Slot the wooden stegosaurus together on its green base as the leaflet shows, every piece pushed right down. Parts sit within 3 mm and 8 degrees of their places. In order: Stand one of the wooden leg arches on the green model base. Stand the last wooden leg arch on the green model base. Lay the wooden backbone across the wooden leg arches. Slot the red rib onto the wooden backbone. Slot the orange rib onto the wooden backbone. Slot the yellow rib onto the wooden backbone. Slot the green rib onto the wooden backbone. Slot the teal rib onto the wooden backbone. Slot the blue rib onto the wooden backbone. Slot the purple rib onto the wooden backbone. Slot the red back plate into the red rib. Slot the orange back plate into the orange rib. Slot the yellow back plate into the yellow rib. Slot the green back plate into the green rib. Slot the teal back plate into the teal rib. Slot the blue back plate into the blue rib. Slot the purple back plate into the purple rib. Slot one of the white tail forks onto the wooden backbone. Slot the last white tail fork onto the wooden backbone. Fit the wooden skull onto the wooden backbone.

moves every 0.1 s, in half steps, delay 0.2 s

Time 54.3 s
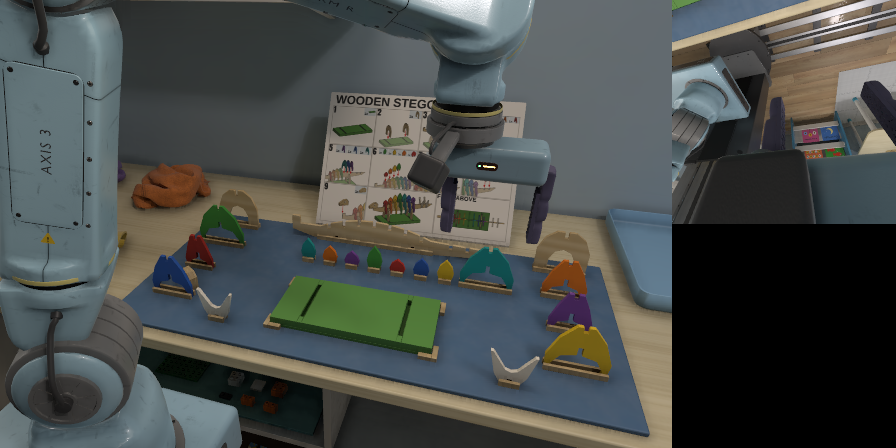C529 R529564361500600500595500470072e450498354

hold
R498500501
R496502505500502500500
R491504514500506500500
R485506521500508500496
R480508530500510500500
R475512536500514500500
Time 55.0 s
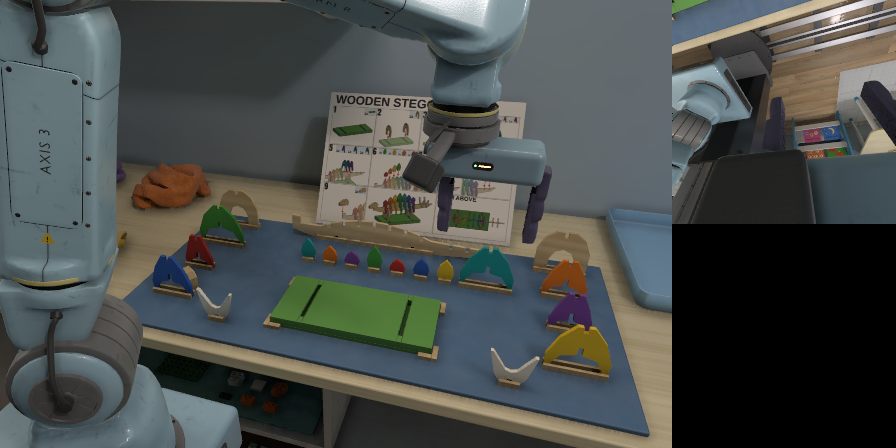C529 R528565363500600500595500468072e449498354

R469514545500518500500
R462516553500520500494
R460518560500522500500
R456520565500524500497
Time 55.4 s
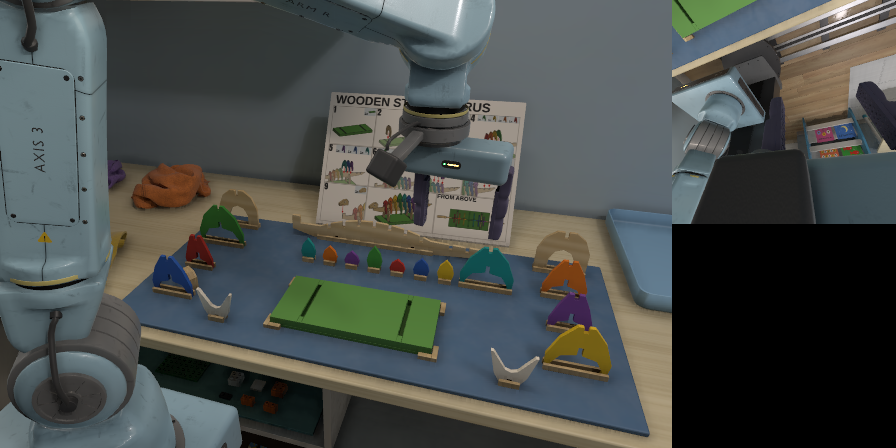C529 R523567371500600500591500458068e445497354

R456520565500524500500
R456522565500524500497
R456522565500526500500
R458520564500524500497
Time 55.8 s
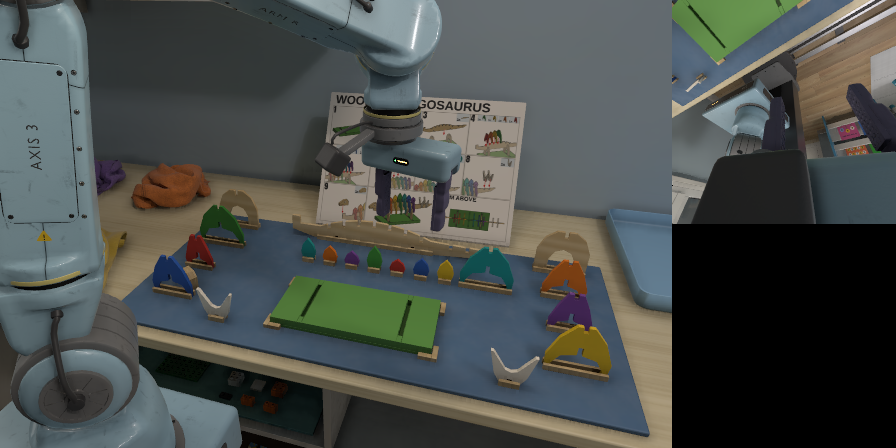C529 R512572386500600500580500441057e441496356

R458520564501524502500
R458520564501524502497
R456520565500524500500
R453520565500526500497
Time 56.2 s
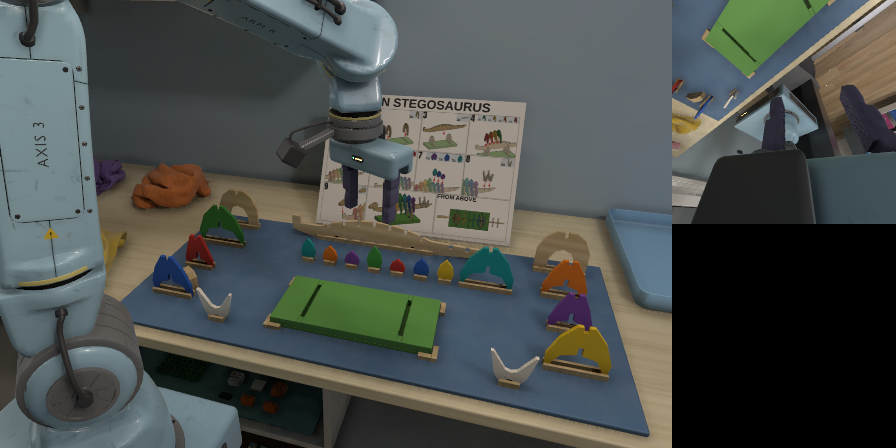C529 R504576399500600500570500428053e440496357

R455520563500524500500
R458520561500524500500
R463518555500522500500
R467514547500518500496
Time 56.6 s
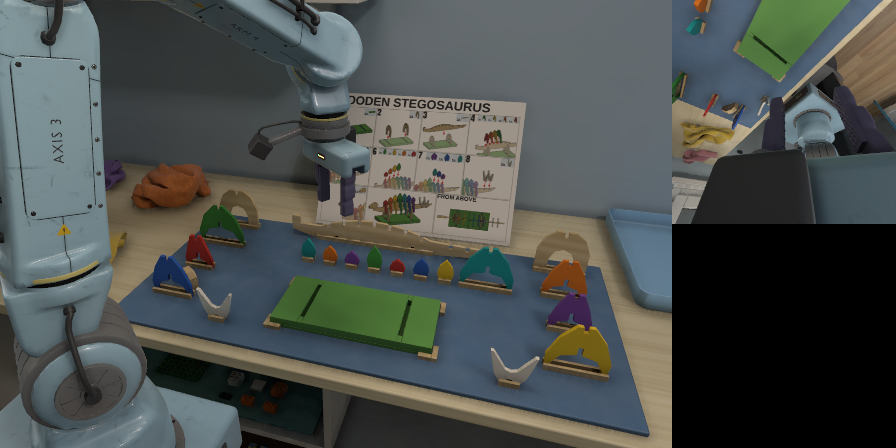C529 R494581413500600500555500416047e441497361

R474510539503514500500
R479510533503512500500
R485508521500508500500
R491504514500504500500
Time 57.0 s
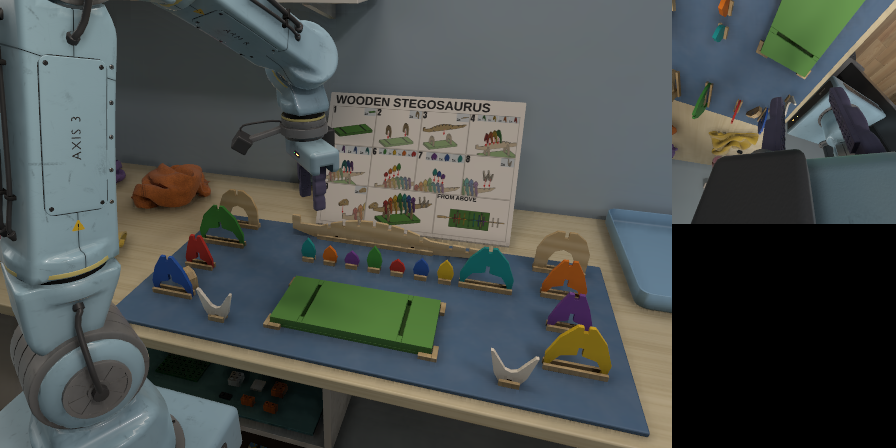C529 R487584424500600500542500409043e443498365

R495502506500502500500
hold
hold
hold
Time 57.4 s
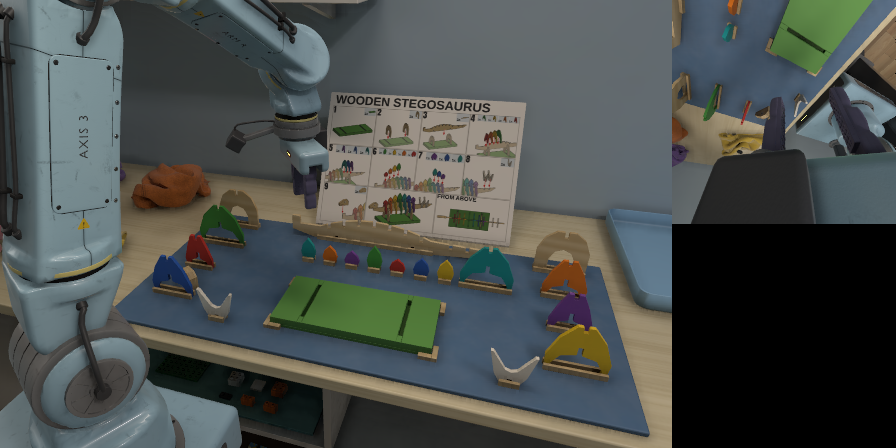C529 R485585427500600500538500408043e443498367

R498500504500502500500
R496502508500504500503
R490504517500506500500
R485506524500508500497
R479508533500510500500
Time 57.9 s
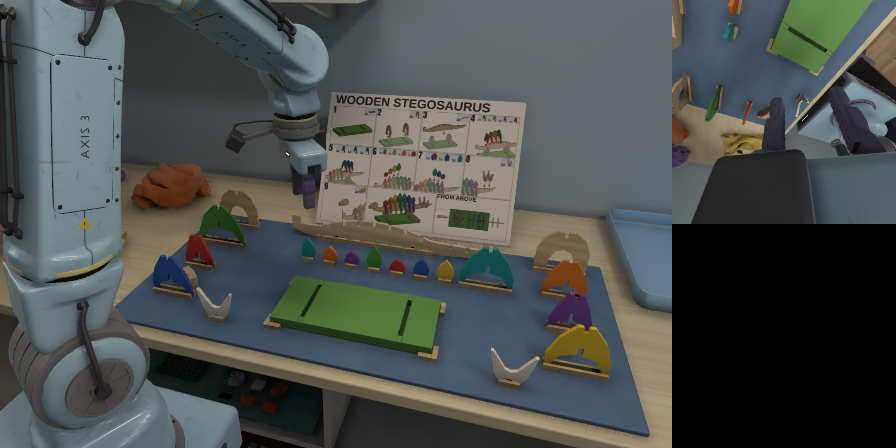C529 R484586428500600500536500407046e444498368

R474510539500514500493
R468510551500518500500
R463510557500520500500
R459514563500522500500
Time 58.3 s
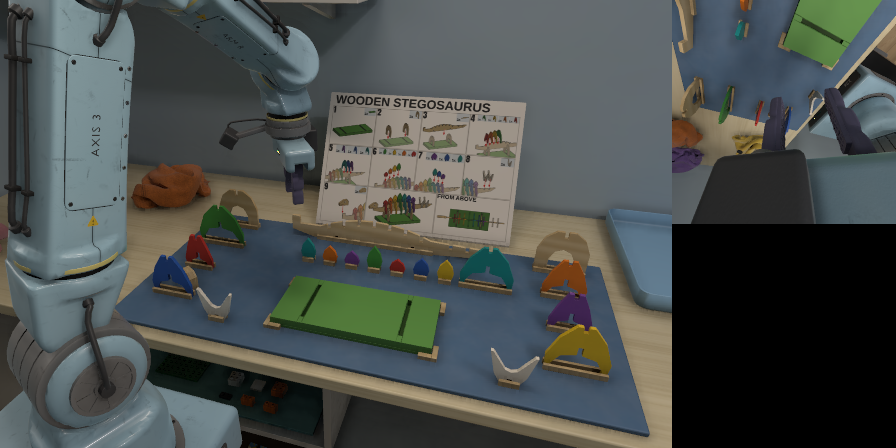C529 R480587435500600500529500404038e445499371

R459514565500524500496
R459514565501524502500
R458514564501522502500
R460512564502522499500e507518547
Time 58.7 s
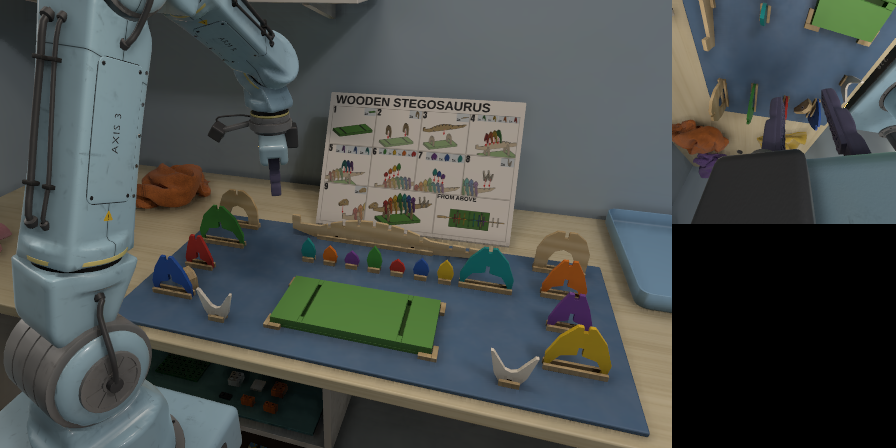C529 R471590448500600499513499401034e447502380

R462512566502524499495
R460514564500522500500
R458516564500522500500
R459518565500524500500
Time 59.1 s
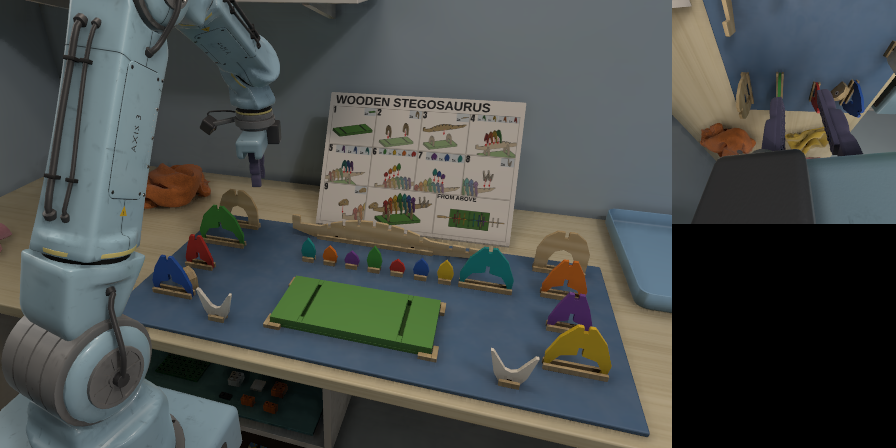C529 R463593463500600500495500400029e448506391

R462520566501522502496
R468526564501520502500
R471530559502516499500
R477532549502510499500
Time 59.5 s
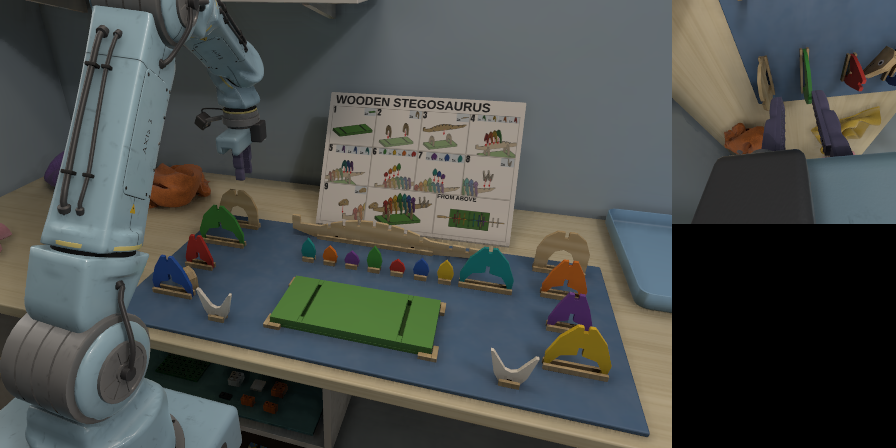C529 R453597479500600500476499403025e446514406

R483530540500504500497
R488524531
R491518524
R495512516
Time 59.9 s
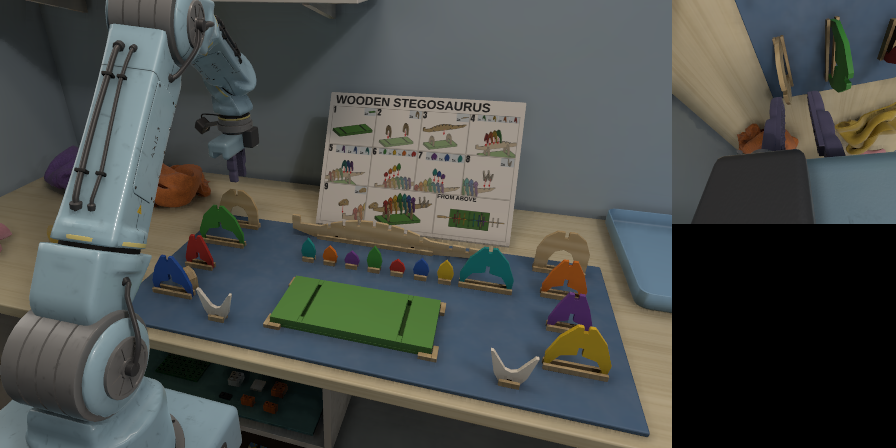C529 R449603488500600499469500405022e445519414

R497508510
R498504504
hold
hold
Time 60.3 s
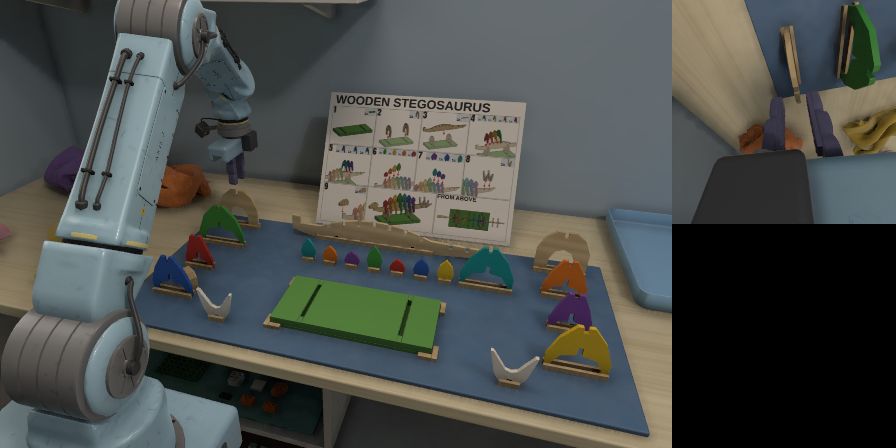C529 R447606492500600499469500405022e444523418

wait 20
R500502500
R497504500
R496508498
R496514495500498500503
R497518492503498500503
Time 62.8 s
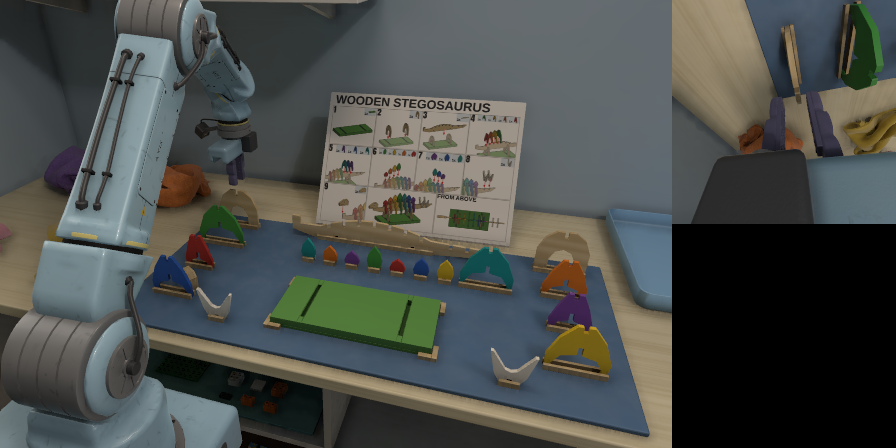C529 R447607492500600500470500405022e444523418

R495522494503498500503
R496526495500500500495
R498530497
R499528498500500500500
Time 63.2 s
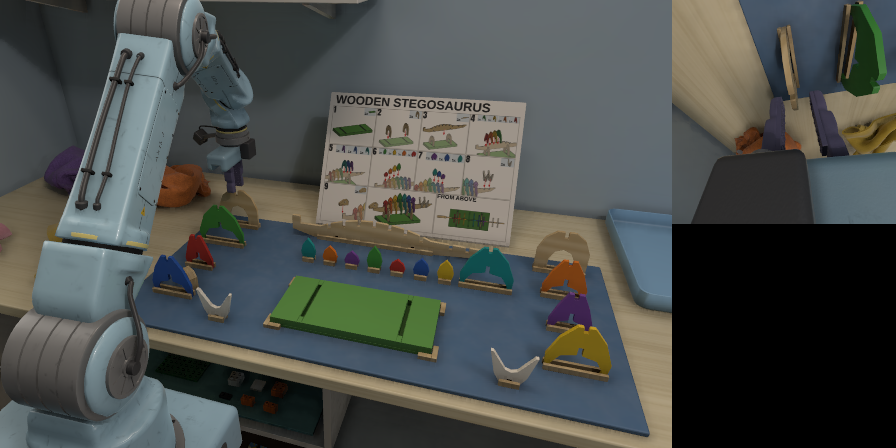C529 R446611491500600501471501404025e444523418

R499524498
R499522498
R499516498
R500512500
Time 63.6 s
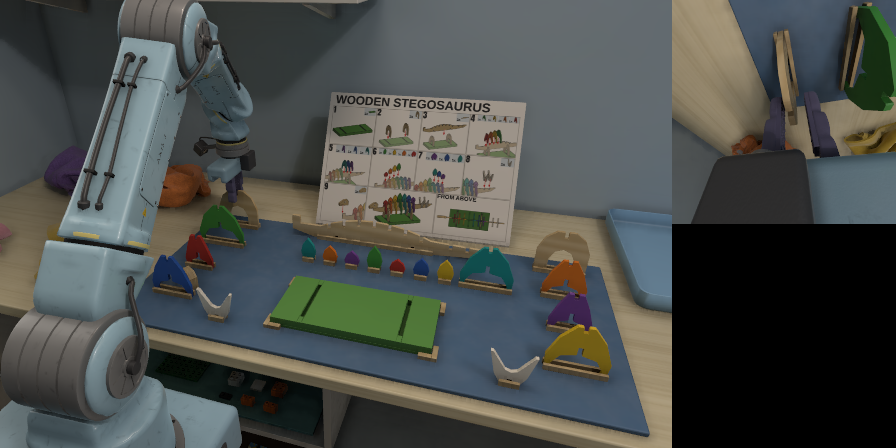C529 R446617490500600500471500404020e444525420

R500506500500500500503
hold
hold
R502500499500500500496
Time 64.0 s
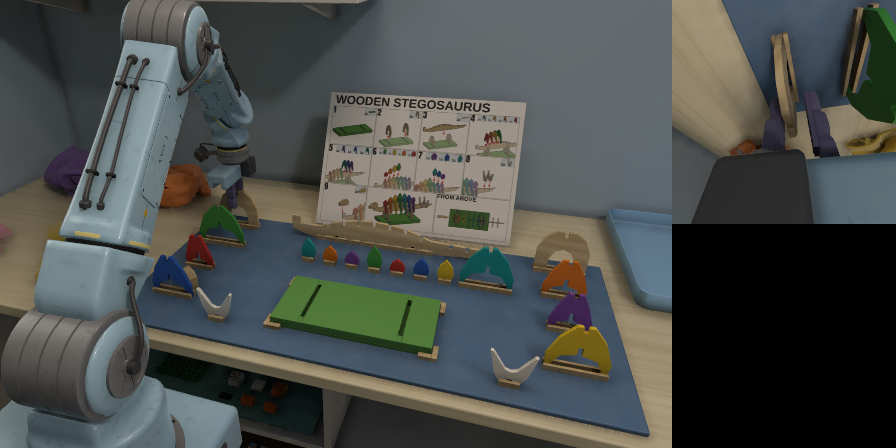C529 R446619490500600500471500404020e444525421

hold
R500500500
hold
hold
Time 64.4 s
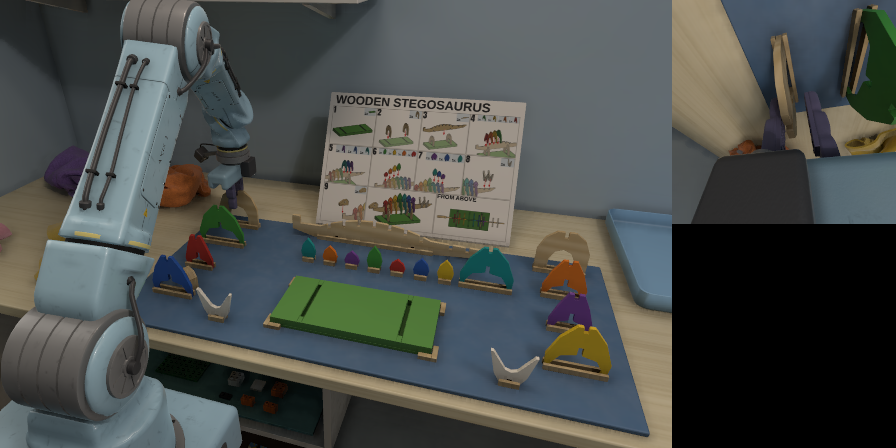C529 R446619490500600500471500404019e444525421

hold
R500500500500500500492
hold
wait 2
R502500499500500500489
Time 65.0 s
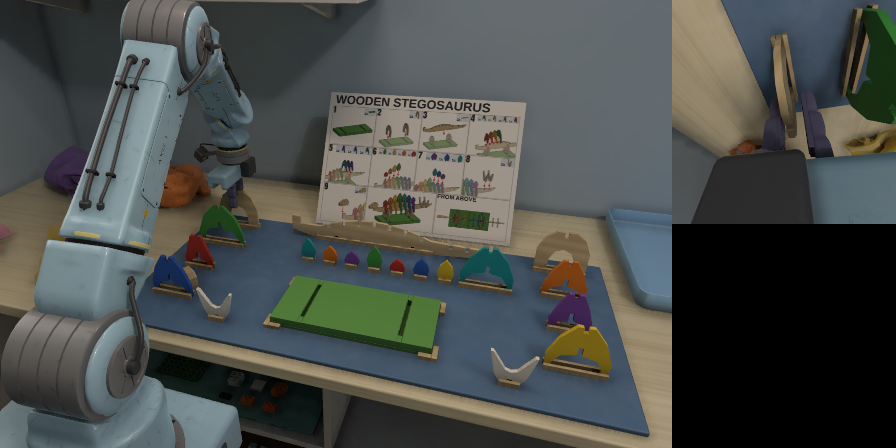C529 R446619490500600500471500404012e444525421

hold
R500500500
hold
hold
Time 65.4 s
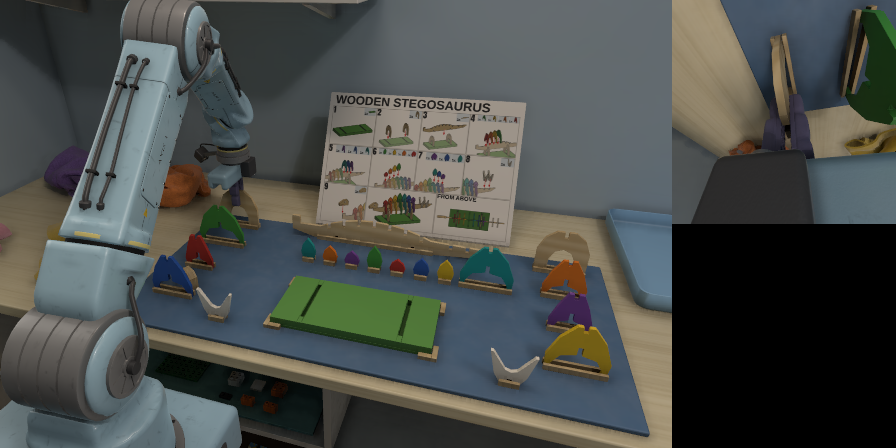C529 R446619490500600500471500404006e444525421

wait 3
R500496500
R500494500
R500488500e507496492
R500480500
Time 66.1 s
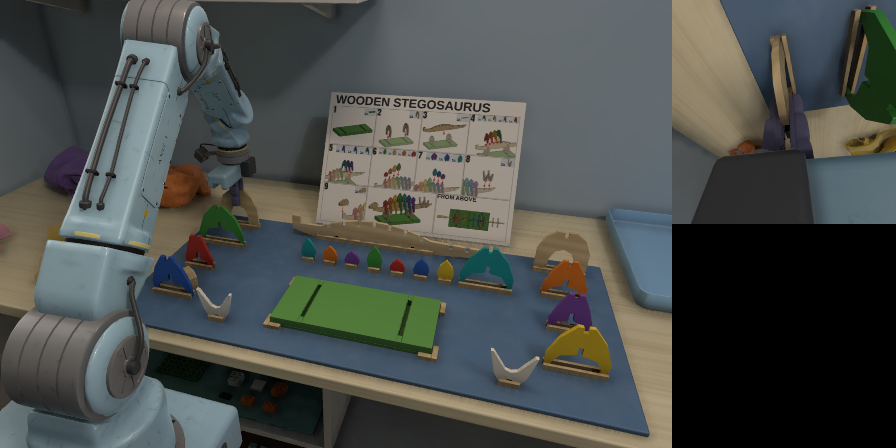C529 R446619490500600500471500404005e444525421

R500472500
R501468502
R501462502
R500456500
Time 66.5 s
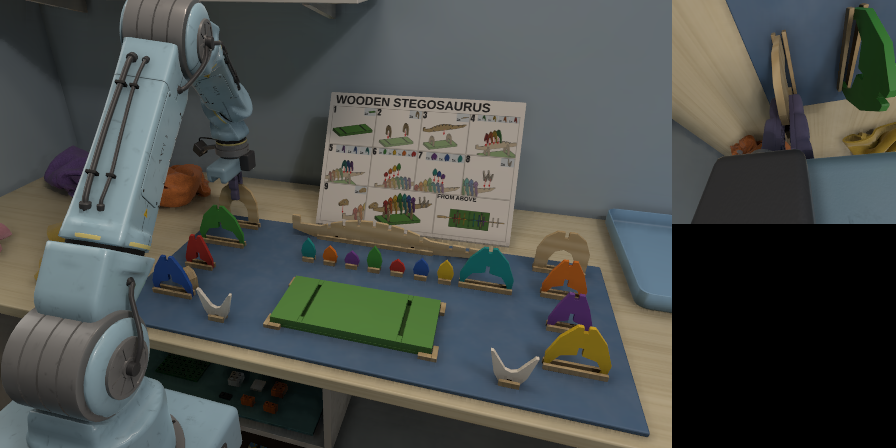C529 R446615490500600501471501404005e445524419

R502452496
R506452491
R510456480500496500500
R516466471500490500500
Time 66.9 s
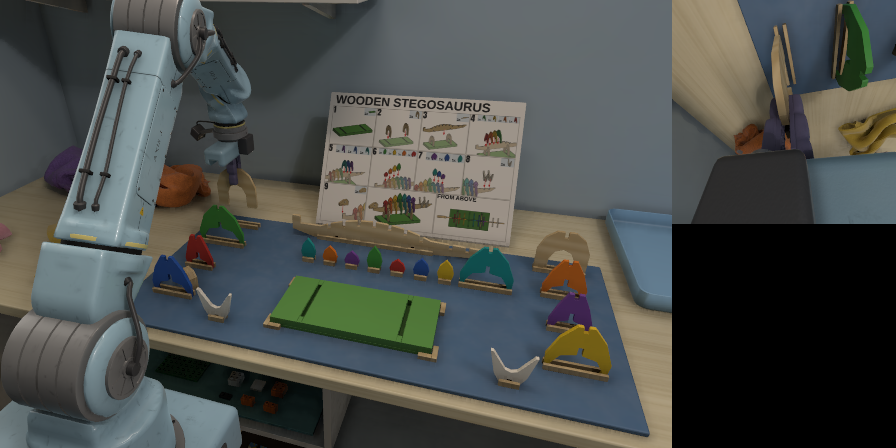C529 R446606490500600500471500404005e444521415

R521478462500482500500
R523490458500472500500
R525498457500468500500
R527500455500468500500
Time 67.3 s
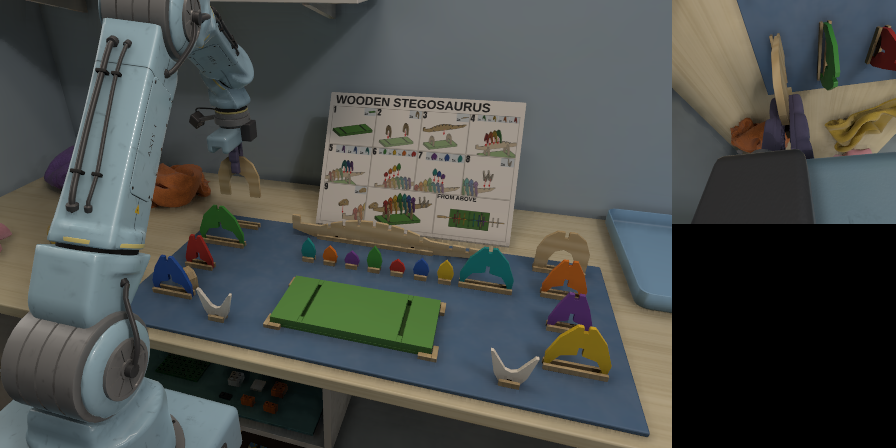C529 R450598482500600501481501402005e446514406

R527498455500468500500
R527498455499468498500
R527500455499468498500
R524500455500466500500
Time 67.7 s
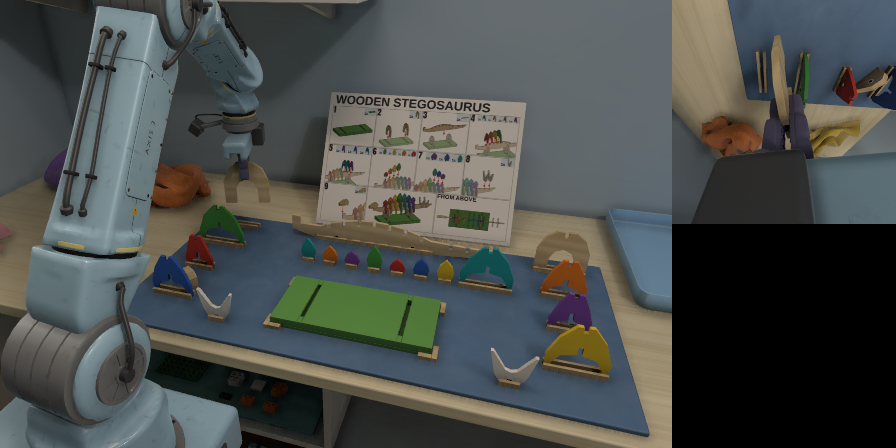C529 R455598474500600501503501400005e448511400

R525498457500466500500
R525498457500468500500
R527500455499468498500
R527500455499468498500
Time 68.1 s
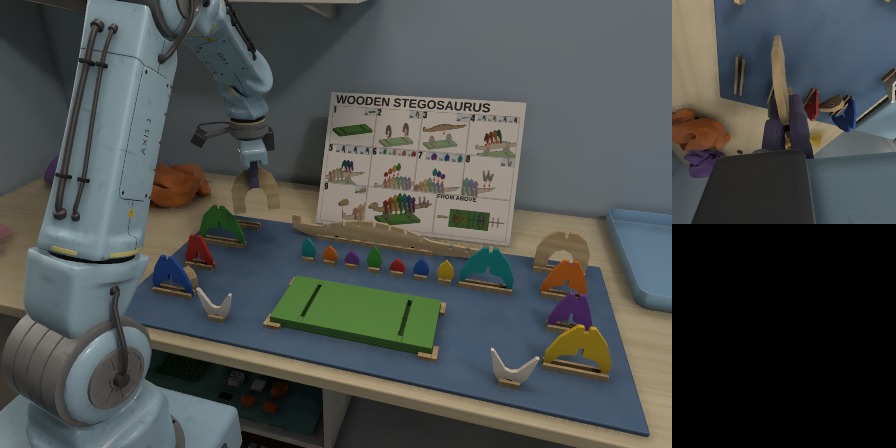C529 R461597463500600501531501405005e450507391

R525500457498468501500
R525500457498468501500
R527500455500468500500
R527500455500468500500e507490465
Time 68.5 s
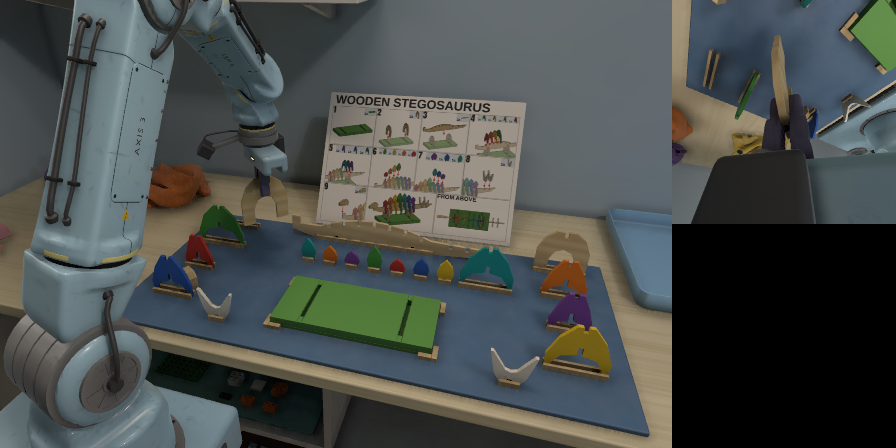C529 R467597453500600501553501415005e451504384

R527500455500468500500e506490468
R527500455499468498500e502490469
R525500457499468498500
R525500457500468500500
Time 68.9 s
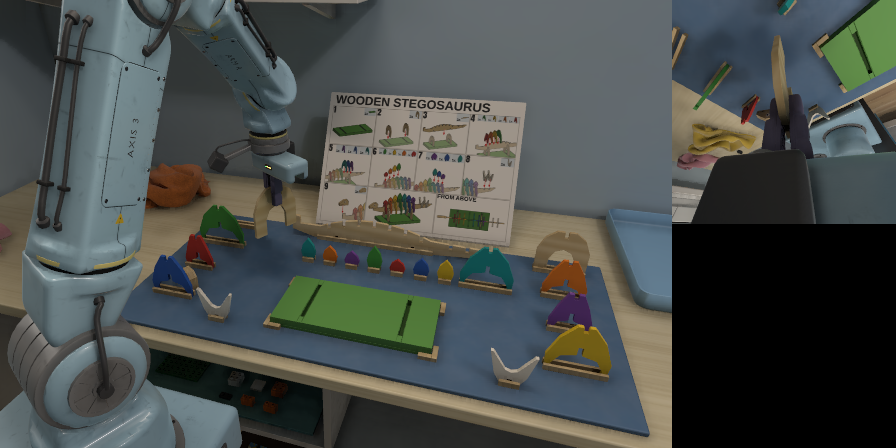C529 R472598444500600501571501429005e452502378

R524500455500468500500
R524502455500468500500
R525508457500468500500
R525512457500468500500
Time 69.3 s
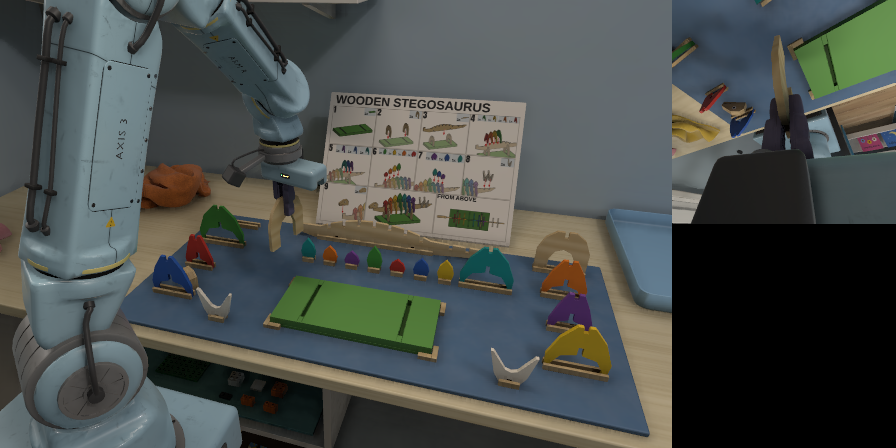C529 R477598435500600501586500449005e451500372

R522520459500478500500
R521526462500488500500
R519530468
R516534471
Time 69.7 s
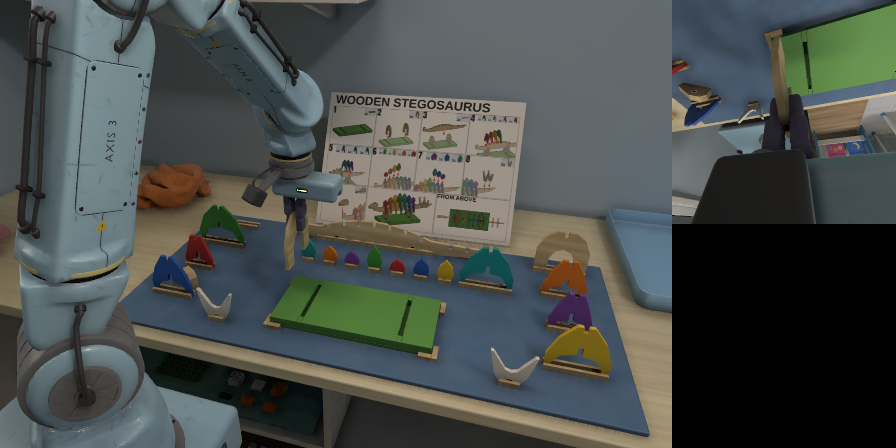C529 R483601425500600501595501469005e451500368

R512532476
R508528481
R508522487
R506518488
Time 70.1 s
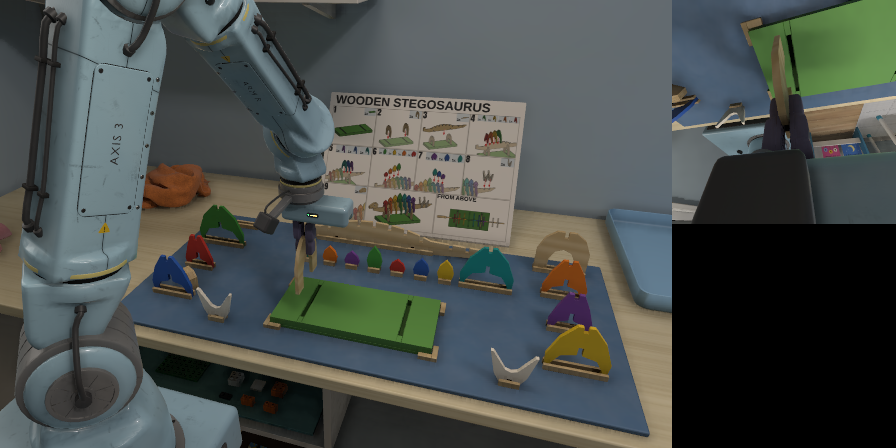C529 R486608418500600501596501471005e455501368

R504512492
R502506496
hold
hold
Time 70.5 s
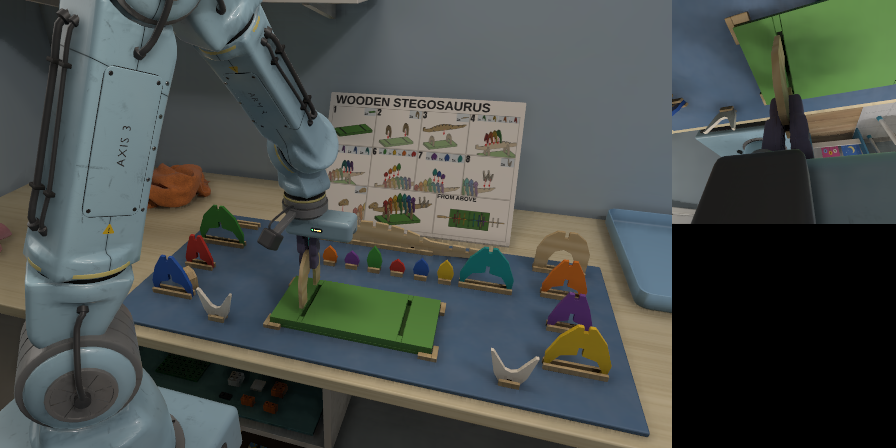C529 R487612416500600501596501471005e457501369

hold
R500502500
R500506500500500497500
R500508500
R499508498499500498500
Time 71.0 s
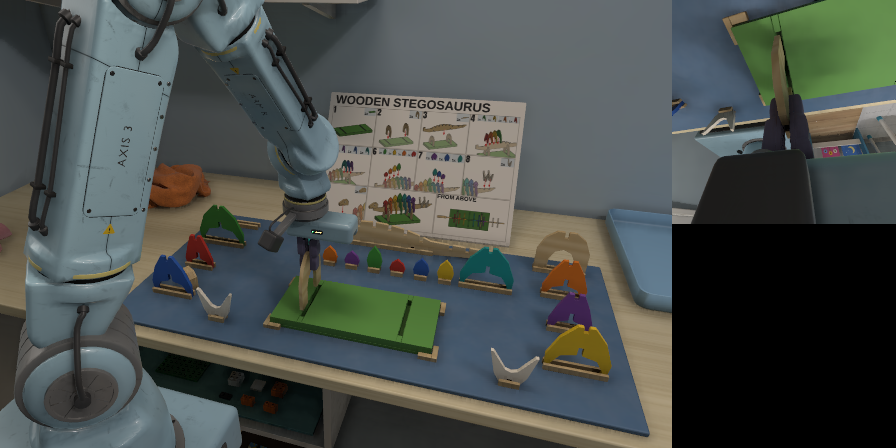C529 R488612416500600501596500470005e457501369

R499508498
R498508501
R498508501
R500506500
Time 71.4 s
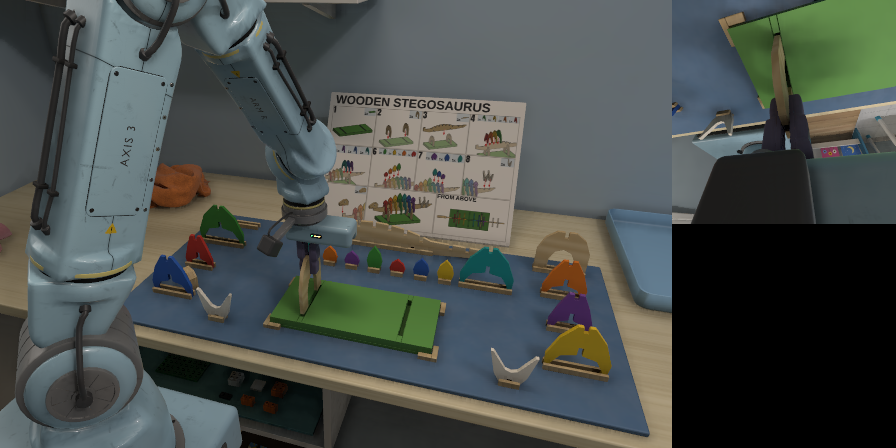C529 R487614416501600500596499471005e458502370

R500506500
R500506500
R500506500
R502506499
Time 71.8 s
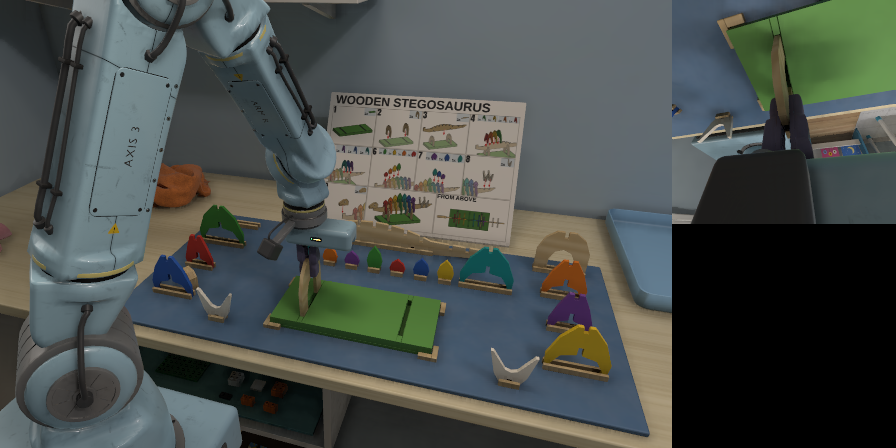C529 R487616416501600500596499470005e459502371

hold
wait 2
R500502500
hold
R500504500
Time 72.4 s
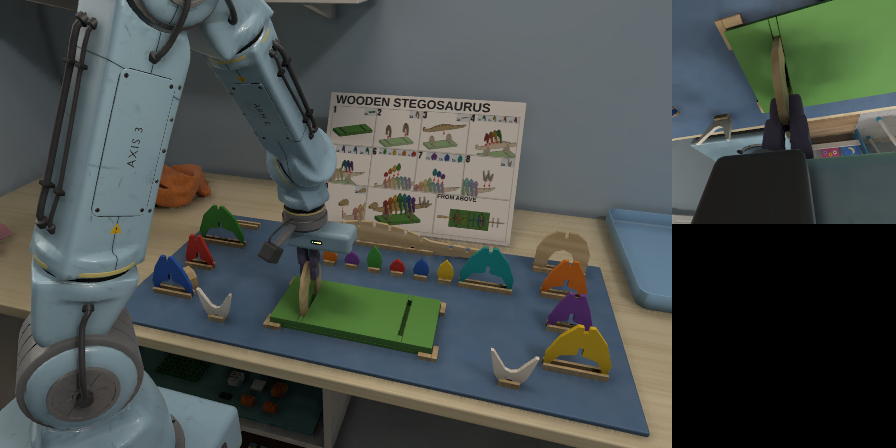C529 R487617416501600500596499470005e460503371

R500504500
R500504500
R500504500
R500506500
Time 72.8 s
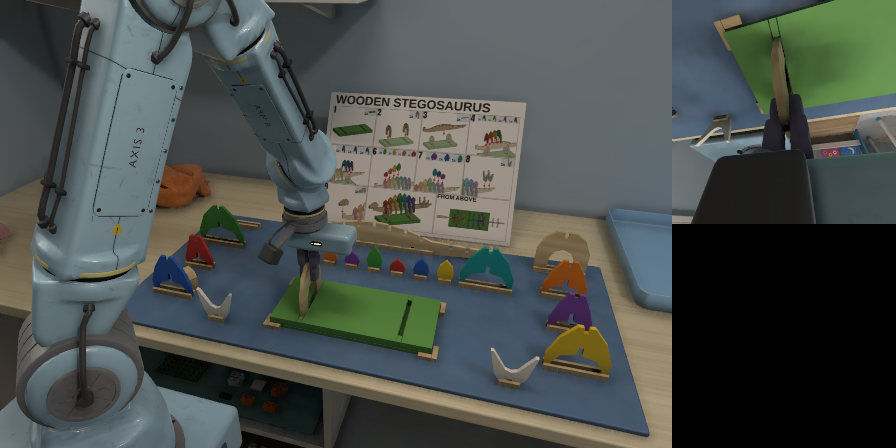C529 R487617416501600500596499471005e460503372

R500506500
R500506500
R500508500
R500510500
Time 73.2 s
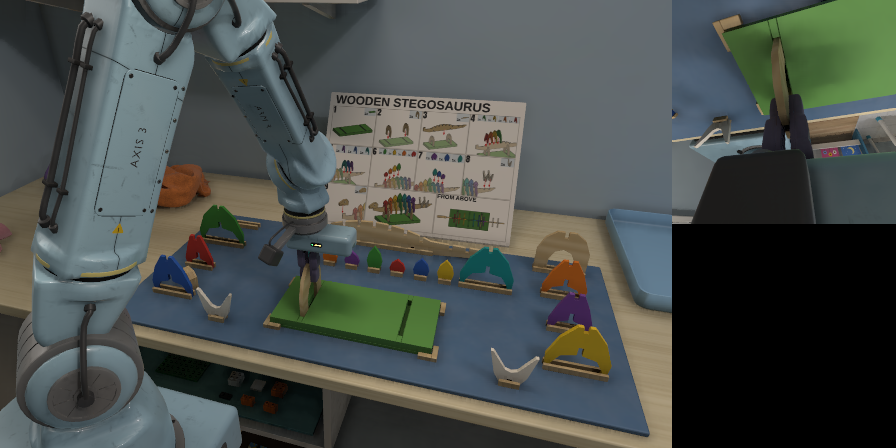C529 R487618416501600500596499471005e461503372

R500512500
R500500500500500500500
hold
hold
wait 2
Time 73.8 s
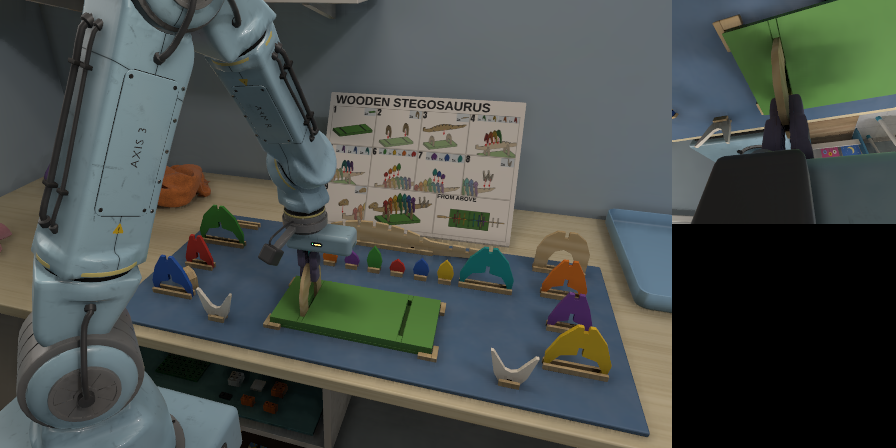C529 R487618416501600500596499470005e461503372

hold
hold
R500506500
R500512500
R500514500
R502516499
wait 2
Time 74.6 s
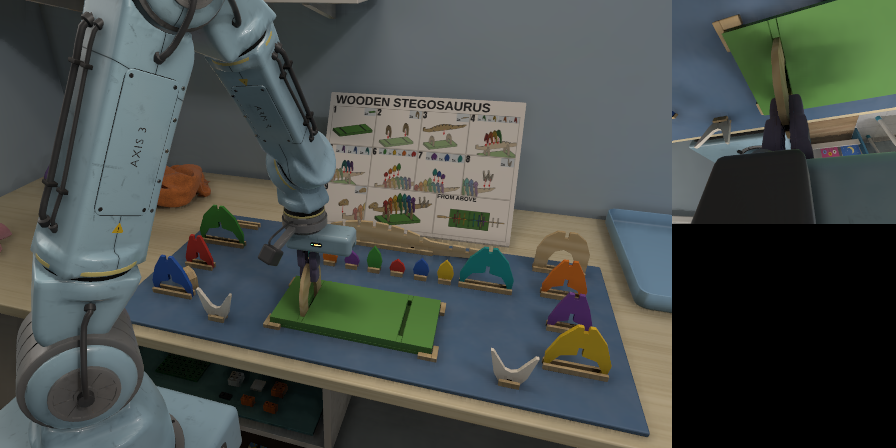C529 R487618416501600500596498470005e461503372

R500518500
hold
R500516500
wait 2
R500504500
hold
R499502498
R499500498
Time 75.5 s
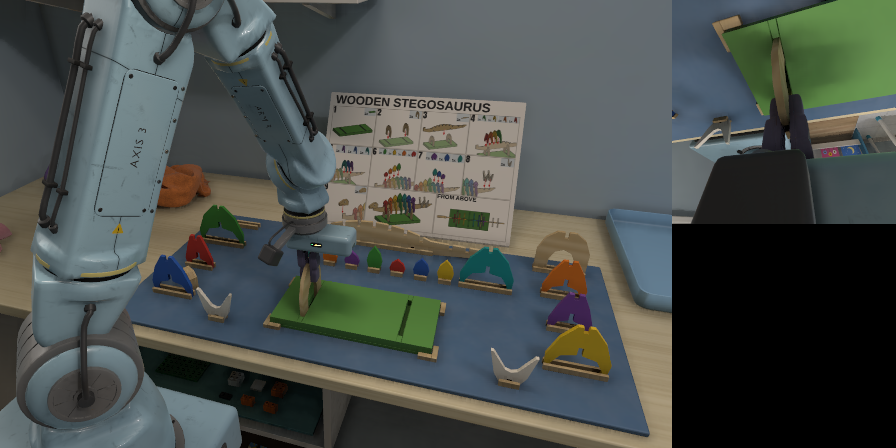C529 R487618416501600500596499470005e461503372

hold
R500498500
hold
hold
hold
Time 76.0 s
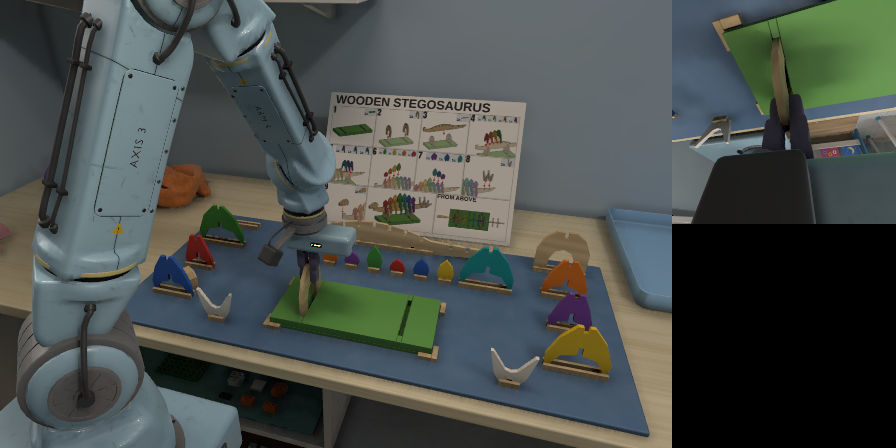C529 R487618416501600500596499471005e460503372

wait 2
R500504500
R500506500
R500506500
R500508500
hold
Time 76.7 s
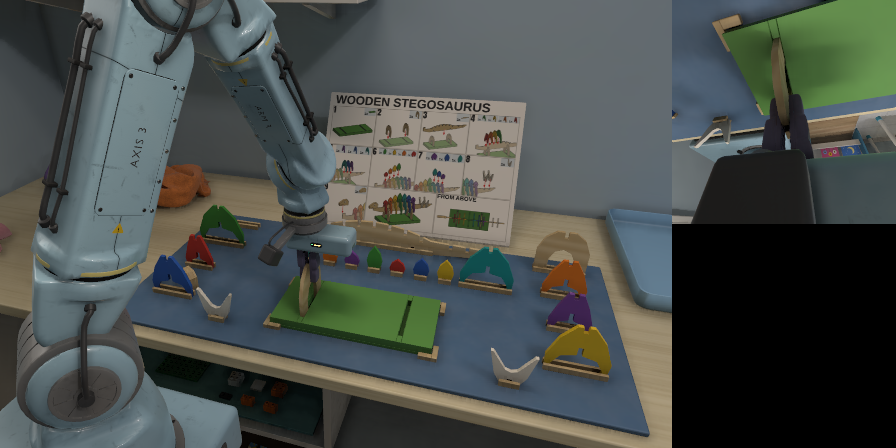C529 R487618416501600500596499470005e461503372

hold
hold
R500504500
R500502500501500502514
R500502500501500502513
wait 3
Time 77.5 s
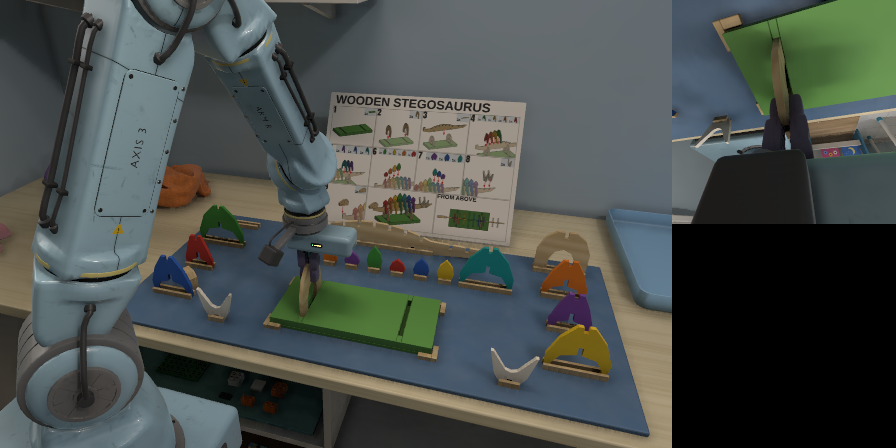C529 R487618416501600500596499470005e461503372

hold
hold
hold
hold
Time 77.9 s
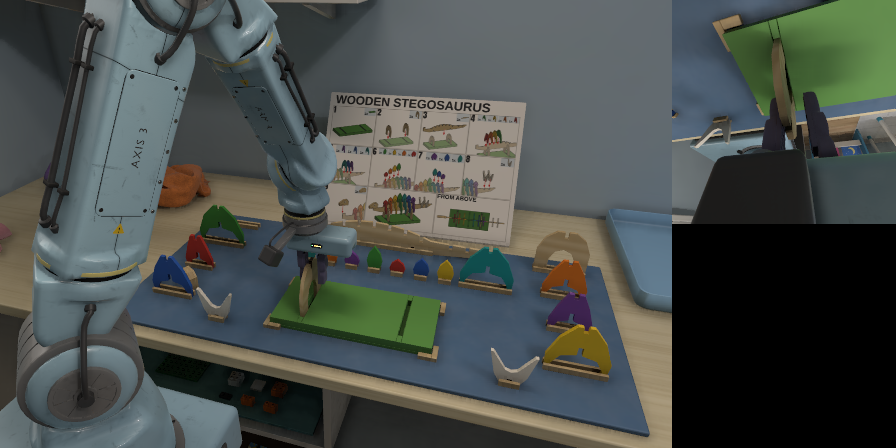C529 R487618416501600500596500470019e461503372

hold
R497500500
hold
R498500501
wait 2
R500498500
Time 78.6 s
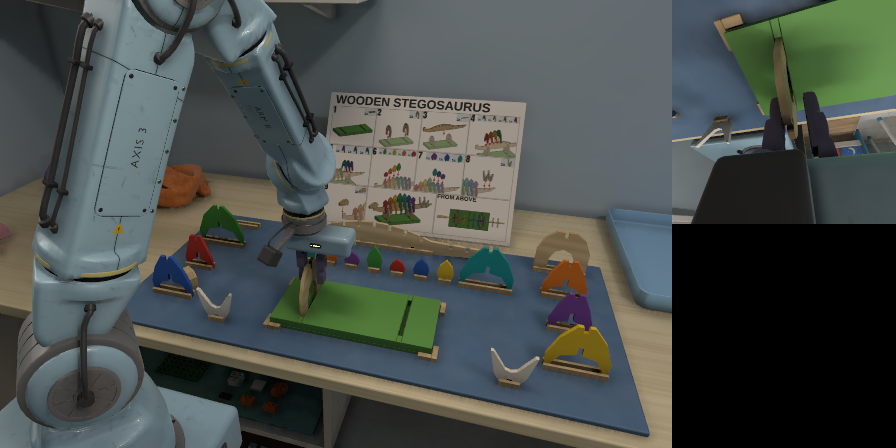C529 R487618416501600500596500470019e461503372

R500494500
R500488500
R500480500
R500472500
R500468500
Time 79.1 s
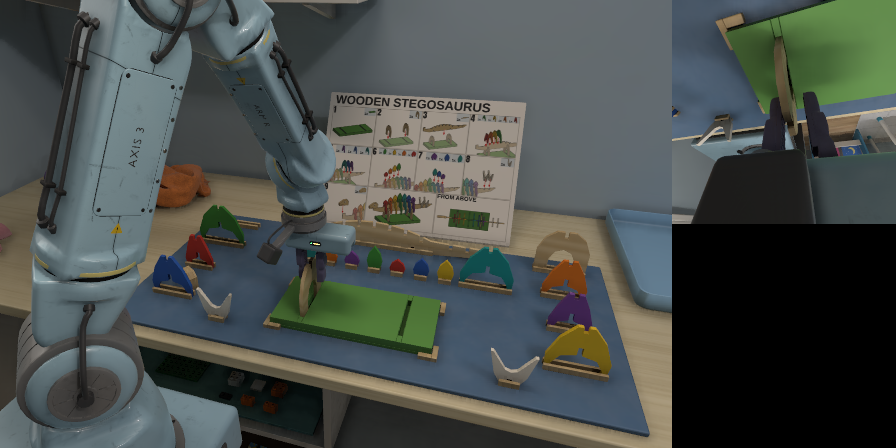C529 R487617416501600500596500470019e460503371

R500462500
R503456500
R515454504
R530456507
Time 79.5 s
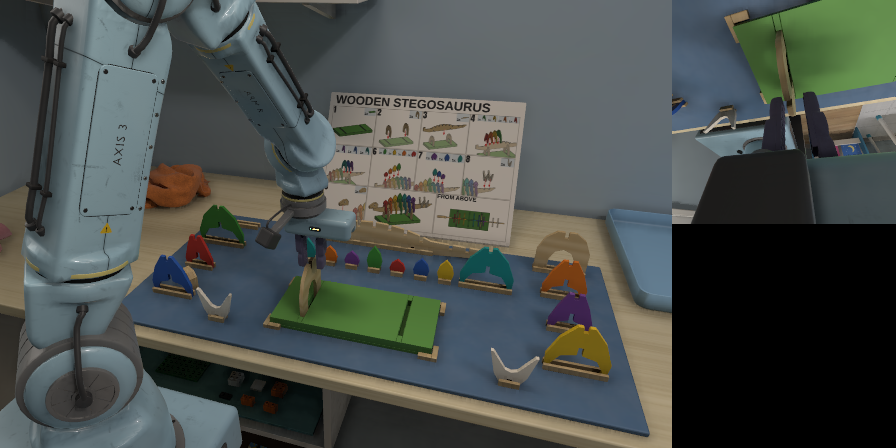C529 R487610416501600500596499470019e455501368

R550472510500508500500
R564488515500516500500
R570498518500524500500
R572500516500530500500
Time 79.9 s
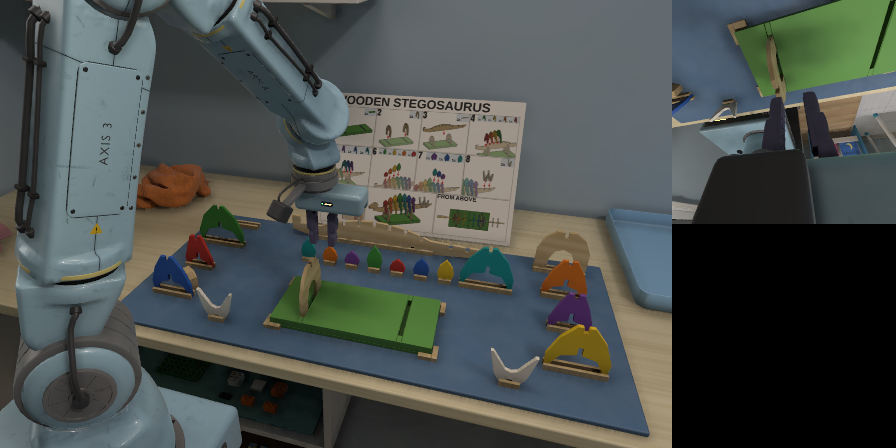C529 R493601417501600501595499468019e453500366

R571500515500532500500
R569500516500534500500
R570500518500534500500
R572502516500534500500
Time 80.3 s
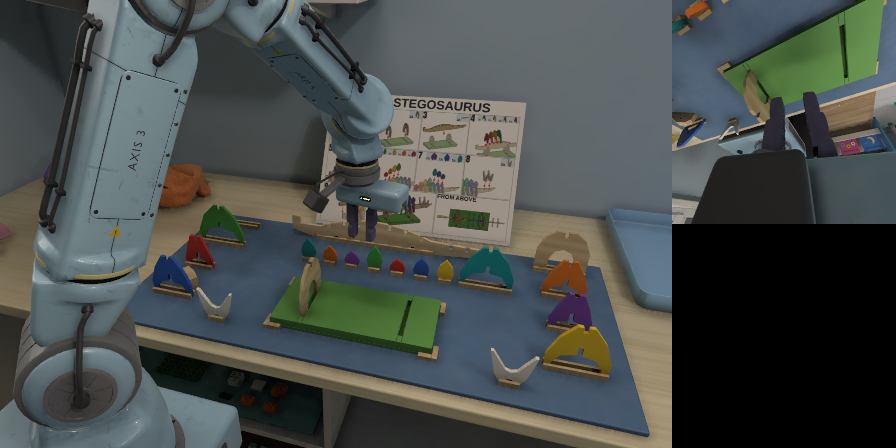C529 R511600421500600500584500446019e466505371

R572502516500534500500
R572500516500534500500
R569502516500532500500
R569502516500534497500e544532519
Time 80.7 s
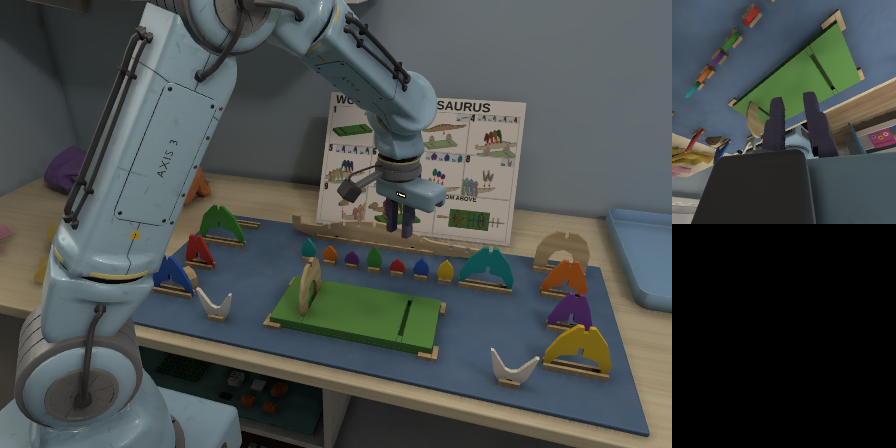C529 R527601425500600500567500426019e476511377

R570502518502534499500
R572500516500534500500
R572500516500534500500
R570500518500534500500
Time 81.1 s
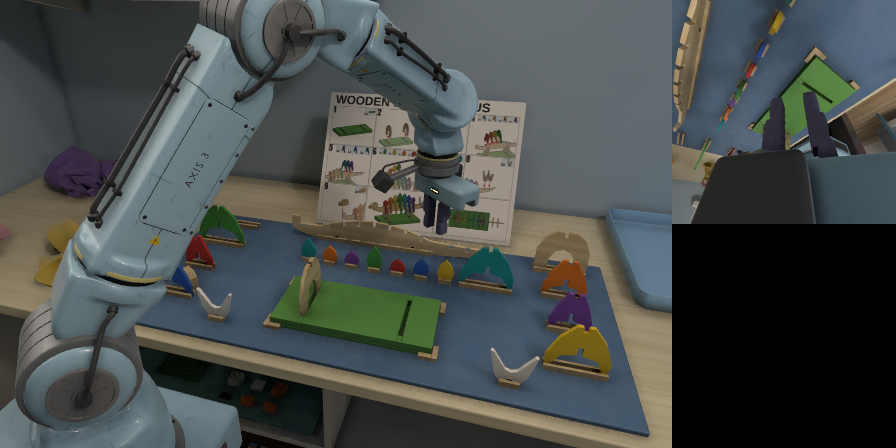C529 R540601428501600500549500413019e483516380

R572500516500534500500
R575500517500534500500
R572500516502532499500
R574500515502532499500
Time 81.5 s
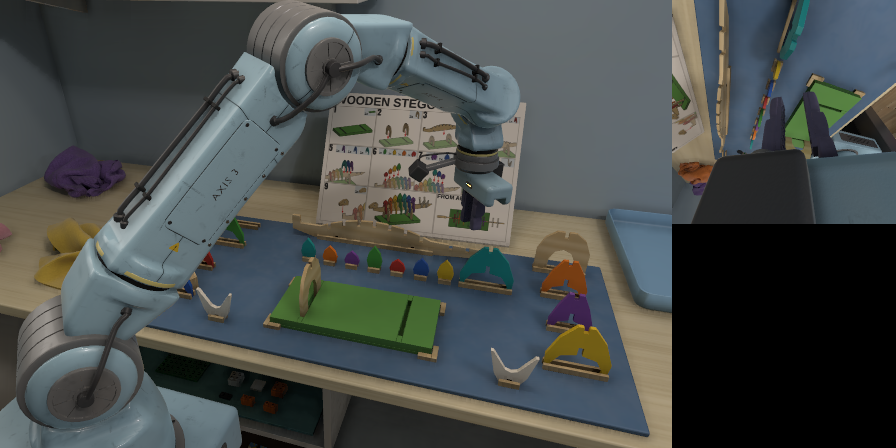C529 R558600432500600500521500402019e495530388

R568500514500532500500
R561500515500530500500
R548502511500522500500
R536502508500516500500
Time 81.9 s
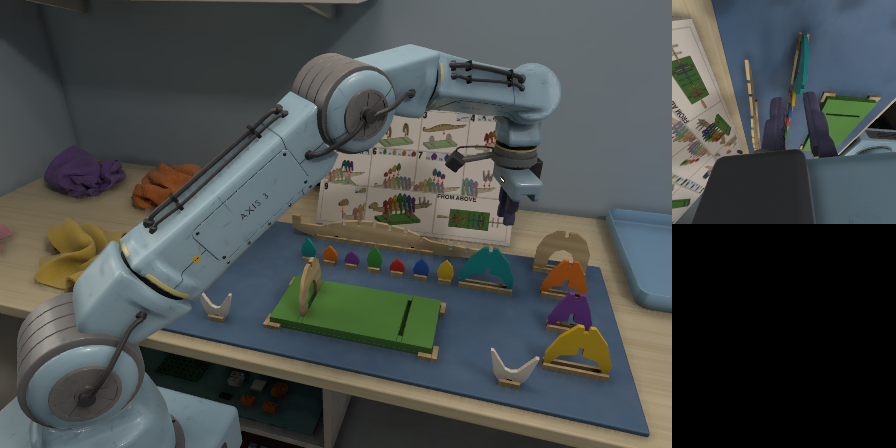C529 R572600435500600500500500400019e503542393

R531500505500512500500
R526500505502512499500
R515502504502508499500
R506502501500504500500e518556507
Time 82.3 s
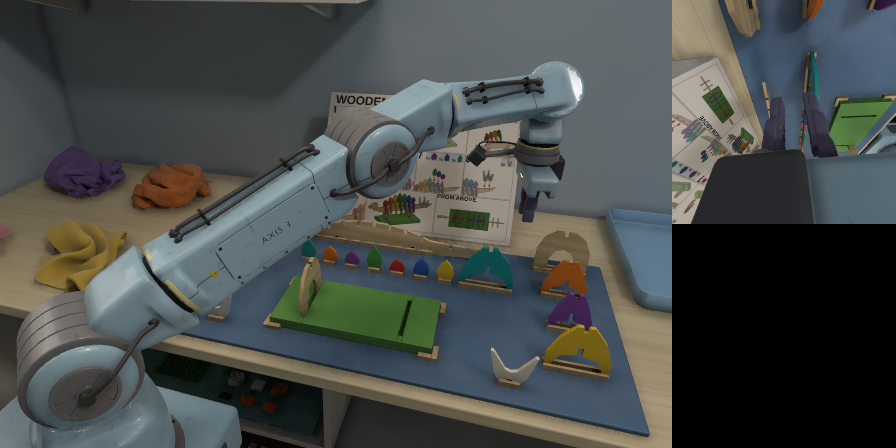C529 R582600437500600500484500401019e512563398

Re512542503
hold
hold
hold
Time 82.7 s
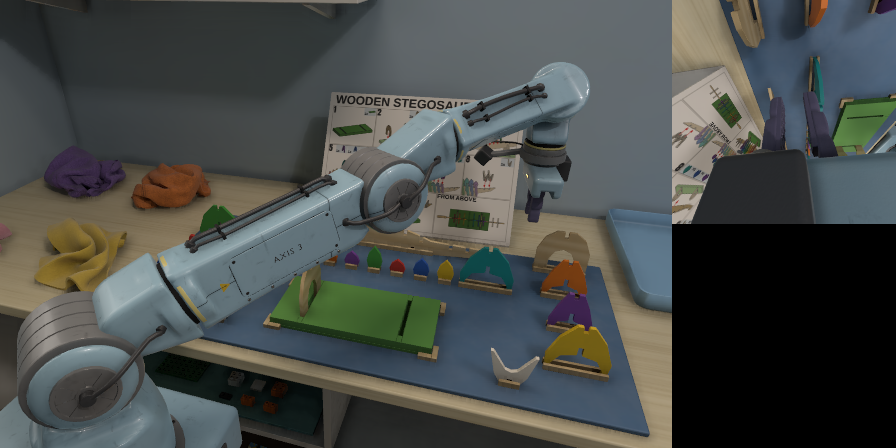C529 R583601438500600500481500402019e514570399

hold
hold
R498500501e492470499 B500499500
R494500502e485452496 B500497500
R492496503e485456496 B500496500
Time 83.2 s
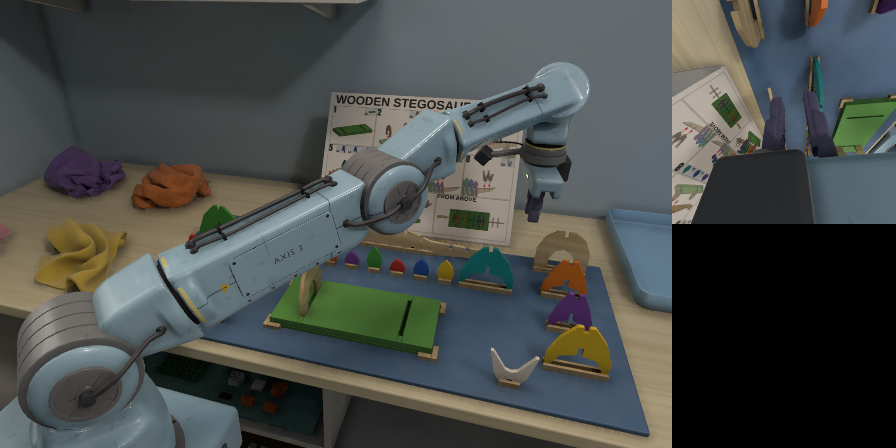C529 R583600437500600500481500402019e514570399

R492500503e488464497 B500495500
R490500503e488466497 B500495500
R488500504 B500494500
R486498505 B500493500
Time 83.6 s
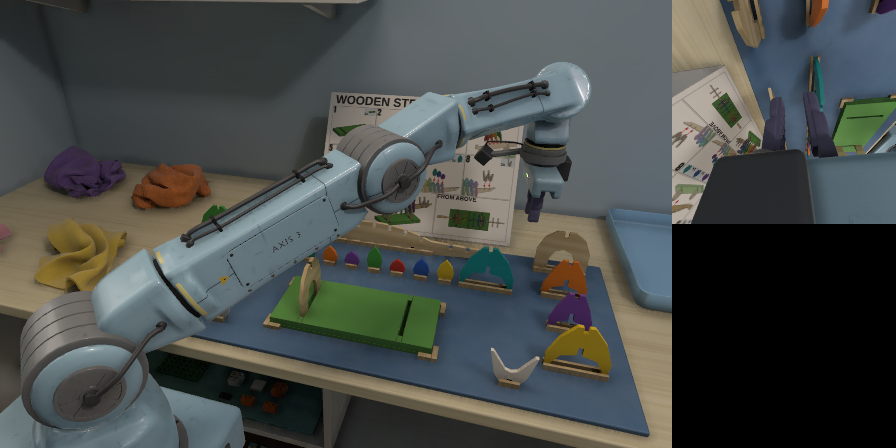C529 R583600438500600500481500402019e513561398

R484498505 B500491500
R482500506 B500490500
R480500507 B500490500
R478500507 B500490500
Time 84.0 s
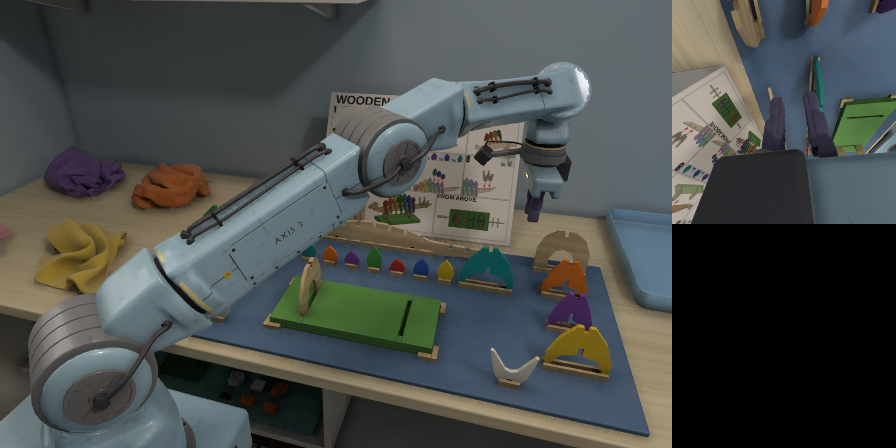C529 R583600437500600500481500402019e513553396

R476498505 B500489500
R478500507 B500488500
R476500508 B500487500
R475500506 B501486500
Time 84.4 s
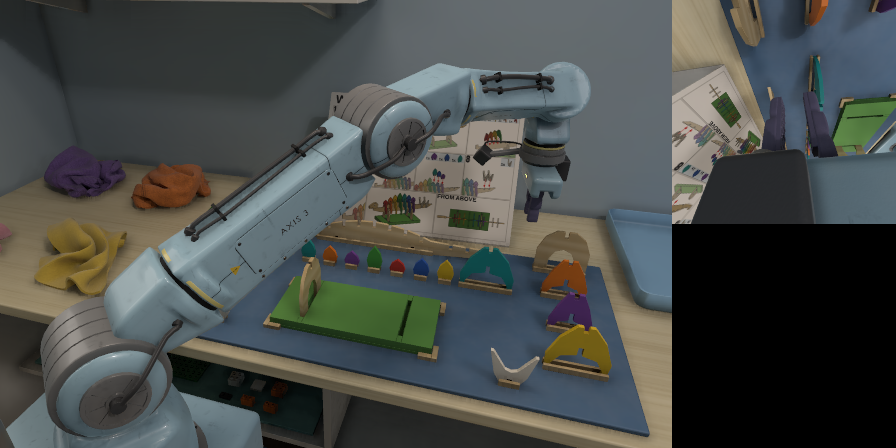C529 R583600437500600500481500402019e514546394

R473498507 B501486500
R473502510 B500486500
R472498509 B500486500
R472500509 B500485500
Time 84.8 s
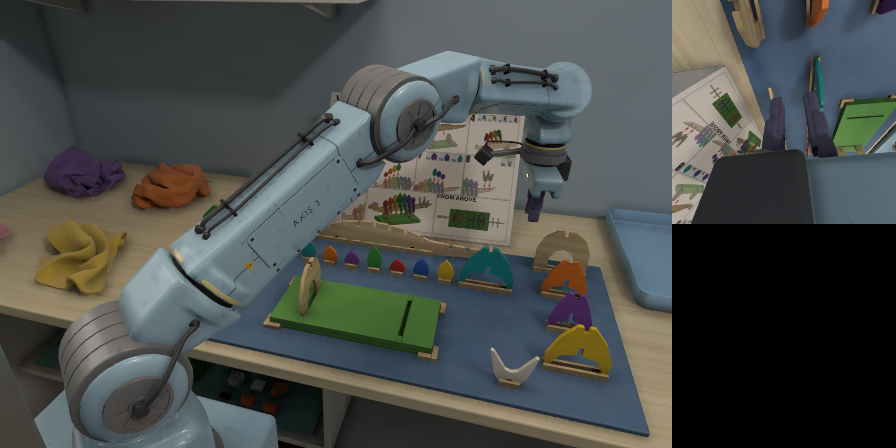C529 R583601438500600500481500402019e515542393

R472500509 B500485500
R472500509 B500484500
R472500509 B500484500
R470498507 B500484500
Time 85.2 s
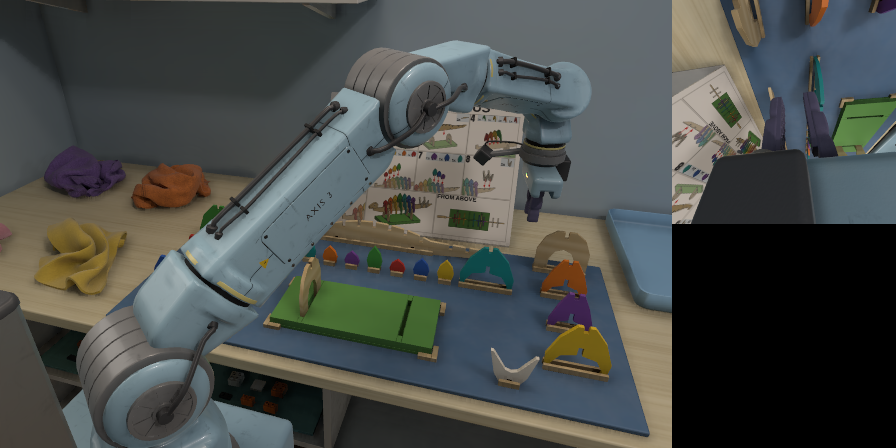C529 R583600438500600500481500402019e517537391

R470500510 B500485499
R470500510 B500485499
R472500509 B500485500
R473498507 B500485500
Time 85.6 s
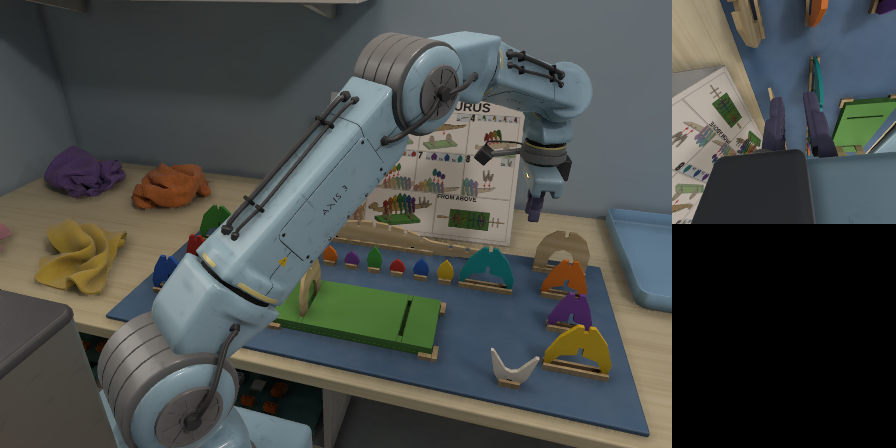C529 R583600437500600500481500402019e520533389

R473500507 B500486500
R473500507 B501486500
R473500507 B501487500
R476502508 B499487500
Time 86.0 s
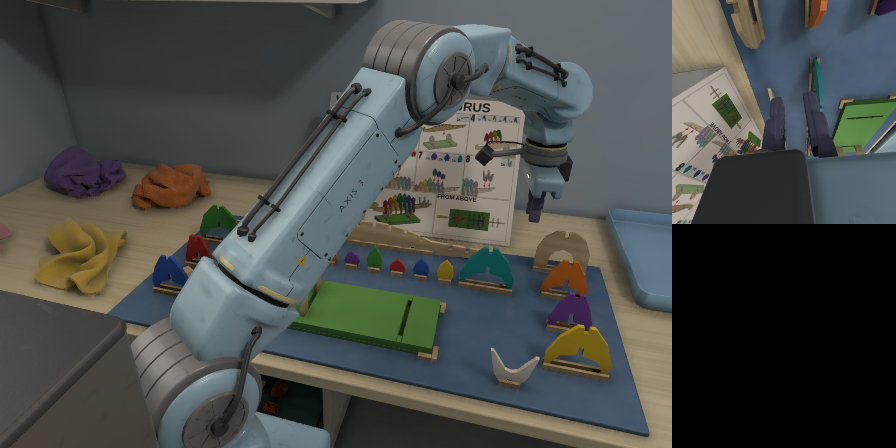C529 R583600437500600500481500402019e522529387

R476498508 B500487500
R478498507 B501488500
R479502508 B500489500
R480498503 B500490500
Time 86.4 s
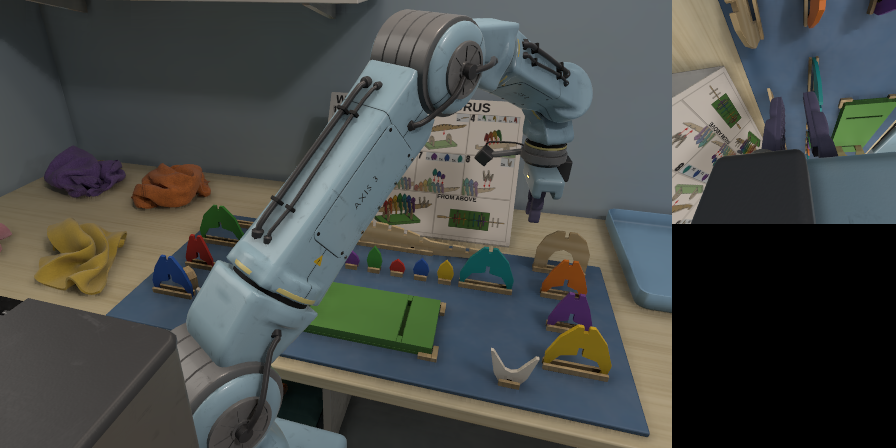C529 R584600438500600500481500402019e525526385

R483500508 B500490500
R484500505 B500491500
R485500504 B500492500
R486500505 B500493500
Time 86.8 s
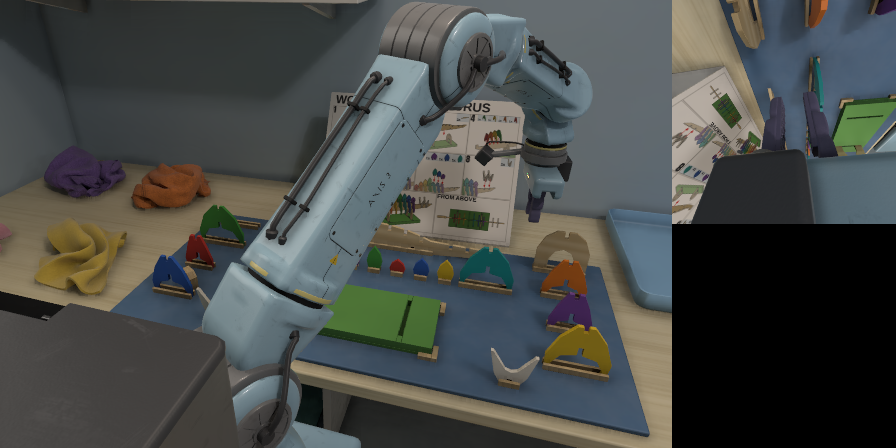C529 R583600437500600500481500402019e526525385

R488500504 B500494500
R490500503 B500495500
R493500500 B500496500
R496500501 B500497500
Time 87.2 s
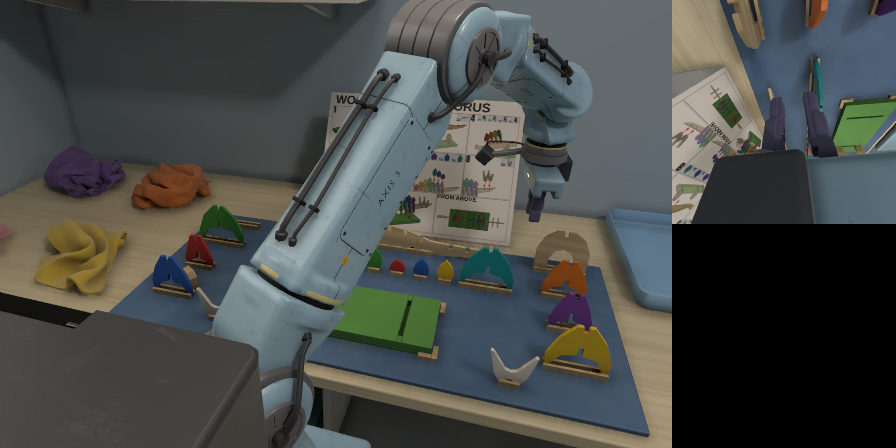C529 R583600437500600500481500402019e527524384

R497500502
hold
hold
hold
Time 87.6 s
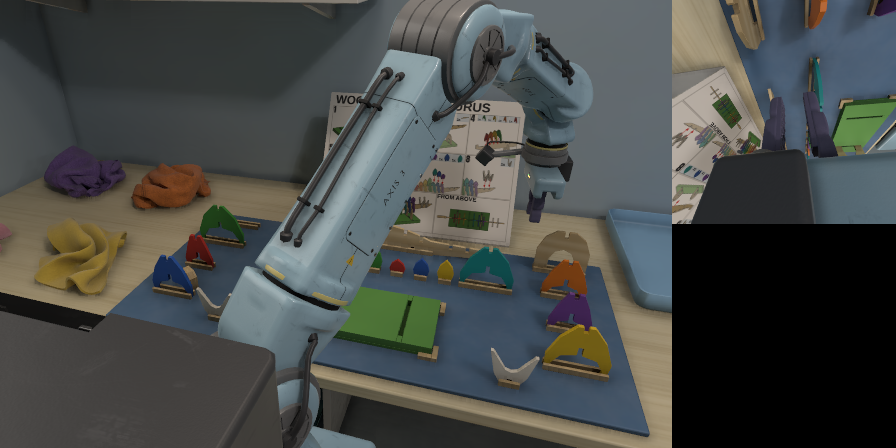C529 R584600437500600500481500402019e528523383

R503500500
R507500502500502500500
R515502504
R521502505500504500500
R528504507500506500500
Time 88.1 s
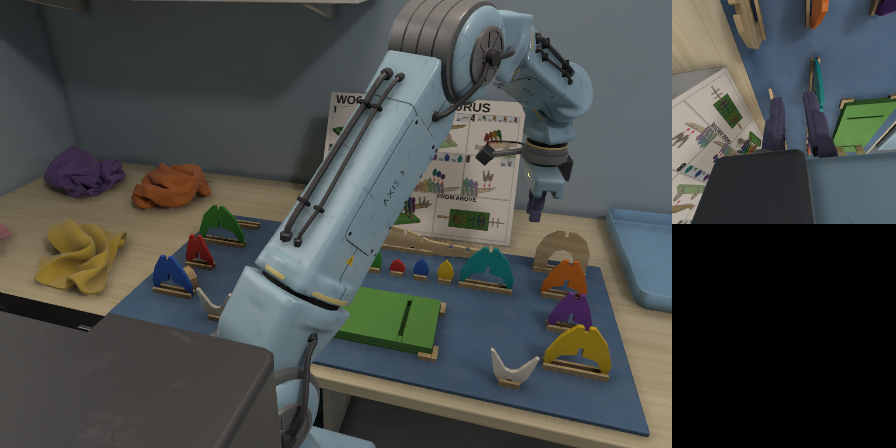C529 R584600438500600500481500402019e528524384

R534502509500506500500
R541506512500508500500
R547510513500510500500
R548522511500510500500
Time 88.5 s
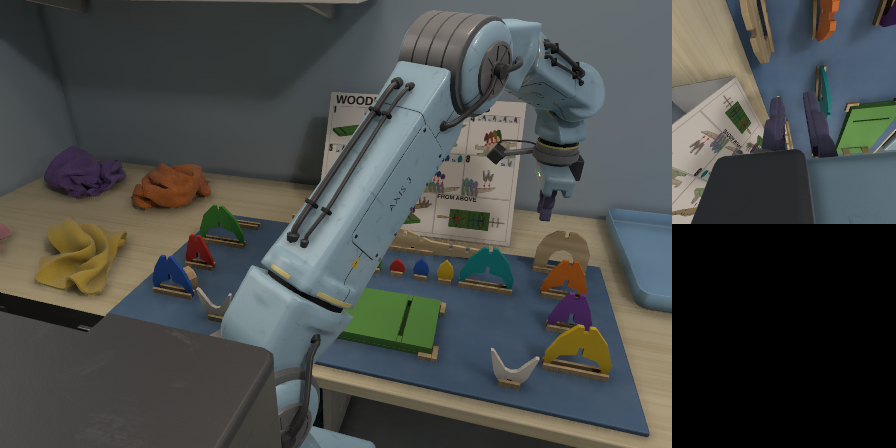C529 R590601439500600500477500403019e532528386

R547536510500506500500
R533546508
R518548504
R510544500
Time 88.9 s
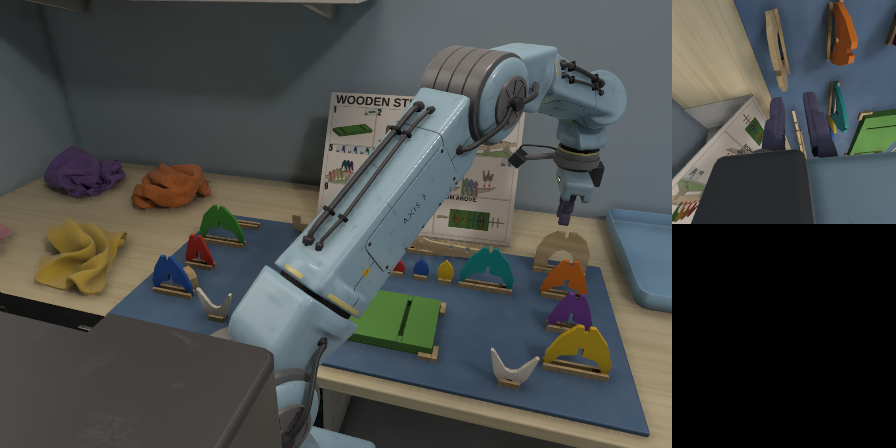C529 R600606441500600499471499404019e539538390

R506540498500502500500
R503530498
R500522497
R499516498
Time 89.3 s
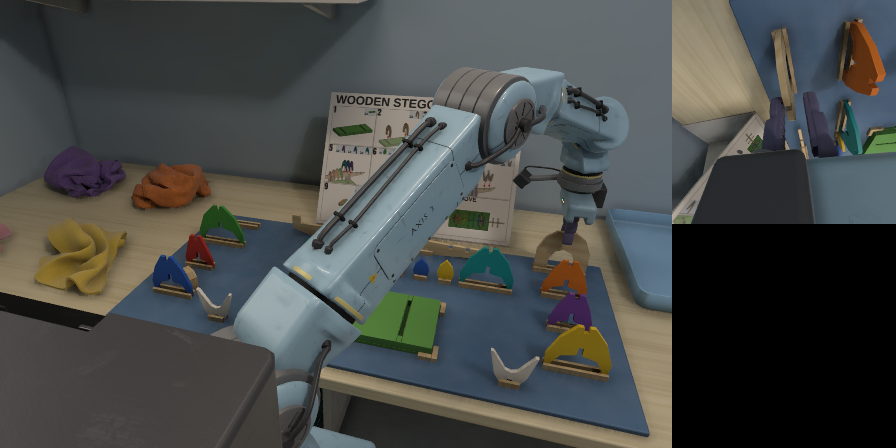C529 R603616442500600499470499405019e543544392

R500510500
R500506500
R500502500
hold
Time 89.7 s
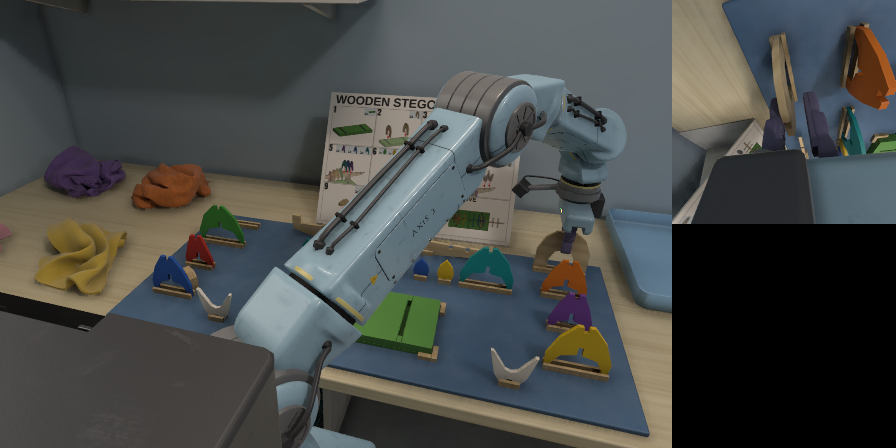C529 R603619441500600499470499405019e543544392

hold
R500500500500500500492
hold
hold
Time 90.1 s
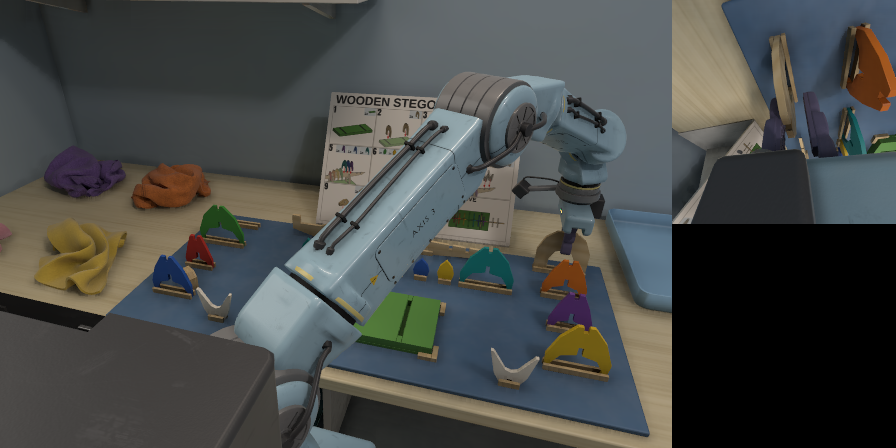C529 R603619441500600499470499405019e543545392

R499500498
R499500498500500500489
hold
hold
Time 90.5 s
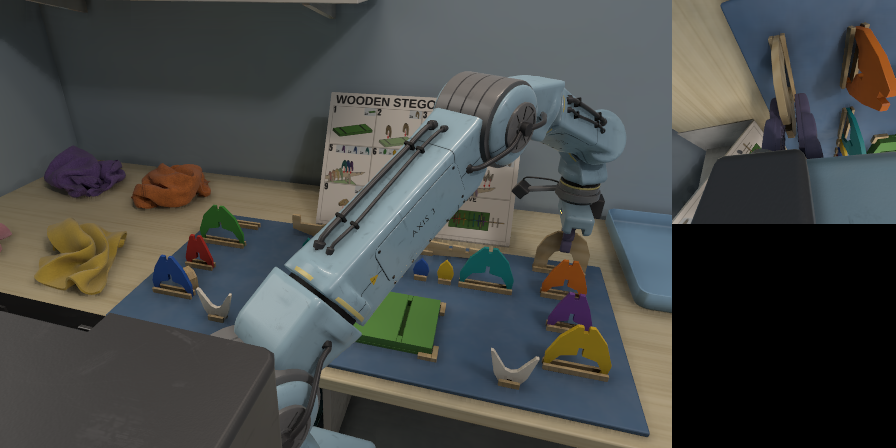C529 R603619441500600499470499405009e543544392

hold
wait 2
R500498500
R500494500
R501488502
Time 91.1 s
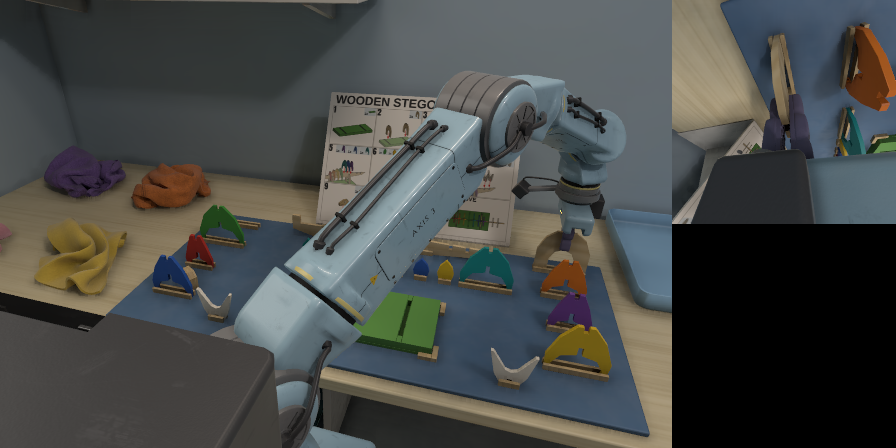C529 R603619441500600499470499405005e543544392

R501484502
R500480500
R499474498
R500466500
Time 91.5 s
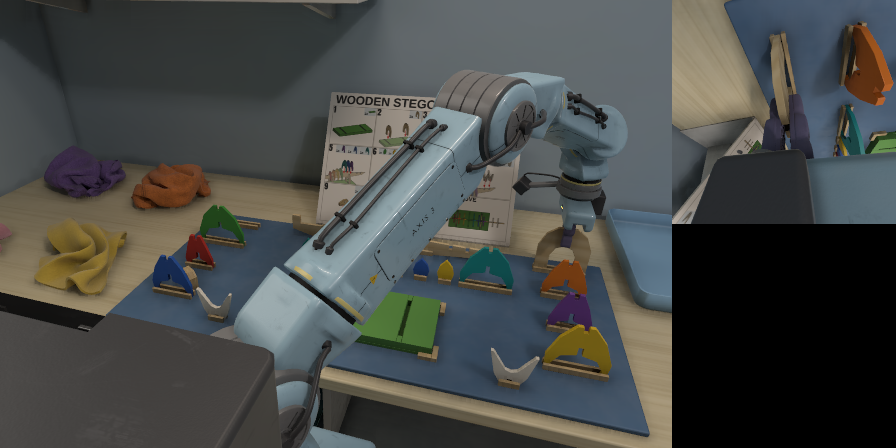C529 R603617441500600499470499405005e543544392

R500462500
R500458500
R500454500
R496452498
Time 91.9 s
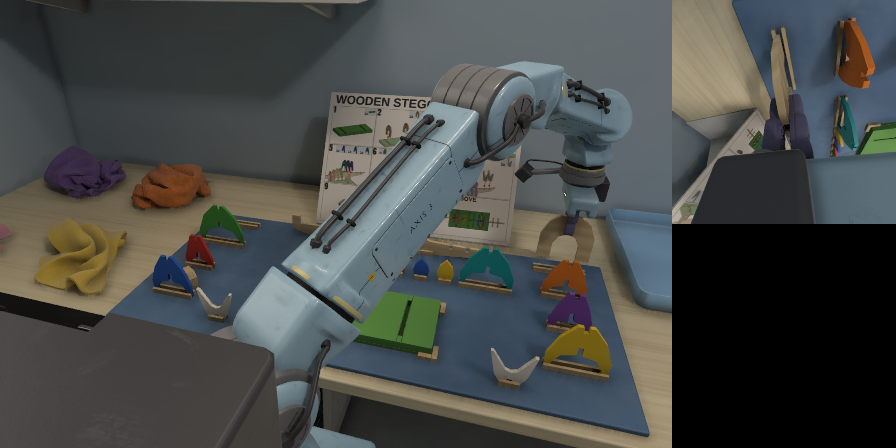C529 R603610441500600499470499405005e542542391

R488452494
R474460489500496500500
R464474485500492500500
R457484479500482500500
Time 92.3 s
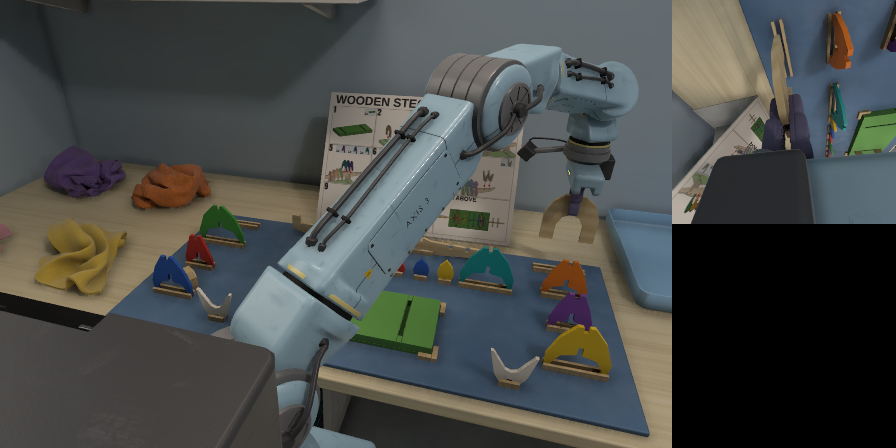C529 R602600441500600500470500405005e539538390

R455492476500472500500
R453498477500468500500
R451498477500466500500
R452500476498466501500
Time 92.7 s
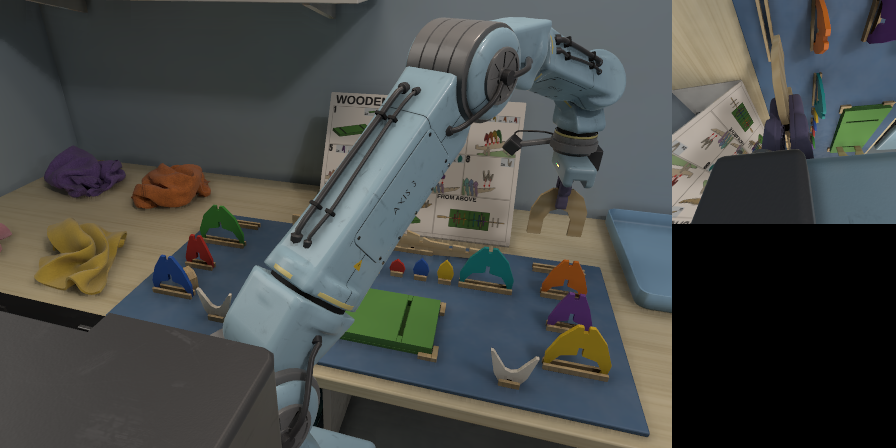C529 R592596436500600500486500401005e531525383

R453500477498466501500e479468468
R453500477500468500500
R452500476500468500500
R451498477500466500500
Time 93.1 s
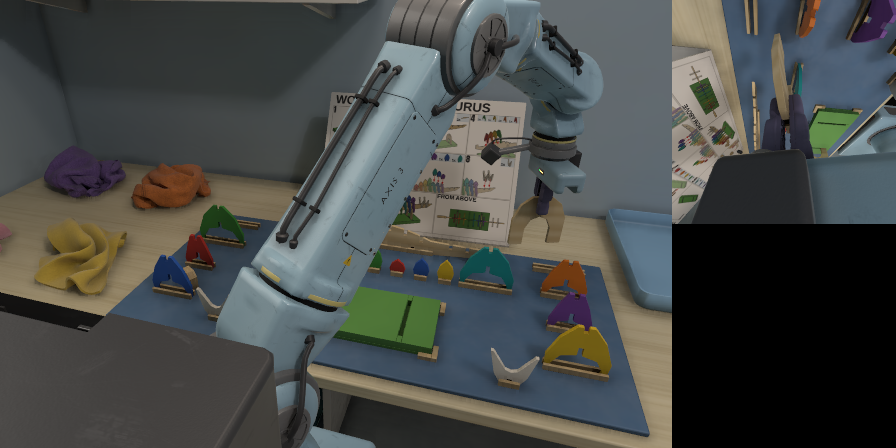C529 R583596432500600500509500400005e527519378

R453500477498466501500
R453498477498466501500
R453500477500466500500
R453500477501468502500
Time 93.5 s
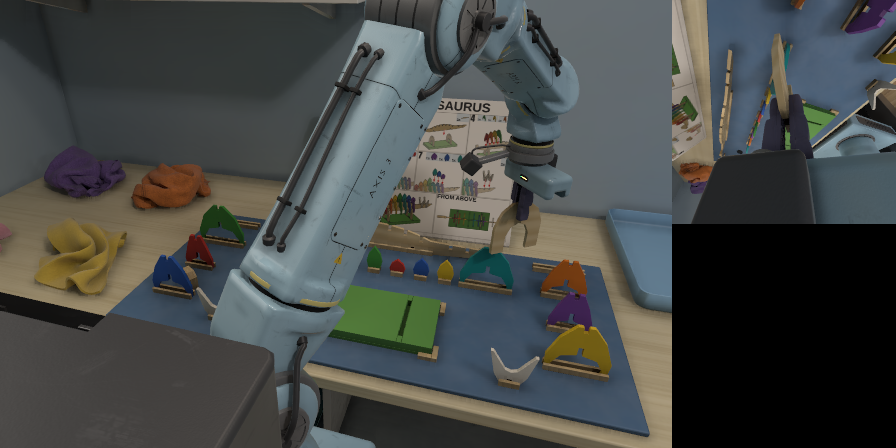C529 R572596426500600500534500406005e521513372

R453500477501468502500
R453498477500466500500
R453498477500466500500
R453500477500466500500
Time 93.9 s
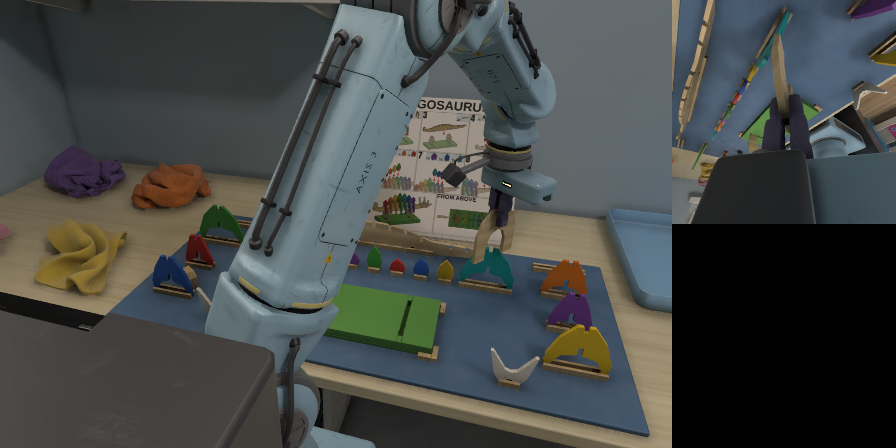C529 R560596421500600500559500420005e513507365

R453500477500466500500
R453500477500466500500
R453500477498468501500
R453498477498468501500
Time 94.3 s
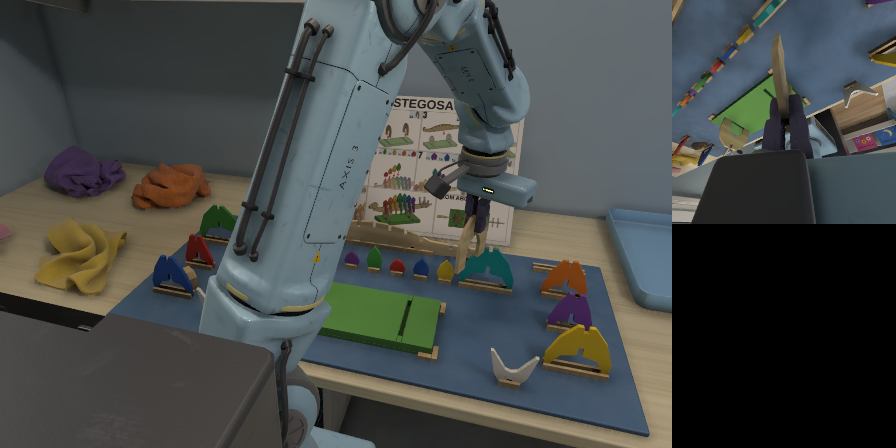C529 R551596417500600500576500435005e508504360

R453498477500466500500
R453500477500466500500
R451502477500470500500
R453508477500482500500
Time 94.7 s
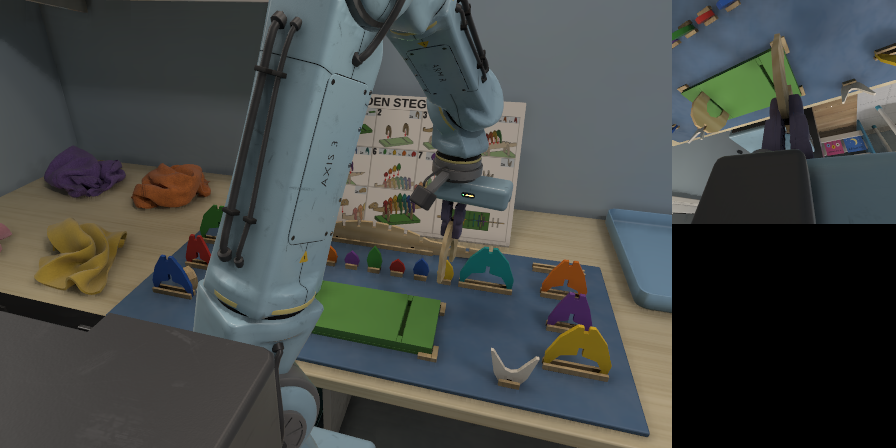C529 R540596411500600500592500460005e499500354

R459518478
R466530485
R474538489
R484540492
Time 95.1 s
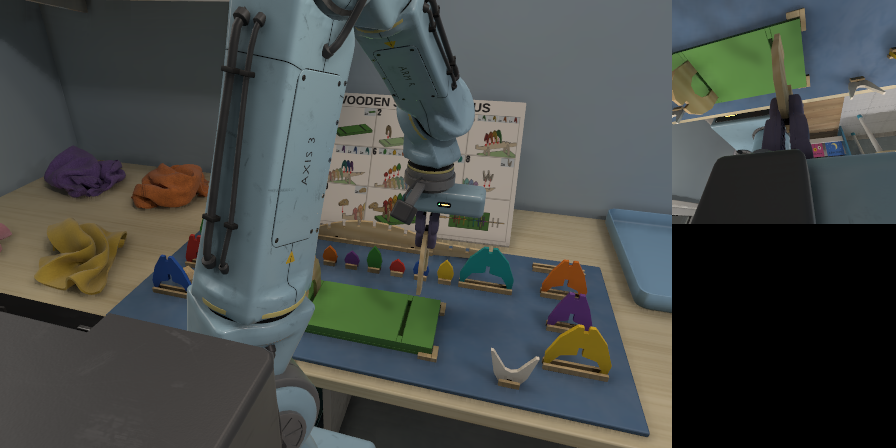C529 R531598407500600500596500470005e495498352

R490536493
R492532496
R494528499
R497522500
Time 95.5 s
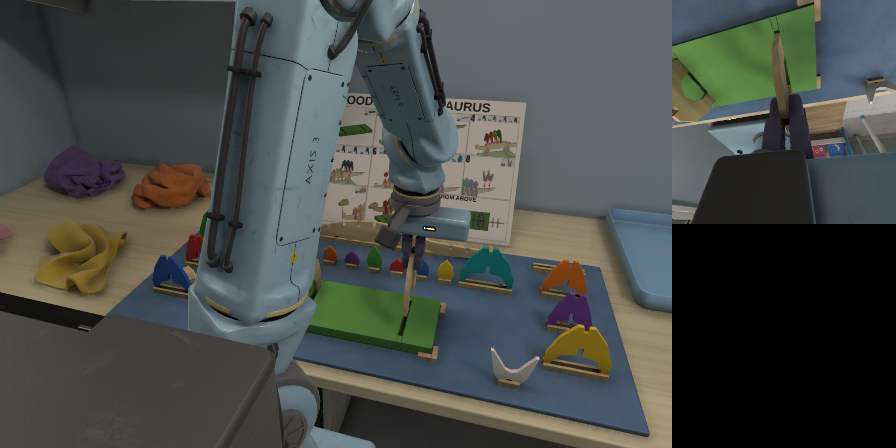C529 R527606405500600500595500470005e496499354

R496518498
R496512498
R497506500
R500502500
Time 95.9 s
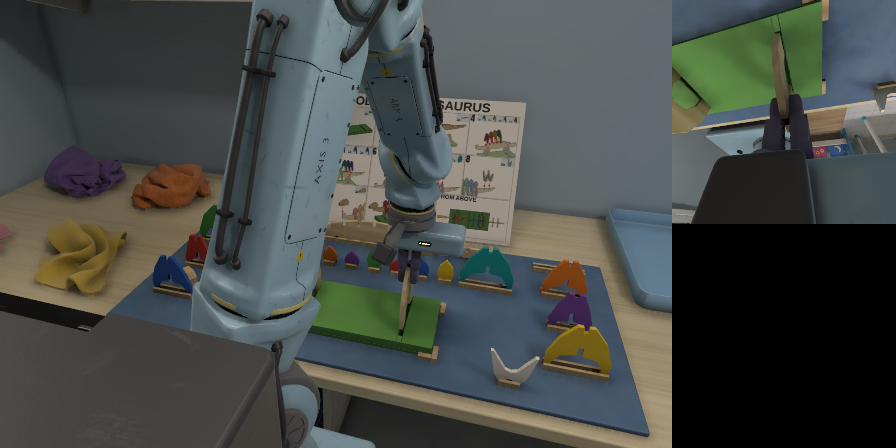C529 R526612404500600500595500470005e499500356

hold
hold
R500500500
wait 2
R500500497
hold
R502502499
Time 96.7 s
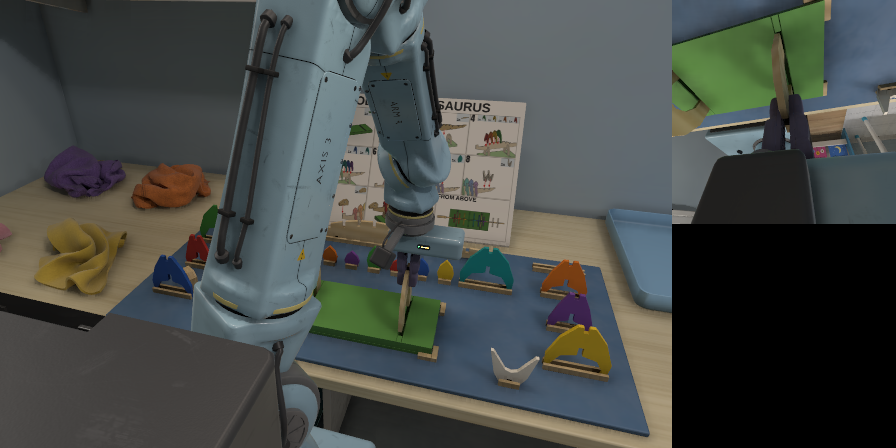C529 R525612404500600500595500470005e499500357

R500504500
R500506500
R500506500
R500506500
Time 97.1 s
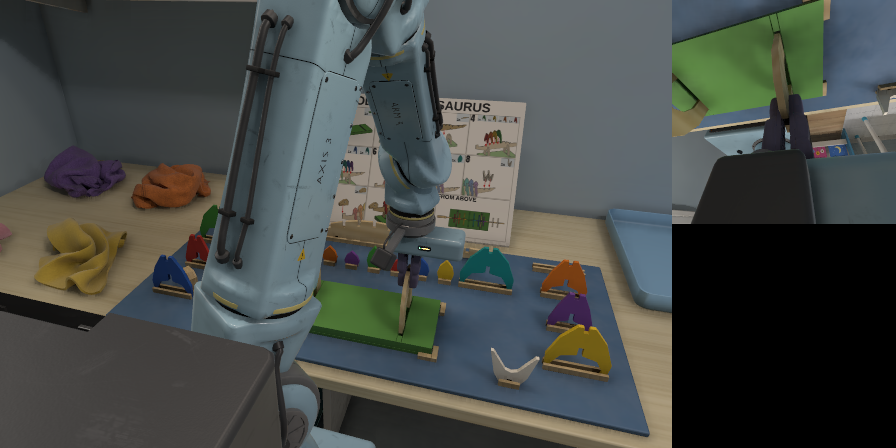C529 R526613404500600500595500470005e500500357

R500506500
R500506500
R500508500
R500508500
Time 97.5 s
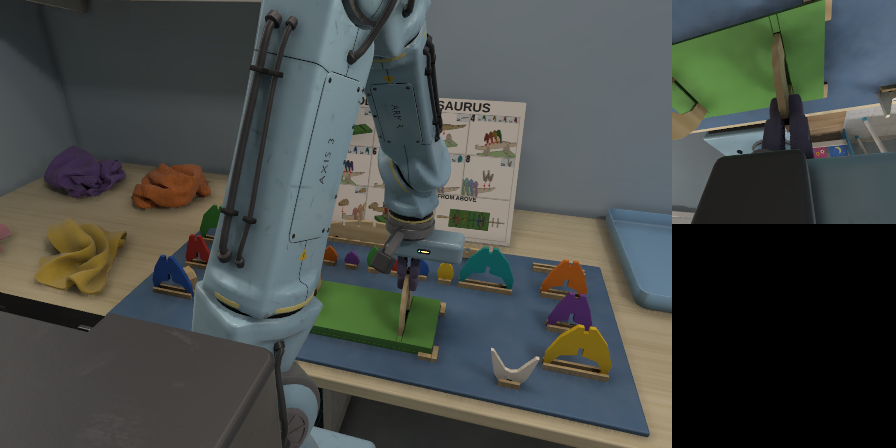C529 R526614404500600500595500470005e501501358

R500506500
R500504500
R500506500
R500506500
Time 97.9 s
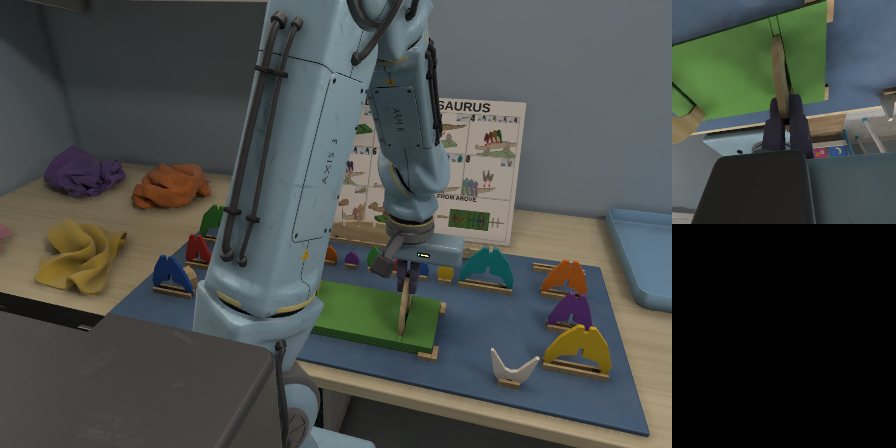C529 R526616404500600500595500470005e502501359

R500504500
R500504500
hold
hold
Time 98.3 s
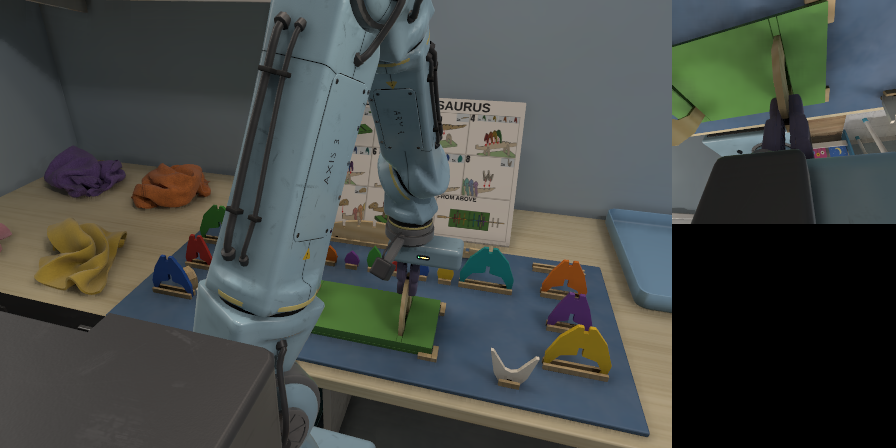C529 R526616404500600500595500470005e502501359

hold
R500508500
R500510500
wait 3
R500506500
R500502500498500501514
R500502500498500501513
R500502500500500500500
hold
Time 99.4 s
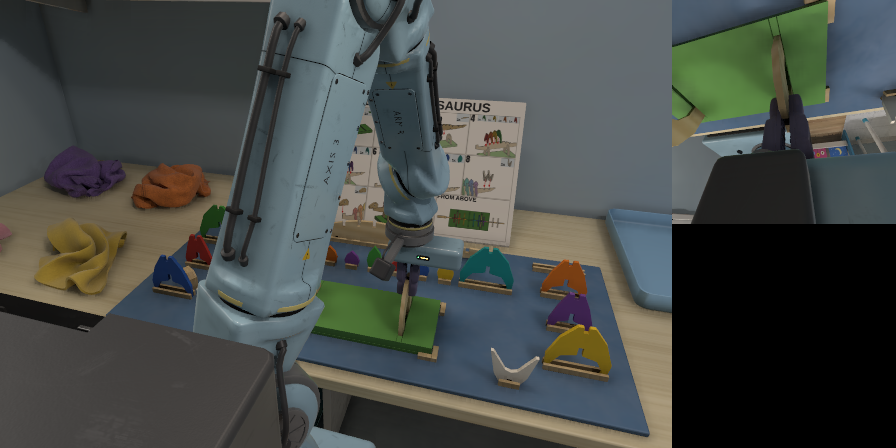C529 R526617404500600500595500470007e502502359

hold
hold
R498500501
hold
R498500501
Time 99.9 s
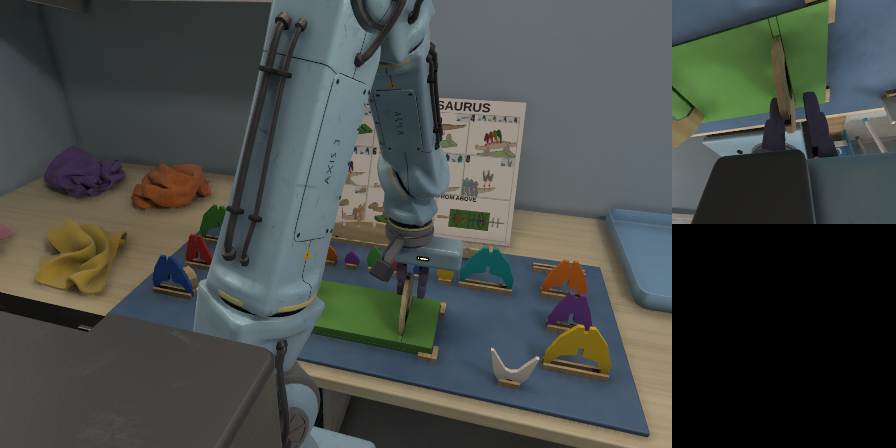C529 R526617404500600500595500470019e502502359

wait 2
R500498500
R500496500
R500492500
R500488500
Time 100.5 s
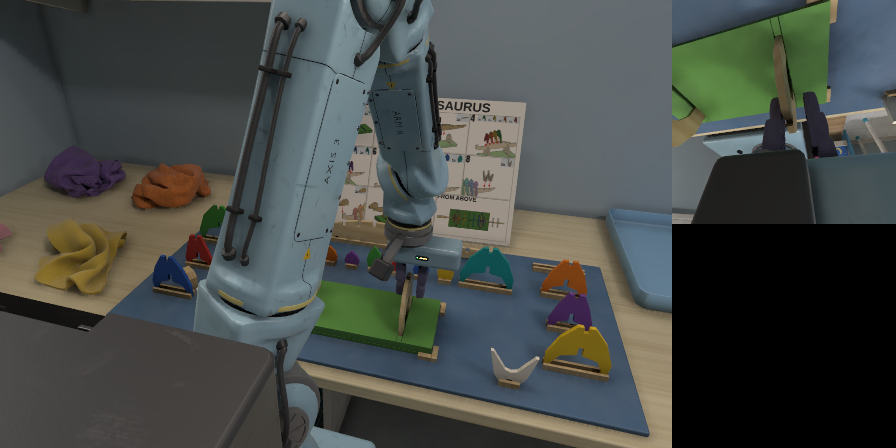C529 R525617404500600500595500470019e502501359

R500484500
R500482500
R500480500
R500476500
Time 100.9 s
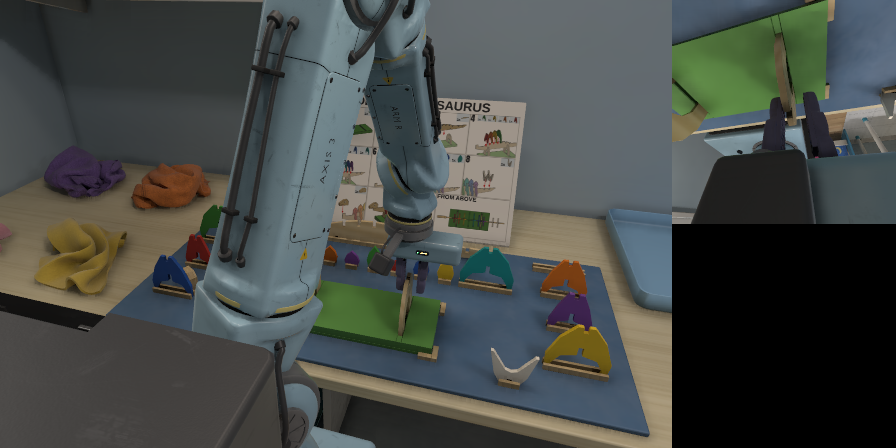C529 R525614404500600500595500470019e500500357

R500470503
R499468508
R499470518
R497474527500504500500
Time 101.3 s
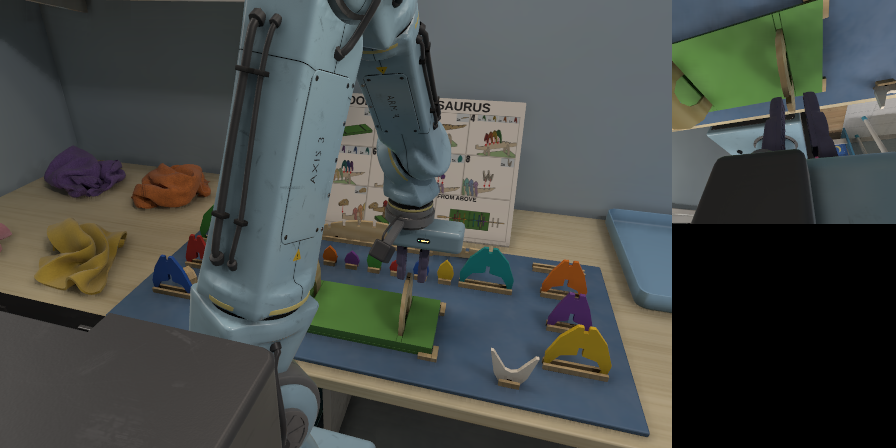C529 R525608405500600500595500470019e496499354

R496482535500516500500
R496492538500528500500
R495498541498532501500
R495500541500532500500
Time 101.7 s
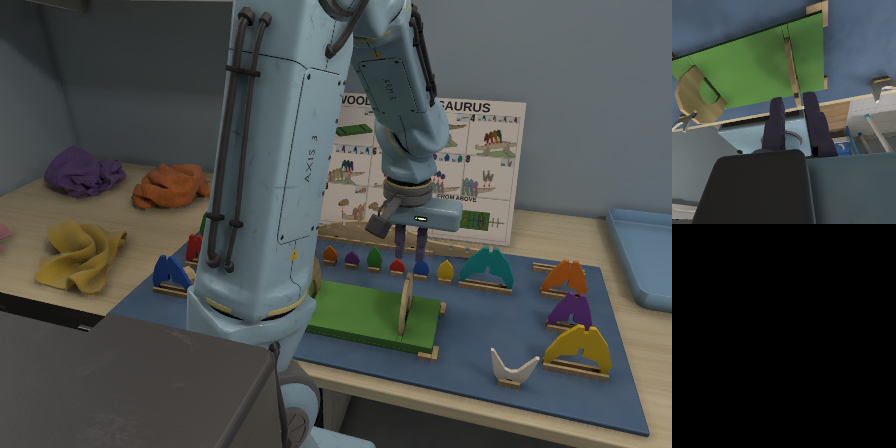C529 R525603410500600500594500465019e495499355

R495500541500532500500
R497500540500532500500e517510522
R497502540500534500500
R498502541500534500500
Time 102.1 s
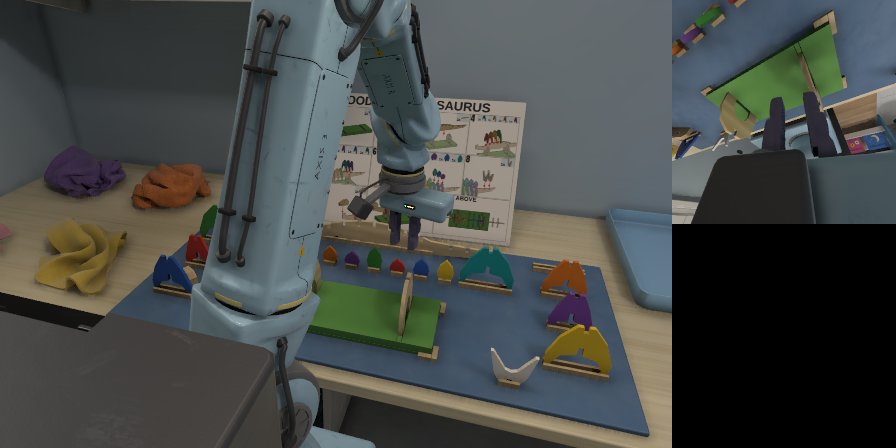C529 R524602419500600500582500443019e498501360

R495500541500532500500
R495500541502532499500
R495500541500532500500
R494500542500532500500
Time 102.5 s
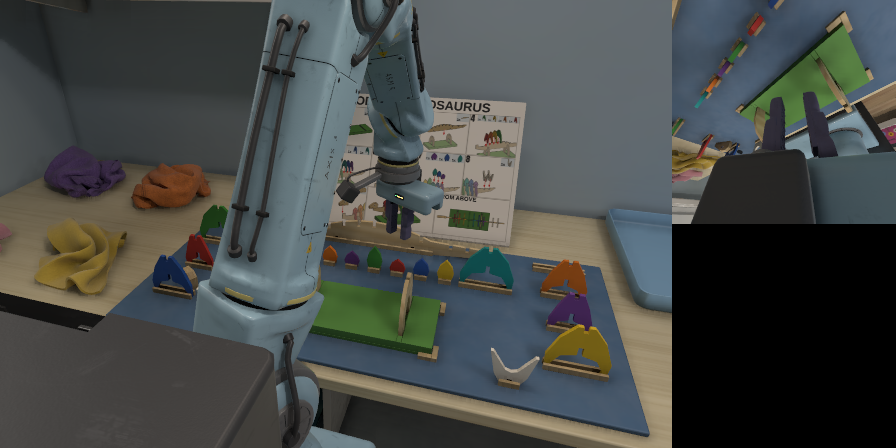C529 R523603429500600500563500422019e501504368

R497500542500534500500
R495500541500534500500
R495500541500534500500
R494500542502532499500
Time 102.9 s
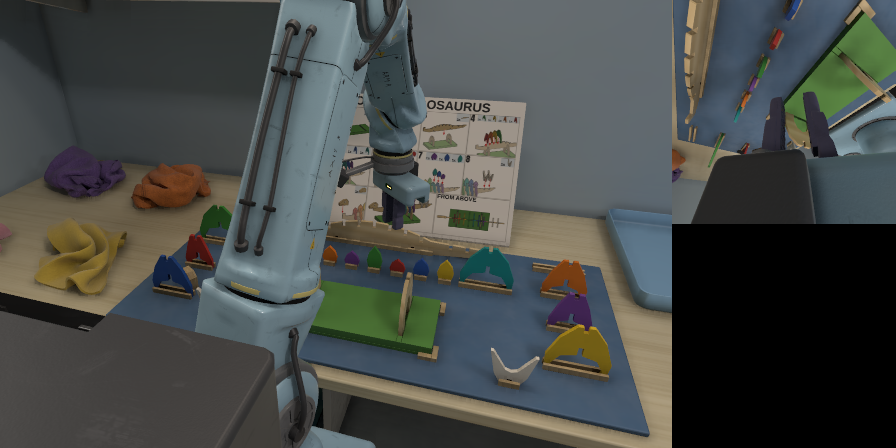C529 R522603437500600499544499410019e501506373

R495500541503532500500
R495500541501532502500
R497500540500532500500
R495502541500532500500
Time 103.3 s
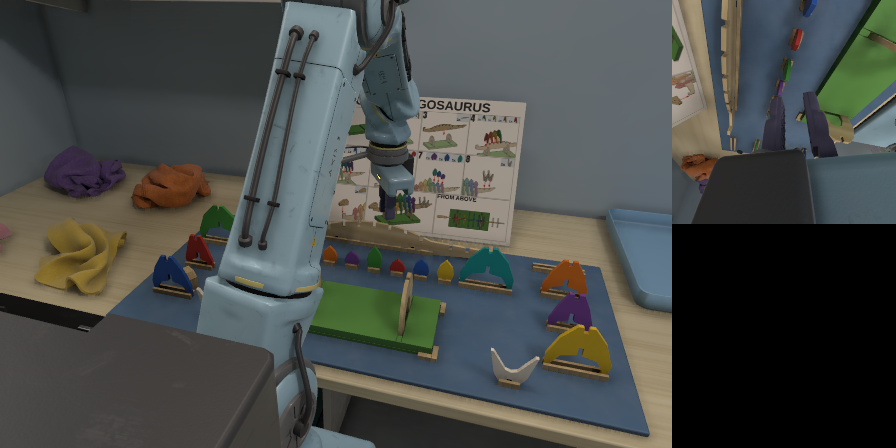C529 R521603446500600500520500402019e501509379

R495502541500532500500
R497500542500532500500
R497500542500534500500
R495502541500532500500
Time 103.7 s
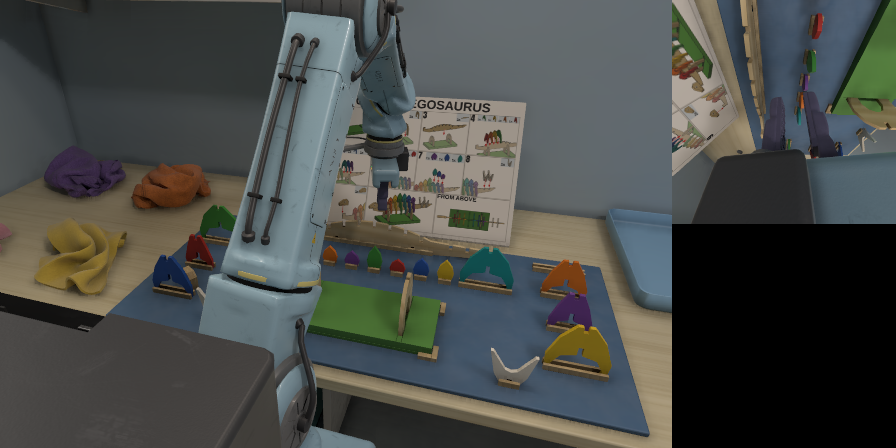C529 R520603455500600500495500400019e500512386

R496510538502522499500
R496516535502512499500
R497526527
R497534520
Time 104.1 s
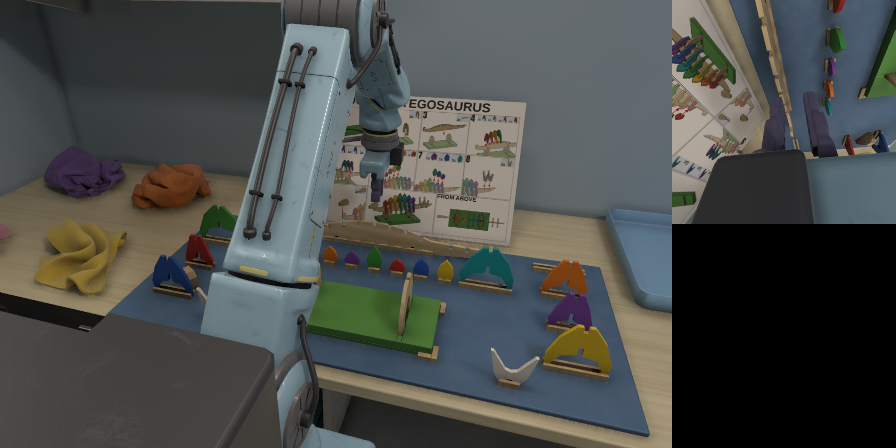C529 R519604464500600500473500404019e499517394

R500538510
R500540503
R499540498e513514510
R499540498e513514510
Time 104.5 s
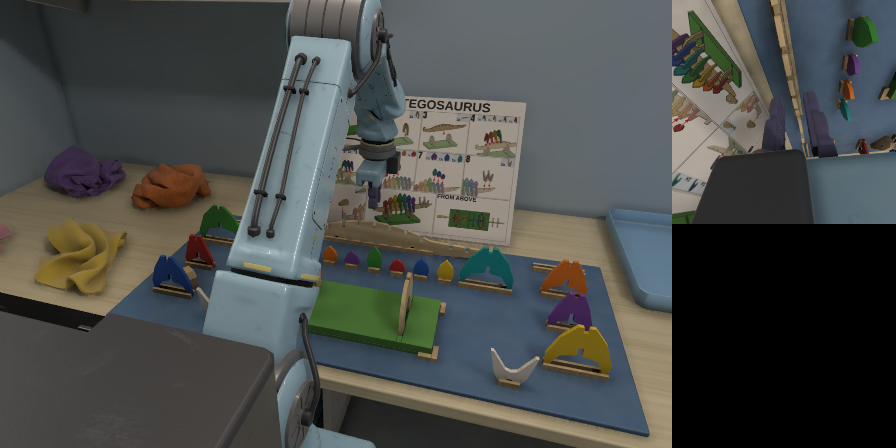C529 R519611469500600500471500404019e500521399

R502540499
R499536498
R499532498
R500528500
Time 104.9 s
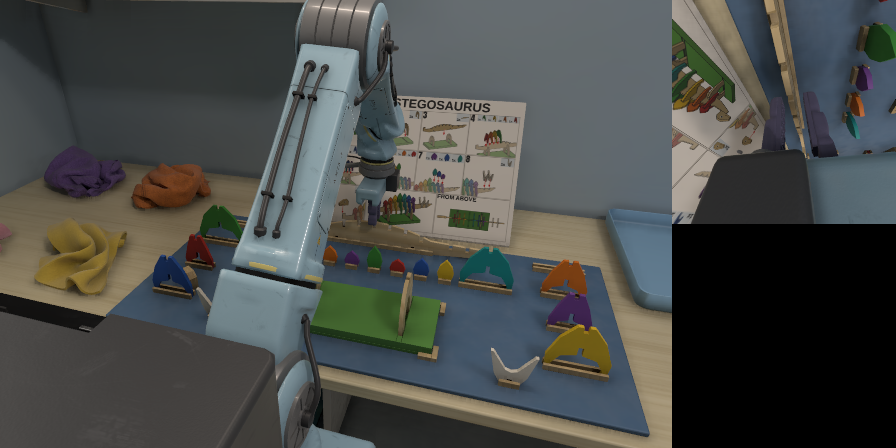C529 R519619468500600500471500404019e502524402

R500522500
R499518498
R499516498
R500514500
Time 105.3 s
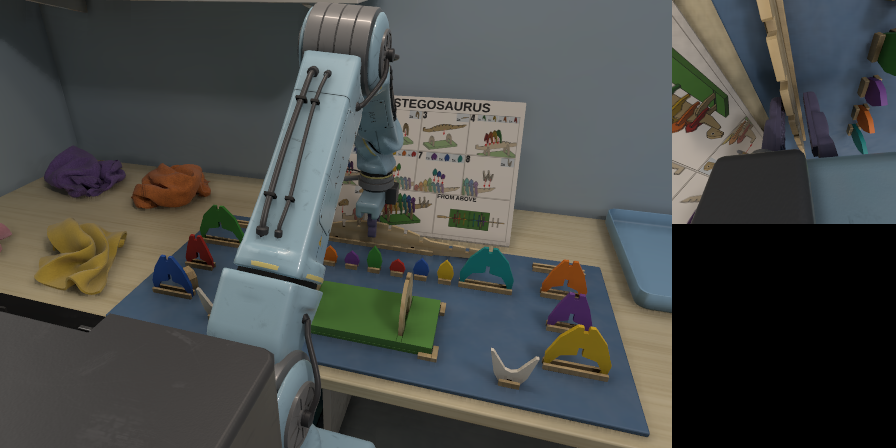C529 R519626468500600500471500404019e502527404

R500508500
R499504498
hold
hold
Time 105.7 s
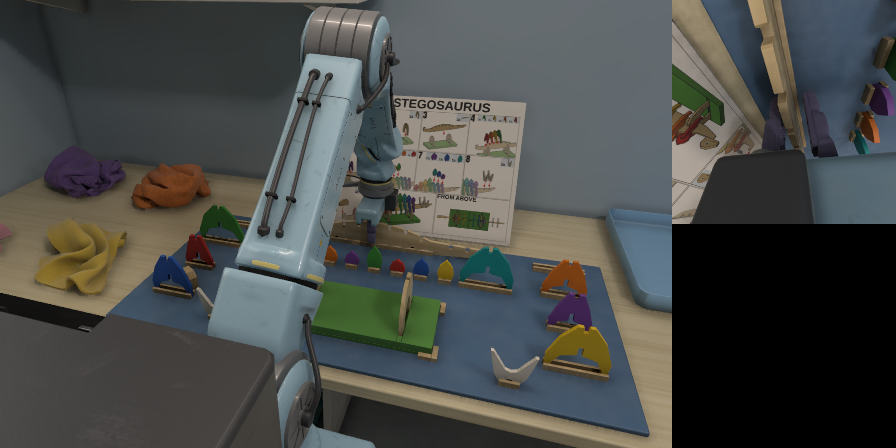C529 R518629468500600500471500404019e503528405

hold
R500500500500500500492
hold
hold
hold
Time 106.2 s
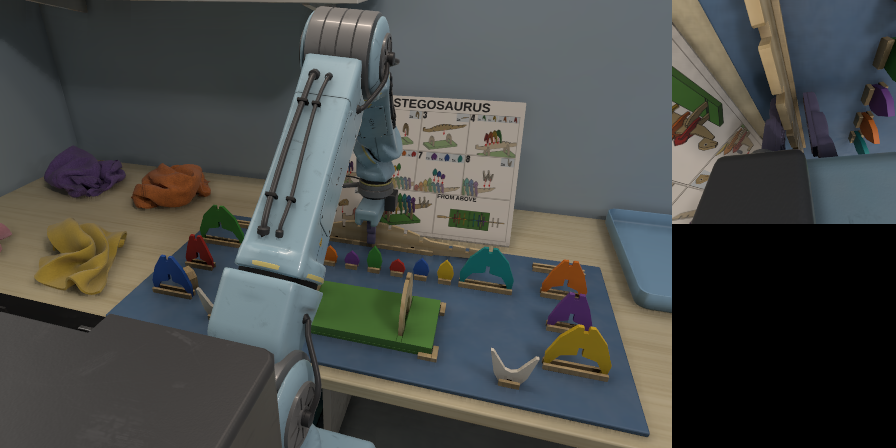C529 R518629468500600500471500404016e503528405

R500500500500500500489
hold
hold
hold
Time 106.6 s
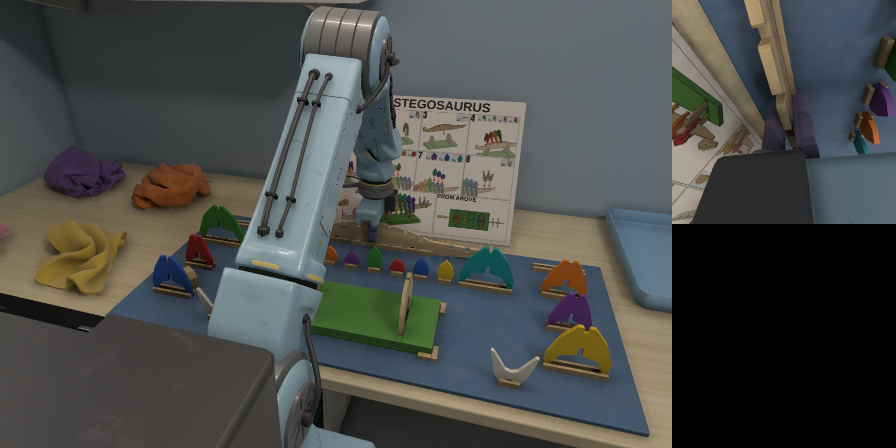C529 R518629468500600500471500404006e503528405

hold
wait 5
R500496500
R500492500
R500486500
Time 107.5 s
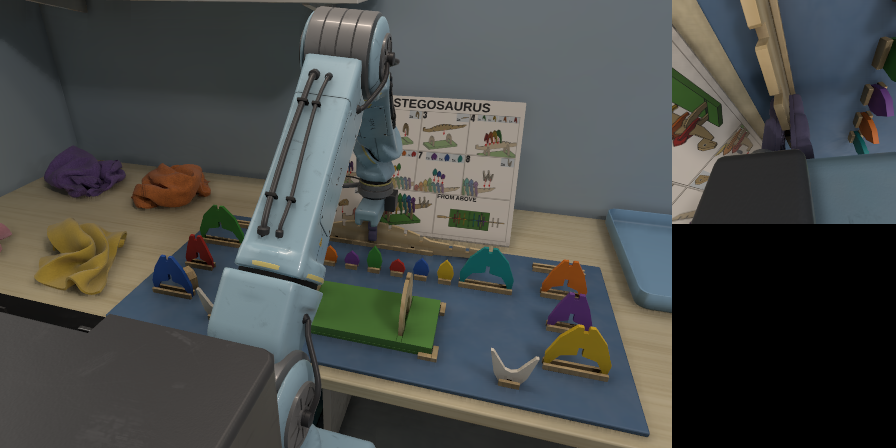C529 R518629468500600500471500404005e503528405

R500482500
R500476500
R500470500
R500462500
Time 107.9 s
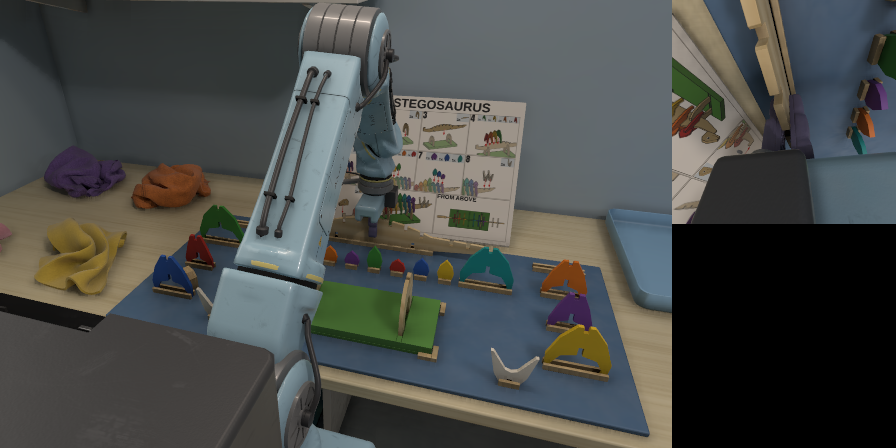C529 R518625468500600500471500404005e502526403

R500456500
R500450500
R502444499
R500438497
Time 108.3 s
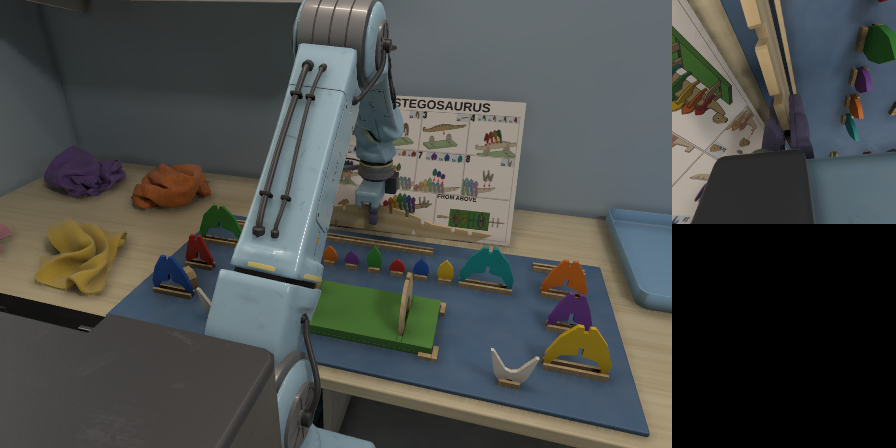C529 R518618468500600500471500404005e501523401

R498436491
R495440476
R492452459
R491472444
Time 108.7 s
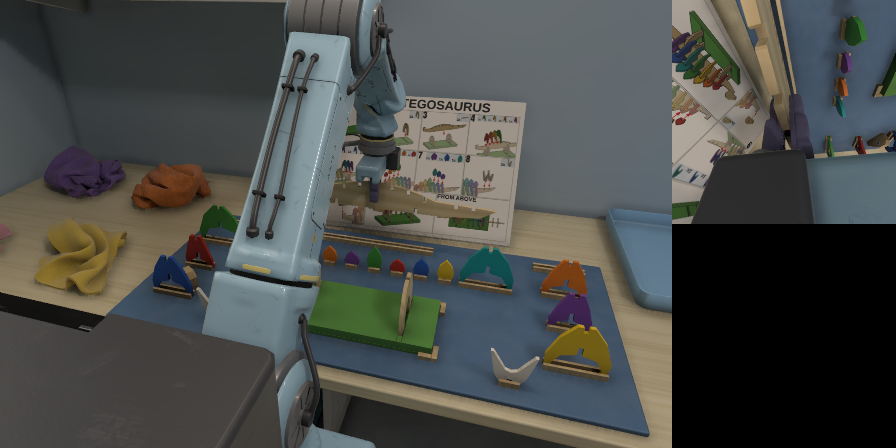C529 R518605467500600500471500404005e499518396

R489490438
R488498434
R487498432
R486498434
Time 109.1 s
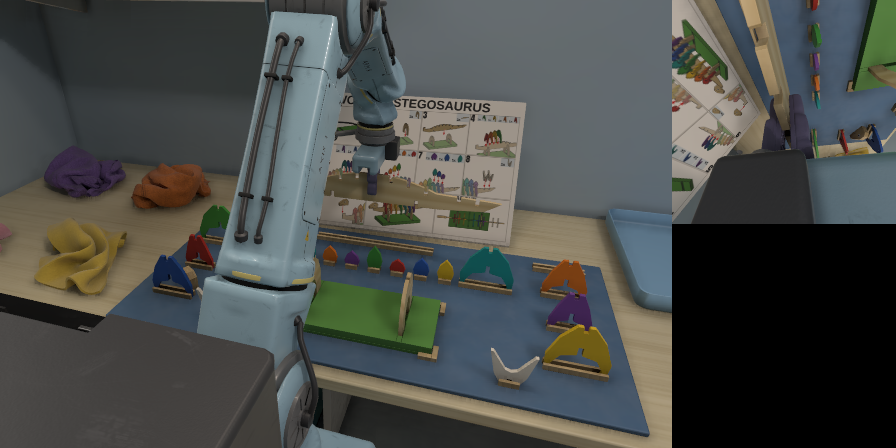C529 R516598454500600500471500404005e495509382

R486500434
R488500434
R488500434
R487498432
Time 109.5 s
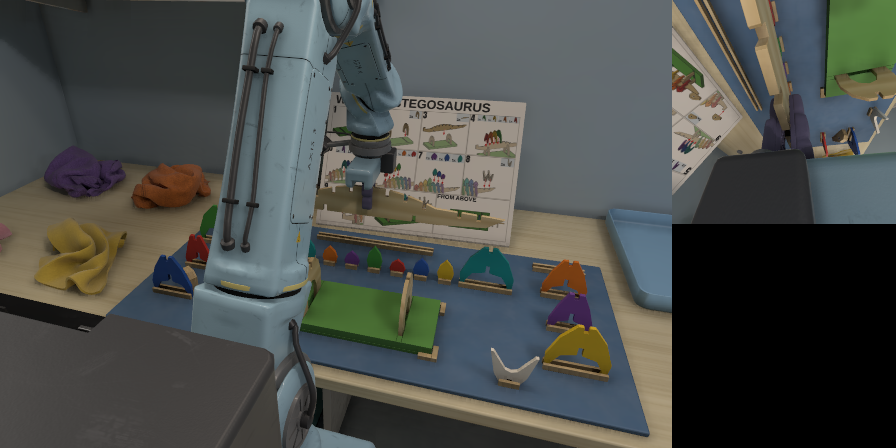C529 R513598441500600500471501404005e492504374

R487500432
R488500437
R488500444
R490502450
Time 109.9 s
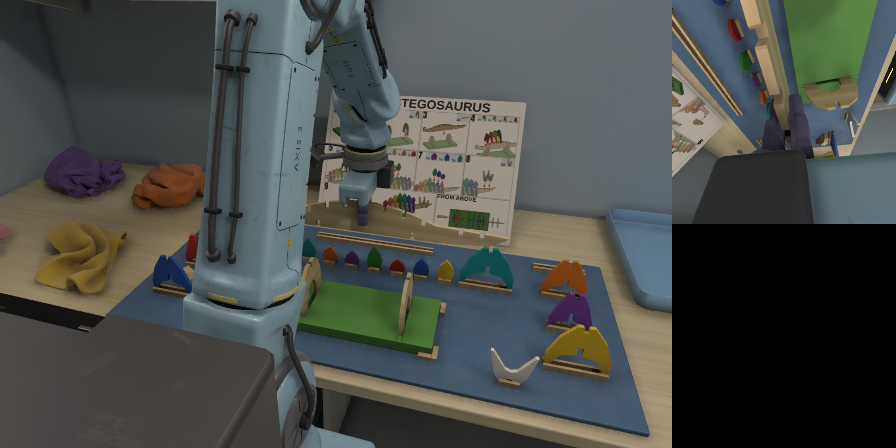C529 R510598426500600500471500404005e488500363

R492504456
R494510465
R495514474
R497516482
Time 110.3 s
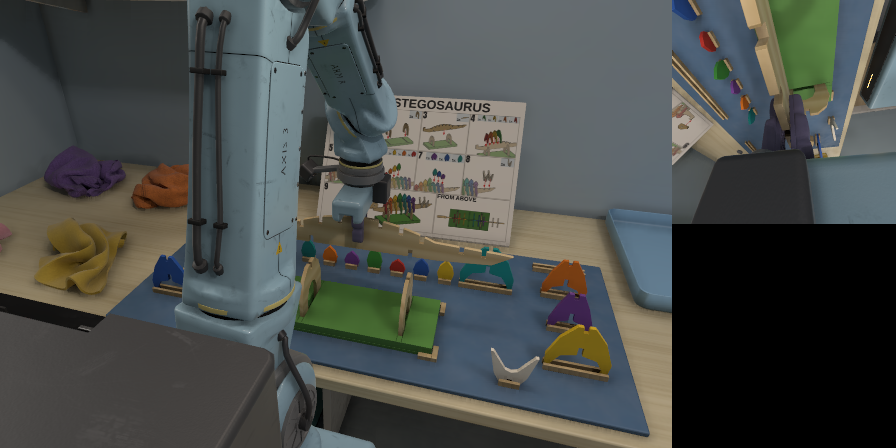C529 R508599415500600500471500404005e485498354

R497516490
R500512497
R500508500
hold
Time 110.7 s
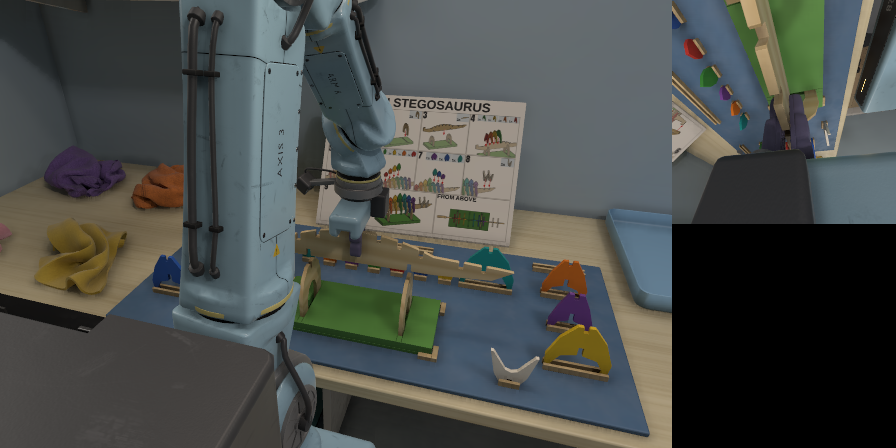C529 R507602410500600500471500404005e484497353

hold
hold
R501502502
R501504502
R500506500
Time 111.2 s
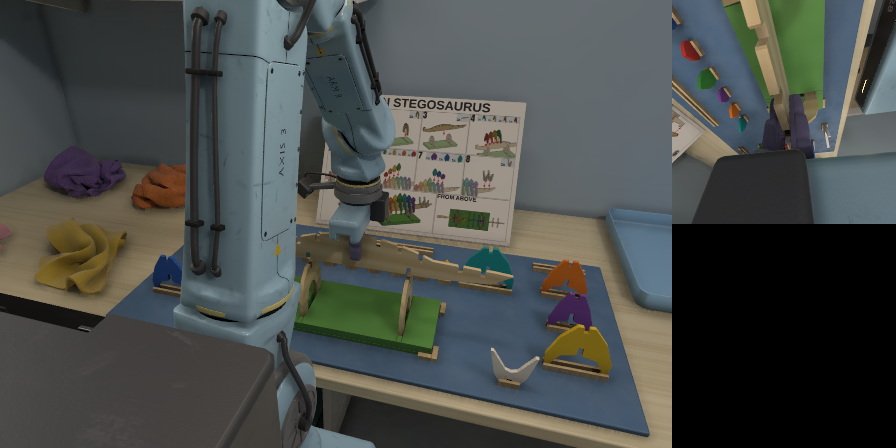C529 R507603410500600500471500404005e485498354

R500506500
R500508500
R500508500
R500508500
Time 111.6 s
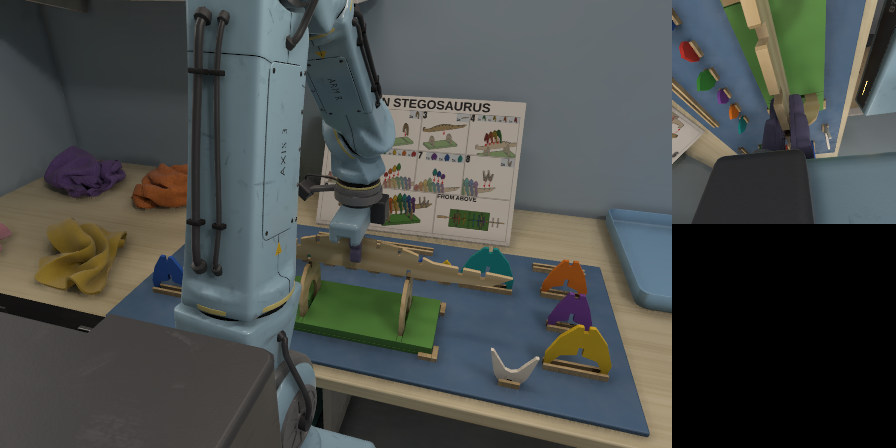C529 R507605411500600500471500404005e485498355

R500508500
R500510500
R500508500
R498508501
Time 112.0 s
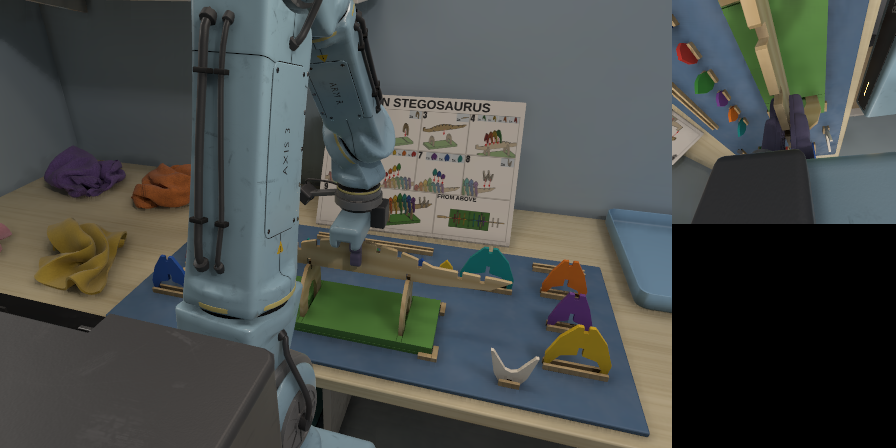C529 R507606411500600500471500404005e486498356

R498508501
R500508500
R502508499
R500506500
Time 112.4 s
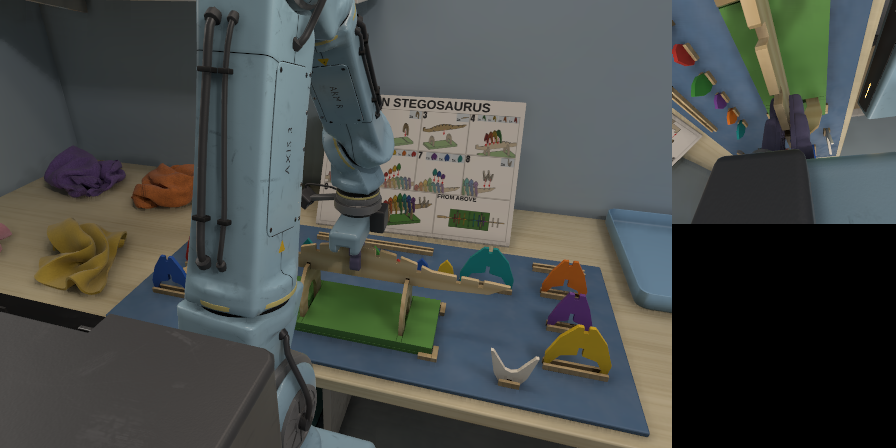C529 R507608411500600500471500404005e487499358

R500506500
R500506500
R500508500
R500506500
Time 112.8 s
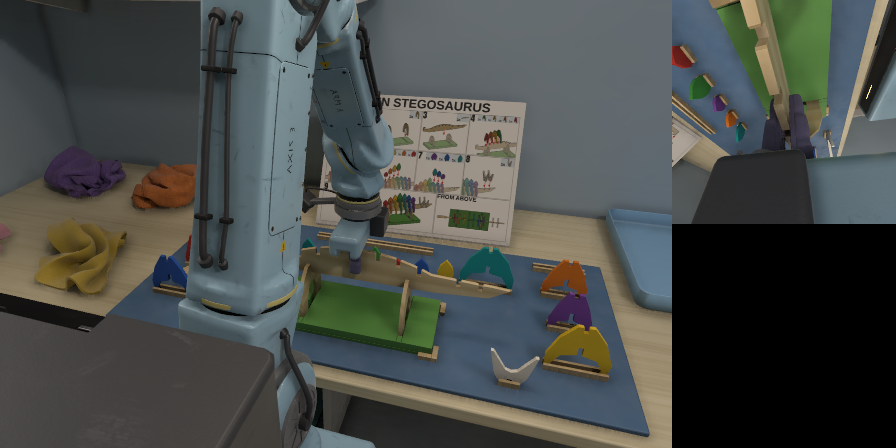C529 R507610411500600500471500404005e487499359

R500506500
R500506500
R500504500
R500504500
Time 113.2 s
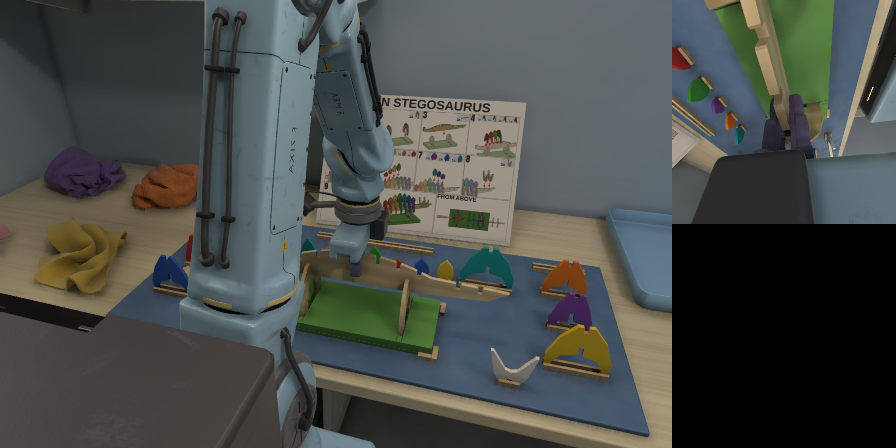C529 R507611411500600500471500404005e487499360

hold
hold
hold
R500508500
R500510500
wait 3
R500506500
R500502500500500500514
R500502500500500500513
hold
hold
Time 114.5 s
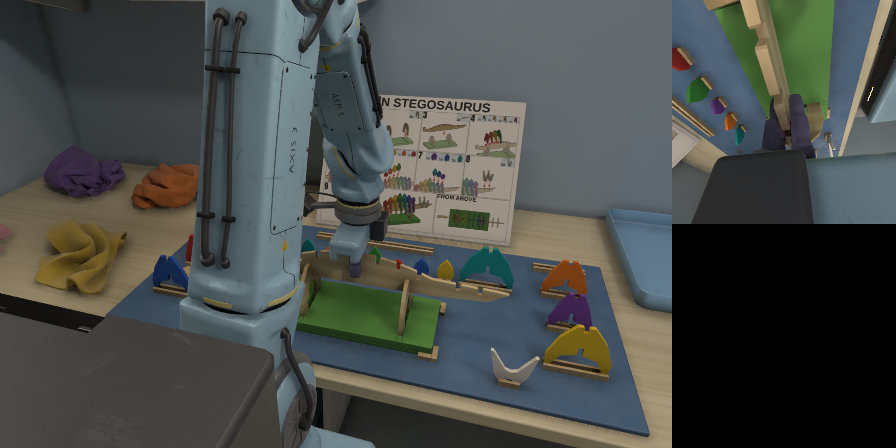C529 R507612411500600500471500404009e487499360

hold
R501500502
R501500504
hold
hold
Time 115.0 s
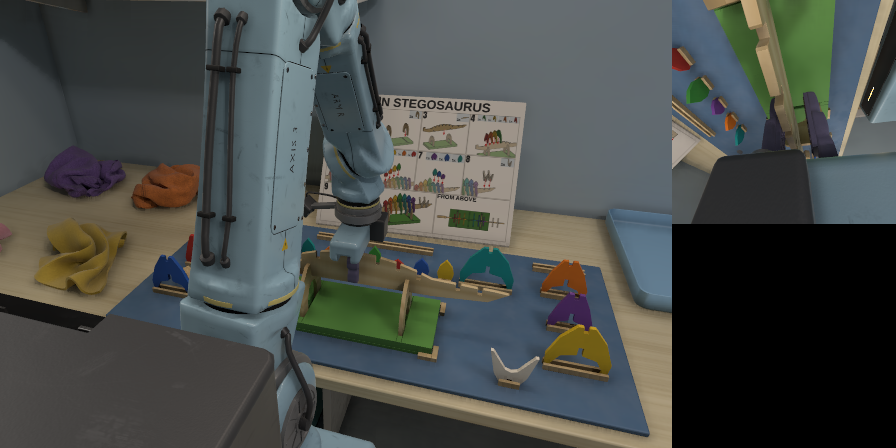C529 R507612411500600500471500404019e488499361

hold
R500496500
R500492500
R500486500
R500478500
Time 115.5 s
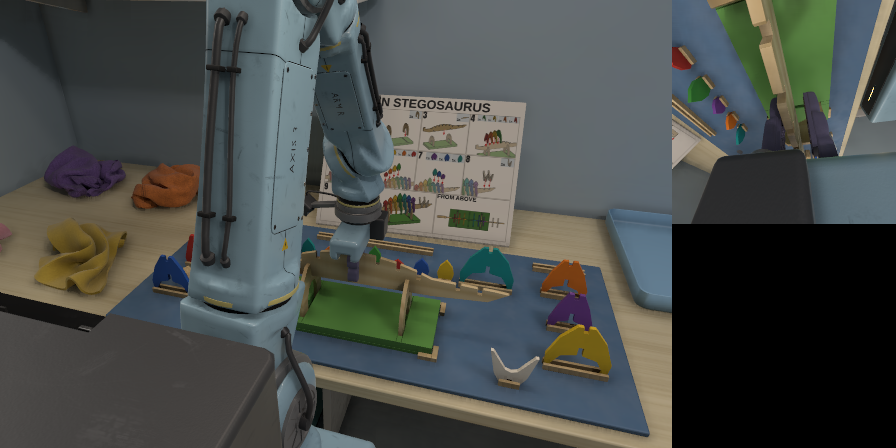C529 R507611411500600500471500404019e487499360

R500470500
R500464500
R495458504
R486454508
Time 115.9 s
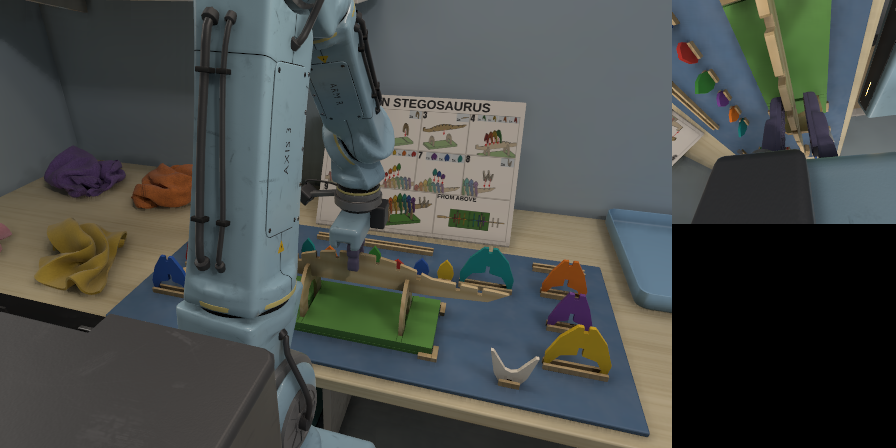C529 R507605411500600500471500404019e485498355

R468464517
R450478527
R437490532
R429496535
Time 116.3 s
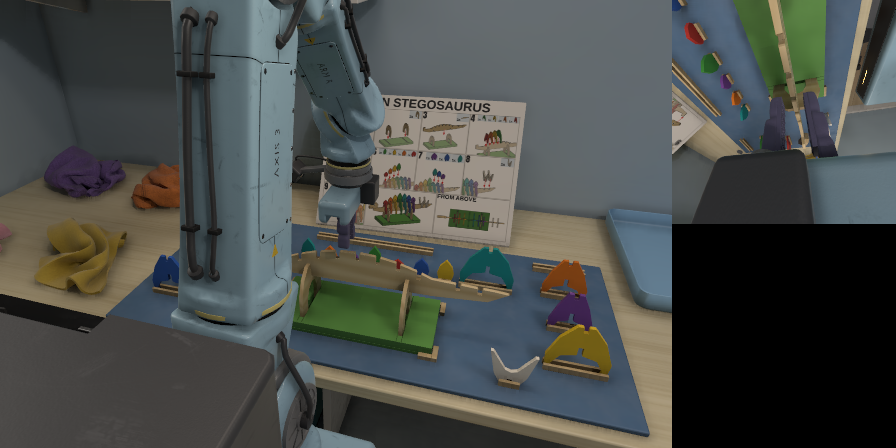C529 R502597414500600500471500404019e483497352

R426500538
R427502539
R425500540
R425500540500500500503
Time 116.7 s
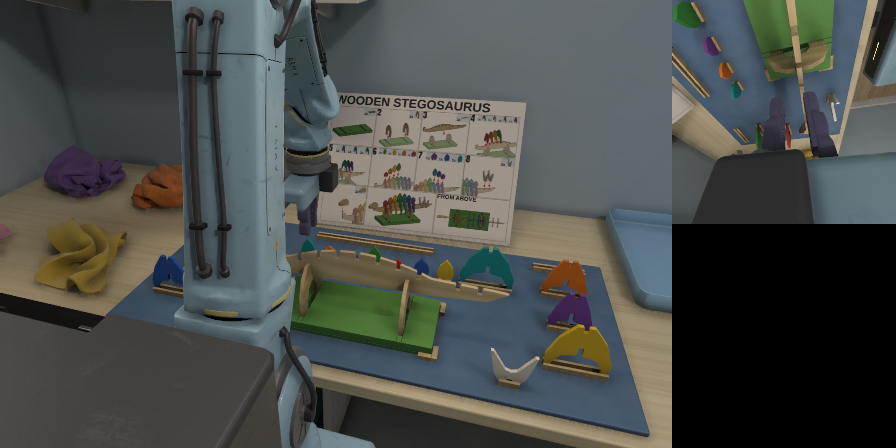C529 R485596423500600500471500404019e480498357

R425500540500500500503e496508538
R424502539501500502503
R429500538501500502496
R424500539
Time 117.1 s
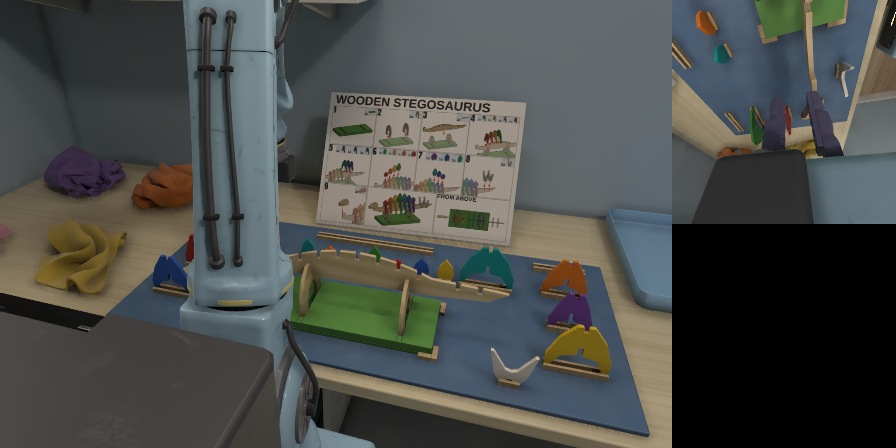C529 R468596432500600500470500405022e479500365

R425500540
R427500539
R427500539
R427500536
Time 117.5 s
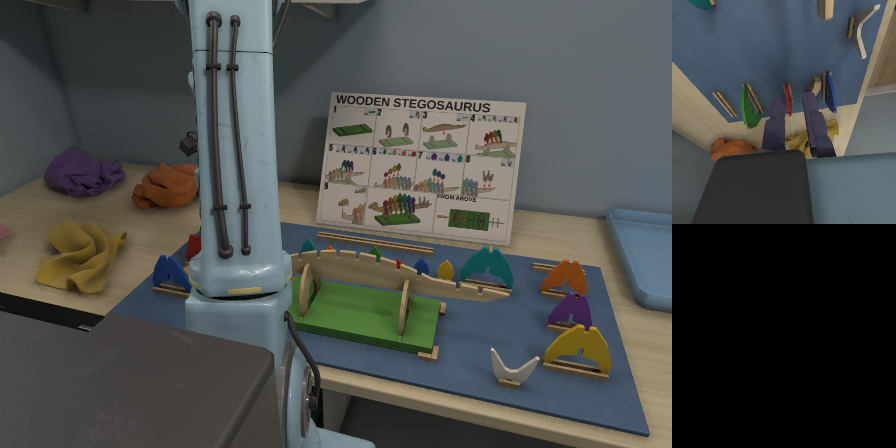C529 R452596441500600500470500404018e475503374

R427508536
R433518534
R455538523
R478556511
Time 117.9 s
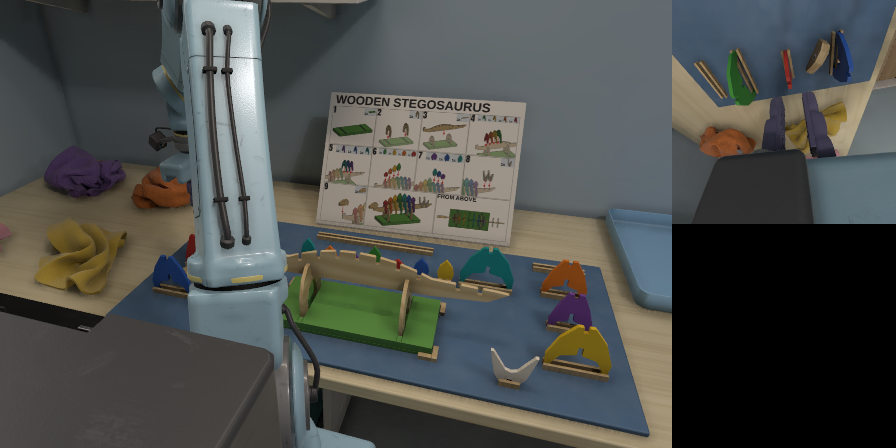C529 R438597448500600500471500404018e470507382

R494560505e498520534
R498556501
R502546499
R498540497
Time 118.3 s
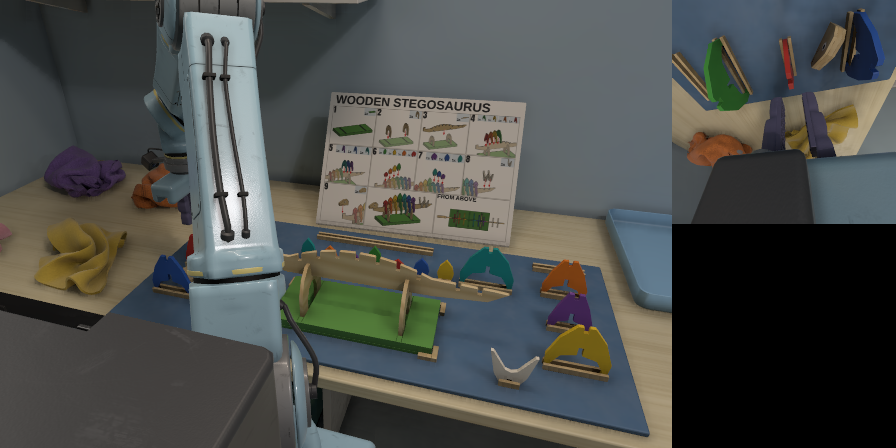C529 R434610450500600500470500404018e467513392

R498532497
R499524498
R500516500
R500510497
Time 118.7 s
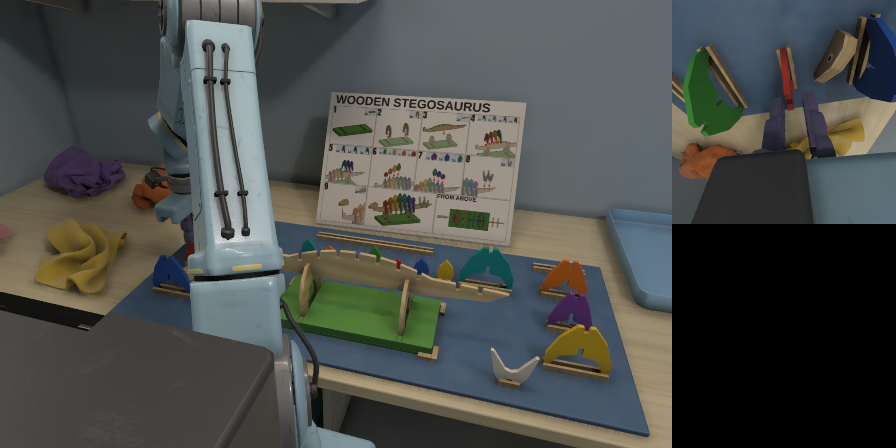C529 R433618450500600500471500404018e465515395

R499504498
hold
hold
hold
R502502499500500500492
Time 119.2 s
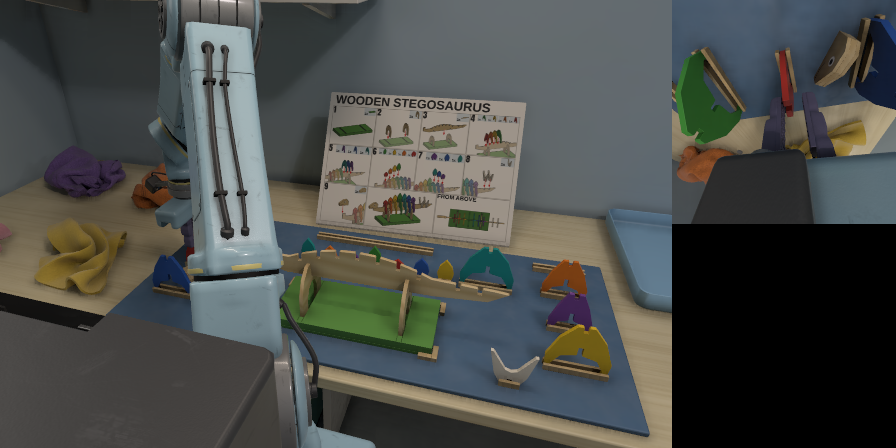C529 R433619450500600500471500404018e465516396

R502502499500500500482
hold
hold
hold
hold
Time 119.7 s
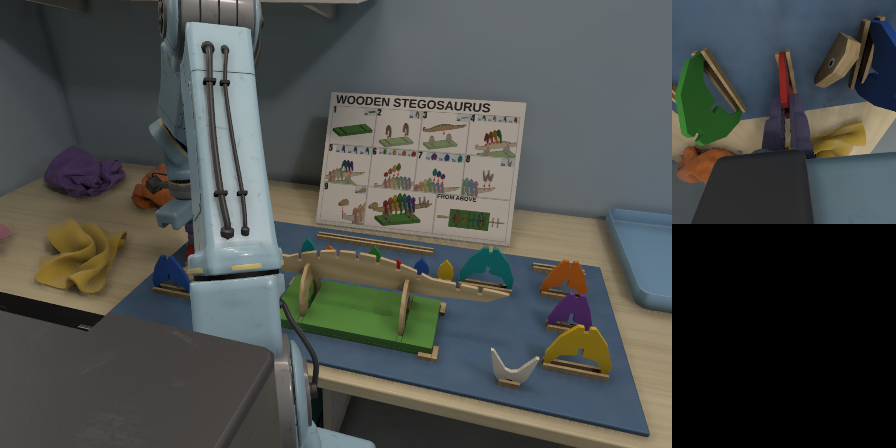C529 R433619449500600500471500404006e465516396

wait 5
R500498500
R500496500
R498492501
R498490501
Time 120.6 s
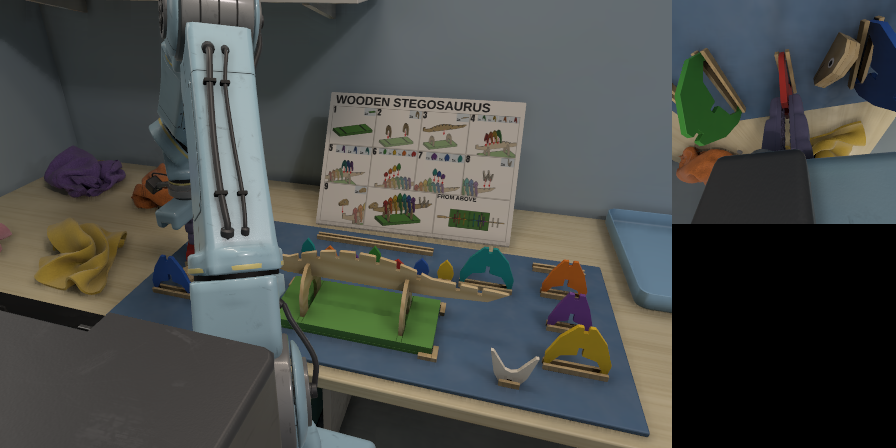C529 R433619449500600500471500404005e465516395

R500486500
R502482499
R500478500
R500476500
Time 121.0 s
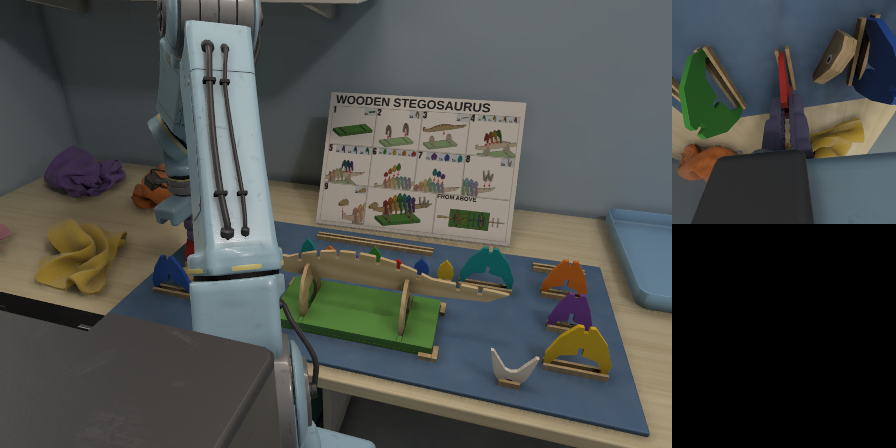C529 R433617449500600500471500404005e465515394

R500472500
R500468500
R500466500
R500462500
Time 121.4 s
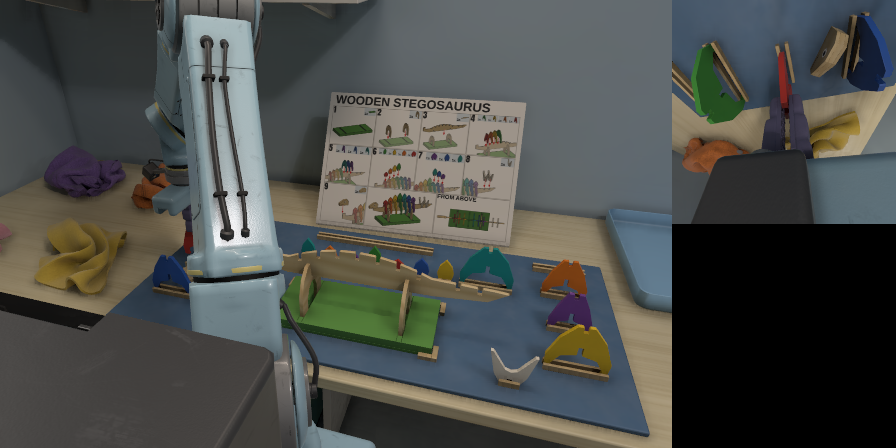C529 R433612449500600500471500404005e466513392

R500460500
R500462500
R500462500
R500462500
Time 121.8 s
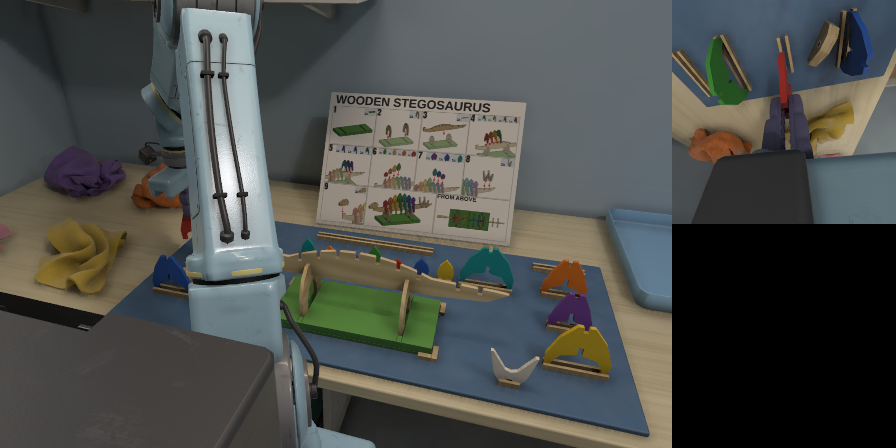C529 R433602449500600500471500404005e467510387

R500462500500492500500
R502462499500482500500
R508462497500474500500
R511466492500468500500
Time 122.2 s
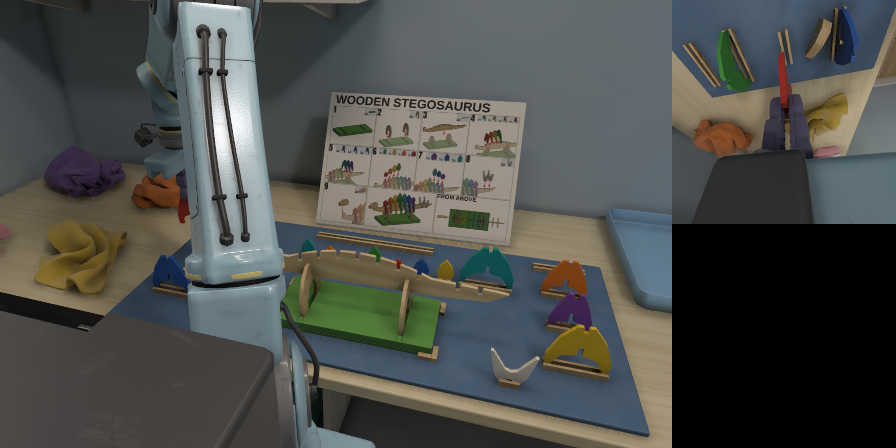C529 R433594449500600500475500403005e468508383

R520474487499466498500
R528484484499468498500
R533492481500468500500
R532498479500468500500
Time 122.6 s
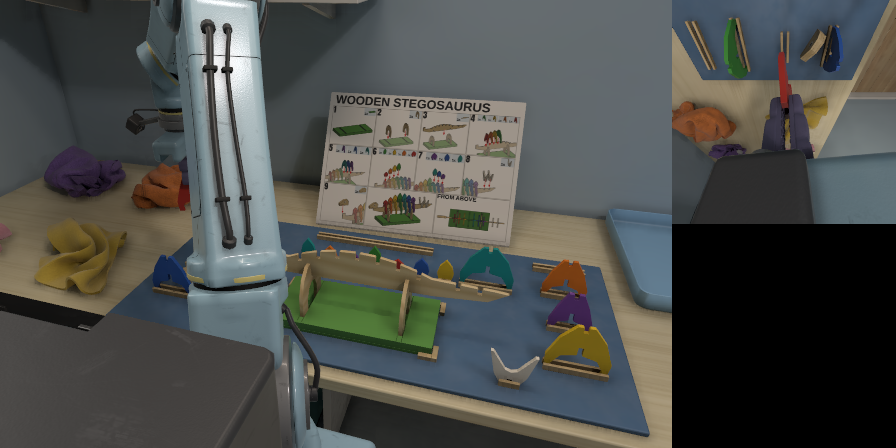C529 R436587447500600500499500400005e471505379

R531500477500468500500
R532500479500466500500
R533498481500468500500
R532500479497468500500
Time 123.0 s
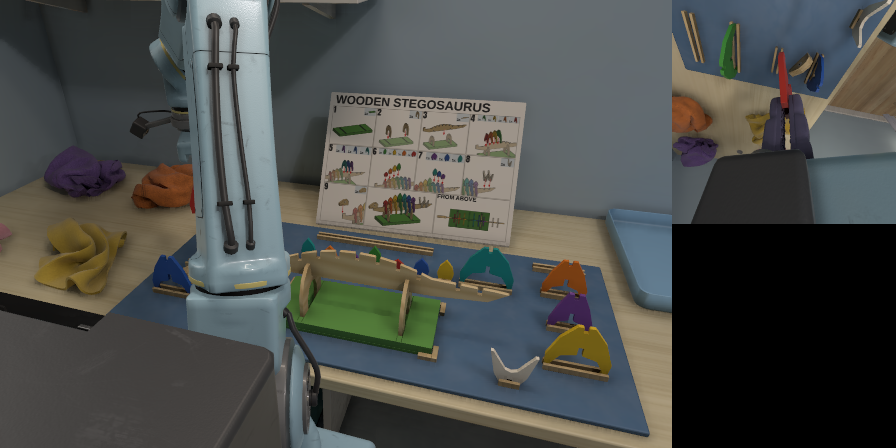C529 R444587443500600501524501403005e474503373

R532500479499468498500
R535500479500468500500
R535500479500468500500
R533500481500468500500
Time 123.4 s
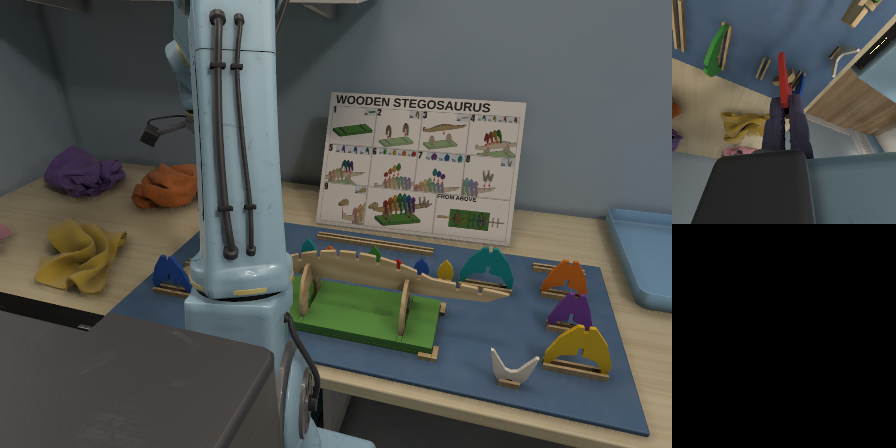C529 R450587439500600500544500410005e476501370

R530500480500468500500
R532500479500466500500
R533500481500468500500
R535500479499468498500
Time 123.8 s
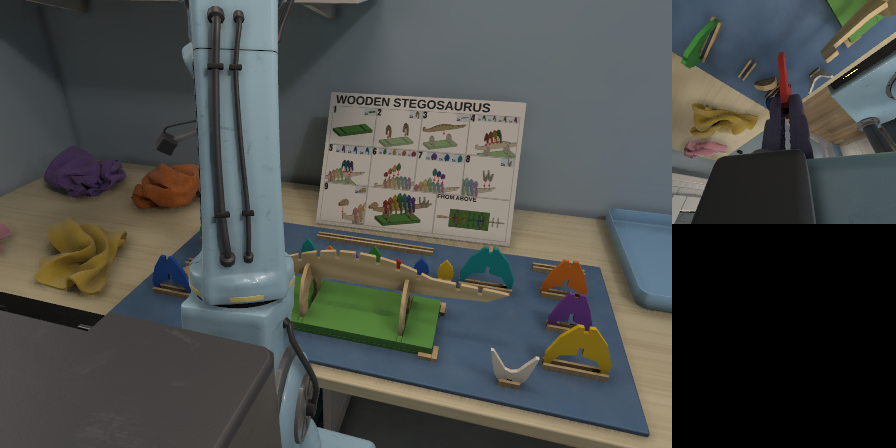C529 R457587434500600500565500424005e478499364

R533500478499468498500
R533500478500468500500
R533500481500468500500
R533500481500468500500
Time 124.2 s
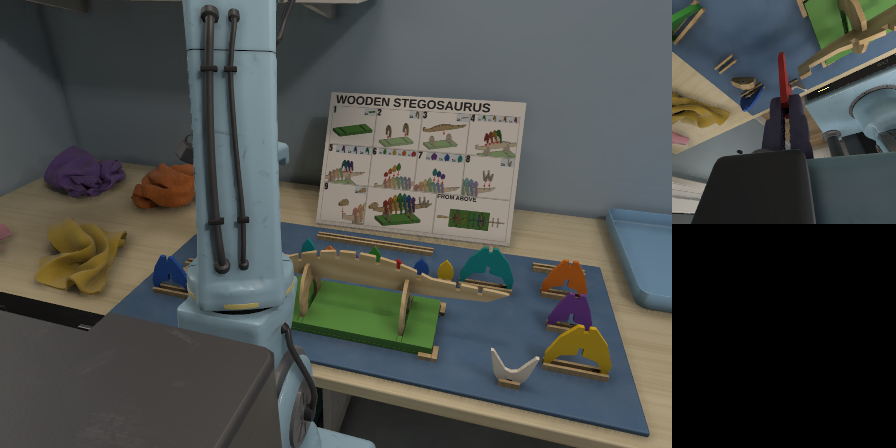C529 R465587429500600500584500445005e479498357

R535500479500470500500
R533498478500474500500
R532498479500486500500
R531502477
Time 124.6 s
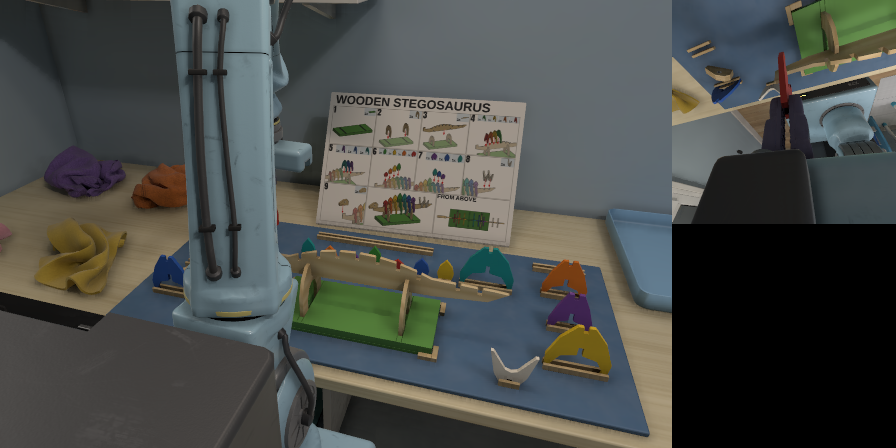C529 R473587424500600500594500466005e479497352

R533504478
R533510481
R525516487
R517522490
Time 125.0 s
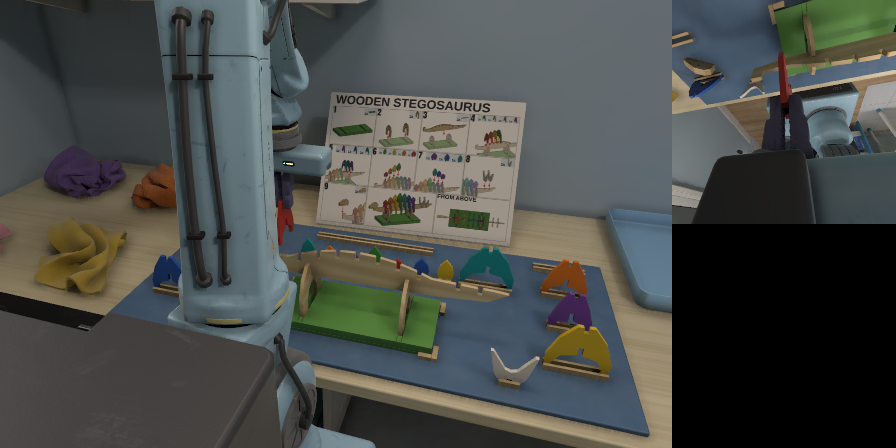C529 R479587420500600500595500470005e478496349

R512524493
R506524495
R503520498500498500500
R500518500
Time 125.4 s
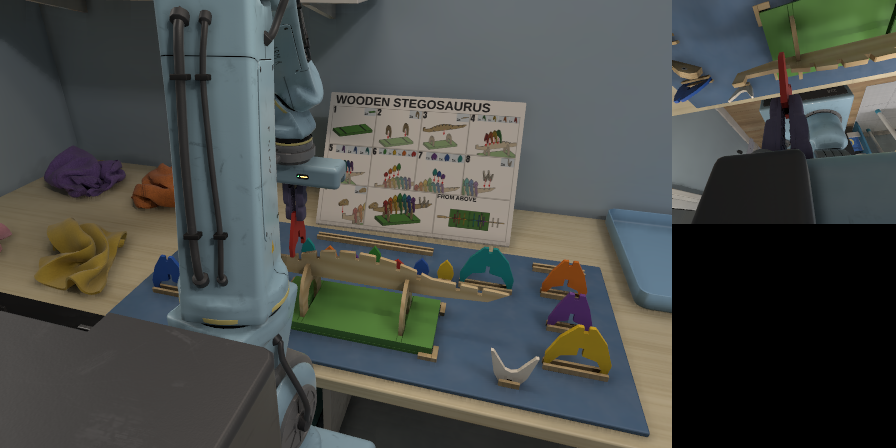C529 R483591418500600500595500470005e479496349

R500516500
R500512500
R500506500
R500504500
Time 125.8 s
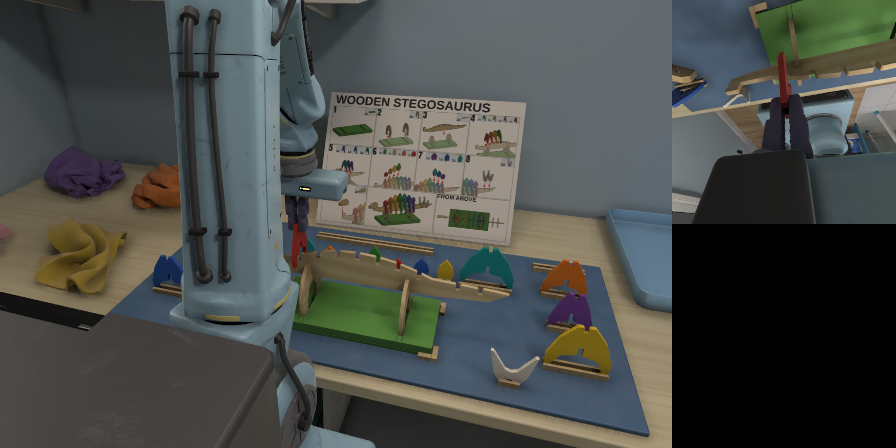C529 R484596417500600500596500471005e480497352

hold
hold
hold
R500502500
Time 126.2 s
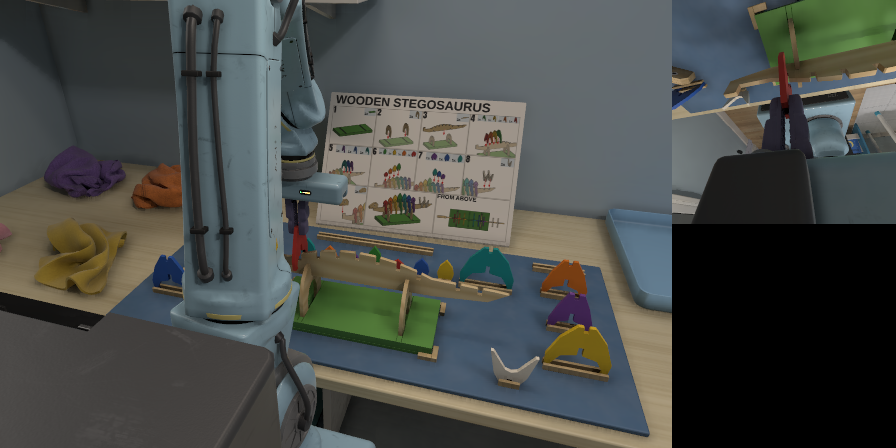C529 R484597417500600500596500471005e481497352

R500504500
R499506498
R499508498
R500510500
R500510500
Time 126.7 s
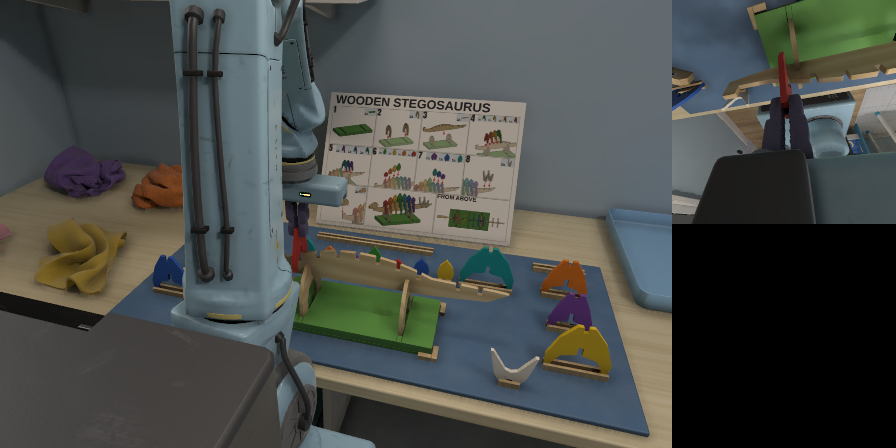C529 R484598417500600500596500471005e481497352

R500510500
R498510501
R498508501
R500508500
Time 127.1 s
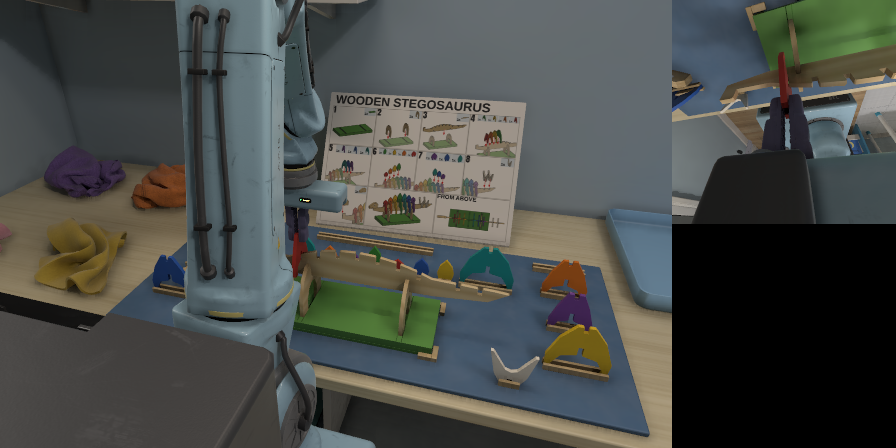C529 R484600417500600500596500471005e481497354

R500510500
R500510500
R500510500
R500510500
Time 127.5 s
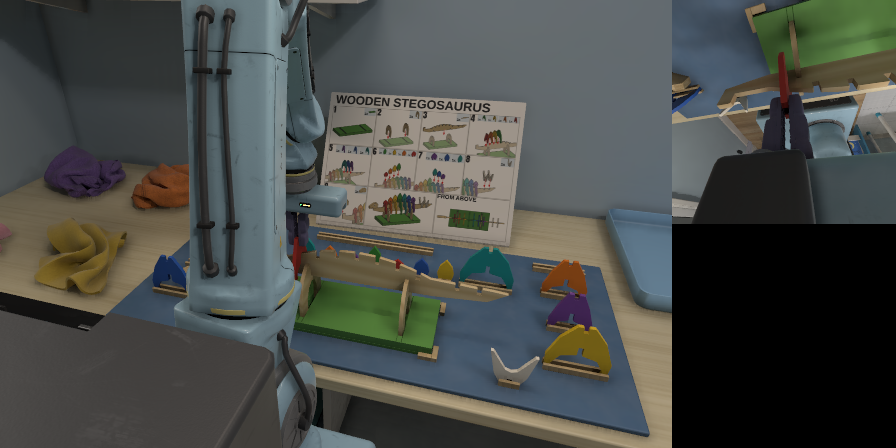C529 R483602417500600500596500471005e482497356

R500510500
R500508500
R500506500
R500506500
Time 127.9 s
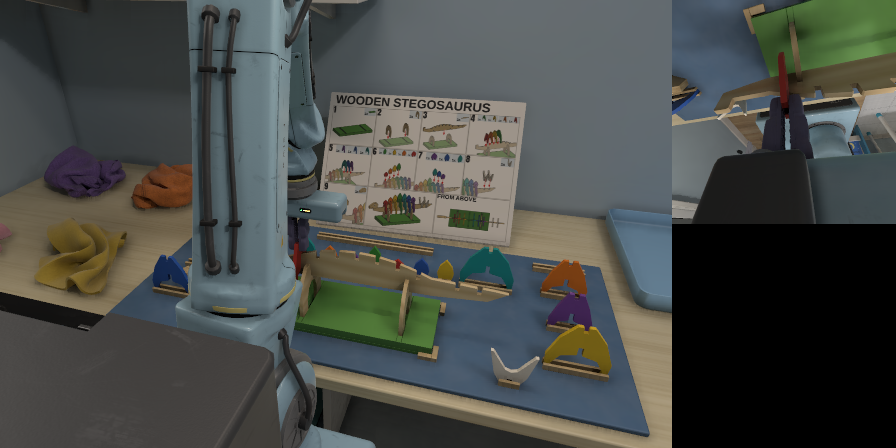C529 R483604417500600500596500471005e483498357

R502508499
hold
hold
hold
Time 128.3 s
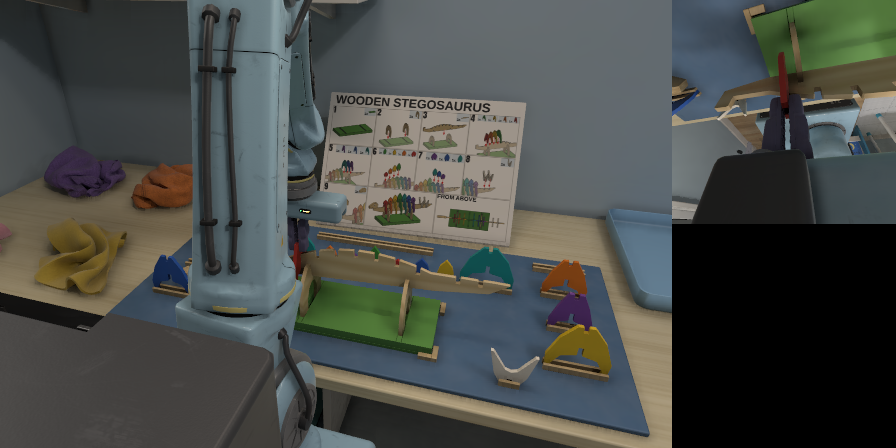C529 R483604417500600500596500471005e483498357

R500506500
R500504500
hold
R500502500
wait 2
R502500499
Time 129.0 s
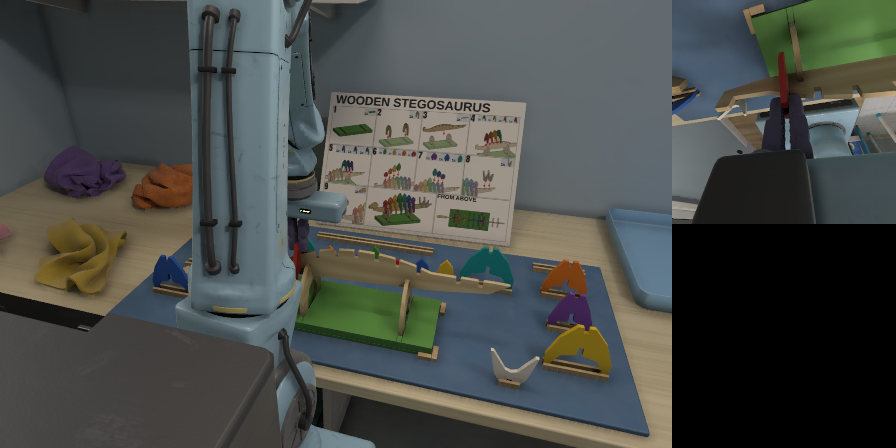C529 R483604417500600500596500471005e483498357

hold
hold
hold
hold
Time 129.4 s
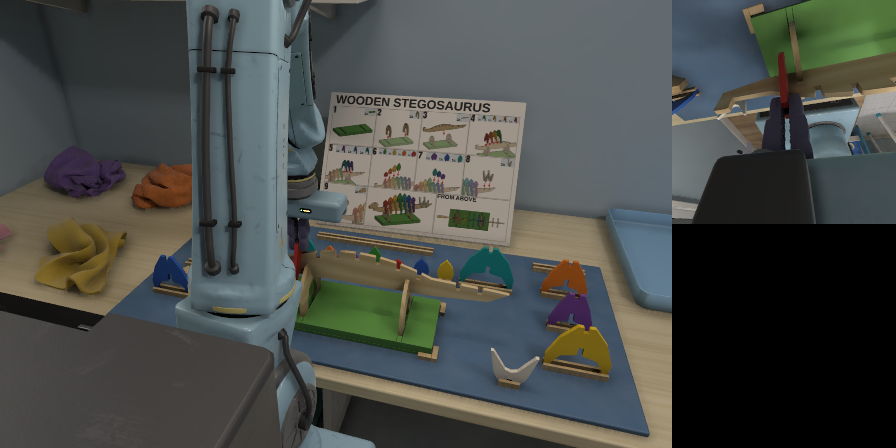C529 R484604417500600500596500471005e483498357

hold
hold
R498500501500500500514
R498500501500500500506
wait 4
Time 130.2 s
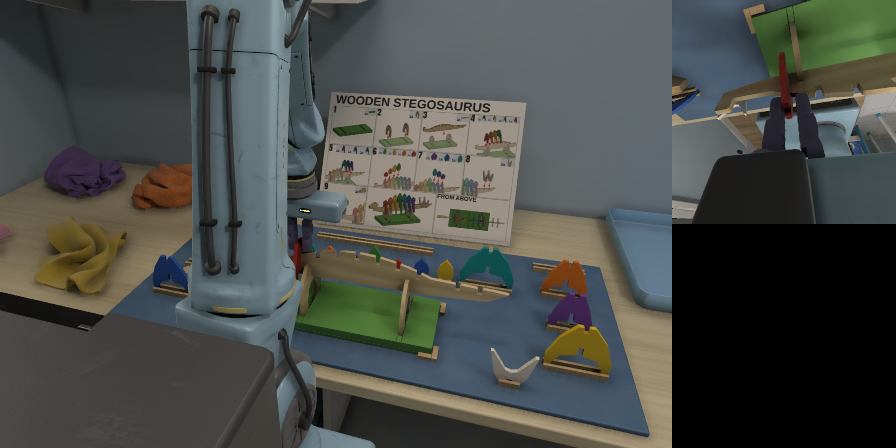C529 R483604417500600500596500471012e483498357

R498500501
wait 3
R500498500
R500494500
R500488500
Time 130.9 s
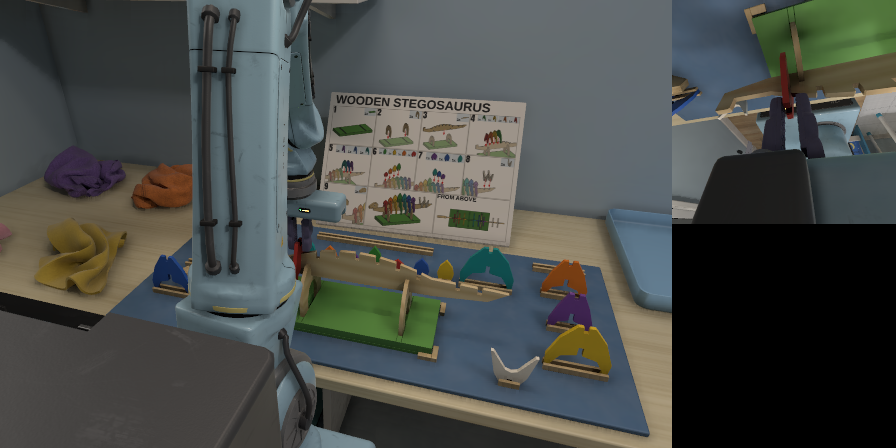C529 R483604417500600500596500471012e483498357

R502482499
R502476499
R506472501
R518472501
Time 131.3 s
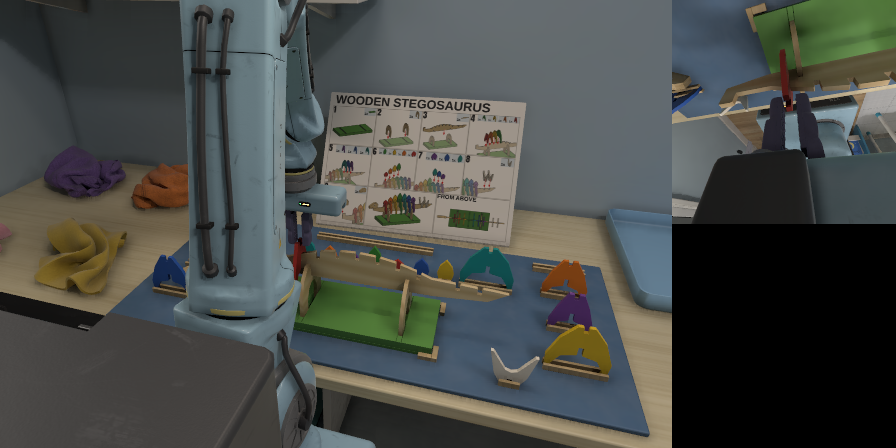C529 R483600417500600500596500471012e481497354

R531474502
R541482502
R552490503500502500500
R562496504500508500500
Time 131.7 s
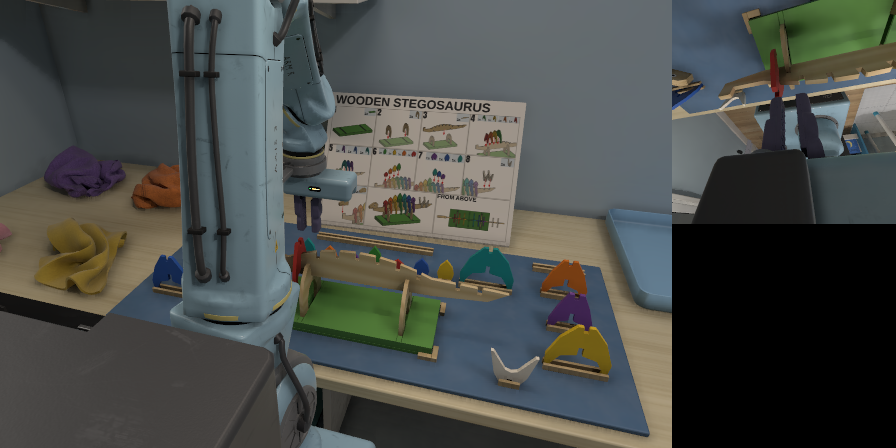C529 R488595418500600500596500471012e481497351

R567500503500516500500
R570500503499524498500
R568500504499530498500
R571500505500534500500
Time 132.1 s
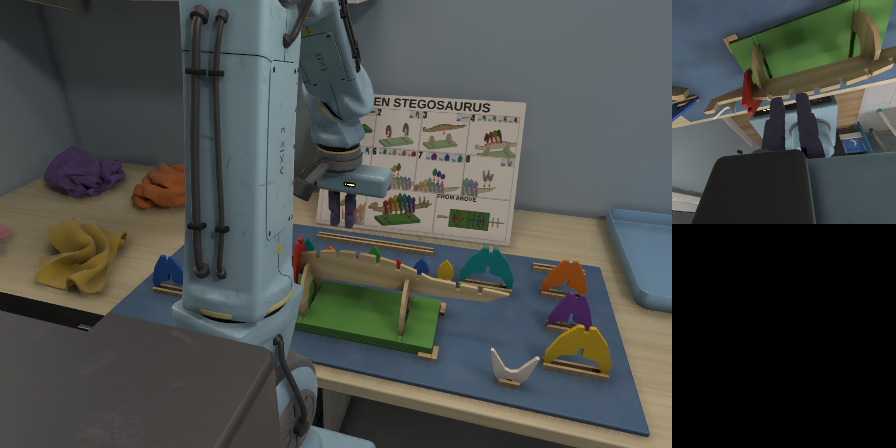C529 R502594418500600500593500462012e484497352

R570502503500534500505e532508513
R568500504500534500500
R571500505500534500500
R571500505502534499497
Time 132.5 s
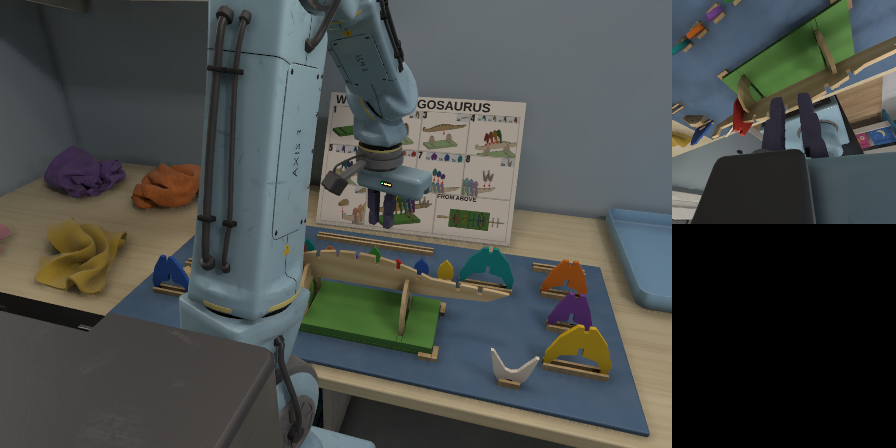C529 R519594419500600500578500438017e491499356

R570500503502534499500
R570500503500534500500
R571500505499534498500
R571500505499534498500
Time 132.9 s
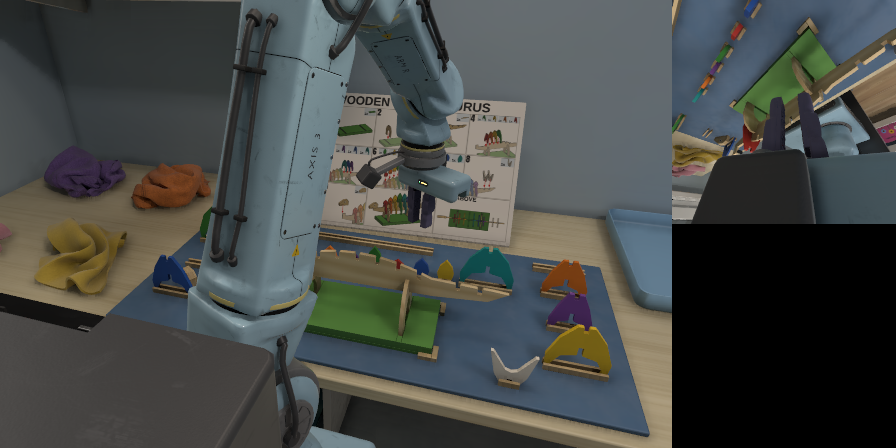C529 R533594420500600500562500422014e496500359

R570500503500534500503
R571502502500534500500
R570500503500534500500
R568502504500534500500
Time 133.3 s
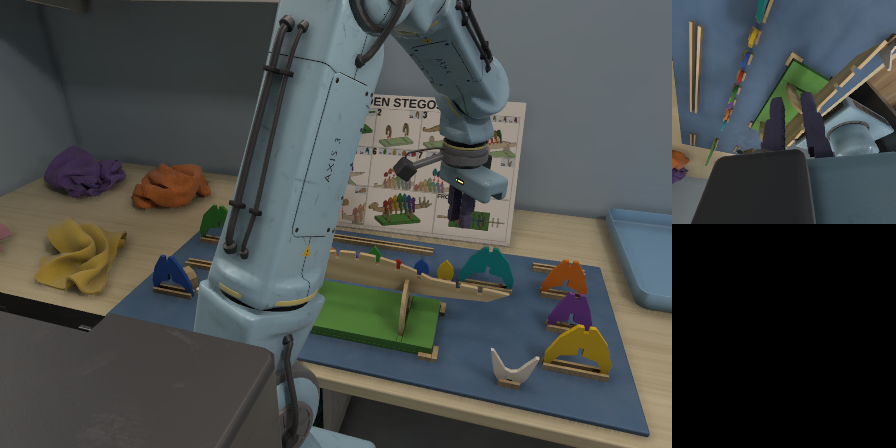C529 R548594420500600500540500408017e503503364

R571502505502534499500
R570500503500532500500
R570500503500534500500
R570502503500534500500
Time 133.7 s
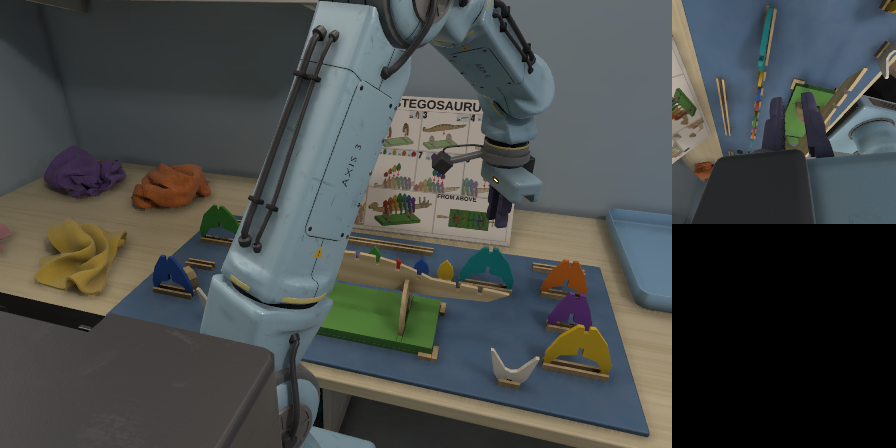C529 R565594421500600500512500401017e513508370

R567500503500532500500
R570500503500534500500
R568502504502534499500
R568502504500528497500
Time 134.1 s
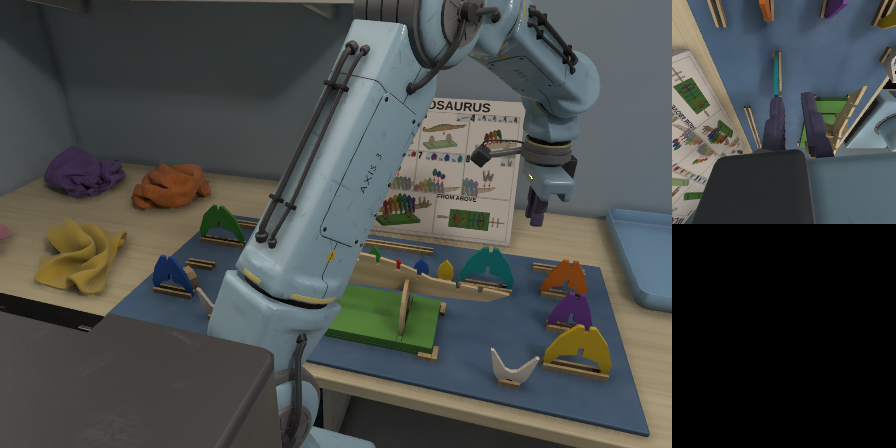C529 R579594422499600500489500401017e519513373

R567506503499520498500
R557526503500510500500
R543544501
R524554502
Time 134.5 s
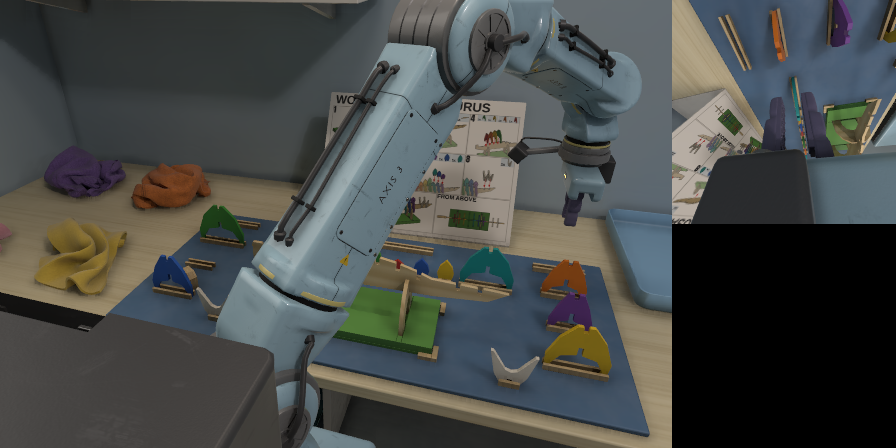C529 R593595423500600499471499404017e528520378

R507556502
R500552500e516514501
R499544498
R500538497
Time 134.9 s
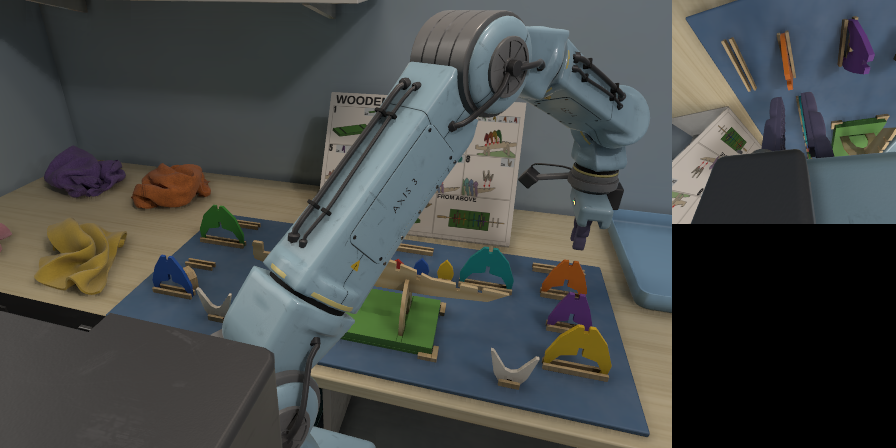C529 R598608423500600500471500404017e535527381

R499532498
R499526498
R499520498
R499514498
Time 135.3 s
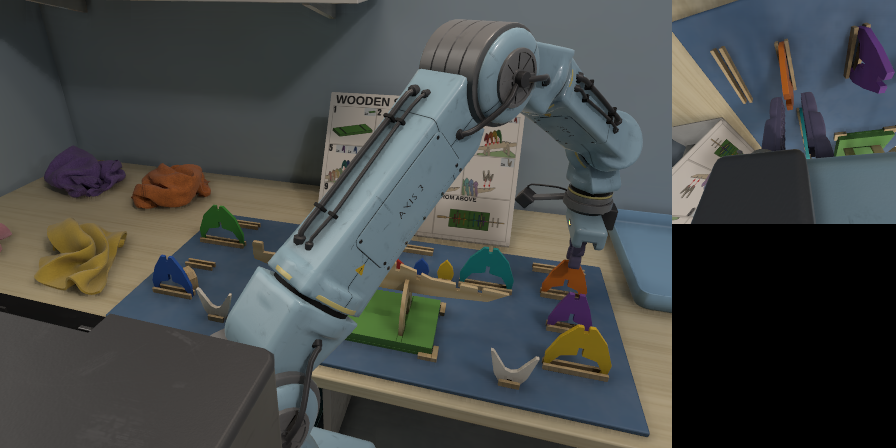C529 R598615422500600500471500404017e536529381

R499508498
R500504500
hold
hold
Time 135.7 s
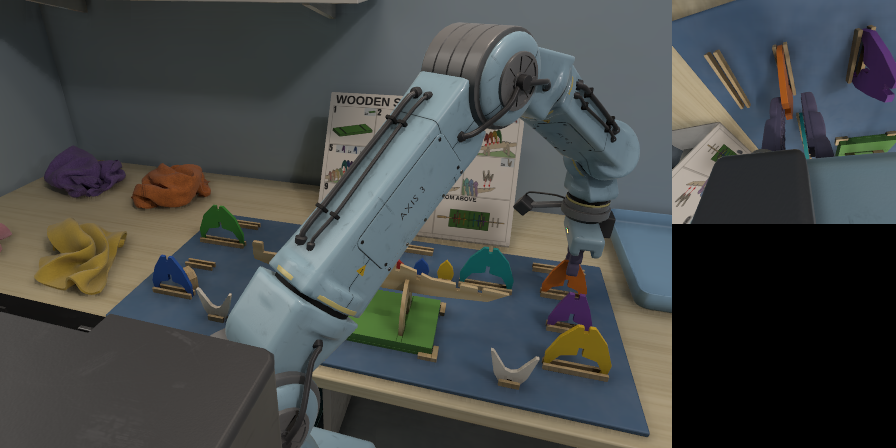C529 R597618422500600500471500404017e537530382

hold
R500500500500500500493
hold
hold
hold
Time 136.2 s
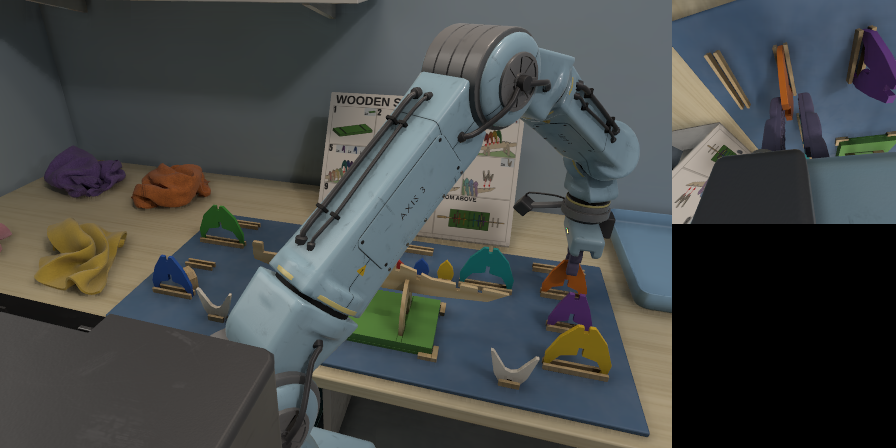C529 R598618422500600500471500404010e537530382

R500500500500500500490
hold
hold
hold
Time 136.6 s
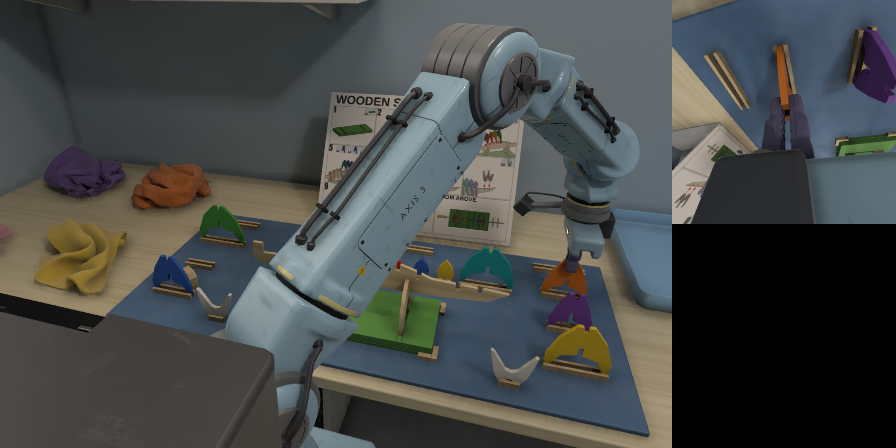C529 R598618422500600500471500404006e537530382

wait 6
R500498500
R500494500
R500490500
R500486500
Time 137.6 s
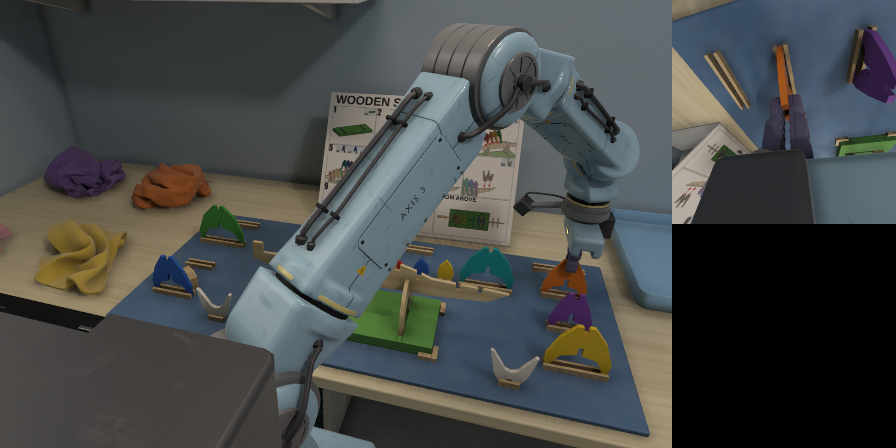C529 R598618422500600500471500404005e537530382

R500478500
R500474500
R500468500
R500464500
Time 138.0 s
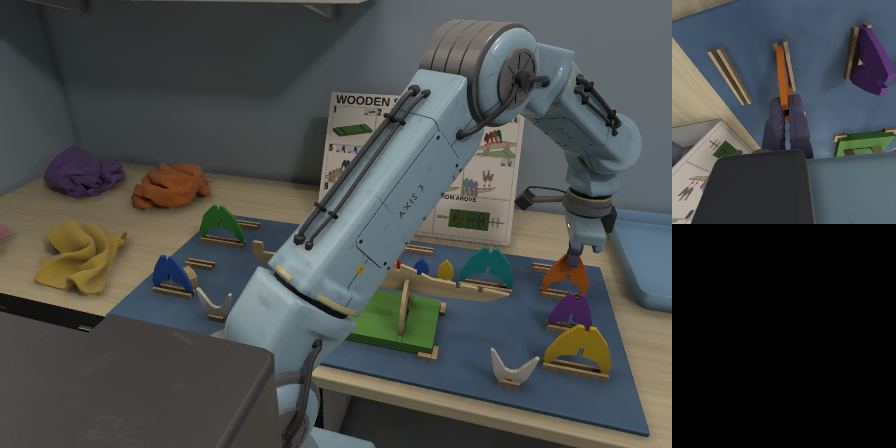C529 R598615422500600500471500404005e536528381

R500458500
R500454500
R500448500
R498442501
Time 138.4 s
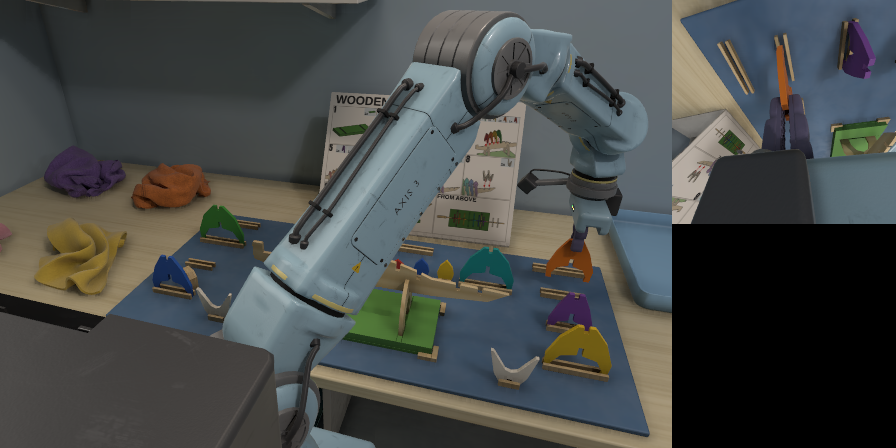C529 R598605422500600500471500404005e534525380

R498442501
R498442501
R492444499
R479450498
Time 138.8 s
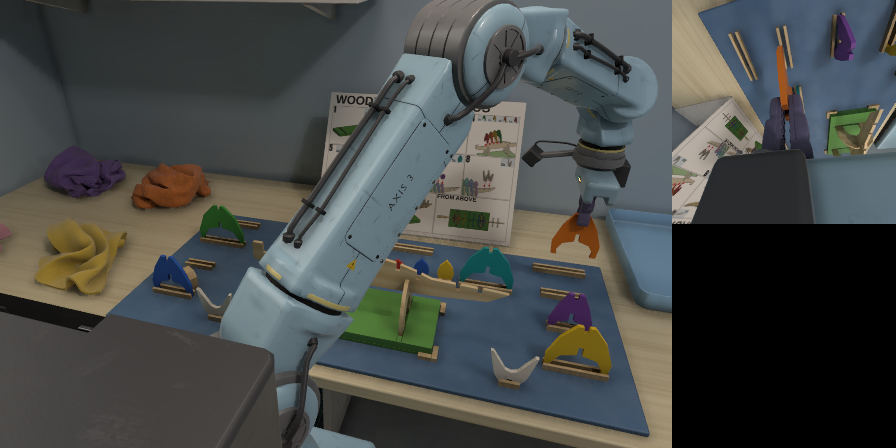C529 R597594422500600500471500404005e532523378

R460466497500492500500
R448482497500482500500
R443494497500474500500
R443500497498468501500
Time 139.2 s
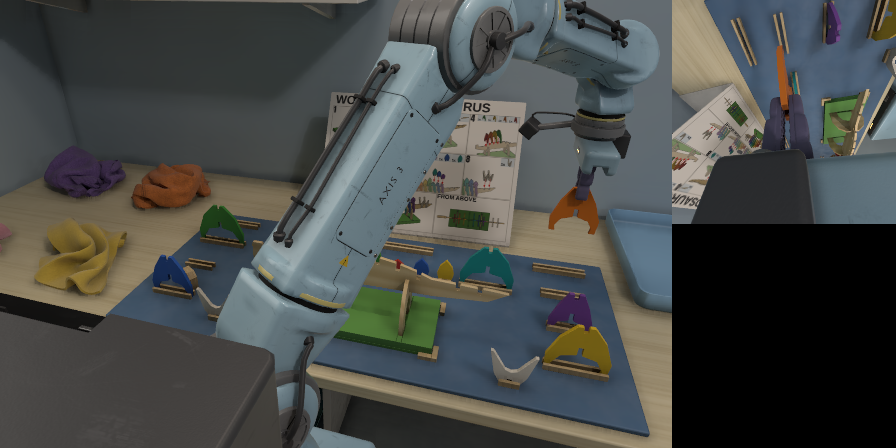C529 R593584422500600500473500404005e527518376

R442500496498468501500
R441500494500468500500
R441500494500466500500
R442500496500466500500
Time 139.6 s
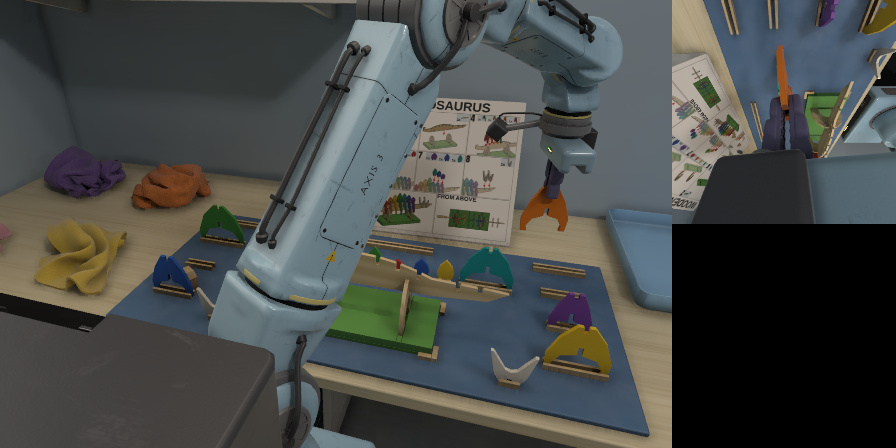C529 R580583421500600500495500400005e518512372

R442498496500468500500
R440498497500468500500
R440500497498466501500
R442502496498466501500
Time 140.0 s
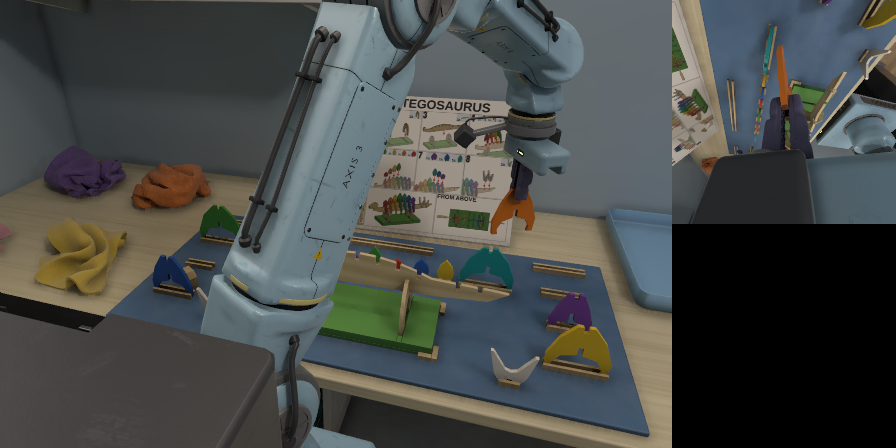C529 R567583420501600500520500402005e511507367

R442500496500468500500
R440498497500468500500
R442498496501468502500
R442500496501466502500
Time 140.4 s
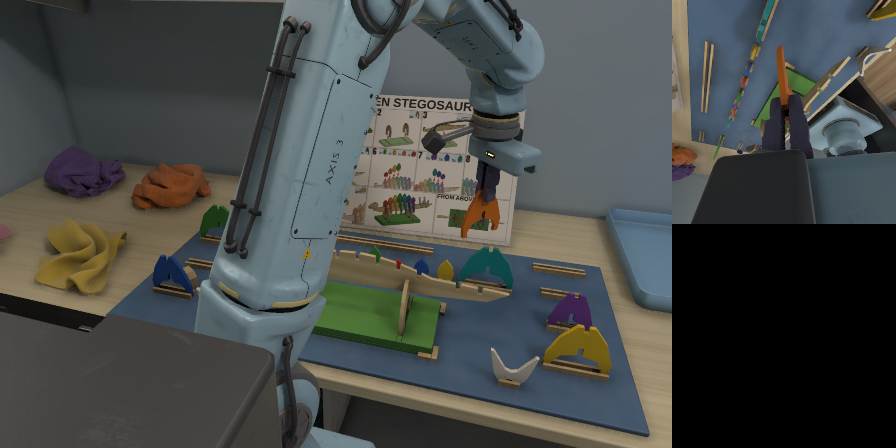C529 R554583419501600500544500410005e503503362

R442500496500466500500
R443500497500468500500
R442498496500468500500
R439498495500468500500
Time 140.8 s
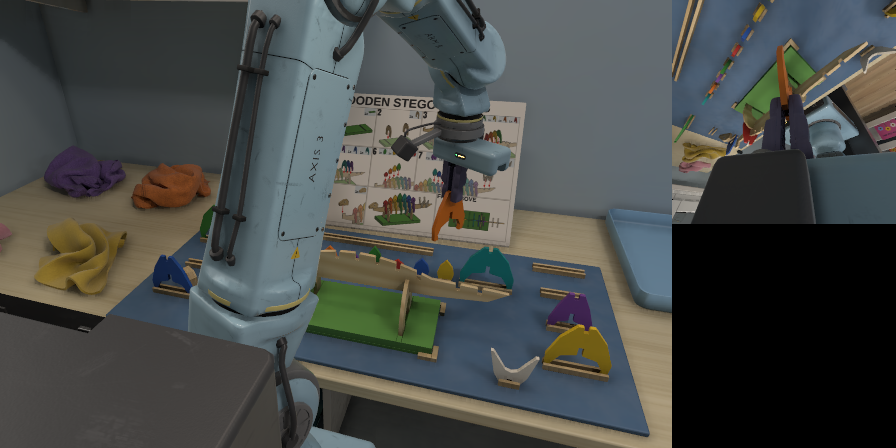C529 R540583419500600500568500426005e495500357

R440500497498468501500
R442500496498466501500
R442500496500466500500
R442500496500468500500
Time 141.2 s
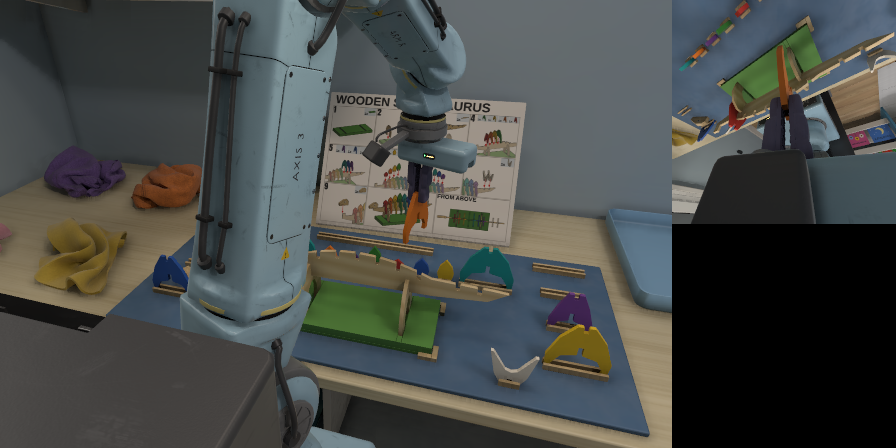C529 R528583418500600500582500442005e491498354

R439502495500470500500
R439500495500476500500
R439498495500486500500
R442500496
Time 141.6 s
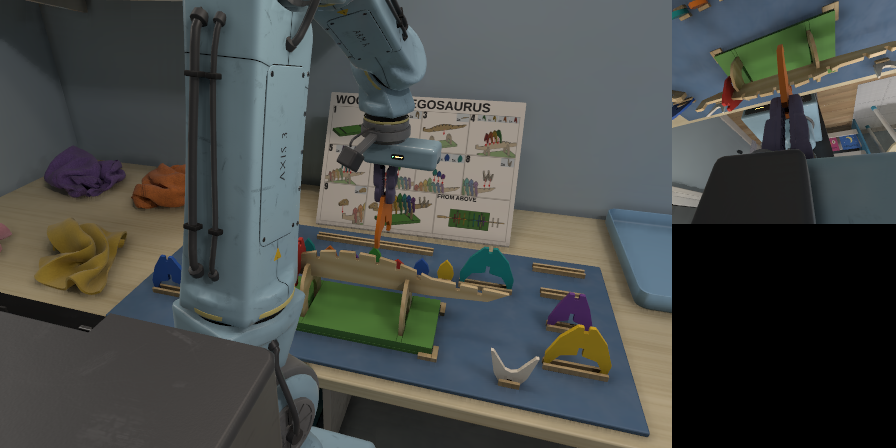C529 R514583417500600500594500467005e484497349

R444500495
R445502496
R448508497
R456516498
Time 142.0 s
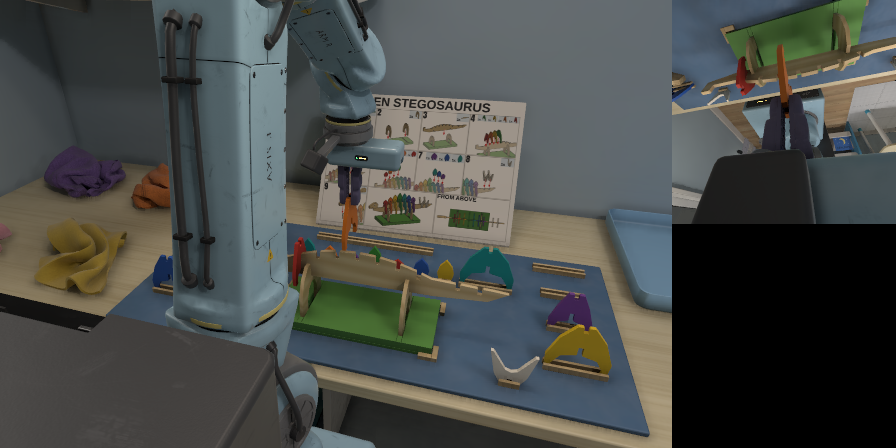C529 R502583416500600500595500470005e480496346

R469524498
R480530500
R490530500
R496528498
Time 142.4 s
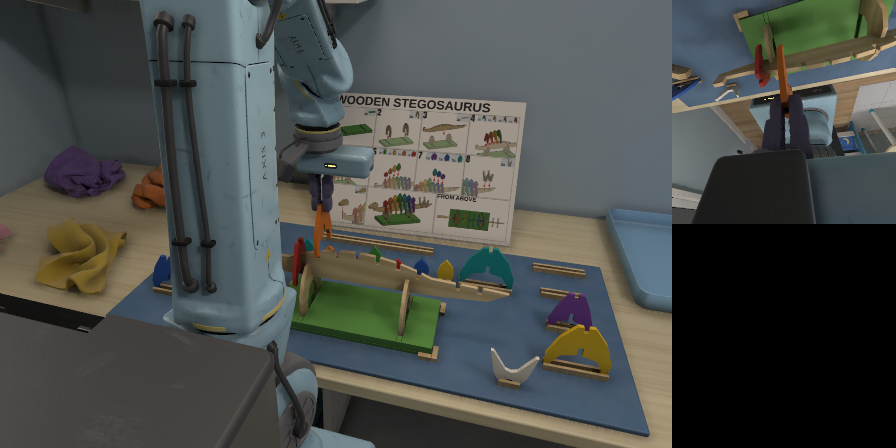C529 R492587415500600500595500470005e479496346

R500522500
R500518500
R500512500
R500506500
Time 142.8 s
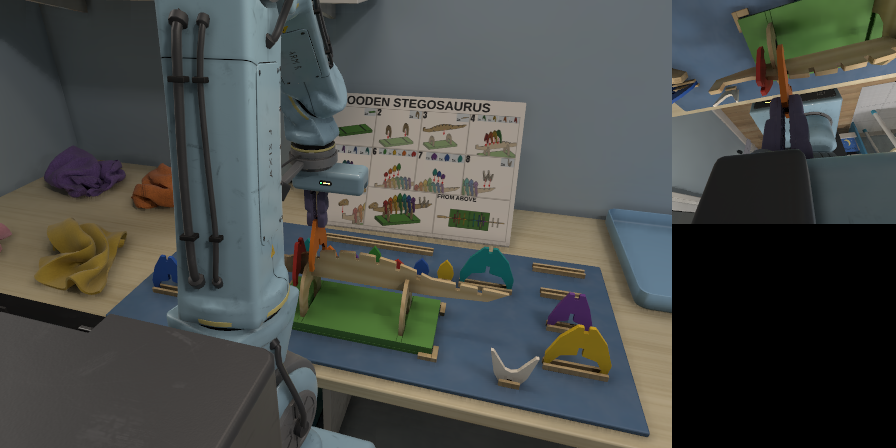C529 R491593415500600500595500470005e480496348

hold
R500502500
hold
hold
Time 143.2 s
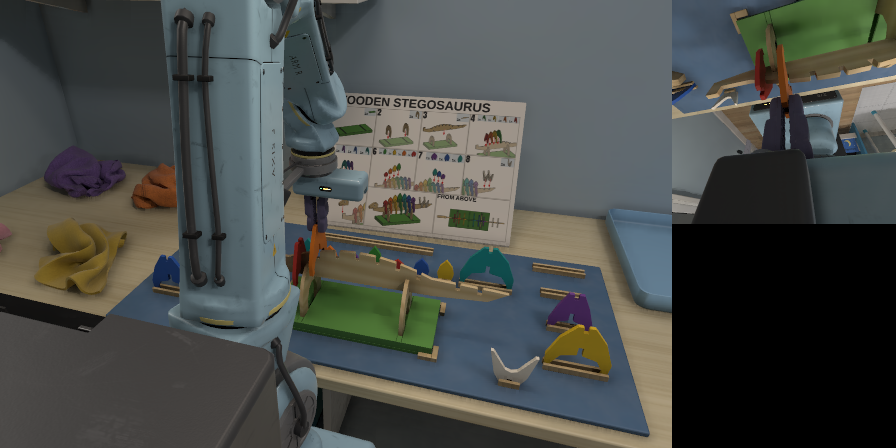C529 R491594415500600500595500470005e481497349

hold
R502502499
R502504499
R502508499
R500510500
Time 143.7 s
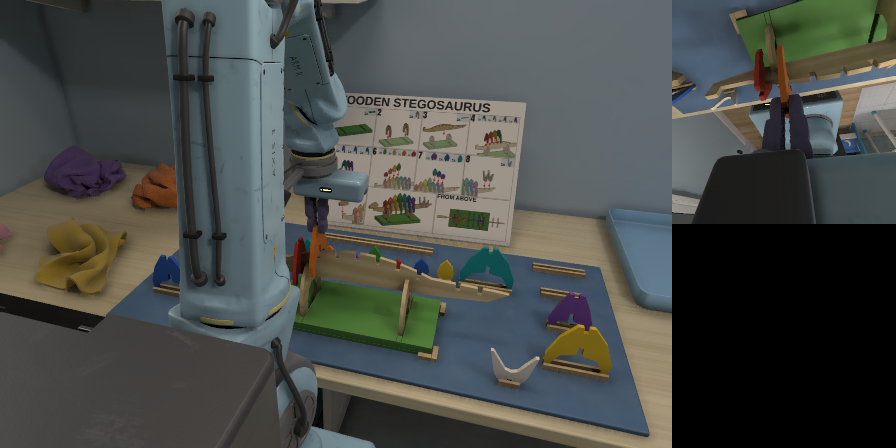C529 R491595415500600500595500470005e481497349

R500510500
R500508500
R500508500
R500510500
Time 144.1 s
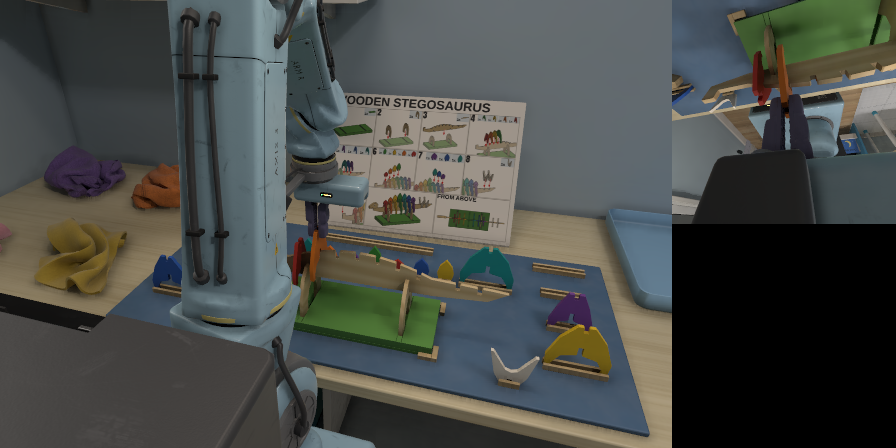C529 R491597415500600500595500470005e482497351

R500510500
R500508500
R500508500
R500510500
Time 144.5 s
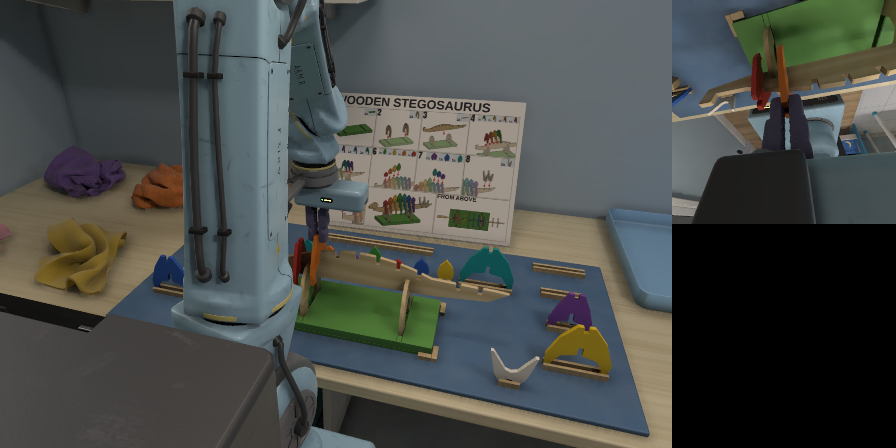C529 R491599415500600500595500470005e482497352

R500510500
R500508500
R500508500
R500508500
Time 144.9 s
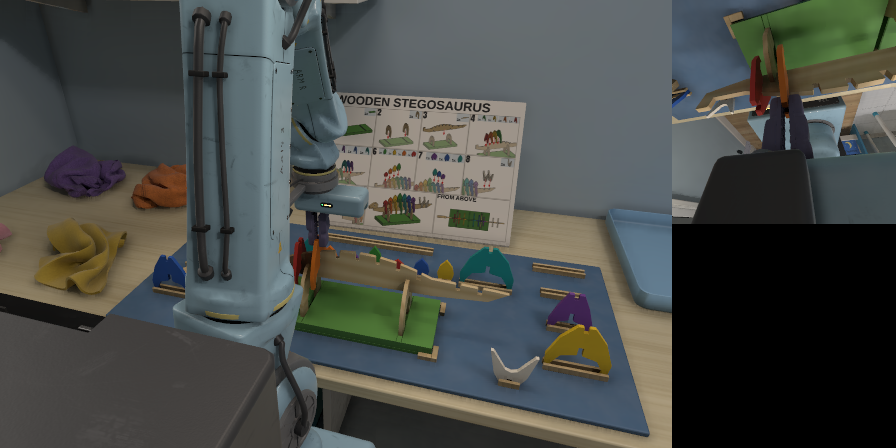C529 R491601415500600500595500470005e483497353

R500510500
R502512499
hold
R500512500
R500512500
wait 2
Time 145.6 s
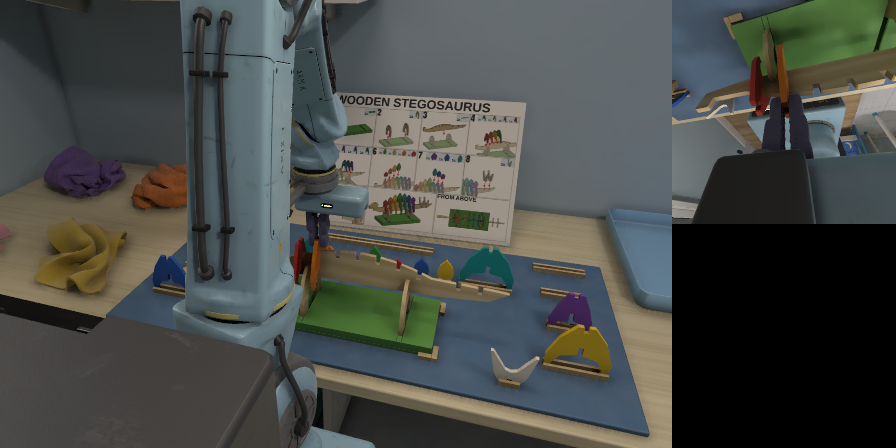C529 R492601415500600500595500470005e483497353

R500508500
R500504500500500500514
R500502500500500500506
hold
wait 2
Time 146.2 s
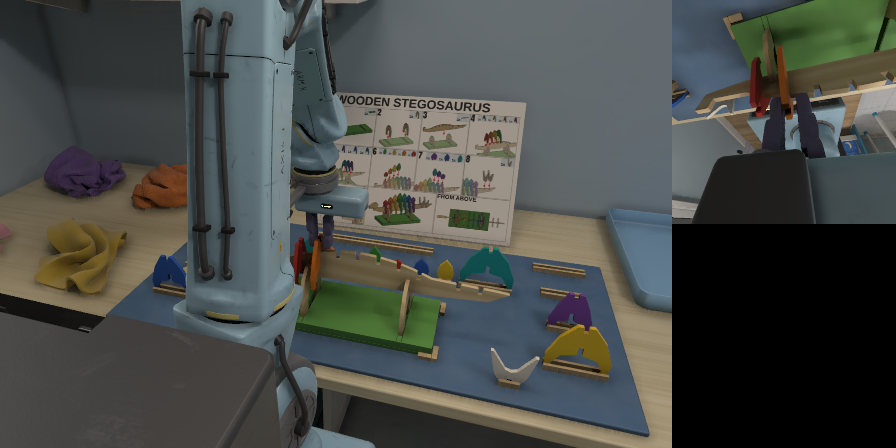C529 R492601415500600500595500470017e483498353

hold
R497500500
hold
hold
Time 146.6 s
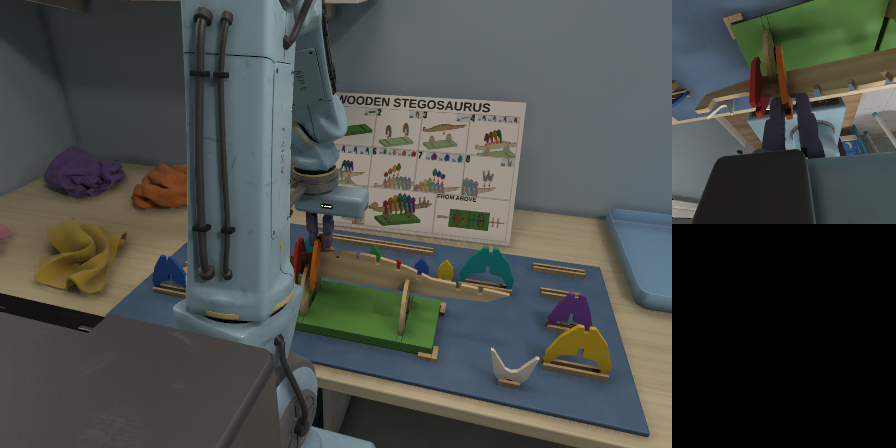C529 R492601415500600500595500470012e483497353

hold
R500498500
R500494500
R500488500
R500484500
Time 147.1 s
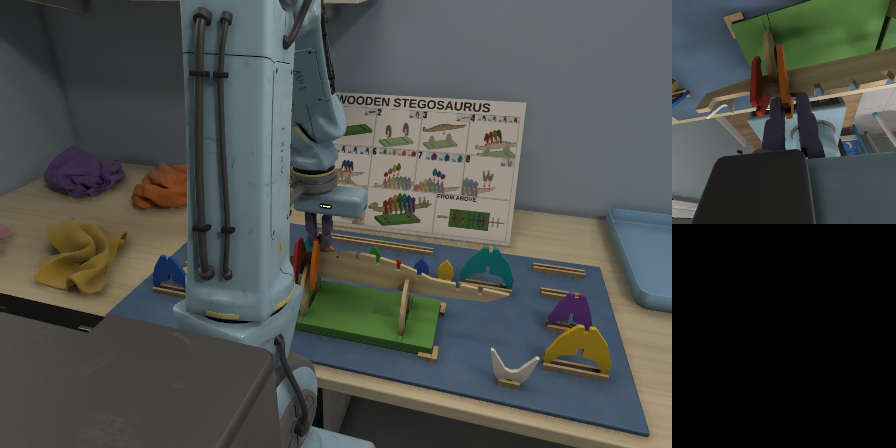C529 R491601415500600500595500470012e483497353

R500478500
R504474499
R514472495
R523474491
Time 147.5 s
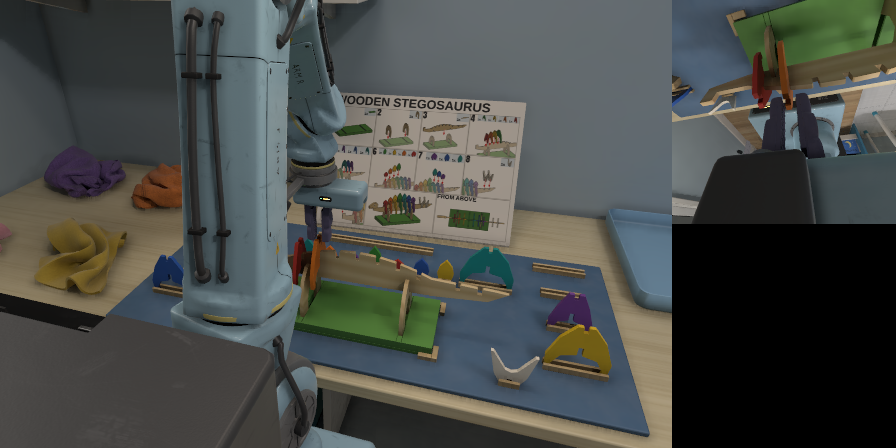C529 R491597415500600500595500470012e481497350

R533480488
R544488485
R552496483500506500500
R557500480500516500500
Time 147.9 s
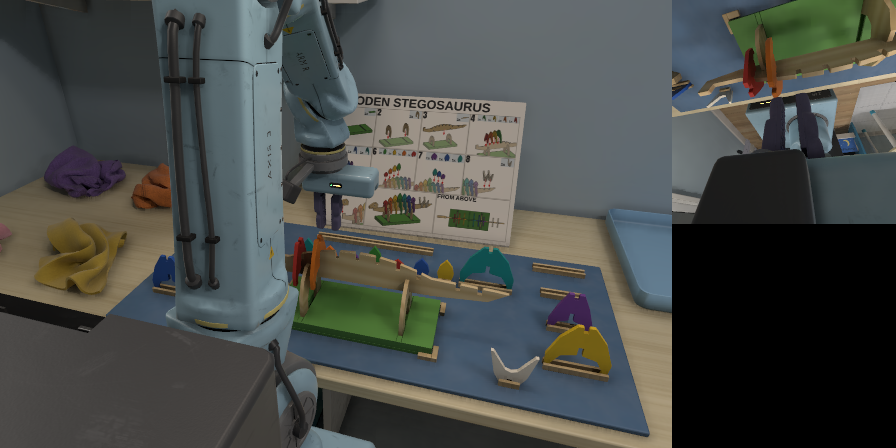C529 R496592413500600500595500470012e480496347

R559502479500524500500
R561500478500530500500
R561500478500534500500
R559500479500534500505
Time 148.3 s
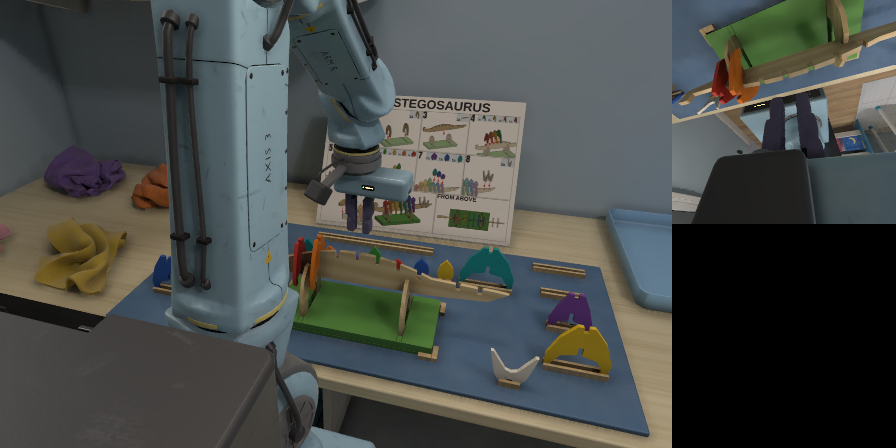C529 R508591409500600500592500460012e481496346

R559500479500534500500
R559500479500534500500
R559500479499534498497
R557500480499534498500
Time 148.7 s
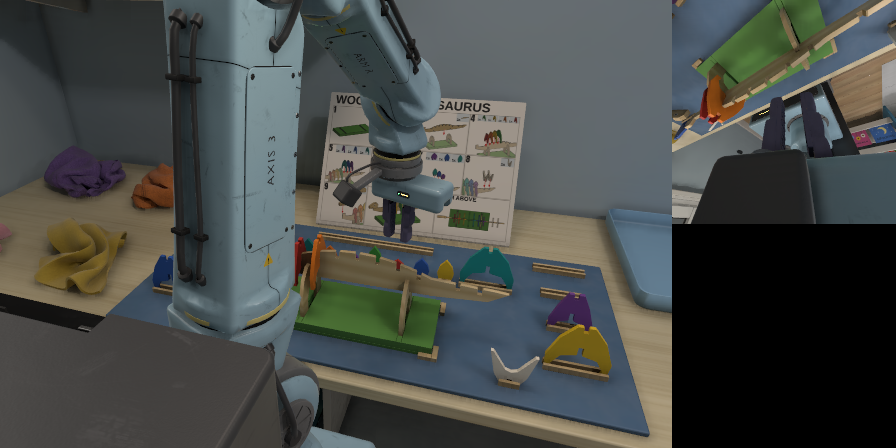C529 R521591404500600500579500438017e484496346

R558500477500534500500
R558500477500534500500
R559500479500534500500
R557500480500532500503
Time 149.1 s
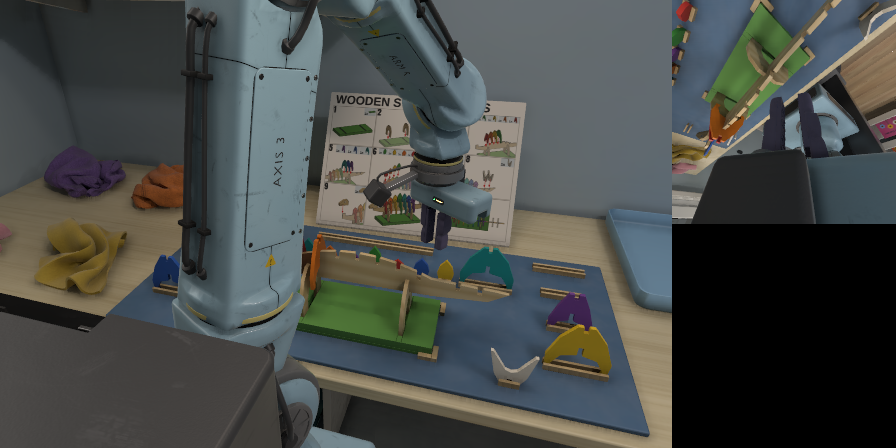C529 R534591399500600500560500420014e488497348

R558500477500534500500
R558502477500534500500e532504503
R559502476499534498500
R561500478499534498500
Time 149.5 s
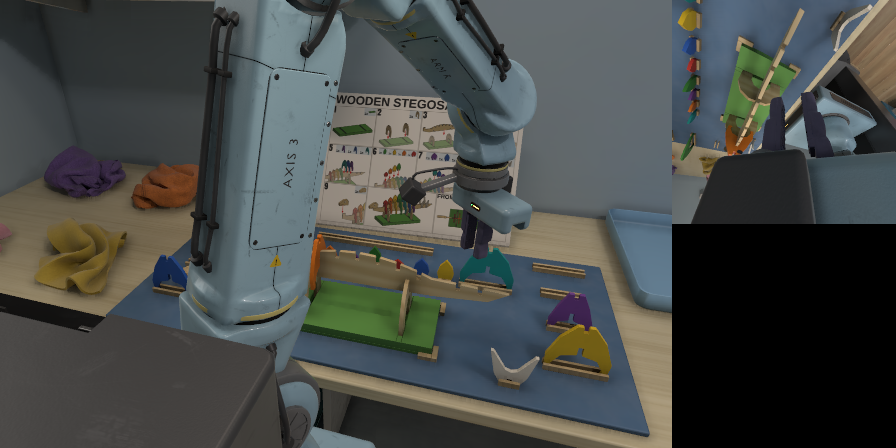C529 R548591394500600500534500406017e495498350

R557500480500534500500
R558500477500534500500
R558500477500532500500
R559500479500532500500
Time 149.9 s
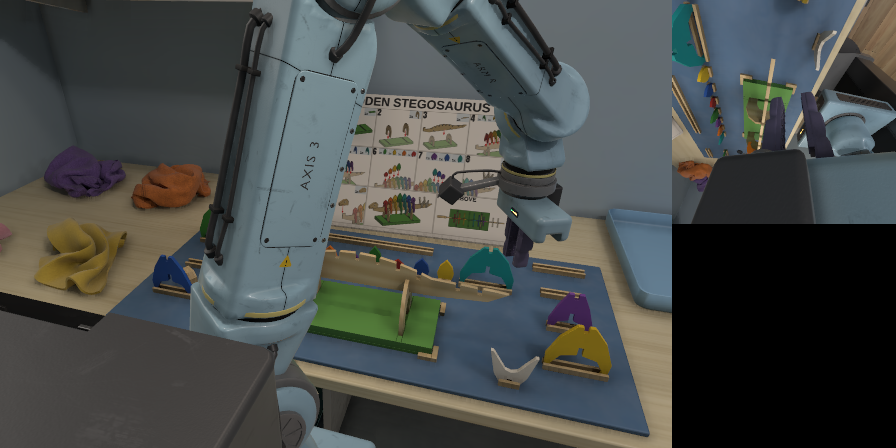C529 R560591389500600500512500401017e501500351

R559500479500534500500
R558502477500534500500
R556510478499528498500
R550520480499520498500
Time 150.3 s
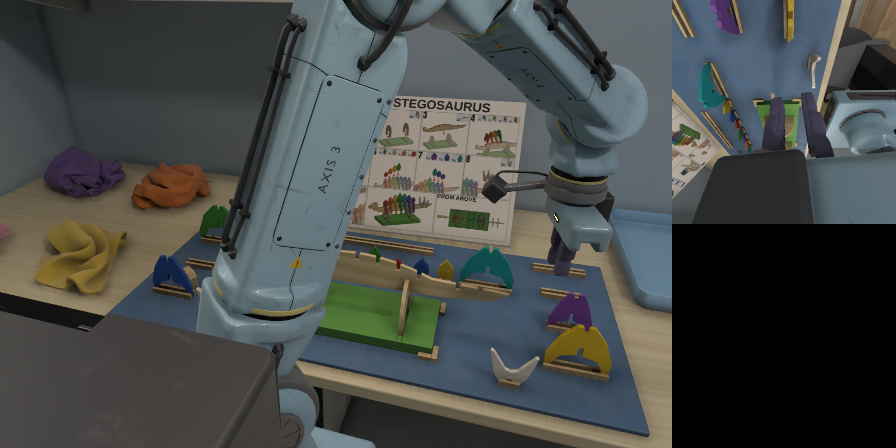C529 R574591384499600500483500401017e510503354

R533538488502510499500
R518552494502504499500
R508556497
R503554498
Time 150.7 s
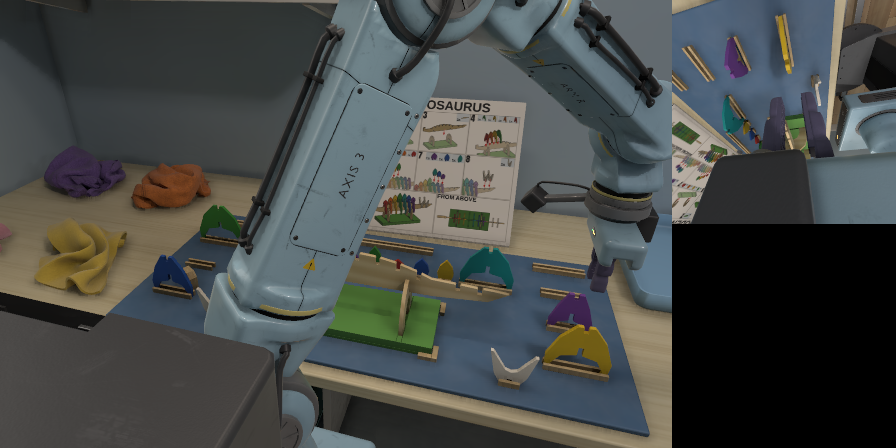C529 R583596380500600500471500404017e516506355

R499546498
R500540500
R499534498
R499530498
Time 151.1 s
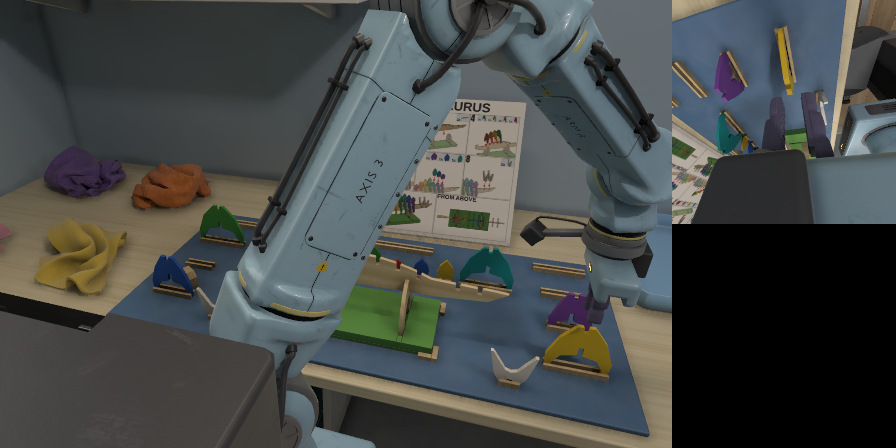C529 R584608380500600500470500405017e522509358

R499522498
R499518498
R499512498
R500506500
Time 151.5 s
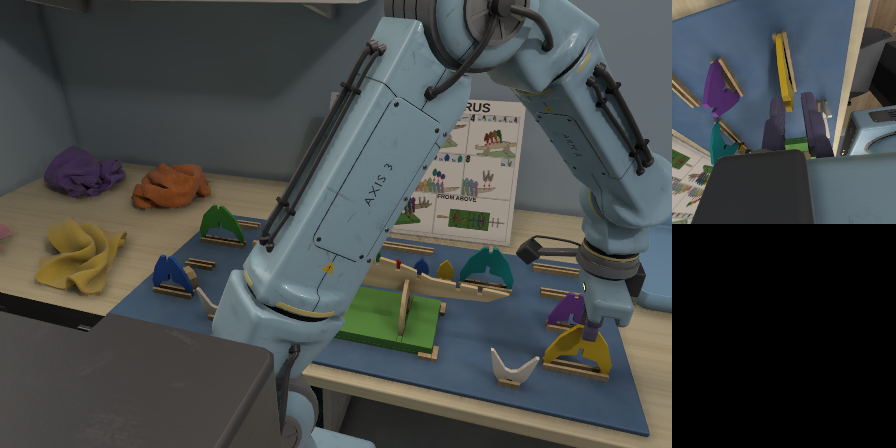C529 R584614379500600500470500405017e525511359

hold
hold
R500500500
hold
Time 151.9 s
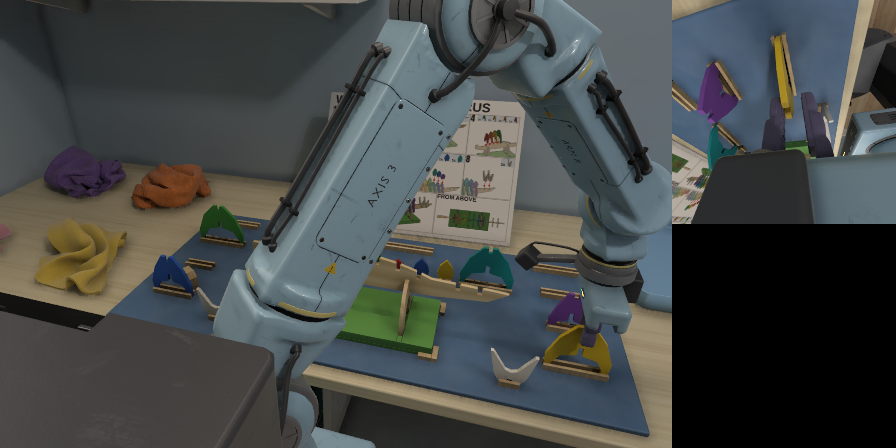C529 R584616379500600500470500405017e526511360

R500500500500500500493
hold
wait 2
R500500500500500500490
hold
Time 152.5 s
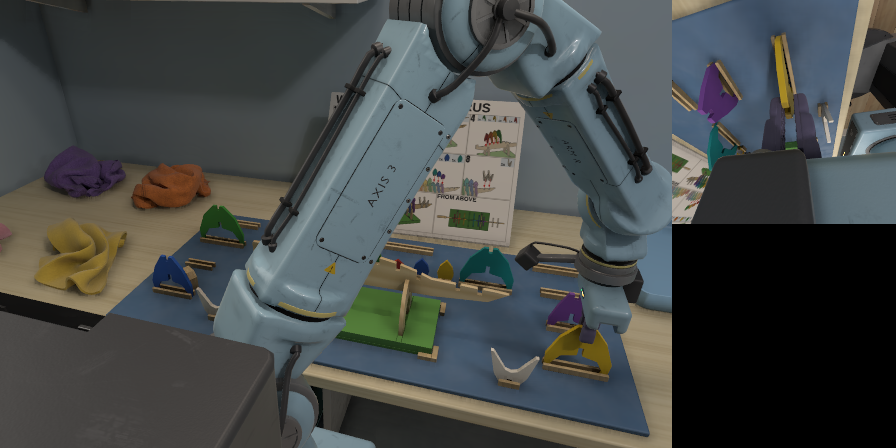C529 R584616379500600500470500405010e526511360

hold
hold
hold
hold
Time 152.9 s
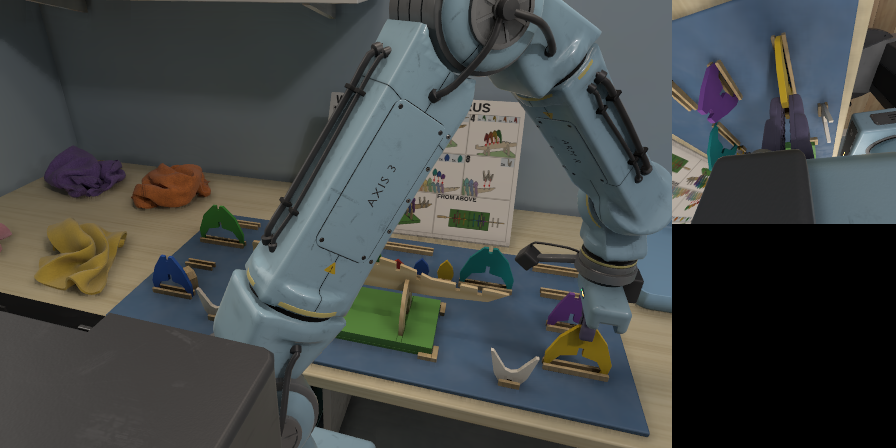C529 R584616379500600500470500405005e526511360

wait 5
R500496500
R500490500
R500486500
R500482500
R500476500
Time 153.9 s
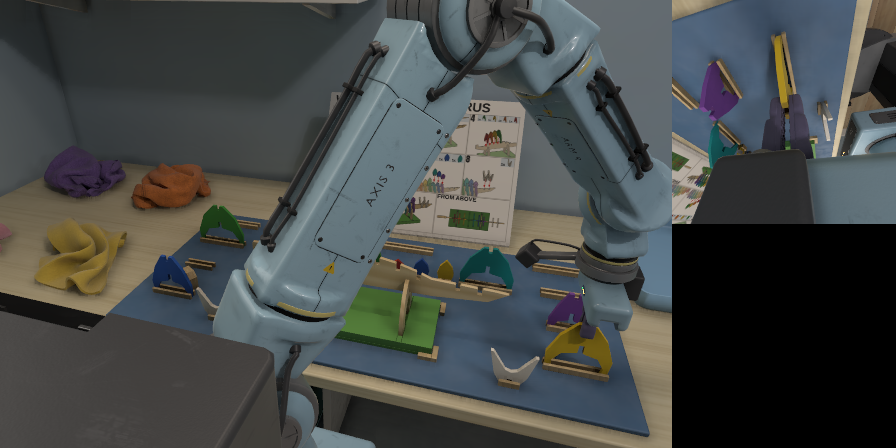C529 R584615379500600500470500405005e525511359

R500470500
R500466500
R500462500
R500458500
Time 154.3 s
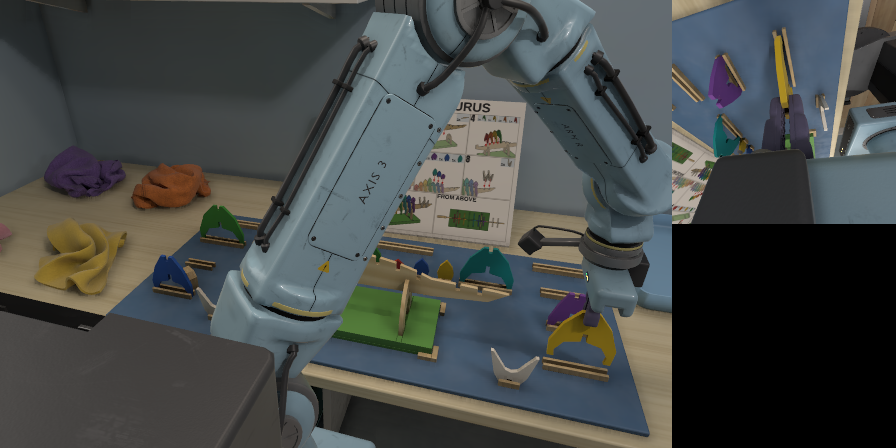C529 R584609379500600500470500405005e523509358

R500452500
R500448500
R500448500
R500448500
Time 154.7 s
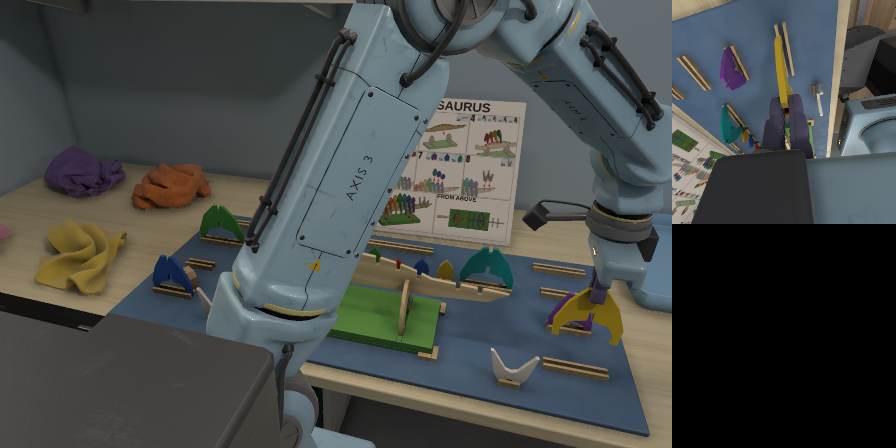C529 R584599379500600500470500405005e518507356

R500448500
R496448501500498500500
R482458506500490500500
R470466513500482500500
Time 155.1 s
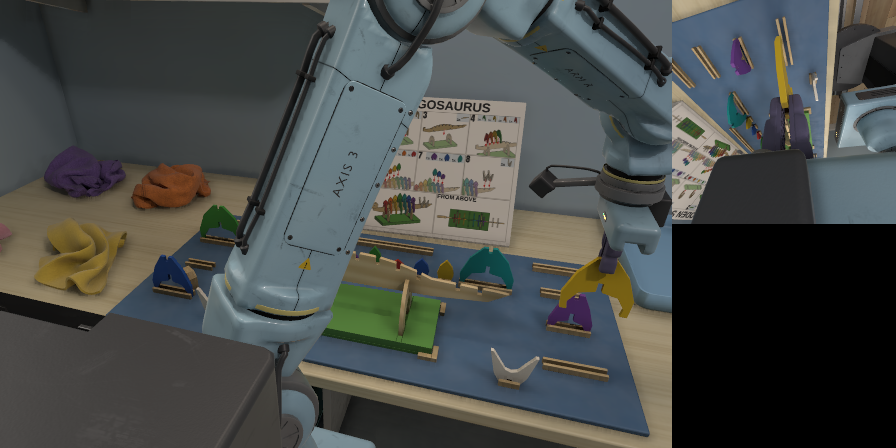C529 R584587379500600500470500404005e514504354

R459478518500474500500
R454490519498468501500
R452498519498468501500
R450500520501468502500
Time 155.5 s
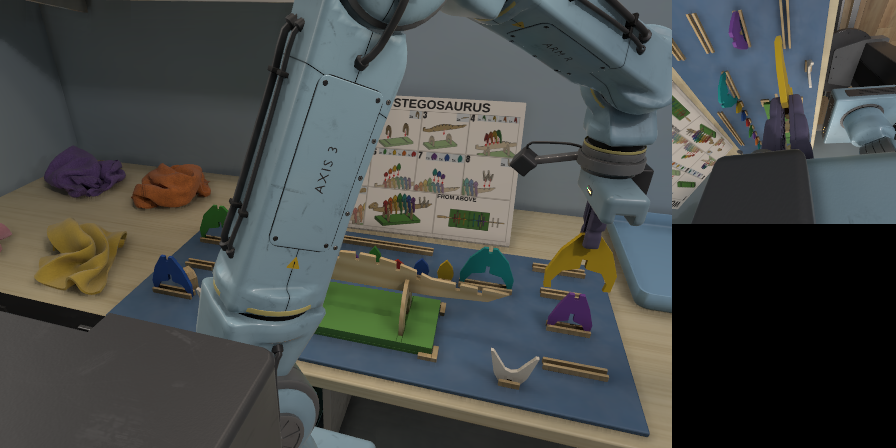C529 R575581383500600500489500401005e506501352

R450500520501468502500
R450500520500466500500
R452500519500466500500
R450500520500468500500
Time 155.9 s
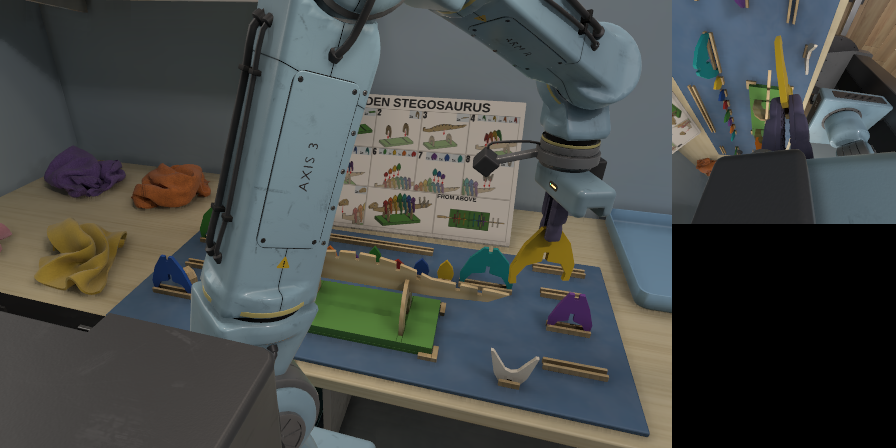C529 R566581387500600500511500401005e501499350

R450500520500468500500
R450500520500466500500
R452500519500468500500
R450500520500468500500
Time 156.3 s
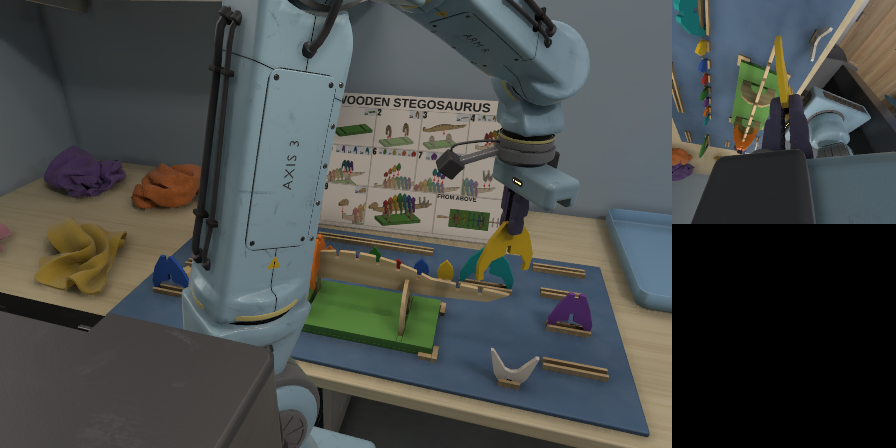C529 R553581391500600500538500408005e493497347

R450498520500466500500
R452500519500468500500
R452500519501468502500
R450500520501466502500
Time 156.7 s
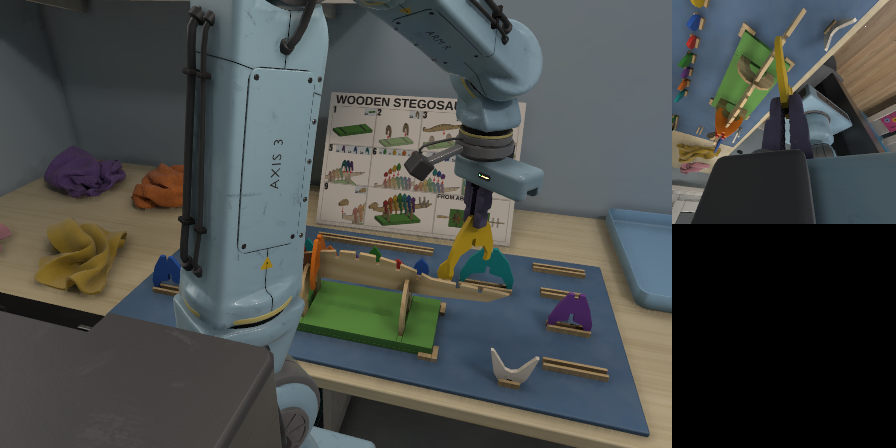C529 R544581395501600500558500418005e489497346

R450500520500466500500
R452500519500468500500
R452500519500468500500
R452500519500468500500
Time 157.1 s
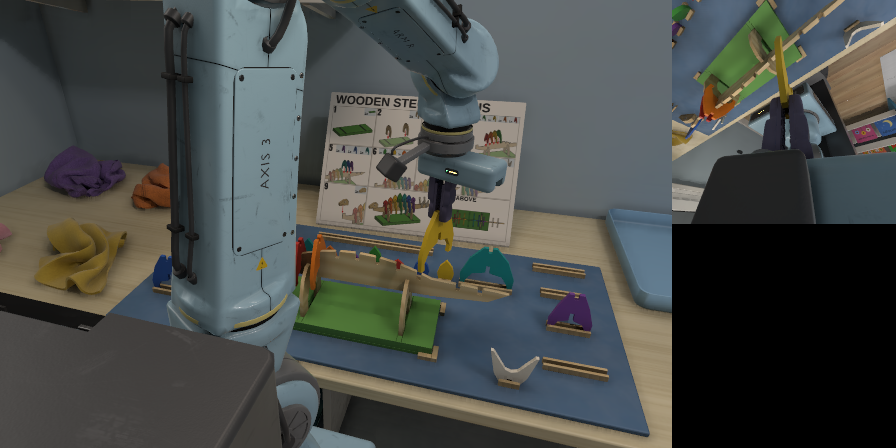C529 R533581400500600500576500436005e484496344

R450498520500468500500
R450500520500468500500
R449500518500470500500
R452500519500476500500
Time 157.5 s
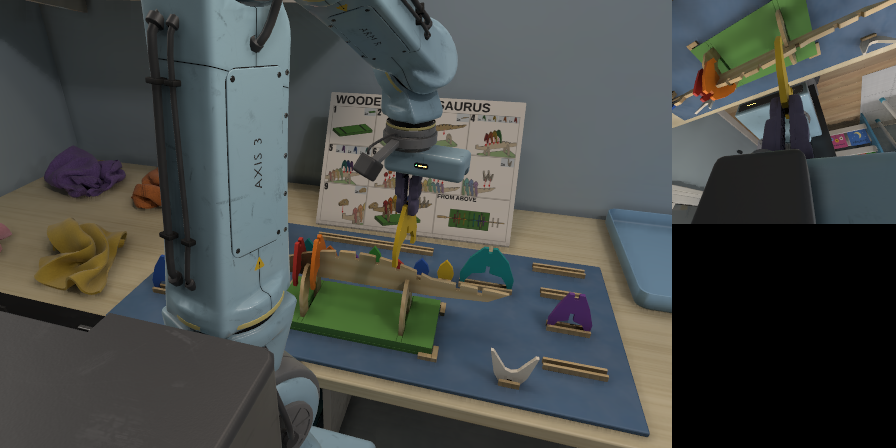C529 R522581404500600500590500456005e481496342

R450500520500484500500
R451500521
R452500519
R452504519
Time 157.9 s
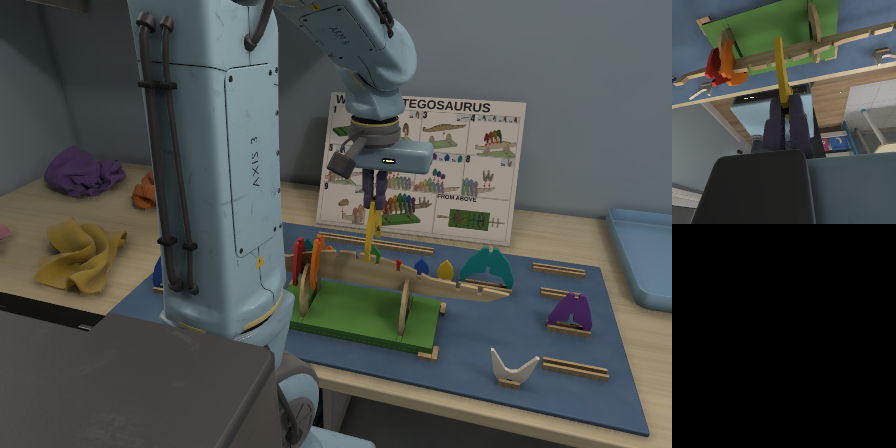C529 R510581409501600500596499471005e478496341

R458514517
R468524514
R480530507
R490530503
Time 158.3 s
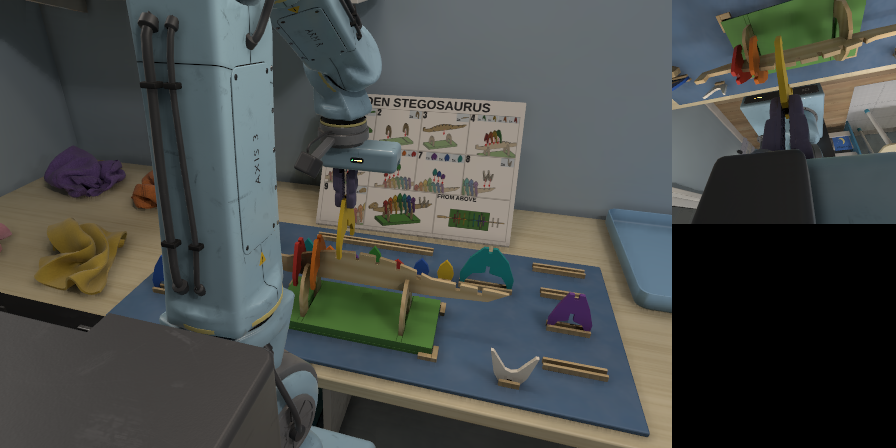C529 R501583412501600500596499471005e478496342

R496528501
R497526500
R500518500
R500514500
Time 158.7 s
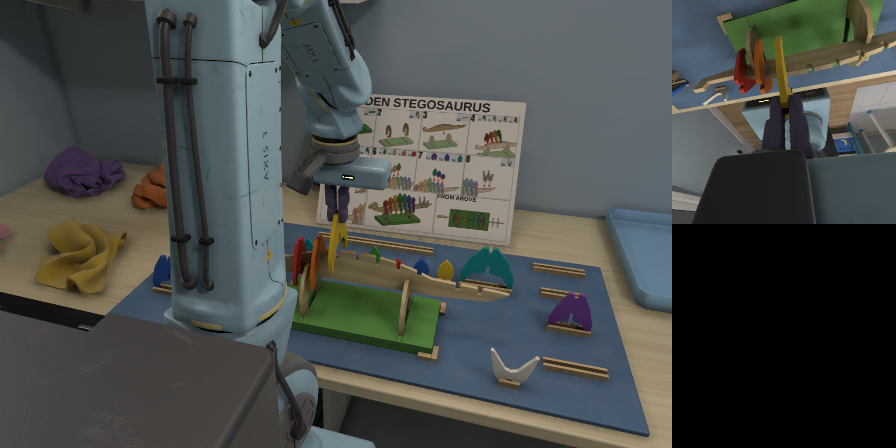C529 R499590413500600500596500471005e480496346

R500510500
R500506500
hold
R500502500
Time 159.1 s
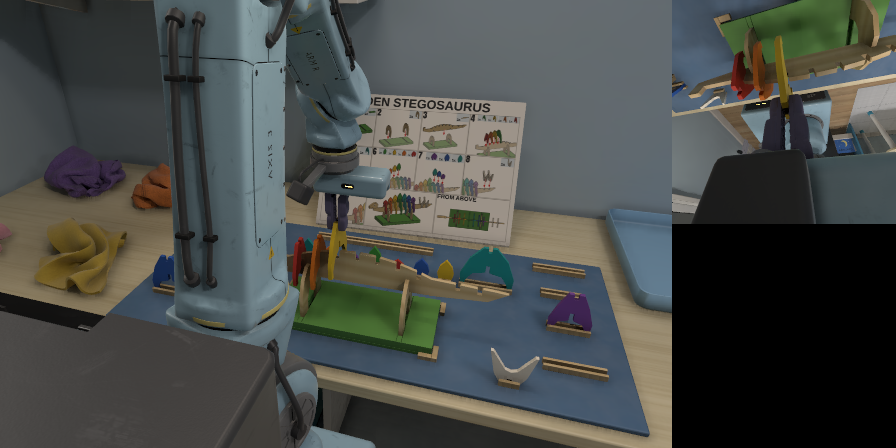C529 R499592413500600500596500471005e481496347

hold
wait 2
R500502500
R500504500
R500508500
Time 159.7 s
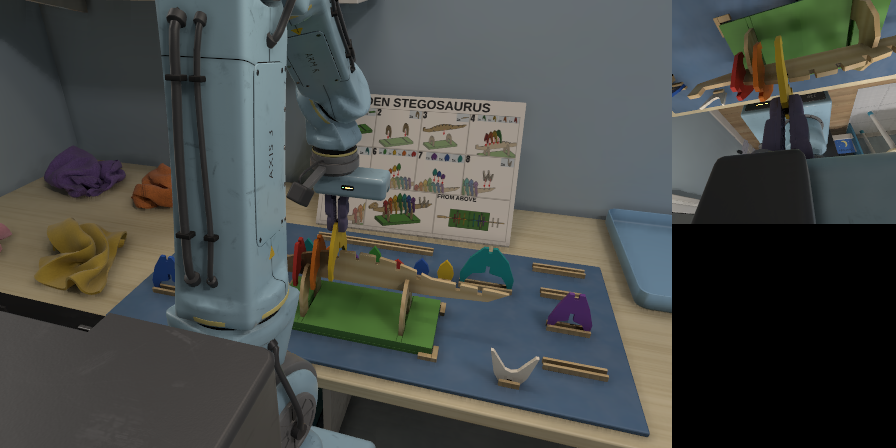C529 R499593413500600500596500471005e481496347

R500510500
R500512500
R500510500
R500510500
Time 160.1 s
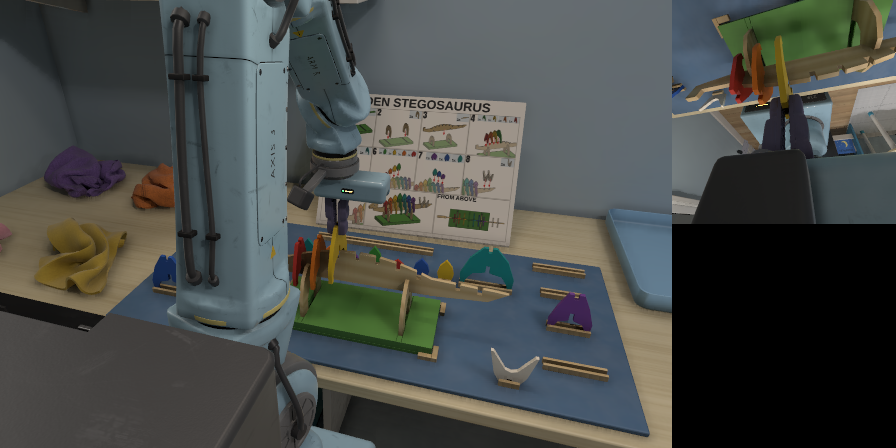C529 R499594413500600500596500471005e482496348

R500510500
R500508500
R500508500
R500510500
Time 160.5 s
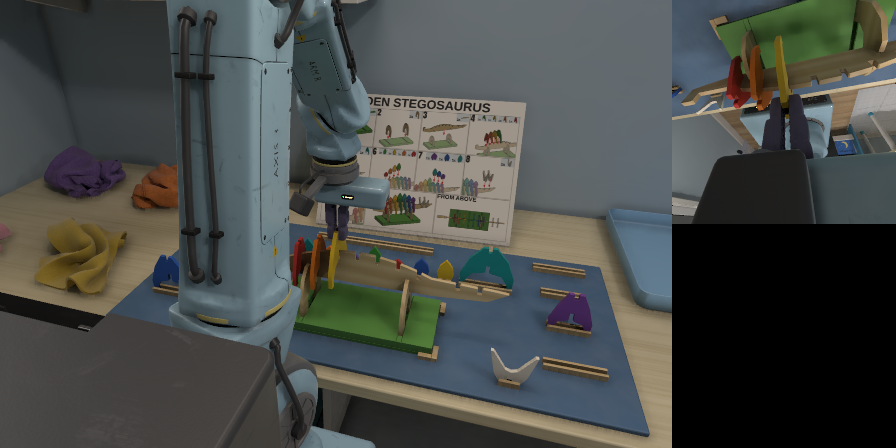C529 R499597413500600500596500471005e483497350

R500510500
R500508500
R500508500
R500508500
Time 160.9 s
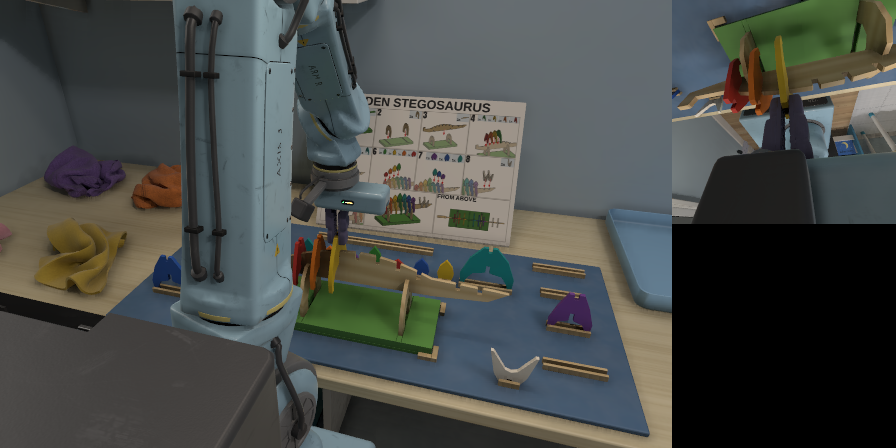C529 R499599413500600500596500471005e483497351

R500508500
hold
R500508500
R500510500
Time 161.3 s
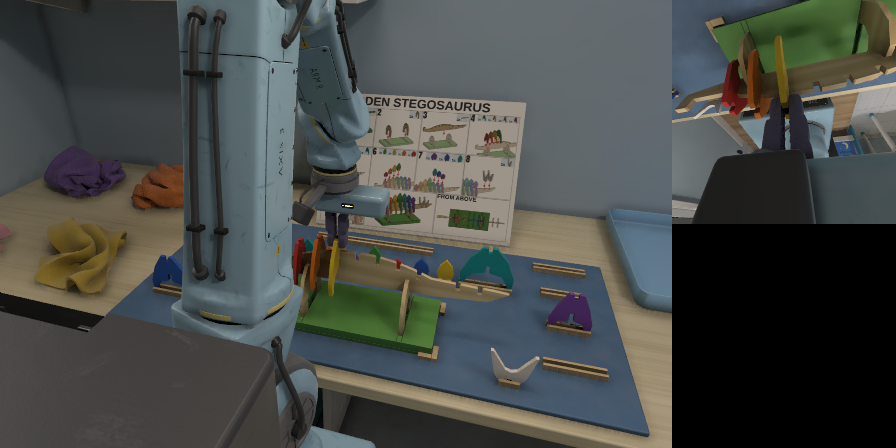C529 R499600413500600500596500471005e484497351

hold
hold
R500506500
R500502500498500501514
R500502500498500501506
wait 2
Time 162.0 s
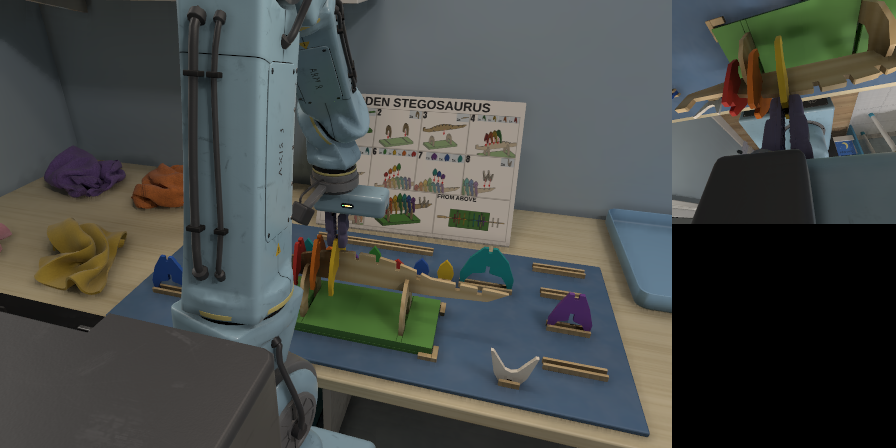C529 R499600413500600500596500471010e484497352

hold
hold
R498500501
hold
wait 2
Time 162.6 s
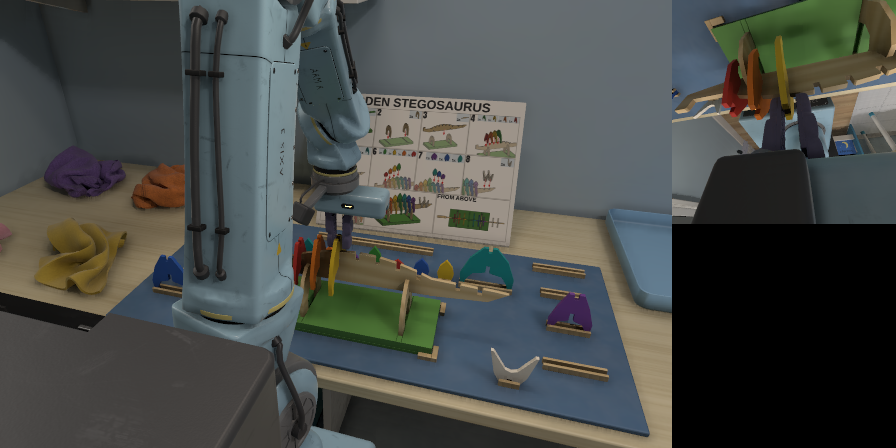C529 R499600413500600499596500471012e484497352

R500498500
R500494500
R500490500
R500486500
R498482501
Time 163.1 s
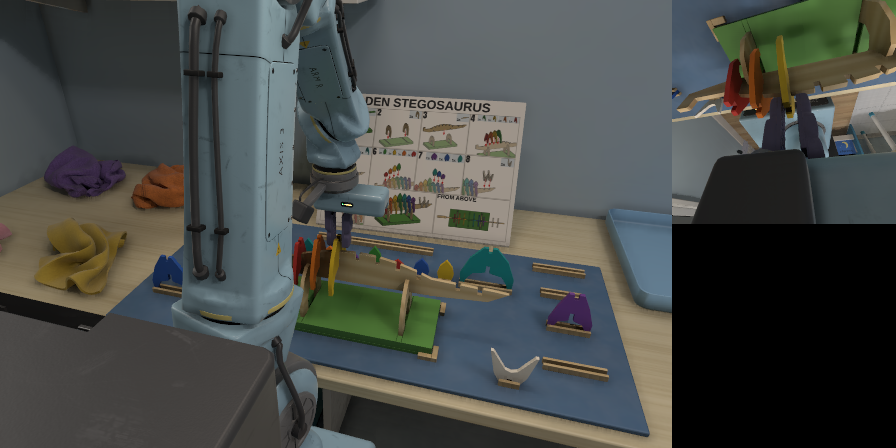C529 R499599413500600500596500471012e484497351

R497476502
R493474508
R488474514
R479480523
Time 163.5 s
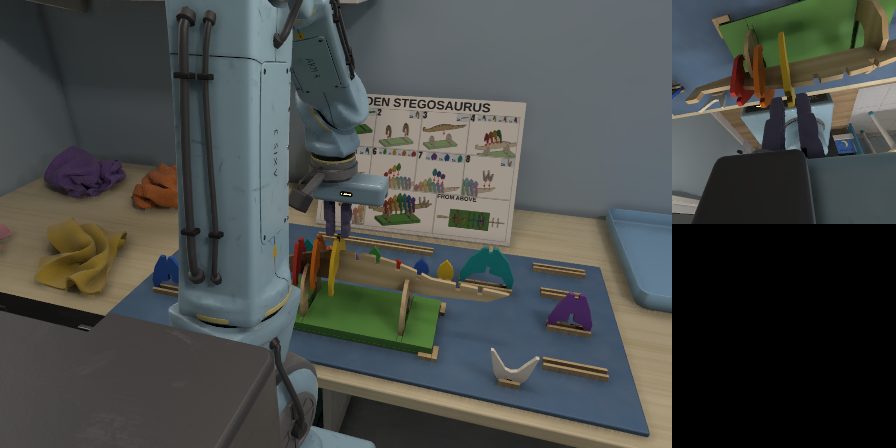C529 R498595413500600500596500471012e482496349

R473486527500502500500
R467494532500508500500
R462500536500514500500
R461500539500524500500
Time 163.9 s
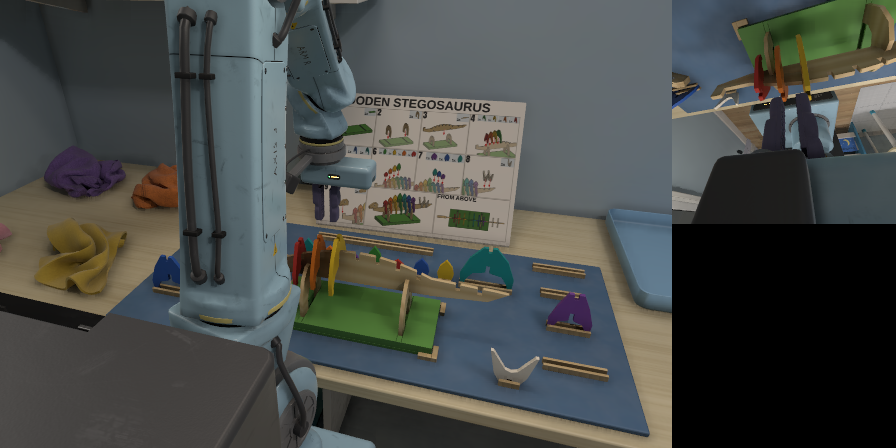C529 R493591418500600500595500469012e481497350

R463500537500532500500
R462500536501534502500e511506529
R461500539501534502505
R463500540500534500500
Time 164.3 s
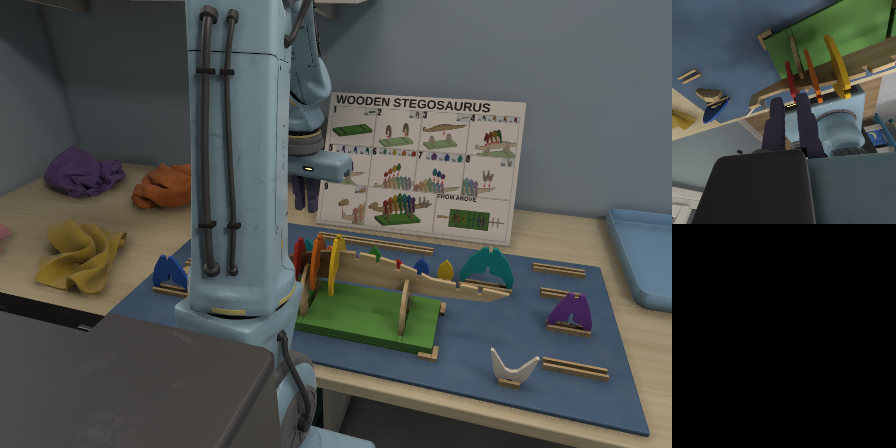C529 R485591427500600499587500451012e483498356

R460502537500532500500
R462502536500532500497
R461500539502534499500
R463500540502534499500
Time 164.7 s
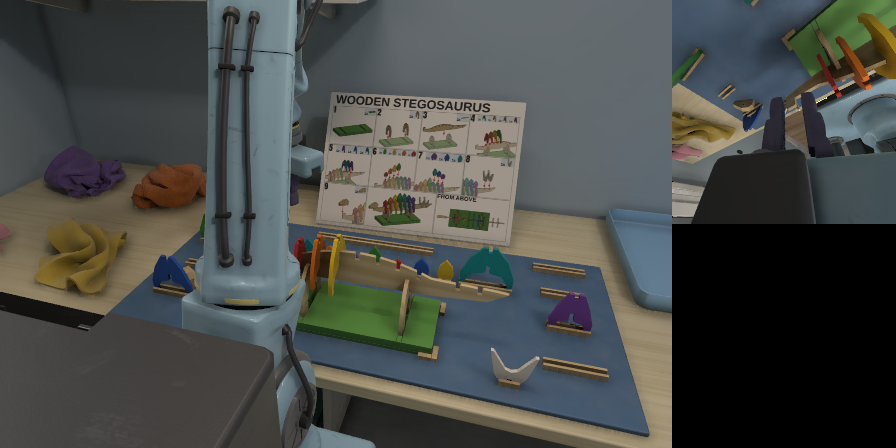C529 R476591435500600500572500431017e484500363

R463500540500534500500
R463500540501534502500
R463500537501534502503
R462500536500534500500
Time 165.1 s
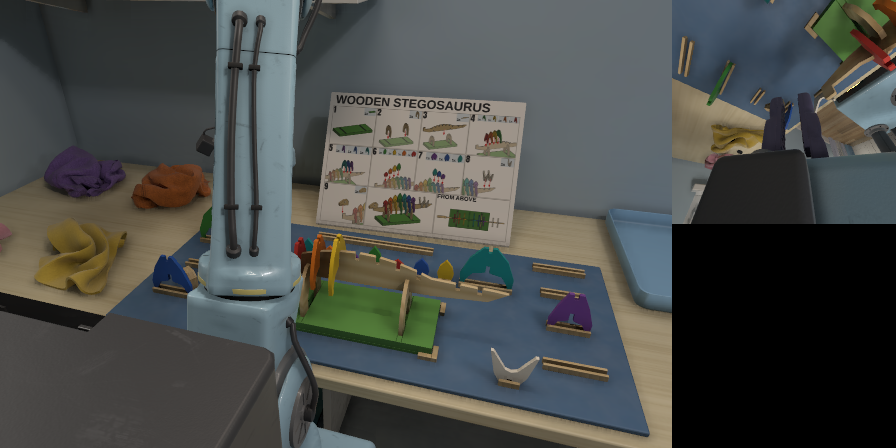C529 R467591445500600500549500413014e482503374

R460500540500534500500
R460500540500534500500
R464500539500532500500
R464502539500532500500
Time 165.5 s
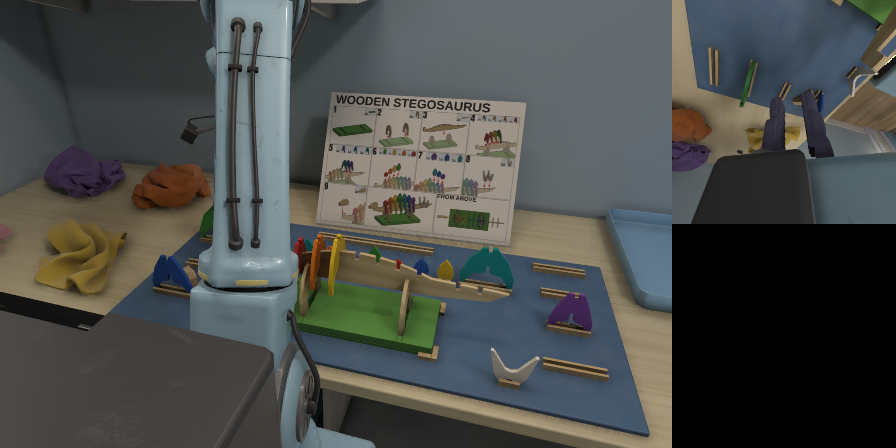C529 R458591453500600500524500403017e479506382

R461502539500534500500
R460500537501534502500
R463500537501534502500
R463500537500532500500
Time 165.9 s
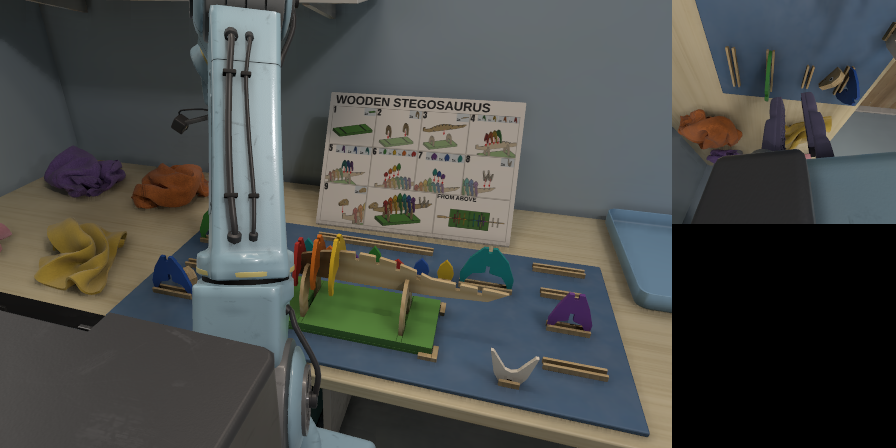C529 R451591461500600499502499400017e476510388

R460506537500532500500e479526535
R467518532502528499500e482526533
R475532526502522499500
R485544516
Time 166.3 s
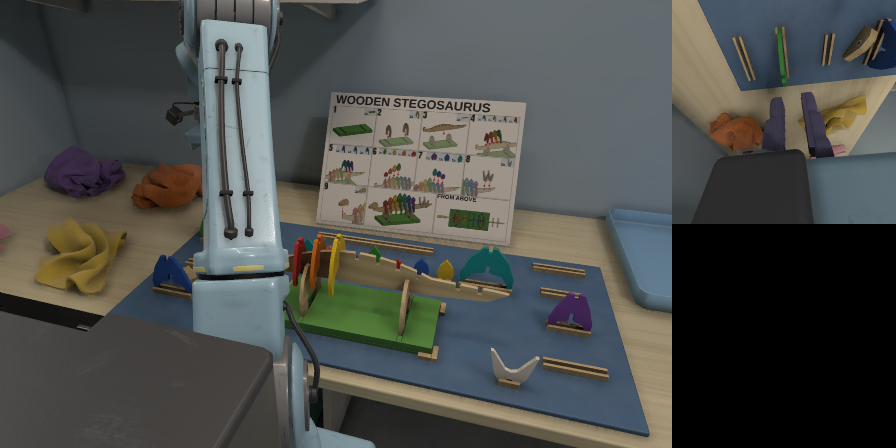C529 R442592470500600499475500403017e469516397

R496550508
R500548503
R499546498
R499540498
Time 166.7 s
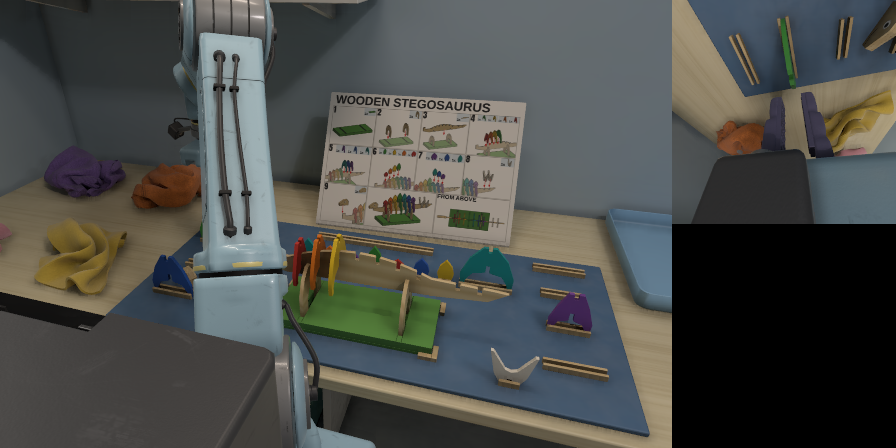C529 R440603472501600500471500404017e468521402

R499536498
R499530498
R500526497
R500520497
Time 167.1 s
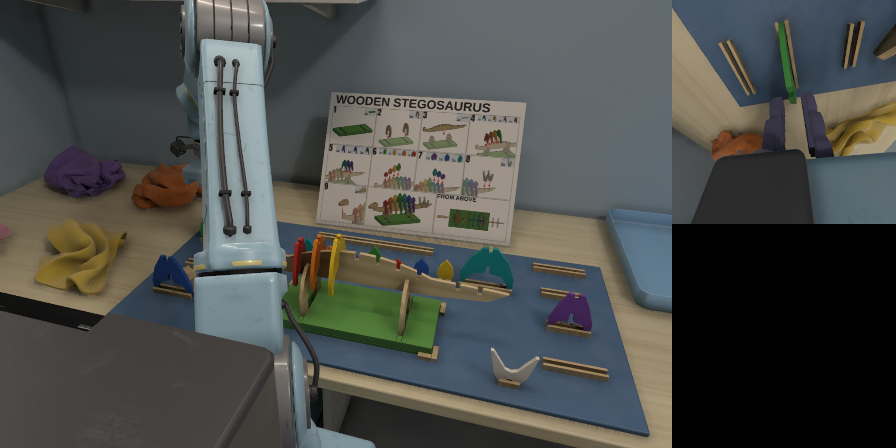C529 R440610472501600500471500404017e467522404

R500516500
R500510500
R500506500
hold
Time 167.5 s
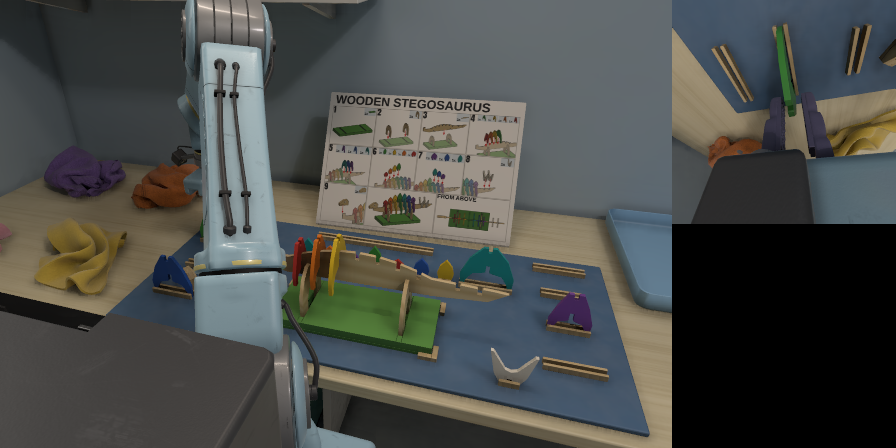C529 R440614471500600500471500404017e467524405

hold
hold
R499500496500500500493
R498500494500500500483
hold
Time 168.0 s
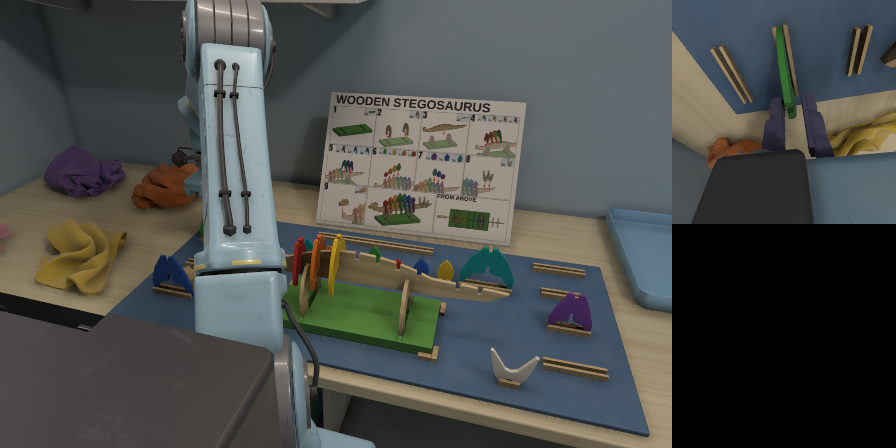C529 R440615471500600500471500404017e467524406

R500500500
hold
hold
hold
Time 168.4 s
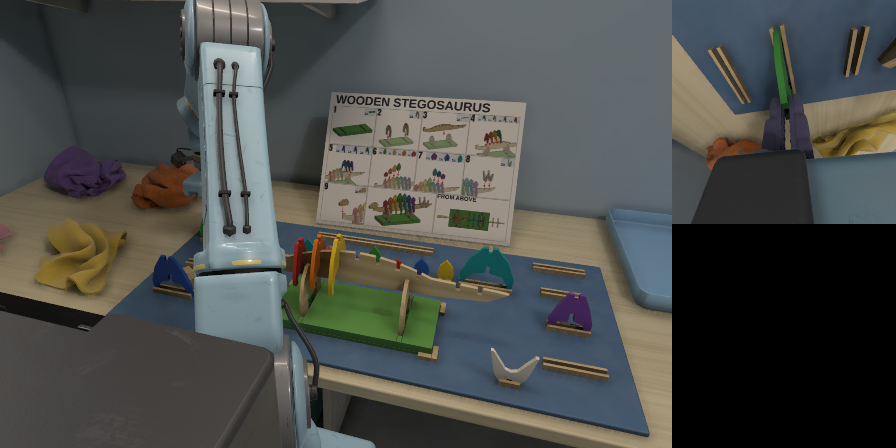C529 R440615471500600500471500404005e467523405

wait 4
R500498500
R500496500
R500490500
R500484500
R500478500
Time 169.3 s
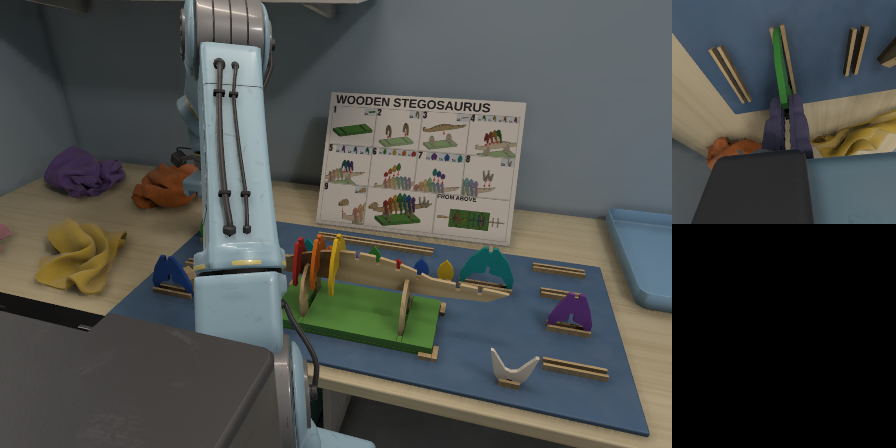C529 R440614471500600500471500404005e467523405

R500476500
R500470500
R500466500
R500460500
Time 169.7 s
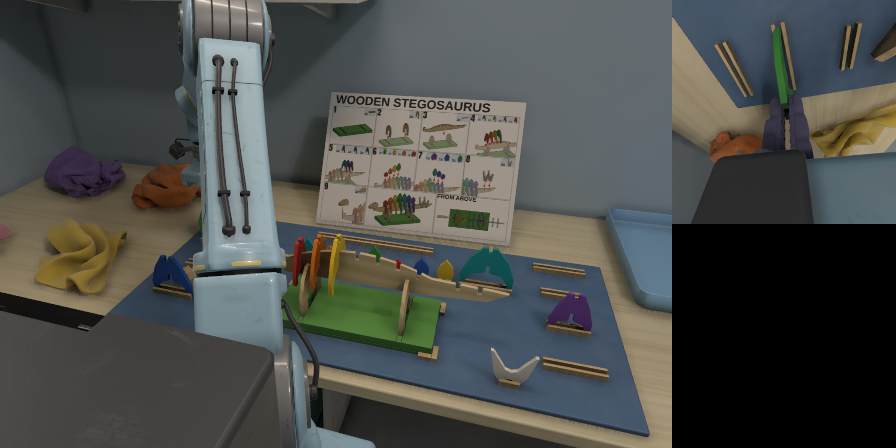C529 R440608471500600500471500404005e467521403

R500454500
R500448500
R500444500
R500444500e508490487
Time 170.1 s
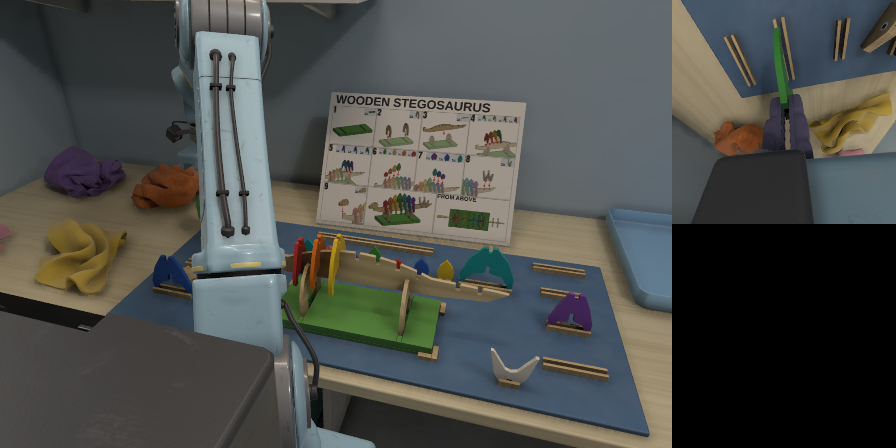C529 R440598471500600500471500404005e467518399

R500444500
R500446500
R499446498
R507448492500492500500
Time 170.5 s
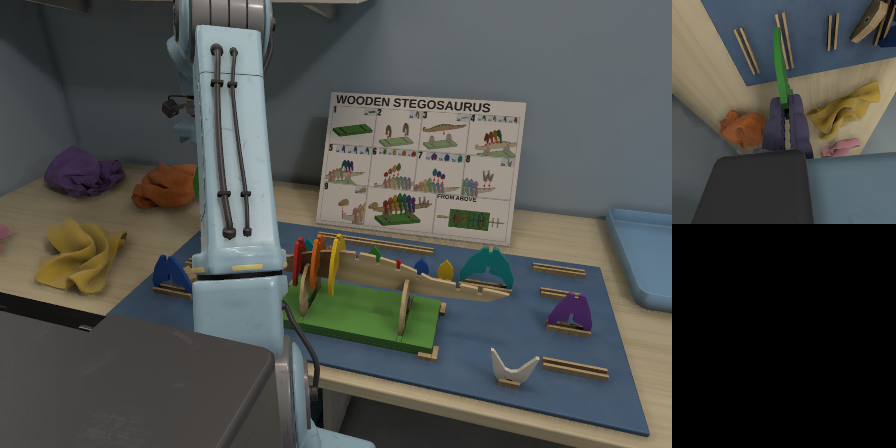C529 R440586471500600500471500404005e468516396

R518454484500482500500
R531468475500474500500
R539486466498470501500
R543496463498468501500
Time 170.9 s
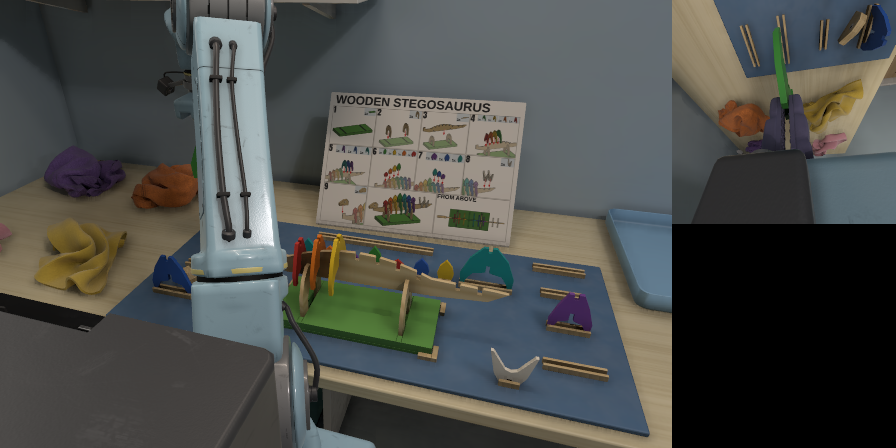C529 R442577468500600500480500402005e469514393

R541498462500466500500
R541498462500466500500
R543498461500468500500
R544500462499468498500
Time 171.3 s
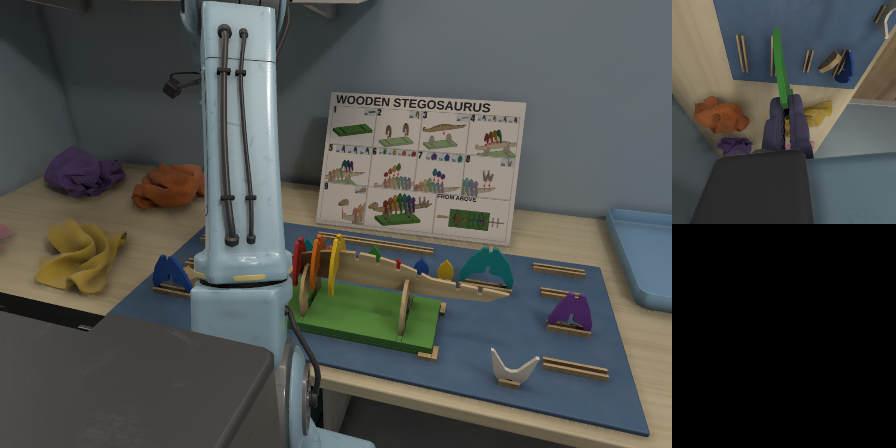C529 R451576460500600500505500400005e474508385

R543500463499468498500
R540500463500468500500
R541500462500466500500
R543498463500468500500
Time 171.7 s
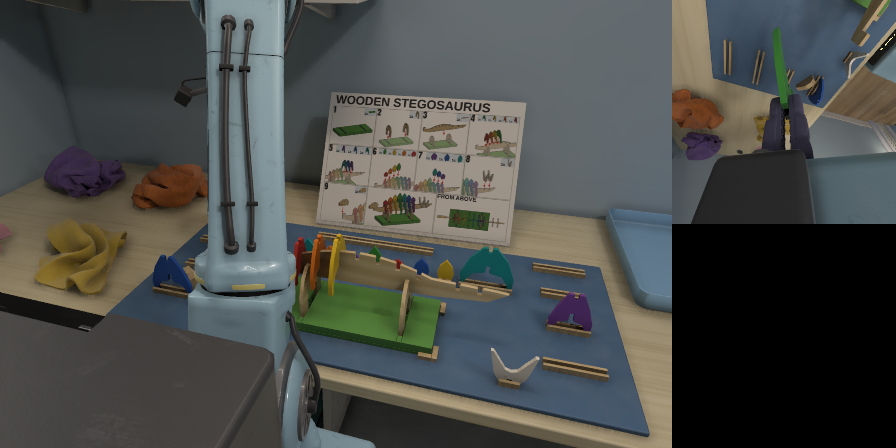C529 R461576452500600500529500404005e478504376

R543500463500468500500
R541500462499468498500
R541500462499468498500
R541500462500468500500
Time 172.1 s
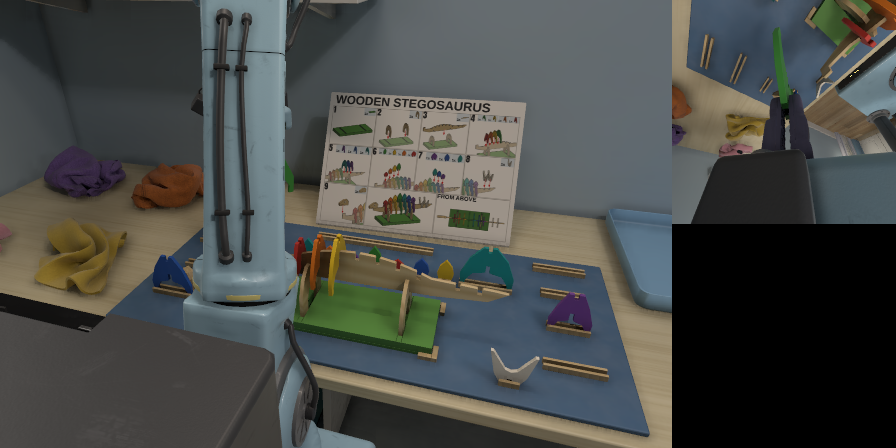C529 R470576443500600500552500415005e481501367

R541500462500466500500
R543500463500466500500
R543500463499468498500
R543500461499468498500
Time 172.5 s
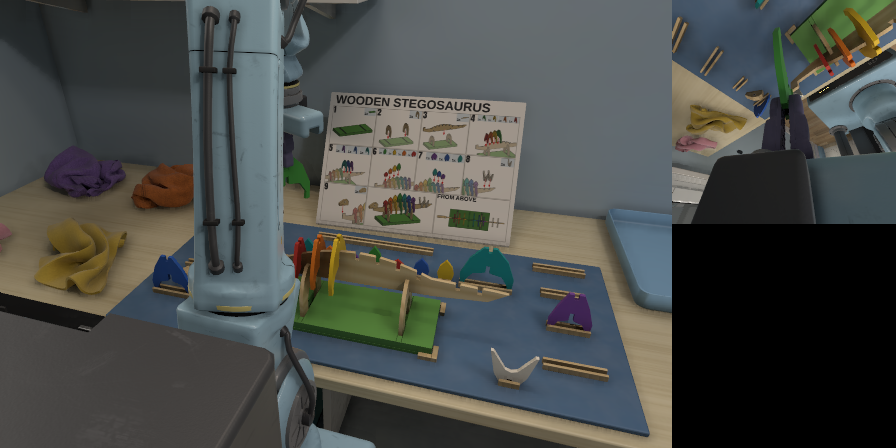C529 R479575435500600500572500431005e481498359

R541500462500468500500
R541498462500466500500
R543500463500468500500
R541500462500472500500
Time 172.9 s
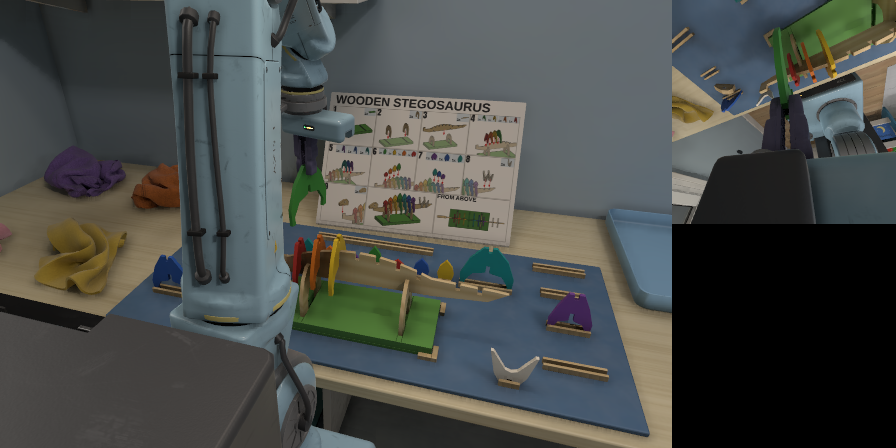C529 R488576427500600500587500451005e480497351

R541500462500474500500
R541500462499484498500
R543502461
R540510463
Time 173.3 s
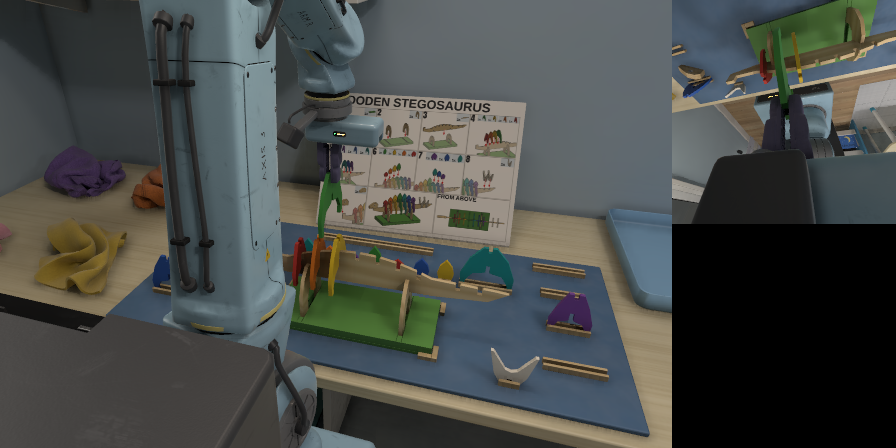C529 R498576418500600500595500470005e479496345

R535522469
R523534481
R513540490
R505540496
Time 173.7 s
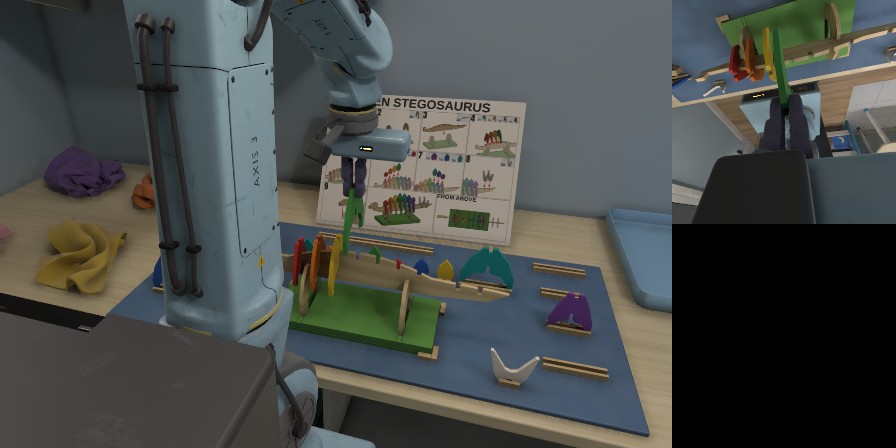C529 R506580411500600500596500471005e478496341

R500536500
R498532501
R500528500
R500520500
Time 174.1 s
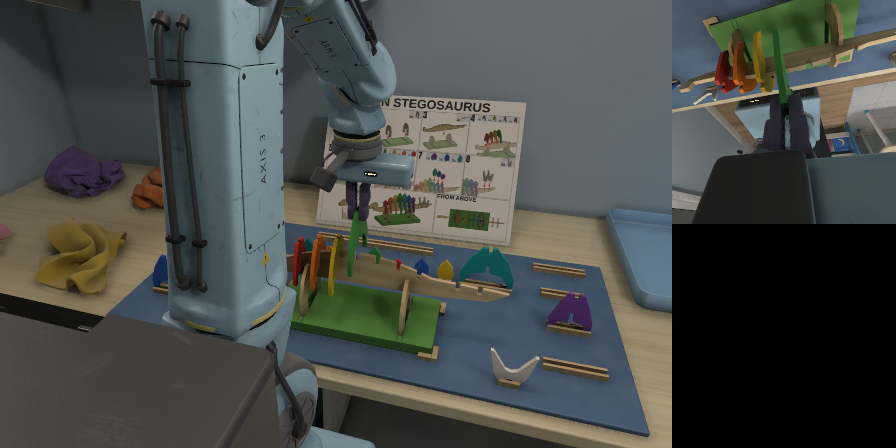C529 R507588410500600500596500470005e480496344

R500516500
R500512500
R499506498
R500502500
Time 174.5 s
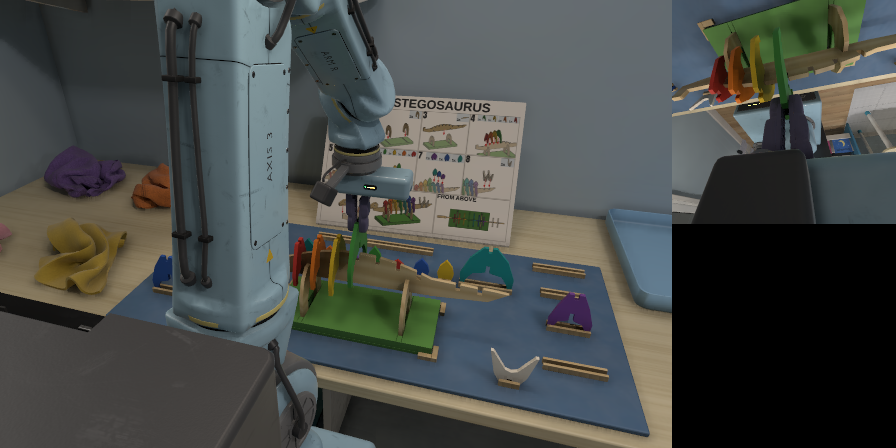C529 R507592410500600500596500470005e481496346

hold
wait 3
R500502500
R500504500
R500508500
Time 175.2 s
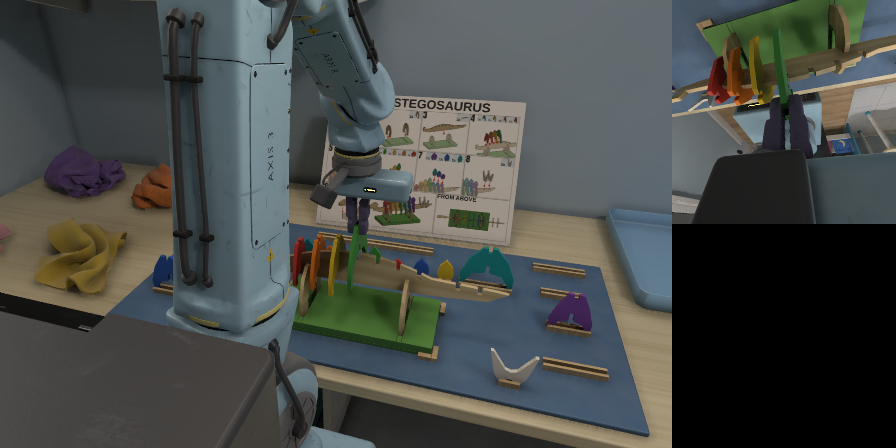C529 R507593410500600500596500470005e482496347

R500512500
R497512500
R498508501
R500508500
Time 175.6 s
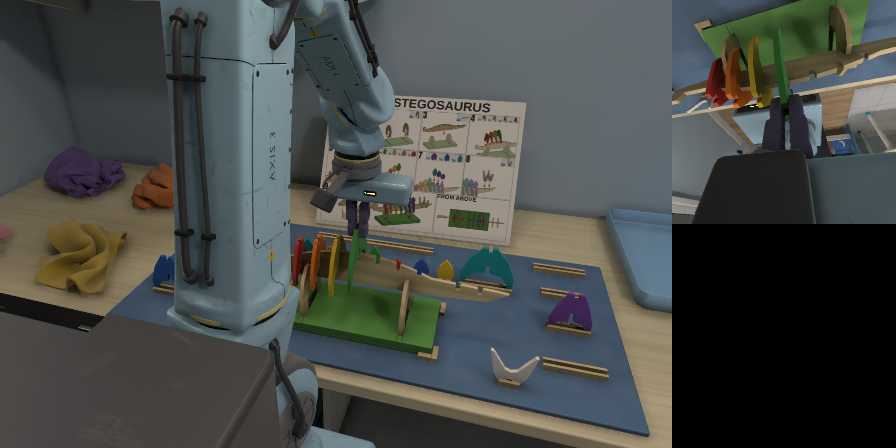C529 R507594410500600500596500470005e482496348

R500510500
R500510500
R500508500
R502508499
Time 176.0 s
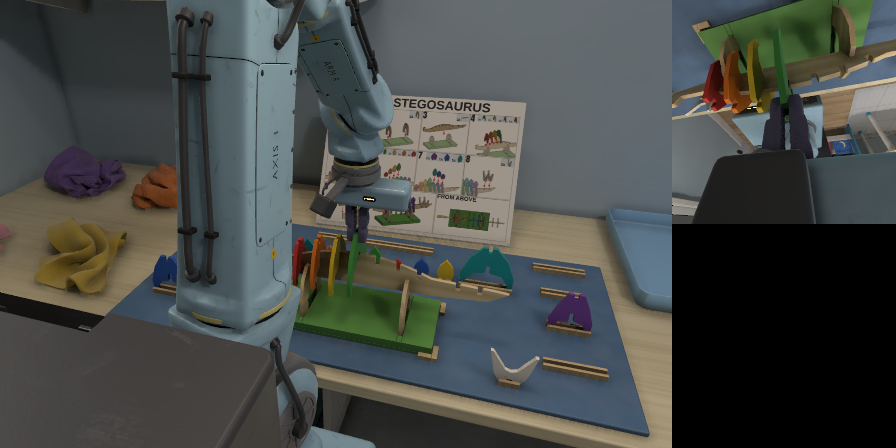C529 R506596410500600500596500470005e483497349

R500510500
R500510500
R500508500
R500508500
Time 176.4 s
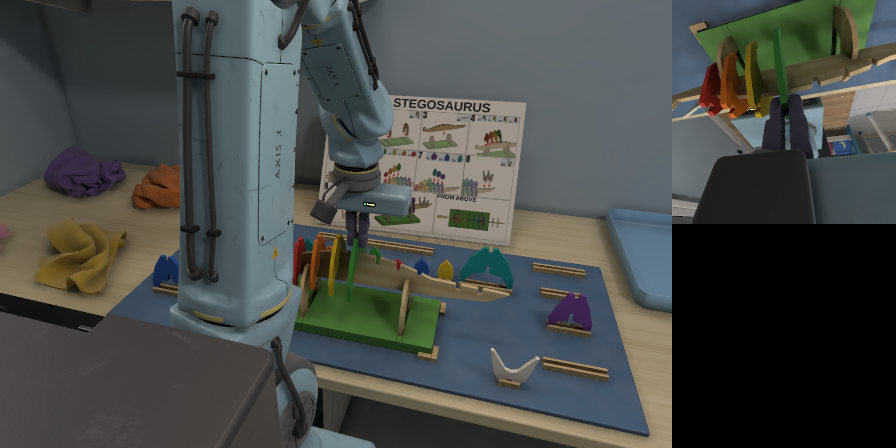C529 R506598410500600500596500470005e484497350

R500506500
R500506500
R500508500
R500510500
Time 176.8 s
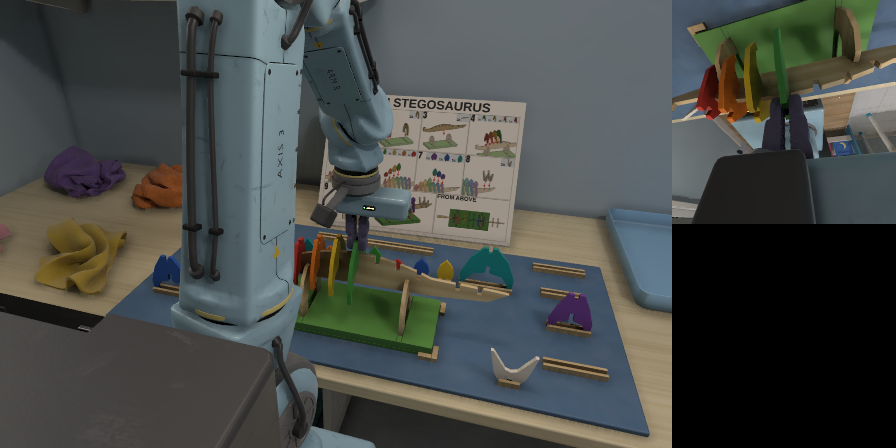C529 R506600410501600500595499470005e484497351

hold
hold
R500506500
R500502500500500500514
R500502500500500500506
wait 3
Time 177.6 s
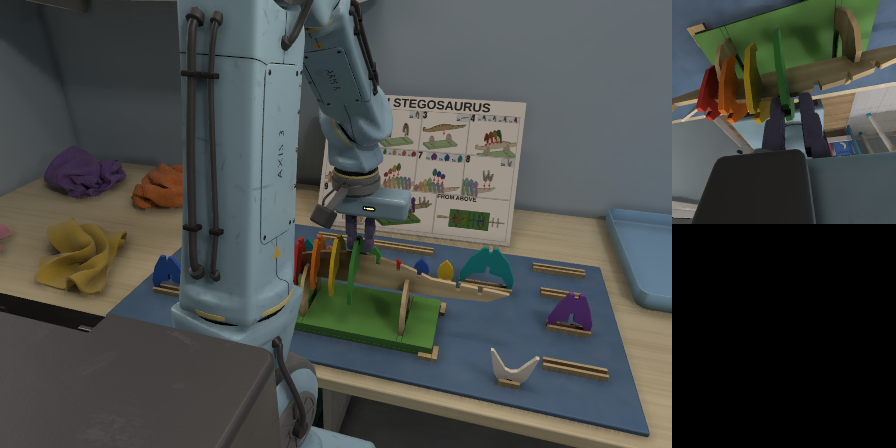C529 R506600410501600500595499470012e484497351

hold
R497500500
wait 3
R500498500
R501496502
R501492502
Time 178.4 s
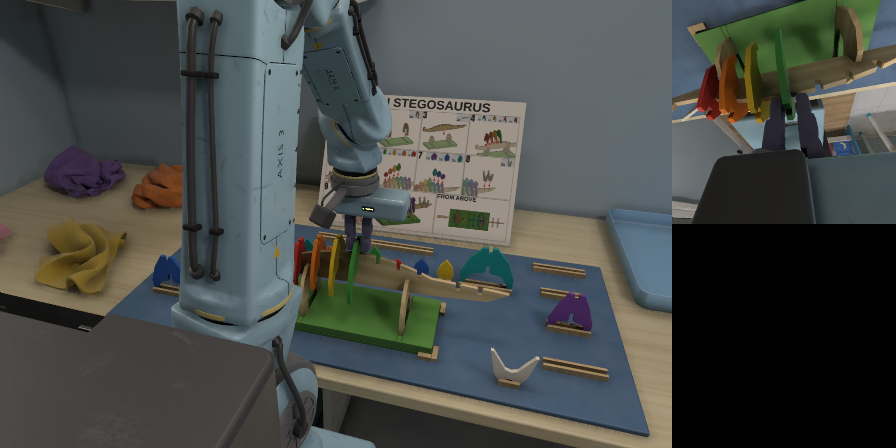C529 R506600410501600500595499470012e484497351

R500490500
R500486500
R503482500
R506478501
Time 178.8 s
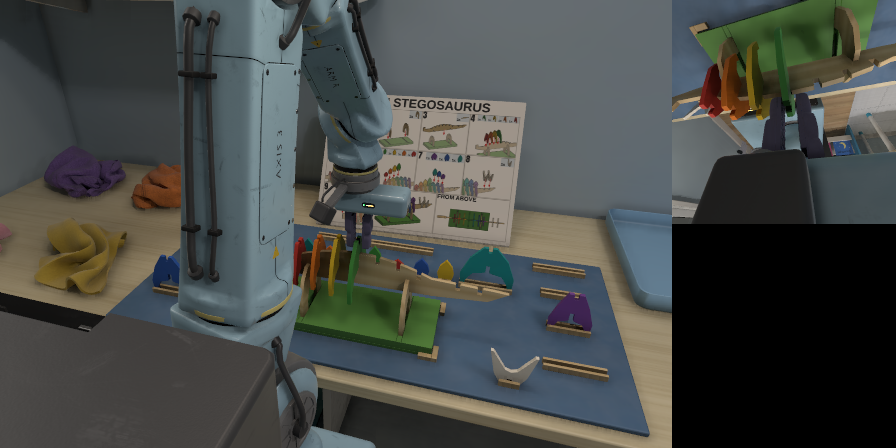C529 R506598410501600500596499470012e484497350

R510476503
R518478507
R524482509501502502500
R533488511498514501500
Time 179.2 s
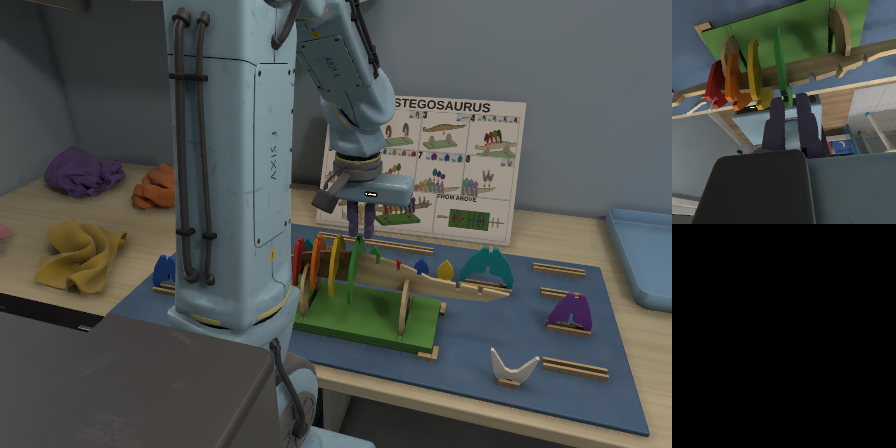C529 R507594411501600500596499470012e482496348

R537494513498526501500
R538498514500530500500
R540498513502532499500
R541500515500534500500
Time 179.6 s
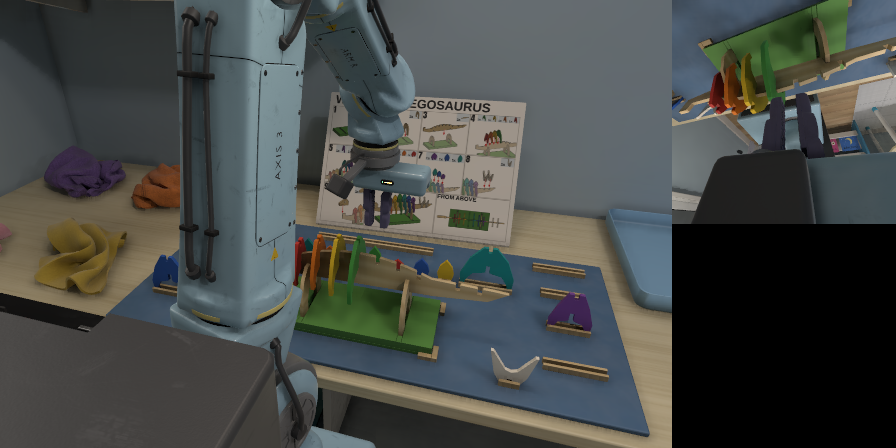C529 R514591413500600500592500461012e485497350

R542500513500534500504
R541500515500532500500
R541500515500534500500
R541502515500534500500
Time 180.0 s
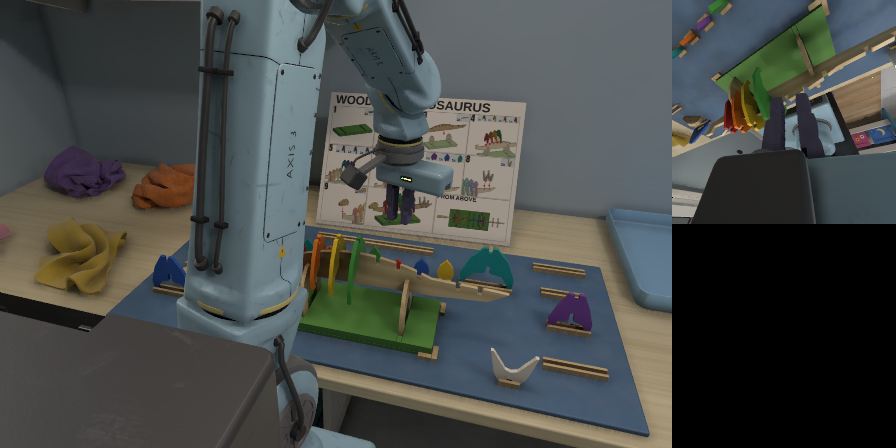C529 R523591416500600500579500439012e489498354

R540502513500532500500e526508515
R541502515500532500500
R541500515500532500500
R540500513500534500500
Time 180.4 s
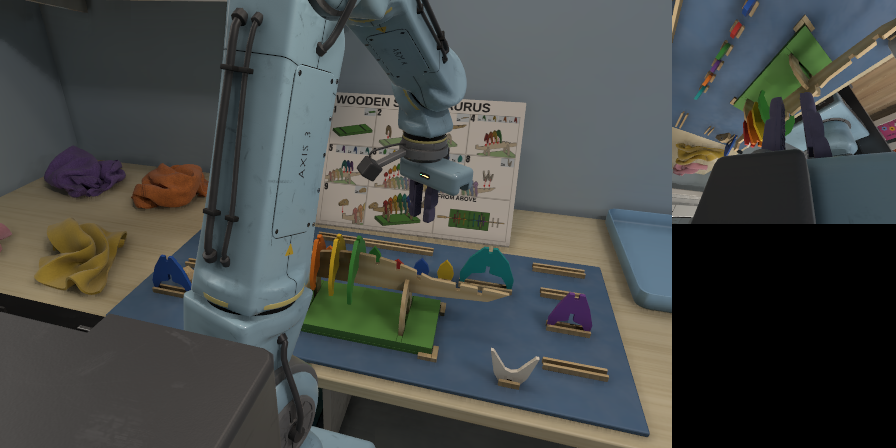C529 R532591419500600500561500421016e494500359

R541500512500534500500
R542500513500534497500
R538500514500532497504
R538500514500532500500
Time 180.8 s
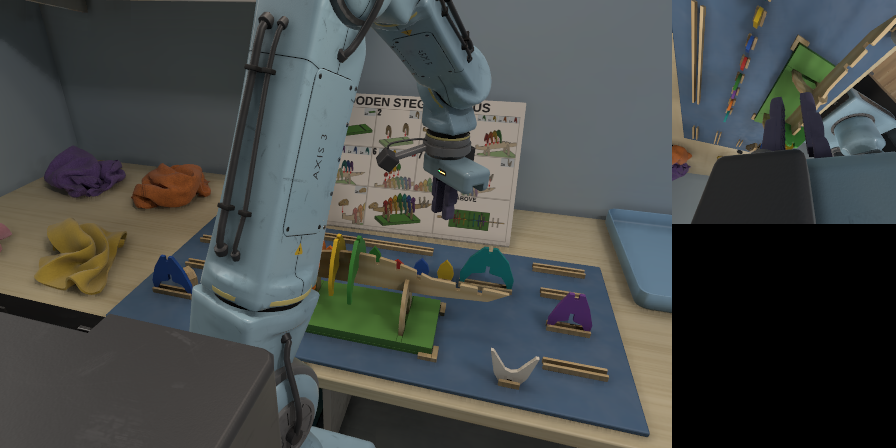C529 R541591422499600500539500408016e499502363

R541500515500532500500
R541500515500532500497
R540500513500532500500
R540502513500534500500
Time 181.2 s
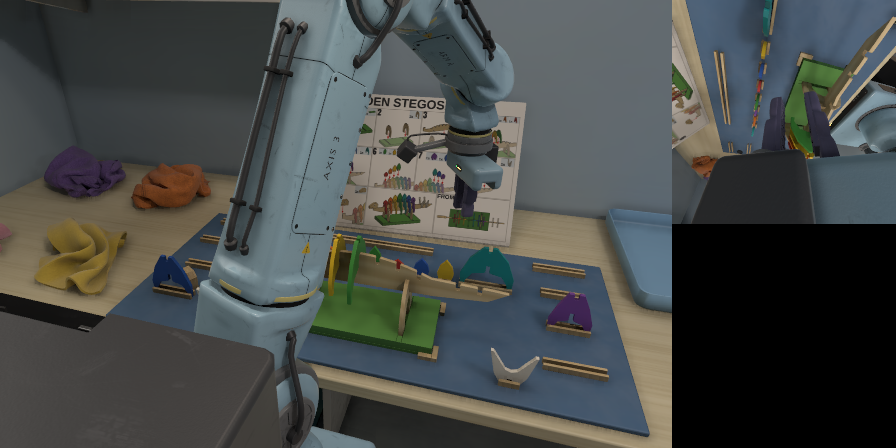C529 R550591425500600500515500401020e503505368

R540502513500534500500
R540504513500532500500
R538510514500530500500
R531522512502526499500
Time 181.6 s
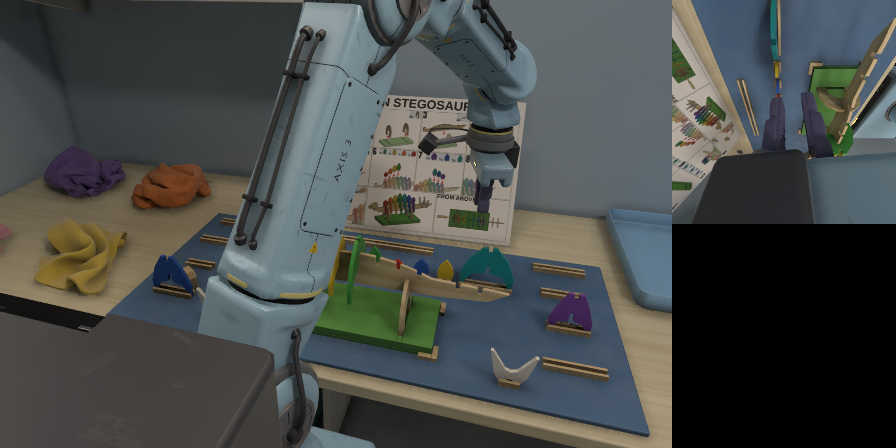C529 R559591428500600499489499401017e508508373

R522532509502516499500
R512536503500508500500
R506540501
R502542499
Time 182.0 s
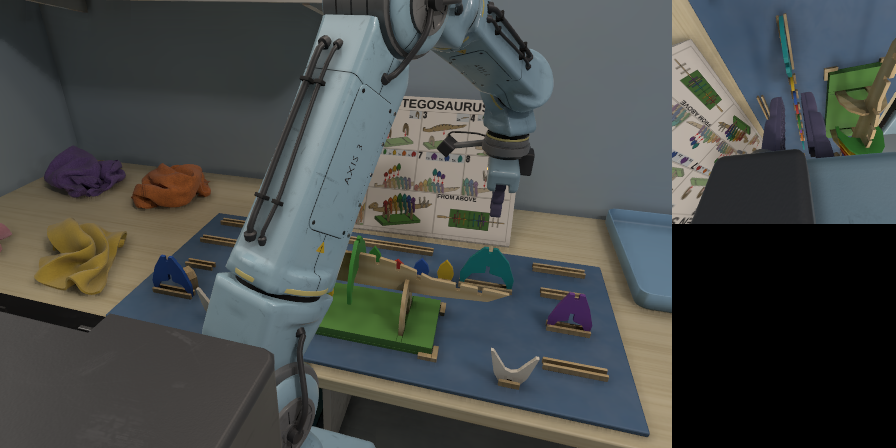C529 R565595430500600500471500404017e512512378

R502542499
R500540500
R499536498
R499532498
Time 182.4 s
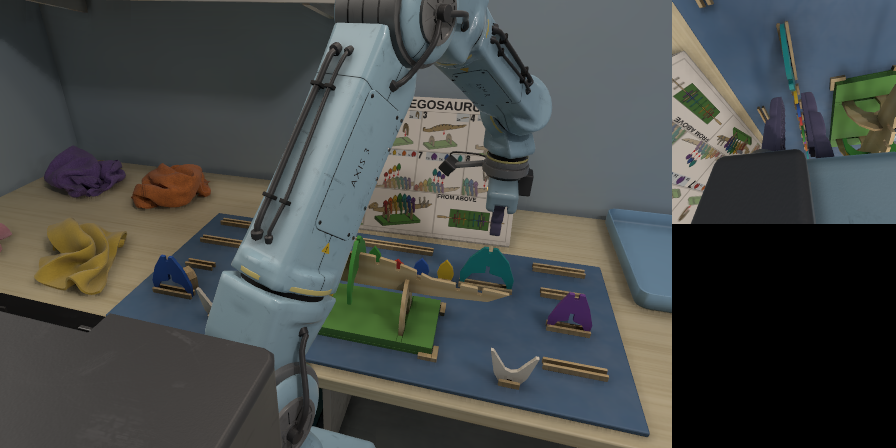C529 R566604430500600500470500405017e515514381

R499528498
R499524498
R499520498
R499516498
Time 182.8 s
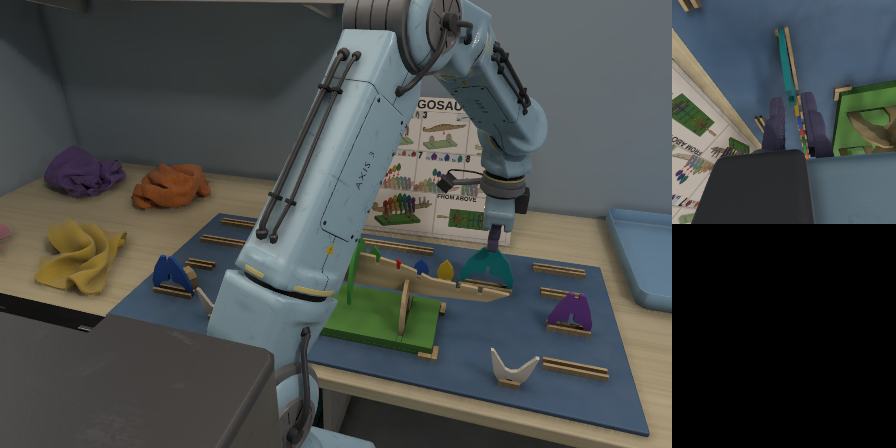C529 R566612430500600500470500405017e517516383

R500512500
R500508500
hold
R499502498
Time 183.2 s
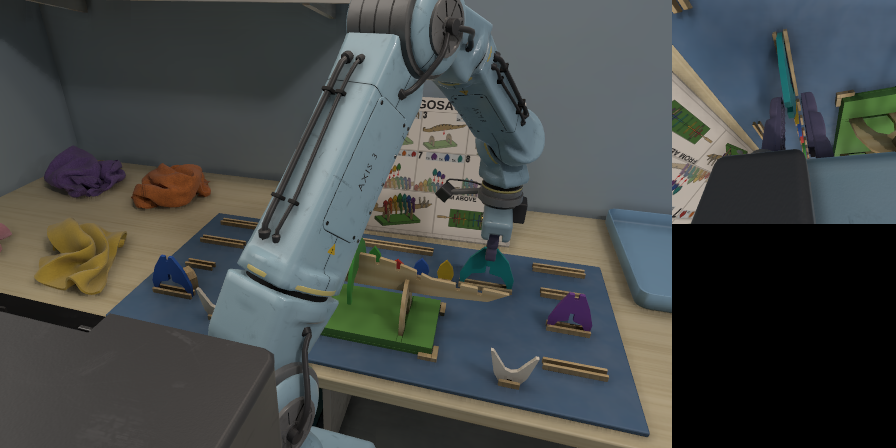C529 R566615430500600500470500405017e517518384

hold
hold
hold
R499500498500500500493
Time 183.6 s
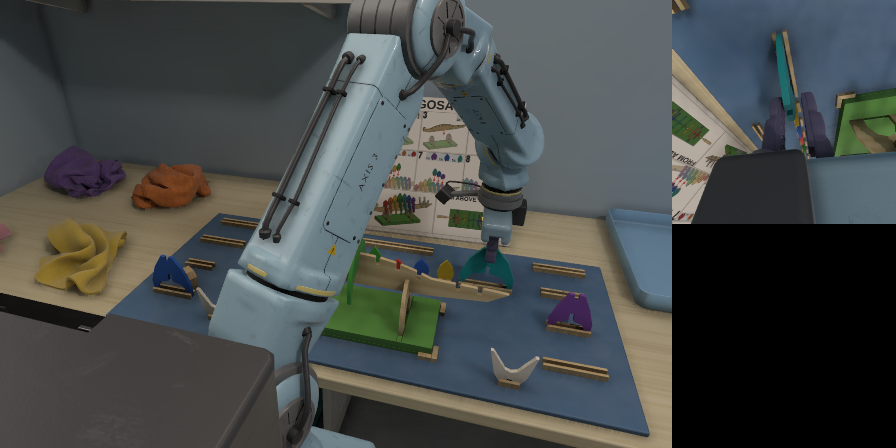C529 R566616430500600500470500405017e518518384

R500500497500500500483
hold
hold
hold
hold
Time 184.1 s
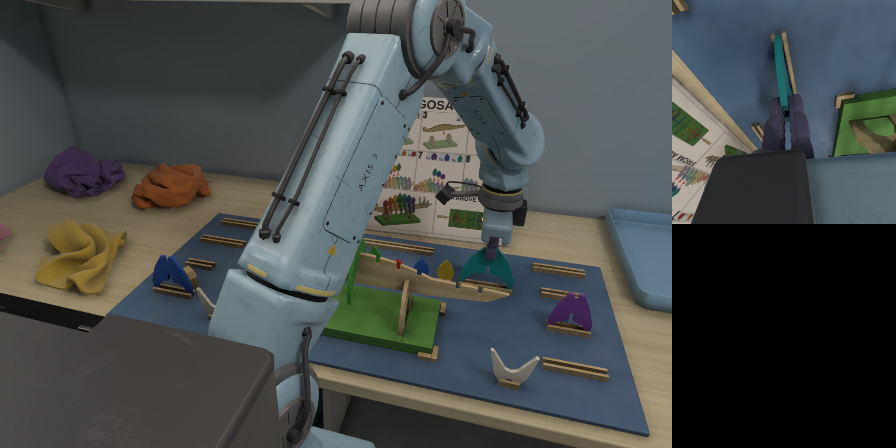C529 R566616429500600500470500405006e518518384

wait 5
R500498500
R500496500
R500492500
R500490500
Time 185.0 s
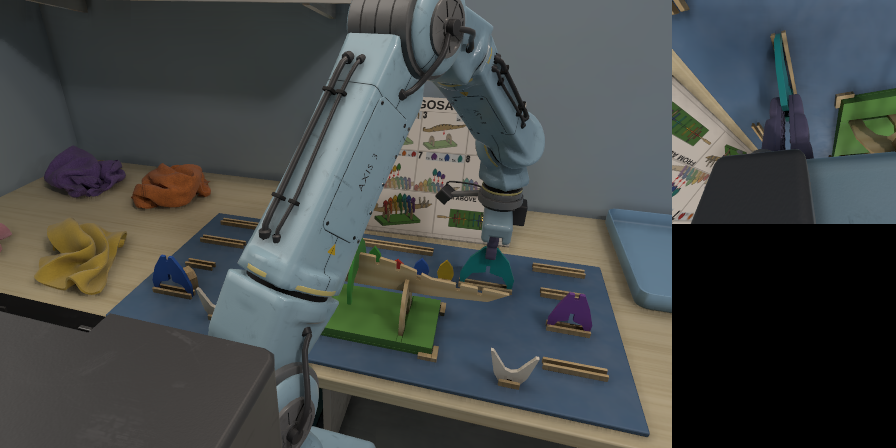C529 R566616429500600500470500405005e517517384

R500486500
R500484500
R500480500
R500476500
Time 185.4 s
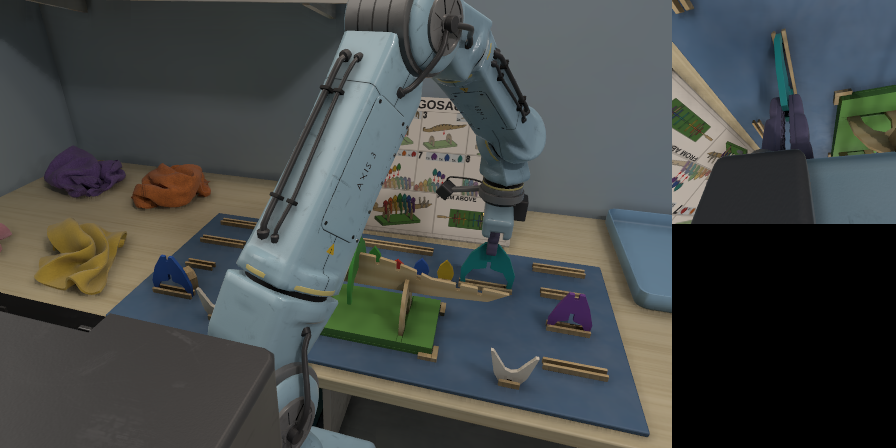C529 R566613429500600500470500405005e517517383

R500474500
R500470500
R500466500
R499464498
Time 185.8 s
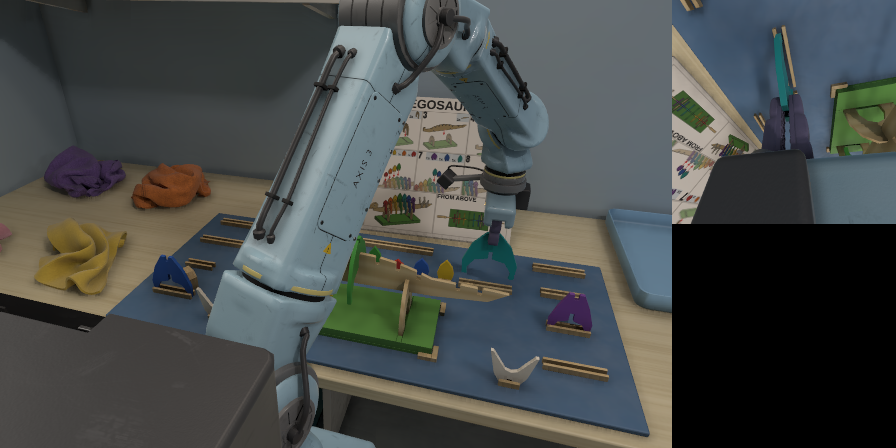C529 R566607429500600500470500405005e515515381

R500464500
R498462501
R498462501500498500500
R500462500500494500500
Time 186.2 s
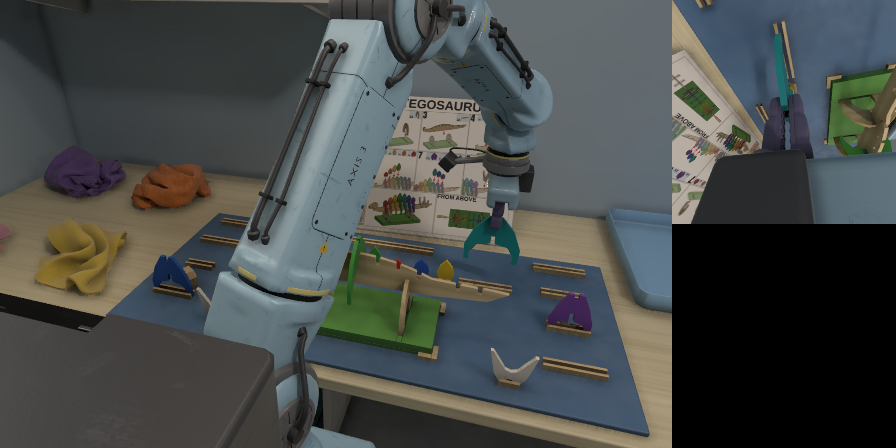C529 R566599429500600500470500405005e513512379

R501464502500484500500
R501464502500474500500
R500464500500468500500
R496464498500466500500
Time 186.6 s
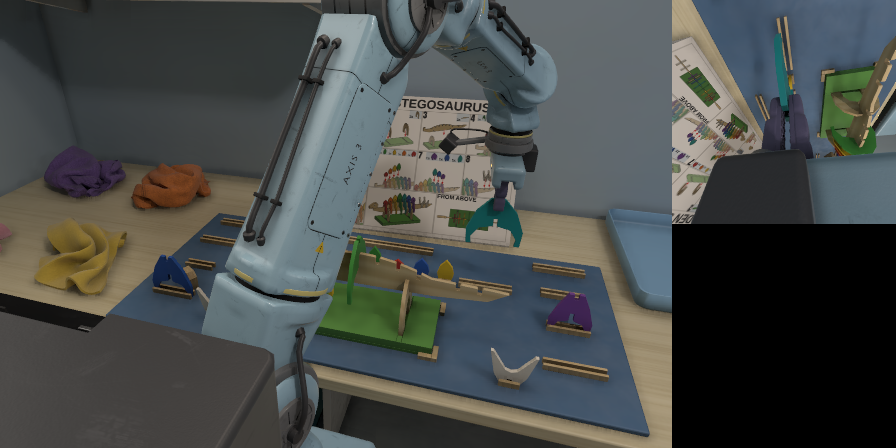C529 R566592430500600500479500402005e511511377

R492466496500466500500
R485468494500468500500
R477478489500468500500
R469486488500468500500
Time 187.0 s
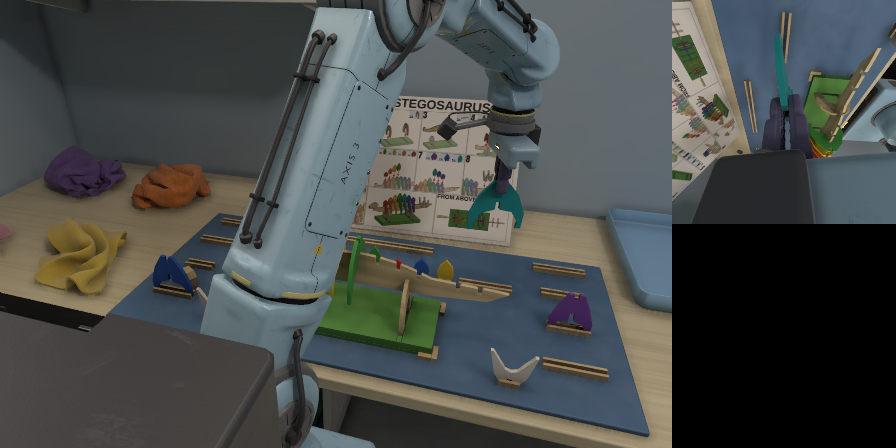C529 R564584429500600500504500400005e510509373

R466492485500468500500
R465498486498468501500
R468500487498468501500
R468500487500468500500
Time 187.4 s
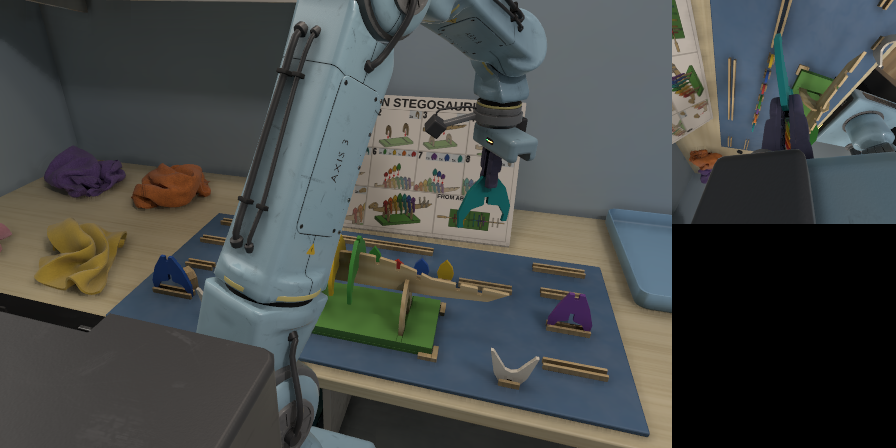C529 R558581426500600500528500404005e506506369

R465500483500468500500
R465500483500466500500
R465500486500468500500
R465500486500468500500
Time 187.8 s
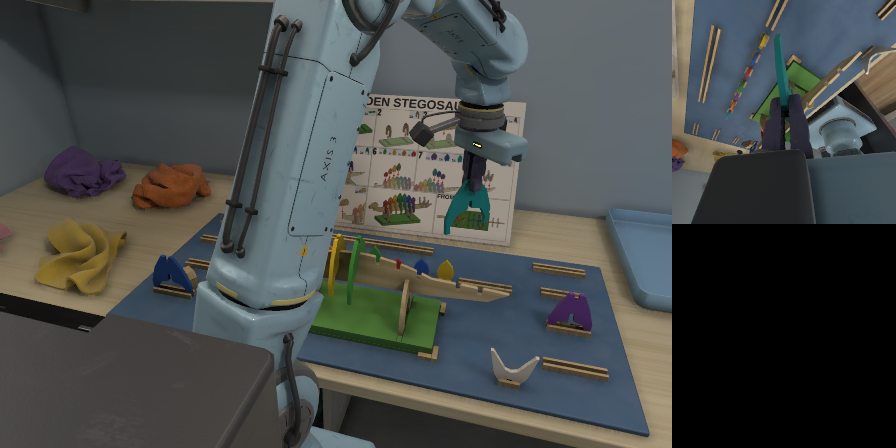C529 R549581423500600500554500416005e501502363

R465498486500468500500
R466498485500468500500
R466500485500468500500
R466500485500466500500
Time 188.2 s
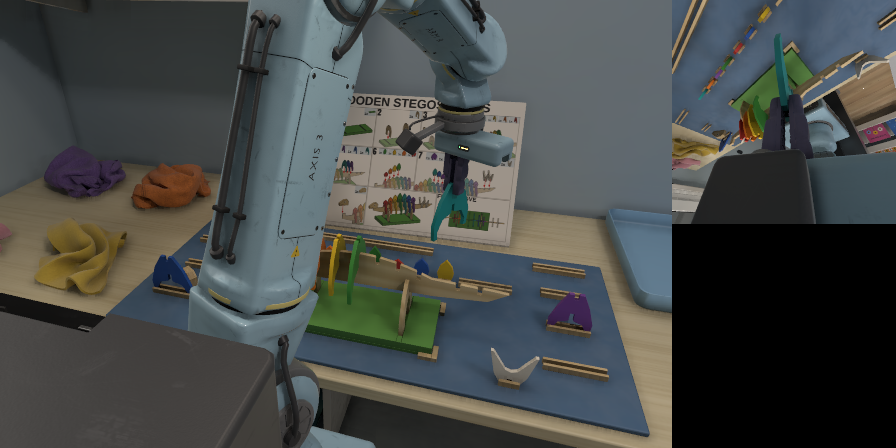C529 R542581419500600500573500432005e496500358

R465500486500466500500
R465500486498468501500
R465500486498468501500
R466498485500470500500
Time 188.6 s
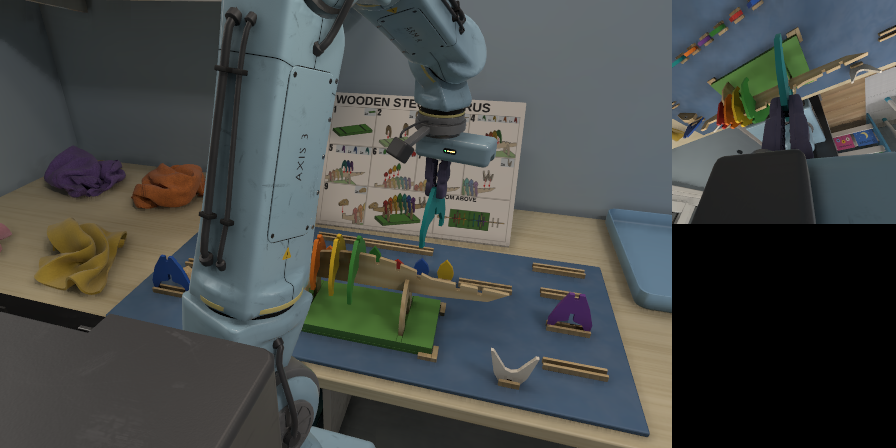C529 R534581416500600500588500452005e492498354

R466498485500476500500
R465500486500484500500
R465500486500492500500
R464500485
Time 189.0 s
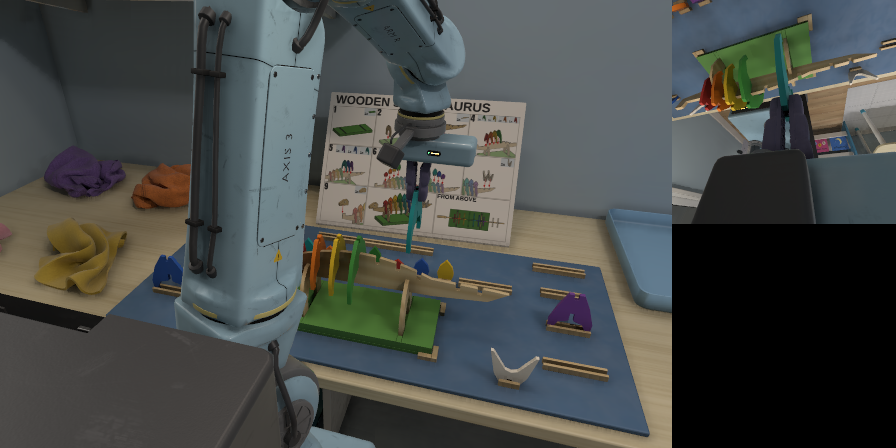C529 R527581414500600500595500468005e488497351

R465502486
R466504488
R468512487
R473520487
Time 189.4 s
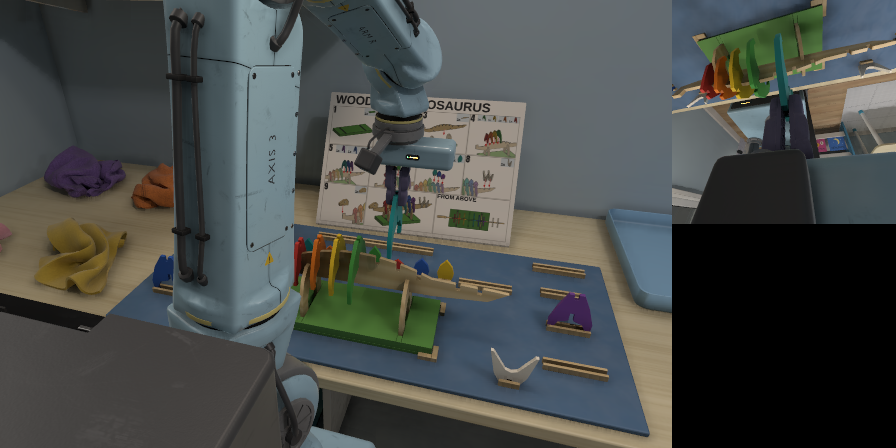C529 R520581411500600500595500470005e484496346

R481526492
R489528496
R496528498
R499524498
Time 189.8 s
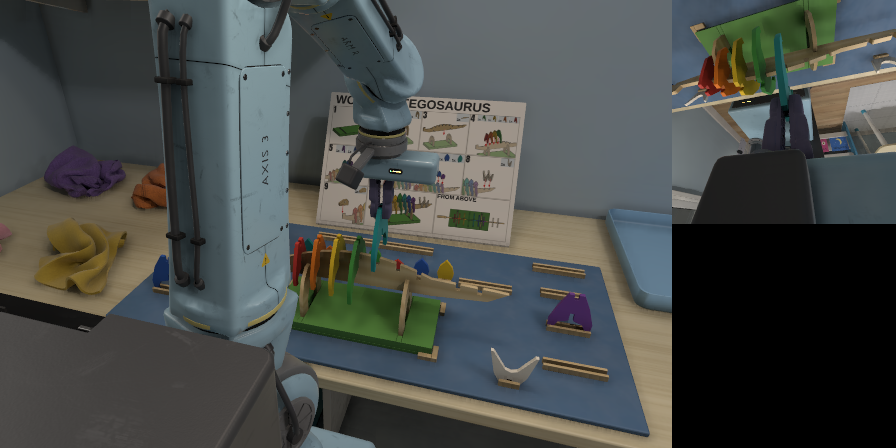C529 R514587408500600500595500470005e482496345

R500520500
R500518500
R500514500
R500510500
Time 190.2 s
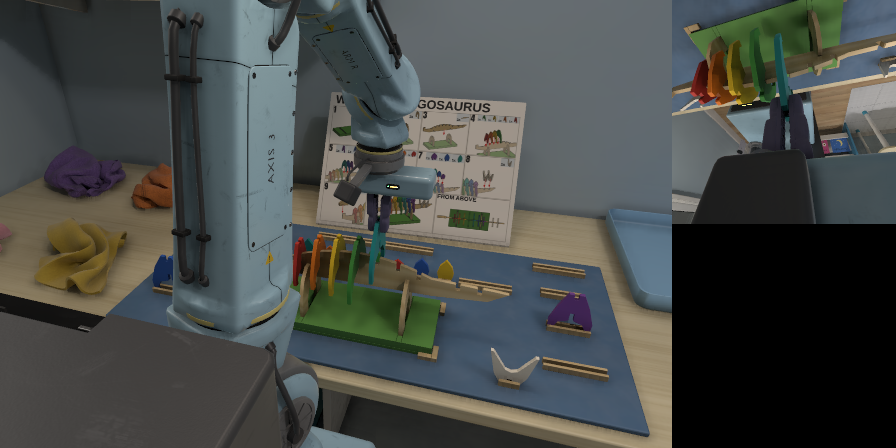C529 R514592408500600500595500470005e483496347

R500508500
hold
hold
hold
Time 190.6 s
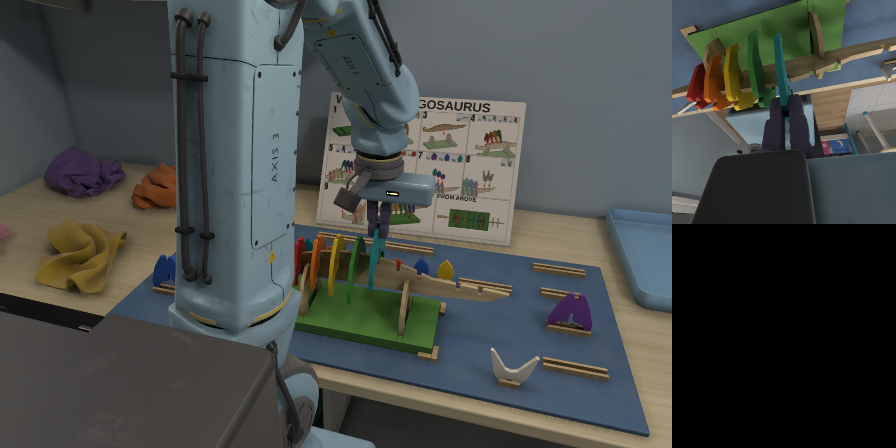C529 R514593408500600500595500470005e484497348

R502502499
R502504499
R502506499
R500510500
R500510500
R500510500
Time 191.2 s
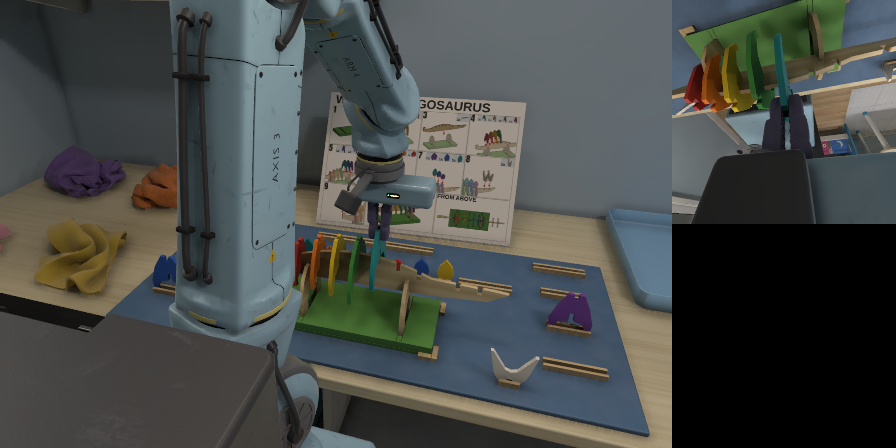C529 R514594408500600500595500470005e484497348

R500508500
R500508500
R500510500
R500510500
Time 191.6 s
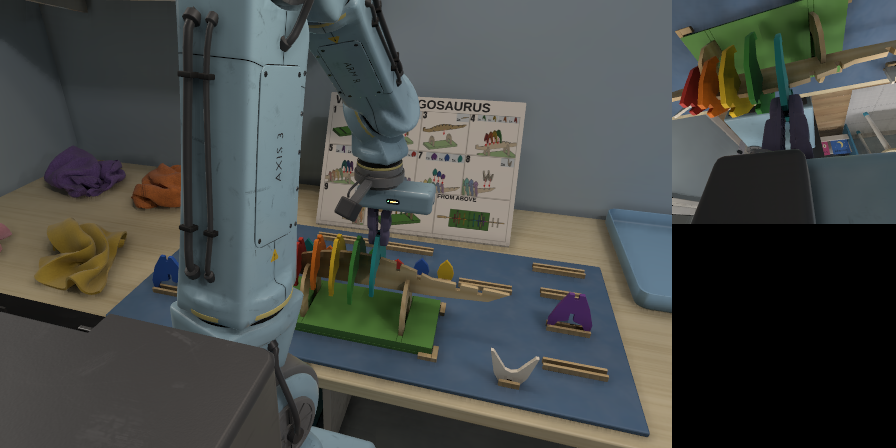C529 R514596408500600500595500470005e485497349

R500510500
R500510500
R500510500
R500508500
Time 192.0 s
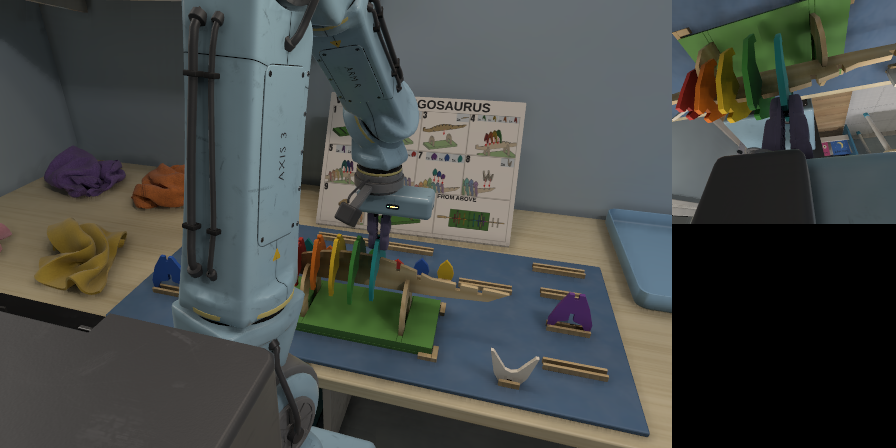C529 R514598408500600500595500470005e486497350

R500508500
R500506500
R502506499
R502508499
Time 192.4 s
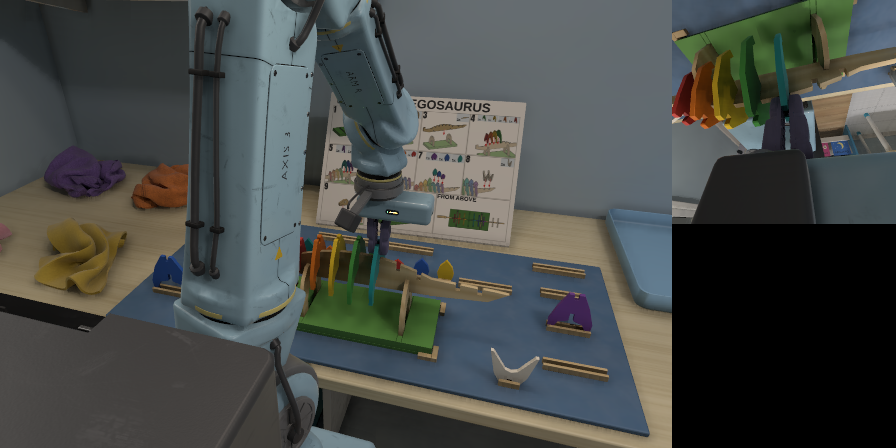C529 R514600408500600500595500470005e487497352

R500508500
hold
hold
hold
R500506500
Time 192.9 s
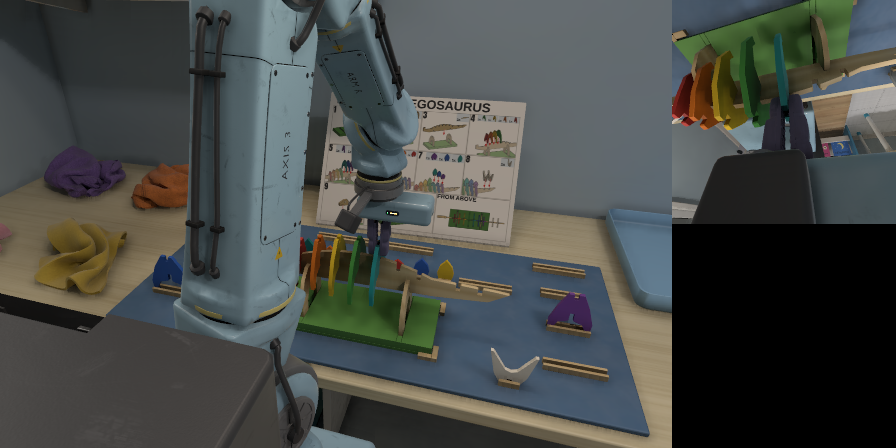C529 R514601408500600500595500470005e487497352

R500502500500500500514
R500502500500500500506
hold
hold
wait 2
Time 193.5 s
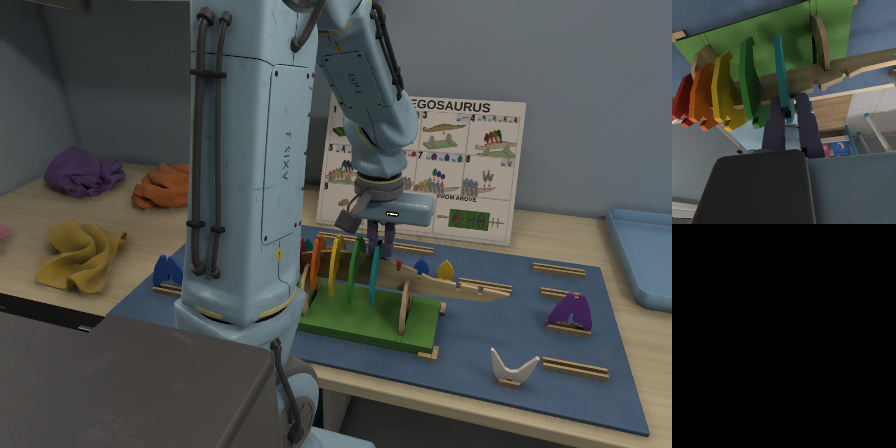C529 R514601408500600500595500470012e487497352

R498500501
hold
hold
hold
R500498500
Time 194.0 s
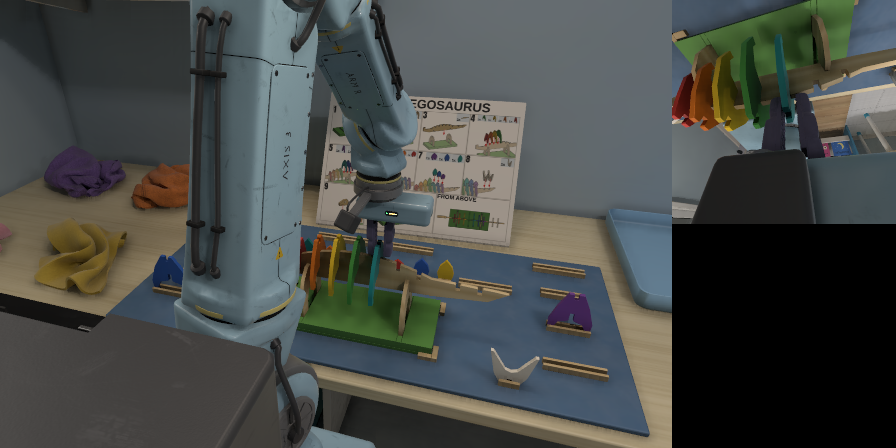C529 R514601408500600500595500470012e487497352

R500496500
R500490500
R500486500
R500480500
R500476500
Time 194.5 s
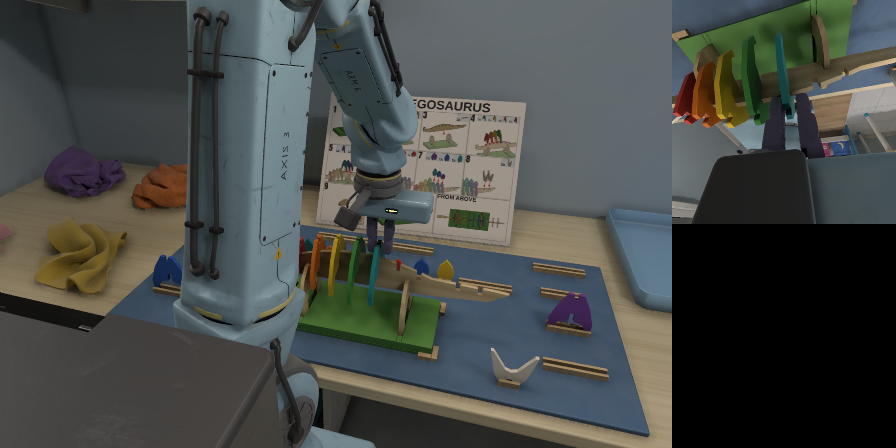C529 R514599408500600500595500470012e486497351

R493474500
R487472502
R476474505
R466480508
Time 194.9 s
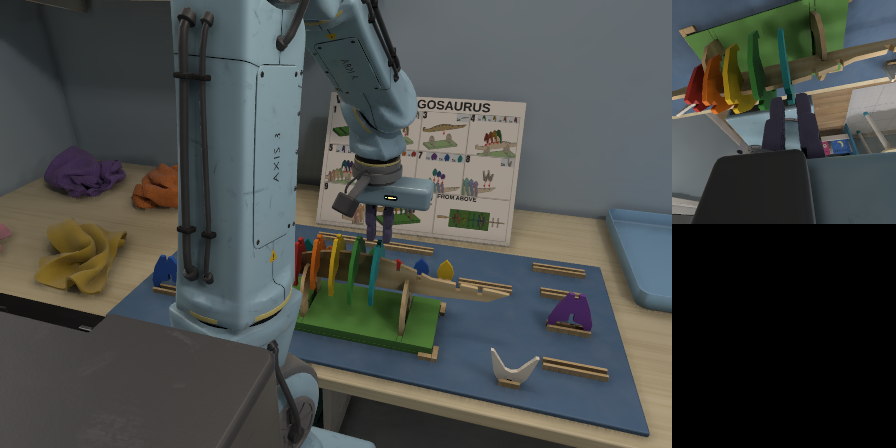C529 R513594408500600500595500470012e484497348

R456490511
R450498513
R447500512501502502500
R447500512501506502500
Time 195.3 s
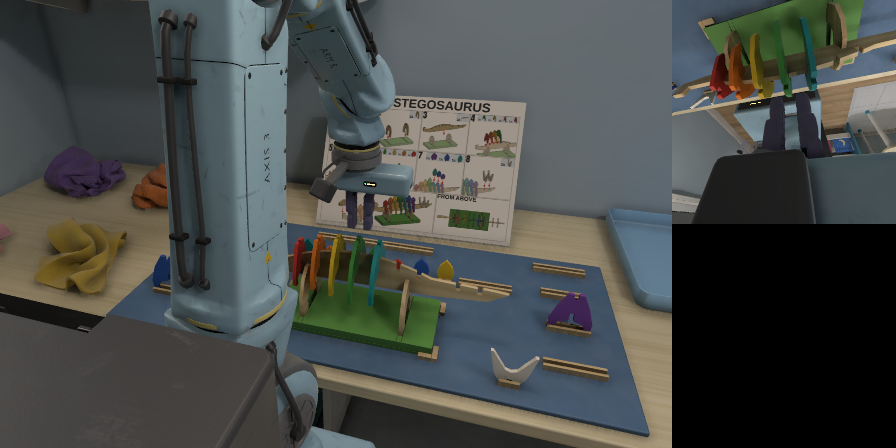C529 R505590410501600500595499470012e481496345

R450500513500516500500
R448500514500528500504
R447500512500532500500
R448500511500532500500
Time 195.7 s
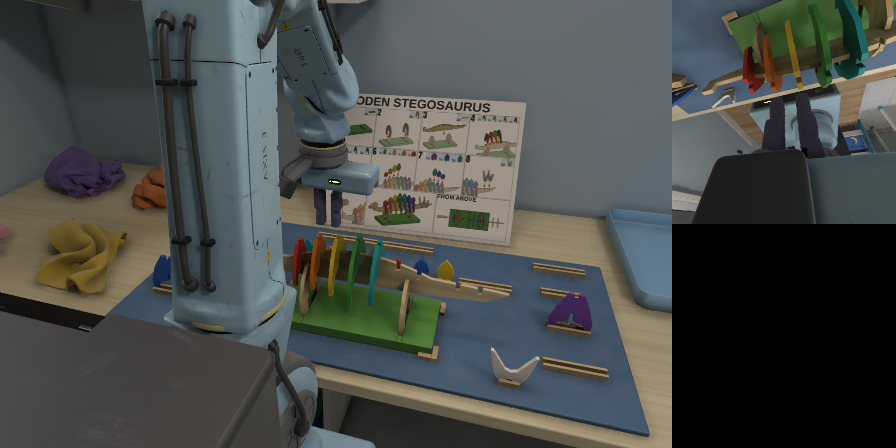C529 R494590413500600500592500461012e479496345

R450500513500534500500
R450500513498534501500
R448502514500532503500
R447502512501532502500
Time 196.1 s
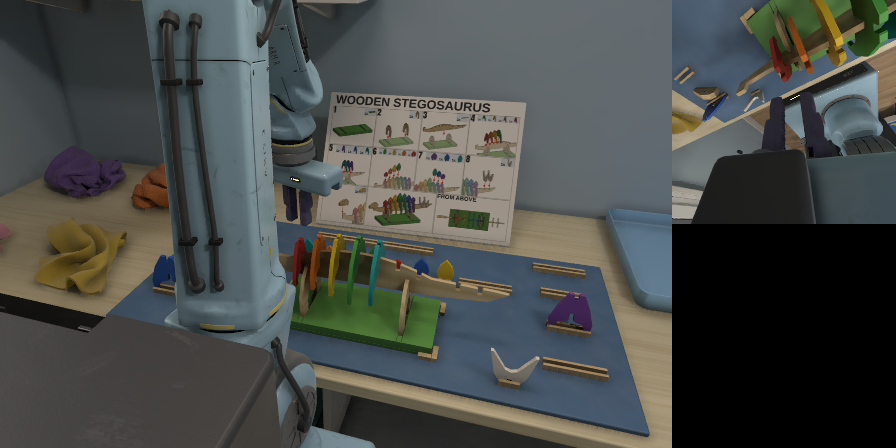C529 R482590416501600500579499439016e478496346

R447500512500532500500
R447498512500534500500
R450500513500534500500
R450500513500534500500
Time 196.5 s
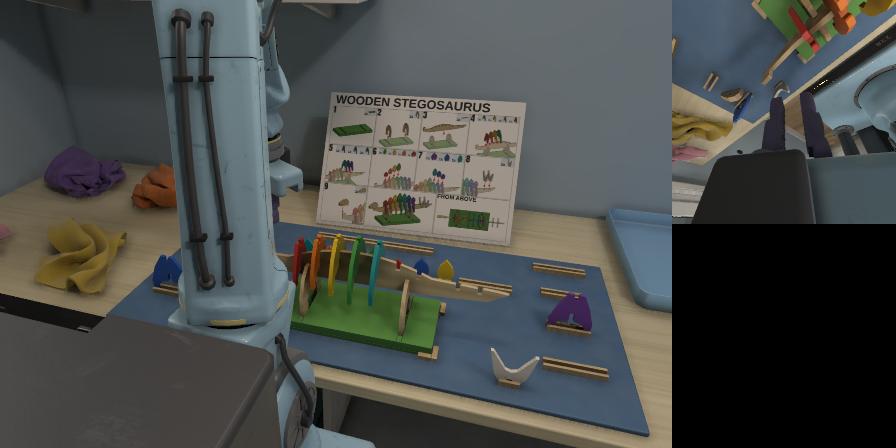C529 R470590419500600500562500421016e478496349

R448500514500532500500
R447500512500532500504
R448500514501532502500
R448500514501534502500e503504528
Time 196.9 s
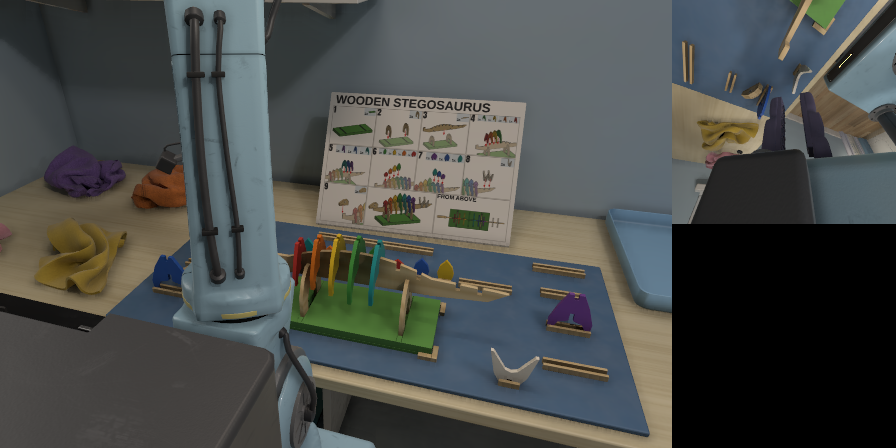C529 R459590421501600500540499408016e477497353

R447500512500534500497
R450500513500534500500
R448500511500532500500
R448500511500532500500
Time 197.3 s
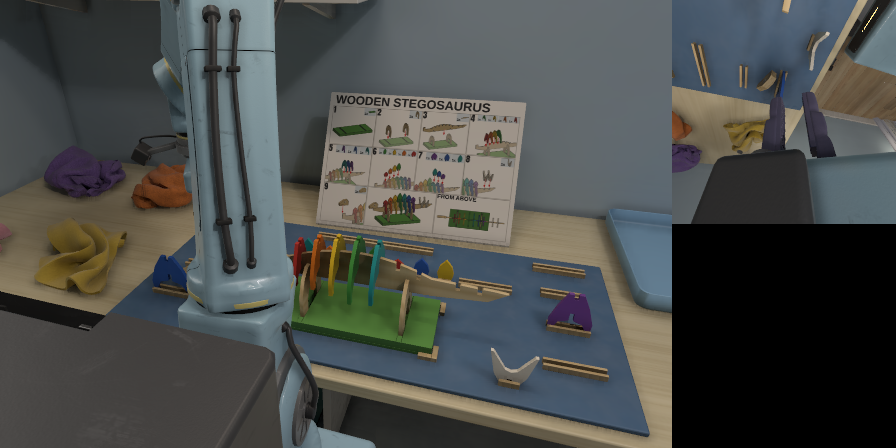C529 R446590424501600500512500401017e476499361

R447502512501534502500
R448502511501534502500
R451508511500532500500
R454518512500530500500
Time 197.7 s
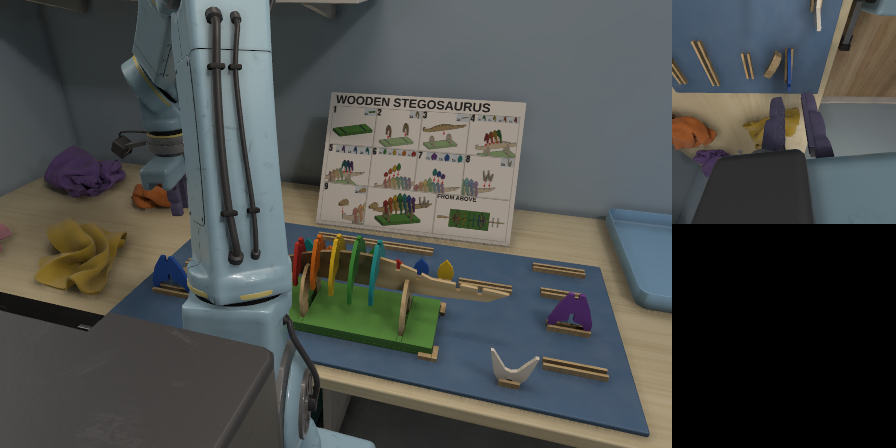C529 R436590427500600500490500401017e474500365

R466532508500520500500
R481544504501510502500
R492550503
R498550501
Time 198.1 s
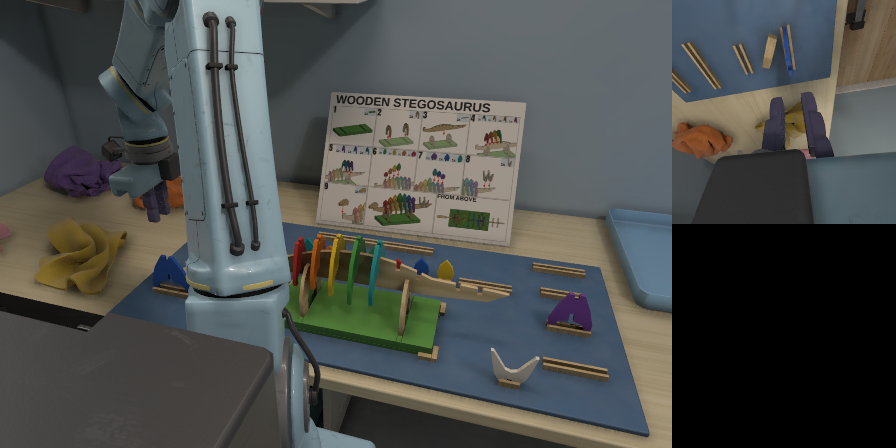C529 R427596429501600500472500404017e470503373

R500550500500500500500
R500546500
R499540498
R499534498
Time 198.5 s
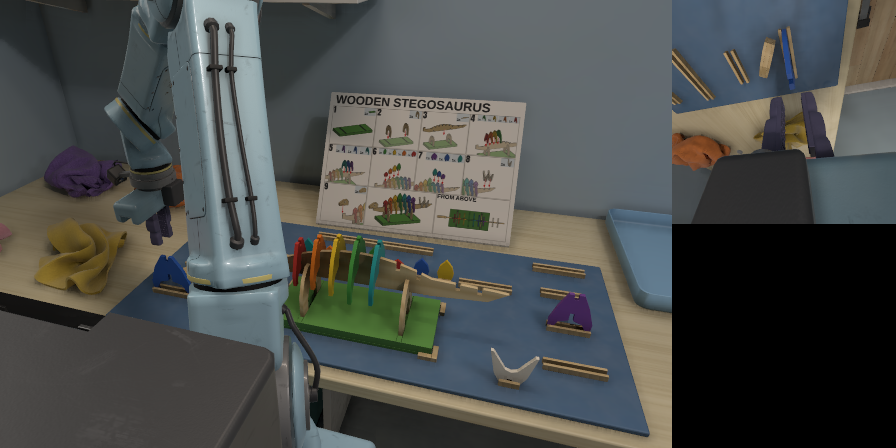C529 R427607429500600500470500404017e469505379

R499530498
R499524498
R500518497
R500516497
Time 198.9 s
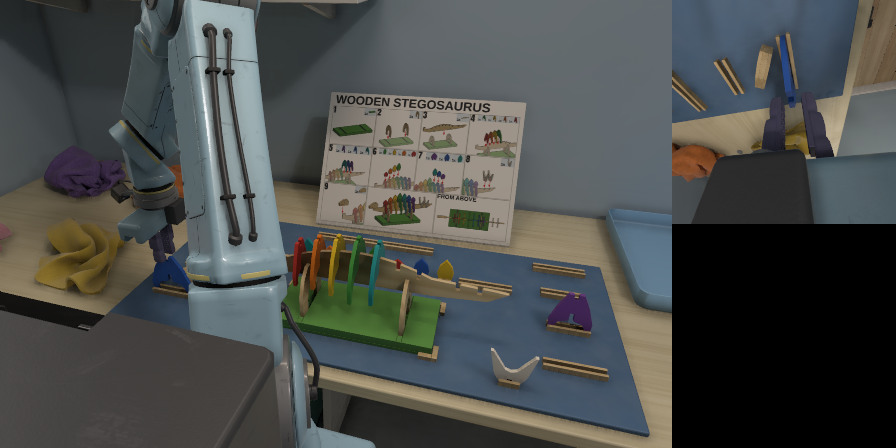C529 R426614429500600500470500404017e467508384

R500512497
R499506498
hold
hold
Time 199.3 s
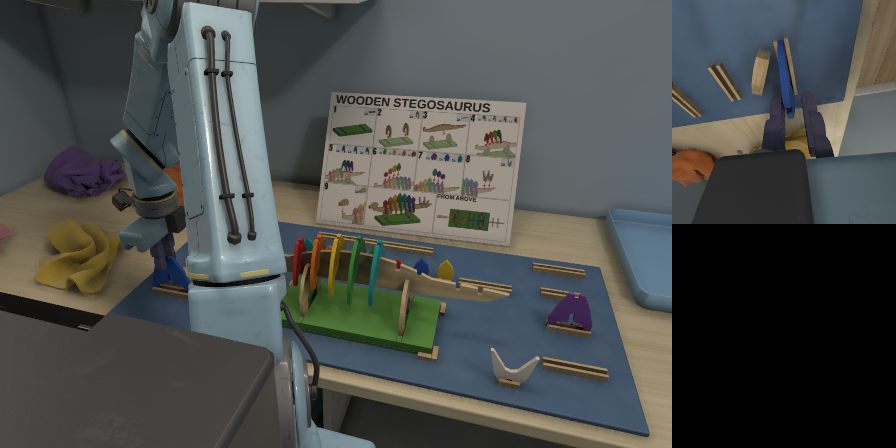C529 R426617428500600500471500404017e466509385

hold
R500500500500500500493
R500500497500500500483
hold
hold
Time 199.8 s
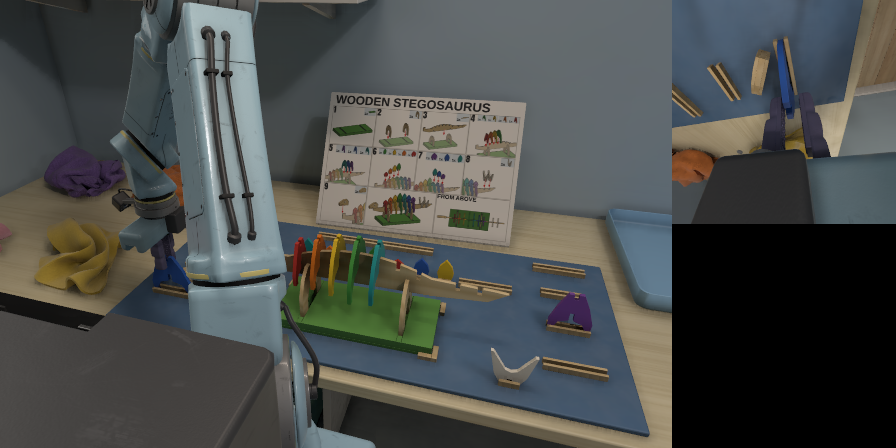C529 R426617428500600500471500404010e466509385

hold
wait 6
R500498500
R500494500
R500490500
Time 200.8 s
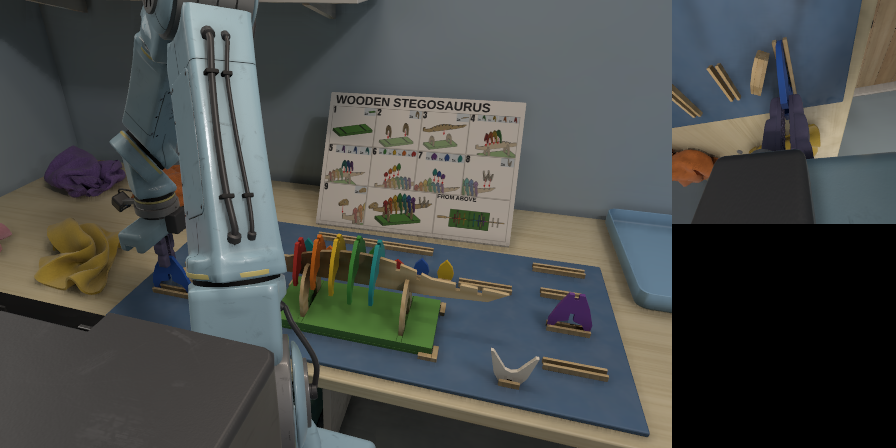C529 R426617428500600500471500404005e466509385

R500486500
R500480500
R500474500
R500466500e514492485
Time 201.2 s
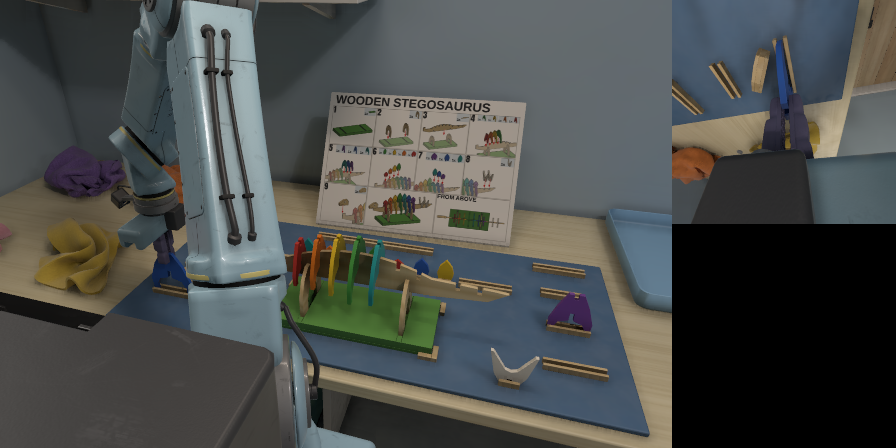C529 R426615428500600500471500404005e467508383

R500462500
R501458502
R500452500
R500446500
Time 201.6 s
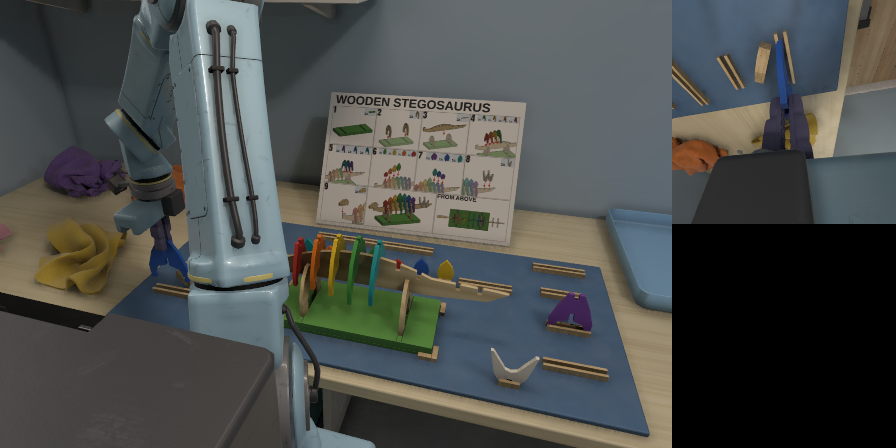C529 R426608428500600500471500404005e469506380

R500442500
R500440500
R500440500
R500440500
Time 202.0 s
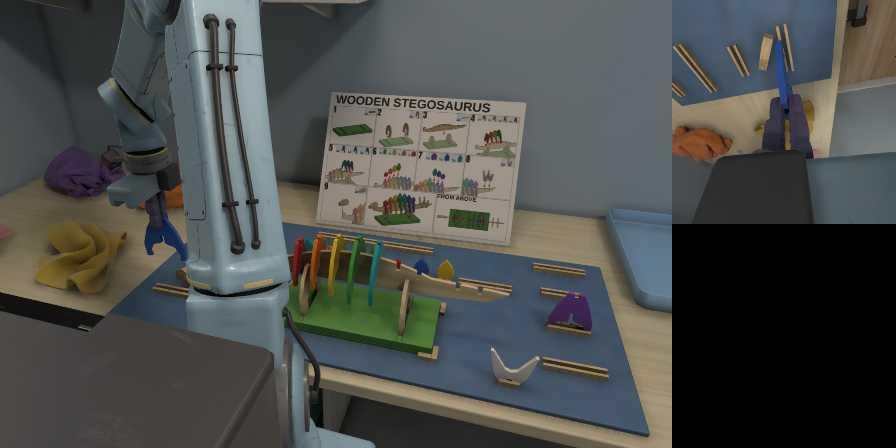C529 R426595428500600500471500404005e470502372

R503442500
R516450498500492500500
R534458495500482500500
R547472490500474500500
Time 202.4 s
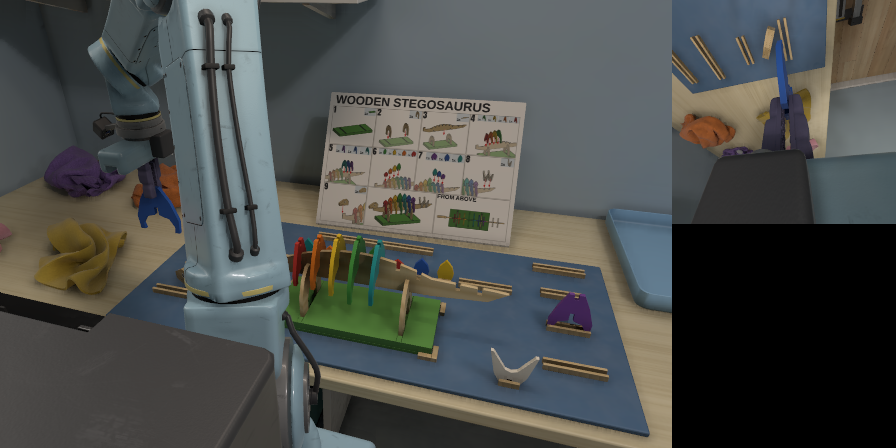C529 R427583428500600500471500404005e471501367

R555488487499468498500
R556498485499468498500
R559500486500468500500
R559500486500466500500
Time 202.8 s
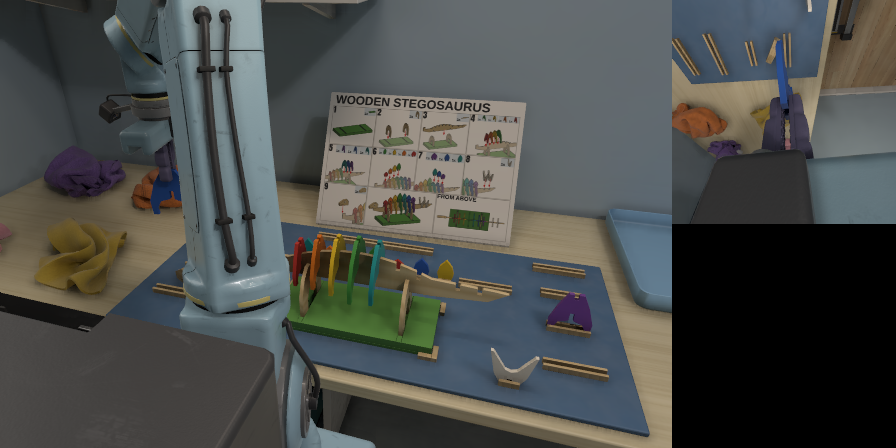C529 R436577426500600500489500401005e473498359

R559500486500466500500
R559500486499468498500
R560500488499468498500
R558502487500468500500
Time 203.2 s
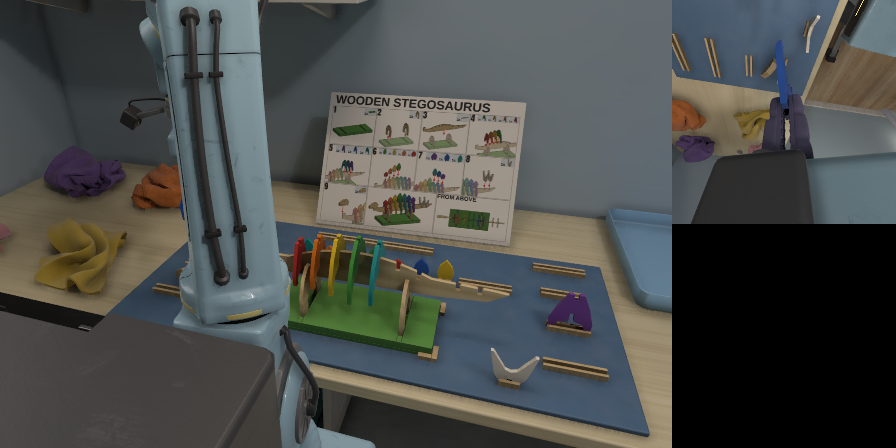C529 R449577423500600500514500401005e475497351

R558502487500468500500
R558500487500466500500
R558500487500466500500
R558500484499468498500
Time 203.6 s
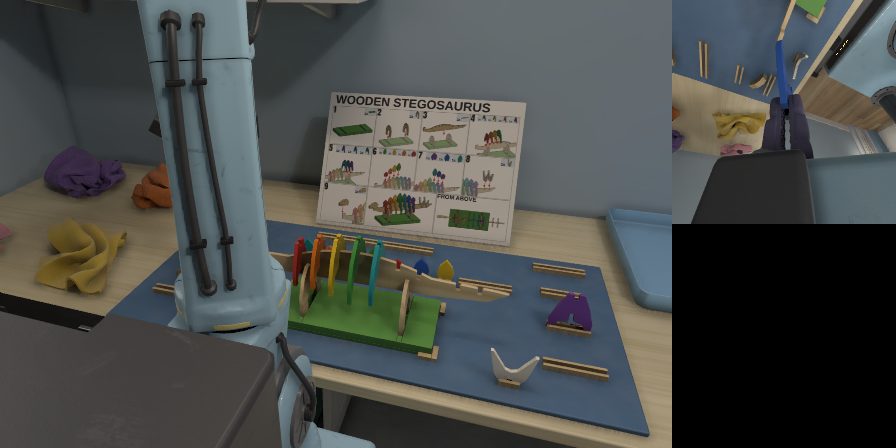C529 R464577419500600500541500409005e475496344

R559500486499468498500
R558498487500468500500
R558500487502466499500
R560500488502466499500
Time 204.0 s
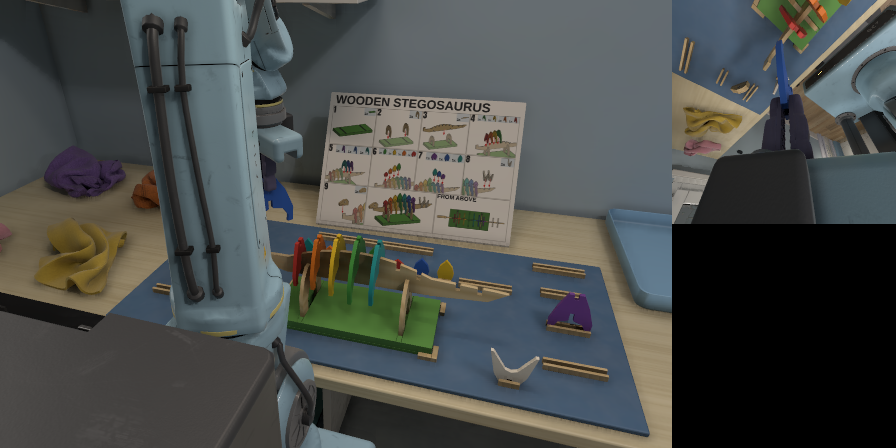C529 R476577416500600500562500422005e475496340

R559500486500468500500
R556500485499468498500
R556500485499468498500
R559500486500468500500
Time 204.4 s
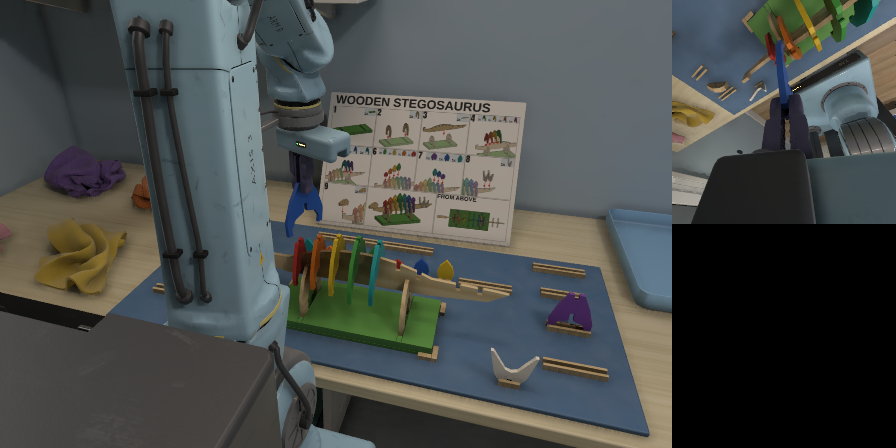C529 R488577414500600500578500438005e476496339

R559500486500468500500
R558500487500470500500
R559500486500474500500
R559500486
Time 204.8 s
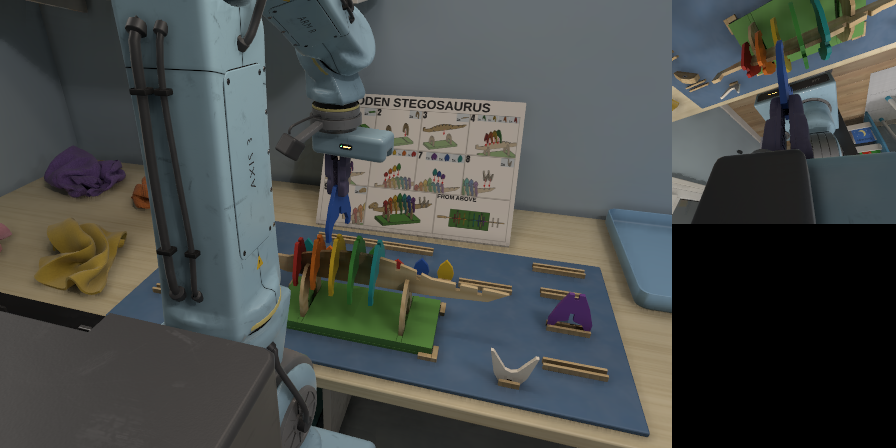C529 R501577410500600500591500459005e477496339

R559500486502496499500
R555510487
R550520487
R537534493
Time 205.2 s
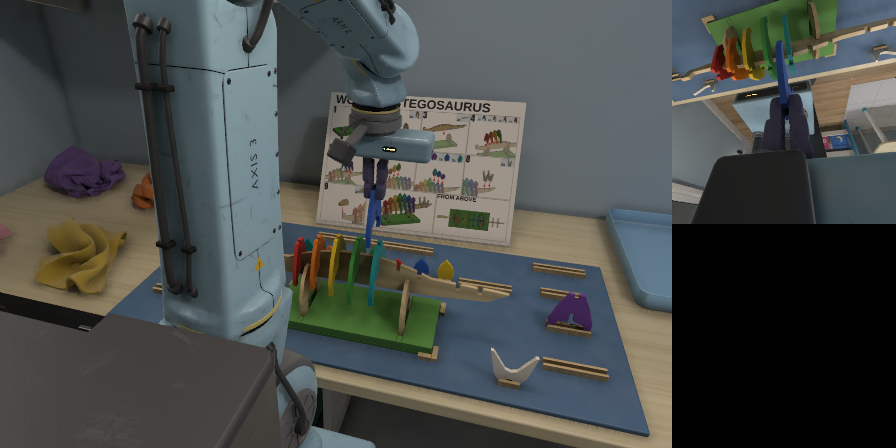C529 R514577407500600500595500470005e479496340

R519542496
R506544498
R502540499
R500534500
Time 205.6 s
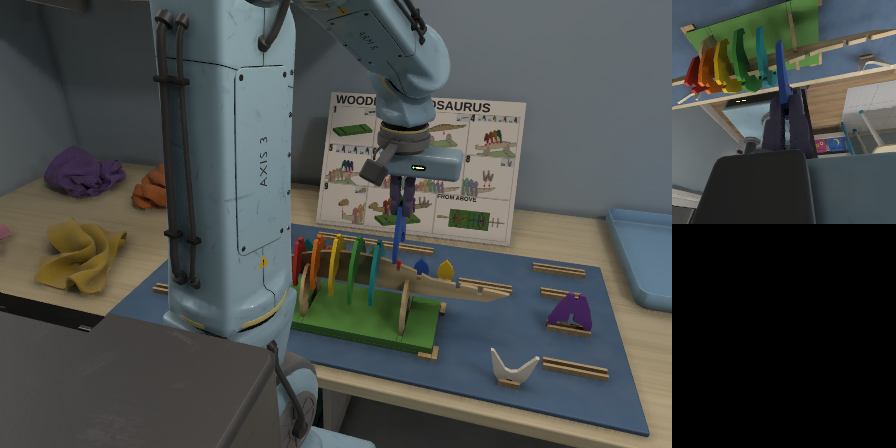C529 R522584406500600500596500470005e482496344

R500528500
R500522500
R500518500
R500510500
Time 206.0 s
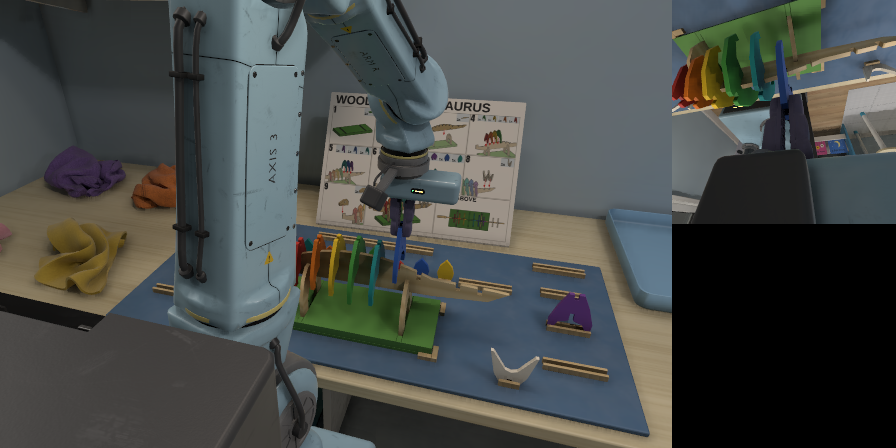C529 R522592405500600500595500470005e485497348

R500506500
hold
hold
hold
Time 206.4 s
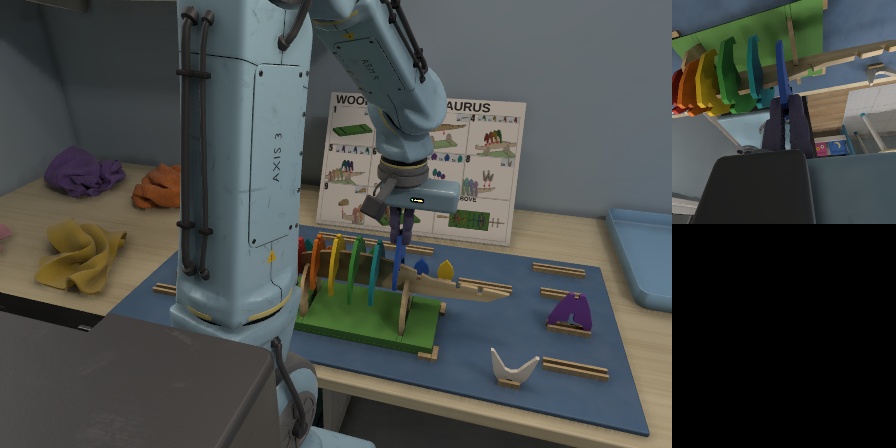C529 R522594405500600500595500470005e485497349

R498502501
R497504500
R497506500
R500508500
R500510500
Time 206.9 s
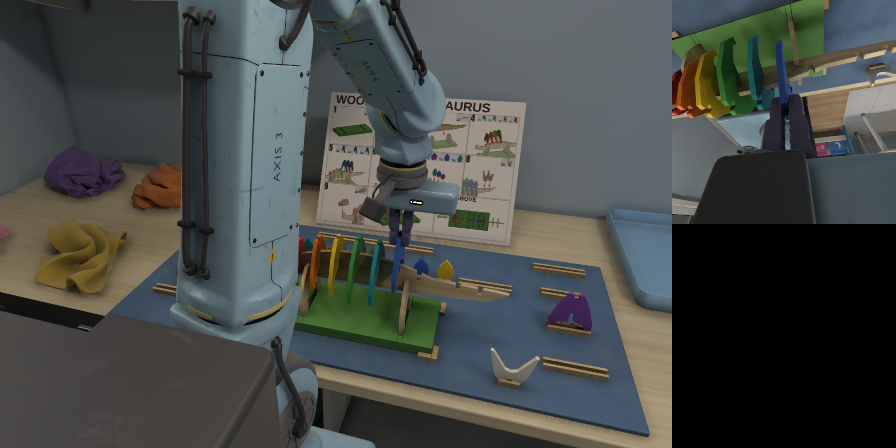C529 R522595405500600500595500470005e486497349

R500510500
R500510500
R500510500
R500510500
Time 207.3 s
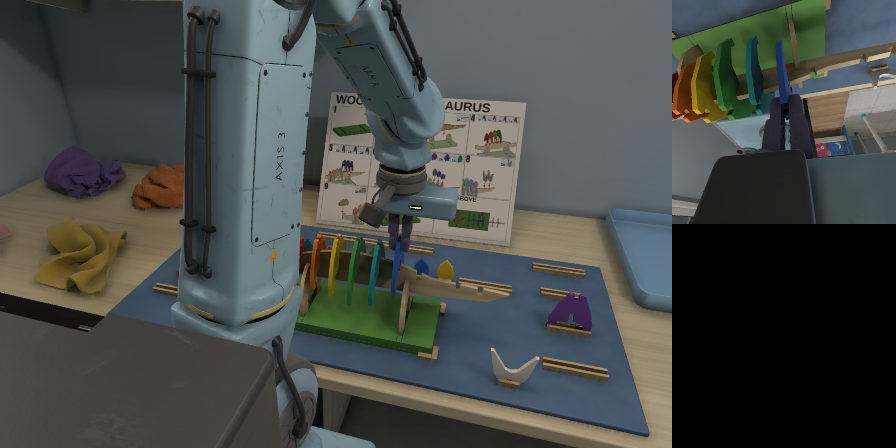C529 R522598405500600500595500470005e486497351

R500508500
R500508500
R500510500
R500510500
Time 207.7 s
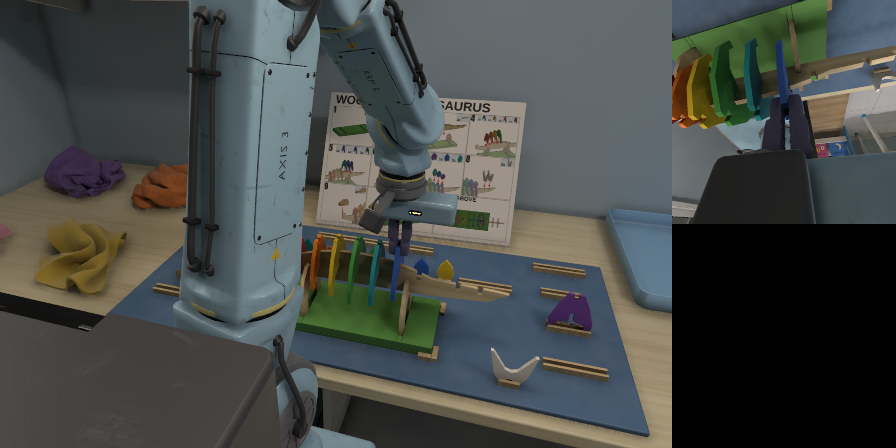C529 R522600405500600500595500470005e487497352

R500510500
R500508500
R500506500
R500506500
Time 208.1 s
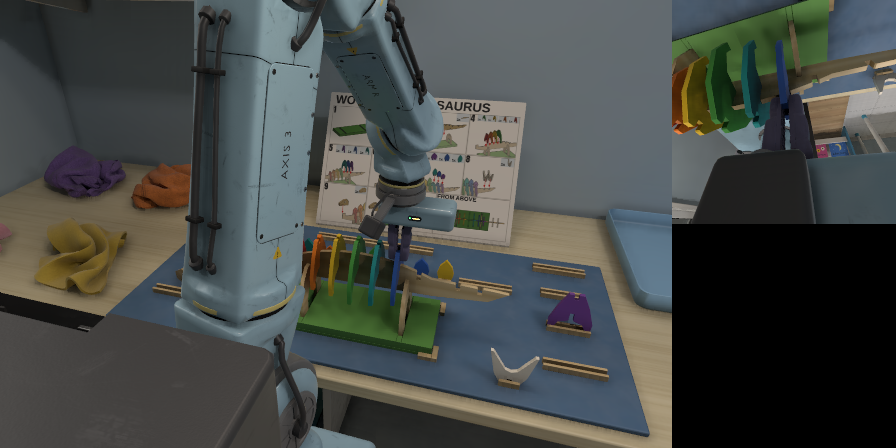C529 R522602405500600500595500470005e488498353

R500508500
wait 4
R500506500
R500502500498500501514
R500502500498500501506
hold
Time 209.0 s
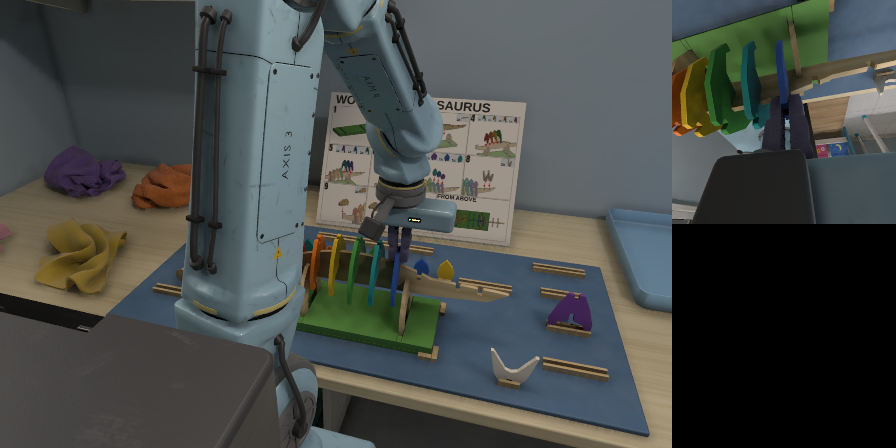C529 R522602405500600500595500470006e488498353

hold
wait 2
R497500500
hold
hold
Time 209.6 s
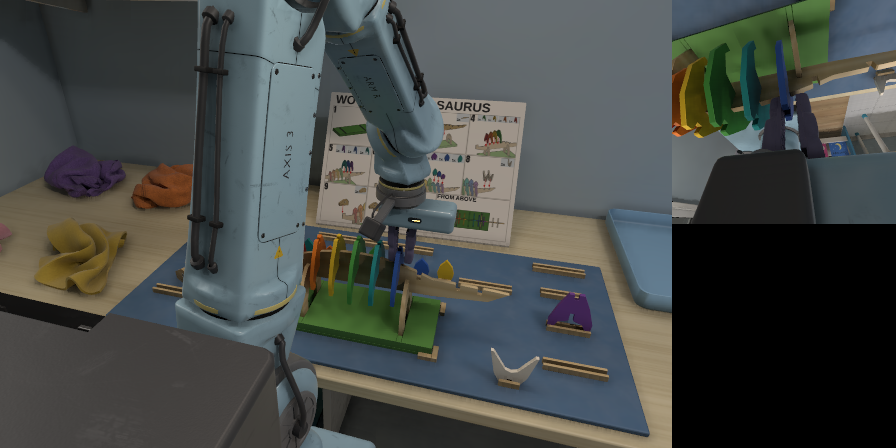C529 R522602405500600500595500470012e488498353

hold
R500498500
R500496500
R500492500
R500488500
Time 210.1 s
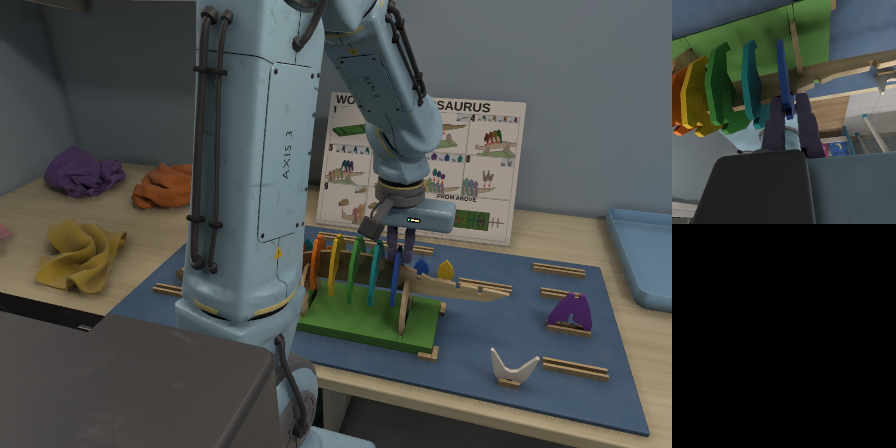C529 R521602405500600500595500470012e488498353

R501484502
R501482502
R504478499
R512476499
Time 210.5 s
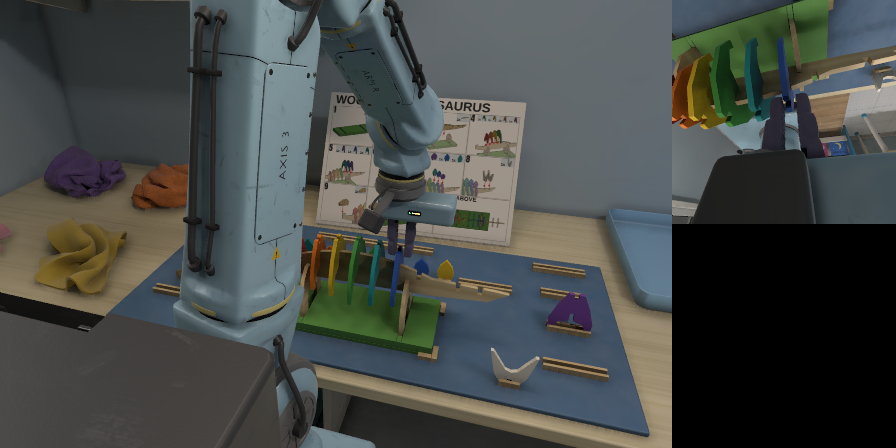C529 R522599406500600500595500470012e487497352

R519478498
R526482498
R536488498500502500500
R543494498500508500500
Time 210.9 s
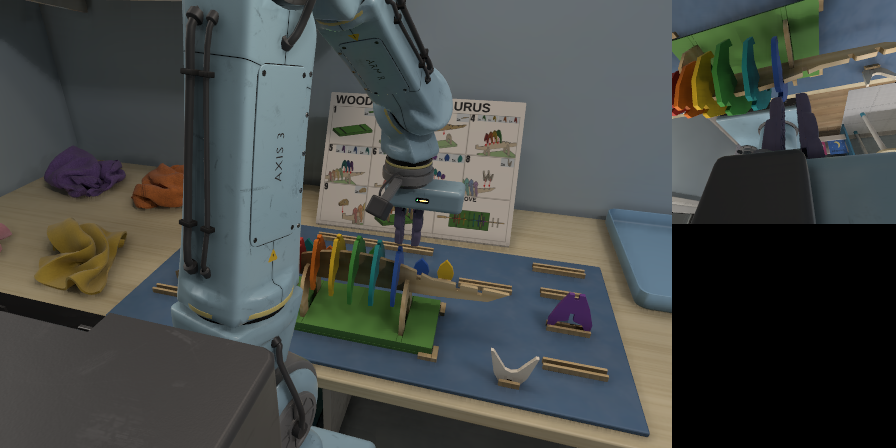C529 R525593405500600500595500470012e486497350

R544498499500518500500
R543500498500528500500
R543502498499532498500
R545502497499534498504
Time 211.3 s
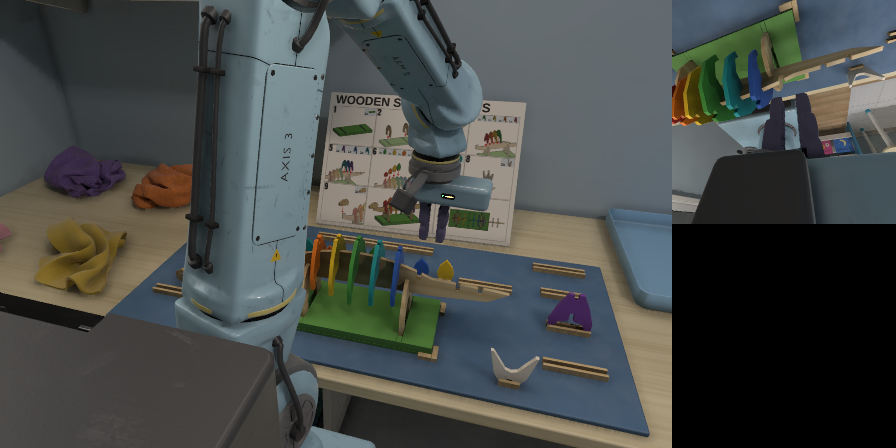C529 R534593405500600500592500461012e489498352

R543500498500532500500
R543500498500532500500
R544500499502534499500
R543500498502534499500
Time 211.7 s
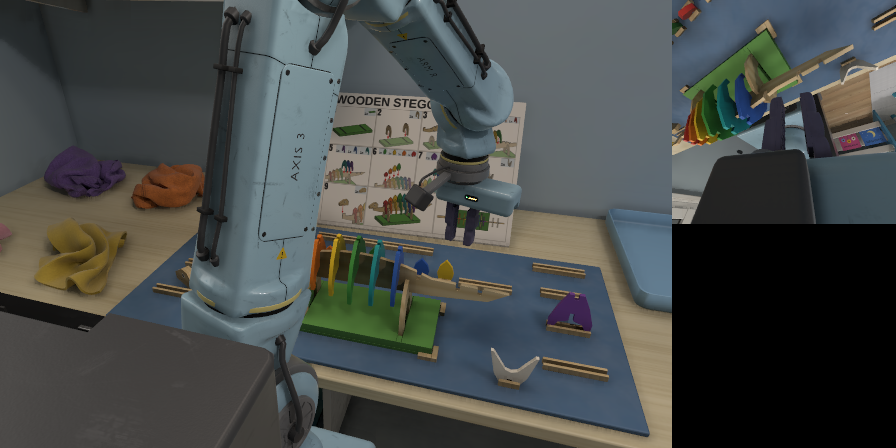C529 R543593404500600500579500439016e493499355

R545500497500534500500
R544500499500532500500
R544500499500532500500
R543500498500532500500e527510510
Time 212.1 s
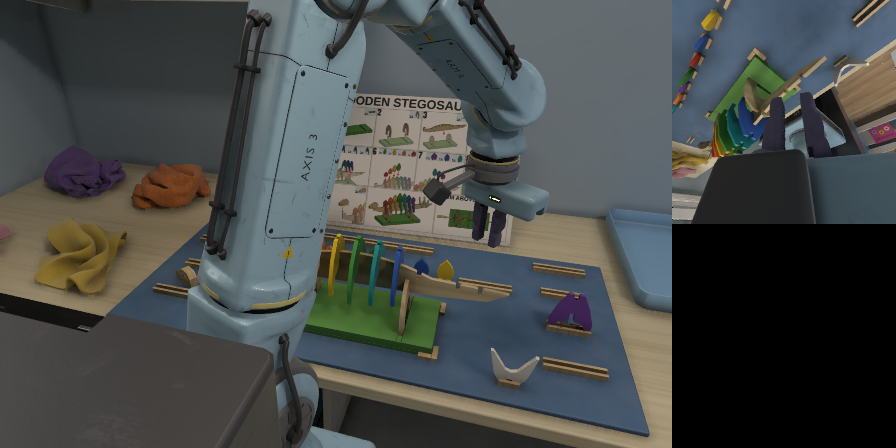C529 R553593404500600500561500421016e498500359

R543500498500534500500
R543500498500534500500
R542500499500532500500
R543500498500532500504
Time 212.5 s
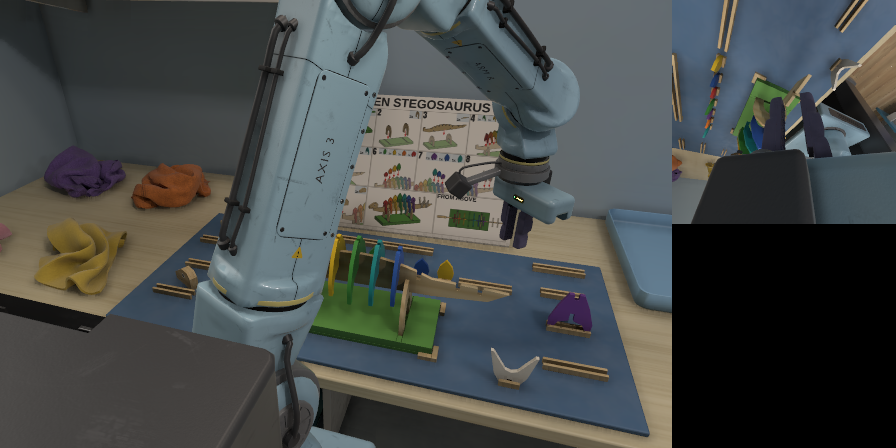C529 R563593403500600500539500408016e503503361

R545500497500532500500
R543500498500532500500
R546500498500534500497
R543500498500534500500
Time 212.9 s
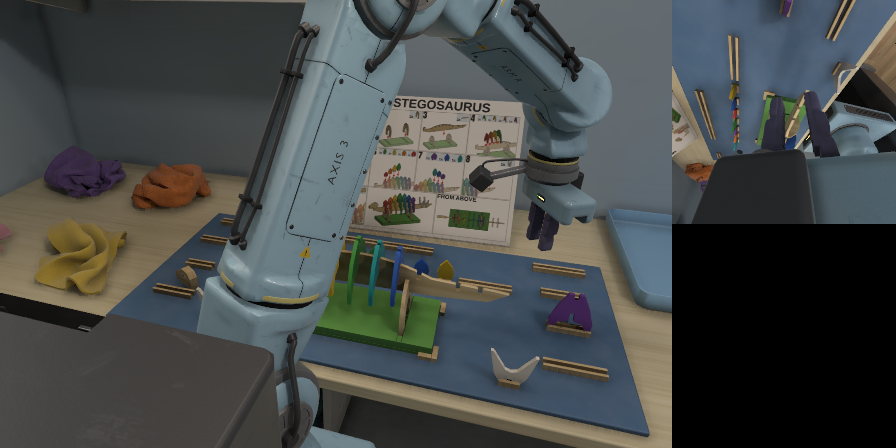C529 R572593403500600500515500401020e509505365

R543500498499532498500
R543500498500532500500
R543504498500534500500
R540512497500530500500
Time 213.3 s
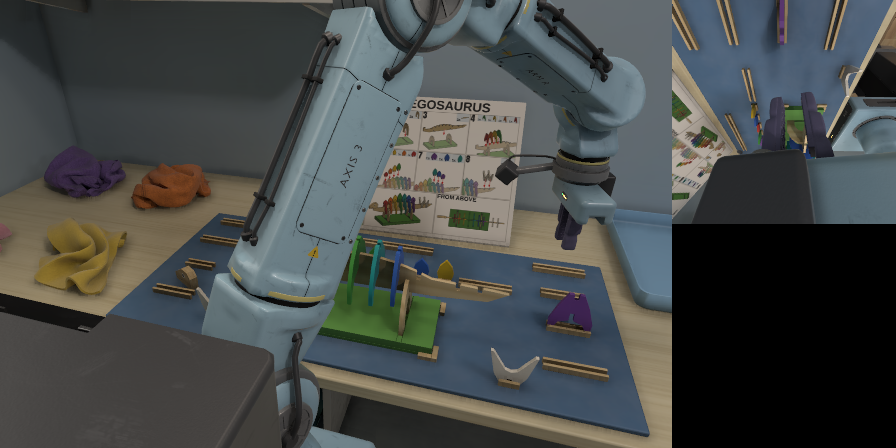C529 R582592402500600499490499401017e514509369

R533522501502520499500
R524532499502510499500
R513540498
R504544499
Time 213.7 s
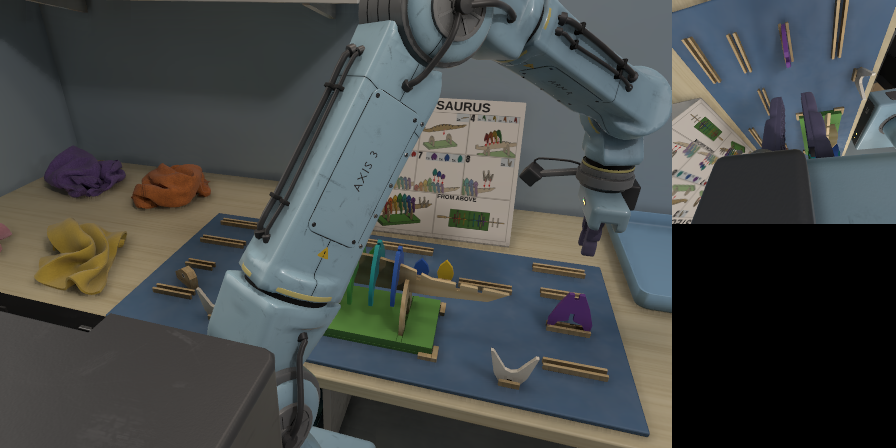C529 R591597402500600500471500404017e521514373

R500544500
R500542500
R500540500
R500538500
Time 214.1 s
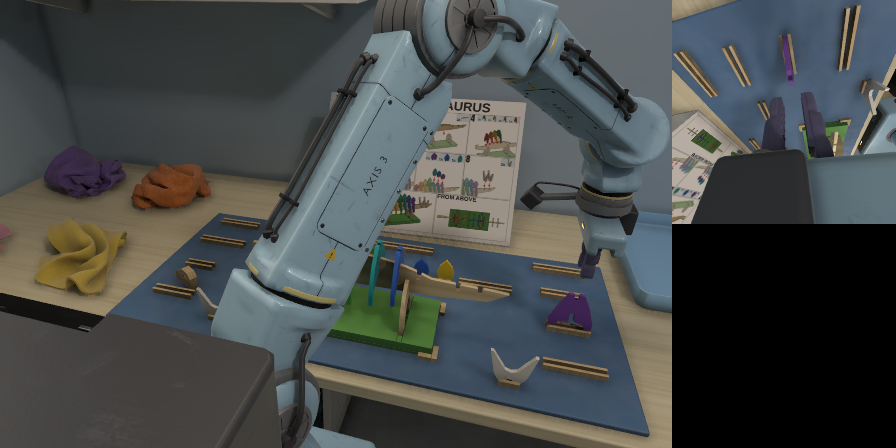C529 R591605402500600500471500404017e524516375

R499532498
R499528498
R499524498
R500522500
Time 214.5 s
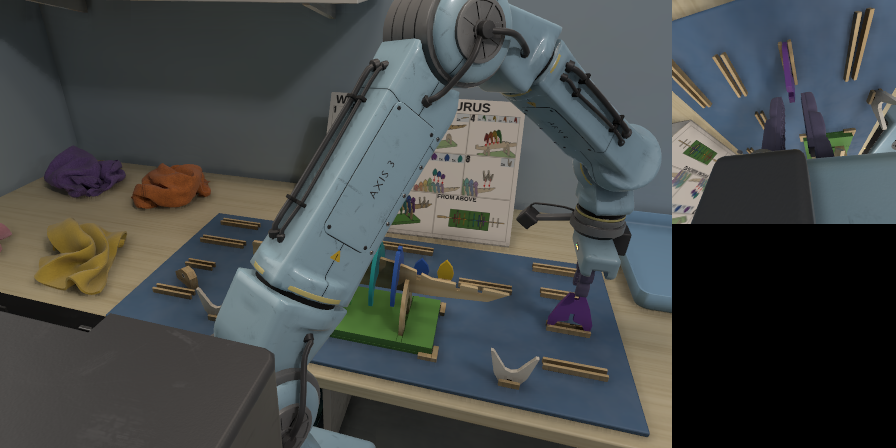C529 R591613402500600500471500404017e526519377

R499518498
R500514497
R500508497
R500504500
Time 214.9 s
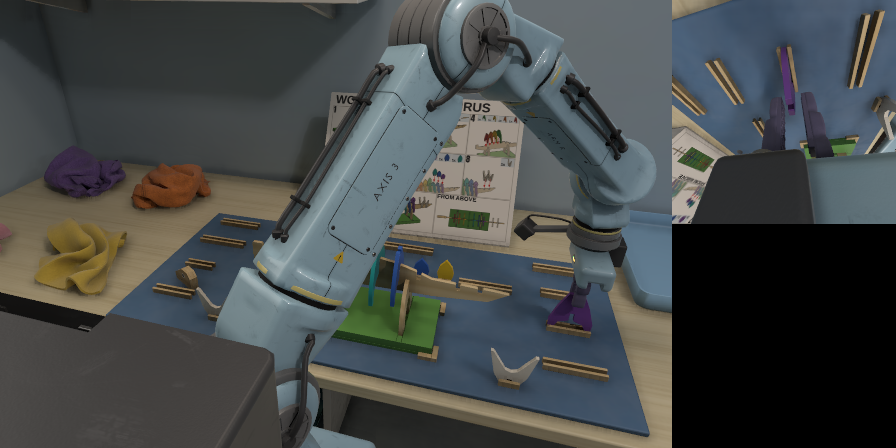C529 R591618401500600500471500404017e528520378

R500502500
hold
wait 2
R499500498500500500493
R498500497500500500483
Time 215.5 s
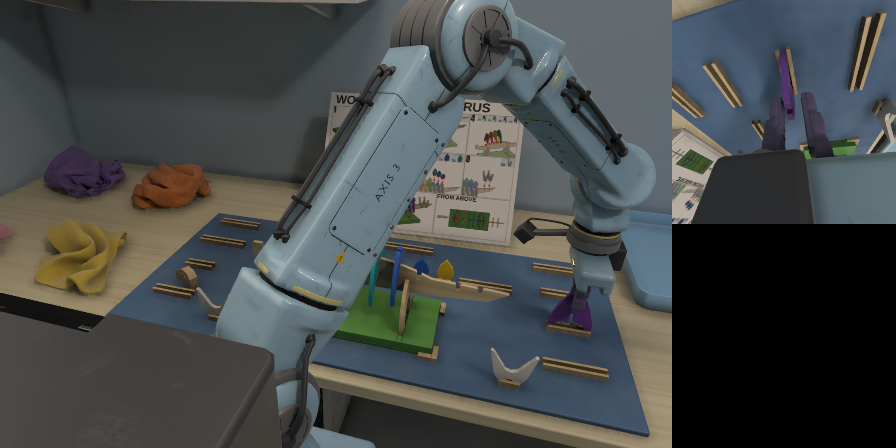C529 R591619401500600500471500404017e528521378

hold
hold
hold
hold
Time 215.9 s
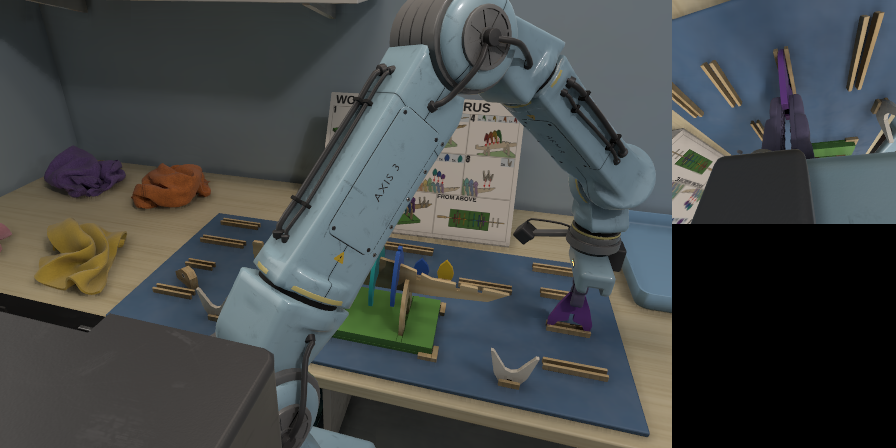C529 R591619401500600500471500404005e528520378

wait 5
R500498500
R500496500
R500494500
R500492500
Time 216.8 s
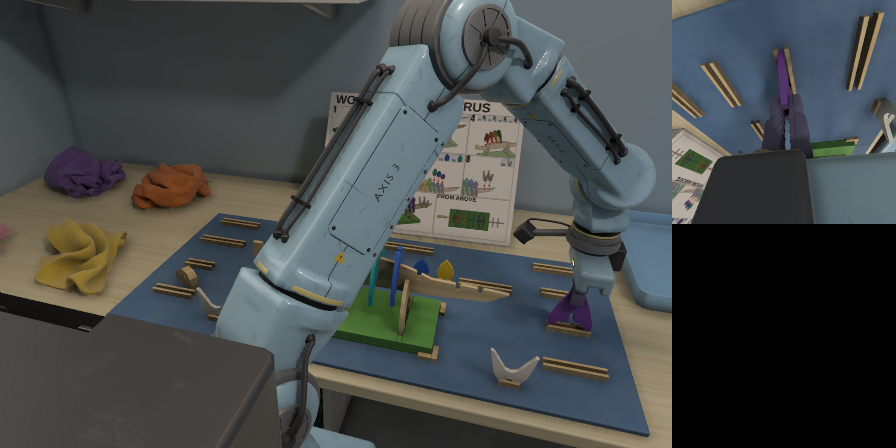C529 R591619401500600500471500404005e528520378

R502488499
R502484499
R500480500
R500476500
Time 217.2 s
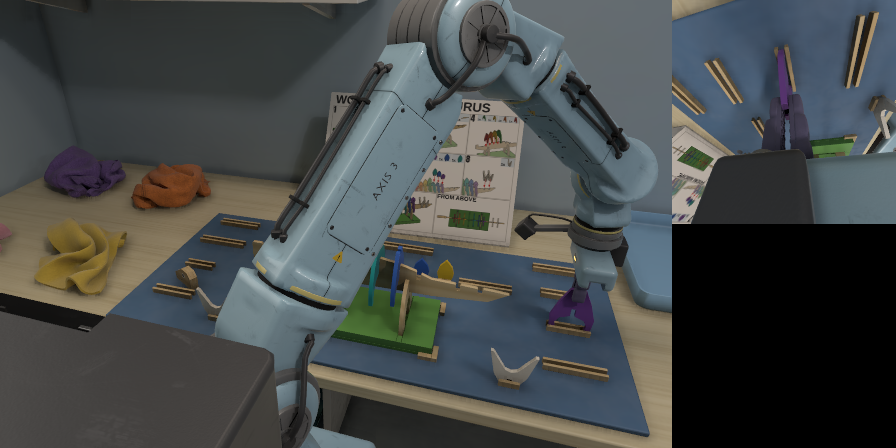C529 R591616401500600500471500404005e527520378

R500472500
R500470500
R500468500
R500466500
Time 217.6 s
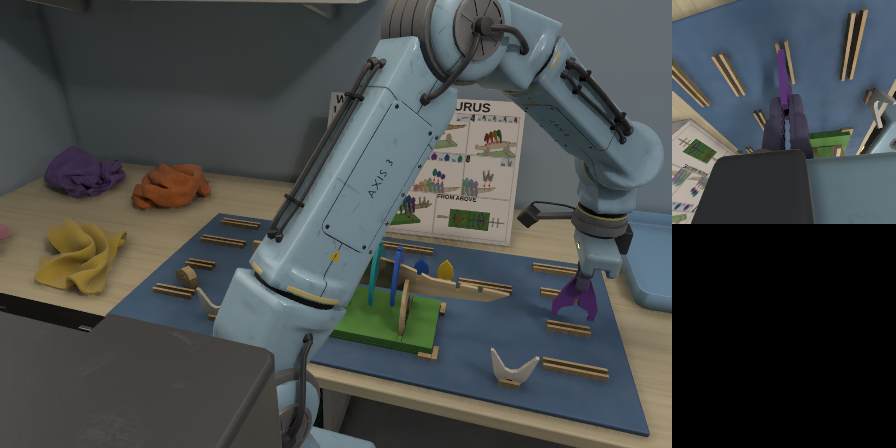C529 R591610401500600500471500404005e525517376

R500464500
R500462500
R498464501
R498464501500494500500
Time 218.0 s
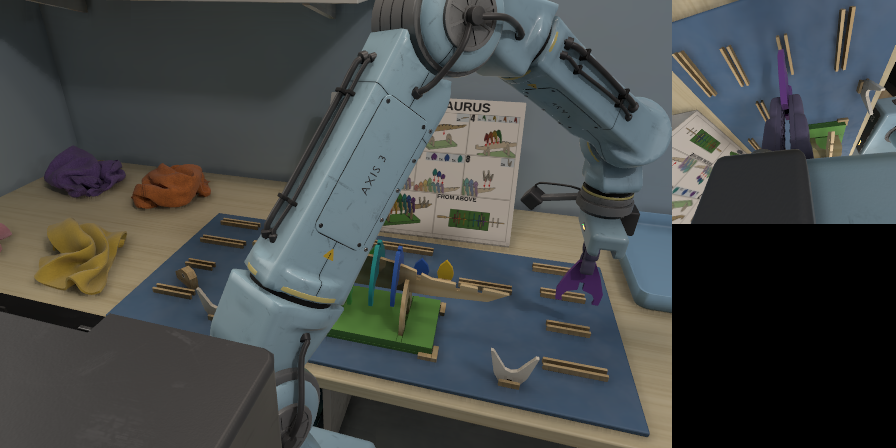C529 R591603401500600500471500404005e523516374

R500462500500484500500
R500462500500474500500
R494466502500468500500
R486468501500466500500
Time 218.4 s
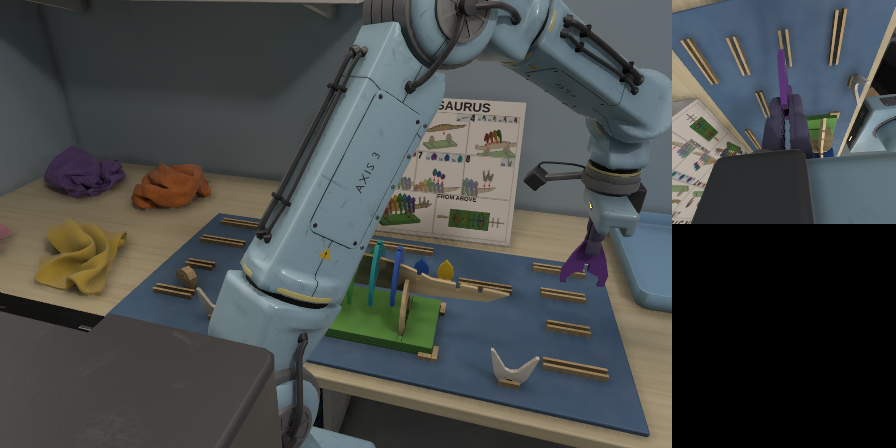C529 R591594401500600500482500402005e521513371

R477474499500468500500
R471482501500468500500
R467490502498468501500
R464496502498466501500
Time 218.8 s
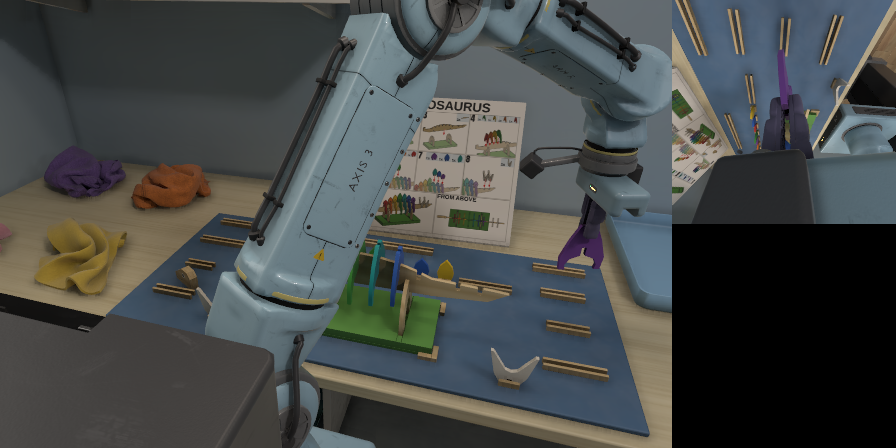C529 R586588401500600500507500400005e517509368

R462500503500466500500
R464500502500468500500
R463500500500468500500
R463500500500468500500
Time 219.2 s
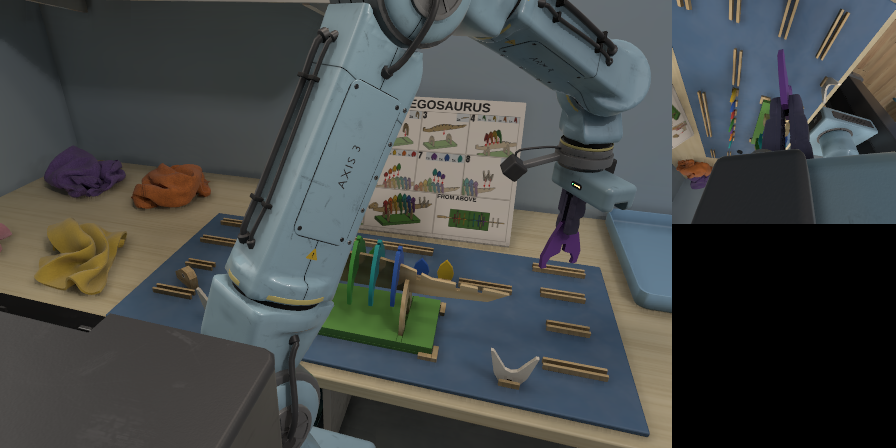C529 R579588401500600500529500404005e513507365

R461500501500468500500
R462500503500468500500
R463500500500468500500
R463500500500468500500
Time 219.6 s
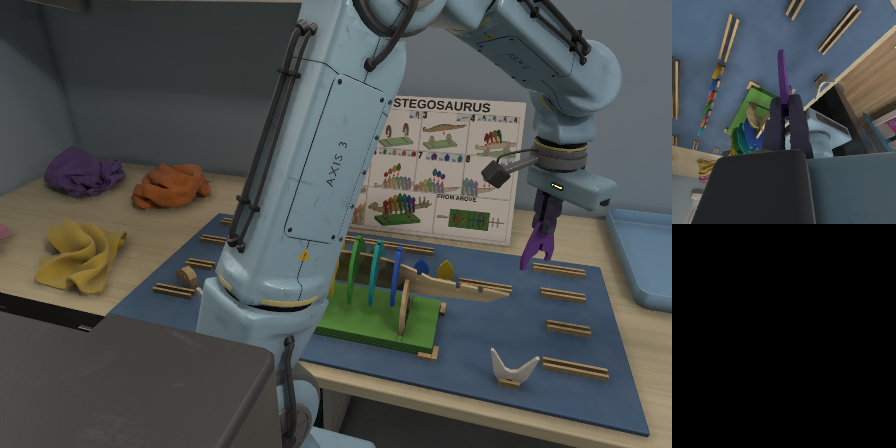C529 R570588402500600500554500416005e507504361

R462500503500466500500
R464498502500466500500
R463498500500468500500
R463500500500468500500
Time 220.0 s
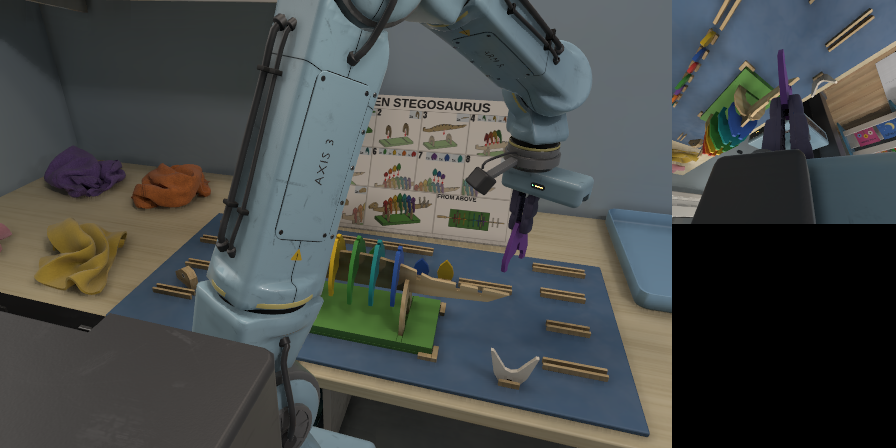C529 R563588402500600500571500430005e504502359

R464500502500468500500
R462500503500468500500
R462500503500468500500
R461500501498468501500
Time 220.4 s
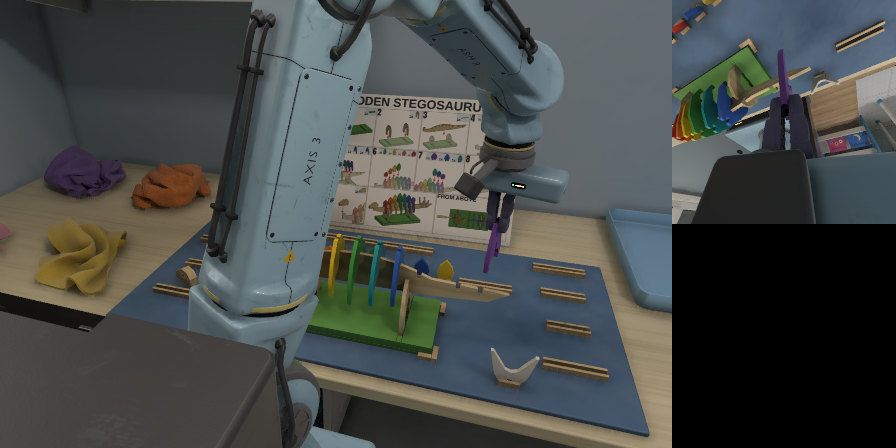C529 R554587402501600500588500452005e498500355

R463498500498476501500
R464500502501484502500
R462500503
R461500501500498500500
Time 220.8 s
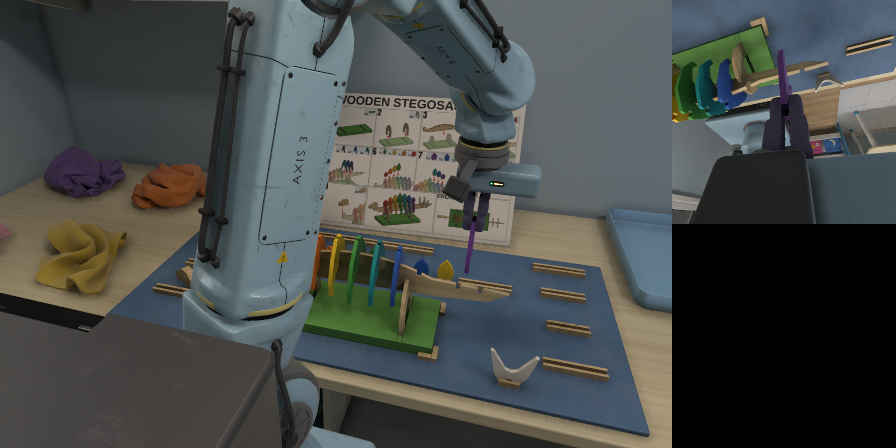C529 R545587403500600500595500470005e494498352

R463500500
R466500501
R464506502
R464508502
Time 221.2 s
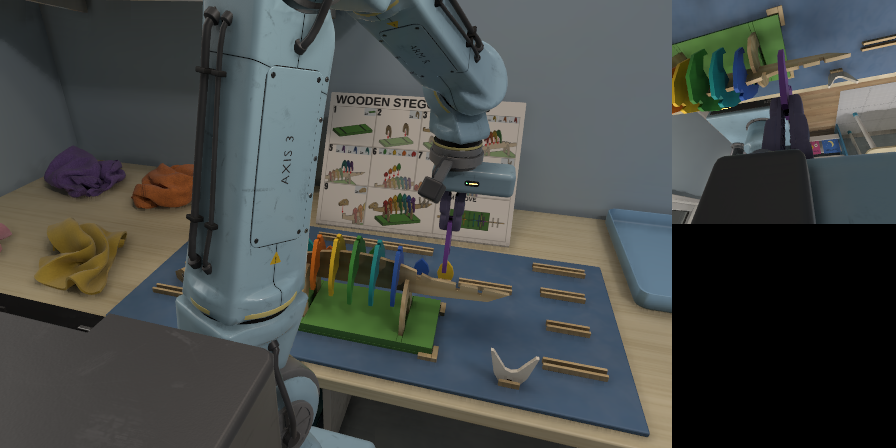C529 R537588403500600500596500471005e489497350

R473514500
R480520500
R486524501
R491522502
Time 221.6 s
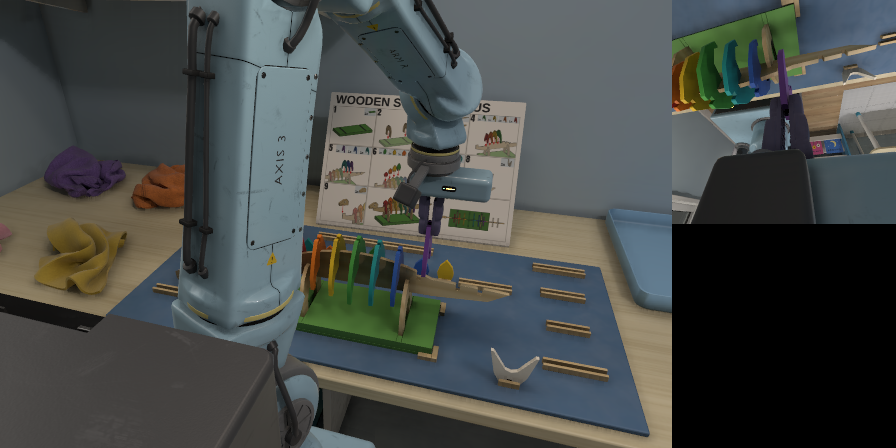C529 R531590403500600500596500471005e488497349

R496520501
R499516498
R500514500
R500512500
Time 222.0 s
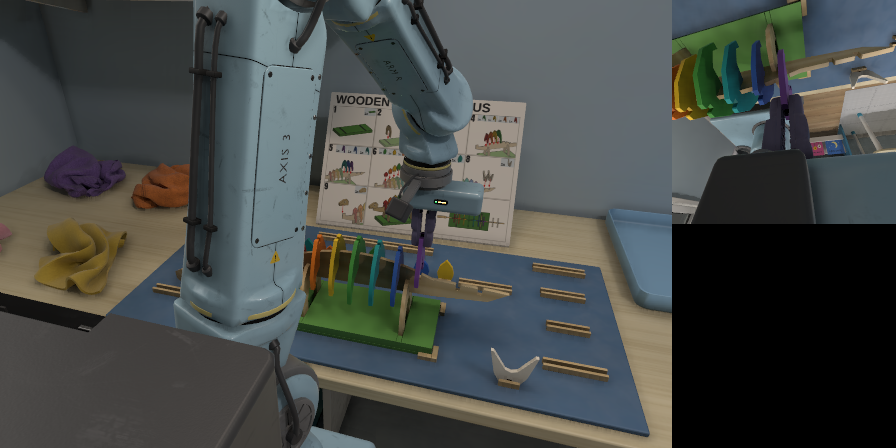C529 R530595403500600500596500471005e488497350

hold
R500504500
R500502500
hold
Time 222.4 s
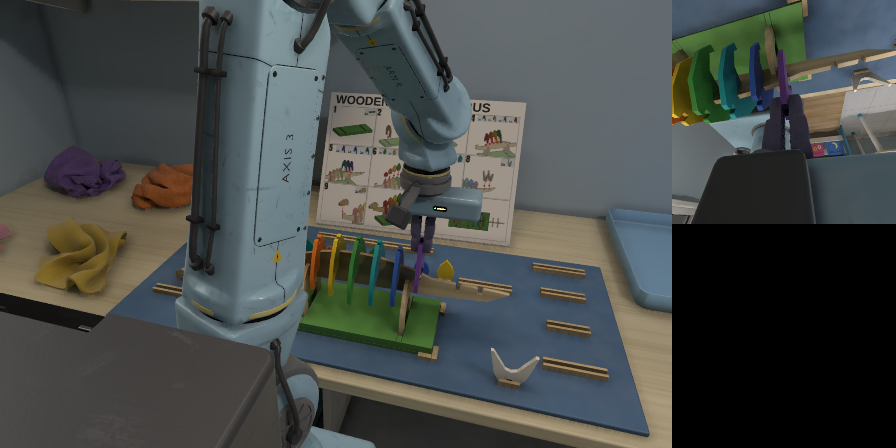C529 R530597403500600500596500471005e489498351

hold
R500502500
R500504500
R500506500
R500510500
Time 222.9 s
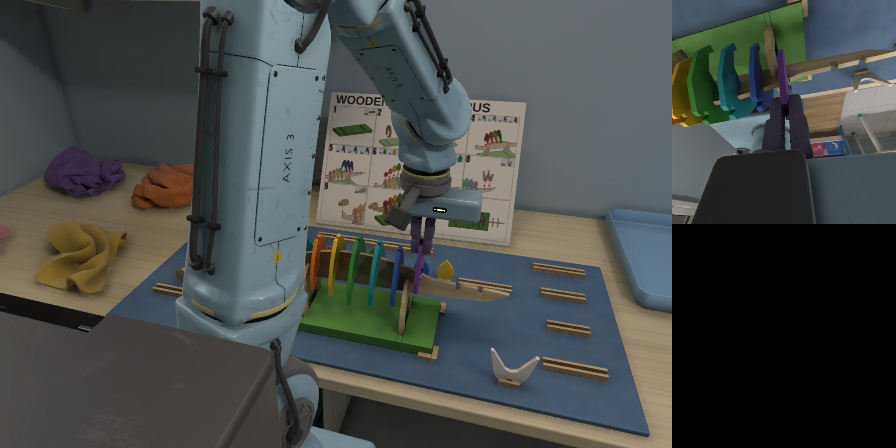C529 R530597403500600500596500471005e490498351

R500510500
R500510500
R500510500
R500510500
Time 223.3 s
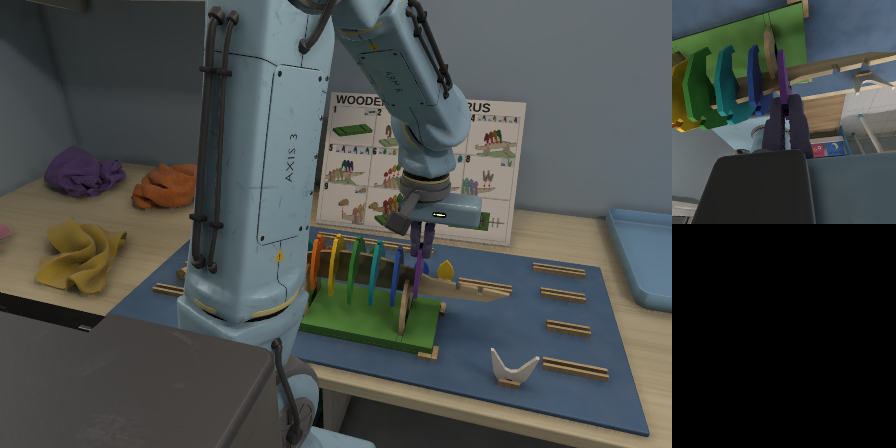C529 R530599403500600500596500471005e490498352

R499508498
R499508498
R502508499
R501510502
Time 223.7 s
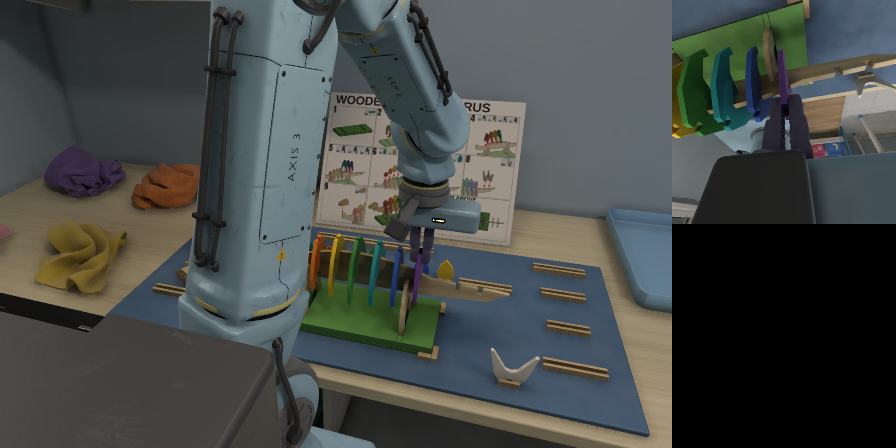C529 R529601403500600500596500471005e491498353

R500510500
R500508500
R500508500
hold
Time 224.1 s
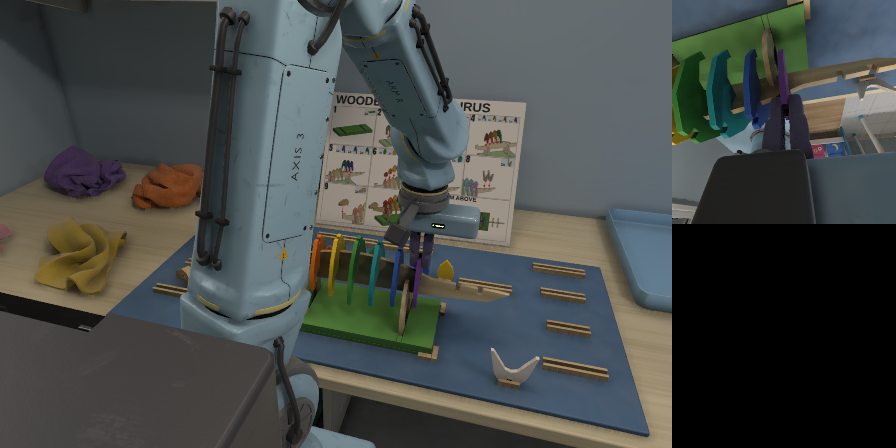C529 R530603403500600500596500471005e492499354

R500502500
R500502500
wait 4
R500504500
hold
hold
hold
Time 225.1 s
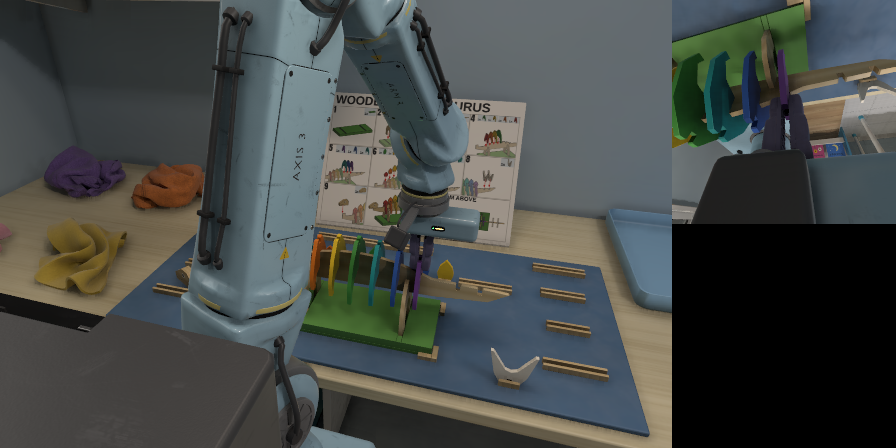C529 R530604403500600500596500471005e493499355

hold
R500502500
R500502500500500500514
R500502500500500500506
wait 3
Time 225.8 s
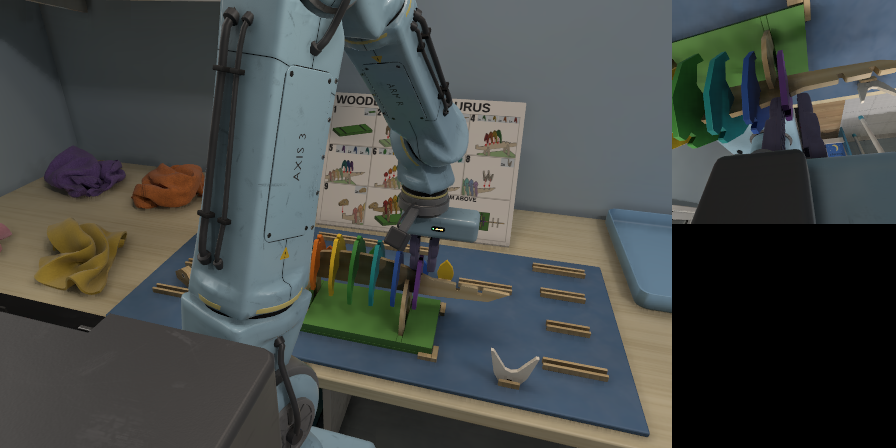C529 R530604403500600500596500471017e493499355

R497500500
hold
hold
R498500501
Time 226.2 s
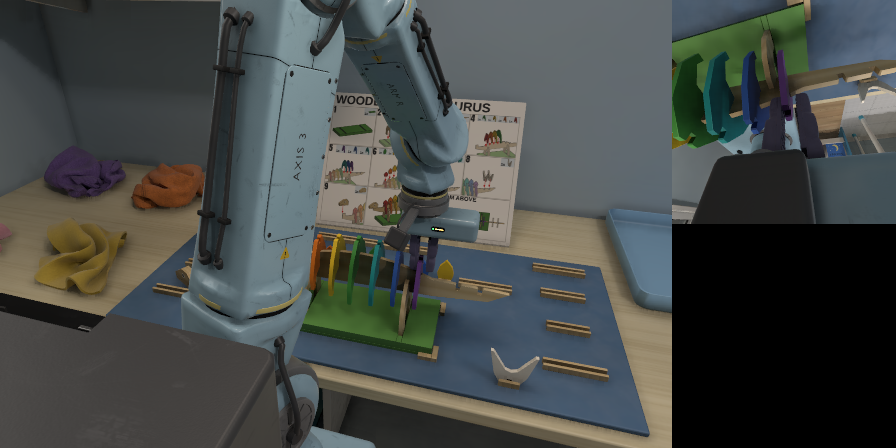C529 R529604403500600500596500471012e493499355

hold
hold
R500498500
R500496500
R502494499
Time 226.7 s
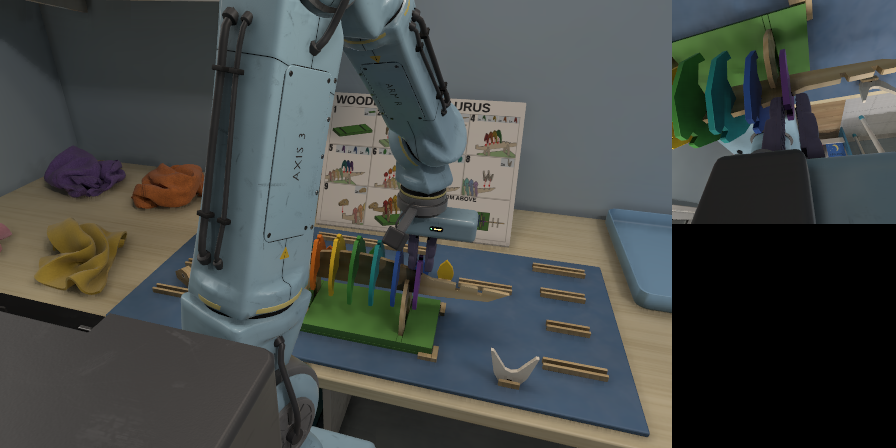C529 R529604403500600500596500471012e492499355

R502492499
R500490500
R500488500
R500484500
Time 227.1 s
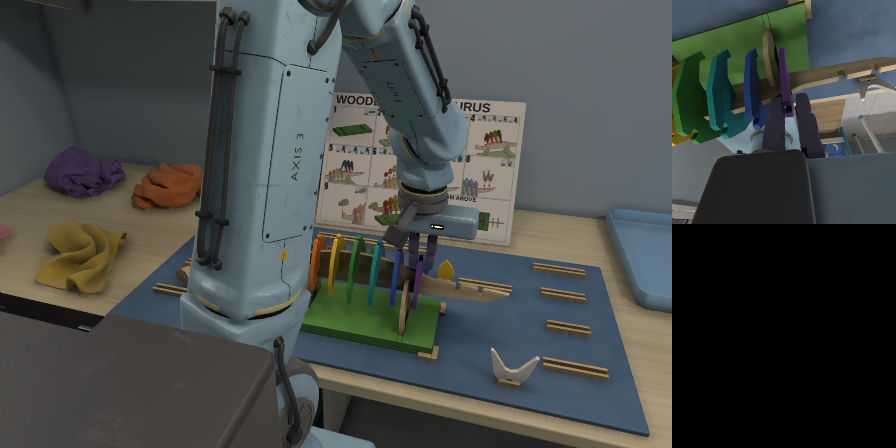C529 R529603403500600500596500471012e492498354

R500482503
R499478506
R500478507
R500478513
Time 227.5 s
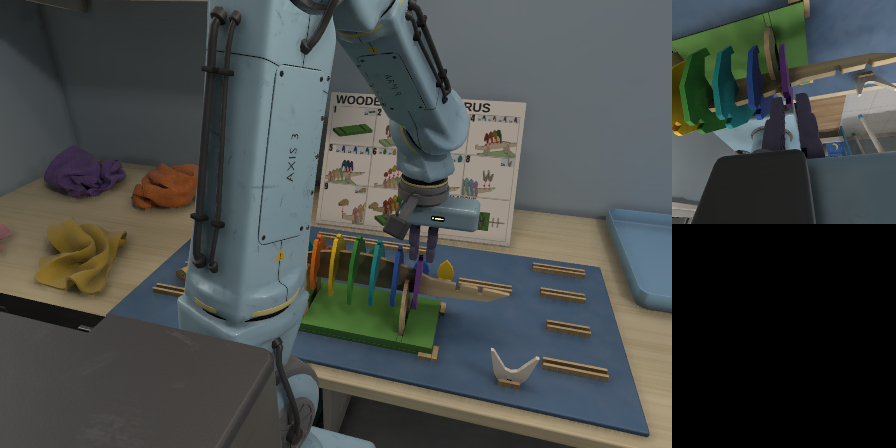C529 R529599404500600500596500471012e490498352

R498482521
R498488524
R499492526500498500500
R499496528500490500500
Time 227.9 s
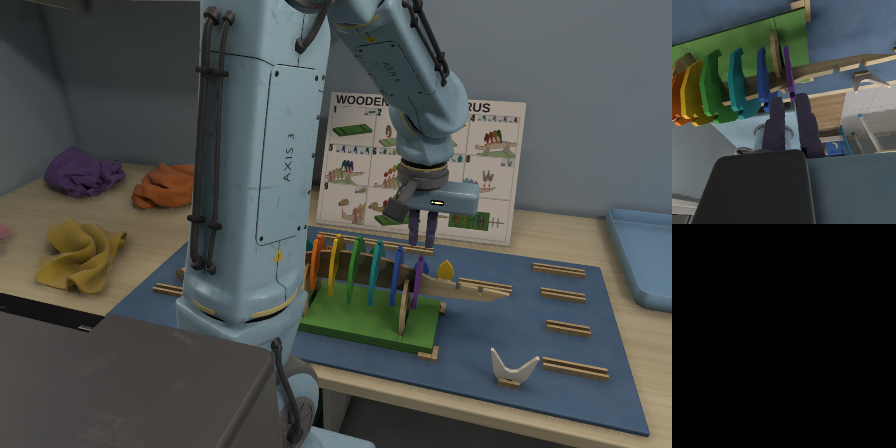C529 R529595406500600500596500471012e489498352

R498498531500480500500
R497500530500472500500
R497500530500468500500
R497500530500466500500
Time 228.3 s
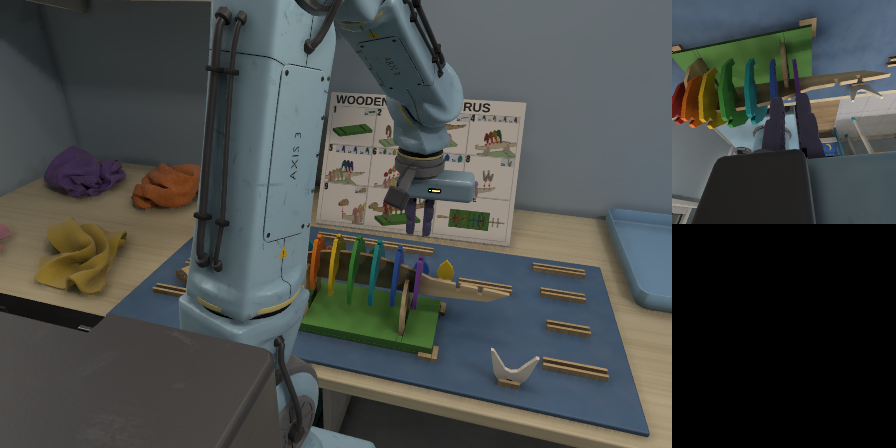C529 R529594413500600500598500478012e491499355

R498502531500466500504
R498502531500468500500
R499500528500468500500
R499500528501468502500
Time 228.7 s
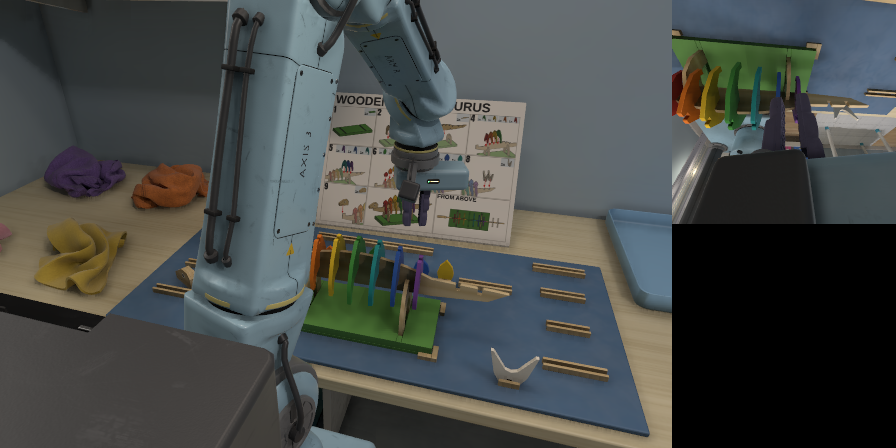C529 R528594420500600500600500507015e494500361

R499500528501468502500
R499500528502468499500
R497500530502466499500
R498500531500468500503
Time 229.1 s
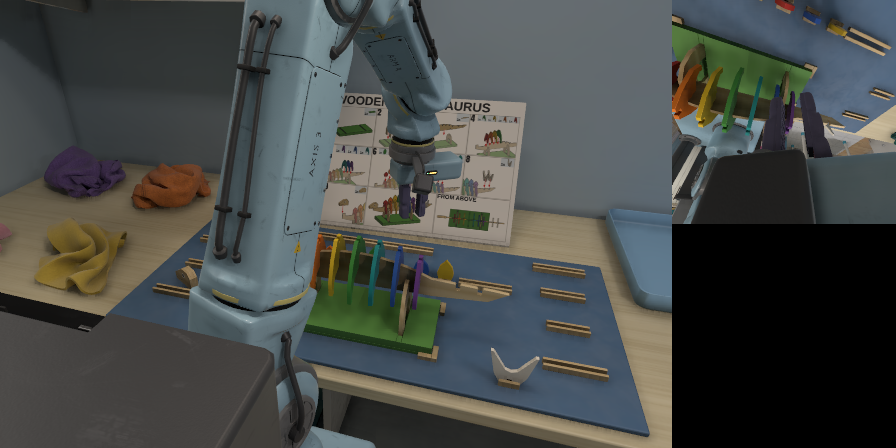C529 R528594426499600500596501528016e496501363

R500502530500468500500
R499504528500468500500
R497508527500468500497
R499516526500466500500
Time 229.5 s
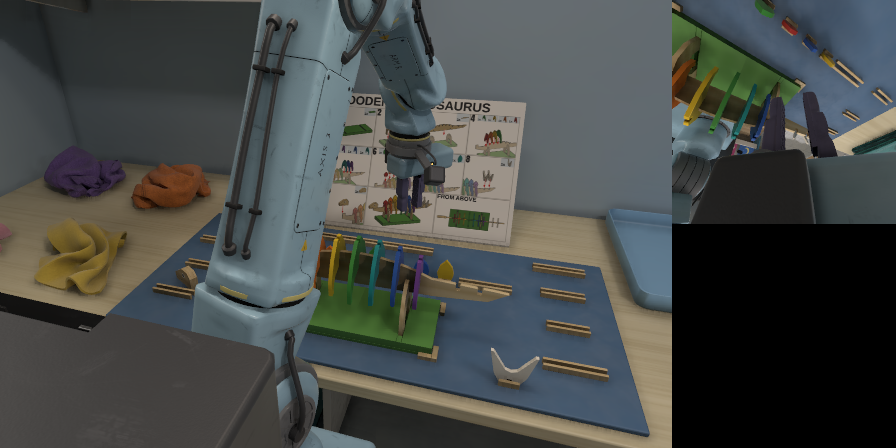C529 R527594432500600500586500551019e498503367

R499520518500468500500
R500522513500468500500
R499526508500468500500
R498530504500468500500
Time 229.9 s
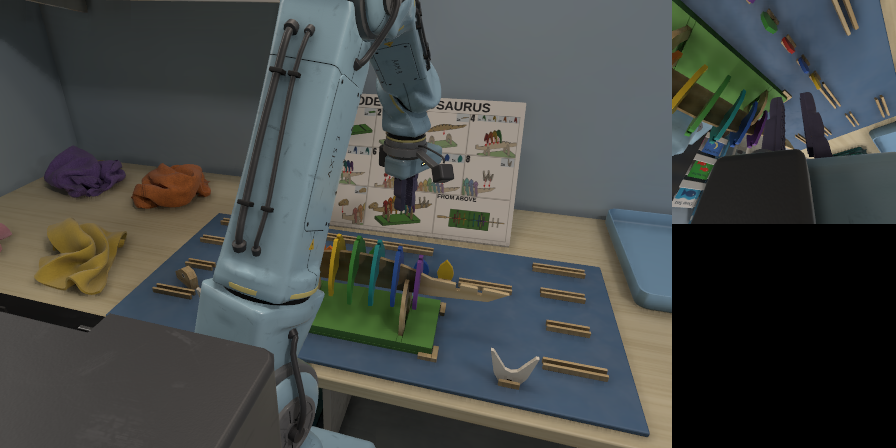C529 R527597438500600500570500571016e502506372

R501530502500468500500
R500528500501468502500
R500530500501468502500
R500530500502472499500
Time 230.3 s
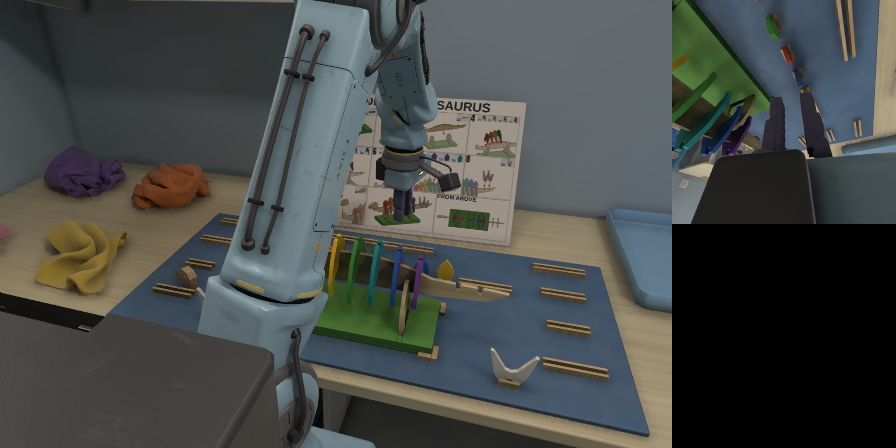C529 R527604439500600499548501588016e506508375

R500530500500478500500
R499530498500488500500
R500530500
R498530501
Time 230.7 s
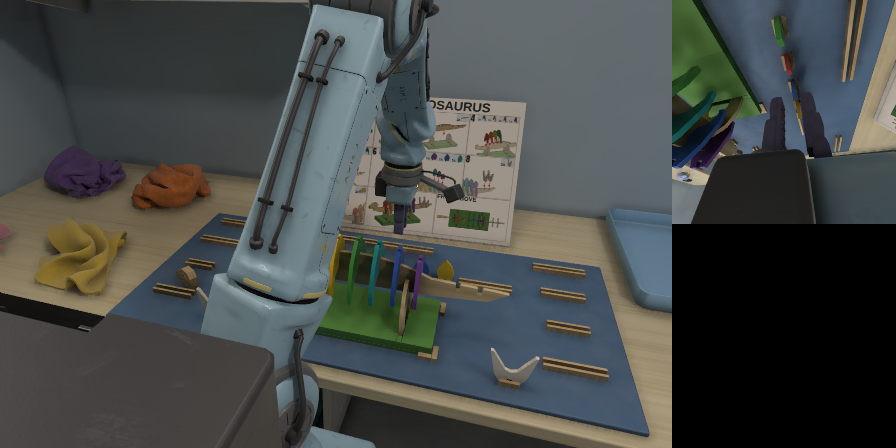C529 R527610439500600500531500595016e508510377

R500530500
R502530499
R500530500
R500526500
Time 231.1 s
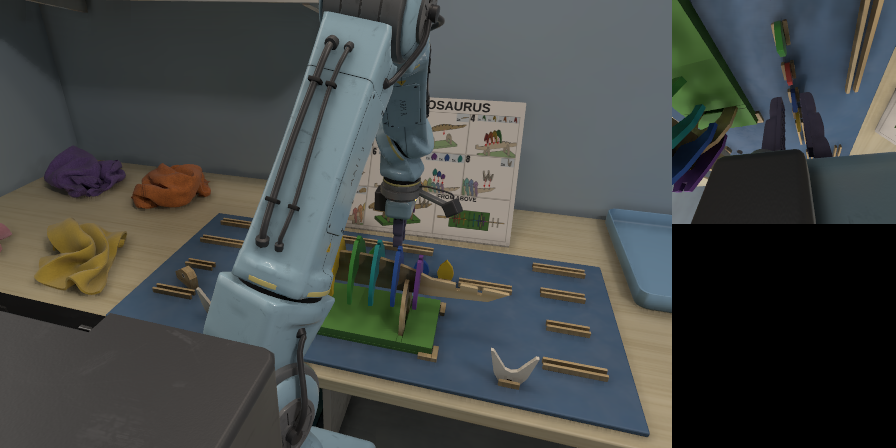C529 R527617439500600500530500596016e510512380

R500522500
R500522500
R500520503
R501516502
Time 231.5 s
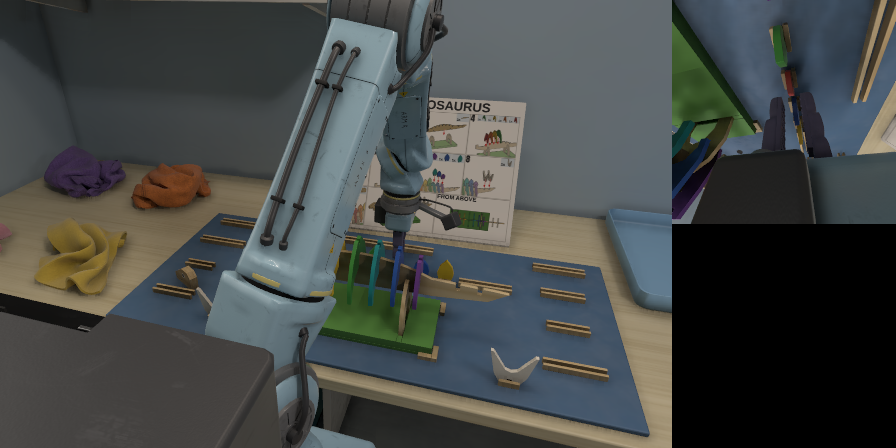C529 R527623439500600500530500595016e512514383

R501514502
R501512502
R498508501
R500504500
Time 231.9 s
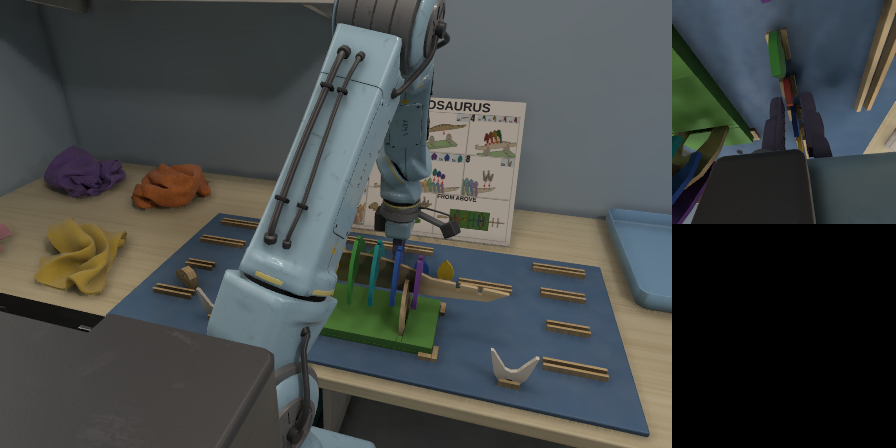C529 R527626439500600500530500596016e513516385

R500504500
hold
hold
hold
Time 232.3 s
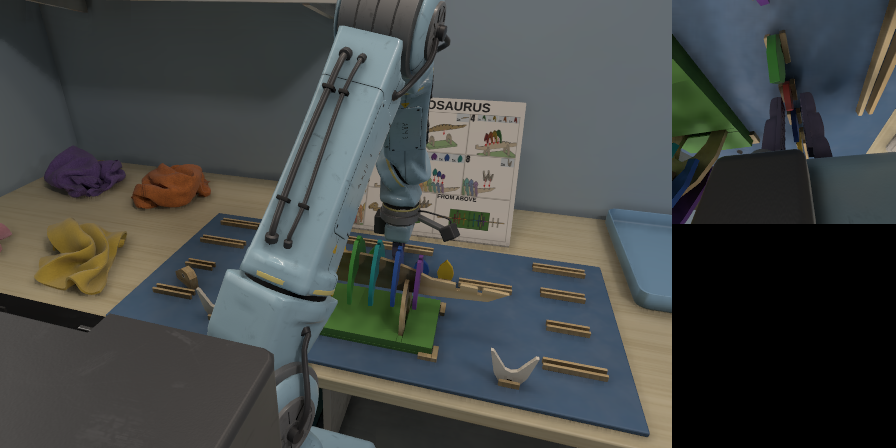C529 R527628439500600500530500595016e513517386

R501498502500500500494
R502500503500500500484
R501500502
hold
hold
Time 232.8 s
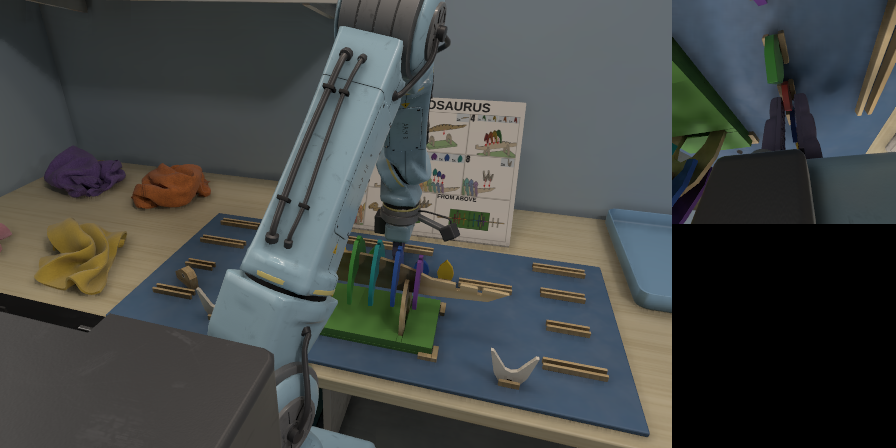C529 R527628440500600500530500595005e514517386

hold
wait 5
R500496500
R500492500
R500486500
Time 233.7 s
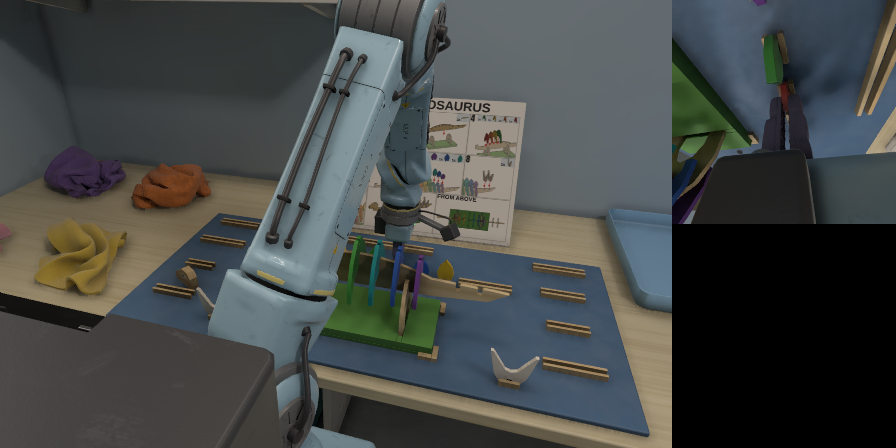C529 R527628440500600500530500595005e514517386

R500480500
R500470500
R501464502
R501456502
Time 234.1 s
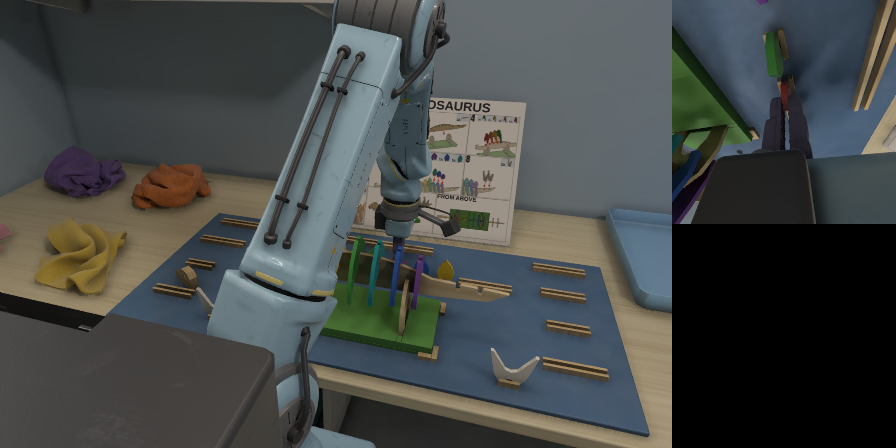C529 R527625440500600500530500595005e513515384

R500450500
R499442498
R500436500
R500430500
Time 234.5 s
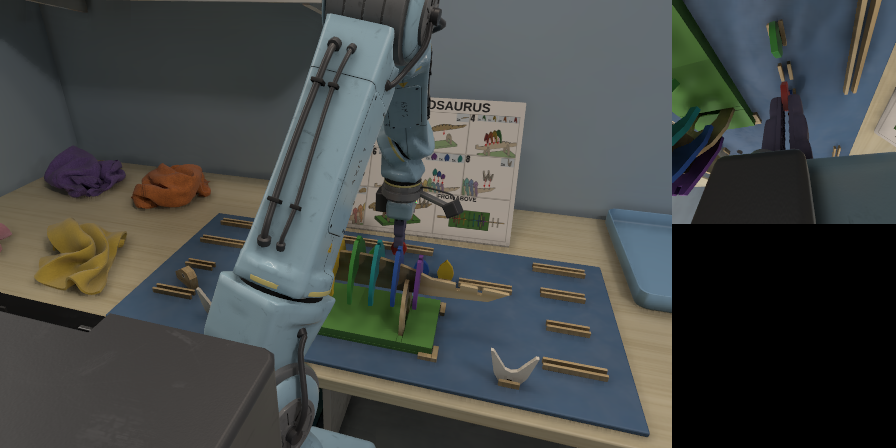C529 R527615440500600500530500596005e510512380

R498424501
R486424495
R472434486
R451458474
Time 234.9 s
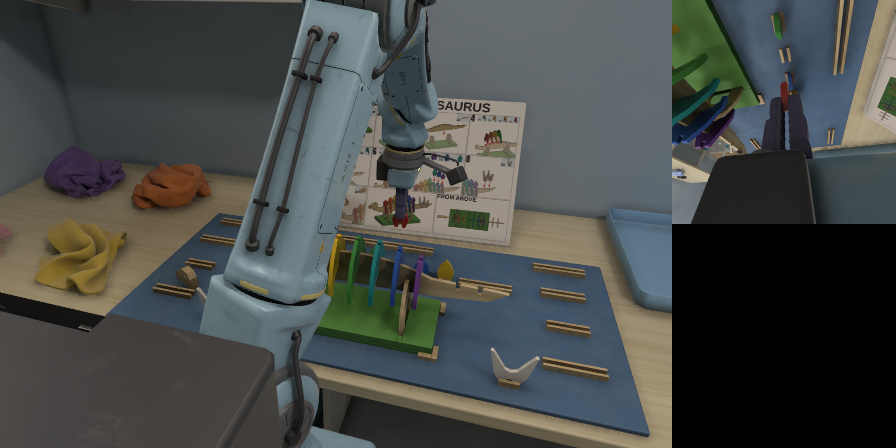C529 R527600440500600500530500595005e505507373

R437486465
R429498461
R426498460
R429500461
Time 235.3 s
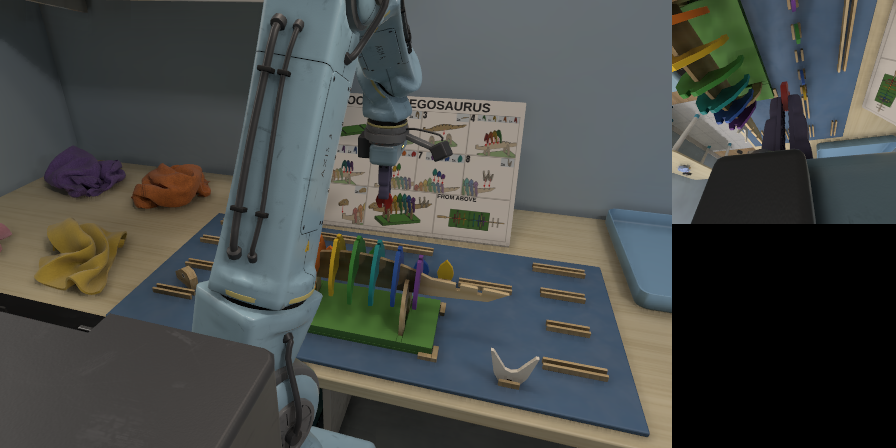C529 R517590435500600500530500595005e497502365

R430500462
R434500464
R439498465
R449500471
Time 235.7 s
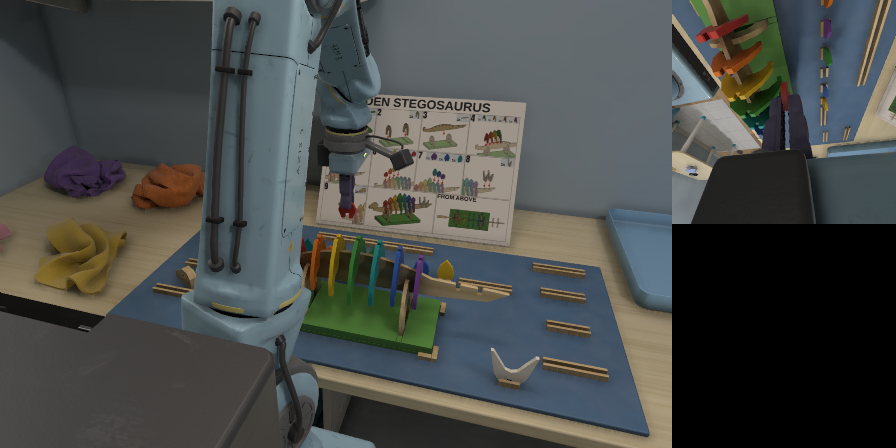C529 R501590426500600500530500595005e488498357

R454502475
R460504480
R467508482
R476514488
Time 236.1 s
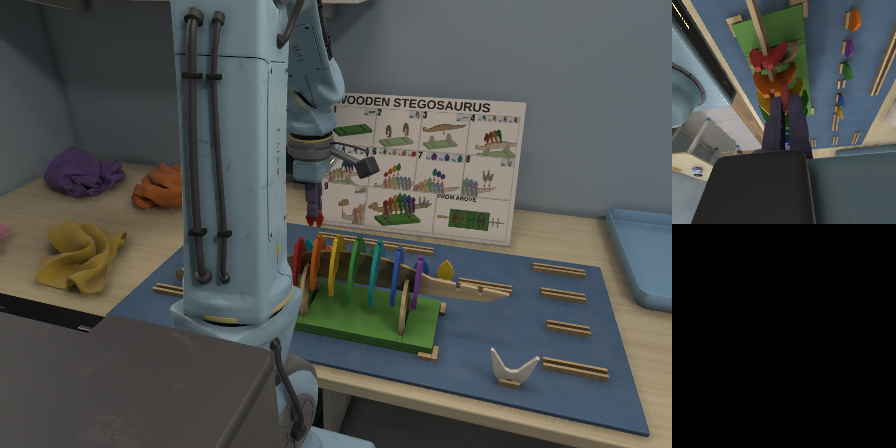C529 R489590419500600500530500595005e481497350

R488518494
R496514498
R500510500
hold
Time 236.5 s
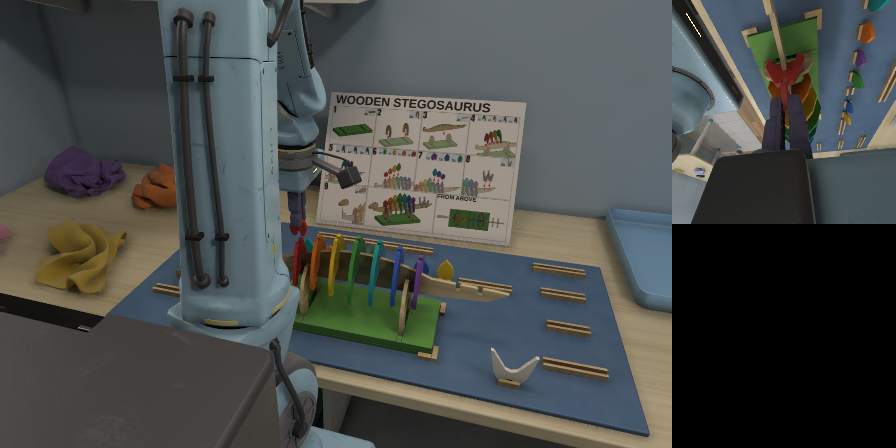C529 R484594417500600500530500595005e480497349

hold
hold
hold
R500502500
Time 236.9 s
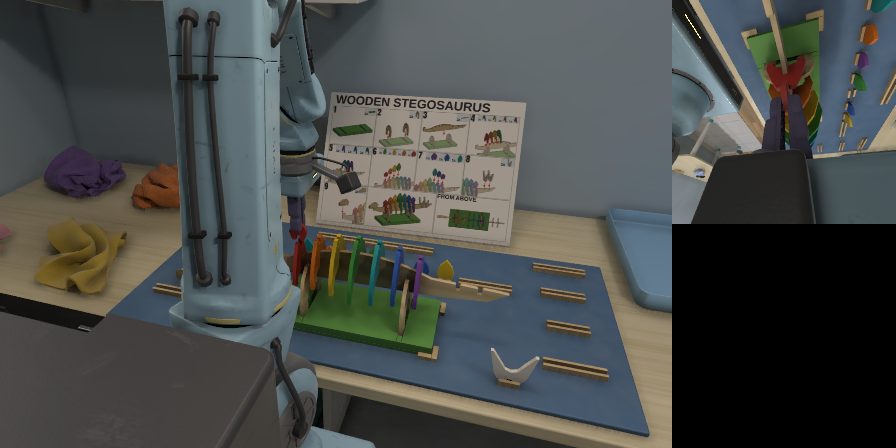C529 R484594417500600500530500595005e480497350

R500504500
R500508500
R500510500
R500510500
R500508500
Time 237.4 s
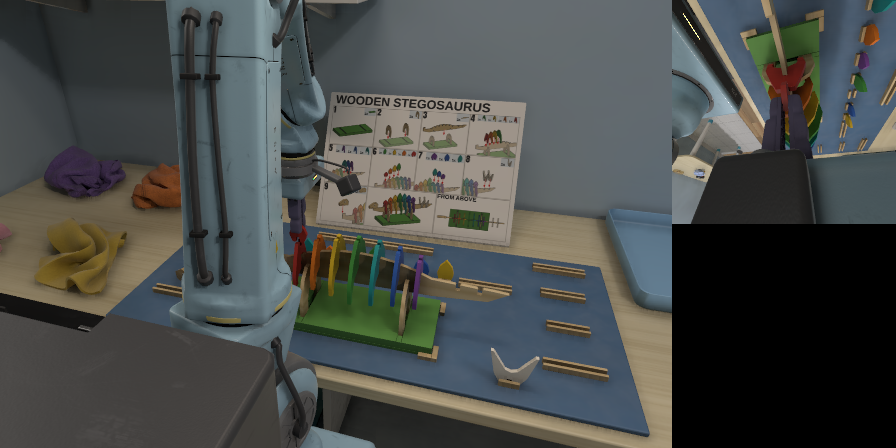C529 R484596417500600500530500595005e481497350

R500508500
R500508500
R500508500
R500508500
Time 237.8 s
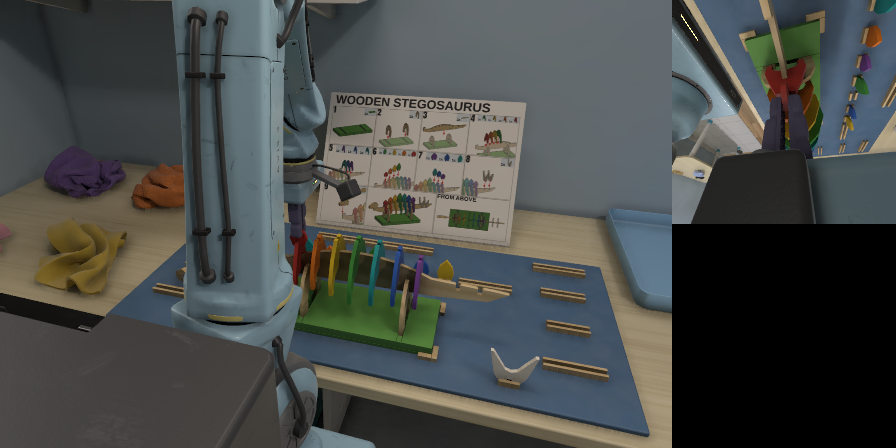C529 R484598417500600500530500596005e481497352

R500508500
R500506500
R500504500
R500504500
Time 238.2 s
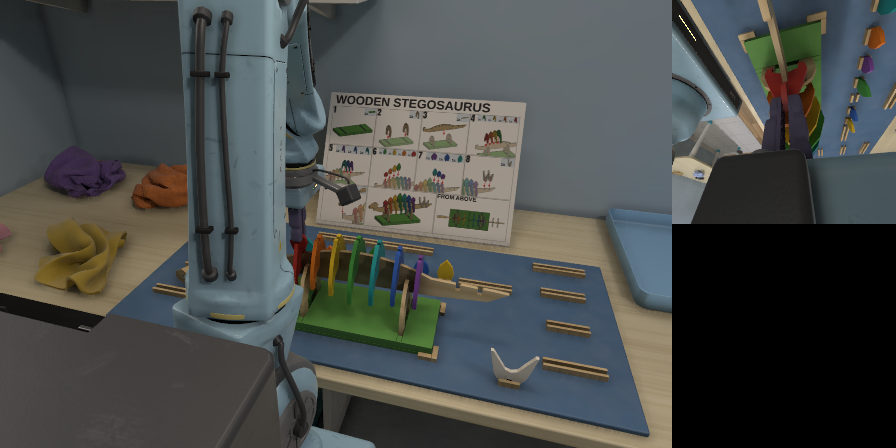C529 R484599417500600500530500596005e482497353

hold
R500504500
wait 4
R500502500500500500514
R500502500500500500507
hold
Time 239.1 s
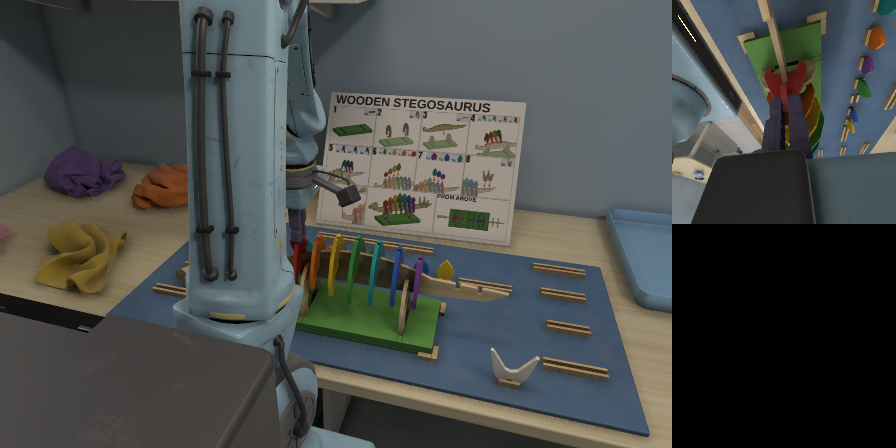C529 R484600417500600500530500596005e482497353

hold
hold
R500498497
hold
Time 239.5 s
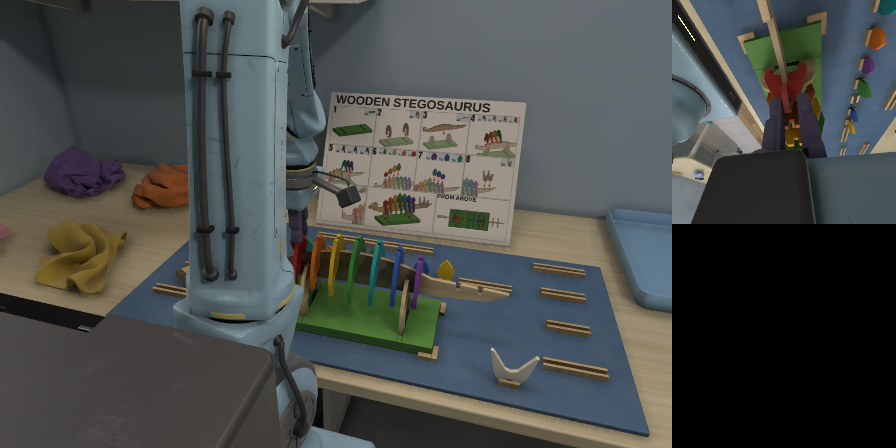C529 R484600417500600500530500596013e482497353

R499500498
hold
hold
hold
R500496500
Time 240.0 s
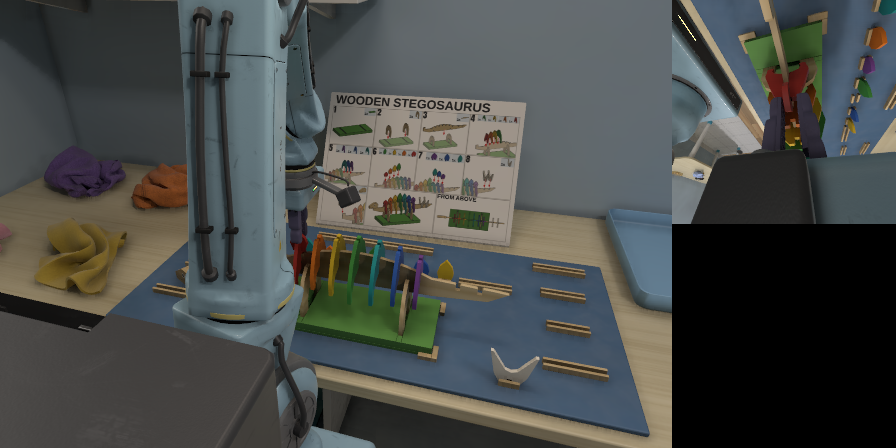C529 R484600416500600500530500596013e482497353

R500492500
R500486500
R500480500
R501472502
R503466508
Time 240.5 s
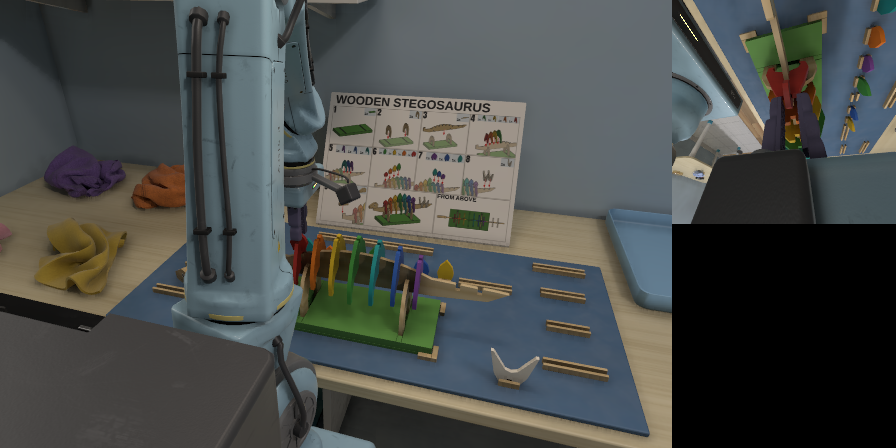C529 R484597416500600500530500596013e481497351

R507466520
R513470535
R517482550
R521494562500500500504
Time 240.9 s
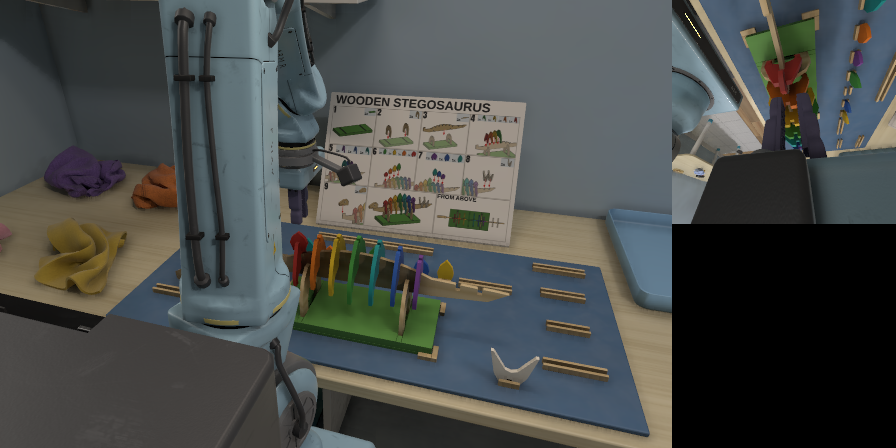C529 R485590419500600500530500596013e481497350

R525500571
R527500577
R527504577e544524567
R526512573
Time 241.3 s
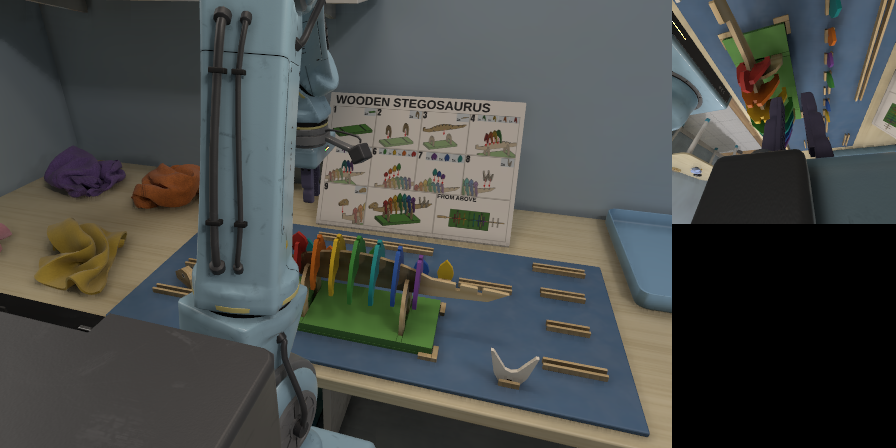C529 R490589433500600500530500596017e488500363

R521536555
R511562534
R505578516500500500503
R501580504
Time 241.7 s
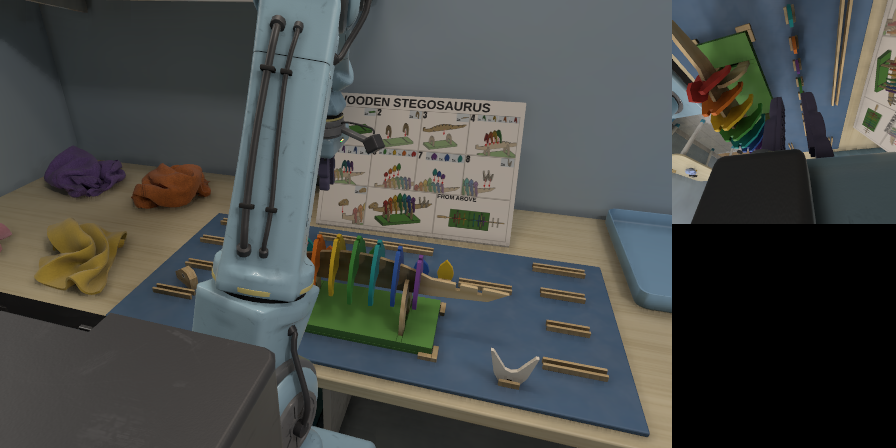C529 R495592446500600500530500595017e495505374

R497576500500500500496
R499568498
R500562497
R500554500
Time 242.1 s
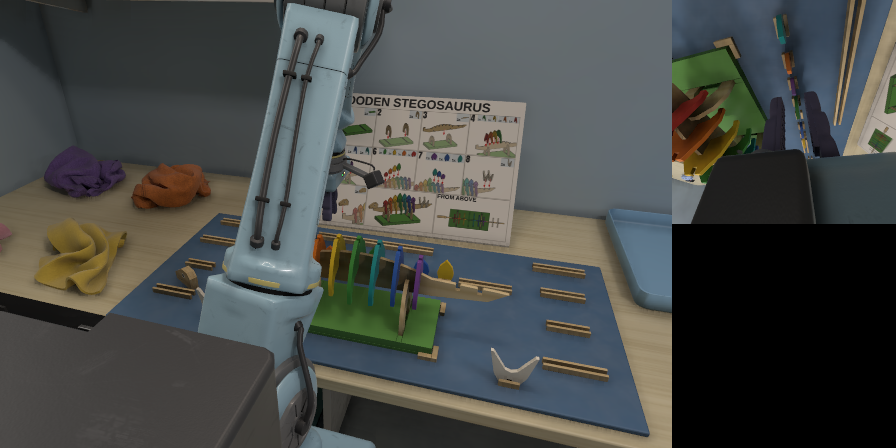C529 R495609449500600499530501595019e499510383

R498546501
R500540503
R502532503
R501524502
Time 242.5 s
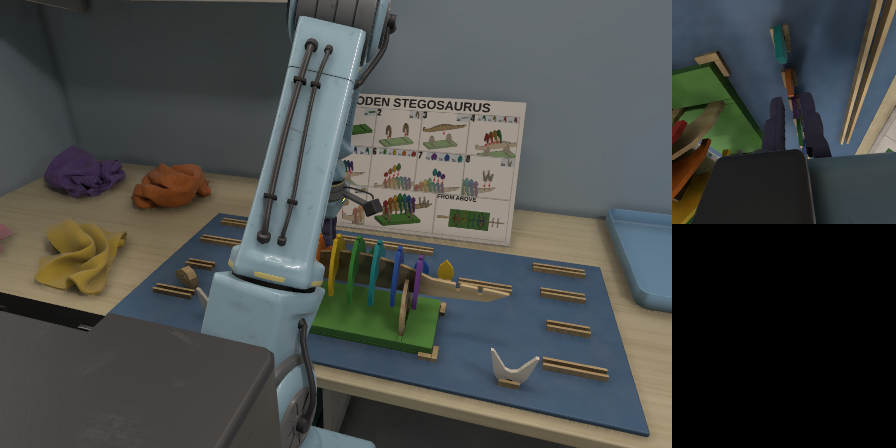C529 R495622449500600499530501595015e501515390

R501516502
R501510502
hold
hold
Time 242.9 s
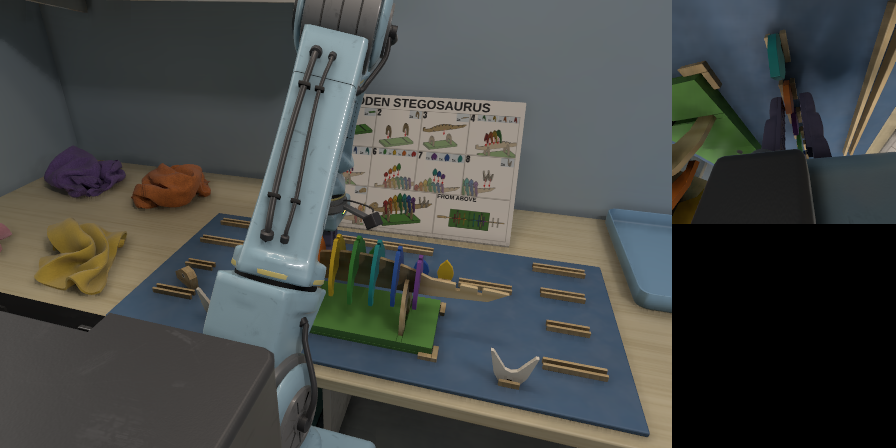C529 R495627449500600499530501595015e502517393

hold
R500500500500500500494
hold
hold
hold
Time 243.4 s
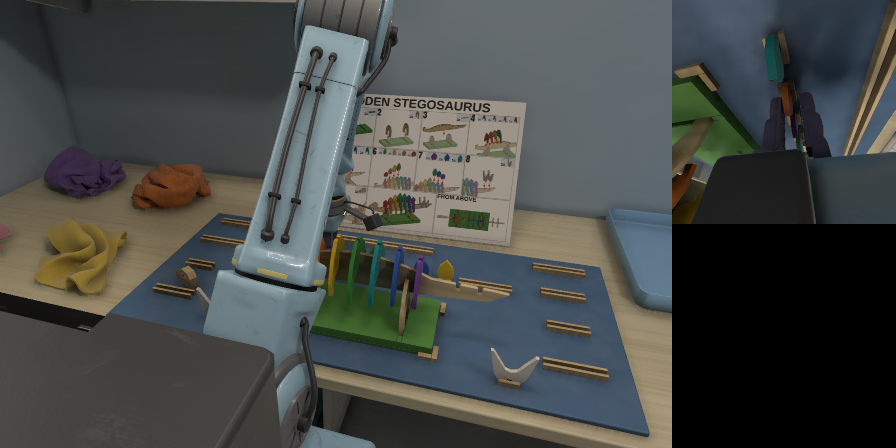C529 R495628449500600500530500595009e502518394

R500500500500500500491
hold
hold
hold
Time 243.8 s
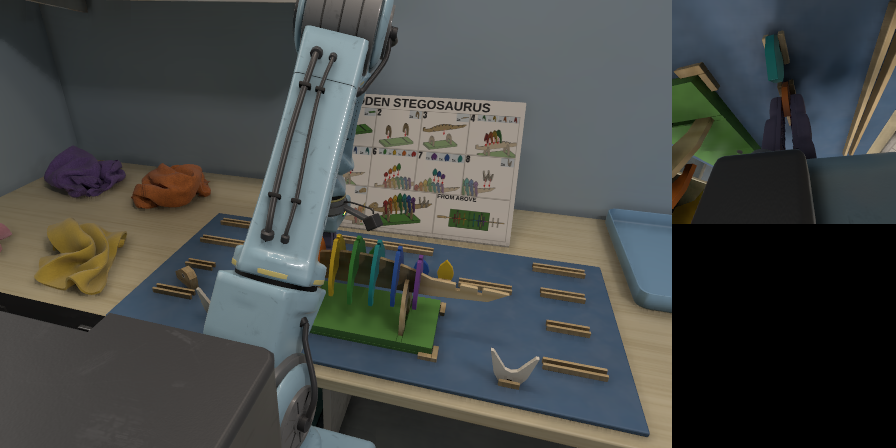C529 R495628449500600500530500595005e502518394

hold
hold
R500500500500500500500
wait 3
R500496500
R499492498
R499486498
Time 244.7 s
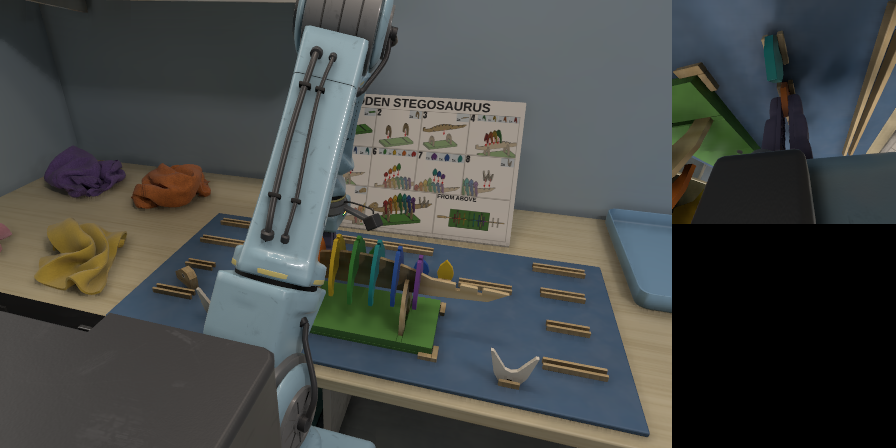C529 R495628449500600500530500596005e502517394

R500480500
R500472500
R500464500
R500456500
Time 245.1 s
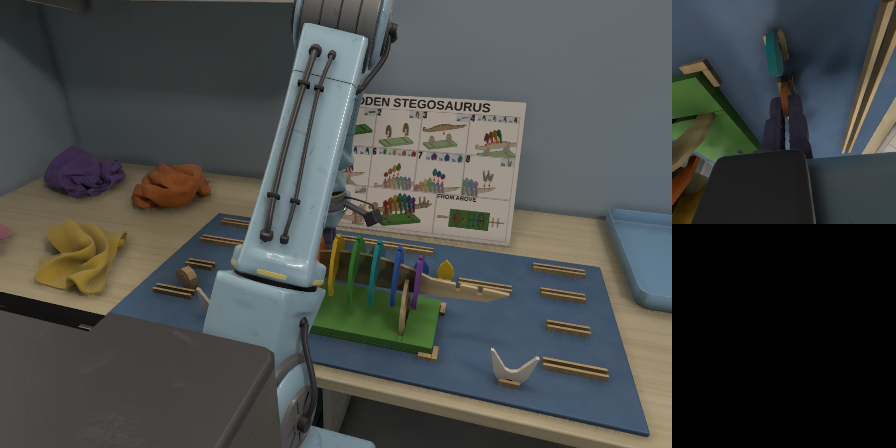C529 R495625449500600500530500595005e501516392

R502450499
R502442499
R500436500
R498430501
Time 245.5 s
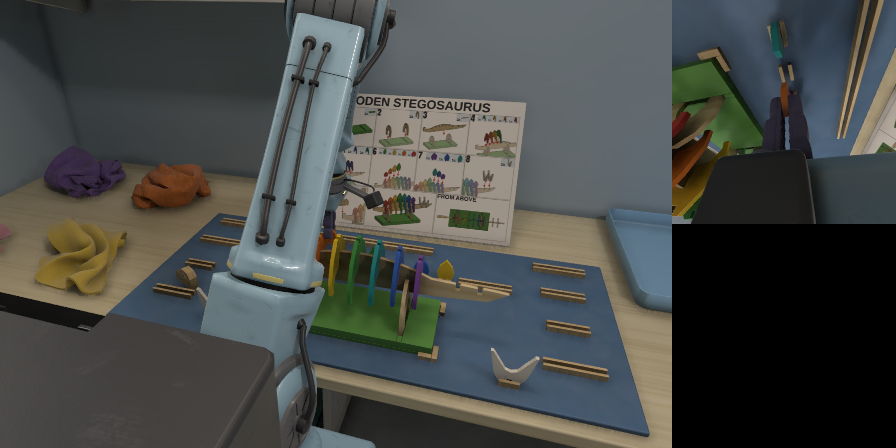C529 R496616449500600500530500595005e500512387

R500424500
R501422494
R500426487
R497444465
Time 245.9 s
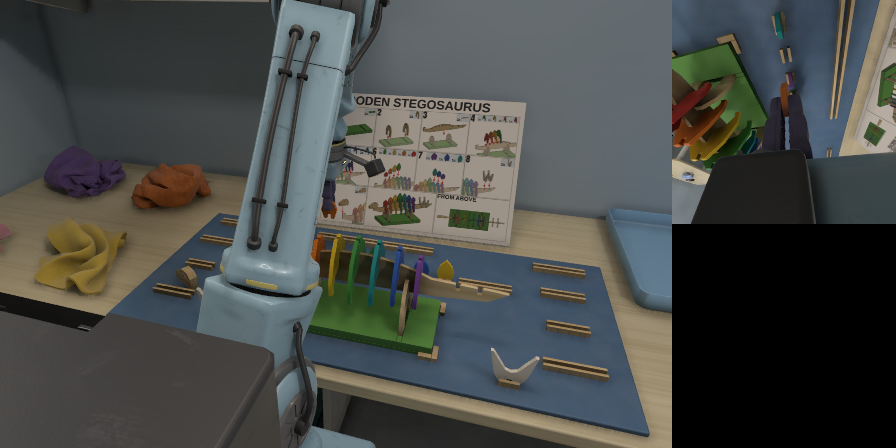C529 R495600449500600500530500595005e497507379

R494468442
R492486426
R493496423
R492500429
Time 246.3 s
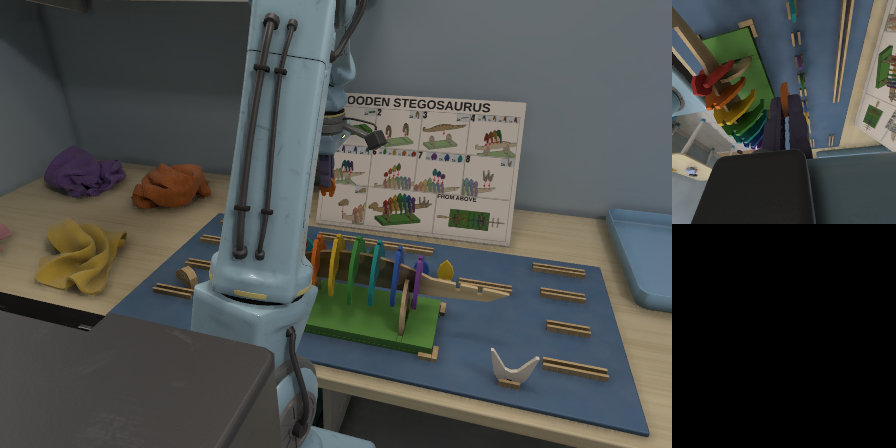C529 R495588442500600500530500596005e493502368

R492500436
R493500443
R495502446
R495506456
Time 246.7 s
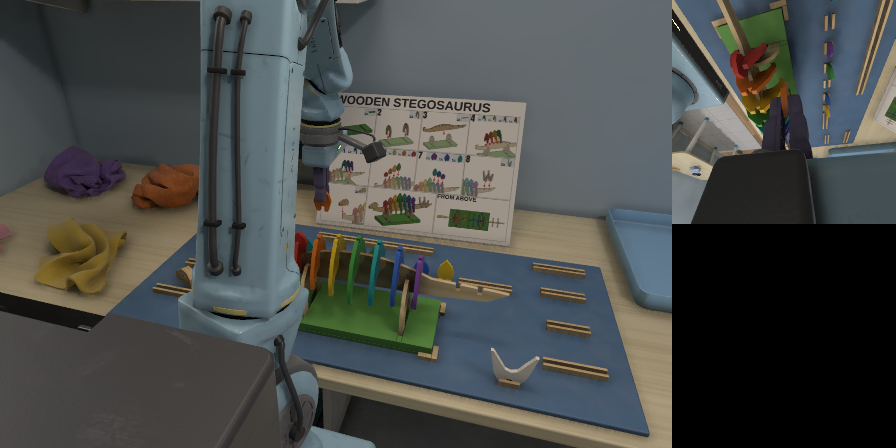C529 R493588426500600500530500596005e485498355

R497510465
R498514477
R498516487
R499514496
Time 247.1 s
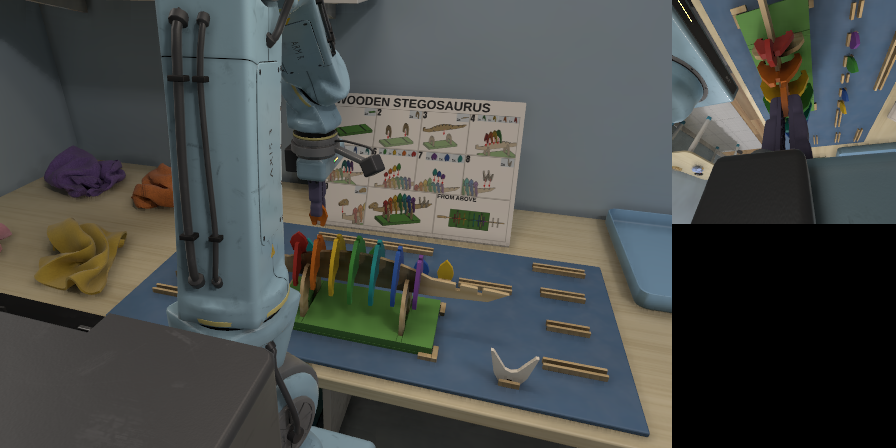C529 R492589416500600500530500596005e480496347

R499508498
R500504500
hold
hold
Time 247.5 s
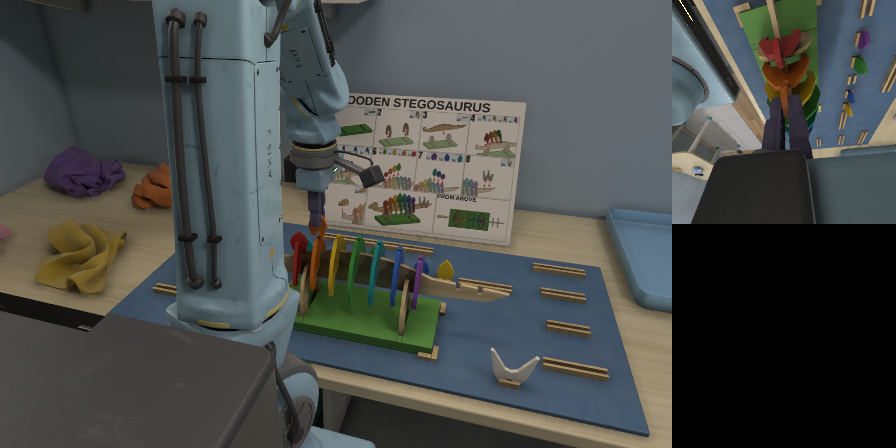C529 R492592414500600500530500596005e480496347

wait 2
R499502498
R500504497
R500508500
R500510500
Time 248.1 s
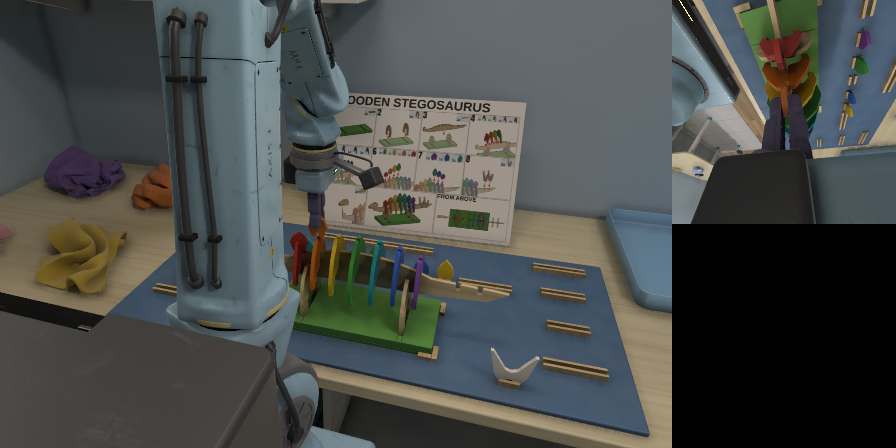C529 R491592414500600500530500596005e480496347

R500510500
R500508500
R500508500
R500508500
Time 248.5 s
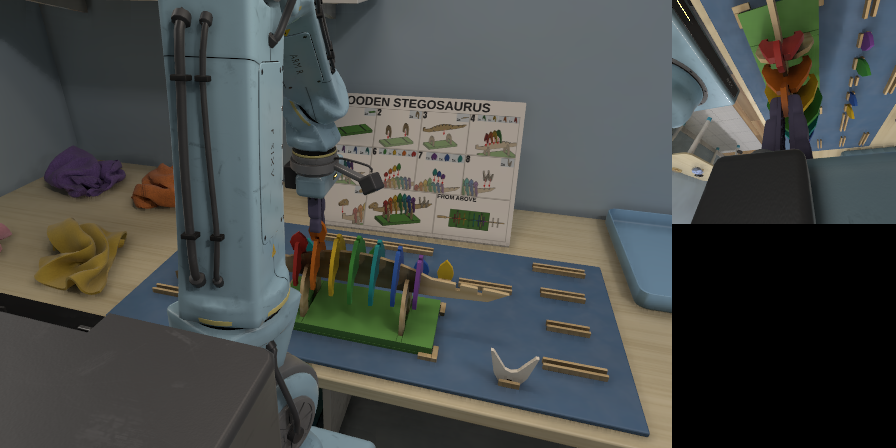C529 R492594414500600500530500595005e481496348

R500510500
R500510500
R499508498
R500506500
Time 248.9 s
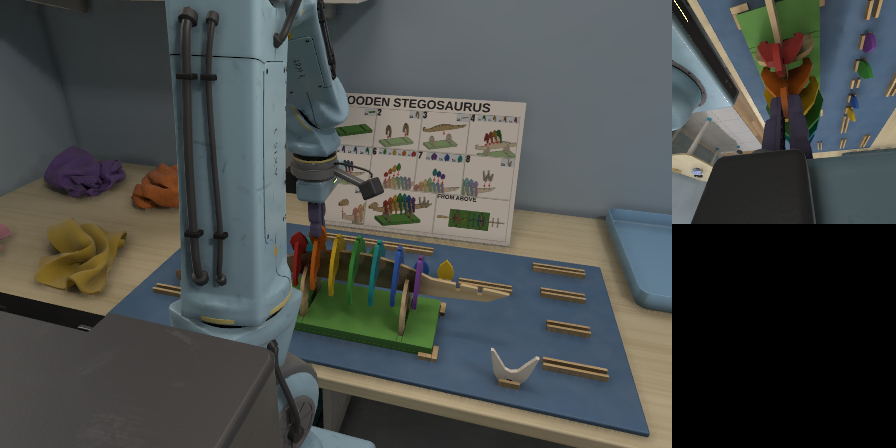C529 R492596414500600500530500596005e482496349

R500506500
R500504500
R500504500
R500506500
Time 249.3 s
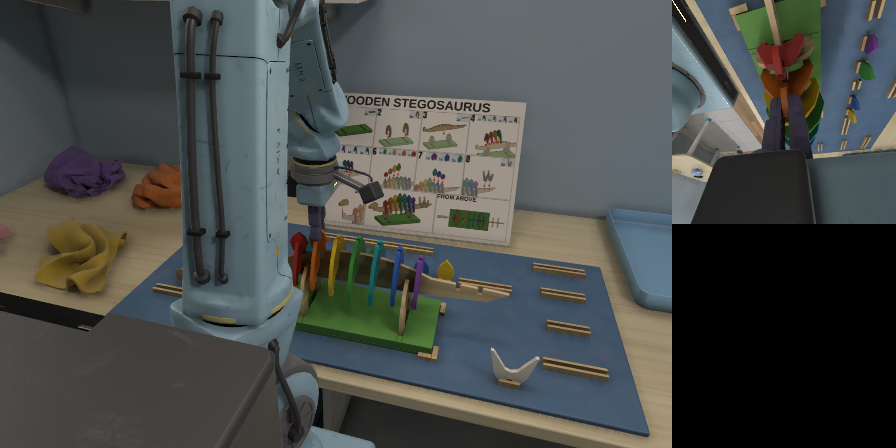C529 R492597414500600500530500596005e482497350

hold
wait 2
R500504500
R500502500500500500514
R500502500500500500507
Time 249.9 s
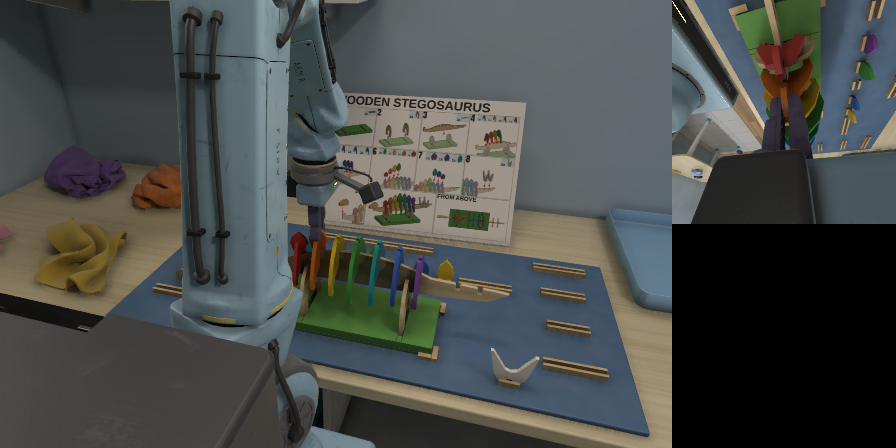C529 R492597414500600500530500596005e482497350

hold
hold
hold
R499500498
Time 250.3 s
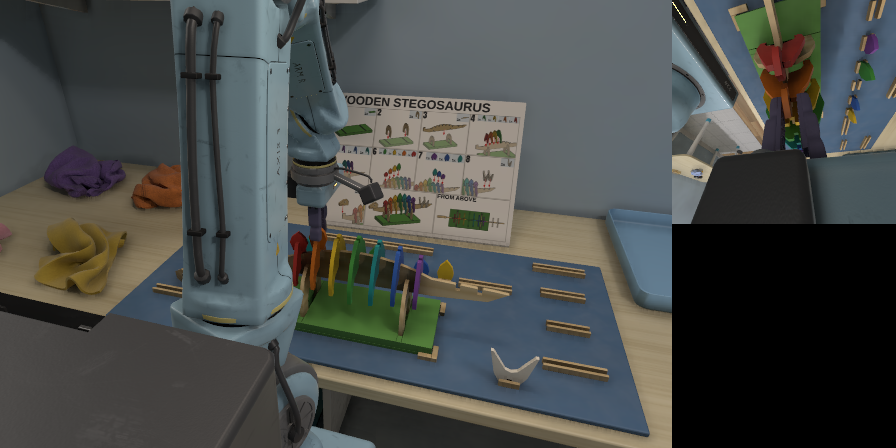C529 R491597414500600500530500596013e482497350

R500500497
hold
hold
hold
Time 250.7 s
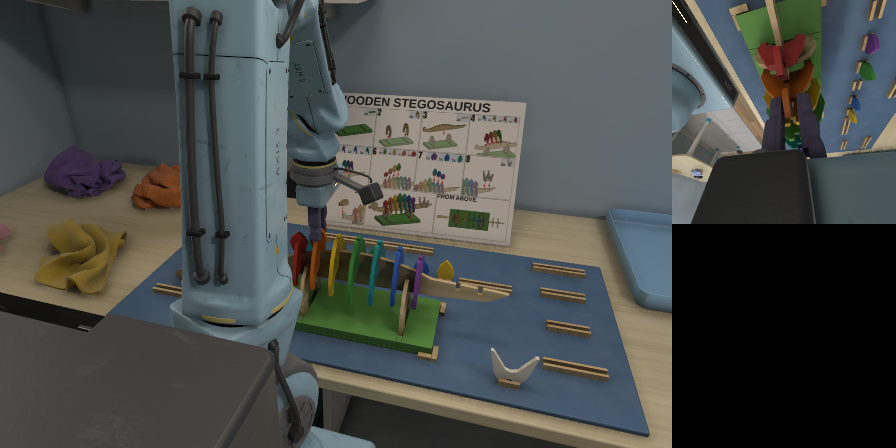C529 R492597414500600500530500595013e482497350

R500496500
R500492500
R499486498
R500478500
R501470502
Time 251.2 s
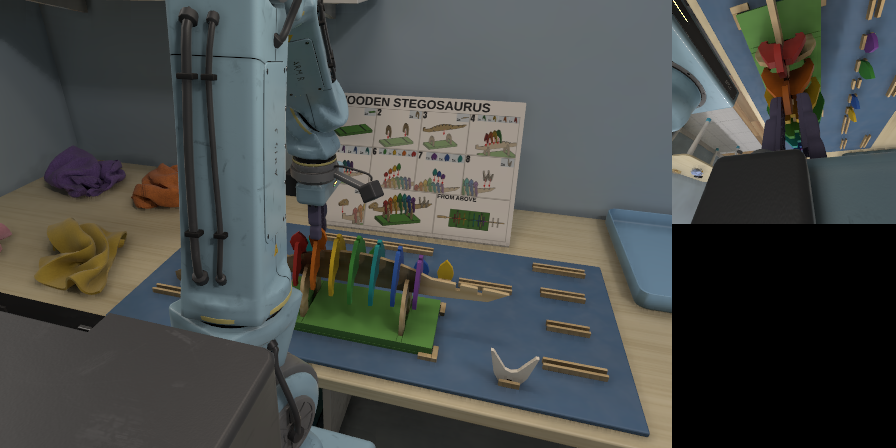C529 R491596414500600500530500596013e482496349

R504464502
R515462504
R532464509
R548478517
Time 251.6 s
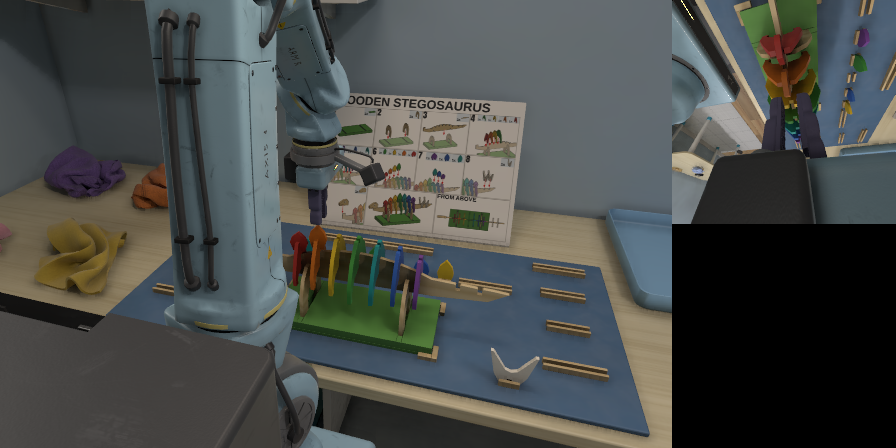C529 R493588414500600500530500595013e479496345

R561492522
R571500525
R576500526500500500504
R582500526
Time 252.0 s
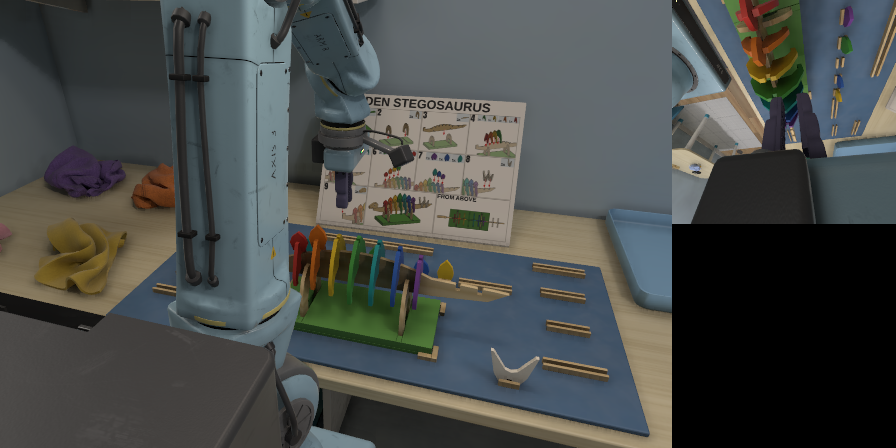C529 R504585418500600500530500595013e482496348

R583500528
R583500528
R580502528
R579500526
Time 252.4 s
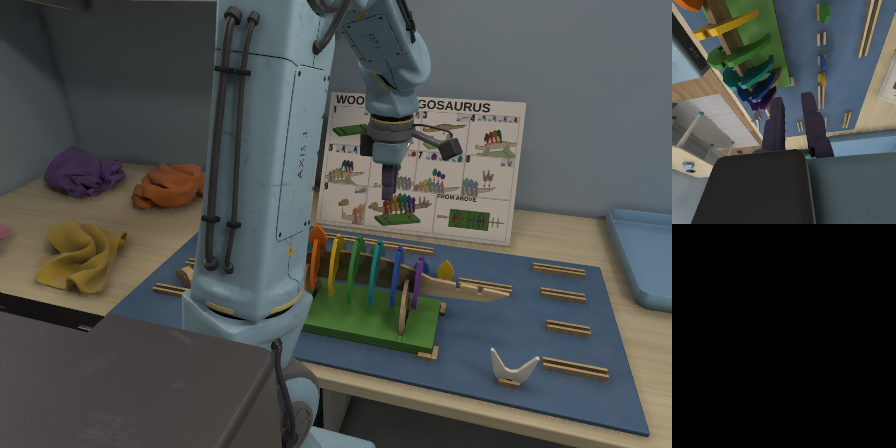C529 R524585425500600500530500595017e494499357

R580502528
R576510526500500500503
R571524522e556526528
R546548515500500500497
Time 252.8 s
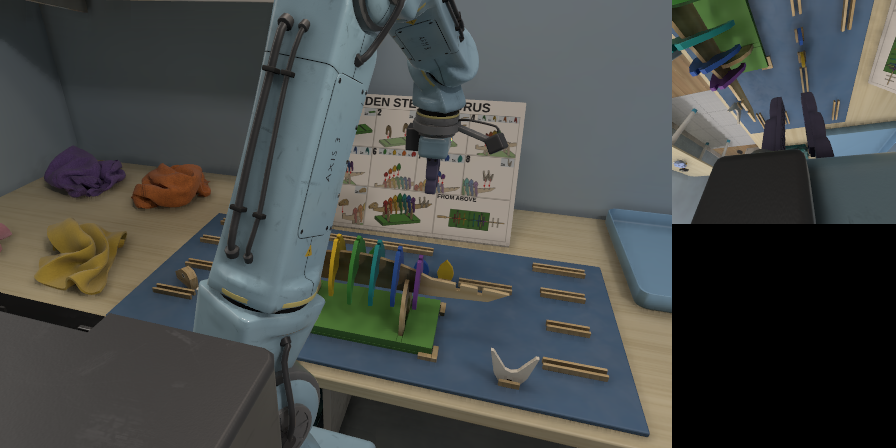C529 R539585430500600500530500595017e502502363

R522572509
R505584504
R500586500
R497580500
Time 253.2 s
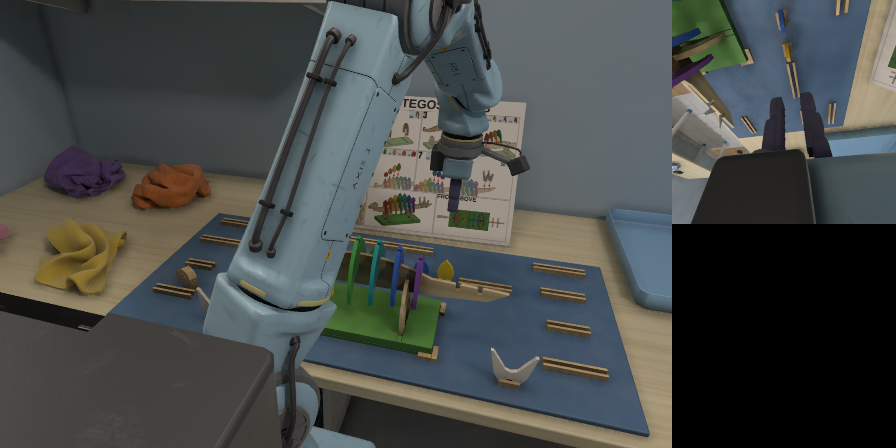C529 R548598433499600500530501595016e512508369

R497574500
R500564500
R502556499
R503548500
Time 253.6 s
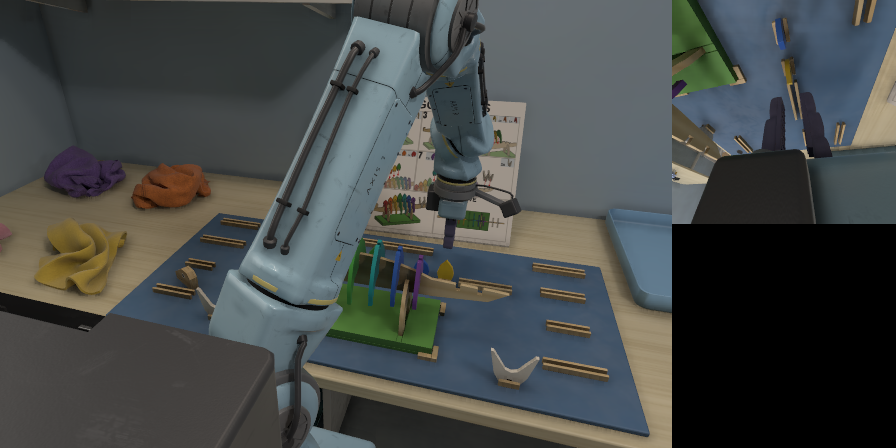C529 R548615433499600500530501595016e518513375

R501538502
R500530503
R500524503
R501518502
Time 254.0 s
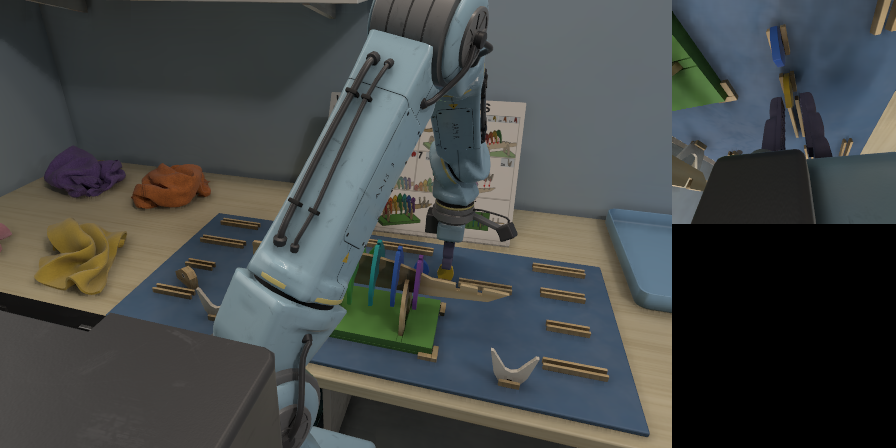C529 R548625433499600500530501595016e522517379

R500510500
hold
hold
hold
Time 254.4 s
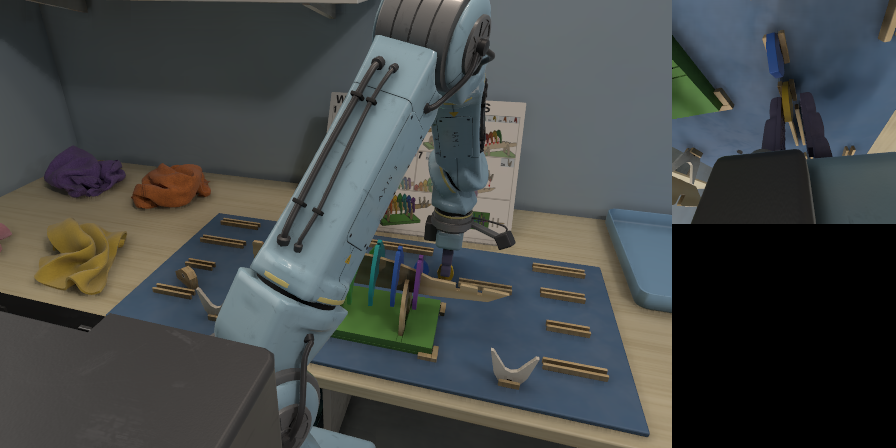C529 R548628433499600500530500595016e523519381

R501500502502500499494
hold
hold
hold
R500500500500500500490
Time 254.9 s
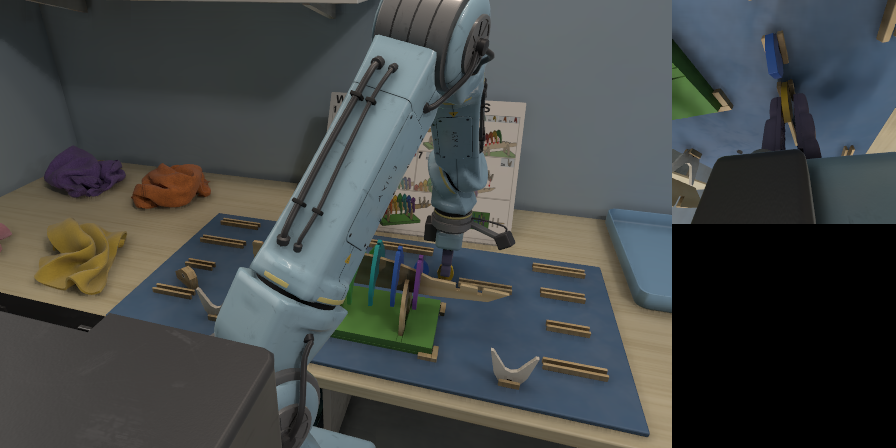C529 R548628433500600500530500595010e523519381

hold
hold
hold
hold
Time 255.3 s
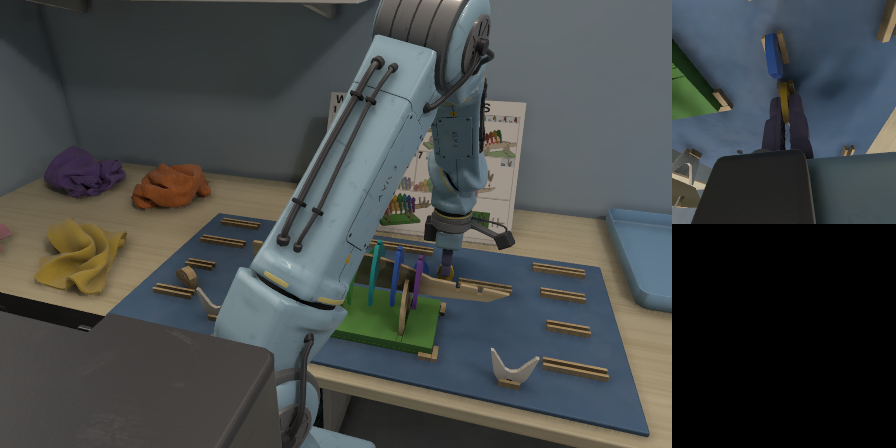C529 R548628433500600500530500595005e523519381

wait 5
R500496500
R500492500
R502484499
R500478500
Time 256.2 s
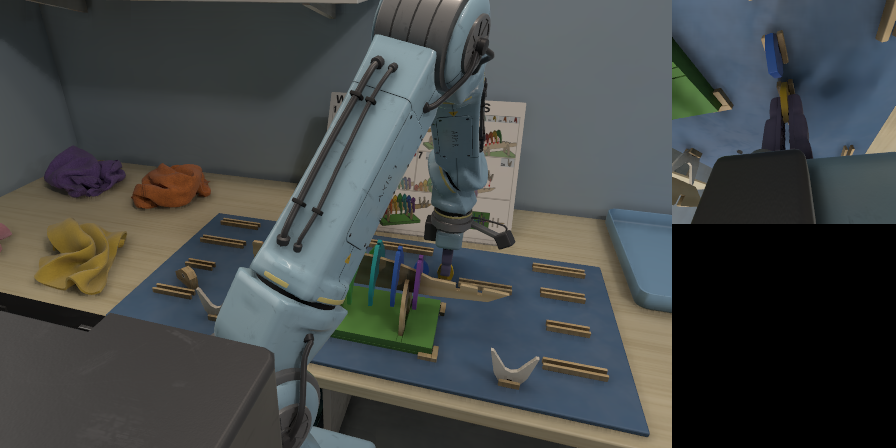C529 R548627433500600501530500595005e523519381

R500470500
R500464500
R500458500
R498450501
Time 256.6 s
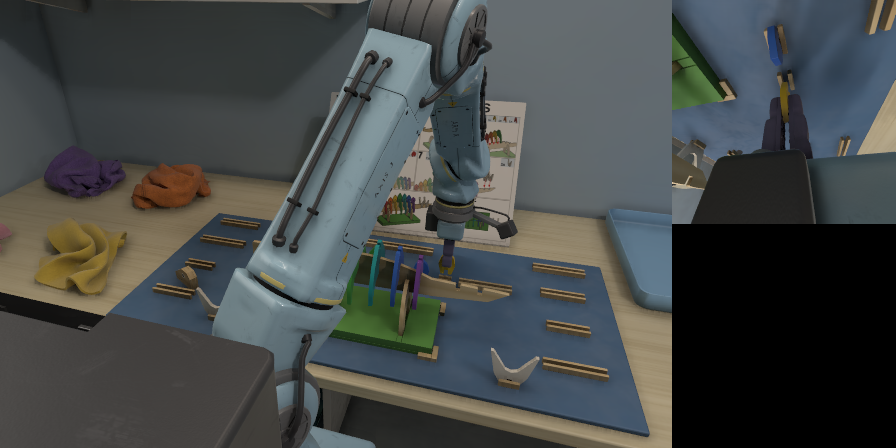C529 R548622433500600501530499595005e522517379

R500442500
R500436500
R500428500
R500422500
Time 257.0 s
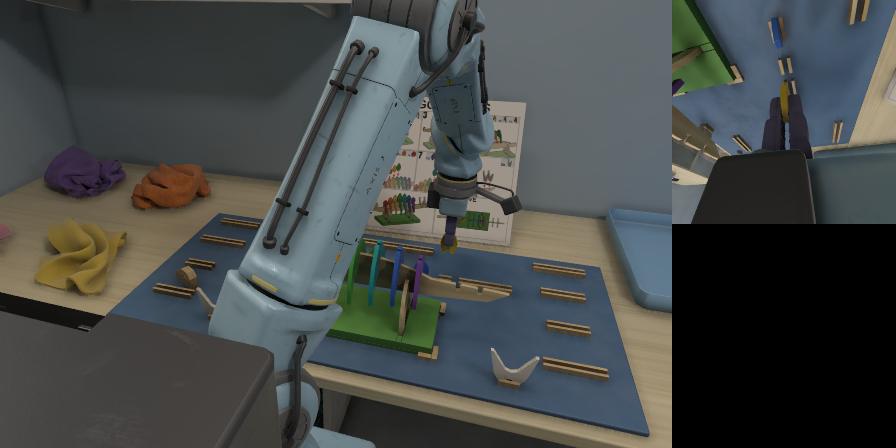C529 R548608433500600501530499595005e517511373

R497420500
R490426497498500501500
R468442487
R447462475
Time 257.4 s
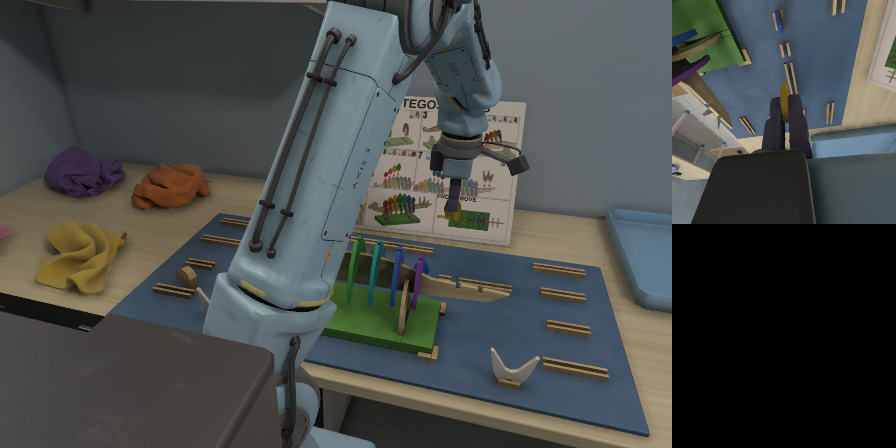C529 R547591433500600500530500595005e511507368

R433482470
R426496468
R423500467
R426500468
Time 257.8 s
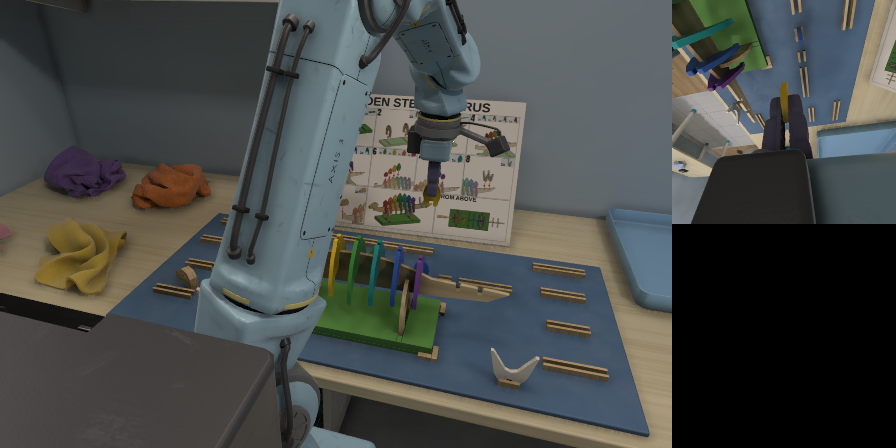C529 R536586428500600500530500595005e503503362

R429500468
R429500468
R432500468
R437500472
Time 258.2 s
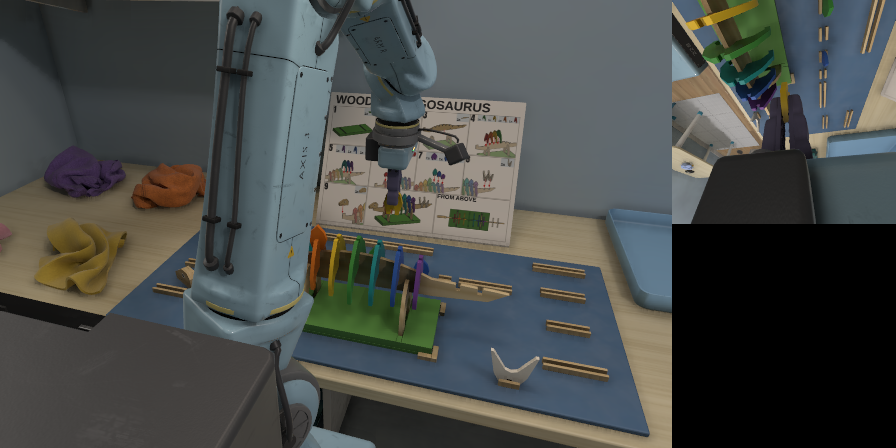C529 R519586421500600500530500596005e492498355

R445500476
R449500478
R460506483
R468510487
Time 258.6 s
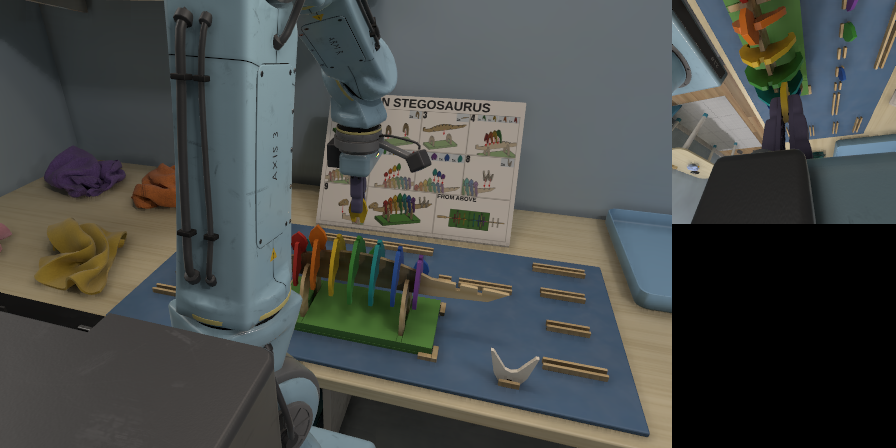C529 R506586415500600500530500595005e483496347

R478514491
R486516495
R496514498
R500510500
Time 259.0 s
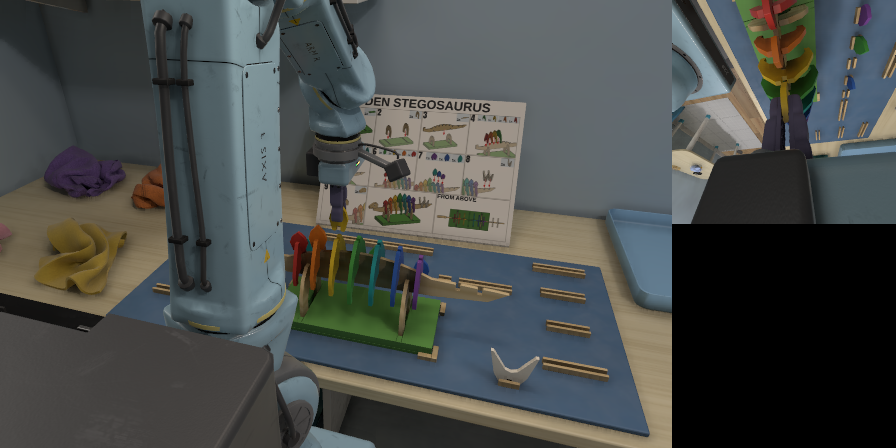C529 R499589412500600500530500595005e479496345

hold
hold
hold
hold
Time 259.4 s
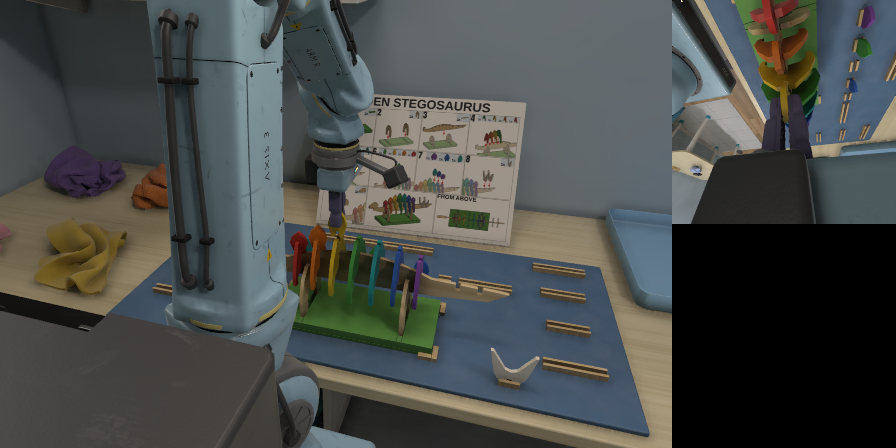C529 R499590412500600500530500595005e480496345

R500502500
R500506500
R500510500
R500512500
R500510500
R500508500
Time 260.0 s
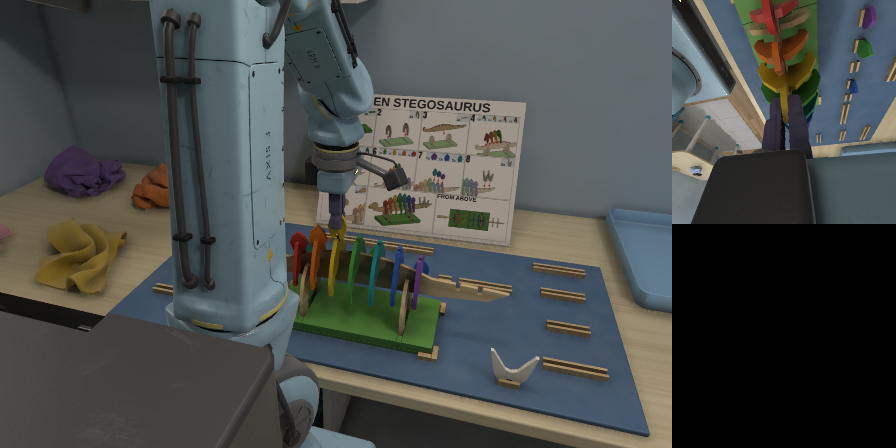C529 R499592412500600500530500595005e481496346

R500508500
R500508500
R500508500
R500508500
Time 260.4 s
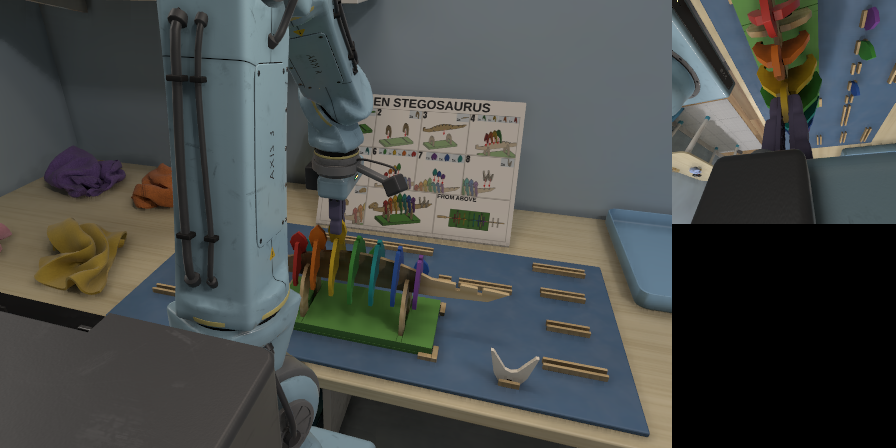C529 R499594412500600500530500595005e481496347

R500508500
R500506500
R500506500
R500506500
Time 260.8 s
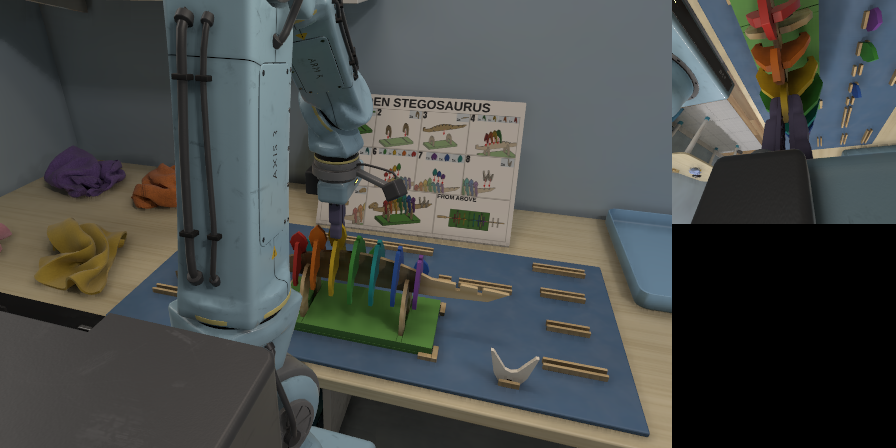C529 R499595412500600500530500595005e482496348

R500506500
R500508500
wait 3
R500504500
R502502499500500500514
R502502499500500500507
hold
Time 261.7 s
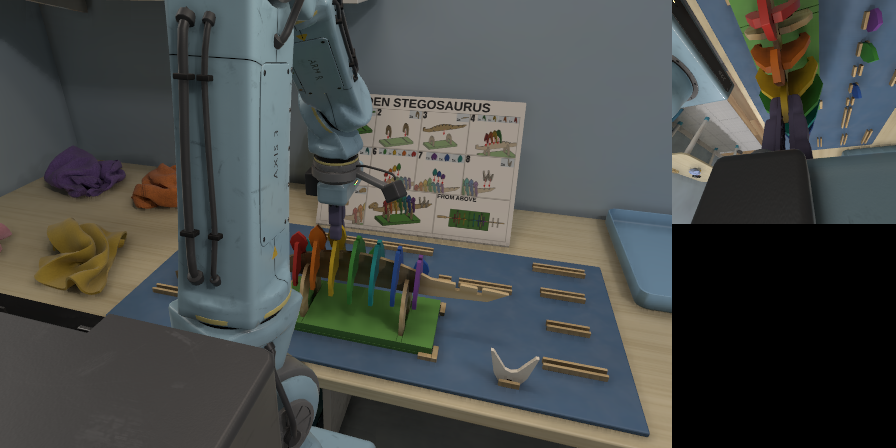C529 R499596412500600500530500595005e482496348

hold
hold
hold
R499500498
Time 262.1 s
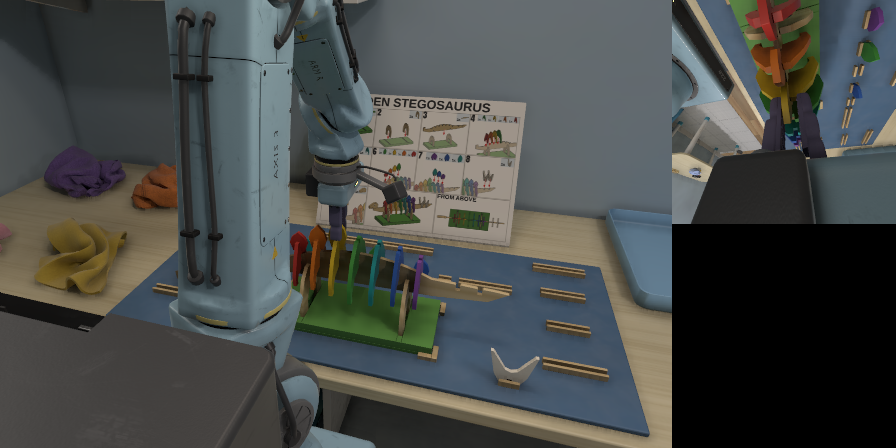C529 R499596412500600500530500595013e482496348

hold
hold
hold
R500496500
R500492500
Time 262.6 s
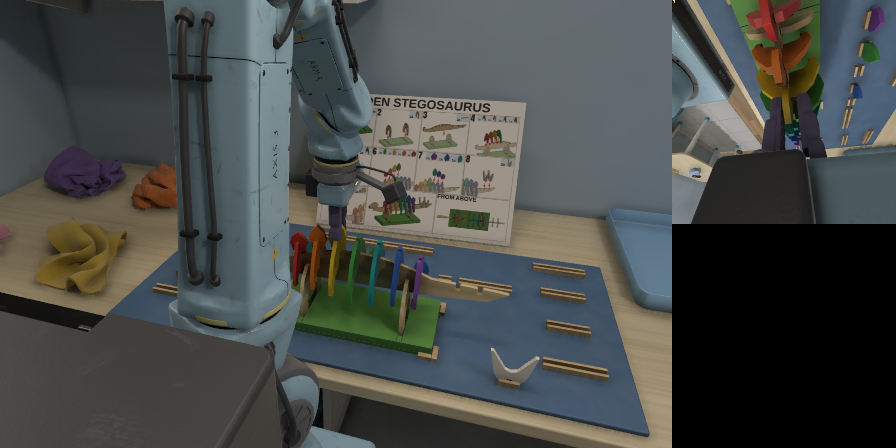C529 R499596412500600500530500595013e482496348

R500486500
R499480498
R499472498
R500466500
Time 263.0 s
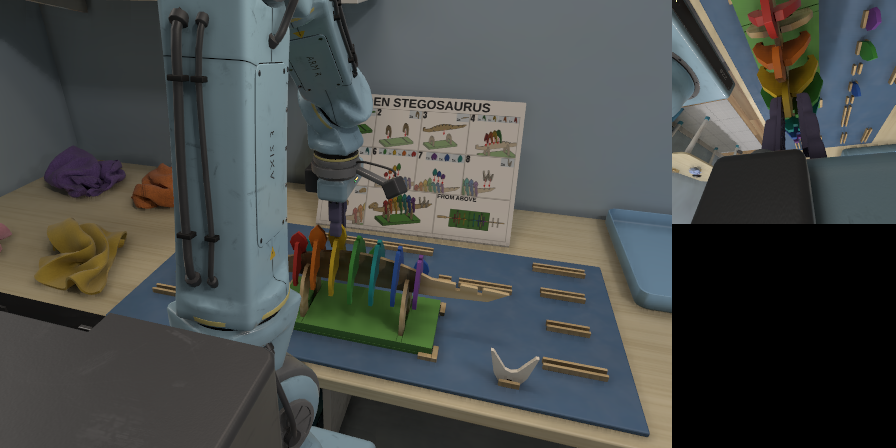C529 R499593412500600500530500595013e481496346

R504460505
R506456511
R516464528
R526476545
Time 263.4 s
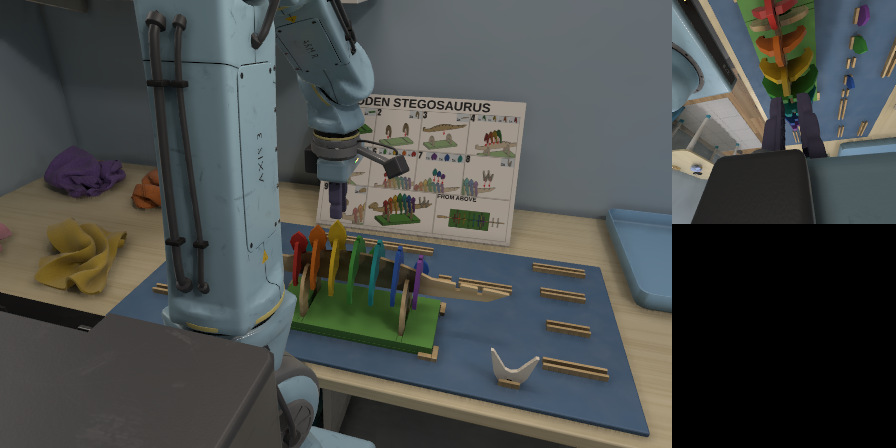C529 R499585412500600500530500595013e478496344

R531490559
R533496565500500500504
R538500569
R540502567
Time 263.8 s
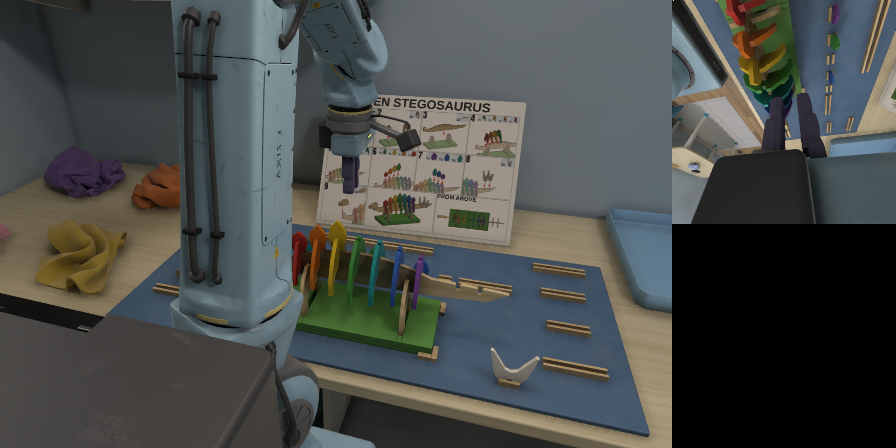C529 R505581423500600500530500595013e483497349

R538506569
R534518562
R524542542
R512564523500500500503
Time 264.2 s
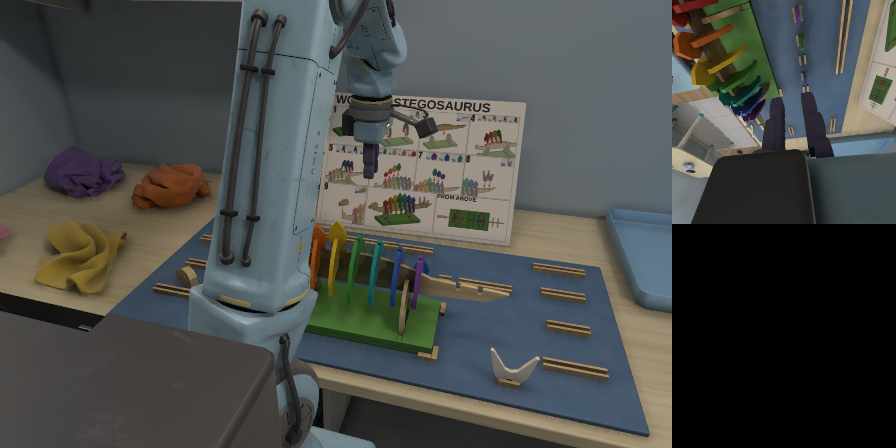C529 R514582438500600500530500596017e494501362

R503574508
R500576500
R500578497502500499496
R502578499e527520530
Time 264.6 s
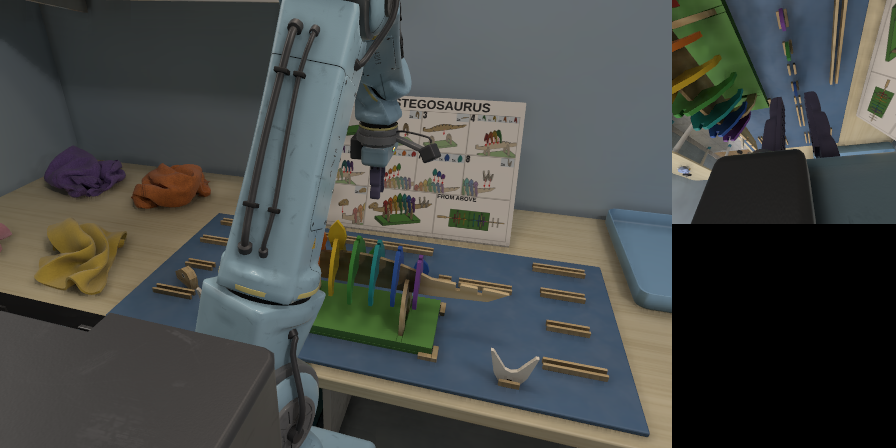C529 R516596442499600500530501596020e501505371

R500570500
R500566500
R498558501
R501552502
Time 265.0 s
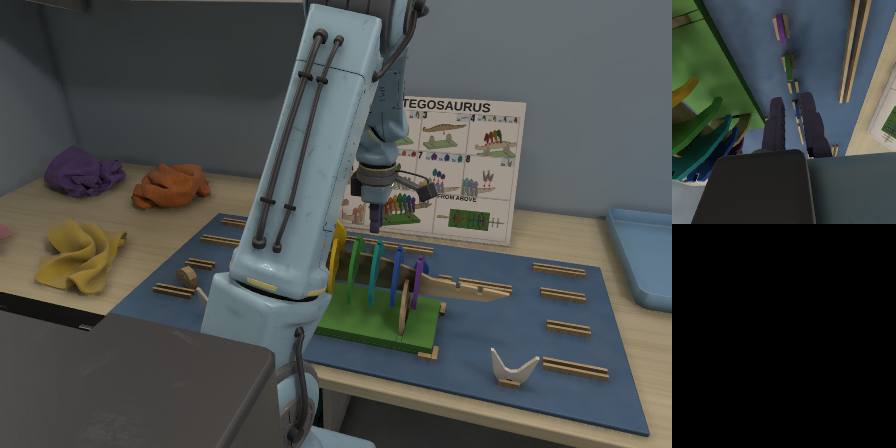C529 R516612442500600500530500595016e506509378

R501544502
R500538500
R501530502
R501522502
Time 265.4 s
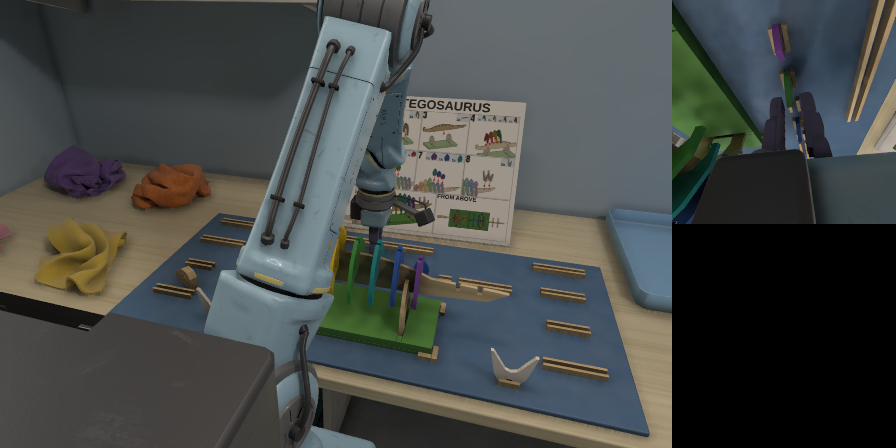C529 R516623442500600500530500596016e509514384

R501516502
R501510502
hold
hold
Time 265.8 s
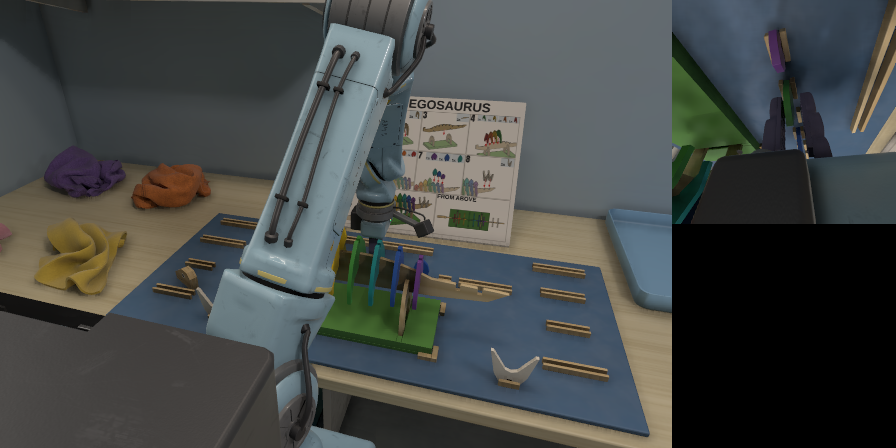C529 R517628442500600500530500595016e510516387

hold
R500500503500500500494
R500500503500500500484
hold
hold
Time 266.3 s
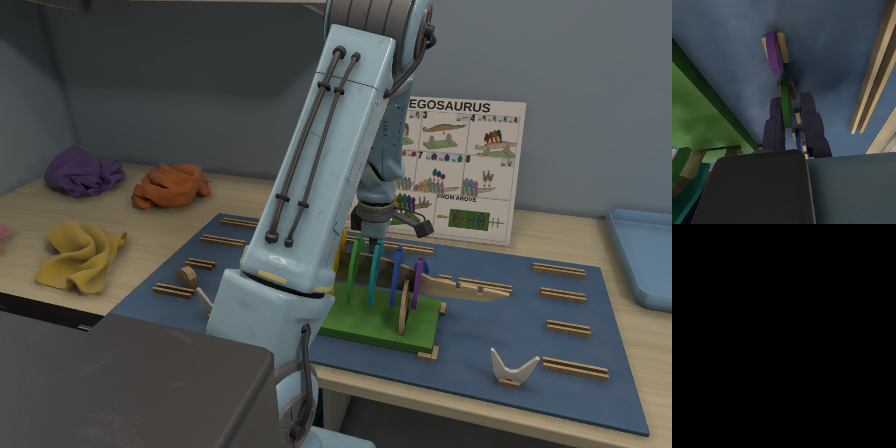C529 R517628443500600500530500595013e511517388

hold
hold
hold
hold
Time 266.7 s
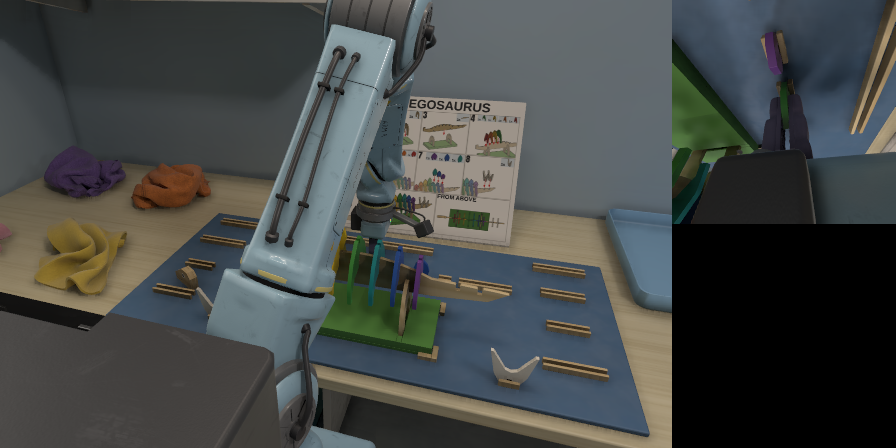C529 R517628443500600500530500595005e511517388

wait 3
R500496500
R500492500
R500486500
R500480500
R500472500
R500464500
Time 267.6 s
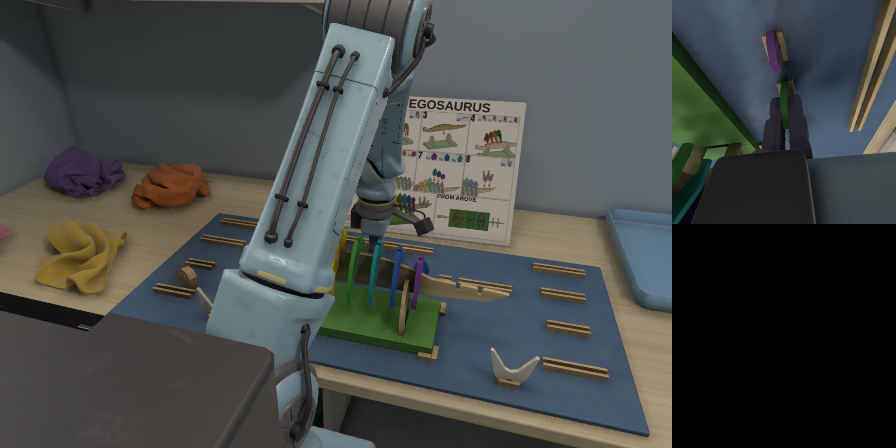C529 R517626443500600500530500595005e510516387

R502456499
R502450499
R500442500
R498436501
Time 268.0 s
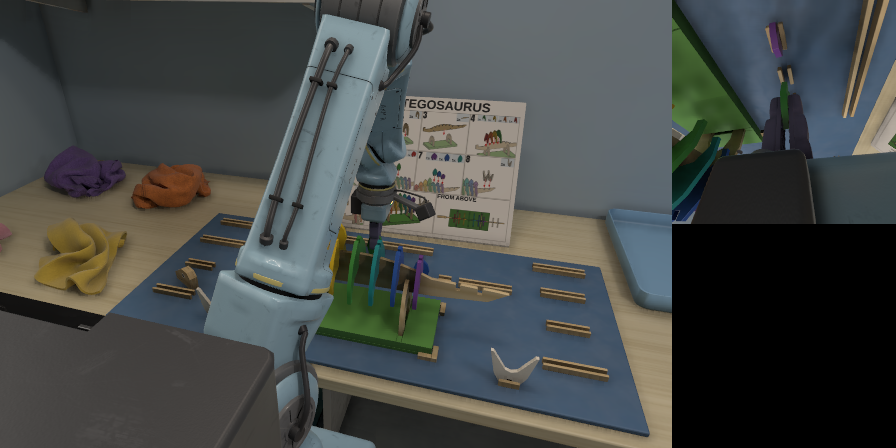C529 R517617443500600500530500595005e508511381

R500428500
R500422500
R499422498
R497424492
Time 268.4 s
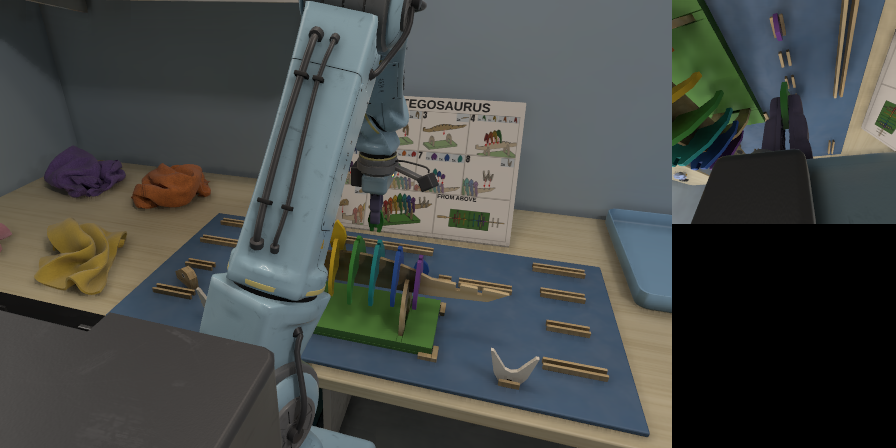C529 R517604443500600500530500595005e504508376

R490438470
R483458448
R480478433
R479494428
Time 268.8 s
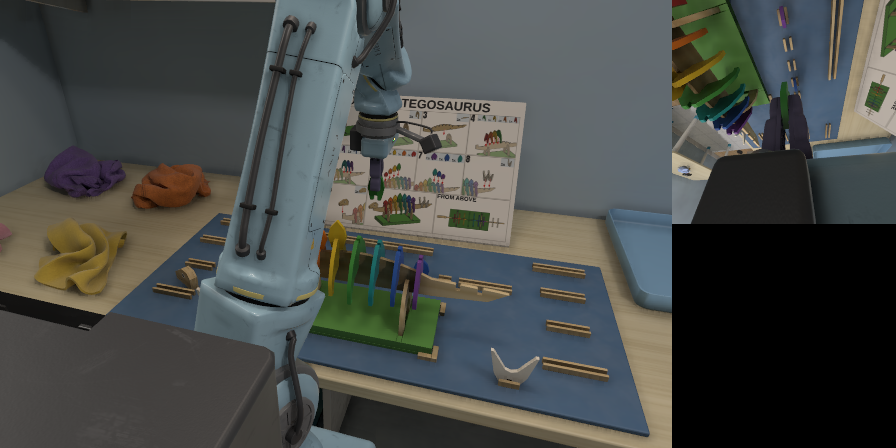C529 R515587438500600501530499595005e497501364

R479500428
R480502433
R483502440
R487502450
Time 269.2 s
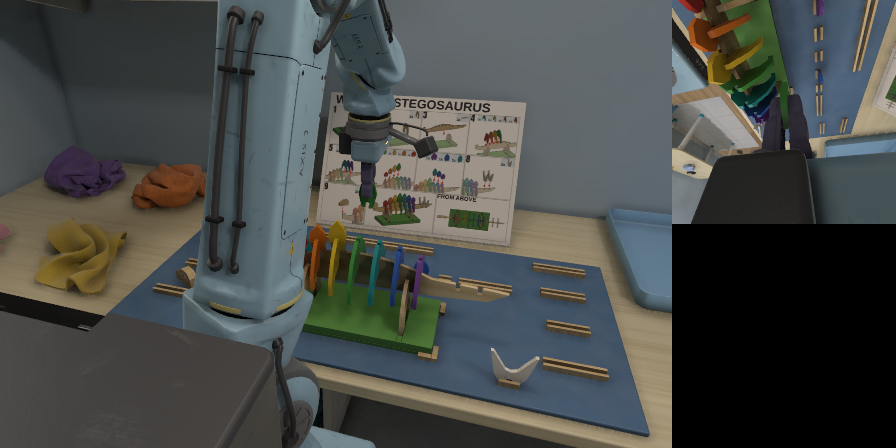C529 R511585425500600501530499595005e490498355

R489504458
R491510464
R495514476
R498516487
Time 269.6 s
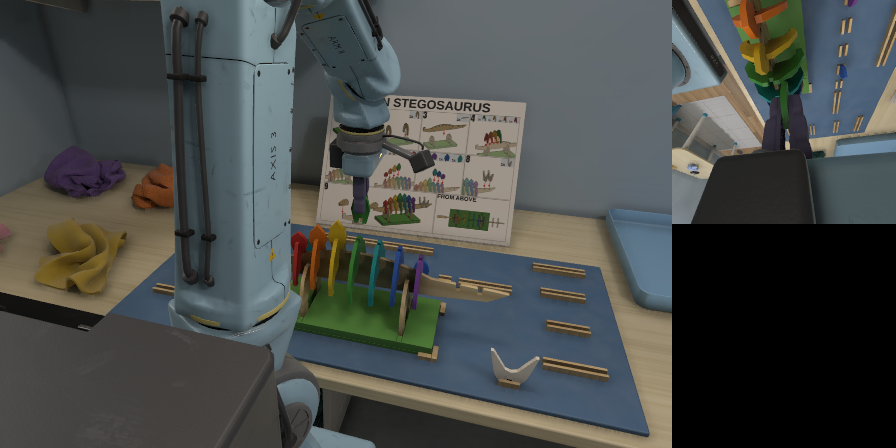C529 R507586412500600500530500595005e481496345

R499514496
R500508500
R501504502
R500502500
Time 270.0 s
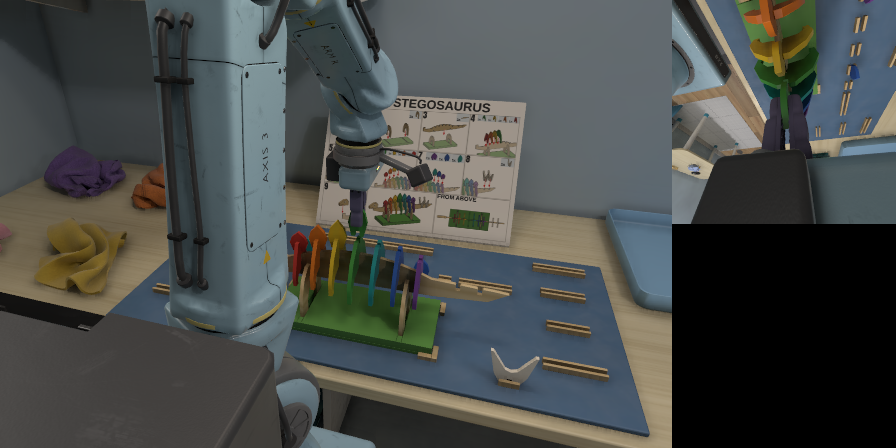C529 R507589410500600500530500595005e481496345

hold
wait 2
R500502500
R499504498
R500508500
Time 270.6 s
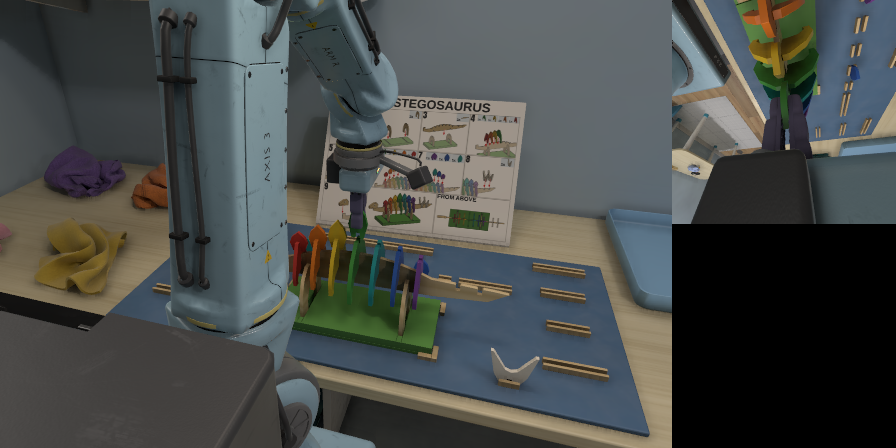C529 R507590410500600500530500595005e481496345

R500510500
R500510500
R500508500
R501508502
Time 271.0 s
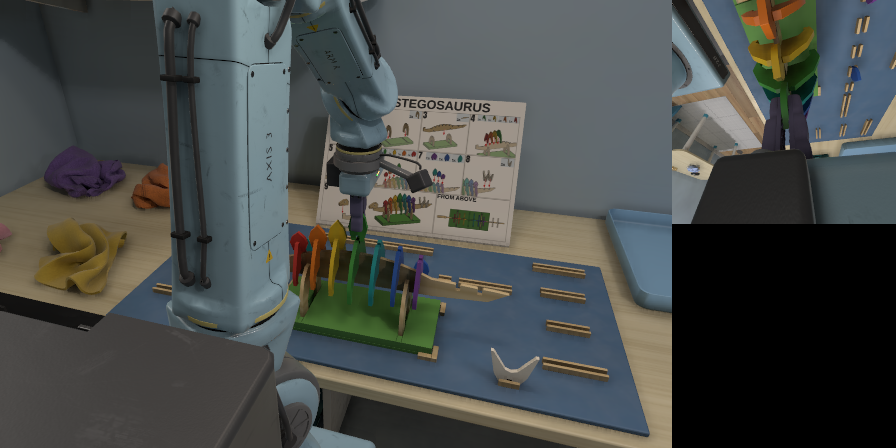C529 R507591410500600500530500595005e482496346

R500508500
R500506500
R502506499
R502508499
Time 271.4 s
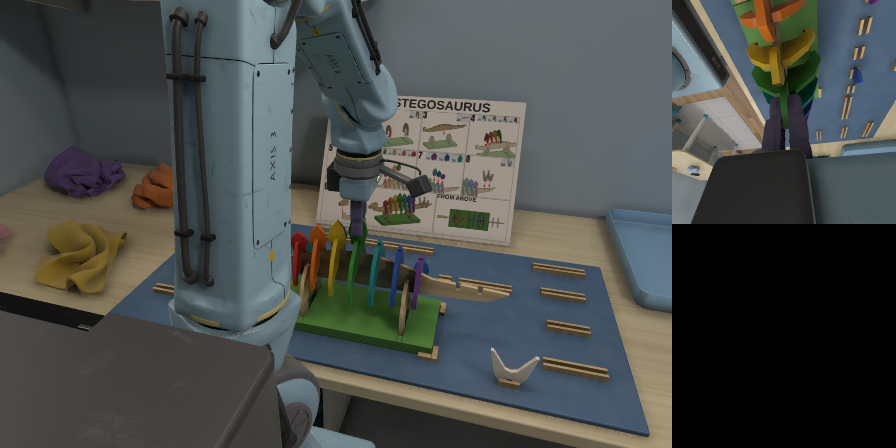C529 R507593410500600500530500595005e483496347

R500508500
R498508501
hold
R499504498
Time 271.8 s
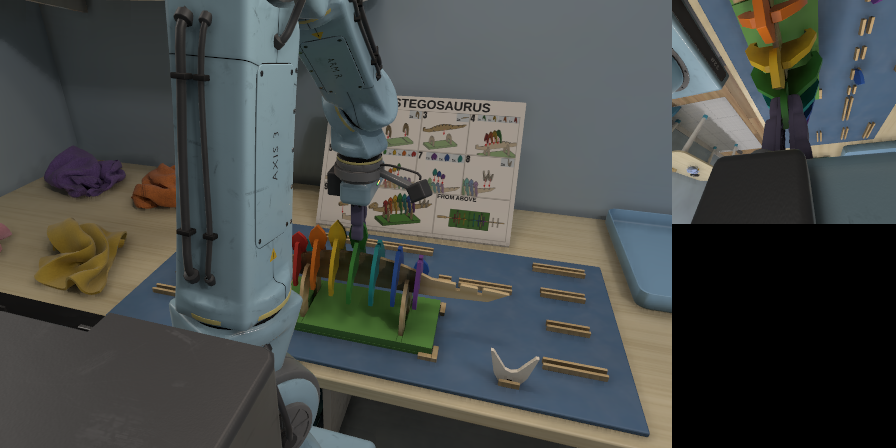C529 R507595410500600500530500595005e483496347

R499506498
hold
R500506500
hold
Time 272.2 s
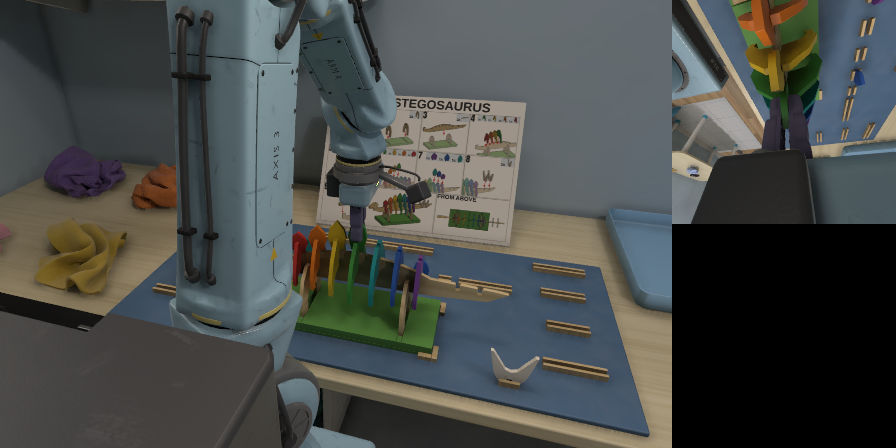C529 R507595410500600500530500595005e483496348

hold
R500504500
R500502500498500501514
R502502499498500501507
R502502499500500500500
hold
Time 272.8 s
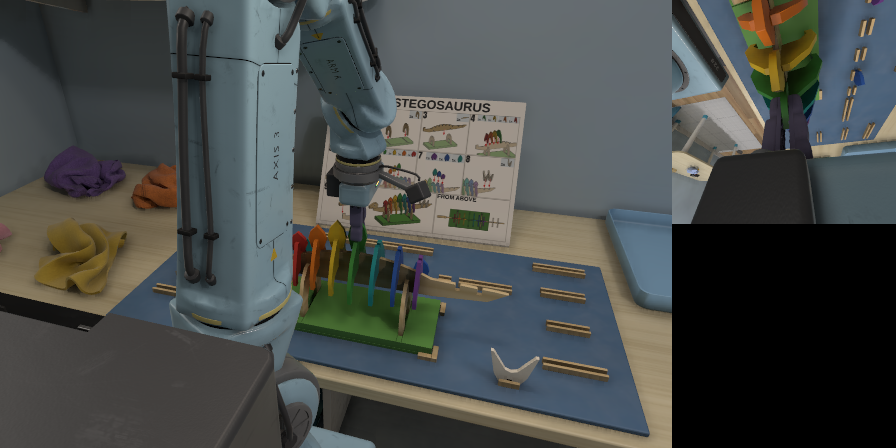C529 R507595410500600500530500595012e484496348

hold
R499498498
hold
R499500498
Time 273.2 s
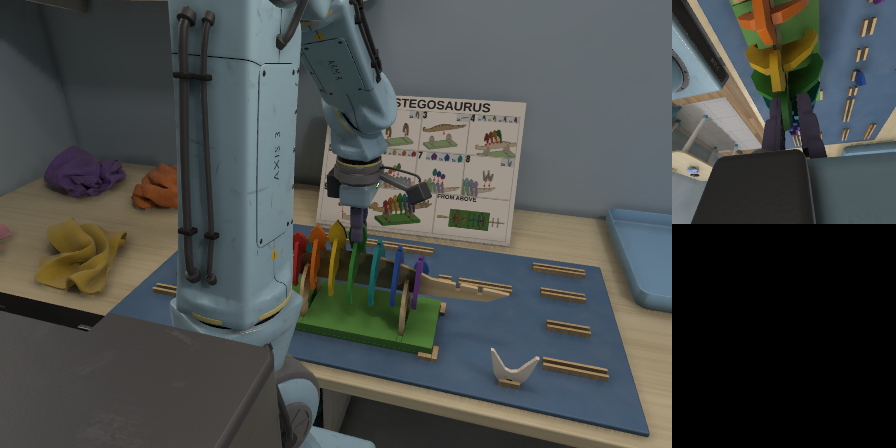C529 R507595410500600500530500595013e484496348

hold
hold
hold
R500496500
R500492500
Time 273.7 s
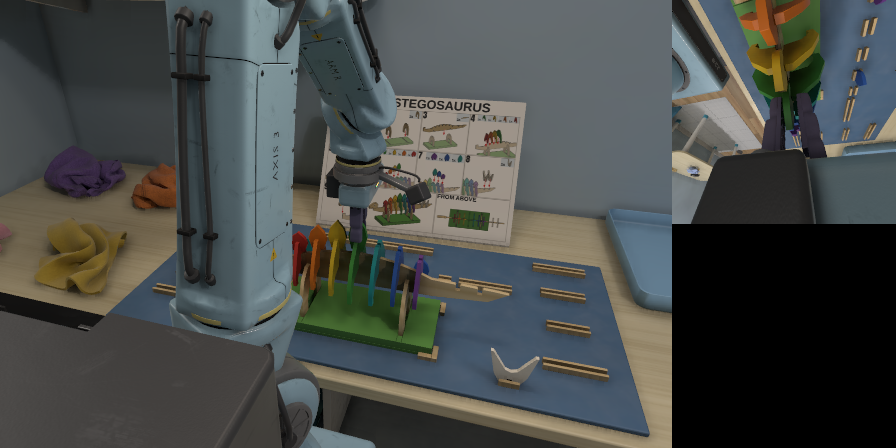C529 R507595409500600500530500595013e483496347

R500486500
R500480500
R500470500
R501462502
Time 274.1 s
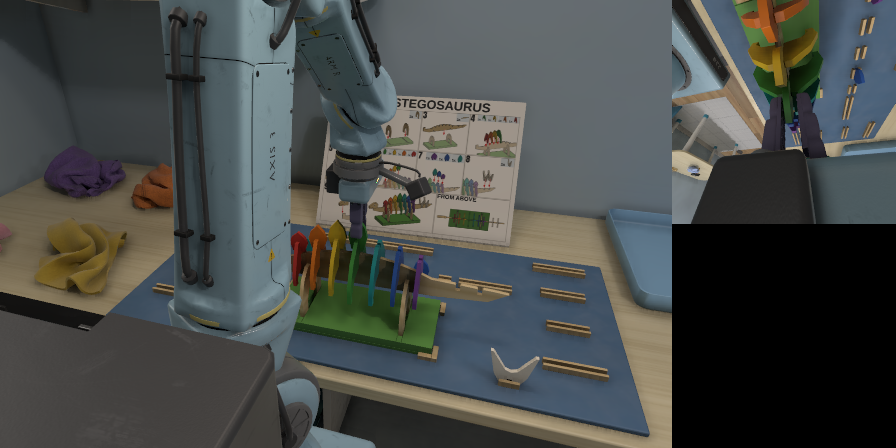C529 R507593409500600500530500595013e482496346

R498456504
R494454509
R484462529
R474472549
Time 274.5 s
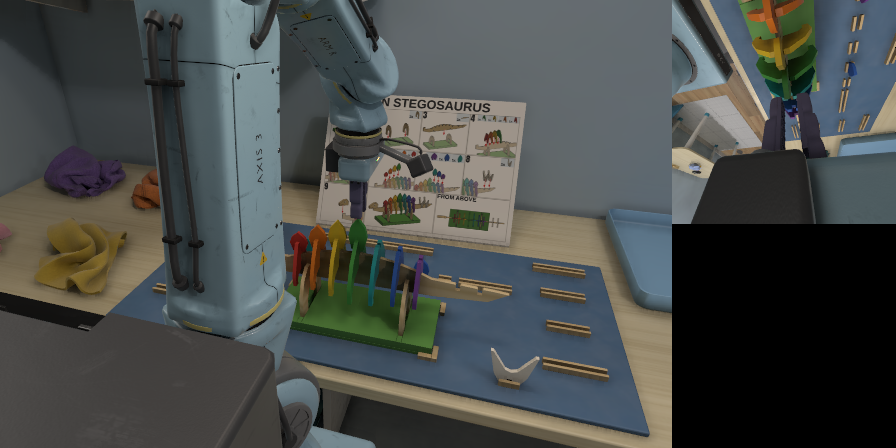C529 R507584410500600500530500595013e479496343

R468486564
R464496572500500500504
R462502576
R459502575
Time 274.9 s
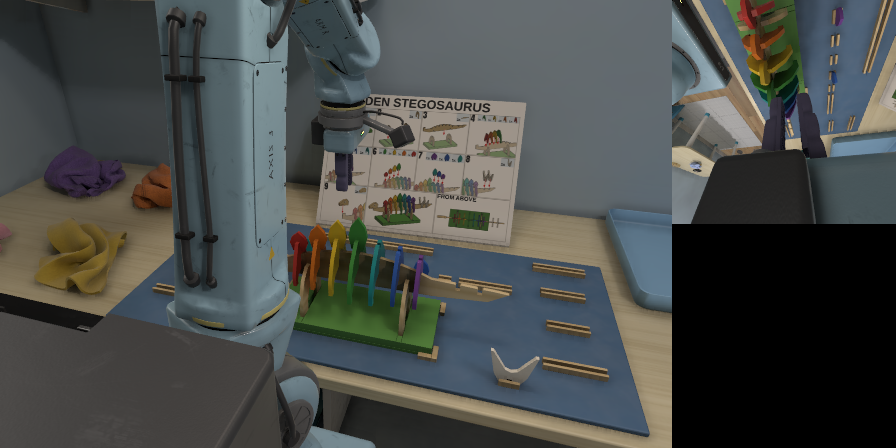C529 R500579423500600500530500595014e483497350

R459502573
R460502574
R462504573
R464510569
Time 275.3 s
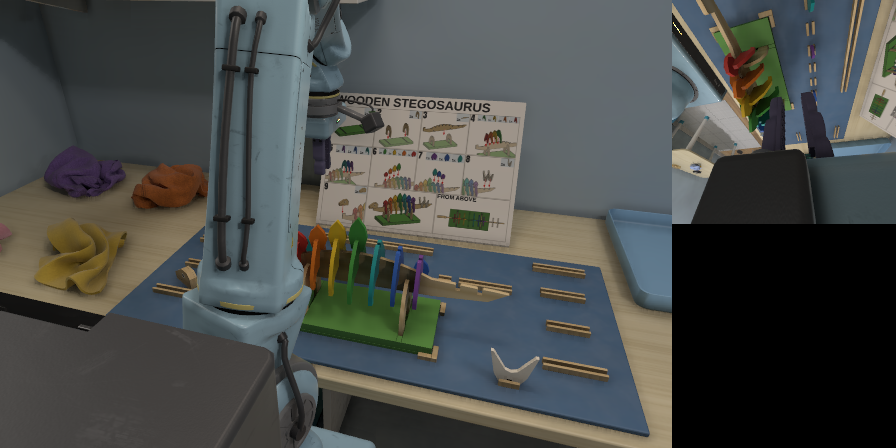C529 R492579438500600500530500595017e488499360

R472534553500500500503
R483560535
R495578516500500500497
R500582503e519520533
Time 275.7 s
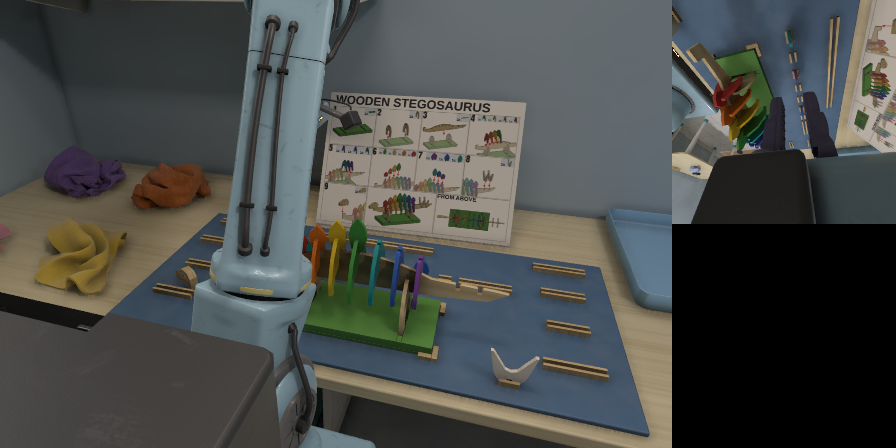C529 R485584451500600500530500595020e492504374

R500582500
R500582500
R499578498
R500570500
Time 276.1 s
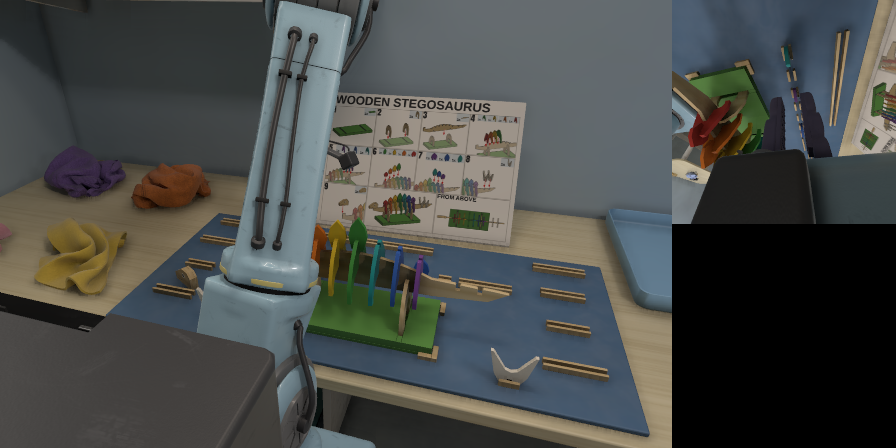C529 R485603452500600499530501595016e496509382

R500562500
R502554499
R500546500
R500538503
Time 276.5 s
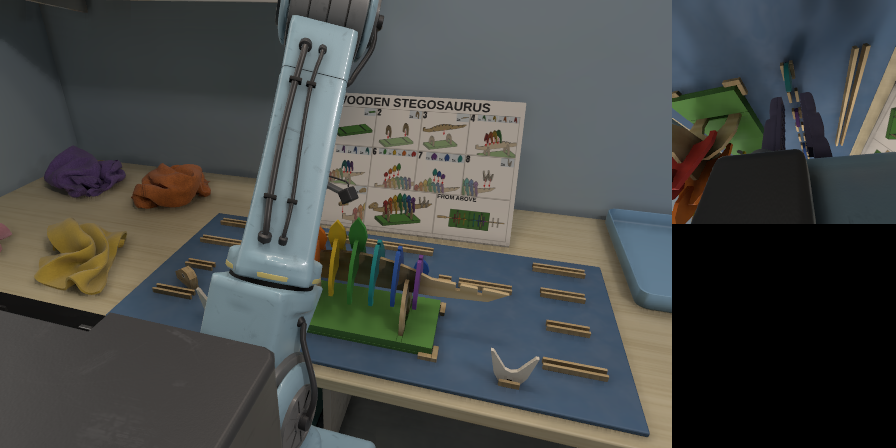C529 R485619452500600499530501595016e498515392

R500532503
R501526502
R501516502
R500508500
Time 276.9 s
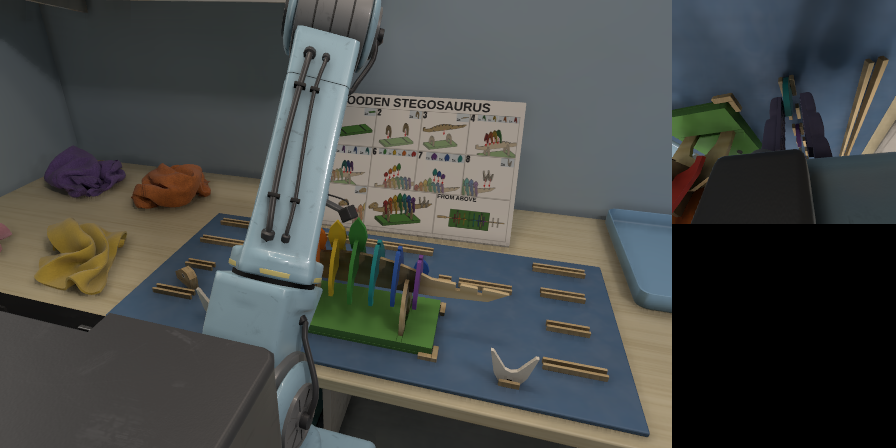C529 R485626453500600500530500595016e498518395

R500504500
hold
hold
hold
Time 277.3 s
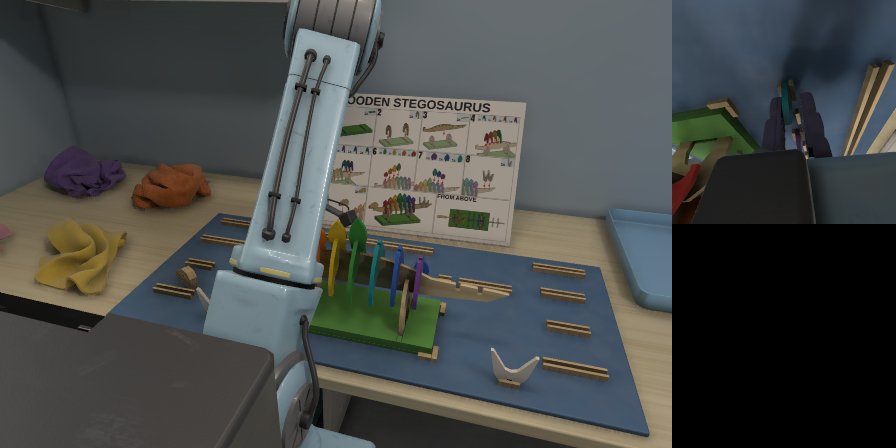C529 R485628453500600500530500595016e499519397

R500500500500500500494
hold
hold
hold
R500500500500500500490
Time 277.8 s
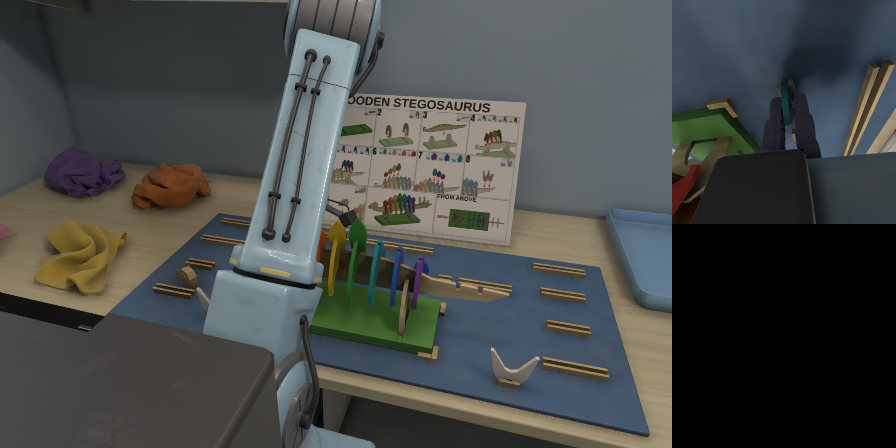C529 R485628453500600500530500595010e499519397

hold
hold
hold
hold
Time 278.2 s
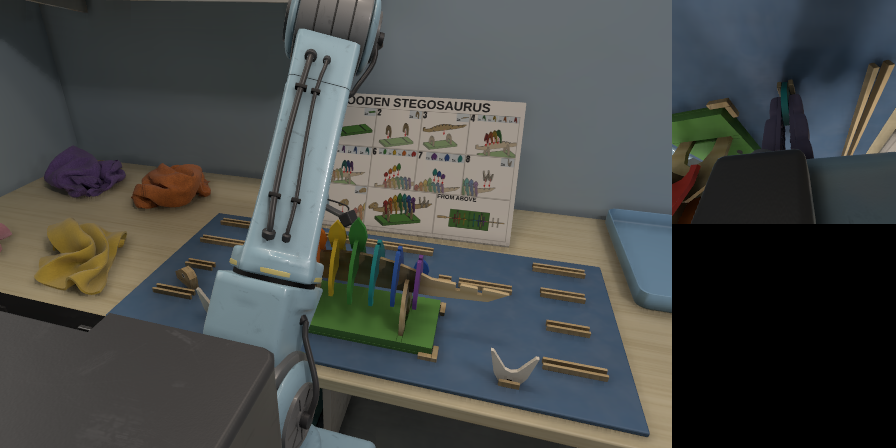C529 R485628453500600500530500595005e499519397

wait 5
R500496500
R500492500
R500484500
R502478499
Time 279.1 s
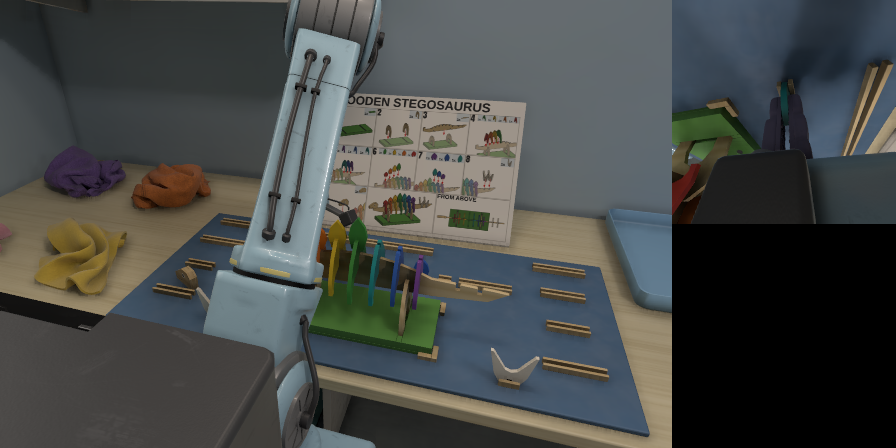C529 R485627453500600500530500595005e499519397

R502470499
R500464500
R498456501
R498448501
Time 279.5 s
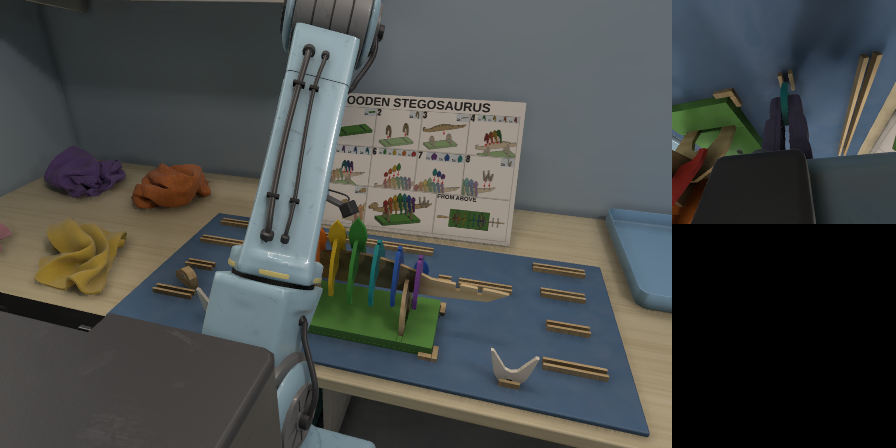C529 R485622453500600500530500595005e498517394

R500440500
R500432500
R500424500
R500418500
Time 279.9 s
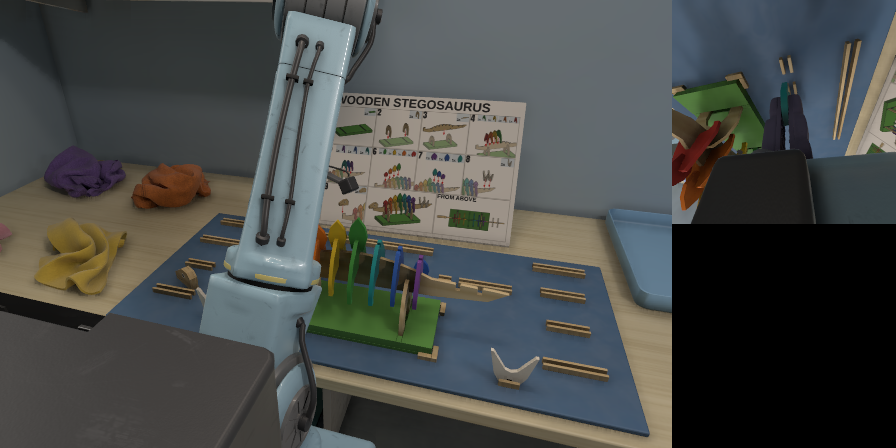C529 R485610453500600500530500595005e497512388

R500418500
R503418500
R510422490
R518432474
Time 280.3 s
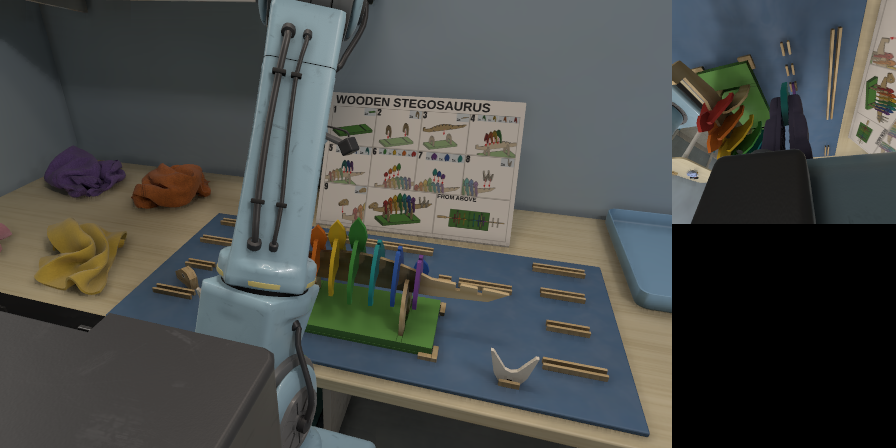C529 R485592453500600500530500595005e494507380

R530458453
R542484439
R546496431
R545500429
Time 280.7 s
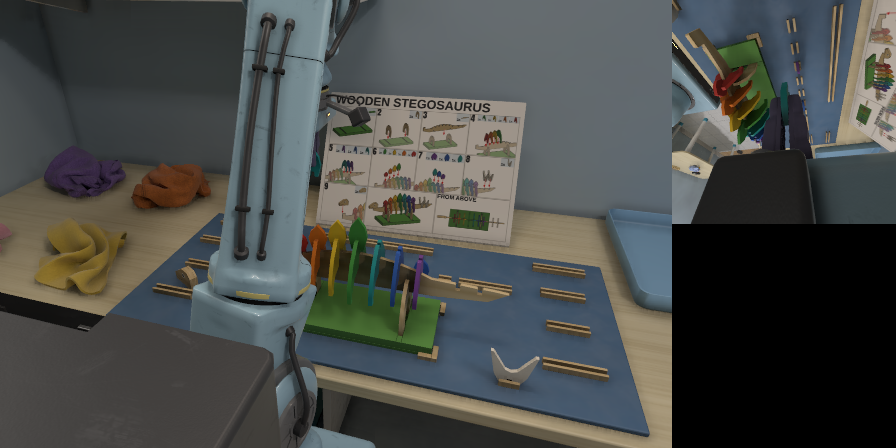C529 R490580445500600500530500595005e492503370

R545500429
R546500431
R546500431
R546500431
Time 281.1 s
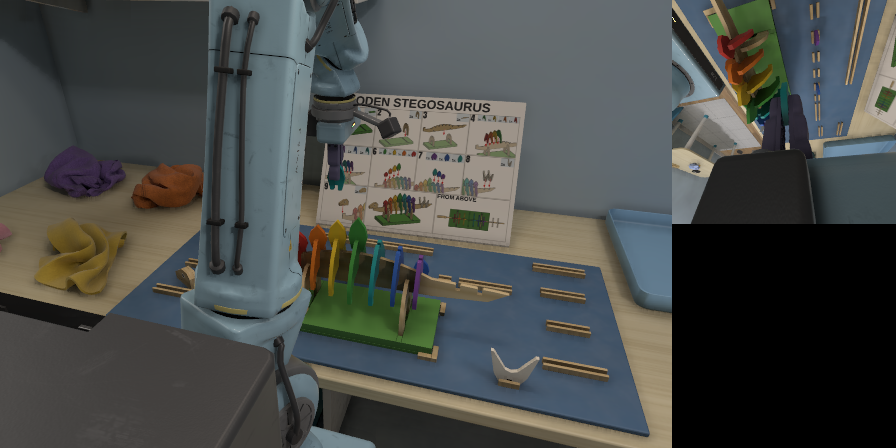C529 R500580430500600500530500595005e488498357

R541498435
R539500441
R533512451
R526524461
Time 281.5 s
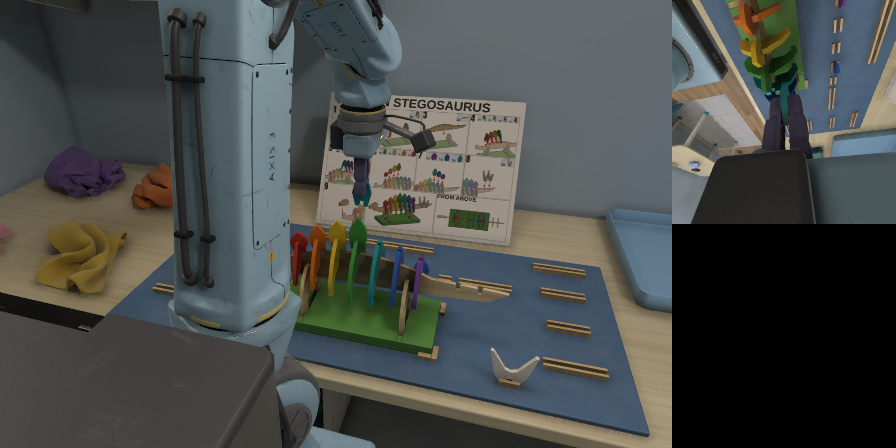C529 R509580415500600500530500595005e482496346

R517530475
R508534487
R502532496
R500524500
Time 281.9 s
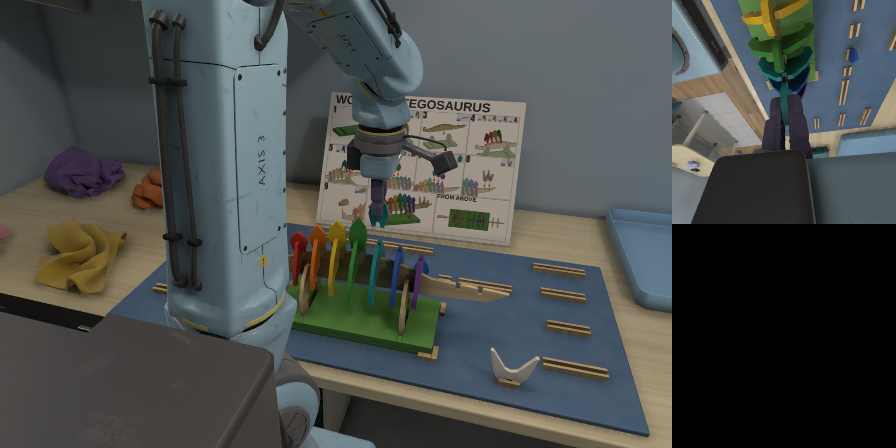C529 R514585408500600500530500595005e480496344

R500516500
R500510500
R500504500
hold
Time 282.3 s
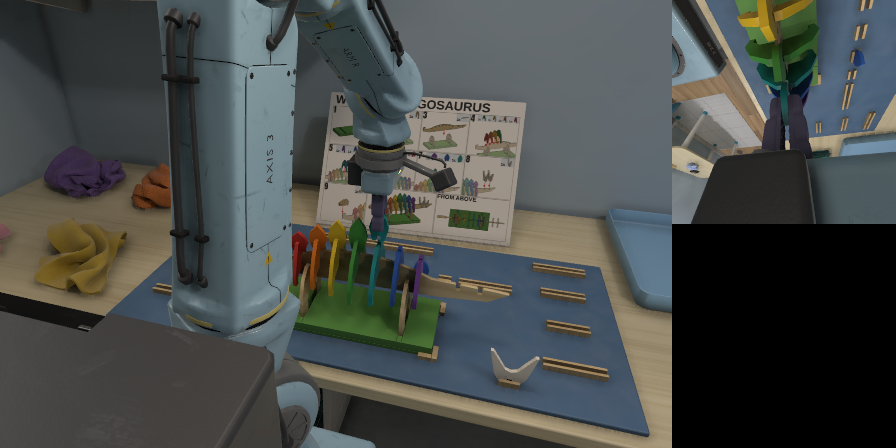C529 R514590407500600500530500595005e483496346

R500500500
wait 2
R500502500
R500506500
R500508500
R500510500
R500510500
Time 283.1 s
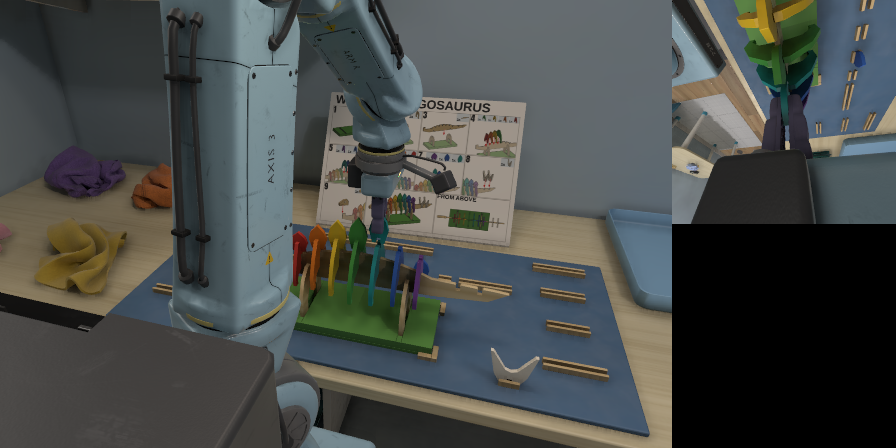C529 R514591407500600500530500595005e483496346

R500508500
R500508500
R500508500
R500508500
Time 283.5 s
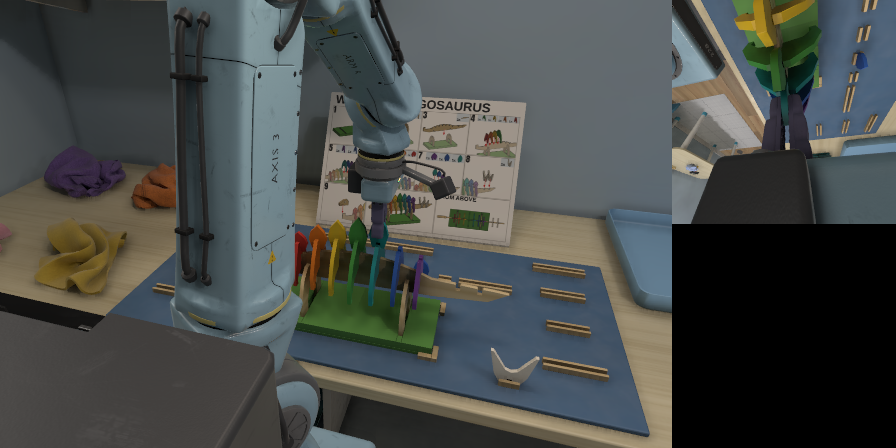C529 R514593407500600500530500595005e484496347

R502508499
R503508500
R501508502
R500506500
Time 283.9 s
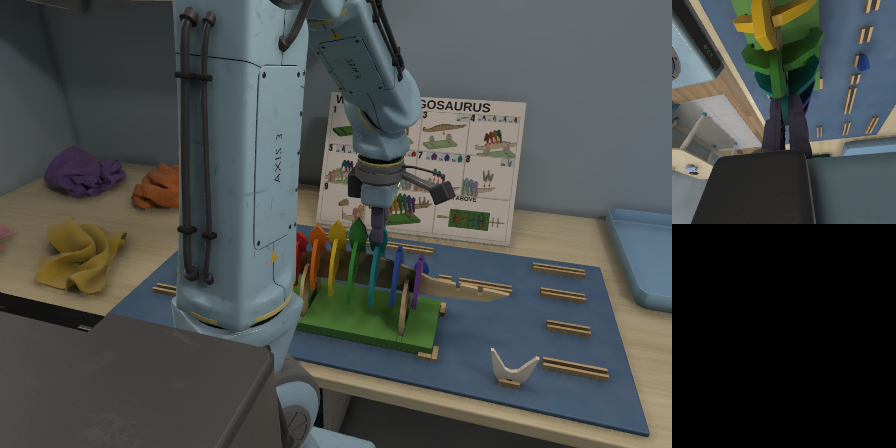C529 R515595407500600500530500595005e485497347

R499504498
R500506500
R500506500
hold
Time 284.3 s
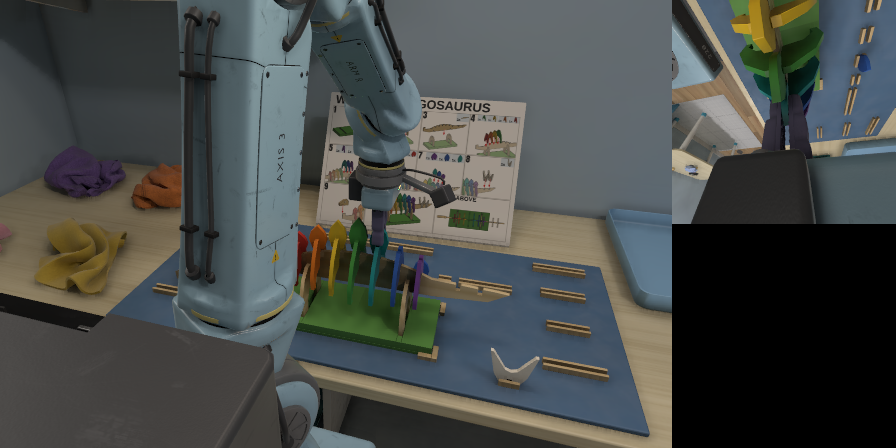C529 R515596407500600500530500595005e486497348

hold
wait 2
R499504498500500500514
R499502498500500500507
hold
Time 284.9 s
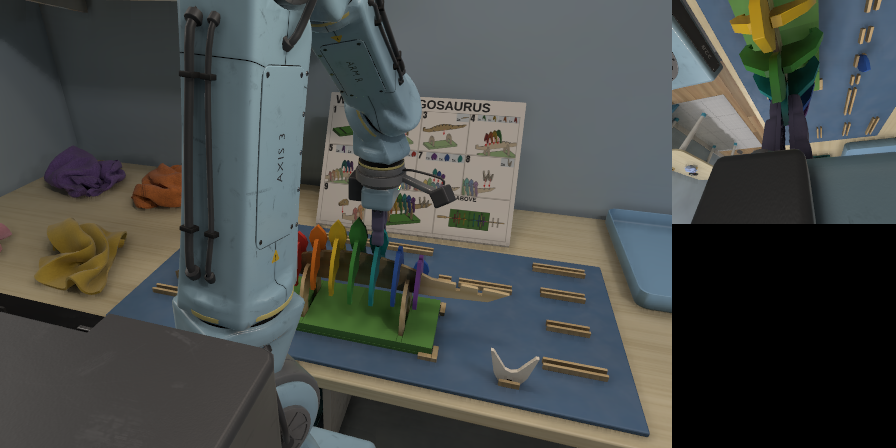C529 R515596407500600500530500595005e486497348

hold
hold
hold
R499500498
hold
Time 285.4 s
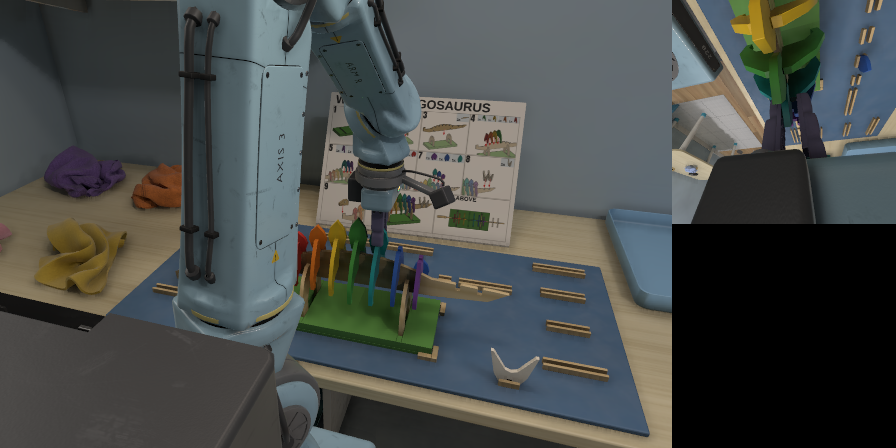C529 R515596407500600500530500595013e486497348

hold
hold
R500498500
R500494500
R500486500
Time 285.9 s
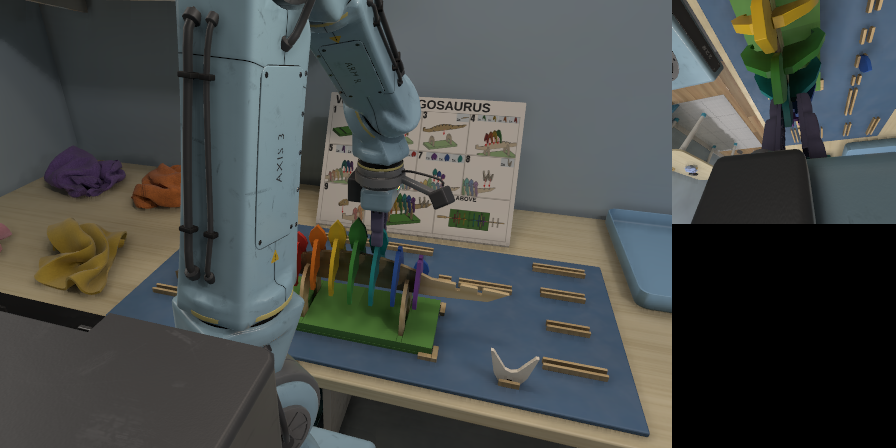C529 R514596407500600500530500595013e485497348

R500478500
R501470502
R501464502
R502458503
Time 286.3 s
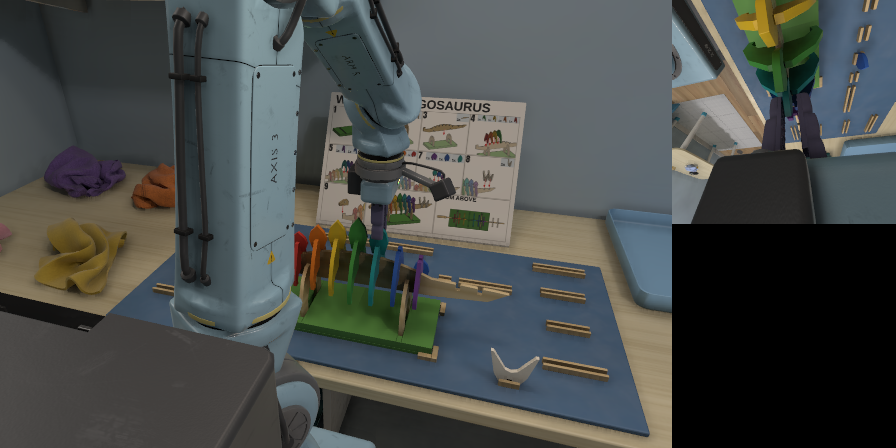C529 R514592407500600500530500595013e484496346

R506454508
R518460521
R530470537
R544486552
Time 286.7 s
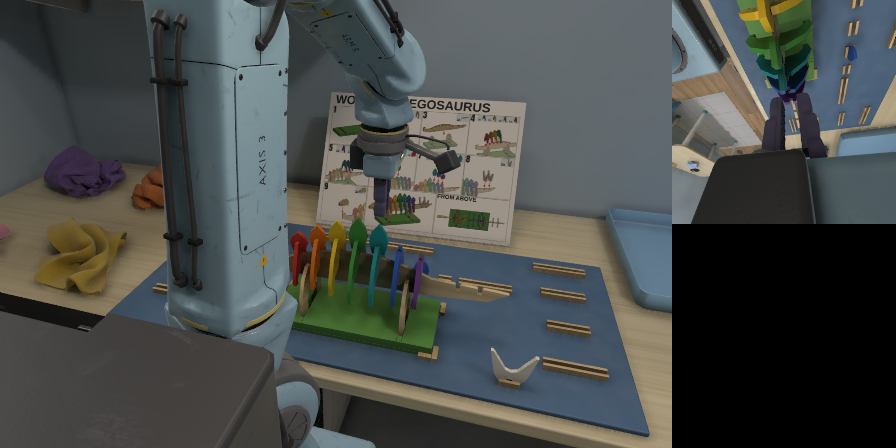C529 R516583409500600500530500595013e481496344

R550496560500500500504
R550500565
R550500565
R549506563e564524550
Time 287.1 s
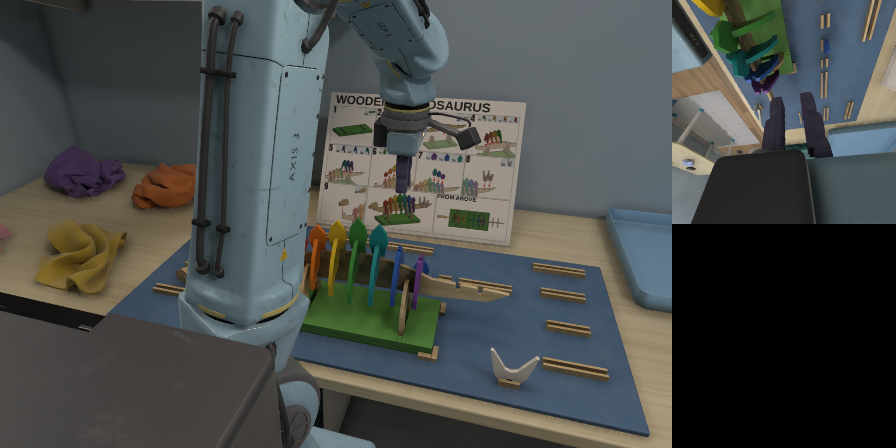C529 R527580422500600500530500595017e493498354

R546516558e560526548
R537538543
R519562526500500500503
R508576511
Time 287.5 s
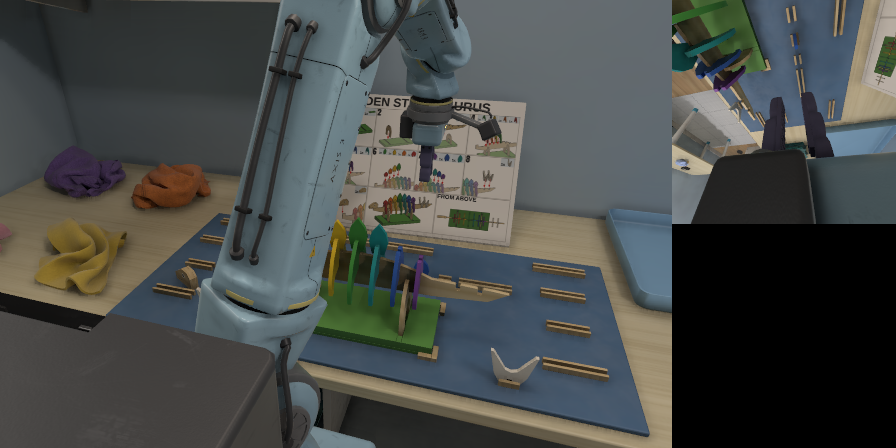C529 R536582433500600500530500595017e503503362

R502580503
R499580498502500499496
R499580498
R500576500
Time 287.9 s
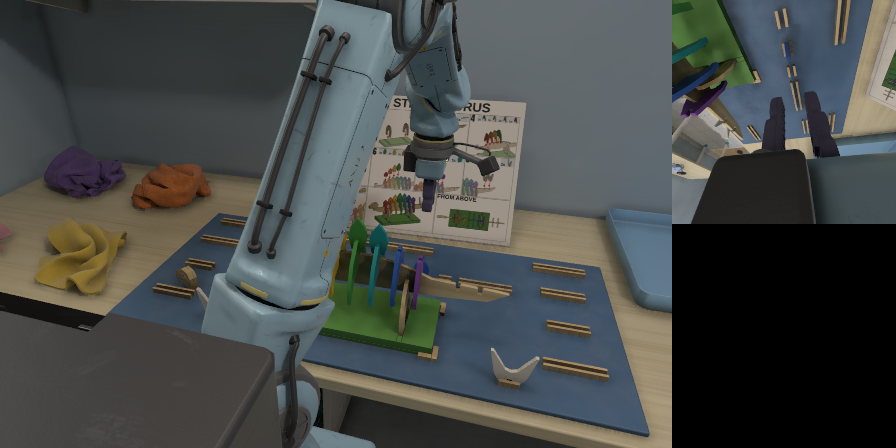C529 R538601436500600500530500595017e511508371

R498570501
R500562500
R500554500
R500544500
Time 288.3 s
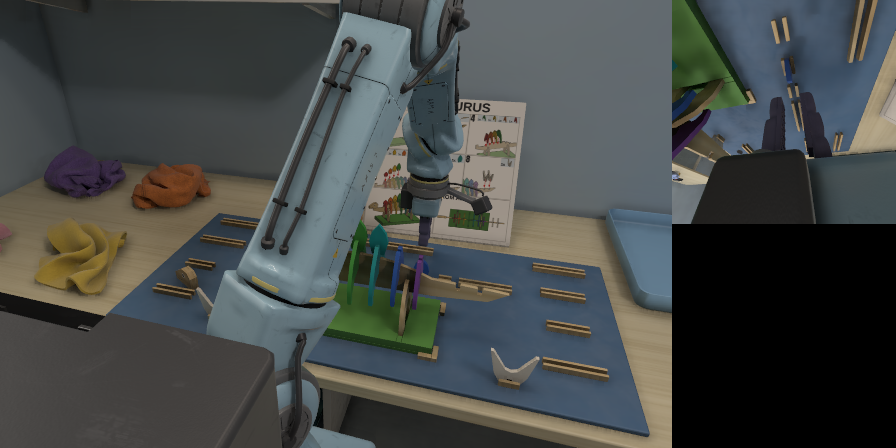C529 R537617436500600500530500595016e516513377

R498538501
R501530502
R501524502
R501516502
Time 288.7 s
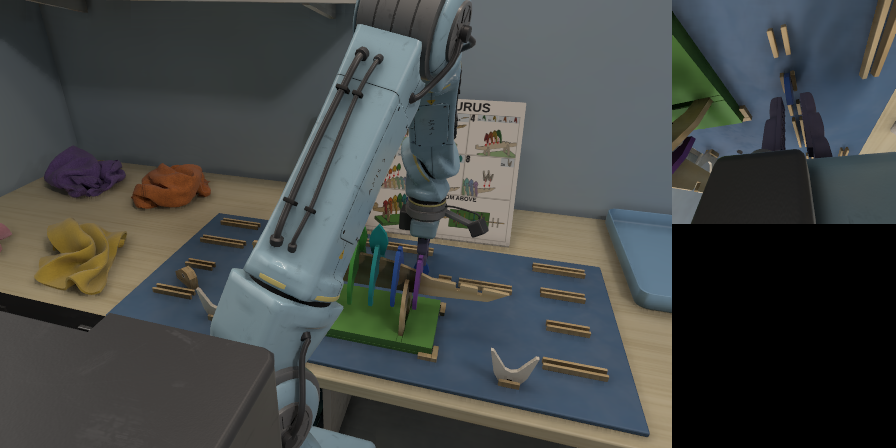C529 R537625436500600500530500595016e518516380

R501510502
hold
hold
hold
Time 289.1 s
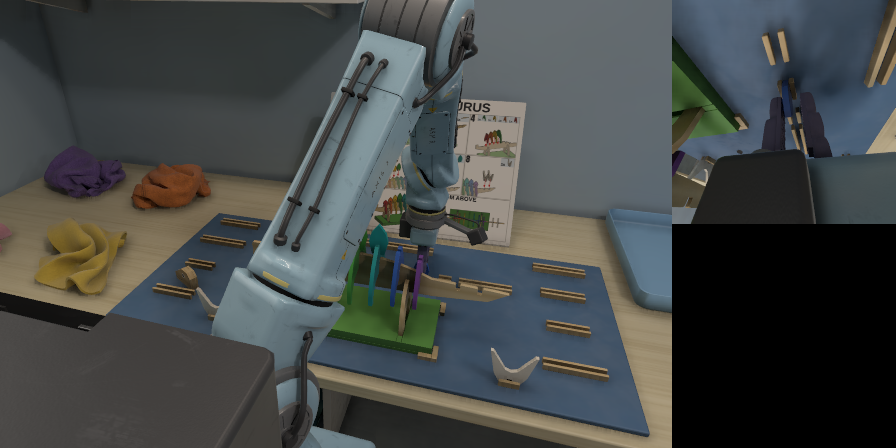C529 R538628436500600500530500595016e520518382

R498500501500500500494
hold
hold
hold
R500500500500500500490
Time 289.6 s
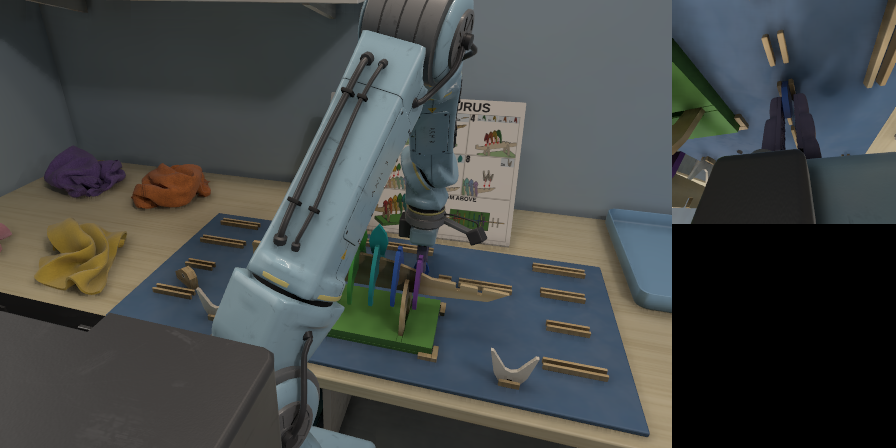C529 R538628436500600500530500595010e520518383

hold
hold
hold
hold
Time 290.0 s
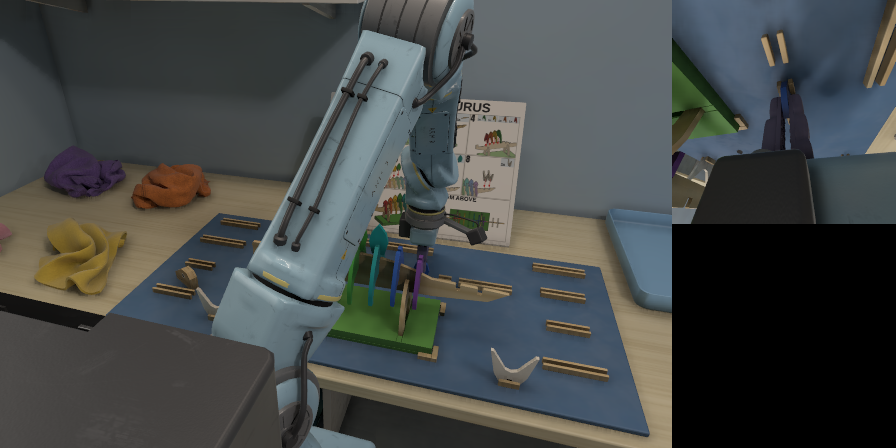C529 R538628436500600500530500595005e520518383

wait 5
R500496500
R500492500
R500486500
R500480500
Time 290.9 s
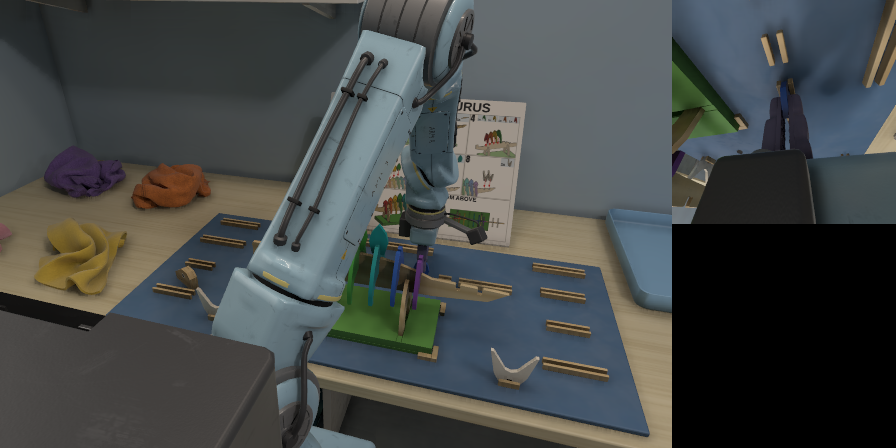C529 R538627436500600500530500595005e520518383

R500472500
R500464500
R500456500
R500448500
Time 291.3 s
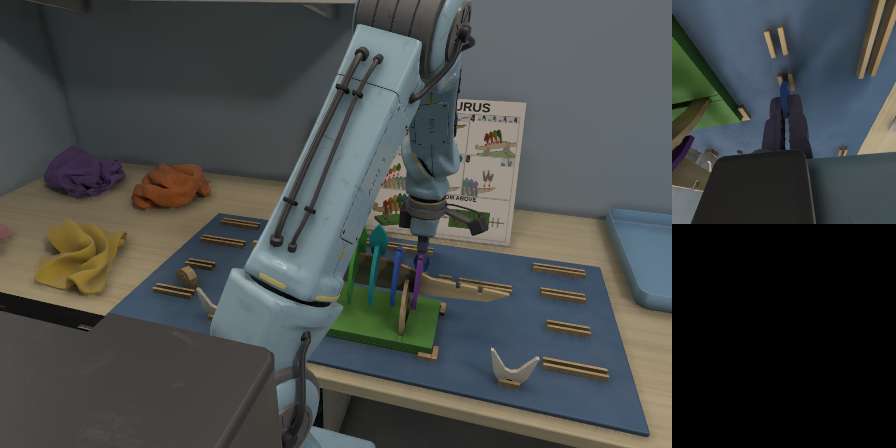C529 R538622436500600500530500595005e518516380

R500440500
R500436500
R500428500
R500422500
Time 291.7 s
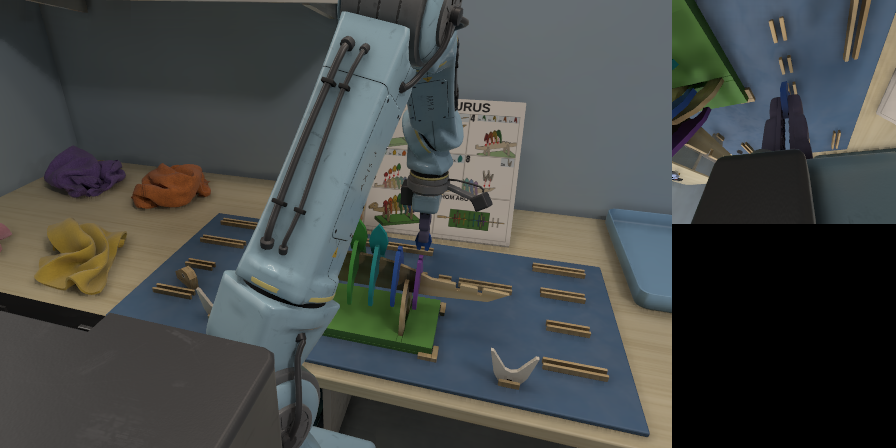C529 R538610436500600500530500595005e515511375

R499420498
R494426492
R485444469
R475464446
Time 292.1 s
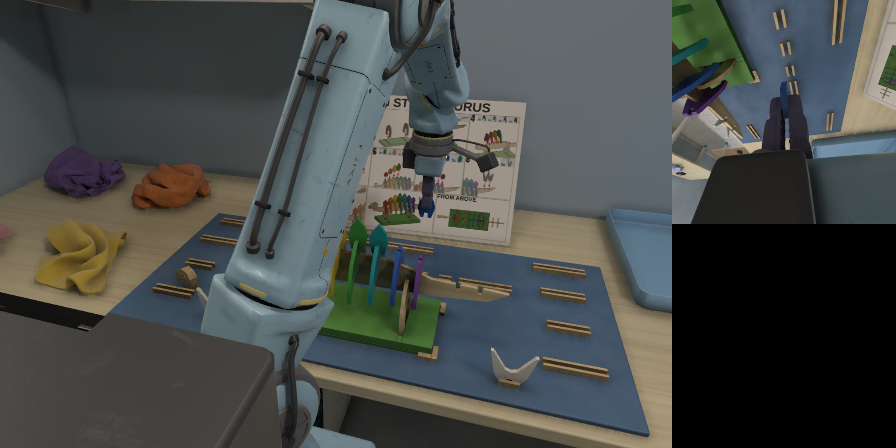C529 R537593436500600500530500595005e509507369

R470482433
R468494429
R468500429
R469500438
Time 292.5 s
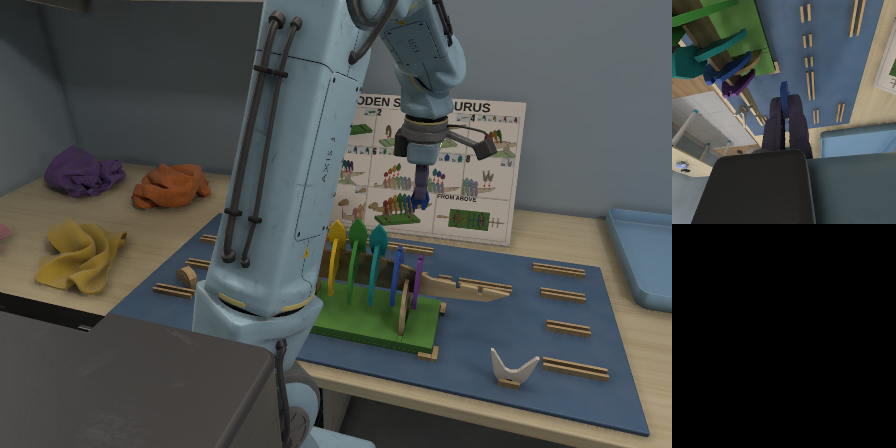C529 R531586422500600500530500595005e497500356

R472502446
R477502452
R481510462
R485516469
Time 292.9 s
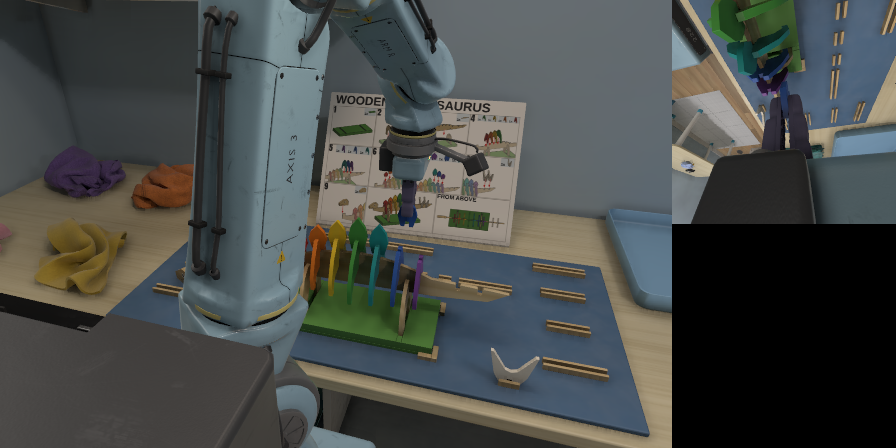C529 R525587411500600500530500595005e489497349

R493520480
R497518490
R500514497
R499510498
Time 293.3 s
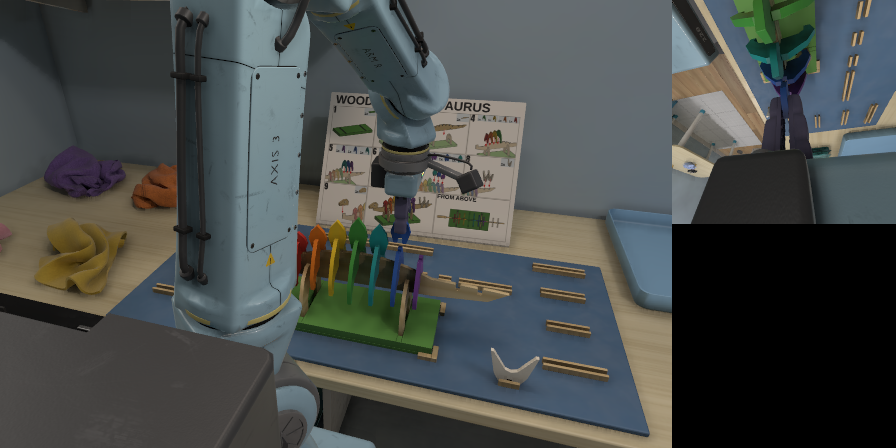C529 R522590405500600500530500595005e485496346

hold
hold
R501500502
hold
hold
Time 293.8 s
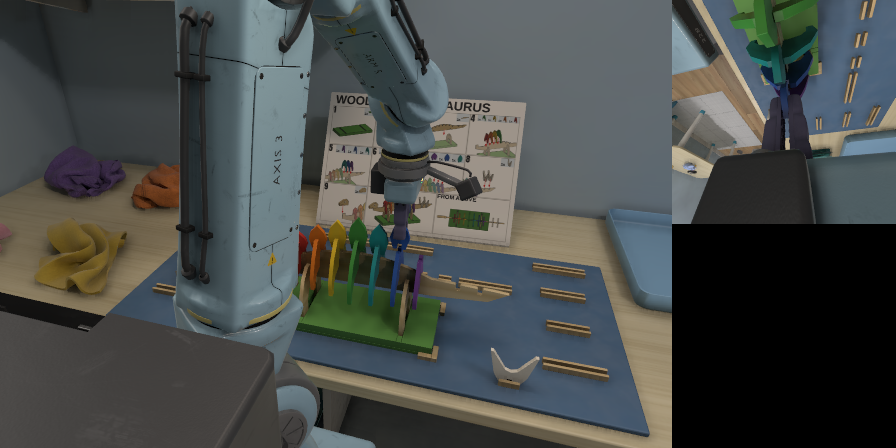C529 R522592405500600500530500595005e486496346

hold
R500502500
R498504501
R498506501
R500510500
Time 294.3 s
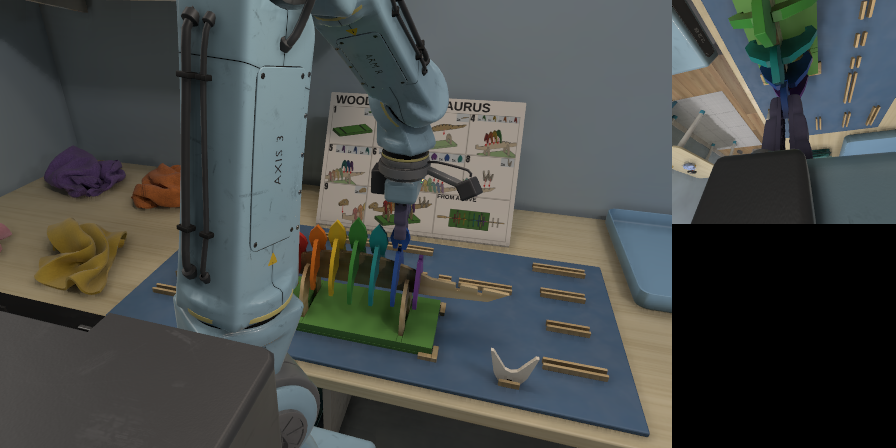C529 R522592405500600500530500595005e486496347

R500512500
R501510502
R500508500
R500508500
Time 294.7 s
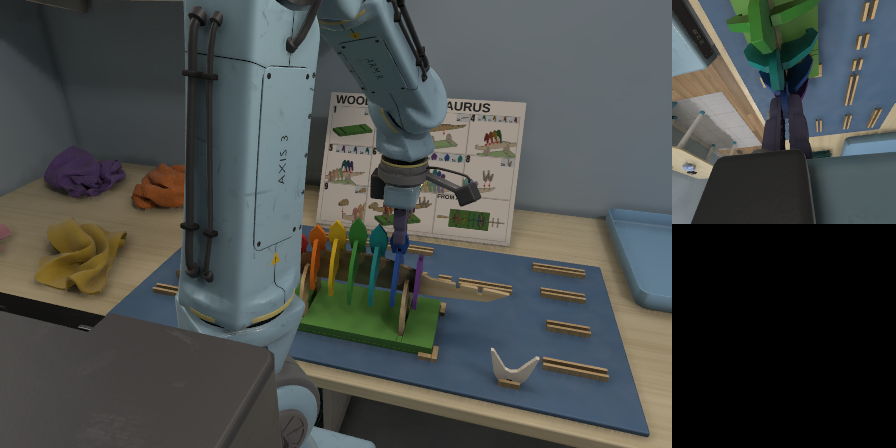C529 R522594405500600500530500595005e487497347

R500508500
R500508500
R499508498
R500508500
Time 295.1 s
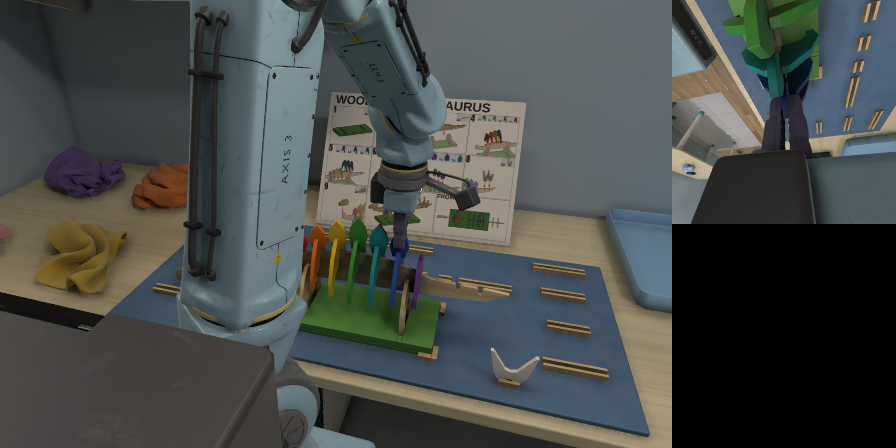C529 R522596405500600500530500595005e488497348

R500508500
R500506500
R500506500
R500508500
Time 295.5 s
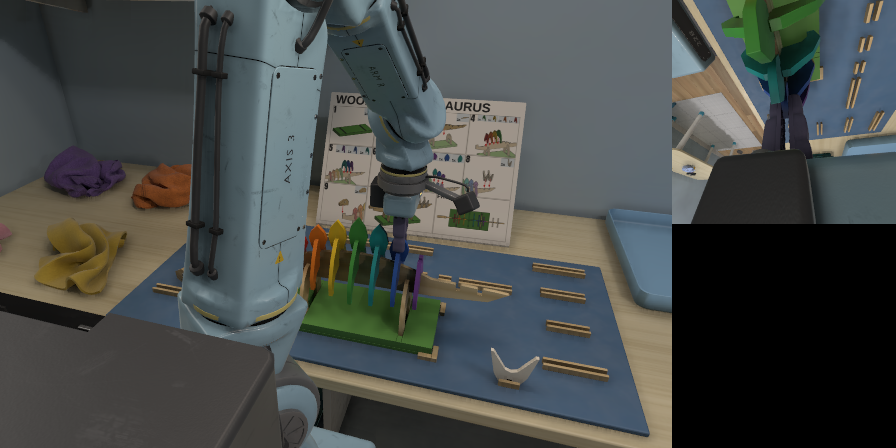C529 R522597405500600500530500595005e489497349

hold
hold
hold
R500508500
hold
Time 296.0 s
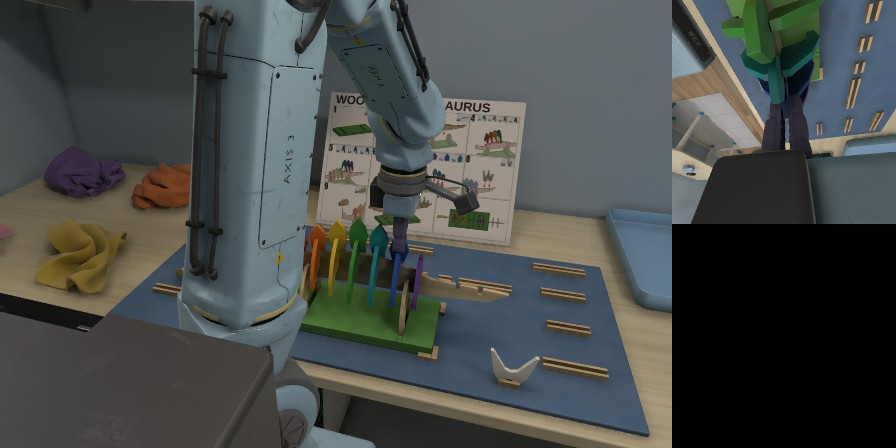C529 R522597405501600500530500595005e489497349

hold
hold
R500506500
R500502500498498501514
R500502500498498501507
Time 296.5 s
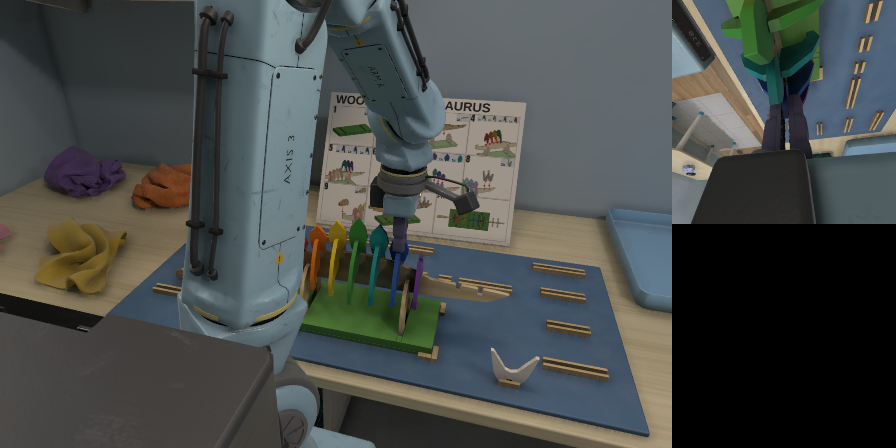C529 R522597405501600500530500595005e489497349

R500502500501500502500
hold
hold
R499498498
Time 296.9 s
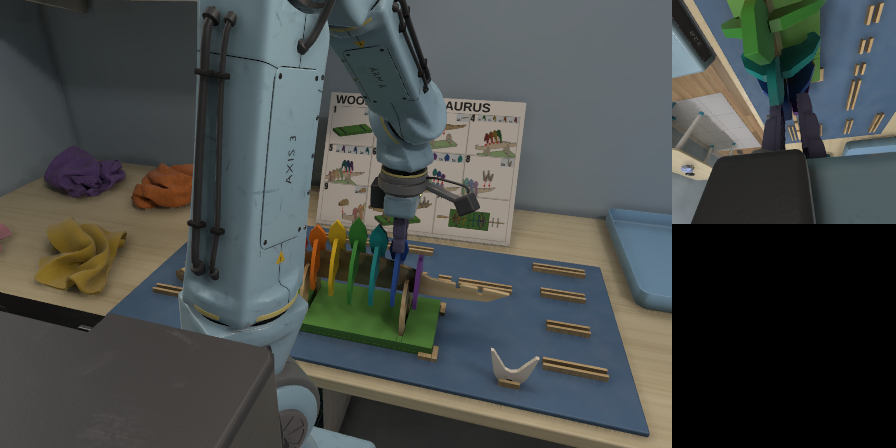C529 R522598405499600500529500596013e489497349

hold
R499500498
hold
hold
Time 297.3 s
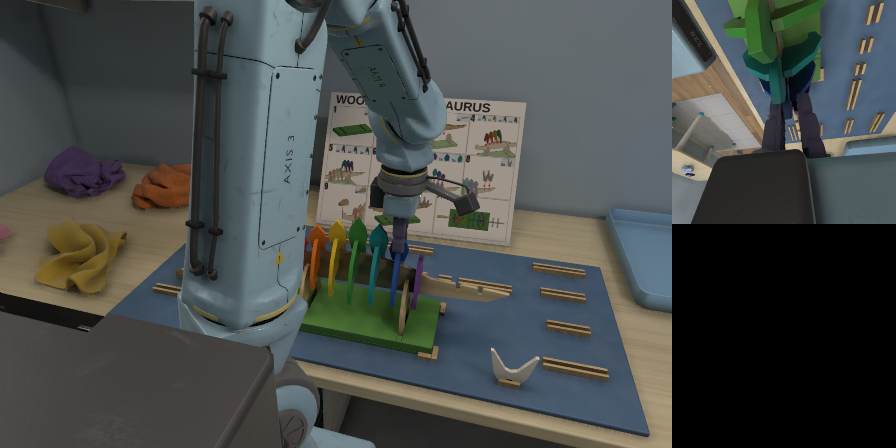C529 R522597405499600500529500596013e489497349

hold
R500496500
R500492500
R500486500
R500480500
R502472499
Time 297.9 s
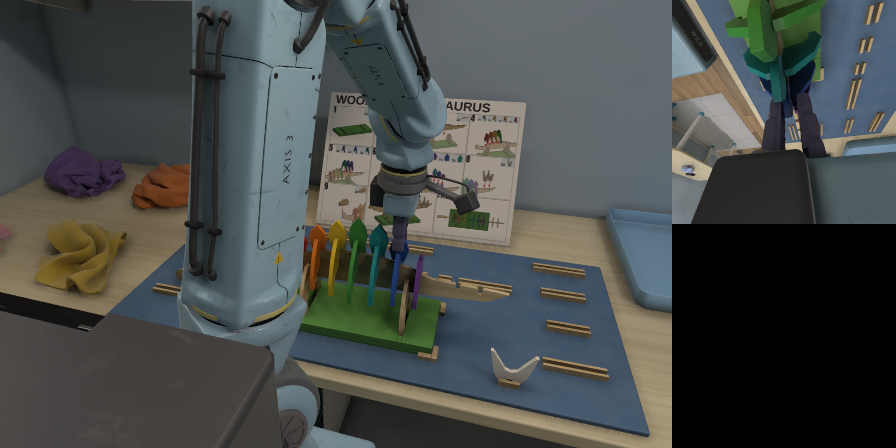C529 R522596405499600500530500596013e488497348

R500464500
R498456507
R493454518
R485464536
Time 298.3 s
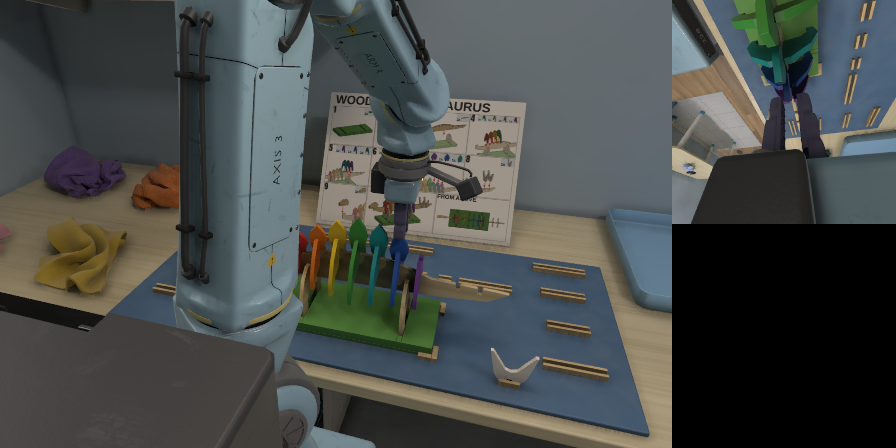C529 R522590405500600500530500596013e485496346

R476480555
R472492570
R470498577500500500504
R468502578
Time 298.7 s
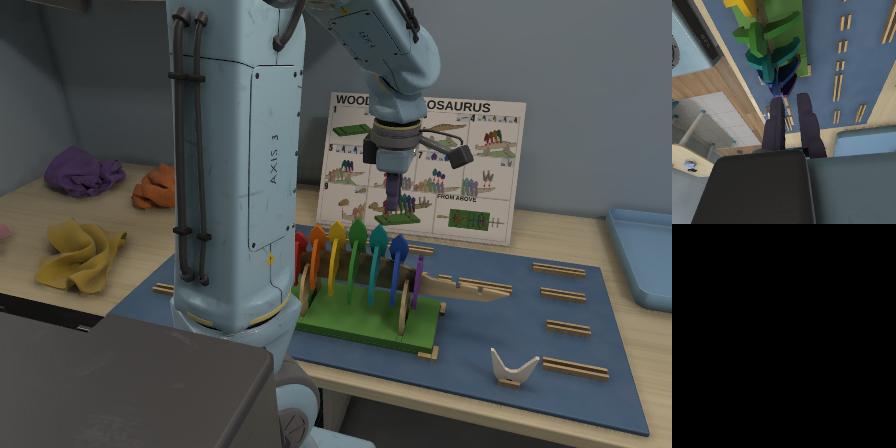C529 R519583412500600500529500596013e485496347

R468502578
R467500577
R469504575
R473522567
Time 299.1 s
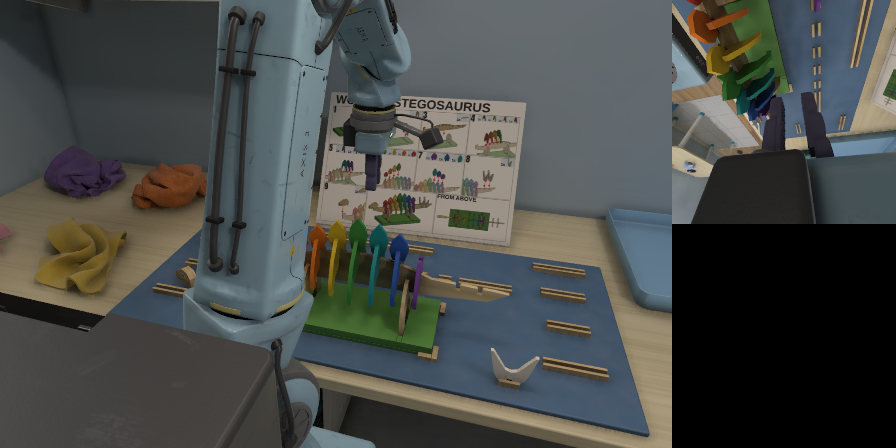C529 R511582431500600500529500596017e494500360

R477544557
R487562530500500500503
R494576509500500500503e525520534
R500582500502500499496
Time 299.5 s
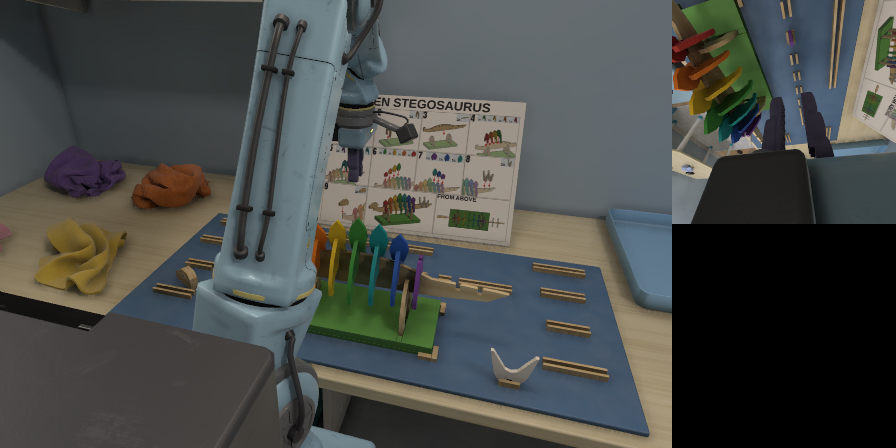C529 R506587444500600500529500596017e497504370

R502582499
R500578500500500500500
R502572499
R502564499
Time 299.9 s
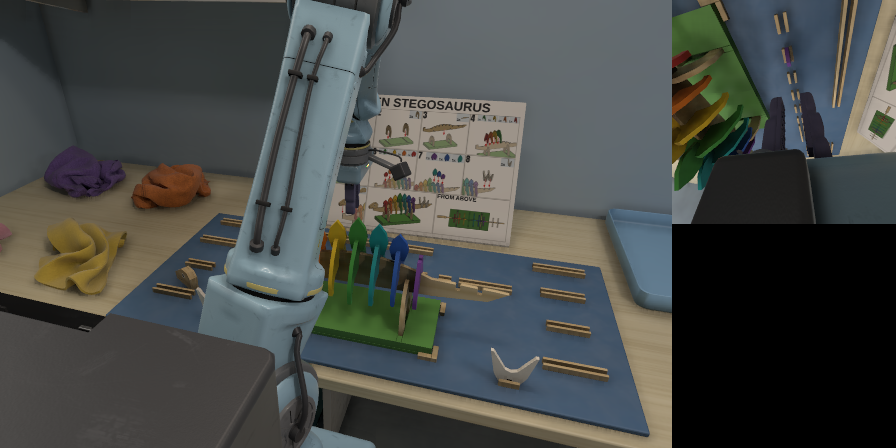C529 R505607445500600500529500596016e504510380

R500556500
R500548503
R501540502
R501532502
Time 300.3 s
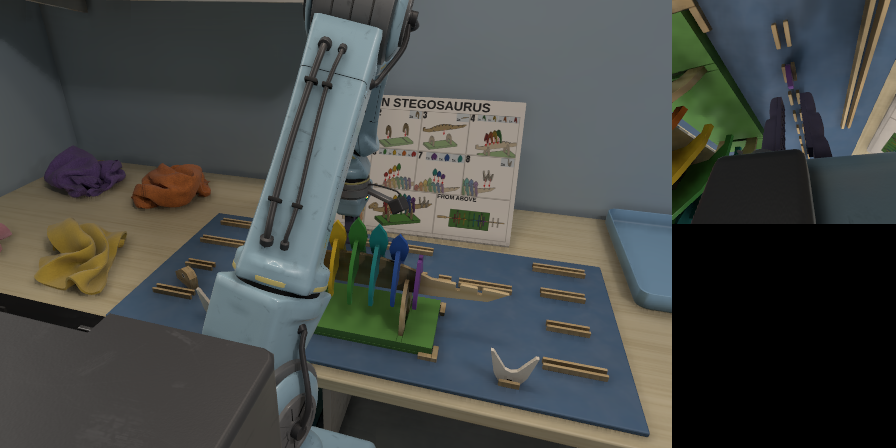C529 R506619445500600500530500596016e506513385

R500524503
R500516503
R501510502
hold
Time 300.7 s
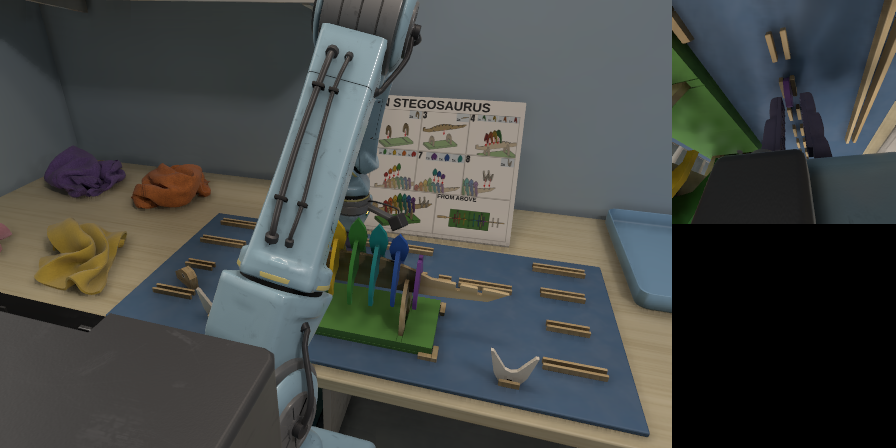C529 R506627446500600500530500596016e507517390

R500502500
hold
hold
R500500500500500500494
hold
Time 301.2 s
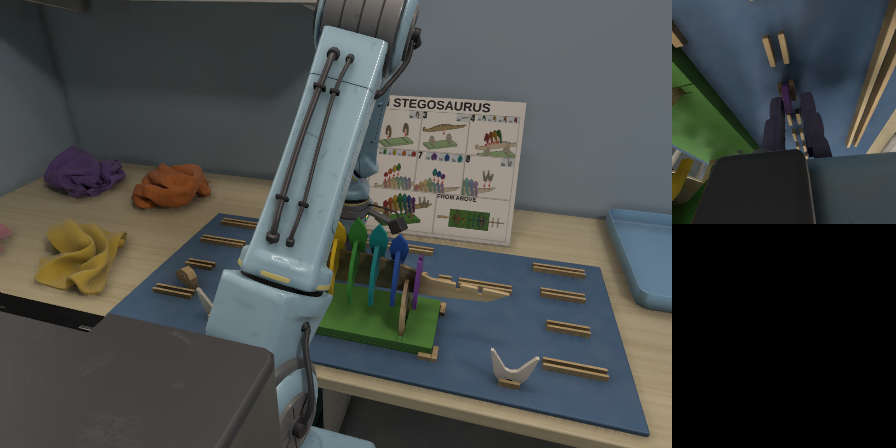C529 R506628446500600500530500596016e508517390

R501500502
hold
hold
R500500500500500500490
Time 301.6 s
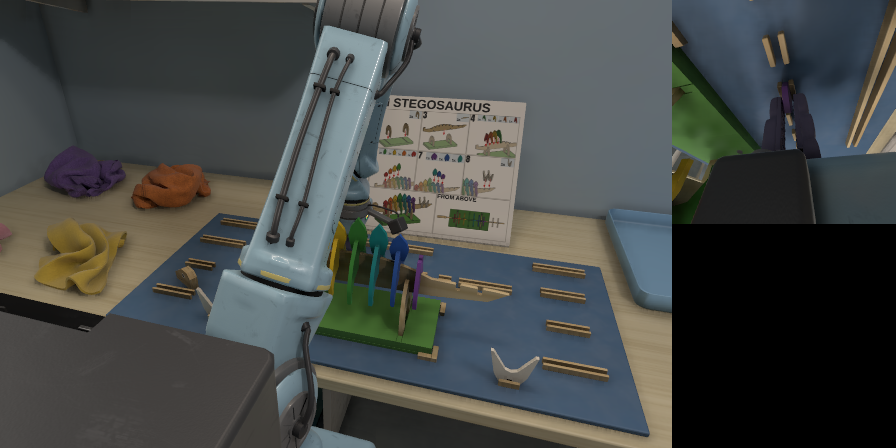C529 R506628446500600500530500596010e508517390

hold
hold
hold
hold
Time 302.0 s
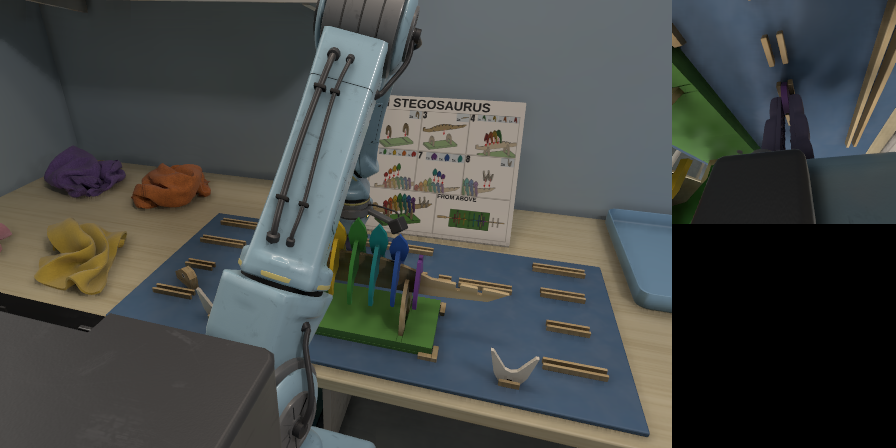C529 R506628446500600500530500596005e508517390

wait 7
R500496500
R500492500
R500484500
R500478500
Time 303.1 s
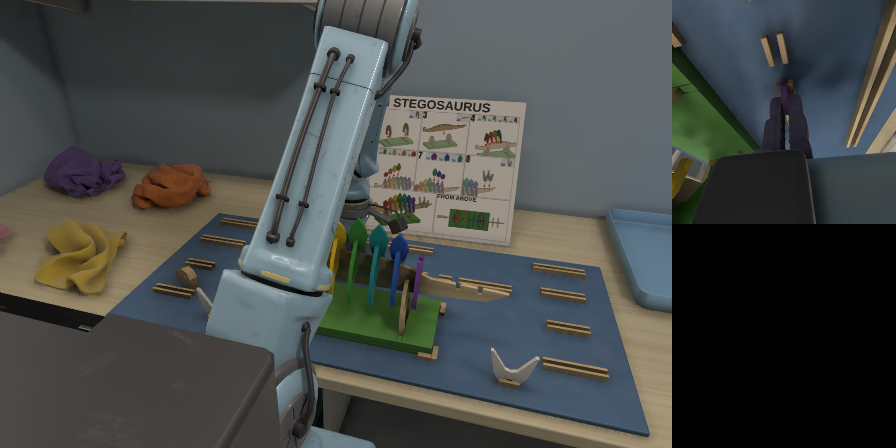C529 R506628446500600500530500596005e508517390

R502470499
R500464500
R500456500
R498446501
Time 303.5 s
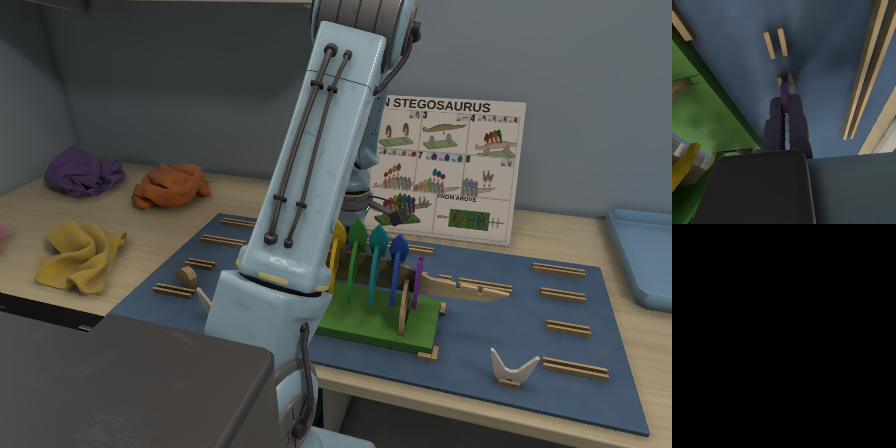C529 R506623446500600500530500596005e507515387

R500438500
R500432500
R500424500
R500420500
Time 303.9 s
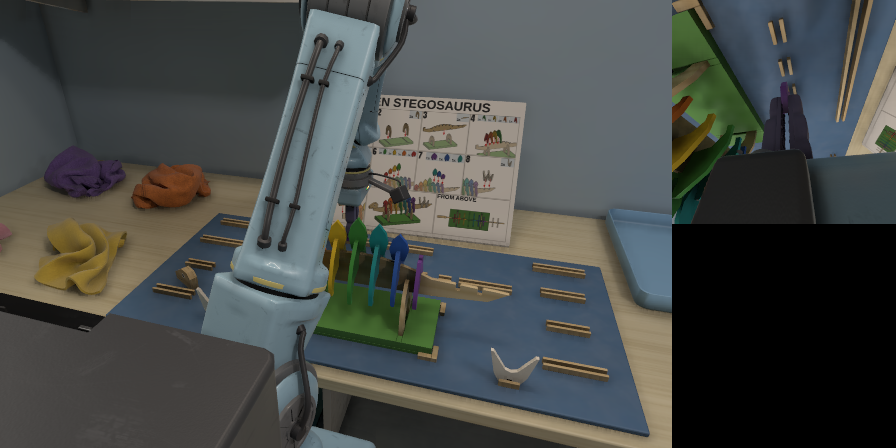C529 R506612446500600500530500596005e504511381

R502418499
R504420492
R514438472
R527460450
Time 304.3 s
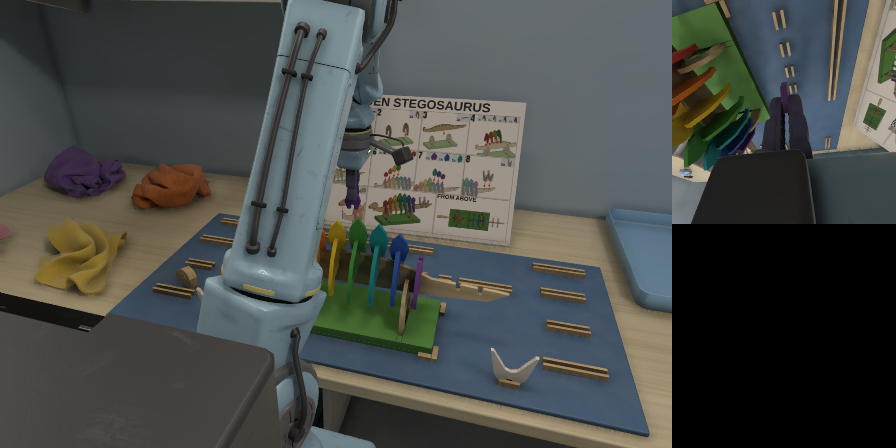C529 R506594446500600500530500595005e500506374

R537480435
R539492429
R539500429
R539502429
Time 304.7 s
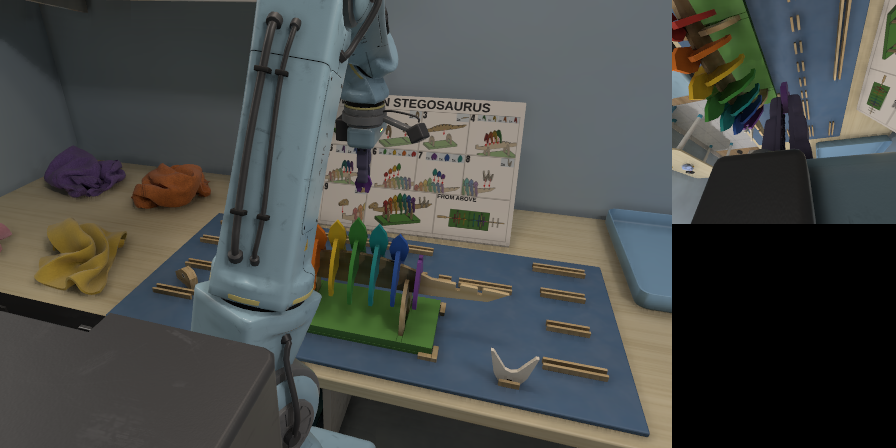C529 R511584436500600500530500596005e496501363

R541500427
R541500427
R539500431
R535502437
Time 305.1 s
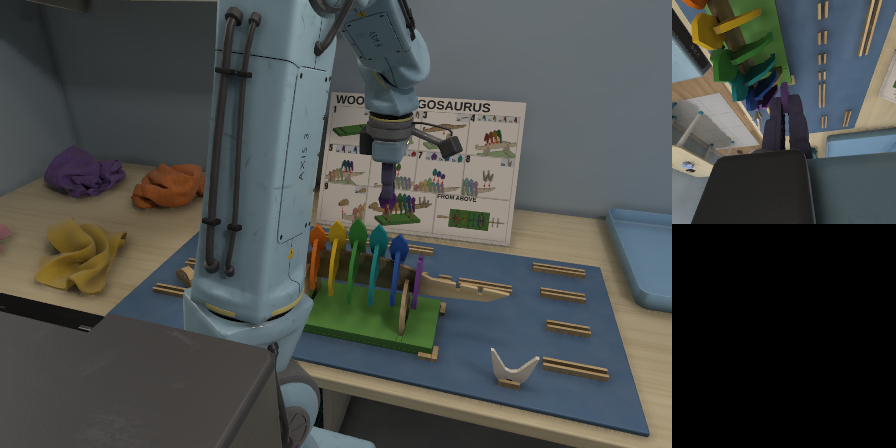C529 R520584420500600500530500596005e491498352

R529512449
R522522459
R515530474
R508534487
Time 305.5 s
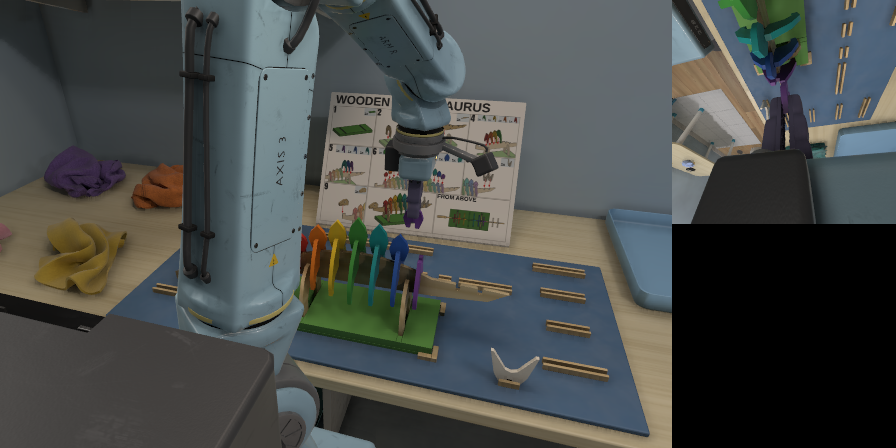C529 R528586405500600500530500596005e487497346

R502532496
R499524498
R500516500
R501510502
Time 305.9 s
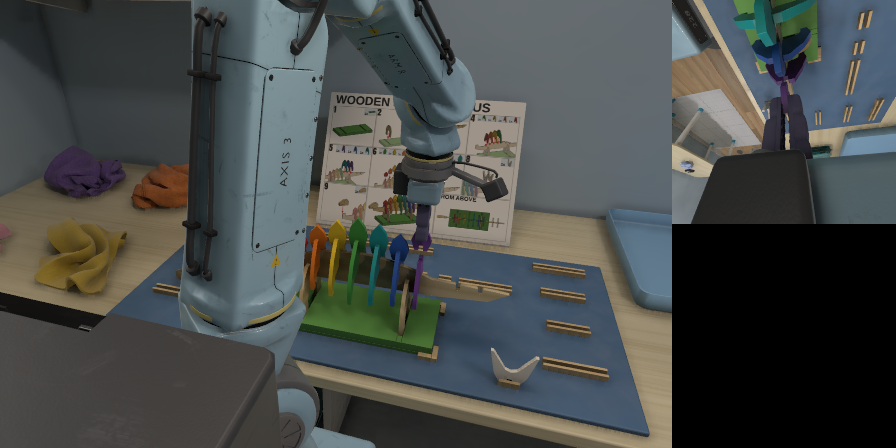C529 R530592403500600500530500596005e489497347

R500504500
hold
hold
hold
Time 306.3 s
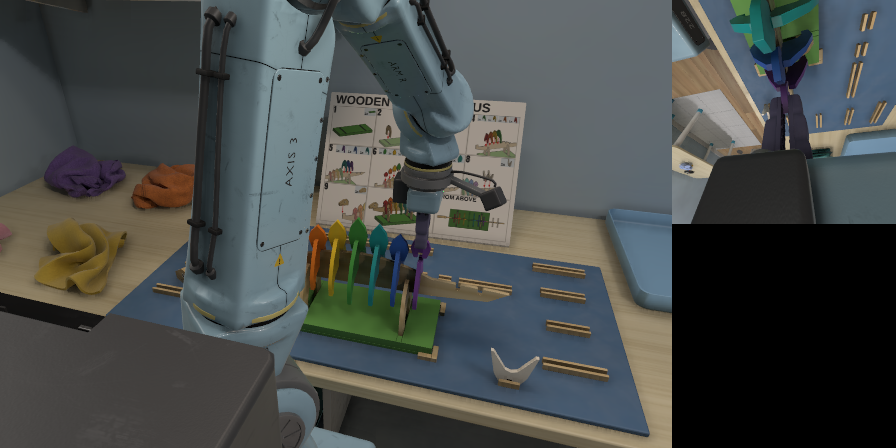C529 R530594403500600500530500596005e490497348

R500502500
R500504500
R500506500
R500508500
R500510500
R500510500
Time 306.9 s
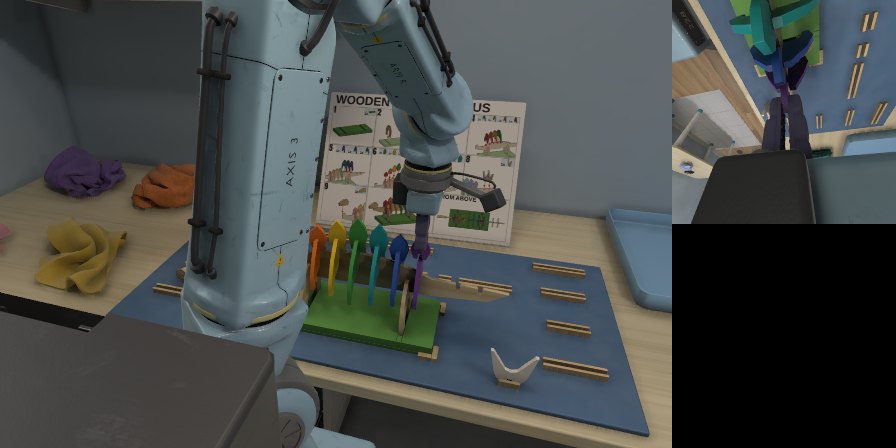C529 R530595403500600500530500596005e491497348

R500508500
R501508502
R501508502
R500508500
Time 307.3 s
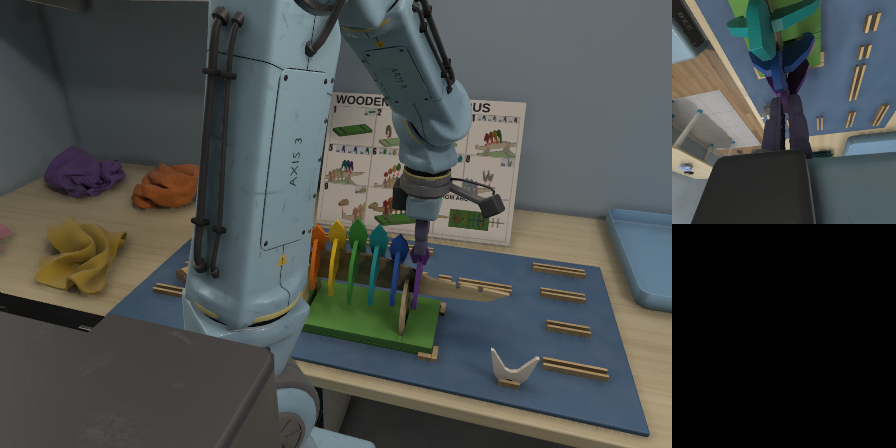C529 R530597403500600500530500596005e492498349

R499508498
R500508500
R500506500
R500504500
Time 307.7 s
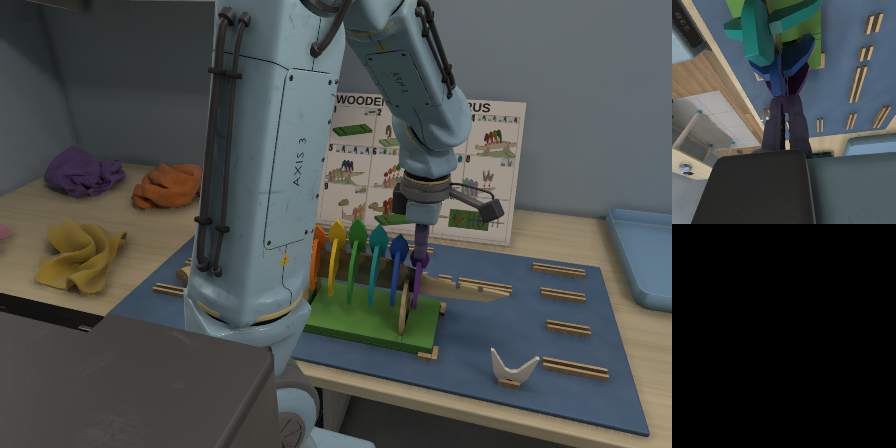C529 R530599403500600500530500596005e493498350

hold
R500504500
hold
hold
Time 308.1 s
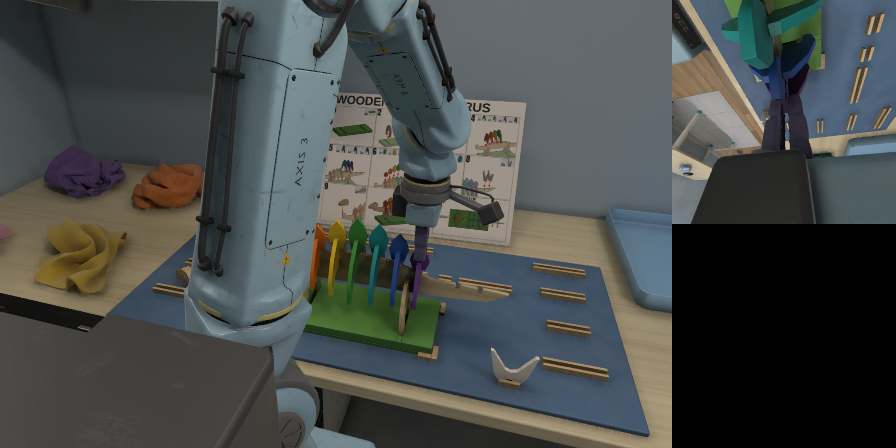C529 R530600403500600500530500596005e493498350

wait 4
R500502500500500500514
R500502500500500500507
hold
hold
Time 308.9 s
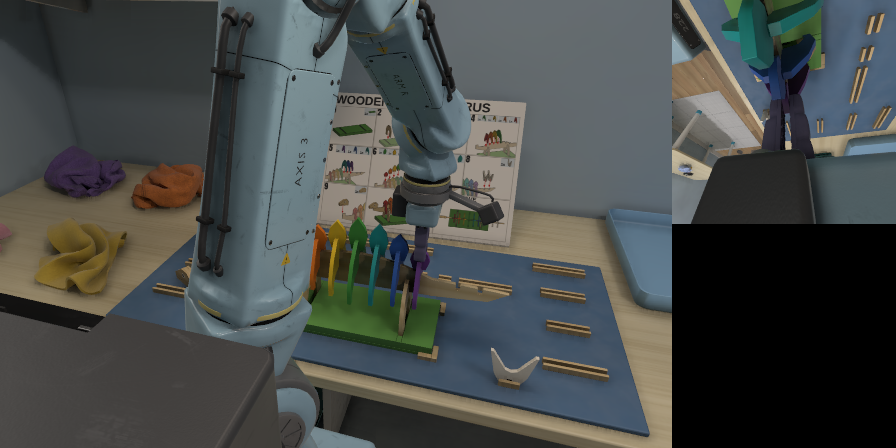C529 R530600403500600500530500595013e493498350

hold
R500500497
hold
R499498498
hold
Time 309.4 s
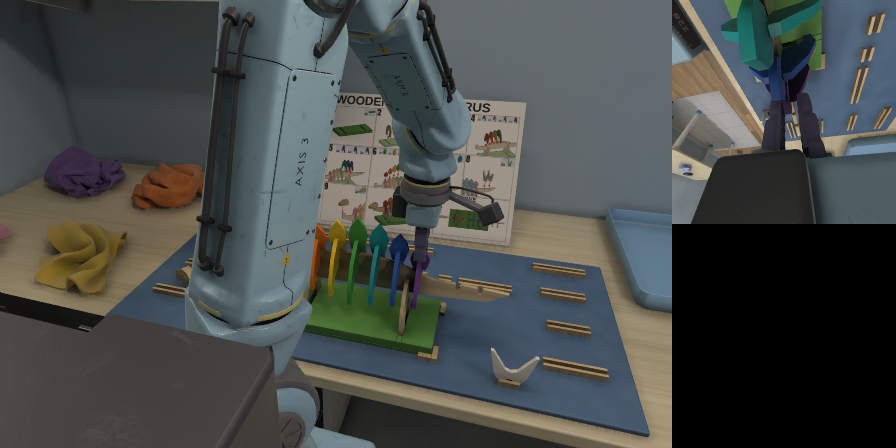C529 R530600402500600500530500596013e493498350

R500500500
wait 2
R500498500
R500496500
R500492500
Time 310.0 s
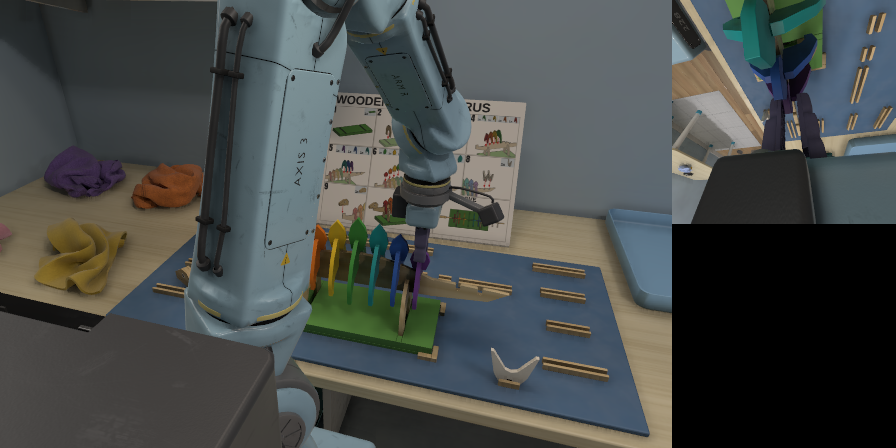C529 R530600402500600500530500596013e493498350

R500490500
R500486500
R500484500
R500480500
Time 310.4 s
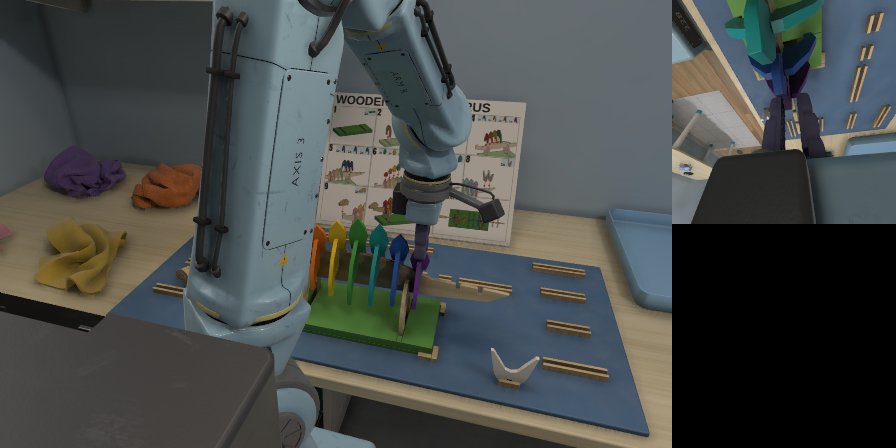C529 R530598402500600500530500596013e492498349

R500474500
R499470498
R497468500
R493466500500506500500
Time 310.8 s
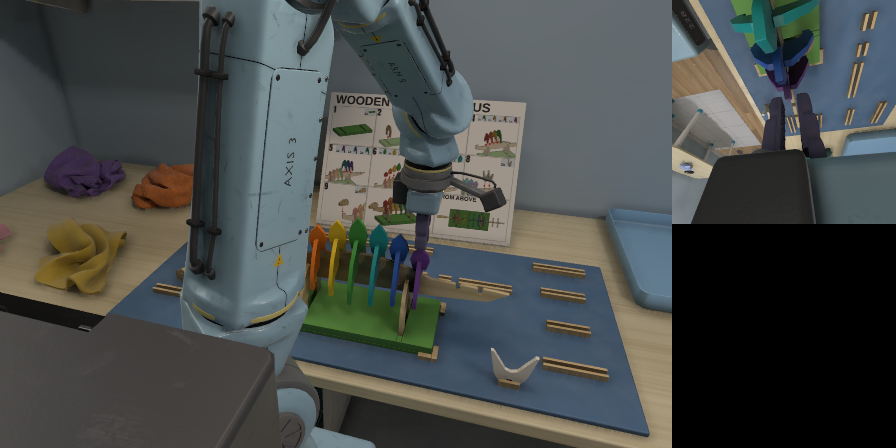C529 R530594402500600500530500596013e490497348

R488466501500512500500
R477474502500522500500
R469482505500532500500
R464490505500536500500
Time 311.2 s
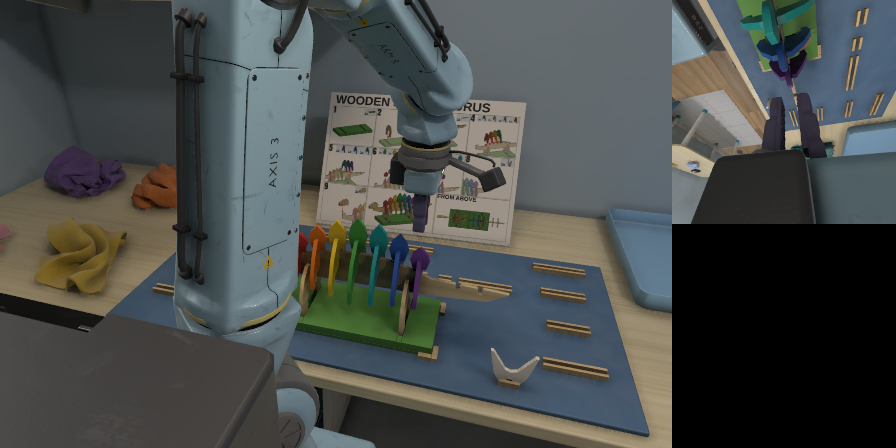C529 R528586402500600500534500594013e485496345

R461496504500536500500
R460498503498536501500
R461500504498536501500
R459500505500538500500
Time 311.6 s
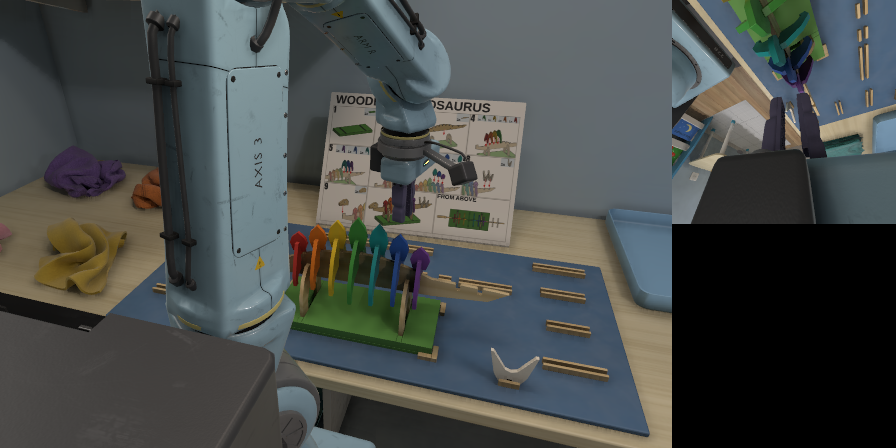C529 R521584403501600500557500582013e480496342

R458500504500538500500
R460500503500536500500
R461500504500536500500
R461500504500536500500
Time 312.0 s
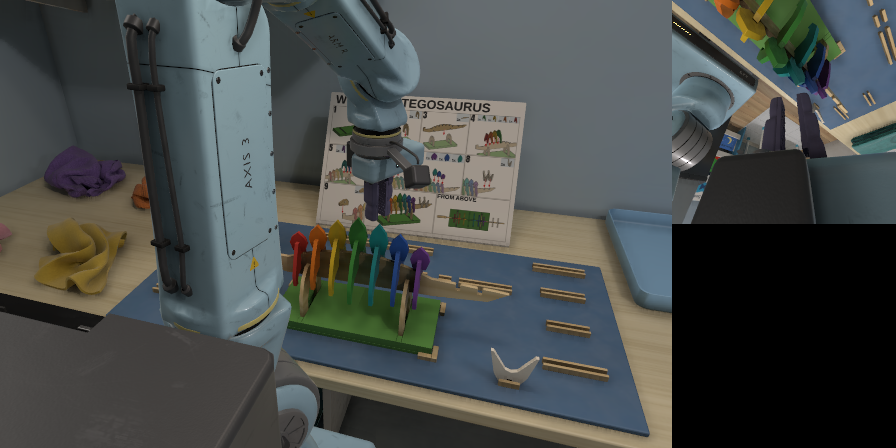C529 R512584404500600500578500563013e476496340

R461500504501536502500
R461500504501536502500
R461500504500536500504
R461500504500538500500
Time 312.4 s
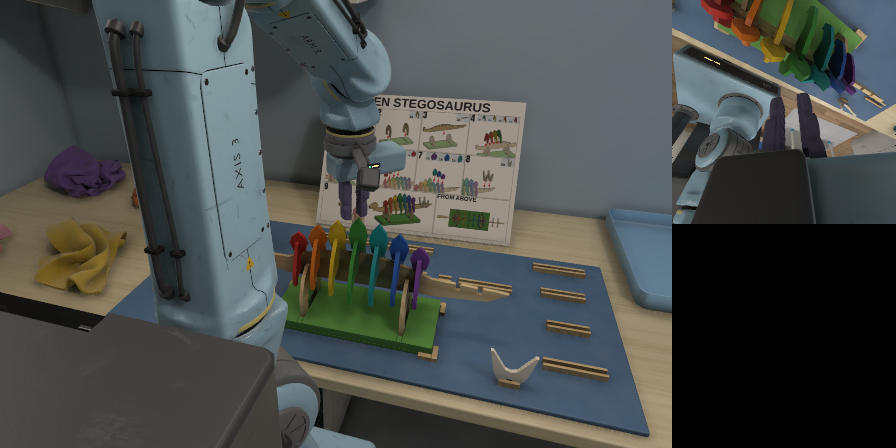C529 R502584405500600500593500535013e472496338

R460500503500538500500e479500495
R461500504500536500497
R461500504500536500500
R461500504498536501500
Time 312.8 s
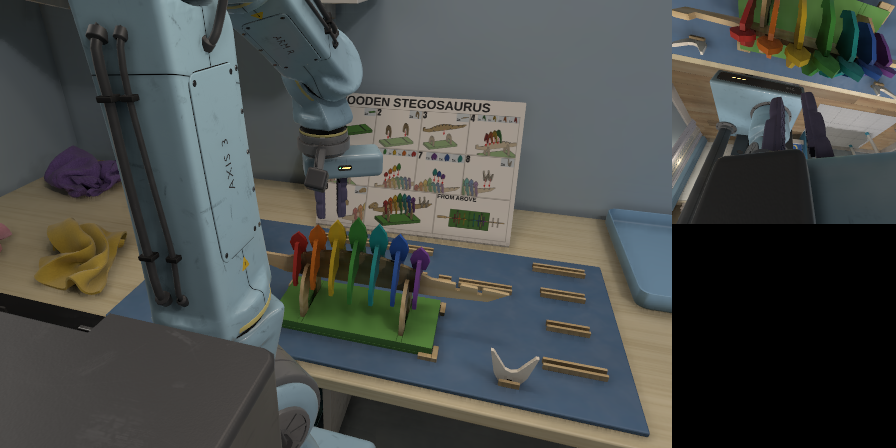C529 R493584406500600500600500507016e468496337

R461500504498536501500
R461500504500536500500
R461500504500536500500
R459500505500538500504
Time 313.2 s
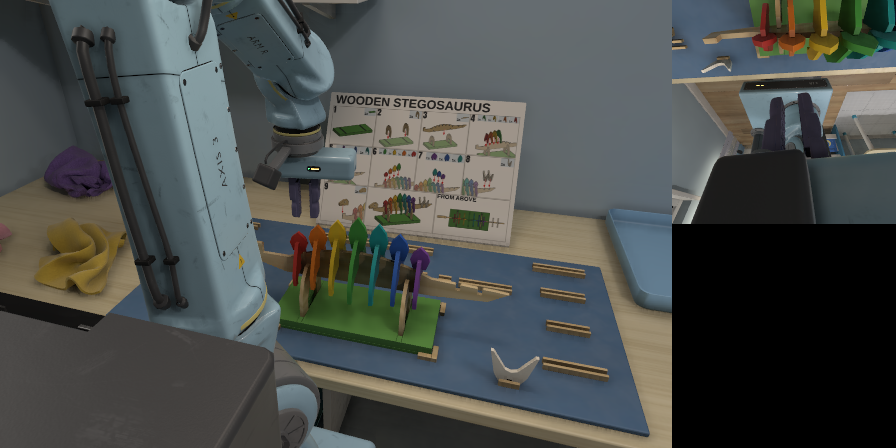C529 R485584407500600500599500483014e467496336

R461500504500536500500
R461500504500536500500
R461500504501536502500e484502499
R461500504501536502500e483502500
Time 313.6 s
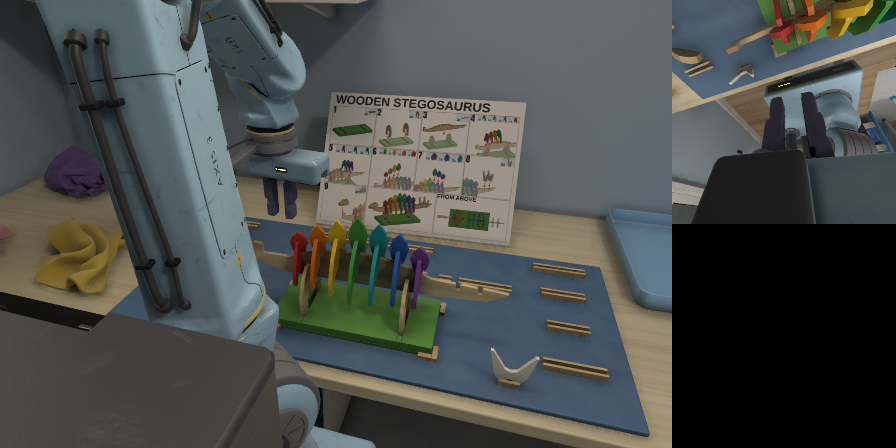C529 R476584408501600500588499453018e464496336

R461500504500538500500e488502501
R461500504500536500500e491502502
R460500503500536500503e488502501
R461502504500536500500e488502504
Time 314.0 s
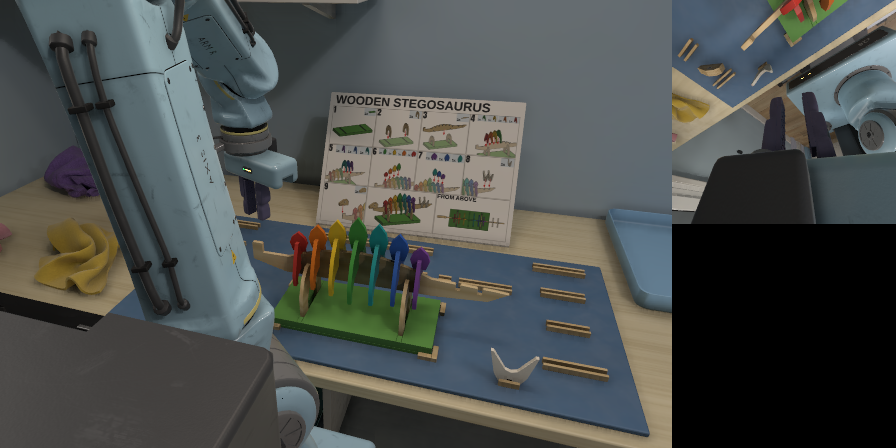C529 R468584409500600500574500433018e462496336

R464506505500536500496
R465514503500536500500
R471524501501536502500
R481532502500536503500
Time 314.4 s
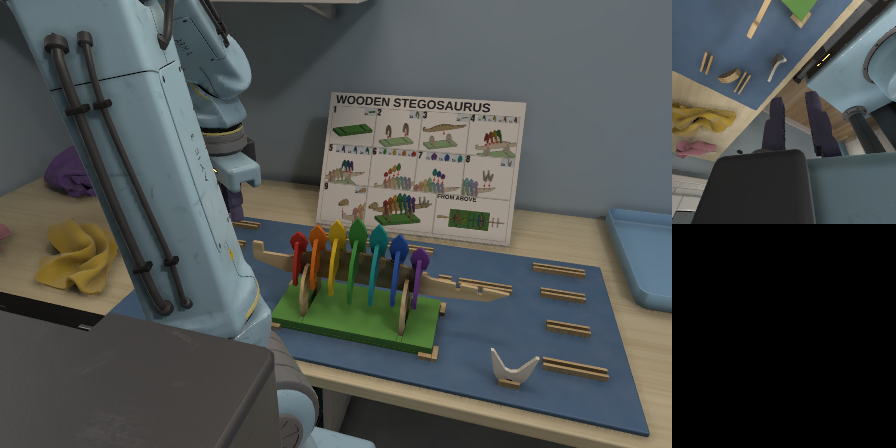C529 R459584409501600500552500415020e459497336

R490538500500538500500
R497540502500538500500e473506520
R498540501500536500500
R501540502500536500500
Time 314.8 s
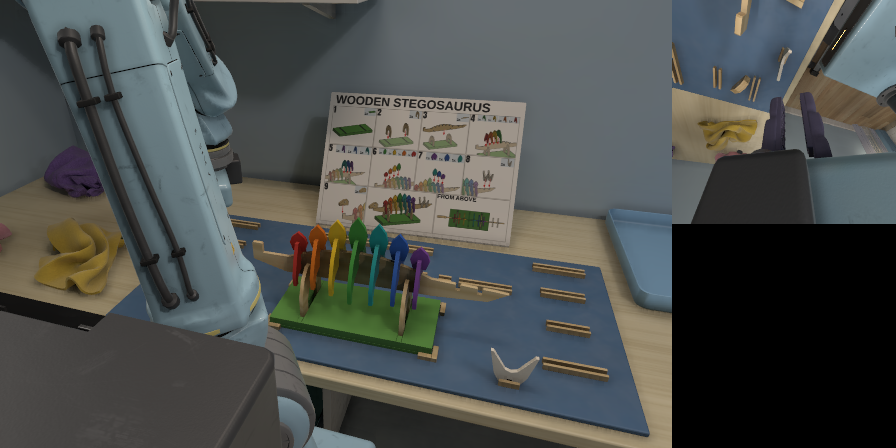C529 R455591410500600500526500404016e458497340

R502538499500536500500
R500538500500536500500
R500540500500536500500
R500540500500534500500
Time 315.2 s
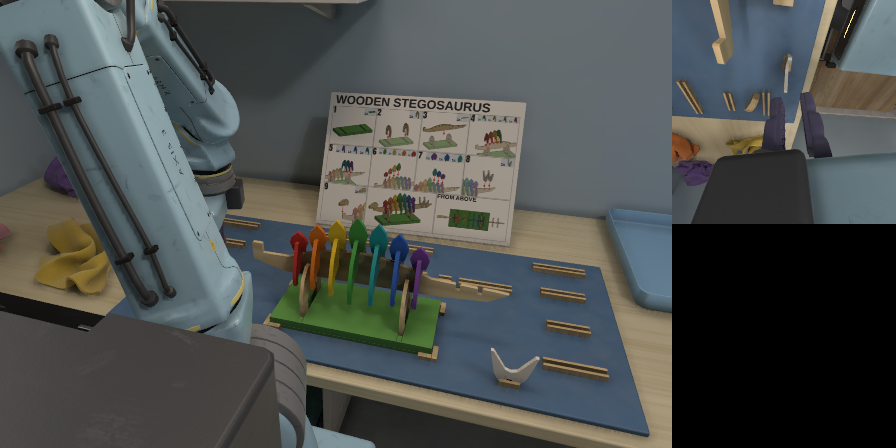C529 R455601410500600500495500400016e445501346

R499538498501530502500
R500538500501518502500
R500538500500506500500
R500540500e488512531
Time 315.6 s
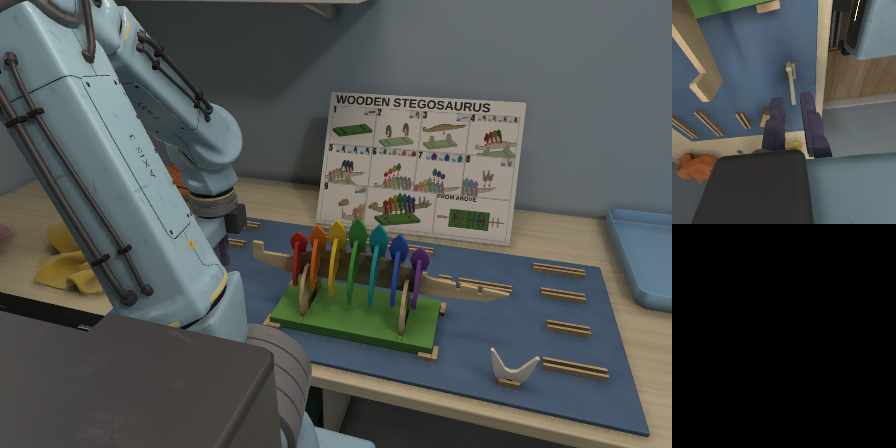C529 R455609410500600500473500404016e437505350

R500538500
R500536500
R499532498
R499528498
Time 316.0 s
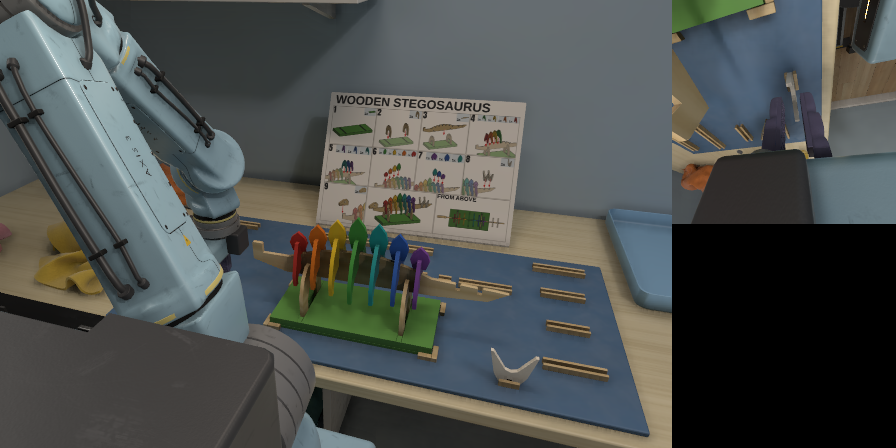C529 R455618410500600500470500405016e432509359

R499526498
R500522497
R502518499
R500514500
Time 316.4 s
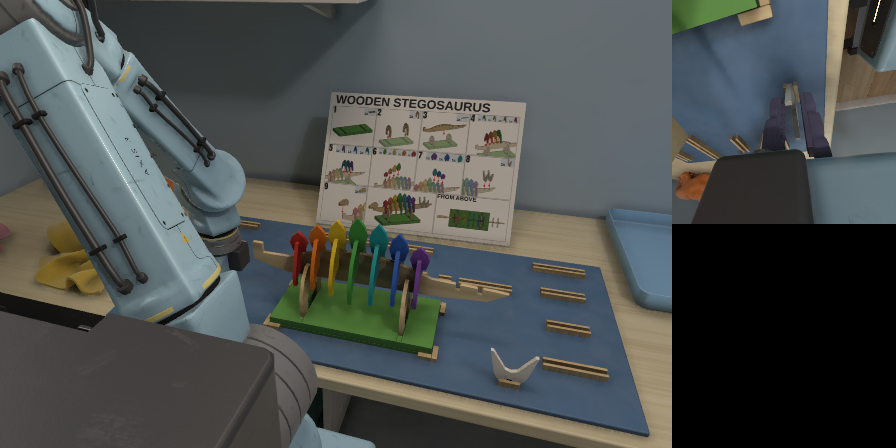C529 R454625409500600500470500405016e430511363

R499512498
R499508498
R500504500
R500502500
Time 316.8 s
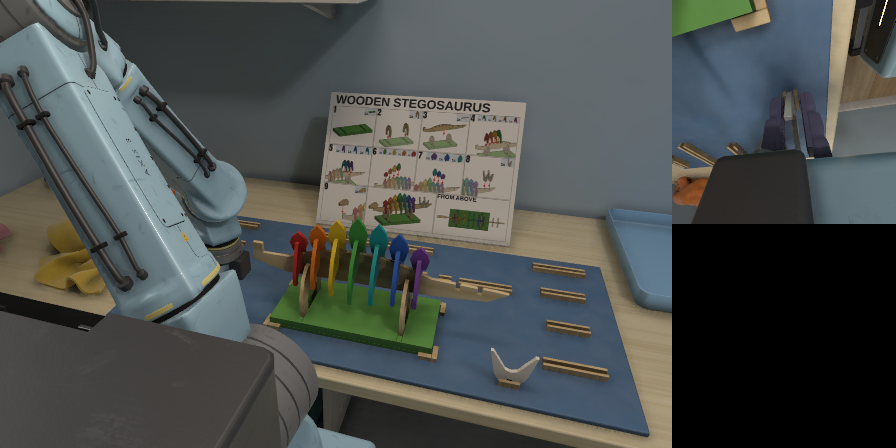C529 R454627409500600500470500405016e430512365

hold
hold
R500500497500500500494
R500500497500500500484
hold
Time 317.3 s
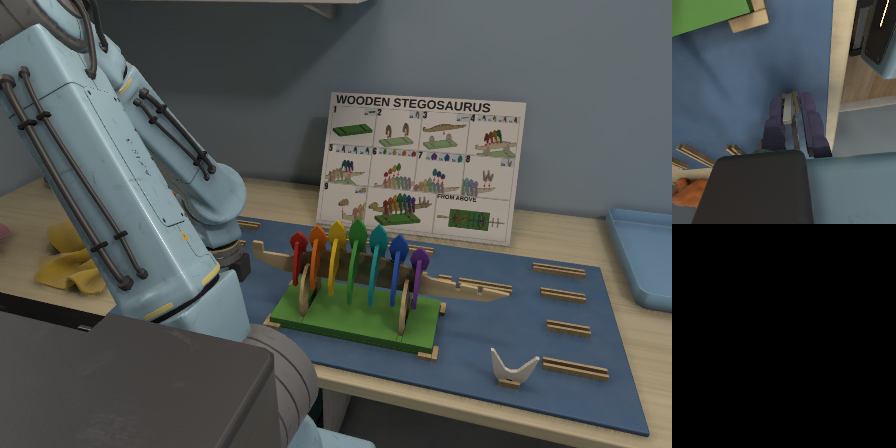C529 R454628409500600500470500405016e429512366

hold
hold
hold
hold
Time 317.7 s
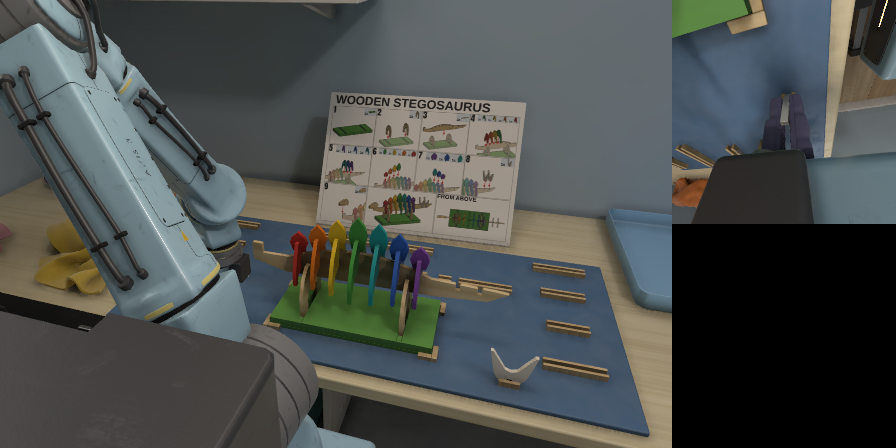C529 R454628409500600500470500405005e429512366

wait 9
R500498500
R500496500
R498490501
R498484501e509490486
R500478500e513486480
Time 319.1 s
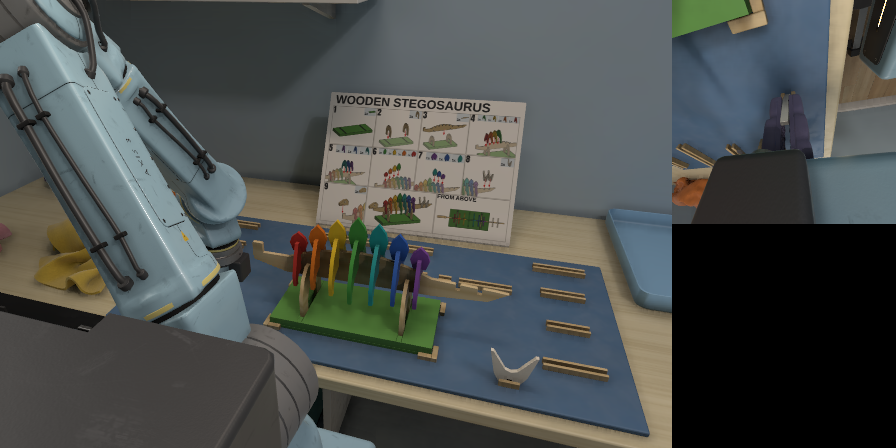C529 R454627409500600500470500404005e430512365

R500474500e512486476
R500468500
R500462500
R500458500
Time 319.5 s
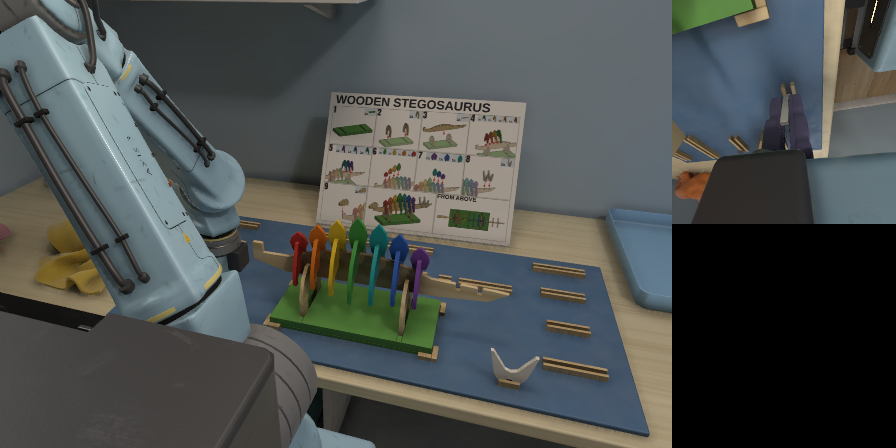C529 R454621409500600500470500405005e433509359

R500452500
R500446500
R500442500
R500438500e531482457
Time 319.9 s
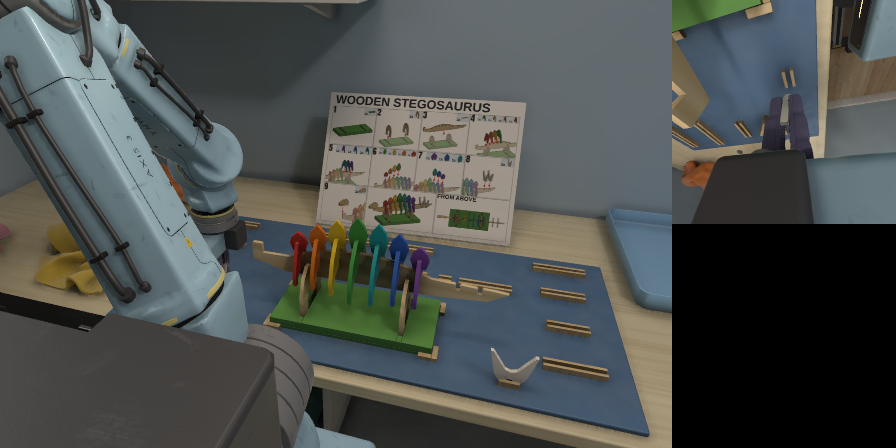C529 R454610409500600500470500405005e437505351

R500440500500498500500e533482461
R501440502500490500500e535484464
R501442502500480500500e541486467
R503442500500472500500
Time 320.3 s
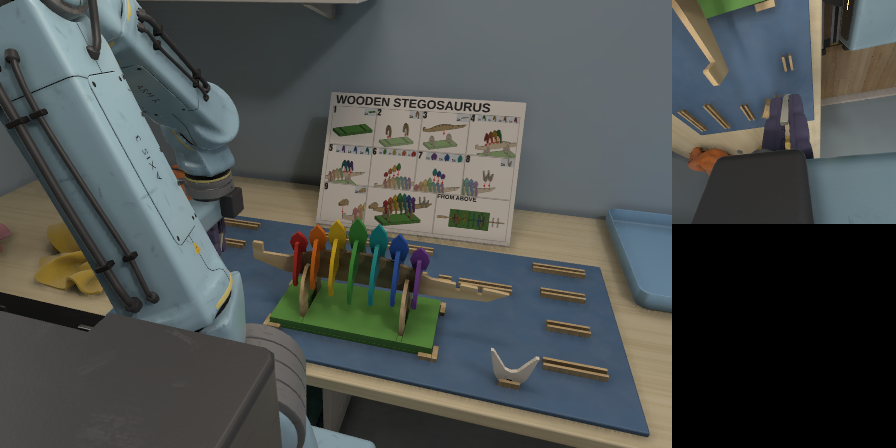C529 R454599409500600500472500404005e442502343

R507442500500468500500
R523452498499466498500
R540466497499466498500
R553482498500466500500
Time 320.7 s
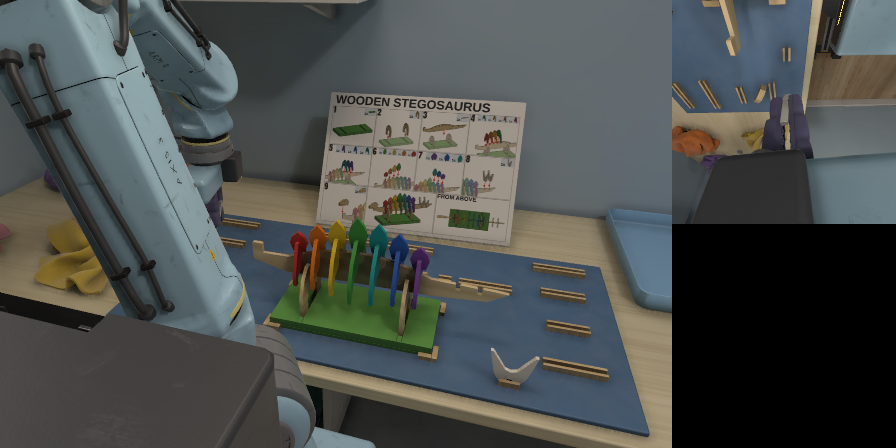C529 R456586409500600500493500400005e451499336

R558494497500466500500
R561498495500468500500
R562500496500468500500
R560500498500466500500
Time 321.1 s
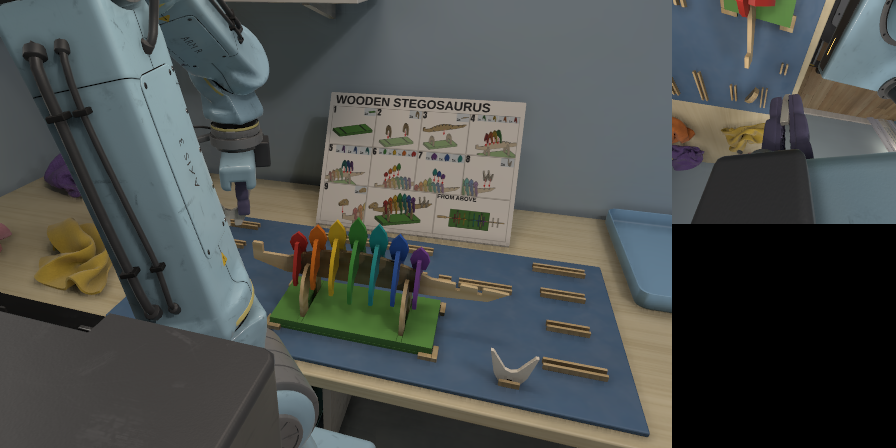C529 R468582408500600500519500402005e457497335

R560500498500468500500
R561500495500468497500
R559500496500468497500
R559500496500468500500
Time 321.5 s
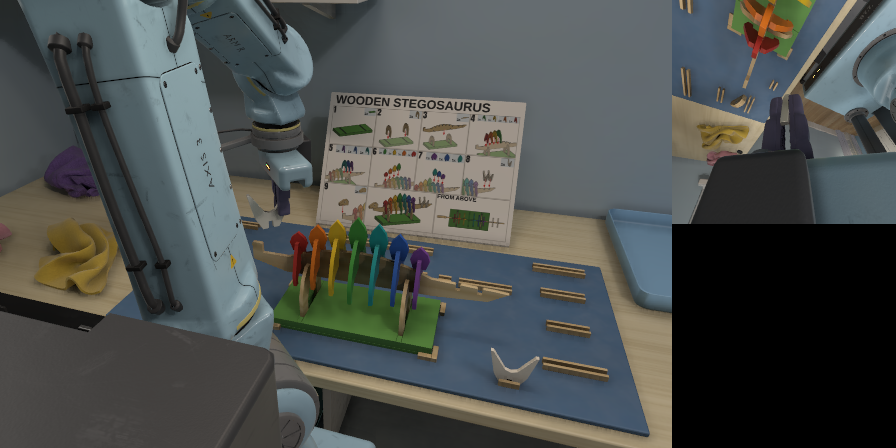C529 R481582407500600500543500410005e463496336

R561502495500468500500
R559502496500468500500
R560500498500468500500
R560498498500468500500
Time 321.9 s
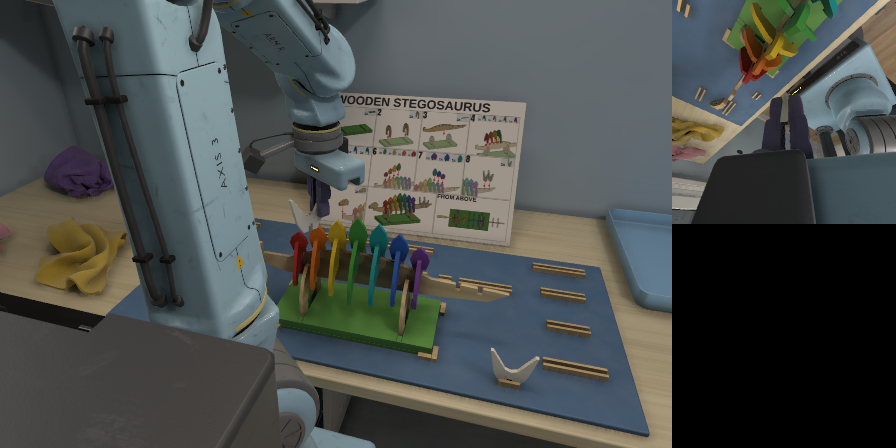C529 R494583406500600500564500423005e467496337

R559498496499466498500
R561500495500466497500
R561500495502468499500
R560500498500468500500
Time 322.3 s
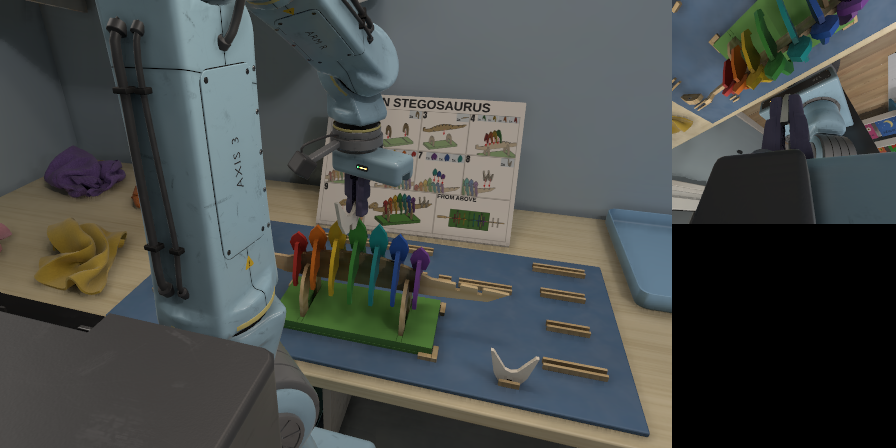C529 R508582406500600500581500442005e474496340

R560500498500468500500
R562500496500472500500
R559498496500478500500
R560500498
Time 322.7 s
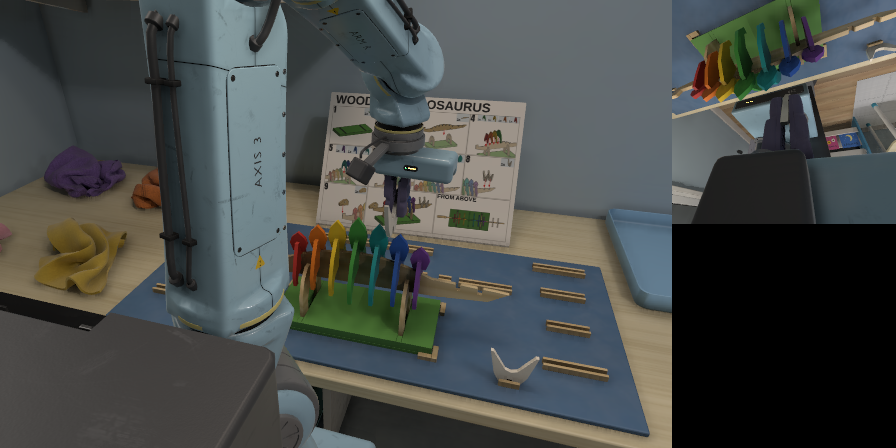C529 R521582405500600500593500463005e480496343

R560500498
R561502495
R558506494
R550520497
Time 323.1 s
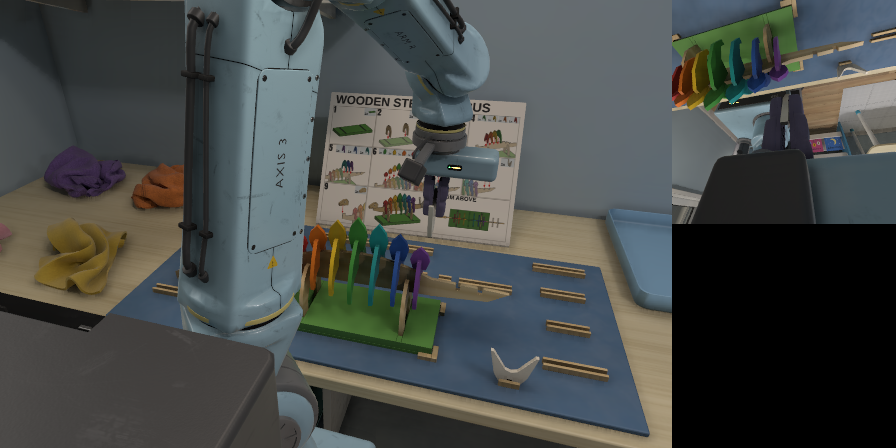C529 R535582404499600500595500470005e488497346

R539536499
R523546498e538508507
R509548498
R500544500
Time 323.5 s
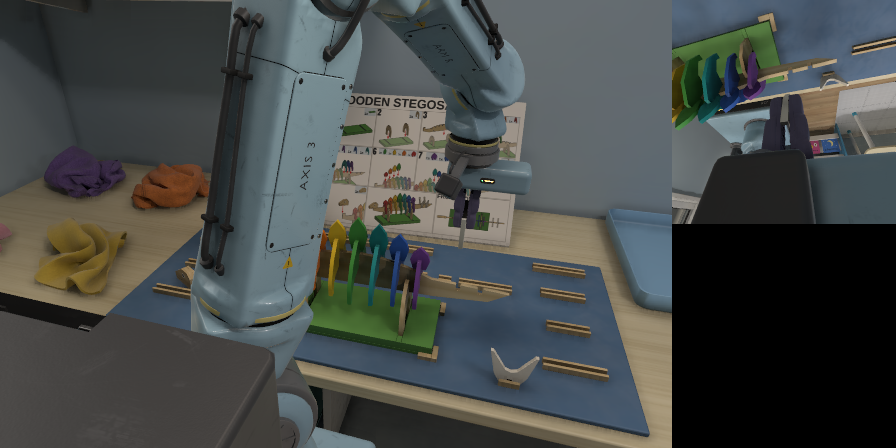C529 R545588403500600500595500470005e496498349

R498542501
R500534500
R500530500
R498522501
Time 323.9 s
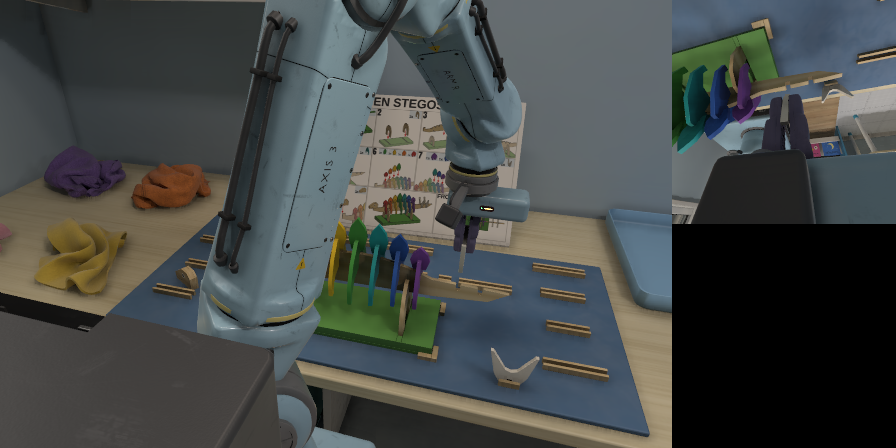C529 R545598403500600500595500470005e504500351

R500518500
R503512500
R502508499
R500502500
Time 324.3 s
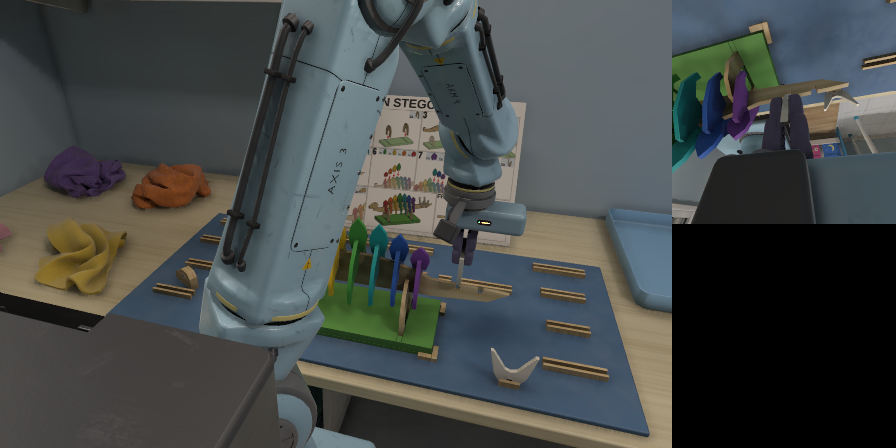C529 R545602403500600500595500470005e506501352

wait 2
R500500500
hold
R498502501
R498504501
R498508501
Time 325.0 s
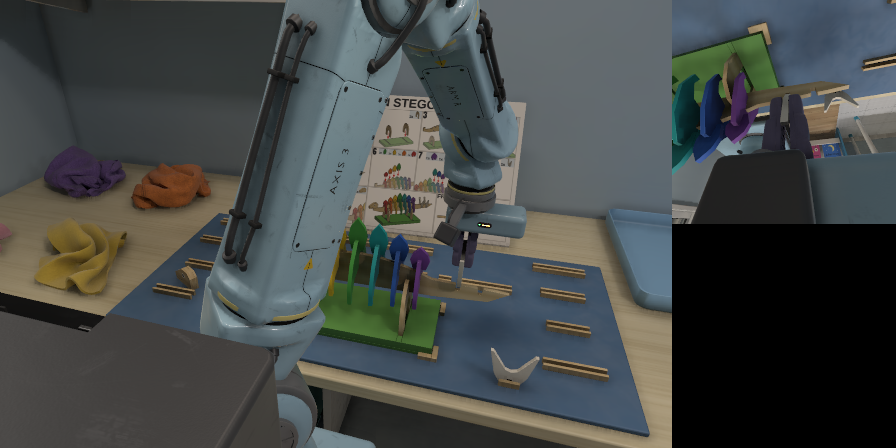C529 R545603403500600500595500470005e506501353

R500510500
R500510500
R500508500
R500508500
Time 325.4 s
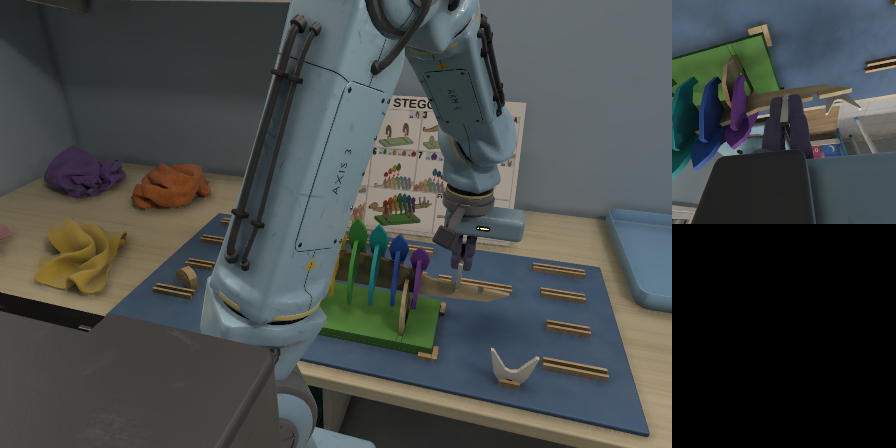C529 R545605403500600500595500470005e507502353

R500508500
R500506500
R500506500
hold
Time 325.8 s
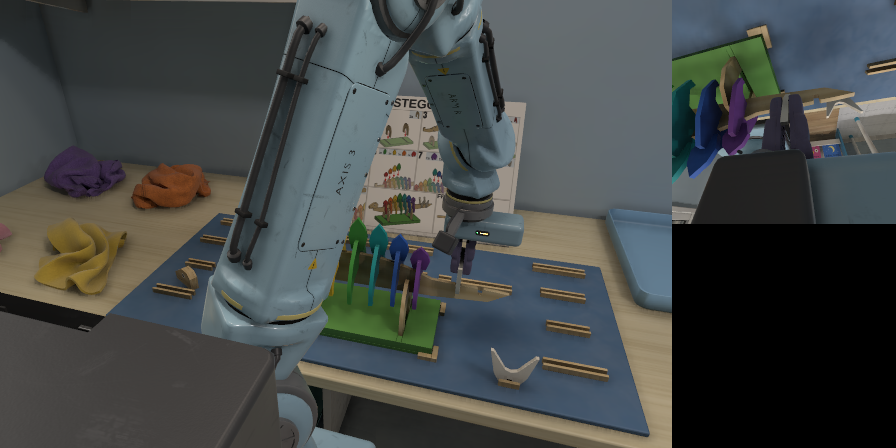C529 R545607404500600500595500470005e508502354

R500504500
hold
hold
hold
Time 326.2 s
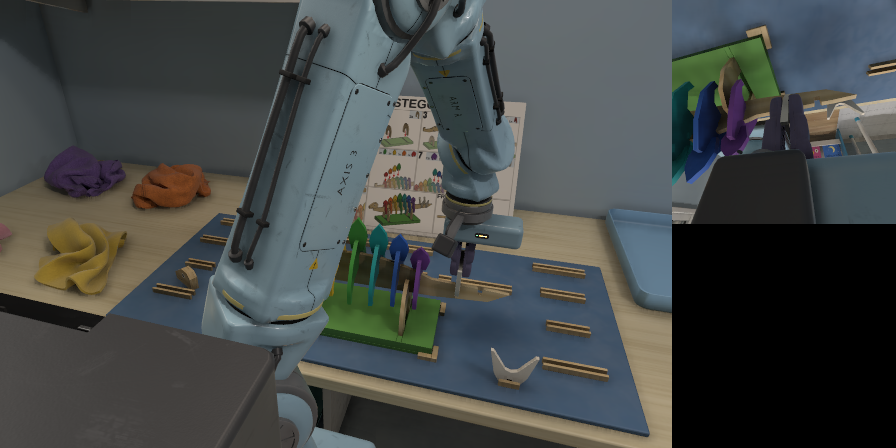C529 R545607403500600500595500470005e509502354

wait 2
R500502500
R500504500
R500506500
hold
R500504500
R500504500
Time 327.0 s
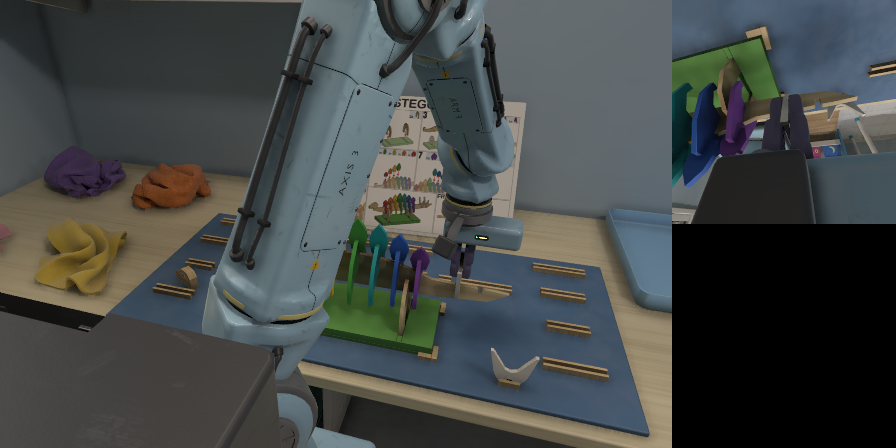C529 R545608403500600500595500470005e509503354

R500504500
R500504500
hold
hold
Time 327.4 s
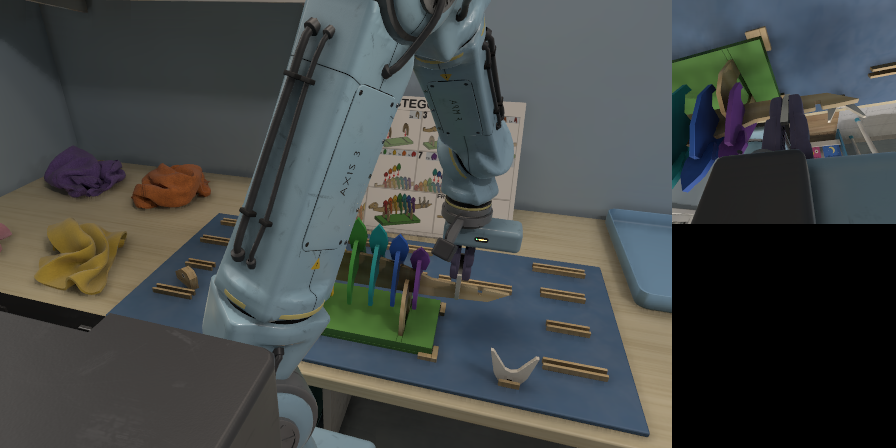C529 R545609404500600500595500470005e510503355

hold
hold
R500500500500498500514
R500500500500498500506
hold
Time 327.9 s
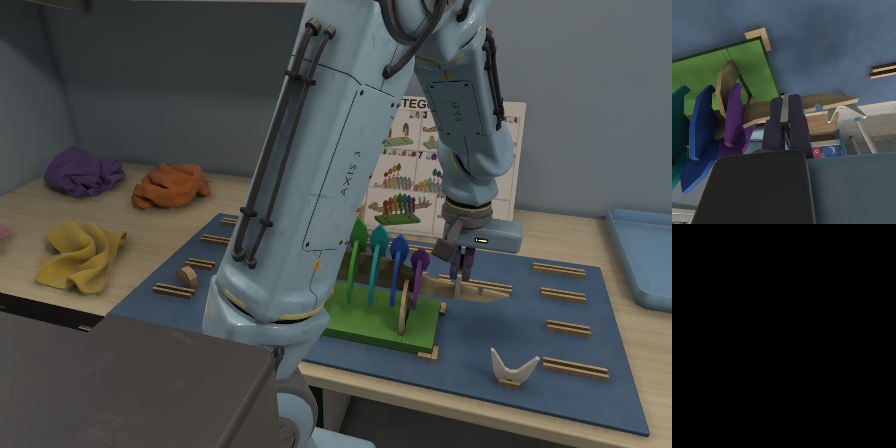C529 R545609404500600500595500470005e510503355

hold
hold
R498500501
hold
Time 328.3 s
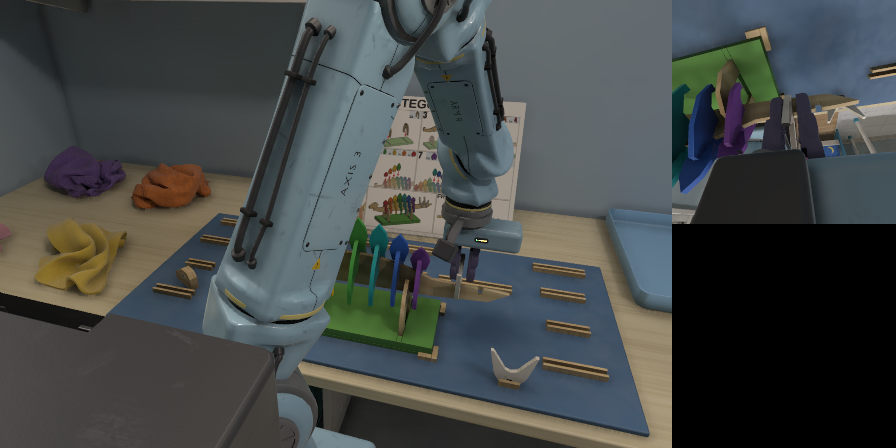C529 R545609404500600500596500471012e510503355

R498498501
hold
hold
hold
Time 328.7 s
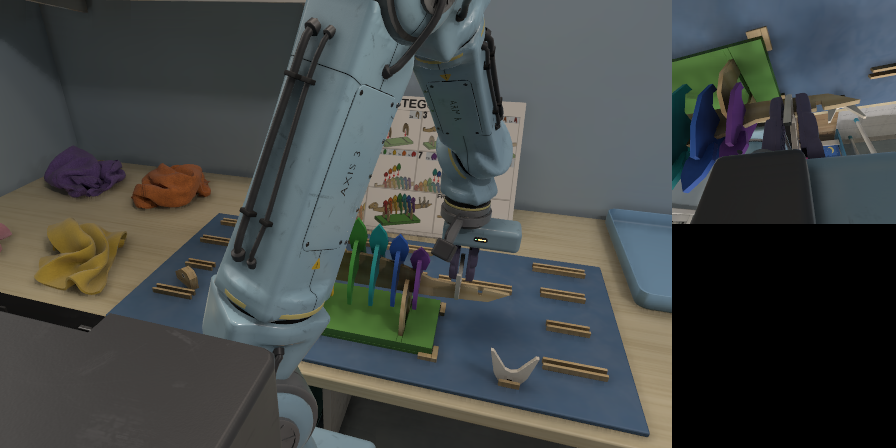C529 R545609404500600500596500471012e510503355

hold
R500498500
R500496500
R500494500
R500492500
R500488500
R500486500
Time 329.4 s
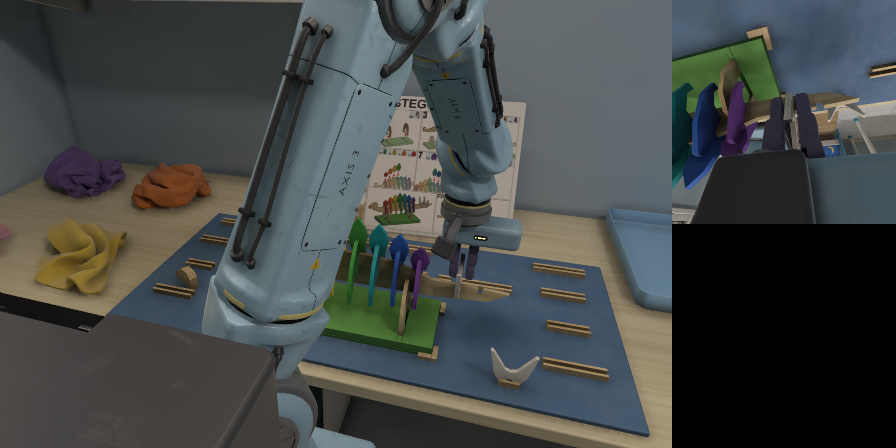C529 R545608404500600500596500471012e509503354

R500486500
R500484500
R500480500
R500478500
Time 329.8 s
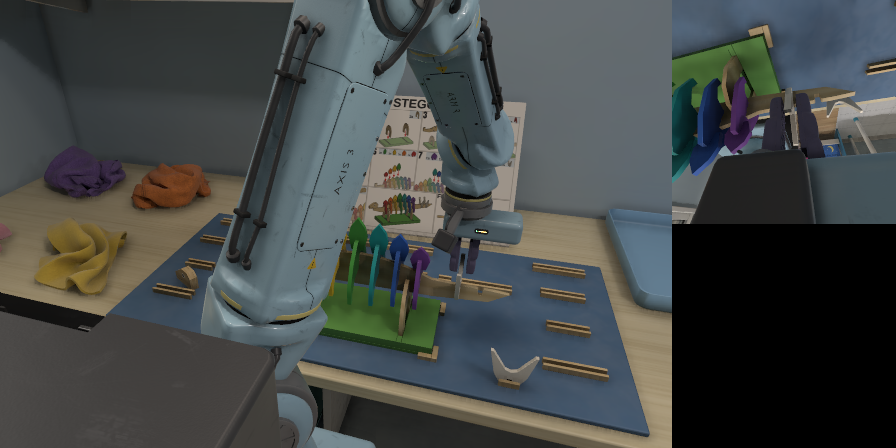C529 R545605404500600500596500471012e507502353

R500476500
R500476500
R500476497
R504476495
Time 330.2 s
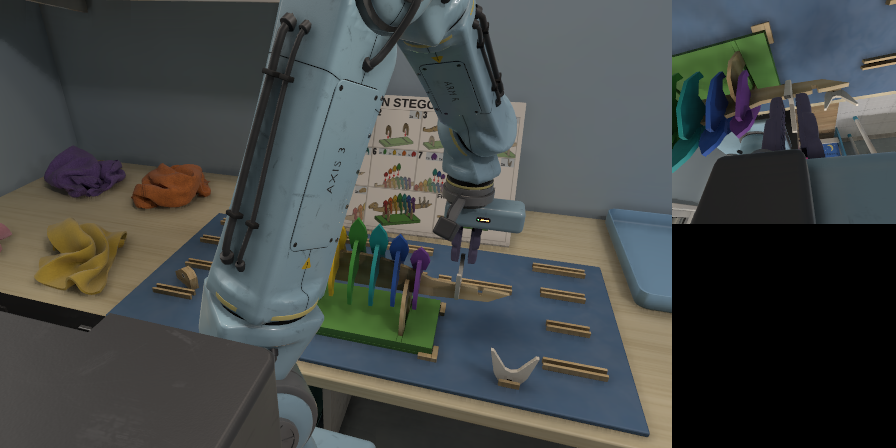C529 R545600404500600500596500471012e504501352

R504478492
R509482488
R511484484500502500500
R511488482500510500500
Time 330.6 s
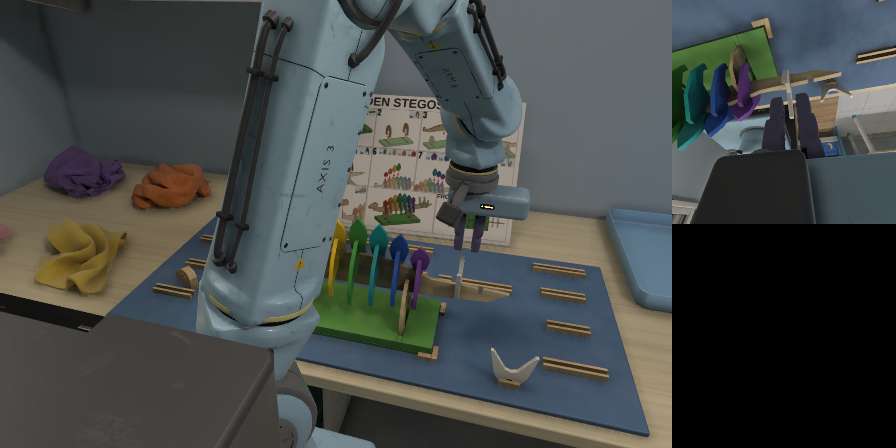C529 R545595402500600500596500471012e501500350

R511492482500516500500
R513498480500524500500
R515500479500532500500
R513500478500534500500
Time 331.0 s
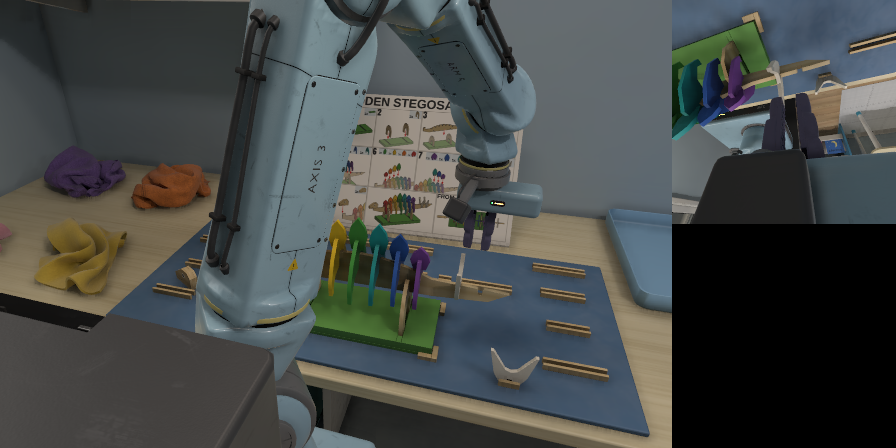C529 R548593398500600500593500462012e500499348

R512500479500532500504
R515500479500532500500
R515500479500534500500
R515500479500534500500
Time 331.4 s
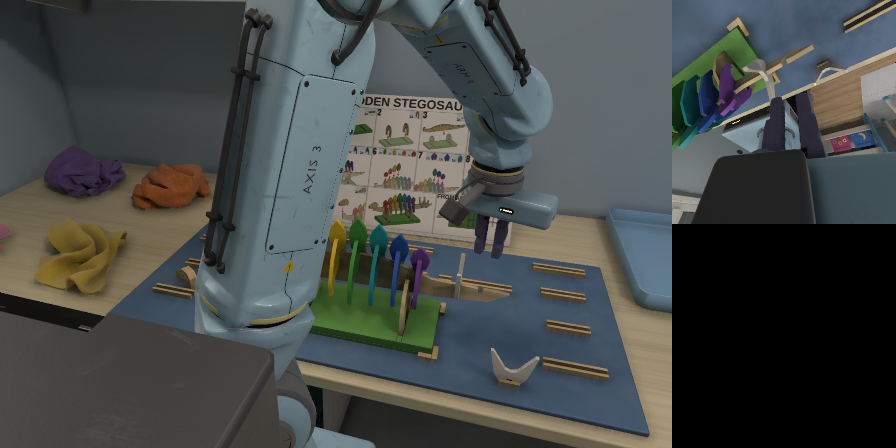C529 R551593394500600500580500440016e499499347

R513500480500534500500
R513500480500534500500
R512500479500532500500
R512500479499532498503
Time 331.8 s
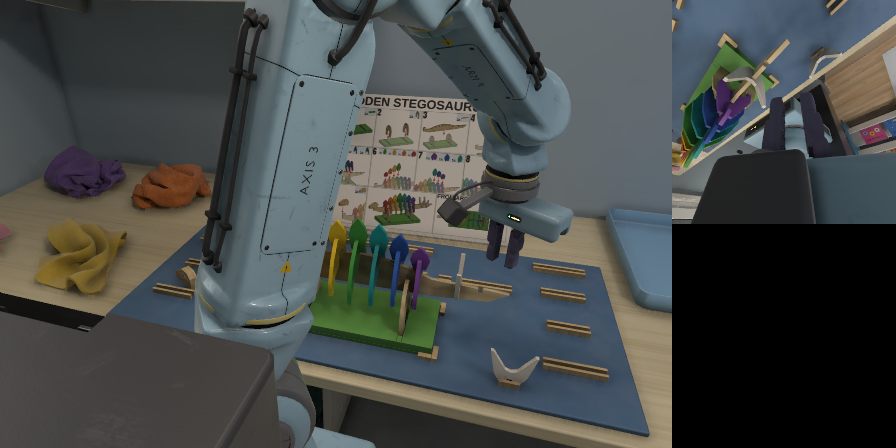C529 R554593390500600500564500423016e499499347

R513500480499534498500
R513500480500534500500
R515500479500532500500
R515498479500532500503
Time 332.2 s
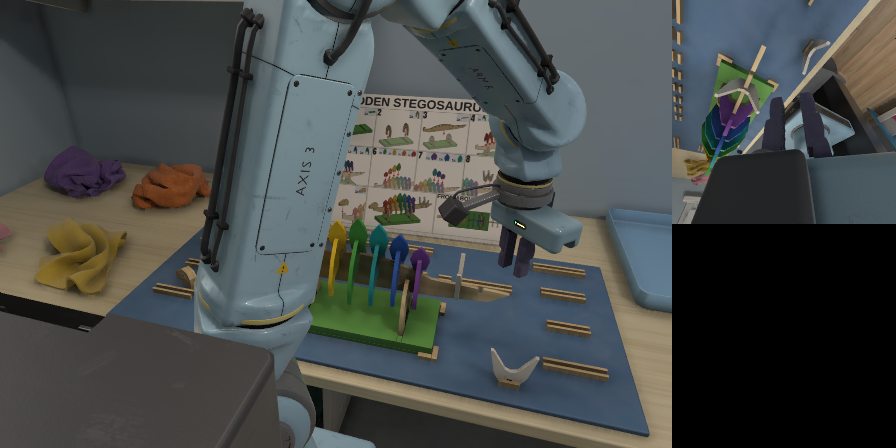C529 R556593385501600500543500410016e499499346

R513500480500534500496
R513500480500534500500
R513502480500534500500
R515504479500532500500
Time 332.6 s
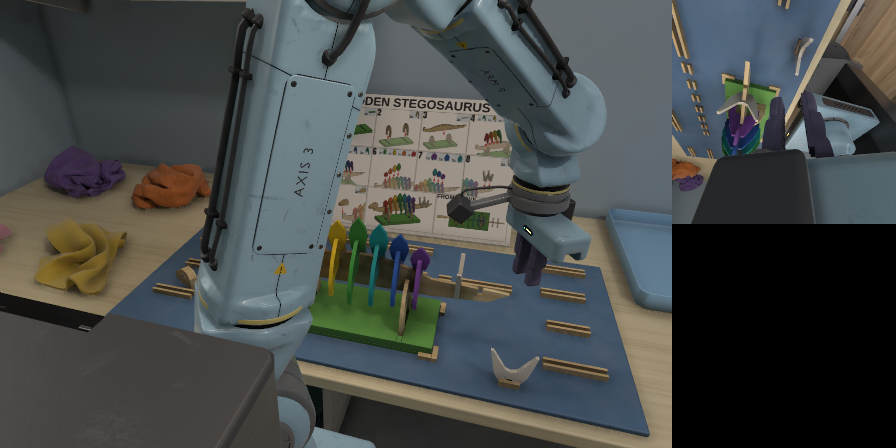C529 R560593380500600500516500401015e499499345

R513508480500532500500
R511510482500534500500
R508514484500532500504
R509518488500528500500
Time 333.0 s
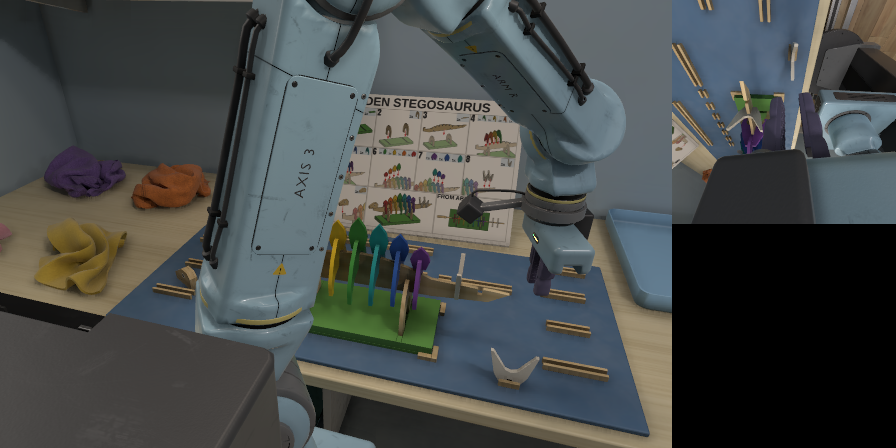C529 R562593376500600500493500400015e500499345

R507522492500522500500
R502524496498514501497e519504498
R500524497
R500524497500500500500
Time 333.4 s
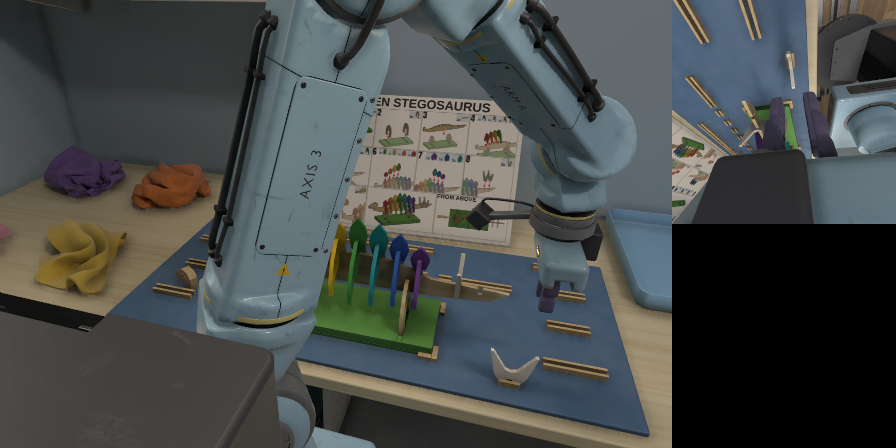C529 R564597373500600500472500404019e503499346

R500524500
R500524500
R500524500
R500524500
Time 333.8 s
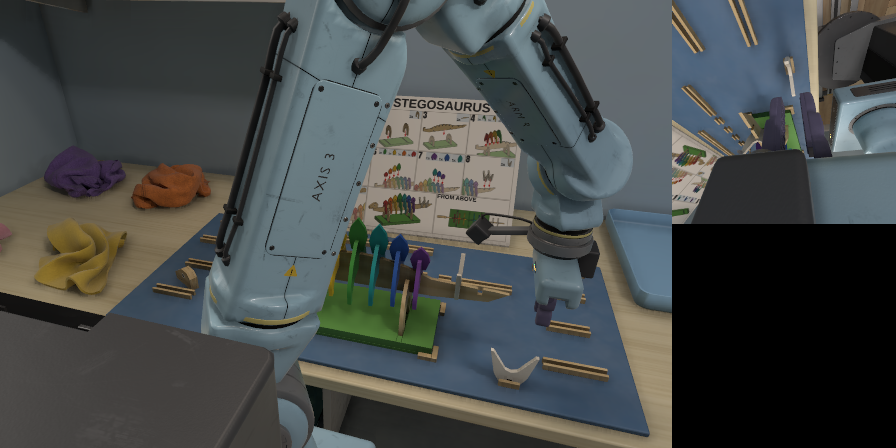C529 R564603373500600500470500405016e507500346

R500524500
R500524500
R500524500
R500524500
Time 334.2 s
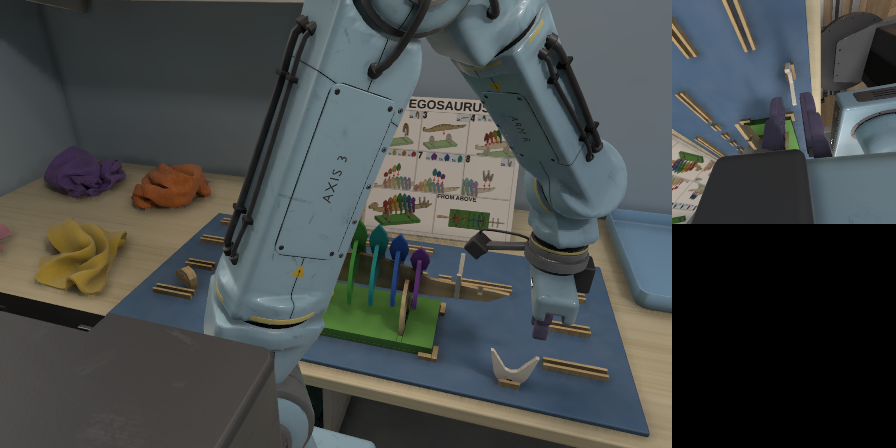C529 R564608373500600500470500405016e510502347

R499524498
R499524498
R500524500
R500524500
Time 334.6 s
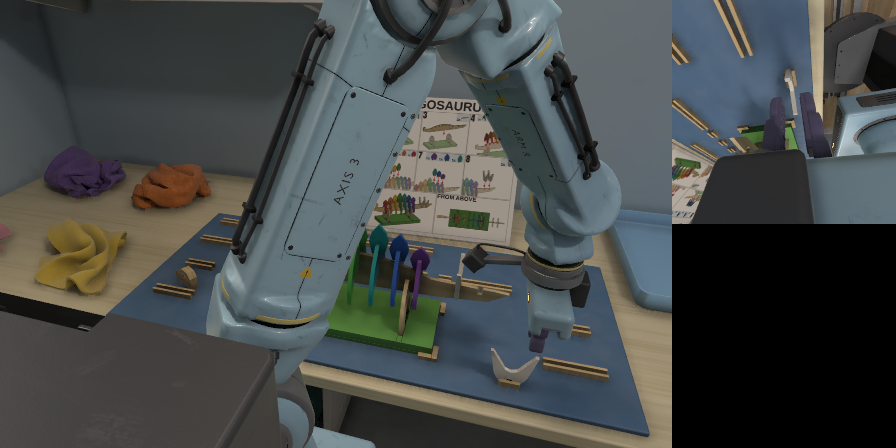C529 R564614373500600500470500405016e514504349

R500524500
R500526500
R500524500
R500522500
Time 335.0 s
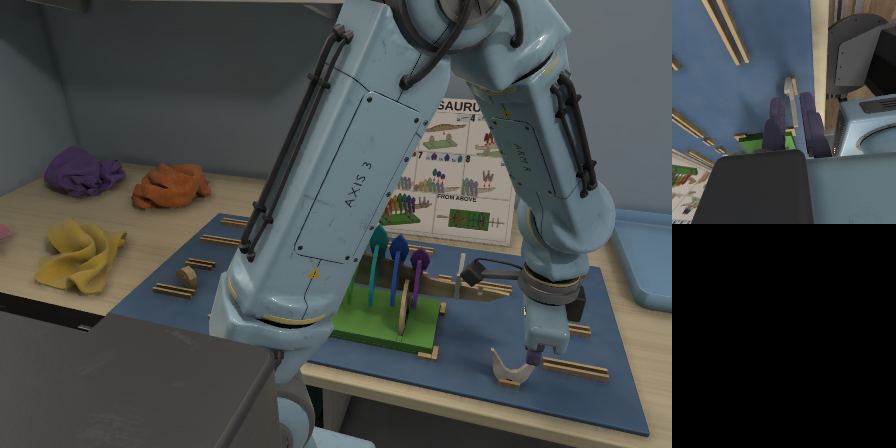C529 R564620373500600500470500405016e518506350

R500522500
R499518498
R500514497
R502512499
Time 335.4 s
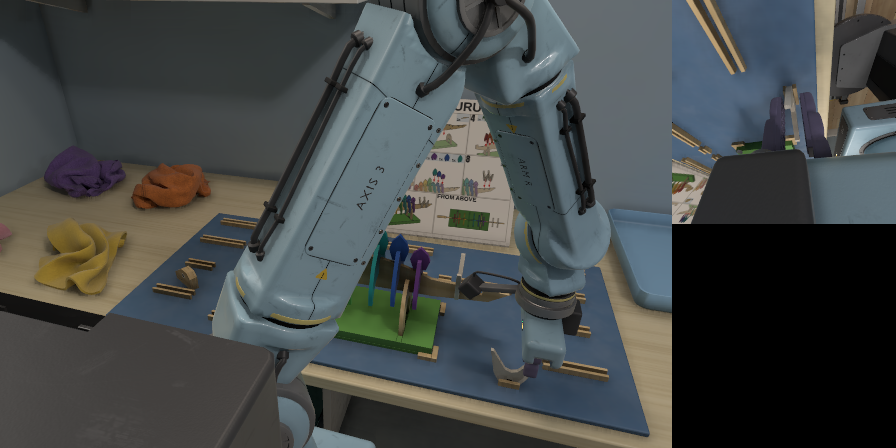C529 R564624373500600500470500405016e521507351

R500512500
R500510500
R500508500
hold
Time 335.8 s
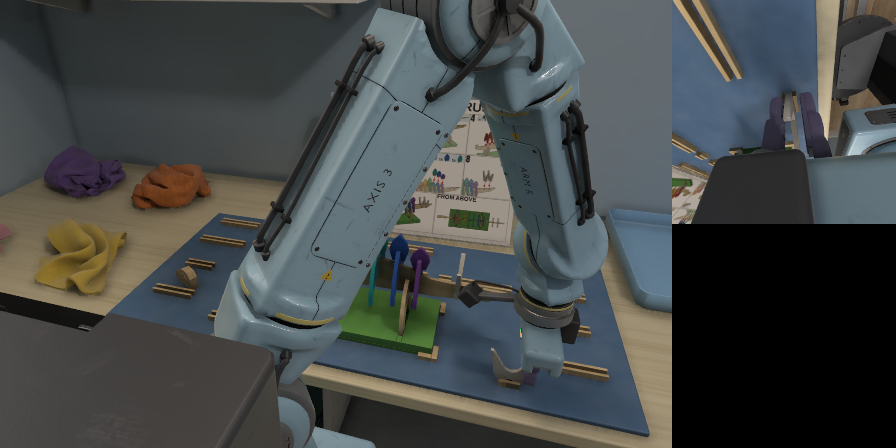C529 R564627373500600500470500405016e523508352

R500502500
hold
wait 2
R499500498500500500494
R500500497500500500484
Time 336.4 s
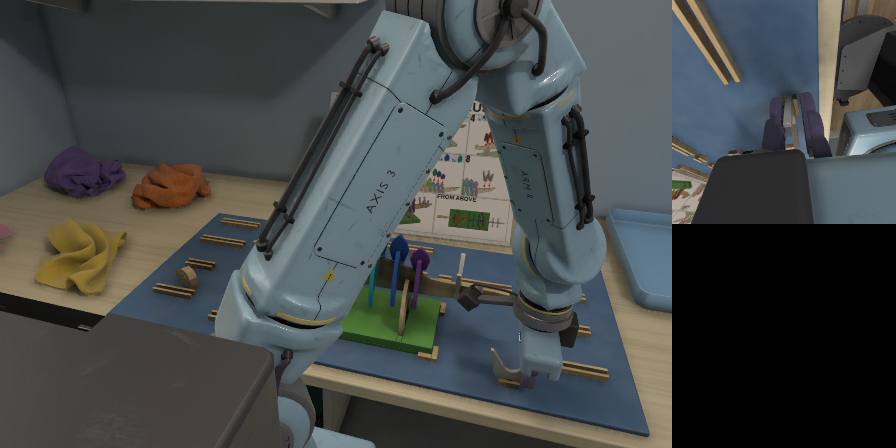C529 R564628373500600500470500405016e524509353

R500500497
hold
hold
hold
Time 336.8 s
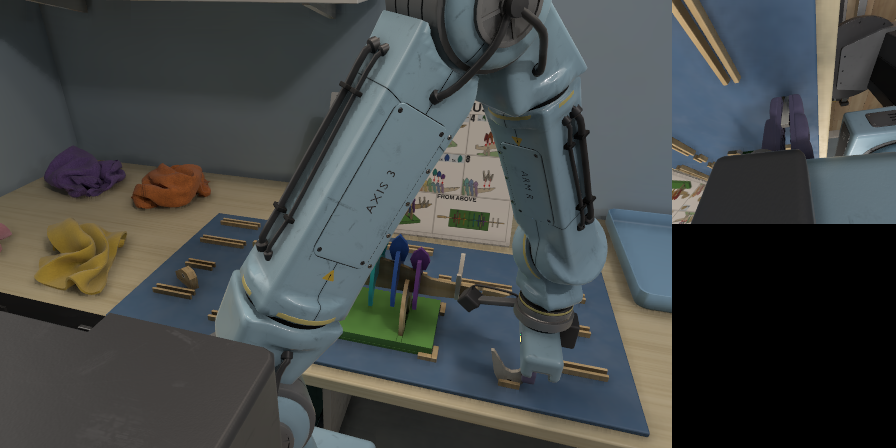C529 R564628372500600500470500405005e524509352

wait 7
R498496501
R498494501
R500492500
R500490500
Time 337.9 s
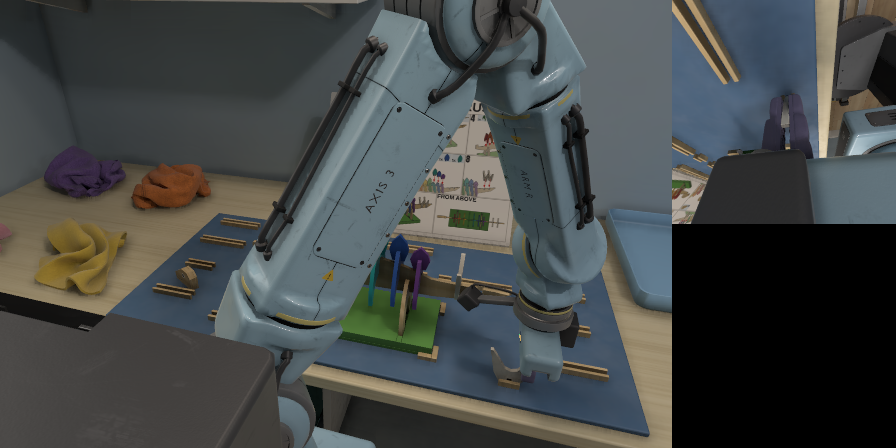C529 R564628372500600500470500405005e524509352

R500488500
R500488500
R502486499
R500484500
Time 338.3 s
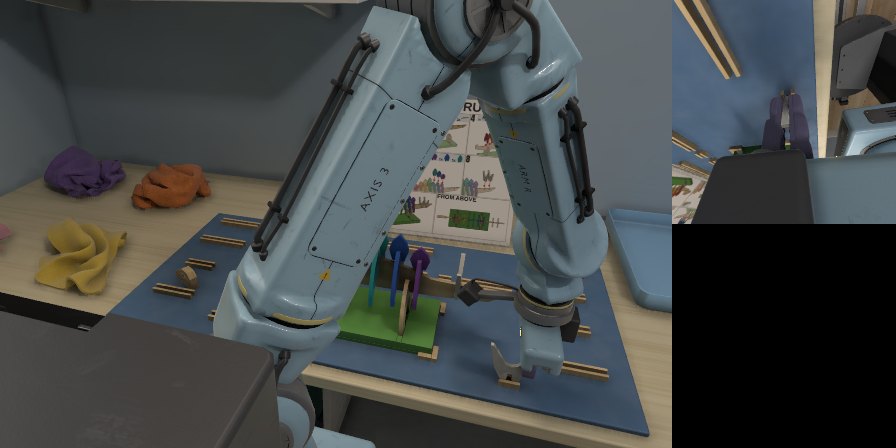C529 R564625372500600500470500405005e522508352

R500482500
R500480500
R500478500
R498480501
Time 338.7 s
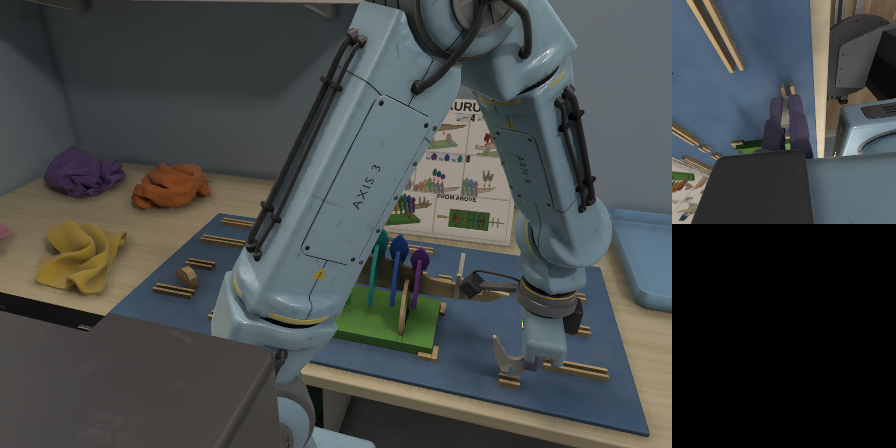C529 R564622372500600500470500405005e520506351

R500480500
R500480500
R500480500
R500480500
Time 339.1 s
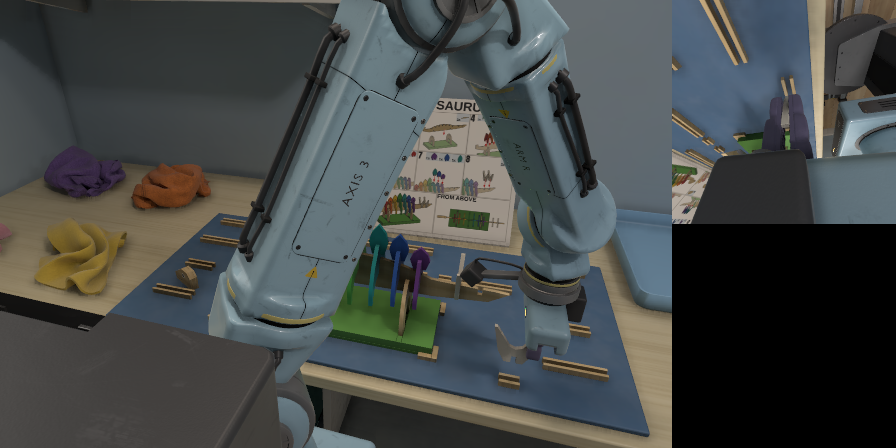C529 R564617372500600500470500405005e516504349

R500480500
R501480502500498500500
R501480502500492500500
R500480500500482500500
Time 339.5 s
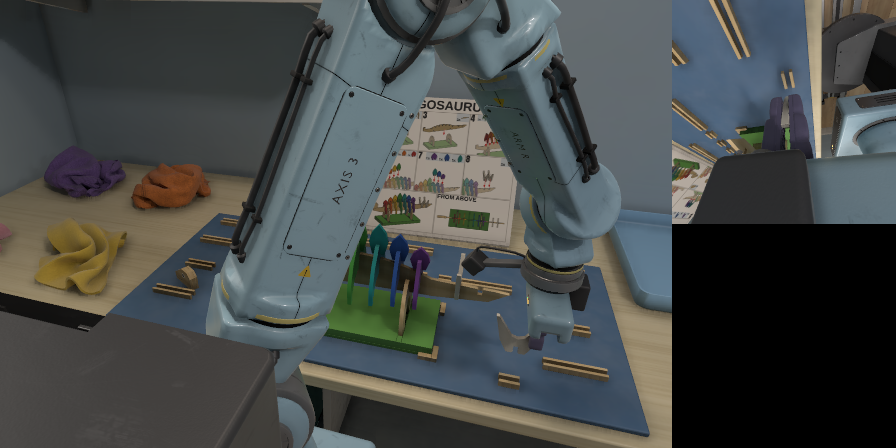C529 R564613372500600500470500404005e513503348

R500480500500474500500
R502480499500470500500
R500480500500468500500
R500480503500466500500
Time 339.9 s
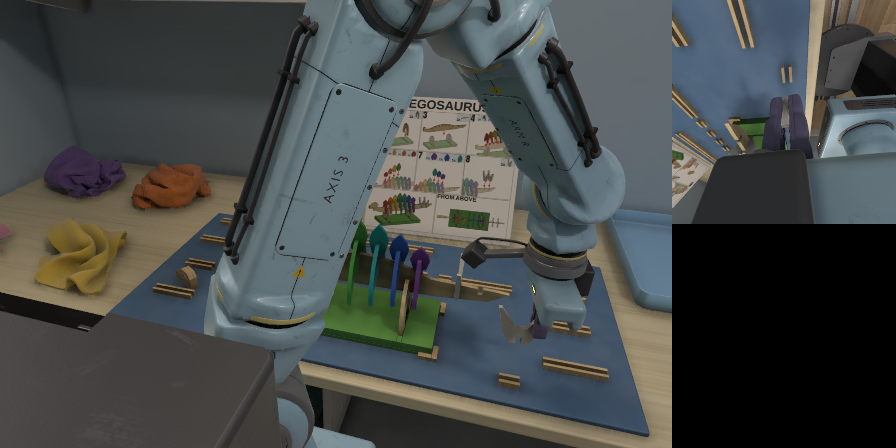C529 R564608372500600500488500401005e510501346

R498480504500466500500
R498482507500466500500
R496484511500468500500
R495486514500468500500
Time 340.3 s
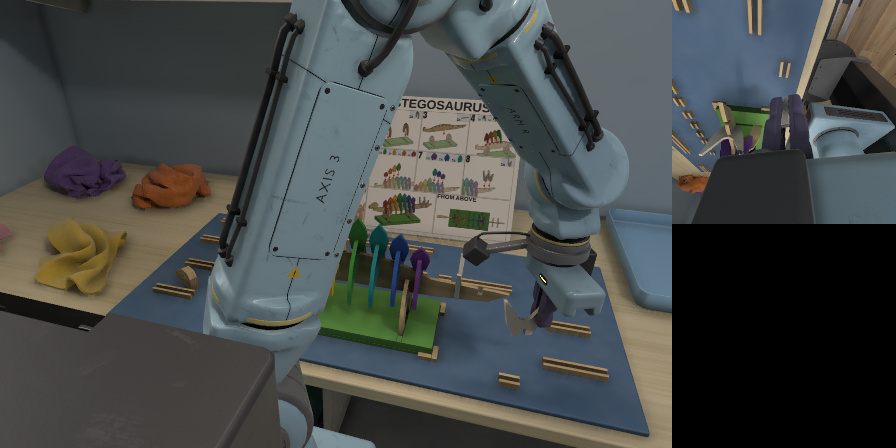C529 R564603373500600500514500401005e507500345

R494488515500466500500
R493492518500466500500
R493496518501468502500
R493496520501468502500e505502496
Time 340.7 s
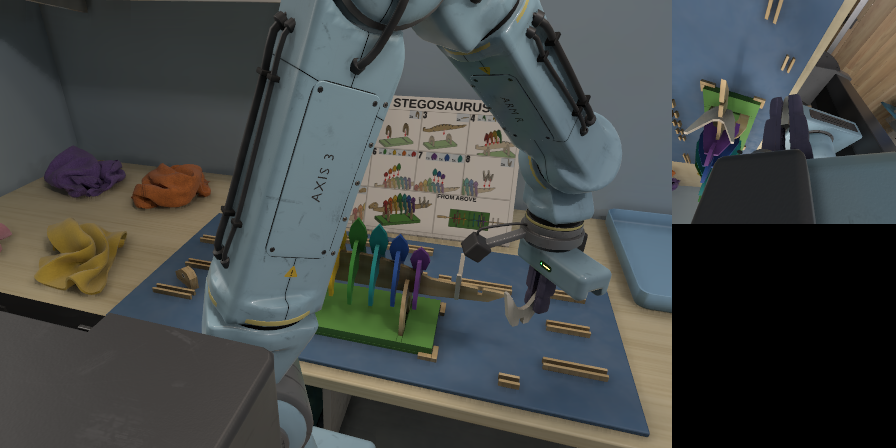C529 R563601376501600500536500407005e506500345

R493498520500468500500e505502496
R493500518500468500500
R492500519500466500500
R494500519500466500500
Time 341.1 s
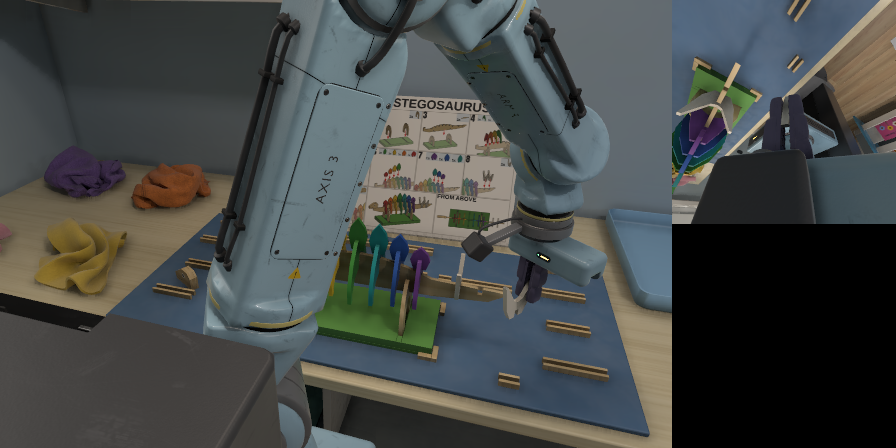C529 R561600380500600500558500418005e506500345

R493500520500466500500
R494500519500468500500
R493500518500468500500
R492500519500468500500
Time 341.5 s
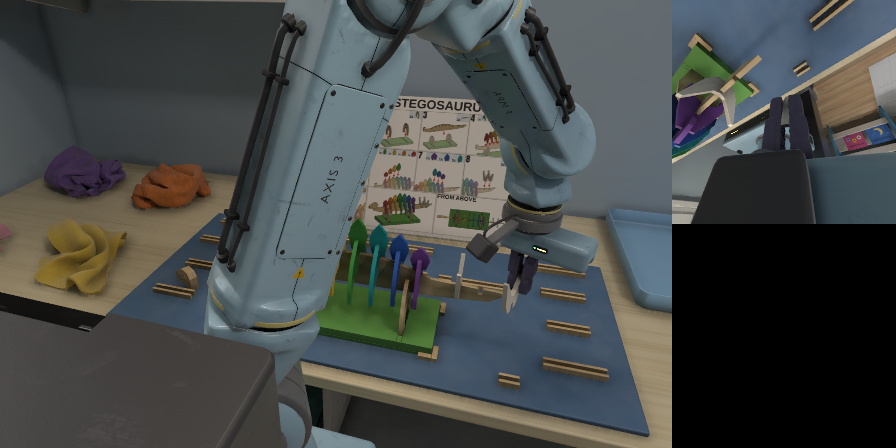C529 R559600385500600500577500436005e507501345

R492500519500468500500
R494500519500468500500
R494502519500470500500
R493502520500476500500
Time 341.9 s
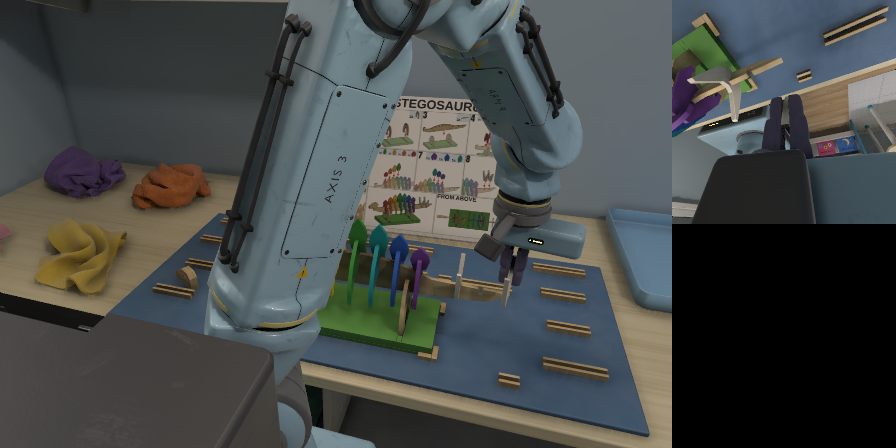C529 R558600389500600500590500457005e507501346

R493500520
R492498519502496499500
R493500518
R494500519
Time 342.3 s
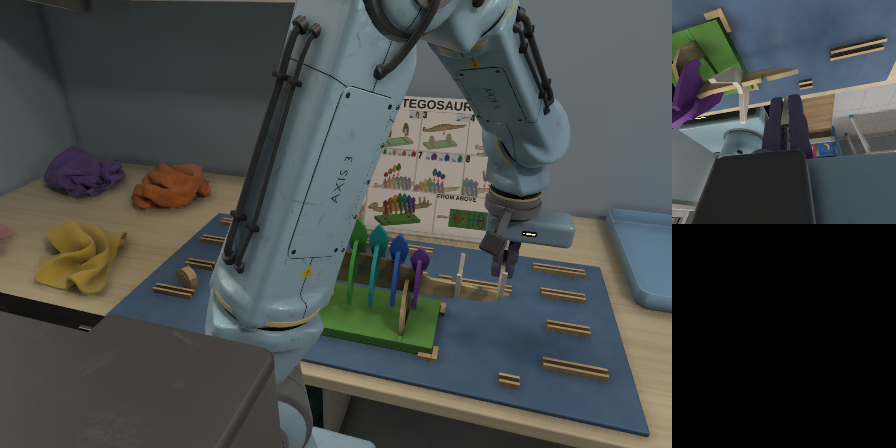C529 R556600393500600500595500470005e509501347

R494502519
R492502519
R493502518
R494504515
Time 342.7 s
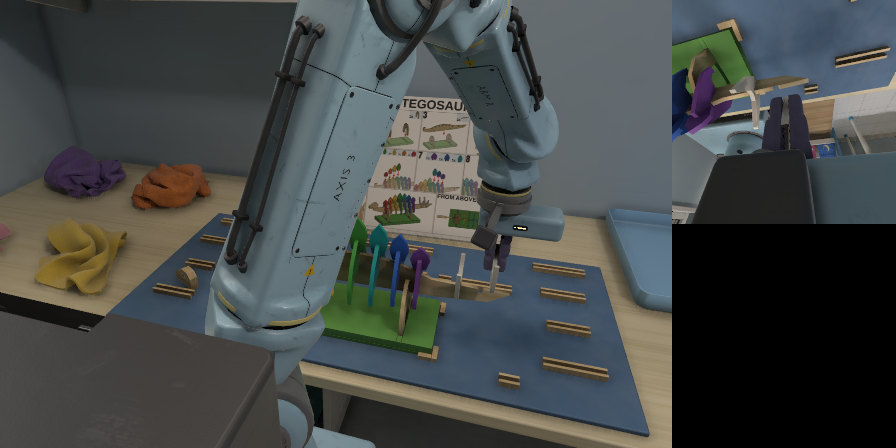C529 R555601398501600500596500470005e509502349

R494506512
R496506511
R499506508
R499506506
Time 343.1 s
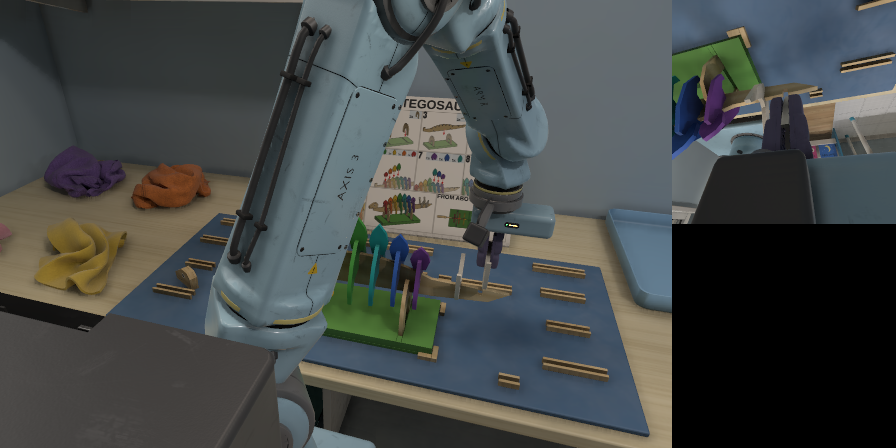C529 R553602400500600500596500470005e510502351

R500506503
R498506501
hold
R500502500
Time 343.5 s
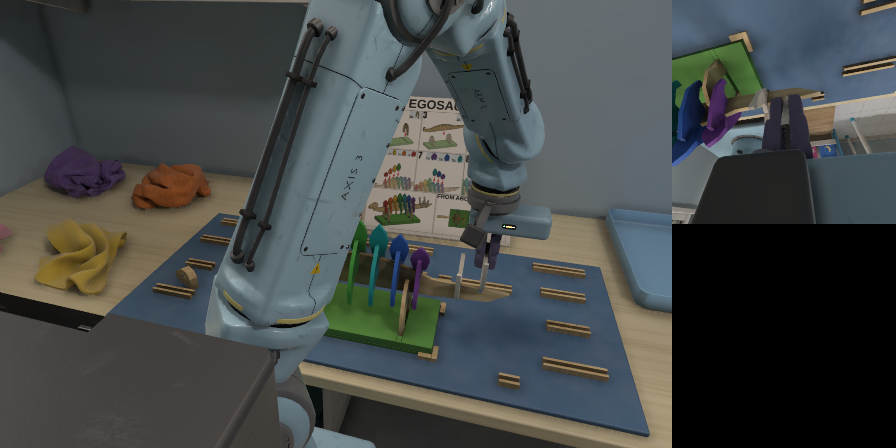C529 R553603402501600500596500470005e511503351

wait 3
R499502498
R499504498
R498506501
R500508503
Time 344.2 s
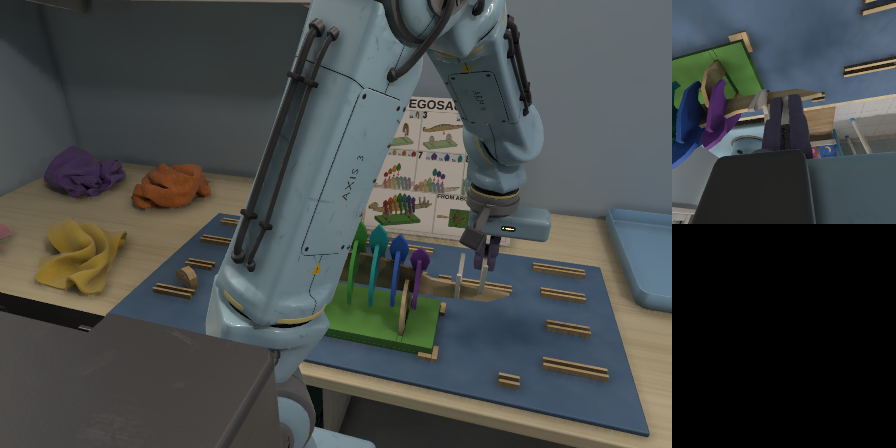C529 R553604401501600500596500471005e511503352

R500510500
R500510500
R500508500
R500506500
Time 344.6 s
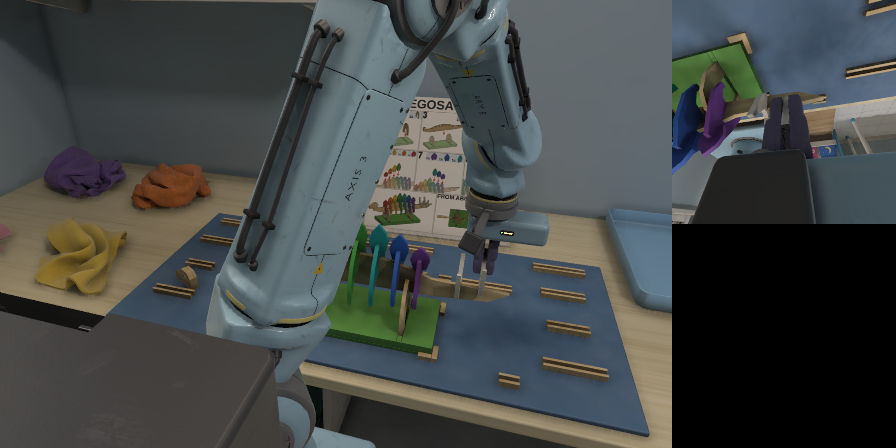C529 R553605402500600500596500471005e512503352

R500506500
R500506500
R500504500
R500504500
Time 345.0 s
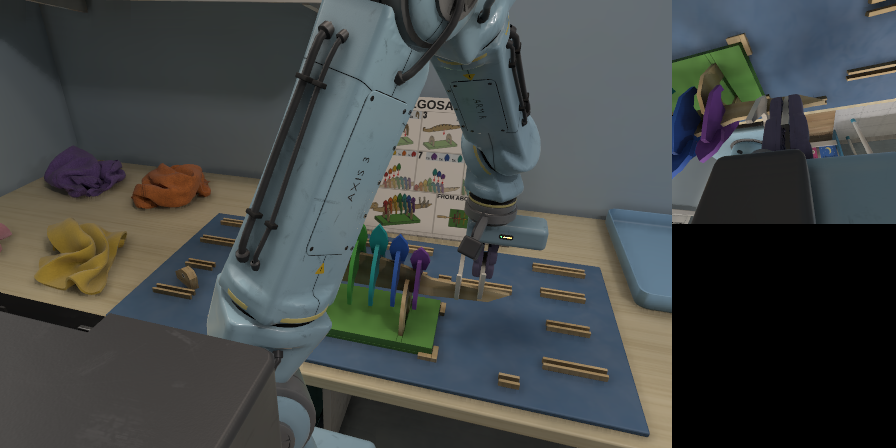C529 R553607402501600500596500470005e513504353

hold
R500502500
hold
hold
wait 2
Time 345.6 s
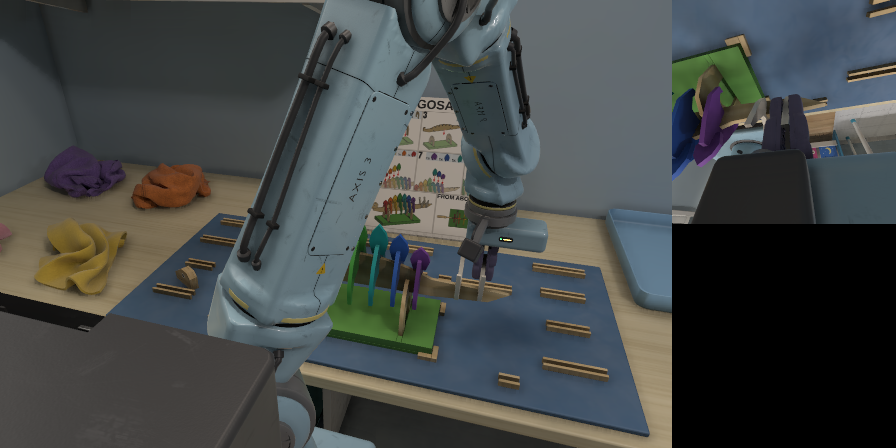C529 R553608402501600500596500470005e513504353

R500502500
R500504500
R500506500
R500506500
hold
R500502500
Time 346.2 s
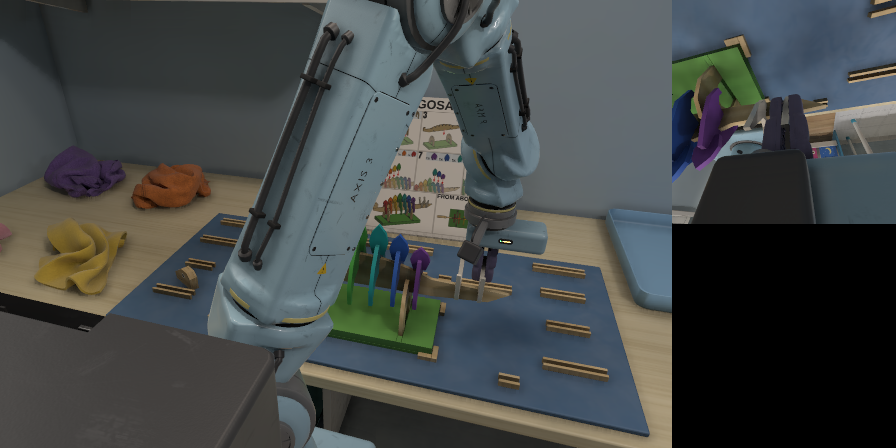C529 R553609402500600500596500470005e514504353

R500502500
hold
hold
hold
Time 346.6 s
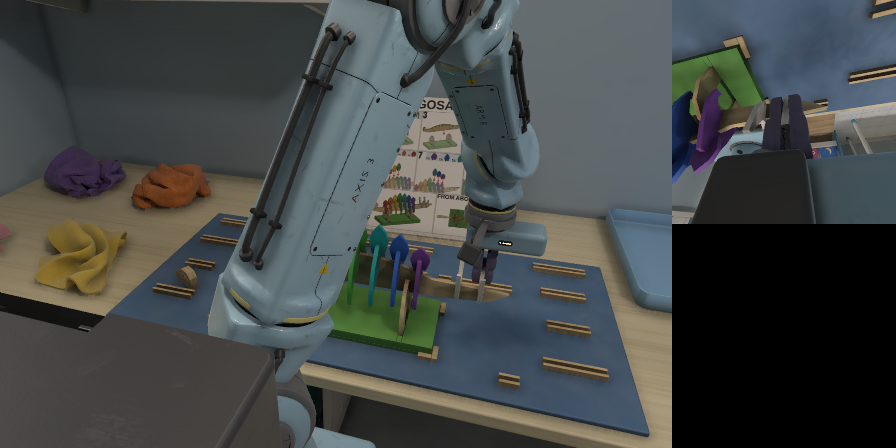C529 R553609402501600500596500470005e514504353

hold
R500502500
hold
R500502500
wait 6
R500500500498500501514
R500500500498500501506
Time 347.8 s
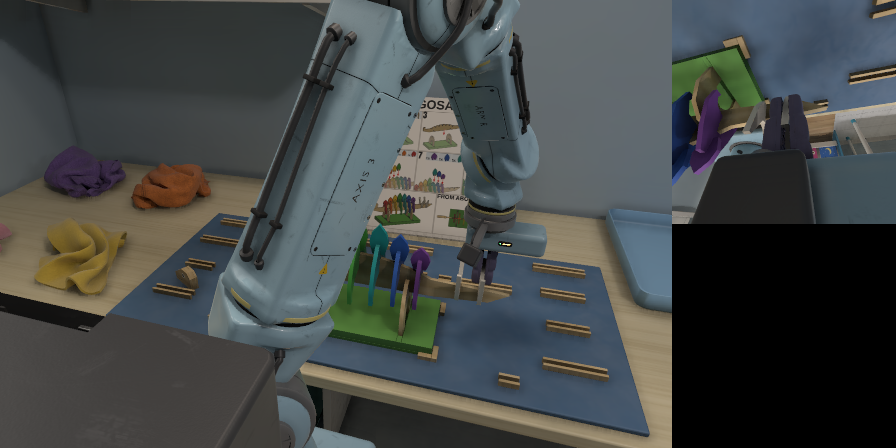C529 R553610402500600500596500470005e514504354

hold
hold
hold
R498500501
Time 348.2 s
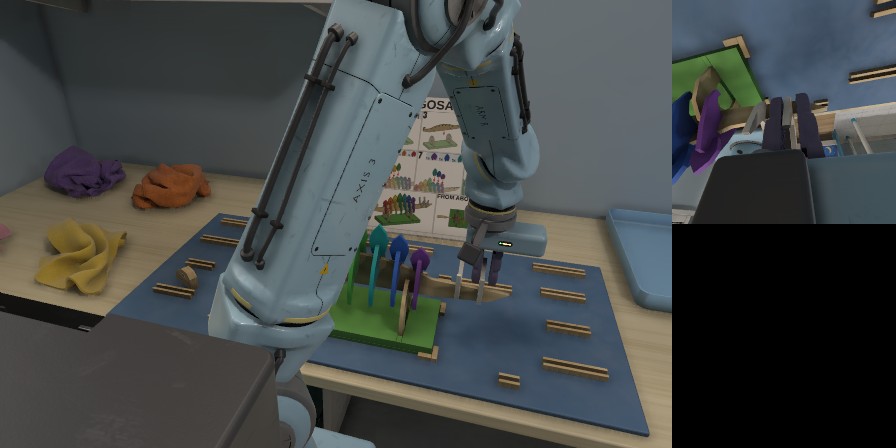C529 R553610402500600500596500470012e515505354

R496498501
hold
R500500500
hold
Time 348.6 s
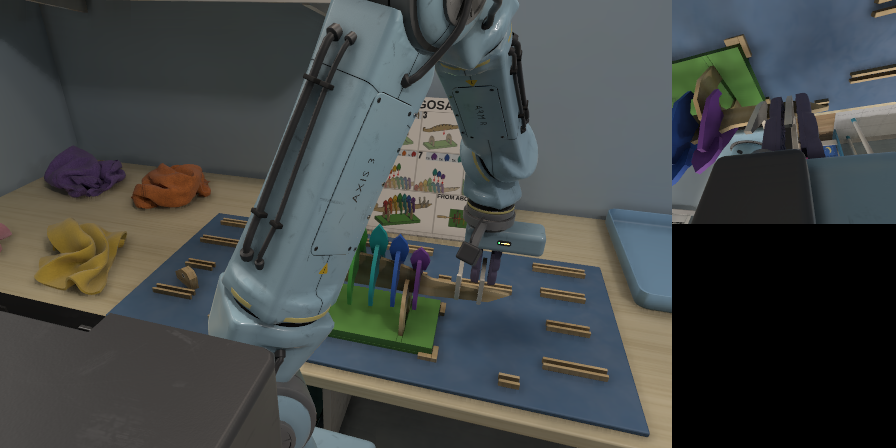C529 R552609402500600500596500470012e514505354

hold
R500498500
R500494500
R500488500
R500482500
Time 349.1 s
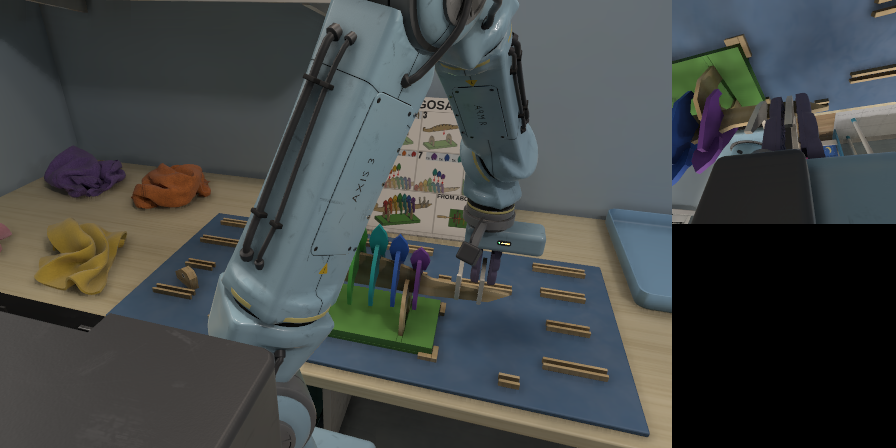C529 R553609402500600500596500470012e514504354

R500476500
R500470500
R500464500
R500458500
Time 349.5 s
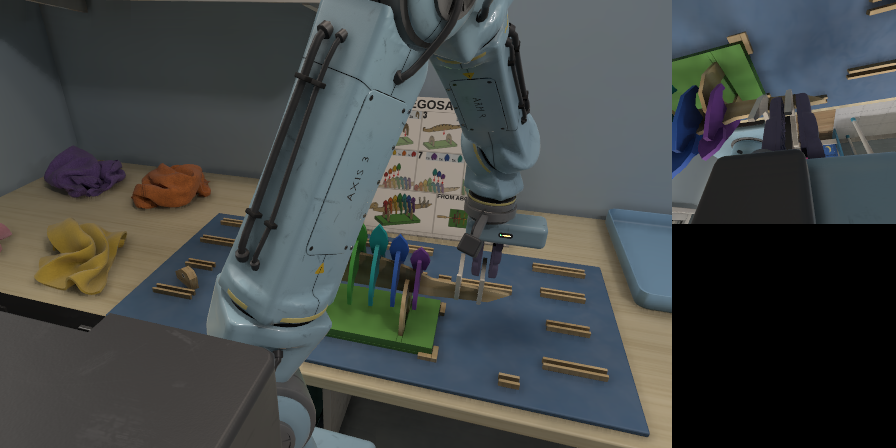C529 R553605402500600500596500470012e511503352

R500452500
R498446501
R494440502
R485440504500502500500
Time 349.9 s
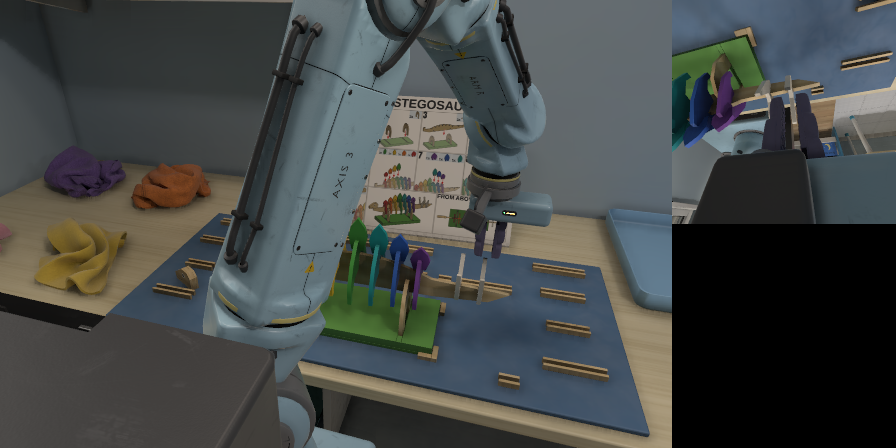C529 R553596402500600500596500471012e507501350

R467454509500506500500
R449472515500512500500
R439488518500522500500
R436498518500530500500
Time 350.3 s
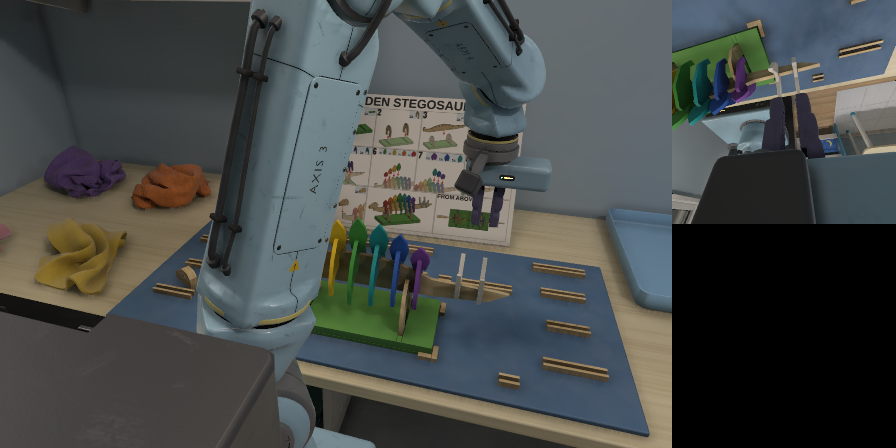C529 R549584403500600500595500468012e499499348

R434500519501534502500
R434500519501532502505
R436500518500532500500
R436502518500532500503
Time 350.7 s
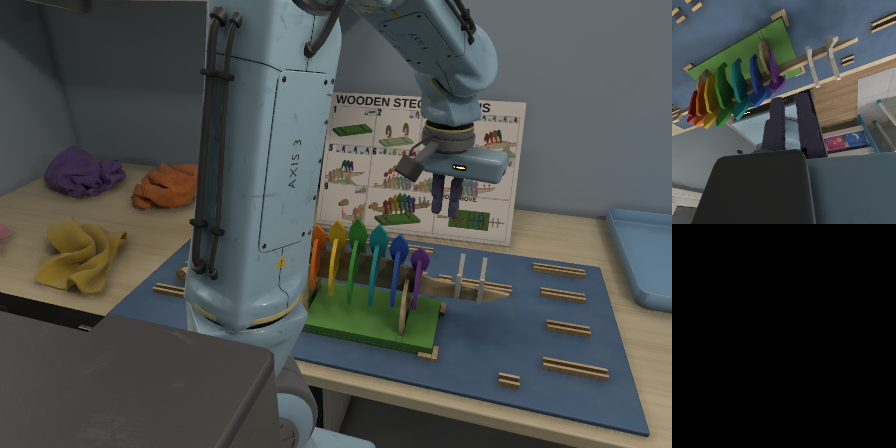C529 R535583407500600500586500449012e491497347

R436502518500532500500
R434500519498532501500
R434500519498534501500
R434500519500534500504
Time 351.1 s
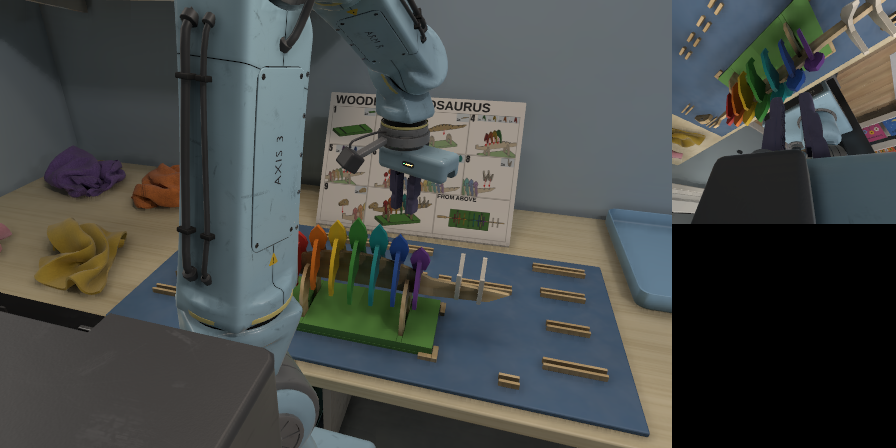C529 R521583411501600500571500430015e485496346

R436498518500532500500
R434498519501532502505
R435500520501532502500
R435500520500532500500
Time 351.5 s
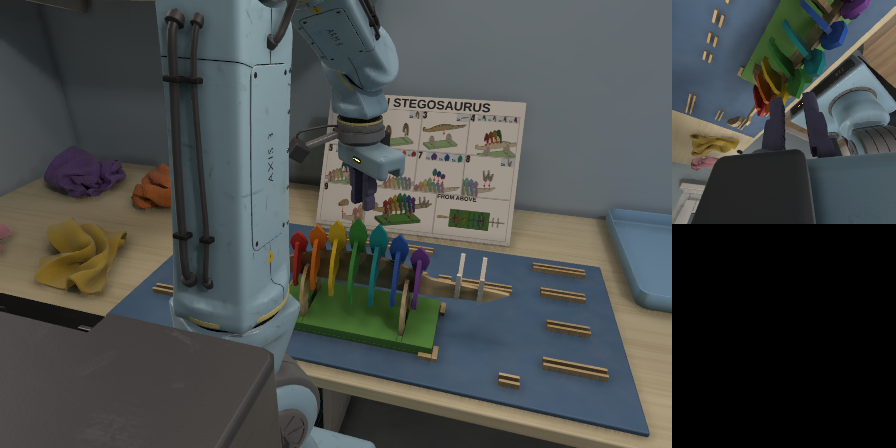C529 R506583415501600499551499414019e481496346

R437500519500532500500
R436500518500532500503
R436500518500532500500
R436500518501532502500
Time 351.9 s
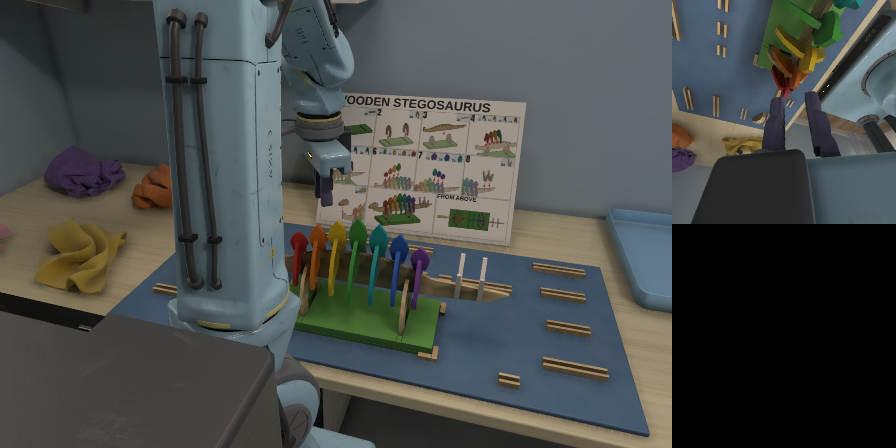C529 R492583419501600500529500404020e480496347

R436500518501534502500
R434500519500534500503e514504522
R435500520500532500500e516504528
R437500519501532502500
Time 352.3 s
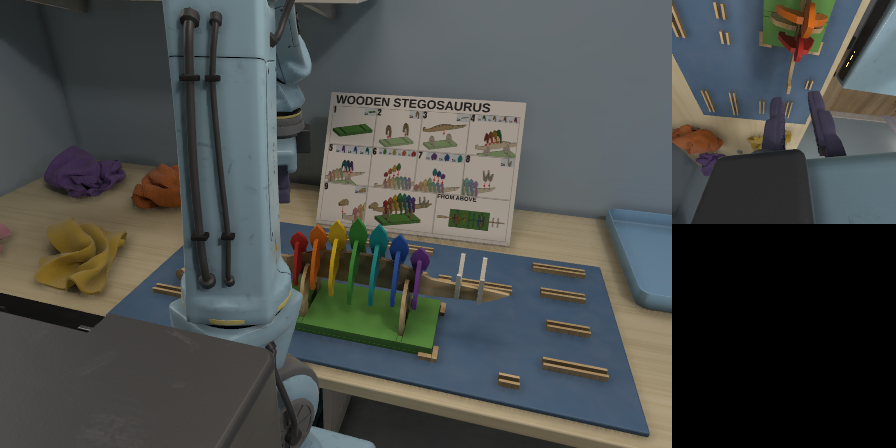C529 R478583423500600500504500400023e480497350

R432500518501532502500
R433500517500534500500
R436500518500534500500
R435500516500532500500
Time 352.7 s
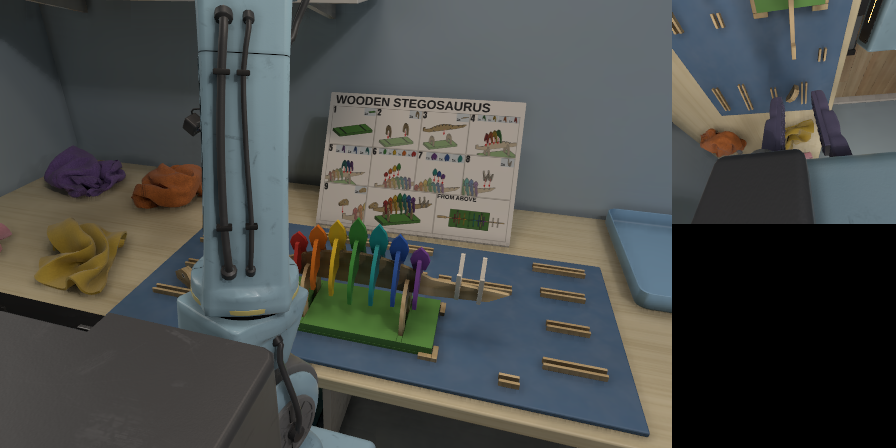C529 R463583427500600500479500402026e483498356

R434500519501532502500
R433502520501532502500
R435504520500532500500
R439510518500532500500
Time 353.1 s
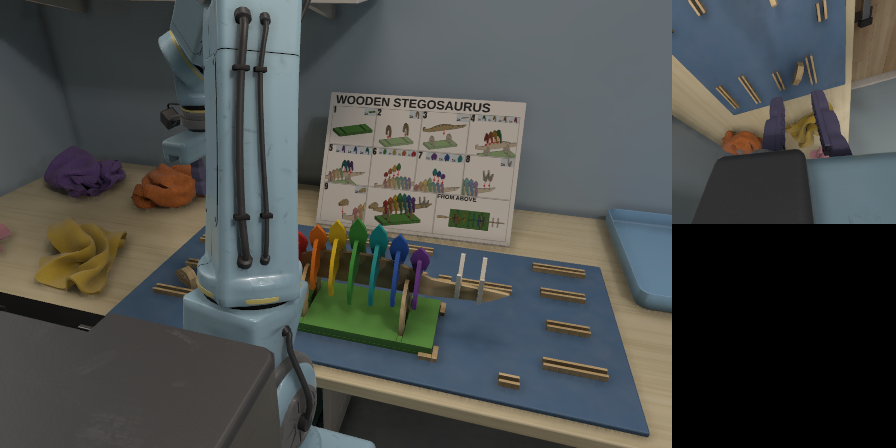C529 R446583432500600500452500412026e481500367

R454530515501534502500
R470550510501530502500
R486560505500520500500e499518538
R496564501500510500500
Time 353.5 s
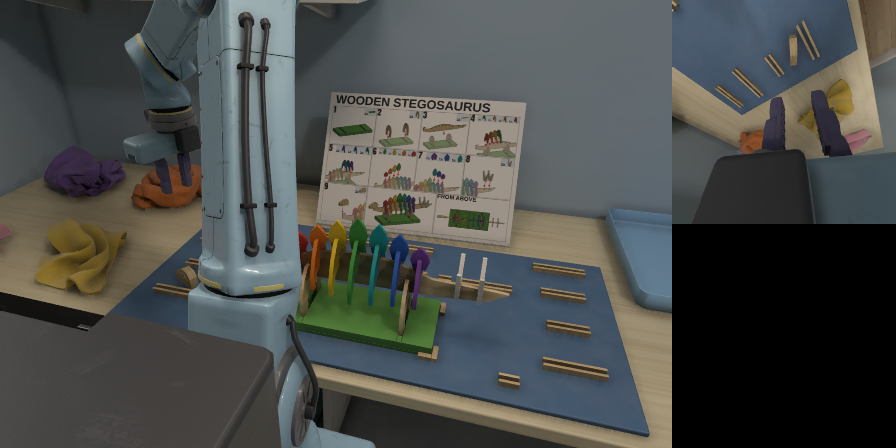C529 R435587436500600500432500427026e478504376

R502568499
R500568500
R503568500e480514527
R502566499e468512521
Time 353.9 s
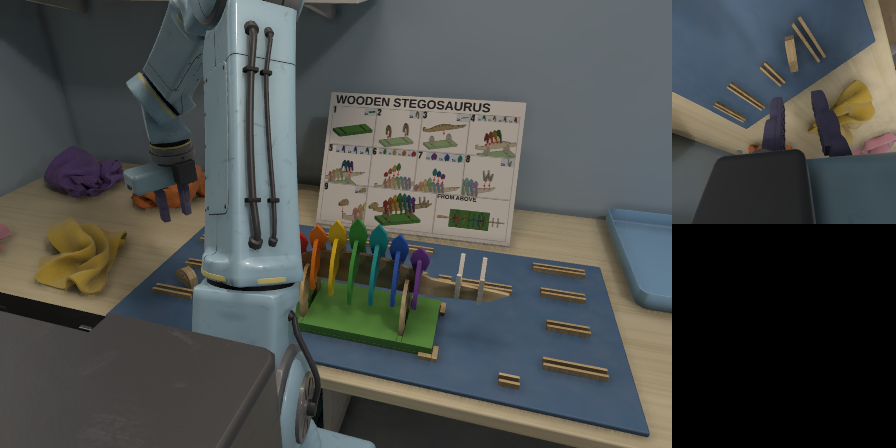C529 R434600436500600500427500432026e478507382

R499560498e468514521
R500556500e472516523
R500550500e474514522
R497544500e473512517
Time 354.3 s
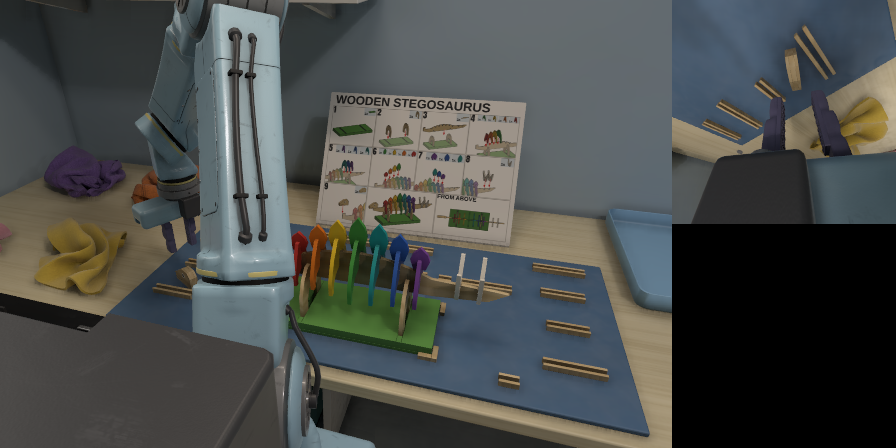C529 R434615436500600500427500432026e473510388

R497538500e472512513
R499530498e474510509
R499524498e480508507
R499520498e485506506
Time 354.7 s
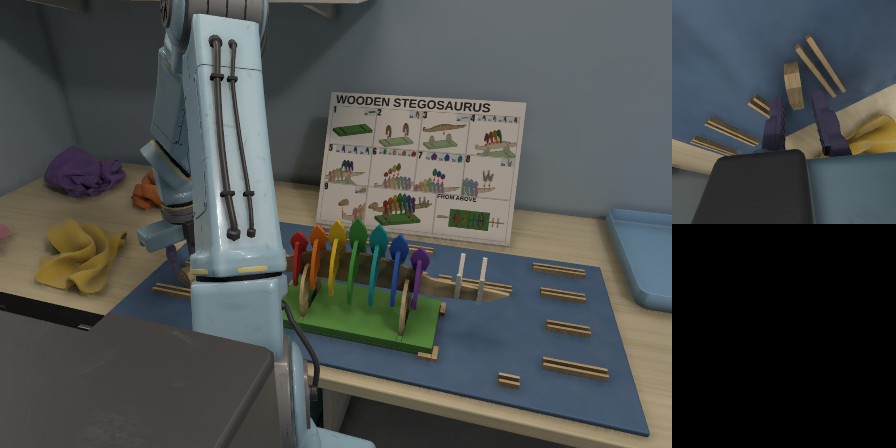C529 R433625436500600500427500432026e467513392

R499514498e487504502
R499506498e490502500
R499502498e494500499
hold
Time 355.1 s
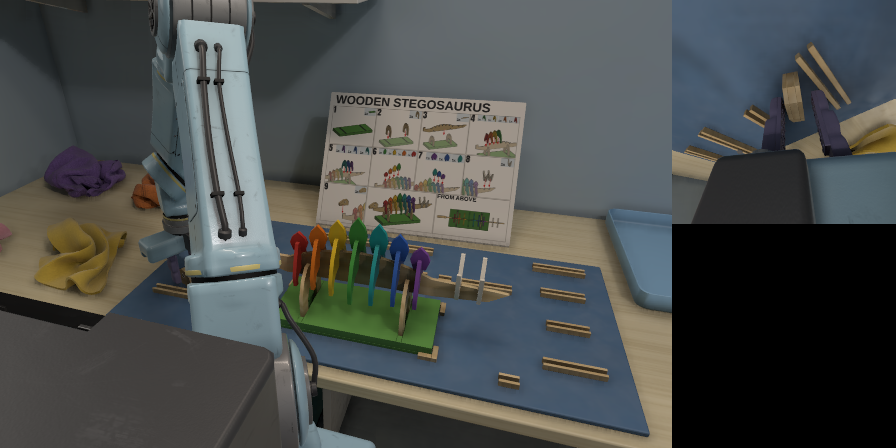C529 R433629436500600500427500432026e463515394

hold
R499500498500502500490
R496500498500502500474e492500496
Re492500496
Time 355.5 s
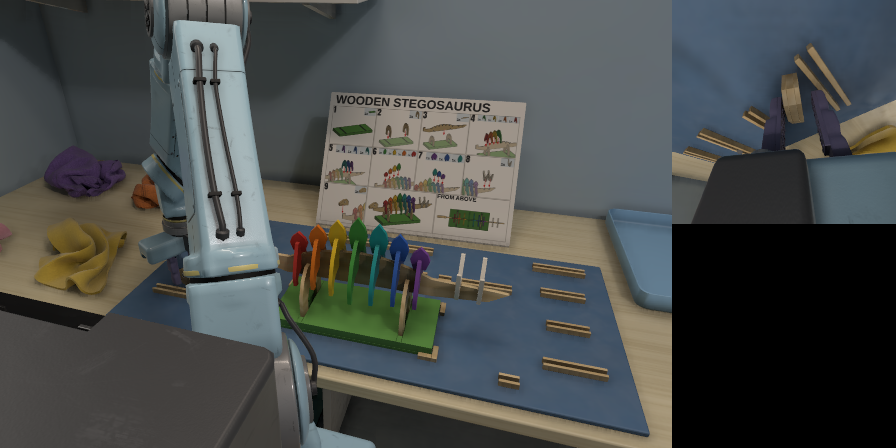C529 R433630435500600500427500432026e462515394

hold
hold
hold
hold
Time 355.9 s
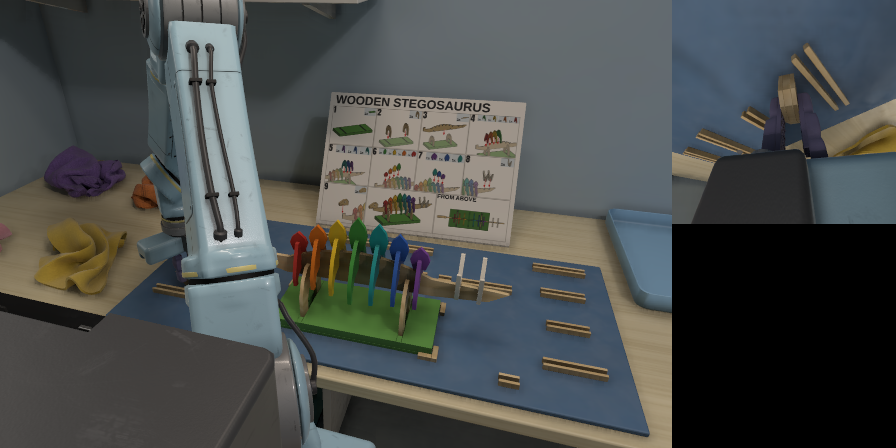C529 R433630435500600500426500432013e461515393

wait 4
R500498500
R502494499e494496492
R502486499e492492486
R499480498e494488482
R500472500e495486476
R500464500e497484472
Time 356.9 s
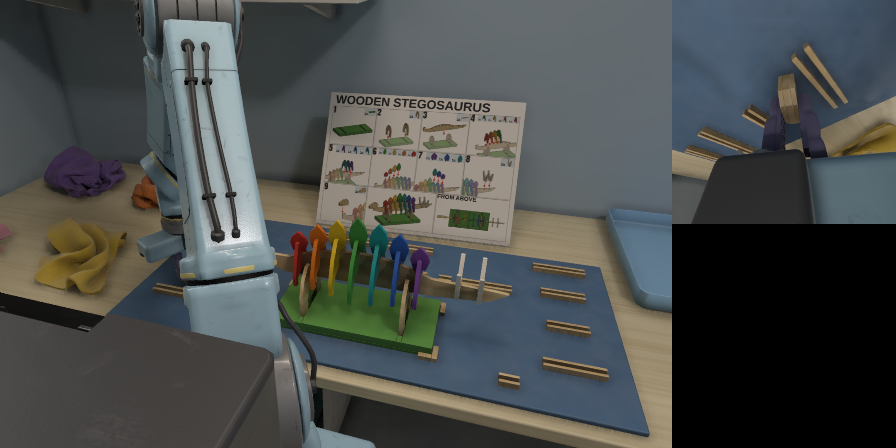C529 R433628435500600500426500432013e460514391

R500456500e503482470
R500450500500498500500e509480468
R501442502500488500500
R503434500500478500500
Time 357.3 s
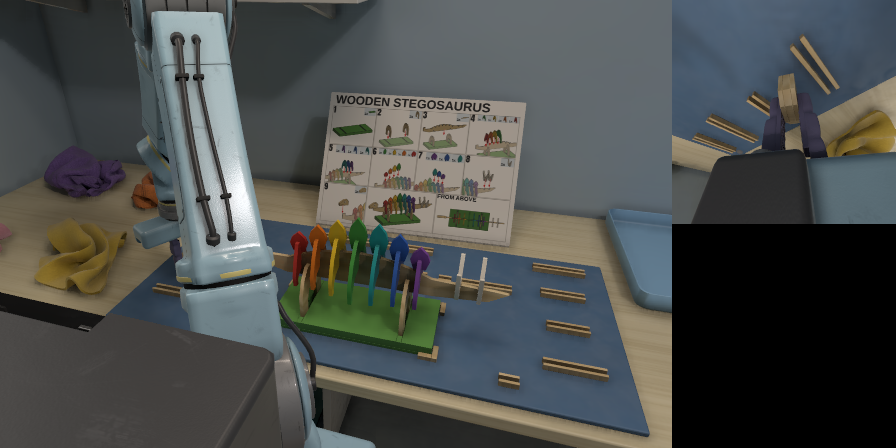C529 R433619435500600500427500432013e460509384

R502428499500474500500
R508426497499470498500
R530440493499468498500
R552458483500466500500
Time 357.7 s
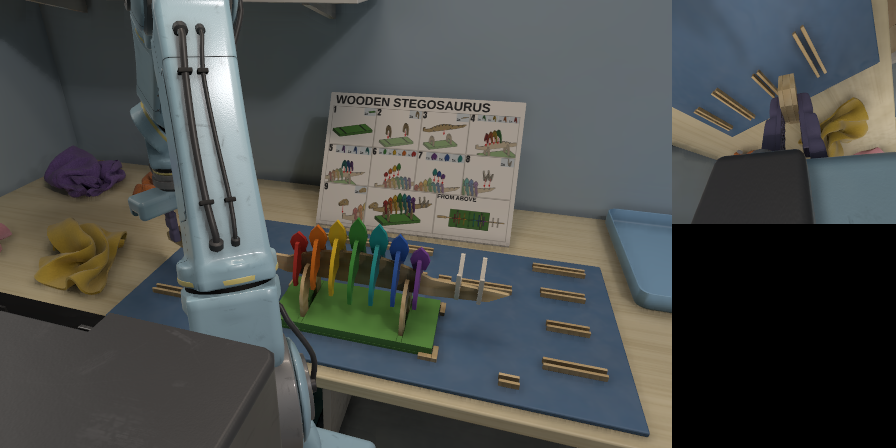C529 R433604435500600500439500421013e465504375

R569478479500466500500
R573494478500470500500
R569500479500478500500
R565500480499484498500
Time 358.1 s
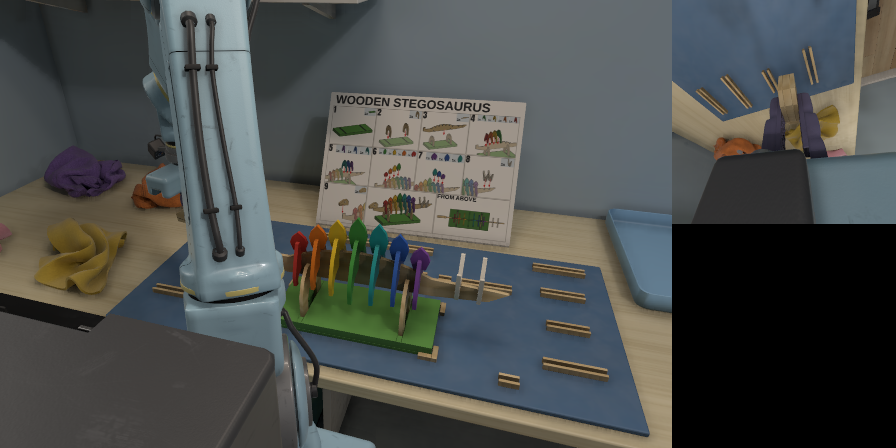C529 R443596432500600500458500409013e470501368

R557502483
R552502486
R542502486
R536504488500500500500
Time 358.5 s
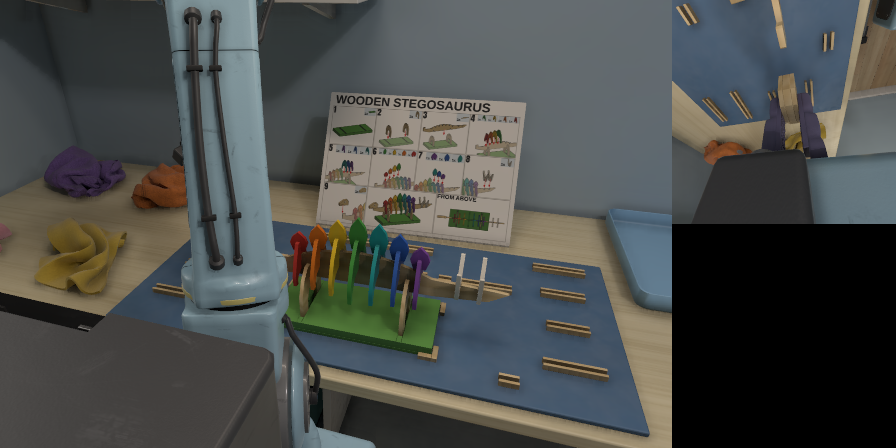C529 R458596427500600500470500405013e474499362

R527508493
R519512496
R509512496
R503508498
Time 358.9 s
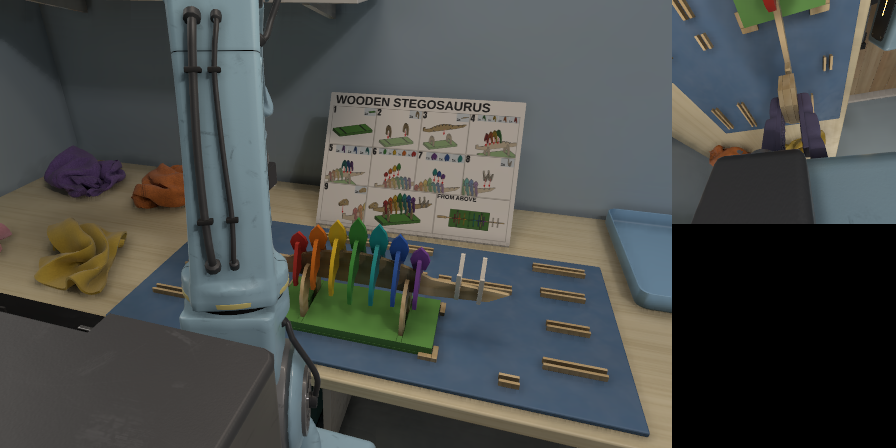C529 R466598425500600500470500405013e476498360

hold
hold
hold
R498500501
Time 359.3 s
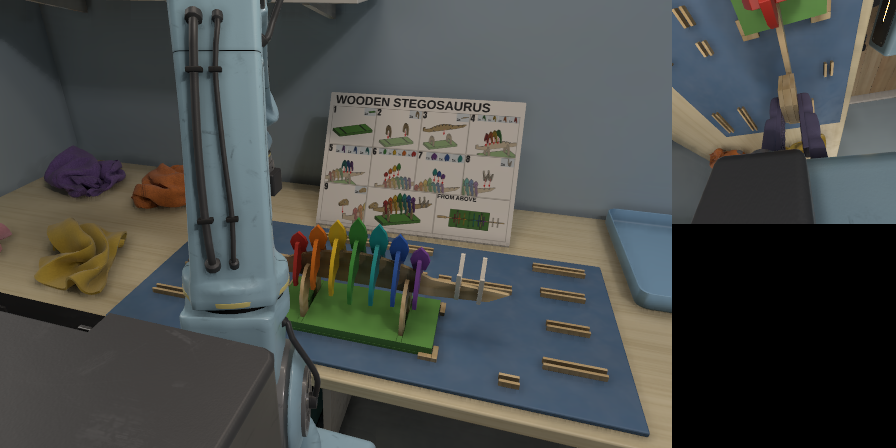C529 R467599424500600500470500405013e476499360

R497500500
R496502498500502500500
hold
R498504501
R500506500
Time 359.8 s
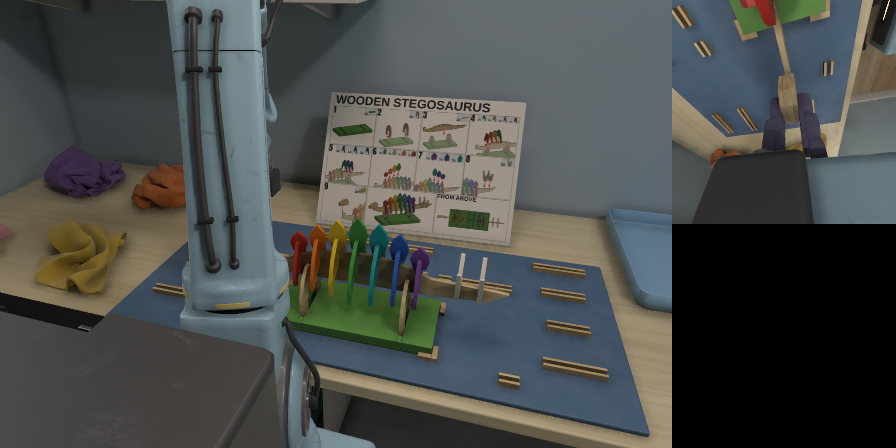C529 R466599424500600500469500405013e476499360

hold
R500504500
R500504500
R500504500
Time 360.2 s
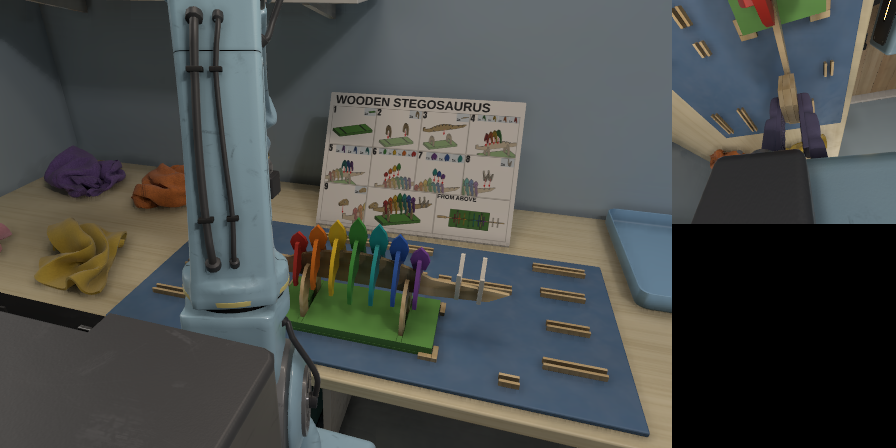C529 R466600424500600500469500405013e476499361

R500504500
hold
hold
hold
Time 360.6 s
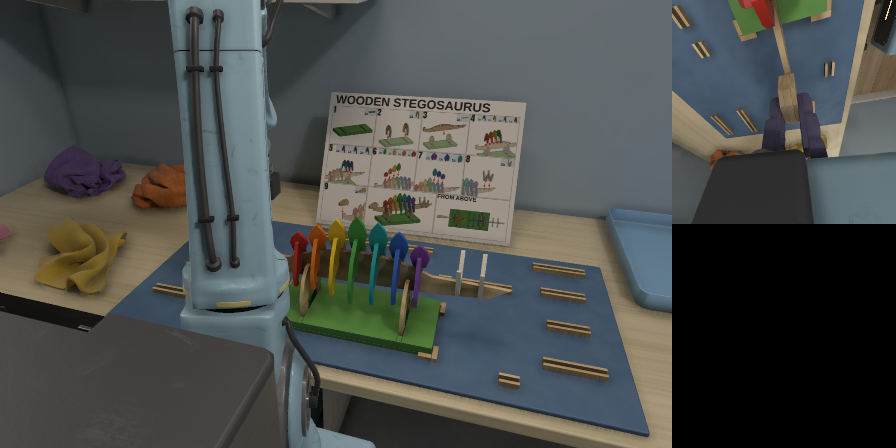C529 R466601424500600500469500405013e476499361

hold
hold
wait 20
R500500500
R500498500
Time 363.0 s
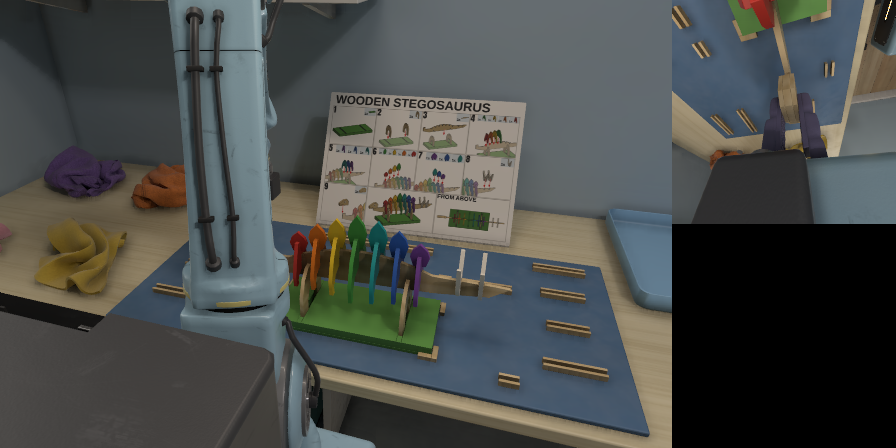C529 R466601424500600500469500405013e476499361

R500498500
R500498500
R500496500
R500496500
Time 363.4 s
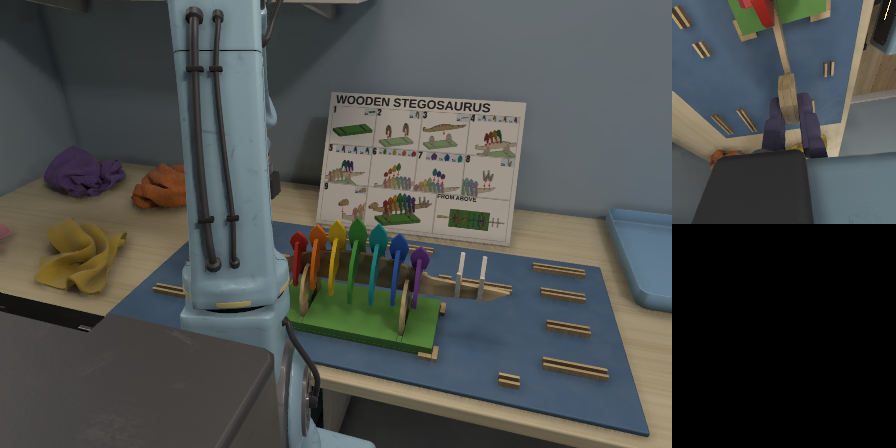C529 R466600424500600500469500405013e476499361

R500496500
R502496499
hold
hold
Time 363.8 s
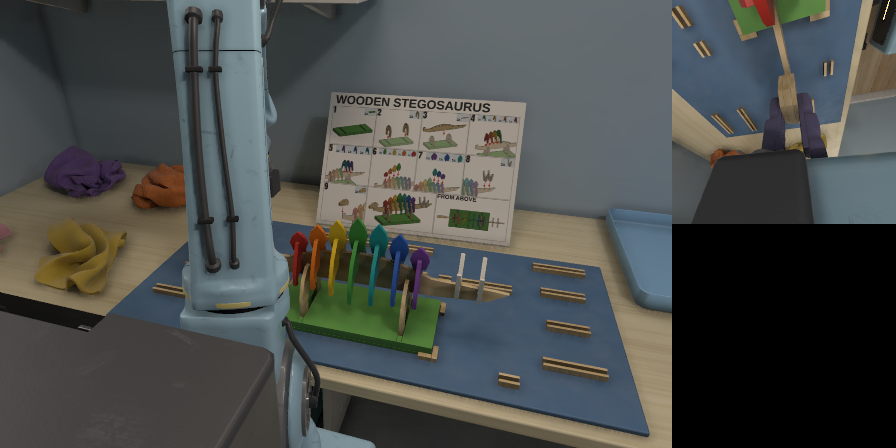C529 R466600424500600500469500405013e476499360

R500502500
R500504500
hold
hold
hold
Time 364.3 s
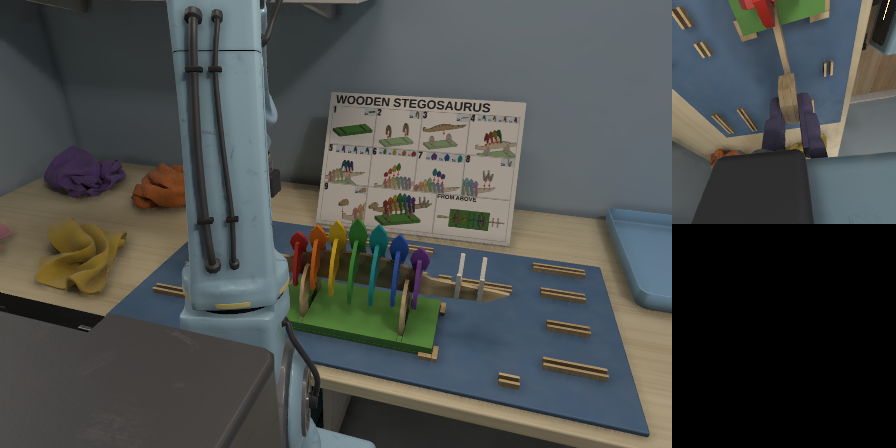C529 R467600424500600500469500405013e476499360

hold
R500502500
R500504500
R500504500
R499504498
hold
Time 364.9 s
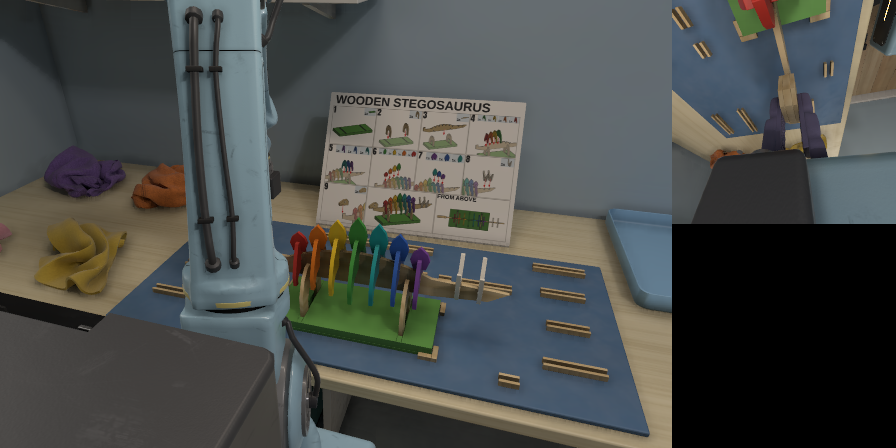C529 R467600424500600500469500405013e476499361

R500504500
R500504500
hold
hold
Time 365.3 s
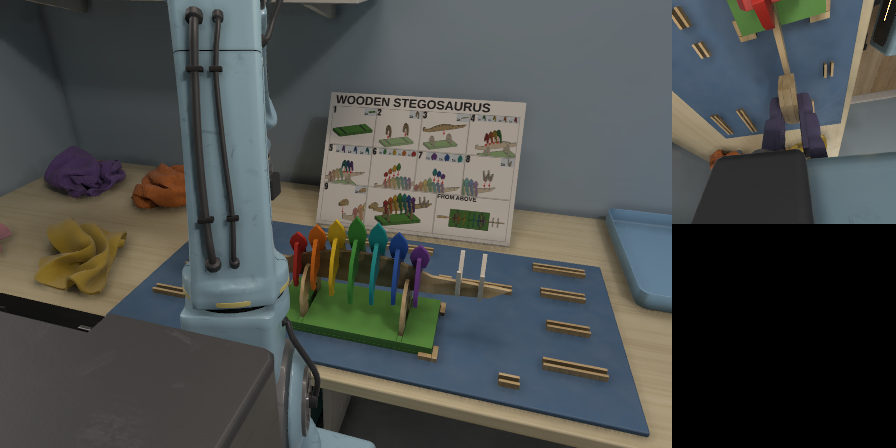C529 R466601424500600500469500405013e476499361

hold
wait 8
R501500502
hold
hold
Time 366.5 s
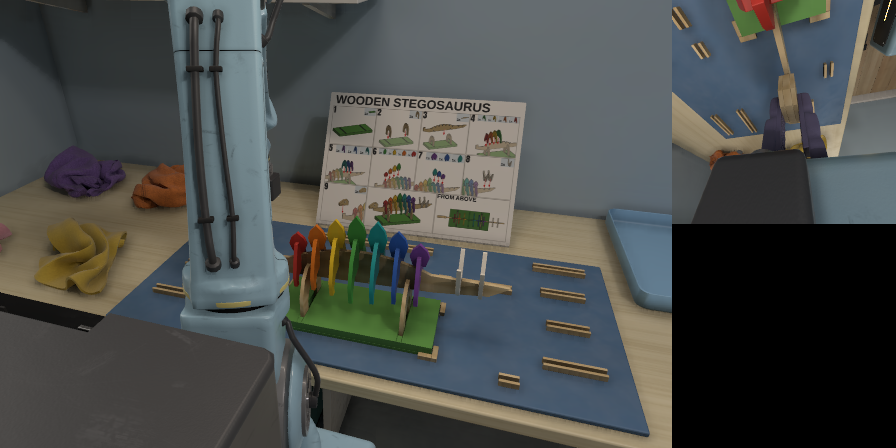C529 R466601424500600500469500405013e476499361

hold
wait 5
R501502502
hold
hold
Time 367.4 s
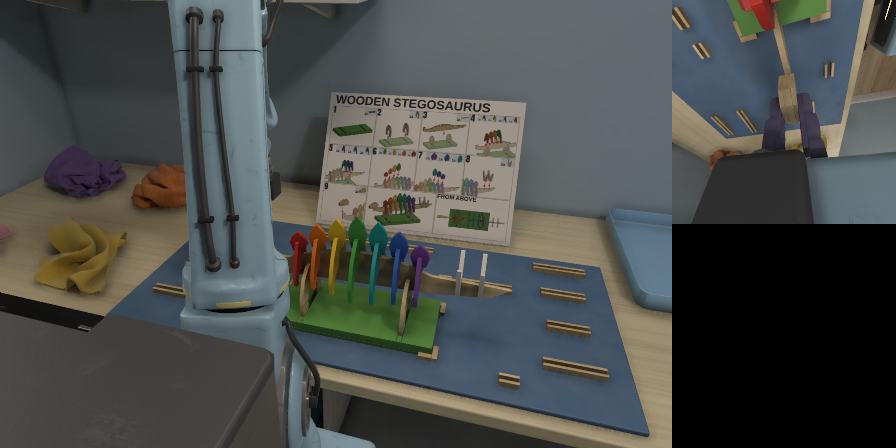C529 R467601424500600500469500405013e476499361

hold
R500502503
hold
hold
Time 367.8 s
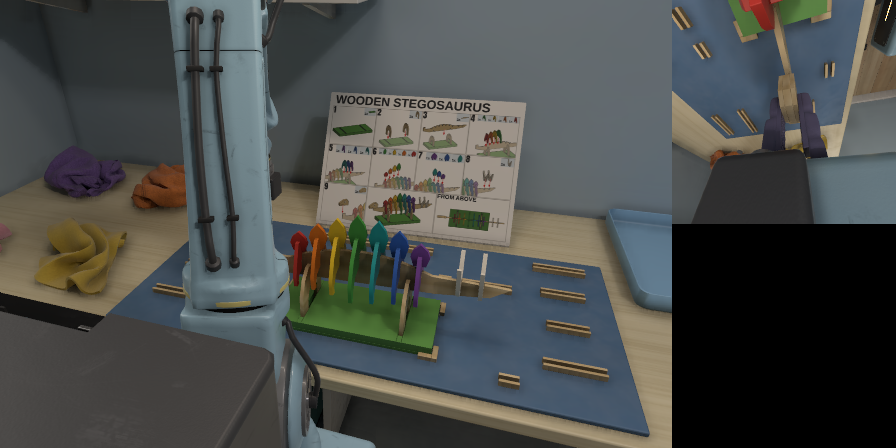C529 R467601424500600500469500405013e476499361

hold
hold
hold
hold
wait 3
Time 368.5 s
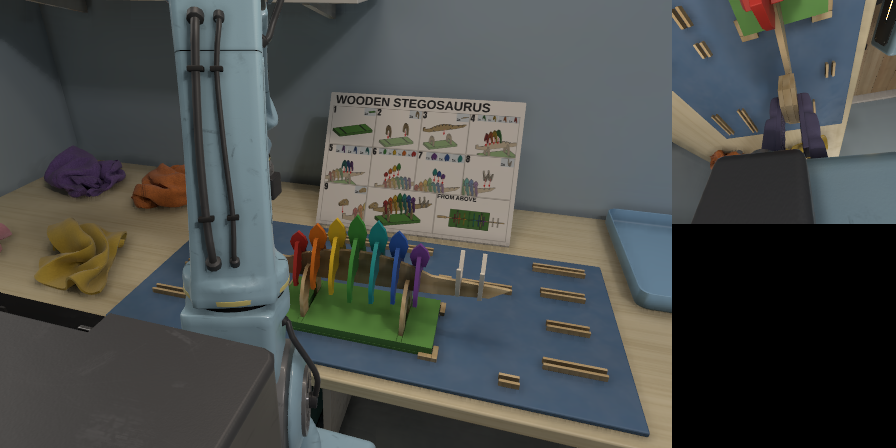C529 R467601425500600500469500405013e476499362

hold
R501500502
hold
hold
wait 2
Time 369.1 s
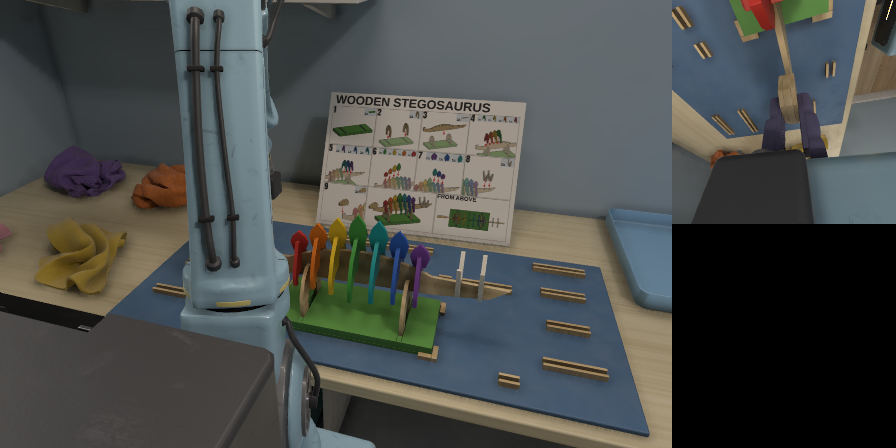C529 R467601425500600500469500405013e476499362

hold
hold
hold
hold
R501502502
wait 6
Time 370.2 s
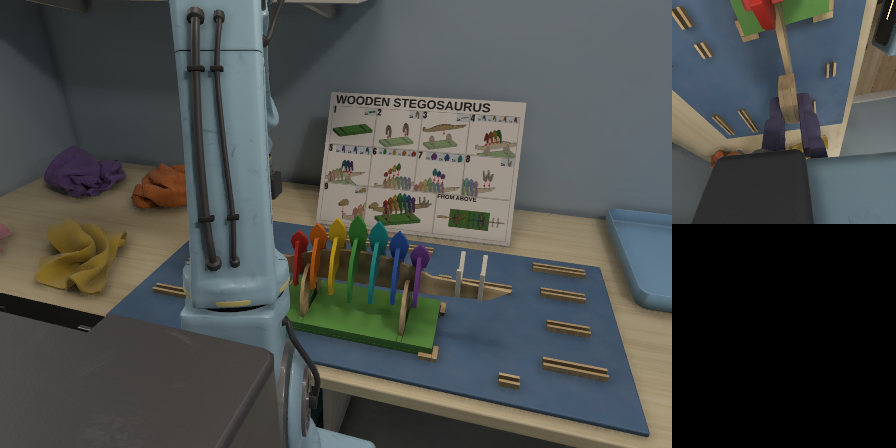C529 R467601425500600500469500405013e476499362

hold
hold
hold
hold
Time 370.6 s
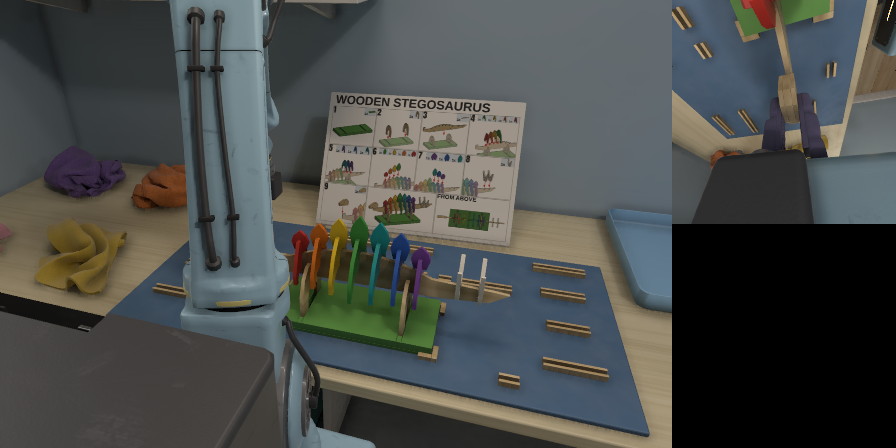C529 R467601425500600500469500405013e476499362

hold
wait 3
R499500498
hold
R499502498
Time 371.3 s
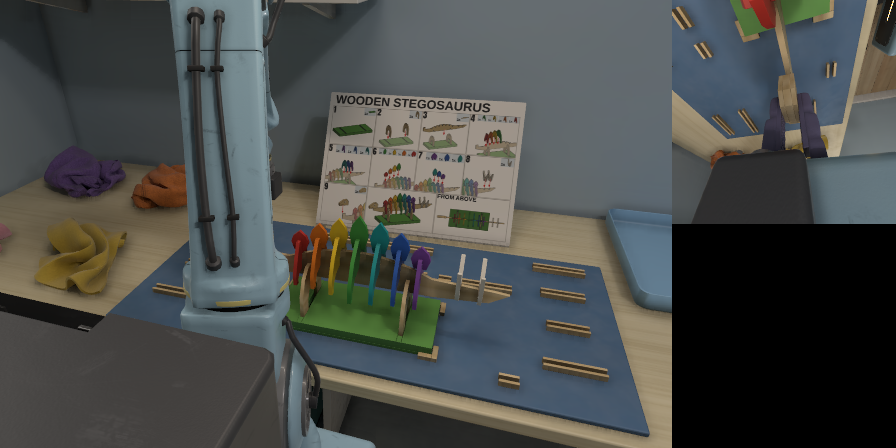C529 R467601425500600500469500405013e476499362

hold
R499502498
hold
R499502498
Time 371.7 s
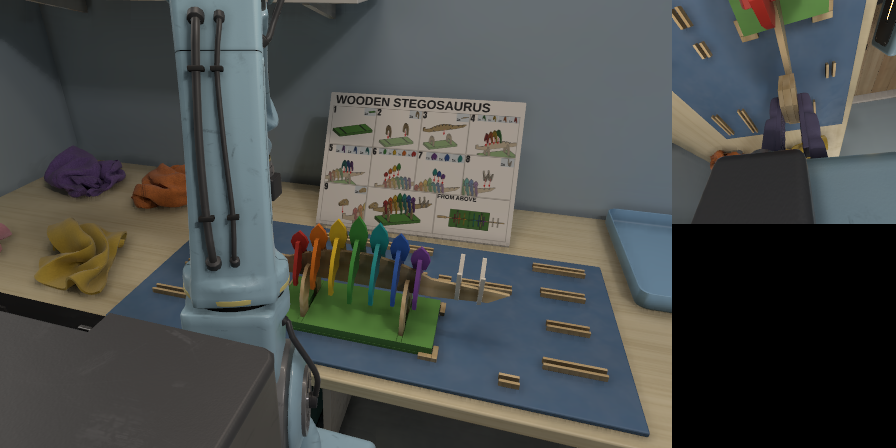C529 R467601425500600500469500405013e476499362

R500504500
hold
R500502500
hold
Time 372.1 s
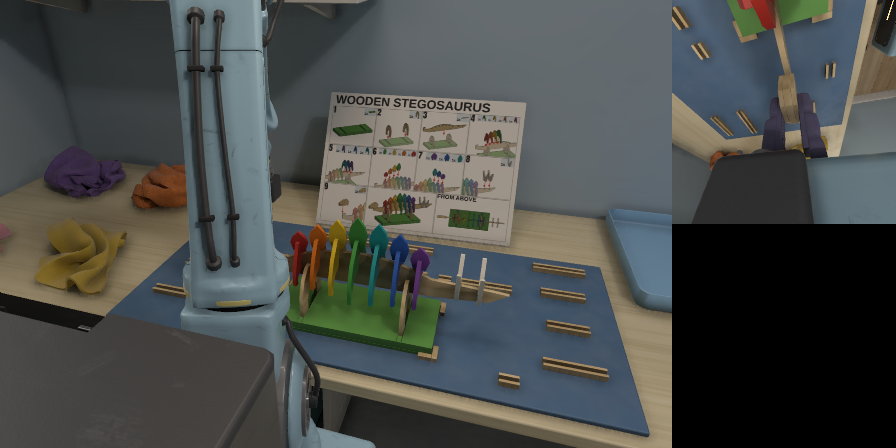C529 R467602424500600500469500405013e476499362

hold
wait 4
R500502500
R500504500
R500504500
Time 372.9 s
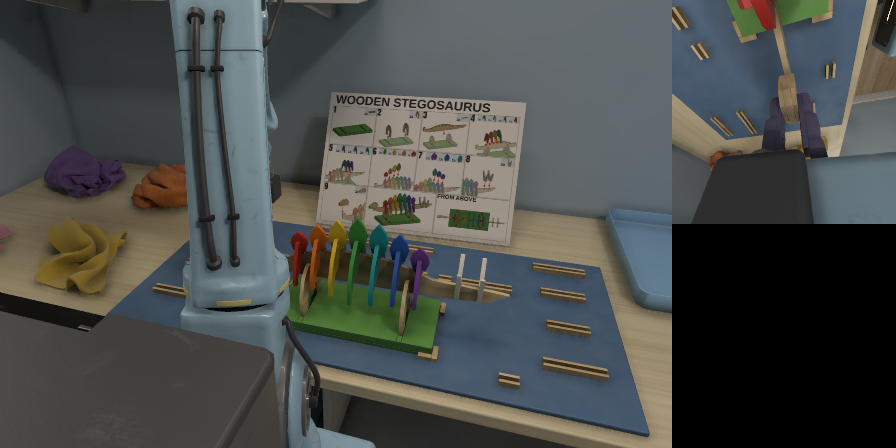C529 R466602424500600500469500405013e476499362

R500504500
R500504500
R500504500
R500504500
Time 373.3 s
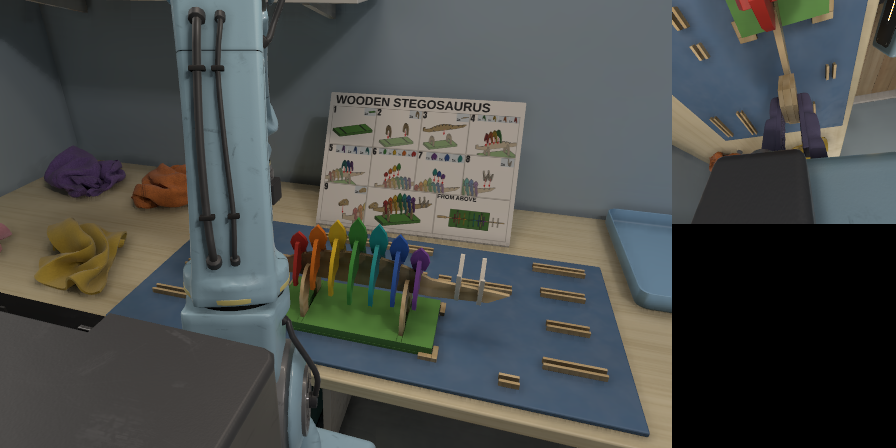C529 R467603424500600500469500405013e476499363

R500504500
R500504500
R500504500
hold
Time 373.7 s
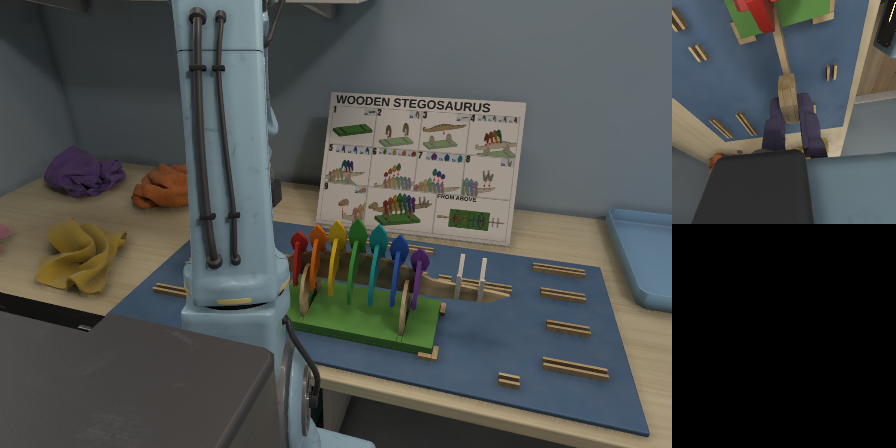C529 R467604424500600500469500405013e476499364

R500504500
hold
hold
hold
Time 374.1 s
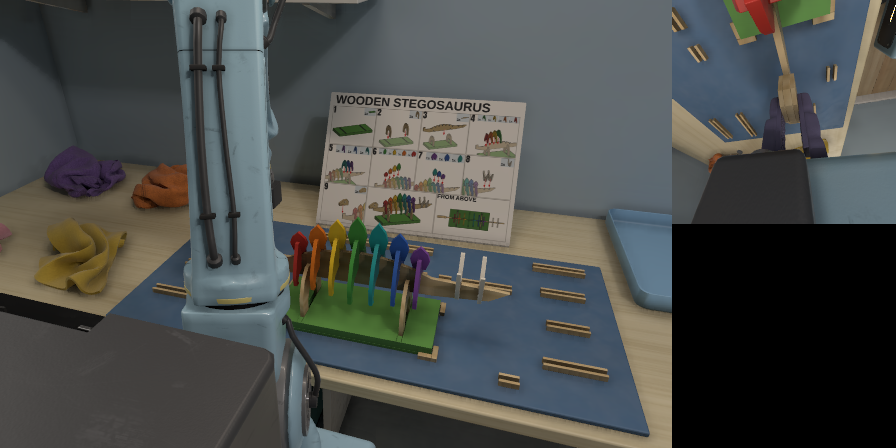C529 R466605424500600500469500405013e476500364

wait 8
R500500500
hold
R500498500
hold
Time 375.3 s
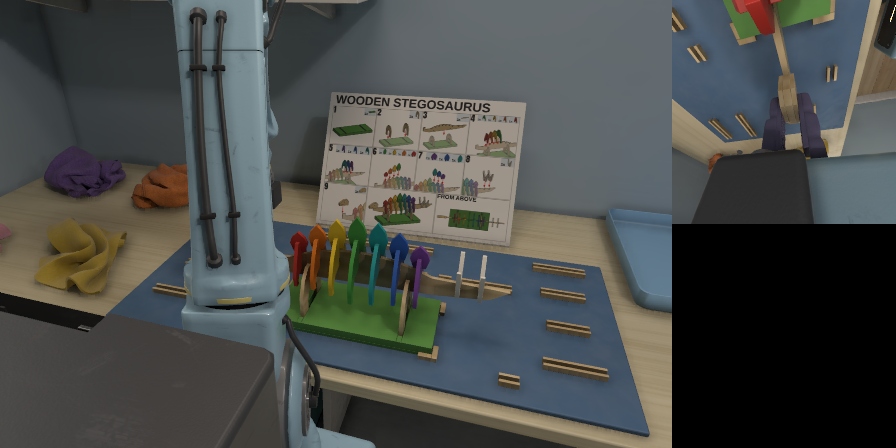C529 R466605424500600500469500405013e476500364

hold
hold
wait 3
R500500500500500500515
R500500500500500500511
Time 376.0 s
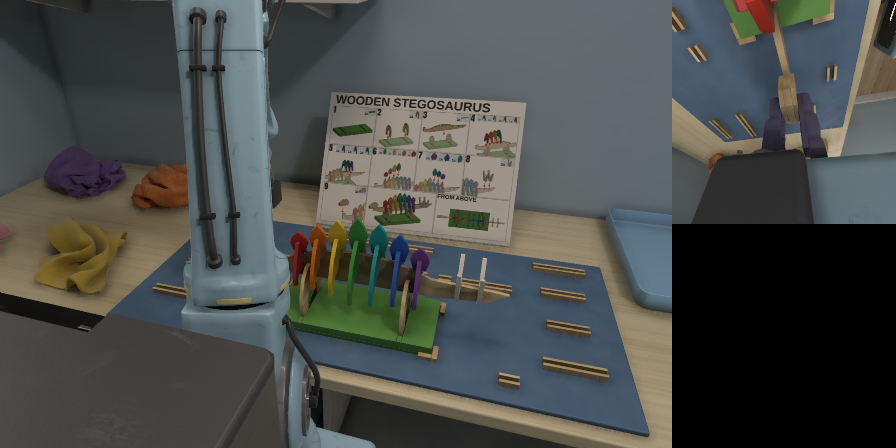C529 R467604424500600500469500405013e476499364

hold
hold
R501500502
R501500504
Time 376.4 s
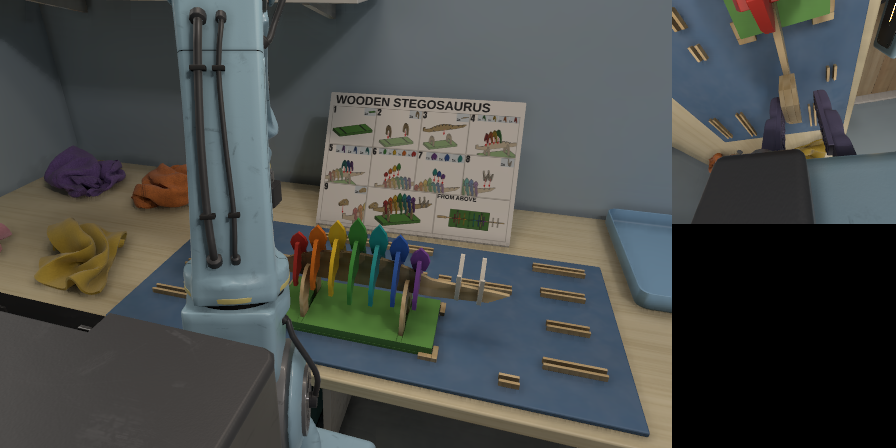C529 R467604424500600500469500405028e476499364

hold
R501502502
hold
R500500500
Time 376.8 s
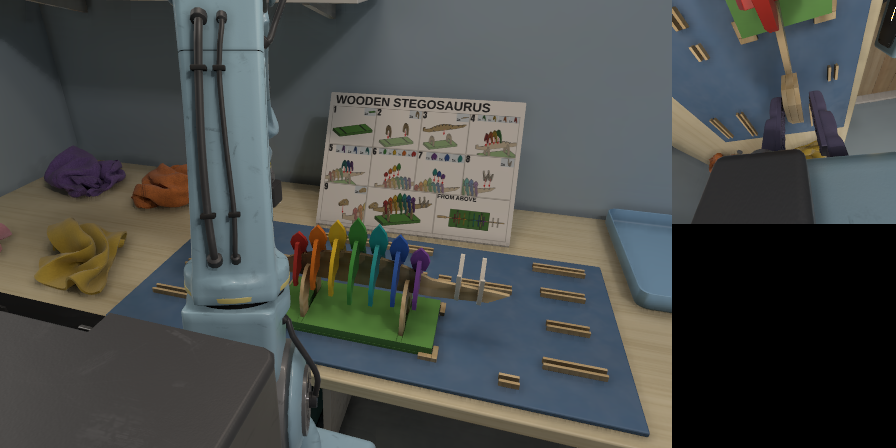C529 R467604425500600500469500405024e476500364

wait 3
R500498500
R500494500
R500490500
R500486500
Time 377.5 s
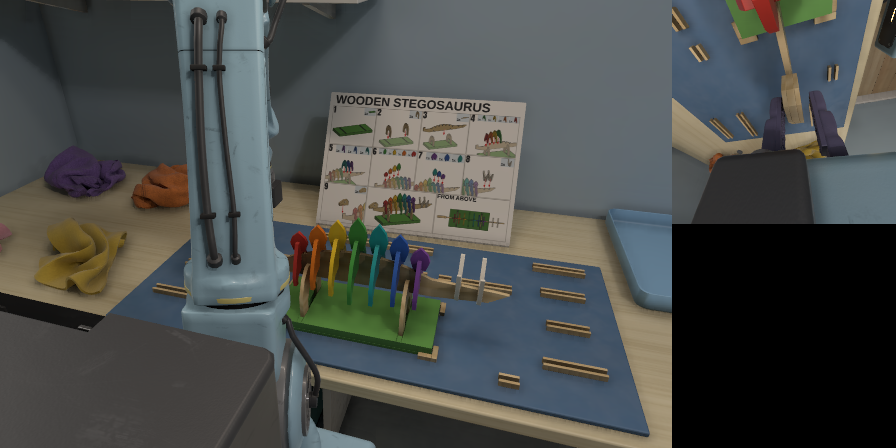C529 R467604425500600500469500405024e476500364

R500480500
R500474500
R500468500
R500462500
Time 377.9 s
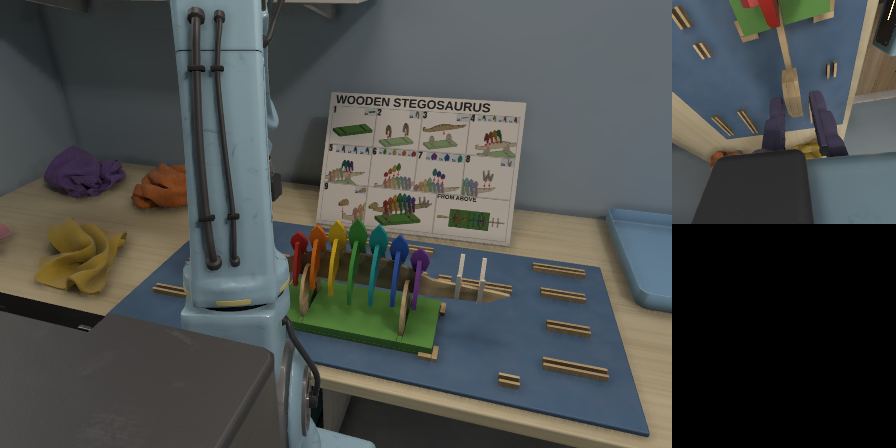C529 R467601425500600500469500405024e476499362

R497458500
R493456498500500500504
R480456490500498500500
R465462483500494500506
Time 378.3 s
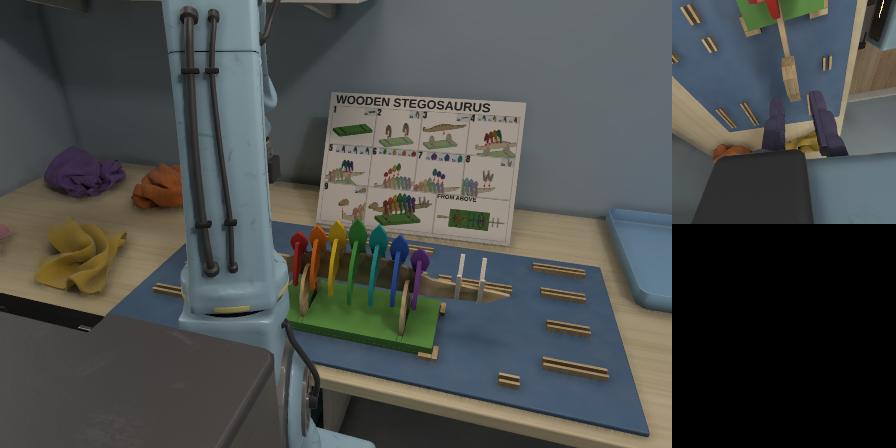C529 R466592425500600500469500405024e476497355

R455476479500484500500
R451488474500472500507
R447492472500466500500
R447492472498466501508
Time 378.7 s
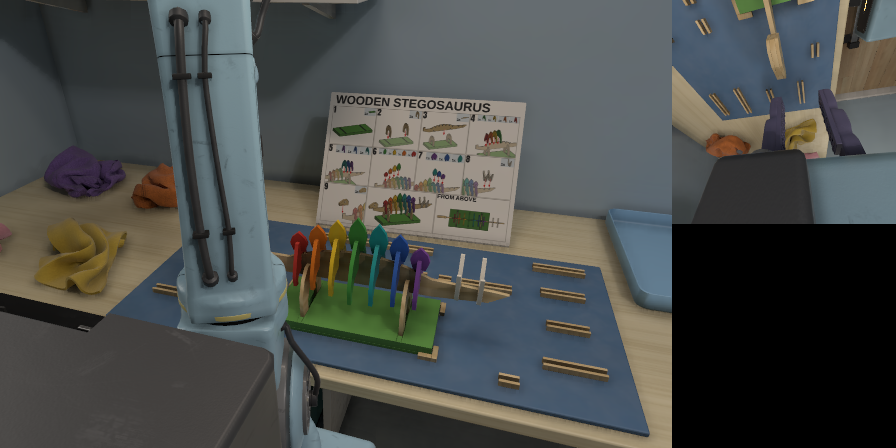C529 R458585421500600500478500402035e474496349

R448492474498466501500
R448492474500466500509
R447494475500466500500
R447494475500468500509
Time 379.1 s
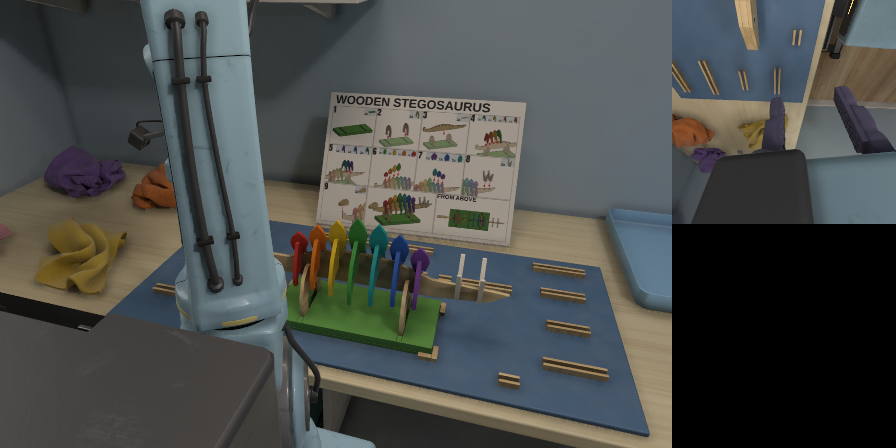C529 R448583416500600500501500400047e473496347

R445492473500468500500
R447492472500466500507
R452494476500468500500
R456494478500472500503
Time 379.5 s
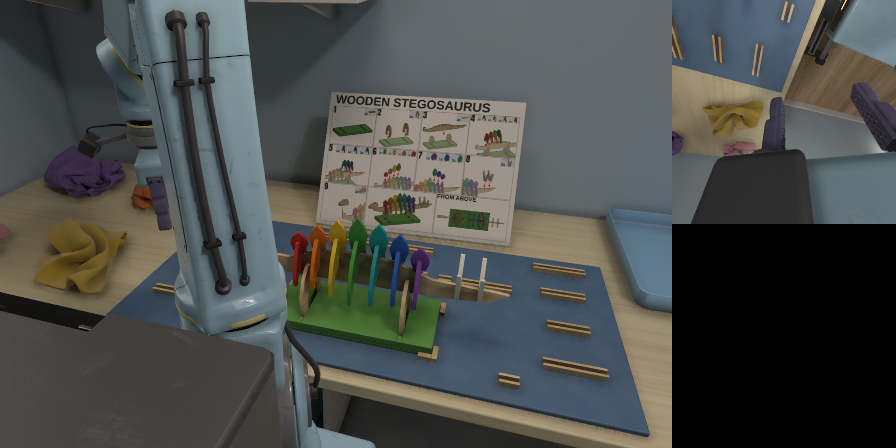C529 R435581409500600500529500404065e472496345

R460494480498476501500
R465494483498478501500
R469496485500480500500
R473498487500484500500
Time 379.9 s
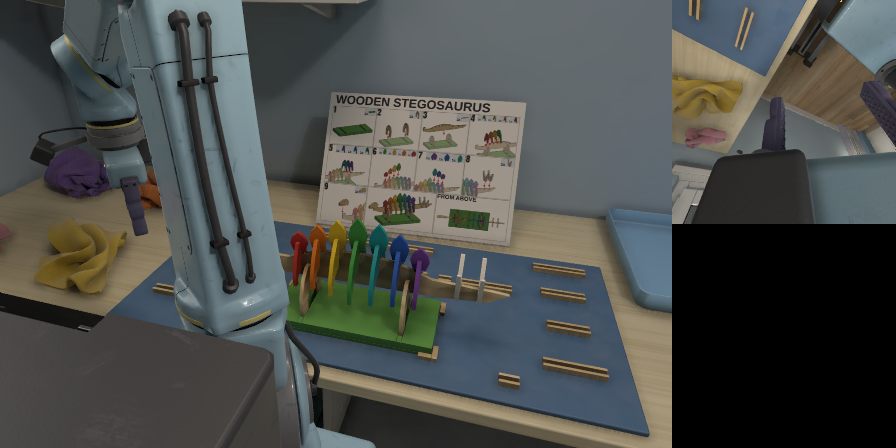C529 R426580405500600500547500412071e471496345

R480498490500488500500
R484498492500490500500
R489498496500494500500
R494498499500496500500
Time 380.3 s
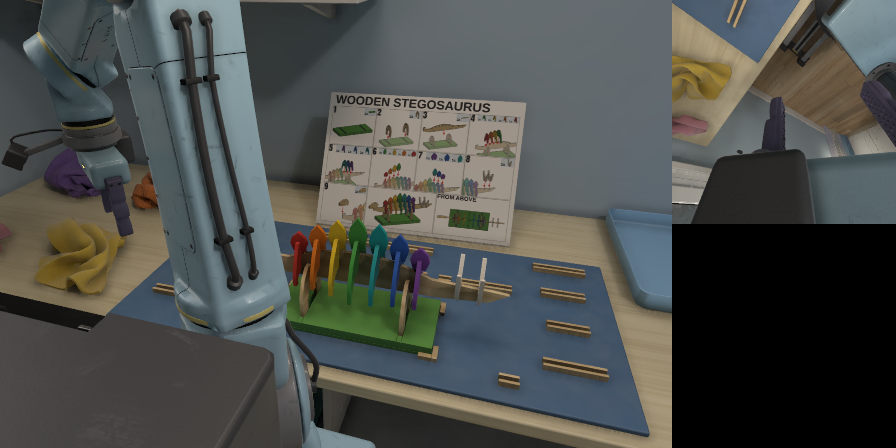C529 R420579402500600500558500418071e470496346

hold
hold
hold
hold
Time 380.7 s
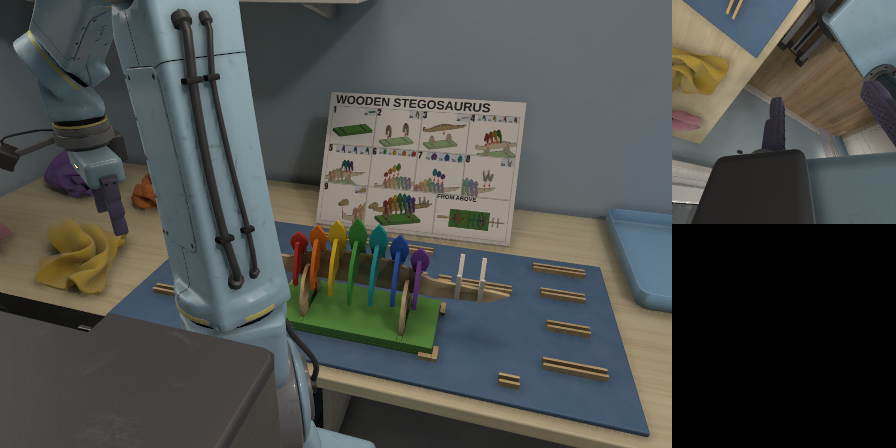C529 R419579401501600500561500420071e469496346

hold
hold
hold
hold
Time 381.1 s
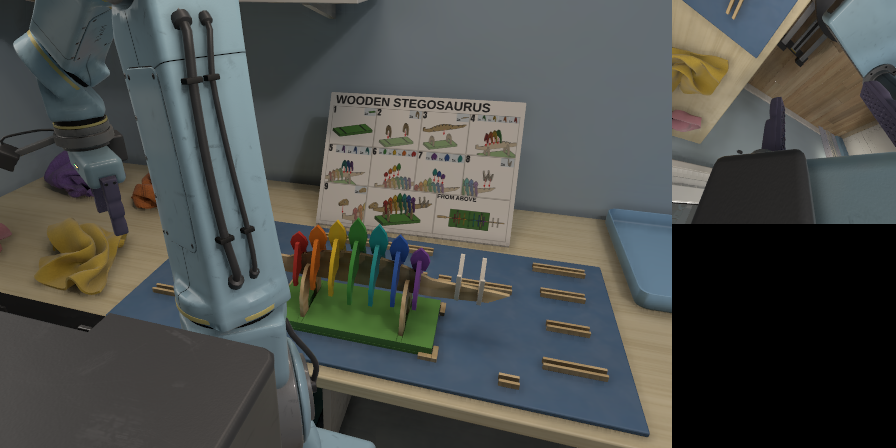C529 R419579401500600500561500420071e469496346

hold
hold
hold
hold
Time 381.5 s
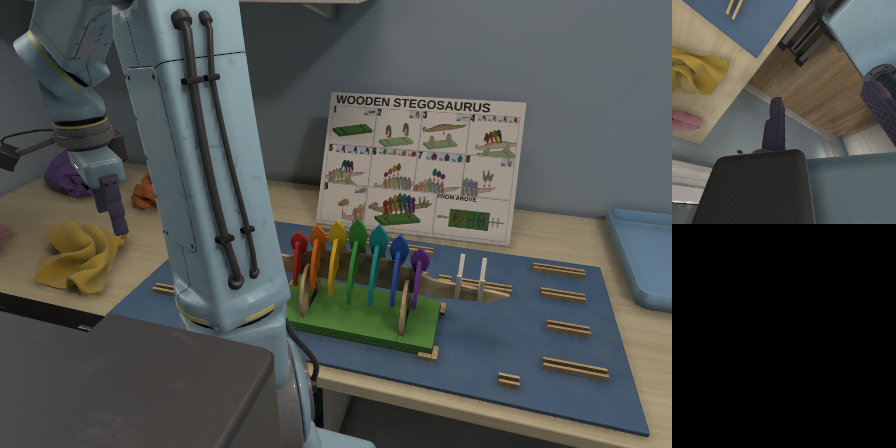C529 R419579401500600500561500420071e469496346

done
